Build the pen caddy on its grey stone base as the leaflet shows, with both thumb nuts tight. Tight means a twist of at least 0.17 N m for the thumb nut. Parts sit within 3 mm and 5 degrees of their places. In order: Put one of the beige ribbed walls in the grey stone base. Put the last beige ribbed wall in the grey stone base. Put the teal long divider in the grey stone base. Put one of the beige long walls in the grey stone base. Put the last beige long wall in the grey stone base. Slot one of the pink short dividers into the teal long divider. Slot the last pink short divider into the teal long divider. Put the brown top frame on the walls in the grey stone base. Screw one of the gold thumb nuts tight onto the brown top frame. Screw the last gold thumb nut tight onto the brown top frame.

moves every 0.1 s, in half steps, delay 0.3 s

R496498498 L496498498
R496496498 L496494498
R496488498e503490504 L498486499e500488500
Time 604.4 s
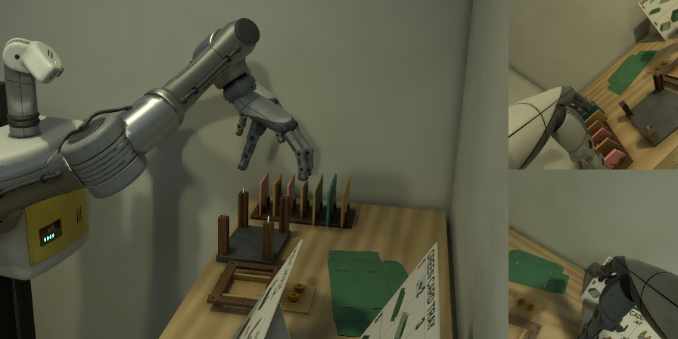C519 R513614581500600500594500465104t509490633i525612635m507613635r489613631e445589519 L506638719500600500406500535104t509510633i525388635m507387635r489387631e430643770

R496476498e504480502 L498476499e500478500
R496464498e504468502 L496466498e500466500
R496458498e503460504 L496456498e500458500
R498448499e500452504 L496446498e503450499
R498442499e502450505 L498442499e504446500
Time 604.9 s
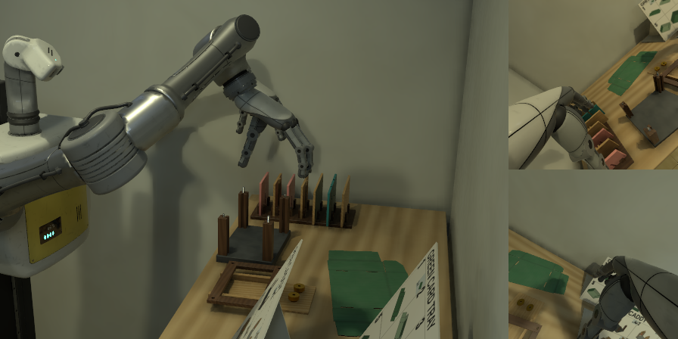C519 R513611581500600500594500465104t509490633i525612635m507613635r489613631e445585519 L506635719500600500406500535104t509510633i525388635m507387635r489387631e430639770

R496444498e502452505 L498444499e503448499
R496450498e501456503 L496450498e502452501
R496458498e501460503 L496456498e500458500
R496460498e504462502 L496458498e500460500
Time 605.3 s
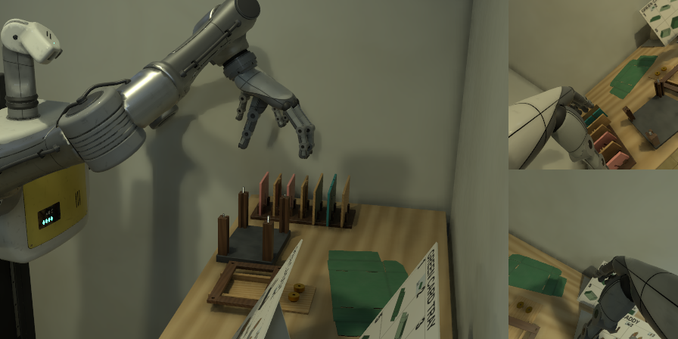C519 R513600581500600500594500465104t509490633i525612635m507613635r489613631e445575519 L506625719500600500406500535104t509510633i525388635m507387635r489387631e431629770

R496458498e504460502 L498456499e500458500
R498454499e503456504 L496454498e500454500
R496456498e503458504 L496456500e500456500
R496454500e503458504 L496454500e500456500
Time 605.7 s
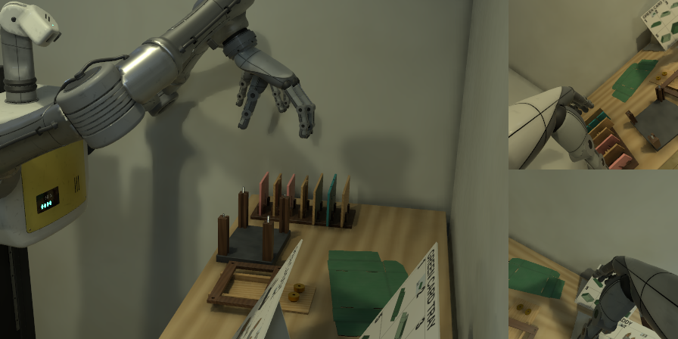C519 R513591581500600500594500465104t509490633i525612635m507613635r489613631e445566519 L506616719500600500406500535104t509510633i525388635m507387635r489387631e431620770

R496454498e503458504 L498452499e503454499
R498456499e503458504 L498454499e502454501
R496458498e502460501 L496456498e500458500
R496456498e502458501 L496456498e500456500
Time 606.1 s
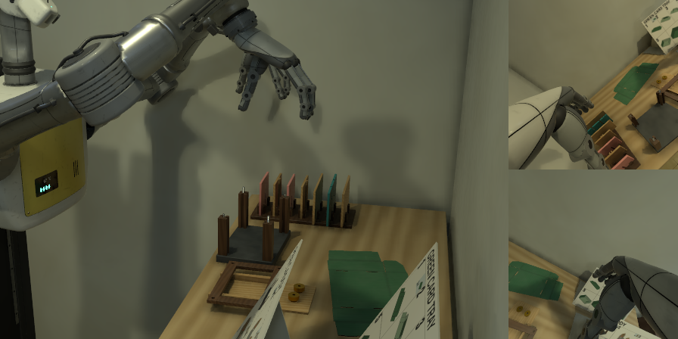C519 R513582581500600500594500465104t509490633i525612635m507613635r489613631e445557519 L506607719500600500406500535104t509510633i525388635m507387635r489387631e431611770

R496452498e502456501 L496454498e500454500
R496454498e504456502 L496454498e500454500
R496452498e503456504 L496450498e500452500
R496456498e503458504 L496452498e502454501
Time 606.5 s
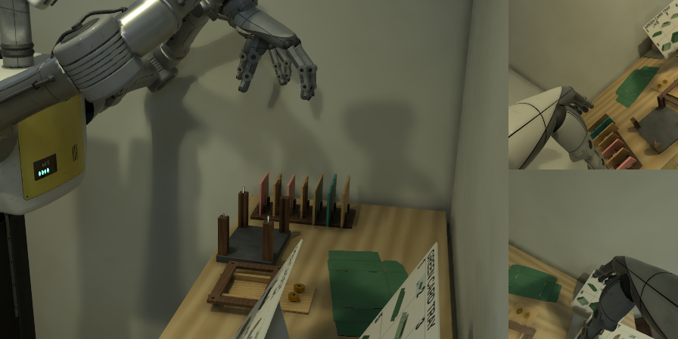C519 R513574581500600500594500465104t509490633i525612635m507613635r489613631e445548519 L506598719500600500406500535104t509510633i525388635m507387635r489387631e430603770

R496456498e503460504 L496456498e500458500
R496462498e504462502 L496462498e500462500
R496472498e504468500 L496472498e496468500
R496484498 L496482498
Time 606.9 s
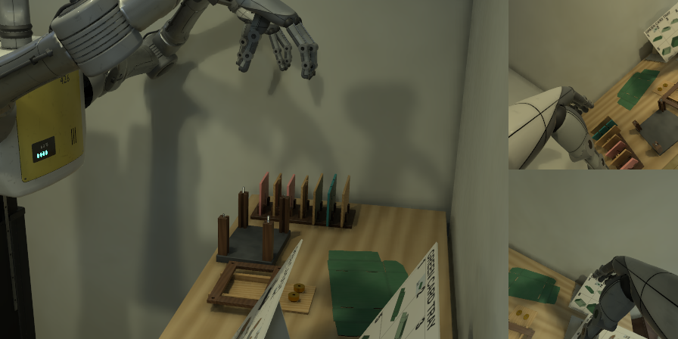C519 R513565581500600500594500465104t509490633i525612635m507613635r489613631e445541519 L506590719500600500406500535104t509510633i525388635m507387635r489387631e430595770

hold
hold
L498496499
hold
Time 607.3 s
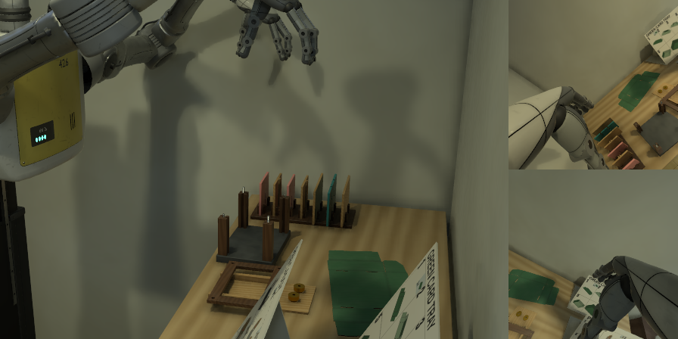C519 R513560581500600500594500465104t509490633i525612635m507613635r489613631e445535519 L506584719500600500406500535104t509510633i525388635m507387635r489387631e430589770

hold
L486504491490502502500
L476516482478506505500
L458532468457510510500
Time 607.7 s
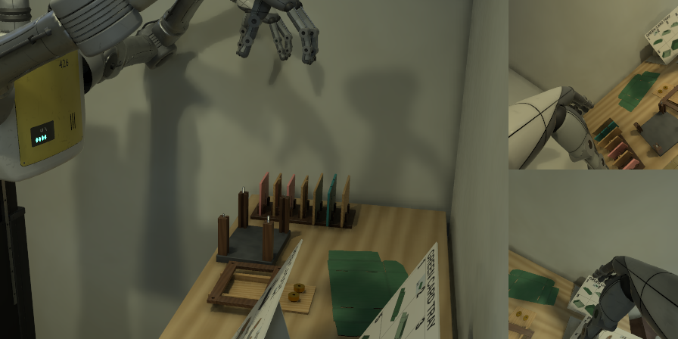C519 R513560581500600500594500465104t509490633i525612635m507613635r489613631e445535519 L506584719500600500406500535104t509510633i525388635m507387635r489387631e430589771

L443546457440512518500
L432558447429512523500
L428564443424512528500
L428568438423512531500
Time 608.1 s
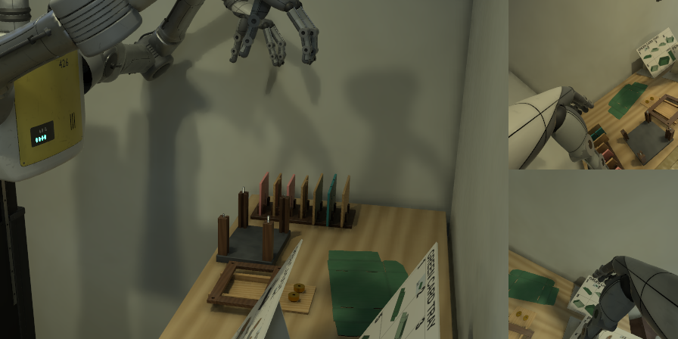C519 R513560581500600500594500465104t509490633i525612635m507613635r489613631e445535519 L499591712492596474408504540104t509510633i525388635m506387635r489387631e426604769

L427570436423512536500
L425572435425510539500
L423574434428510543500
L424576432429508546500
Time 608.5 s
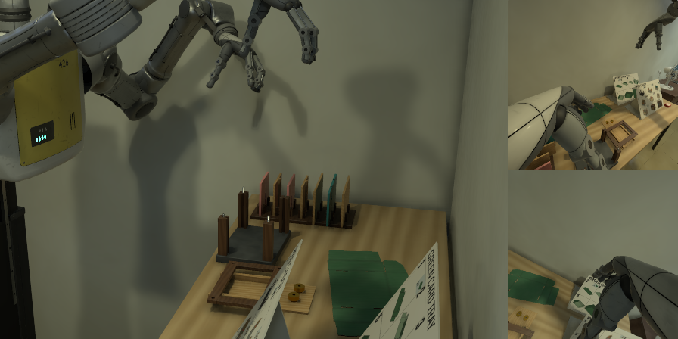C519 R513560581500600500594500465104t509490633i525612635m507613635r489613631e445535519 L486602700474572435411508544104t509510633i525388635m506387635r489387631e416625762

L423576429432508549500
L422576427436508554500
L420576426440508555500e380550380
L420576426443506559500
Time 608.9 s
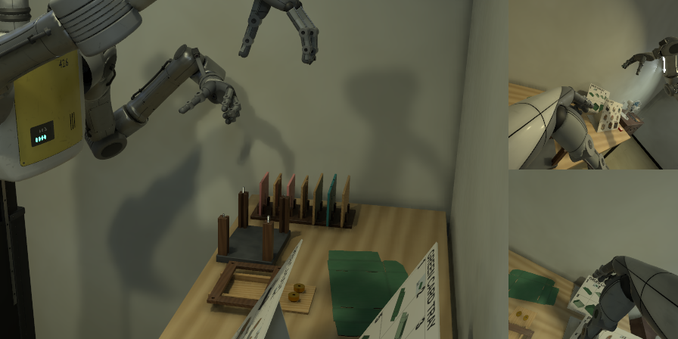C519 R513560581500600500594500465104t509490633i525612635m507613635r489613631e445535519 L468617683454514412412503547104t509510633i525388635m506387635r489387631e391653739

L419576425446508561500e375498404
L417574424450510562500e382462459
L419570428455510561500e402446492
L434556444468508551500e430452506
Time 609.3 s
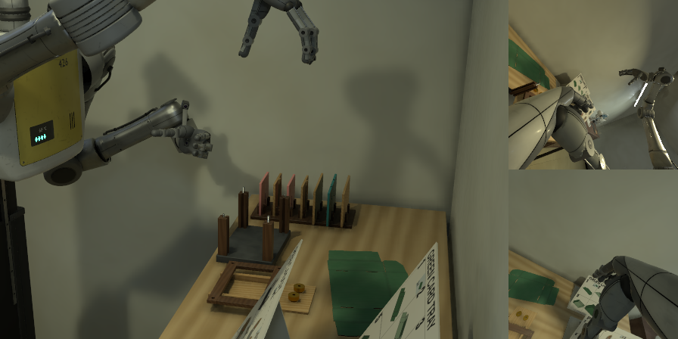C519 R513560581500600500594500465104t509490633i525612635m507613635r489613631e445535519 L455628670454464418415491552104t509510633i525388635m506387635r489387631e373659721

L453540459480506537500e454468502
L469526472489504523500e474480503
L478518481494504517500e485484508
L486508489e493490510
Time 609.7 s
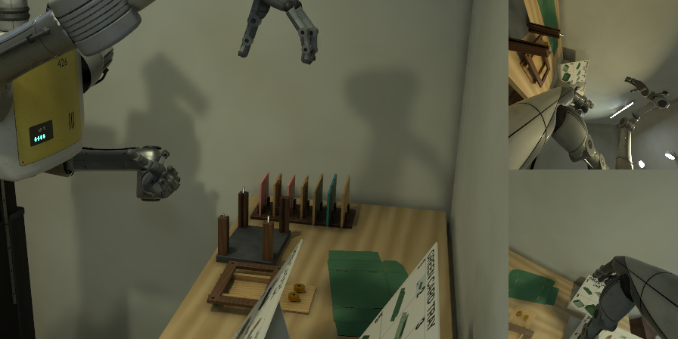C519 R513560581500600500594500465104t509490633i525612635m507613635r489613631e446535519 L442639658471427437425477562104t509510633i525388635m506387635r489387631e352651714

Le499496506
L496498500500500500500
L497498501
hold
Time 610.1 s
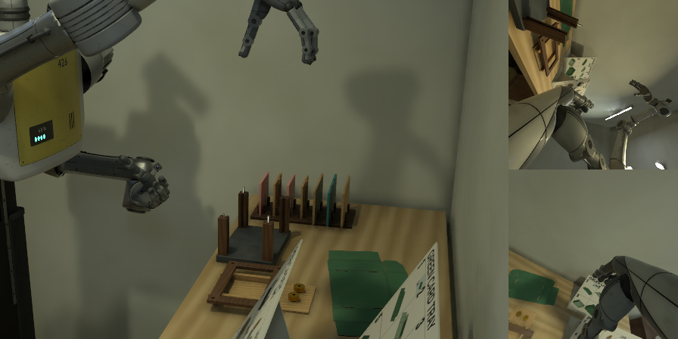C519 R513560581500600500594500465104t509490633i525612635m507613635r489613631e446535519 L438642655478422441429472564104t509510633i525388635m506387635r489387631e348648715

hold
hold
hold
L496498498
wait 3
B501502503
B505506513
B511513528
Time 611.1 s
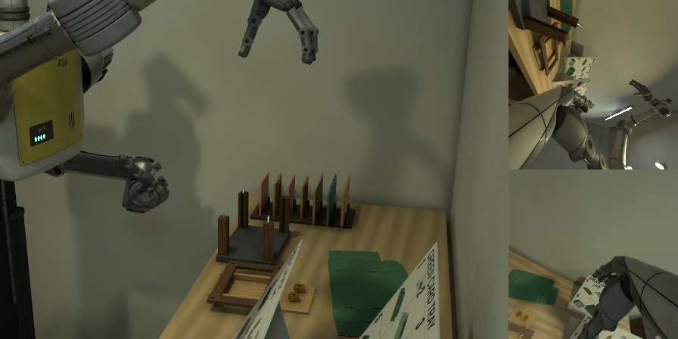C519 R513560581500600500594500465104t509490633i525612635m507613635r489613631e446535519 L438642655478422442429472564104t509510633i525388635m506387635r489387631e348648715

B516520543
B521526556
B524531566
B526534573
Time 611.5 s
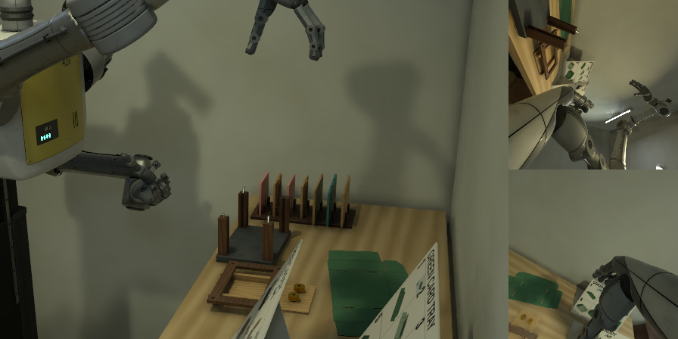C519 R518559590500600500595500470104t509490633i525612635m507613635r489613631e452535523 L440641660481422440425472560104t509510633i525388635m506387635r489387631e347648715

B527536577
B528537578
B527535574
B525532568
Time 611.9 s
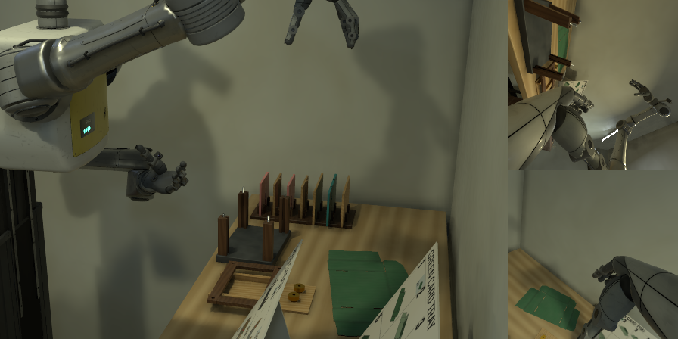C519 R537560628500600500599500489104t509490633i525612635m507613635r489613631e482535548 L447642682493422438415472545104t509510633i525388635m506387635r489387631e345648718

B521527558
B517522546
B512515532
B506508517
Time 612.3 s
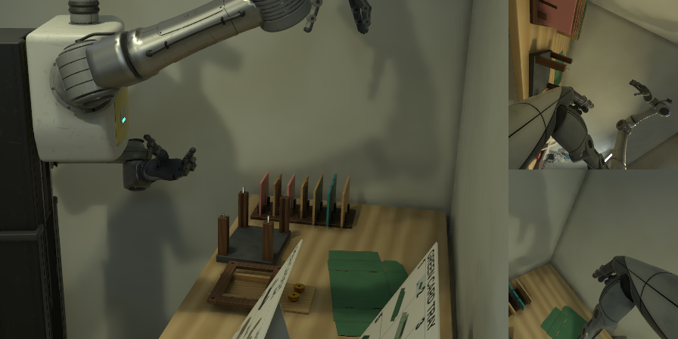C519 R549560677500600499599500511104t509490633i525612635m507613635r489613631e516535591 L449642709507422438407472525104t509510633i525388635m506387635r489387631e340648721

hold
hold
hold
hold
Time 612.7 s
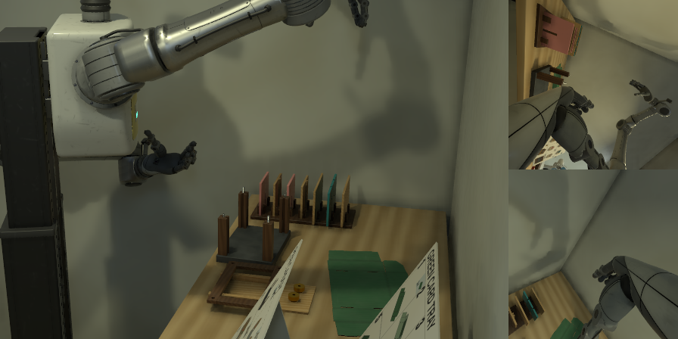C519 R549560690500600499599500517104t509490633i525612635m507613635r489613631e522535602 L447642716510422439406472520104t509510633i525388635m506387635r489387631e339648722

hold
hold
hold
hold
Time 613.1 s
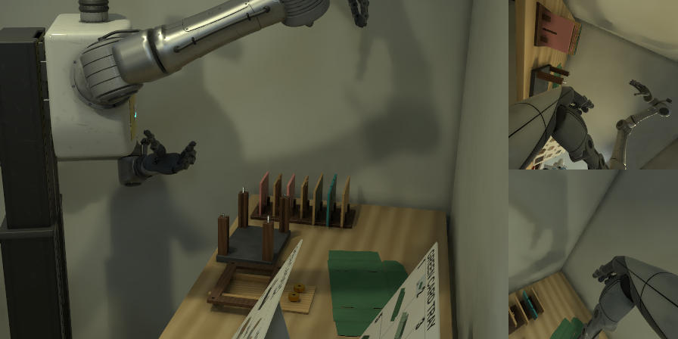C519 R549560690500600500599500517104t509490633i525612635m507613635r489613631e522535602 L448642716510422439406472520104t509510633i525388635m506387635r489387631e339648722

hold
Ri498500500m499490500r500496501
Ri495500500m498463491r499475498
Ri493500500m499442467r499439478
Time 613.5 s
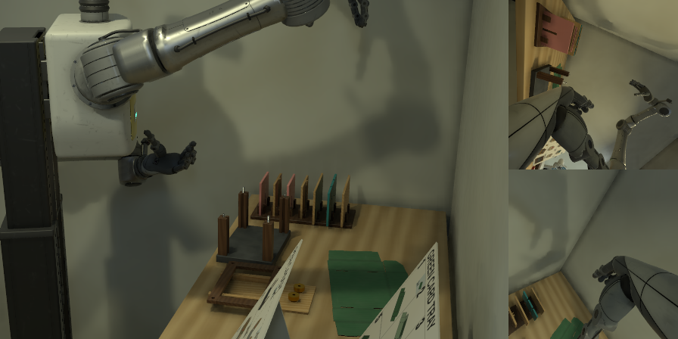C519 R549560690500600500599500517104t509490633i525612635m507613635r489613631e522535602 L447642716510422438406472520104t509510633i525388635m506387635r489387631e339648722

Ri494500499m501452451r500439450
Rm501476462r502465446
Rm501494484
hold
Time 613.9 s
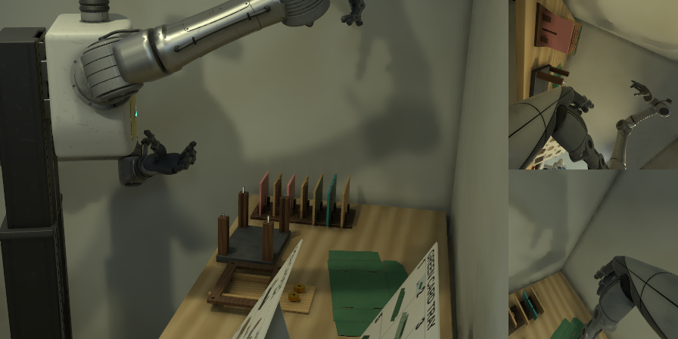C519 R549560690500600500599500517076t509490633i518610635m505553602r488551606e522535602 L447642716510422438406472520104t509510633i525388635m506387635r489387631e339648722

Rm500500495r501500496
R496504500t501504501i500501500
R491518505500502500500t501508501i499497500m500500496r500500499
R485538513500504500500t502510501i500494500
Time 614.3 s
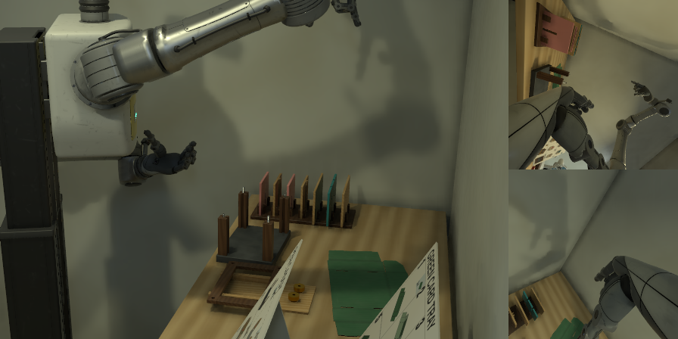C519 R549560690500600500599500517072t509490633i517608636m506547584r489543573e522535602 L447642716510422438406472520104t509510633i525388635m506387635r489387631e339648722

R478566523501508498500t502510500i500491500
R469590532501510498500t501509500i500491500
R464608538501512498500t502509500i500490500
R459616543499512497500t502509500i500491500
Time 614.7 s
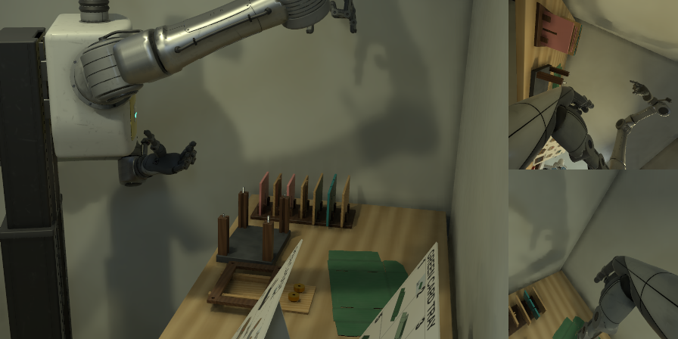C519 R547567692500600500599500514057t510501634i516600636m506547580r489543572e523538604 L447642716510422438406472520104t509510633i525388635m506387635r489387631e339648722

R459620544499514497500t502509500i500491500e507534559
R459618544502514496500t502509500i500491500e503532562
R459618543502514496500t502509500i500490500
R459620543501512498500t501508500i500489499
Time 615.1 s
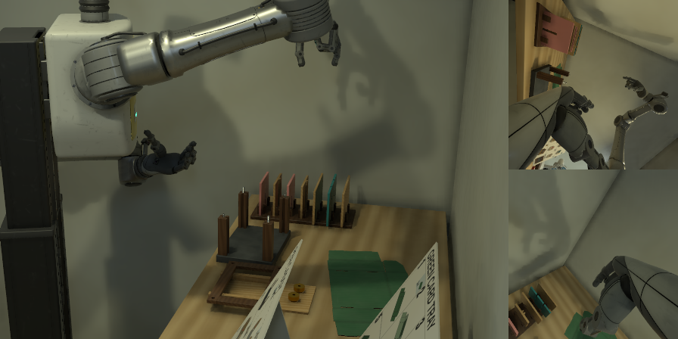C519 R539591701502600500600498505039t512513634i516588636m506547580r489543572e525546614 L448642716510422438406472520104t509510633i525388635m506387635r489387631e339648722

R459620543501512498500t501507500i500489499
R459618543501512498500t501508500i500494500
R459618543499514497500t502509500i500496500
R459618543499514497500t501504500i500495500e477556584
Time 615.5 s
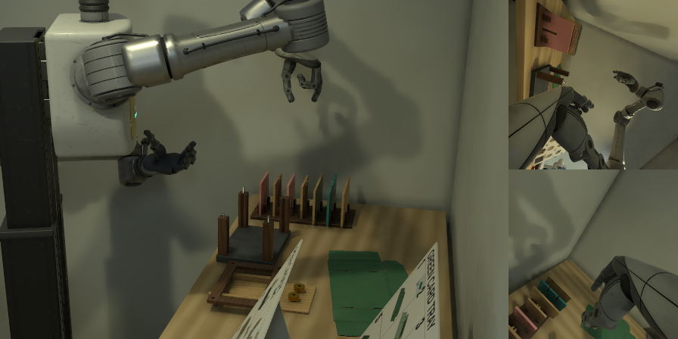C519 R532616711504600500600496495022t514523634i516575635m506547580r489543572e526556628 L447642716510422439406472520104t509510633i525388635m506387635r489387631e339648722

R459618543502512496500t501504500i500495500e472552582
R460616541502512496500t500502499i500498499e469564574
R466612534502512496500t501511497i501490497m500500498r500500498e469576563
R474600527501510498500t500501500i500499500m501500500r501500500e468576553
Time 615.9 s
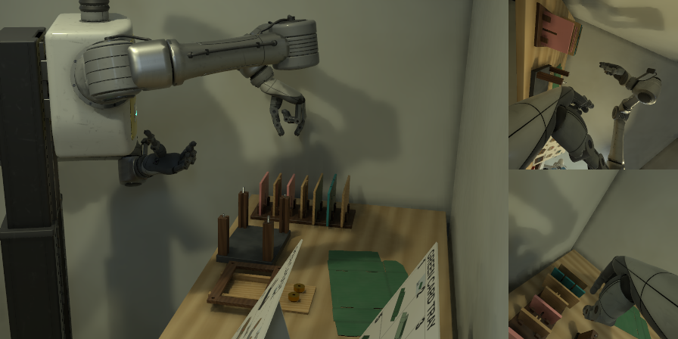C519 R524641720505600499599494486012t515530634i517569636m506547580r489543572e521568645 L447642716510422439406472520104t509510633i525388635m506387635r489387631e339648722

R484580515t500501500i500499500m501500500r501500500e480562528
R491554505t500510497i501491497m500500498r500501498e488550510
R497530496t499499501i499502501m499500501r499500500e496536498
Rt500501500i500499500m499500500e498514499
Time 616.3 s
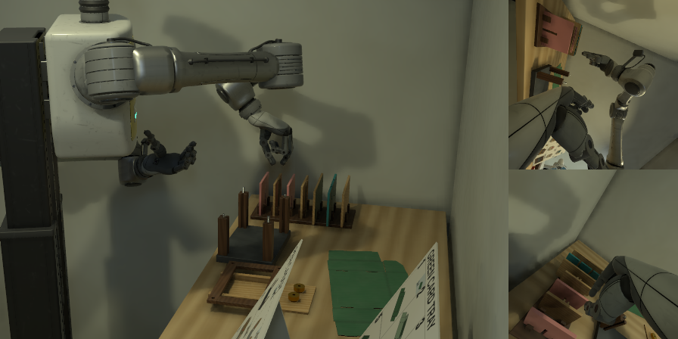C519 R518662726506600498598493479006t516535633i517565635m507547580r490543571e515582655 L447642716510422439406472520104t509510633i525388635m506387635r489387631e339647722

Rt499493502i499507502m500500502
hold
hold
hold
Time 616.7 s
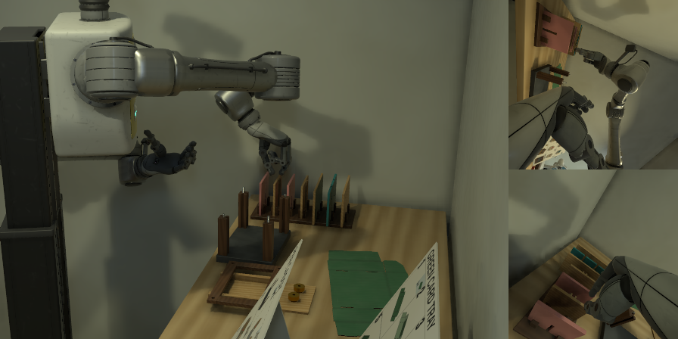C519 R518666726507600499598493479002t516537633i517563634m507547580r489543571e515587655 L447642716510422439406472520104t509510633i525388635m506387635r489387631e339648722

hold
hold
hold
R497496496
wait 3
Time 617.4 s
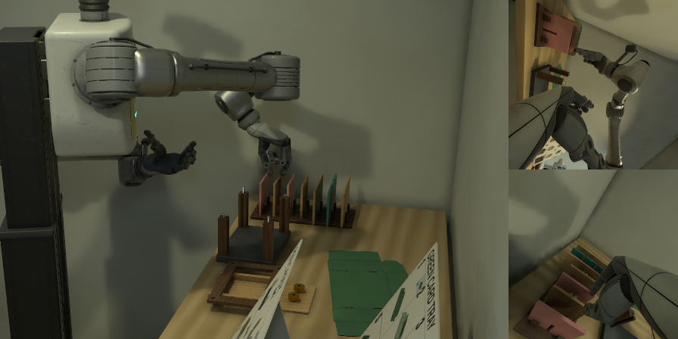C519 R518665726507600499598493479008t516534634i517567635m507547581r489543571e515587655 L447642716510422439406472520104t509510633i525388635m506387635r489387631e339648722

R498512499
R497526501
R497534501
R497532501
R498530499501502498500
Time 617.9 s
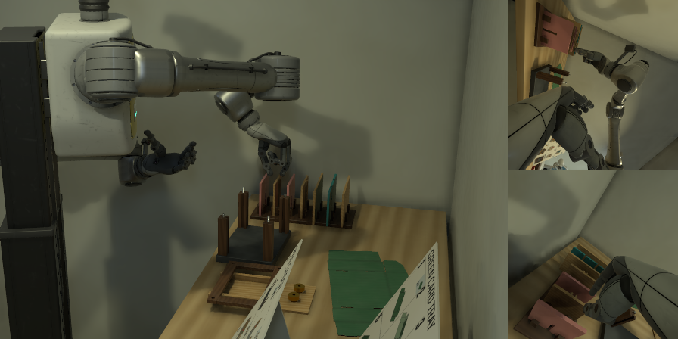C519 R518668726507600499598493479008t516534634i517567635m507547581r489543571e514588655 L447642716510422439406472520104t509510633i525388635m506387635r489387631e339648722

R497526496
R497516496
hold
hold
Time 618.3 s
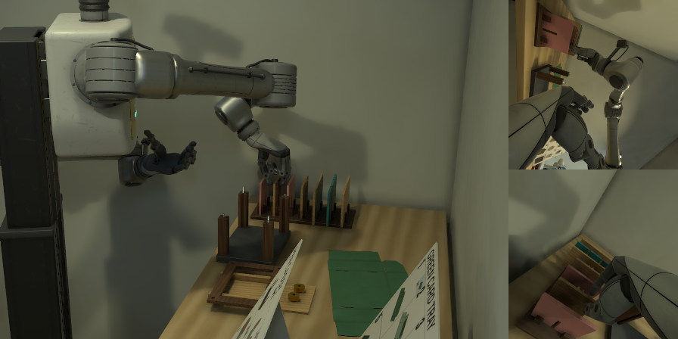C519 R518675727507600499597493478008t516534634i517567635m507547581r489543571e513592657 L447642716510422439406472520104t509510633i525388635m506387635r489387631e339648722

hold
Rt500503500i500498500
Rt501505500i500496500
Ri500496500
Rt501504500i501496500
Rt501504500i501496500
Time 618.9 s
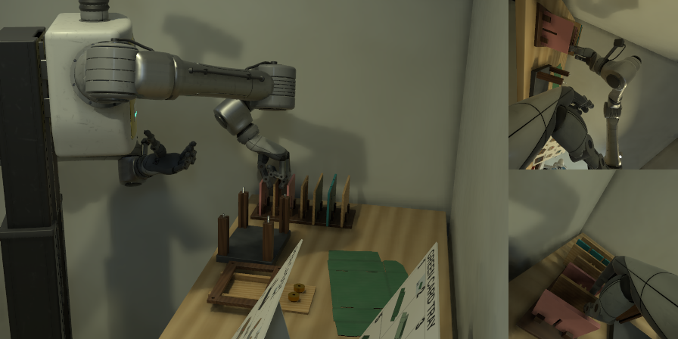C519 R518675726507600499597493478004t516536634i517565635m507547581r489543571e513593657 L447642716510422439406472520104t509510633i525388635m506387635r489387631e339648722

Ri500496500
Rt500504500i500496500
Rt501506498i501494498m500500499
Rt502519492i504481491m500500497r500501498
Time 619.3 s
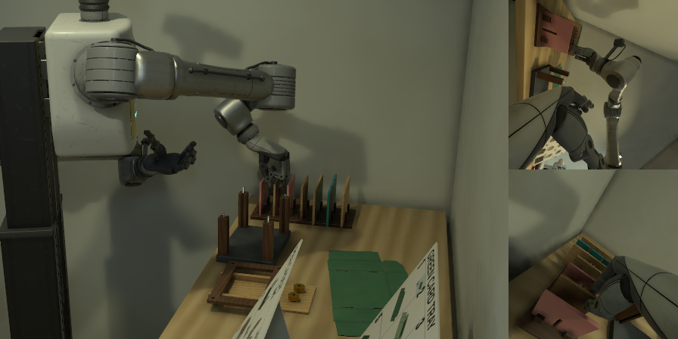C519 R518675726507600499597493478000t517540634i518561636m507547581r489543571e513593657 L447642716510422439406472520104t509510633i525388635m506387635r489387631e339648722

Rt503531484i506470483m500500496r500500497
R498484499t504533483i506468481r500500497
R498458499t504532484m500500497r500500497
R499428497t504532484i506468482m500500497r500500497
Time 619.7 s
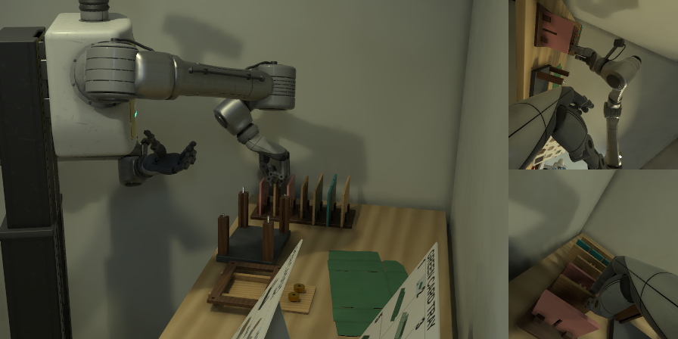C519 R518675726507600499597493478000t517543633i520559635m507547578r489544569e513593657 L447642716510422439406472520104t509510633i525388635m506387635r489387631e339648722

R499408497t504532483m500500497r500501497
R499396497t504532483m500500497r500501497e513440491
R496392498t504532483m500500497r500501497e511436492
R496396485500492500500t504532484m500500497r500501497e512414484
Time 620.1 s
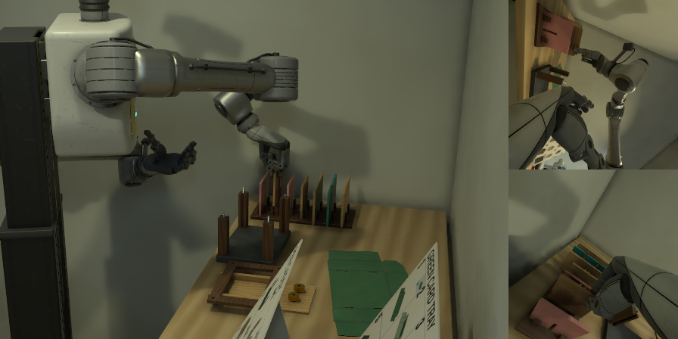C519 R518663726507600499597493478000t517543633i518558635m507547574r489544565e515585656 L447642716510422439406472520104t509510633i525388635m506387635r489387631e339648722

R491404460498476499500t504532484m500500497e523402453
R488428423498458499500t504532484m500500497r500501498
R482464389499440502500t504532484m500501498
R480490368499428502500t504532484m500501498r500501499
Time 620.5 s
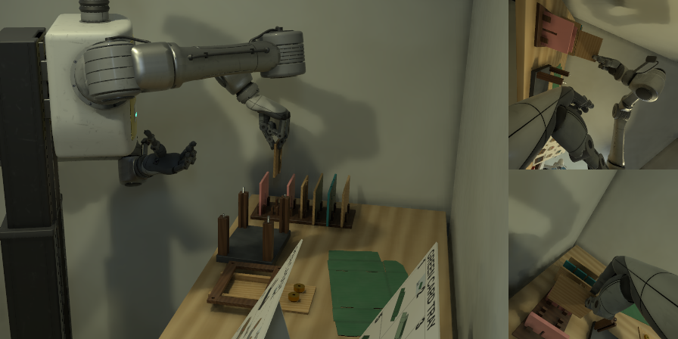C519 R517642724508600500599492485000t517543633i518558635m507547570r489545561e518568651 L447642716510422439406472520104t509510633i525388635m506387635r489387631e339648722

R477500360499422502500t504532484
R474500361497422501500t503532484e524486307
R473502363497422501500t503532484e505492292
R476502362499422502500t503532484
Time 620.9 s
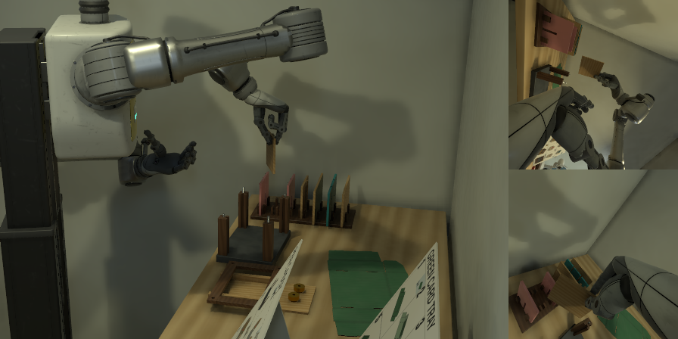C519 R514638700508600503594492532000t517543633i518558635m507549568r489547560e527558621 L448642716510422438406472520104t509510633i525388635m506387635r489387631e339648722

R476504362498422504500t503532484
R473502363498424504500t503532484
R472504369498426504500t503532484e406432332
R481510397501440503500t503532484e419436392
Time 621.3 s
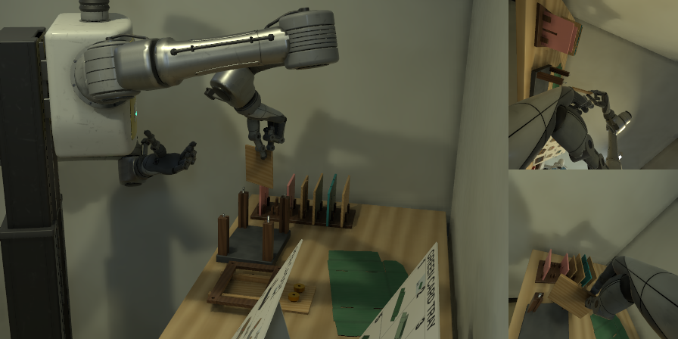C519 R509638672506600505564493577000t517543633i518558635m507549567r489547560e524554578 L448642716510422438406472520104t509510633i525388635m506387635r489387631e339648722

R489524439504464502500t503532484e456470448
R497530474501484503500t503532484e491498487
R499520493t503532484
R498506499499498502500t503532484
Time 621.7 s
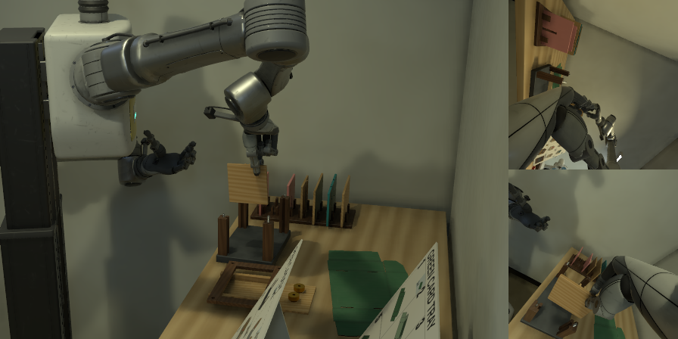C519 R505641651504600507528492596000t517543633i518558635m507549567r489547560e510544554 L447642715510422438406472520104t509510633i525388635m506387635r489387631e339648722

Rt503532484
Rt503532484
Rt503532484
Rt503532484
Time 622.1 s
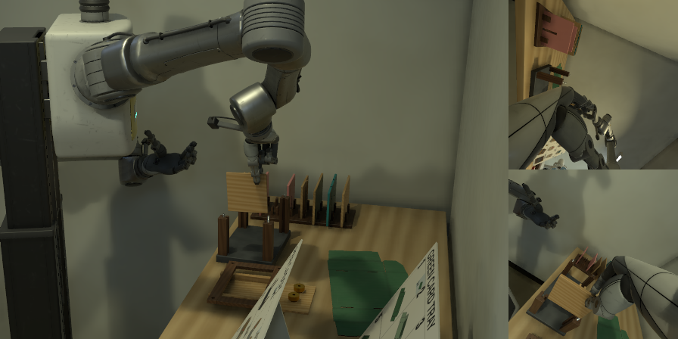C519 R505644650502600507525493596000t517543633i518558635m507549567r489547560e510545554 L448642716510422438406472520104t509510633i525388635m506387635r489387631e339648722

Rt503532484
Rt503532484
Rt503532484
Rt503532484
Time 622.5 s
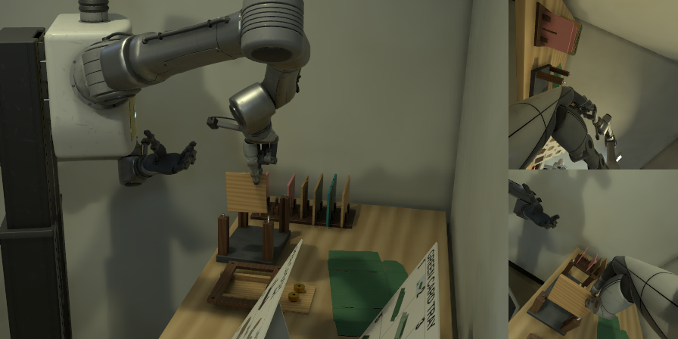C519 R505644650502600507525493596000t517543633i518558635m507549567r489547560e510545554 L448642716510422438406472520104t509510633i525388635m506387635r489387631e339648722

R496498503t503532484
Rt503532484
Rt503532484
Rt503532484
Rt503532484
R497500501t503532484
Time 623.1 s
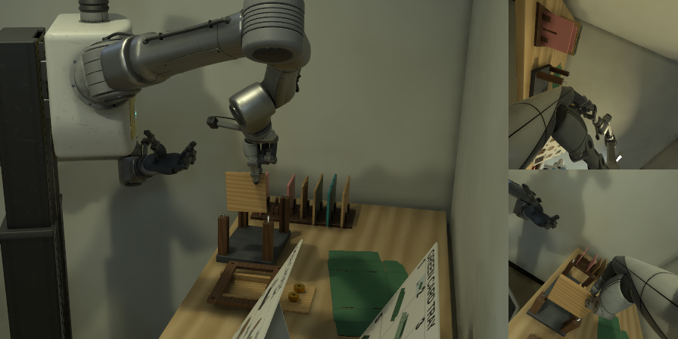C519 R505644651502600507525493596000t517543633i518558635m507549567r489547560e510545554 L447642716510422438406472520104t509510633i525388635m506387635r489387631e339648722

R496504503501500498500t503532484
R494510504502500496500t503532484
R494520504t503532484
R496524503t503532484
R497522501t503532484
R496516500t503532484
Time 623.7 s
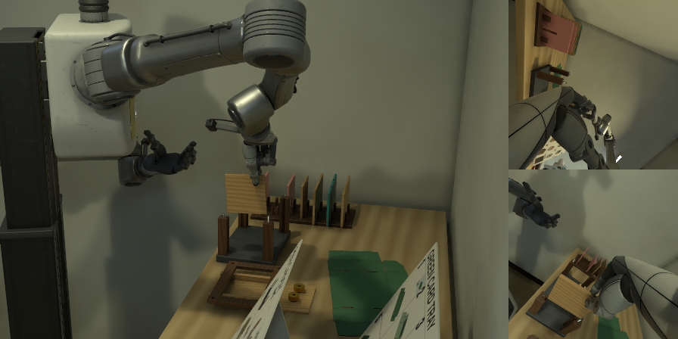C519 R505646651503600508525492596000t517543633i518558635m507549567r489547560e511549553 L447642716510422438406472520104t509510633i525388635m506387635r489387631e339648722

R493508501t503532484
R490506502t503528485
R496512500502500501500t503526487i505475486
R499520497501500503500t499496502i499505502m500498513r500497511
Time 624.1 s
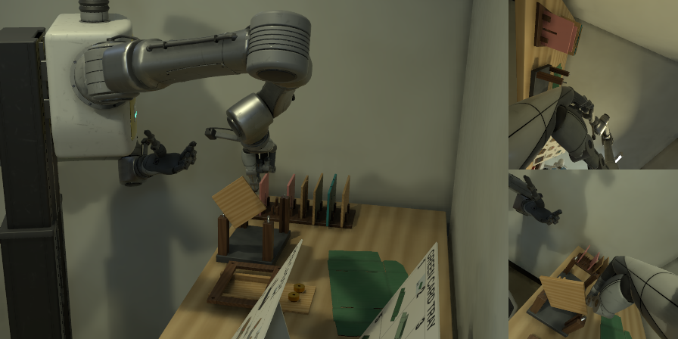C519 R504650652503600508525492596000t518547632i518554633m507549567r489547560e513553553 L448642716510422438406472520104t509510633i525388635m506387635r489387631e339648722

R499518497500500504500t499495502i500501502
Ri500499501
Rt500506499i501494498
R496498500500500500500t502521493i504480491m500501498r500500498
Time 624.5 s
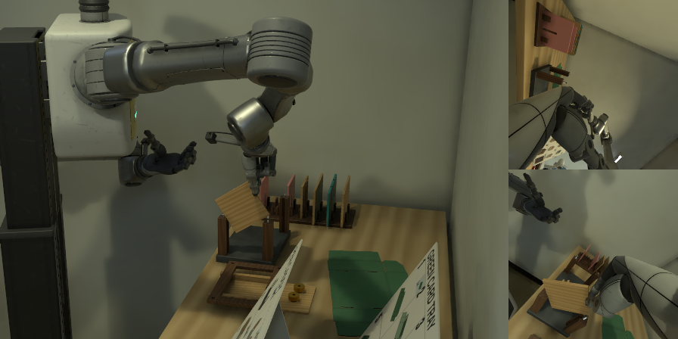C519 R505652651502600508526492596000t517544634i517559636m507546578r489544569e513556553 L448642715510422438406472520104t509510633i525388635m506387635r489387631e339648722

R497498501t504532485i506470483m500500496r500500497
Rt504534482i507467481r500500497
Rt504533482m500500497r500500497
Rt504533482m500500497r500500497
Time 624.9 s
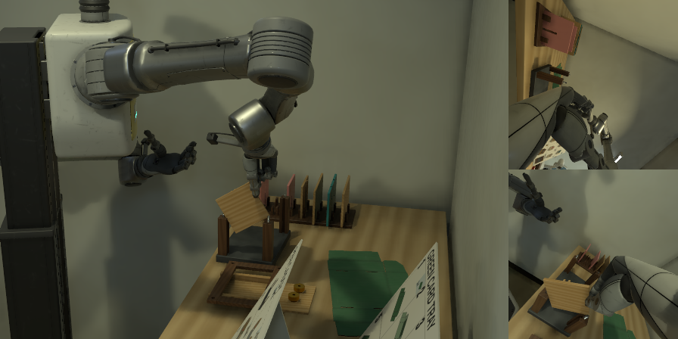C519 R505652651502600508526491596000t518546634i518556635m507547578r489544569e513555553 L447642715510422438406472520104t509510633i525388635m506387635r489387631e339648722

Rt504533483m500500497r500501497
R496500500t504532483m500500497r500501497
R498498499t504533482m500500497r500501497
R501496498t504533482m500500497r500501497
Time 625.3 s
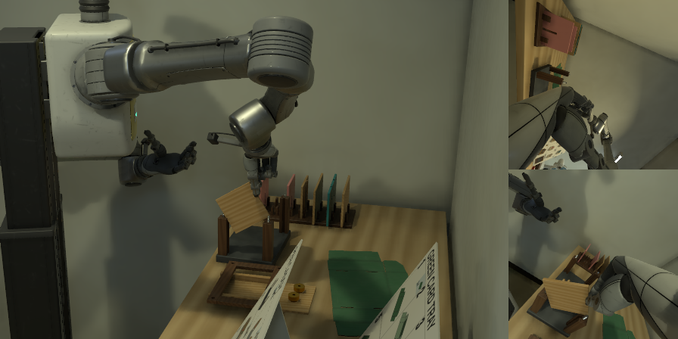C519 R505652652502600508526491596000t518547633i518556635m507547574r489544566e513555553 L448642716510422438406472520104t509510633i525388635m506387635r489387631e339648722

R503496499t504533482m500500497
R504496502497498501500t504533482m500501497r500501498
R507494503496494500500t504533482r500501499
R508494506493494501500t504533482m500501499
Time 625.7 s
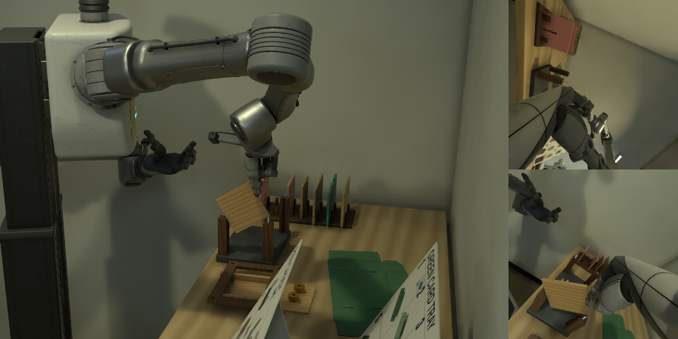C519 R506652651502600508526492596000t518547633i518556635m507547570r489546561e513554554 L447642716510422438406472520104t509510633i525388635m506387635r489387631e339648722

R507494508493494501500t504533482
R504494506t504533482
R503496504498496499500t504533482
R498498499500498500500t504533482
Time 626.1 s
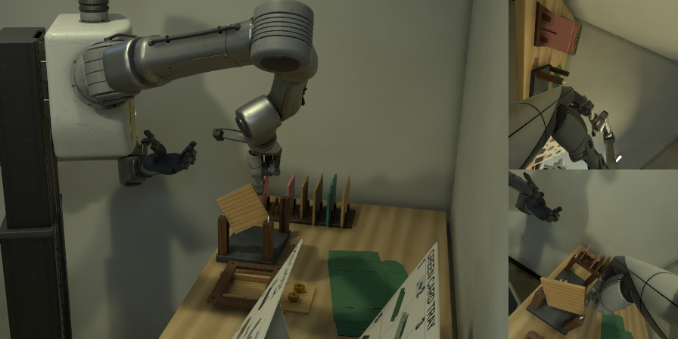C519 R507651652501600505523495597000t518547633i518556635m507548568r489546560e514549558 L447642716510422438406472520104t509510633i525388635m506387635r489387631e339648722

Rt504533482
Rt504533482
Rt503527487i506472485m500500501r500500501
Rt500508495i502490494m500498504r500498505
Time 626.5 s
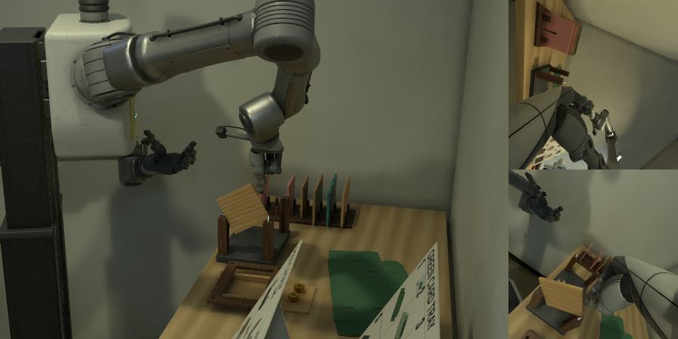C519 R508650652501600504521496598000t518547633i518556635m507548568r489546560e515545561 L447642716510422438406472520104t509510633i525388635m506387635r489387631e339648722

Rt498490500i499508499m500497508r500497508
Rt498486501i499512501m500499506r500499506
Ri498511502m500500504r500499506
Ri499506501m500500502
Rm499500502
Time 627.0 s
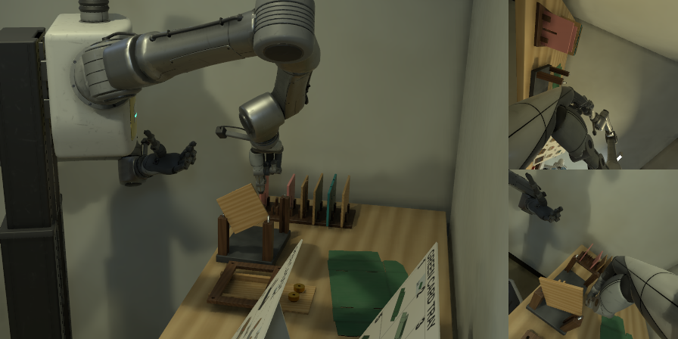C519 R508650652501600504521496598000t517542633i518559634m507546574r489544567e515545561 L447642716510422438406472520104t509510633i525388635m506387635r489387631e339648722

Rm499500502
Rm500500502
Rm500501502
R493500501
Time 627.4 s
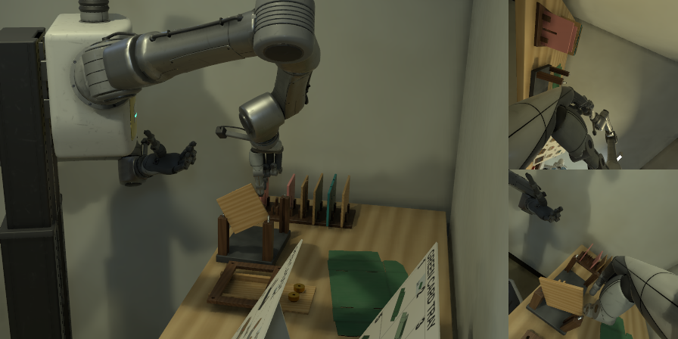C519 R508650652501600504521496598009t516532634i517568635m507546579r489543571e515545561 L447642716510422438406472520104t509510633i525388635m506387635r489387631e339648722

R483502503499500502500
R476504504
R476506504501498503500
R476506504501498503500
R476504504501498503500
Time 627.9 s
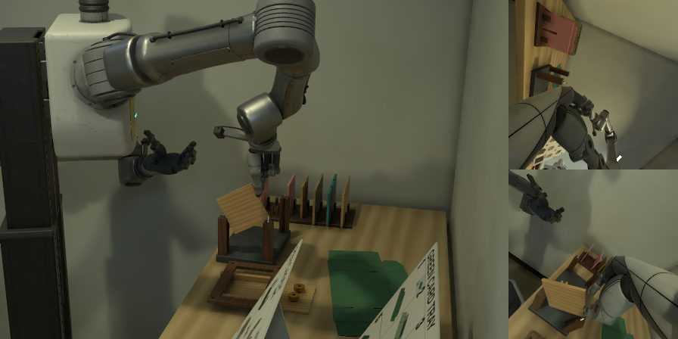C519 R506651653500600503521497598010t516532634i517569635m507547580r489543571e515547561 L447642716510422438406472520104t509510633i525388635m506387635r489387631e339648722

R474504503
R476504504501500503500
R482504500
hold
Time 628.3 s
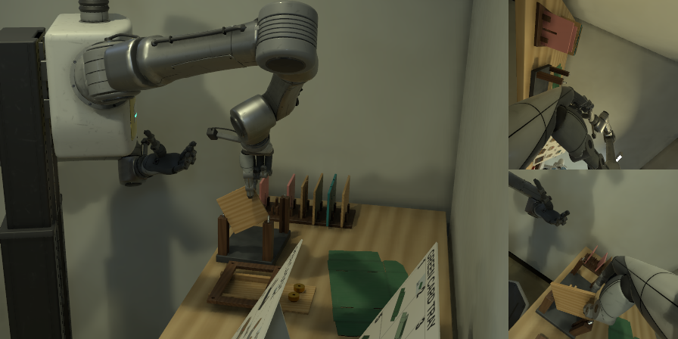C519 R501652654498600504520497598010t516532634i517569635m507547580r489543571e516551560 L447642716510422438406472520104t509510633i525388635m506387635r489387631e339648722

hold
R497498501
Rt500501500
Rt501505500i500496500
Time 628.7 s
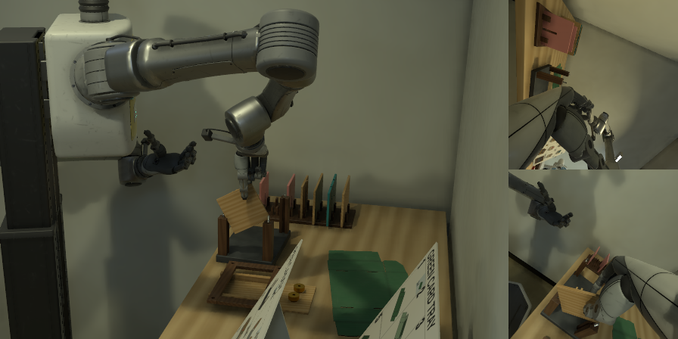C519 R499653654497600504520497598010t516532634i517569635m507547580r489543571e516553560 L447642716510422438406472520104t509510633i525388635m506387635r489387631e339648722

Ri500495500
Rt501505500i501495500
Rt501505500i501495500
Rt501504500i501495500
Rt501504500i500495500
Rt501505500i500495500
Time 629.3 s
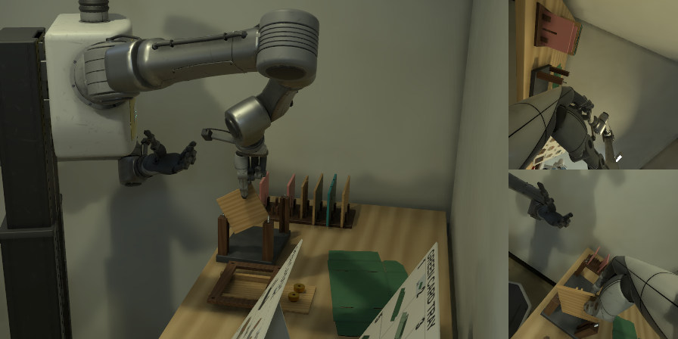C519 R499653654497600504520497598002t516538634i517563636m507547580r489543571e517553560 L447642716510422438406472520104t509510633i525388635m506387635r489387631e339648722

Rt501510496i502490496m500500499r500500499
Rt502522490i504477489m500500497r500500497
Rt504533482i507467480m500500496
Rt504534483i506467481r500500497
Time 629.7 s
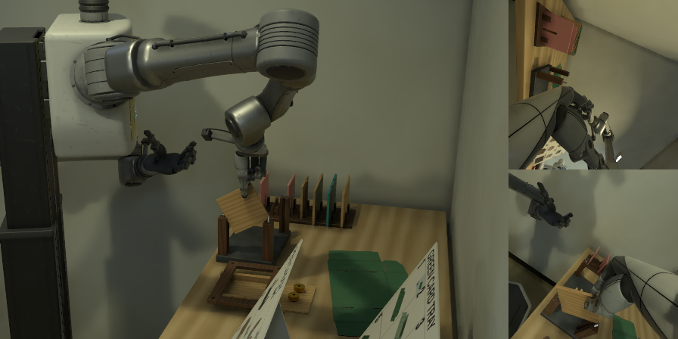C519 R499653654497600504520497598000t517541635i517560637m507547580r489543571e517553560 L447642716510422438406472520104t509510633i525388635m506387635r489387631e339648722

Rt504534483i505467481m500500497r500500497
R498486499t504534483m500500497r500500497
R498470499t504534483m500500497r500501497
R497456501t504534483m500500497r500501497
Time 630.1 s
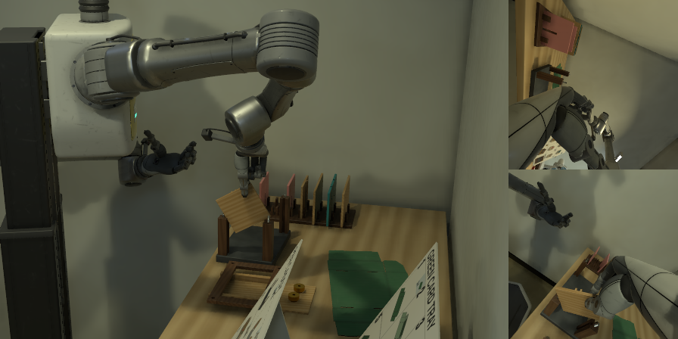C519 R499653654497600504520497598000t517542634i518558635m507547576r489543568e517553560 L447642716510422438406472520104t509510633i525388635m506387635r489387631e339648722

R497454501t504534483m500500497r500501497
R500458500500500504500t504534483m500500497r500501497
R501466498500500509500t504534483m500500497
R505476498503500517500t504534483m500501497r500501498e487398565
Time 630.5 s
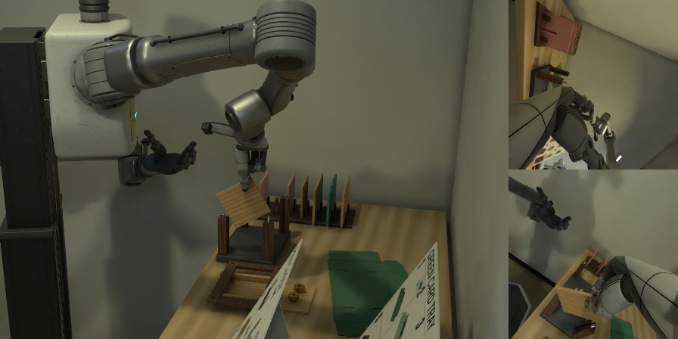C519 R499647654497600504520496598000t517543634i518558635m507547572r489544563e514545560 L447642716510422438406472520104t509510633i525388635m506387635r489387631e339648722

R510486498507502523500t504534483r500502499e486362635
R522490495508506524500t504534483e484372657
R521494493507506526500t504534483e490426617
R518498491508504529500t504534483e500478560
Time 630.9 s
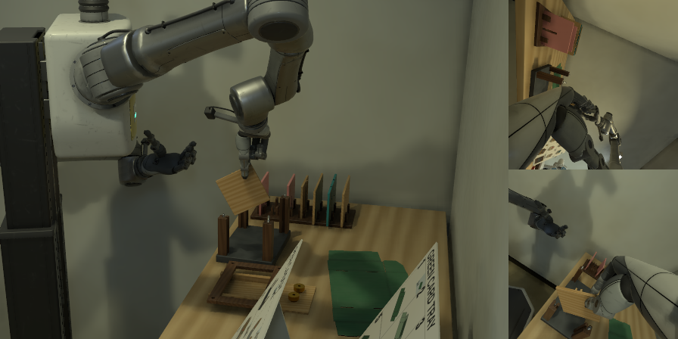C519 R499641653489599506520496598000t517543634i518558635m507548568r489546560e511526573 L447642715510422438406472520104t509510633i525388635m506387635r489387631e339648722

R515502487508502530500t504534483e509506522
R517504488508504529500t504534483e513518504
R515502492507504528500t504534483e515524496
R512506493507504523500t504534483
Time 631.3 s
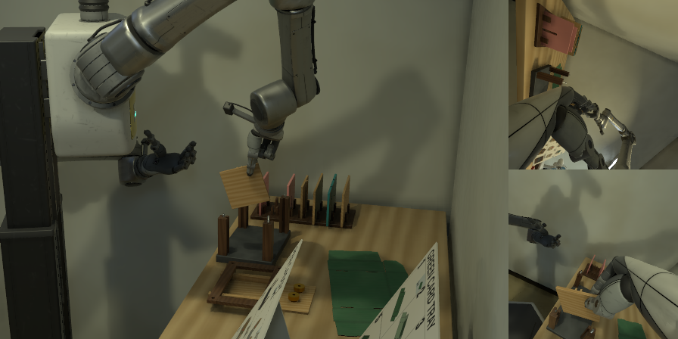C519 R502639653473595512524494597000t517543634i518558635m507549568r489547560e510517587 L447642716510422439406472520104t509510633i525388635m506387635r489387631e339648722

R509510495506504519500t504534483
R506520496503502512500t504534483e520536492
R501528498t504534483e519540483
R498522499t504534483
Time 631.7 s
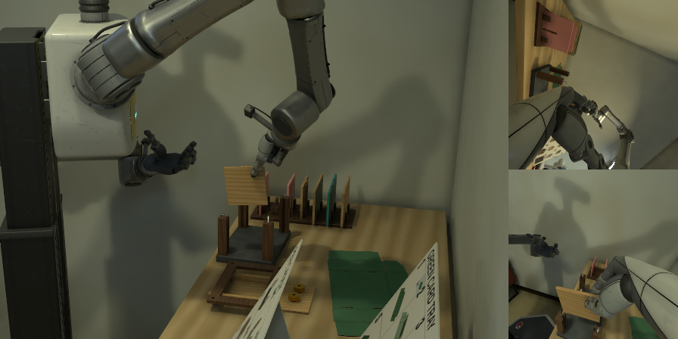C519 R505640651454587519528494596000t517543634i518558635m507549568r489547560e513523587 L448642716510422438406472520104t509510633i525388635m506387635r489387631e339648722

R498510499t504534483
Rt504534483
Rt504534483
Rt504534483
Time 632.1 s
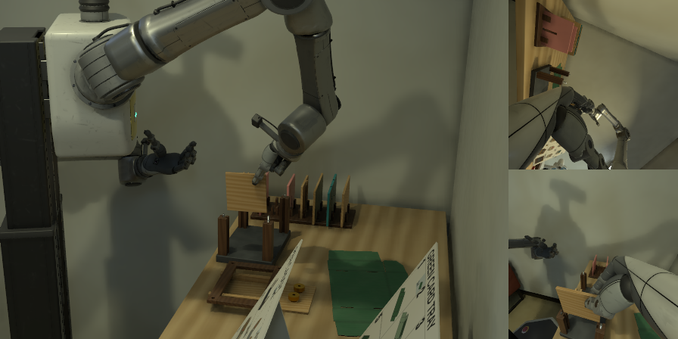C519 R506645651450585519528495596000t517543634i518558635m507549568r489547560e516528585 L448642716510422438406472520104t509510633i525388635m506387635r489387631e339648722

Rt504534483
Rt504534483
R498498499t504534483
R497500501500502500500t504534483
R493504501496504498500t504534483
R491508500495504497500t504534483
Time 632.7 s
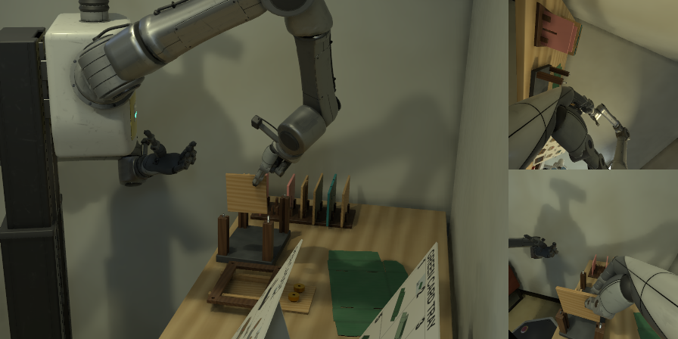C519 R506645651451585519528495596000t517543634i518558635m507549568r489547560e516528585 L447642716510422438406472520104t509510633i525388635m506387635r489387631e339648722

R493512501t504534483
R497516501498500499500t504534483
R498516499t504534483
R496512500t504534483
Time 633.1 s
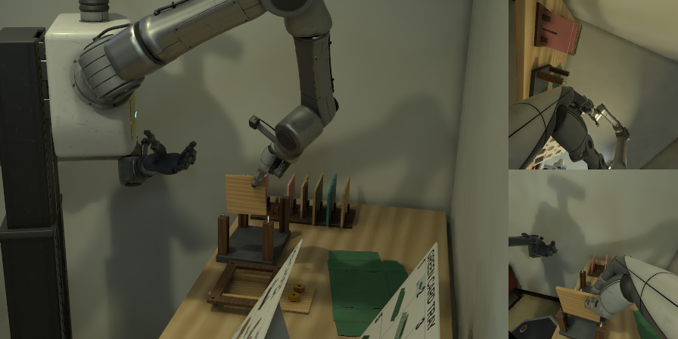C519 R505647651452586518530497595000t517543634i518558635m507549568r489547560e517529585 L447642716510422438406472520104t509510633i525388635m506387635r489387631e339648722

R493508501t504534483
R490508502t504534483
R496514500501500503500t504534483
R501518498t504534483
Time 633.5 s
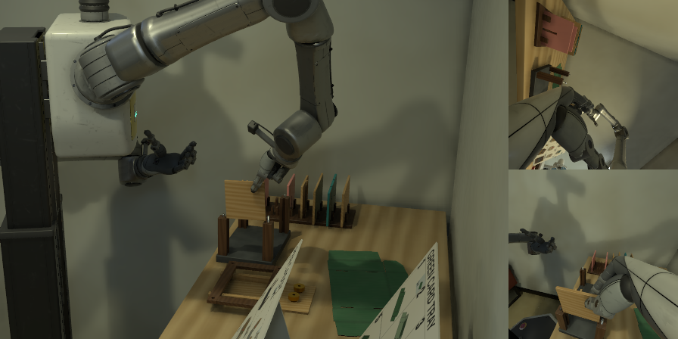C519 R505650651452586518530497595000t517543634i518558635m507549568r489547560e518531585 L448642716510422438406472520104t509510633i525388635m506387635r489387631e339648722

R503512499501500503500t504534483
Rt504534483
Rt504534483
Rt504534483
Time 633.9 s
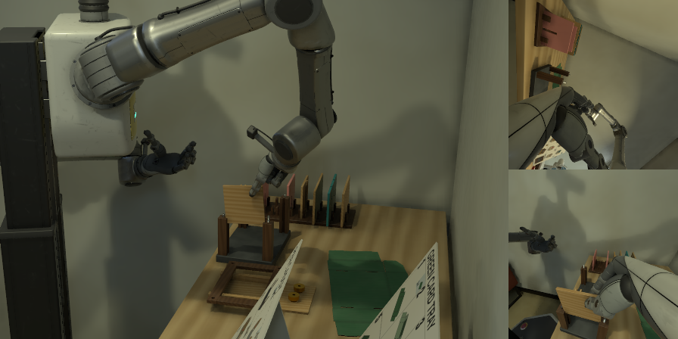C519 R505653651451585518530497595000t517543634i518558635m507549568r489547560e520535585 L447642716510422438406472520104t509510633i525388635m506387635r489387631e339648722

Rt504534483
Rt504534483
R498504499501500503500t504534483
R504518497503500508500t504534483
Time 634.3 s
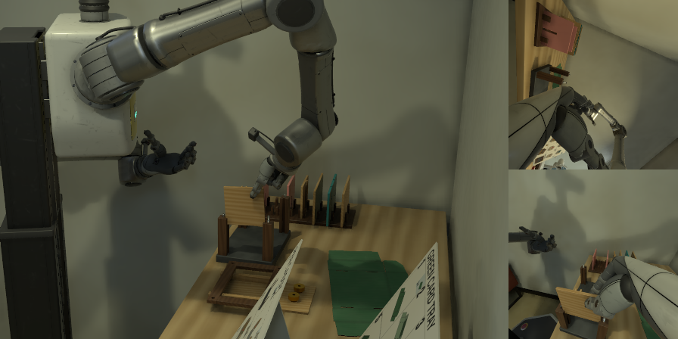C519 R505653651451585518530497595000t517543634i518558635m507549568r489547560e520535585 L447642716510422438406472520104t509510633i525388635m506387635r489387631e339648722

R509536495506502512500t504534483
R506552496t504534483
R501562498503500504500t504534483
R498564499t504534483
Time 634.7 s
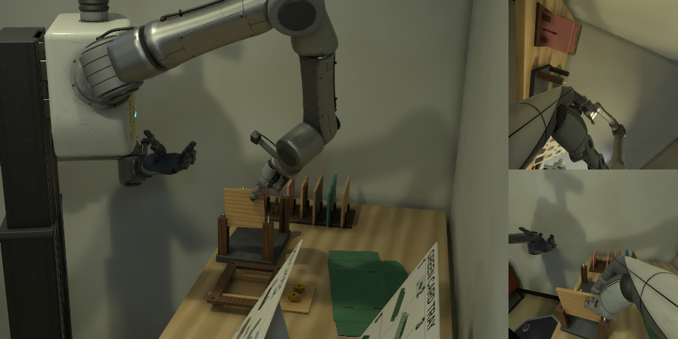C519 R505657651447582520531497595000t517543634i518558635m507549568r489547560e522539585 L447642716510422438406472520104t509510633i525388635m506387635r489387631e339648722

R497560501t504534483
R497548501t504534483
R498534499t504534483
R498518499t504534483
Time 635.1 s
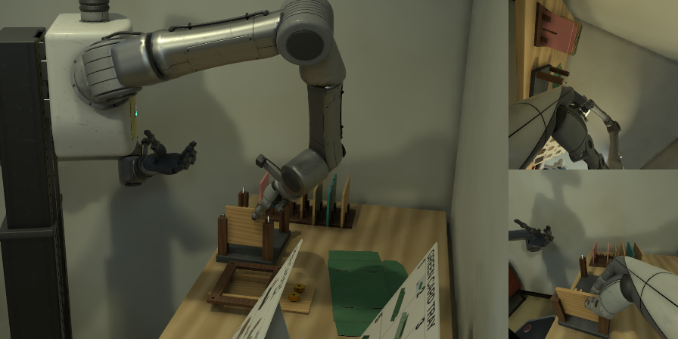C519 R506669651445581520530497595000t517542634i518558635m507549568r489547560e526553585 L448642716510422438406472520104t509510633i525388635m506387635r489387631e339648722

Rt504534482i507469482
Rt504535482i506468481
Rt505535482
Rt504535483
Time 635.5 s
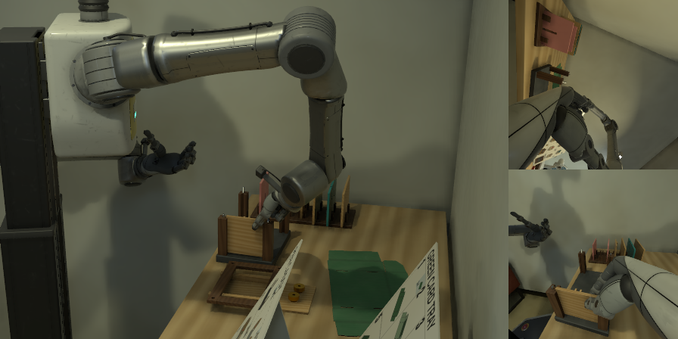C519 R506673651446582520530497595000t517542634i518557635m507550565r489547560e527556586 L447642716510422438406472520104t509510633i525388635m506387635r489387631e339648722

Rt504535482
R492508498499502497500t504535482
R491504500496502489500t504535482
R489500499494500479500t504535482
R488502501494500475500t504535482
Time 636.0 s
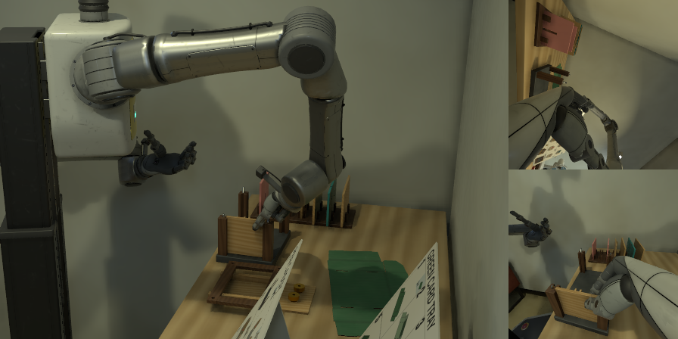C519 R506673651446582520530497595000t517542634i519557635m507550565r489547560e526556586 L447642716510422438406472520104t509510633i525388635m506387635r489387631e339648722

R488504501494500475500t504534482i506468481
Rt504535482
R494506499t504534482
Rt504534483
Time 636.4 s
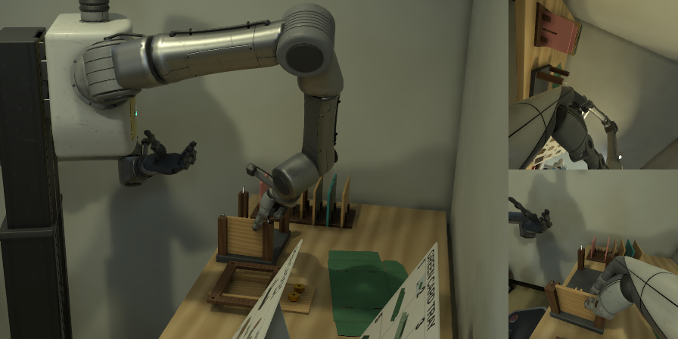C519 R506673651459590516530497595000t517542634i518557635m507550566r489547560e525554580 L447642716510422438406472520104t509510633i525388635m506387635r489387631e339648722

Rt504534483
Rt504534483
R494506499500502500500t504534483
Rt504534483
Rt504535483
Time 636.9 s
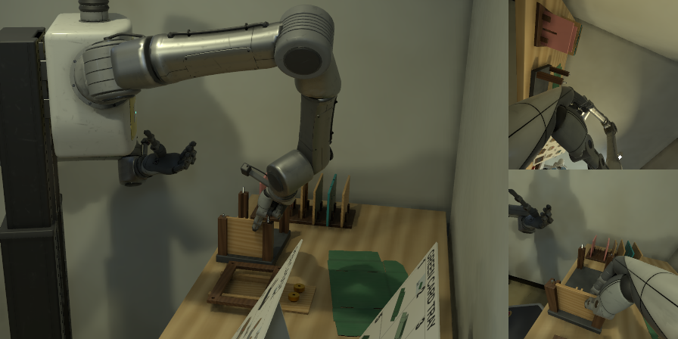C519 R506673651461591515530496595000t517542634i518557635m507549566r489547560e525555579 L447642716510422438406472520104t509510633i525388635m506387635r489387631e339648722

R498498499500500500500t504534483
Rt504534483
Rt504534482
Rt504534483
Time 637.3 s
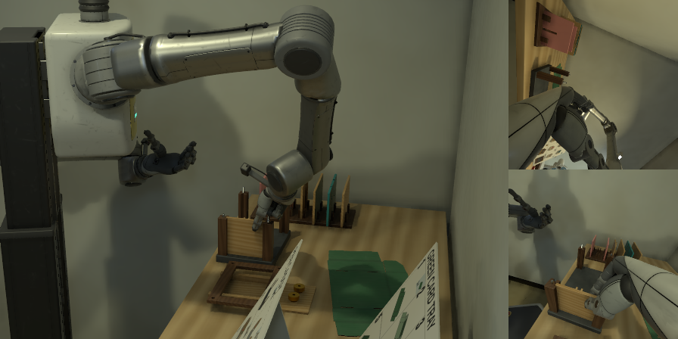C519 R506673651461591516530497595000t517542634i518557635m507549566r489547560e525555579 L447642716510422438406472520104t509510633i525388635m506387635r489387631e339648722

Rt504534483
Rt504534483
Rt504534483
Rt504534483
Rt504534483
Rt502523490i504478489
R496502500t500506498i501495498
R494506499t500499500i500501500
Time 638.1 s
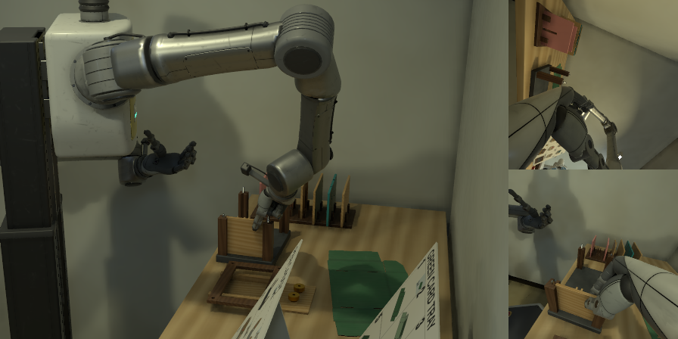C519 R506673651461591515530497595000t517542634i518557635m507549567r489547560e525555579 L447642716510422438406472520104t509510633i525388635m506387635r489387631e339648722

hold
Rm500500501
Rt500500499i500501500
Rt500498499i500503499
Rt499494500i499508500m500500505r500498504
Rt499494500m500498507r500497507
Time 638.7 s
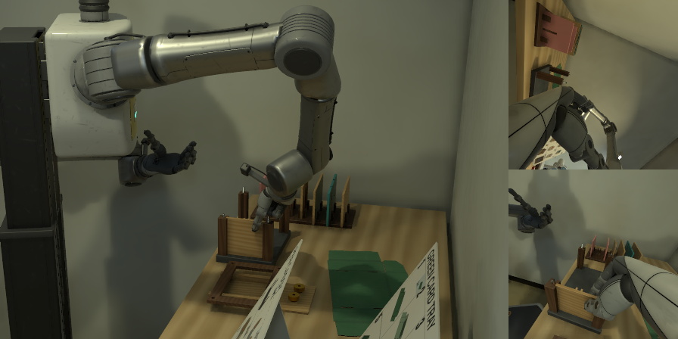C519 R506673651461591515530497595000t517539634i518559635m507550566r489547560e525555579 L447642716510422438406472520104t509510633i525388635m506387635r489387631e339648722

Rm500498511r500497507
R496504498t500499500m500499513r500499506
Rm499499513
Ri499500500m499500512r500500503
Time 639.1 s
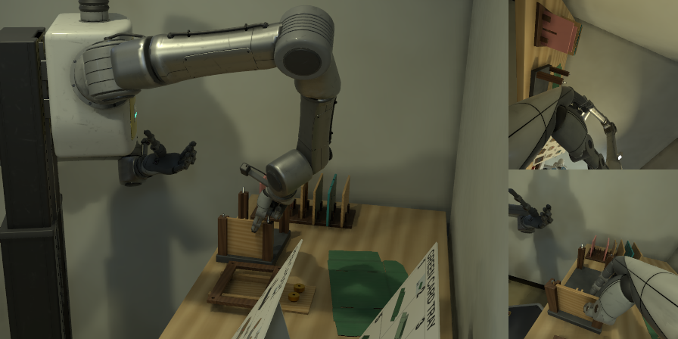C519 R506673651462591516530496595009t516533634i517567635m507548569r489544567e525555579 L447642716510422438406472520104t509510633i525388635m506387635r489387631e339648722

R497508501m499501513
R496500500m499502514
R496476500m499502515
R496452503499502502500m499504514
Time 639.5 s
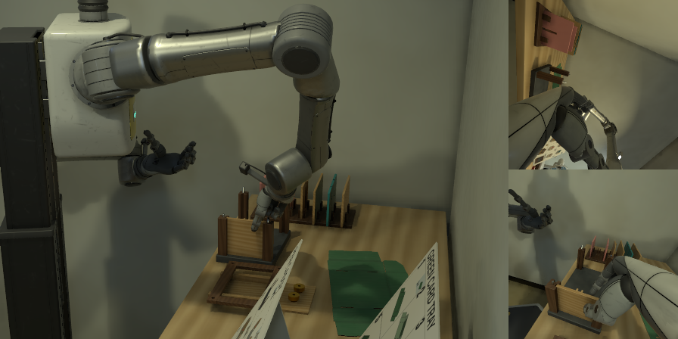C519 R506672651462591516530496595007t516533634i516568635m507545574r489543571e524554578 L447642715510422438406472520104t509510633i525388635m506387635r489387631e339648722

R500426509500506500500m500503508
R507420523499514497500m500501498
R517446553497530492500m500499494
R526478575494542488500m500499494e499580428
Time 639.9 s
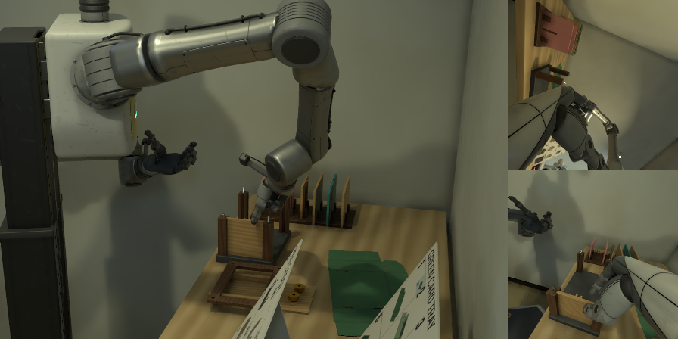C519 R506664652462591516532496595009t516533634i516568635m506548591r489543571e522546578 L448642716510422438406472520104t509510633i525388635m506387635r489387631e339648722

R534496585493554488500e511638441
R544498597490564484500m500499497e525650494
R551498611489572481500e538634559
R550496622489574481500m500499497e545600626
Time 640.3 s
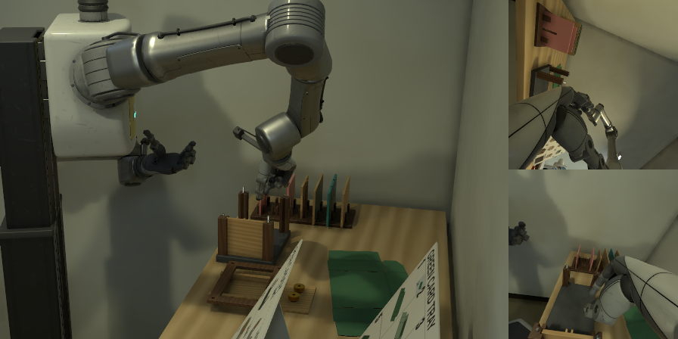C519 R511657666473594521556498583008t516533634i517567635m506547585r489543571e521555569 L447642716510422438406472520104t509510633i525388635m506387635r489387631e339648722

R548498626488574483500m500500498e542556676
R546498625485572486500m500500498e525528701
R547502623481572489500
R548500621480572490500m500500499
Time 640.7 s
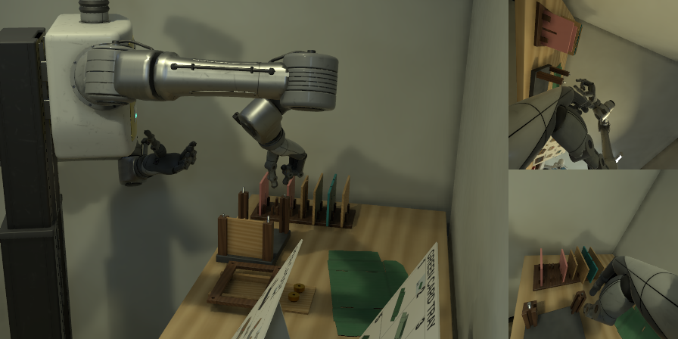C519 R523657688493598520588497546008t516533634i517567635m507547582r489543571e529575590 L447641716510422438406472520104t509510633i525388635m506387635r489387631e339648722

R544506615479568492500
R542514607480562495500
R527526577487546496500
R511540537495524497500
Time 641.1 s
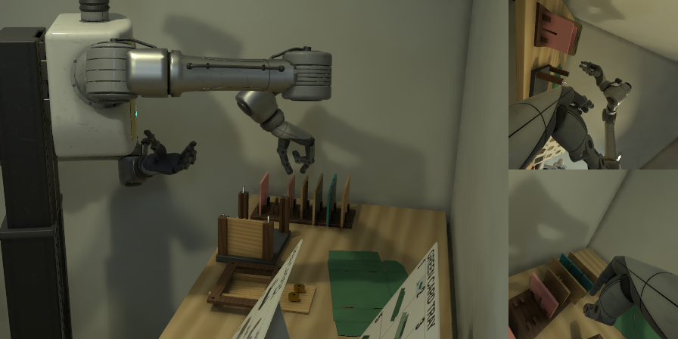C519 R533658712505600506600495500008t516533634i517567635m507547581r489543571e527580630 L447642716510422439406472520104t509510633i525388635m506387635r489387631e339648722

R504536506
R502518496
hold
hold
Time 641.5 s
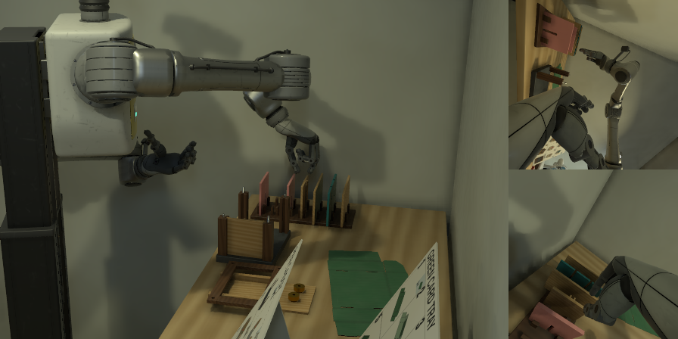C519 R537665722506600499598494479008t516533634i517567635m507547581r489543571e520586647 L447642716510422439406472520104t509510633i525388635m506387635r489387631e339648722

R497502501
R498514499499500497500
R498526499
R498532499
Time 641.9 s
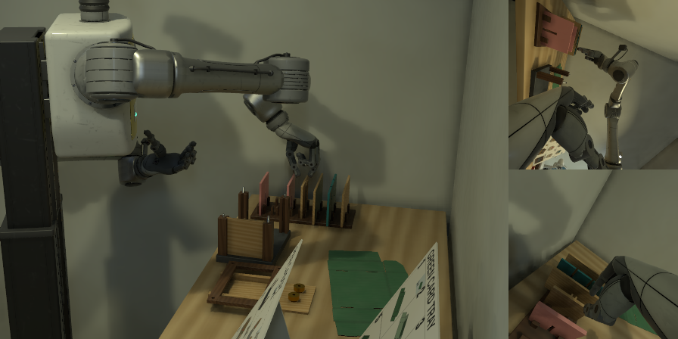C519 R537665723506600499598493479008t516533634i517567635m507547581r489543571e519587648 L447642716510422439406472520104t509510633i525388635m506387635r489387631e339648722

R499532497
R499530497
R497526496
R496516498e496518498
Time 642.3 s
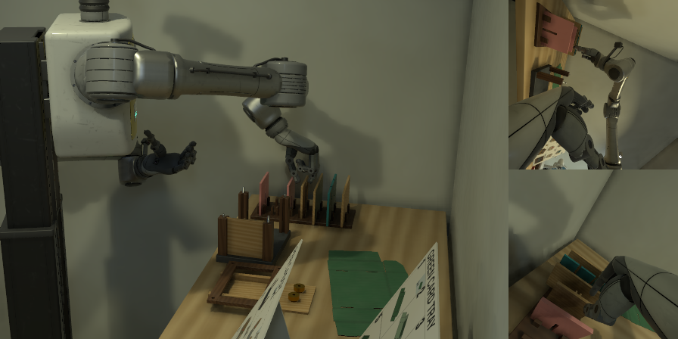C519 R537672723507600499597493479008t516533634i517567635m507547581r489543571e518590649 L447642716510422439406472520104t509510633i525388635m506387635r489387631e339648722

hold
hold
hold
hold
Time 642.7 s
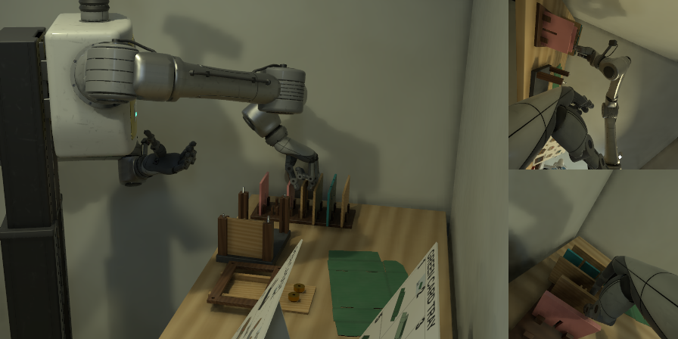C519 R537676723507600499597493479008t516533634i517567635m507547581r489543571e517594649 L447642716510422439406472520104t509510633i525388635m506387635r489387631e339648722

hold
R500498496
hold
R500498496
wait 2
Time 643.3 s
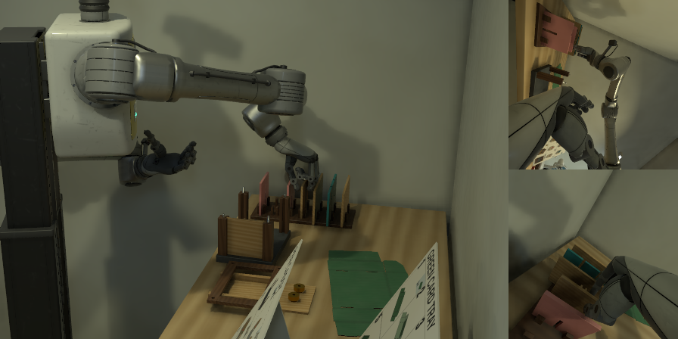C519 R537676723507600499597492479008t516533634i517567635m507547581r489543571e517593649 L447642716510422439406472520104t509510633i525388635m506387635r489387631e339648722

hold
Ri500499500
Rt500503500i500496500
hold
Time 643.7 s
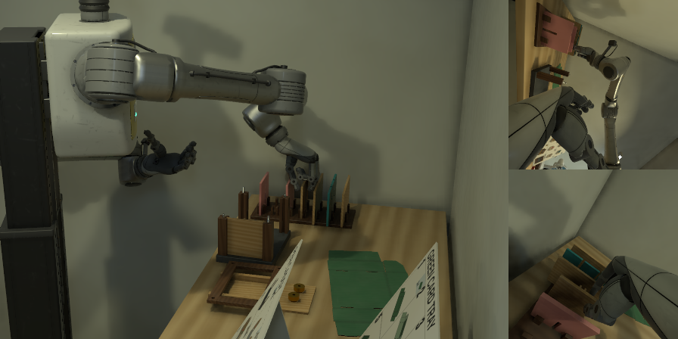C519 R537676722507600499597492479008t516533634i517567635m507547581r489543571e517593649 L447642716510422439406472520104t509510633i525388635m506387635r489387631e339648722

Rt500503500i500496500
Rt500503500i500496500
Rt500503500i500496500
Rt500503500i500496500
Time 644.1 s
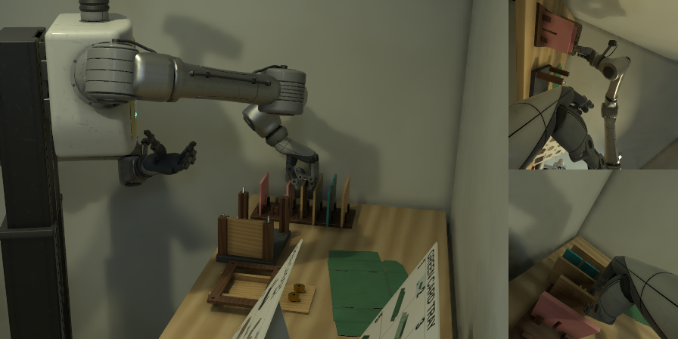C519 R537676722507600499597492479004t516536634i517563635m507547580r489543571e517593649 L447642716510422439406472520104t509510633i525388635m506387635r489387631e339648722

Rt501503500i501495500
Rt501503501
Rt500506498i501493497m500500499r500500499
Rt502520492i504481491m500500497r500500497
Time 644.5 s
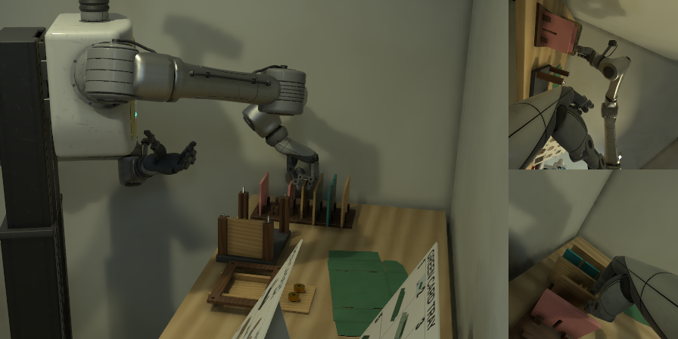C519 R537676722507600499597492479000t517539634i517559636m507547580r489543571e517593649 L447642716510422439406472520104t509510633i525388635m506387635r489387631e339648722

Rt504532484i506470483m500500496
R499492497t504534483i507468481r500500497
R498470499t504533483i507467481m500500497r500500497
R498444499t504533484m500500497r500500497
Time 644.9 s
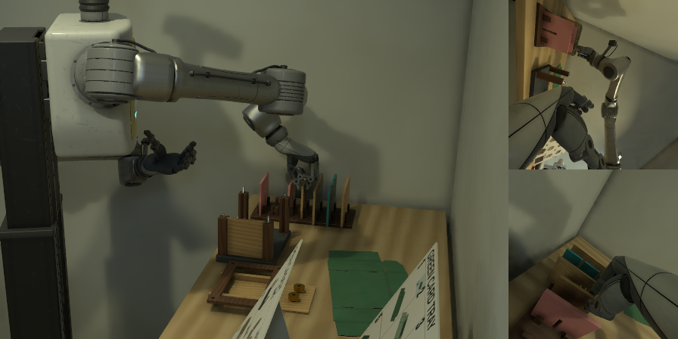C519 R537676722507600499597492479000t517540634i518557635m507547578r489544569e517593649 L447642716510422439406472520104t509510633i525388635m506387635r489387631e339648722

R496420498t504532484m500500497r500501497
R497404496t504532484m500500497r500501497
R499394497t504533484m500500497r500501497
R495394496500504500500t504533484m500500497r500501497e509442491
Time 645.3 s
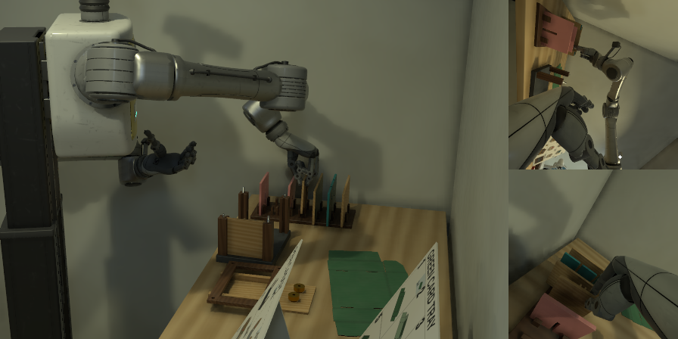C519 R537670723508600499597492479000t517541633i518557635m507547575r489544566e518590648 L447642716510422439406472520104t509510633i525388635m506387635r489387631e339648722

R483402485499522502500t504533484m500500497e502448505
R467414473499544502500t504532484m500501497r500501498e489438523
R448444461499570502500t504532484r500501499e474426545
R433476450497588501500t504533484e465434554
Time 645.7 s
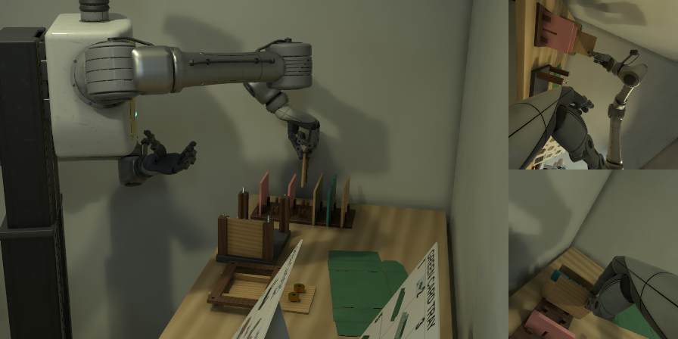C519 R537648722508600499597492477000t517541633i518557635m507547570r489545562e521575646 L447642716510422438406472520104t509510633i525388635m506387635r489387631e339648722

R430494444497598501500t504533484e463444553
R430498444499600502500t504533484e468448538
R430500442499602502500t504533484e474452527
R430500442499600502500t504533484e482458514
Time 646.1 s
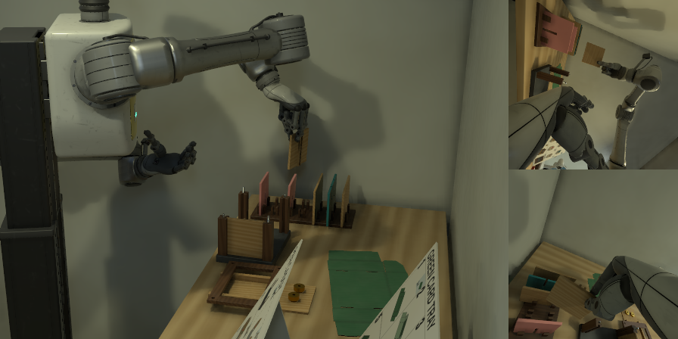C519 R526638714506600496574493433000t517541633i518557635m507548568r489546560e515561655 L447642716510422439406472520104t509510633i525388635m506387635r489387631e339648722

R434502444499598502500t504533484e503482488
R439506448498590504500t504533484e523510467
R457520461498564504500t504533484
R476532477498536504500t504533484
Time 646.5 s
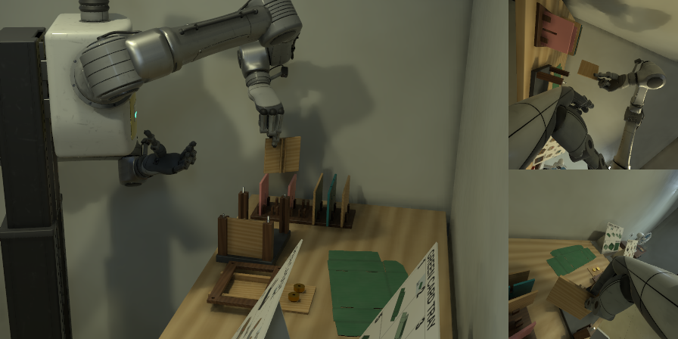C519 R511639702503600494513494401000t517541633i518557635m507548568r489546560e512552656 L447642716510422439406472520104t509510633i525388635m506387635r489387631e339648722

R489524490499516502500t504533484
R493510497t504533484
Rt504533484
Rt504533484
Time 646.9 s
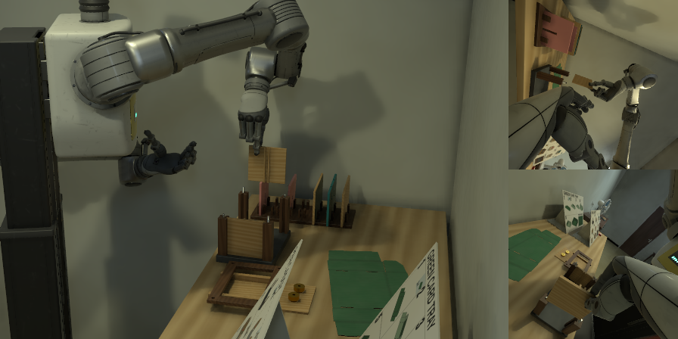C519 R504642696500600493476493403000t517541633i518557635m507548568r489546560e516556652 L448642716510422438406472520104t509510633i525388635m506387635r489387631e339648722

Rt504533484
Rt504533484
Rt504533484
Rt504533484
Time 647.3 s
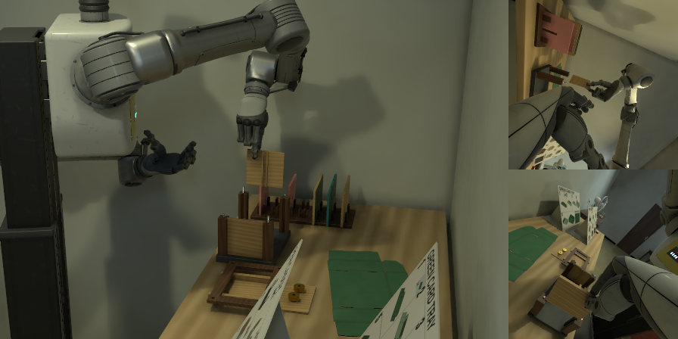C519 R503644696499600493474493404000t517541633i518557635m507548568r489546560e516557652 L447642716510422439406472520104t509510633i525388635m506387635r489387631e339648722

R499500497499500502500t504533484
R500504496497502505500t504533484
R502510492497506510500t504533484
R501518494498504508500t504533484
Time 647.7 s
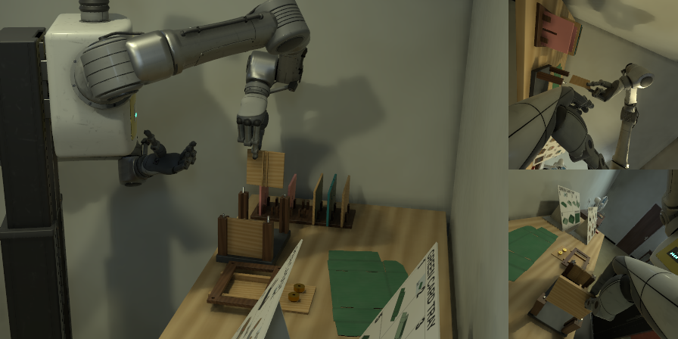C519 R504644696499600493474493404000t517541633i518557635m507548568r489546560e516558652 L447642716510422439406472520104t509510633i525388635m506387635r489387631e339648722

R500526496498502504500t504533484
R497524496t504533484
R497516496t504533484
R502508496t504533484
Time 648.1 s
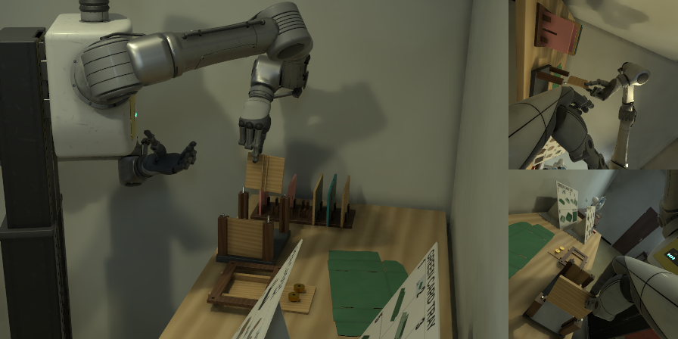C519 R504647695493599491472489405000t517541633i518557635m507548568r489546560e517562652 L448642716510422438406472520104t509510633i525388635m506387635r489387631e339648722

R506506496t504533484
R504512497501500498500t504533484
R496518498500500496500t504533484
R494518499t504532484
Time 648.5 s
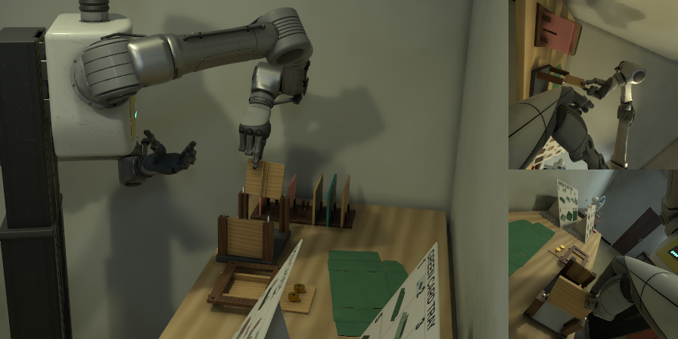C519 R504650695493599491471489405000t517541633i518557635m507548568r489546560e517564652 L447642716510422439406472520104t509510633i525388635m506387635r489387631e339648722

Rt504532484
Rt504532484
Rt504531484
Rt503531484
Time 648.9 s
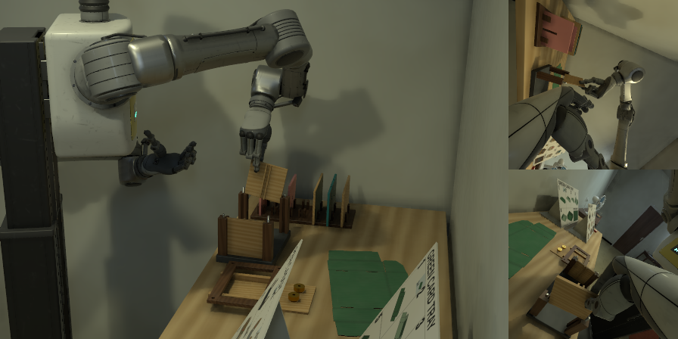C519 R505652695495599491471490405000t517542633i518555635m507548568r489546560e517565653 L447642716510422439406472520104t509510633i525388635m506387635r489387631e339648722

Rt503531484
R494502499t503531484
R494494499t503531484
R495484497t504532484
R496476498t504532484
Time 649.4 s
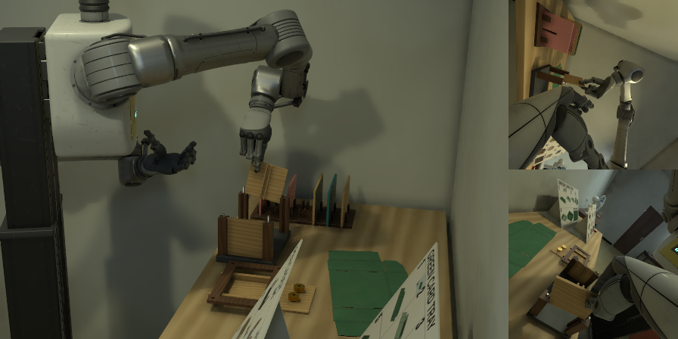C519 R505652695495599491471490405000t517542633i518555635m507548568r489546560e517565653 L447642716510422438406472520104t509510633i525388635m506387635r489387631e339648722

R499470497t504533484
R499472497t504533484
R497474496t504533483
R497484496t504533483
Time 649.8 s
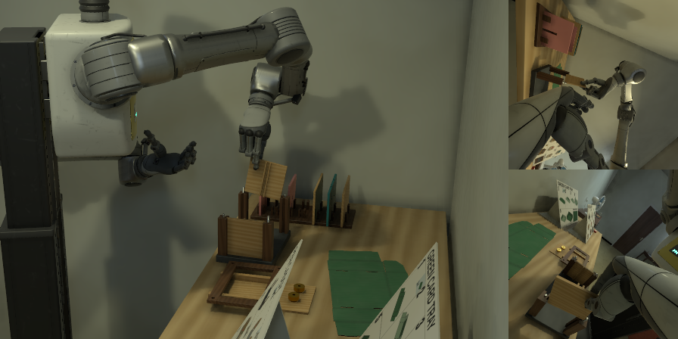C519 R504649695495599491471490405000t517541633i518556635m507548568r489546560e517563652 L447642716510422439406472520104t509510633i525388635m506387635r489387631e339648722

Rt504533483
Rt504533483
Rt504533483
Rt504533483
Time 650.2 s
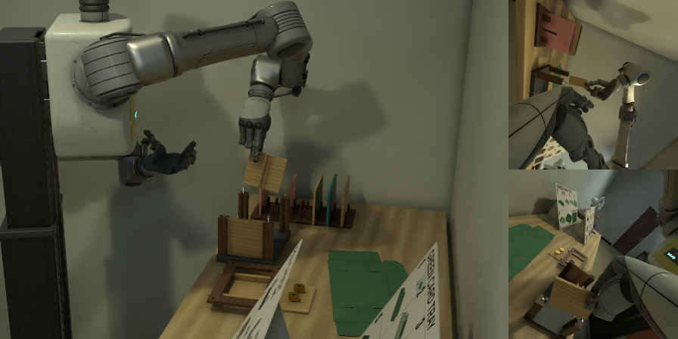C519 R504645695495599491471490405000t517541633i518556635m507548568r489546560e517560651 L447642716510422439406472520104t509510633i525388635m506387635r489387631e339648722

Rt504533483
Rt504533483
R498498499t504533483
R498498499499500497500t504533483
R494500499497500492500t504533483
R489502499496502485500t504533483
R487504500494504479500t504533483
R487504500495504478500t504533483
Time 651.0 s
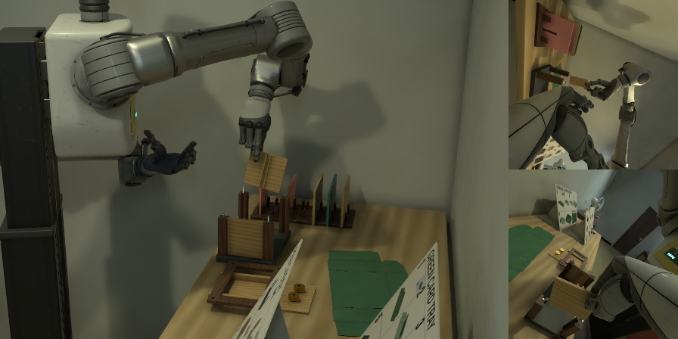C519 R504645695497599490471489405000t517541633i518556635m507548568r489546560e516560653 L447642716510422439406472520104t509510633i525388635m506387635r489387631e339648722

R487504500496502480500t504533483
R489502499496502485500t504533483
Rt504533483
R497500496499500497500t504533483
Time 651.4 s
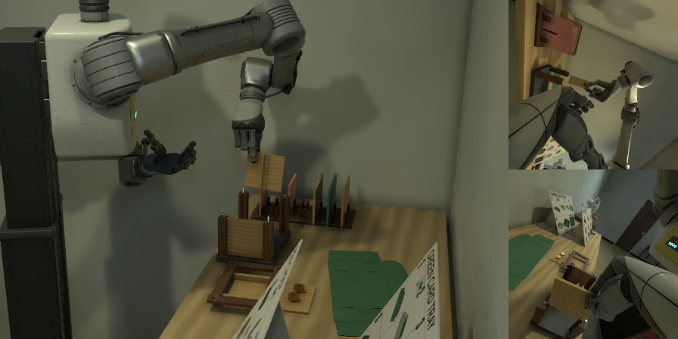C519 R502647695511598486468491406000t517541633i518556635m507548568r489546560e513558657 L447642716510422439406472520104t509510633i525388635m506387635r489387631e339648722

Rt504533483
R499498497t504533483
Rt504533483
Rt504533483
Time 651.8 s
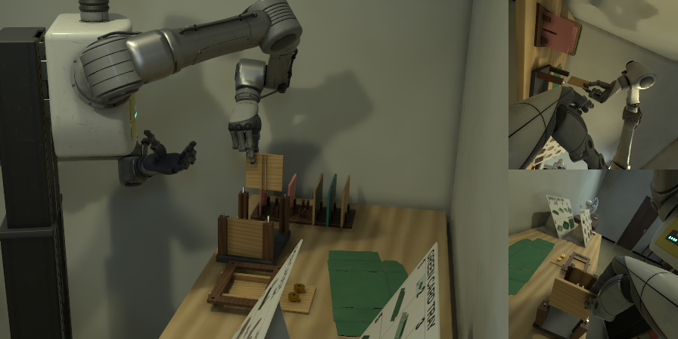C519 R502647695515598485467491406000t517541633i518556635m507548568r489546560e512558658 L447642716510422439406472520104t509510633i525388635m506387635r489387631e339648722

Rt504533483
Rt504533483
Rt504533483
R501502498502500505500t504533483
R503508499502498510500t504533483
R504512497t504533483
R499514497501500503500t504533483
R496514498t504533483
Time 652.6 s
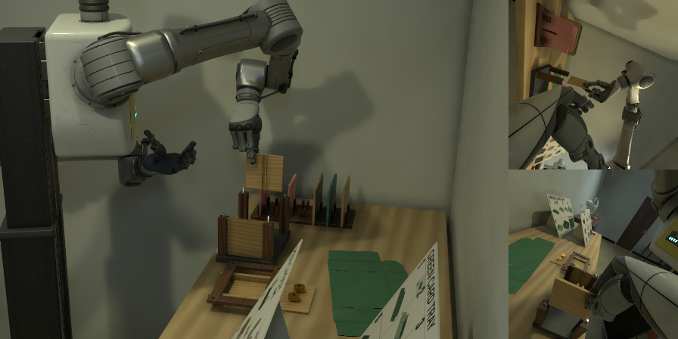C519 R502648696511598486468490406000t517541633i518556635m507548568r489546560e513559658 L447642716510422439406472520104t509510633i525388635m506387635r489387631e339648722

R499512497500500500500t505533483
R504508495t505533483
R506506496t505533483
R502512496499500497500t505533483
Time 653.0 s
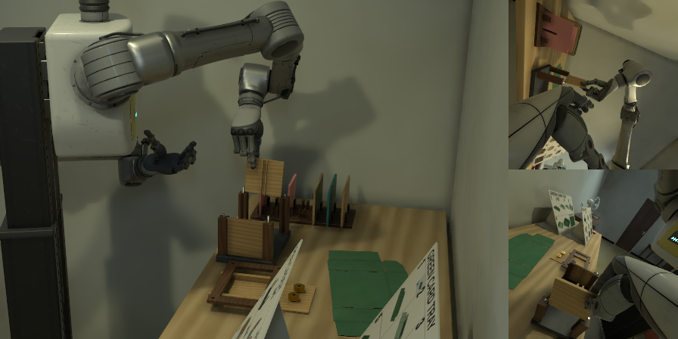C519 R503651696510598486468490406000t517541633i518556635m507548568r489546560e513562658 L447642716510422439406472520104t509510633i525388635m506387635r489387631e339648722

R496518498500500496500t505533483
R494514499t505533483
R496504498t505533483
Rt505533483
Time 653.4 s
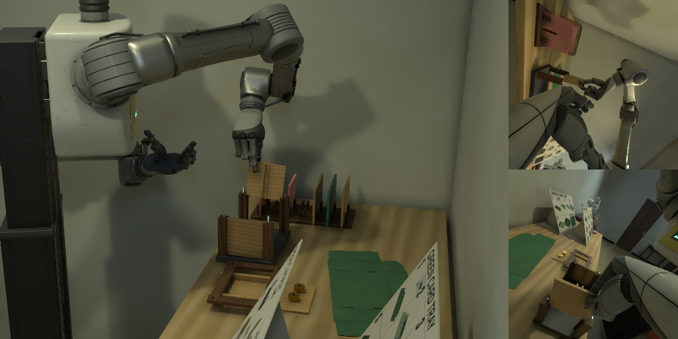C519 R503654695511598485468490406000t517541633i518556635m507548568r489546560e513564659 L447642716510422439406472520104t509510633i525388635m506387635r489387631e339648722

Rt505533483
Rt505533483
Rt505533483
R496500498499500497500t505533483
R494514499498500495500t505533483
R489532499496500489500t505533483e492532516
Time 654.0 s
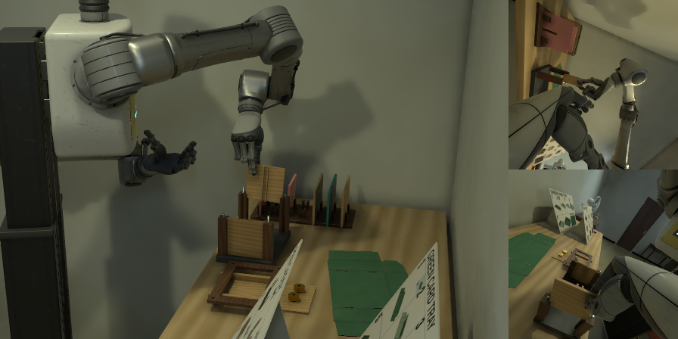C519 R503654695512598486468490406000t517541633i518556635m507548568r489546560e513564659 L447642716510422439406472520104t509510633i525388635m506387635r489387631e339648722

R491548500t505533483e498556508
R494558499500500496500t505533483e504578497
R499566497t505533483e506590487
R499562497t505533483e502586487
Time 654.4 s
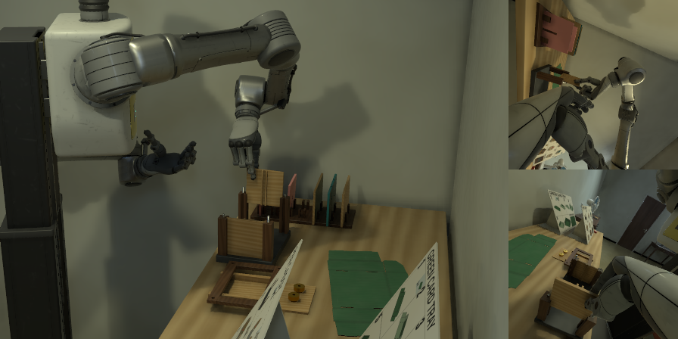C519 R502660696517597484467490406000t517541633i518556635m507548568r489546560e512570661 L447642716510422439406472520104t509510633i525388635m506387635r489387631e339647722

R496552498t505533483e497574492
R496538498t505533483e496558494
R498520499t505533483e497534496
Rt505533484m500500501
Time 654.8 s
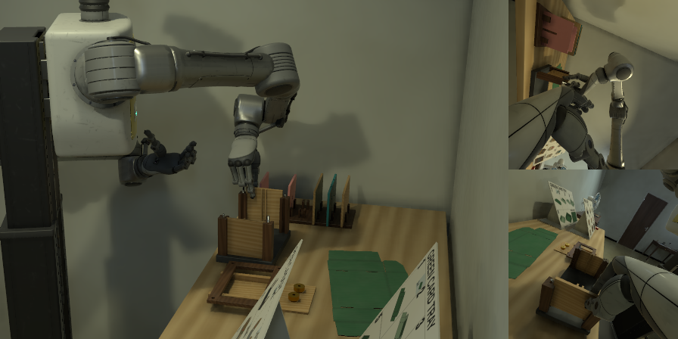C519 R502673696517597484467490406000t517541633i518556635m507548568r489546560e513587659 L448642716510422438406472520104t509510633i525388635m506387635r489387631e339648722

Rt505533484i507468482
Rt505533484
Rt505534483
Rt505534483
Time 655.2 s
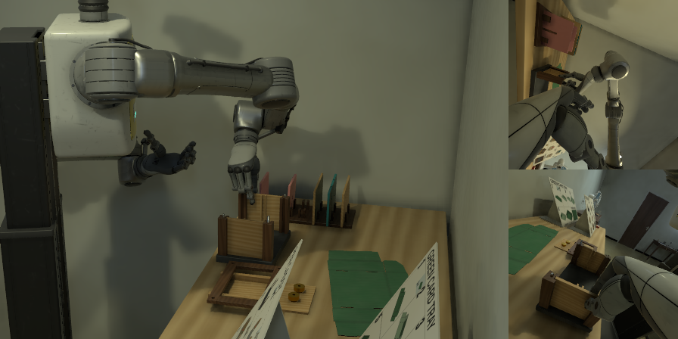C519 R502675696516597484467491406000t517541633i518556635m507550566r489546560e513591657 L447642716510422438406472520104t509510633i525388635m506387635r489387631e339648722

R498498499500500500500t505533483i507468481
Rt505533483
Rt505533483
R499500497t505533483
R499498497500500500500t505533483
Rt505533483
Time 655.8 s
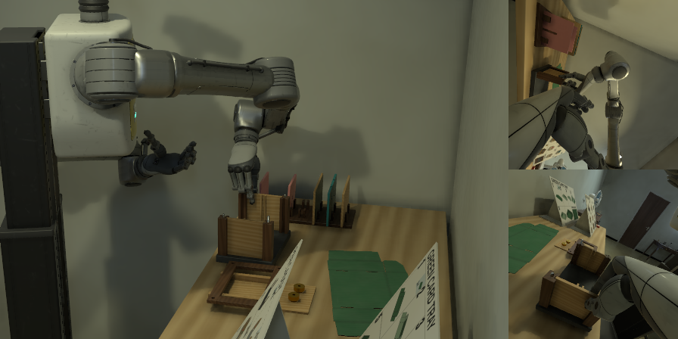C519 R502674696516598485468491406000t517541633i518556635m507549567r489546560e513590657 L448642716510422439406472520104t509510633i525388635m506387635r489387631e339648722

Rt505533483
Rt505533483
Rt504532485i506469483
R496502498t502516494i503484493
R496506498499500497500t500499500i499500500
Ri500501500
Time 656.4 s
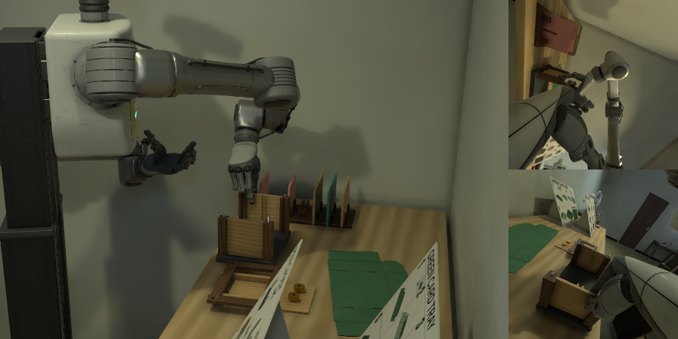C519 R502674696516598485468491406000t517541633i518556635m507549567r489546560e513590657 L447642716510422439406472520104t509510633i525388635m506387635r489387631e339648722

R498506499499500497500
Rt500500499i500500499
Ri500501499
Rt499496500i499506500m500500503r500500501
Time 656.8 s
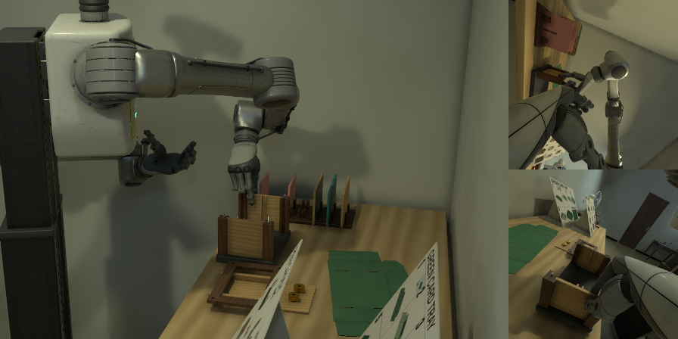C519 R502675696516597485468490406000t517538634i518558636m507549566r489546560e513590657 L447642716510422438406472520104t509510633i525388635m506387635r489387631e339648722

Rt499493501i498510500m500496506r500498505
Rt499495501m500497512r500497507
Rt500498500i500504500m500498515r500498507
Rt500501500m499501515r500499505
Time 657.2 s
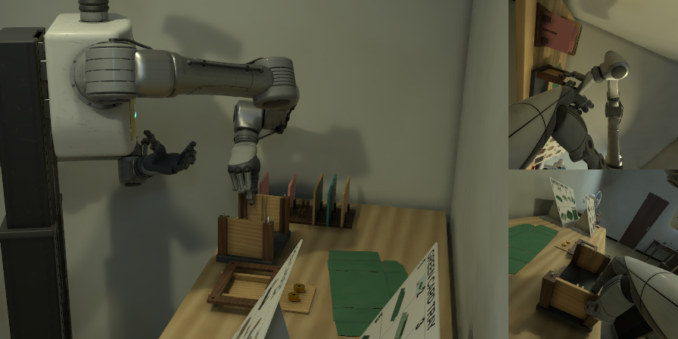C519 R502675696516597484468490406004t516536633i517562635m507550566r489546561e513590657 L447642716510422438406472520104t509510633i525388635m506387635r489387631e339648722

R497510496m499502514r500500503
R495508497m499503512r500500502
Rm499502508
R495480497i499500500m499502504r500500501
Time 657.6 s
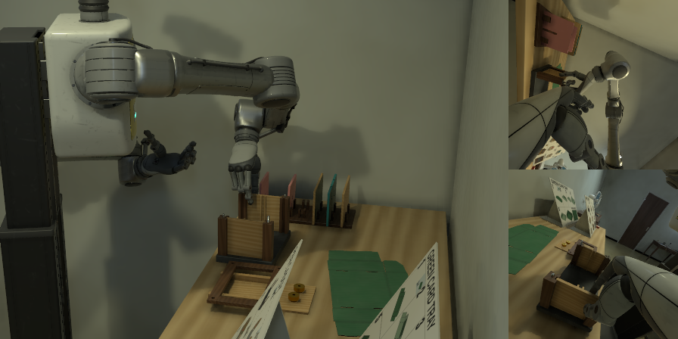C519 R502674696516598484467490406008t516533634i517568635m507546577r489543570e513591657 L447642716510422439406472520104t509510633i525388635m506387635r489387631e339648722

R495454497m500502502
R498428499m500503500
R504414500500494500500m500501497e509436500
R531428513501472503500m500499496e498428513
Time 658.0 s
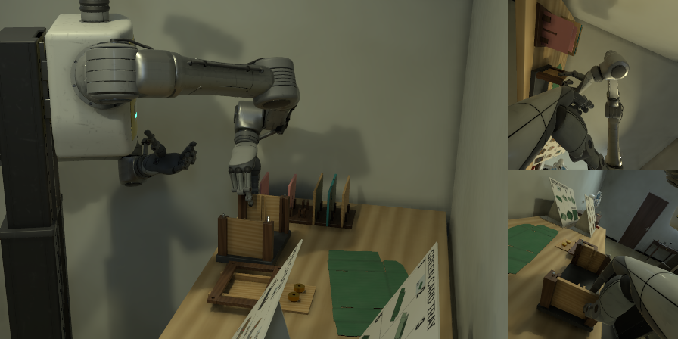C519 R502673696516597484467490406009t516533634i517568635m506548588r489543571e514588657 L447642716510422439406472520104t509510633i525388635m506387635r489387631e339648722

R567454532501440507500m500499496e489438523
R595480546500418509500e483456525
R606494551499406511500m500499498e490476515
R610500553499402511500m500499498e498484504
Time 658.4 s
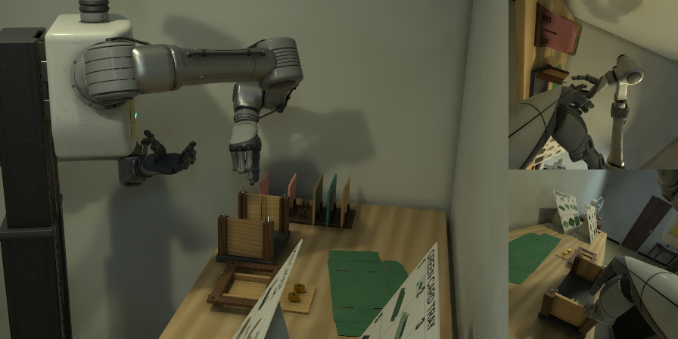C519 R506658698517598487480491402009t516533634i517568635m506549585r489543571e514575658 L447642716510422438406472520104t509510633i525388635m506387635r489387631e339648722

R610502553497402510500
R610502553496402509500m500499498
R612500554497402507500e514490480
R607506554495406506500m500499499
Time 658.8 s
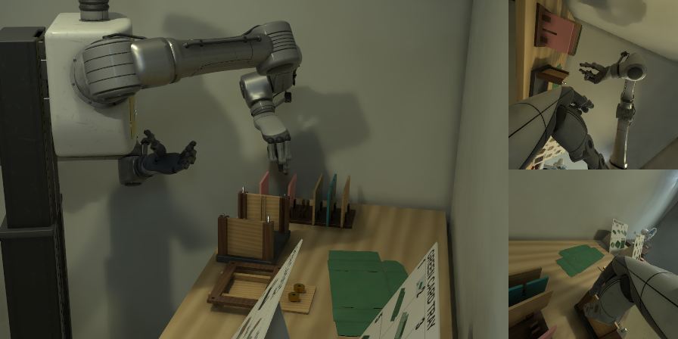C519 R528657709513599497544491411009t516533634i517567635m506549582r489543571e513570660 L447642716510422439406472520104t509510633i525388635m506387635r489387631e339648722

R601514549494412504500m500499499
R574526536496434503500
R537540516500464500500
R509538504
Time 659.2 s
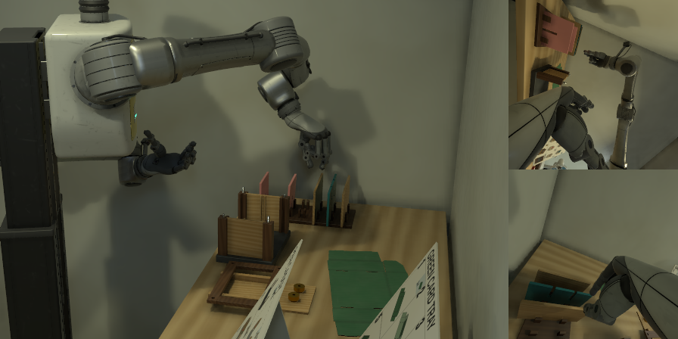C519 R549658721507600498590493457009t516533634i517567635m506548581r489543571e515570656 L447642716510422438406472520104t509510633i525388635m506387635r489387631e339648722

hold
R499504497
hold
hold
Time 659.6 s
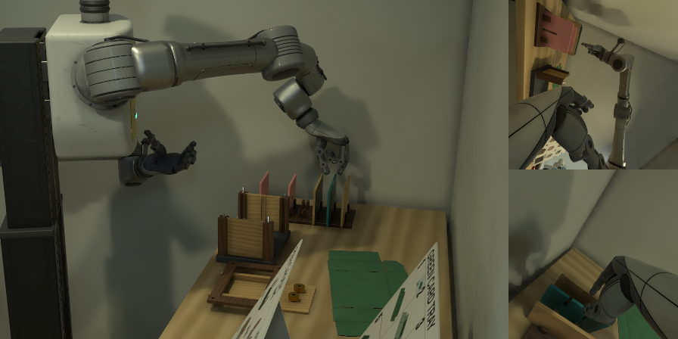C519 R557665725506600498598493479008t516533634i517567635m506548581r489543571e516574656 L448642716510422438406472520104t509510633i525388635m506387635r489387631e339648722

hold
R498500499
R498512499
R496526498
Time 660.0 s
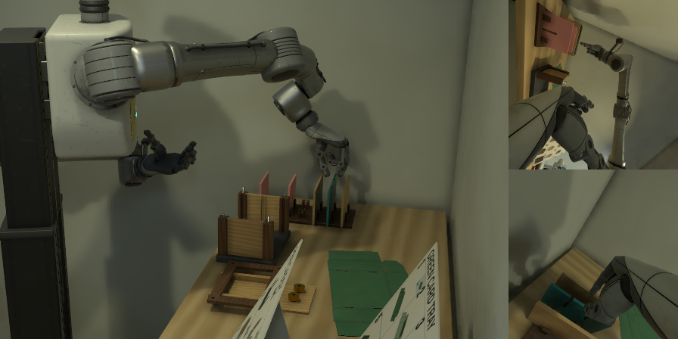C519 R557666725507600499598493479008t516533634i517567635m506548581r489543571e516574656 L447642716510422439406472520104t509510633i525388635m506387635r489387631e339648722

R496532498
R498532499
R498530499
R499528497e496534503
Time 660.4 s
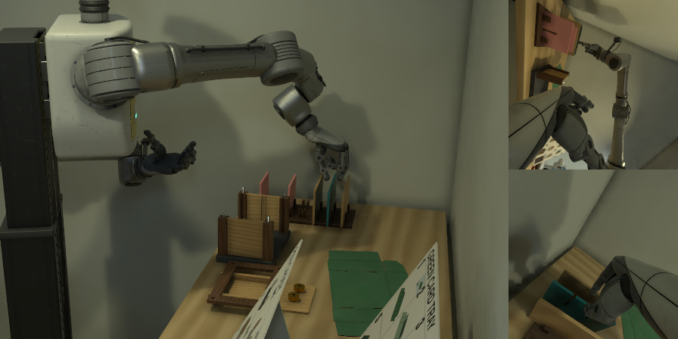C519 R557670725507600498598493479008t516533634i517567635m506548581r489543571e515578657 L447642716510422439406472520104t509510633i525388635m506387635r489387631e339648722

R497516496
hold
hold
hold
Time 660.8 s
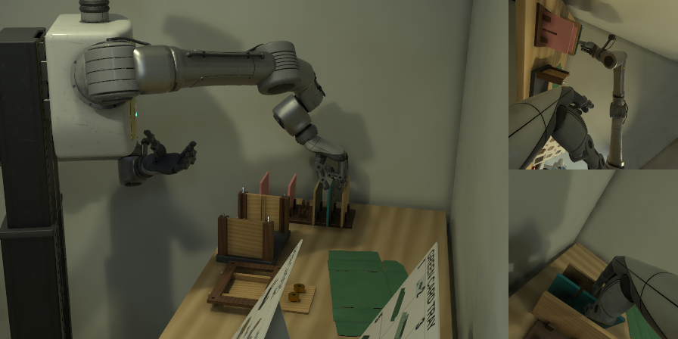C519 R557676725507600498597493479008t516533634i517567635m506548581r489543571e514583657 L447642716510422439406472520104t509510633i525388635m506387635r489387631e339648722

Rt500501500
Rt500504500i500497500
hold
Rt500504500i500497500
Rt500504500i500496500
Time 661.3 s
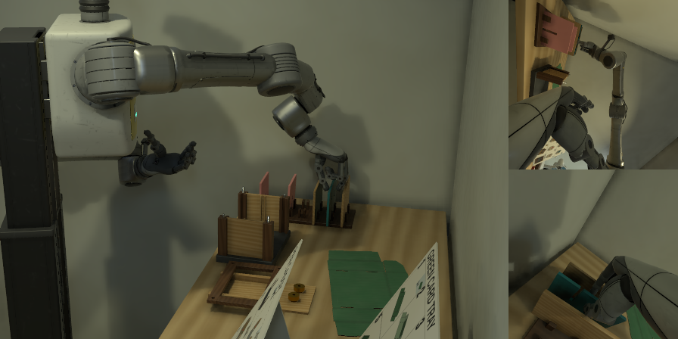C519 R557676725507600499598493479007t516535634i517567635m506548581r489543571e514583657 L447642716510422439406472520104t509510633i525388635m506387635r489387631e339648722

hold
Rt500503500i500496500
Rt500504500i500496500
Ri501496500
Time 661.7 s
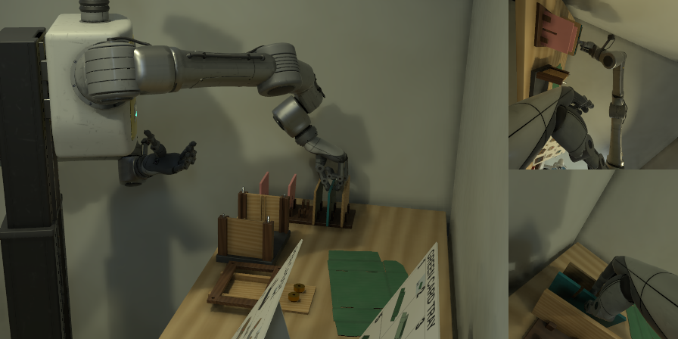C519 R557676725507600499598493479000t517540634i517562635m506547580r489543571e514583657 L447642716510422439406472520104t509510633i525388635m506387635r489387631e339648722

Rt500505498i501494498
Rt502519492i504481491m500500497r500501498
Rt504531485i506470484r500500497
R498494499t504534483i505468482m500500496r500500497
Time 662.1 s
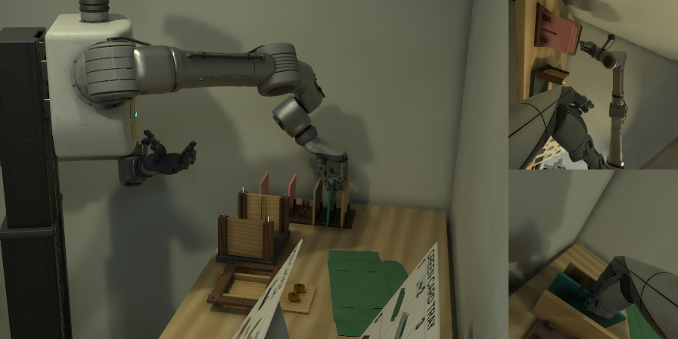C519 R557676725507600499597493479000t517541635i518560636m506547580r489543571e514583657 L447642716510422439406472520104t509510633i525388635m506387635r489387631e339648722

R498472499t504533483m500500497r500500497
R499444497t504533483i506468482m500500497r500500497
R500418496t504533483m500500497r500500497
R500402496t504532483m500500497r500501497
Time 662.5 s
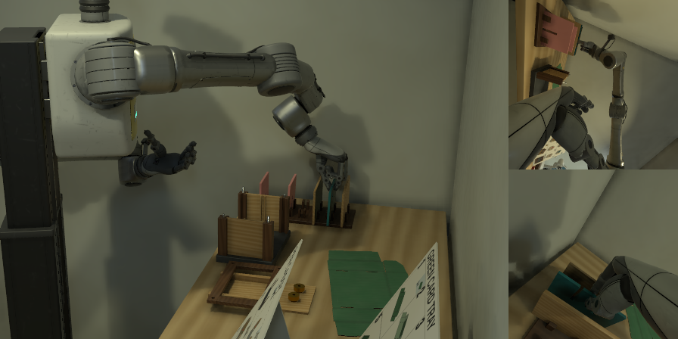C519 R557674725507600499597493479000t517543634i518558635m506547576r489544567e515582657 L447642716510422439406472520104t509510633i525388635m506387635r489387631e339648722

R496394498t504532483m500500497r500501497
R495394496t504532483m500500497r500501497
R484398483t504532484m500500497
R467410466499502502500t504532484m500500497r500501498
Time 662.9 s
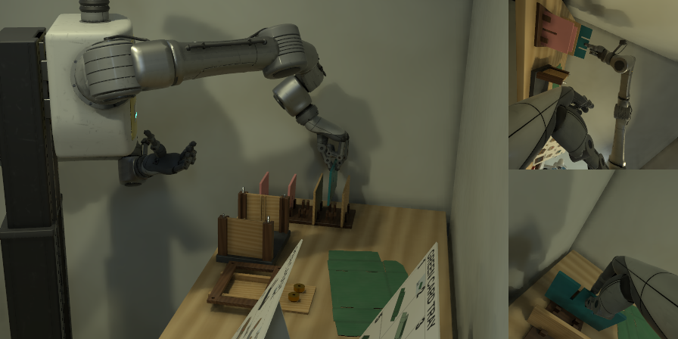C519 R557656725507600499597492479000t517543633i518559635m507548572r489545563e517568653 L447642716510422439406472520104t509510633i525388635m506387635r489387631e339648722

R438440439t504532484m500501497
R418474418500502500500t504532484r500501499
R406494405499504502500t504532484
R404500405t504532484
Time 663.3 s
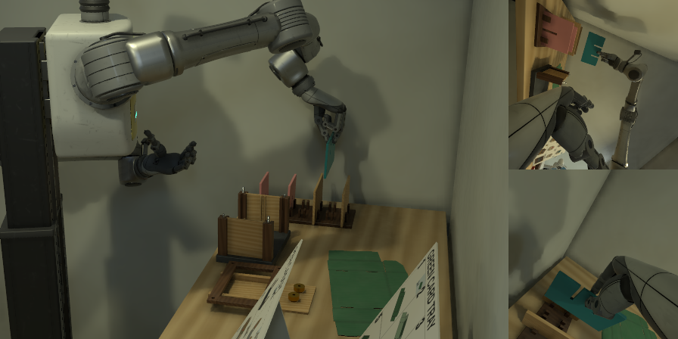C519 R550639719507600499597493478000t517543633i518559635m507548568r489546561e519553646 L447642716510422439406472520104t509510633i525388635m506387635r489387631e339648722

R401502406t504532484
R401502406497502501500t504532484e508482461
R402500404497504501500t504532484e505484467
R402502404t504532484e503488475
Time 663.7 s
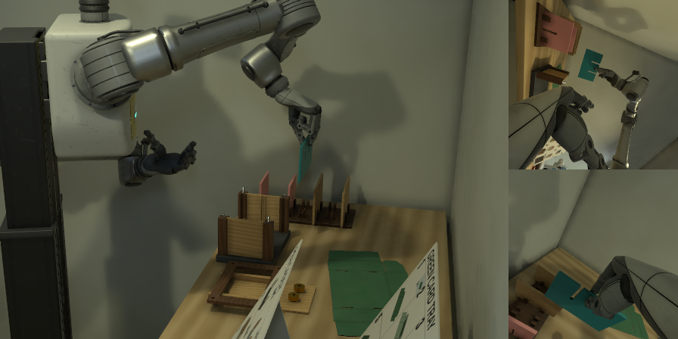C519 R531638700508600500597493477000t517543633i518559635m507549568r489546560e521545635 L447642716510422438406472520104t509510633i525388635m506387635r489387631e339648722

R408504406496504503500t504532484
R414508416t504532484
R439522442t504532484
R466532468t504532484
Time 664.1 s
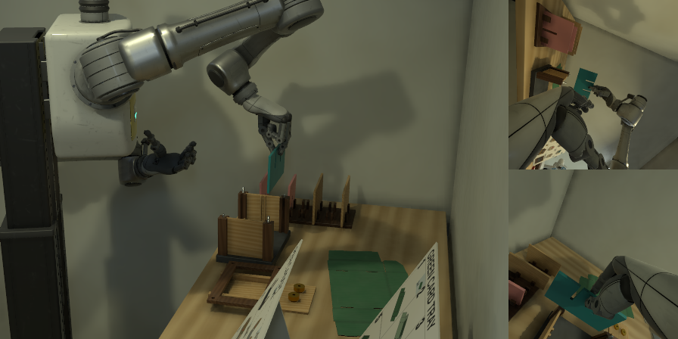C519 R512638681508600500597492475000t517543633i518559635m507549568r489546560e521542629 L447642716510422438406472520104t509510633i525388635m506387635r489387631e339648722

R488526488t504532484
Rt504532484
R497500496t504532484
Rt504532484
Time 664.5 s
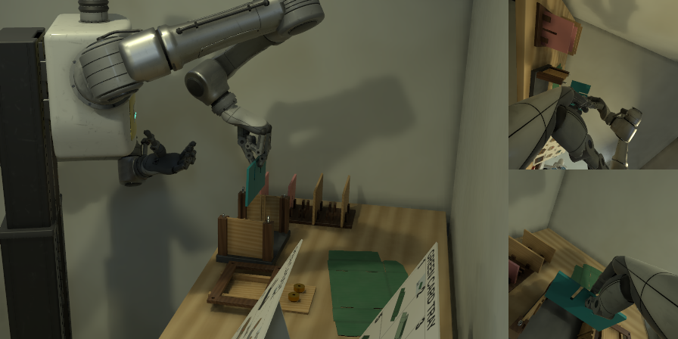C519 R504643673507600499596493475000t517543633i518559635m507549568r489546560e522546630 L447642716510422439406472520104t509510633i525388635m506387635r489387631e339648722

Rt504532484
Rt504532484
Rt504532484
Rt504532484
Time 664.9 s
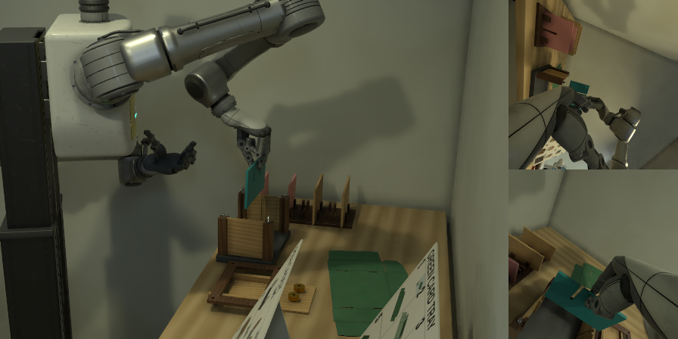C519 R504644673507600498596493475000t517543633i518559635m507549568r489546560e522546631 L447642716510422438406472520104t509510633i525388635m506387635r489387631e339648722

R499500497t504532484
R496504500497500496500t504532484
R493510501495498493500t504532484
R495518502t504532484
R497524501t504532484
R498522499t504532484
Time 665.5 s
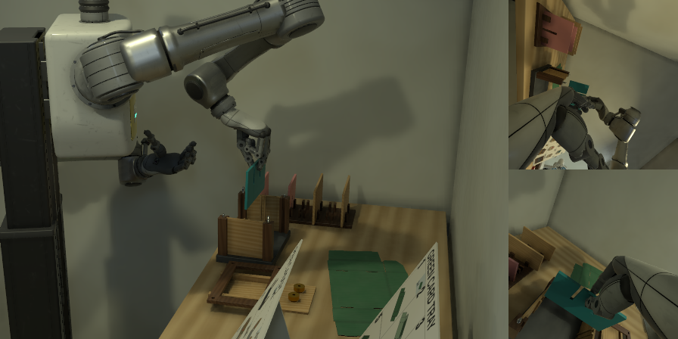C519 R504645673509600496596490475000t517543633i518559635m507549568r489546560e522547634 L447642716510422438406472520104t509510633i525388635m506387635r489387631e339648722

R499516497t504532484
R499506502t504532484
R500502504t504532484
R498502504t504532484
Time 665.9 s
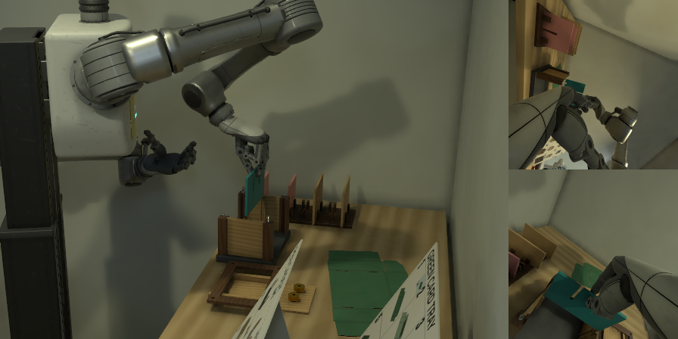C519 R504649674510599496596490476000t517543633i518559635m507549568r489546560e522551636 L448642716510422438406472520104t509510633i525388635m506387635r489387631e339648722

R498506499t504532484
R498512495503500499500t504532484
R498516495t504532484
R498512495503500499500t504532484
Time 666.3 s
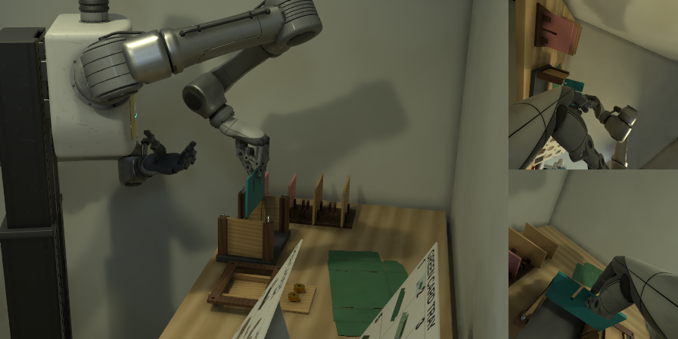C519 R504650675510599496596489476000t517543633i518559635m507549568r489546560e522552637 L447642716510422439406472520104t509510633i525388635m506387635r489387631e339648722

R497502496t504532484
Rt504532484
Rt504532484
Rt504532484
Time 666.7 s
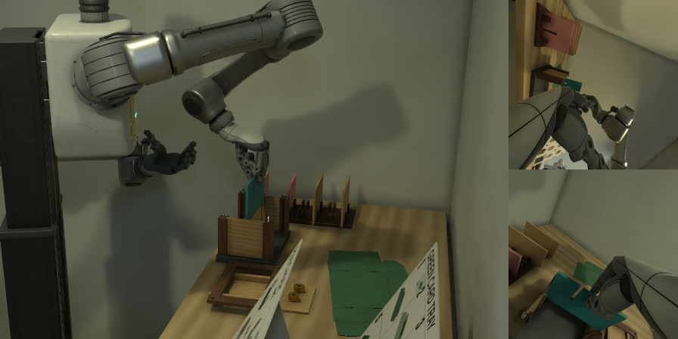C519 R504653674510599497596489475000t517543633i518559635m507549568r489546560e522554637 L447642716510422439406472520104t509510633i525388635m506387635r489387631e339648722

Rt504532484
R499502497t504532484
R496514494505500498500t504532484
R495530491508500497500t504532484
R495548491t504532484
R498558495t504532484
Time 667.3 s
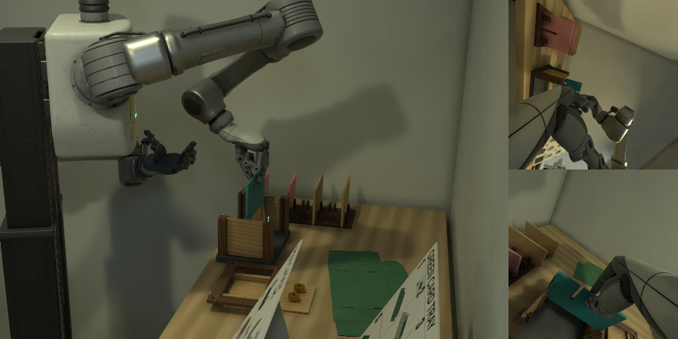C519 R504654674511599498596489475000t517543633i518559635m507549568r489546560e522555637 L447642716510422439406472520104t509510633i525388635m506387635r489387631e339648722

R499562497t504532484
R498560499t504532484
R496550498t504532484
R497536496t504532484
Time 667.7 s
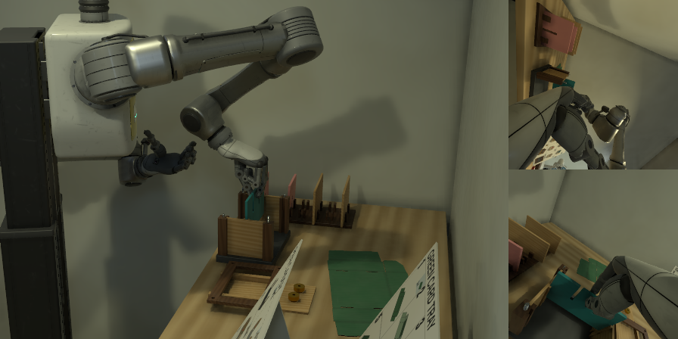C519 R504665673511599500596489475000t517543633i518559635m507549568r489546560e523564639 L447642716510422439406472520104t509510633i525388635m506387635r489387631e339648722

R497518496t504532484
Rt504532484
Rt504532484
Rt504532484
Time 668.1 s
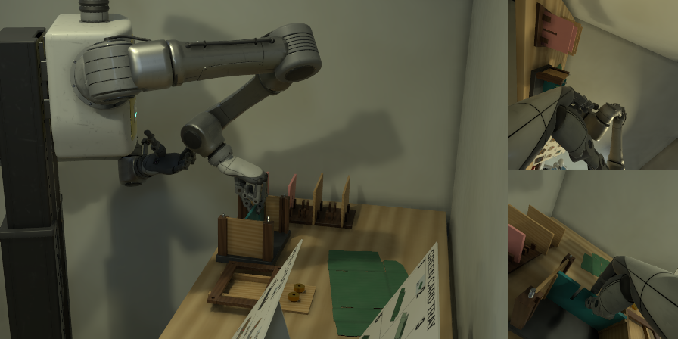C519 R504673673511599501596489475000t517543633i518559635m507549568r489546560e523571641 L447642716510422438406472520104t509510633i525388635m506387635r489387631e339648722

Rt504532484
Rt504532484
Rt503525489i505475487
Rt501509497i502491497
Rt500499500i500501500
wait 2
Rt500500499i500500499
Rt500498500i500502500
Rt499493500i499507500m500499503r500499503
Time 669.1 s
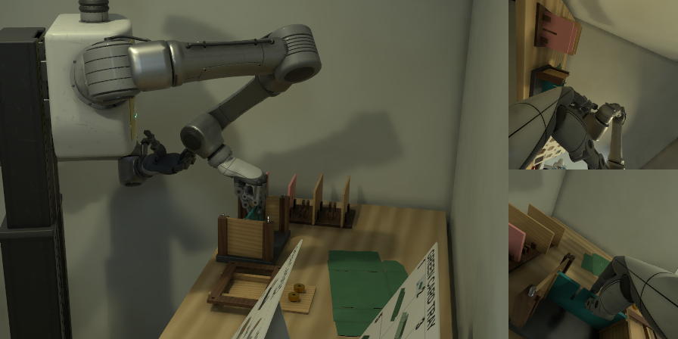C519 R503673673511599501596489475000t517541634i518561635m507549568r489546560e523571641 L447642716510422439406472520104t509510633i525388635m506387635r489387631e339648722

Rt499492500i499507500m500499505r500498506
Rt499495500i499504500m500499508r500497507
Rt500498501m500500505r500499506
Rm500501504r500500505
R498496499m500500502
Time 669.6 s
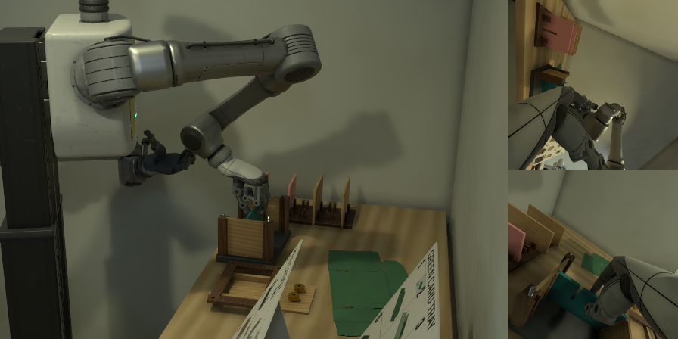C519 R503674673511599501596489475008t516534633i517568635m507547573r489544566e523571641 L447642716510422439406472520104t509510633i525388635m506387635r489387631e339648722

Rm500500502
R499490497m500500502
R499470497m500500502
R501446498m500500502
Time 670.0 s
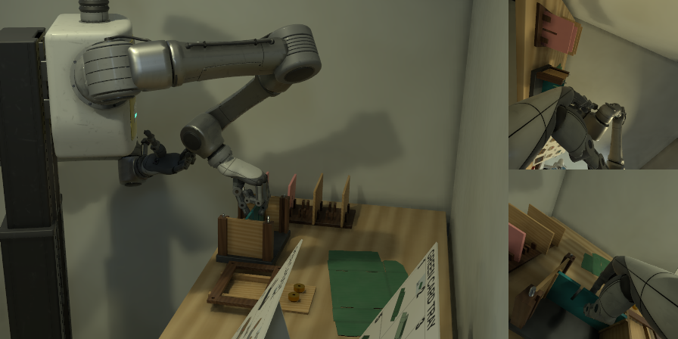C519 R503673673511599501596489475009t516533634i517568635m507548577r489544571e523571641 L447642716510422439406472520104t509510633i525388635m506387635r489387631e339648722

R508426506
R522420515m500500501
R550444540
R581478562499498502500
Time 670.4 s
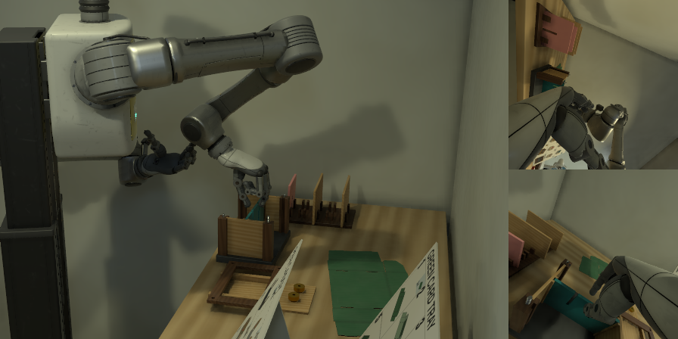C519 R504664674512599501596489475009t516533634i517568635m507547579r489544571e523563639 L447642716510422439406472520104t509510633i525388635m506387635r489387631e339648722

R599496575
R602500578501498503500
R600502577
R598502577502498501500
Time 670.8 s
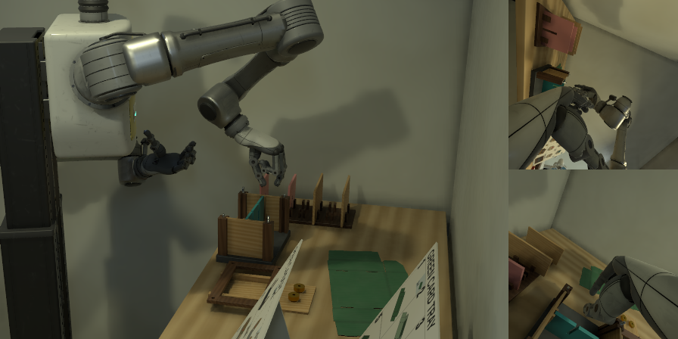C519 R519657685510599500597490476009t516533634i517568635m507547580r489544571e523555636 L447642716510422439406472520104t509510633i525388635m506387635r489387631e339648722

R600500577502498501500
R600500577502498501500
R600502577500498500500
R599504575500498500500
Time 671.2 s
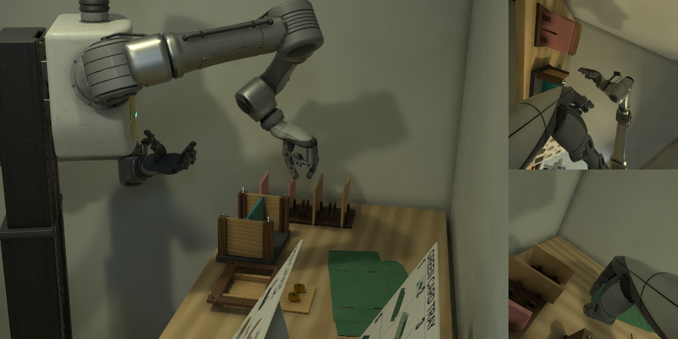C519 R536657699509600499597491476009t516533634i517568635m507547580r489544571e523558638 L447642716510422439406472520104t509510633i525388635m506387635r489387631e339648722

R594510572
R581520562503498499500
R551534538
R520542514
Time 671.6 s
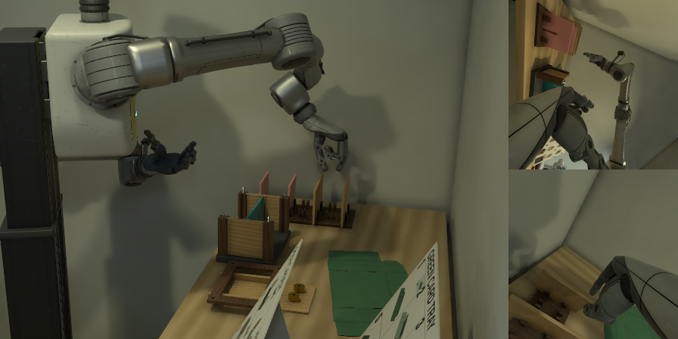C519 R557658715506600498597493477009t516533634i517568635m507547580r489544571e521565645 L447642716510422439406472520104t509510633i525388635m506387635r489387631e339648722

R502532501
hold
hold
hold
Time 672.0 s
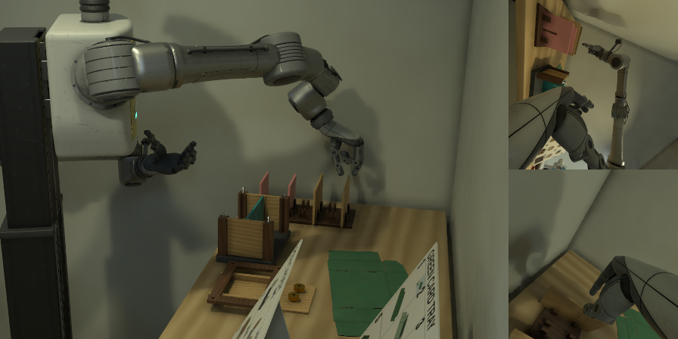C519 R566665723506600498597494478009t516533634i517568635m507547580r489544571e517577654 L447642716510422439406472520104t509510633i525388635m506387635r489387631e339648722

R498514499500498500500
R497528501
R496534500500498500500
R498530499
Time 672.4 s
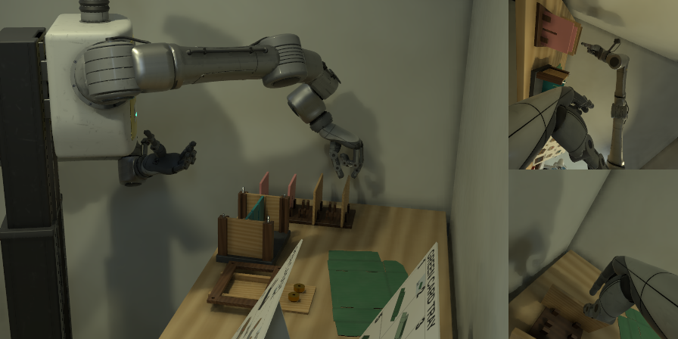C519 R566666723507600499597493478009t516533634i517568635m507547580r489544571e517578654 L447642716510422439406472520104t509510633i525388635m506387635r489387631e339648722

R496530498
R497528496e495530502
R499516497e497524496
R499506497e498514499
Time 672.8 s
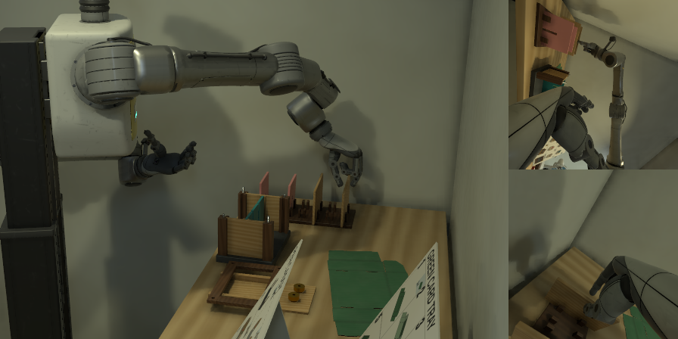C519 R566673723507600499598493479009t516533634i517568635m507547580r489544571e516582655 L447642716510422439406472520104t509510633i525388635m506387635r489387631e339648722

hold
hold
Rt501502500
Rt501505500i500497501
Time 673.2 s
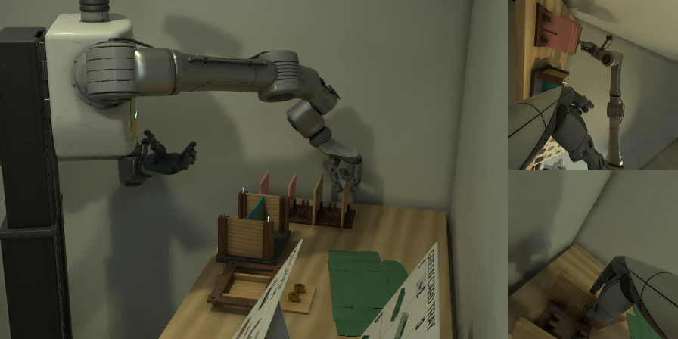C519 R566676723507600499598493479009t516533634i517568635m507547580r489544571e515586655 L447642716510422439406472520104t509510633i525388635m506387635r489387631e339648722

Rt501505500
Rt501505500i501495500
Rt501505500i501493500
Rt501504500i501494500
Rt501504500i501494500
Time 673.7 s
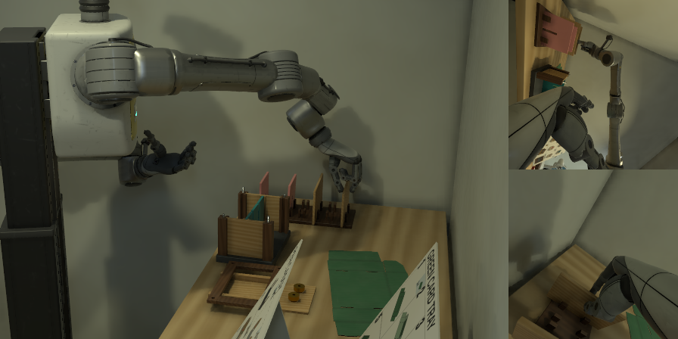C519 R566676723507600499598493479003t516538634i517565636m507547580r489544571e515586655 L447642716510422439406472520104t509510633i525388635m506387635r489387631e339648722

Rt501506498i501492497
Rt502520492i503479490m500500498r500500498
Rt504532484i506468482m500500496r500500497
R499494497t504535482i507466481r500500497
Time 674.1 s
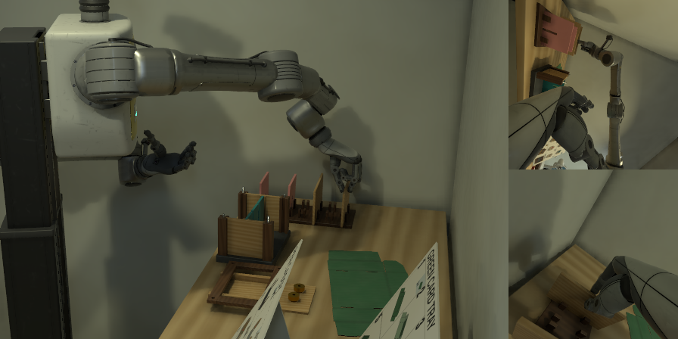C519 R566676723507600499598493479000t517541635i518560637m507547580r489544571e515586655 L447642716510422439406472520104t509510633i525388635m506387635r489387631e339648722

R499472497t504534482i507466481m500500497r500500497
R499444497t504534482m500500497r500500497
R497418496t504533482m500500497r500501497
R496404498t504533483i507465480m500500497r500501497
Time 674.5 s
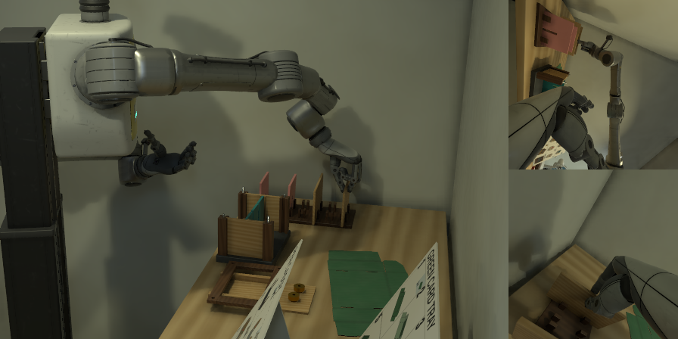C519 R566676723507600499598493479000t517543634i518559635m507548576r489544568e515586655 L447642716510422439406472520104t509510633i525388635m506387635r489387631e339648722

R499396497t504533483m500500497r500501497
R495394496t504533483m500500497r500501497
R485398484t504533483m500500497r500501497
R472408466t504533483m500501497r500501498
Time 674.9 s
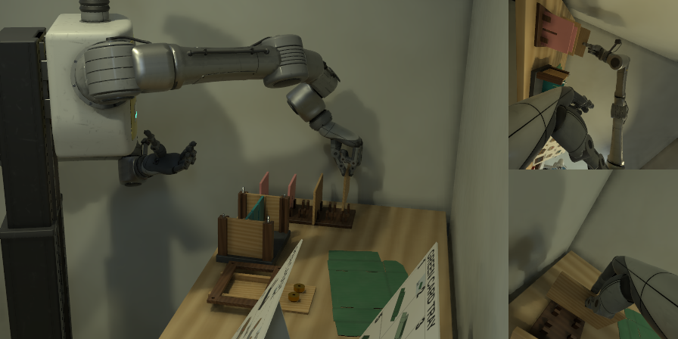C519 R566659723507600499598493479000t517543634i518559636m507548572r489545564e518572651 L447642716510422439406472520104t509510633i525388635m506387635r489387631e339648722

R447438439500502500500t504533483
R425472417t504533483
R412492402499502502500t504533483
R408500400498504504500t504533483
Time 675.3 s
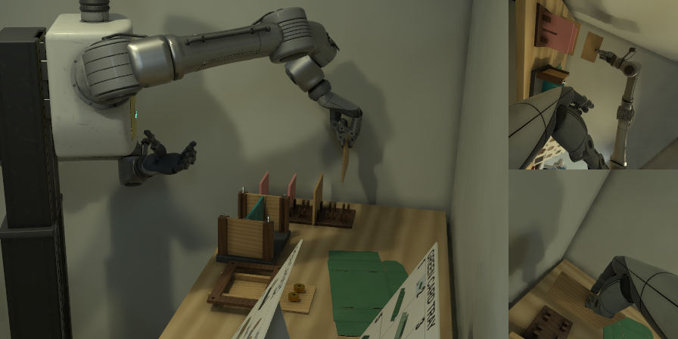C519 R562640719508600499598492479000t517543634i518559636m507548568r489546560e521557643 L447642716510422439406472520104t509510633i525388635m506387635r489387631e339648722

R408500400t504533483
R408502400t504533483
R409502398497504501500t504533483
R410502401t504533483
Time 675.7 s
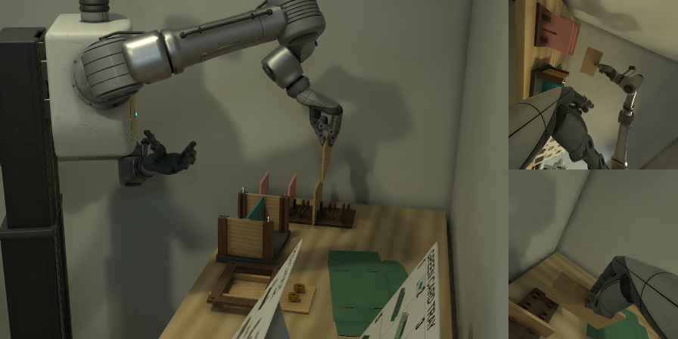C519 R545638700508600500597492478000t517543634i518559636m507549568r489546560e523548628 L447642716510422438406472520104t509510633i525388635m506387635r489387631e339648722

R413504405t504533483
R420508412496504503500t504533483
R446522438t504533483
R469534467t504533483
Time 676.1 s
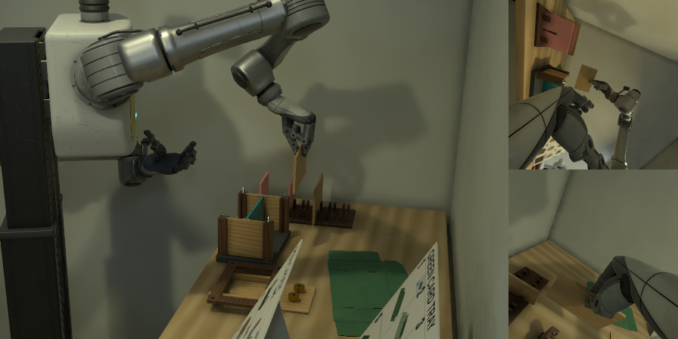C519 R527638680508600500597492476000t517543634i518559636m507549568r489546560e524543619 L447642716510422438406472520104t509510633i525388635m506387635r489387631e339648722

R488526488t504533483
Rt504533483
Rt504533483
Rt504533483
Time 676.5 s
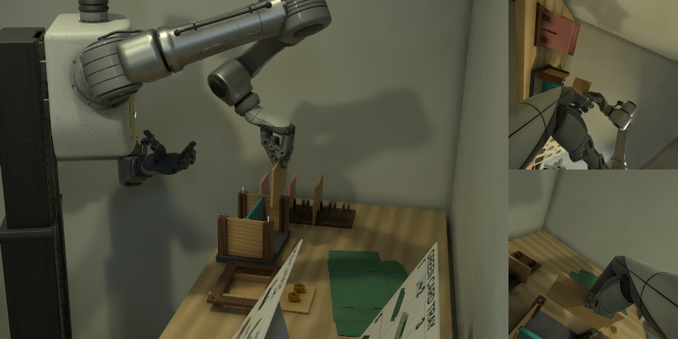C519 R518643669507600499597493475000t517543634i518559636m507549568r489546560e525546618 L447642716510422438406472520104t509510633i525388635m506387635r489387631e339648722

Rt504533483
Rt504533483
Rt504533483
Rt504533483
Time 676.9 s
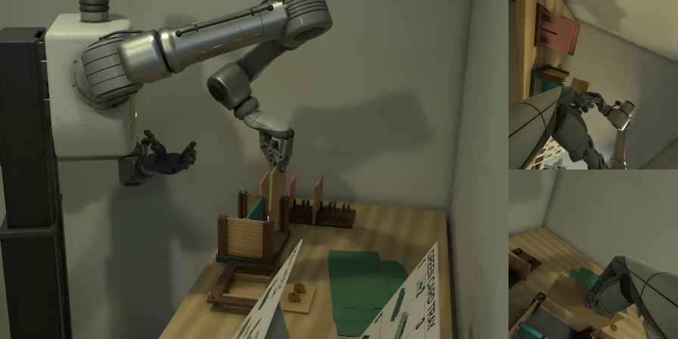C519 R517644669507600498597493475000t517543634i518559636m507549568r489546560e525546618 L447642716510422438406472520104t509510633i525388635m506387635r489387631e339648722

R496500498t504533483
R496504503494502499500t504533483
R497512507488504497500t503533483
R497520507490502497500t503533483
R496526503t503533483
R496524498t503533483
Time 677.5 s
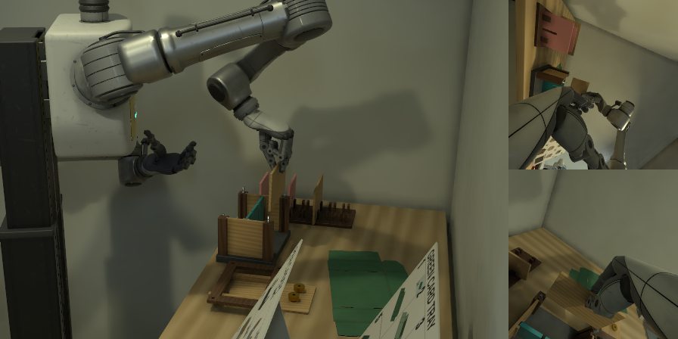C519 R517644670507600495596492474000t517543634i518559636m507549568r489546560e525547622 L447642716510422438406472520104t509510633i525388635m506387635r489387631e339648722

R499516497t503533483
R499508502t503533483
R499502506t503533483
R498502504t503533483
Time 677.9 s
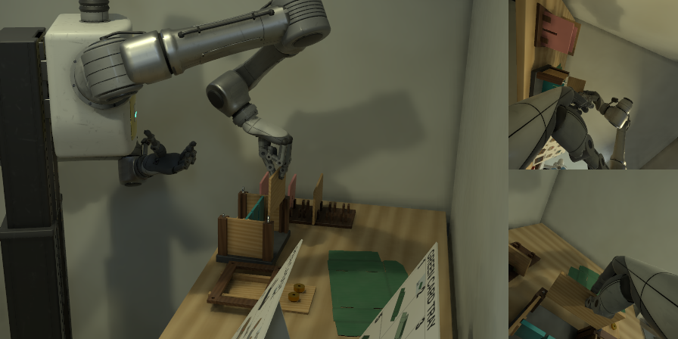C519 R517650671508599492596490474000t517543634i518559636m507549568r489546560e525551625 L447642716510422439406472520104t509510633i525388635m506387635r489387631e339648722

R498506499503500499500t503533483
R498512495t503533483
R497516492504500500500t503533483
R498510495t503533483
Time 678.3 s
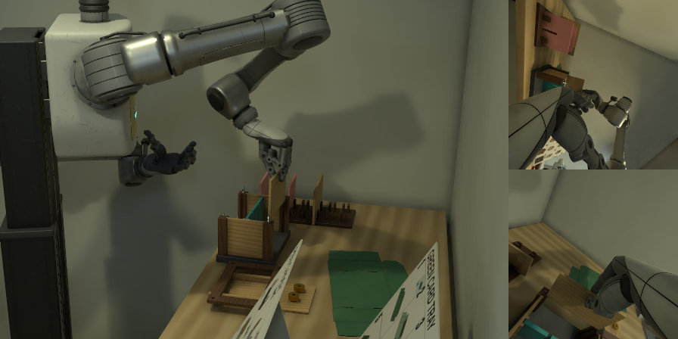C519 R517651672508599492596490474000t517543634i518559636m507549568r489546560e525552625 L447642716510422439406472520104t509510633i525388635m506387635r489387631e339648722

Rt503533483
R498498499t503533483
Rt503533483
Rt503533483
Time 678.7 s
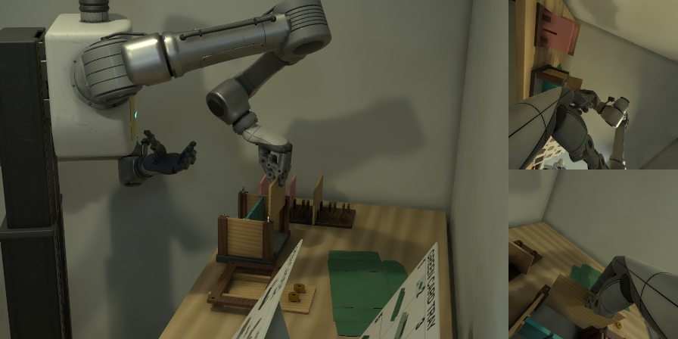C519 R517653671508600494596491474000t517543634i518559636m507549568r489546560e526554625 L447642716510422438406472520104t509510633i525388635m506387635r489387631e339648722

Rt503533483
R497500496t503533483
R496514494505500498500t503533483
R496532489510500498500t503533483
R495548491510500498500t503533483
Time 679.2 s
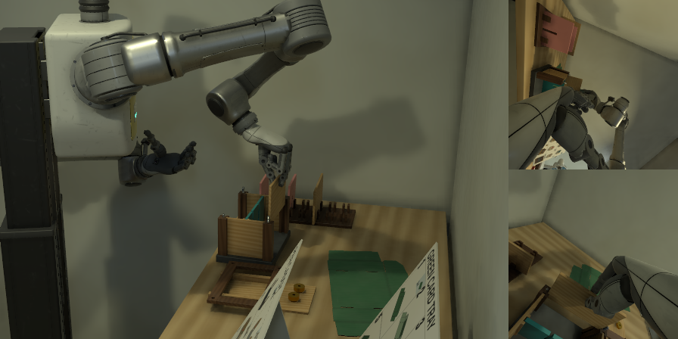C519 R517653671508600494596491474000t517543634i518559636m507549568r489546560e526554625 L447642716510422439406472520104t509510633i525388635m506387635r489387631e339648722

R498558495t503533483
R498562499t503533483
R498562499t503533483
R496550498t503533483
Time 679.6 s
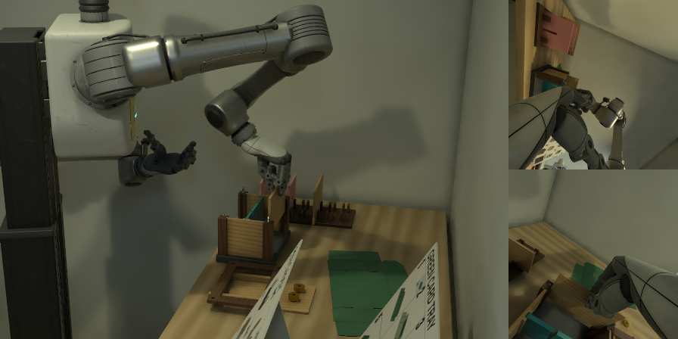C519 R517661670509600499596491473000t517543634i518559636m507549568r489546560e527559624 L447642716510422438406472520104t509510633i525388635m506387635r489387631e339648722

R496538498t503533483
R496518498t503533483
R498506499t503533483
Rt503533483
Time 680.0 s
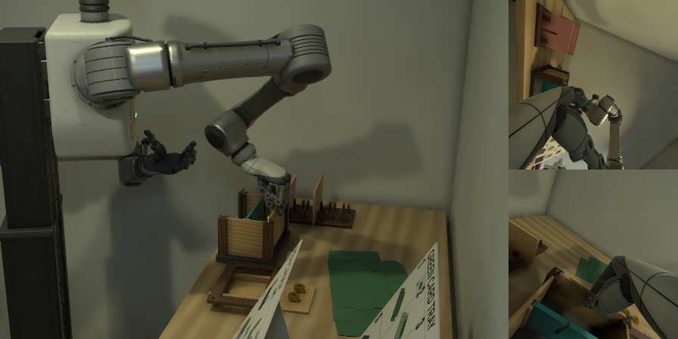C519 R517674670509600499596491473000t517544634i518559636m507549568r489546560e527571627 L447642716510422438406472520104t509510633i525388635m506387635r489387631e339648722

Rt503533483
Rt503533483
Rt503533483
R498498499t503533483
Rt503533483
Rt503533483
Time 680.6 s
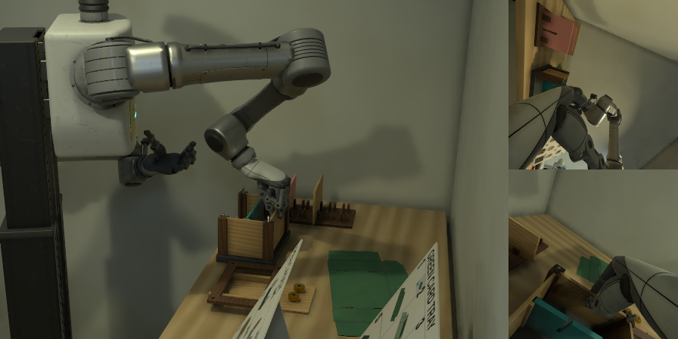C519 R517674670509600500596491473000t517544634i518559636m507549568r489546560e527571627 L447642716510422439406472520104t509510633i525388635m506387635r489387631e339648722

Rt503533483
Rt503533483
Rt503533483
Rt503533483
Rt503533483
Rt503531485i507466481
Rt501516494i503483493
R498500499t500499500i501500500
Ri500501500
hold
R499500497t500499500i499500500
hold
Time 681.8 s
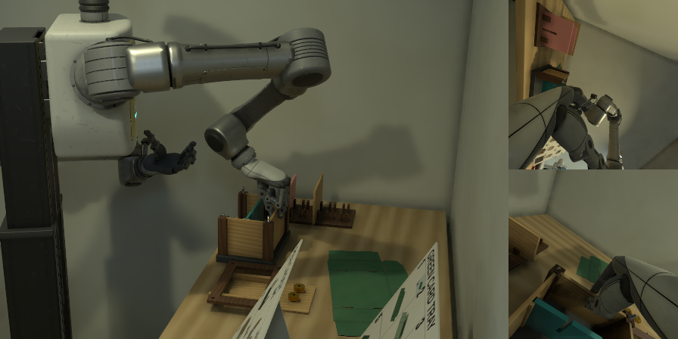C519 R517674670509600500596491473000t517542634i518561636m507549568r489546560e527571628 L447642716510422438406472520104t509510633i525388635m506387635r489387631e339648722

Rt499495500i499504499m500500501r500499501
Rt499492500i499507499m500499505r500498505
Rt499494500m500499504r500497507
Ri500503500m500499507r500498507
Rm500501505r500500505
Rr500500504
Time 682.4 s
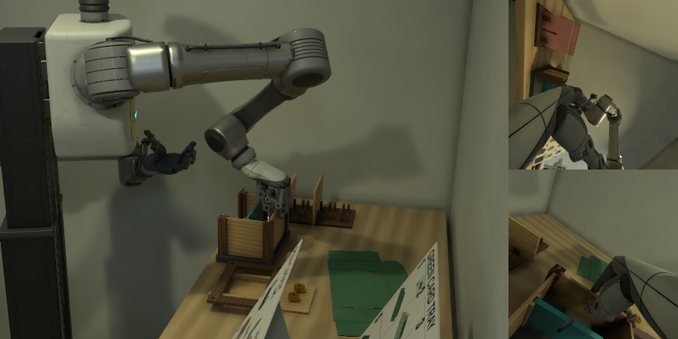C519 R517674670509600500596491473006t516535634i517566635m507548571r489544564e527571627 L447642716510422439406472520104t509510633i525388635m506387635r489387631e339648722

Rm499500502
Rm499500502
hold
R498496499m500500502
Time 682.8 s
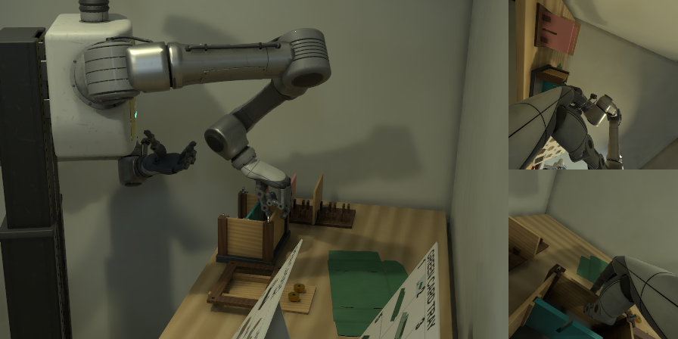C519 R517674670509600500596491473009t516534634i517568635m507548577r489543571e527571627 L447642716510422439406472520104t509510633i525388635m506387635r489387631e339648722

R498478499
R499454497m500499501
R500432500m500499501
R504418506
R518432536
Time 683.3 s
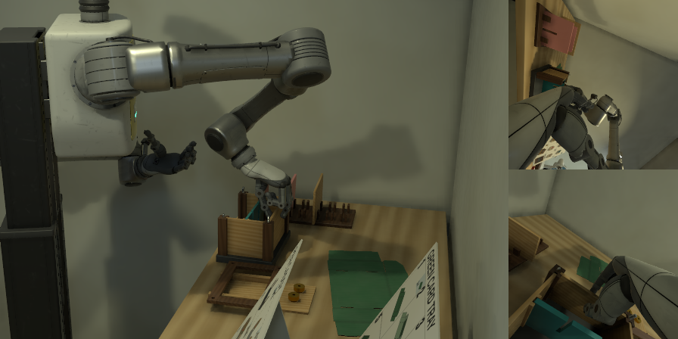C519 R517671670510600500596491473008t516534634i517568635m507548579r489543571e527568627 L447642716510422439406472520104t509510633i525388635m506387635r489387631e339648722

R538460572499498502500
R553488601
R560498611499496502500
R560502611
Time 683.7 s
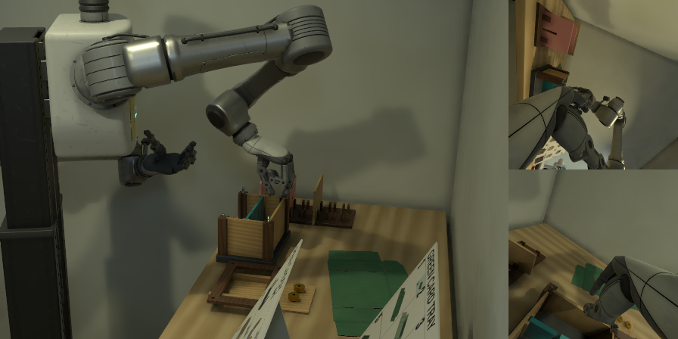C519 R520658675510600500596491473008t516534634i517568635m507547580r489543571e526558627 L447642716510422438406472520104t509510633i525388635m506387635r489387631e339648722

R559502608502496501500
R559502608
R559502608503496499500
R556506605503496499500
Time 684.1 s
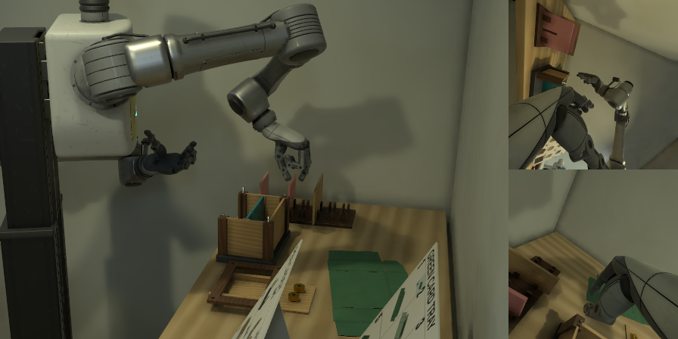C519 R532657698508600498597492475008t516534634i517568635m507547580r489543571e523561639 L448642716510422439406472520104t509510633i525388635m506387635r489387631e339648722

R553516597503496499500
R538528569503496499500
R517540533
R504536506
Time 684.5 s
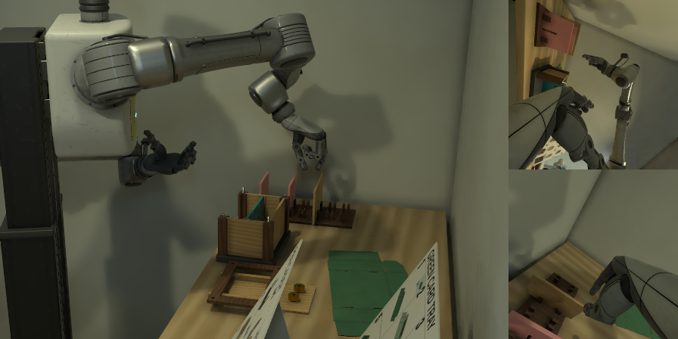C519 R543658720506600498597493477008t516534634i517568635m507547580r489543571e517569652 L447642716510422439406472520104t509510633i525388635m506387635r489387631e339648722

R499520497
hold
hold
hold
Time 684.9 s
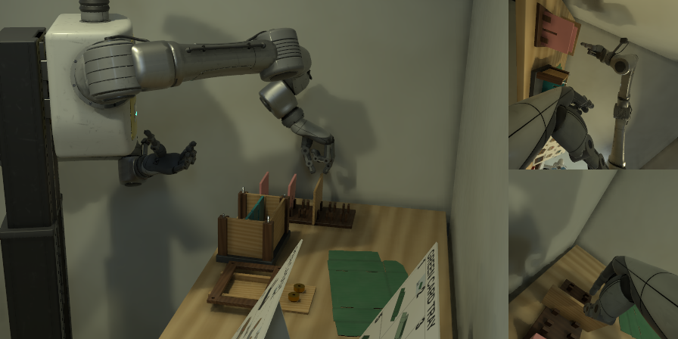C519 R547665727506600498597493479008t516534634i517568635m507547580r489543571e515575656 L447642716510422439406472520104t509510633i525388635m506387635r489387631e339648722

R499512497
R499526497500498500500
R499532497
R498530499e497536501
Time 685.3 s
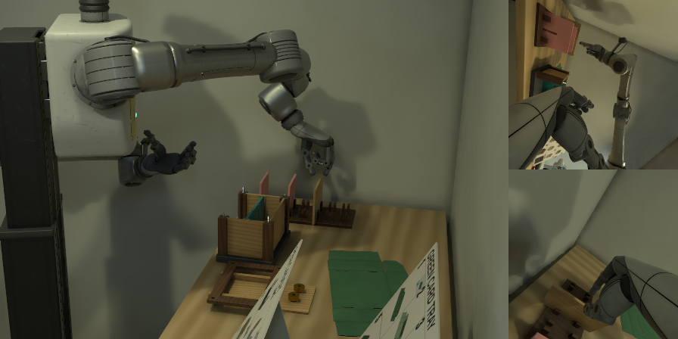C519 R547666727507600499597493479008t516534634i517568635m507547580r489543571e515576657 L447642716510422439406472520104t509510633i525388635m506387635r489387631e339648722

R496530498e498542499
R499528497e498536495
R499516497e498522499
hold
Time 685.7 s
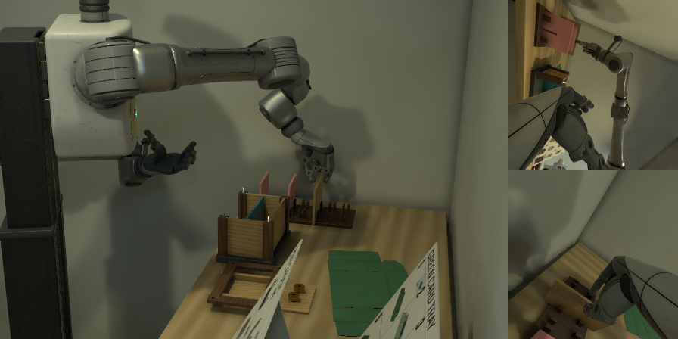C519 R547673727506600499598493480008t516534634i517568635m507547580r489543571e515583657 L447642716510422439406472520104t509510633i525388635m506387635r489387631e339648722

hold
hold
Ri499499500
Rt501504500i500496500
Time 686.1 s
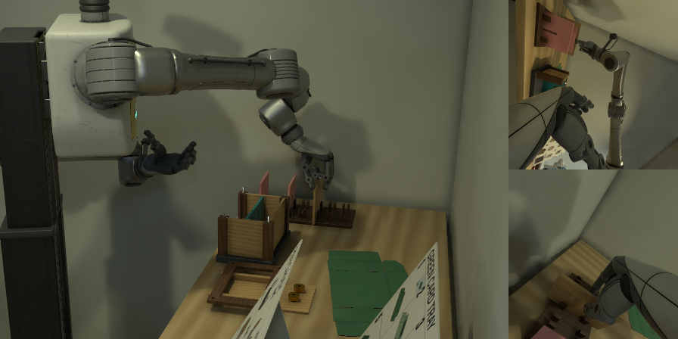C519 R547676727507600499598493480008t516534634i517568635m507547580r489543571e514585656 L447642716510422439406472520104t509510633i525388635m506387635r489387631e339648722

Ri500496500
Ri501495500
Rt500503500i500495500
Rt500503500i500495500
Rt500503500i500495500
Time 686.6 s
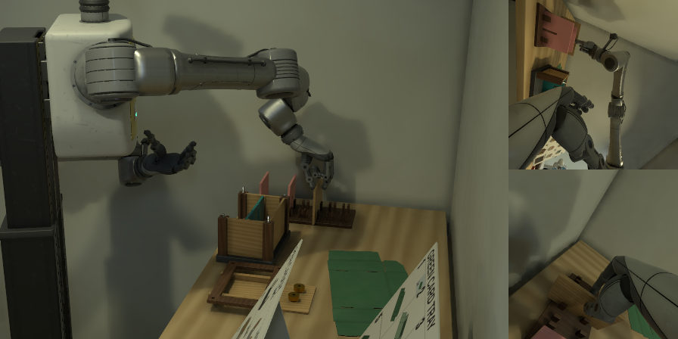C519 R547676727507600499598493480003t516537634i517564635m507547580r489543571e514585656 L447642716510422439406472520104t509510633i525388635m506387635r489387631e339648722

Rt501503500i501495500
Rt500505498i501493497
Rt502519493i504481491m500500497r500501497
Rt503531485i506470483r500500497
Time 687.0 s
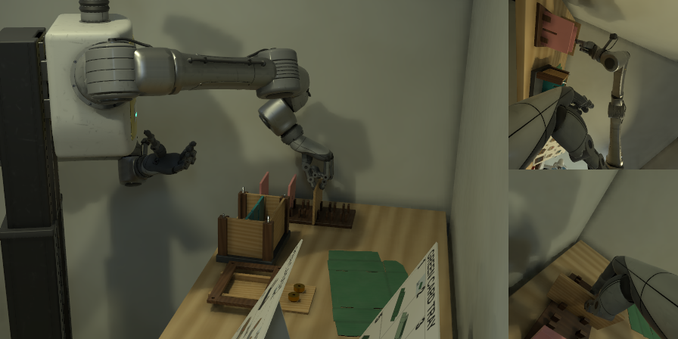C519 R547676727507600499598493480000t517539634i517560636m507547580r489543571e514585656 L447642716510422439406472520104t509510633i525388635m506387635r489387631e339648722

Rt504534483i505467481m500500496r500500497
R496494498t504533484m500500497r500500497
R499472497t504533483m500500497r500500497
R499444497t504533483m500500497r500501497
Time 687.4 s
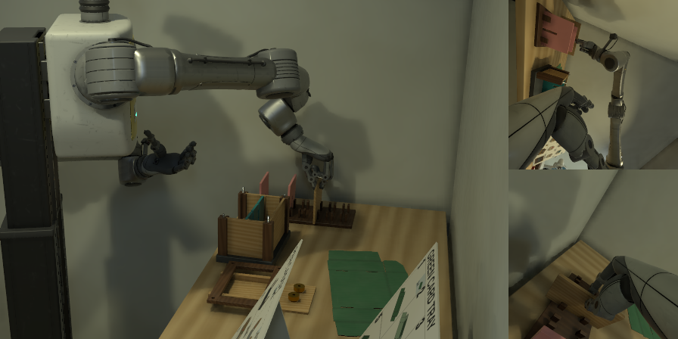C519 R547676727507600499598493479000t517542633i520557635m507547577r489543569e514585656 L447642716510422439406472520104t509510633i525388635m506387635r489387631e339648722

R499416497t504533483m500500497r500501497
R497400496t504533484m500500497r500501497
R499392497t504533484m500500497r500501497
R496394494t504533484m500500497
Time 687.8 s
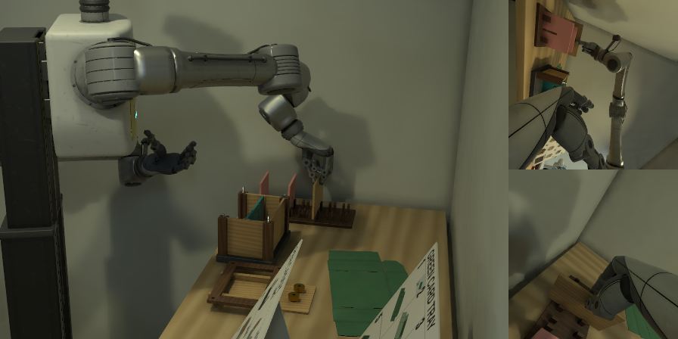C519 R547669727507600499598493480000t517542633i518557635m507547573r489544565e516578655 L447642716510422439406472520104t509510633i525388635m506387635r489387631e339648722

R482398482t505533483m500501497r500501498
R461412466500502500500t505533483r500501499
R433444441t505533484r500501499
R410476419t505533484e516466452
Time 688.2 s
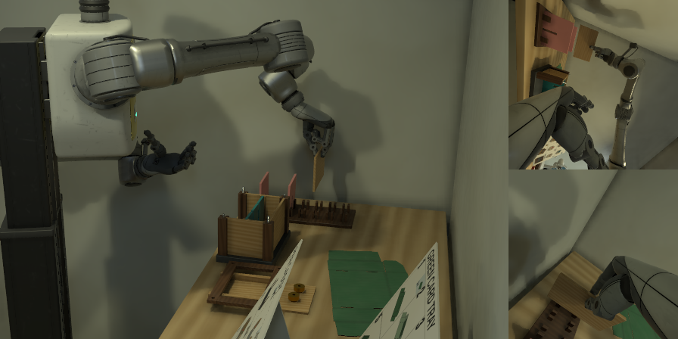C519 R547648726507600499598493480000t517542633i518557635m507547570r489545561e518564651 L447642716510422439406472520104t509510633i525388635m506387635r489387631e339648722

R400496409497502501500t505533484
R398500408497504501500t505533483
R397502410t505533483
R395500409498504504500t505533484
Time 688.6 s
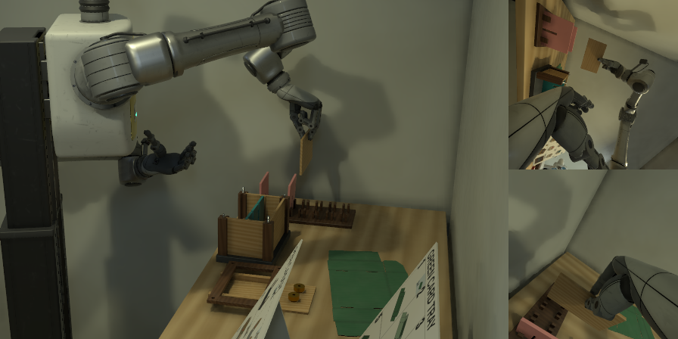C519 R535638716508600500597492479000t517542633i518557635m507548568r489546560e520555643 L447642716510422438406472520104t509510633i525388635m506387635r489387631e339648722

R396500407t505533484e498486490
R398502408496504503500t505533484e490472506
R400504412497504501500t505533484e482460523
R408506420t505533484e476464535
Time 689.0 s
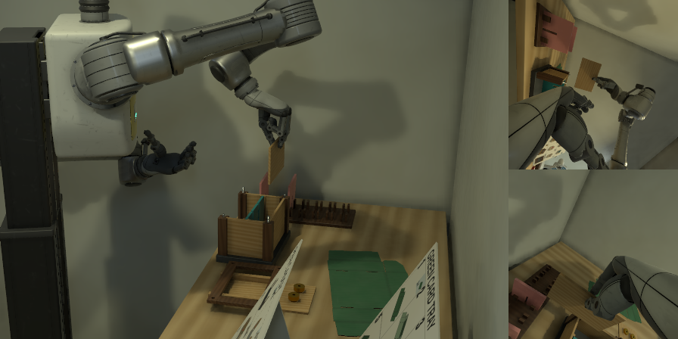C519 R515638698508600500597492477000t517542633i518557635m507548568r489546560e522552637 L447642716510422438406472520104t509510633i525388635m506387635r489387631e339648722

R435520442t505533484e484494532
R465532467496502503500t505533483e495520524
R487528485t505533483
Rt505533484
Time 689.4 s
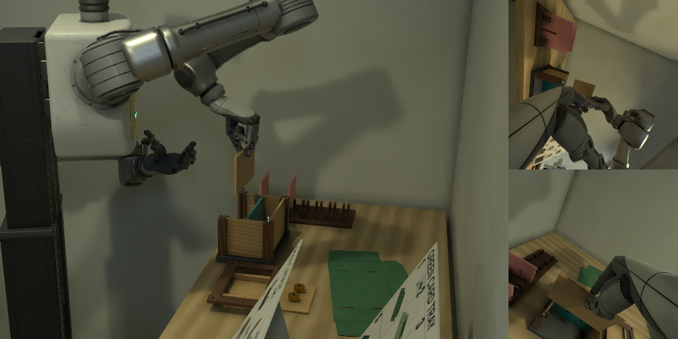C519 R493639679508600500597492475000t517542633i518557635m507548568r489546560e518545642 L447642716510422439406472520104t509510633i525388635m506387635r489387631e339648722

Rt505533484
Rt505533484
Rt505533484
Rt505533484i507468482
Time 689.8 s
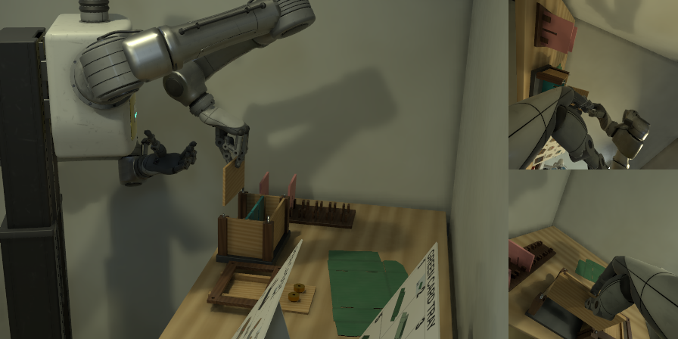C519 R491644677507600499596493475000t517542633i518557635m507548568r489546560e518548643 L448642716510422438406472520104t509510633i525388635m506387635r489387631e339648722

Rt505533483
Rt505533483
R498500499t505533483
R499504502497498501500t505533484
R500510504496496500500t505533484
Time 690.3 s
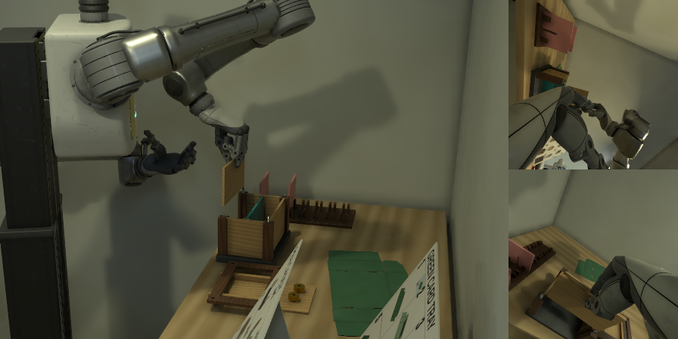C519 R491644677507600499597493475000t517542633i518557635m507548568r489546560e518548643 L447642716510422439406472520104t509510633i525388635m506387635r489387631e339648722

R498518504t505533483
R498524499t505533483
R499522497500500500500t505533483
R500516500t505533484
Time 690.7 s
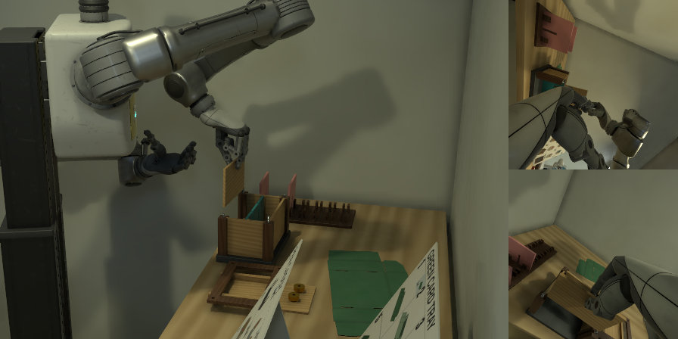C519 R491646678507600497597493477000t517542633i518557635m507548568r489546560e518550645 L447642716510422439406472520104t509510633i525388635m506387635r489387631e339648722

R499508502t505533484
R500504504t505533483
R499502502t505533483
R498504499t505533483
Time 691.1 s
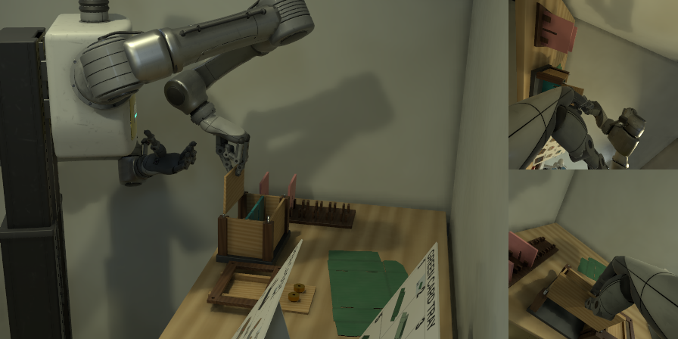C519 R491650678506600496597493477000t517542633i518557635m507548568r489546560e518553646 L447642716510422438406472520104t509510633i525388635m506387635r489387631e339648722

R498510495503500499500t505533484
R498516495t505533484
R498512495503500499500t505533483
Rt505533483
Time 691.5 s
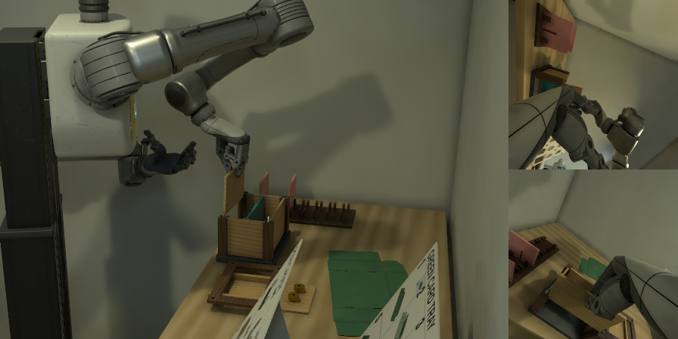C519 R491651678507600497597493476000t517542633i518557635m507548568r489546560e518554647 L447642716510422439406472520104t509510633i525388635m506387635r489387631e339648722

Rt505533483
Rt505533484
Rt505533484
Rt505533483
R497500496t505533483
R496514494504500495500t505533483
R495532491507502495500t505533484
R495548493506502496500t505533484
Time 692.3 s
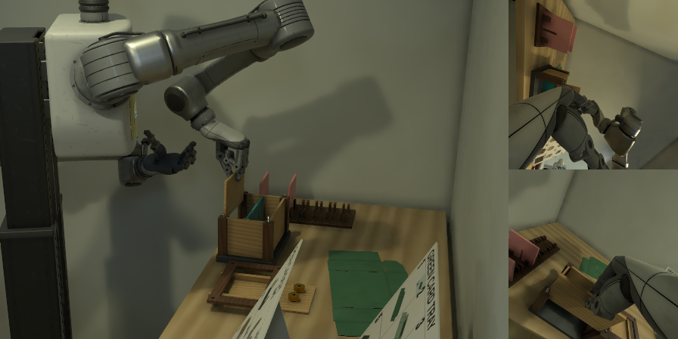C519 R491653678507600498597493476000t517542633i518557635m507548568r489546560e518555647 L447642716510422439406472520104t509510633i525388635m506387635r489387631e339648722

R497556496t505533483
R499562497501500498500t505533483
R499562497t505533483
R498550499t505533484
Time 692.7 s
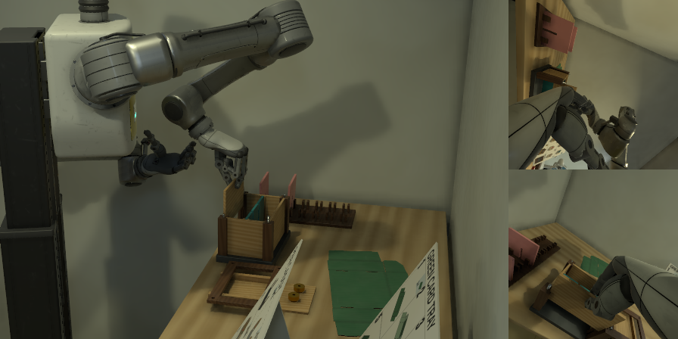C519 R491660677509600501597491475000t517542633i518557635m507548568r489546560e518563650 L447642716510422438406472520104t509510633i525388635m506387635r489387631e339648722

R499536497t505533484
R499518497t505533483
Rt505533483
Rt505533484
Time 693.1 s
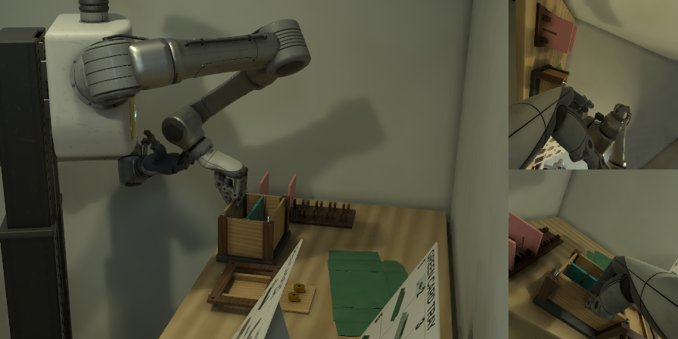C519 R491672677510600501597491475000t517542633i518557635m507548568r489546560e517572652 L447642716510422438406472520104t509510633i525388635m506387635r489387631e339648722

Rt505532484
Rt505532484
Rt505532484
R499498497t505533484
Rt505533484
Rt505533483
Rt505533483
Rt504528486i506472485
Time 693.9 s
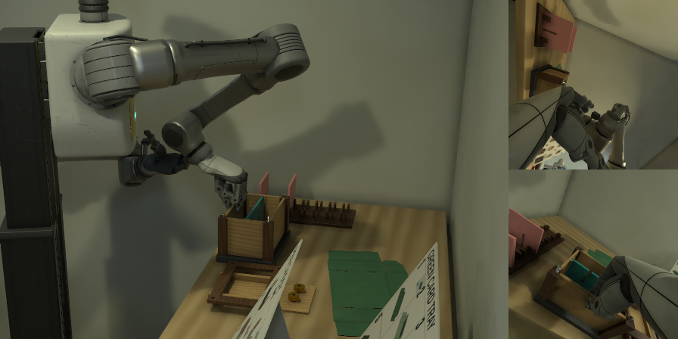C519 R491673677510600501597491475000t517542633i518557635m507548568r489546560e517573652 L447642716510422439406472520104t509510633i525388635m506387635r489387631e339648722

R498500499t501512496i502488495
Rt500499500i500501500
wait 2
R499500497t500500499i500500499
R499500497t500498500i500502500
Rt499494500i499507500m500500502r500499502
Rt499493500i499509500r500499506
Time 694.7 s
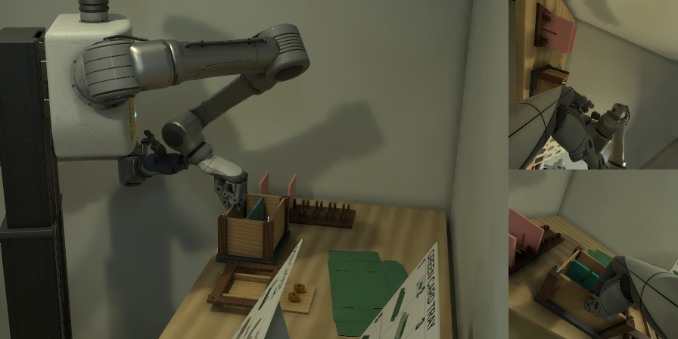C519 R491674677510600501596491475000t517540634i518559635m507548568r489546560e517573653 L447642716510422439406472520104t509510633i525388635m506387635r489387631e339648722

Rt499496500i499506500m500499507r500499506
Rt500499501m500499504r500499506
Rm500497505r500499505
Rm500498504r500499504
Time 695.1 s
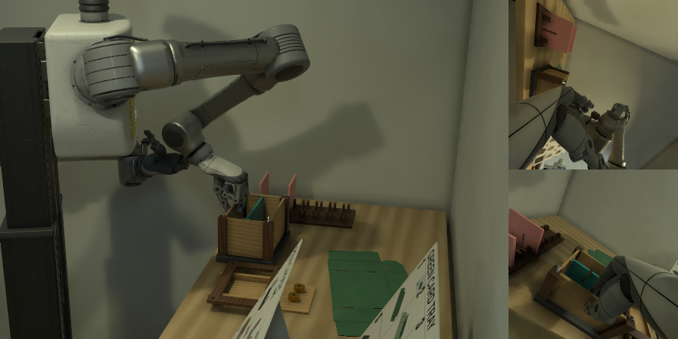C519 R491674677510600501596491475008t516533633i517567635m507548570r489545564e517573653 L447642716510422439406472520104t509510633i525388635m506387635r489387631e339648722

R499496497
R499492497
R498472499m500501502
R498446499
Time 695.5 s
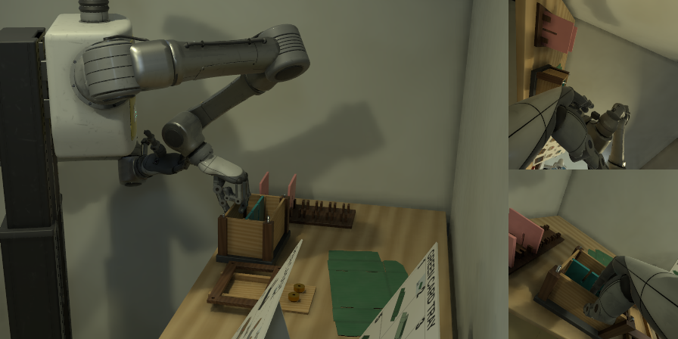C519 R491674677510600501596491475008t516533634i517568635m507545577r489544570e517573653 L447642716510422439406472520104t509510633i525388635m506387635r489387631e339648722

R506424510
R519418525m500501501
R543442554499498502500m500501501
R567476586
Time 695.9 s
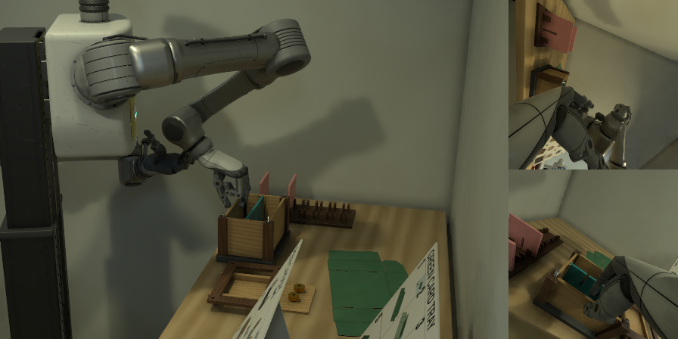C519 R491666677510599501596491475008t516533634i517568635m507546579r489544571e518565651 L447642716510422439406472520104t509510633i525388635m506387635r489387631e339648722

R583498604499498502500
R586502611499498502500
R585502608499498502500
R584504607500498500500
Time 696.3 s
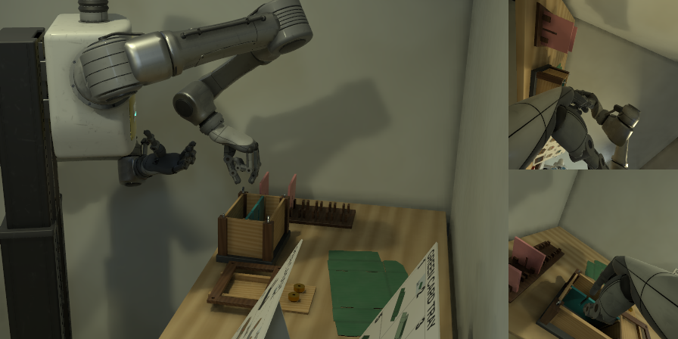C519 R499657688509600501597491476008t516533634i517568635m507546580r489544571e518557649 L447642716510422439406472520104t509510633i525388635m506387635r489387631e339648722

R582508602500496500500
R577516597
R554530568
R525546532e494558517
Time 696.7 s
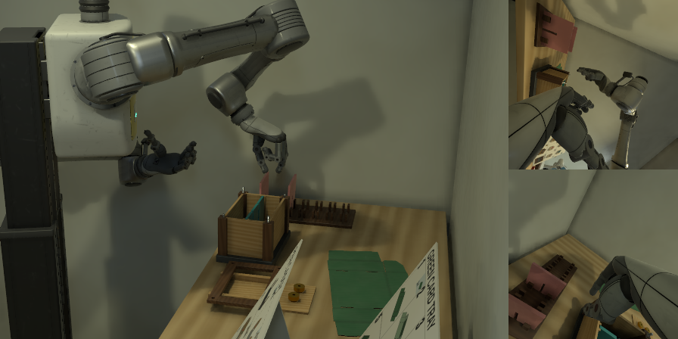C519 R519658713507600498597493477008t516533634i517568635m507547580r489544571e515561655 L447642716510422439406472520104t509510633i525388635m506387635r489387631e339648722

R505538507e500544504
Re502526501
hold
hold
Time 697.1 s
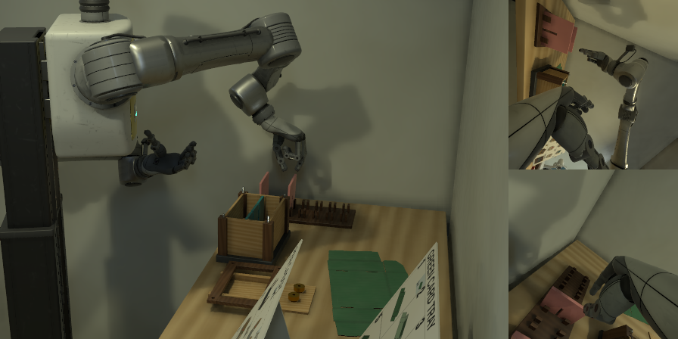C519 R528665725507600498597493478008t516533634i517568635m507547580r489544571e513571659 L447642716510422439406472520104t509510633i525388635m506387635r489387631e339648722

R499498497500500500500
hold
hold
R497518496e504526497
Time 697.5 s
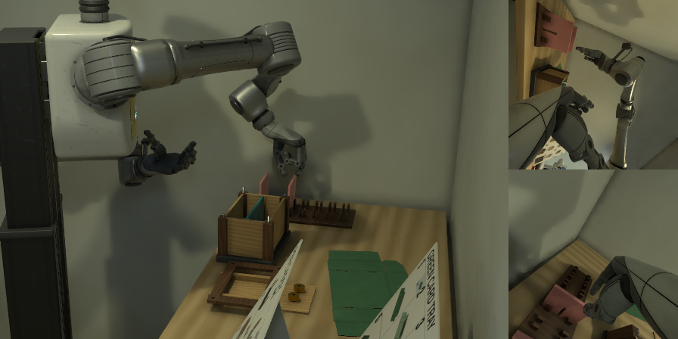C519 R528666725507600499597493478008t516533634i517568635m507547580r489544571e513572659 L447642716510422438406472520104t509510633i525388635m506387635r489387631e339648722

R496538498502498501500e503552493
R496548498e504564491 Le502500501
R499542497e503558490
R497530496e501542494
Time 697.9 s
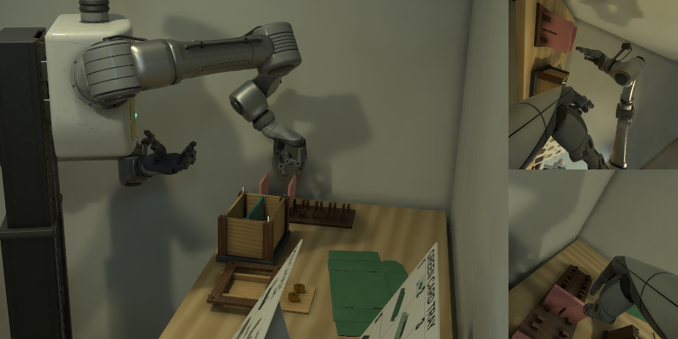C519 R528668725507600498597493479008t516533634i517568635m507547580r489544571e514576658 L447642716510422438406472520104t509510633i525388635m506387635r489387631e339647722

Re500514500
hold
hold
hold
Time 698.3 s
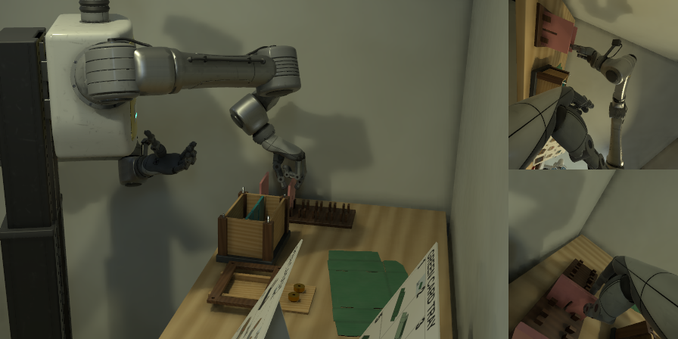C519 R528675725506600499598494479008t516533634i517568635m507547580r489544571e514584657 L448642716510422438406472520104t509510633i525388635m506387635r489387631e339648722

hold
Rt501504500i500498500
Rt501505500i500496500
Rt501505500
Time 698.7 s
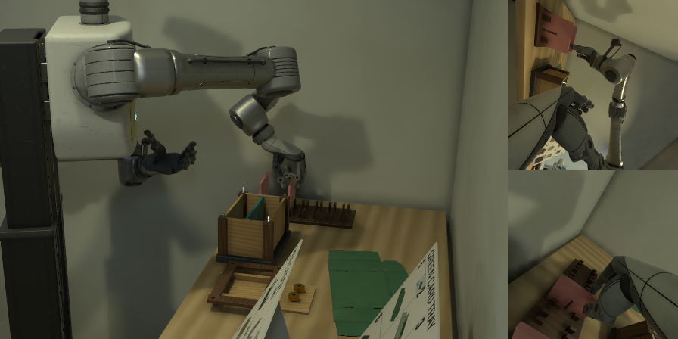C519 R528675725507600499598493479008t516533634i517568635m507547580r489544571e514584657 L447642716510422438406472520104t509510633i525388635m506387635r489387631e339649722

Rt501505500i501496500
Rt501504500i501496500
Rt501504500i501496500
Rt501504500i500496500
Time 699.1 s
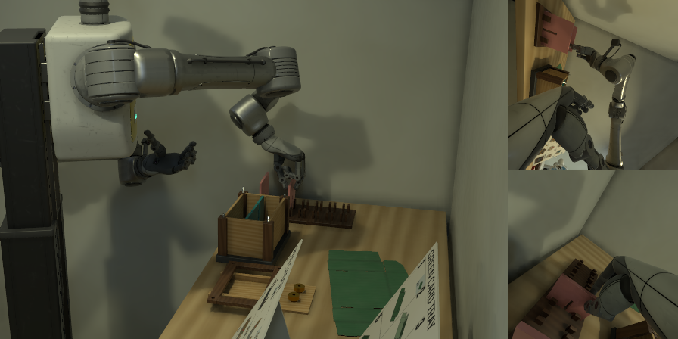C519 R528675725507600499598493479000t517539634i517564635m507547580r489544571e514584657 L447642716510422439406472520104t509510633i525388635m506387635r489387631e339649722

Rt500506498i500495498
Rt502519492i503482492m500500497r500500498
Rt504531484i506470484r500500497
R498484499t504534482i507468482m500500496r500500497e503502495
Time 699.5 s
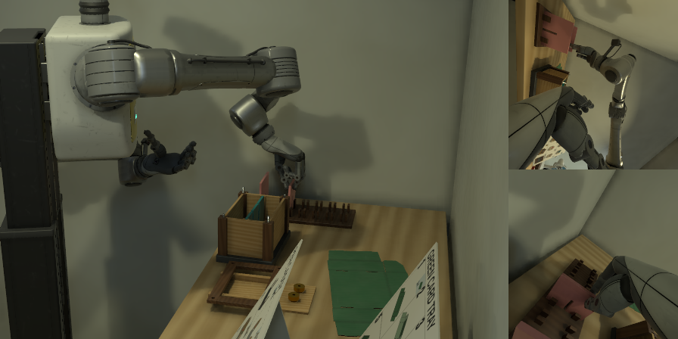C519 R528675725507600499598493479000t517542635i517561636m507547580r489544571e514584657 L447642716510422439406472520104t509510633i525388635m506387635r489387631e339649722

R499458497t504533483m500500497r500500497e508488488
R499428497t504532483i507468482m500500497r500500497
R499408497t504532483m500500497r500501497
R499396497t504532483m500500497r500501497
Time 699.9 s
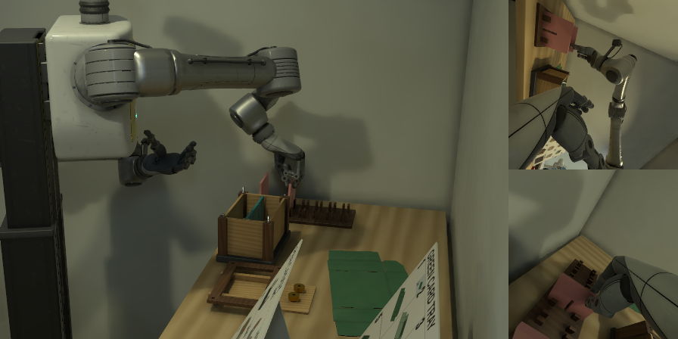C519 R528672725507600499598493479000t518545634i517560635m507547576r489544567e515583656 L447642716510422439406472520104t509510633i525388635m506387635r489387631e339648722

R499392497t504532483m500500497r500501497
R493396483500490500500t503532483m500500497r500501497
R486406460498472499500t503532483m500500497
R476430426498450499500t503532484i507467482m500501497r500501498
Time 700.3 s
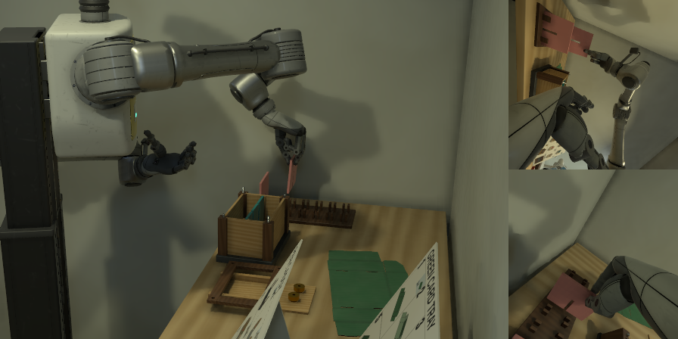C519 R528652725507600499598493479000t518545633i517560635m507547572r489545563e517570653 L447642716510422439406472520104t509510633i525388635m506387635r489387631e339648722

R467464393500426500500t503532484e544452355
R458492371499412502500t503532484e545482320
R454502365499406502500t503532483m500501499
R455500367499406502500t503532483
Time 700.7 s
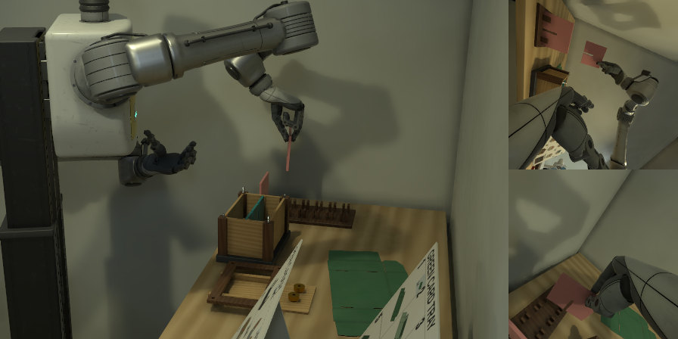C519 R524638713508600502599492512000t518545634i517560635m507548568r489546560e524556634 L447642716510422438406472520104t509510633i525388635m506387635r489387631e339648722

R454504366499404502500t503532483
R452504370499406502500t503532483
R453506373498410504500t503532484e442446332
R465512398501428503500t503532484
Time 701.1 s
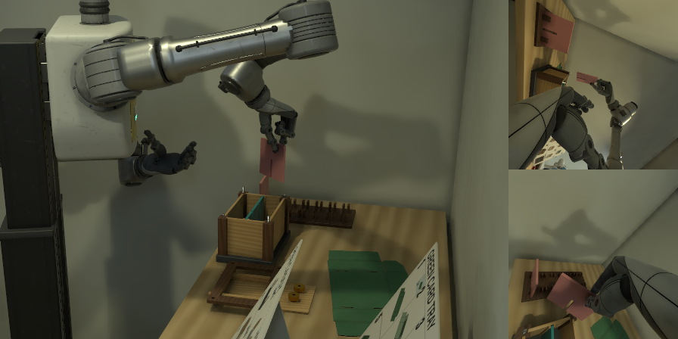C519 R516638686506600505570492570000t518545634i517560635m507549568r489546560e527552594 L448642716510422438406472520104t509510633i525388635m506387635r489387631e339649722

R480524439503456504500t503532484
R490530475500480504500t503532483
R496522494498492504500t503532483
Rt503532483
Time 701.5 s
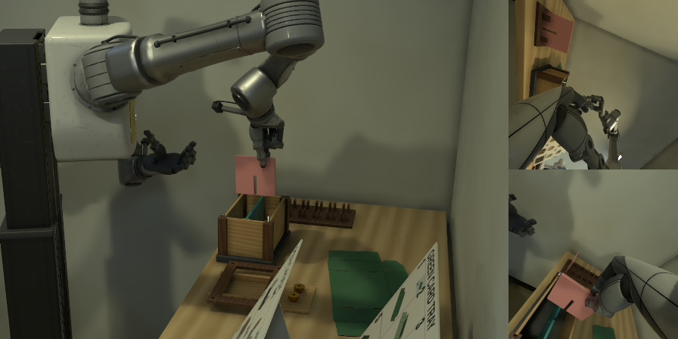C519 R508641666503600508528491596000t518544634i517560635m507549567r489546560e517545568 L447642715510422438406472520104t509510633i525388635m506387635r489387631e339649722

Rt503532484
Rt503532484
R496498498t503532483
Rt503532483
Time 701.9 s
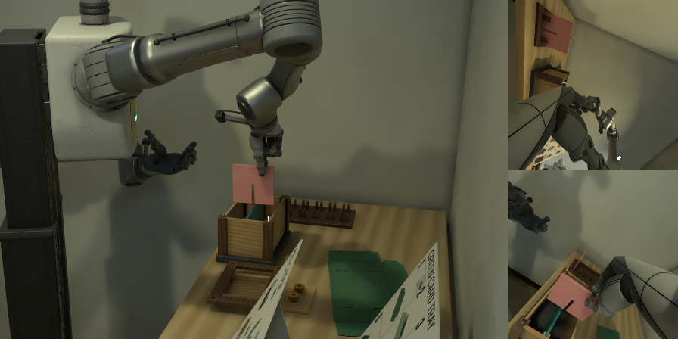C519 R508644665502600507525493597000t518545634i517560635m507549567r489546560e518545569 L448642716510422438406472520104t509510633i525388635m506387635r489387631e339649722

Rt502532483
Rt502532483
Rt502532483
Rt502531483i507467481
R497500501t502531483
Rt502531484
Rt502532484
Rt502532484
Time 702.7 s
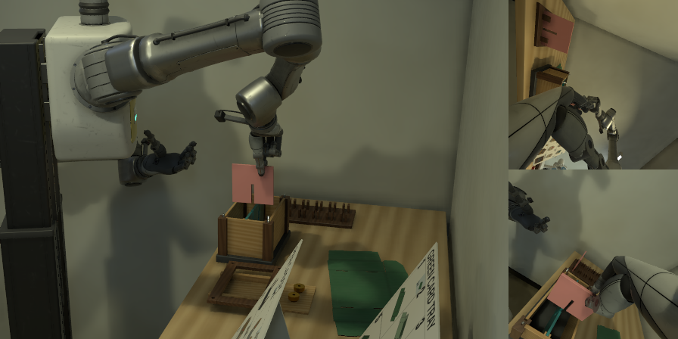C519 R508644665501600507525493597000t518544633i518560635m507549567r489546560e518545569 L447642716510422438406472520104t509510633i525388635m506387635r489387631e339649722

Rt502532484
R496498500501500498500t502532484
R492502498505500494500t502532484
R490508497510498489500t502532484
R493516497t502532484
R495520497t502532484
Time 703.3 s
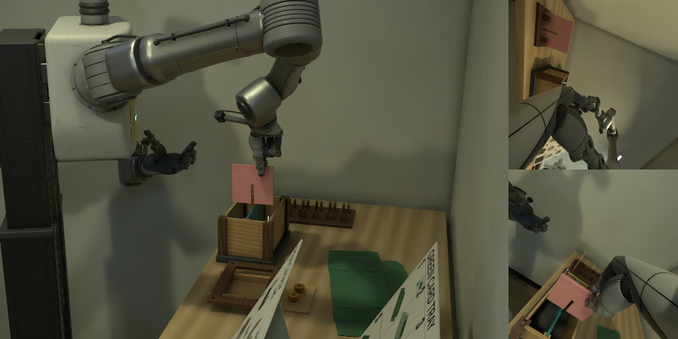C519 R508644665502600508525492596000t518544633i518560635m507549567r489546560e518547568 L447642716510422438406472520104t509510633i525388635m506387635r489387631e339649722

R497520501501500498500t502532484
R496514503t502532484
R495508502t502532484
R491504500t502532484
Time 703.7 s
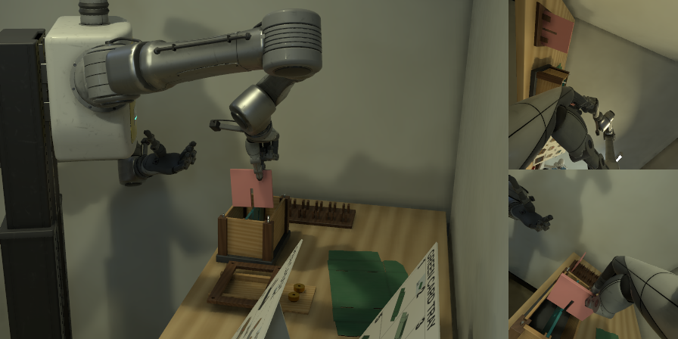C519 R507647665506599512524487596000t518544633i518560635m507549567r489546560e519554565 L447642715510422438406472520104t509510633i525388635m506387635r489387631e339649722

R494504499502500501500t502532484
R498506499t502532484
R503512499501500503500t502532484
R504516497500500504500t502532484
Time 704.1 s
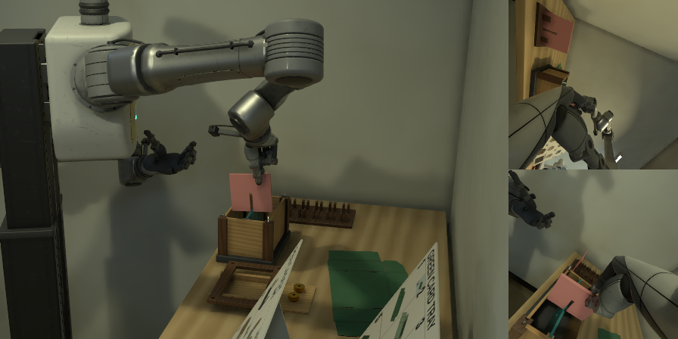C519 R506650665507599512524487596000t518544633i518560635m507549567r489546560e519558564 L447642716510422438406472520104t509510633i525388635m506387635r489387631e339649722

Rt502532484
R498504499501500503500t502532484
Rt501532484
Rt501532484
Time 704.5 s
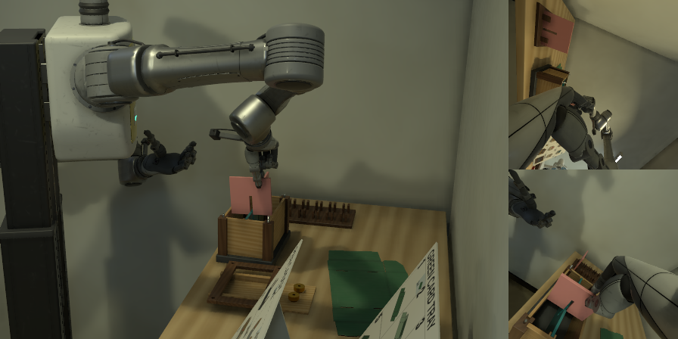C519 R507652665505599512524487596000t518544633i518560635m507549567r489546560e520559564 L447642716510422438406472520104t509510633i525388635m506387635r489387631e339649722

Rt501532484
Rt501532484
R498500499t501532484
R501516498501500503500t501532484
R503532499502500505500t501532484
R505540498501500507500t501532484
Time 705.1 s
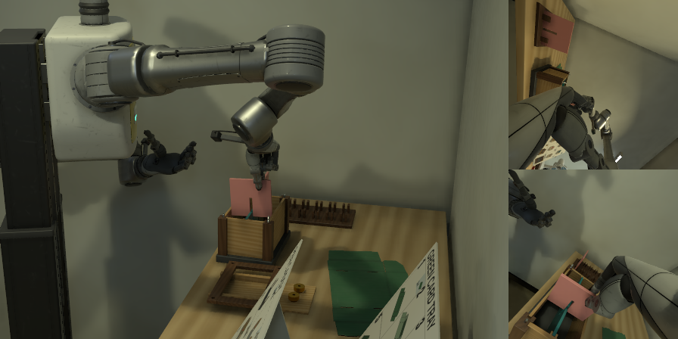C519 R507653665504599513524487596000t518544633i518560635m507549567r489546560e520560564 L447642716510422438406472520104t509510633i525388635m506387635r489387631e339649722

R505538498501500507500t501532484
R504526502t501532484
R500512504t501532484
R496502503t501532484
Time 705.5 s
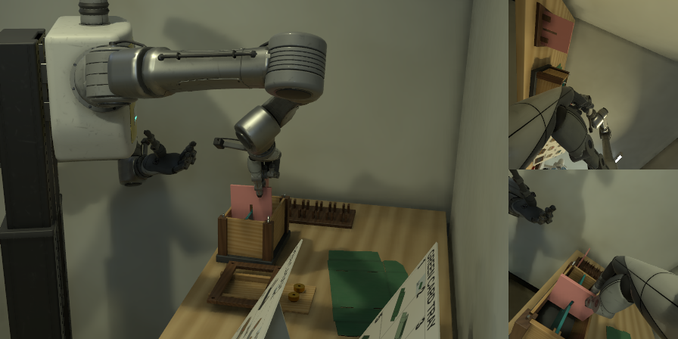C519 R508659665500599513524487596000t518544633i518560635m507549567r489546560e521564565 L448642716510422438406472520104t509510633i525388635m506387635r489387631e339649722

R492502498t501532484
R495502493t501532484
R499502493t501531484i507467481
R502502496t501531484
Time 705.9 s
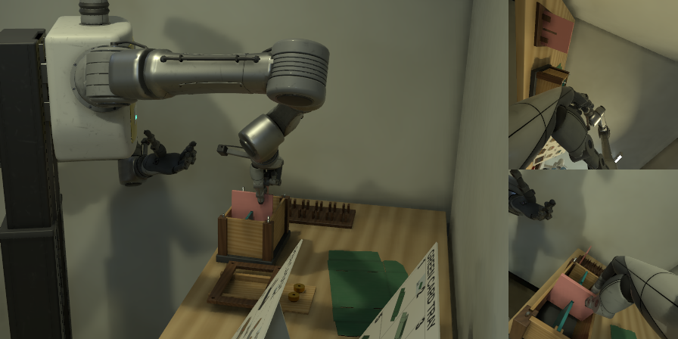C519 R508662665499599514525487596000t518544633i518560635m507549567r489546560e521566565 L447642716510422438406472520104t509510633i525388635m506387635r489387631e339649722

R504502502t501531484
R500502504t501532484
R496504505t501532484
R495506502t501532484
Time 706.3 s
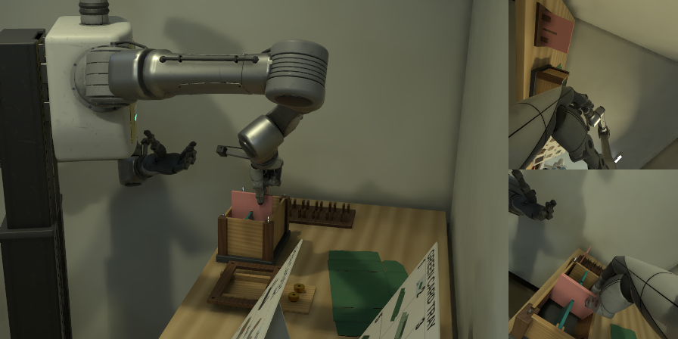C519 R508662665499599514525487596000t518544633i518559635m507549567r489546560e521566565 L447642716510422438406472520104t509510633i525388635m506387635r489387631e339649722

R496508498t501532484
R496510498t501532484
Rt501531484
Rt500531484
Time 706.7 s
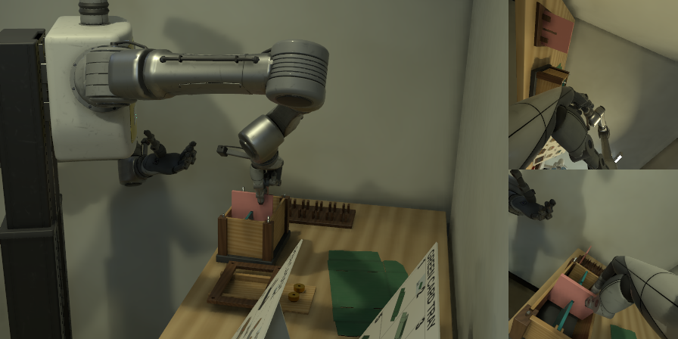C519 R508662665499599514525487596000t518544633i518559635m507549567r489546560e521566565 L447642715510422438406472520104t509510633i525388635m506387635r489387631e339649722

Rt500531484
R496508498t500531484
R496502500496502498500t500531484
R496496500493504497500t500531484
R496498498t500531484
R497502496t500531484
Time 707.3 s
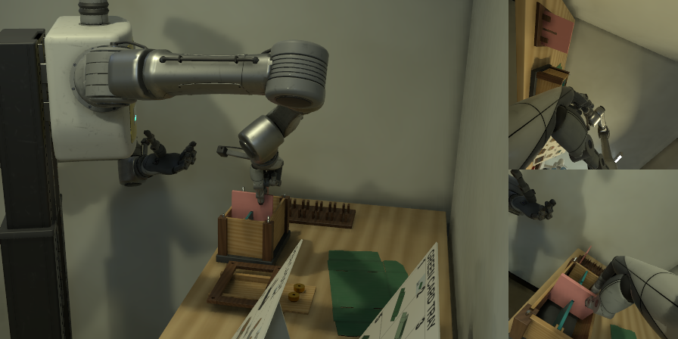C519 R508662665499599514525487596000t518544633i518559635m507549567r489546560e521566565 L447642716510422438406472520104t509510633i525388635m506387635r489387631e339649722

R499502497t500531484
R502502501t500531484
R500502504t500532484
R497500507t500532484
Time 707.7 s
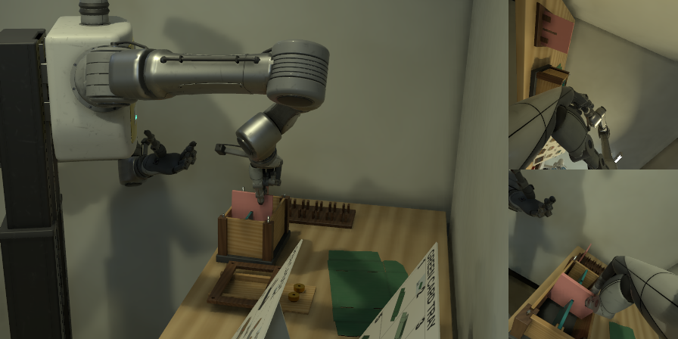C519 R508662665501599511526489596000t518544633i518559635m507549567r489546560e521566565 L447642716510422438406472520104t509510633i525388635m506387635r489387631e339649722

R494500504t500532484
R492500498t500532484
R496500494t500532484
R501500494t500532484
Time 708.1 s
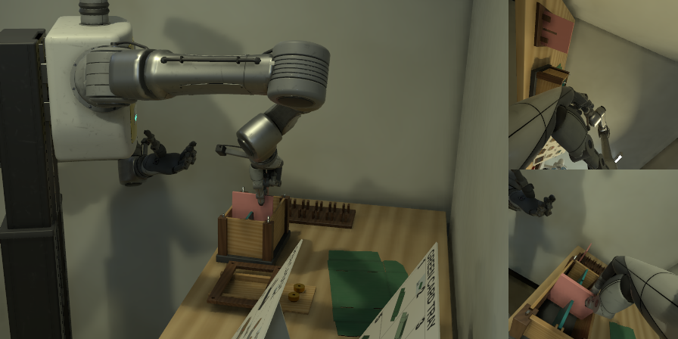C519 R508662665500599511526490596000t517544633i518559635m507549567r489546560e522567566 L448642716510422438406472520104t509510633i525388635m506387635r489387631e339649722

R501502498t500532484
R499504502t500532484
Rt500532484
Rt500532484
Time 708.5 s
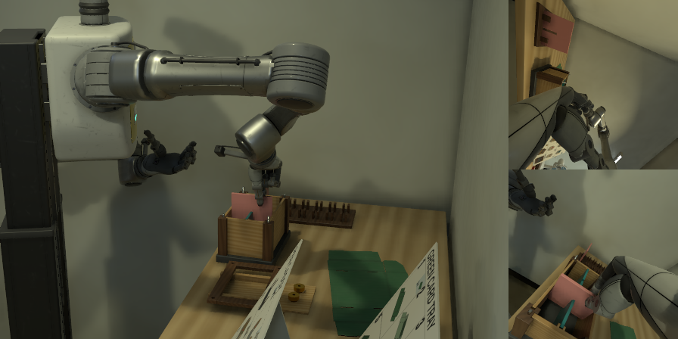C519 R508663665501599511526489596000t518544633i518559635m507549567r489546560e522568566 L447642716510422438406472520104t509510633i525388635m506387635r489387631e339649722

Rt500532484
Rt500532484
R497502501t500532484
R497512501t500532484
R498524499t500532484
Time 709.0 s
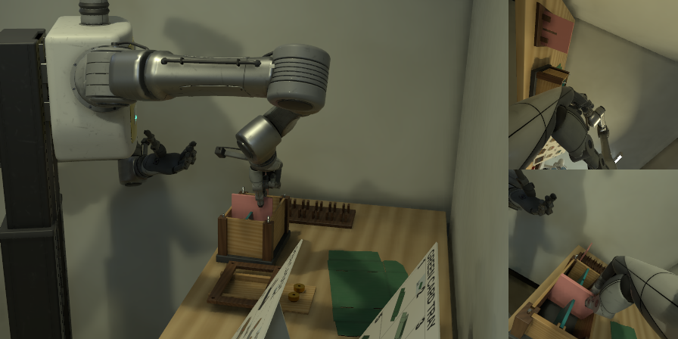C519 R508663665500599511526489596000t518544633i518559635m507549567r489546560e522568566 L447642716510422438406472520104t509510633i525388635m506387635r489387631e339649722

R498536499t500532484
R498542499t500531484
R498536499t500531484i507467481
R498524499t499532484
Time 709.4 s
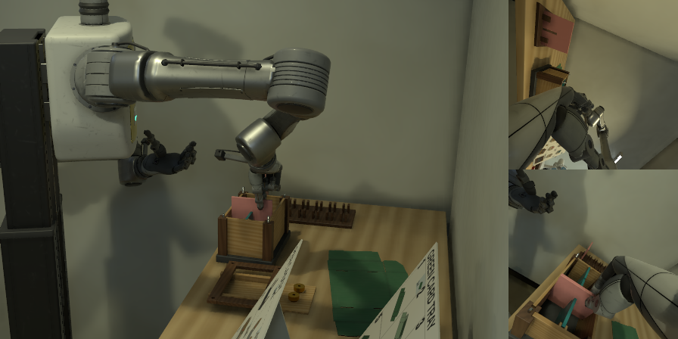C519 R508667665500599511526489596000t518544633i518559635m507549567r489546560e522573566 L447642716510422438406472520104t509510633i525388635m506387635r489387631e339649722

R498512499t499532484
Rt499531485
Rt499531485
Rt499531484
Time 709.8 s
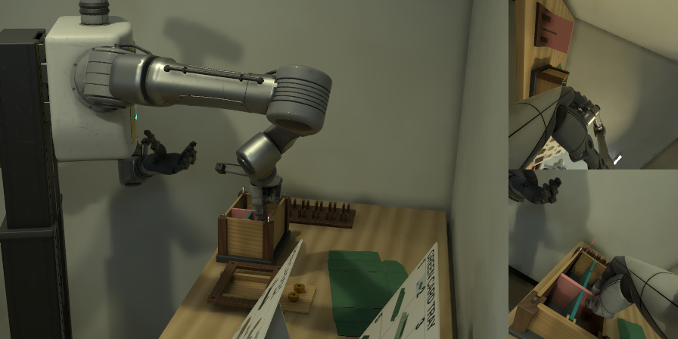C519 R508673665500599511526489596000t518544633i518559635m507549567r489546560e522578566 L448642716510422438406472520104t509510633i525388635m506387635r489387631e339649722

Rt499531484
Rt499531484
R498498499t499531485
Rt499531485
Rt499531484
Rt499532484
Rt499527487i506471484
R498500499t499512496i502487495
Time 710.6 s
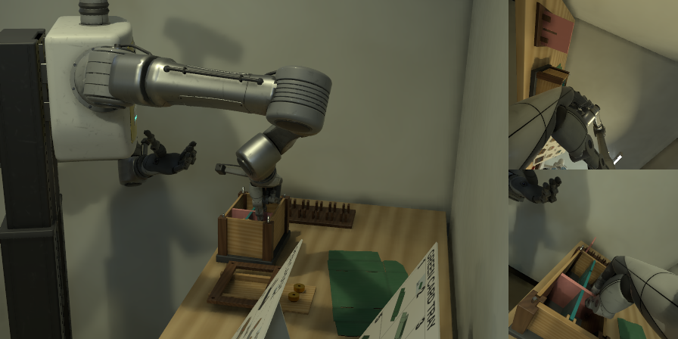C519 R508673665500599511526489596000t517544633i518559635m507549567r489546560e522578566 L447642716510422438406472520104t509510633i525388635m506387635r489387631e339649722

R498502499t500499500i500501500
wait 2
R497502501t500499500i500500499
Rt500498500i500501500
Rt499493500i499506500m500500502r500499502
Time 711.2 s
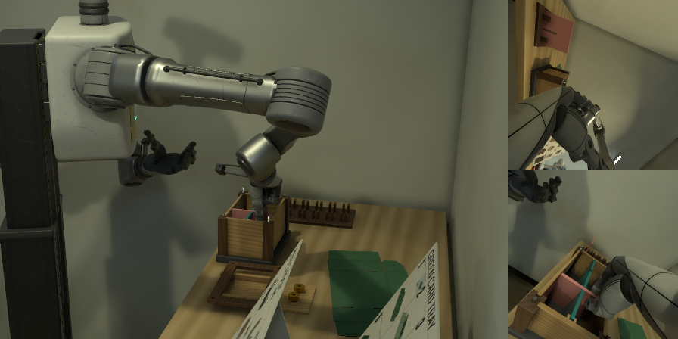C519 R508674665500599511526489596000t517542634i517561635m507549567r489546560e522578566 L447642716510422438406472520104t509510633i525388635m506387635r489387631e339649722

R498498499t499492500i499507501m500500504r500499506
Rt499495500m500498507r500499506
Ri500501500m500496506r500499506
Ri500499500m499499506r500499505
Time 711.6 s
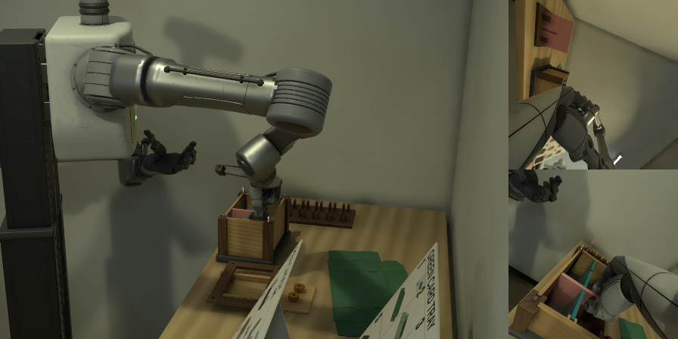C519 R508674665500599511526489596004t516537634i517565635m507549569r489546561e522579566 L447642716510422438406472520104t509510633i525388635m506387635r489387631e339649722

R498498499m499500505r500499504
Rm500501504
hold
R498496499
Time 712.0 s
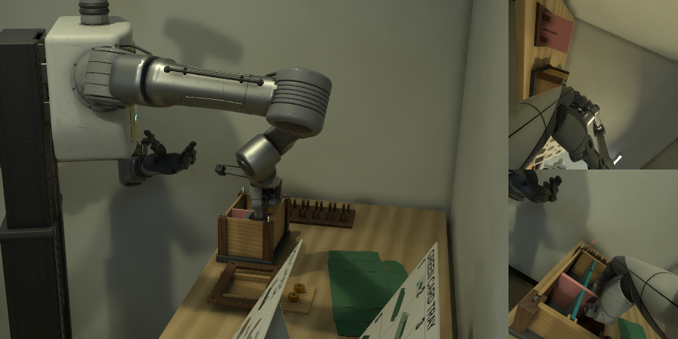C519 R508674665500599511526489596008t516534634i517568635m507546578r489544570e522578566 L447642716510422438406472520104t509510633i525388635m506387635r489387631e339649722

R498494499
R498476499
R497452501r500500501
R498428508501504498500
R497418516498510499500
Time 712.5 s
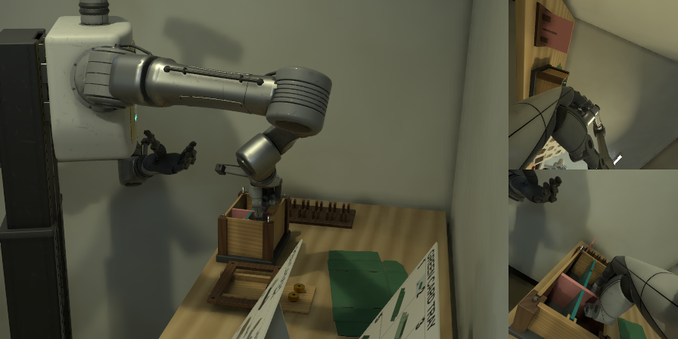C519 R508673665500599511526489596008t516534634i517568635m507547580r489544571e522577566 L447642716510422438406472520104t509510633i525388635m506387635r489387631e339649722

R498438550497534501500e517500539
R498468592497562501500e540566597
R499492622498580499500e549602657
R501498631499586497500e536600697
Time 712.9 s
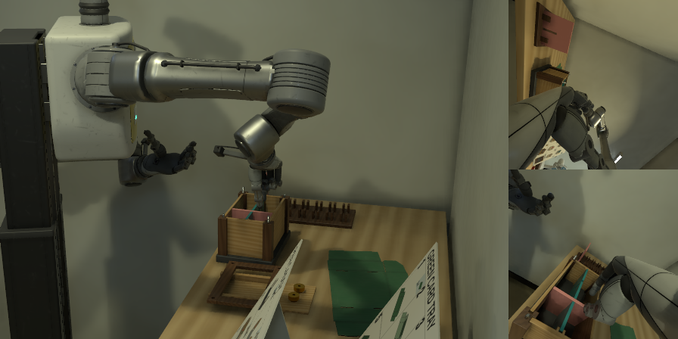C519 R508661666501599511529489595008t516534634i517568635m507547580r489544572e522569566 L447642716510422438406472520104t509510633i525388635m506387635r489387631e339649722

R499500635499588497500e513588717
R496502632499588497500
R495502631496588498500e464530725
R495504629496588498500e445482724
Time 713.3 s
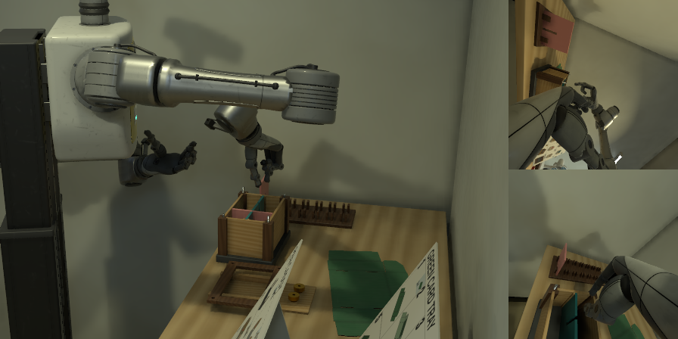C519 R509657691505600507576492564008t516534634i517567635m507547580r489544572e530588604 L448642716510422439406472520104t509510633i525388635m506387635r489387631e339649722

R496510623496582498500e430456704
R498518610499574497500e421472668
R499530571501550498500e437504607
R499538529501524498500e467524546
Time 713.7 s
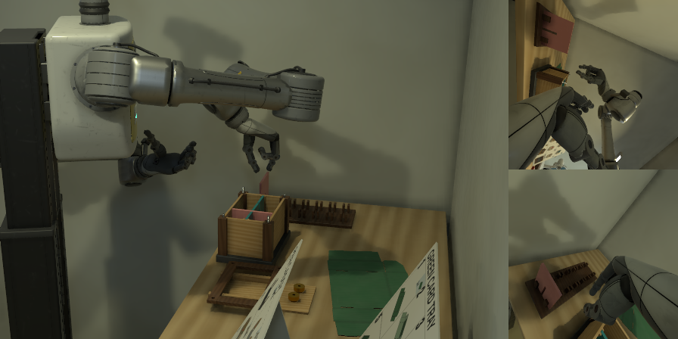C519 R509658717507600501599493508008t516534634i517567635m507547580r489544572e520588646 L447642716510422439406472520104t509510633i525388635m506387635r489387631e339649722

R499532502
hold
hold
hold
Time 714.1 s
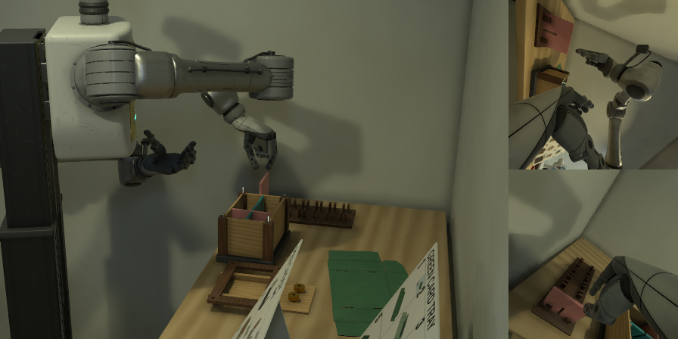C519 R509665730507600497597493478008t516534634i517567635m507547580r489544572e511590660 L447642716510422439406472520104t509510633i525388635m506387635r489387631e339649722

R500520500503498499500
R501538498503496499500
R500548496
R499542497
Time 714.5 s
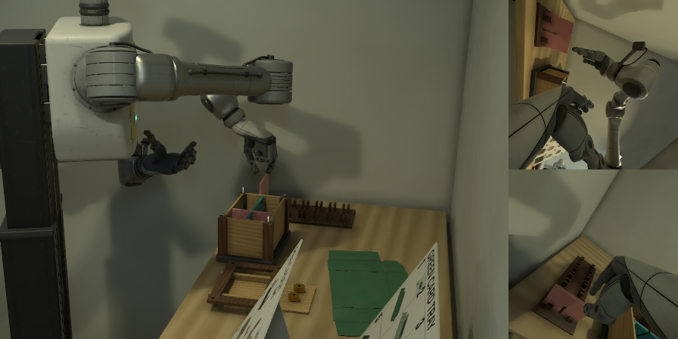C519 R508666730507600498597493478008t516534634i517567635m507547580r489544572e511591660 L447642716510422439406472520104t509510633i525388635m506387635r489387631e339649722

R498526499
hold
hold
hold
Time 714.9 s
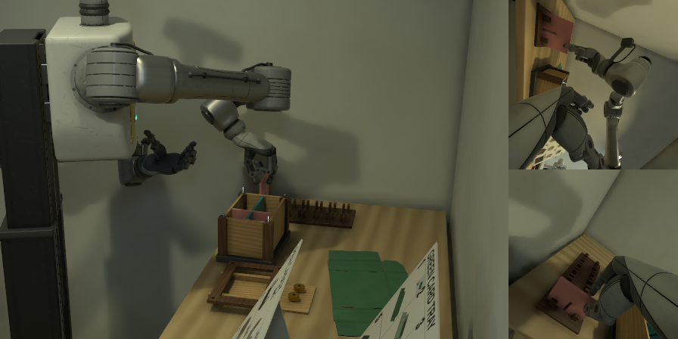C519 R509675730507600499598493480008t516534634i517567635m507547580r489544572e510596661 L447642716510422438406472520104t509510633i525388635m506387635r489387631e339649722

hold
R499498497
R500498496
hold
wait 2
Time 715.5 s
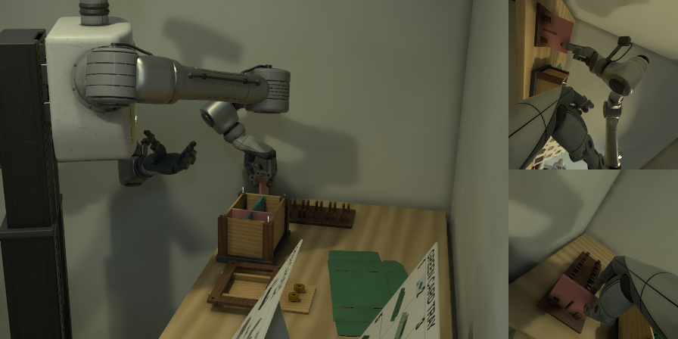C519 R509676730507600499598493480008t516534634i517567635m507547580r489544572e510596661 L447642716510422439406472520104t509510633i525388635m506387635r489387631e339649722

R499498497t500502500i500497500
Rt500503500i500495500
Rt500503500
Rt501503500i501495500
Rt501503500i501495500
Ri500495500
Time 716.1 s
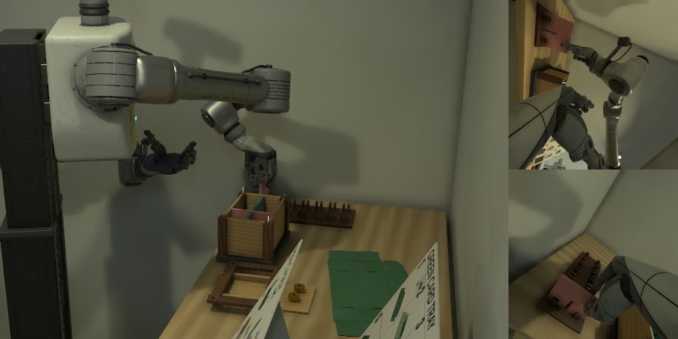C519 R509676729507600499598493480004t516536634i517564636m507547580r489544572e510596660 L447642716510422439406472520104t509510633i525388635m506387635r489387631e339649722

Rt500503501i500495500
Rt500499500i500498499
Rt501512496i503486494m500500499r500500498
Rt503526488i505474486m500500497r500500497
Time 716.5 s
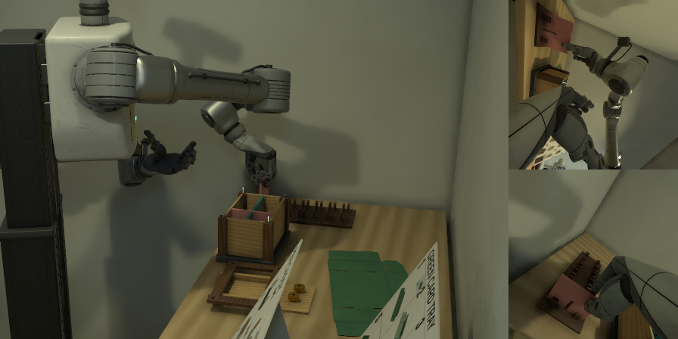C519 R509676729507600499598493480000t517539634i517559636m507547580r489544572e510596660 L447642716510422439406472520104t509510633i525388635m506387635r489387631e339649722

Rt505536482i507468480m500500496r500500497
Rt504534483r500500497
R499484497t504533484m500500497r500500497
R499460497t504533484i507467481m500500497r500500497
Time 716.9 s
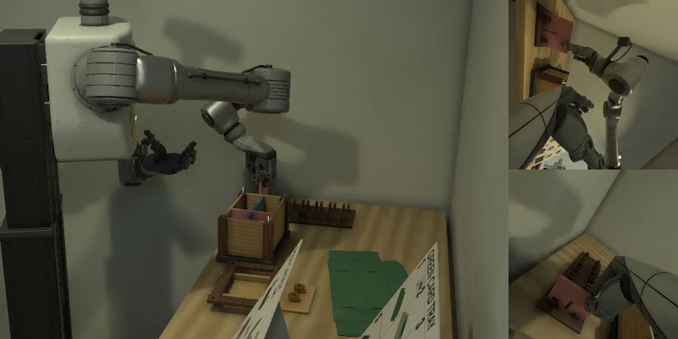C519 R509676729507600499598493480000t517540634i519556635m507547578r489544570e510596660 L447642716510422439406472520104t509510633i525388635m506387635r489387631e339649722

R499432497t504533484m500500497r500501497
R496412498t504533484m500500497r500501497
R496400498t504533484m500500497r500501497e508424502
R499396497t504533484m500500497r500501497e505402504
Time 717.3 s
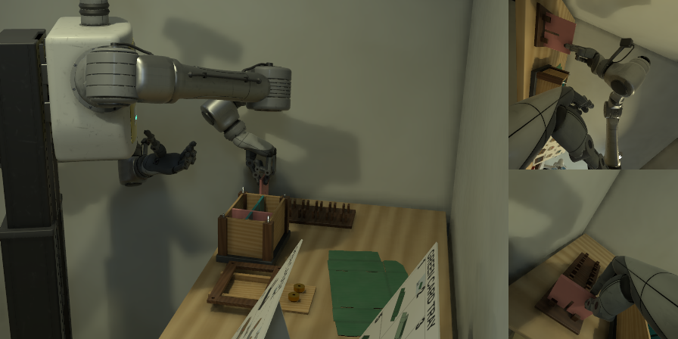C519 R509671729507600499598493480000t517541633i518556635m507547573r489544565e511591660 L447642716510422439406472520104t509510633i525388635m506387635r489387631e339649722

R499398488500492500500t504533484m500501497e508398493
R500402473499478502500t504532484r500501498e520404463
R503422444499456502500t504532484m500501498e540424422
R505458411500430500500t504532484
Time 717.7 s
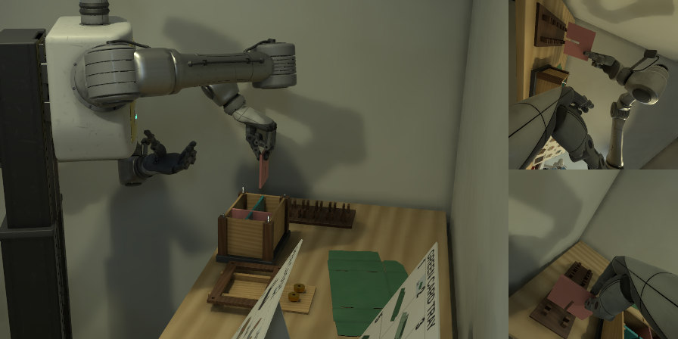C519 R509651729508600500598492480000t517541633i518556635m507547570r489546561e513573659 L447642716510422439406472520104t509510633i525388635m506387635r489387631e339649722

R507484390500410500500t504532484
R507498381497402501500t504532484
R504500382497402501500t504532484e537488296
R501502383499404502500t504532484
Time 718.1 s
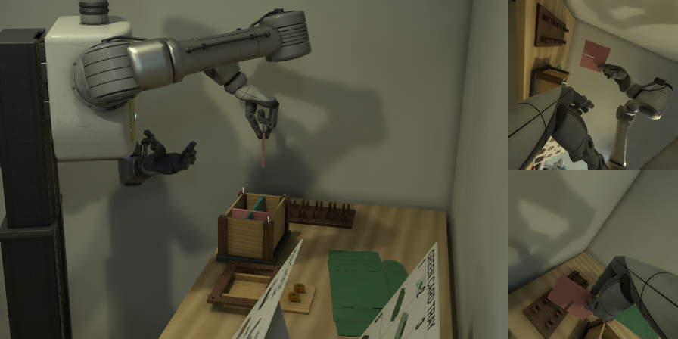C519 R510638720508600502599492509000t517541633i518556635m507548568r489546560e520562645 L447642716510422439406472520104t509510633i525388635m506387635r489387631e339649722

R504502386501406503500t504532484
R504506391499408502500t504532484
R502514412502426501500t504532484
R503526448504456502500t504532484
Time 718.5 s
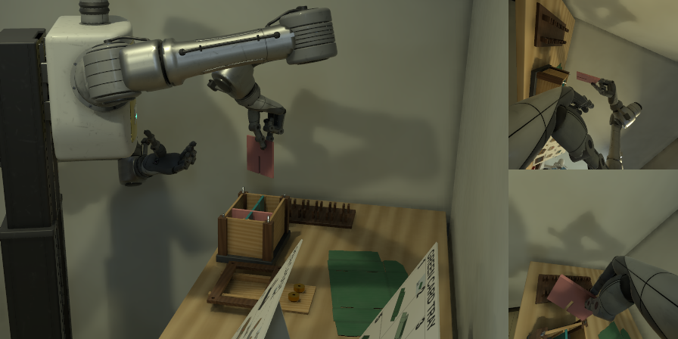C519 R511638694506600505565493576000t517541633i518556635m507548567r489546560e528555595 L448642716510422438406472520104t509510633i525388635m506387635r489387631e339649722

R502528479501480503500t504532484
R501518494t504532484
Rt504532484
Rt504532484
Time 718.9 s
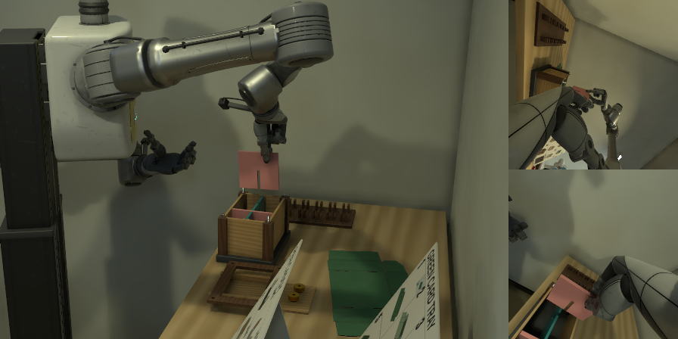C519 R512642679503600508527492596000t517541633i518556635m507548567r489546560e523552578 L447642715510422438406472520104t509510633i525388635m506387635r489387631e339649722

R496500498t503532484
Rt503532484
Rt503532484
Rt503532484
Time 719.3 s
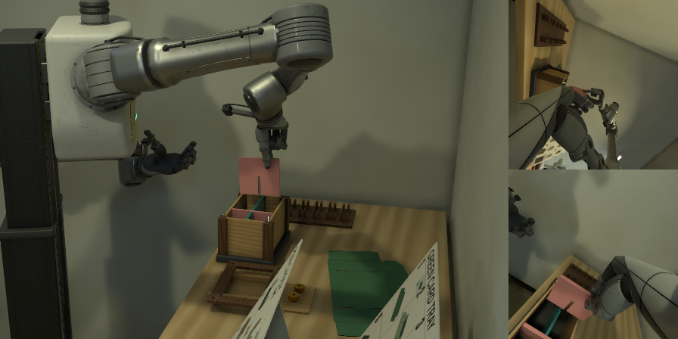C519 R512643678502600507525492596000t517541633i518556635m507548567r489546560e523552578 L447642716510422438406472520104t509510633i525388635m506387635r489387631e339649722

Rt503532484
Rt503532484
Rt503532484
R497498501t503532484
Rt503532484
Rt503532484
Rt503532484
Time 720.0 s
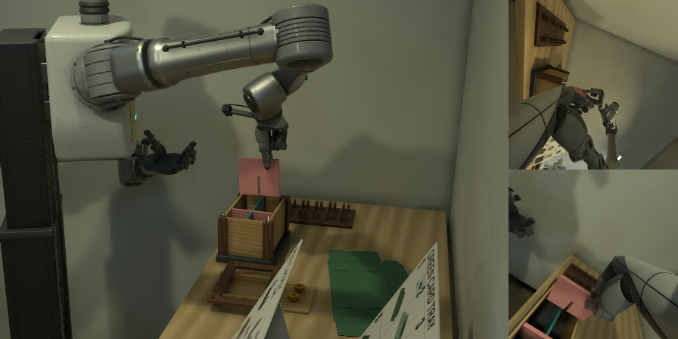C519 R512644679502600507525493596000t517541633i518556635m507548567r489546560e523552578 L447642716510422438406472520104t509510633i525388635m506387635r489387631e339649722

Rt503532484
R496500498t503532484
R491504500502500496500t503532484
R488510501503500495500t503532484
R492516503t503532484
R496522500t503532484
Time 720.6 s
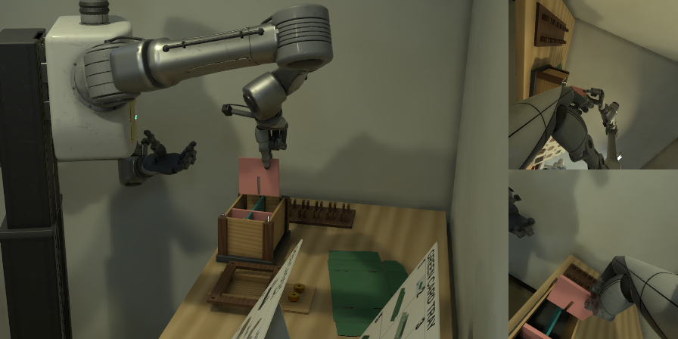C519 R511644679503600507525492596000t517541633i518556635m507548567r489546560e524553578 L447642716510422438406472520104t509510633i525388635m506387635r489387631e339649722

R497520501501500498500t503532484
R496516500t503532484
R494508499t503532484
R494504499t503532484
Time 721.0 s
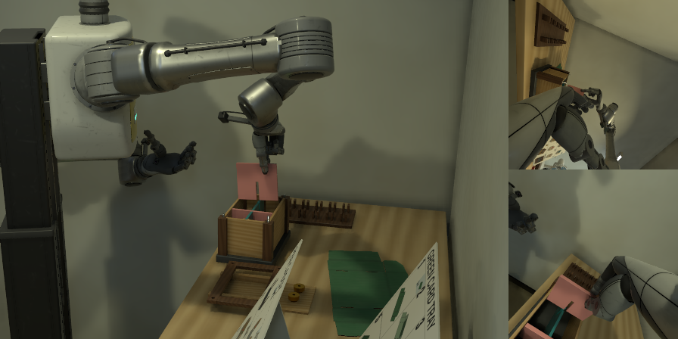C519 R511648679505600508525491596000t517541633i518556635m507548567r489546560e525559578 L447642716510422438406472520104t509510633i525388635m506387635r489387631e339649722

R496502500t503532484
R498506499501500503500t503532484
R501512498502500505500t503532484
R504516497t503532484
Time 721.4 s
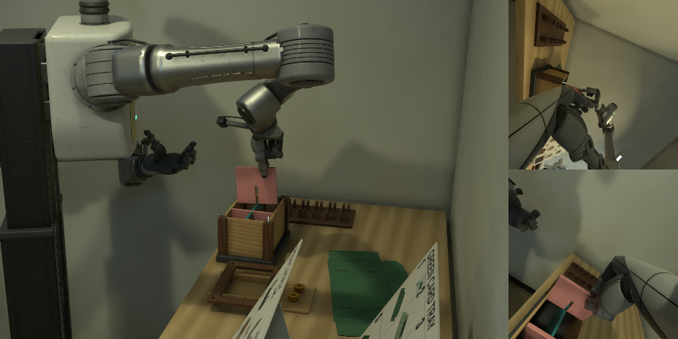C519 R510650679505600508525490596000t517541633i518556635m507548567r489546560e525561578 L447642716510422438406472520104t509510633i525388635m506387635r489387631e339649722

R501512498501500503500t503532484
Rt503532484
Rt503532484
Rt503532484
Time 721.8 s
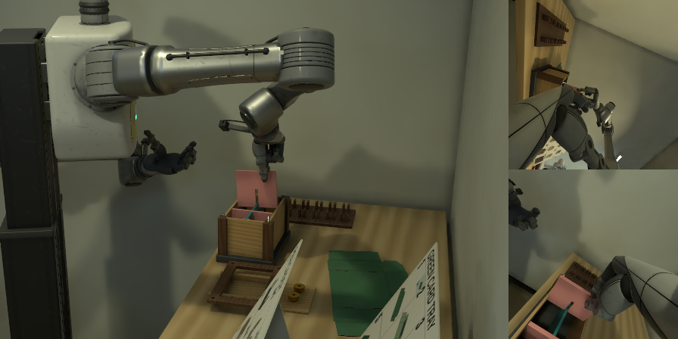C519 R510653679502600509525490596000t517541633i518556635m507548567r489546560e525563578 L448642716510422438406472520104t509510633i525388635m506387635r489387631e339649722

Rt503532484
Rt503532484
R498502499t503532484
R501516498501500503500t503532484
R504532497501500507500t503532484
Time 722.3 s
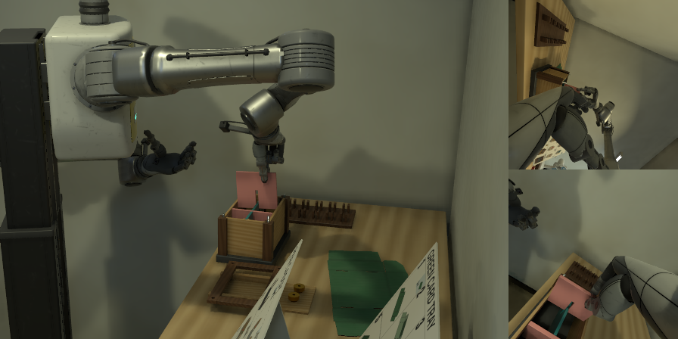C519 R510653679502600509525490596000t517541633i518556635m507548567r489546560e525563578 L447642716510422438406472520104t509510633i525388635m506387635r489387631e339649722

R505540498503502508500t503532484
R505538498503502508500t503532484
R502526501t503532484
R499512502t503532484
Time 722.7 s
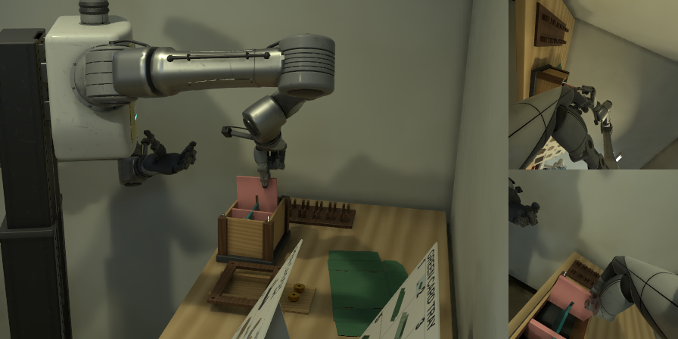C519 R511658679499599510526491596000t517541633i518556635m507548567r489546560e526567578 L447642716510422438406472520104t509510633i525388635m506387635r489387631e339649722

R495502502t503532484
R493500497t503532484
R495500493t503532484
R499500493t503532484
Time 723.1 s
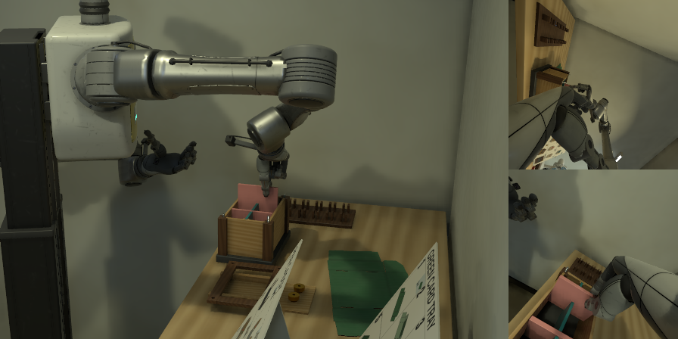C519 R512662679496599511527491596000t517541633i518556635m507548567r489546560e526570578 L447642716510422438406472520104t509510633i525388635m506387635r489387631e339649722

R502500496t503532484
R504498502t503532484
R500500504t503532484
R496500505t503532484
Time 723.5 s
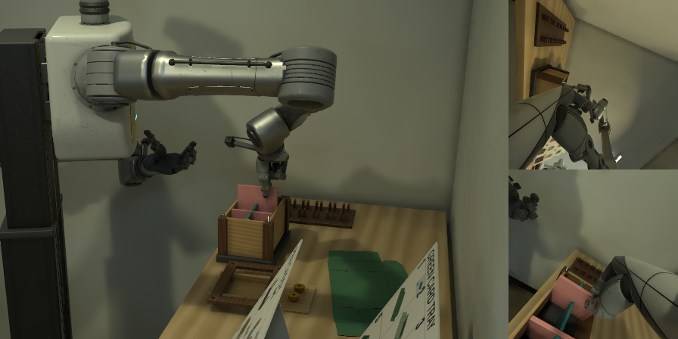C519 R512662679497599511527491596000t517541633i518557635m507548567r489546560e526570577 L447642716510422438406472520104t509510633i525388635m506387635r489387631e339649722

R496502500t503532484
R497504496t503532484
R497504496t503532484
Rt503532484
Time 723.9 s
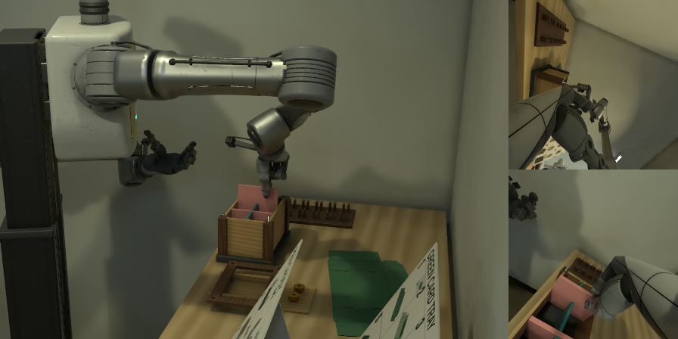C519 R512663679496599511527491596000t517541633i518557635m507548567r489546560e526571578 L447642716510422438406472520104t509510633i525388635m506387635r489387631e339649722

Rt503532484
Rt503532484
R498500499t503532484
R498510499t503532484
R498524499t503532484
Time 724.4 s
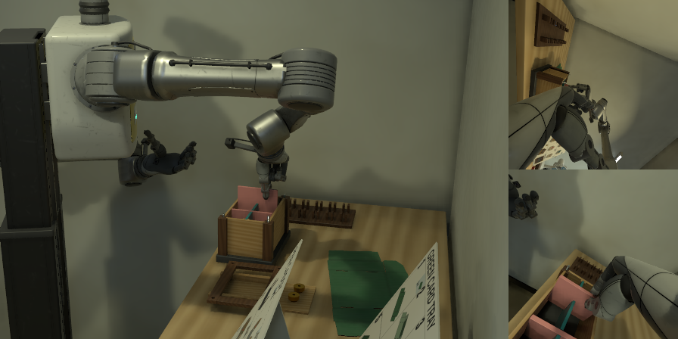C519 R512664679497599511527491596000t517541633i518557635m507548567r489546560e526571578 L447642716510422438406472520104t509510633i525388635m506387635r489387631e339649722

R498536499t503532484
R498542499t503532484
R498536499t503532484
R498524499t503532484
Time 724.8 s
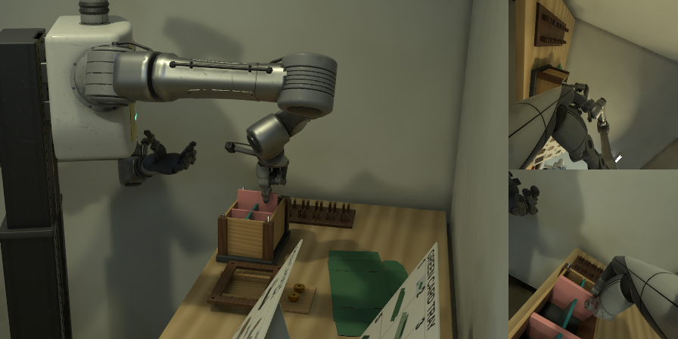C519 R512668679496599511527491596000t517541633i518557635m507548567r489546560e526576578 L447642716510422438406472520104t509510633i525388635m506387635r489387631e339649722

R496512498t503532484
Rt503532484
Rt503532484
Rt503532484
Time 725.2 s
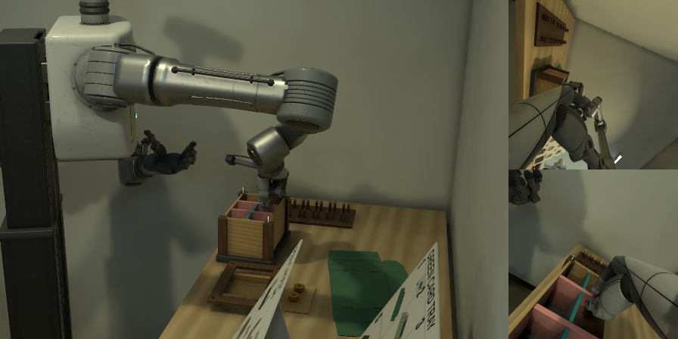C519 R512674679496599511527491596000t517541633i518557635m507548567r489546560e526581578 L447642716510422438406472520104t509510633i525388635m506387635r489387631e339649722

Rt502532484
Rt502532484
R498498499t502532484
Rt502532484
Rt502532484
Rt502532484
Rt502528487i506471484
R498500499t500512496i502487495
Rt500499500i500501500
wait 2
Rt500500499i500500499
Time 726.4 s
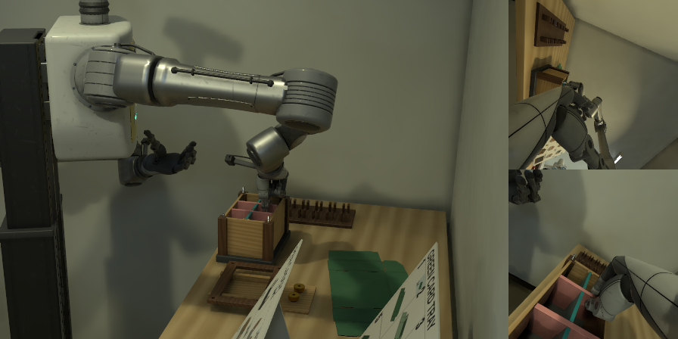C519 R511674679496599511527491596000t517540634i518558636m507548567r489546560e526581578 L447642716510422438406472520104t509510633i525388635m506387635r489387631e339649722

Rt500498500i500502500
Rt499494500i499507500m500500502r500499502
Rt499493501i499509500m500499505r500499506
Rt499496501i499506500m500499508r500499507
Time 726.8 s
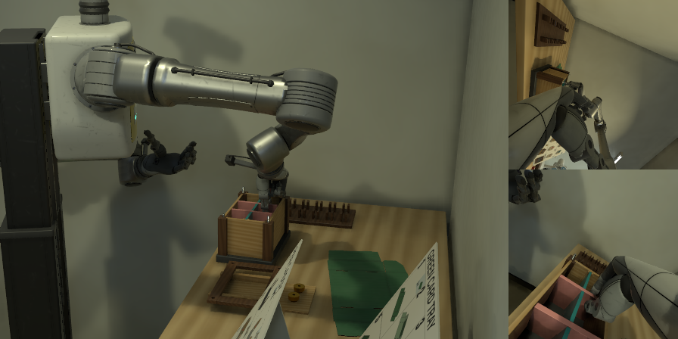C519 R512674679496599511527491596000t517539633i518559635m507548567r489546560e526581578 L447642716510422438406472520104t509510633i525388635m506387635r489387631e339649722

Rm499500505r500499506
Rt500501500m499500502r500499505
Rm500500502r500499504
hold
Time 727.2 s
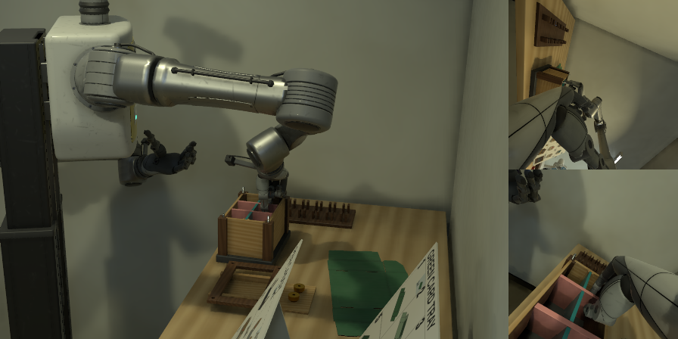C519 R512674679496599511527491596009t516532634i517568635m507547575r489545567e526581578 L447642716510422438406472520104t509510633i525388635m506387635r489387631e339649722

Rm500500502
R498496499m500500502
R498494499m500500502
R498478499m500500502
R498456499m500500502
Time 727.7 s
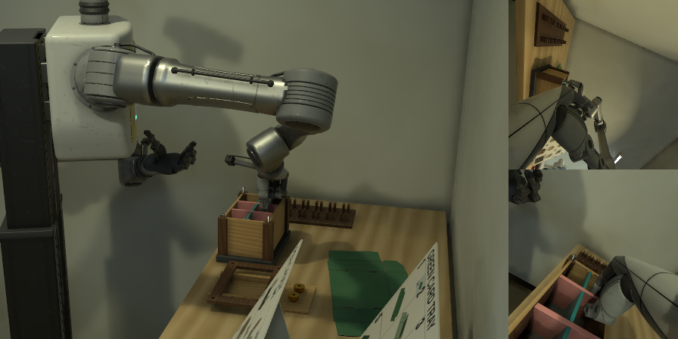C519 R512674679496599511527491596008t516533634i517568635m507547577r489544571e526581578 L447642716510422438406472520104t509510633i525388635m506387635r489387631e339649722

R498434499
R497424501
R497430501
R498446499
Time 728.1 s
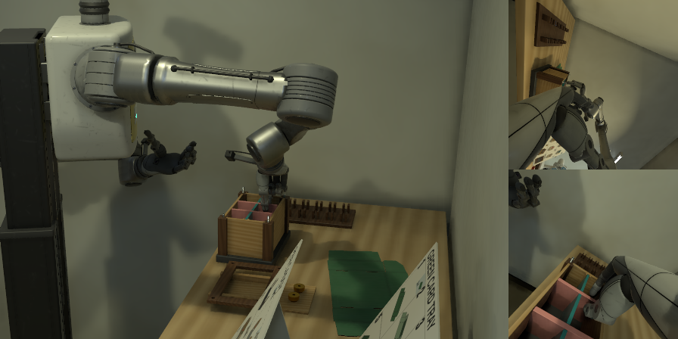C519 R512668679497599511527491596008t516533634i517568635m507547579r489544571e526574577 L448642716510422438406472520104t509510633i525388635m506387635r489387631e339649722

R498470499
R498488499
hold
hold
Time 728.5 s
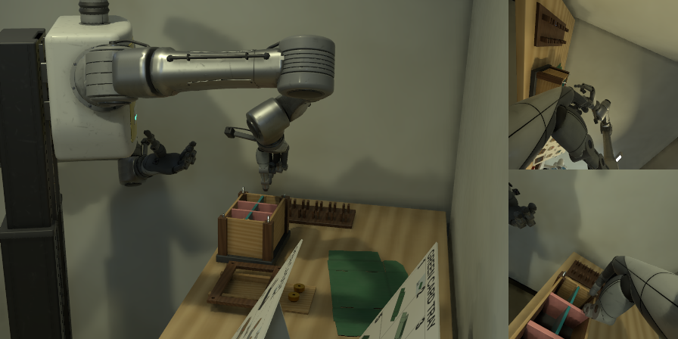C519 R511655679497599511527490596008t516533634i517568635m507547580r489544571e525563577 L447642716510422439406472520104t509510633i525388635m506387635r489387631e339649722

hold
R498498499 B494502495
B481506484
B465512472
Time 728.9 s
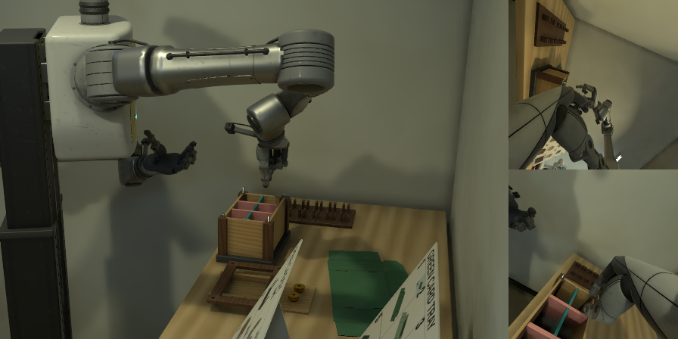C519 R511655679496599511527491596008t516533634i517568635m507547580r489544571e525563577 L447642716510422438406472520104t509510633i525388635m506387635r489387631e339649722

B453517463
B447519458
B447519457
B453517462
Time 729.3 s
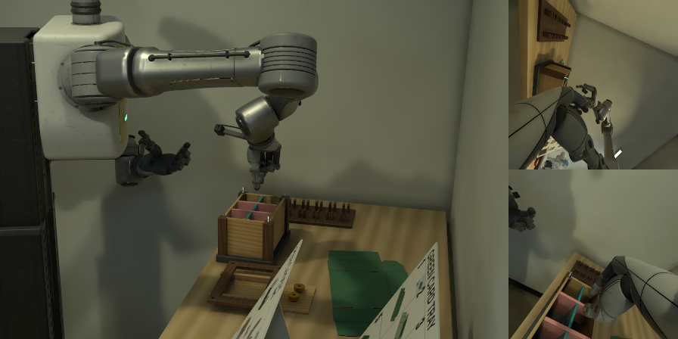C519 R500655673497599511533491594008t516533634i517568635m507547580r489544571e507563571 L439642714506422438408472526104t509510633i525388635m506387635r489387631e330648728

R509504500 B465513471
B480507483
hold
hold
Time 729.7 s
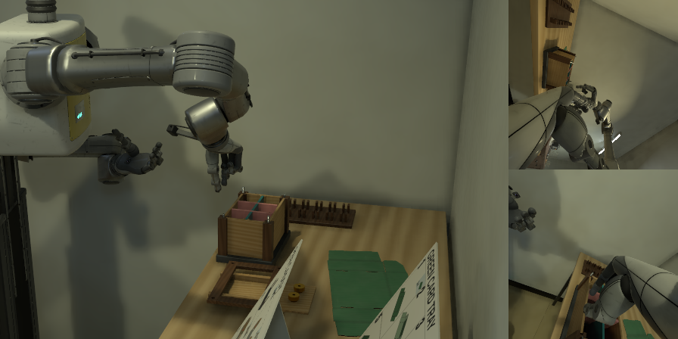C519 R480654667499599511543491590008t516533634i517568635m507547580r489544571e477563565 L424642715499422438411472536104t509510633i525388635m506387635r489387631e319649740

hold
hold
hold
hold
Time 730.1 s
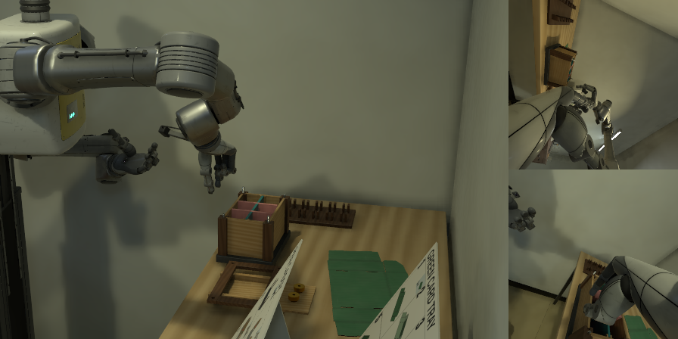C519 R480655666498599511544491589008t516533634i517568635m507547580r489544571e474563564 L424642714499422438411472537104t509510633i525388635m506387635r489387631e318649741

hold
hold
Ri500501500
Rt499495502i500508502m499500506
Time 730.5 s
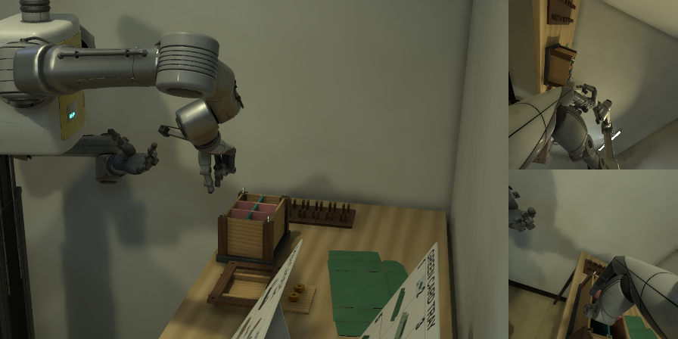C519 R479654666499599511544491589008t516533634i517568635m507547580r489544571e474563564 L423642714499422438411472537104t509510633i525388635m506387635r489387631e318649741

Rt497481503i501520503m499503524
Rt495468501i503531501m497526546
Rt495466497i507530498m499559545
Rt496476496i506522497m501560526
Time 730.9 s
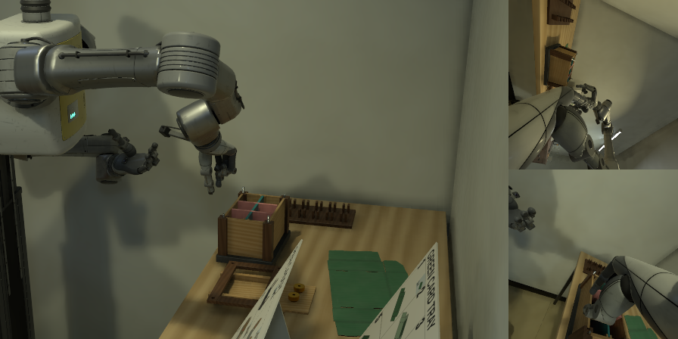C519 R480654666499599511544491589020t514526636i517578638m507546590r489544571e474563564 L423642714499422438411472537104t509510633i525388635m506387635r489387631e318649741

Ri505513498m503532506
Rm502513500
hold
R498498495500504500500t501504500i501499500m500496500
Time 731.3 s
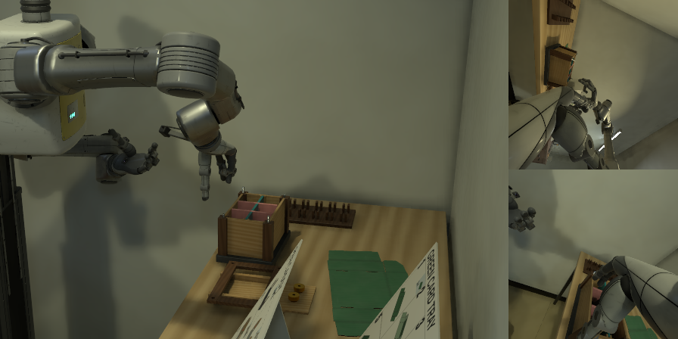C519 R480655666498599511544491589099t509493634i523609636m506606635r489544571e474563564 L423642714499422438411472537104t509510633i525388635m506387635r489387631e318649741

R500500478498518499500t501508501i501496500m500490500
R503502453497536501500t502510501i500494500m500488500
R508506424496560500500t502510500i500494499m500489500
R512508401493578501500t502510500m500490500
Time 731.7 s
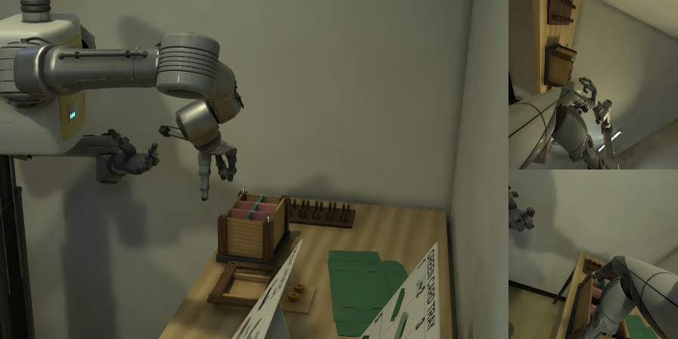C519 R480654666499599511546491588099t509493633i525608636m507608635r489544571e474563563 L423642714499422438411472537104t509510633i525388635m506387635r489387631e318649741

R514508389493590501500t502510500i500495499m500490500
R516508384492594503500t502510500i500493499m500490500e467528457
R516508384491596505500t502511500i500491500m500489500e478518472
R516512388491592505500t502510500i500490500m500489500e484518479
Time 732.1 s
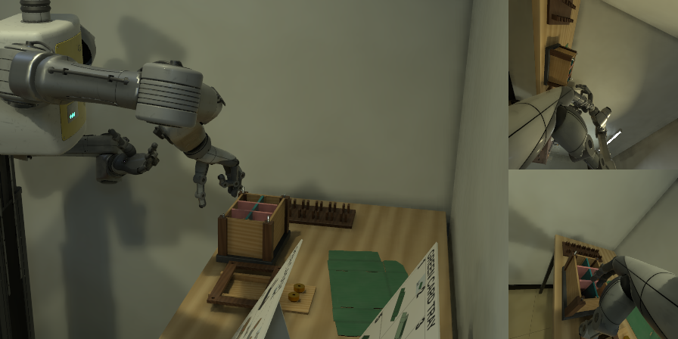C519 R483656646502600507585495553072t512508634i525599636m507592635r489544571e465575548 L423642714499422437411472537104t509510633i525388635m506387635r489387631e318649741

R513530404491580505500t501509500i500490500m500495500e491530487
R510548425494562504500t500502500i500489500m500497500e495538493
R505562458495534502500t500502500i500495500
R501566485t500502500i500495500
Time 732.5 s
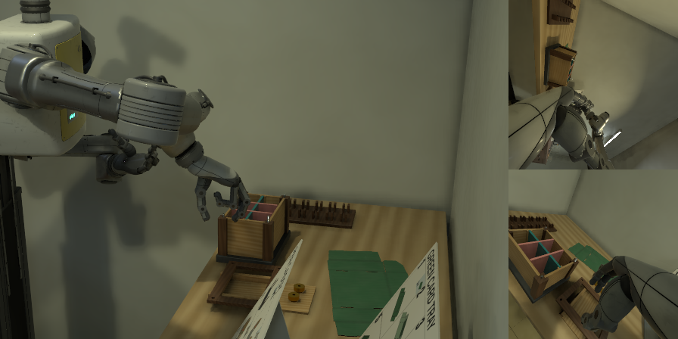C519 R486658626501600503600499499049t513519634i525588635m507579635r489544571e461578543 L423642714499422438411472537104t509510633i525388635m506387635r489387631e318649741

R498560499497502501500i500498500m500498500
R497550501t501511498i500494499m500494498r500500498
R497528501t500501500i500499500m500499500r501500500
Rm500502500r500500501
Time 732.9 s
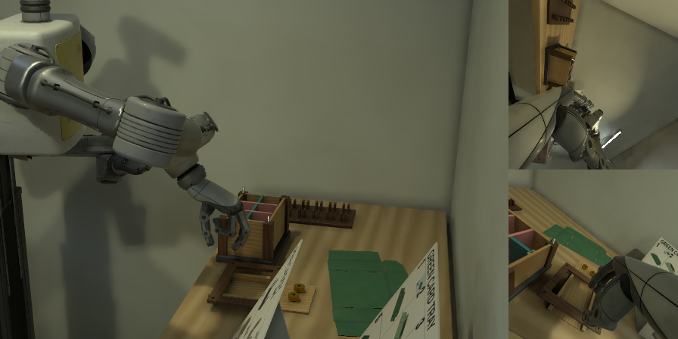C519 R487672618499600500598501478039t514523634i525579635m507578635r489544571e460588543 L424642714499422438411472537104t509510633i525388635m506387635r489387631e318649741

hold
hold
hold
hold
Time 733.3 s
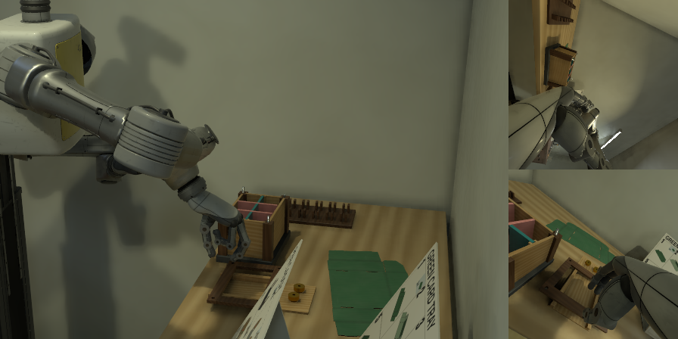C519 R487676618499600500598501478037t514524634i525578635m507577635r489544572e460591544 L423642714499422438411472537104t509510633i525388635m506387635r489387631e318649741

R497502501
R499524502501500498500
R499546502501498498500
R500560500
R500560500
R499552502
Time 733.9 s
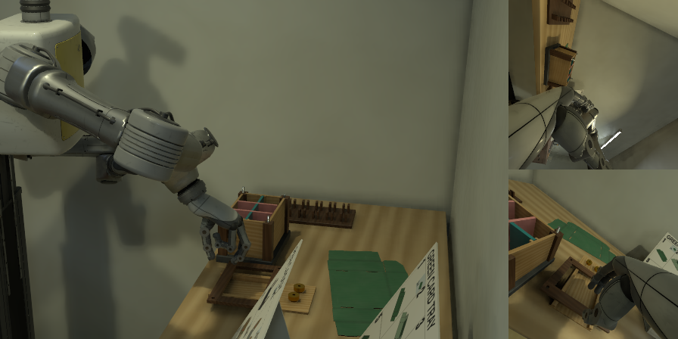C519 R487681618500600500598500478038t514524634i525578635m507578635r489544572e460594544 L423642714499422438411472537104t509510633i525388635m506387635r489387631e318649741

R497540501
R497520501
R497506501
hold
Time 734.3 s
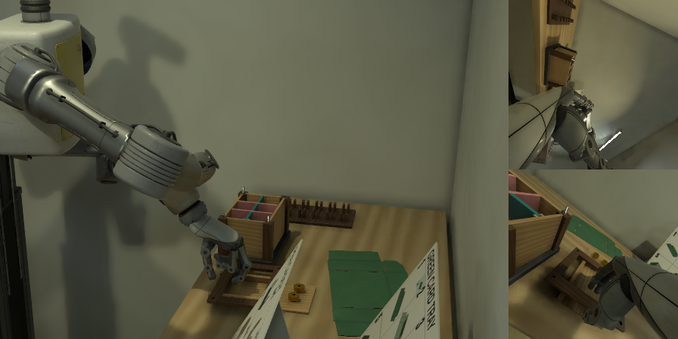C519 R488692618500600500598500479038t514524634i525578635m507578635r489544572e460602546 L423642714499422438411472537104t509510633i525388635m506387635r489387631e318649741

R498498499
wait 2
Rt500503500i500497500m500498500
Rt501505500i500495500m500496500
Ri500495500
Rt501504500i500495500m500496500
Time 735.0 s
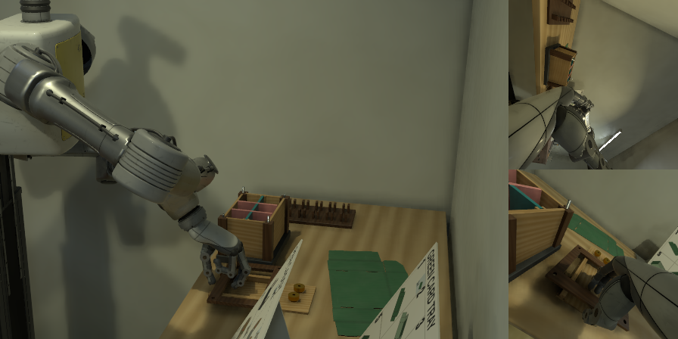C519 R487693618500600501598500479038t514524634i525578635m507578635r489544572e459602546 L423642714499422438411472537104t509510633i525388635m506387635r489387631e318649741

Rt500503500i500495500m500496500
Rt500503500i500495500m500496500
Rt500503500i500495500m500496500
Rt501504500i500495500m500496500
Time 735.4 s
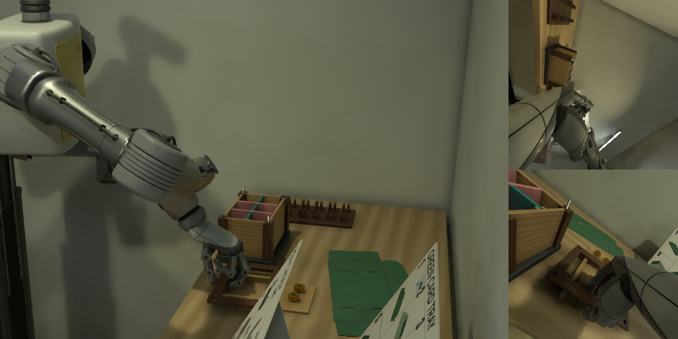C519 R487693618500600501598500479026t515530634i525571635m507572635r489544572e459602546 L423642714499422438411472537104t509510633i525388635m506387635r489387631e318649741

Rt500499500i500499500m500496501
Rm500496500
Rt501514497i499492498m500496498r500500498
Rt503529490i498485495m499491495r500500497
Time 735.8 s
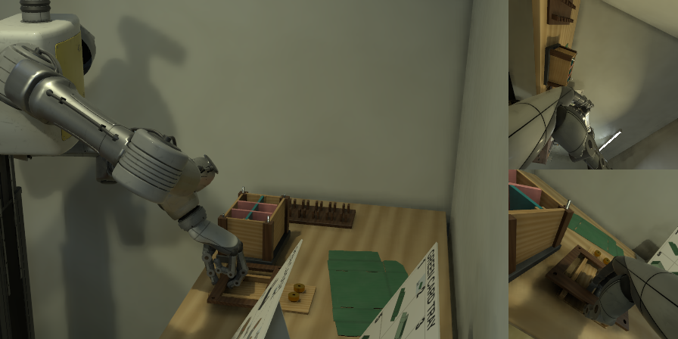C519 R487693618500600501598500479020t515532634i526567636m507568635r489544572e459602546 L423642714499422438411472537104t509510633i525388635m506387635r489387631e318649741

R497488501t505538484i497481493m499486492r500500497
R499470502t504536484i497481492m499485492r500500497
R500448500t504535485i497480492m499484492r500500497
R498428499t504535485r500500497
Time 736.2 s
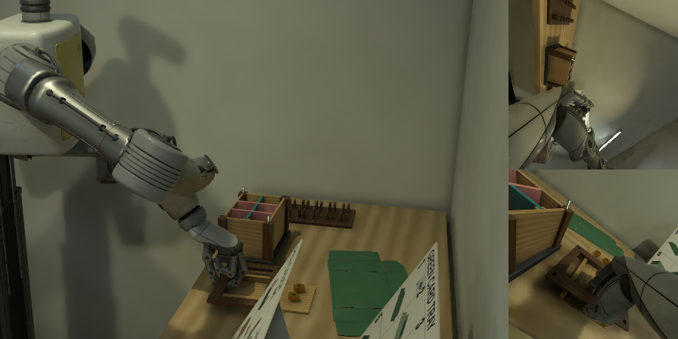C519 R487693618500600501598500479017t516533634i526566636m507566635r489544569e459602546 L423642714499422438411472537104t509510633i525388635m506387635r489387631e318649741

R498412499t504535485r500501497
R497406501t504535484i495480492r500501497
R497406501t504535484r500501497
R497406501t504535485r500501497
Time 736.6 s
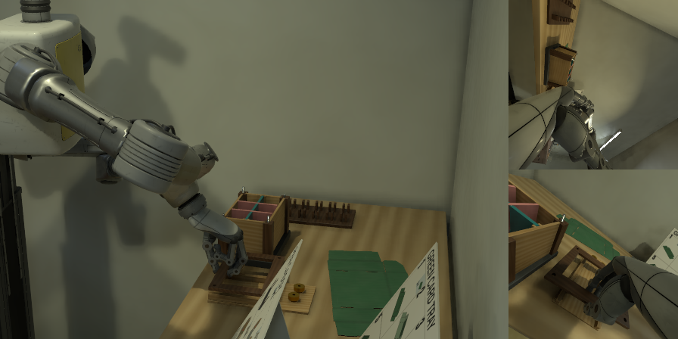C519 R487681618500600501598500479016t516534634i527565636m506566635r489544565e460593544 L423642714499422438411472537104t509510633i525388635m506387635r489387631e318649741

R500414513t504535485
R501428538t504535485r500501498
R504454569t504535485
R505478591498502499500t504535485
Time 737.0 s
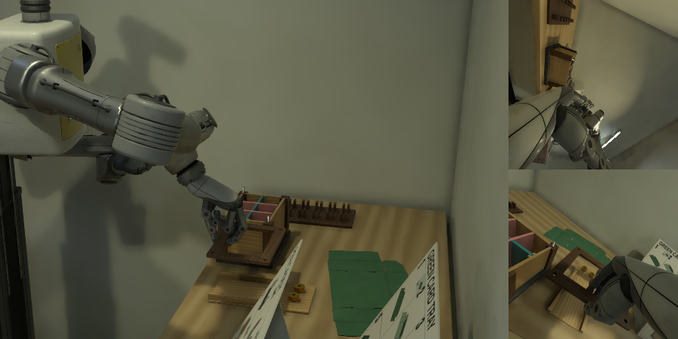C519 R487662618501600501598500479016t516534634i525566636m506566635r489546561e460581542 L423642714499422438411472537104t509510633i525388635m506387635r489387631e318649741

R506496603t504535485
R505500605500502500500t504535485
R504500602500502500500t503535485
R502498601t503535485
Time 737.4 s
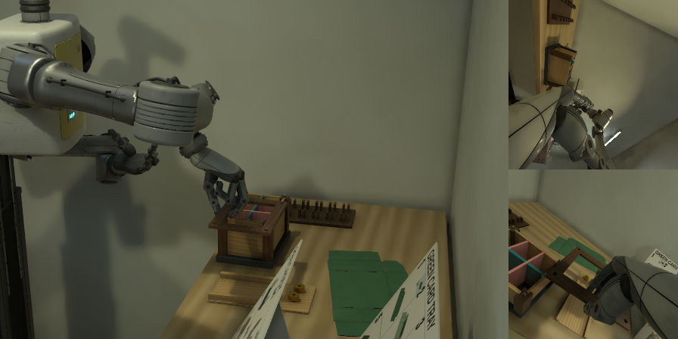C519 R488655630500600501598500478016t516534634i525566636m506566635r489546560e468581552 L423642714499422438411472537104t509510633i525388635m506387635r489387631e318649741

R503500604501502498500t503535485e539512608
R503500604t503535485e535484617
R503500599501502498500t503535485e526484611
R504502593t503535485
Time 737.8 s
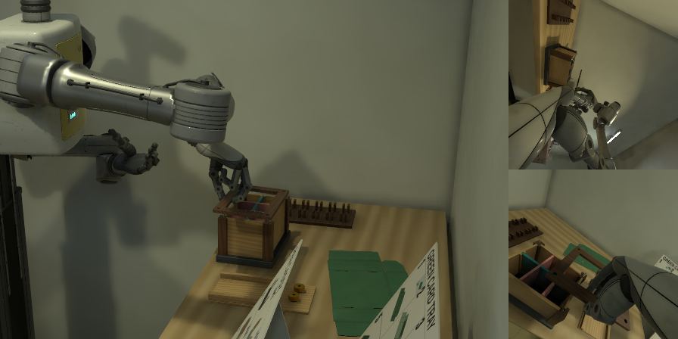C519 R489655654500600500597500476016t516534634i525566636m506566635r489546560e481586580 L423642714499422438411472537104t509510633i525388635m506387635r489387631e318649741

R503512572t503535485
R501524538t503534485
R499524511t503534485
R499514497t503534485
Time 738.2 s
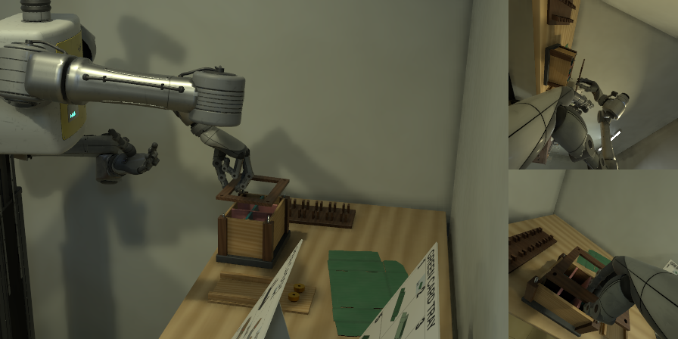C519 R490656674500600500597500475016t516534634i525566636m506566635r489546560e485586601 L423642715499422438411472537104t509510633i525388635m506387635r489387631e318649741

Rt503534485
Rt503534485
Rt503534485
Rt502534485
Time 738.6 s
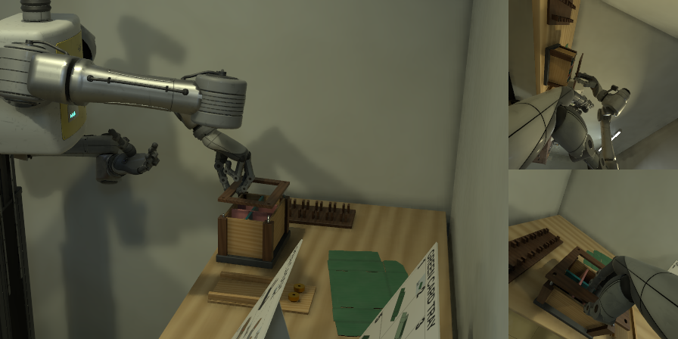C519 R491660677501600500597499475016t516534634i525566636m506566635r489546560e485588602 L423642714499422438411472537104t509510633i525388635m506387635r489387631e318649741

R496498498500502500500t502534485
Rt502534485
Rt502534485
R499504497501500498500t502534485
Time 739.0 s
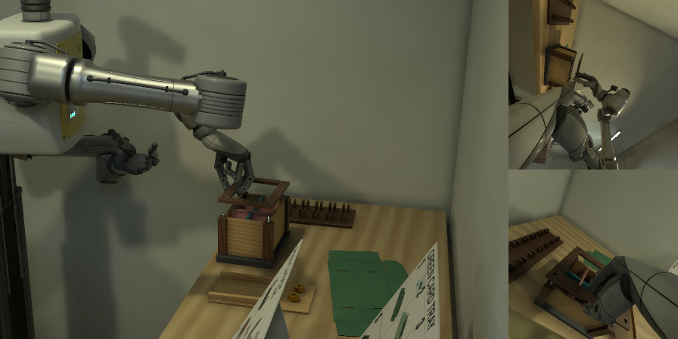C519 R491660678501600500597499475016t516534634i525566636m506566635r489546560e485588602 L423642715499422438411472537104t509510633i525388635m506387635r489387631e318649741

R499518493503500493500t502534485
R498524490504500491500t502534485i497479491
R497518492t502534485
R497510496t502534485
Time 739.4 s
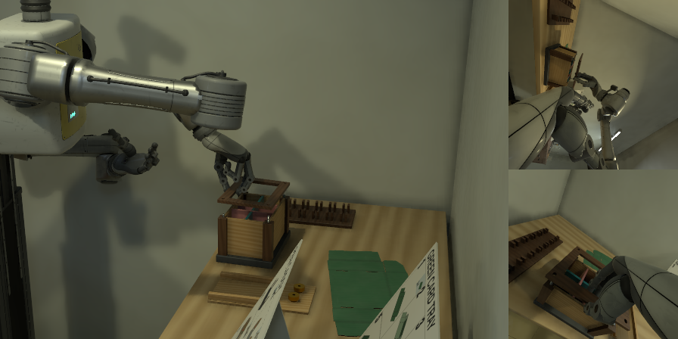C519 R491662677502600501597498474016t516534634i525566636m506566635r489546560e485589602 L423642715499422438411472537104t509510633i525388635m506387635r489387631e318649741

R498506499t502534485
R496504498t502534485
R497502496t502534485
R498500495t502534485
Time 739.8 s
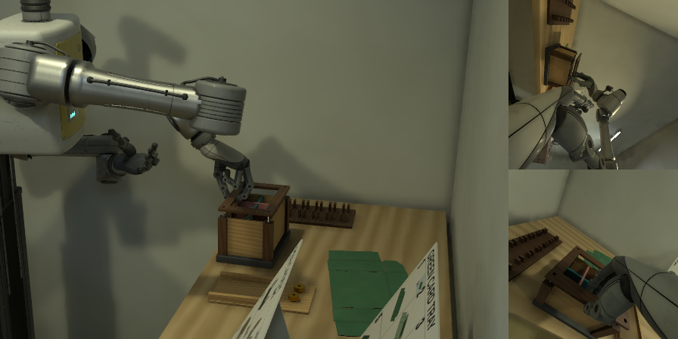C519 R491665677505600502597496474016t516534634i526566636m506566635r489546560e485591602 L423642714499422438411472537104t509510633i525388635m506387635r489387631e318649741

R502500496t502534485
R500500500t502534485m500484493
R499500502t502535485
R496498503t501535485m499485493
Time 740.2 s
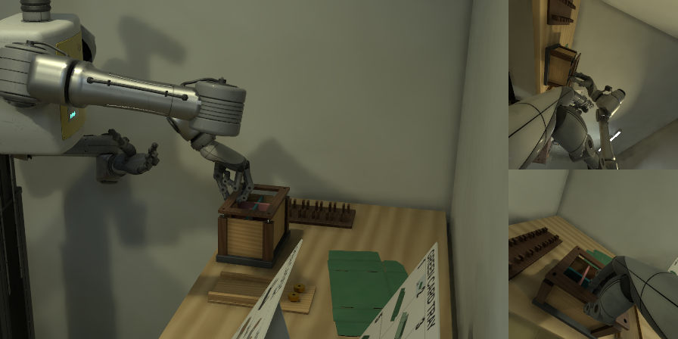C519 R491665676505600502597496474016t516534634i526565636m506566635r489546560e485591602 L423642715499422438411472537104t509510633i525388635m506387635r489387631e318649741

R494498499t501535485
R495498497t501535485
R498500495t501535485
R500502496t501534485
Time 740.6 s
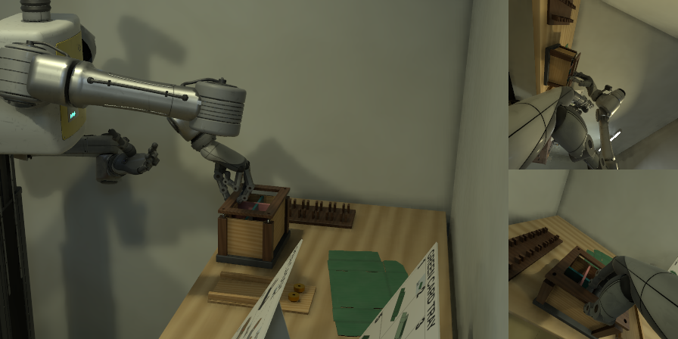C519 R491666677505600502597496474016t516534634i526566636m507566635r489546560e485591602 L424642714499422438411472537104t509510633i525388635m506387635r489387631e318649741

R499502497t501534485
R498502499t501535485
Rt501535485
Rt501535485
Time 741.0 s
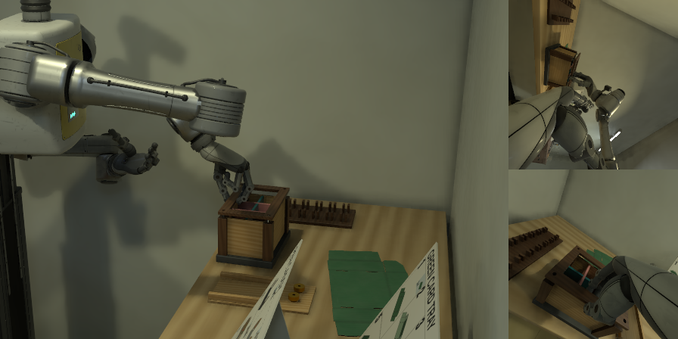C519 R491666676505600502597496474016t516534634i526566636m507566635r489546560e484592602 L423642715499422438411472537104t509510633i525388635m506387635r489387631e318649741

Rt501534485
Rt501534485
Rt501534485
Rt501534485
R499498497t501534485
Rt501534485
Rt501535485
Rt501535485
Rt501534485
Rt501534485
R499504497t501534485
R497510496t501534485
R496512498t501534485
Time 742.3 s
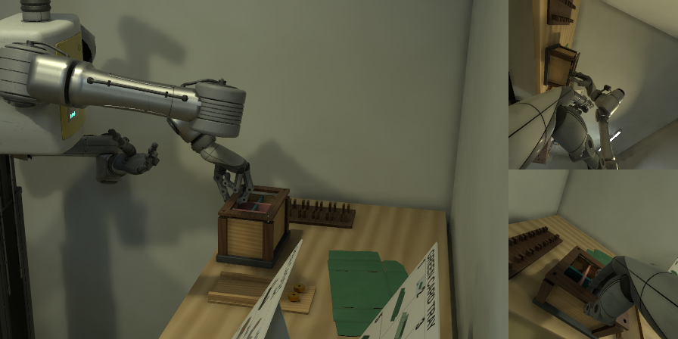C519 R491667676505600502597496474016t516534634i526566636m507566635r489546560e484592602 L423642715499422438411472537104t509510633i525388635m506387635r489387631e318649741

R498512499t501534485
Rt501534485
Rt501534485
Rt501535485
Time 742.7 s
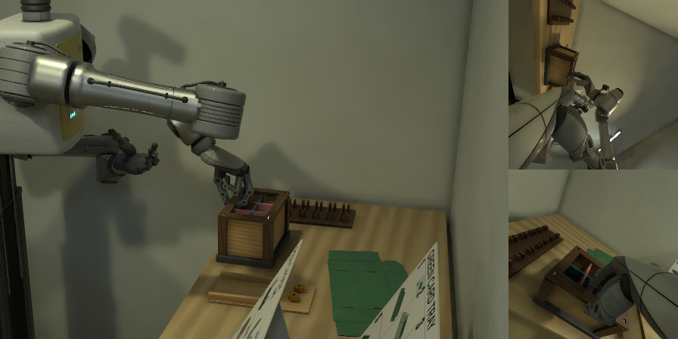C519 R491669676505600502597496474016t516534634i526566636m507566635r489546560e484593602 L423642715499422438411472537104t509510633i525388635m506387635r489387631e318649741

Rt501535485
R498498499t501535485
Rt501535485
Rt501534485
Rt501535485
Rt500530488i497482493m500487494
R499500497t500513497i499492498m500494498
R497500496t500499500i500501500m499500500
Rm499501500
hold
Rt500500499i500501500m500501500
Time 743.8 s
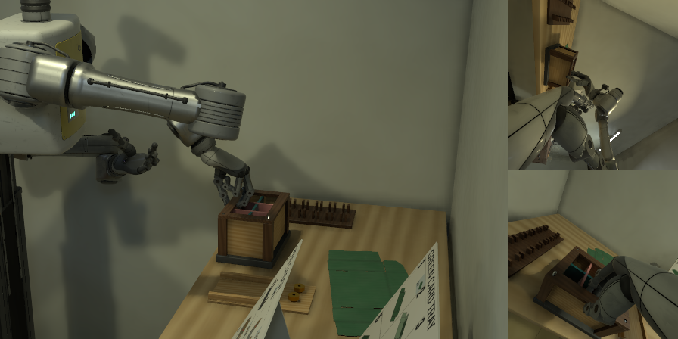C519 R491669677505600502597496474018t516533634i526566636m507566635r489546560e484593602 L423642715499422438411472537104t509510633i525388635m506387635r489387631e318649741

Rt500499500i500502500m500502500
Rt499495500i500507500m500506500r500499502
Rt499491500i500509500m500509500r500499506
Rt499493500r500499507
Rt500497500r500499506
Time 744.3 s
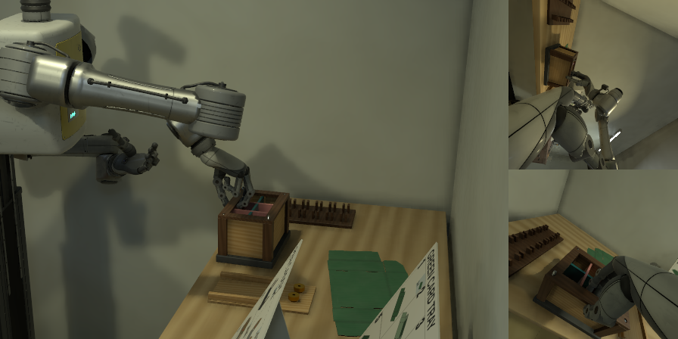C519 R491669676505600502597496474023t515530634i526569636m506569635r489546560e484593602 L423642715499422438411472537104t509510633i525388635m506387635r489387631e318649741

Rr500499505
Rr500499504
hold
hold
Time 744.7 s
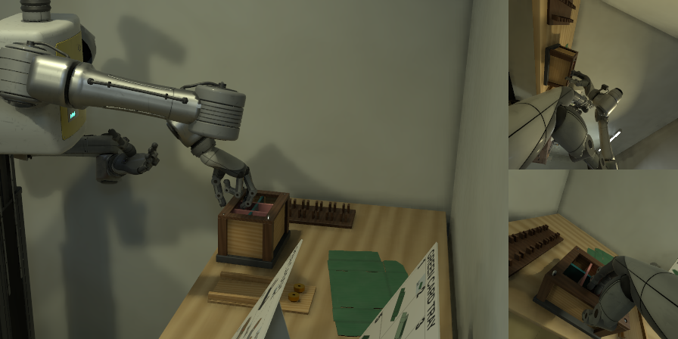C519 R491669676505600502597496474038t514523634i526577636m506577635r489544568e484593602 L423642715499422438411472537104t509510633i525388635m506387635r489387631e318649741

R498496499
R498494499
R499472497
R500444496
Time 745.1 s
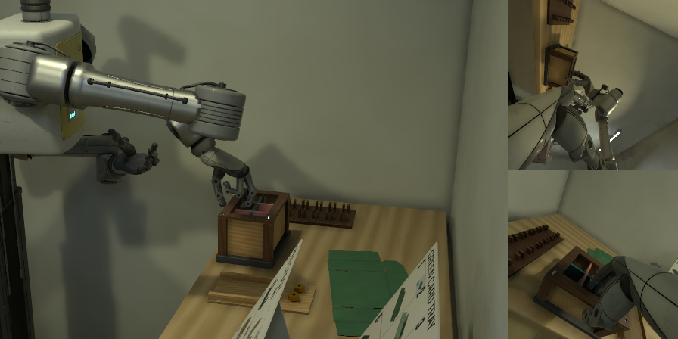C519 R491669676505600502597496474038t514523634i526577636m506578635r489544571e484593602 L423642715499422438411472537104t509510633i525388635m506387635r489387631e318649741

R515434469
R534446434499502502500
R555468400498504504500
R566490383500504504500e474474383
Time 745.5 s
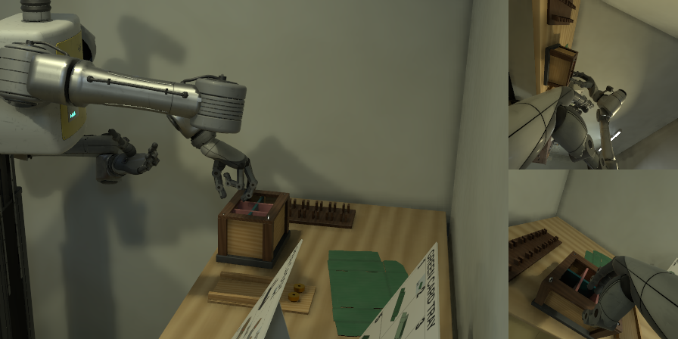C519 R491662676505600502597496474038t514523634i526577636m506578635r489544571e485590602 L423642715499422438411472537104t509510633i525388635m506387635r489387631e318649741

R568502377498504504500e467484380
R570502378499504502500
R569502380499504502500
R568502377499506502500
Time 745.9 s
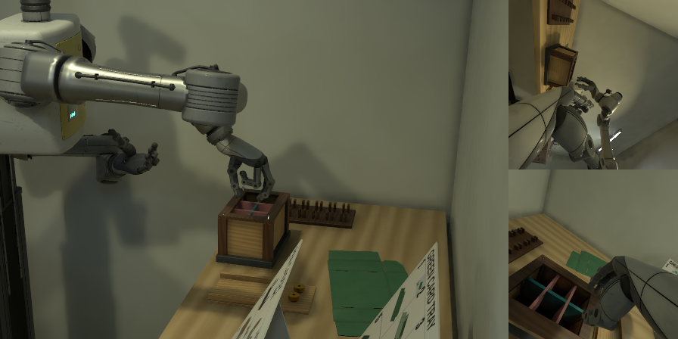C519 R505657653502600501596498472038t514523634i526577636m506578635r489544571e481581577 L424642714499422438411472537104t509510633i525388635m506387635r489387631e318649741

R567504379
R566506383499504502500
R552528407
R533552441500502500500
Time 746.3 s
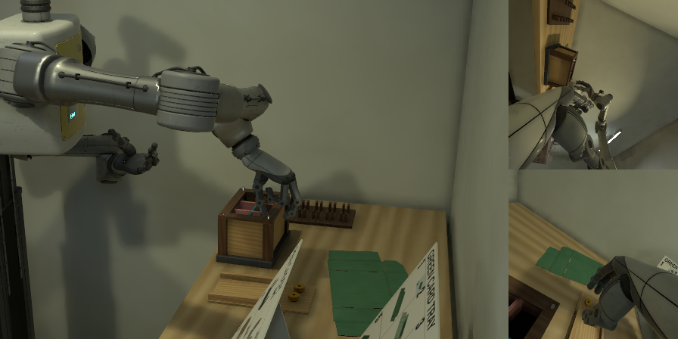C519 R519658628501600501595500469038t514523634i526577636m506578635r489544571e472577557 L423642714499422438411472537104t509510633i525388635m506387635r489387631e318649741

R516570472
R504574491
R497568501
R496556505
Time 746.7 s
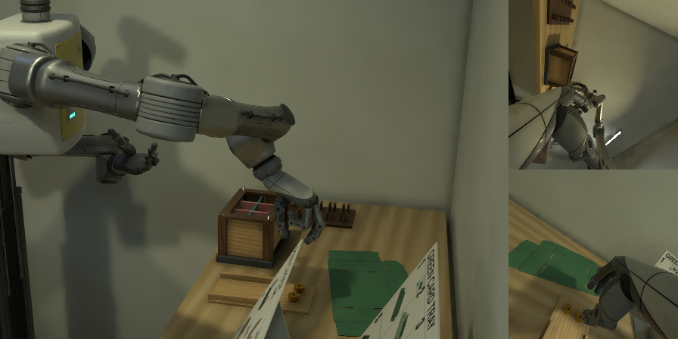C519 R527667614499600500595501468038t514523634i526577636m506578635r489544571e467581551 L423642714499422438411472537104t509510633i525388635m506387635r489387631e318649741

R496536503
hold
hold
hold
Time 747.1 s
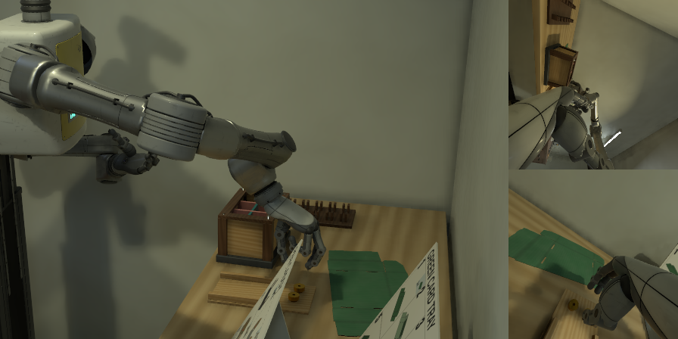C519 R527679614499600500595501468038t514523634i526577636m506578635r489544571e468588553 L423642714499422438411472537104t509510633i525388635m506387635r489387631e318649741

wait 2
R500498500
hold
R499498502
hold
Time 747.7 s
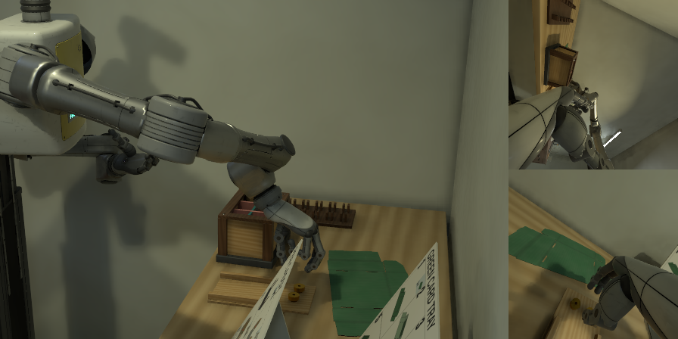C519 R527679614500600500595500468038t514523634i526577636m506578635r489544571e468588553 L423642714499422438411472537104t509510633i525388635m506387635r489387631e318649741

hold
R503520504
R507542508498502499500
R507556508
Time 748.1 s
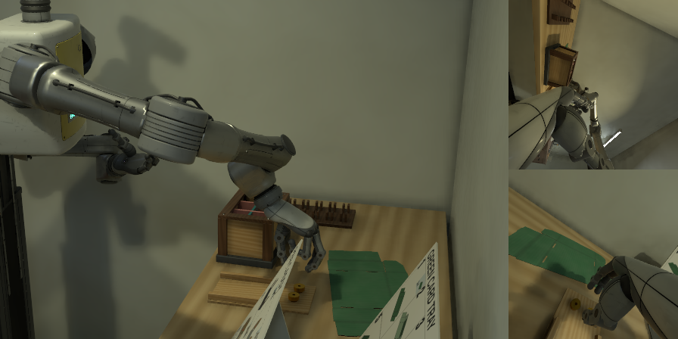C519 R528679614500600500595500468038t514523634i526577636m506578635r489544571e468588553 L423642714499422438411472537104t509510633i525388635m506387635r489387631e318649741

R504552506
R501544503
R499534502
R498520499
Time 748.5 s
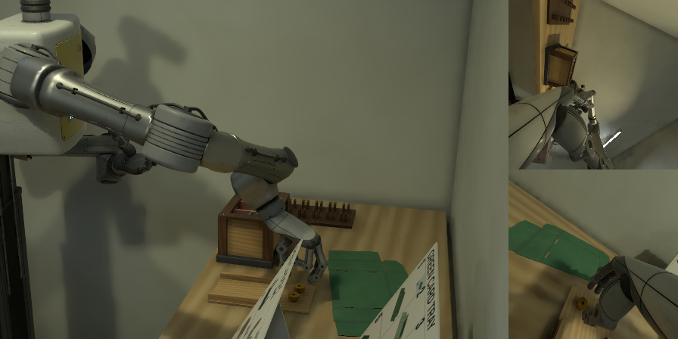C519 R529689616500600499594500467038t514523634i526577636m506578635r489544571e470595557 L424642714499422438411472537104t509510633i525388635m506387635r489387631e318649741

hold
R498498499
hold
Rt500502500i500496499m500498500
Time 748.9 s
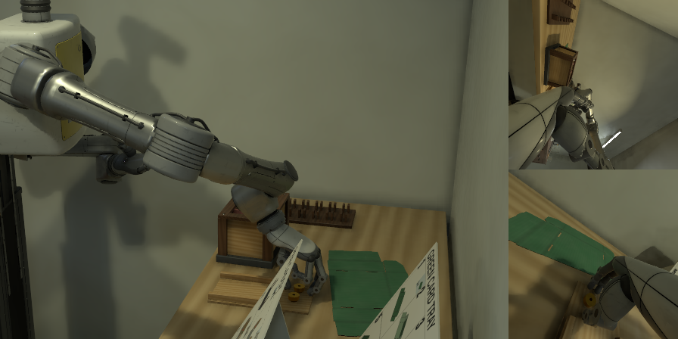C519 R529694616500600500594500467038t514523634i526577636m506578635r489544571e470598559 L423642714499422438411472537104t509510633i525388635m506387635r489387631e318649741

Rt501505500i500493499m500495500
hold
Rt501504500i500496500m500495500
Rt501503500i500496500m500495500
Rt501503500m500495500
Rt501504500i500496500m500495500
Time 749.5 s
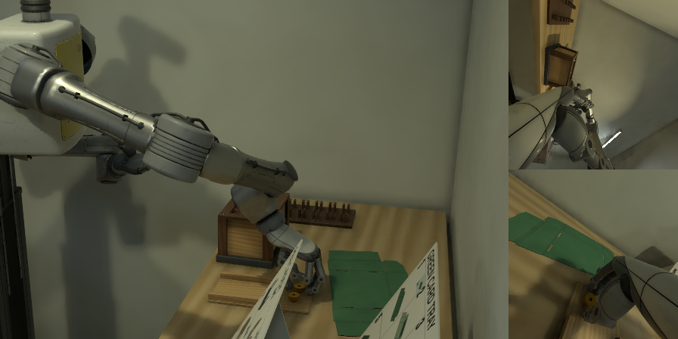C519 R529694616500600500594500467028t515528634i526571635m506573635r489544571e470598558 L423642714499422438411472537104t509510633i525388635m506387635r489387631e318649741

Rt501504500i500496500m500495500
R498496499t500499500i499498500m500495500
R497482501t500503499m500499499
R497460501t501510498i499497499m500497498r500500498
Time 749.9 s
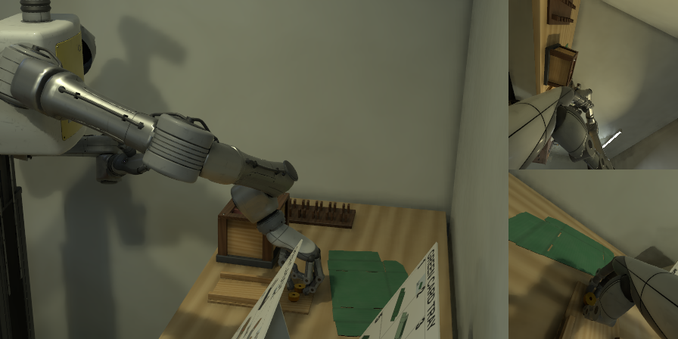C519 R529694616500600500594500467020t515531634i526567635m506567635r489544571e470598558 L423642714499422438411472537104t509510633i525388635m506387635r489387631e318649741

R499432502t501515497i499495499m500496498r500500497
R500410500t501513497i499495498r500500497
R498394499t501512497i499492498m500494498r500500497
R497388501t501513496i499491497m500492497r500500497
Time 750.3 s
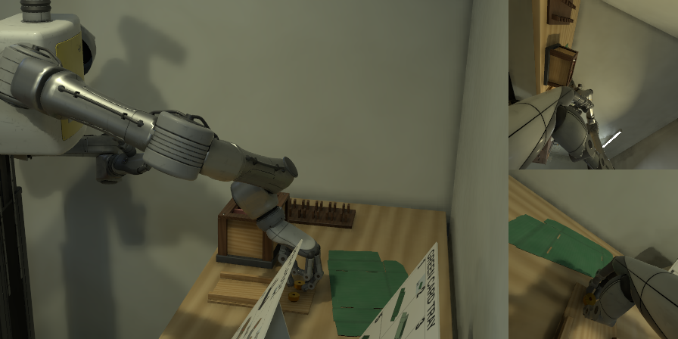C519 R529689616500600500594500467018t516532634i526566635m506565635r489544570e470594557 L424642714499422438411472537104t509510633i525388635m506387635r489387631e318649741

R495388506500498500500t501515495i498491497r500500497
R492394516500492500500t501516495i498491497r500501497
R473428551499472502500t501516495m500493497r500501497
R454466586499450502500t501516495r500501497
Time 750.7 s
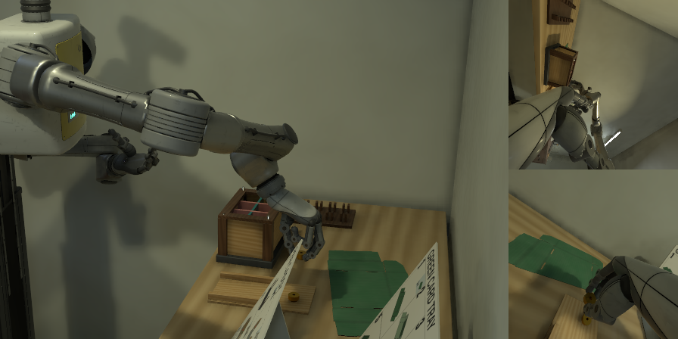C519 R529668616501600500594499467016t516533634i526566635m507565635r489544566e469580553 L423642714499422438411472537104t509510633i525388635m506387635r489387631e318649741

R443492608499438502500t501516495r500501497
R443500613502438501500t501516495
R448504604502442501500t501516495r500501499
R453508588502450501500t501516495
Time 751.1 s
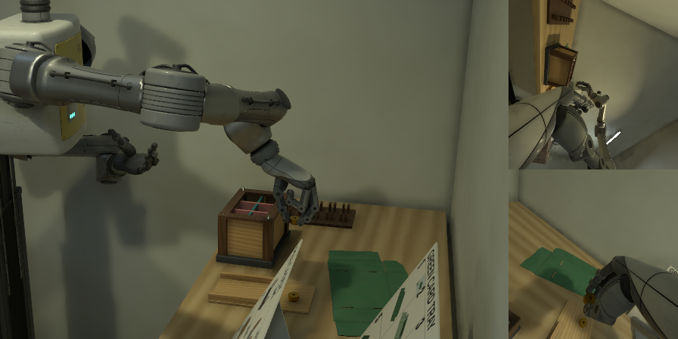C519 R523656628501600499600499490016t516533634i526566635m507565635r489545562e470575554 L423642714499422438411472537104t509510633i525388635m506387635r489387631e318649741

R469516556502468501500t501516495
R484524528502484501500t501516495
R494520508t501516495
Rt500516495
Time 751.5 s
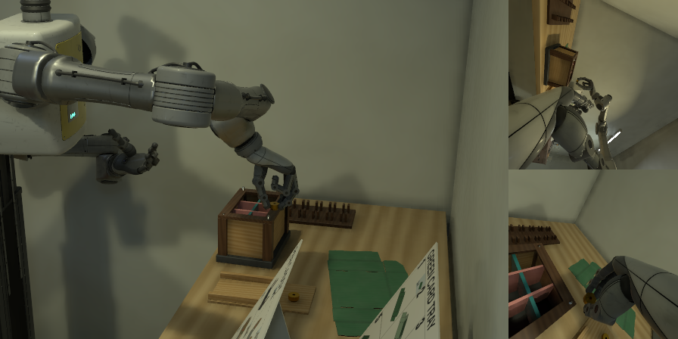C519 R513657648500600499596500528016t516533634i526566635m507564635r489546560e474576560 L423642714499422438411472537104t509510633i525388635m506387635r489387631e318649741

Rt500516495
Rt500516495
Rt500516495
Rt500516495
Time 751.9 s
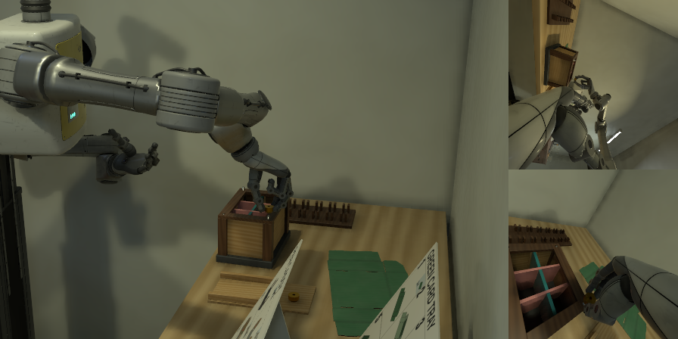C519 R512661649500600500595500532016t516533634i526566635m507564635r489546560e474578561 L424642714499422438411472537104t509510633i525388635m506387635r489387631e318649741

Rt500516495
Rt500516495
R498500499t500516495
R499506497t500516495
R500510496t500516495
R500510496t500516495
R499508497t500516495
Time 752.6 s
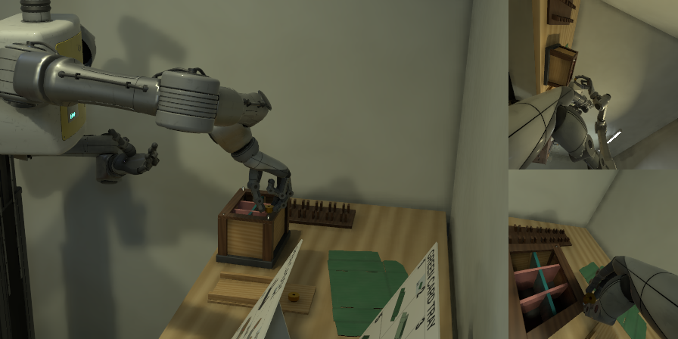C519 R512661649500600500595500532016t516533634i526566635m507564635r489546560e474578561 L423642714499422438411472537104t509510633i525388635m506387635r489387631e318649741

R498506499t500516495
Rt500516495
R498504499t500516495
R500504500t500516495
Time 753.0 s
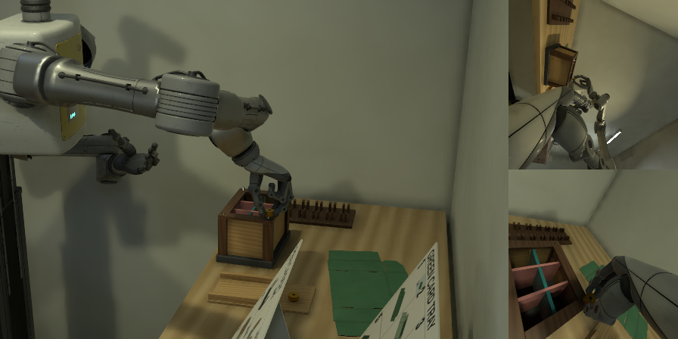C519 R513663649500600500595500532016t516533634i526566635m507564635r489546560e474580561 L423642714499422438411472537104t509510633i525388635m506387635r489387631e318649741

Rt500516495
R496502503t500516495
Rt500516495
R496504500t500516495
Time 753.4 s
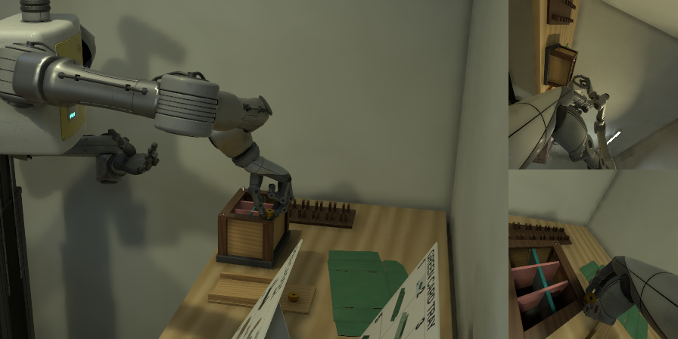C519 R513663649500600500595500531016t516533634i526566635m507564635r489546560e474580561 L423642714499422438411472537104t509510633i525388635m506387635r489387631e318649741

Rt500516495
R496504498t500516495
R498504499t500515495
Rt500515495
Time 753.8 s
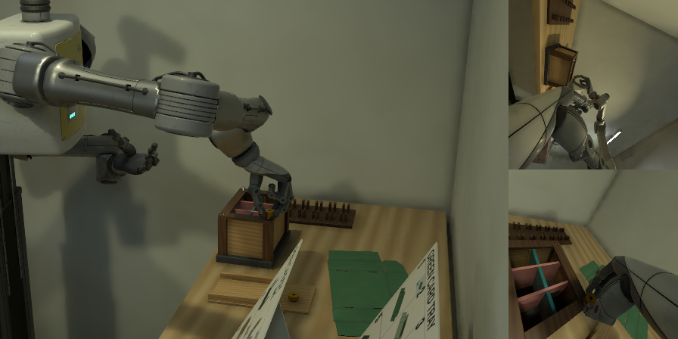C519 R513663649500600500595500531016t516533634i526566635m507564635r489546560e474580561 L423642714499422438411472537104t509510633i525388635m506387635r489387631e318649741

R497504501t500516495
R497506501t500516496
Rt499516496
Rt499516495
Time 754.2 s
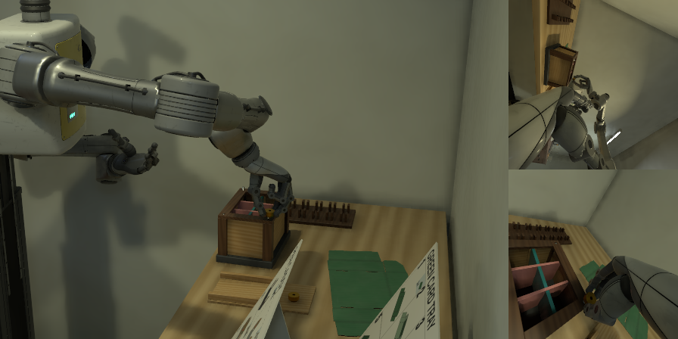C519 R513663649500600500595500532016t516533634i526566635m507564635r489546560e474580561 L423642714499422438411472537104t509510633i525388635m506387635r489387631e318649741

Rt499516495
Rt499516495
R496504500t499516495
R496496500t499516495
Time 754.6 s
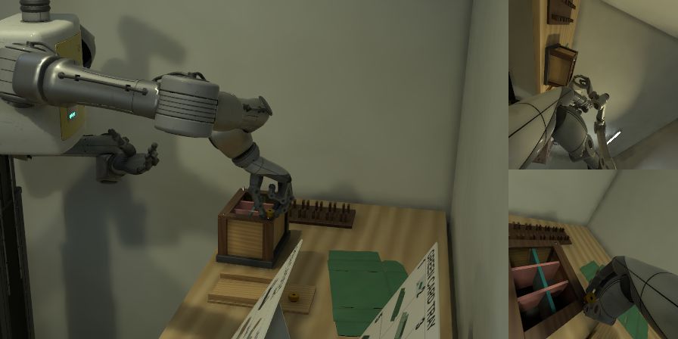C519 R513663649500600500595500531016t516533634i526565635m507564635r489546560e474580561 L423642714499422438411472537104t509510633i525388635m506387635r489387631e318649741

R497488501t499515495
Rt499515495
R498492499t499516495
Rt499516495
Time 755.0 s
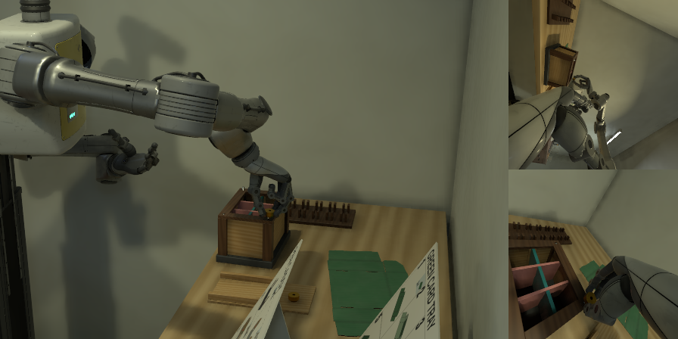C519 R512663649500600500595500531016t516533634i526566635m507564635r489546560e474579561 L424642714499422438411472537104t509510633i525388635m506387635r489387631e318649741

Rt499516495
Rt499516495
Rt499516495
Rt499515495
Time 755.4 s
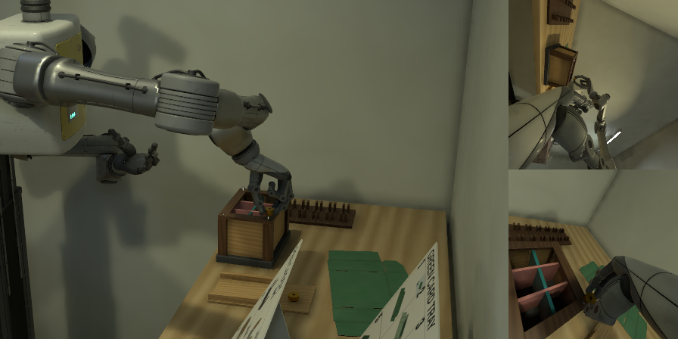C519 R513662649500600500595500532016t516533634i526566635m507564635r489546560e474579561 L423642714499422438411472537104t509510633i525388635m506387635r489387631e318649741

Rt499515495
Rt499515495
R497500501t499516496
R497502501t499515496
R497504501t499516496
R498506499t499516495
R498506499t499516495
Rt499516495
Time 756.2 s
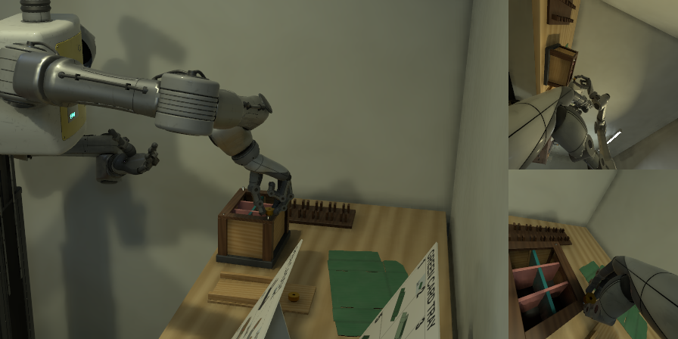C519 R512662649500600500595500532016t516533634i526566635m507564635r489546560e474579561 L423642714499422438411472537104t509510633i525388635m506387635r489387631e318649741

R500502500t499516495
Rt499515495
R500500500t499516495
R497498501t499517495m500495498
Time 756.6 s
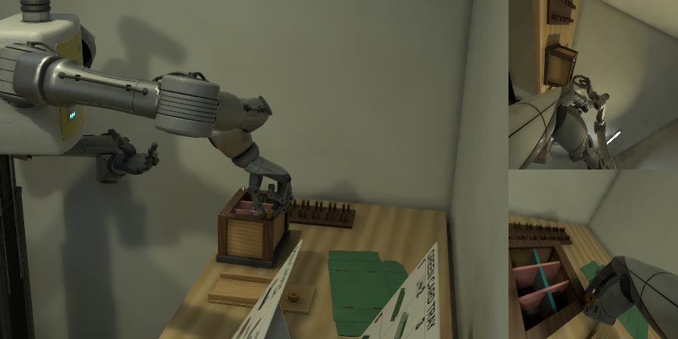C519 R512664649500600500595500532016t516533634i526566635m507564635r489546560e474580561 L423642714499422438411472537104t509510633i525388635m506387635r489387631e318649741

R496498498t499517495i499493498
R497498496t499517495
Rt499516495
R502498496t499516495i498492497
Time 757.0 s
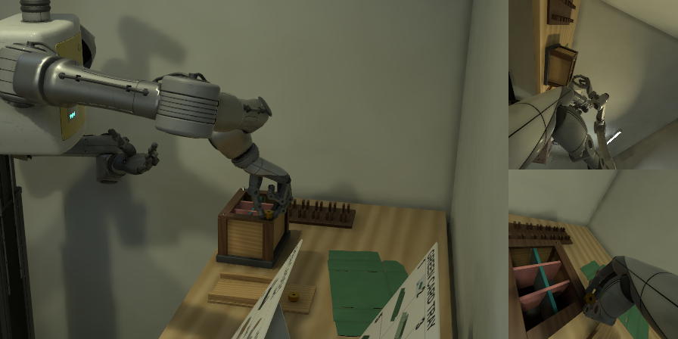C519 R512664649500600500595500532016t516532634i526565635m507563635r489546560e474580561 L423642714499422438411472537104t509510633i525388635m506387635r489387631e318649741

R501498498t499516495
R500498500t499516495
R500500500t499516495
Rt499516495
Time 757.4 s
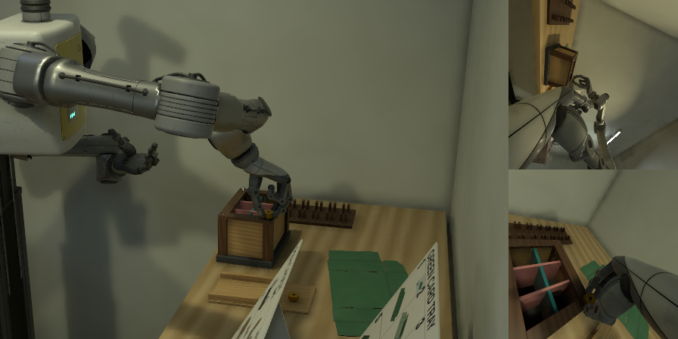C519 R512664649500600500595500532016t516533634i527565635m507564635r489546560e474580561 L423642714499422438411472537104t509510633i525388635m506387635r489387631e318649741

Rt499516495
Rt499517495
Rt499517495
Rt499517495
Rt499516495
R498500499t499516495
R498500499500504500500t499516495i498493498
R498500499500522500500t499516495
R498502499500548500500t499515495m499496498
R498502499500580500500t499515496
R498502499500604500500t499515496
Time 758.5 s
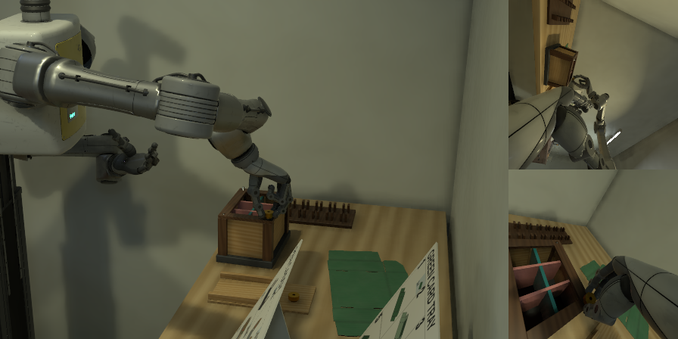C519 R512664649500600500596500529016t516533634i526565635m507564635r489546560e474581562 L423642714499422438411472537104t509510633i525388635m506387635r489387631e318649741

R500502500498618499500t498515496m500496499
R498502499497620501500t499515495m500497499e533526607
R497502501497620501500t499516495e534482614
R497502501497620501500t498516495e530452617
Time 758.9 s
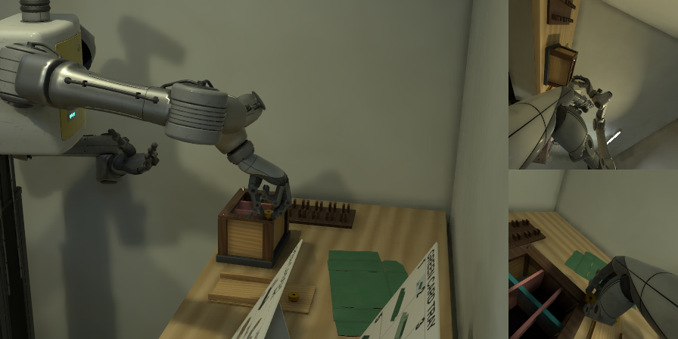C519 R512664649500600502596501471016t516532634i526565635m506563634r489546560e480589575 L423642714499422438411472537104t509510633i525388635m506387635r489387631e318649741

R498500499497620501500t498515496e523440613
R498500499497620501500t498515496e514444596
R499500497499620502500t498515496e507472572
R499500497499620502500t498515496e502504546
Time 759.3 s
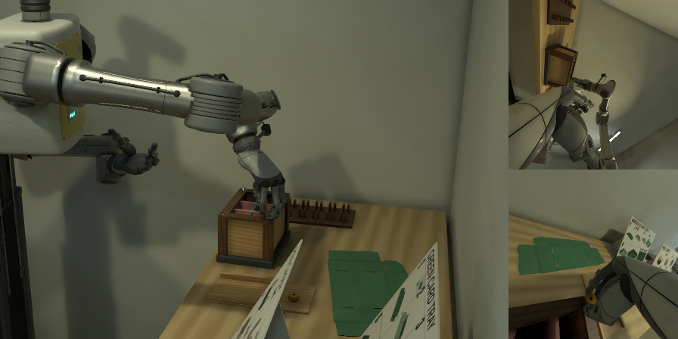C519 R512664649500600501551501414016t516533634i526565635m506563634r489546560e484585592 L423642714499422438411472537104t509510633i525388635m506387635r489387631e318649741

R499500497502620501500t498515495
R499500497502620501500t498515496
R499500497502620501500t498515496
R499502497500620500500t498515496
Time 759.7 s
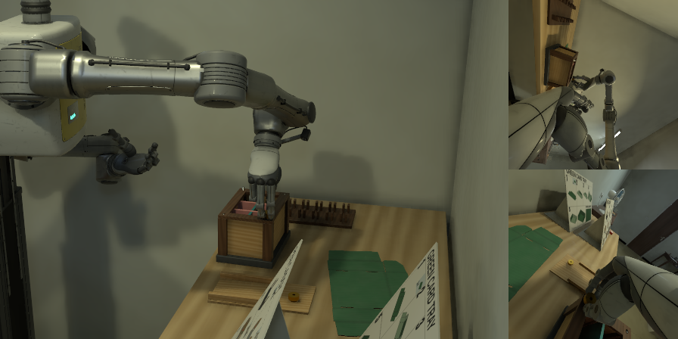C519 R512664649501600500460500408016t516533634i526565635m506564635r489546560e486580607 L423642715499422438411472537104t509510633i525388635m506387635r489387631e318649741

R499502497502620501500t498515496
R499502497503620499500t497514496
R499502497503620499500t497514495
R499500497503620499500t497514495
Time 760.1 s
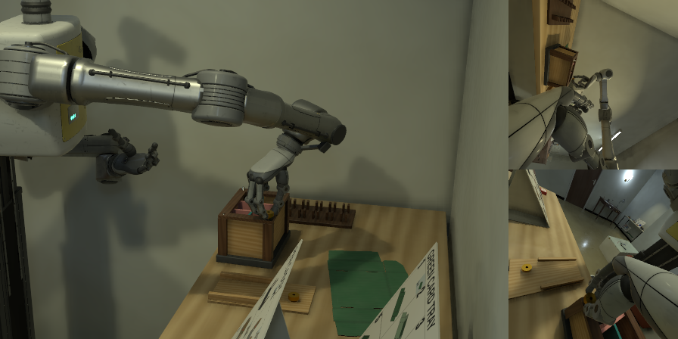C519 R512664650501600499405500469016t516533634i526565635m506564635r489546560e485590599 L423642715499422438411472537104t509510633i525388635m506387635r489387631e318649741

R499500497504622500500t497514495
R499500497504622500500t497514496
R499500497503620499500t497514496
R499500497503616499500t497514496
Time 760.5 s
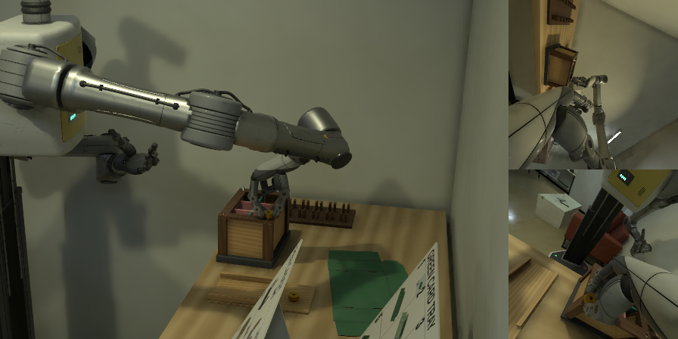C519 R512664650501600499414502550016t516533634i526565635m506564635r489546560e480595578 L423642714499422438411472537104t509510633i525388635m506387635r489387631e318649741

R499500497504598500500t497514496
R498500499504572500500t497514496
R498500499503540499500t497514496
Rt496514496
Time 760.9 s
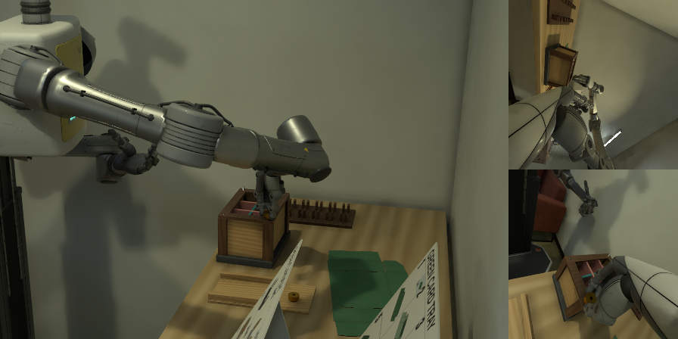C519 R512664649500600498478502598016t516534634i526566635m506564635r489546560e472592559 L423642714499422438411472537104t509510633i525388635m506387635r489387631e318649741

Rt496513496i498492497
Rt496513496
Rt497510497i499494498m501497499
Rt499503499i500498500m500499500
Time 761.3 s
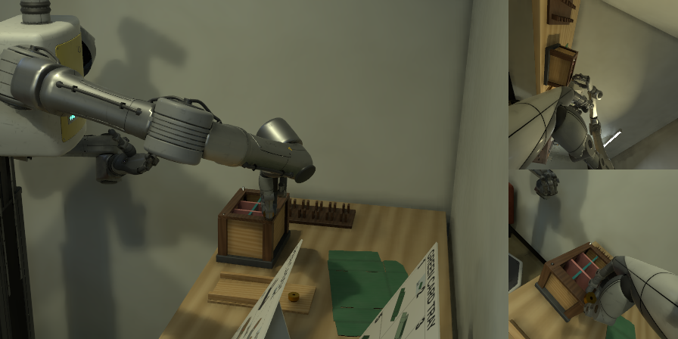C519 R512664649500600500502500600016t516534634i526566635m506564635r489546560e470590556 L423642714499422438411472537104t509510633i525388635m506387635r489387631e318649741

R498498499500498500500t500499500i500500501m499500500
R498494499500482500500i500501500m500501500
R499492497500458500500t500499500
R498488499500424500500t500499500i499501499m500501499
R499486502500396500500t500497500i499502499m500502499
R498490504500382500500t499494500i499507499m500508499r500499503
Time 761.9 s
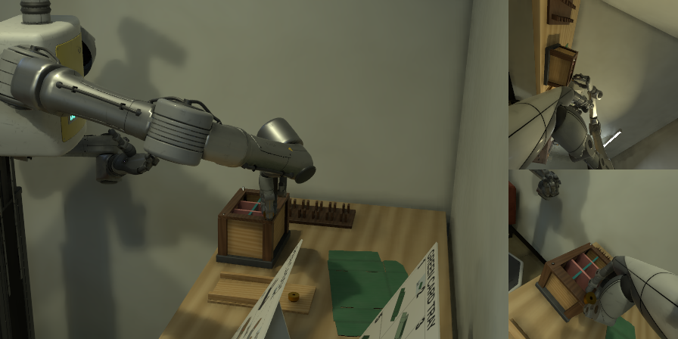C519 R512664649500600500498500600019t516532634i527567636m505566635r489546560e470591557 L423642714499422438411472537104t509510633i525388635m506387635r489387631e318649741

R499494502498378499500i500508500m501509500r500498506
R497498501498376499500i500505500m501506500r500497507
R496496503496378498500r500499506
R496498503496378500500i500499500r500500504
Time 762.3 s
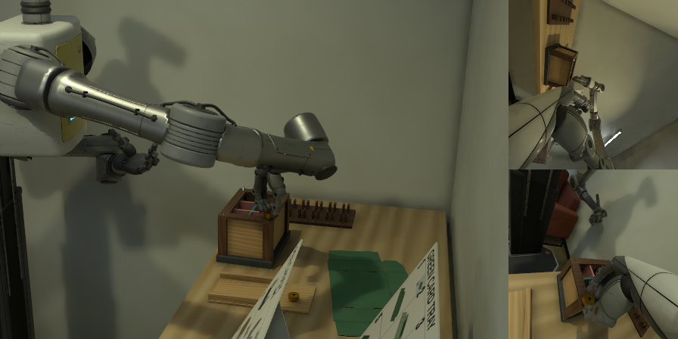C519 R512662649500600501429499571029t515528634i526573635m506572635r489545562e479595575 L423642714499422438411472537104t509510633i525388635m506387635r489387631e318649741

R497496501495378497500m500500501r500500503
R498496499496378498500
R498496499496378498500e512440572
R498498499496378498500
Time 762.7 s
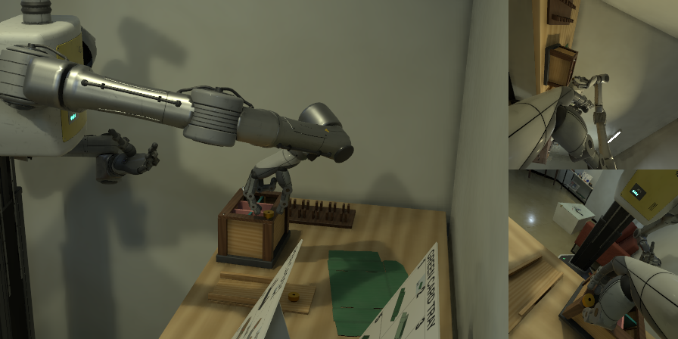C519 R512662650500600502400500492034t515526634i526576635m507576635r489544570e484590597 L423642714499422438411472537104t509510633i525388635m506387635r489387631e318649741

R499498497497378496500
R499498497497376496500e500436518
R500496496497378496500
R497496496498378499500
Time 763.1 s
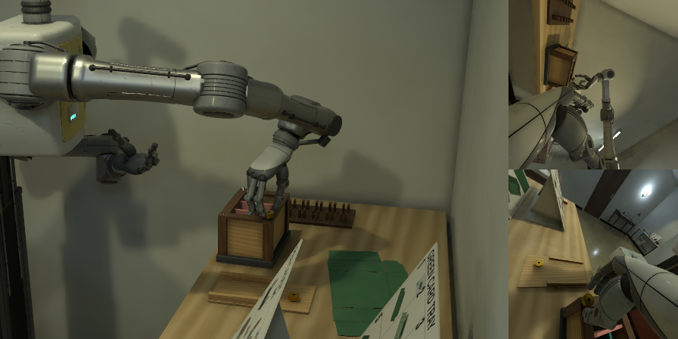C519 R512662650499600501441501419034t515526634i526575635m507576636r489543571e486579606 L423642715499422438411472537104t509510633i525388635m506387635r489387631e318649741

R497496496500378500500
R497498496500378500500e492450456
R499498497501380498500
R499500497501380498500
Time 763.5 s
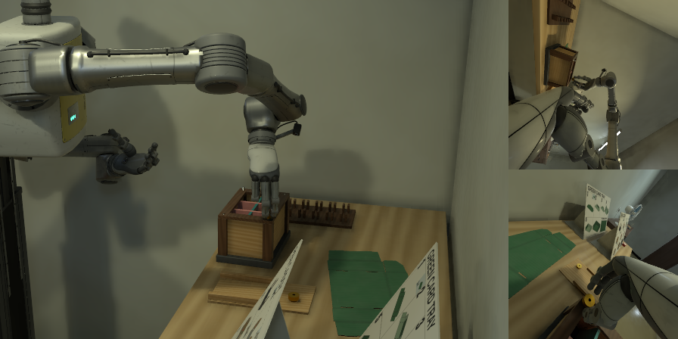C519 R512662650500600500524500403034t515526634i526575635m507576636r489543571e485566605 L423642715499422438411472537104t509510633i525388635m506387635r489387631e318650741

R497500496501382498500
R496504498501402498500
R496508498503428499500
R498508499502462501500
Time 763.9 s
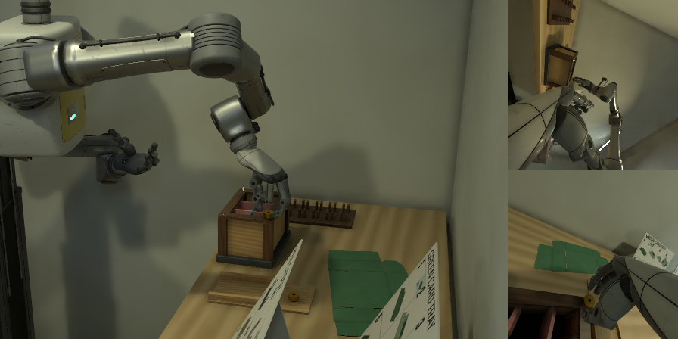C519 R512663649500600499589500455034t515526634i526575635m507576636r489543571e483557593 L423642714499422438411472537104t509510633i525388635m506387635r489387631e318650741

R499506497502486501500
R500502500
hold
hold
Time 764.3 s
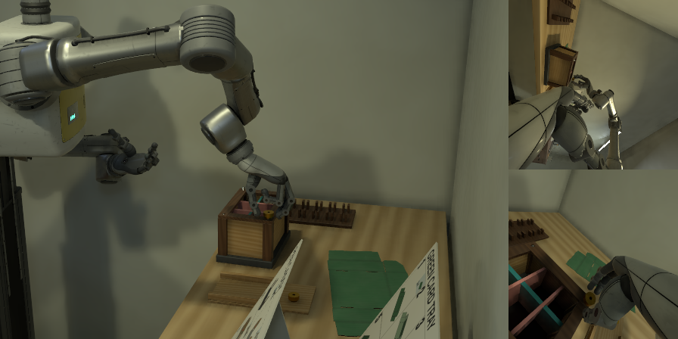C519 R512664649500600499600500498034t515526634i526575635m507576636r489543571e481555586 L423642714499422438411472537104t509510633i525388635m506387635r489387631e318650741

hold
Rt500502501i500498501m500496500
R501498498t501504501i500496501m500494500
Rt501504500i500495500m500494499
Rt501506500i500493500m500494500
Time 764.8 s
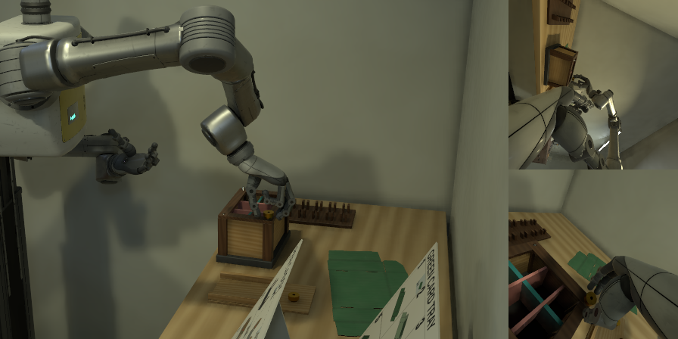C519 R512665649500600500600500498034t515526634i526575635m507576636r489543571e481556586 L423642714499422438411472537104t509510633i525388635m506387635r489387631e318650741

R498498499501500498500t501505500i500493500m500495500
Rt500501500i500494500m500495500
Rt500499500i500495500m500494500
R498500499500504500500i499498499m500495500
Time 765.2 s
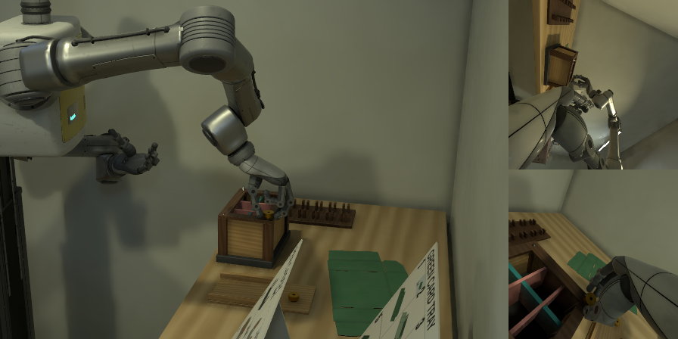C519 R512665649500600500600500497022t515531635i526568636m507568636r489543571e481556586 L423642714499422438411472537104t509510633i525388635m506387635r489387631e318650741

R496500498502524501500t500503500i499497499m500499500
R496500500502550501500t501510498i499494498m500498498r500500499
R497500501500580500500t502515496i499491498m500495497r500500497
R497500501499604502500t502518494i498490497m500493496e519538567
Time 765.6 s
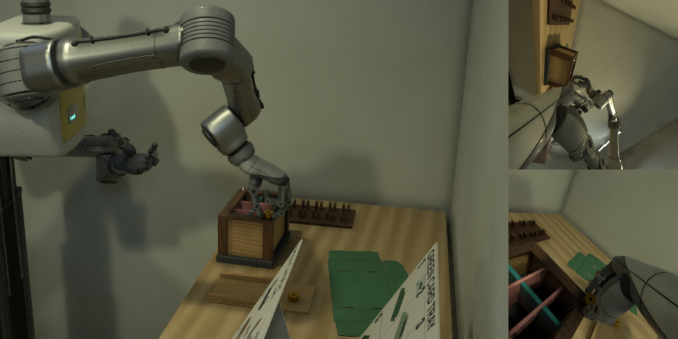C519 R512665649501600500600499495019t515530635i526566636m507563636r489543571e481556586 L424642714499422438411472537104t509510633i525388635m506387635r489387631e318650741

R498500504499616502500t502518495r500500497
R498500504499620502500t502517495r500500497
R499498502500620500500t501517495r500500497
R501498503500620500500t501517495r500501497
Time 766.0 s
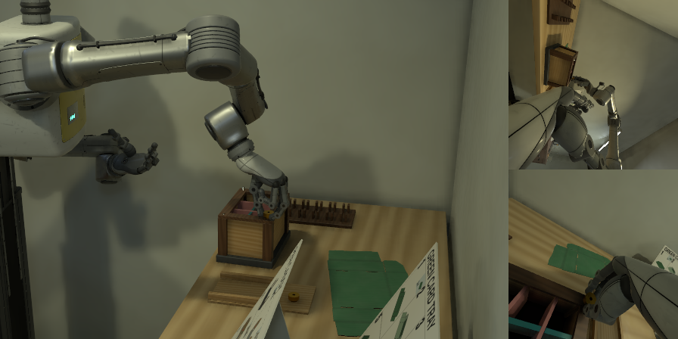C519 R512665649500600501585500448016t515532635i526564636m507563635r489543569e484561594 L423642714499422438411472537104t509510633i525388635m506387635r489387631e318649741

R501498503499620502500t501517495r500501497
R501500503499620502500t501517495r500501497
R502500501500620500500t501517495r500501497e500550513
R502500501500620500500t501516495e498536504
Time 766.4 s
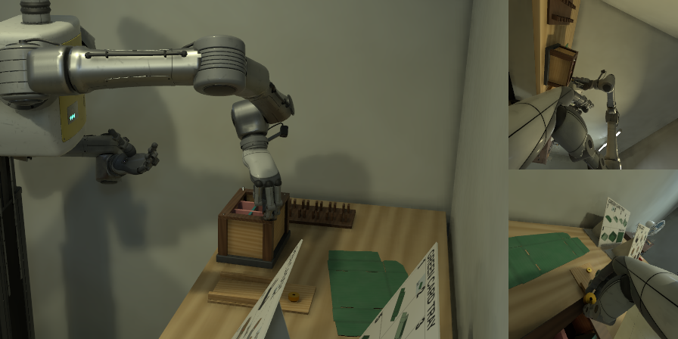C519 R512665649500600501507501400016t515532634i526564636m507563635r489544564e486575605 L423642714499422438411472537104t509510633i525388635m506387635r489387631e318649741

R503498499502618501500t501516495i498489496r500501499
R503498499503618499500t501516495r500502499
R504500497503620499500t501515495
R502500496503620499500t501515495m499492497
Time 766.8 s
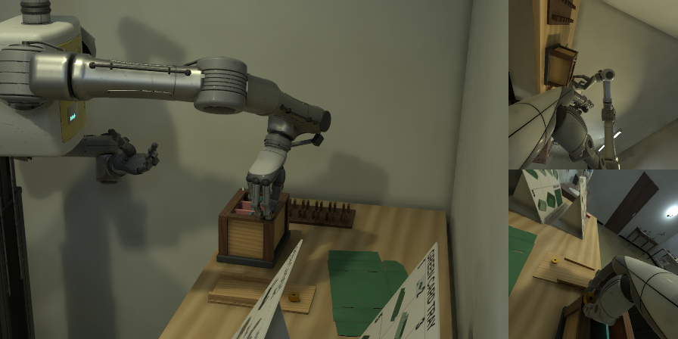C519 R512665650500600500430500428016t516533634i526565636m507563635r489545561e486584606 L423642715499422438411472537104t509510633i525388635m506387635r489387631e318649741

R503498495502620501500t501515496
R503498495502620501500t501515496
R501500494503620499500t501515496
R501498494503622499500t500515496m500493497e461504379
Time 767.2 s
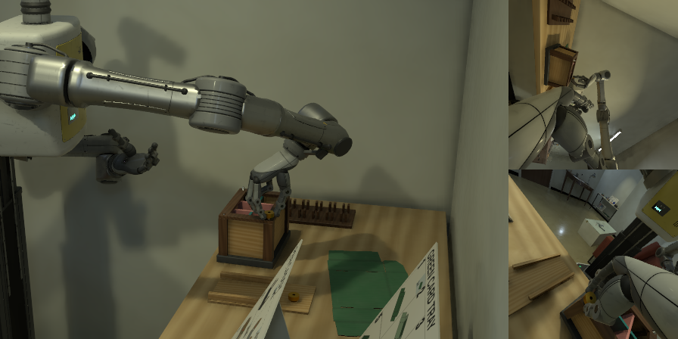C519 R512665650501600500400501503016t516533634i526565636m507563635r489547560e484591592 L423642715499422438411472537104t509510633i525388635m506387635r489387631e318649741

R501498494503622499500t500515495
R499500493503620499500t500515495
R499500493503620499500t500515495
R497500492504618500500t500515496
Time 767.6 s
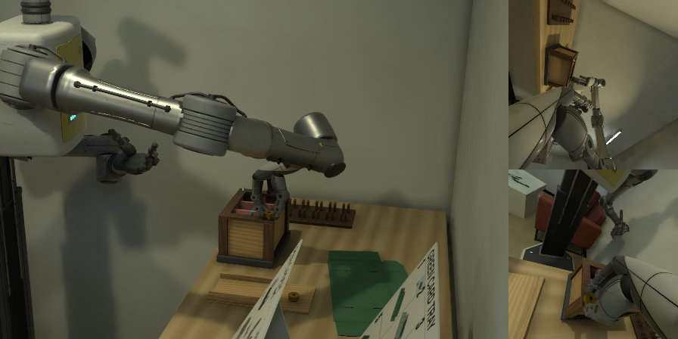C519 R513665650500600499436501577016t516533634i526565636m507563635r489547560e477592570 L423642715499422438411472537104t509510633i525388635m506387635r489387631e318650741

R496498494504596500500t500515496
R495498496503570499500t500515496
R495498496503540499500t500515496
Rt500515496
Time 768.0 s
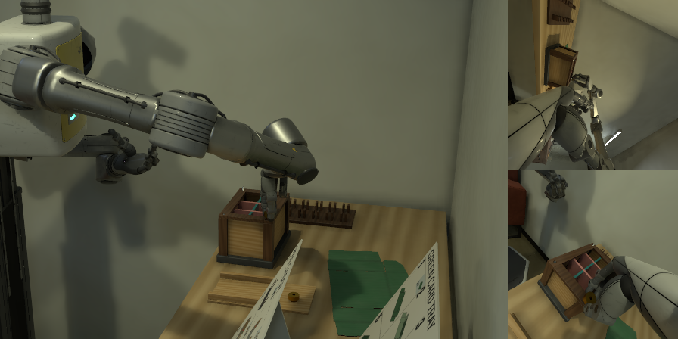C519 R513665650500600500513500599016t516533634i526566636m507563635r489547560e471582556 L423642714499422438411472537104t509510633i525388635m506387635r489387631e318650741

Rt500515496
Rt500515496
Rt500511497i498491498m499494498
Rt500504499i499497499m500498499
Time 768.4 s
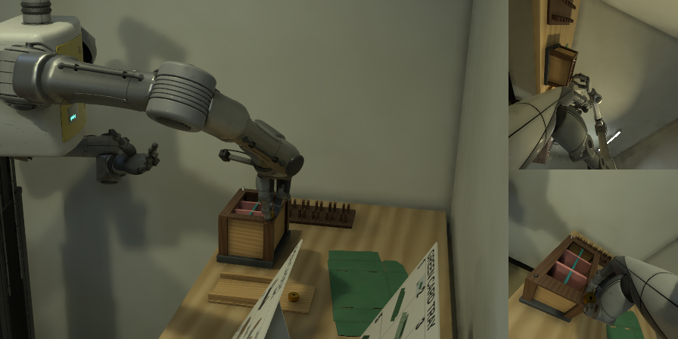C519 R513665649500600501537499593016t516533634i526566636m507564635r489547560e471575557 L424642715499422438411472537104t509510633i525388635m506387635r489387631e318650741

R496498498498496499500t500499500i500500499m501500500
R496494498498480499500m501500500
R496490498498460499500t500499500i500500499m500500499
R496488498500426500500t500499500m499501499
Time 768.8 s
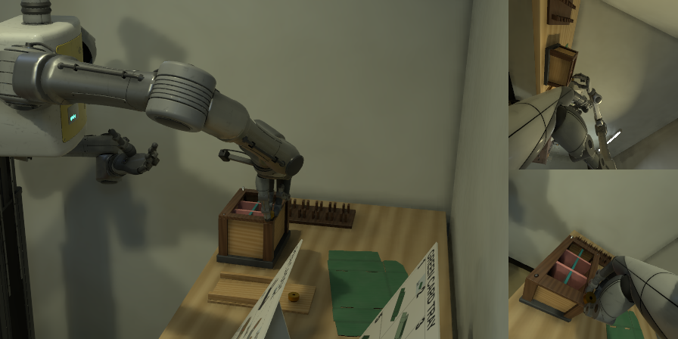C519 R513665649500600501536499593018t516533634i526568636m507565636r489547560e471575557 L423642714499422438411472537104t509510633i525388635m506387635r489387631e318649741

R498488499500398500500t499497500i499502500m500502499
R497492501500382500500t499494500i499507500m500507499r500498503
R499496502500380500500t499493500i499509500m500510499r500497507
R498498504500380500500t499496500i500505500r500497507
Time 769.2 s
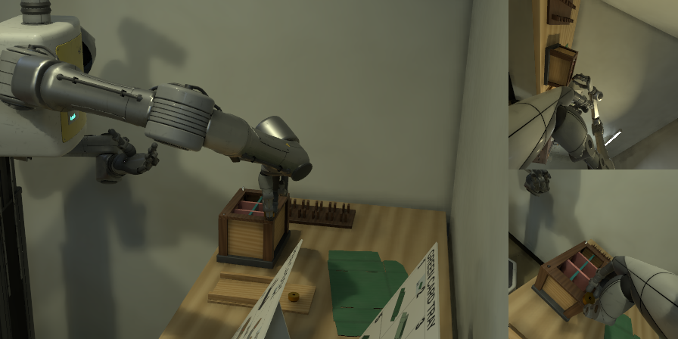C519 R513663649500600500489500599022t515531634i526570636m507568636r489547560e472588558 L423642714499422438411472537104t509510633i525388635m506387635r489387631e318650741

R498498504498380499500t500499500i500501500m500502501r500499506
R496498503496380498500i500499500r500500504
R497498501496378498500i500499500m500498500r500500503
R497498501495380497500
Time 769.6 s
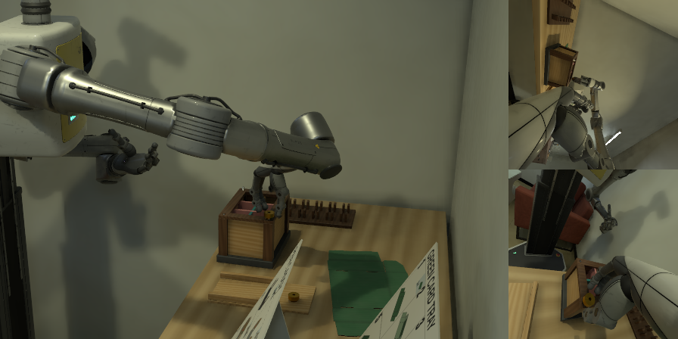C519 R513662649500600502418499558036t514525634i526577636m507578635r489544568e480592577 L424642714499422438411472537104t509510633i525388635m506387635r489387631e318650741

R499498502495380497500
R498498499495380496500
R499498497495380496500
R499498497495378496500e504442546
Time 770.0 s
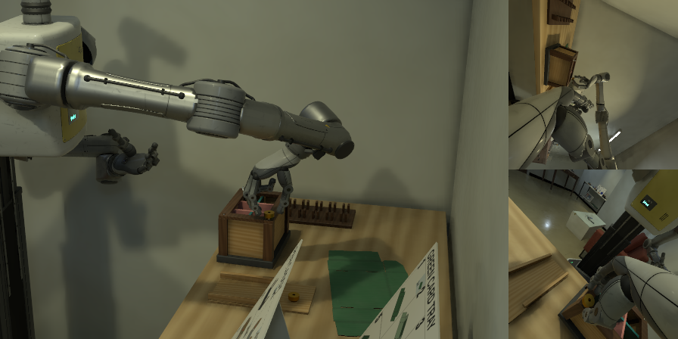C519 R512662650500600502403500477035t514525634i526576636m507575635r489544571e485588598 L423642714499422438411472537104t509510633i525388635m506387635r489387631e318649741

R499496497497380496500
R499496497497380496500
R500498496497380496500
R500498496499380497500
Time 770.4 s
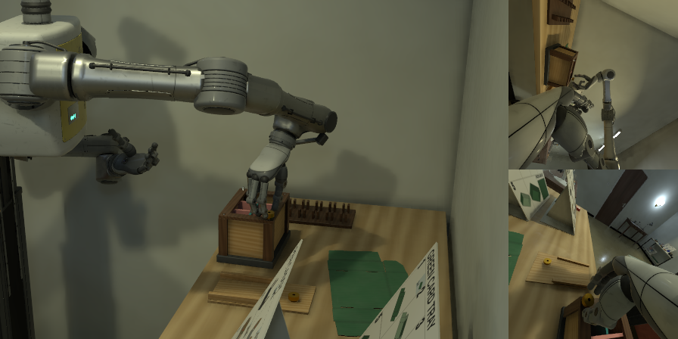C519 R512662650500600502453501412035t514525634i526576636m507575635r489544571e486578607 L423642715499422438411472537104t509510633i525388635m506387635r489387631e318649741

R499496497499380497500
R499496497499380497500
R499496497499380497500
R499500497501380498500
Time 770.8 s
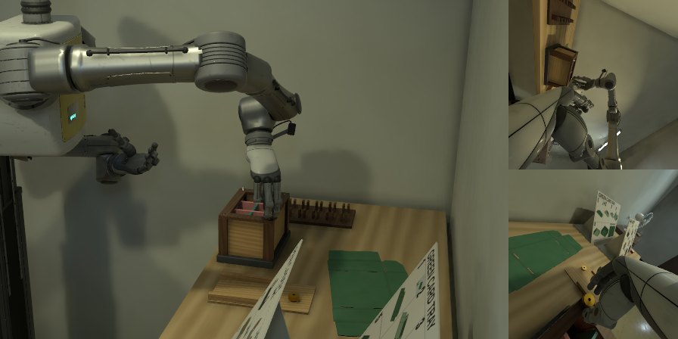C519 R512663649500600501526501403035t514525634i526576636m507575635r489544571e486569606 L423642715499422438411472537104t509510633i525388635m506387635r489387631e318649741

R497502496501384498500e482456431
R497504496501404498500
R497506496503430499500
R498508499502462501500
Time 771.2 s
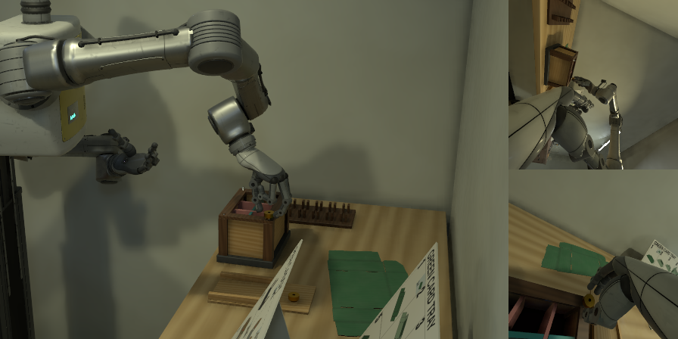C519 R512663649500600500594500465035t514525634i526576636m507575635r489544571e483556593 L423642715499422438411472537104t509510633i525388635m506387635r489387631e318649741

R498508499
hold
hold
hold
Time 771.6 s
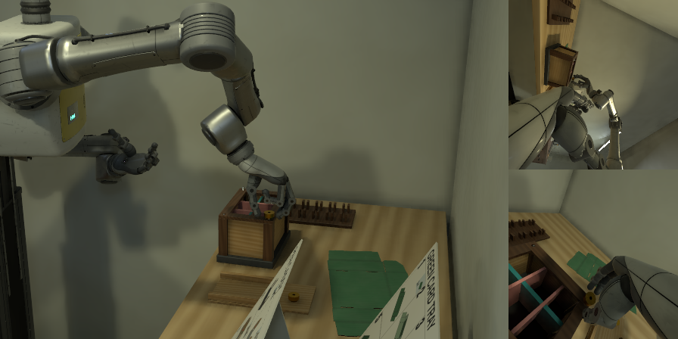C519 R512664649500600500600500498035t514525634i526576636m507575635r489544571e481554587 L423642714499422438411472537104t509510633i525388635m506387635r489387631e318649741

R499498497
hold
hold
R499500497
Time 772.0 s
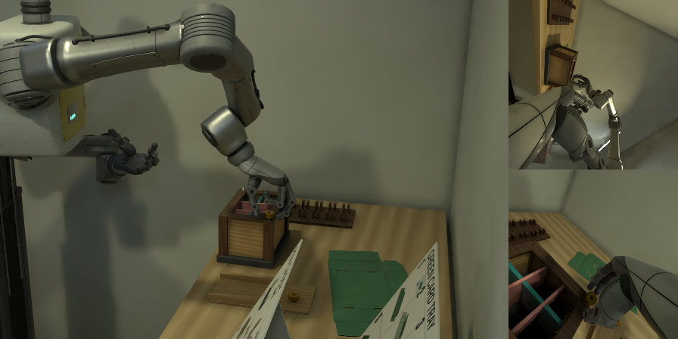C519 R512665649500600500600500497035t514525634i526576636m507575635r489544571e481555587 L423642714499422438411472537104t509510633i525388635m506387635r489387631e318649741

hold
hold
hold
R498496499t501504500i500495500m500497500
Rt501505500i500493500m500495500
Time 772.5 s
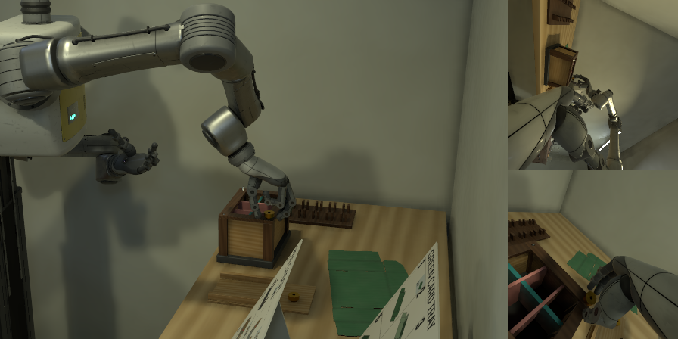C519 R512665649500600500600500497035t514525634i526576636m507575635r489544571e481555587 L423642714499422438411472537104t509510633i525388635m506387635r489387631e318649741

Rt501505500i500493500
R499498497t501504500i500493499m500495500
Rt501504500i500493499m500495500
Rt500499500i500499500m500495500
R498498499m500495500
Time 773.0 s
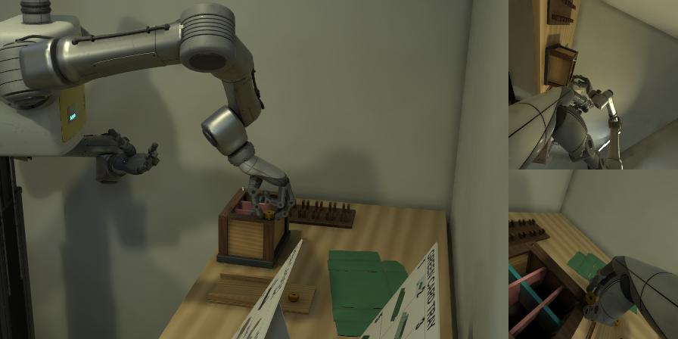C519 R512665649500600500600500497022t515531634i526568636m507570635r489544571e481555587 L423642714499422438411472537104t509510633i525388635m506387635r489387631e318649741

R498498499500502500500m500495500
R498498499500522500500m500495500
R498500499500548500500t500502500i499498500m500499500
R497500501500582500500t501507499i499495499m500499499
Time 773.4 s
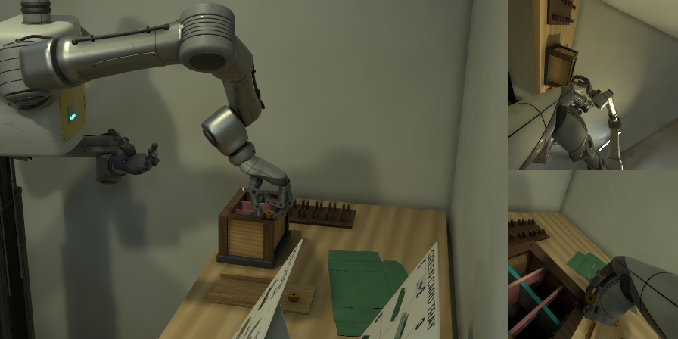C519 R513665649500600500600500496020t515530634i526568636m507564635r489544571e481555587 L423642714499422438411472537104t509510633i525388635m506387635r489387631e318649741

R496498503500606500500t501513497i499493498m500496498r500500497e518536569
R496498503500616500500t502518495i499492497m500493497
R498498504498618499500t501517495r500500497
R501498503500620500500t502518495i499492498m499493497r500500497
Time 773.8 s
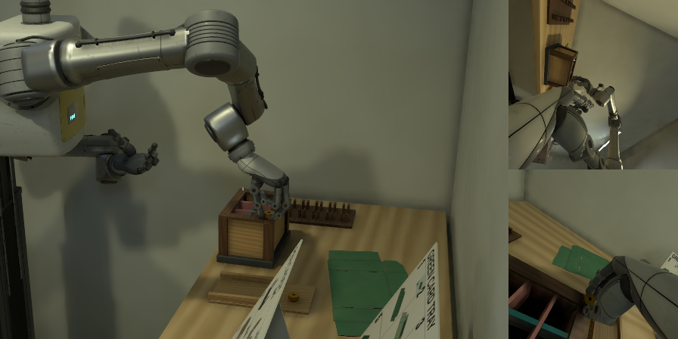C519 R512665648500600501585501448017t515531635i525565636m507562635r489544570e484560595 L423642714499422438411472537104t509510633i525388635m506387635r489387631e318649741

R501498503500620500500t502517495r500500497
R503498504500620500500t501517495r500501497
R502498501500620500500t501517495r500501497
R503498499502620501500t501516496i498491497r500501497
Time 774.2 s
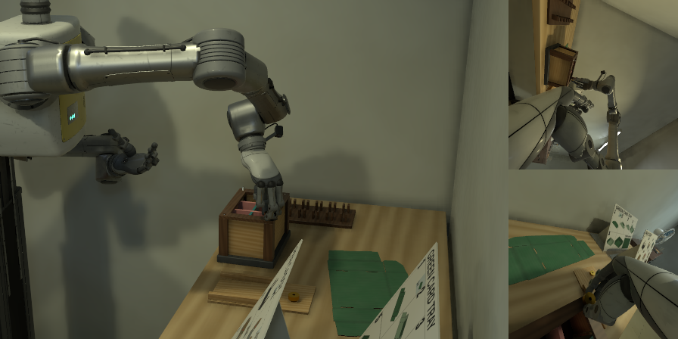C519 R512665649501600501518501402015t515532634i526565636m506561635r489544566e486571605 L423642714499422438411472537104t509510633i525388635m506387635r489387631e318649741

R503500499502620501500t501516496r500501497
R504500497500620500500t501516496
R502500496500620500500t501516495r500501498
R503500495502620501500t501516495r500501499
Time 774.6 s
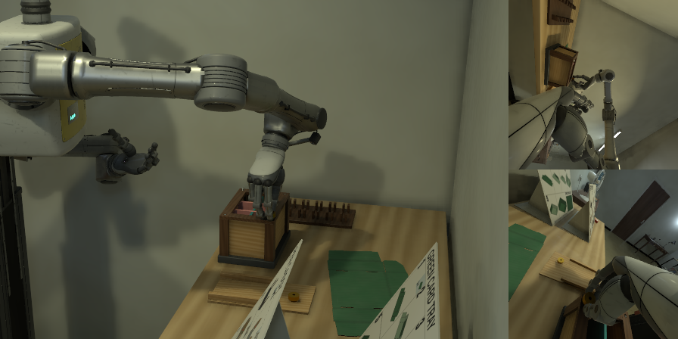C519 R512665650500600500439500421015t516532634i526565636m506562635r489545562e486583606 L423642715499422438411472537104t509510633i525388635m506387635r489387631e318649741

R502500492503622499500t501516495
R502500492501622498500t501516495
R500500491502620501500t501516495
R501500489502620501500t501516495e468516387
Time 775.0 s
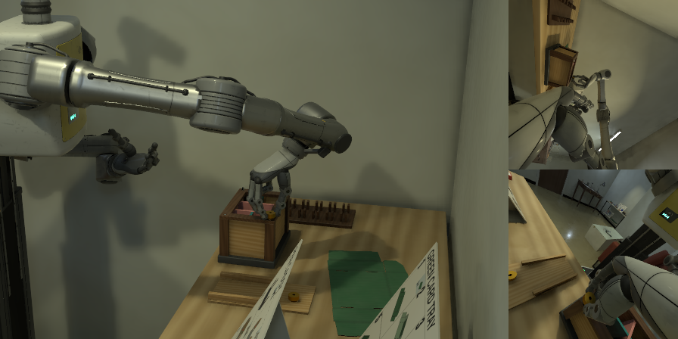C519 R513665650500600500400500493015t516532634i526565636m506561635r489546560e484592596 L424642715499422438411472537104t509510633i525388635m506387635r489387631e318649741

R499500488502620501500t501516495e460506381
R496500489503622499500t501516496
R496498489503622499500t501516496
R495498491503620499500t500516496
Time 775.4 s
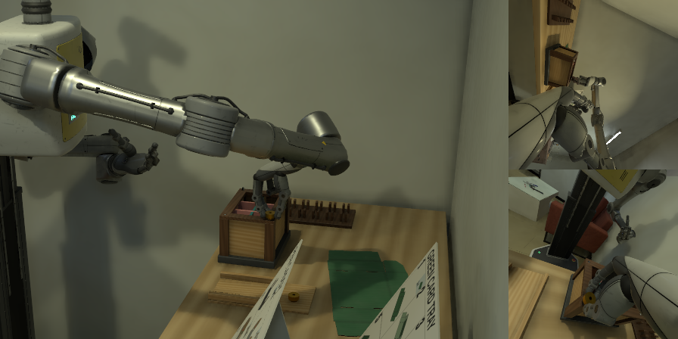C519 R513665650500600499428501569015t516533634i526565636m506562635r489546560e479595575 L424642715499422438411472537104t509510633i525388635m506387635r489387631e318649741

R495500493504616500500t500515495
R492500494504596500500t500515495i498489496
R491498496504570500500t500515495
R492498498503540499500t500514496
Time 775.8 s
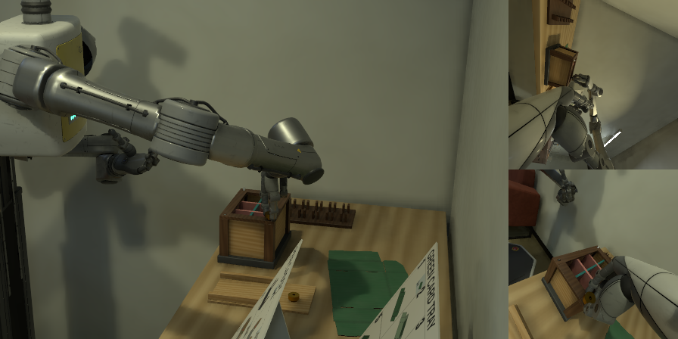C519 R514665649500600499504501600015t516533634i526566636m506562635r489546560e471588557 L423642714499422438411472537104t509510633i525388635m506387635r489387631e318649741

Rt500514496
Rt500515496
Rt500515496
Rt500511497i499492497m500494497
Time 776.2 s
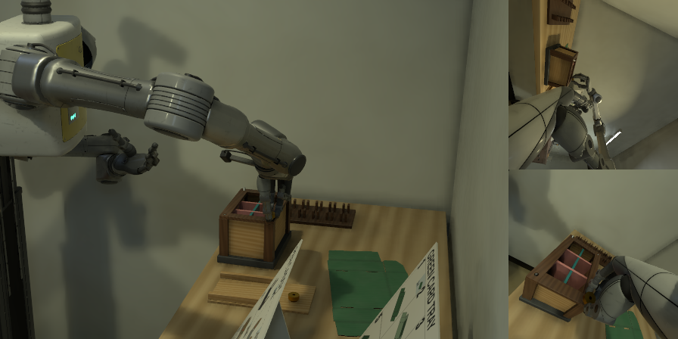C519 R513665649501600501537499593015t516533634i526566636m506562635r489546560e471579555 L424642714499422438411472537104t509510633i525388635m506387635r489387631e318649741

Rt500504499i500497499m500498499
R494496499499496502500t500499500i499500500m500501500
R493492501499482502500i499500500
R493490501500460500500t500499500i499500500
R496488500500428500500t500499500i500501500m500500499
R498488499500402500500t500497499i500503499m500502499
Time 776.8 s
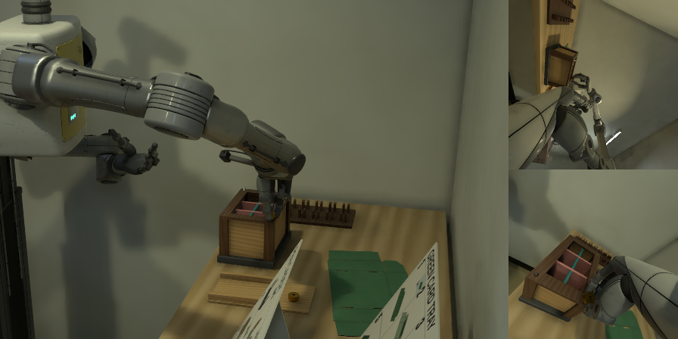C519 R513665649500600500535500594018t516532634i526568636m506564636r489546560e470580555 L423642714499422438411472537104t509510633i525388635m506387635r489387631e318649741

R499492502500386500500t499494500i500507499m500507499r500499503
R499496502500380500500t499493500i500508500m501512499r500499506
R498498504500380500500t499496500i500505500m501509500r500499506
R498498504498380499500t500499500i500501500m500503500r500499506
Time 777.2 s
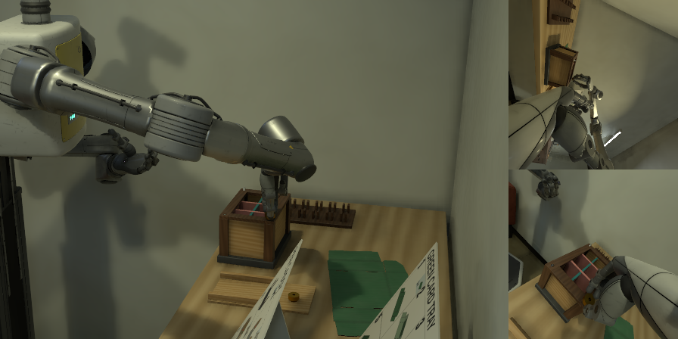C519 R513662649500600500481500598023t515530634i525570636m506567635r489546560e473592561 L423642714499422438411472537104t509510633i525388635m506387635r489387631e318649741

R498498504496380498500t500501500m500499500r500499505
R499498502496378498500r500499504
R497498501496380498500
R498498499495380496500
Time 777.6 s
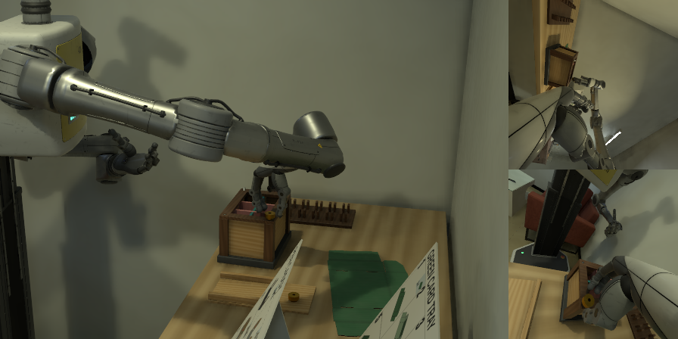C519 R513662649500600502414499550036t514525634i525576635m507577635r489544568e481593583 L424642714499422438411472537104t509510633i525388635m506387635r489387631e318649741

R498498499495380496500
R498498499495380496500
R499498497495380496500
R499498497497380496500
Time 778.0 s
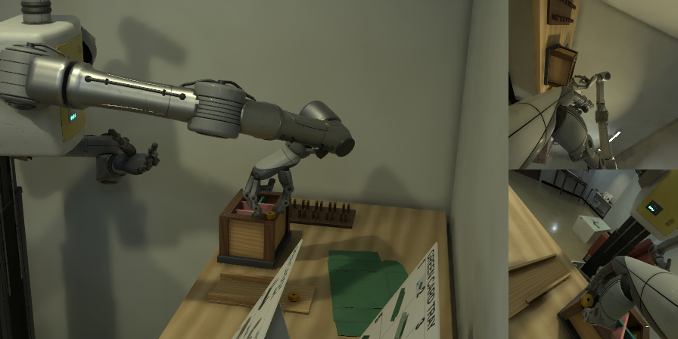C519 R513663649500600502405501468035t514526634i525576635m507576635r489544571e485587600 L423642714499422438411472537104t509510633i525388635m506387635r489387631e318649741

R499498497497378496500
R500496496497378496500e500434504
R502496496497380496500
R502496496499380497500
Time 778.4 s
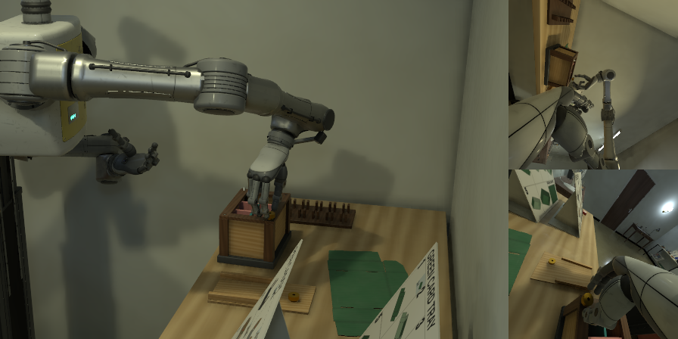C519 R512663649499600502461501408035t514526634i525576635m507576635r489544571e486577606 L423642715499422438411472537104t509510633i525388635m506387635r489387631e318649741

R499498497501380498500
R497496496501380498500
R497498496501380498500
R499500497501384498500
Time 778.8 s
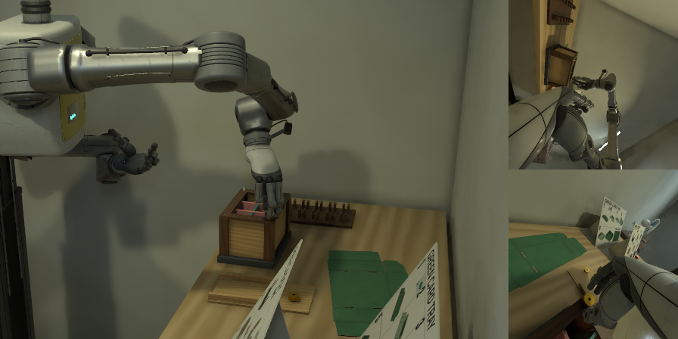C519 R513663649500600500544500410035t514526634i525576635m507576635r489544571e485565601 L423642715499422438411472537104t509510633i525388635m506387635r489387631e318649741

R499504497501402498500
R496508498501426498500
R496508498503458499500
R498506499
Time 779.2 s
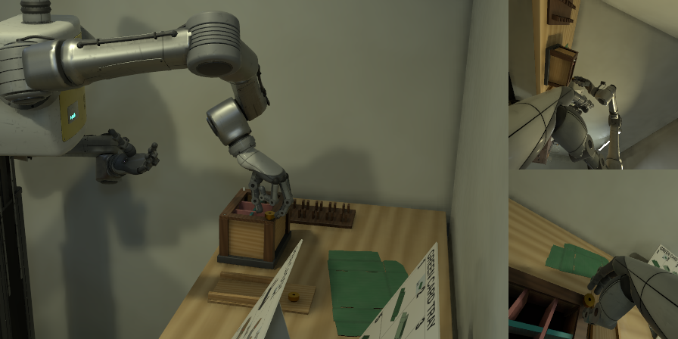C519 R513663649500600500596500472035t514526634i525576635m507576635r489544571e482557589 L423642714499422438411472537104t509510633i525388635m506387635r489387631e318649741

hold
R500502500500500500500
R498500499
hold
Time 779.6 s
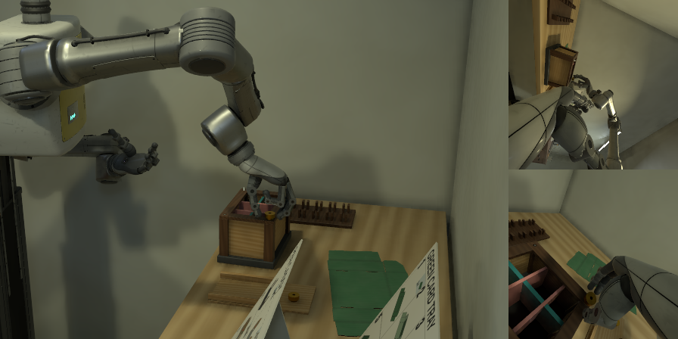C519 R512665649500600500600500497035t514526634i525576635m507576635r489544571e481556585 L423642714499422438411472537104t509510633i525388635m506387635r489387631e318649741

hold
hold
hold
R497498501
hold
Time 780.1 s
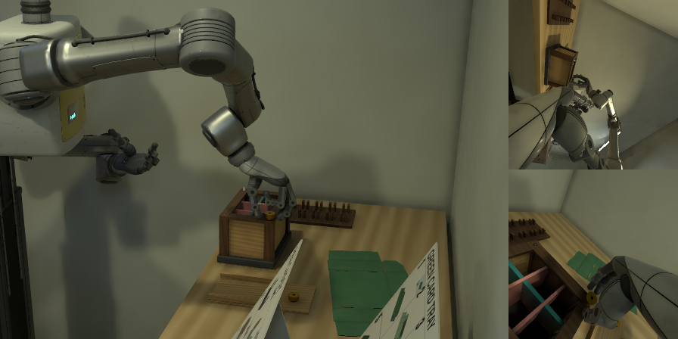C519 R512665649500600500600500497035t514526634i525576635m507576635r489544571e481556585 L423642714499422438411472537104t509510633i525388635m506387635r489387631e318649741

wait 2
R499498497t500503500i500497500m500498500
R500498496t501504500i500495500m500496500
Rt501504500i500495500m500496500
R499498497t501504500i500495500m500496500
Ri500495500m500496500
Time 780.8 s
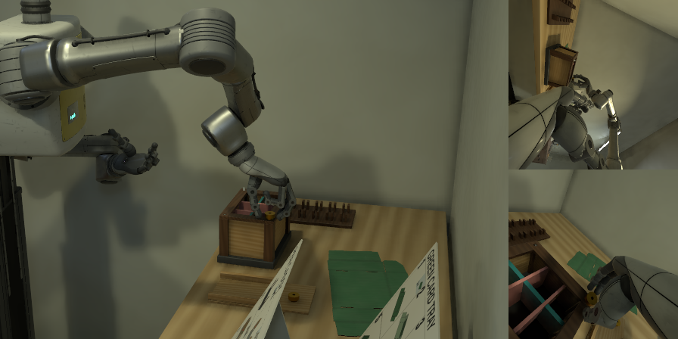C519 R513665649500600500600500497030t515528634i525573636m507574635r489544571e481556585 L423642714499422438411472537104t509510633i525388635m506387635r489387631e318649741

Rt500503500i500495500m500496500
Rt501503500i500499500m500496500
R498498499502504501500t500499500m500496500
R498498499502522501500m500496500e505504518
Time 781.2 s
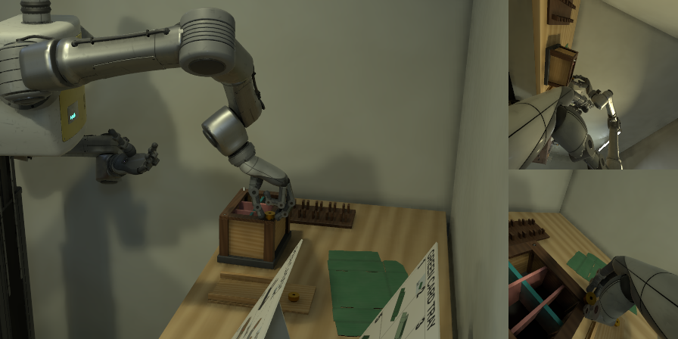C519 R513665649500600500600500497022t515531634i526568636m507569635r489544571e481556585 L423642714499422438411472537104t509510633i525388635m506387635r489387631e318649741

R498500499500548500500t500503499i500497499m500500499
R497500501500580500500t501510498i499494498m500498498r500500499
R496500503500606500500t501515496i499492498m500495498r500500497
R498498504500618500500t501516496i499492498m500494498
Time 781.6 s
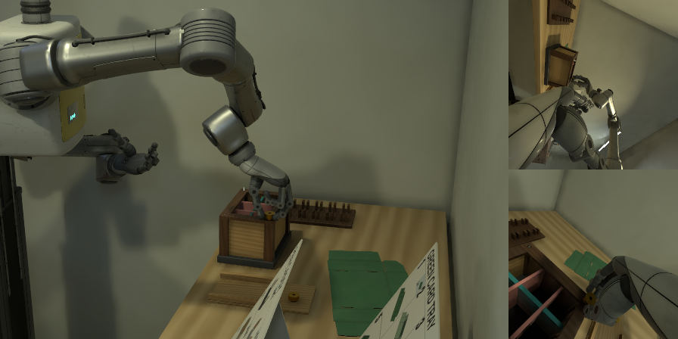C519 R513665648500600501598500481020t515531634i526568636m507565635r489544571e482557588 L423642714499422438411472537104t509510633i525388635m506387635r489387631e318649741

R499498502497620501500t501516496r500500497
R499498502499620502500t501516495r500500497
R501498503499618502500t501516495r500500497
R502498501500620500500t501515495r500501497
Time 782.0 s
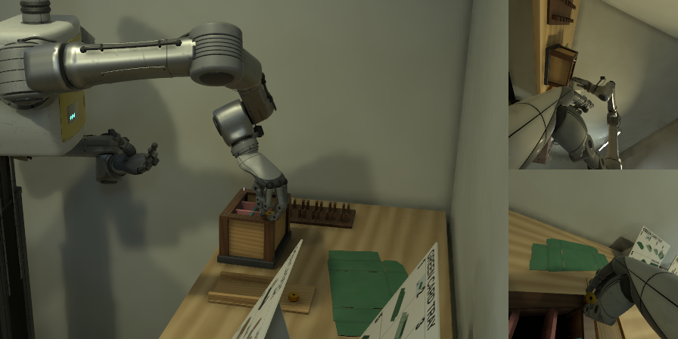C519 R512665648500600501556501417016t516533634i526566635m507564634r489544568e485567600 L423642714499422438411472537104t509510633i525388635m506387635r489387631e318649741

R502498501500620500500t501515496i498492497r500501497
R501500498500620500500t501514496i498491497r500501497e500548513
R501500498500620500500t501514496r500501497e499530506
R501498498500620500500t501514496
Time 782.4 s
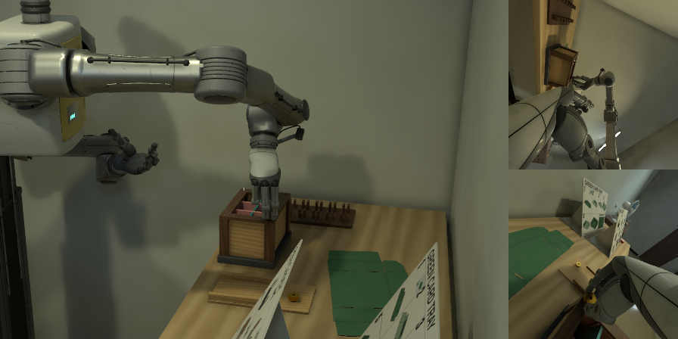C519 R512665649500600501486501401016t516534634i526567636m507565634r489544564e486576605 L423642714499422438411472537104t509510633i525388635m506387635r489387631e318649741

R502498496502620501500t501514496r500501498
R502498496502620501500t501514496r500501499
R502498496502620501500t501514496
R500498496503620499500t501514496
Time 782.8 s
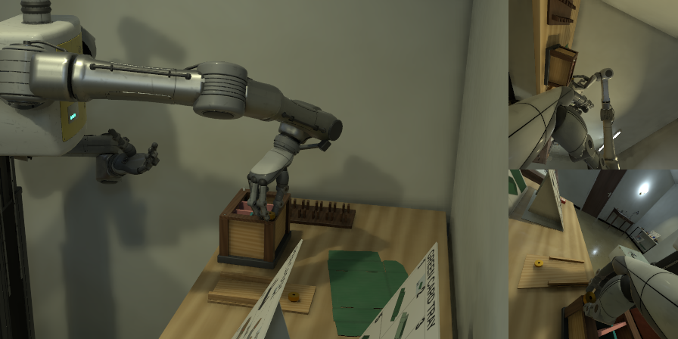C519 R513665649500600500412500453016t516534634i526567636m507565634r489546561e485586604 L423642715499422438411472537104t509510633i525388635m506387635r489387631e318649741

R501498494503620499500t501514496
R499498493502620501500t501514496
R498498495502622501500t501514496
R498498495503622499500t501514496
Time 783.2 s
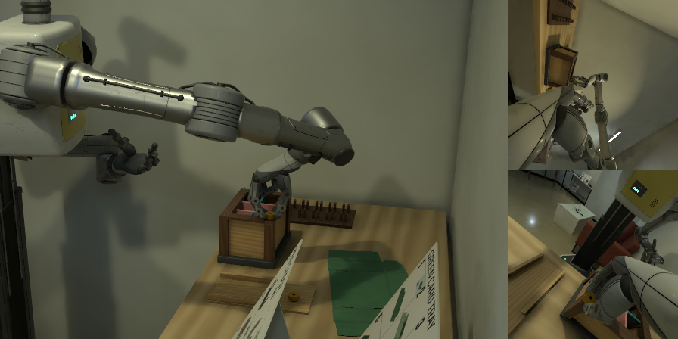C519 R513665649501600500406501534016t516534634i526567635m507564634r489546560e482592587 L423642715499422438411472537104t509510633i525388635m506387635r489387631e318649741

R498498495503620499500t501514496
R496498494503620499500t501514496
R495498496504618500500t500514496e467440431
R495498496504598500500t500514496
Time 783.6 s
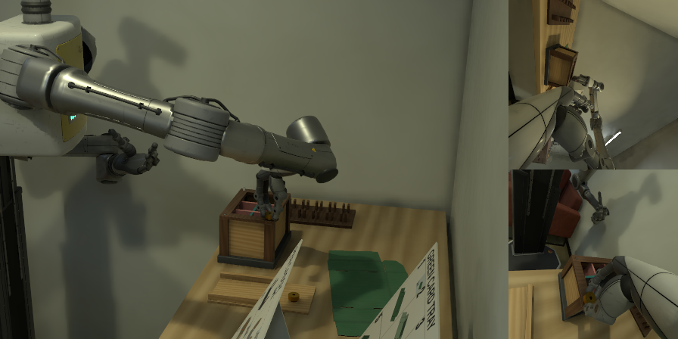C519 R513665649500600499463501593016t516534634i526567635m507564634r489547560e475592564 L423642714499422438411472537104t509510633i525388635m506387635r489387631e318649741

R495498497504570500500t500514496
R496498500503538499500t500514495
Rt500514496
Rt500514496
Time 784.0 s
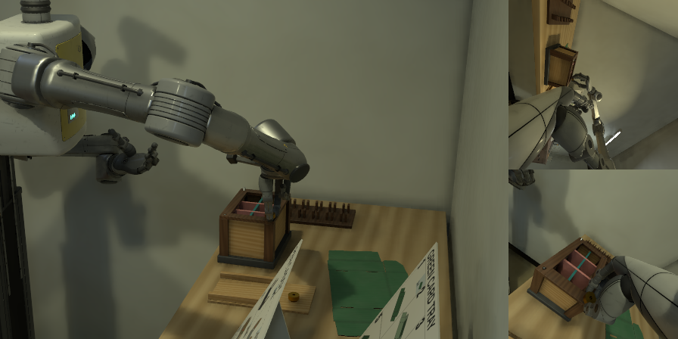C519 R513665649500600500530500595016t516534634i526567636m507565634r489547560e471578556 L423642714499422438411472537104t509510633i525388635m506387635r489387631e318649741

Rt500514496
Rt500511497i499493498m500496498
R496496498t500504499i500498499m500498499
R496496498500498500500t500499500i500501500m500501500
R496492500500482500500
R496488500498460499500t500499500m500501500
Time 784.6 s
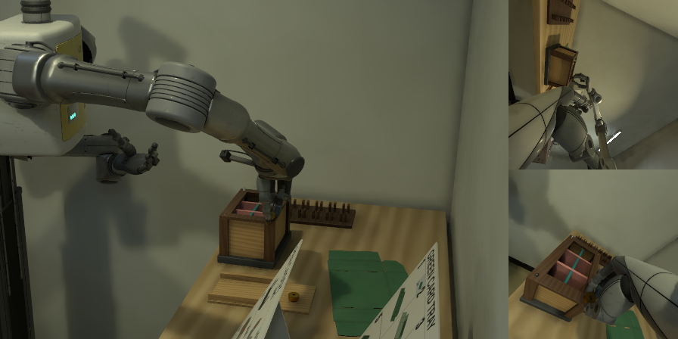C519 R513665649500600501536499593016t516534634i526567636m507565634r489547560e471575557 L424642714499422438411472537104t509510633i525388635m506387635r489387631e318649741

R498488499498426499500t500499500i500501500
R500488500500398500500t500497500i500503500m500502500
R499492502502382501500t499494500i499507500m500507500r500499503
R498496504500380500500m500509500r500499506
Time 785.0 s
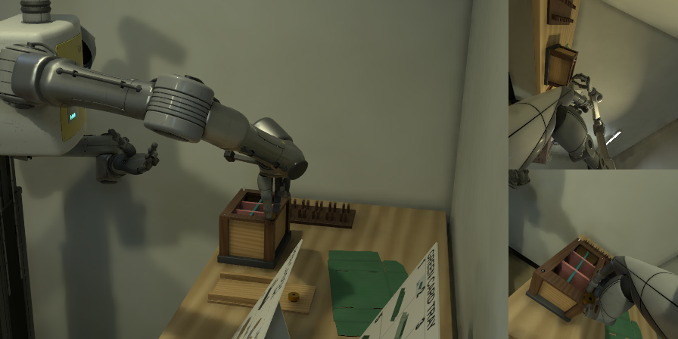C519 R513663648500600499509501600021t516532634i526569636m507568635r489547560e471583556 L423642714499422438411472537104t509510633i525388635m506387635r489387631e318649741

R498498504500380500500i500503500m500506500r500499506
R498498504498380499500r500499506
R498498504498378499500t500499500r500499505
R496498503496378498500r500499504
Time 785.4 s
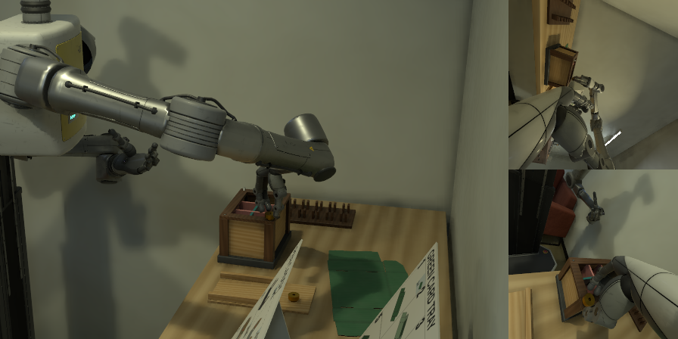C519 R513662648500600501432499574034t515527634i525576636m507576635r489545566e478592572 L424642714499422438411472537104t509510633i525388635m506387635r489387631e318649741

R497498501496380498500r500499502
R498498499495380497500
R498498499495380496500
R498496499495380496500
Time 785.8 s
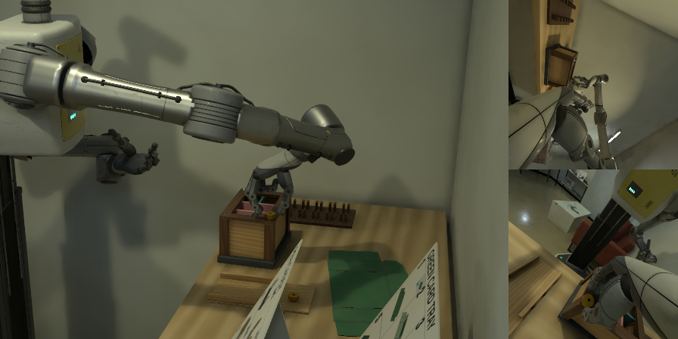C519 R513663649500600503400500497034t515526634i526576636m507576635r489544571e484589594 L424642714499422438411472537104t509510633i525388635m506387635r489387631e318649741

R498496499497380496500
R499496497497380496500
R499498497497380496500
R500498496497378496500
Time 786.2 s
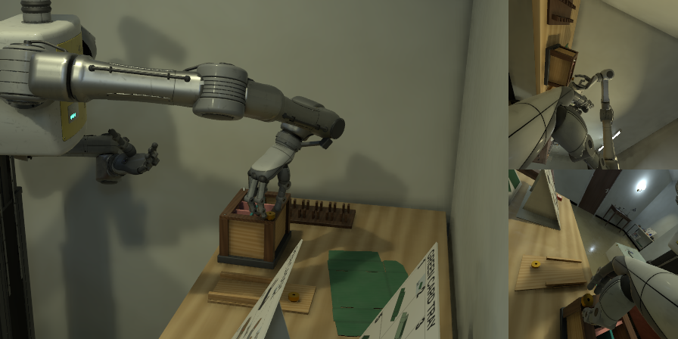C519 R512662649499600502436501424034t515526634i526576636m507576635r489543571e486581605 L423642715499422438411472537104t509510633i525388635m506387635r489387631e318649741

R500498496499378497500e496434489
R499496497499380497500
R499496497499380497500
R499496497501380498500
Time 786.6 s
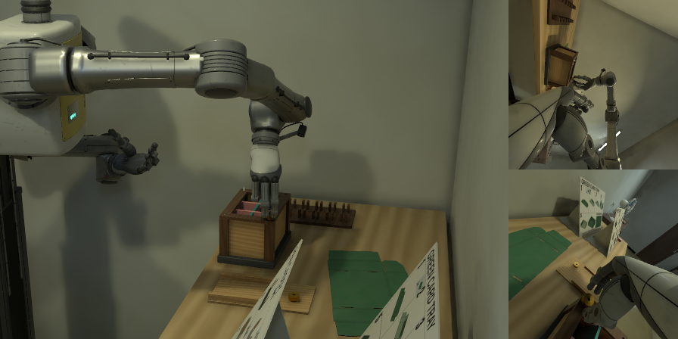C519 R512663649499600501505501400034t515526634i526576636m507576635r489543571e486573606 L423642715499422438411472537104t509510633i525388635m506387635r489387631e318649741

R499500497501380498500
R497502496501386498500
R497504496501404498500
R497506496503430499500
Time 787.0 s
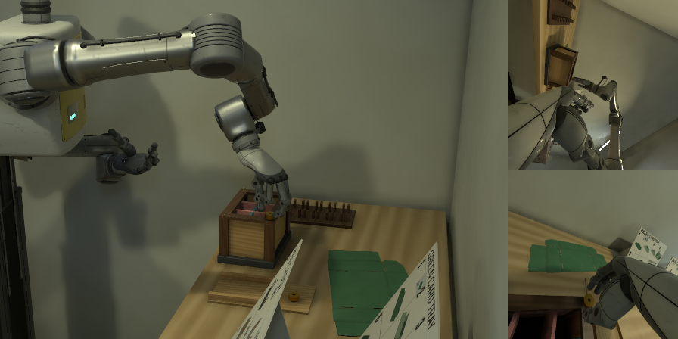C519 R513663649500600500585500447034t515526634i526576636m507576635r489543571e483558596 L423642715499422438411472537104t509510633i525388635m506387635r489387631e318649741

R498508499503462499500
R498508499
hold
hold
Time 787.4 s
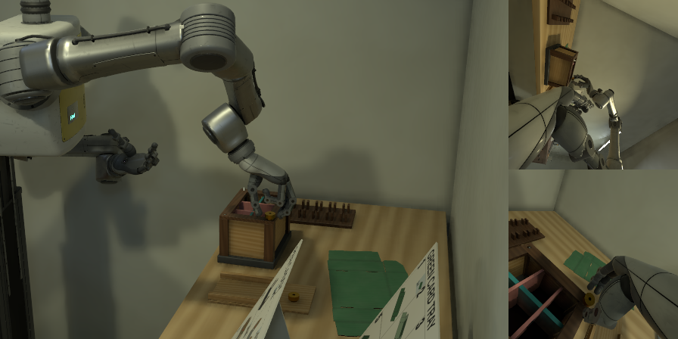C519 R513664649500600500600500497034t515526634i526576636m507576635r489543571e481555586 L423642714499422438411472537104t509510633i525388635m506387635r489387631e318649741

R498498499500500500500
R498498499
hold
Rt500501500i500497499m500499500
R501498498t501504500i500493499m500496500
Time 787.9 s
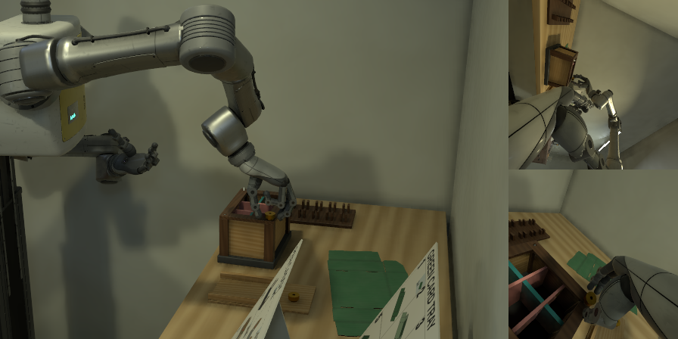C519 R513665649500600500600500498034t515526634i526576636m507576635r489543571e481555586 L423642714499422438411472537104t509510633i525388635m506387635r489387631e318649741

Ri500494500
Rt501504500i500496500m500496500
R499498497t501503500i500496500m500496500
Rt501503500i500495500m500496500
Rt500499500m500496500
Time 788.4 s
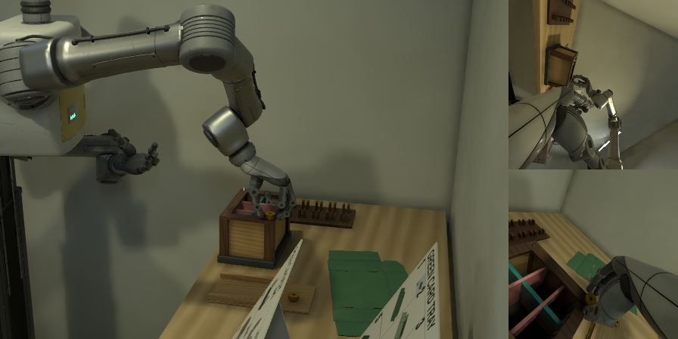C519 R513665649500600500600500497026t515529634i526569635m507572635r489543571e481555586 L423642714499422438411472537104t509510633i525388635m506387635r489387631e318649741

Ri499500500m500496500
R498500499500504500500m500496500
R498500499502524501500m500496500e505504518
R498498499502548501500m500495500
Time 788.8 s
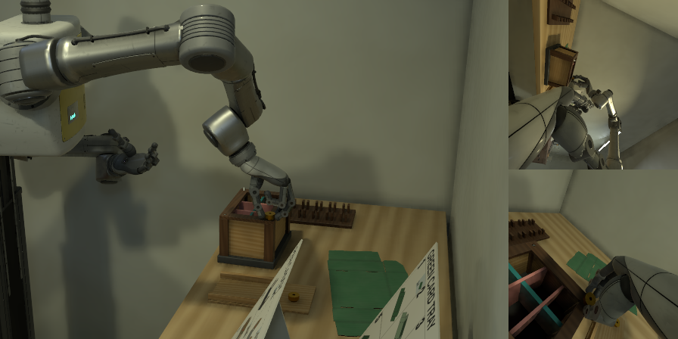C519 R513665648500600500600500497021t515530634i526566636m507567635r489543571e481555586 L423642714499422438411472537104t509510633i525388635m506387635r489387631e318649741

R497498501500580500500m500498500
R496498503499604502500t501506499i500497499m500499499
R496500503499616502500t501513497i499494498m499497497r500500497
R497500501497620501500t502517496i499492498m499493497
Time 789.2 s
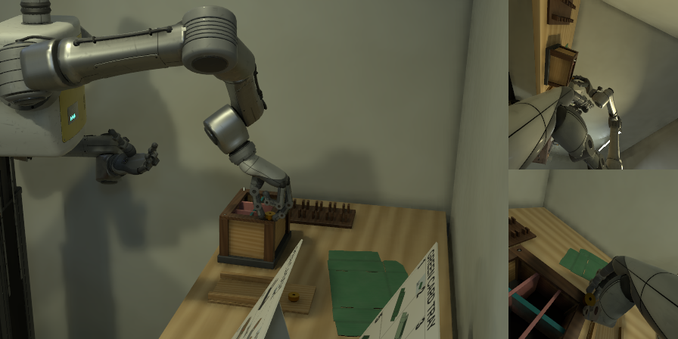C519 R513665648500600501594500466020t515529634i525567636m507563636r489543571e483558591 L423642714499422438411472537104t509510633i525388635m506387635r489387631e318649741

R499498502497620501500t501515496m499493497r500500497
R499498502499620502500t501515496m500493497r500500497
R499500502500620500500t501515496r500500497
R502500501500620500500t501514496r500500497
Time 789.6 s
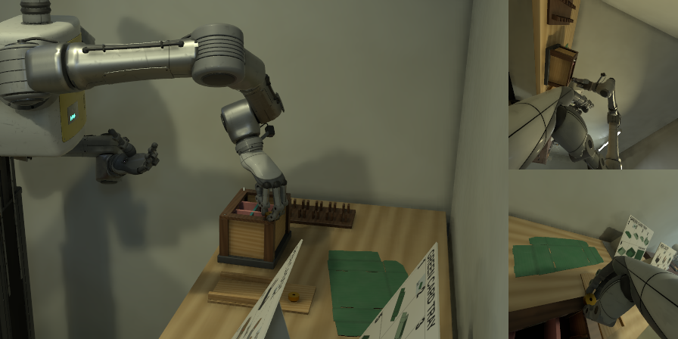C519 R513665648500600501538501408017t515531634i525565635m506563635r489544568e485568603 L423642715499422438411472537104t509510633i525388635m506387635r489387631e318649741

R502500501500620500500t501514496r500501497
R503500499500620500500t500514496r500501497
R503500499502620501500t500513496i499492497r500501497
R504500497502620501500t500513496r500501498
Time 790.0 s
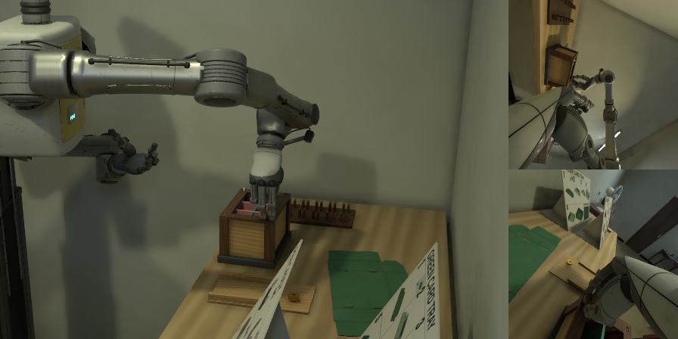C519 R513665649500600500457500410017t516532634i525565635m507564635r489544564e486580607 L423642714499422438411472537104t509510633i525388635m506387635r489387631e318649741

R504500497502620501500t500513496m500491496
R502500496500620500500t500512497r500502499e487530429
R503500495501620498500t500512497
R503498495503620499500t500512497
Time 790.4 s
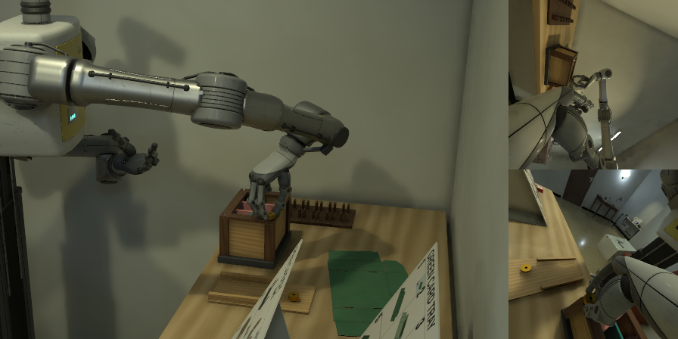C519 R513665649500600500404500472016t516533633i526566635m507564635r489545561e485590600 L423642715499422438411472537104t509510633i525388635m506387635r489387631e318649741

R503498495503620499500t500512496
R502498492502620501500t500512496
R502498492503622499500t500512496
R501498494503622499500t500512497
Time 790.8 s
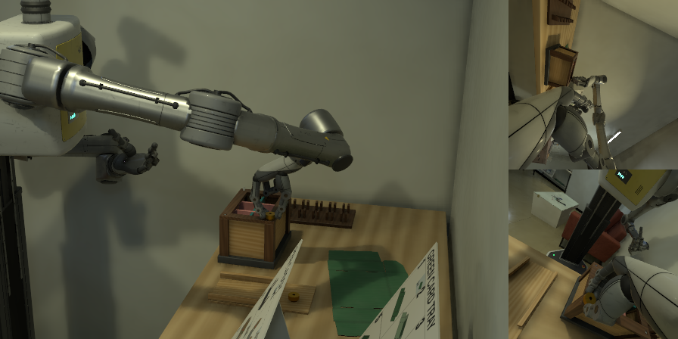C519 R513665649500600499410501544017t516533634i526566635m508564635r489547560e482593587 L423642715499422438411472537104t509510633i525388635m506387635r489387631e318649741

R499498493503620499500t500512497i498491497
R499498493503618499500t500512497m499492497
R498498495504598497500t500512497
R498498495505570498500t500512497
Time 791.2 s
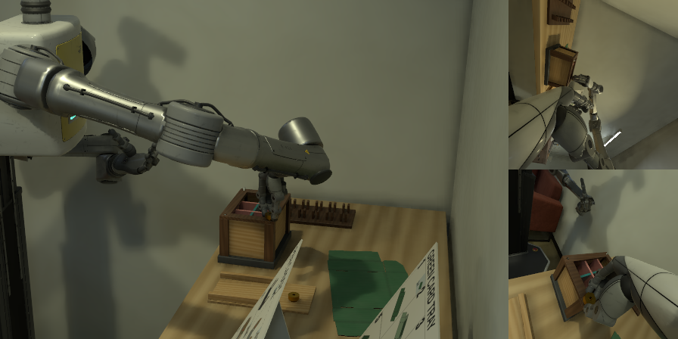C519 R513665649499600498483501599016t516533634i526566635m508564635r489547560e472592560 L423642714499422438411472537104t509510633i525388635m506387635r489387631e318649741

R497498496503538499500t500512497
Rt500512496
R497498496t500512496
R497498496501500498500t500512496
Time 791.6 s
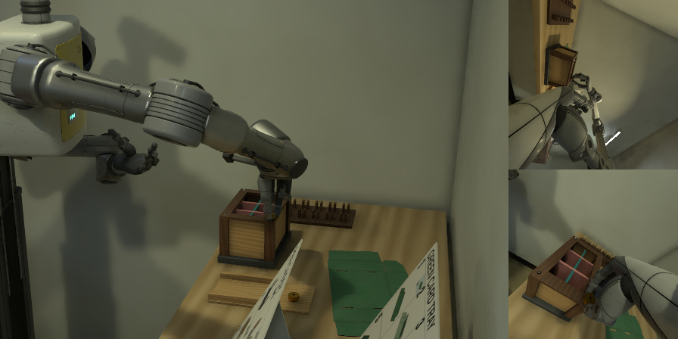C519 R513665649500600500535500594016t516533634i526566635m507564635r489547560e471580555 L423642714499422438411472537104t509510633i525388635m506387635r489387631e318649741

Rt499512497
Rt499512497
R497498496500500500500t499509498i499493498m499494497
Rt500503499i500498499m500498499
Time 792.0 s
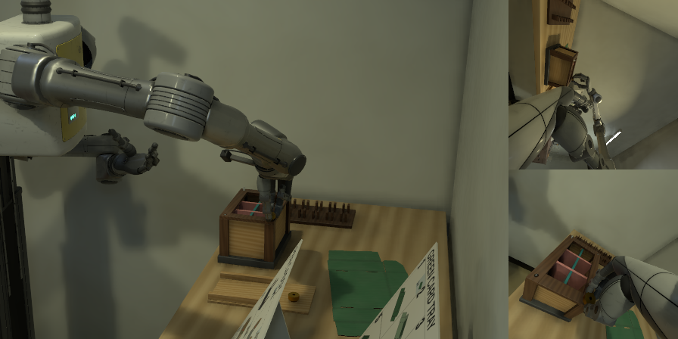C519 R513665649500600501536499593016t516533634i526566635m507564635r489547560e470579555 L423642714499422438411472537104t509510633i525388635m506387635r489387631e318649741

R497496496500498500500t500500499i500501500m501500500
R497492496500482500500t500499500m500501500
R498490499500458500500t500499500
R498488499498426499500t500498500i500500499m500500499
R498488499498400499500t499497500i500502499m500502499
R499492502501384498500t499493500i499506499m500508499r500499503
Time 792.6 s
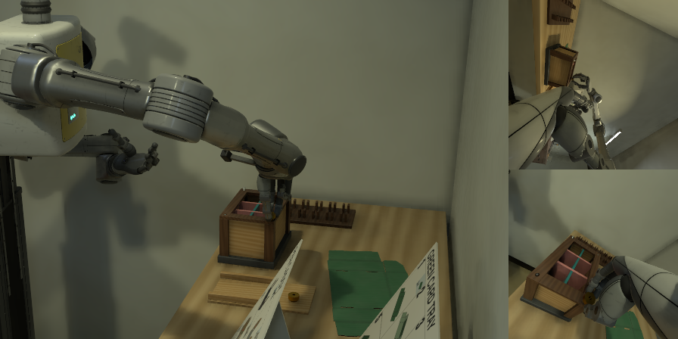C519 R513664648500600501529500596020t516532633i526569636m507567636r489547560e470584555 L423642714499422438411472537104t509510633i525388635m506387635r489387631e318649741

R498496504502378501500i499507500m500511499r500497506
R498498504500376500500t499497500m500507500r500497507
R498498504498376499500t500500501i500501501m500502501r500498507
R498498504496378498500m500499501
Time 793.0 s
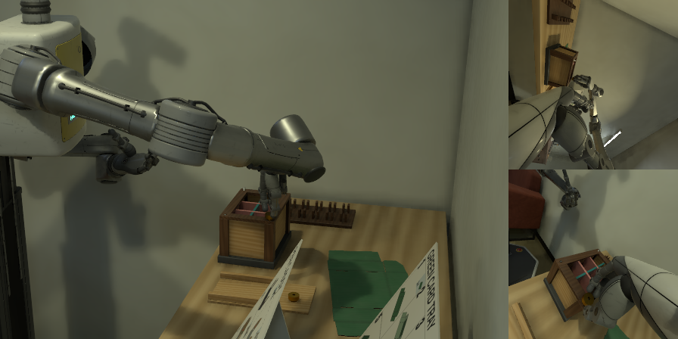C519 R513662648501600501459499591030t515527633i526573635m507572635r489546562e475594566 L423642714499422438411472537104t509510633i525388635m506387635r489387631e318649741

R497498501496378498500r500500503
R497498501496376498500
R498498499495376497500
R498498499495376496500
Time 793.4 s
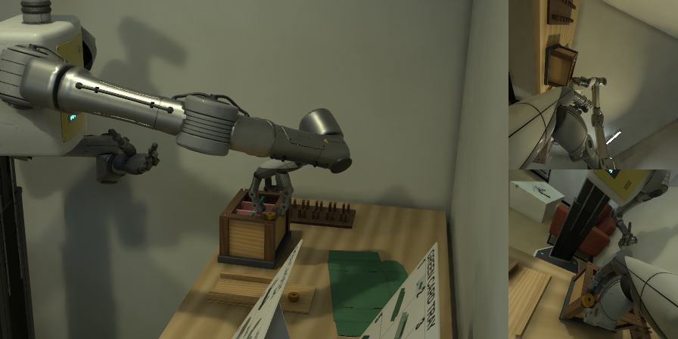C519 R513662649500600502407499538035t514525634i525576636m507577636r489543570e481593584 L424642714499422438411472537104t509510633i525388635m506387635r489387631e318649741

R498498499497376496500
R499500497497376496500
R499502497497380496500
R499504497497398496500
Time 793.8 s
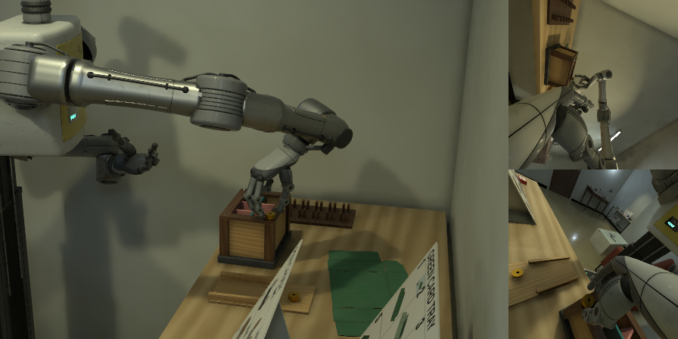C519 R513663649499600502417501444035t514526634i525576636m507576636r489543571e485585604 L423642715499422438411472537104t509510633i525388635m506387635r489387631e318649741

R499506497497424496500e500460509
R501508498499456497500
R501506498
R499504497
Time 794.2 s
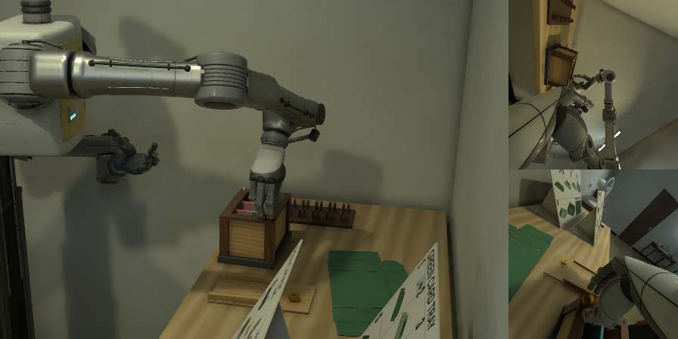C519 R513663649499600501479501402035t514526634i525576636m507576636r489543571e486576606 L423642715499422438411472537104t509510633i525388635m506387635r489387631e318649741

hold
hold
hold
R496498498t501504500i500495500m500496500
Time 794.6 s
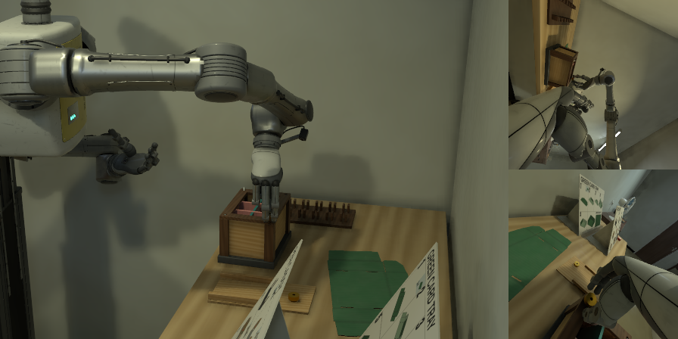C519 R513665649500600501492501400035t514526634i525576636m507576636r489543571e486575607 L424642715499422438411472537104t509510633i525388635m506387635r489387631e318649741

R496500498499500497500t501506500i500494500m500494500
Ri500493500m500494500
Rt501505500i500493500m500494500
Rt501504500i500493500m500494500
Rt500500499i500498500m500494500
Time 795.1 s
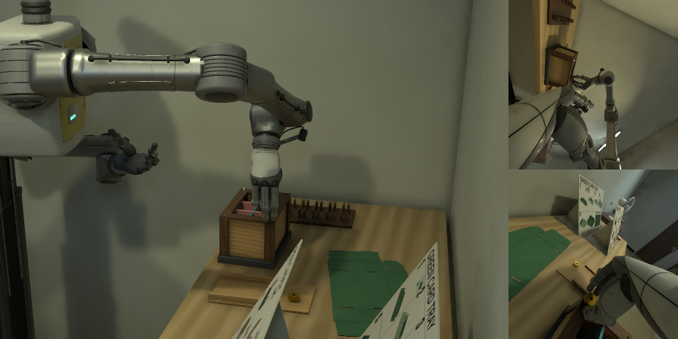C519 R513665649501600500492500400024t515530634i525570636m507571636r489543571e486575607 L423642715499422438411472537104t509510633i525388635m506387635r489387631e318649741

Rt500502499i500496499m500499499
R498498499500502500500t501508498i499494498m500497498r500500499
R498498499500518500500t501514497i499492497m500495497r500500497
R498498499500540500500t501513497
R498498499500564500500t501513497r500500497
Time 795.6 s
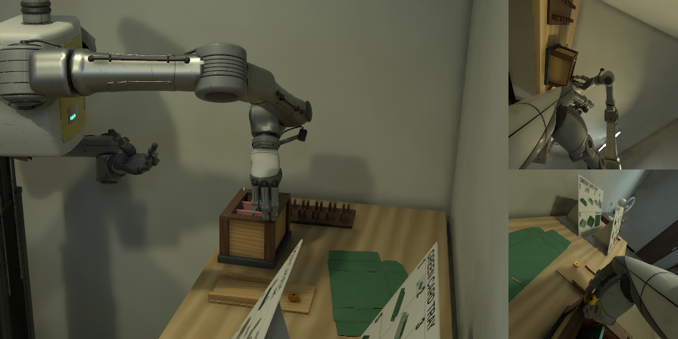C519 R513665649501600500492500400019t515531634i526566636m507566636r489543571e486575607 L423642714499422438411472537104t509510633i525388635m506387635r489387631e318649741

R498498499502582501500t501513497i498492498m499494498r500500497
R499498497502592501500t501514496i498491497r500500497
R499498497500596500500t501515495i498490497m499493497r500500497
R499498497500594500500t501516495r500501497
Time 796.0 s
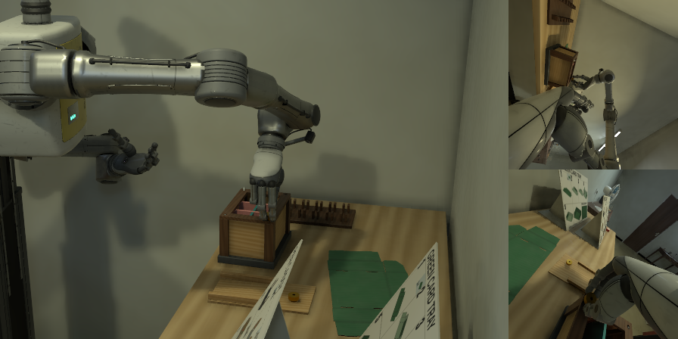C519 R513665649501600500460500408017t516533634i526566636m507566635r489544567e486581607 L423642715499422438411472537104t509510633i525388635m506387635r489387631e318649741

R499498497501592498500t501515495m500493497r500501497
R499498497503576499500t501515495r500501497
R499498497503556499500t501515495r500501498
R499498497502530501500t501515495r500501499
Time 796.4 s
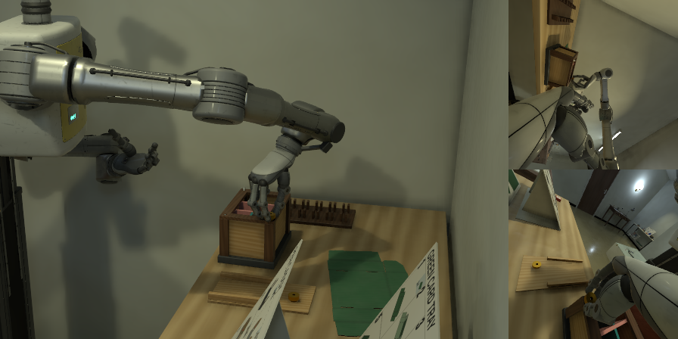C519 R513665649500600499412500453016t516534634i527566636m506565635r489544563e485589602 L423642715499422438411472537104t509510633i525388635m506387635r489387631e318649741

Rt501515496r500502499
Rt501515496i497490497
Rt501510497i498492497m500495498
Rt501514496i498490497m500494498
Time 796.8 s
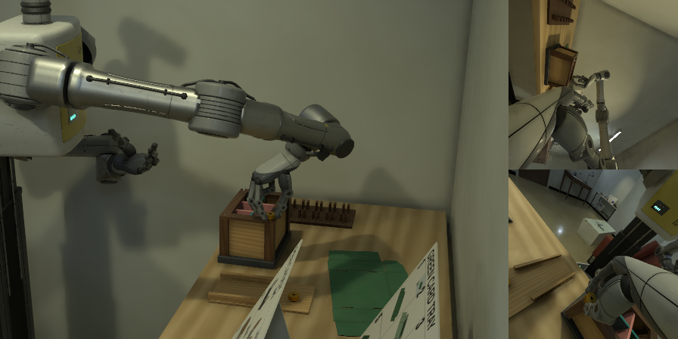C519 R513665649500600500401500486016t516534634i527565636m506565635r489546561e484591598 L423642714499422438411472537104t509510633i525388635m506387635r489387631e318649741

Rt502523492i497486495m500490496r500499501
Rt503530488i496482493m500486493
Rt503533485i496480492m499484492
Rt504534485r500501499
Rt503531487i496481493m499485493
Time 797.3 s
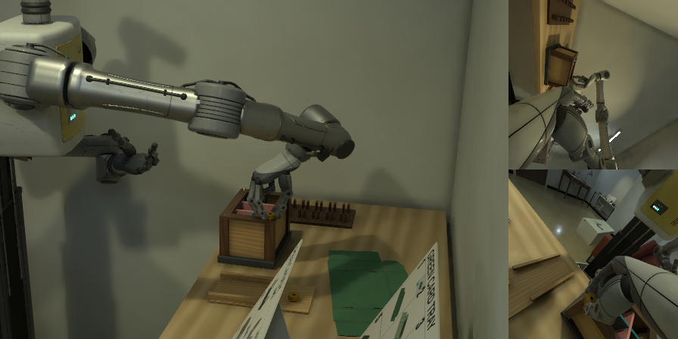C519 R513665649500600500401500485015t516535634i526565636m507565635r489546561e484591598 L423642714499422438411472537104t509510633i525388635m506387635r489387631e318649741

Rt502524491i497485494m500489495
Rt502524491i497484494
Rt502524491
Rt502524491
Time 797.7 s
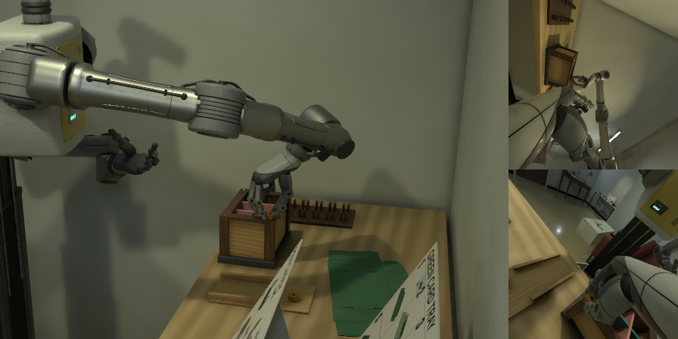C519 R513665649500600500401500485014t516535634i526565636m506565635r489547560e484591598 L423642714499422438411472537104t509510633i525388635m506387635r489387631e318649741

Rt501524491
R496498498501502498500t501524491
R496498498501514498500t501524491
R499498497500528500500t501524491
R499498497500540500500t501525491
R498498499500548500500t502528489i496483493m500487494
R499498497500552500500t502531487i496481493m500486494
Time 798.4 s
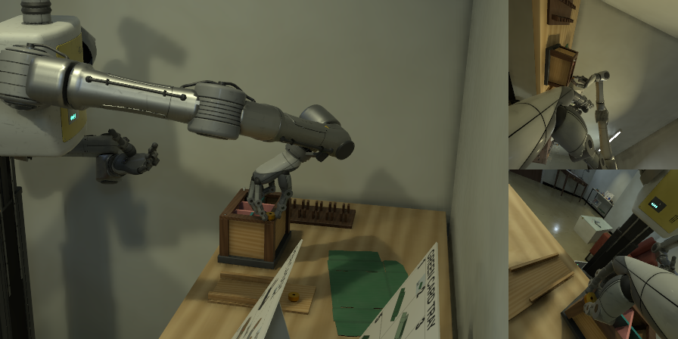C519 R513665649500600500400500495015t516535634i526565636m506565635r489547560e484592596 L423642714499422438411472537104t509510633i525388635m506387635r489387631e318649741

R499498497503552499500t503534485i496480492m500484493
R499498497503552499500t503534485
R499498497503552499500t503534485m499484492
R499498497500546500500t503534485
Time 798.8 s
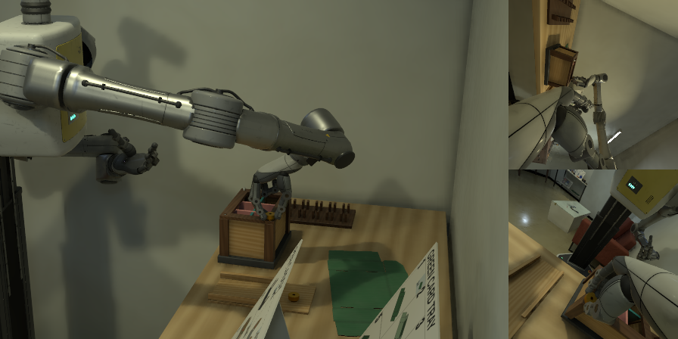C519 R513665649500600500404500529014t516535634i527565636m507565635r489547560e482594588 L423642714499422438411472537104t509510633i525388635m506387635r489387631e318649741

R499498497500538500500t503534485
R498498499501524498500t503534485
Rt502534485m500484492
Rt502534485i495480491
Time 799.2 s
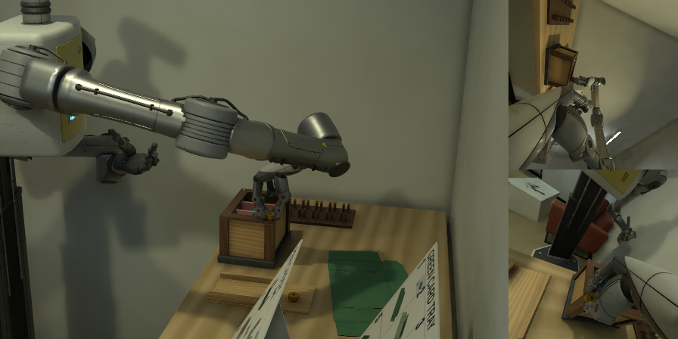C519 R513665649500600499416500555014t516535634i527564636m506565635r489547560e480595581 L423642714499422438411472537104t509510633i525388635m506387635r489387631e318649741

Rt502534484
Rt502534484
Rt502534485
R499498497500504500500t502534485
R499498497500518500500t502534485
R499498497500532500500t502534485
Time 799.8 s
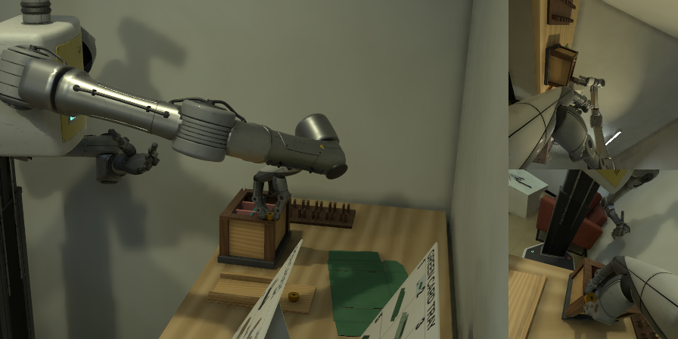C519 R513665649501600500420501560014t516535634i527564636m506565635r489547560e479596577 L423642714499422438411472537104t509510633i525388635m506387635r489387631e318649741

R499498497500528500500t502534484
Rt502534484
Rt502534485
Rt502534485
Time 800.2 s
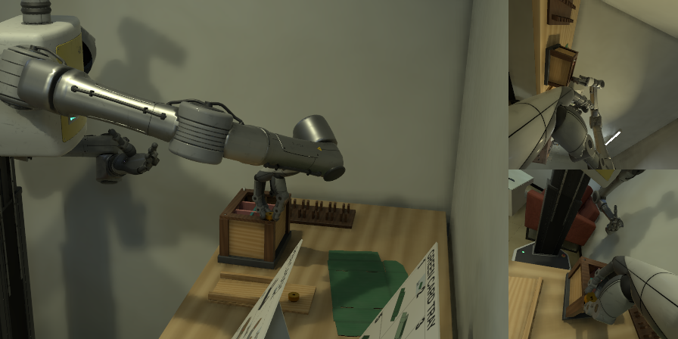C519 R513665649500600500430500572014t516535634i527564635m506565635r489547560e478596574 L423642714499422438411472537104t509510633i525388635m506387635r489387631e318649741

Rt502533485
Rt502534485
R498498499501504498500t502534485
R498498499501518498500t502534485i495479491
R499498497500532500500t502534485
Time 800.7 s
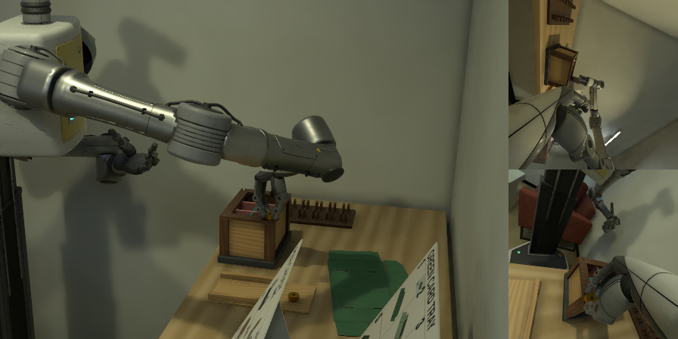C519 R513665649500600500431500572014t516535634i527564636m506565635r489547560e478596573 L423642714499422438411472537104t509510633i525388635m506387635r489387631e318649741

R499498497500526500500t502534485
Rt502533485
R498498499500504500500t502533485
Rt502533485
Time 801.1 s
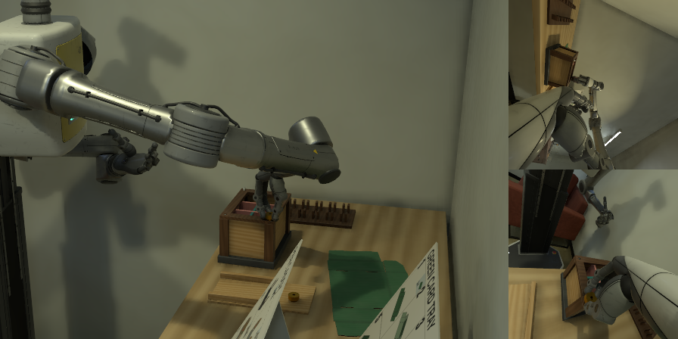C519 R513665649500600500442500581013t516535634i529564635m507565635r489547560e476596569 L423642714499422438411472537104t509510633i525388635m506387635r489387631e318649741

Rt502534485
Rt502534485
R498498499501504498500t502534485i493479491
R496498498501520498500t502534485
R499498497500532500500t503534485
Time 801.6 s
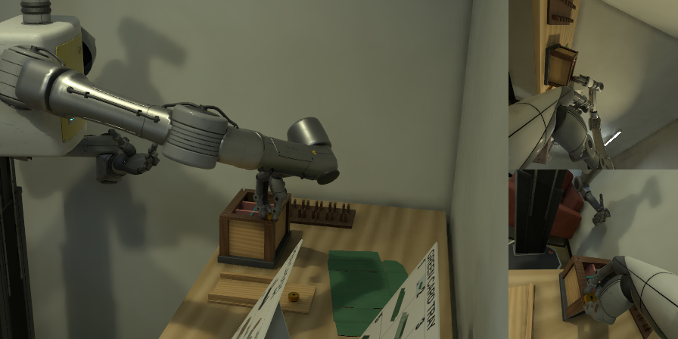C519 R513665649500600500443500582013t516535634i529564635m507565635r489547560e476596569 L423642714499422438411472537104t509510633i525388635m506387635r489387631e318649741

R499498497500528500500t503534485
Rt503534485
Rt503534485
Rt503534485
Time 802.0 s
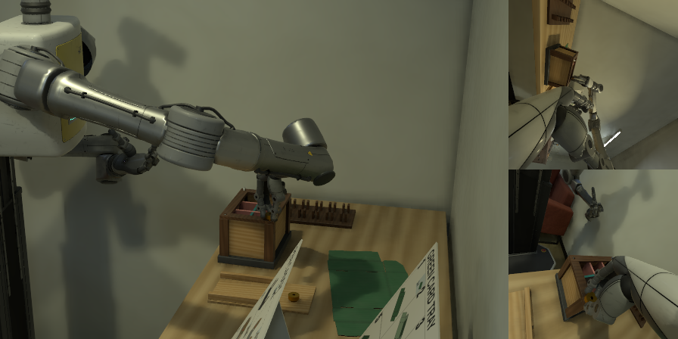C519 R513665649500600500455500590014t516535634i528564635m507566635r489547560e474596565 L423642714499422438411472537104t509510633i525388635m506387635r489387631e318649741

Rt503534485
Rt503534485
R498498499500504500500t503534485
R498498499500520500500t503534485
R498498499500534500500t503534485
R499498497500528500500t503534485
Rt503534485i494478490
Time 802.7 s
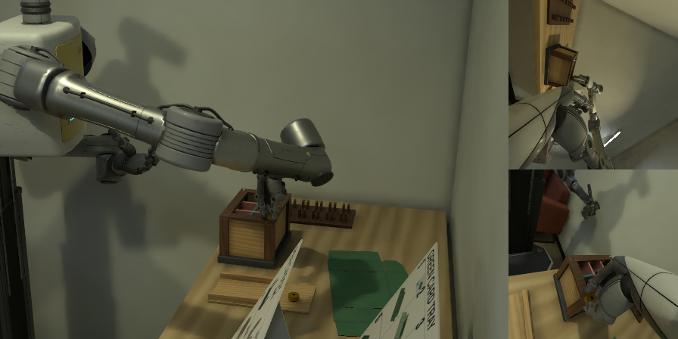C519 R513665649500600500458500591014t516535634i528564635m507566635r489547560e474595564 L423642714499422438411472537104t509510633i525388635m506387635r489387631e318649741

Rt503533485
R498498499t503533485
Rt503533485i491479490
Rt503533485
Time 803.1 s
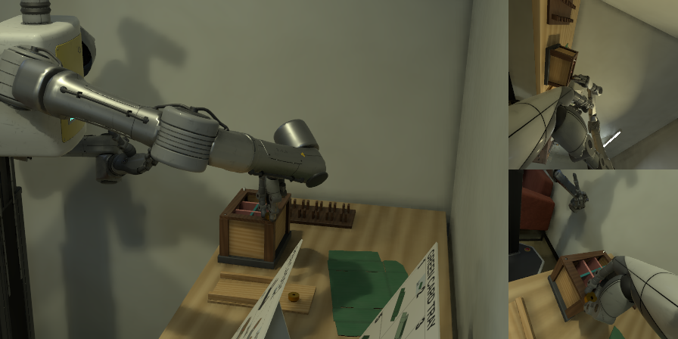C519 R513665648500600500471500596013t516536634i529564635m506566635r489547560e472595561 L423642714499422438411472537104t509510633i525388635m506387635r489387631e318649741

R498496499501504498500t503533485i490480490m499482491
R498496499500518500500t503533485
R500498500500530500500t504534485i493480491
R503498499501526498500t504535484i499481492
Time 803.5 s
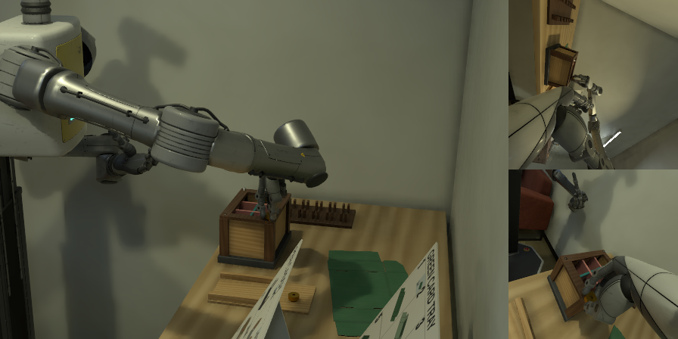C519 R513665648500600500472500596011t516536634i532559634m507566635r489547560e472595561 L423642714499422438411472537104t509510633i525388635m506387635r489387631e318649741

Rt504536484
R499498497500504500500t503535484i496481491
R501498498t503535484
Rt503535484
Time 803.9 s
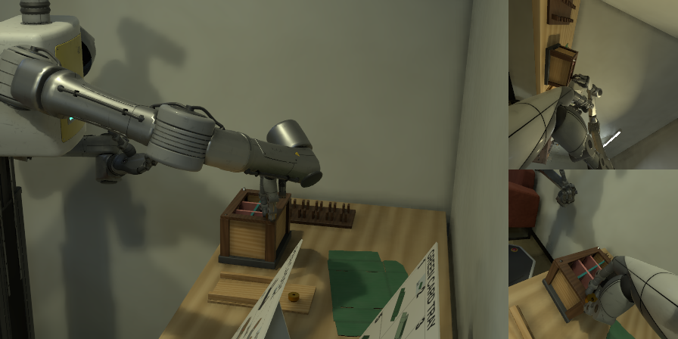C519 R513665649501600500486500599014t516534634i525563635m506566635r489547560e471593558 L423642714499422438411472537104t509510633i525388635m506387635r489387631e318650741

Rt503535484i494481491
R498498499500504500500t503535484i494480491
R498498499500518500500t503535484i495480491
R500498500500532500500t503535485i496481492
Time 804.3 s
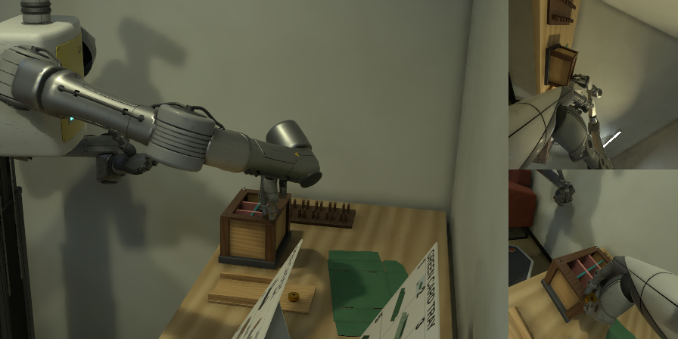C519 R513665648500600500487500599013t516535634i528562635m506566635r489547560e471593558 L424642714499422438411472537104t509510633i525388635m506387635r489387631e318649741

R498498499501526498500t503535484i494481491
Rt503535484
Rt503534485i496482493
Rt502533485i498485494m500480490
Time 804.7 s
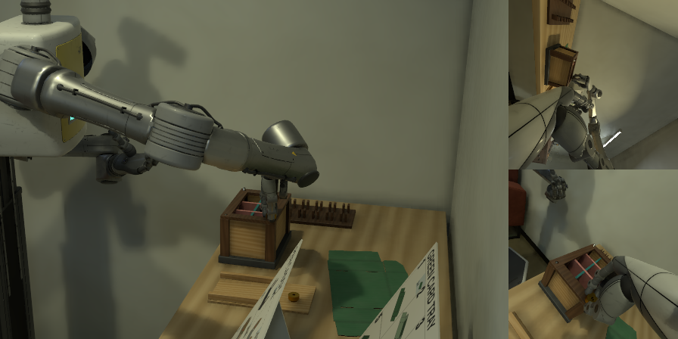C519 R513665648500600500500500600014t516535634i527562635m506566635r489547560e470591556 L423642714499422438411472537104t509510633i525388635m506387635r489387631e318649741

Rt502533485
Rt502533485i496485493
Rt502533485i497486493
Rt501526490i498489495m500484493
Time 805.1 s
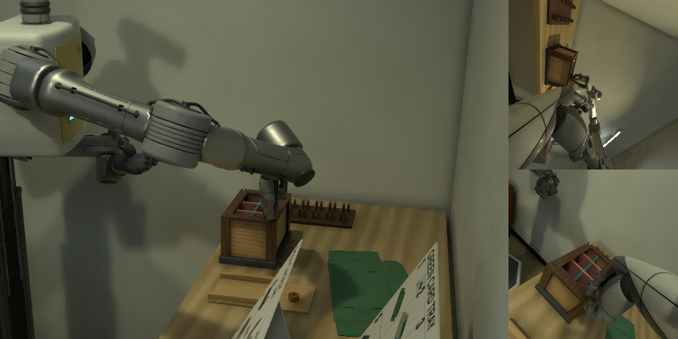C519 R513665649500600501503499600012t516536633i525560634m505567635r489547560e470591556 L423642714499422438411472537104t509510633i525388635m506387635r489387631e318650741

R503496499t500509498i499496499m501494498
R503494499498498499500t500499500i500500501m501500500
R505492498498488499500i500501500m500501500
R507490499500474500500t500500499
R506488501500452500500t500500499i499500499m500500499
R504488502500434500500t500498500i499500499m500502499
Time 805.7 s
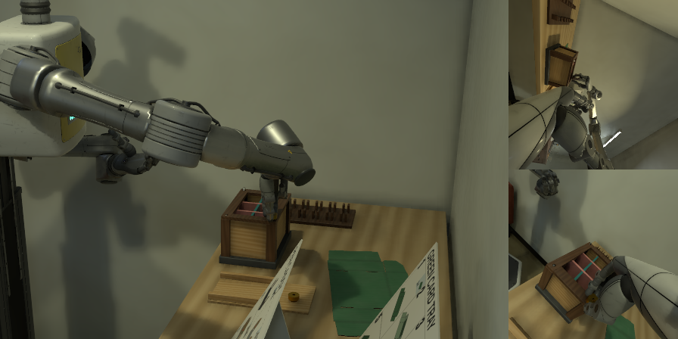C519 R513665648501600500501500600016t516534634i526562636m506569636r489547560e470591556 L423642714499422438411472537104t509510633i525388635m506387635r489387631e318650741

R501496503500438500500t499494500i499506499m500506499r500498503
R501504503500452500500t499492501i499511499m501508500r500497507
R499508502498472499500t499495500i500512499m501504500r500497507
R497506501t500498500i500506500r500499506
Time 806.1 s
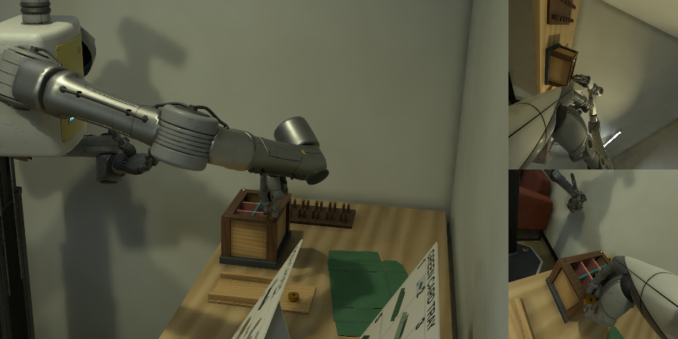C519 R514663648500600501463500593023t515531633i525566635m505572635r489546561e473595563 L424642714499422438411472537104t509510633i525388635m506387635r489387631e318649741

Ri501501501r500500504
Ri501499501r500500503
hold
Ri500499500r500500501
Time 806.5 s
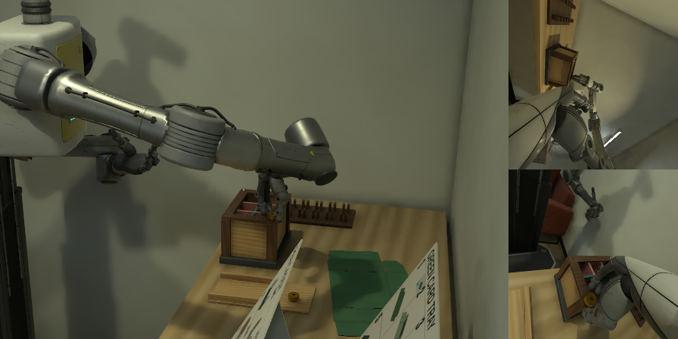C519 R514665648500600500452500588035t515526634i525577635m506576635r489544569e475596567 L423642714499422438411472537104t509510633i525388635m506387635r489387631e318649741

Ri500499500m500499500
Rt500503500i500496500m500495500
R500498500i500496500
Rt500503500i500495500m500495500
Rt500503500i500495500m500495500
Ri500495500m500495500
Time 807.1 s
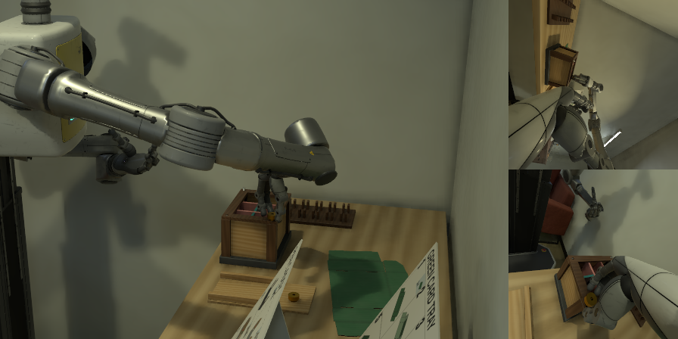C519 R514665649500600500452500588029t515528634i526573635m506572635r489544571e475596567 L423642714499422438411472537104t509510633i525388635m506387635r489387631e318649741

Rt500503500i500495500m500495500
Rt500503501i500495500m501500500
Rt500503501i499500500
Rt500505499i499497499m500496499
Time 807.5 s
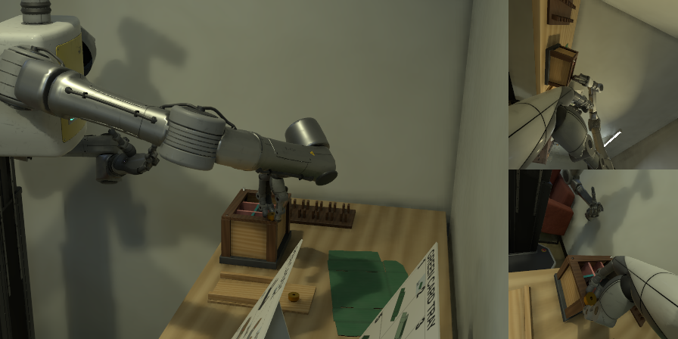C519 R514665649500600500452500588021t515531634i526567635m506567636r489544571e475596567 L423642714499422438411472537104t509510633i525388635m506387635r489387631e318649741

Rt502518494i498490497m499489496r500500497
Rt502524491i498486495m499485494
Rt502523491r500500497
Rt502524491i498486495m499486494r500500497
Rt503527489i497484494m499484493r500500497
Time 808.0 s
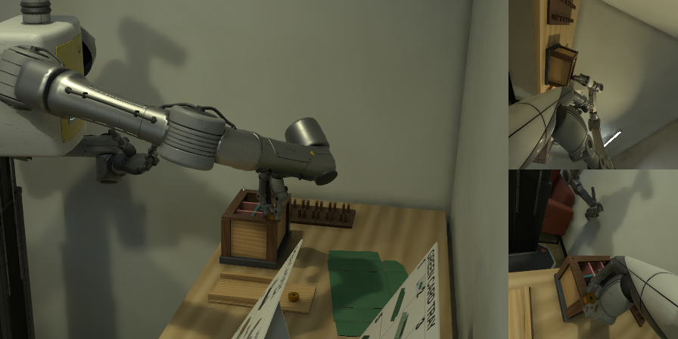C519 R514665649500600500452500588017t516534634i526566636m507566635r489544569e475596567 L423642714499422438411472537104t509510633i525388635m506387635r489387631e318649741

Rt503531488i496483494m499483493r500500497
Rt504534485i496481493m500483492r500501497
Rt503534485r500501497
Rt503534485r500501497
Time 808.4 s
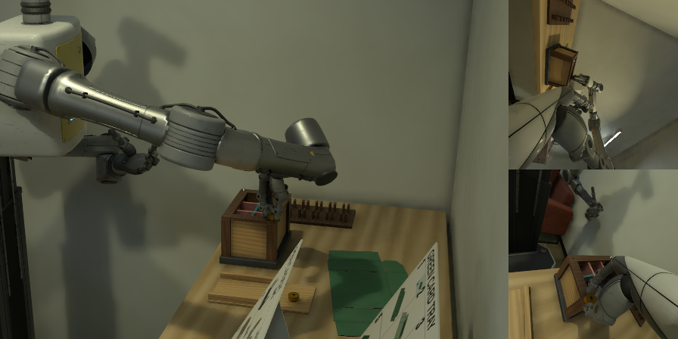C519 R514665649500600500452500588015t516534634i526565635m506564635r489544565e475596567 L423642714499422438411472537104t509510633i525388635m506387635r489387631e318649741

Rt503534485r500501498
Rt503534485
R496498498500500500500t503534485r500501499
R496498498500510500500t503534485
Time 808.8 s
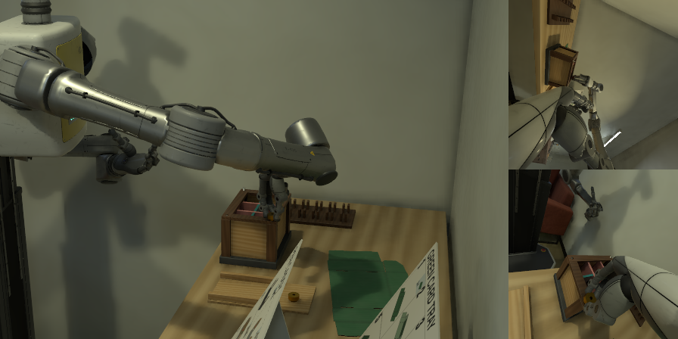C519 R514665649500600500452500588014t516534634i527564636m507564635r489545562e475596567 L424642714499422438411472537104t509510633i525388635m506387635r489387631e318649741

R496498498500522500500t503534485
R496498498500528500500t503534485
R496498498500526500500t504534485
R498498499500518500500t504534485
Rt504534485
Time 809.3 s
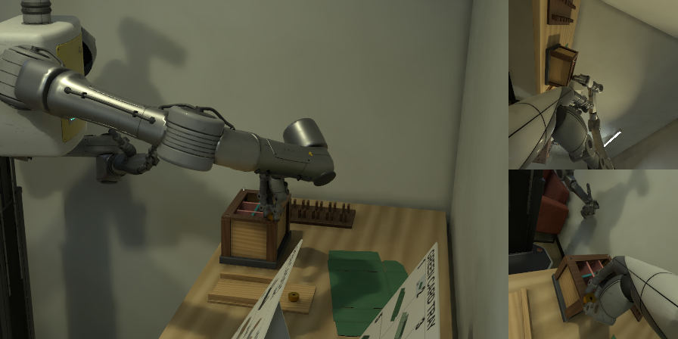C519 R514665649500600500461500592014t516534634i527564635m507564635r489546560e474595564 L424642714499422438411472537104t509510633i525388635m506387635r489387631e318649741

Rt504534485i495483493
Rt504534485
Rt504534485
Rt504534485
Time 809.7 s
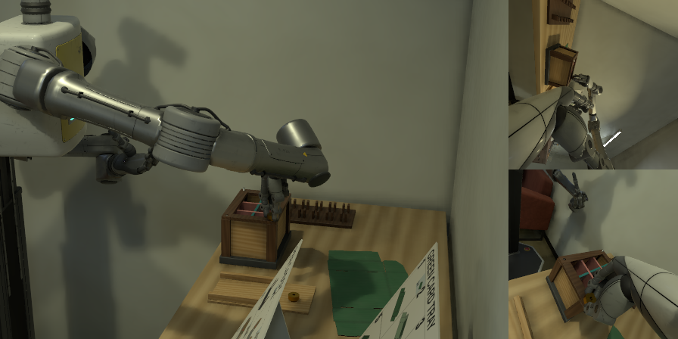C519 R514665649500600500471500596014t516534634i527563635m507564635r489546560e473595562 L423642714499422438411472537104t509510633i525388635m506387635r489387631e318649741

R498498499500502500500t504534485
R498498499500514500500t504534485
R498498499500526500500t504534485
R498498499501522498500t504534485
Rt504534485
Rt504534485
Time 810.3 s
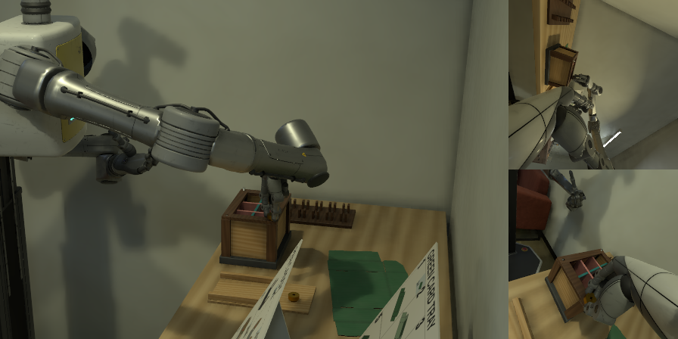C519 R514665649500600500479500598014t516534634i527564635m508564635r489546560e472594561 L423642714499422438411472537104t509510633i525388635m506387635r489387631e318649741

Rt504534485m498482491
Rt504534485
Rt504534485
R500498500500504500500t504534485
R500498500500516500500t504534485
R500498500500526500500t504534485
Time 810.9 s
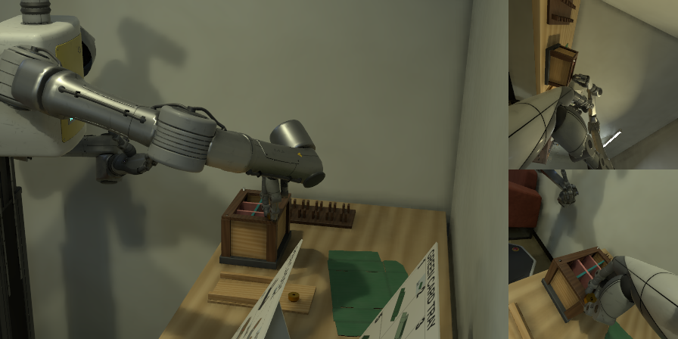C519 R514665649500600500482500598014t516534634i527564635m506565635r489546560e471594560 L423642714499422438411472537104t509510633i525388635m506387635r489387631e318650741

R500498500500522500500t504534485
Rt504534485
Rt504534485
Rt504534485
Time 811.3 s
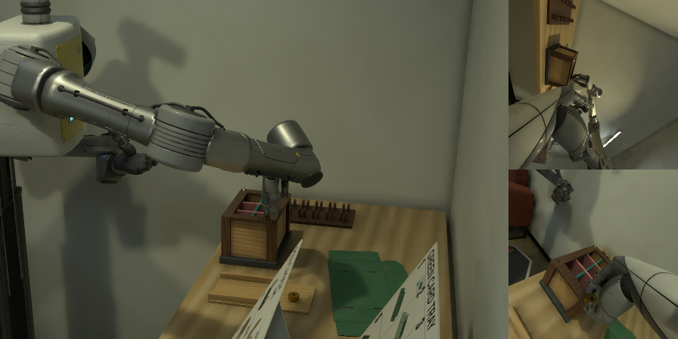C519 R514665649500600500492500600014t516534634i527563635m506565636r489546560e471593558 L423642714499422438411472537104t509510633i525388635m506387635r489387631e318650741

Rt504534485
Rt504534485
Rt502526490i497487495m500486494
R500496500t501509497i499496498m500495498
R500494500t500499500i500501500m499500500
Rm499500500
R500488500498500499500i499501500m500500499
R500470496498490499500t500500499m500501500
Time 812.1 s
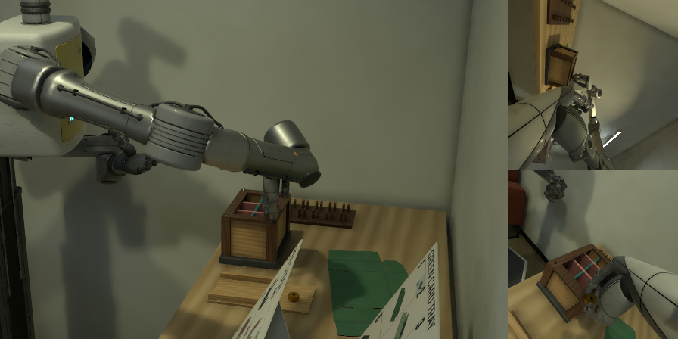C519 R514665649500600500494500600017t516533634i528564635m506566636r489546560e471593557 L423642714499422438411472537104t509510633i525388635m506387635r489387631e318650741

R500452491500476500500t500498499i499501499m500503499
R502456481500446500500t499494500i499507499m500507499r500499503
R502476472500418500500t499492501i499510500m501509500r500498506
R506490470500402500500t499493501i499509501m501508501r500497507
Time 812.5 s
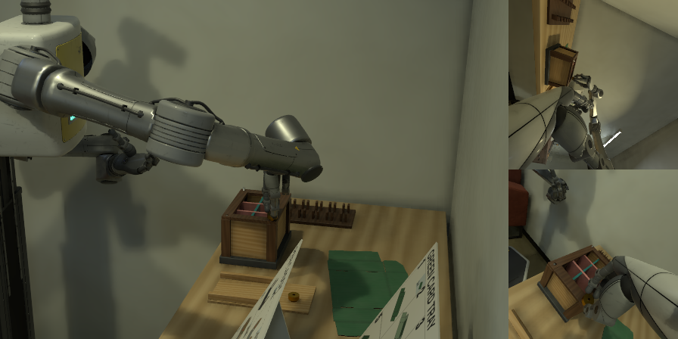C519 R515660648501600500487500599019t516532633i527566635m506568636r489546560e471590558 L423642714499422438411472537104t509510633i525388635m506387635r489387631e318649741

R507498468499396502500t499497500m500504500r500499506
R507498468497396501500t500499500i500502500r500500505
R504500469497396501500
R502500468496396500500
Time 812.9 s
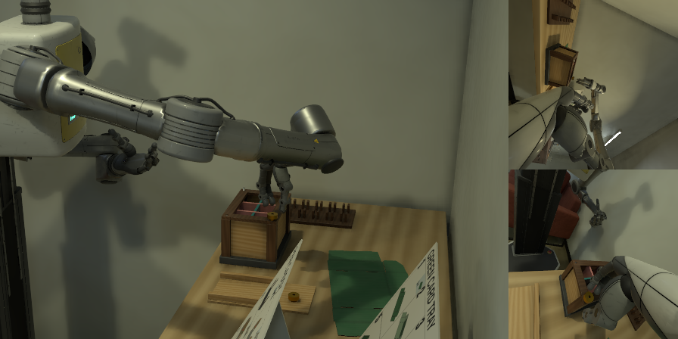C519 R516657641501600501431500572038t514524634i526577636m507577636r489543568e476591568 L424642714499422438411472537104t509510633i525388635m506387635r489387631e318649741

R503500466496396500500
R506500465496396498500
R505500467496396498500e518454551
R505500467496394500500e511440541
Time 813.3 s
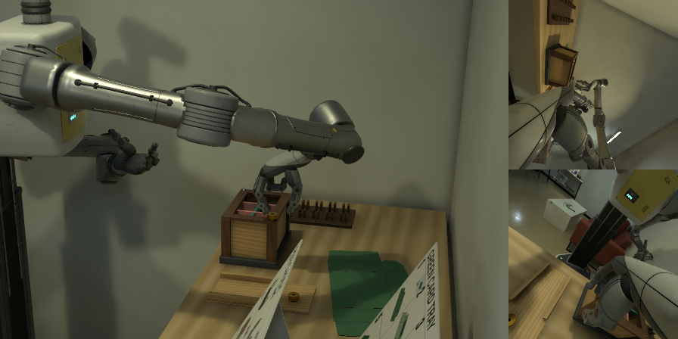C519 R517657634501600501400500508038t514524634i526577635m506577635r489544571e482588583 L423642714499422438411472537104t509510633i525388635m506387635r489387631e318649741

R506498465496396500500e508440524
R506498465497396501500
R505500462498396499500
R505500462498396499500
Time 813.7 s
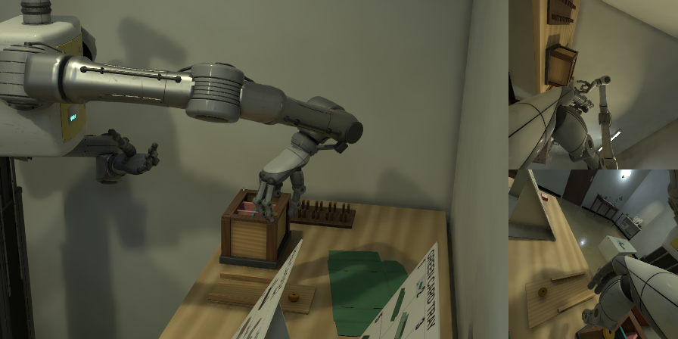C519 R519657628500600501421501439038t514524634i526577635m506577635r489544571e484578589 L423642714499422438411472537104t509510633i525388635m506387635r489387631e318649741

R505500462498396499500
R506498465498396499500
R504500464498398499500
R504498464498398499500e472464433
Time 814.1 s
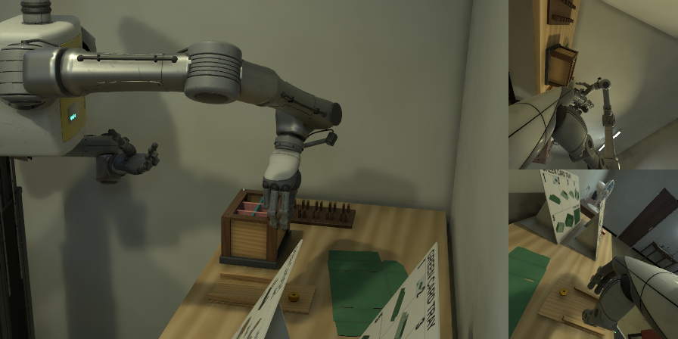C519 R521658621500600501482501402038t514524634i526577635m506577635r489544571e483568584 L423642714499422438411472537104t509510633i525388635m506387635r489387631e318649741

R504500464498398499500e466470424
R506500465500396500500e458468417
R506502465501396498500e449466413
R504506464501398498500
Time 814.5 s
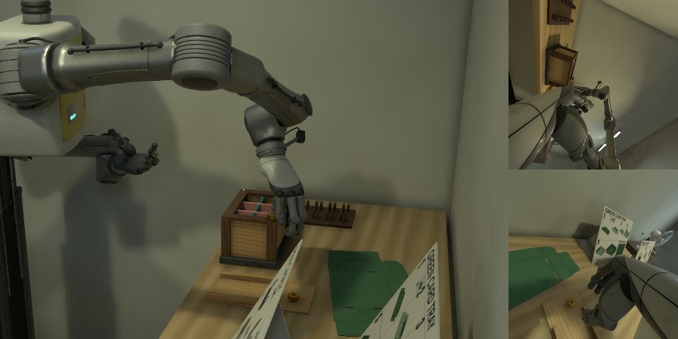C519 R522658613500600500552500414038t514524634i526577635m506577635r489544571e477560571 L423642714499422438411472537104t509510633i525388635m506387635r489387631e318649741

R503516466501402498500
R503534470500416500500
R502552477502436501500
R500566487503464499500
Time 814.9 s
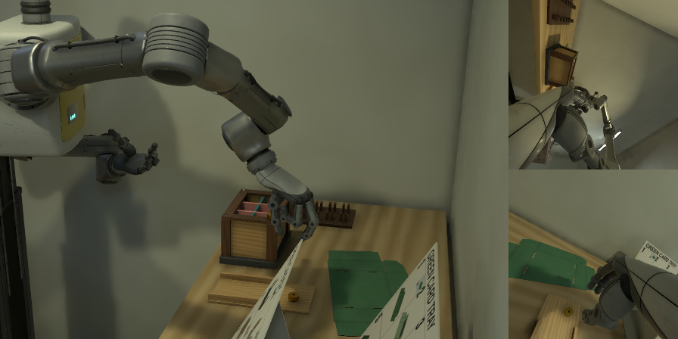C519 R524659607500600499592500462038t514524634i526577635m506577635r489544571e470555559 L423642714499422438411472537104t509510633i525388635m506387635r489387631e318649741

R500570496
R497566501
R499554502
R497530501
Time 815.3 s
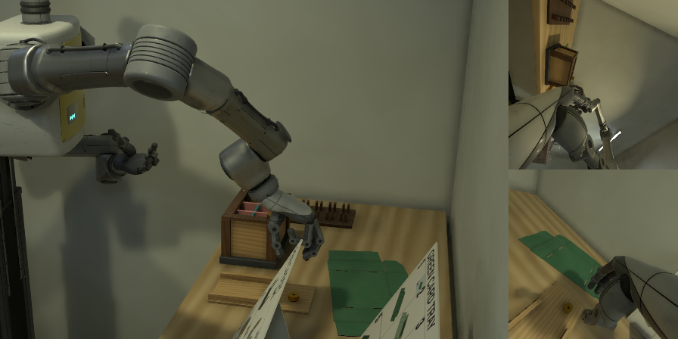C519 R524672603500600500600500500038t514524634i526577635m506577635r489544571e465562550 L424642714499422438411472537104t509510633i525388635m506387635r489387631e318649741

hold
hold
hold
hold
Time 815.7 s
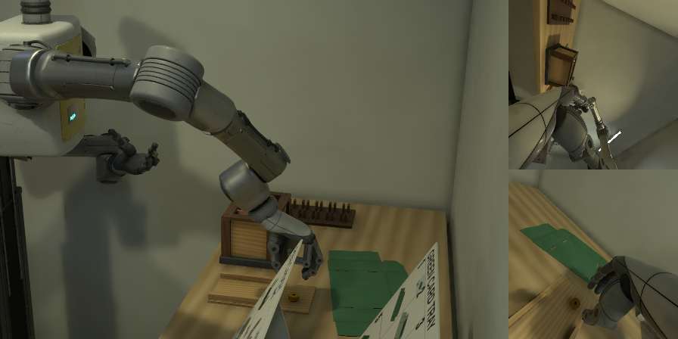C519 R524679604500600500600500499038t514524634i526577635m506577635r489544571e467568551 L424642714499422438411472537104t509510633i525388635m506387635r489387631e318649741

R504522506
R508544511
R507556512499500502500e521542526
R505552509e517538524 Le499502502
R500544504e513534515
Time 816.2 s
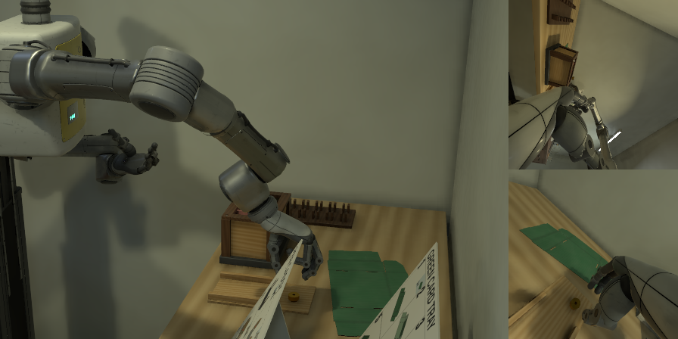C519 R525681604500600500600500499038t514524634i526577635m506577635r489544571e467569551 L423642714499422438411472537104t509510633i525388635m506387635r489387631e318649741

R497534501
R497520501
hold
hold
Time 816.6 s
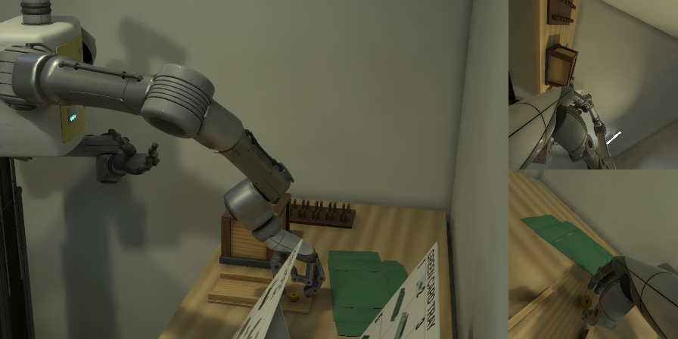C519 R526693606499600500600501499038t514524634i526577635m506577635r489544571e471578556 L424642714499422438411472537104t509510633i525388635m506387635r489387631e318649741

hold
Rt501504500i500497500m501497500
Rt501505500i500496500m501495500
Rt501505500i500495500
Rt501504500i500495500m500495500
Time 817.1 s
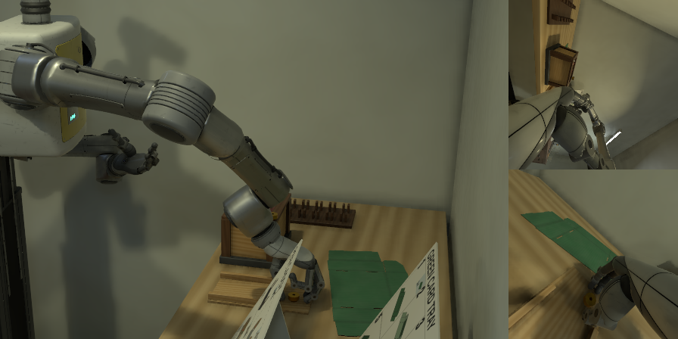C519 R526695606500600500600500499038t514524634i526577635m506577635r489544571e471579556 L423642714499422438411472537104t509510633i525388635m506387635r489387631e318649741

Rt501503500i500495500m500495500
Rt500503500i500495500m500495500
Rt501503500i500495500m500495500
Rt501503500i500495500m500495500
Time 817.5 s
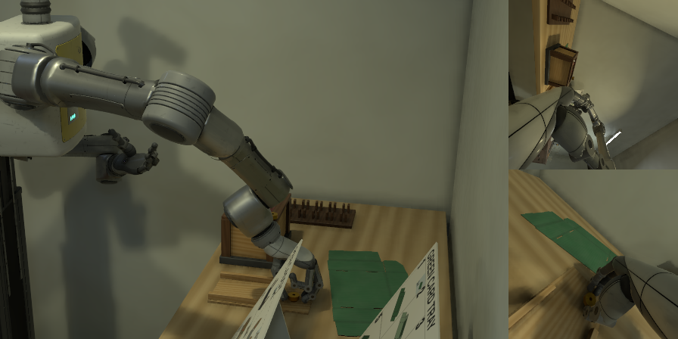C519 R526695606500600500600500499026t515530634i526571635m507571635r489544571e471579556 L423642714499422438411472537104t509510633i525388635m506387635r489387631e318649741

Rt500499500i500499500m500495500
Rm500495500
R498488499t501505499i499496499m500499499
R498468499t501513497i499494498m499498498r500500497
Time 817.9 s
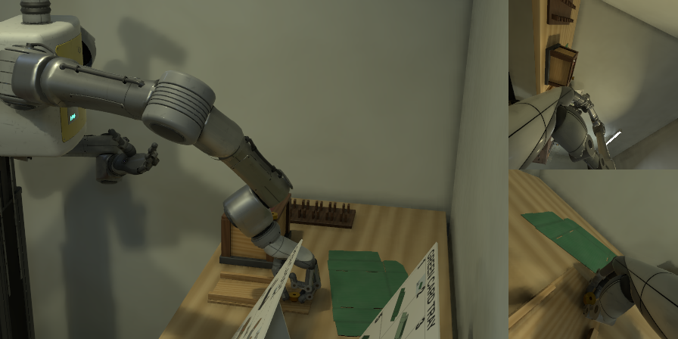C519 R526694606500600500600500499019t515531634i526567636m507565635r489544571e471579556 L423642714499422438411472537104t509510633i525388635m506387635r489387631e318649741

R500438500t501512497
R497408501t501512497i499494498m500496498r500500497
R498386504t501512497i498492498r500500497
R497378505500498500500t501514496i498491497m500495498r500500497e478406490
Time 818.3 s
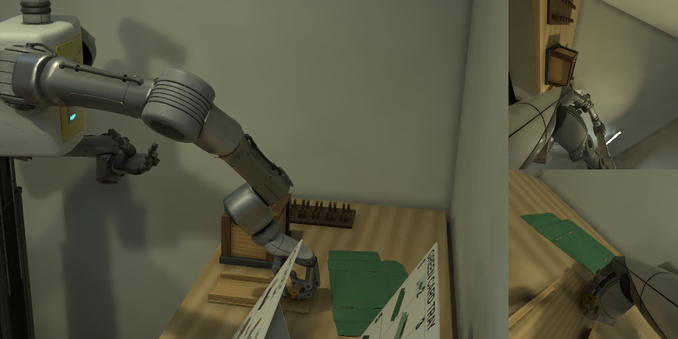C519 R526691605500600500600500499017t516533634i526566635m507564635r489544569e470575554 L424642714499422438411472537104t509510633i525388635m506387635r489387631e318649741

R490384524500494500500t501515496i498490497m499494498r500500497
R481396557500488500500t501516495r500501497
R470428590499480502500t501516495r500501497
R463462618499474502500t501516495r500501497
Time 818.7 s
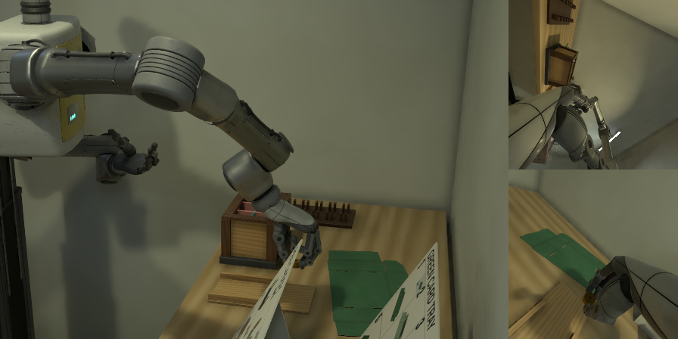C519 R526671606500600500600500500016t516533634i526567636m507563635r489544566e467562552 L423642714499422438411472537104t509510633i525388635m506387635r489387631e318649741

R459488631499472502500t501516495r500501498e541496567
R457498635502470501500t501516495r500501498e544498579
R455498634502470501500t501516495i498489496r500501499e542502583
R454500631500470500500t500516495e540506586
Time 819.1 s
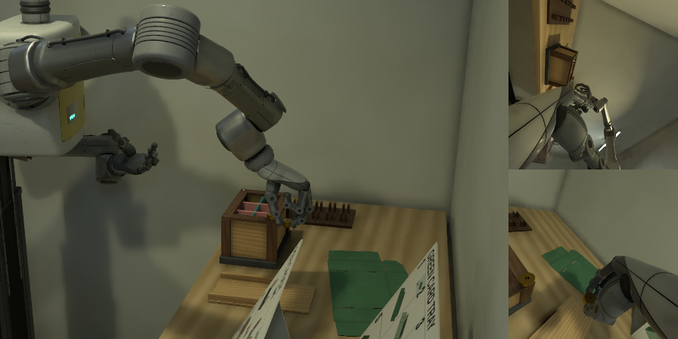C519 R521656622500600500599500512015t516534634i526567636m506563635r489545562e468552557 L423642714499422438411472537104t509510633i525388635m506387635r489387631e318649741

R456498632500472500500t500516495
R456500632502472501500t500516496
R456500632502472501500t500516495i499490497
R454500631503470499500t500516495
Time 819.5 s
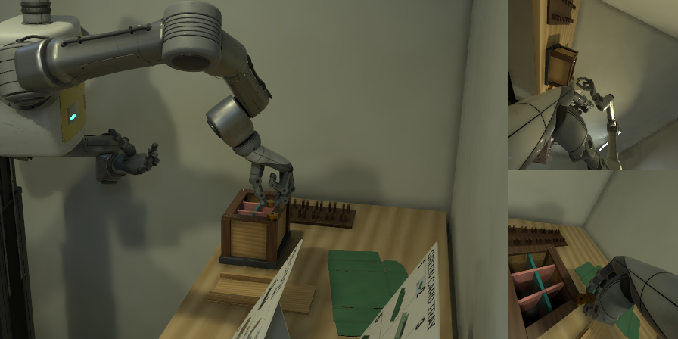C519 R511656653500600499594500535015t516534634i525566635m506563635r489546560e478552579 L423642714499422438411472537104t509510633i525388635m506387635r489387631e318649741

R456500628503470499500t500516495
R459500618500474500500t500516495e511508596
R469508592500480500500t500516495e506512583
R481520553503488499500t500516495i498489497
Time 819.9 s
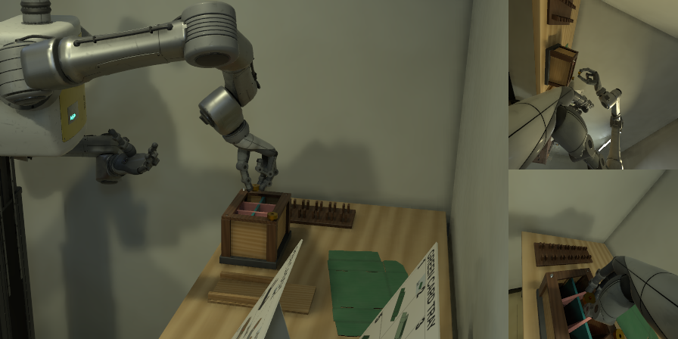C519 R502657680500600500585500553015t516534634i526566636m506563635r489546560e483555599 L424642714499422438411472537104t509510633i525388635m506387635r489387631e318649741

R490524520503494499500t500516495
Rt500516495
Rt499516495
R499498497t499516495
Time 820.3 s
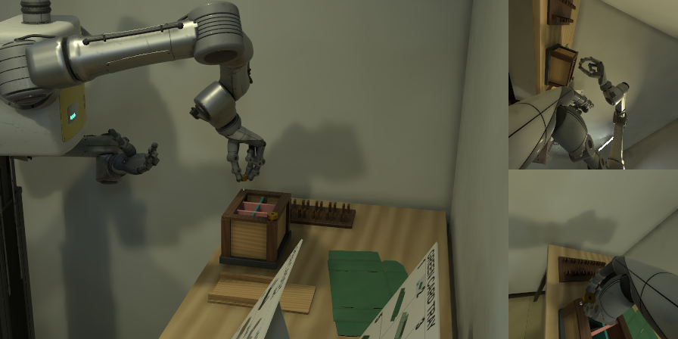C519 R497660697500600499577501563015t516534634i527566636m506563635r489546560e484558611 L423642715499422438411472537104t509510633i525388635m506387635r489387631e318649741

Rt499516495
Rt499516495
Rt499516495
Rt499516495i497489496
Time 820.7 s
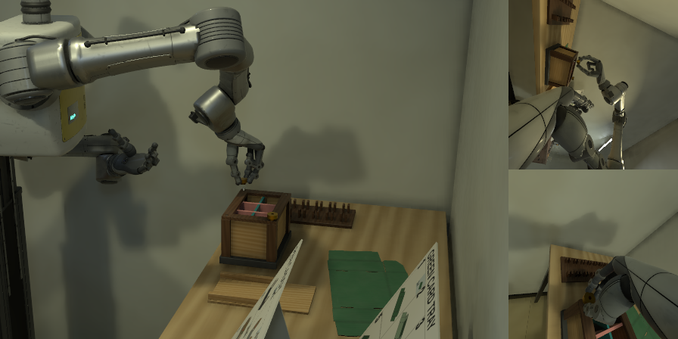C519 R497661697500600500577500564015t516534634i527566636m506563635r489546560e484559611 L423642714499422438411472537104t509510633i525388635m506387635r489387631e318649741

Rt499516495
Rt499516495m500496498
Rt499516495
R501502494t499516495
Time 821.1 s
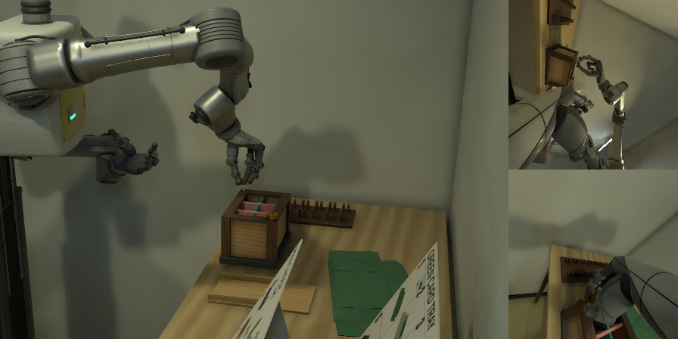C519 R497661697500600500577500564015t516533634i526566636m506562635r489546560e484559611 L423642715499422438411472537104t509510633i525388635m506387635r489387631e318649741

R503506488t499516495
R503508488t499516495
R501508494t499516495
Rt498516495
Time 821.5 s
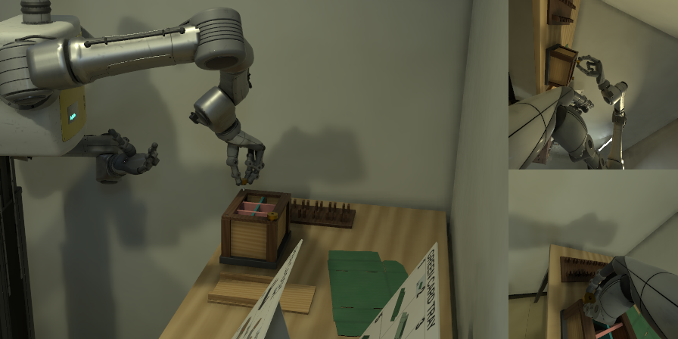C519 R497662696500600500577500564015t516534634i525566636m506563635r489546560e484559610 L423642715499422438411472537104t509510633i525388635m506387635r489387631e318649741

R498502499t498516495
Rt498516495
R499502497t498516495
Rt498516495
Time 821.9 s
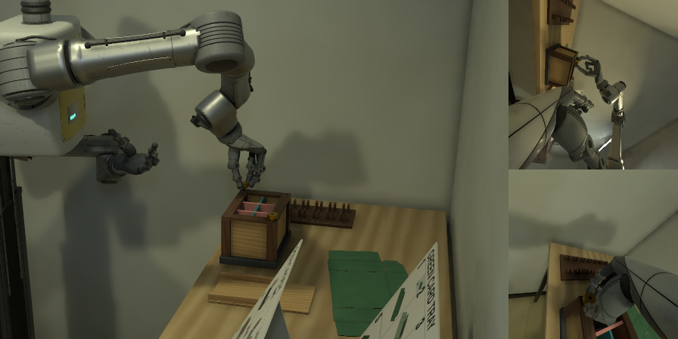C519 R498663695500600500577500564015t516533634i525566636m506563635r489546560e485560610 L423642715499422438411472537104t509510633i525388635m506387635r489387631e318649741

R497500501t498516495
R496500500t498516495
Rt498516495
R495502496t498516495
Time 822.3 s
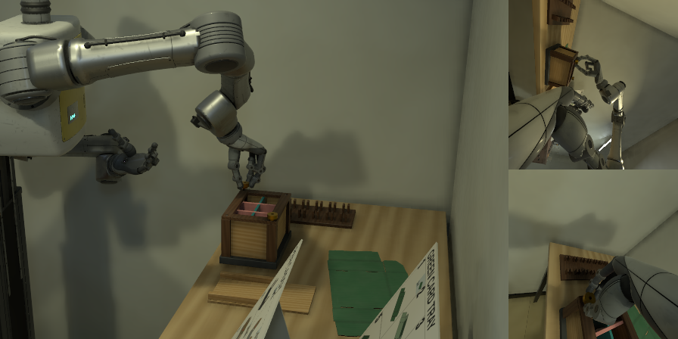C519 R498663695500600500577500564015t516533634i525566636m506562635r489546560e485560610 L423642714499422438411472537104t509510633i525388635m506387635r489387631e318649741

Rt498516495
R497502496t497516495
R499502497t497515495
Rt497515495
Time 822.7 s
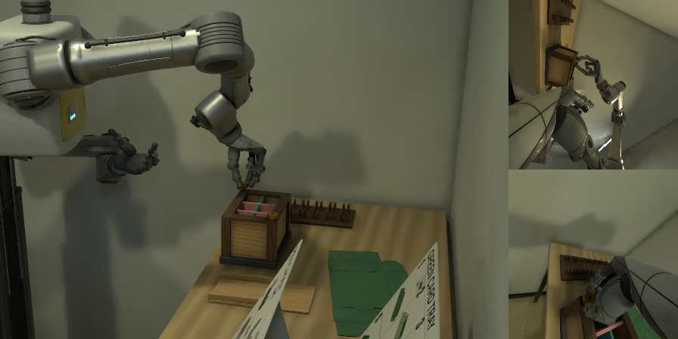C519 R498663695500600500577500564015t516534634i525566636m506563635r489546560e485561610 L423642715499422438411472537104t509510633i525388635m506387635r489387631e318649741

Rt497515495
R496504498t497515495
Rt497515495
Rt497515495
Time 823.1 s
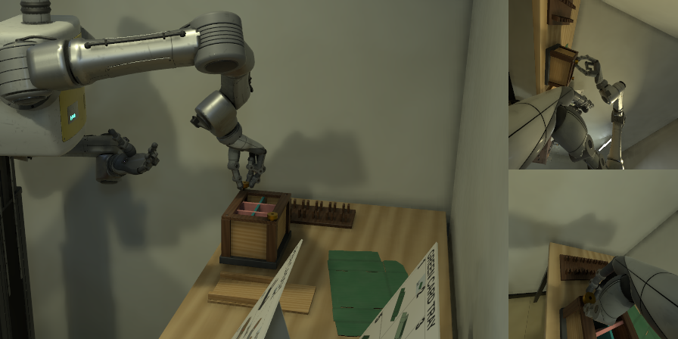C519 R498663695500600500577500564015t516533634i525566636m506563635r489546560e485561610 L423642715499422438411472537104t509510633i525388635m506387635r489387631e318649741

Rt497516495m500497499
R496500498t496515495
R496494498t496515495
R497488496t496515495
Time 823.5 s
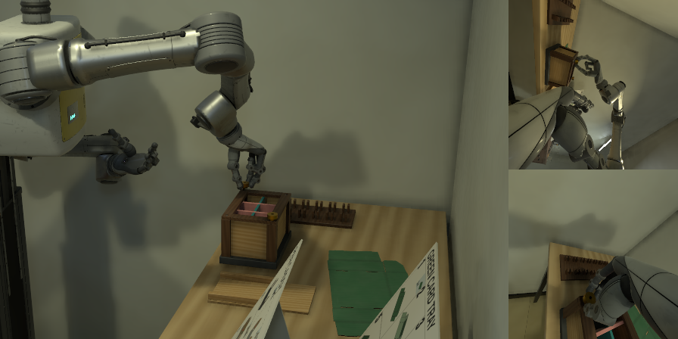C519 R498663695500600500577500564015t516533634i525566635m506563635r489546560e485561610 L423642715499422438411472537104t509510633i525388635m506387635r489387631e318649741

R499486497t496515495
Rt496515495
Rt496515495
Rt496515495
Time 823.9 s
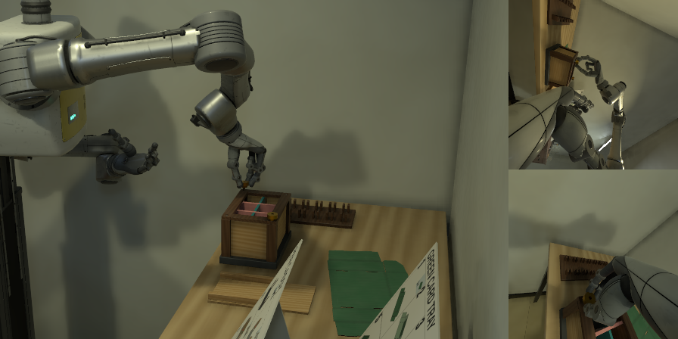C519 R498662695500600500577500564015t516533634i525566636m506563635r489546560e484559609 L424642715499422438411472537104t509510633i525388635m506387635r489387631e318649741

Rt496515495
Rt496515495
Rt496515495
R496498498t495515495
Rt495515496
Rt495515496
R498500499t495515496
R498502499503500499500t495516495
R496506498t495516495
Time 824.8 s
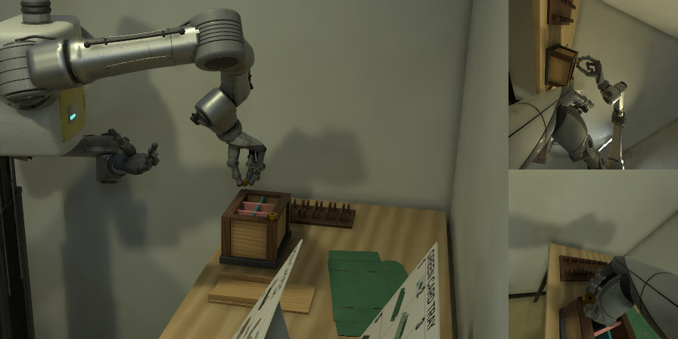C519 R498661695500600500577500564016t516533634i525566635m506563635r489546560e484559609 L423642715499422438411472537104t509510633i525388635m506387635r489387631e318649741

R496506498t495516495
R498504499t495516495
R498502499t495516495
R498502499t494516495
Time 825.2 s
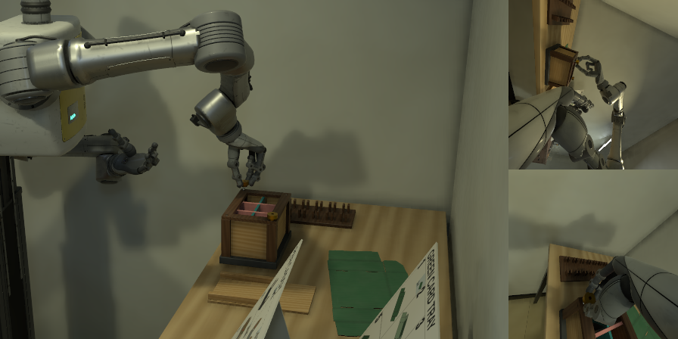C519 R497663696500600501577499564016t516533634i525566636m506563635r489546560e485561609 L423642715499422438411472537104t509510633i525388635m506387635r489387631e318649741

R501502498t494515495
R501500498t494515495
R498498499t494516495
R496498498t494516495
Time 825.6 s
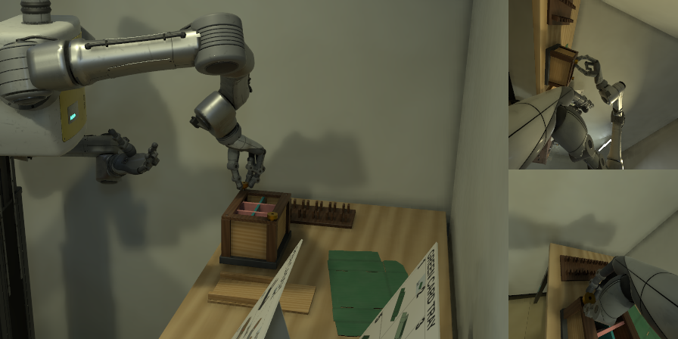C519 R497664696500600501577499564016t516533634i525566635m506563635r489546560e485561609 L423642715499422438411472537104t509510633i525388635m506387635r489387631e318649741

R495498497t494516495
R495498496t494516495
R498498495t494516495
R500498496t494516495
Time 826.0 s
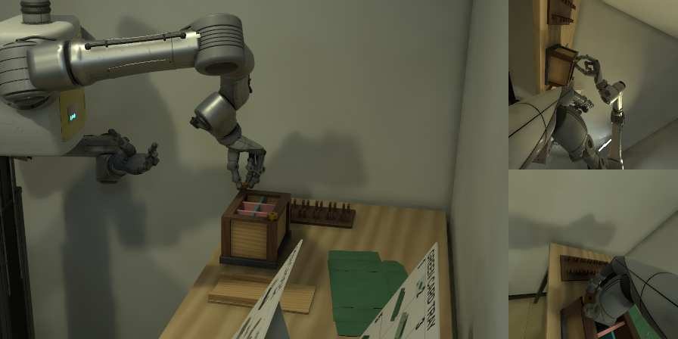C519 R497664696500600501577499564016t516533634i525566635m506562635r489546560e485562609 L423642715499422438411472537104t509510633i525388635m506387635r489387631e318649741

R501498498t494515495
R500500500t494515495
R498500499t494516495
R497500496t494516495
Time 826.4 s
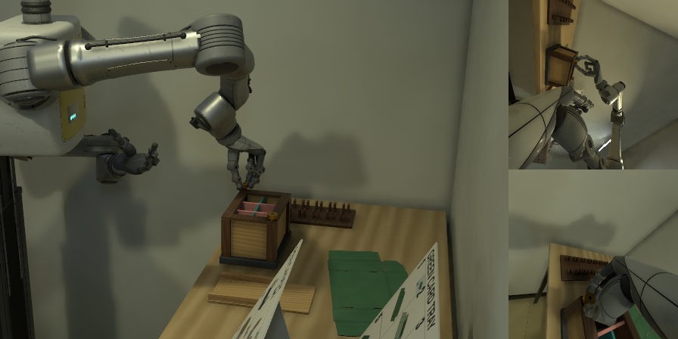C519 R497664696500600501577499564015t516533634i525566635m506563635r489546560e485562609 L423642715499422438411472537104t509510633i525388635m506387635r489387631e318649741

Rt494516495
Rt494516495
Rt494516495
Rt494516495
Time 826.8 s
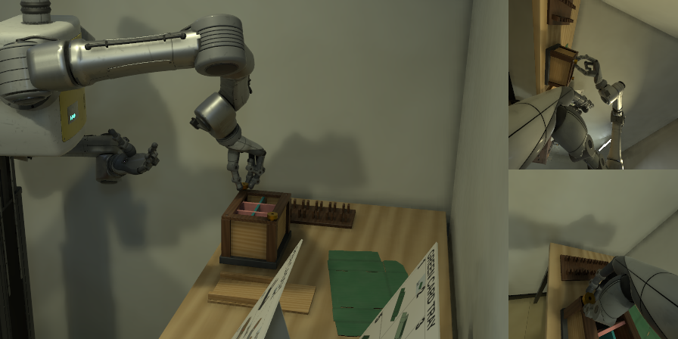C519 R497664696500600501577499564016t516533634i525566635m506562635r489546560e485562609 L423642715499422438411472537104t509510633i525388635m506387635r489387631e318649741

Rt494515495
R498500499t494515495
R498500499500512500500t494515495
R496500498500536500500t494515495
R496500498499566502500t494515495m501498499e501520538
R498500499499594502500t494515495
R498500499498612499500t494515495
R498500499498618499500t494516495i499491497m500499500
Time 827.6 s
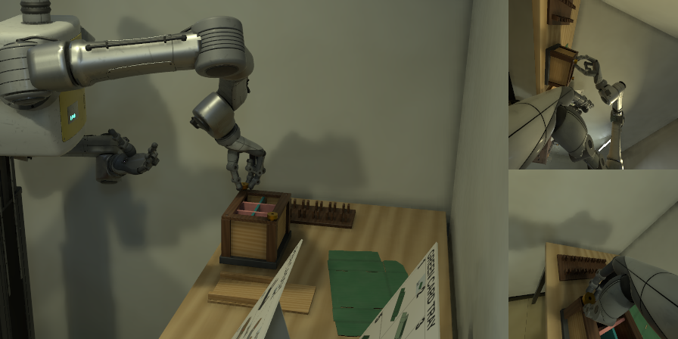C519 R497664696500600501587499550015t516533634i525566635m506562635r489546560e485564613 L423642714499422438411472537104t509510633i525388635m506387635r489387631e318649741

R498500499498620499500t494516495
R498500499497620501500t494516496
R498500499497620501500t494516496i498493498
R498500499498620499500t495517495e478544567
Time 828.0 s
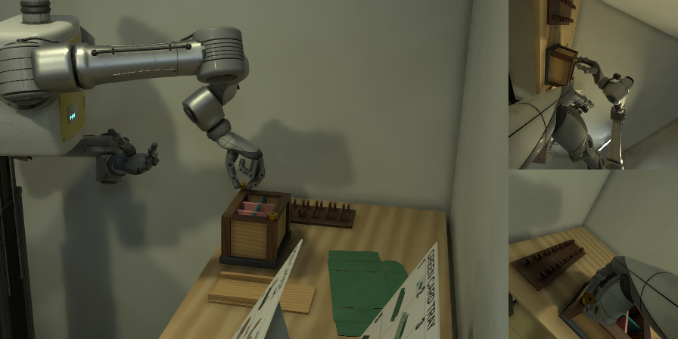C519 R497664695500600501597501475016t515531634i526564635m507562635r489546560e484573628 L423642715499422438411472537104t509510633i525388635m506387635r489387631e318649741

R498500499498620499500t495518495e476524568
R500500500500620500500t494517495e478524558
R503500499500620500500t494517494
R503500499500620500500t494516495i499492497
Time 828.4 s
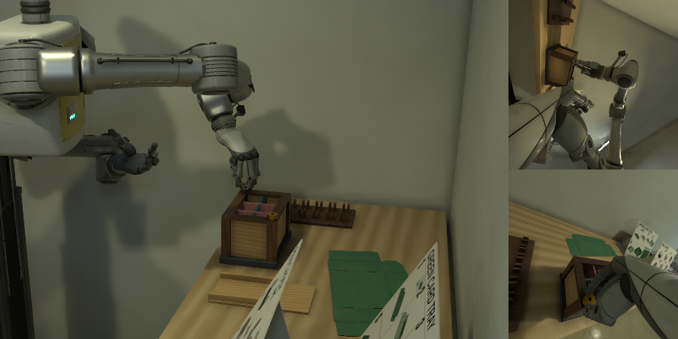C519 R496664695500600501546501411016t515531634i525564635m507562635r489546560e480581642 L423642715499422438411472537104t509510633i525388635m506387635r489387631e318650741

R504500497500620500500t494516495m500498499e490540506
R502500496502620501500t494516495e501526494
R502500496502620501500t494516495e509518471
R503500495502620501500t494516495
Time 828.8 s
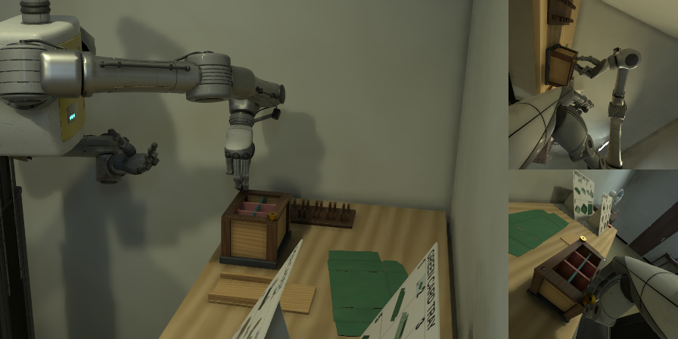C519 R496664696500600500474500403016t515532634i525565635m507563635r489546560e477587646 L423642715499422438411472537104t509510633i525388635m506387635r489387631e318650741

R503500495500620500500t494516495
R503500493502622501500t494516495
R503500493502622501500t494516495
R502500492502620501500t494515495m499497499
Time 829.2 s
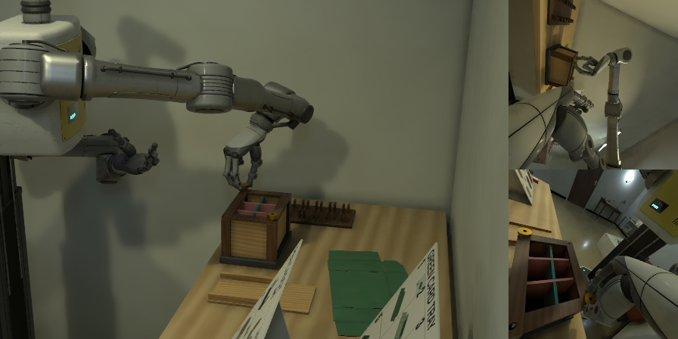C519 R496664697500600500407500464016t516532634i525565635m507563635r489546560e480593637 L423642715499422438411472537104t509510633i525388635m506387635r489387631e318649741

R502500492502620501500t494515496
R500500491504622500500t494515496
R499498493504610500500t494514496m500496499
R497498492504586502500t494514496i499490497m500495498
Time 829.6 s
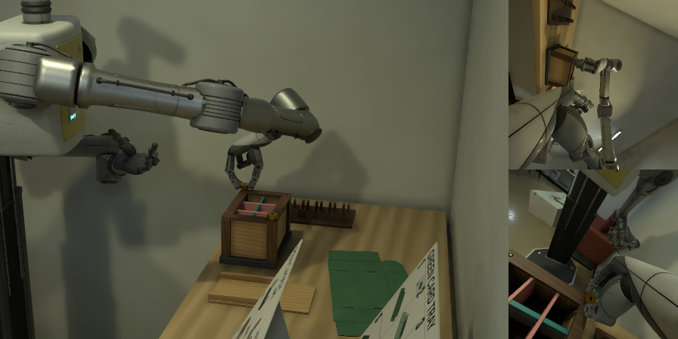C519 R497664697501600499411501546016t516533634i526566635m507564635r489546560e484597613 L424642715499422438411472537104t509510633i525388635m506387635r489387631e318649741

R498500495504554502500t494513496
R495500496503526499500t494513496
Rt494513496
Rt494513496
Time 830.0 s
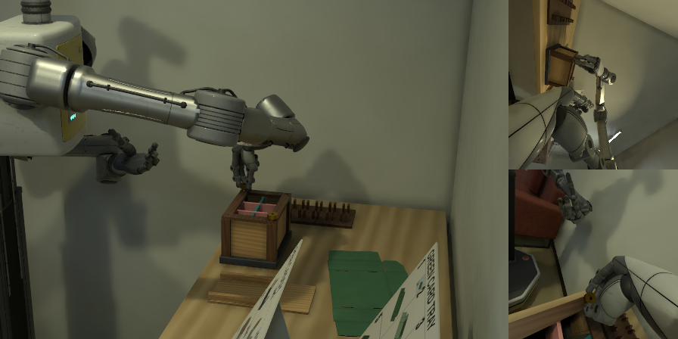C519 R497664696500600500461500592016t516534634i526566635m507565636r489546560e484594596 L424642714499422438411472537104t509510633i525388635m506387635r489387631e318649741

Rt494513496
Rt497507498i499495498m500497499
R496498494t500501500i500499500m500499500
R496496494500490500500t500499500i500501500m500501500
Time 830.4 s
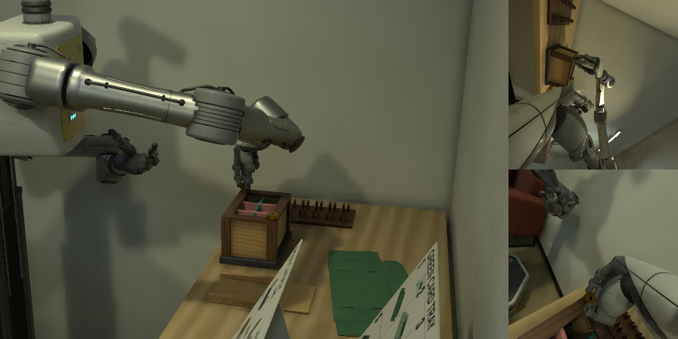C519 R497664696500600501467500594016t516533634i527566635m507565636r489546560e484594595 L424642715499422438411472537104t509510633i525388635m506387635r489387631e318649741

R496492494500472500500
R498490495500442500500t500499500i500500499m500500499
R499488497500412500500t500498500m500500499
R498488499500392500500t499495500i500504500m500502499
R497492501498384499500t499493500i499508500m500507498r500498505
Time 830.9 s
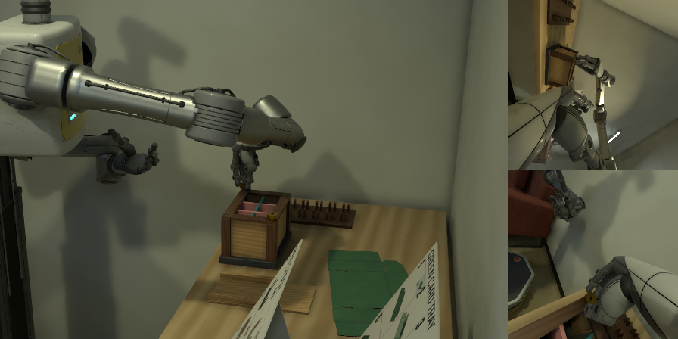C519 R497663695500600501449500586021t516532634i527569636m507569637r489546560e484596598 L423642714499422438411472537104t509510633i525388635m506387635r489387631e318649741

R497496501499382497500t499495500i499507500m500508498r500499506
R497498501499382497500t500498500i499503500m500505499r500499506
R497498501497382496500m500500501r500499506
R496498500497382496500
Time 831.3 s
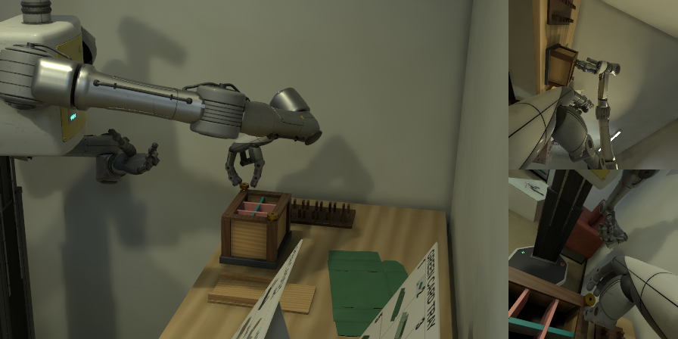C519 R497662696500600502406499534032t515527634i526575635m507574635r489545563e484596614 L424642715499422438411472537104t509510633i525388635m506387635r489387631e318649741

R496496498497382496500r500499503e475452597
R497496496497382496500
R499496497497382496500
R499500497498382495500e491450527
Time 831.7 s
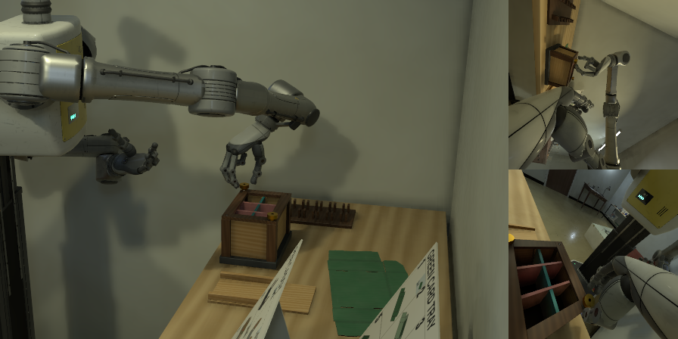C519 R497662696499600502417500444035t515526634i526576635m507576636r489543570e479589642 L423642715499422438411472537104t509510633i525388635m506387635r489387631e318649741

R499500497498382495500e498452508 Le501504503
R497498496499382497500e505454489
R498496499499382497500
R499498497501382498500e511448468
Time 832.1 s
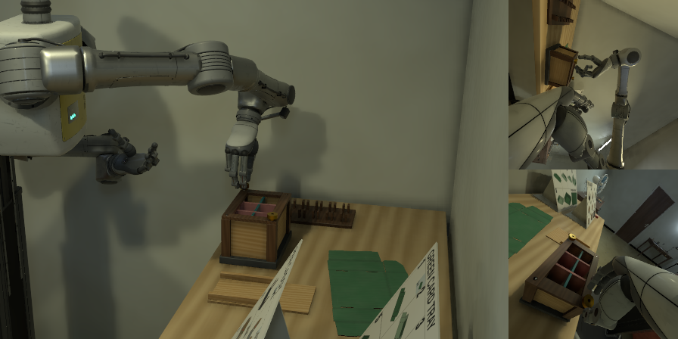C519 R497662696499600501485501401034t515526634i526576635m507576636r489543571e477578648 L423642715499422438411472537104t509510633i525388635m506387635r489387631e318650741

R499498497501384498500
R499496497501384498500e514448449
R498498499501382498500
R496500498501384498500
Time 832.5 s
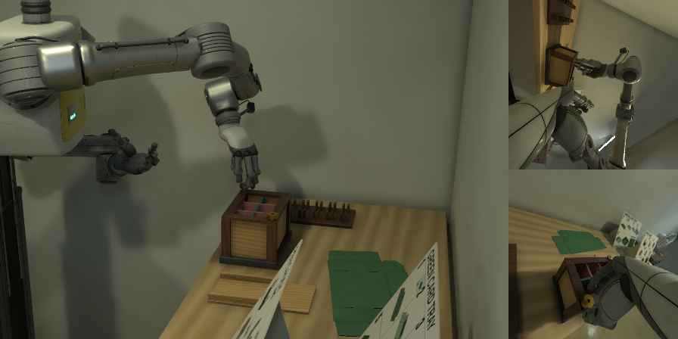C519 R497662696499600500564501423034t515526634i526576635m507576636r489543571e479568642 L423642715499422438411472537104t509510633i525388635m506387635r489387631e318649741

R496502498503396499500
R497506496503418499500
R497508496502448501500
R499508497502476501500
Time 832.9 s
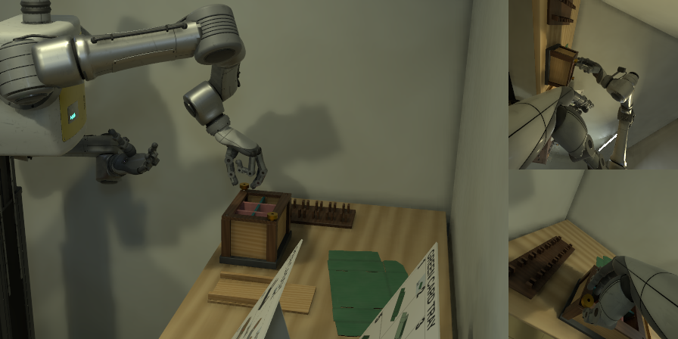C519 R497663696500600500600500492034t515526634i526576635m507576636r489543571e482559630 L423642715499422438411472537104t509510633i525388635m506387635r489387631e318649741

R498504499
hold
hold
hold
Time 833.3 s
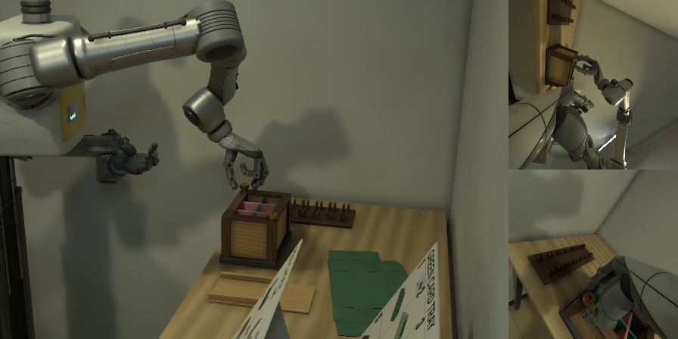C519 R497664695500600500599500517034t515526634i526576635m507576636r489543571e482558626 L423642715499422438411472537104t509510633i525388635m506387635r489387631e318649741

hold
Rt500501500i500498500m500497499
R500500500498500499500t501504500i500495500m500494499
Ri500495500m500495500
R498498499t501503500i500495500m500496500
Rt500503500i500495500m500496500
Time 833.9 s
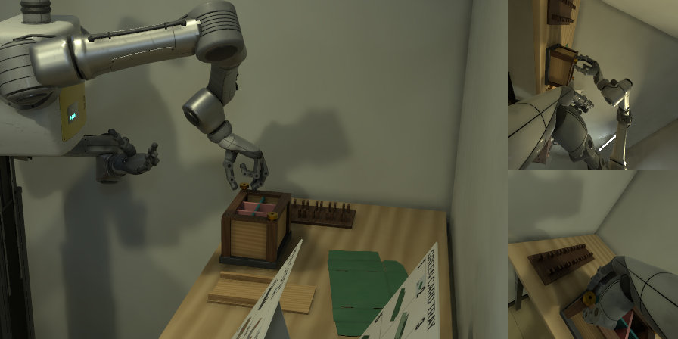C519 R497664695500600501599500516032t515526634i526575635m507574635r489543571e482558626 L423642715499422438411472537104t509510633i525388635m506387635r489387631e318649741

Rt500503500i500495500m500495500
Rt501503500i500495500m500495500
R498498499500504500500t500499500i500499500m500495500
R496498498500524500500t500501500i499498499m500499500
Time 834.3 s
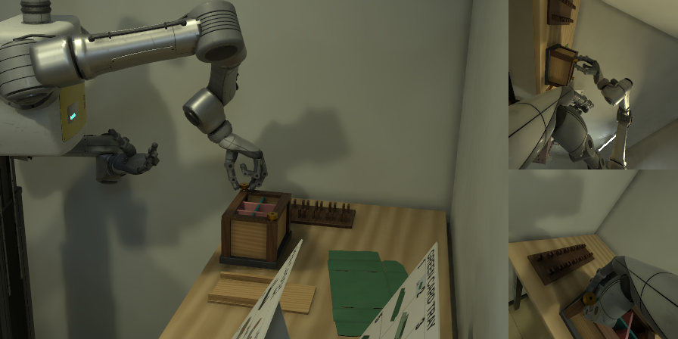C519 R497664696500600500599500516022t515530634i526568636m507568635r489543571e482558626 L423642715499422438411472537104t509510633i525388635m506387635r489387631e318649741

R496500498500548500500t501507499i499496499m500499499
R498500499500580500500t501513497i499492498m500496497r500500497
R498500499500604500500t501516496i498490497m500493497
R498498499500616500500t501515495r500500497
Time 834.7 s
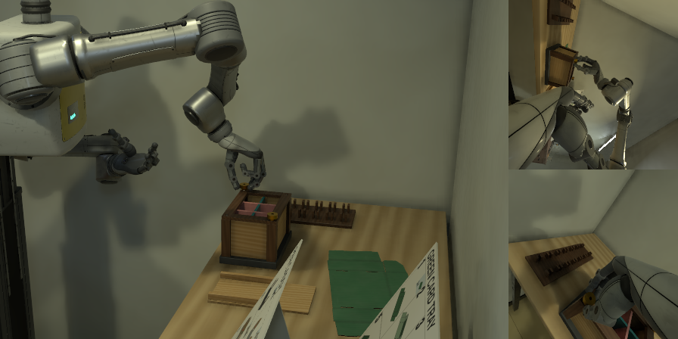C519 R497664696500600500600500505020t515531634i526567636m507565636r489543571e482559629 L424642714499422438411472537104t509510633i525388635m506387635r489387631e318649741

R498498499500620500500t501516495i498491497r500500497
R498500499498620499500t501516495r500500497
R500500500498620499500t501516496r500500497
R500498500500620500500t501516495r500501497
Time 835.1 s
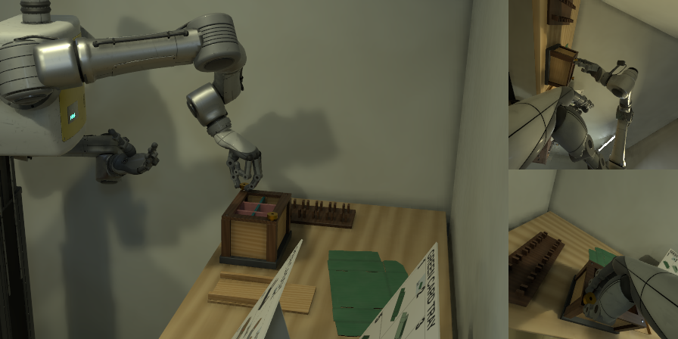C519 R497664696500600501578501438016t516532634i526566636m507563635r489543568e480569640 L423642715499422438411472537104t509510633i525388635m506387635r489387631e318649741

R501498498500618500500t501516496r500501497
R503500499500618500500t501516495
R504500497500620500500t501516495r500501498
R504500497501620498500t501515495e500542491
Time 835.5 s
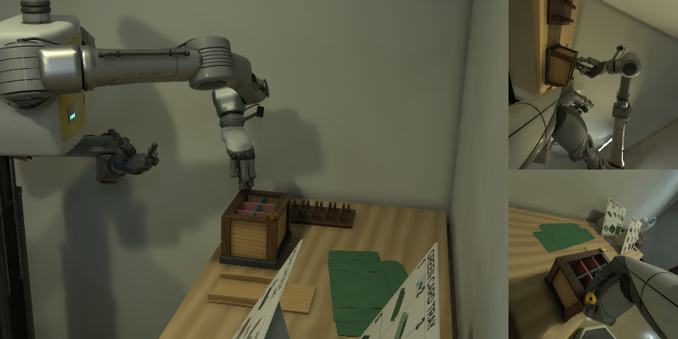C519 R496664696500600500505500400016t516533634i526566636m507563635r489544563e477582647 L423642715499422438411472537104t509510633i525388635m506387635r489387631e318649741

R503500495501620498500t501515496i498490497r500501499e512524470
R503498495501620498500t501515496r500502499
R504498495502620501500t501515496
R503500493502618501500t501515496
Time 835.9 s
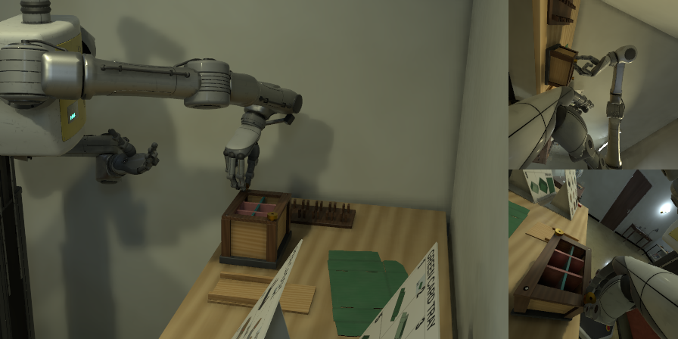C519 R497665696500600500429500429016t516533634i526566636m507563635r489545561e477591645 L423642715499422438411472537104t509510633i525388635m506387635r489387631e318649741

R503500493503620499500t501515496
R502500492503620499500t501514496
R502500492503622499500t500514496
R502500492502622501500t500514496
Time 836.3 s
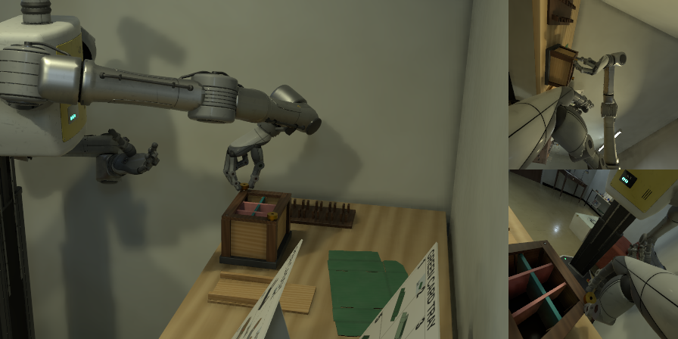C519 R497665697500600499400500505016t516533634i526566636m507564635r489547560e482596626 L423642715499422438411472537104t509510633i525388635m506387635r489387631e318649741

R502500492503620499500t500514496e499480382
R500500491503618499500t500514496e499456402
R499500493504614500500t500514496e506412443
R499500493504594500500t500513496i498489496m499493497e509378486
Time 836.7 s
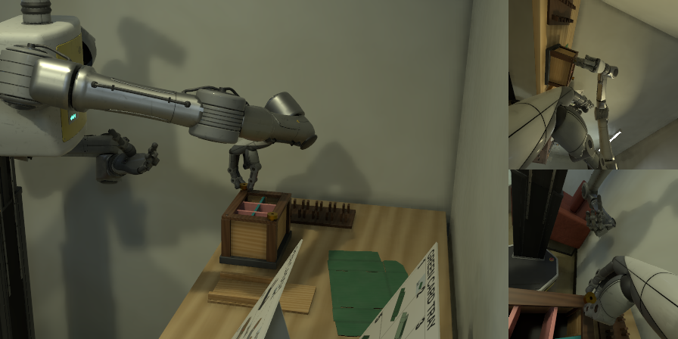C519 R497665696500600498438501578016t516534634i526566636m507564635r489547560e484595601 L423642715499422438411472537104t509510633i525388635m506387635r489387631e318649741

R498498495503572499500t500514496
R498498495503542499500t500514496e501402538
R498498495t500514496
Rt500514496m500494498
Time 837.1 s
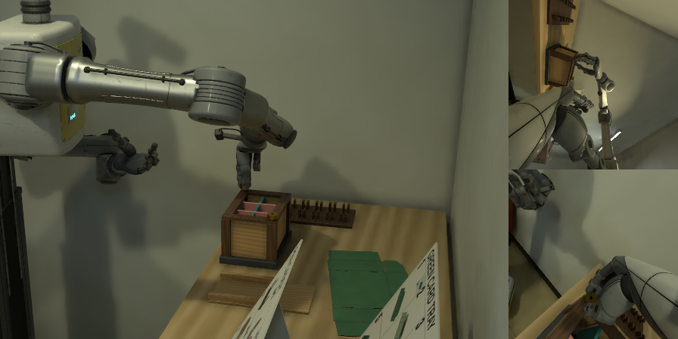C519 R497665696500600499506501600015t516534634i526566636m506564635r489547560e485573597 L423642714499422438411472537104t509510633i525388635m506387635r489387631e318650741

Rt500514496
Rt500511497i498491498m500495499
Rt500504499i499496499m500498499
R497498496498498499500t500499500i500499500m500500499
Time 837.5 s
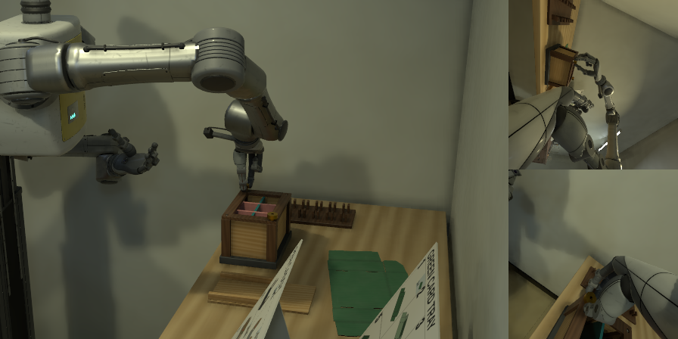C519 R497665696500600501518499598015t516534634i527567636m506564635r489547560e485567600 L424642715499422438411472537104t509510633i525388635m506387635r489387631e318649741

R497494496498484499500t500499500i500500499m500500499e501526485
R499490497500464500500t500499500i500500499m500500499
R499488497500434500500t500499500i500500499m500501500
R500488496501410498500t500497500i500502500m500502500
R499490497500394500500t499494500i499507500m500507500r500499503
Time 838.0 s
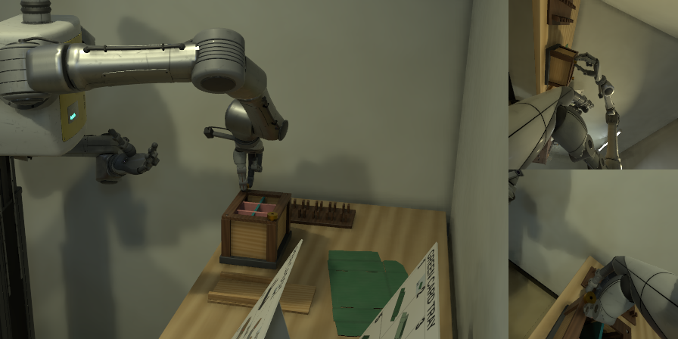C519 R497664696500600500514500599018t516533634i527568636m506566635r489547560e485569599 L423642715499422438411472537104t509510633i525388635m506387635r489387631e318649741

R496494500500386500500t499494500i499508500m501509499r500499505
R496498503500382500500i498506500m501508500r500499506
R496500503500380500500i499501500m501503500r500499506
R497498501498378499500r500499505
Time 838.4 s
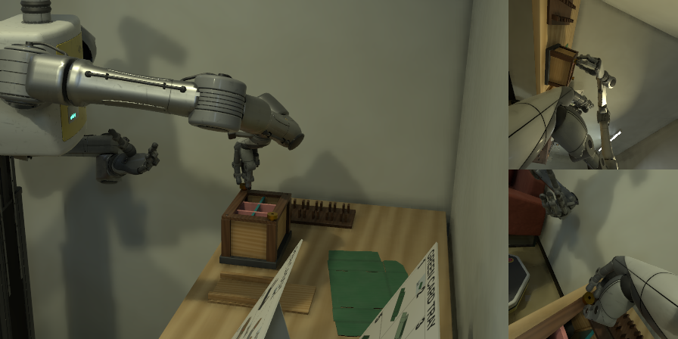C519 R498662695500600500449500586029t515528634i527574636m506571635r489546562e485591601 L423642714499422438411472537104t509510633i525388635m506387635r489387631e318649741

R497498501496380498500i500498500m500499500r500498504
R498498499497380496500
R498498499497380496500
R498496499495378496500
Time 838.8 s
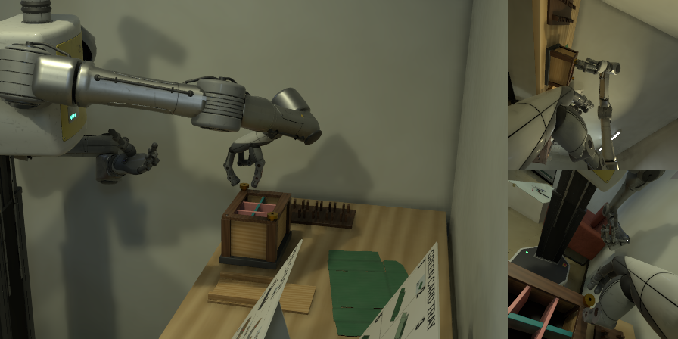C519 R497662696499600502402499519035t514526634i525576636m507576635r489545569e483592627 L424642715499422438411472537104t509510633i525388635m506387635r489387631e318649741

R498496499495378496500
R499496497496378494500
R499498497498380495500
R500498496498380495500e497448510
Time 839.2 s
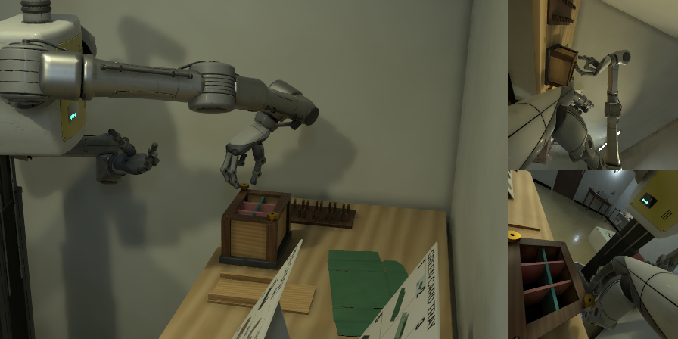C519 R497662696499600502421500439035t514525634i525576636m507576635r489543571e477587646 L423642715499422438411472537104t509510633i525388635m506387635r489387631e318649741

R500498496497380496500e507462490
R502496496499378497500
R501496498500378496500
R499496497500380496500
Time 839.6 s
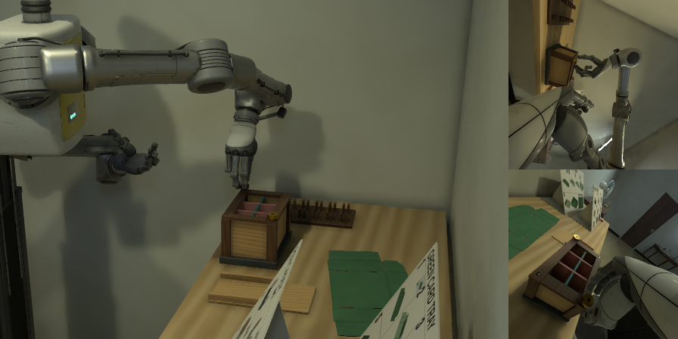C519 R497662696499600501493501400035t514525634i525575636m507576635r489543571e477577647 L423642715499422438411472537104t509510633i525388635m506387635r489387631e318649741

R499496497501380498500
R499496497500380500500
R499500497500382500500
R497504496501396498500
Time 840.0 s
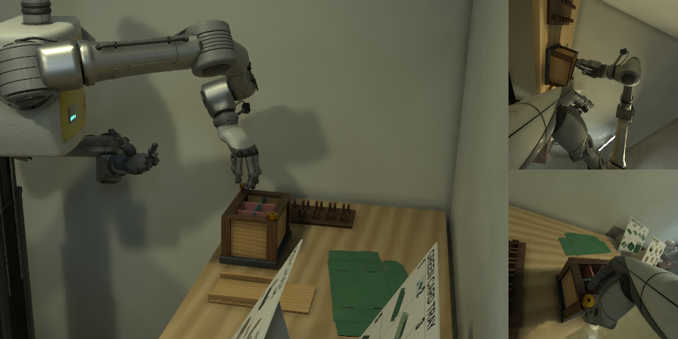C519 R497662696500600500571500430035t514525634i525575636m507576635r489543571e479564641 L423642715499422438411472537104t509510633i525388635m506387635r489387631e318650741

R497506496503418499500
R497508496502450501500
R499508497502478501500
hold
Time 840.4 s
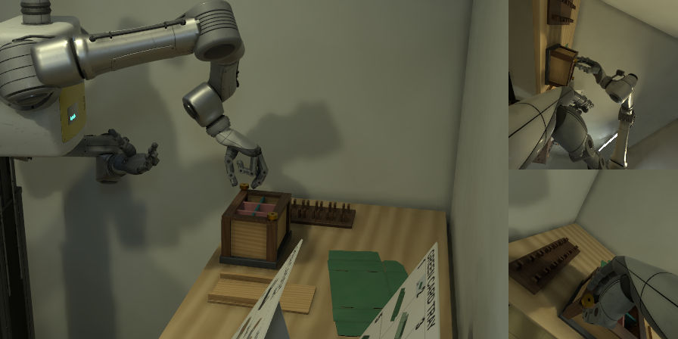C519 R497663696500600499600500501035t514525634i525575636m507576635r489543571e481557629 L423642714499422438411472537104t509510633i525388635m506387635r489387631e318650741

hold
hold
hold
hold
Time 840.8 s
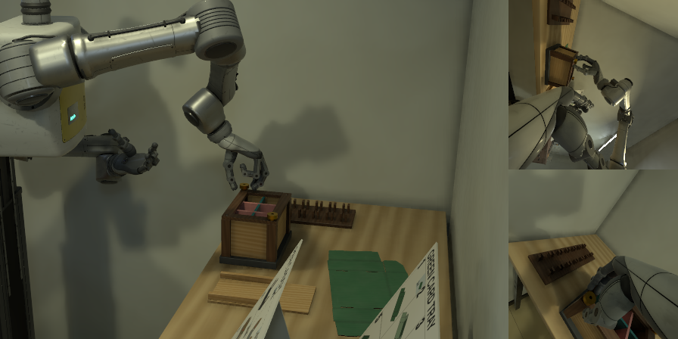C519 R497665696500600500599500517035t514525634i525575636m507576635r489543571e482557627 L423642715499422438411472537104t509510633i525388635m506387635r489387631e318650741

Rt500502500i500497500m500498500
Rt501505500i500494500m500496500
Ri500494500m500496500
Rt501504500i500494500m500496500
Rt501504500i500494500m500496500
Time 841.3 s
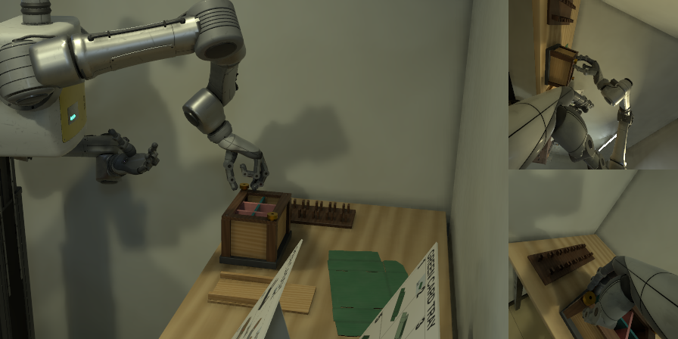C519 R497665696500600500599500516030t515528634i525572636m507574635r489543571e482557627 L423642715499422438411472537104t509510633i525388635m506387635r489387631e318650741

Ri500494499m500496500
Rt500499500i500499499m500496500
Rm500495500
Rm500495500
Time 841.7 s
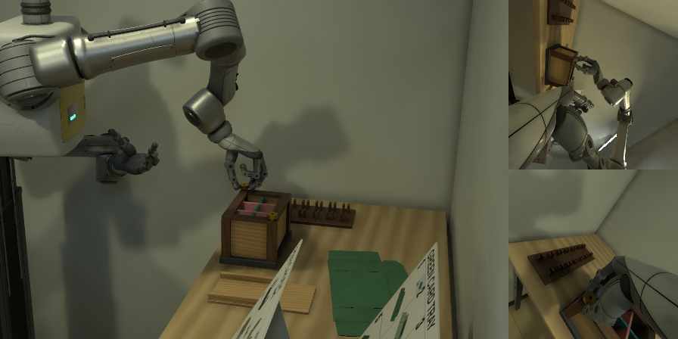C519 R497665696500600500599500516021t515531634i526567636m507569635r489543571e482557627 L423642715499422438411472537104t509510633i525388635m506387635r489387631e318650741

R498498499m500498500
Rt500506499i499497499m500498499
Rt501511498i499495499m500496498r500500497
Rt501515496i499493498m500494497
Rt501514496r500500497
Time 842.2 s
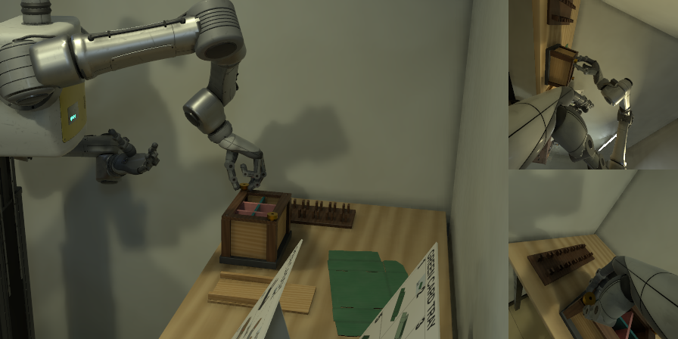C519 R497665696500600500599500516020t515530634i526567635m507565636r489543571e482557627 L423642715499422438411472537104t509510633i525388635m506387635r489387631e318650741

R498498499500504500500t501514496i499492498m499493497r500500497
R498498499500526500500t501515496i499491498r500500497
R498498499500552500500t501515496r500500497
R497498501500584500500t501515495r500501497
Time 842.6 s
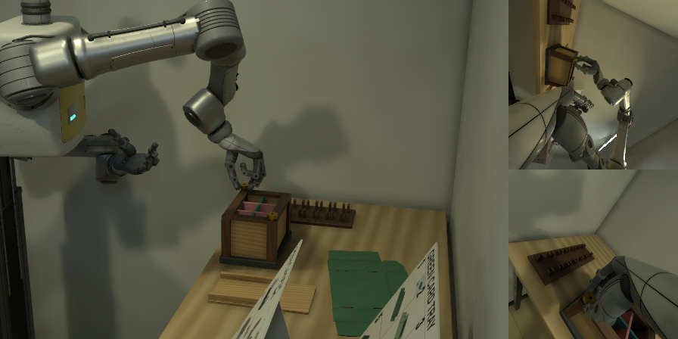C519 R497665695500600500599500515017t516533634i526566635m507564635r489543567e482557627 L423642714499422438411472537104t509510633i525388635m506387635r489387631e318650741

R499498502500606500500t501515495i498492497m500496498r500501497
R499500502498618499500t501516495m500497499r500501497
R499500502498620499500t501516495r500501498
R502498501500620500500t501516495r500501499
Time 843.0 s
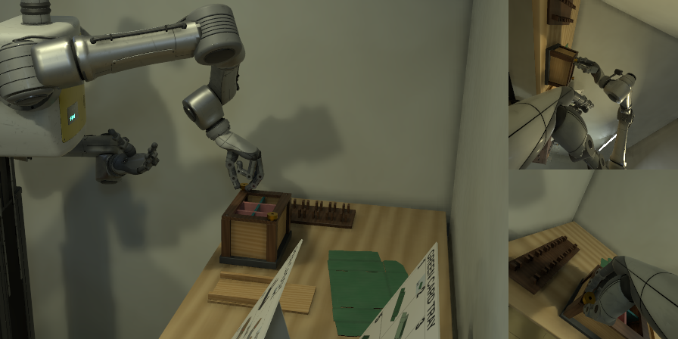C519 R497665695500600501593501464015t516532634i526566635m506562634r489544563e481563636 L423642714499422438411472537104t509510633i525388635m506387635r489387631e318650741

R502498501500620500500t501516496r500502499e488578534
R503498499500620500500t501516496
R501500498500620500500t500516496
R502500496498622499500t500516495i498491497
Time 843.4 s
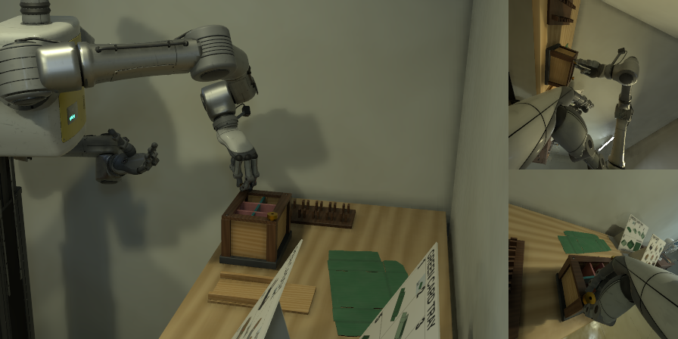C519 R497665696500600501535501406015t516533634i526566635m506562634r489546561e478576645 L423642715499422438411472537104t509510633i525388635m506387635r489387631e318650741

R503500495498620499500t500515495
R503500495500620500500t500516495e499538488
R503500493500620500500t500516495e509522469
R502498492500620500500t500516495m501498499e519518443
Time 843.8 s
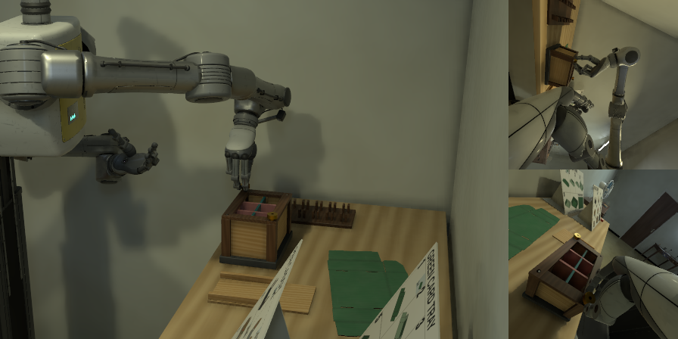C519 R497665697500600500453500412015t516533634i526566635m506562634r489547560e476589648 L423642715499422438411472537104t509510633i525388635m506387635r489387631e318650741

R503498490500620500500t500516495
R503500490502620501500t500516495
R502500487502622501500t500516495
R500498487502622501500t500516495m500497499
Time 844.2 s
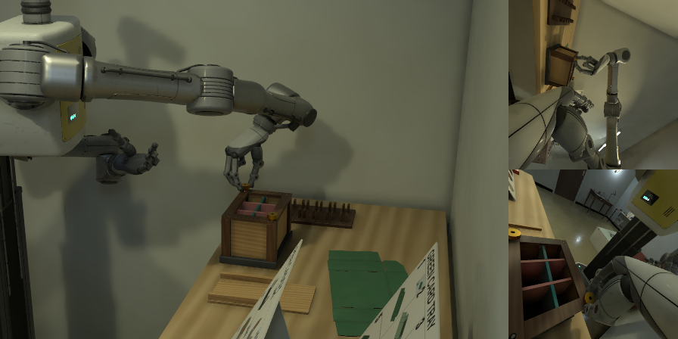C519 R497665697501600500403500475016t516532634i526566635m507562634r489547560e480593638 L423642715499422438411472537104t509510633i525388635m506387635r489387631e318649741

R499498488502622501500t501516496i499492498m500495498
R499500488502622501500t501515496
R498500490502620501500t501515495
R495500491502618501500t501514496i498490497
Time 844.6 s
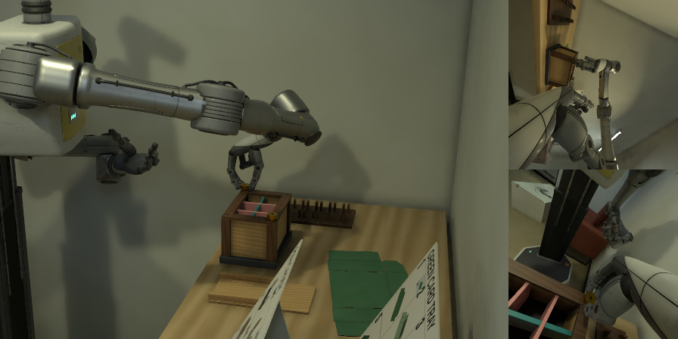C519 R498665697501600499418501557016t516533634i526567635m507564635r489547560e484596612 L424642715499422438411472537104t509510633i525388635m506387635r489387631e318649741

R493500492504612500500t501513496e506404447
R493498492504592500500t501513496e507370495 Le502502501
R492498494502568501500t501514496e505362540
R494500495502540501500t501513496
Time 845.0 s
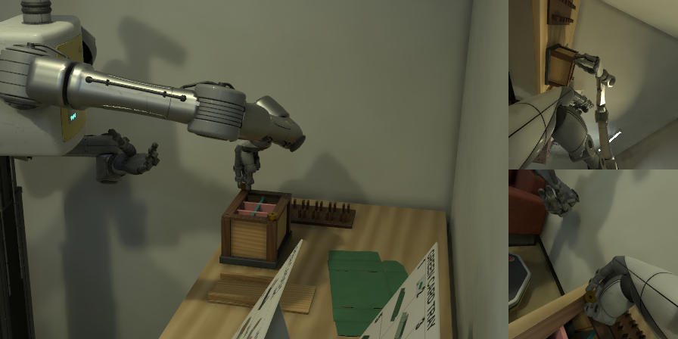C519 R498665696501600499486501599016t516534634i527567636m507564635r489547560e485586594 L424642714499422438411472537104t509510633i525388635m506387635r489387631e318649741

Rt501514496
Rt501514496 L497498496
Rt501514496
Rt501510497i498492497m500495498
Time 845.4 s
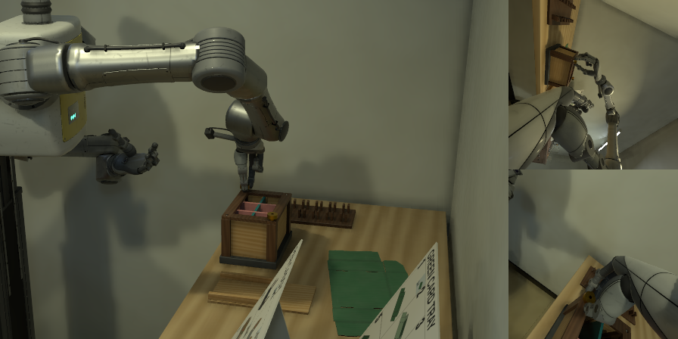C519 R498665696500600501519499598016t516534634i527567636m507564635r489547560e485566600 L423642715499422438411472537104t509510633i525388635m506387635r489387631e318649741

R493498497t500503499i499497499m500498499
R493496497498496499500t500499500i500499500m500501500e500498500
R495494497498480499500i500501500e501530480
R494490499500460500500t500499500
R495488497499430502500t500499500i500501500m500500499
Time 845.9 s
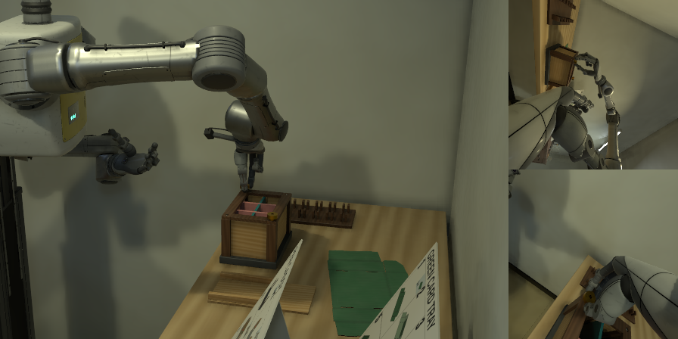C519 R498665696500600501518499598017t516534634i527569636m507564635r489547560e485566600 L423642715499422438411472537104t509510633i525388635m506387635r489387631e318649741

R497486496500406500500t500497500i500502500m500502499
R497490496502390501500t499494500i500506500m500507499r500499503
R497496501502382501500t499494500i499506499m500509499r500499505
R498498504500380500500m500506500r500499506
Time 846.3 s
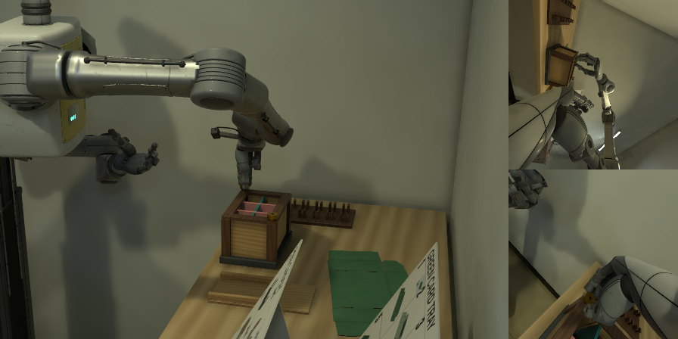C519 R497663696500600499483501598021t516532634i527570636m507568636r489547560e485584595 L423642714499422438411472537104t509510633i525388635m506387635r489387631e317650741

R498500504498378499500i499501500r500499506
R497498501496380498500r500499505
R497498501496380498500r500498504
R498496499497380496500
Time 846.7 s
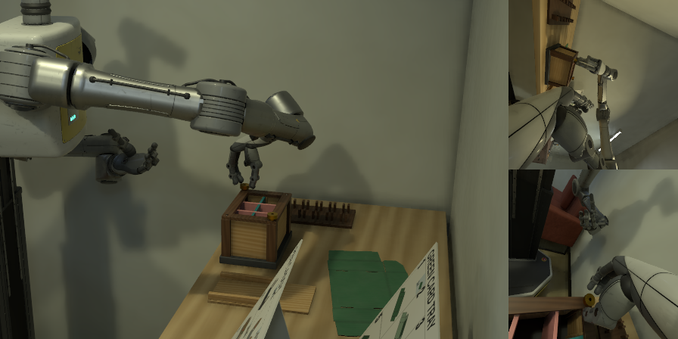C519 R497662696500600502416499554034t515526634i526576635m507576635r489545566e484593614 L423642714499422438411472537104t509510633i525388635m506387635r489387631e317650741

R498498499497380496500
R498498499495380496500
R496498498495378496500
R497498496496380494500
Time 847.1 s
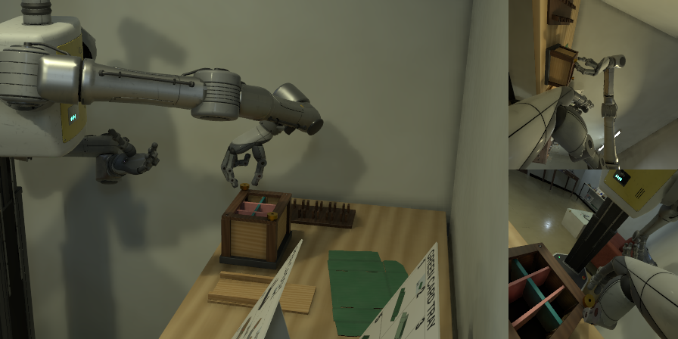C519 R497662696499600502404500473034t515526634i525576636m507576635r489543571e480590639 L423642715499422438411472537104t509510633i525388635m506387635r489387631e317650741

R500498496498380495500
R500498496497380496500e499456506 Le502500501
R502496496497380496500e506462487
R501496498500380496500
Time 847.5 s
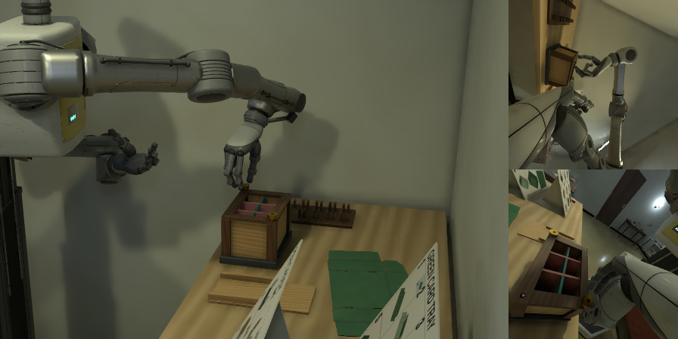C519 R497663696499600501457501410034t515526634i525576636m507576635r489543571e477580648 L423642715499422438411472537104t509510633i525388635m506387635r489387631e317650741

R501496498502380496500
R499498497501378498500
R499496497499380497500
R499498497499380497500
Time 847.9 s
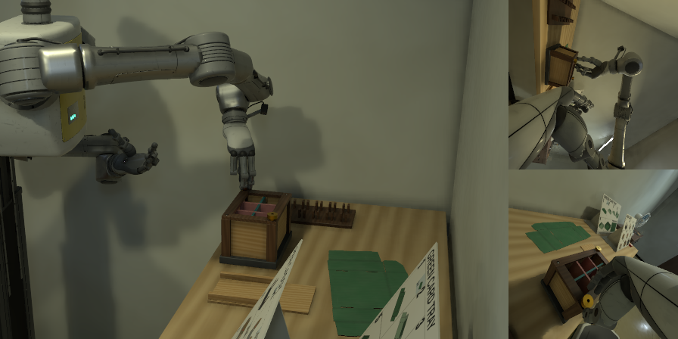C519 R497663696500600501540501408034t515526634i525576636m507576635r489543571e479570644 L423642715499422438411472537104t509510633i525388635m506387635r489387631e318649741

R499500497500382500500
R497504496502400501500
R497506496502424501500
R498508499503456499500
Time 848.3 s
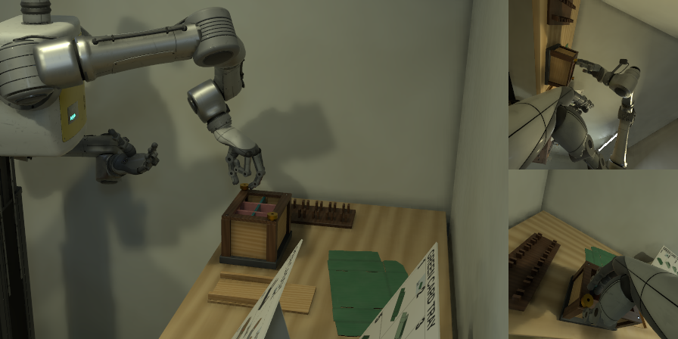C519 R497663696500600499595499470034t515526634i525576636m507576635r489543571e481559634 L423642715499422438411472537104t509510633i525388635m506387635r489387631e318649741

R500506500
R498504499
hold
R497500496500500500500
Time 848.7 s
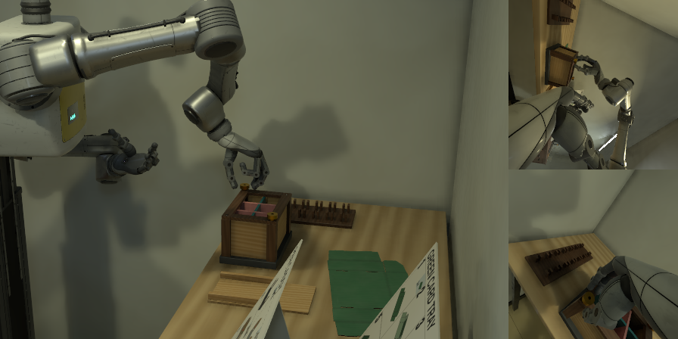C519 R497664696500600500599500517034t515526634i525576636m507576635r489543571e482557627 L423642714499422438411472537104t509510633i525388635m506387635r489387631e318649741

hold
R499498497i500498500
Rt501504501i500495500m500497501
R501498498i500494500m500496501
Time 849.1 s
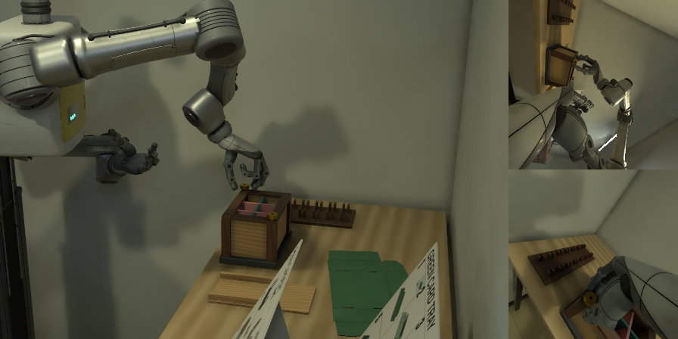C519 R497665696500600500599500517034t515526634i525576636m507576635r489543571e482557627 L423642715499422438411472537104t509510633i525388635m506387635r489387631e318649741

R499500497t501505500i500494500m500495500
Rt501506500i500494500m500494500
Rt501505500i500494500m500494500
Rt500500499i500499500m500495500
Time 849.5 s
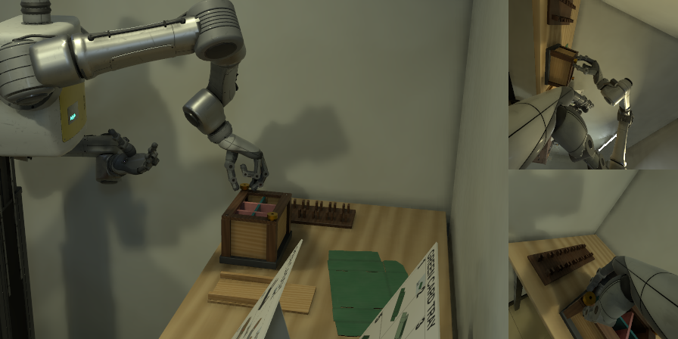C519 R497665696500600500599500516025t515530635i525569636m507572636r489543571e482557627 L423642715499422438411472537104t509510633i525388635m506387635r489387631e318649741

Rt500499499i500500499m500494499
R498498499500502500500m500494500
R498498499500520500500t500501500i500497499m500499500
R496498498500542500500t501507499i499494499m500498499r500500499
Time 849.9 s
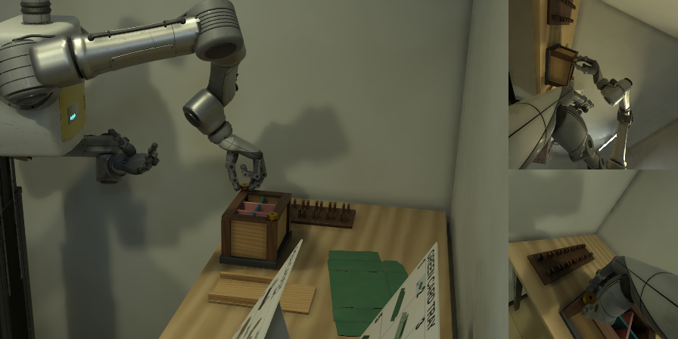C519 R497665695500600500599500516020t515531634i526568636m507565635r489543571e482557627 L423642715499422438411472537104t509510633i525388635m506387635r489387631e318649741

R496498500500574500500t501512497i499492498m500496497r500500497
R498498499500600500500t501516495i498490497m500494496r500500497
R498500499500616500500t501516495m500495497r500500497
R500498500500620500500t501516496r500500497
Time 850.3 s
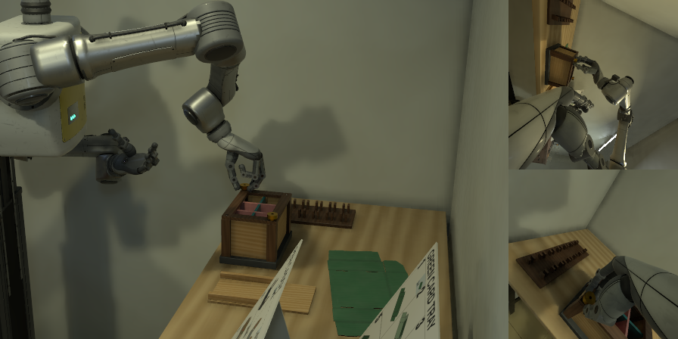C519 R497665695500600500599500488017t515532634i526567636m507563635r489543570e481560632 L423642714499422438411472537104t509510633i525388635m506387635r489387631e318649741

R500498500498620499500t501516496m500496499r500500497
R502498501497620501500t501516496r500500497
R502498501500620500500t501517495r500501497e488578530
R501498498500620500500t501516495r500501497
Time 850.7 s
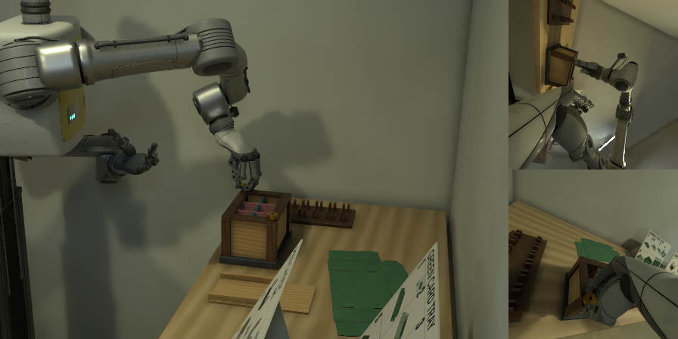C519 R497665696500600501567501425016t515532634i526566635m507562634r489543566e480568641 L423642715499422438411472537104t509510633i525388635m506387635r489387631e318649741

R502500496500620500500t501516495m499494497
R502500496498620499500t501516495r500501498
R503498495498620499500t501516496m500495498e496542494
R503498495500620500500t501516495r500502499e506528474
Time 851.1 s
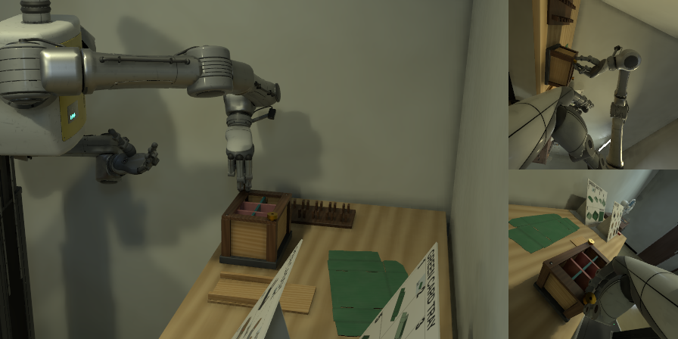C519 R497665696499600500478500402016t516532634i526566635m507562635r489544562e477586648 L423642715499422438411472537104t509510633i525388635m506387635r489387631e318649741

R503498495501620498500t501516495e518516449
R503498493501618498500t501516496
R503500493500620500500t501515496
R504498491502620501500t501516496
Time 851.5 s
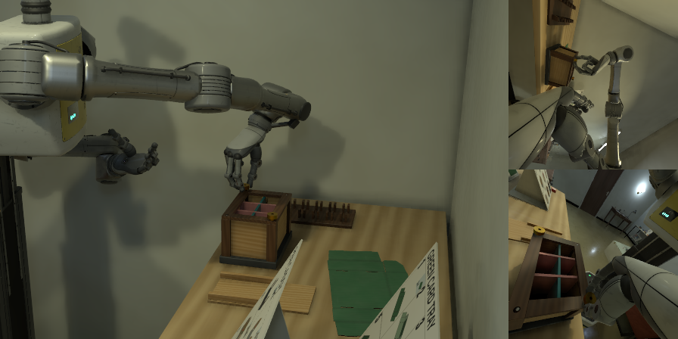C519 R497665697500600500418500442016t516533634i526566635m507563635r489546561e477592646 L423642715499422438411472537104t509510633i525388635m506387635r489387631e318649741

R503498490502622501500t501515495
R501500489502622501500t501515495
R501500489502622501500t500514495m500493497e506498363
R500498491503620499500t500514496i498490497
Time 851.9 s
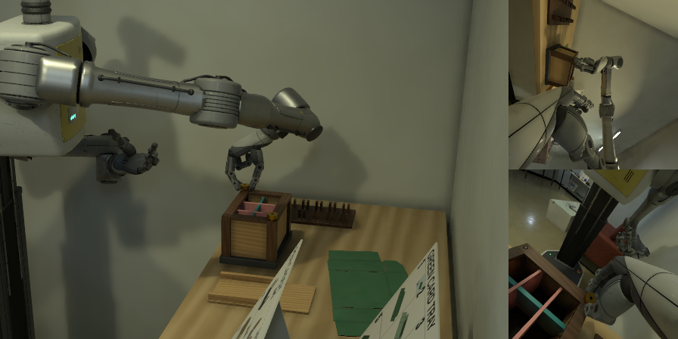C519 R497665697501600499405501532016t516534634i526566635m507564635r489546560e483596621 L423642715499422438411472537104t509510633i525388635m506387635r489387631e318649741

R498498490503620499500t500513496m500493497
R497498492503620499500t500513496e504418433
R496498494504602500500t500513496e508376484
R496498494504576500500t500513496
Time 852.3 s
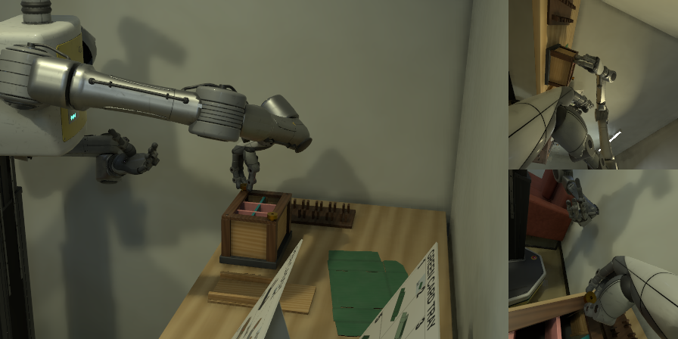C519 R498665696500600498461502592016t516534634i526567636m507565635r489546560e484592598 L423642715499422438411472537104t509510633i525388635m506387635r489387631e318649741

R496498494502544501500t500513496e501398540
R496498494500518500500t500513496
Rt500513496
Rt500513496
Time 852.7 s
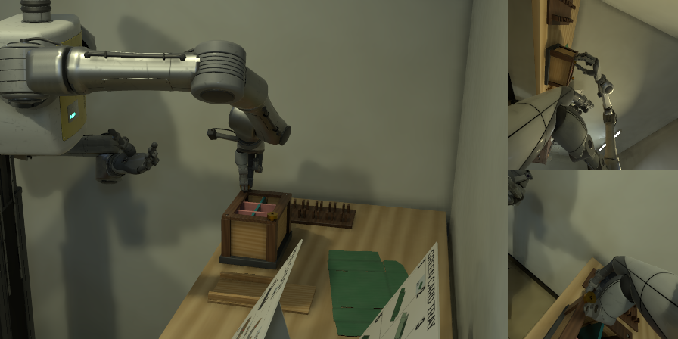C519 R498665696500600500514500599016t516534634i526567636m507565635r489546560e485573598 L423642715499422438411472537104t509510633i525388635m506387635r489387631e318649741

Rt500511497i498491497m500493497
Rt500504499i499496499m500497499
R496496494t500499500i499500500m499500500
R496494494500486500500i500501500m500501500e501524485
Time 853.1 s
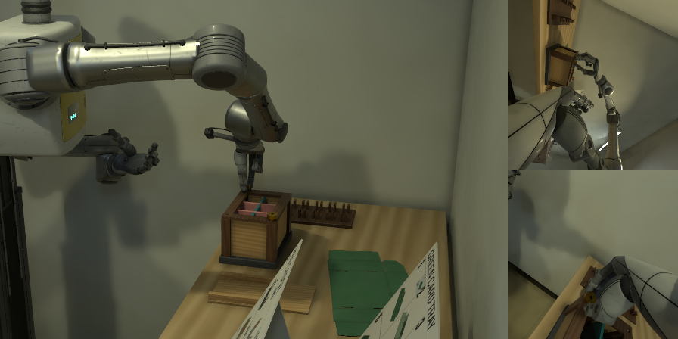C519 R498665696499600500518500598016t516534634i526567636m507565635r489546560e485566601 L423642715499422438411472537104t509510633i525388635m506387635r489387631e318649741

R497492496500464500500t500499500
R499488497500434500500t500499500i500500499m501500499
R499488497500410500500t500497500i500501500m500501499
R499490497502392501500t499494500i500506500m500505499r500499502
R496494498502384501500t499493500i499508499m500508498r500499505
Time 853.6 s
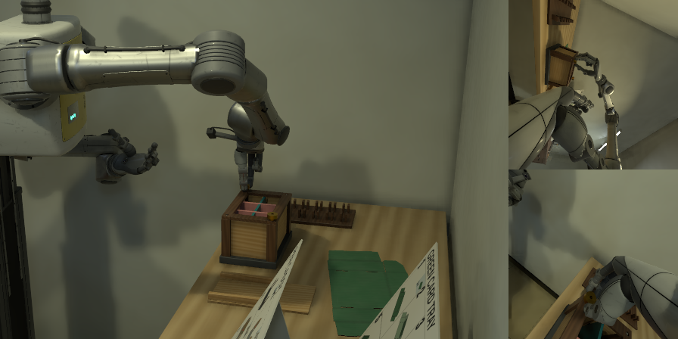C519 R497664696500600500502500600020t516533634i527569636m507568636r489546560e485577596 L423642715499422438411472537104t509510633i525388635m506387635r489387631e318649741

R497498501500380500500t499496500i499505499m500508499r500497507
R496498503498380499500i499501500m500503500r500498507
R496498503499380497500r500499505
R497498501499380497500i500499500r500500503
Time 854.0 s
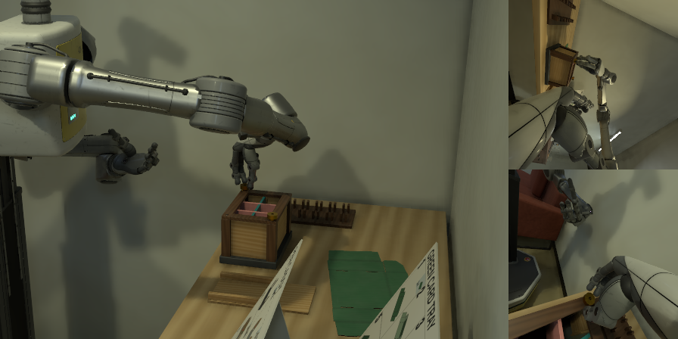C519 R498663695499600501432499573033t515527634i526576635m507575635r489545564e485592607 L423642714499422438411472537104t509510633i525388635m506387635r489387631e318649741

R498498499496380498500
R498498499496380498500m500499500
R498498499497380496500
R499498497498378495500
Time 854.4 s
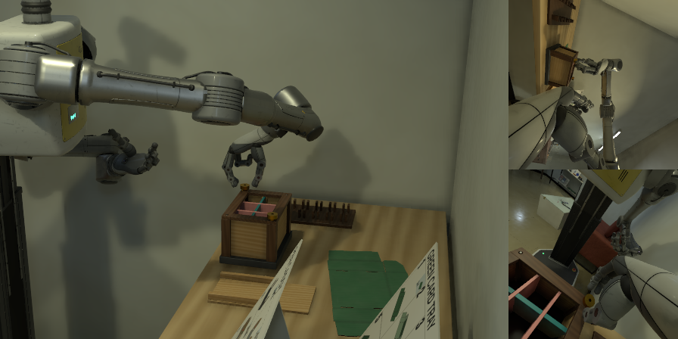C519 R497663696499600502400499498034t515526634i525576635m507576635r489543571e481591633 L423642715499422438411472537104t509510633i525388635m506387635r489387631e318649741

R499496497498380495500
R500496496498380495500
R498498495498380495500e497450510
R500498496498378495500e508466488
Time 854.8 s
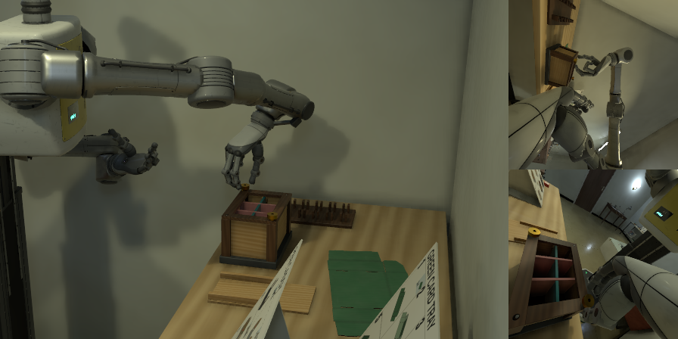C519 R497663696498600502428500430034t515526634i526576635m507576635r489543571e477587646 L423642715499422438411472537104t509510633i525388635m506387635r489387631e318649741

R501496498500380496500
R502496496500380496500e513454469
R500496496499378497500e516452454
R499498497501380498500
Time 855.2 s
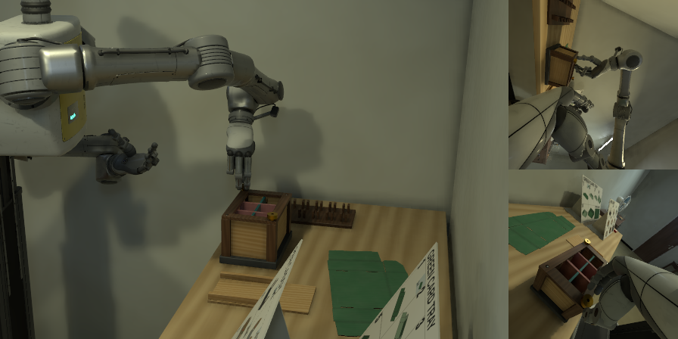C519 R497663696498600501504501400034t515526634i526576635m507576635r489543571e477577647 L423642715499422438411472537104t509510633i525388635m506387635r489387631e318649741

R499498497501380498500
R499498497501380498500
R499502497503394499500
R499506497502418501500
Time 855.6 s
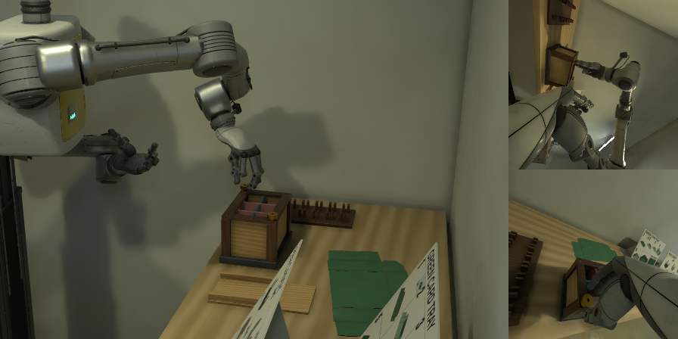C519 R497663696499600500584500446034t515526634i526576635m507576635r489543571e481565636 L423642715499422438411472537104t509510633i525388635m506387635r489387631e318649741

R497508496502448501500
R496508498
R498504499
R498502499
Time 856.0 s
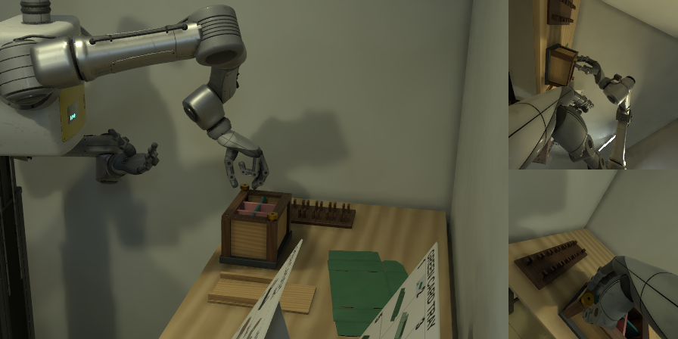C519 R497664695500600499599500511034t515526634i526576635m507576635r489543571e483559625 L423642714499422438411472537104t509510633i525388635m506387635r489387631e318649741

hold
hold
hold
hold
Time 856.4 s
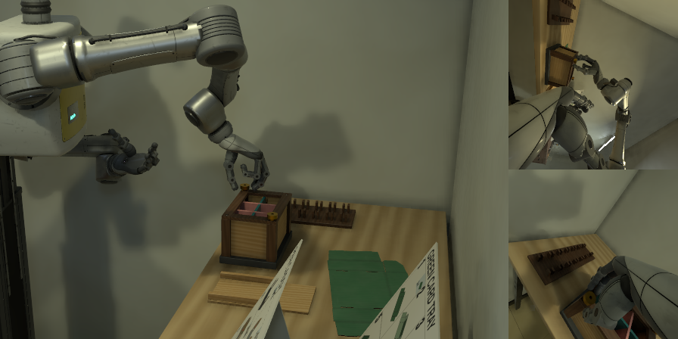C519 R497665696499600500599501516034t515526634i526576635m507576635r489543571e483560625 L423642715499422438411472537104t509510633i525388635m506387635r489387631e318649741

R499498497501500498500i500498500m500499500
R499496497t501503500i500496500m500496500
Ri500496500
Rt500503500i500495500m500496500
R498498499t500503500i500495500m500496500
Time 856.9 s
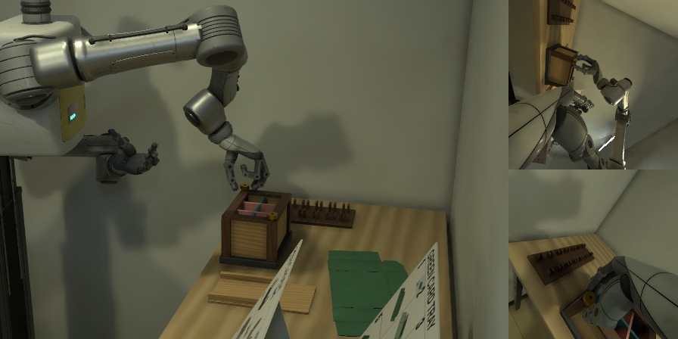C519 R497665695500600500599500516032t515527634i526574635m507574635r489543571e483560625 L423642715499422438411472537104t509510633i525388635m506387635r489387631e318649741

Ri500495500m500496500
Rt500503500i500495500m500496500
R498498499500502500500t500503501i500500499m500496501
R496498498500522500500t500499500i500501499m500496500
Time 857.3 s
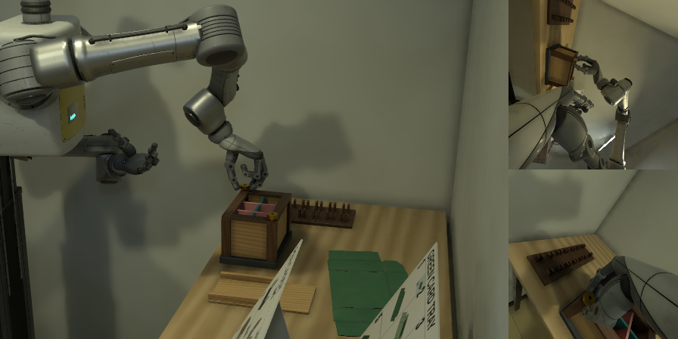C519 R497665696500600500599500516023t515530634i526569635m507569635r489543571e483560625 L423642715499422438411472537104t509510633i525388635m506387635r489387631e318649741

R496498498500548500500i500501500m500495500
R498500499500582500500i500501501m500494500
R497500501500606500500t501507499i499498500m500498499
R497500501500616500500t501513497i499495498m500497497r500500497
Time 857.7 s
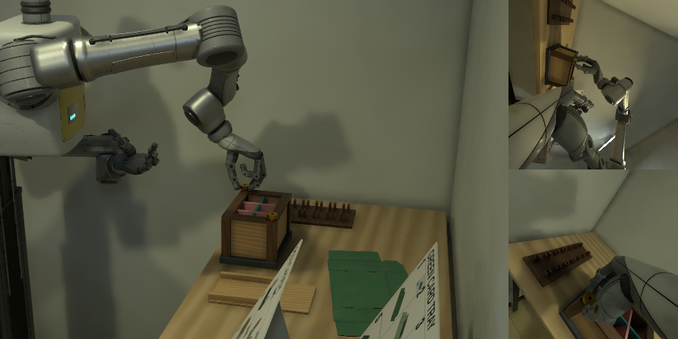C519 R497665695500600500600500500021t515530634i526569635m507564635r489543571e483561628 L423642714499422438411472537104t509510633i525388635m506387635r489387631e318649741

R497498501500618500500t502518496i499493498m500494496
R498498499498620499500t501516496r500500497
R500498500498620499500t501516496r500500497
R503498499500620500500t501515496m499493497r500500497
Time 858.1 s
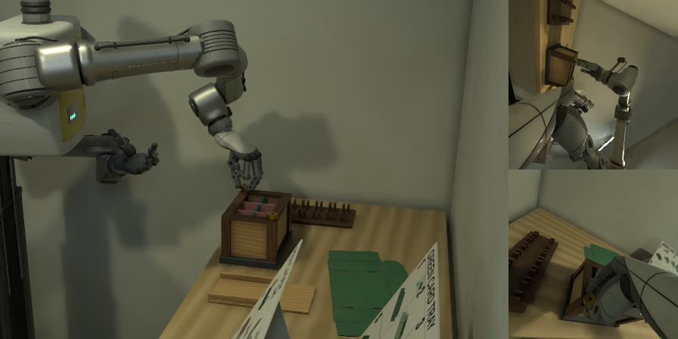C519 R497665696500600501571501430017t516532634i525566635m507563635r489544568e480571640 L423642715499422438411472537104t509510633i525388635m506387635r489387631e318649741

R503498499500620500500t501515495r500500497
R502500496500620500500t501515495i499495498r500501497
R503500495500620500500t501515496r500501497e491550505
R503498495500620500500t501515496e497530492
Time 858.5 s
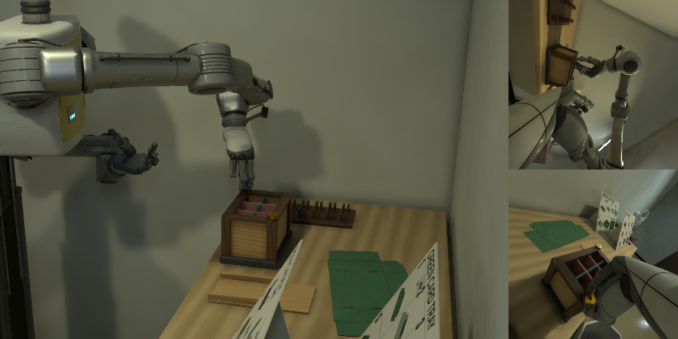C519 R497665696500600500495500400016t516533634i525566635m507563635r490544565e477584647 L423642715499422438411472537104t509510633i525388635m506387635r489387631e318649741

R503498495501620498500t501515496r500501498
R503498493503620499500t501516496e521516443
R503498490502620501500t501515496r499501499e528514418
R503498490502620501500t500515496r499501499
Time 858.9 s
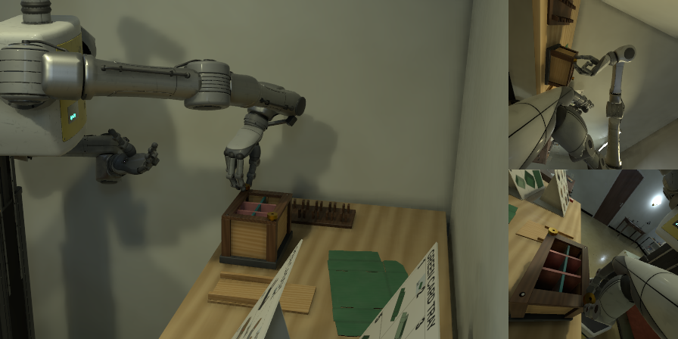C519 R497665697501600500422500437016t516533634i525566635m506563635r489545562e477592646 L423642715499422438411472537104t509510633i525388635m506387635r489387631e318649741

R503498490502622501500t500515495
R501498489502622501500t500515495
R501498489504622502500t500515496
R499498488504620500500t500514496
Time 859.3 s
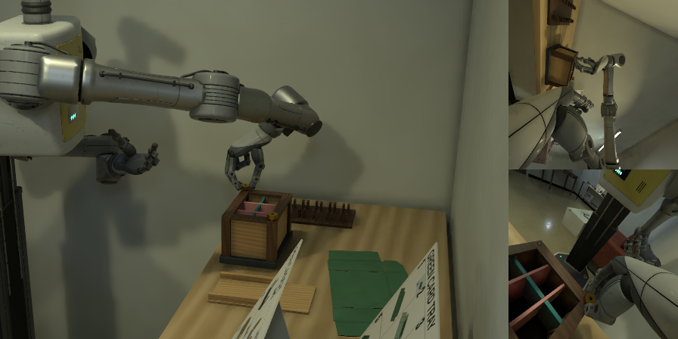C519 R498665697501600499401501515016t516533634i525567635m506563635r489546560e483594626 L423642715499422438411472537104t509510633i525388635m506387635r489387631e318649741

R498498490503620499500t500514496
R497498492502620501500t499513496i499493498m500491496
R496498494504616500500t499512496e504404446
R495498493504598500500t499512496
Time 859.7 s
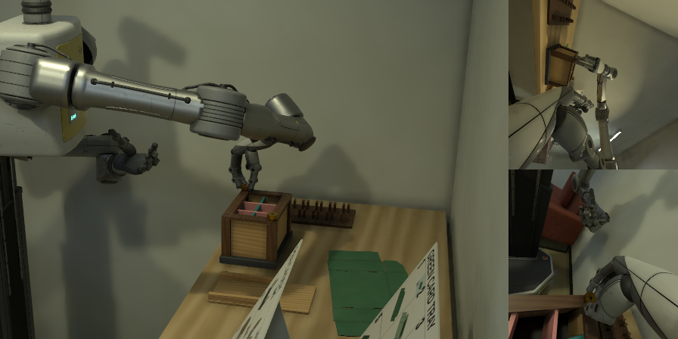C519 R498665696501600499438502578016t516535634i525568635m506564636r488546560e484595606 L423642715499422438411472537104t509510633i525388635m506387635r489387631e318649741

R495498493504572500500t499512496e503364539
R495498496502540501500t499512496e500410538
Rt499512496
R496498494t499513496
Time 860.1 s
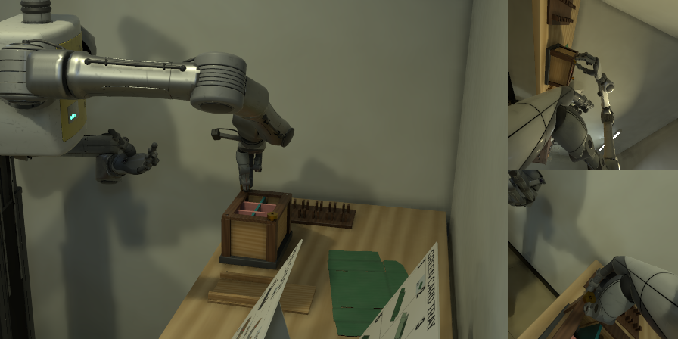C519 R498665696500600500512500599016t516535634i525568635m507564635r488546560e485571599 L423642714499422438411472537104t509510633i525388635m506387635r489387631e318649741

Rt499513496m500492497
Rt499509497i499494498m500494497e499494502
R495496496t500503499i500498499m500498499
R495496496501496498500t500499500i500499500m500500499
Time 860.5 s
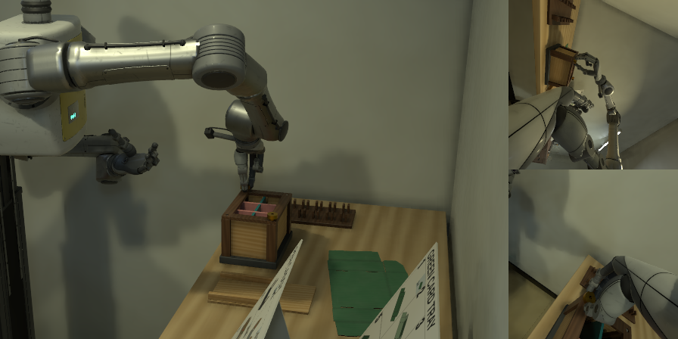C519 R498665696500600500519500598016t516535633i525568635m507564635r488546560e485566601 L424642714499422438411472537104t509510633i525388635m506387635r489387631e318649741

R495492496501480498500t500499500i499500500e501536474
R495490496500458500500t500499500i499500500m500500499
R497488496500428500500t500499500i500500499
R499488497500404500500t499497500i500502500m500502500
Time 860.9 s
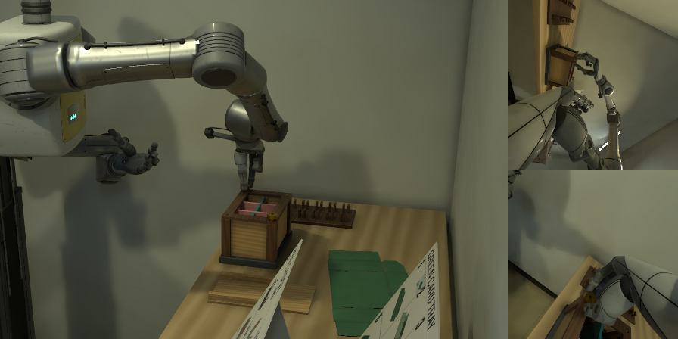C519 R498664696501600500513500599019t516533634i525570635m507567636r488546560e485567600 L423642715499422438411472537104t509510633i525388635m506387635r489387631e318649741

R499490497500388500500t499493501i500506500m500507500r500499503
R497496501499380502500m500510499r500499506
R496498503499378502500m500506500
R496498503500378500500i501500500r501499506
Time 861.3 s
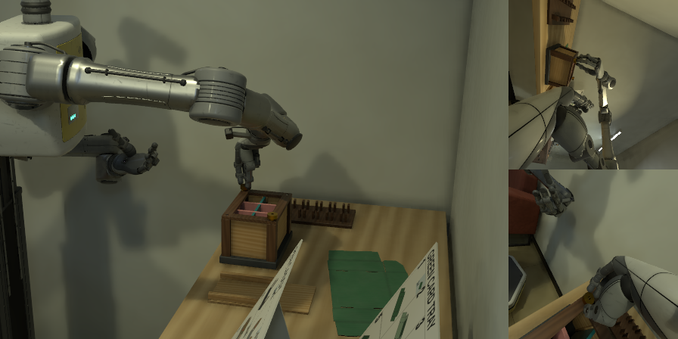C519 R498662695501600500453501588026t515530634i525573635m507570635r488546561e485588598 L423642714499422438411472537104t509510633i525388635m506387635r489387631e318649741

R497498501498376499500r501499505
R497498501496376498500m500499500r500499504
R497498501495376496500r500499502
R497498501497376496500
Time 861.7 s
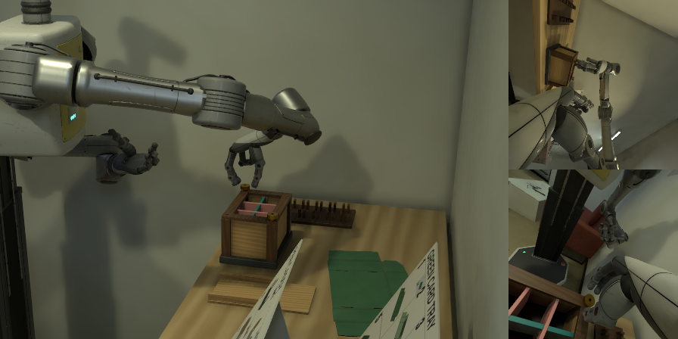C519 R498662696500600502405499532034t515526634i526576635m507576635r489544568e484592615 L423642715499422438411472537104t509510633i525388635m506387635r489387631e318649741

R498496499497376496500
R499496497496378494500
R499498497496378494500
R499502497497378496500e491452527
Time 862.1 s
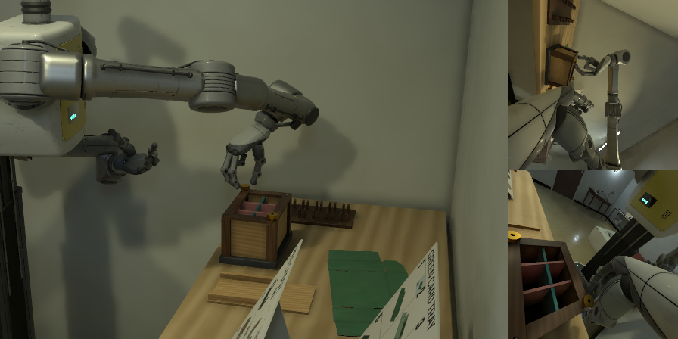C519 R497662696499600502421500439034t515526634i526576635m507576635r489543571e478588644 L423642715499422438411472537104t509510633i525388635m506387635r489387631e318649741

R499504497497396496500e499472502
R502506496500420496500e507492490
R502508496499454497500e504506491
R501508498499482497500e501514498
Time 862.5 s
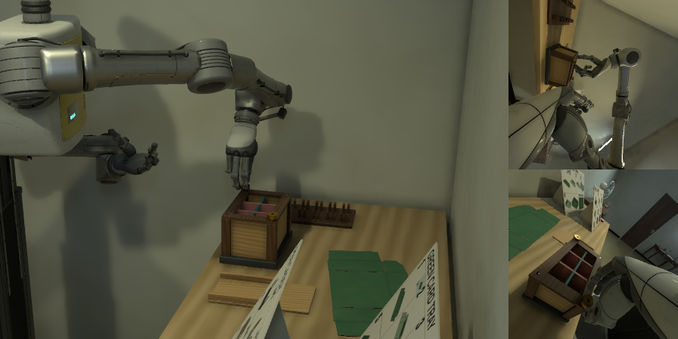C519 R497663696499600501490500400034t515526634i526576635m507576635r489543571e477579649 L423642715499422438411472537104t509510633i525388635m506387635r489387631e318649741

Re499514502
hold
hold
hold
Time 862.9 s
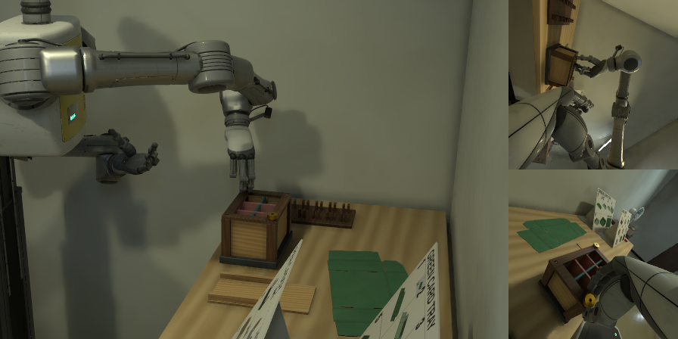C519 R497665696500600500511500401034t515526634i526576635m507576635r489543571e477581647 L423642715499422438411472537104t509510633i525388635m506387635r489387631e318649741

hold
R496498498t500502500m500499500
R494498499t501506500i500496500m500495500
hold
Rt501505500i500495500m500495500
Rt500500499i500495500m500495500
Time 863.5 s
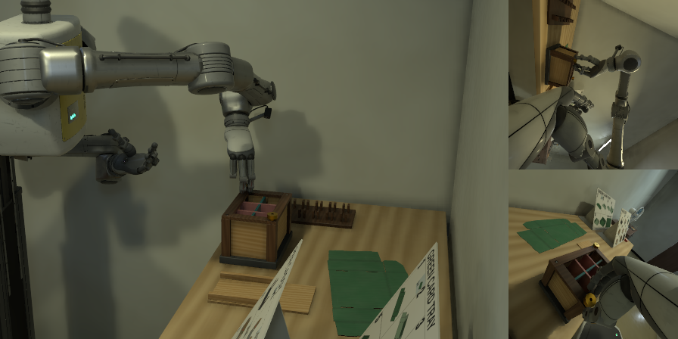C519 R497665696500600500511500401032t515527634i526576635m507575635r489543571e477581647 L423642715499422438411472537104t509510633i525388635m506387635r489387631e318649741

Ri500495500m500495500
Ri500495500m500495500
R497498496500502500500t500499500i500495500m500495500
R497498496502518501500i499500500m500495500
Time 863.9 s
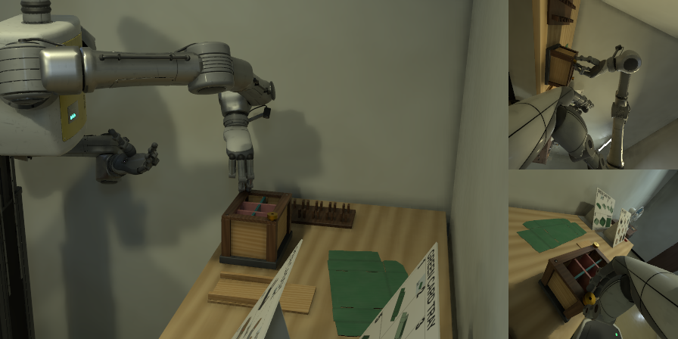C519 R497665696500600500511500401022t515531634i526569635m507568635r489543571e477581647 L423642715499422438411472537104t509510633i525388635m506387635r489387631e318649741

R498498499502538501500m500494500
R498500499500564500500t500501500i499498499m500499499
R498500499500582500500t501507499i500494499m500497498r500500499
R498500499500592500500t501513497i499492498m500494496r500500497
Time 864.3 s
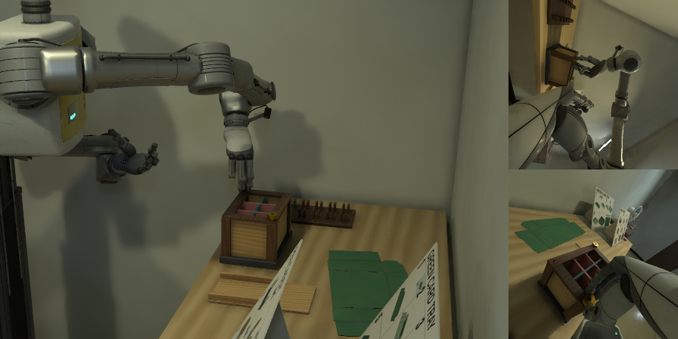C519 R497665696500600501502501400020t515529634i526567636m507562636r489543571e477582647 L423642715499422438411472537104t509510633i525388635m506387635r489387631e318649741

R501498498500594500500t501516496i499492498m499492496r500500497e497532492
R501498498500594500500t501515496r500500497
R502498496503592499500t501515496i499492498m499492497r500500497e514514467
R500498496503578499500t501515496i498491497m500492497r500500497
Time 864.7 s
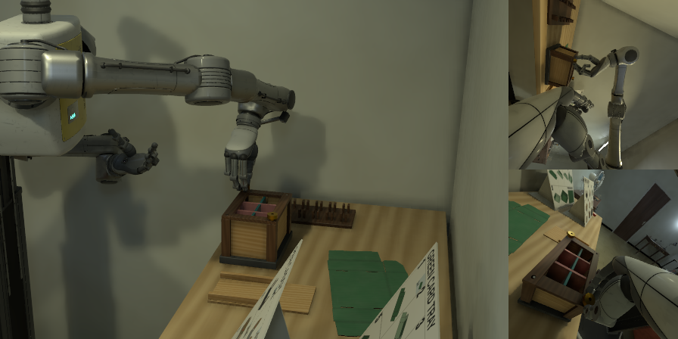C519 R497665696500600500447500415017t515531634i526564635m507562635r489543569e476590647 L423642715499422438411472537104t509510633i525388635m506387635r489387631e318649741

R501498494502556501500t501515496r500501497
R501498494502530501500t501515496r500501497
R501498494500512500500t501516496m500493497r500501497
Rt501515496
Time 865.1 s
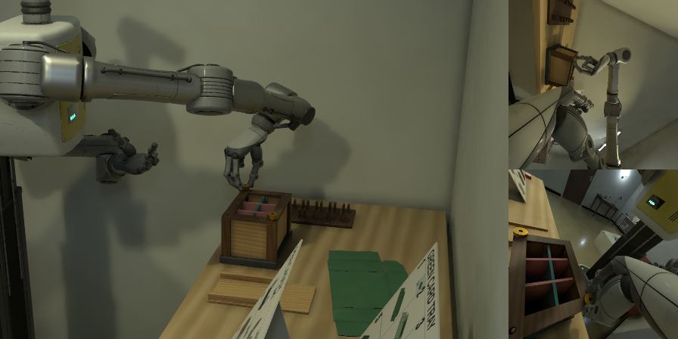C519 R497665697500600500409500459016t515531634i525564635m506561635r489543565e479593640 L423642715499422438411472537104t509510633i525388635m506387635r489387631e318649741

Rt501515496r500501498
Rt501519494i499490497m500491496r500502499
R503498495t503530488i498484494m499486493
R504500495t504535485i497482492m499484491
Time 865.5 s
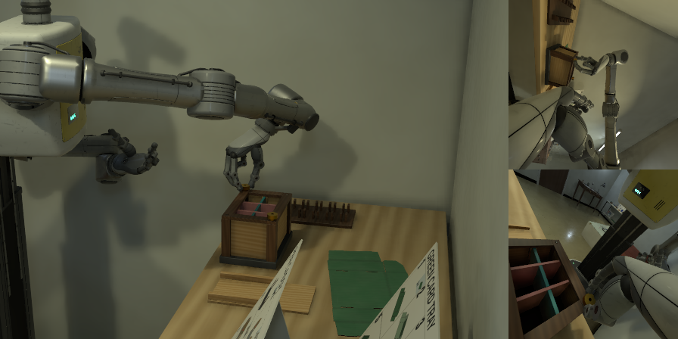C519 R497665697500600500405500467016t515531634i525564635m507561635r489545561e479594639 L423642715499422438411472537104t509510633i525388635m506387635r489387631e318649741

Rt504536485i496480492m499482491
Rt503535486
Rt504535485
Rt504536485r500500499
Rt504536485
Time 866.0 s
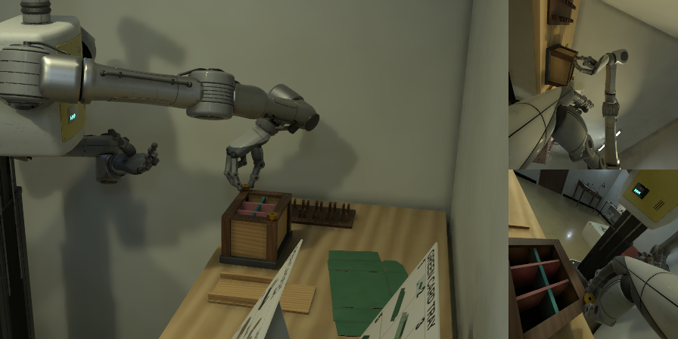C519 R497665697499600500405500468014t516532634i527563635m511561635r489547561e479594640 L423642715499422438411472537104t509510633i525388635m506387635r489387631e318649741

Rt505536485
Rt505536485
Rt505536485
Rt505536485
Rt505536485
R502498492501502498500t506536485
R502498492501512498500t506536485
R503500493501526498500t506536485
R503500493501540498500t506537484
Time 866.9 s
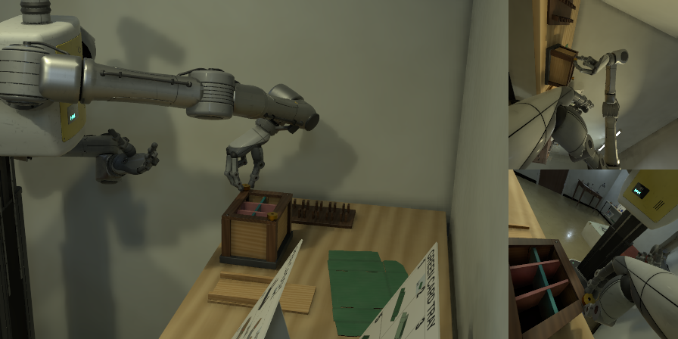C519 R497665697500600500405500468014t515532634i527563635m510561636r489547560e479594640 L423642715499422438411472537104t509510633i525388635m506387635r489387631e318649741

R503498490500548500500
R503498490500550500500
R503500490500552500500
R501498489501552498500
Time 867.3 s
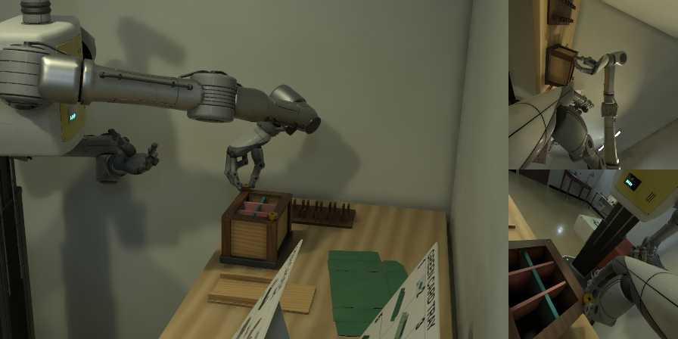C519 R497665697500600501401500484014t515532634i527563635m510561636r489547560e480595635 L423642715499422438411472537104t509510633i525388635m506387635r489387631e318649741

R501498489501550498500
R501500489500546500500
R500498491500538500500
R500498491500522500500
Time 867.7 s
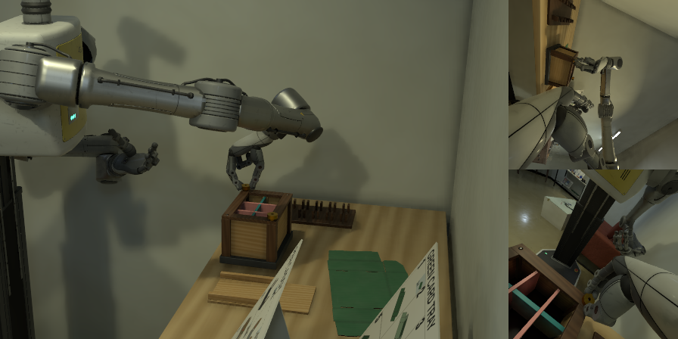C519 R497665697500600500403500524014t516532634i527563636m510561636r489547560e483597622 L423642715499422438411472537104t509510633i525388635m506387635r489387631e318649741

R500498491501508498500
Rt508536484m495481490
hold
hold
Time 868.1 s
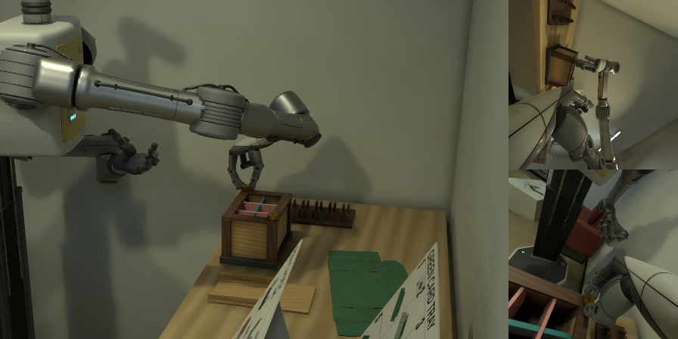C519 R497665697500600500410500545014t516532634i528563636m510562636r489547560e483598616 L423642715499422438411472537104t509510633i525388635m506387635r489387631e318649741

R501500489500516500500t509536484i494480491
R501500489500530500500t509536484
R499498488501526498500t509536484
R499498488t509536485
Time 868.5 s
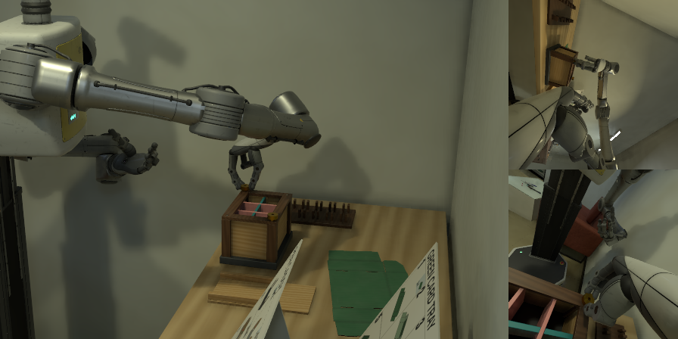C519 R497665697500600500411500546014t516532634i527563636m510562636r489547560e483598615 L423642715499422438411472537104t509510633i525388635m506387635r489387631e318649741

Rt509536485
Rt509536485
Rt509536485
Rt509536485
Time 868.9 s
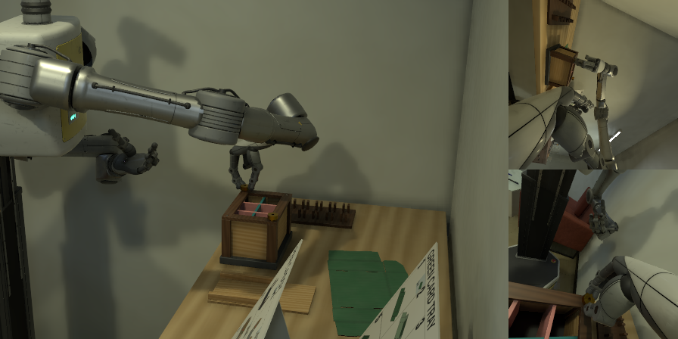C519 R497665697500600501419499559015t516533634i525564636m510562636r489547560e484598610 L423642715499422438411472537104t509510633i525388635m506387635r489387631e318649741

R502500492499502497500t509536485
R500500491499516497500t509536485
R501498489499530497500t509535485
R501498489500524500500t509535485
Rt509535484
Rt510535484
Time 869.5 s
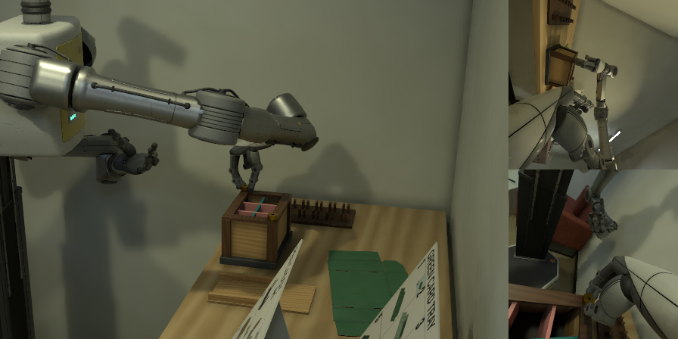C519 R497665697500600501424500565015t516533634i525564636m510562636r489547560e484598607 L423642715499422438411472537104t509510633i525388635m506387635r489387631e318649741

R500500491499500497500t510535484
Rt510535484m496480489
Rt510535484i497478490
R499498493501502498500t509534485i497477490m498482491
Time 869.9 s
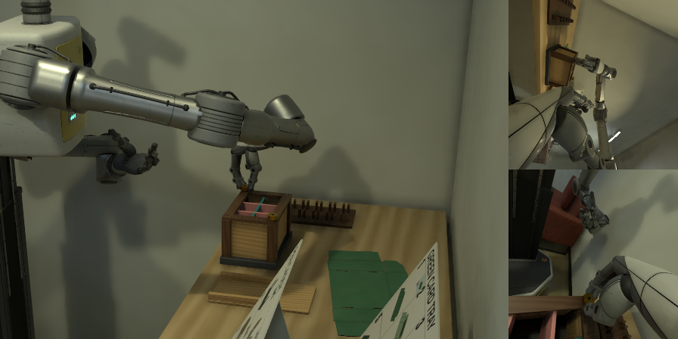C519 R498665696499600501429499570014t516533634i525564636m510562636r489547560e484598605 L423642715499422438411472537104t509510633i525388635m506387635r489387631e318649741

R497498492500516500500t509533485i496474488m503497499
R495498491499530497500t509533485i495473488m504503502
R495498491499524497500t508532486m503500501
Rt508531486m501493497
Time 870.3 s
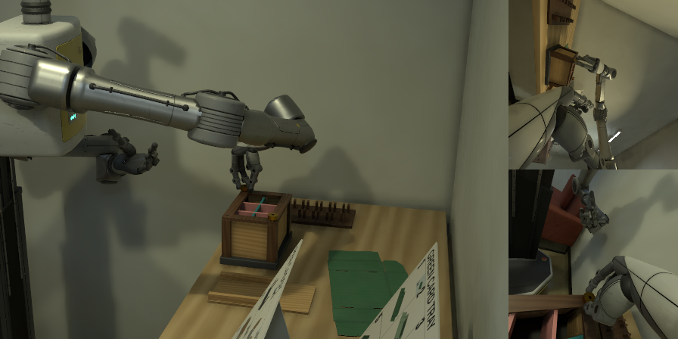C519 R498665696500600501431499572008t516535633i526567636m503552632r489547560e484598604 L424642715499422438411472537104t509510633i525388635m506387635r489387631e318649741

Rt508531486m500491495
Rt508531486m500491496
Rt508531486
Rt508531486m499492496
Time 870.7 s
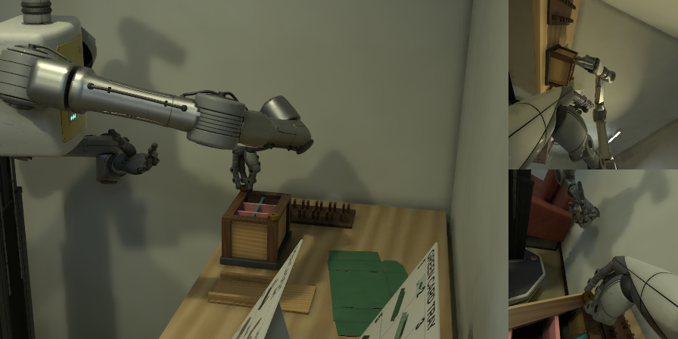C519 R498665696500600501441499581009t516536633i529567636m506556634r489547560e484597600 L423642715499422438411472537104t509510633i525388635m506387635r489387631e317649741

Rt506523492i494479492m500494497
Rt502508498i498493498m500498499
R496498494498496499500t500499500i500501500m501501500
R493494492500484500500
R488490492501466498500i499500500m500501500
R487488494499438497500t500499500
R493486497499414497500t499497500i499501499m500502499
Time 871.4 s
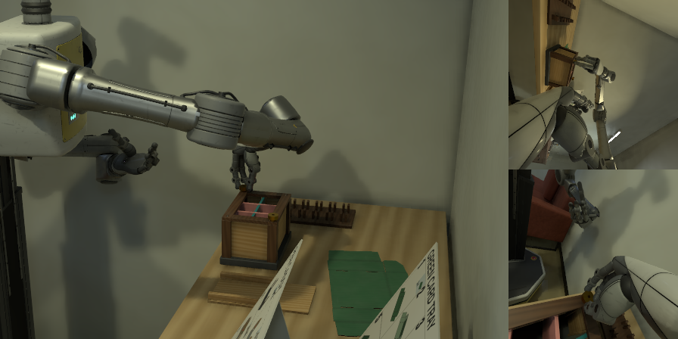C519 R498664695500600500440500580013t516535633i530569637m506558635r489547560e484597601 L423642715499422438411472537104t509510633i525388635m506387635r489387631e318649741

R495490497498402499500t499493500i498502498m501509499r500499503
R496496498498400499500t498491501i498504498m501518500r500499505
R495498497498400499500t499492501i498505498m501521501r500499507
R496502498499404497500t499496501i498503500m501518502r500499506
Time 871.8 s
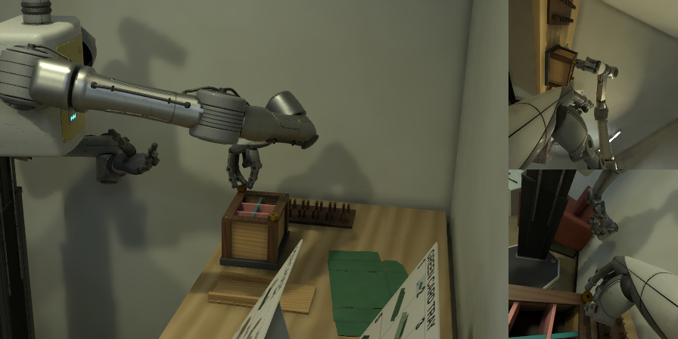C519 R497663695500600501411500545017t516533633i529572637m506559634r489546560e484596616 L423642715499422438411472537104t509510633i525388635m506387635r489387631e317649741

R496506498497420496500t500499500m500506501r500499505
R497508501497440496500t500501500i499499501m500497501r500499504
R498508499498466499500m500494500
R496508498r500499501
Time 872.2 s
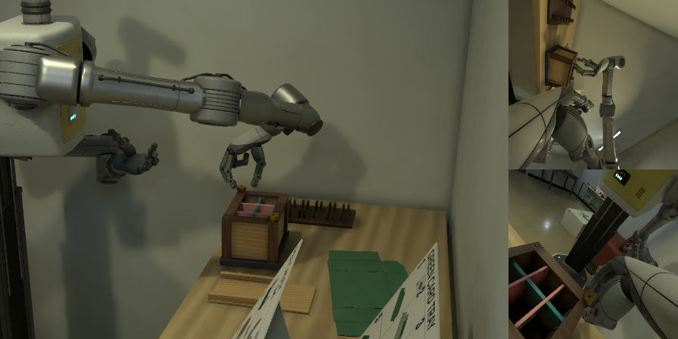C519 R497663695500600502402500479039t514525634i526577635m507582635r489545568e481593634 L423642714499422438411472537104t509510633i525388635m506387635r489387631e318649741

R497504496m500498500
R499500497499500497500
R498498499
hold
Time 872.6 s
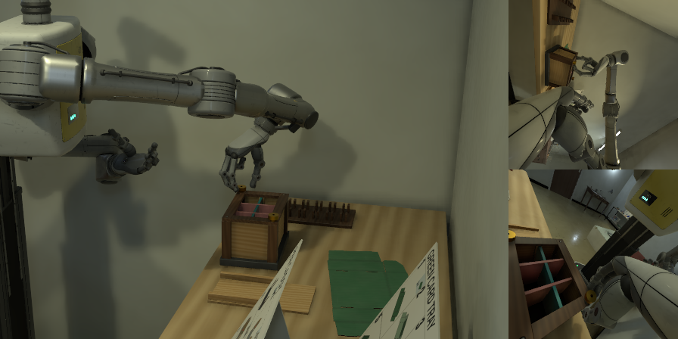C519 R497665695499600501409500459035t514526634i526576636m507577635r489544571e479593639 L423642715499422438411472537104t509510633i525388635m506387635r489387631e318649741

hold
hold
R491498496
R484498497
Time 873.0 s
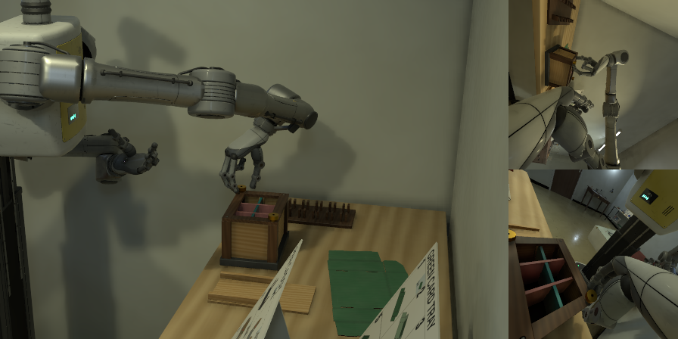C519 R497665695500600500409500459035t514526634i526576636m507576635r489543571e479593639 L423642715499422438411472537104t509510633i525388635m506387635r489387631e318649741

hold
hold
R497498496
hold
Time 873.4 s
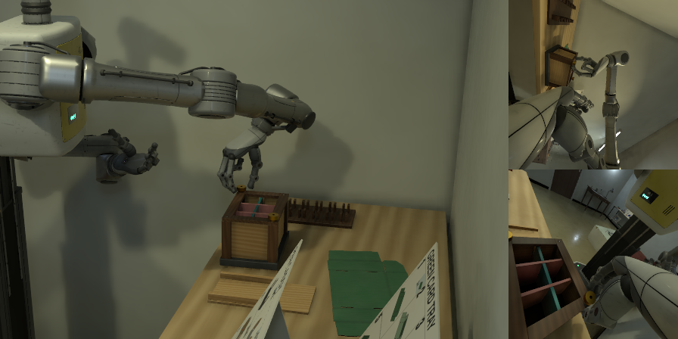C519 R495665695501600500409501459035t514526634i526576636m507576635r489543571e480593638 L423642715499422438411472537104t509510633i525388635m506387635r489387631e318649741

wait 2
Rt501503500i500496500m500496500
R497498496500502500500t501505500i500494500m500495500
Ri500494500m500495500
Rt501504500i500494500m500495500
Rt501504500i500494500m500495500
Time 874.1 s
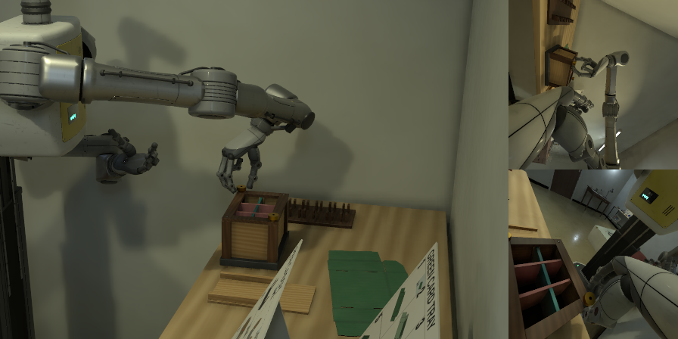C519 R495665695500600500409500460029t515528634i526572636m507573635r489543571e480593637 L423642715499422438411472537104t509510633i525388635m506387635r489387631e318649741

Rt500499500i500494500m500495500
Ri500498500m500495500
Rm500495500
Rt500502500i499496499m500499500
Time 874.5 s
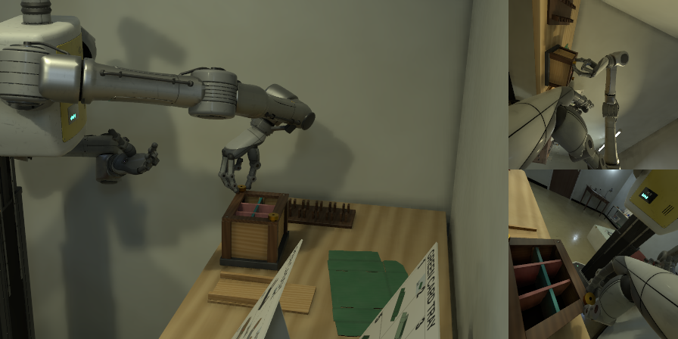C519 R495665694500600500408500460020t515531634i526567636m507567635r489543571e480593637 L423642715499422438411472537104t509510633i525388635m506387635r489387631e318649741

R500498500500504500500t501508498i499493498m499497498r500500499
R500498500500522500500t501513497i498491497m499495497r500500497
R499498497500544500500t501516495i498489496m499492496r500500497
R499498497500558500500t501515496i498488496m500494497r500500497
R499496497502560501500t501514496r500500497
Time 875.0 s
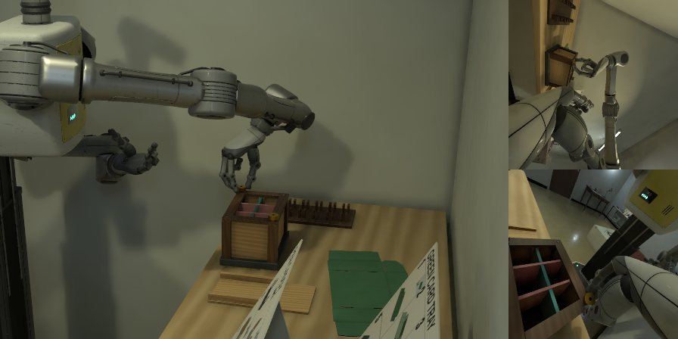C519 R495665695500600500407500462018t515532634i526566636m507564635r489543570e480593636 L423642715499422438411472537104t509510633i525388635m506387635r489387631e318649741

R499496497502540501500t501514496r500500497
Rt501514496i497490497m500495498r500500497
Rt501514496r500501497
Rt501514496r500501497
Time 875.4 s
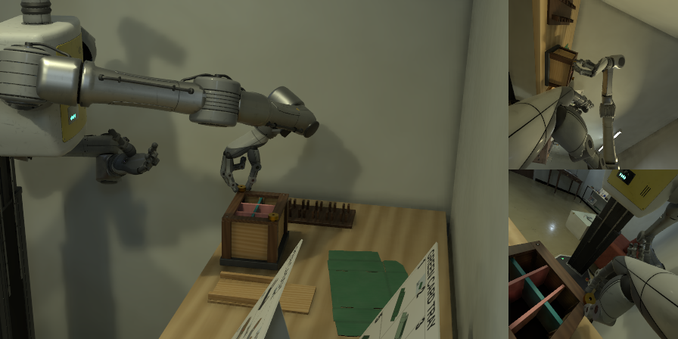C519 R495665694500600500400500499016t516532634i527564636m507563634r489543566e482596627 L423642715499422438411472537104t509510633i525388635m506387635r489387631e318649741

Rt500514496i497489496
Rt500514496r500501498
R498498499500506500500t500514496
R498498499501524498500t500514496r500502499
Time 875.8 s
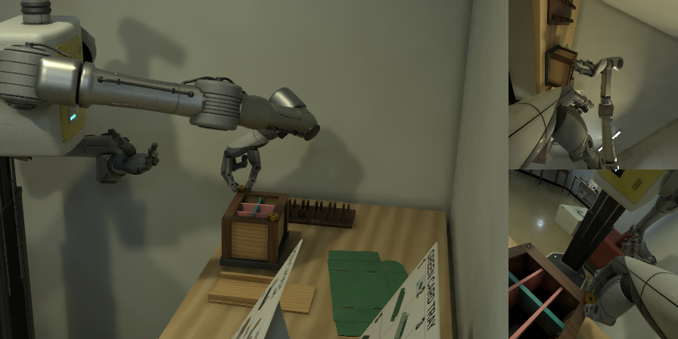C519 R495665694500600500400500502016t516533634i527565636m507563635r489544562e482596626 L423642715499422438411472537104t509510633i525388635m506387635r489387631e318649741

R499498497501546498500t500514496
R499498497500558500500t500514496
R499498497500560500500t500514496
R499498497502540501500t500515496
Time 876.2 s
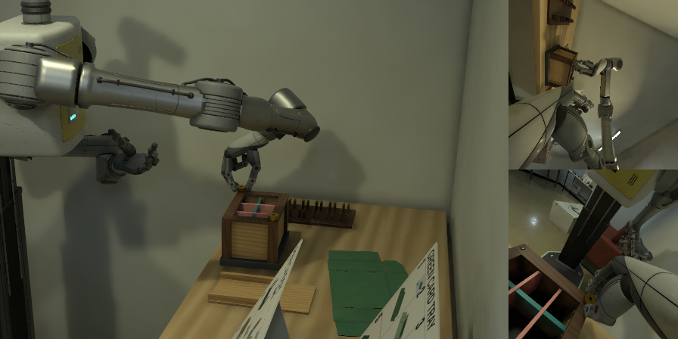C519 R495665695501600500402501517016t516532634i527565636m507563635r489546560e483596622 L423642715499422438411472537104t509510633i525388635m506387635r489387631e318649741

Rt500515496
Rt500515496
Rt500515496
Rt500515496
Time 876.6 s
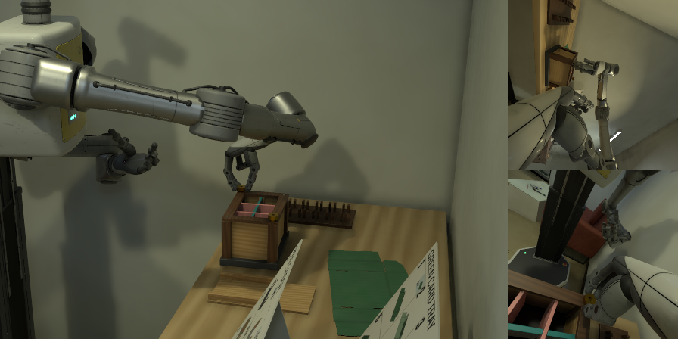C519 R495665695500600500410500544016t516532634i526564636m507564635r489546560e484598613 L423642715499422438411472537104t509510633i525388635m506387635r489387631e318649741

Rt500515496m500495498
R497498496500506500500t500515496
R497498496500524500500t500515496
R497498496500546500500t500515496
R498498495501560498500t500516495
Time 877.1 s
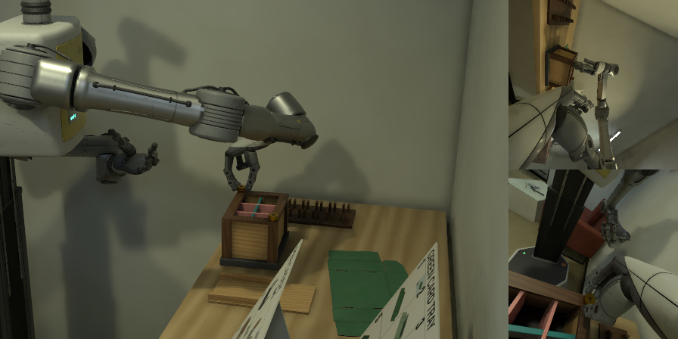C519 R495665695500600500411500545016t515532634i526564636m507564635r489546560e484598613 L423642715499422438411472537104t509510633i525388635m506387635r489387631e318649741

R498498495501560498500t500516495
R497498496502540501500t500516496
R499498497502518501500t500515496i498491497m499492497
Rt500514496
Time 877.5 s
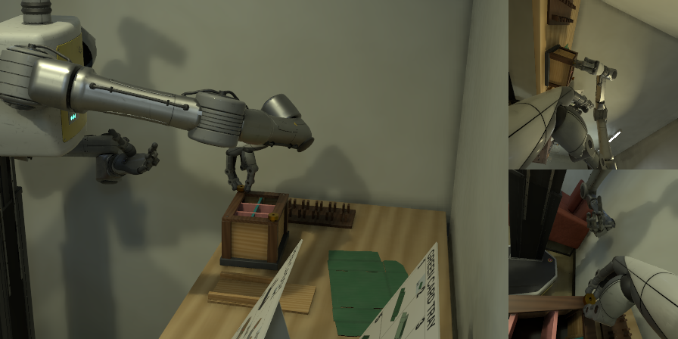C519 R495665694501600500432501573017t516532634i526563636m507566636r489546560e484597602 L423642714499422438411472537104t509510633i525388635m506387635r489387631e318649741

Rt500514495
Rt500514495
Rt500514496m500491497
Rt500511497i498494498m500493497
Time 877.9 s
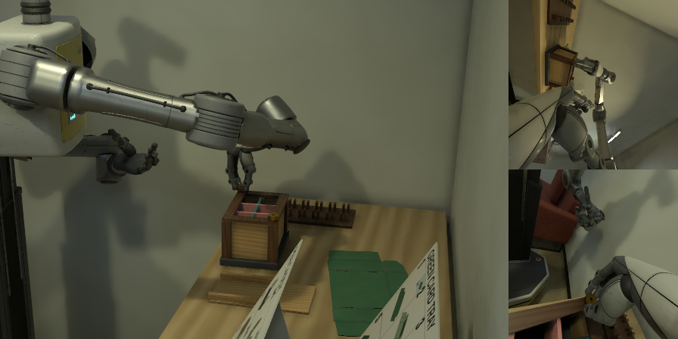C519 R495665694500600500437500578016t516532634i526563635m507566636r489546560e483598600 L423642715499422438411472537104t509510633i525388635m506387635r489387631e318649741

Rt500504499i499498499m500498499
R501496498t500499500i500501500m499500500
R501492498500496500500m500501500
R501490498500490500500t500499500
R500494500500486500500t500499500i500500499m500501500
R498498499500486500500t500497500i500502499m500502499
R499502497500490500500t499494500i500508499m500508499r500499503
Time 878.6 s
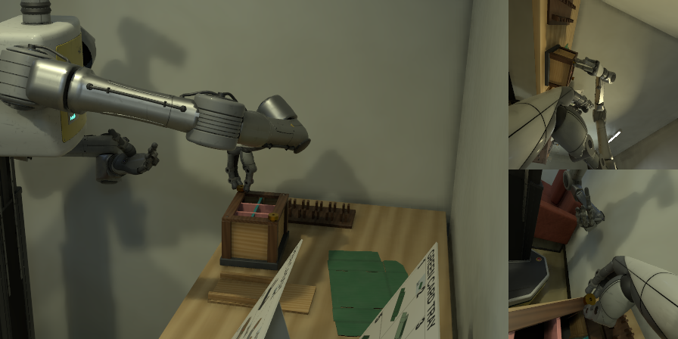C519 R495664694500600500435500576020t515531634i527566636m507568636r489546560e484597600 L423642715499422438411472537104t509510633i525388635m506387635r489387631e318649741

R499504497t499494501i500512500r500498506
Rt499496500i499508500r500497507
Rt500499500i499502500r500499506
Rt500501500r500499504
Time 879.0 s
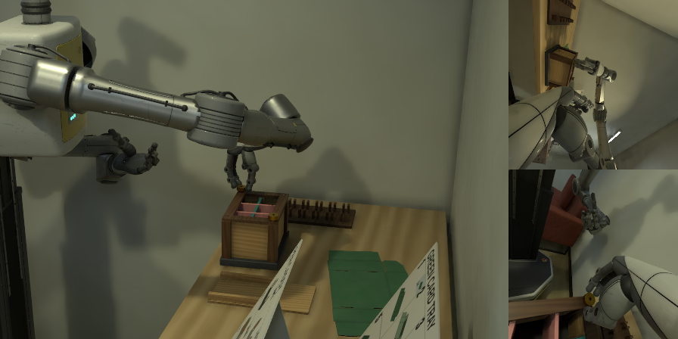C519 R495664694500600500430500571033t514526634i527574635m507575635r489545564e484598603 L423642715499422438411472537104t509510633i525388635m506387635r489387631e318649741

Rr500500503
Rt500502500m500499500
R498500499499500497500t501505500i500496500m500495500
Rt501505500
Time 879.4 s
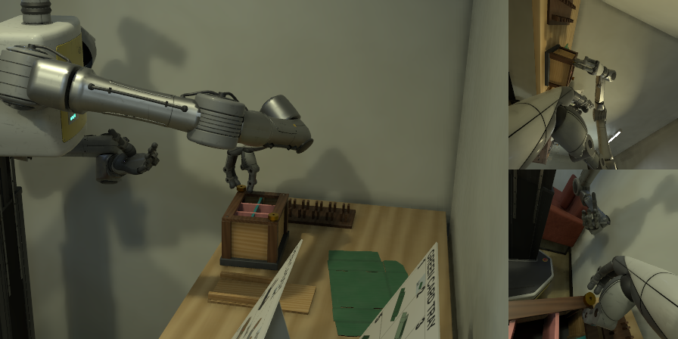C519 R495665694500600500430500571035t514525634i526576635m507576635r489543571e484598603 L423642715499422438411472537104t509510633i525388635m506387635r489387631e318649741

R496498498t501504500i500496500m500495500
Rt501504500i500496500m500495500
Rt501504500m500495500
Ri500496500m500495500
Rt500499500i500496500m499500500
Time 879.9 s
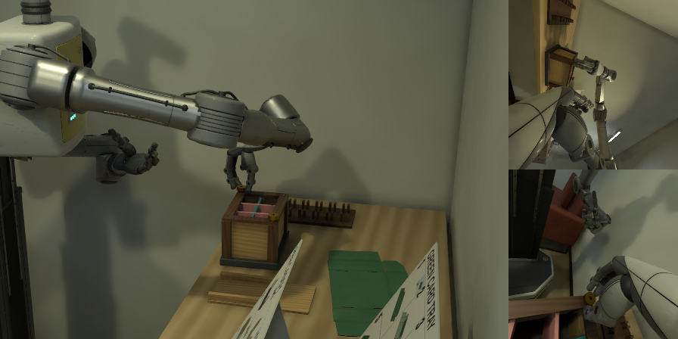C519 R495665694501600500430501571025t515530634i526571635m507570635r489544571e484598603 L423642715499422438411472537104t509510633i525388635m506387635r489387631e318649741

hold
Rt501507498i499499499m500496498
Rt502520494i498493497m500490496r500500498
Rt502522493i498491497m500489496r500500497
Rt502524492i498489497m499488495r500500497
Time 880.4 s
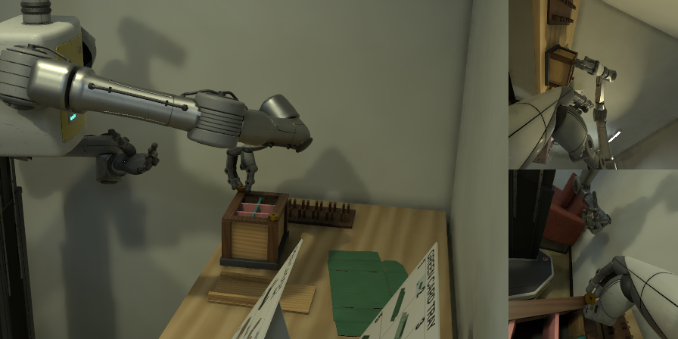C519 R495665694501600500430501571019t516532634i526567635m507567635r489544571e484598603 L423642715499422438411472537104t509510633i525388635m506387635r489387631e318649741

Rt502525492i498488497m499488495r500500497
Rt502525491r500500497
Rt502525491i498489496r500500497
Rt502524491r500500497
Rt502524491r500501497
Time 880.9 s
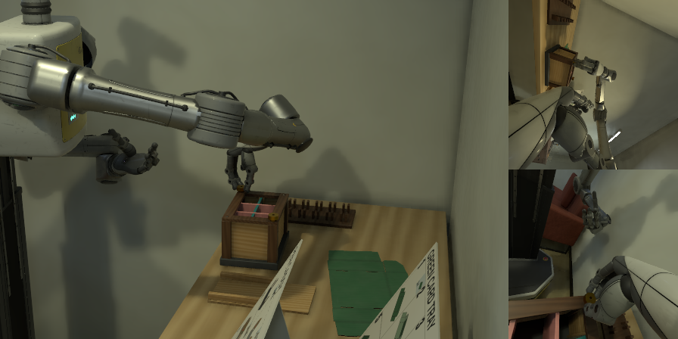C519 R495665694501600500430501571016t516534634i525566635m506565635r489544567e484598603 L423642715499422438411472537104t509510633i525388635m506387635r489387631e318649741

R498498499500510500500t502524491r500501497
R498498499500522500500t501524491
R496498498500528500500t501524491r500501498
R496498498500528500500t501524491
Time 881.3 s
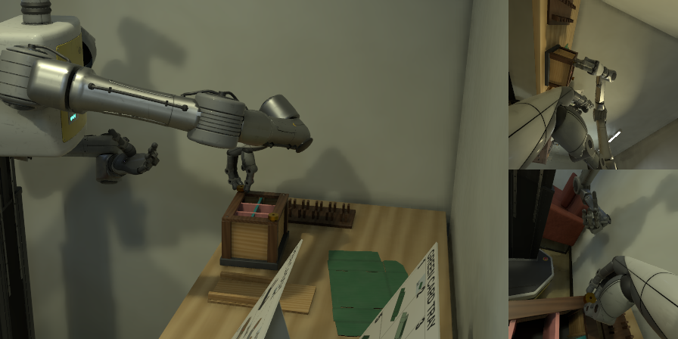C519 R495665694501600500430501571016t516534634i525566635m506565635r489544563e484598602 L423642714499422438411472537104t509510633i525388635m506387635r489387631e318649741

R498498499500518500500t502527489i498487495m500488494r499502499
Rt502531488i498486495m500486494
Rt502534485i497484494m500484492
Rt502533485
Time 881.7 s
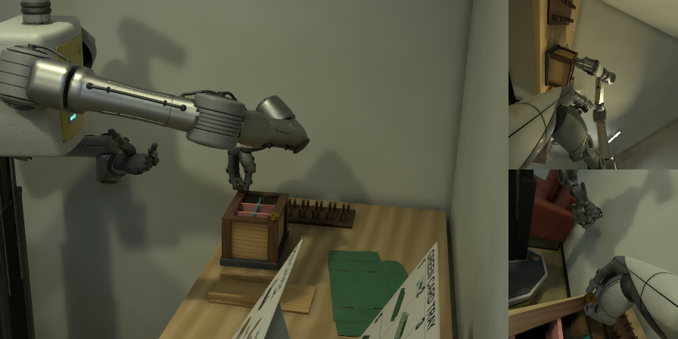C519 R495665694500600499444501583015t516534634i525566635m506565635r489546560e484596598 L423642714499422438411472537104t509510633i525388635m506387635r489387631e318649741

Rt502533485i497485494
Rt502533485
R498498499501504498500t502533485
R498498499501516498500t502533485
R496498498500524500500t502533485
R498498499502520501500t502533485
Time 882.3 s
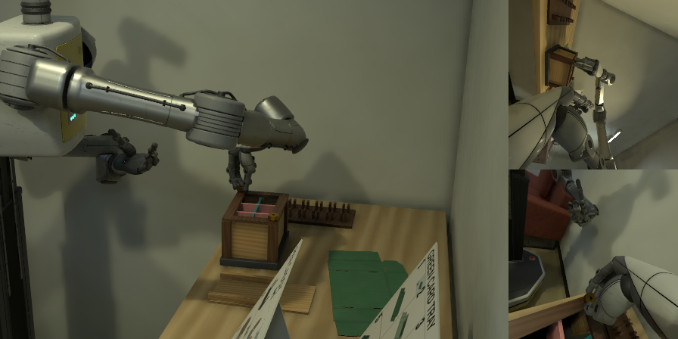C519 R495665694501600499445501584014t516535634i526566635m507565635r488547560e483596598 L423642714499422438411472537104t509510633i525388635m506387635r489387631e318649741

Rt502533485
Rt502533485
Rt502533485
Rt502533485
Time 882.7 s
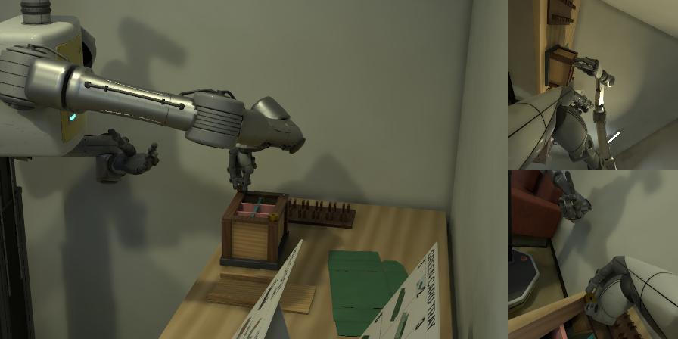C519 R495665694501600500456500590014t516535634i526565635m507565635r488547560e483596595 L423642714499422438411472537104t509510633i525388635m506387635r489387631e318649741

Rt502533485
R498498499500504500500t502533485
R498498499500514500500t502533485
R498498499500524500500t502533485
R496498498500520500500t502533485
R498496499500510500500t502533485
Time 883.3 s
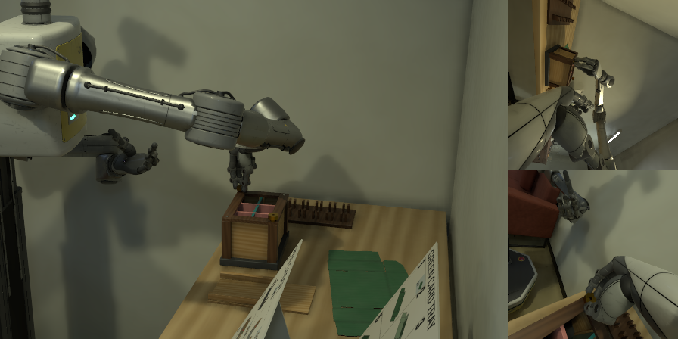C519 R495665694500600500459500591014t516535634i527565635m507565635r488547560e483595594 L423642714499422438411472537104t509510633i525388635m506387635r489387631e318649741

Rt502533485
Rt502533485
Rt502533485
R498498499t502533485
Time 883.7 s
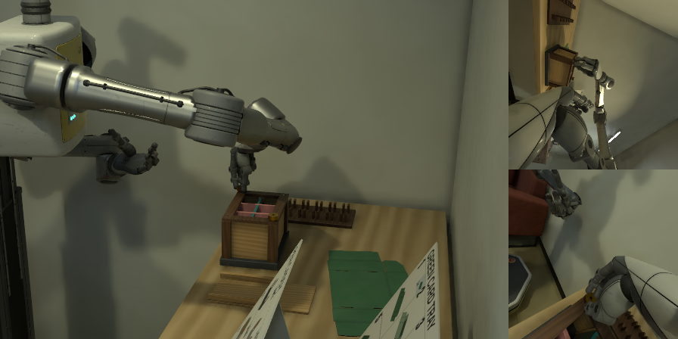C519 R495665694500600500467500594014t516535634i527565634m507565635r488547560e483594593 L423642714499422438411472537104t509510633i525388635m506387635r489387631e318649741

R498498499500504500500t502533485
R498498499500516500500t502533485
R498498499501526498500t502533486
R498498499501522498500t502533486
Rt502533485
Rt502533485i497486495
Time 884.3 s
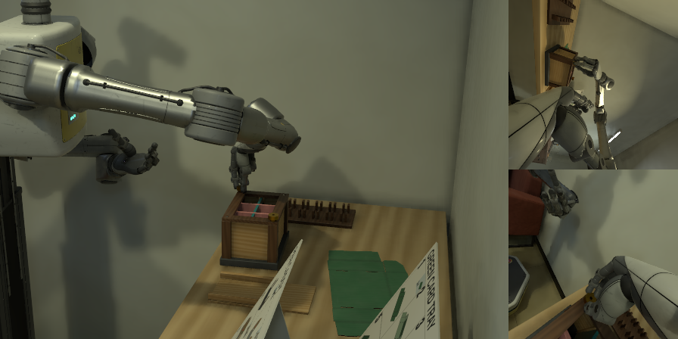C519 R495665694501600500475500597015t516535634i527565634m507565635r488547560e483592592 L423642714499422438411472537104t509510633i525388635m506387635r489387631e318649741

Rt502533485
Rt502533485
Rt502533485
R498498499500504500500t502533486
R498498499500514500500t502533486
R498498499500524500500t502533486
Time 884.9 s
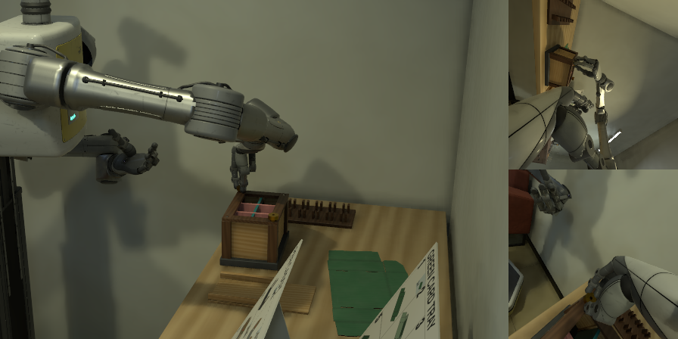C519 R495665694501600500479500598014t516535634i527565635m508565635r488547560e484591591 L423642714499422438411472537104t509510633i525388635m506387635r489387631e318649741

R498498499500522500500t502533485
Rt502533486
Rt502533486
Rt502533486
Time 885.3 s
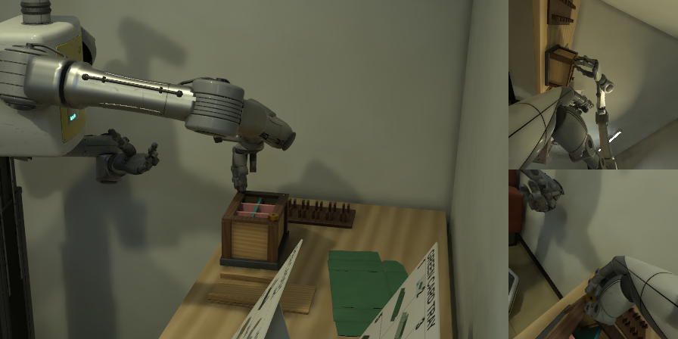C519 R495665694501600500490500599014t516535634i528565635m508565635r488547560e484587590 L423642714499422438411472537104t509510633i525388635m506387635r489387631e318649741

Rt502533486
Rt502533486
R498498499500504500500t502533485
R498498499500516500500t503533485
R498498499500526500500t503533485
R498498499500520500500t503533486
R498498499500510500500t503533485
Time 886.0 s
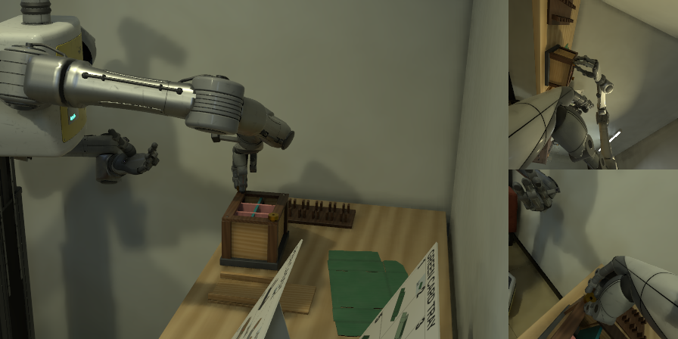C519 R495665694500600500491500600014t516535634i528565635m508565635r488547560e484587590 L423642714499422438411472537104t509510633i525388635m506387635r489387631e318649741

Rt503534485
Rt503534485
Rt503534485
Rt503533485
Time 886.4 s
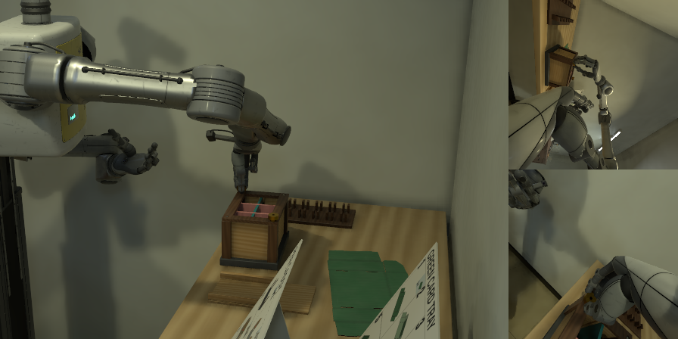C519 R495665694500600500503500600015t516535634i528565635m508565635r488547560e484582591 L423642714499422438411472537104t509510633i525388635m506387635r489387631e318649741

Rt502526490i497489496m498487494
R498496499t500509498i499496499m499495499
Rt500499500i500501500m501500500
R498494499m501501500
R498490499i500501499
R496470498t500500499i500501500m500501500
R496446498t500498499i500503500m500503499
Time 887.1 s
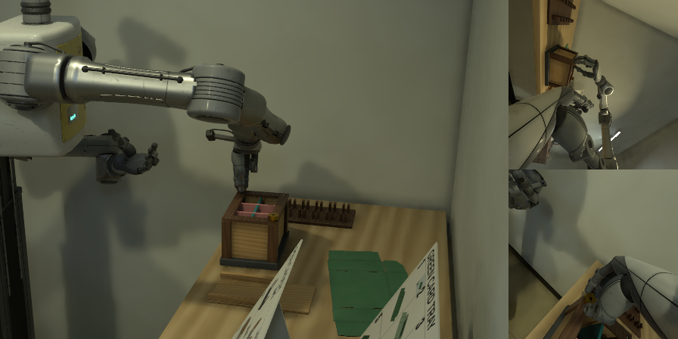C519 R495665694500600500503500600019t515532634i528567635m508567636r488547560e484581591 L423642715499422438411472537104t509510633i525388635m506387635r489387631e318649741

R493428497500498500500t499494500i499507501m500507500r500499503
R484422497500494500500t499492501i499510501m499509500r501497507
R461434490498484499500t498491500i498511500m499510500r501497507
R438448486500474500500t498490500i499511500m499510500r500498506
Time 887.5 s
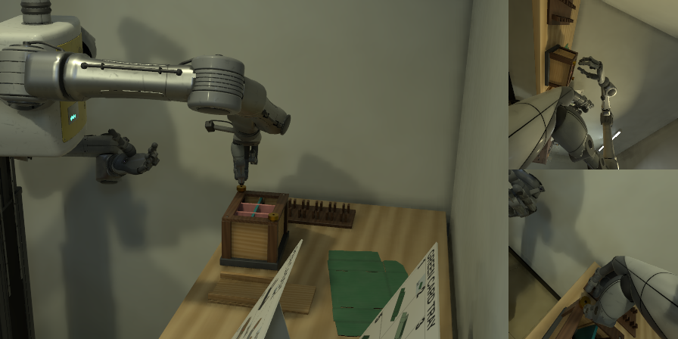C519 R495655694500600500503500600025t515530633i528570635m508571635r489547561e484575590 L423642714499422438411472537104t509510633i525388635m506387635r489387631e318649741

R424464483500468500500t498490500i499511500m500511500r500500504
R417474482499466502500t498489500i499511500m500511500r500500503
R416480481499466502500t498489500i499511500m500511500
R420480481499466502500t498489500i500511500m500510500
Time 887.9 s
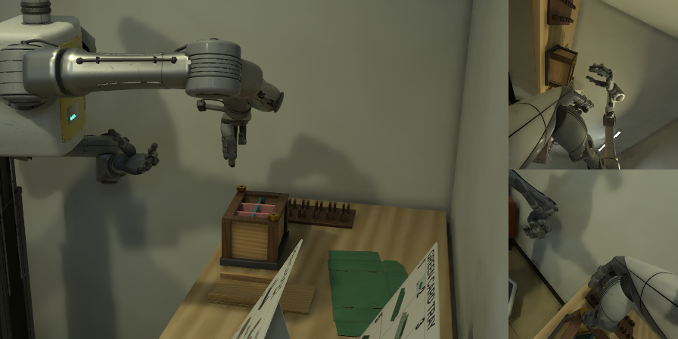C519 R484644692501600500488500599051t513518634i526585635m507584635r489543569e483569586 L423642715499422438411472537104t509510633i525388635m506387635r489387631e318649741

R434484486499472502500t498490500i500510500m500510500
R450490489499480502500t498490500i500510500m500511500
R472494493499488502500t498490500i500509500m500511500
Rt498490499i500506500m500511500
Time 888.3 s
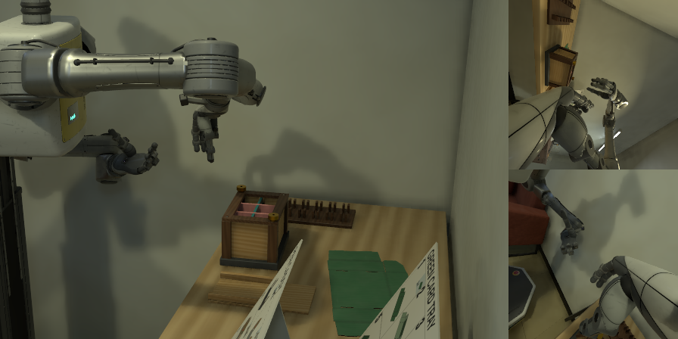C519 R470641689501600500468501595076t511505634i526598635m507596635r489543571e483569584 L423642714499422438411472537104t509510633i525388635m506387635r489387631e318649741

Rt499493499i500503500
Ri500504499
hold
hold
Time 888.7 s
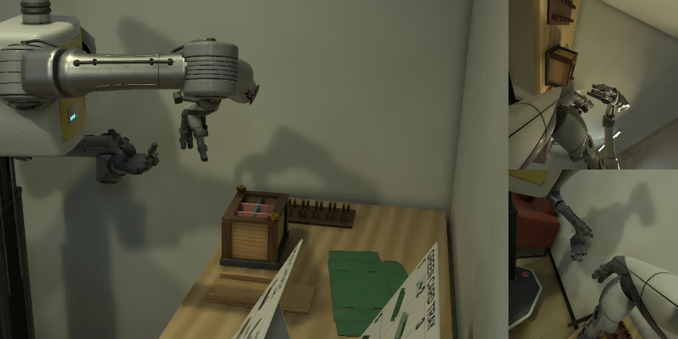C519 R466640688501600499461501592104t509491633i526609635m507612635r489543571e482569584 L423642714499422438411472537104t509510633i525388635m506387635r489387631e318649741

hold
hold
hold
hold
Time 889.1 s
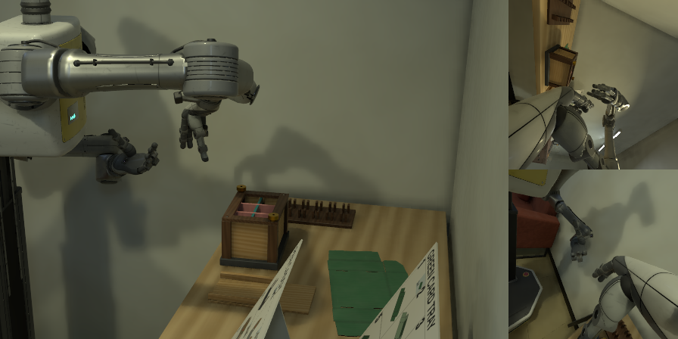C519 R466640688501600499461501592104t509490633i526612635m507612635r489543571e482569584 L423642714499422438411472537104t509510633i525388635m506387635r489387631e318649741

hold
hold
hold
hold
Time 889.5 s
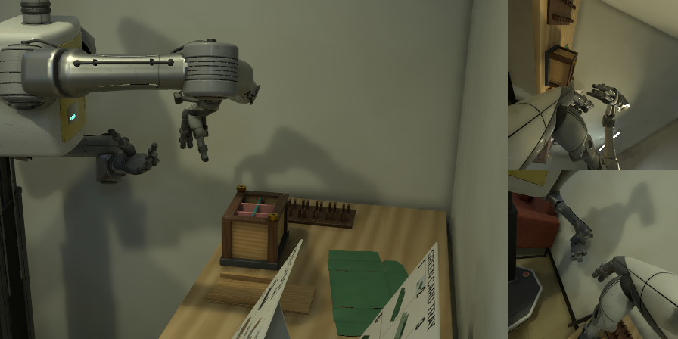C519 R466640688500600499461501592104t509490633i526612634m507612635r489543571e482569584 L423642714499422438411472537104t509510633i525388635m506387635r489387631e318649741

hold
hold
hold
hold
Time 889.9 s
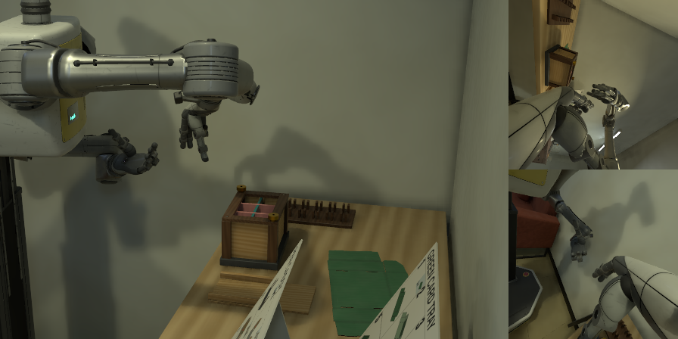C519 R466640688501600499461501592104t509490633i526612634m507612635r489543571e482569584 L423642714499422438411472537104t509510633i525388635m506387635r489387631e318649741

done
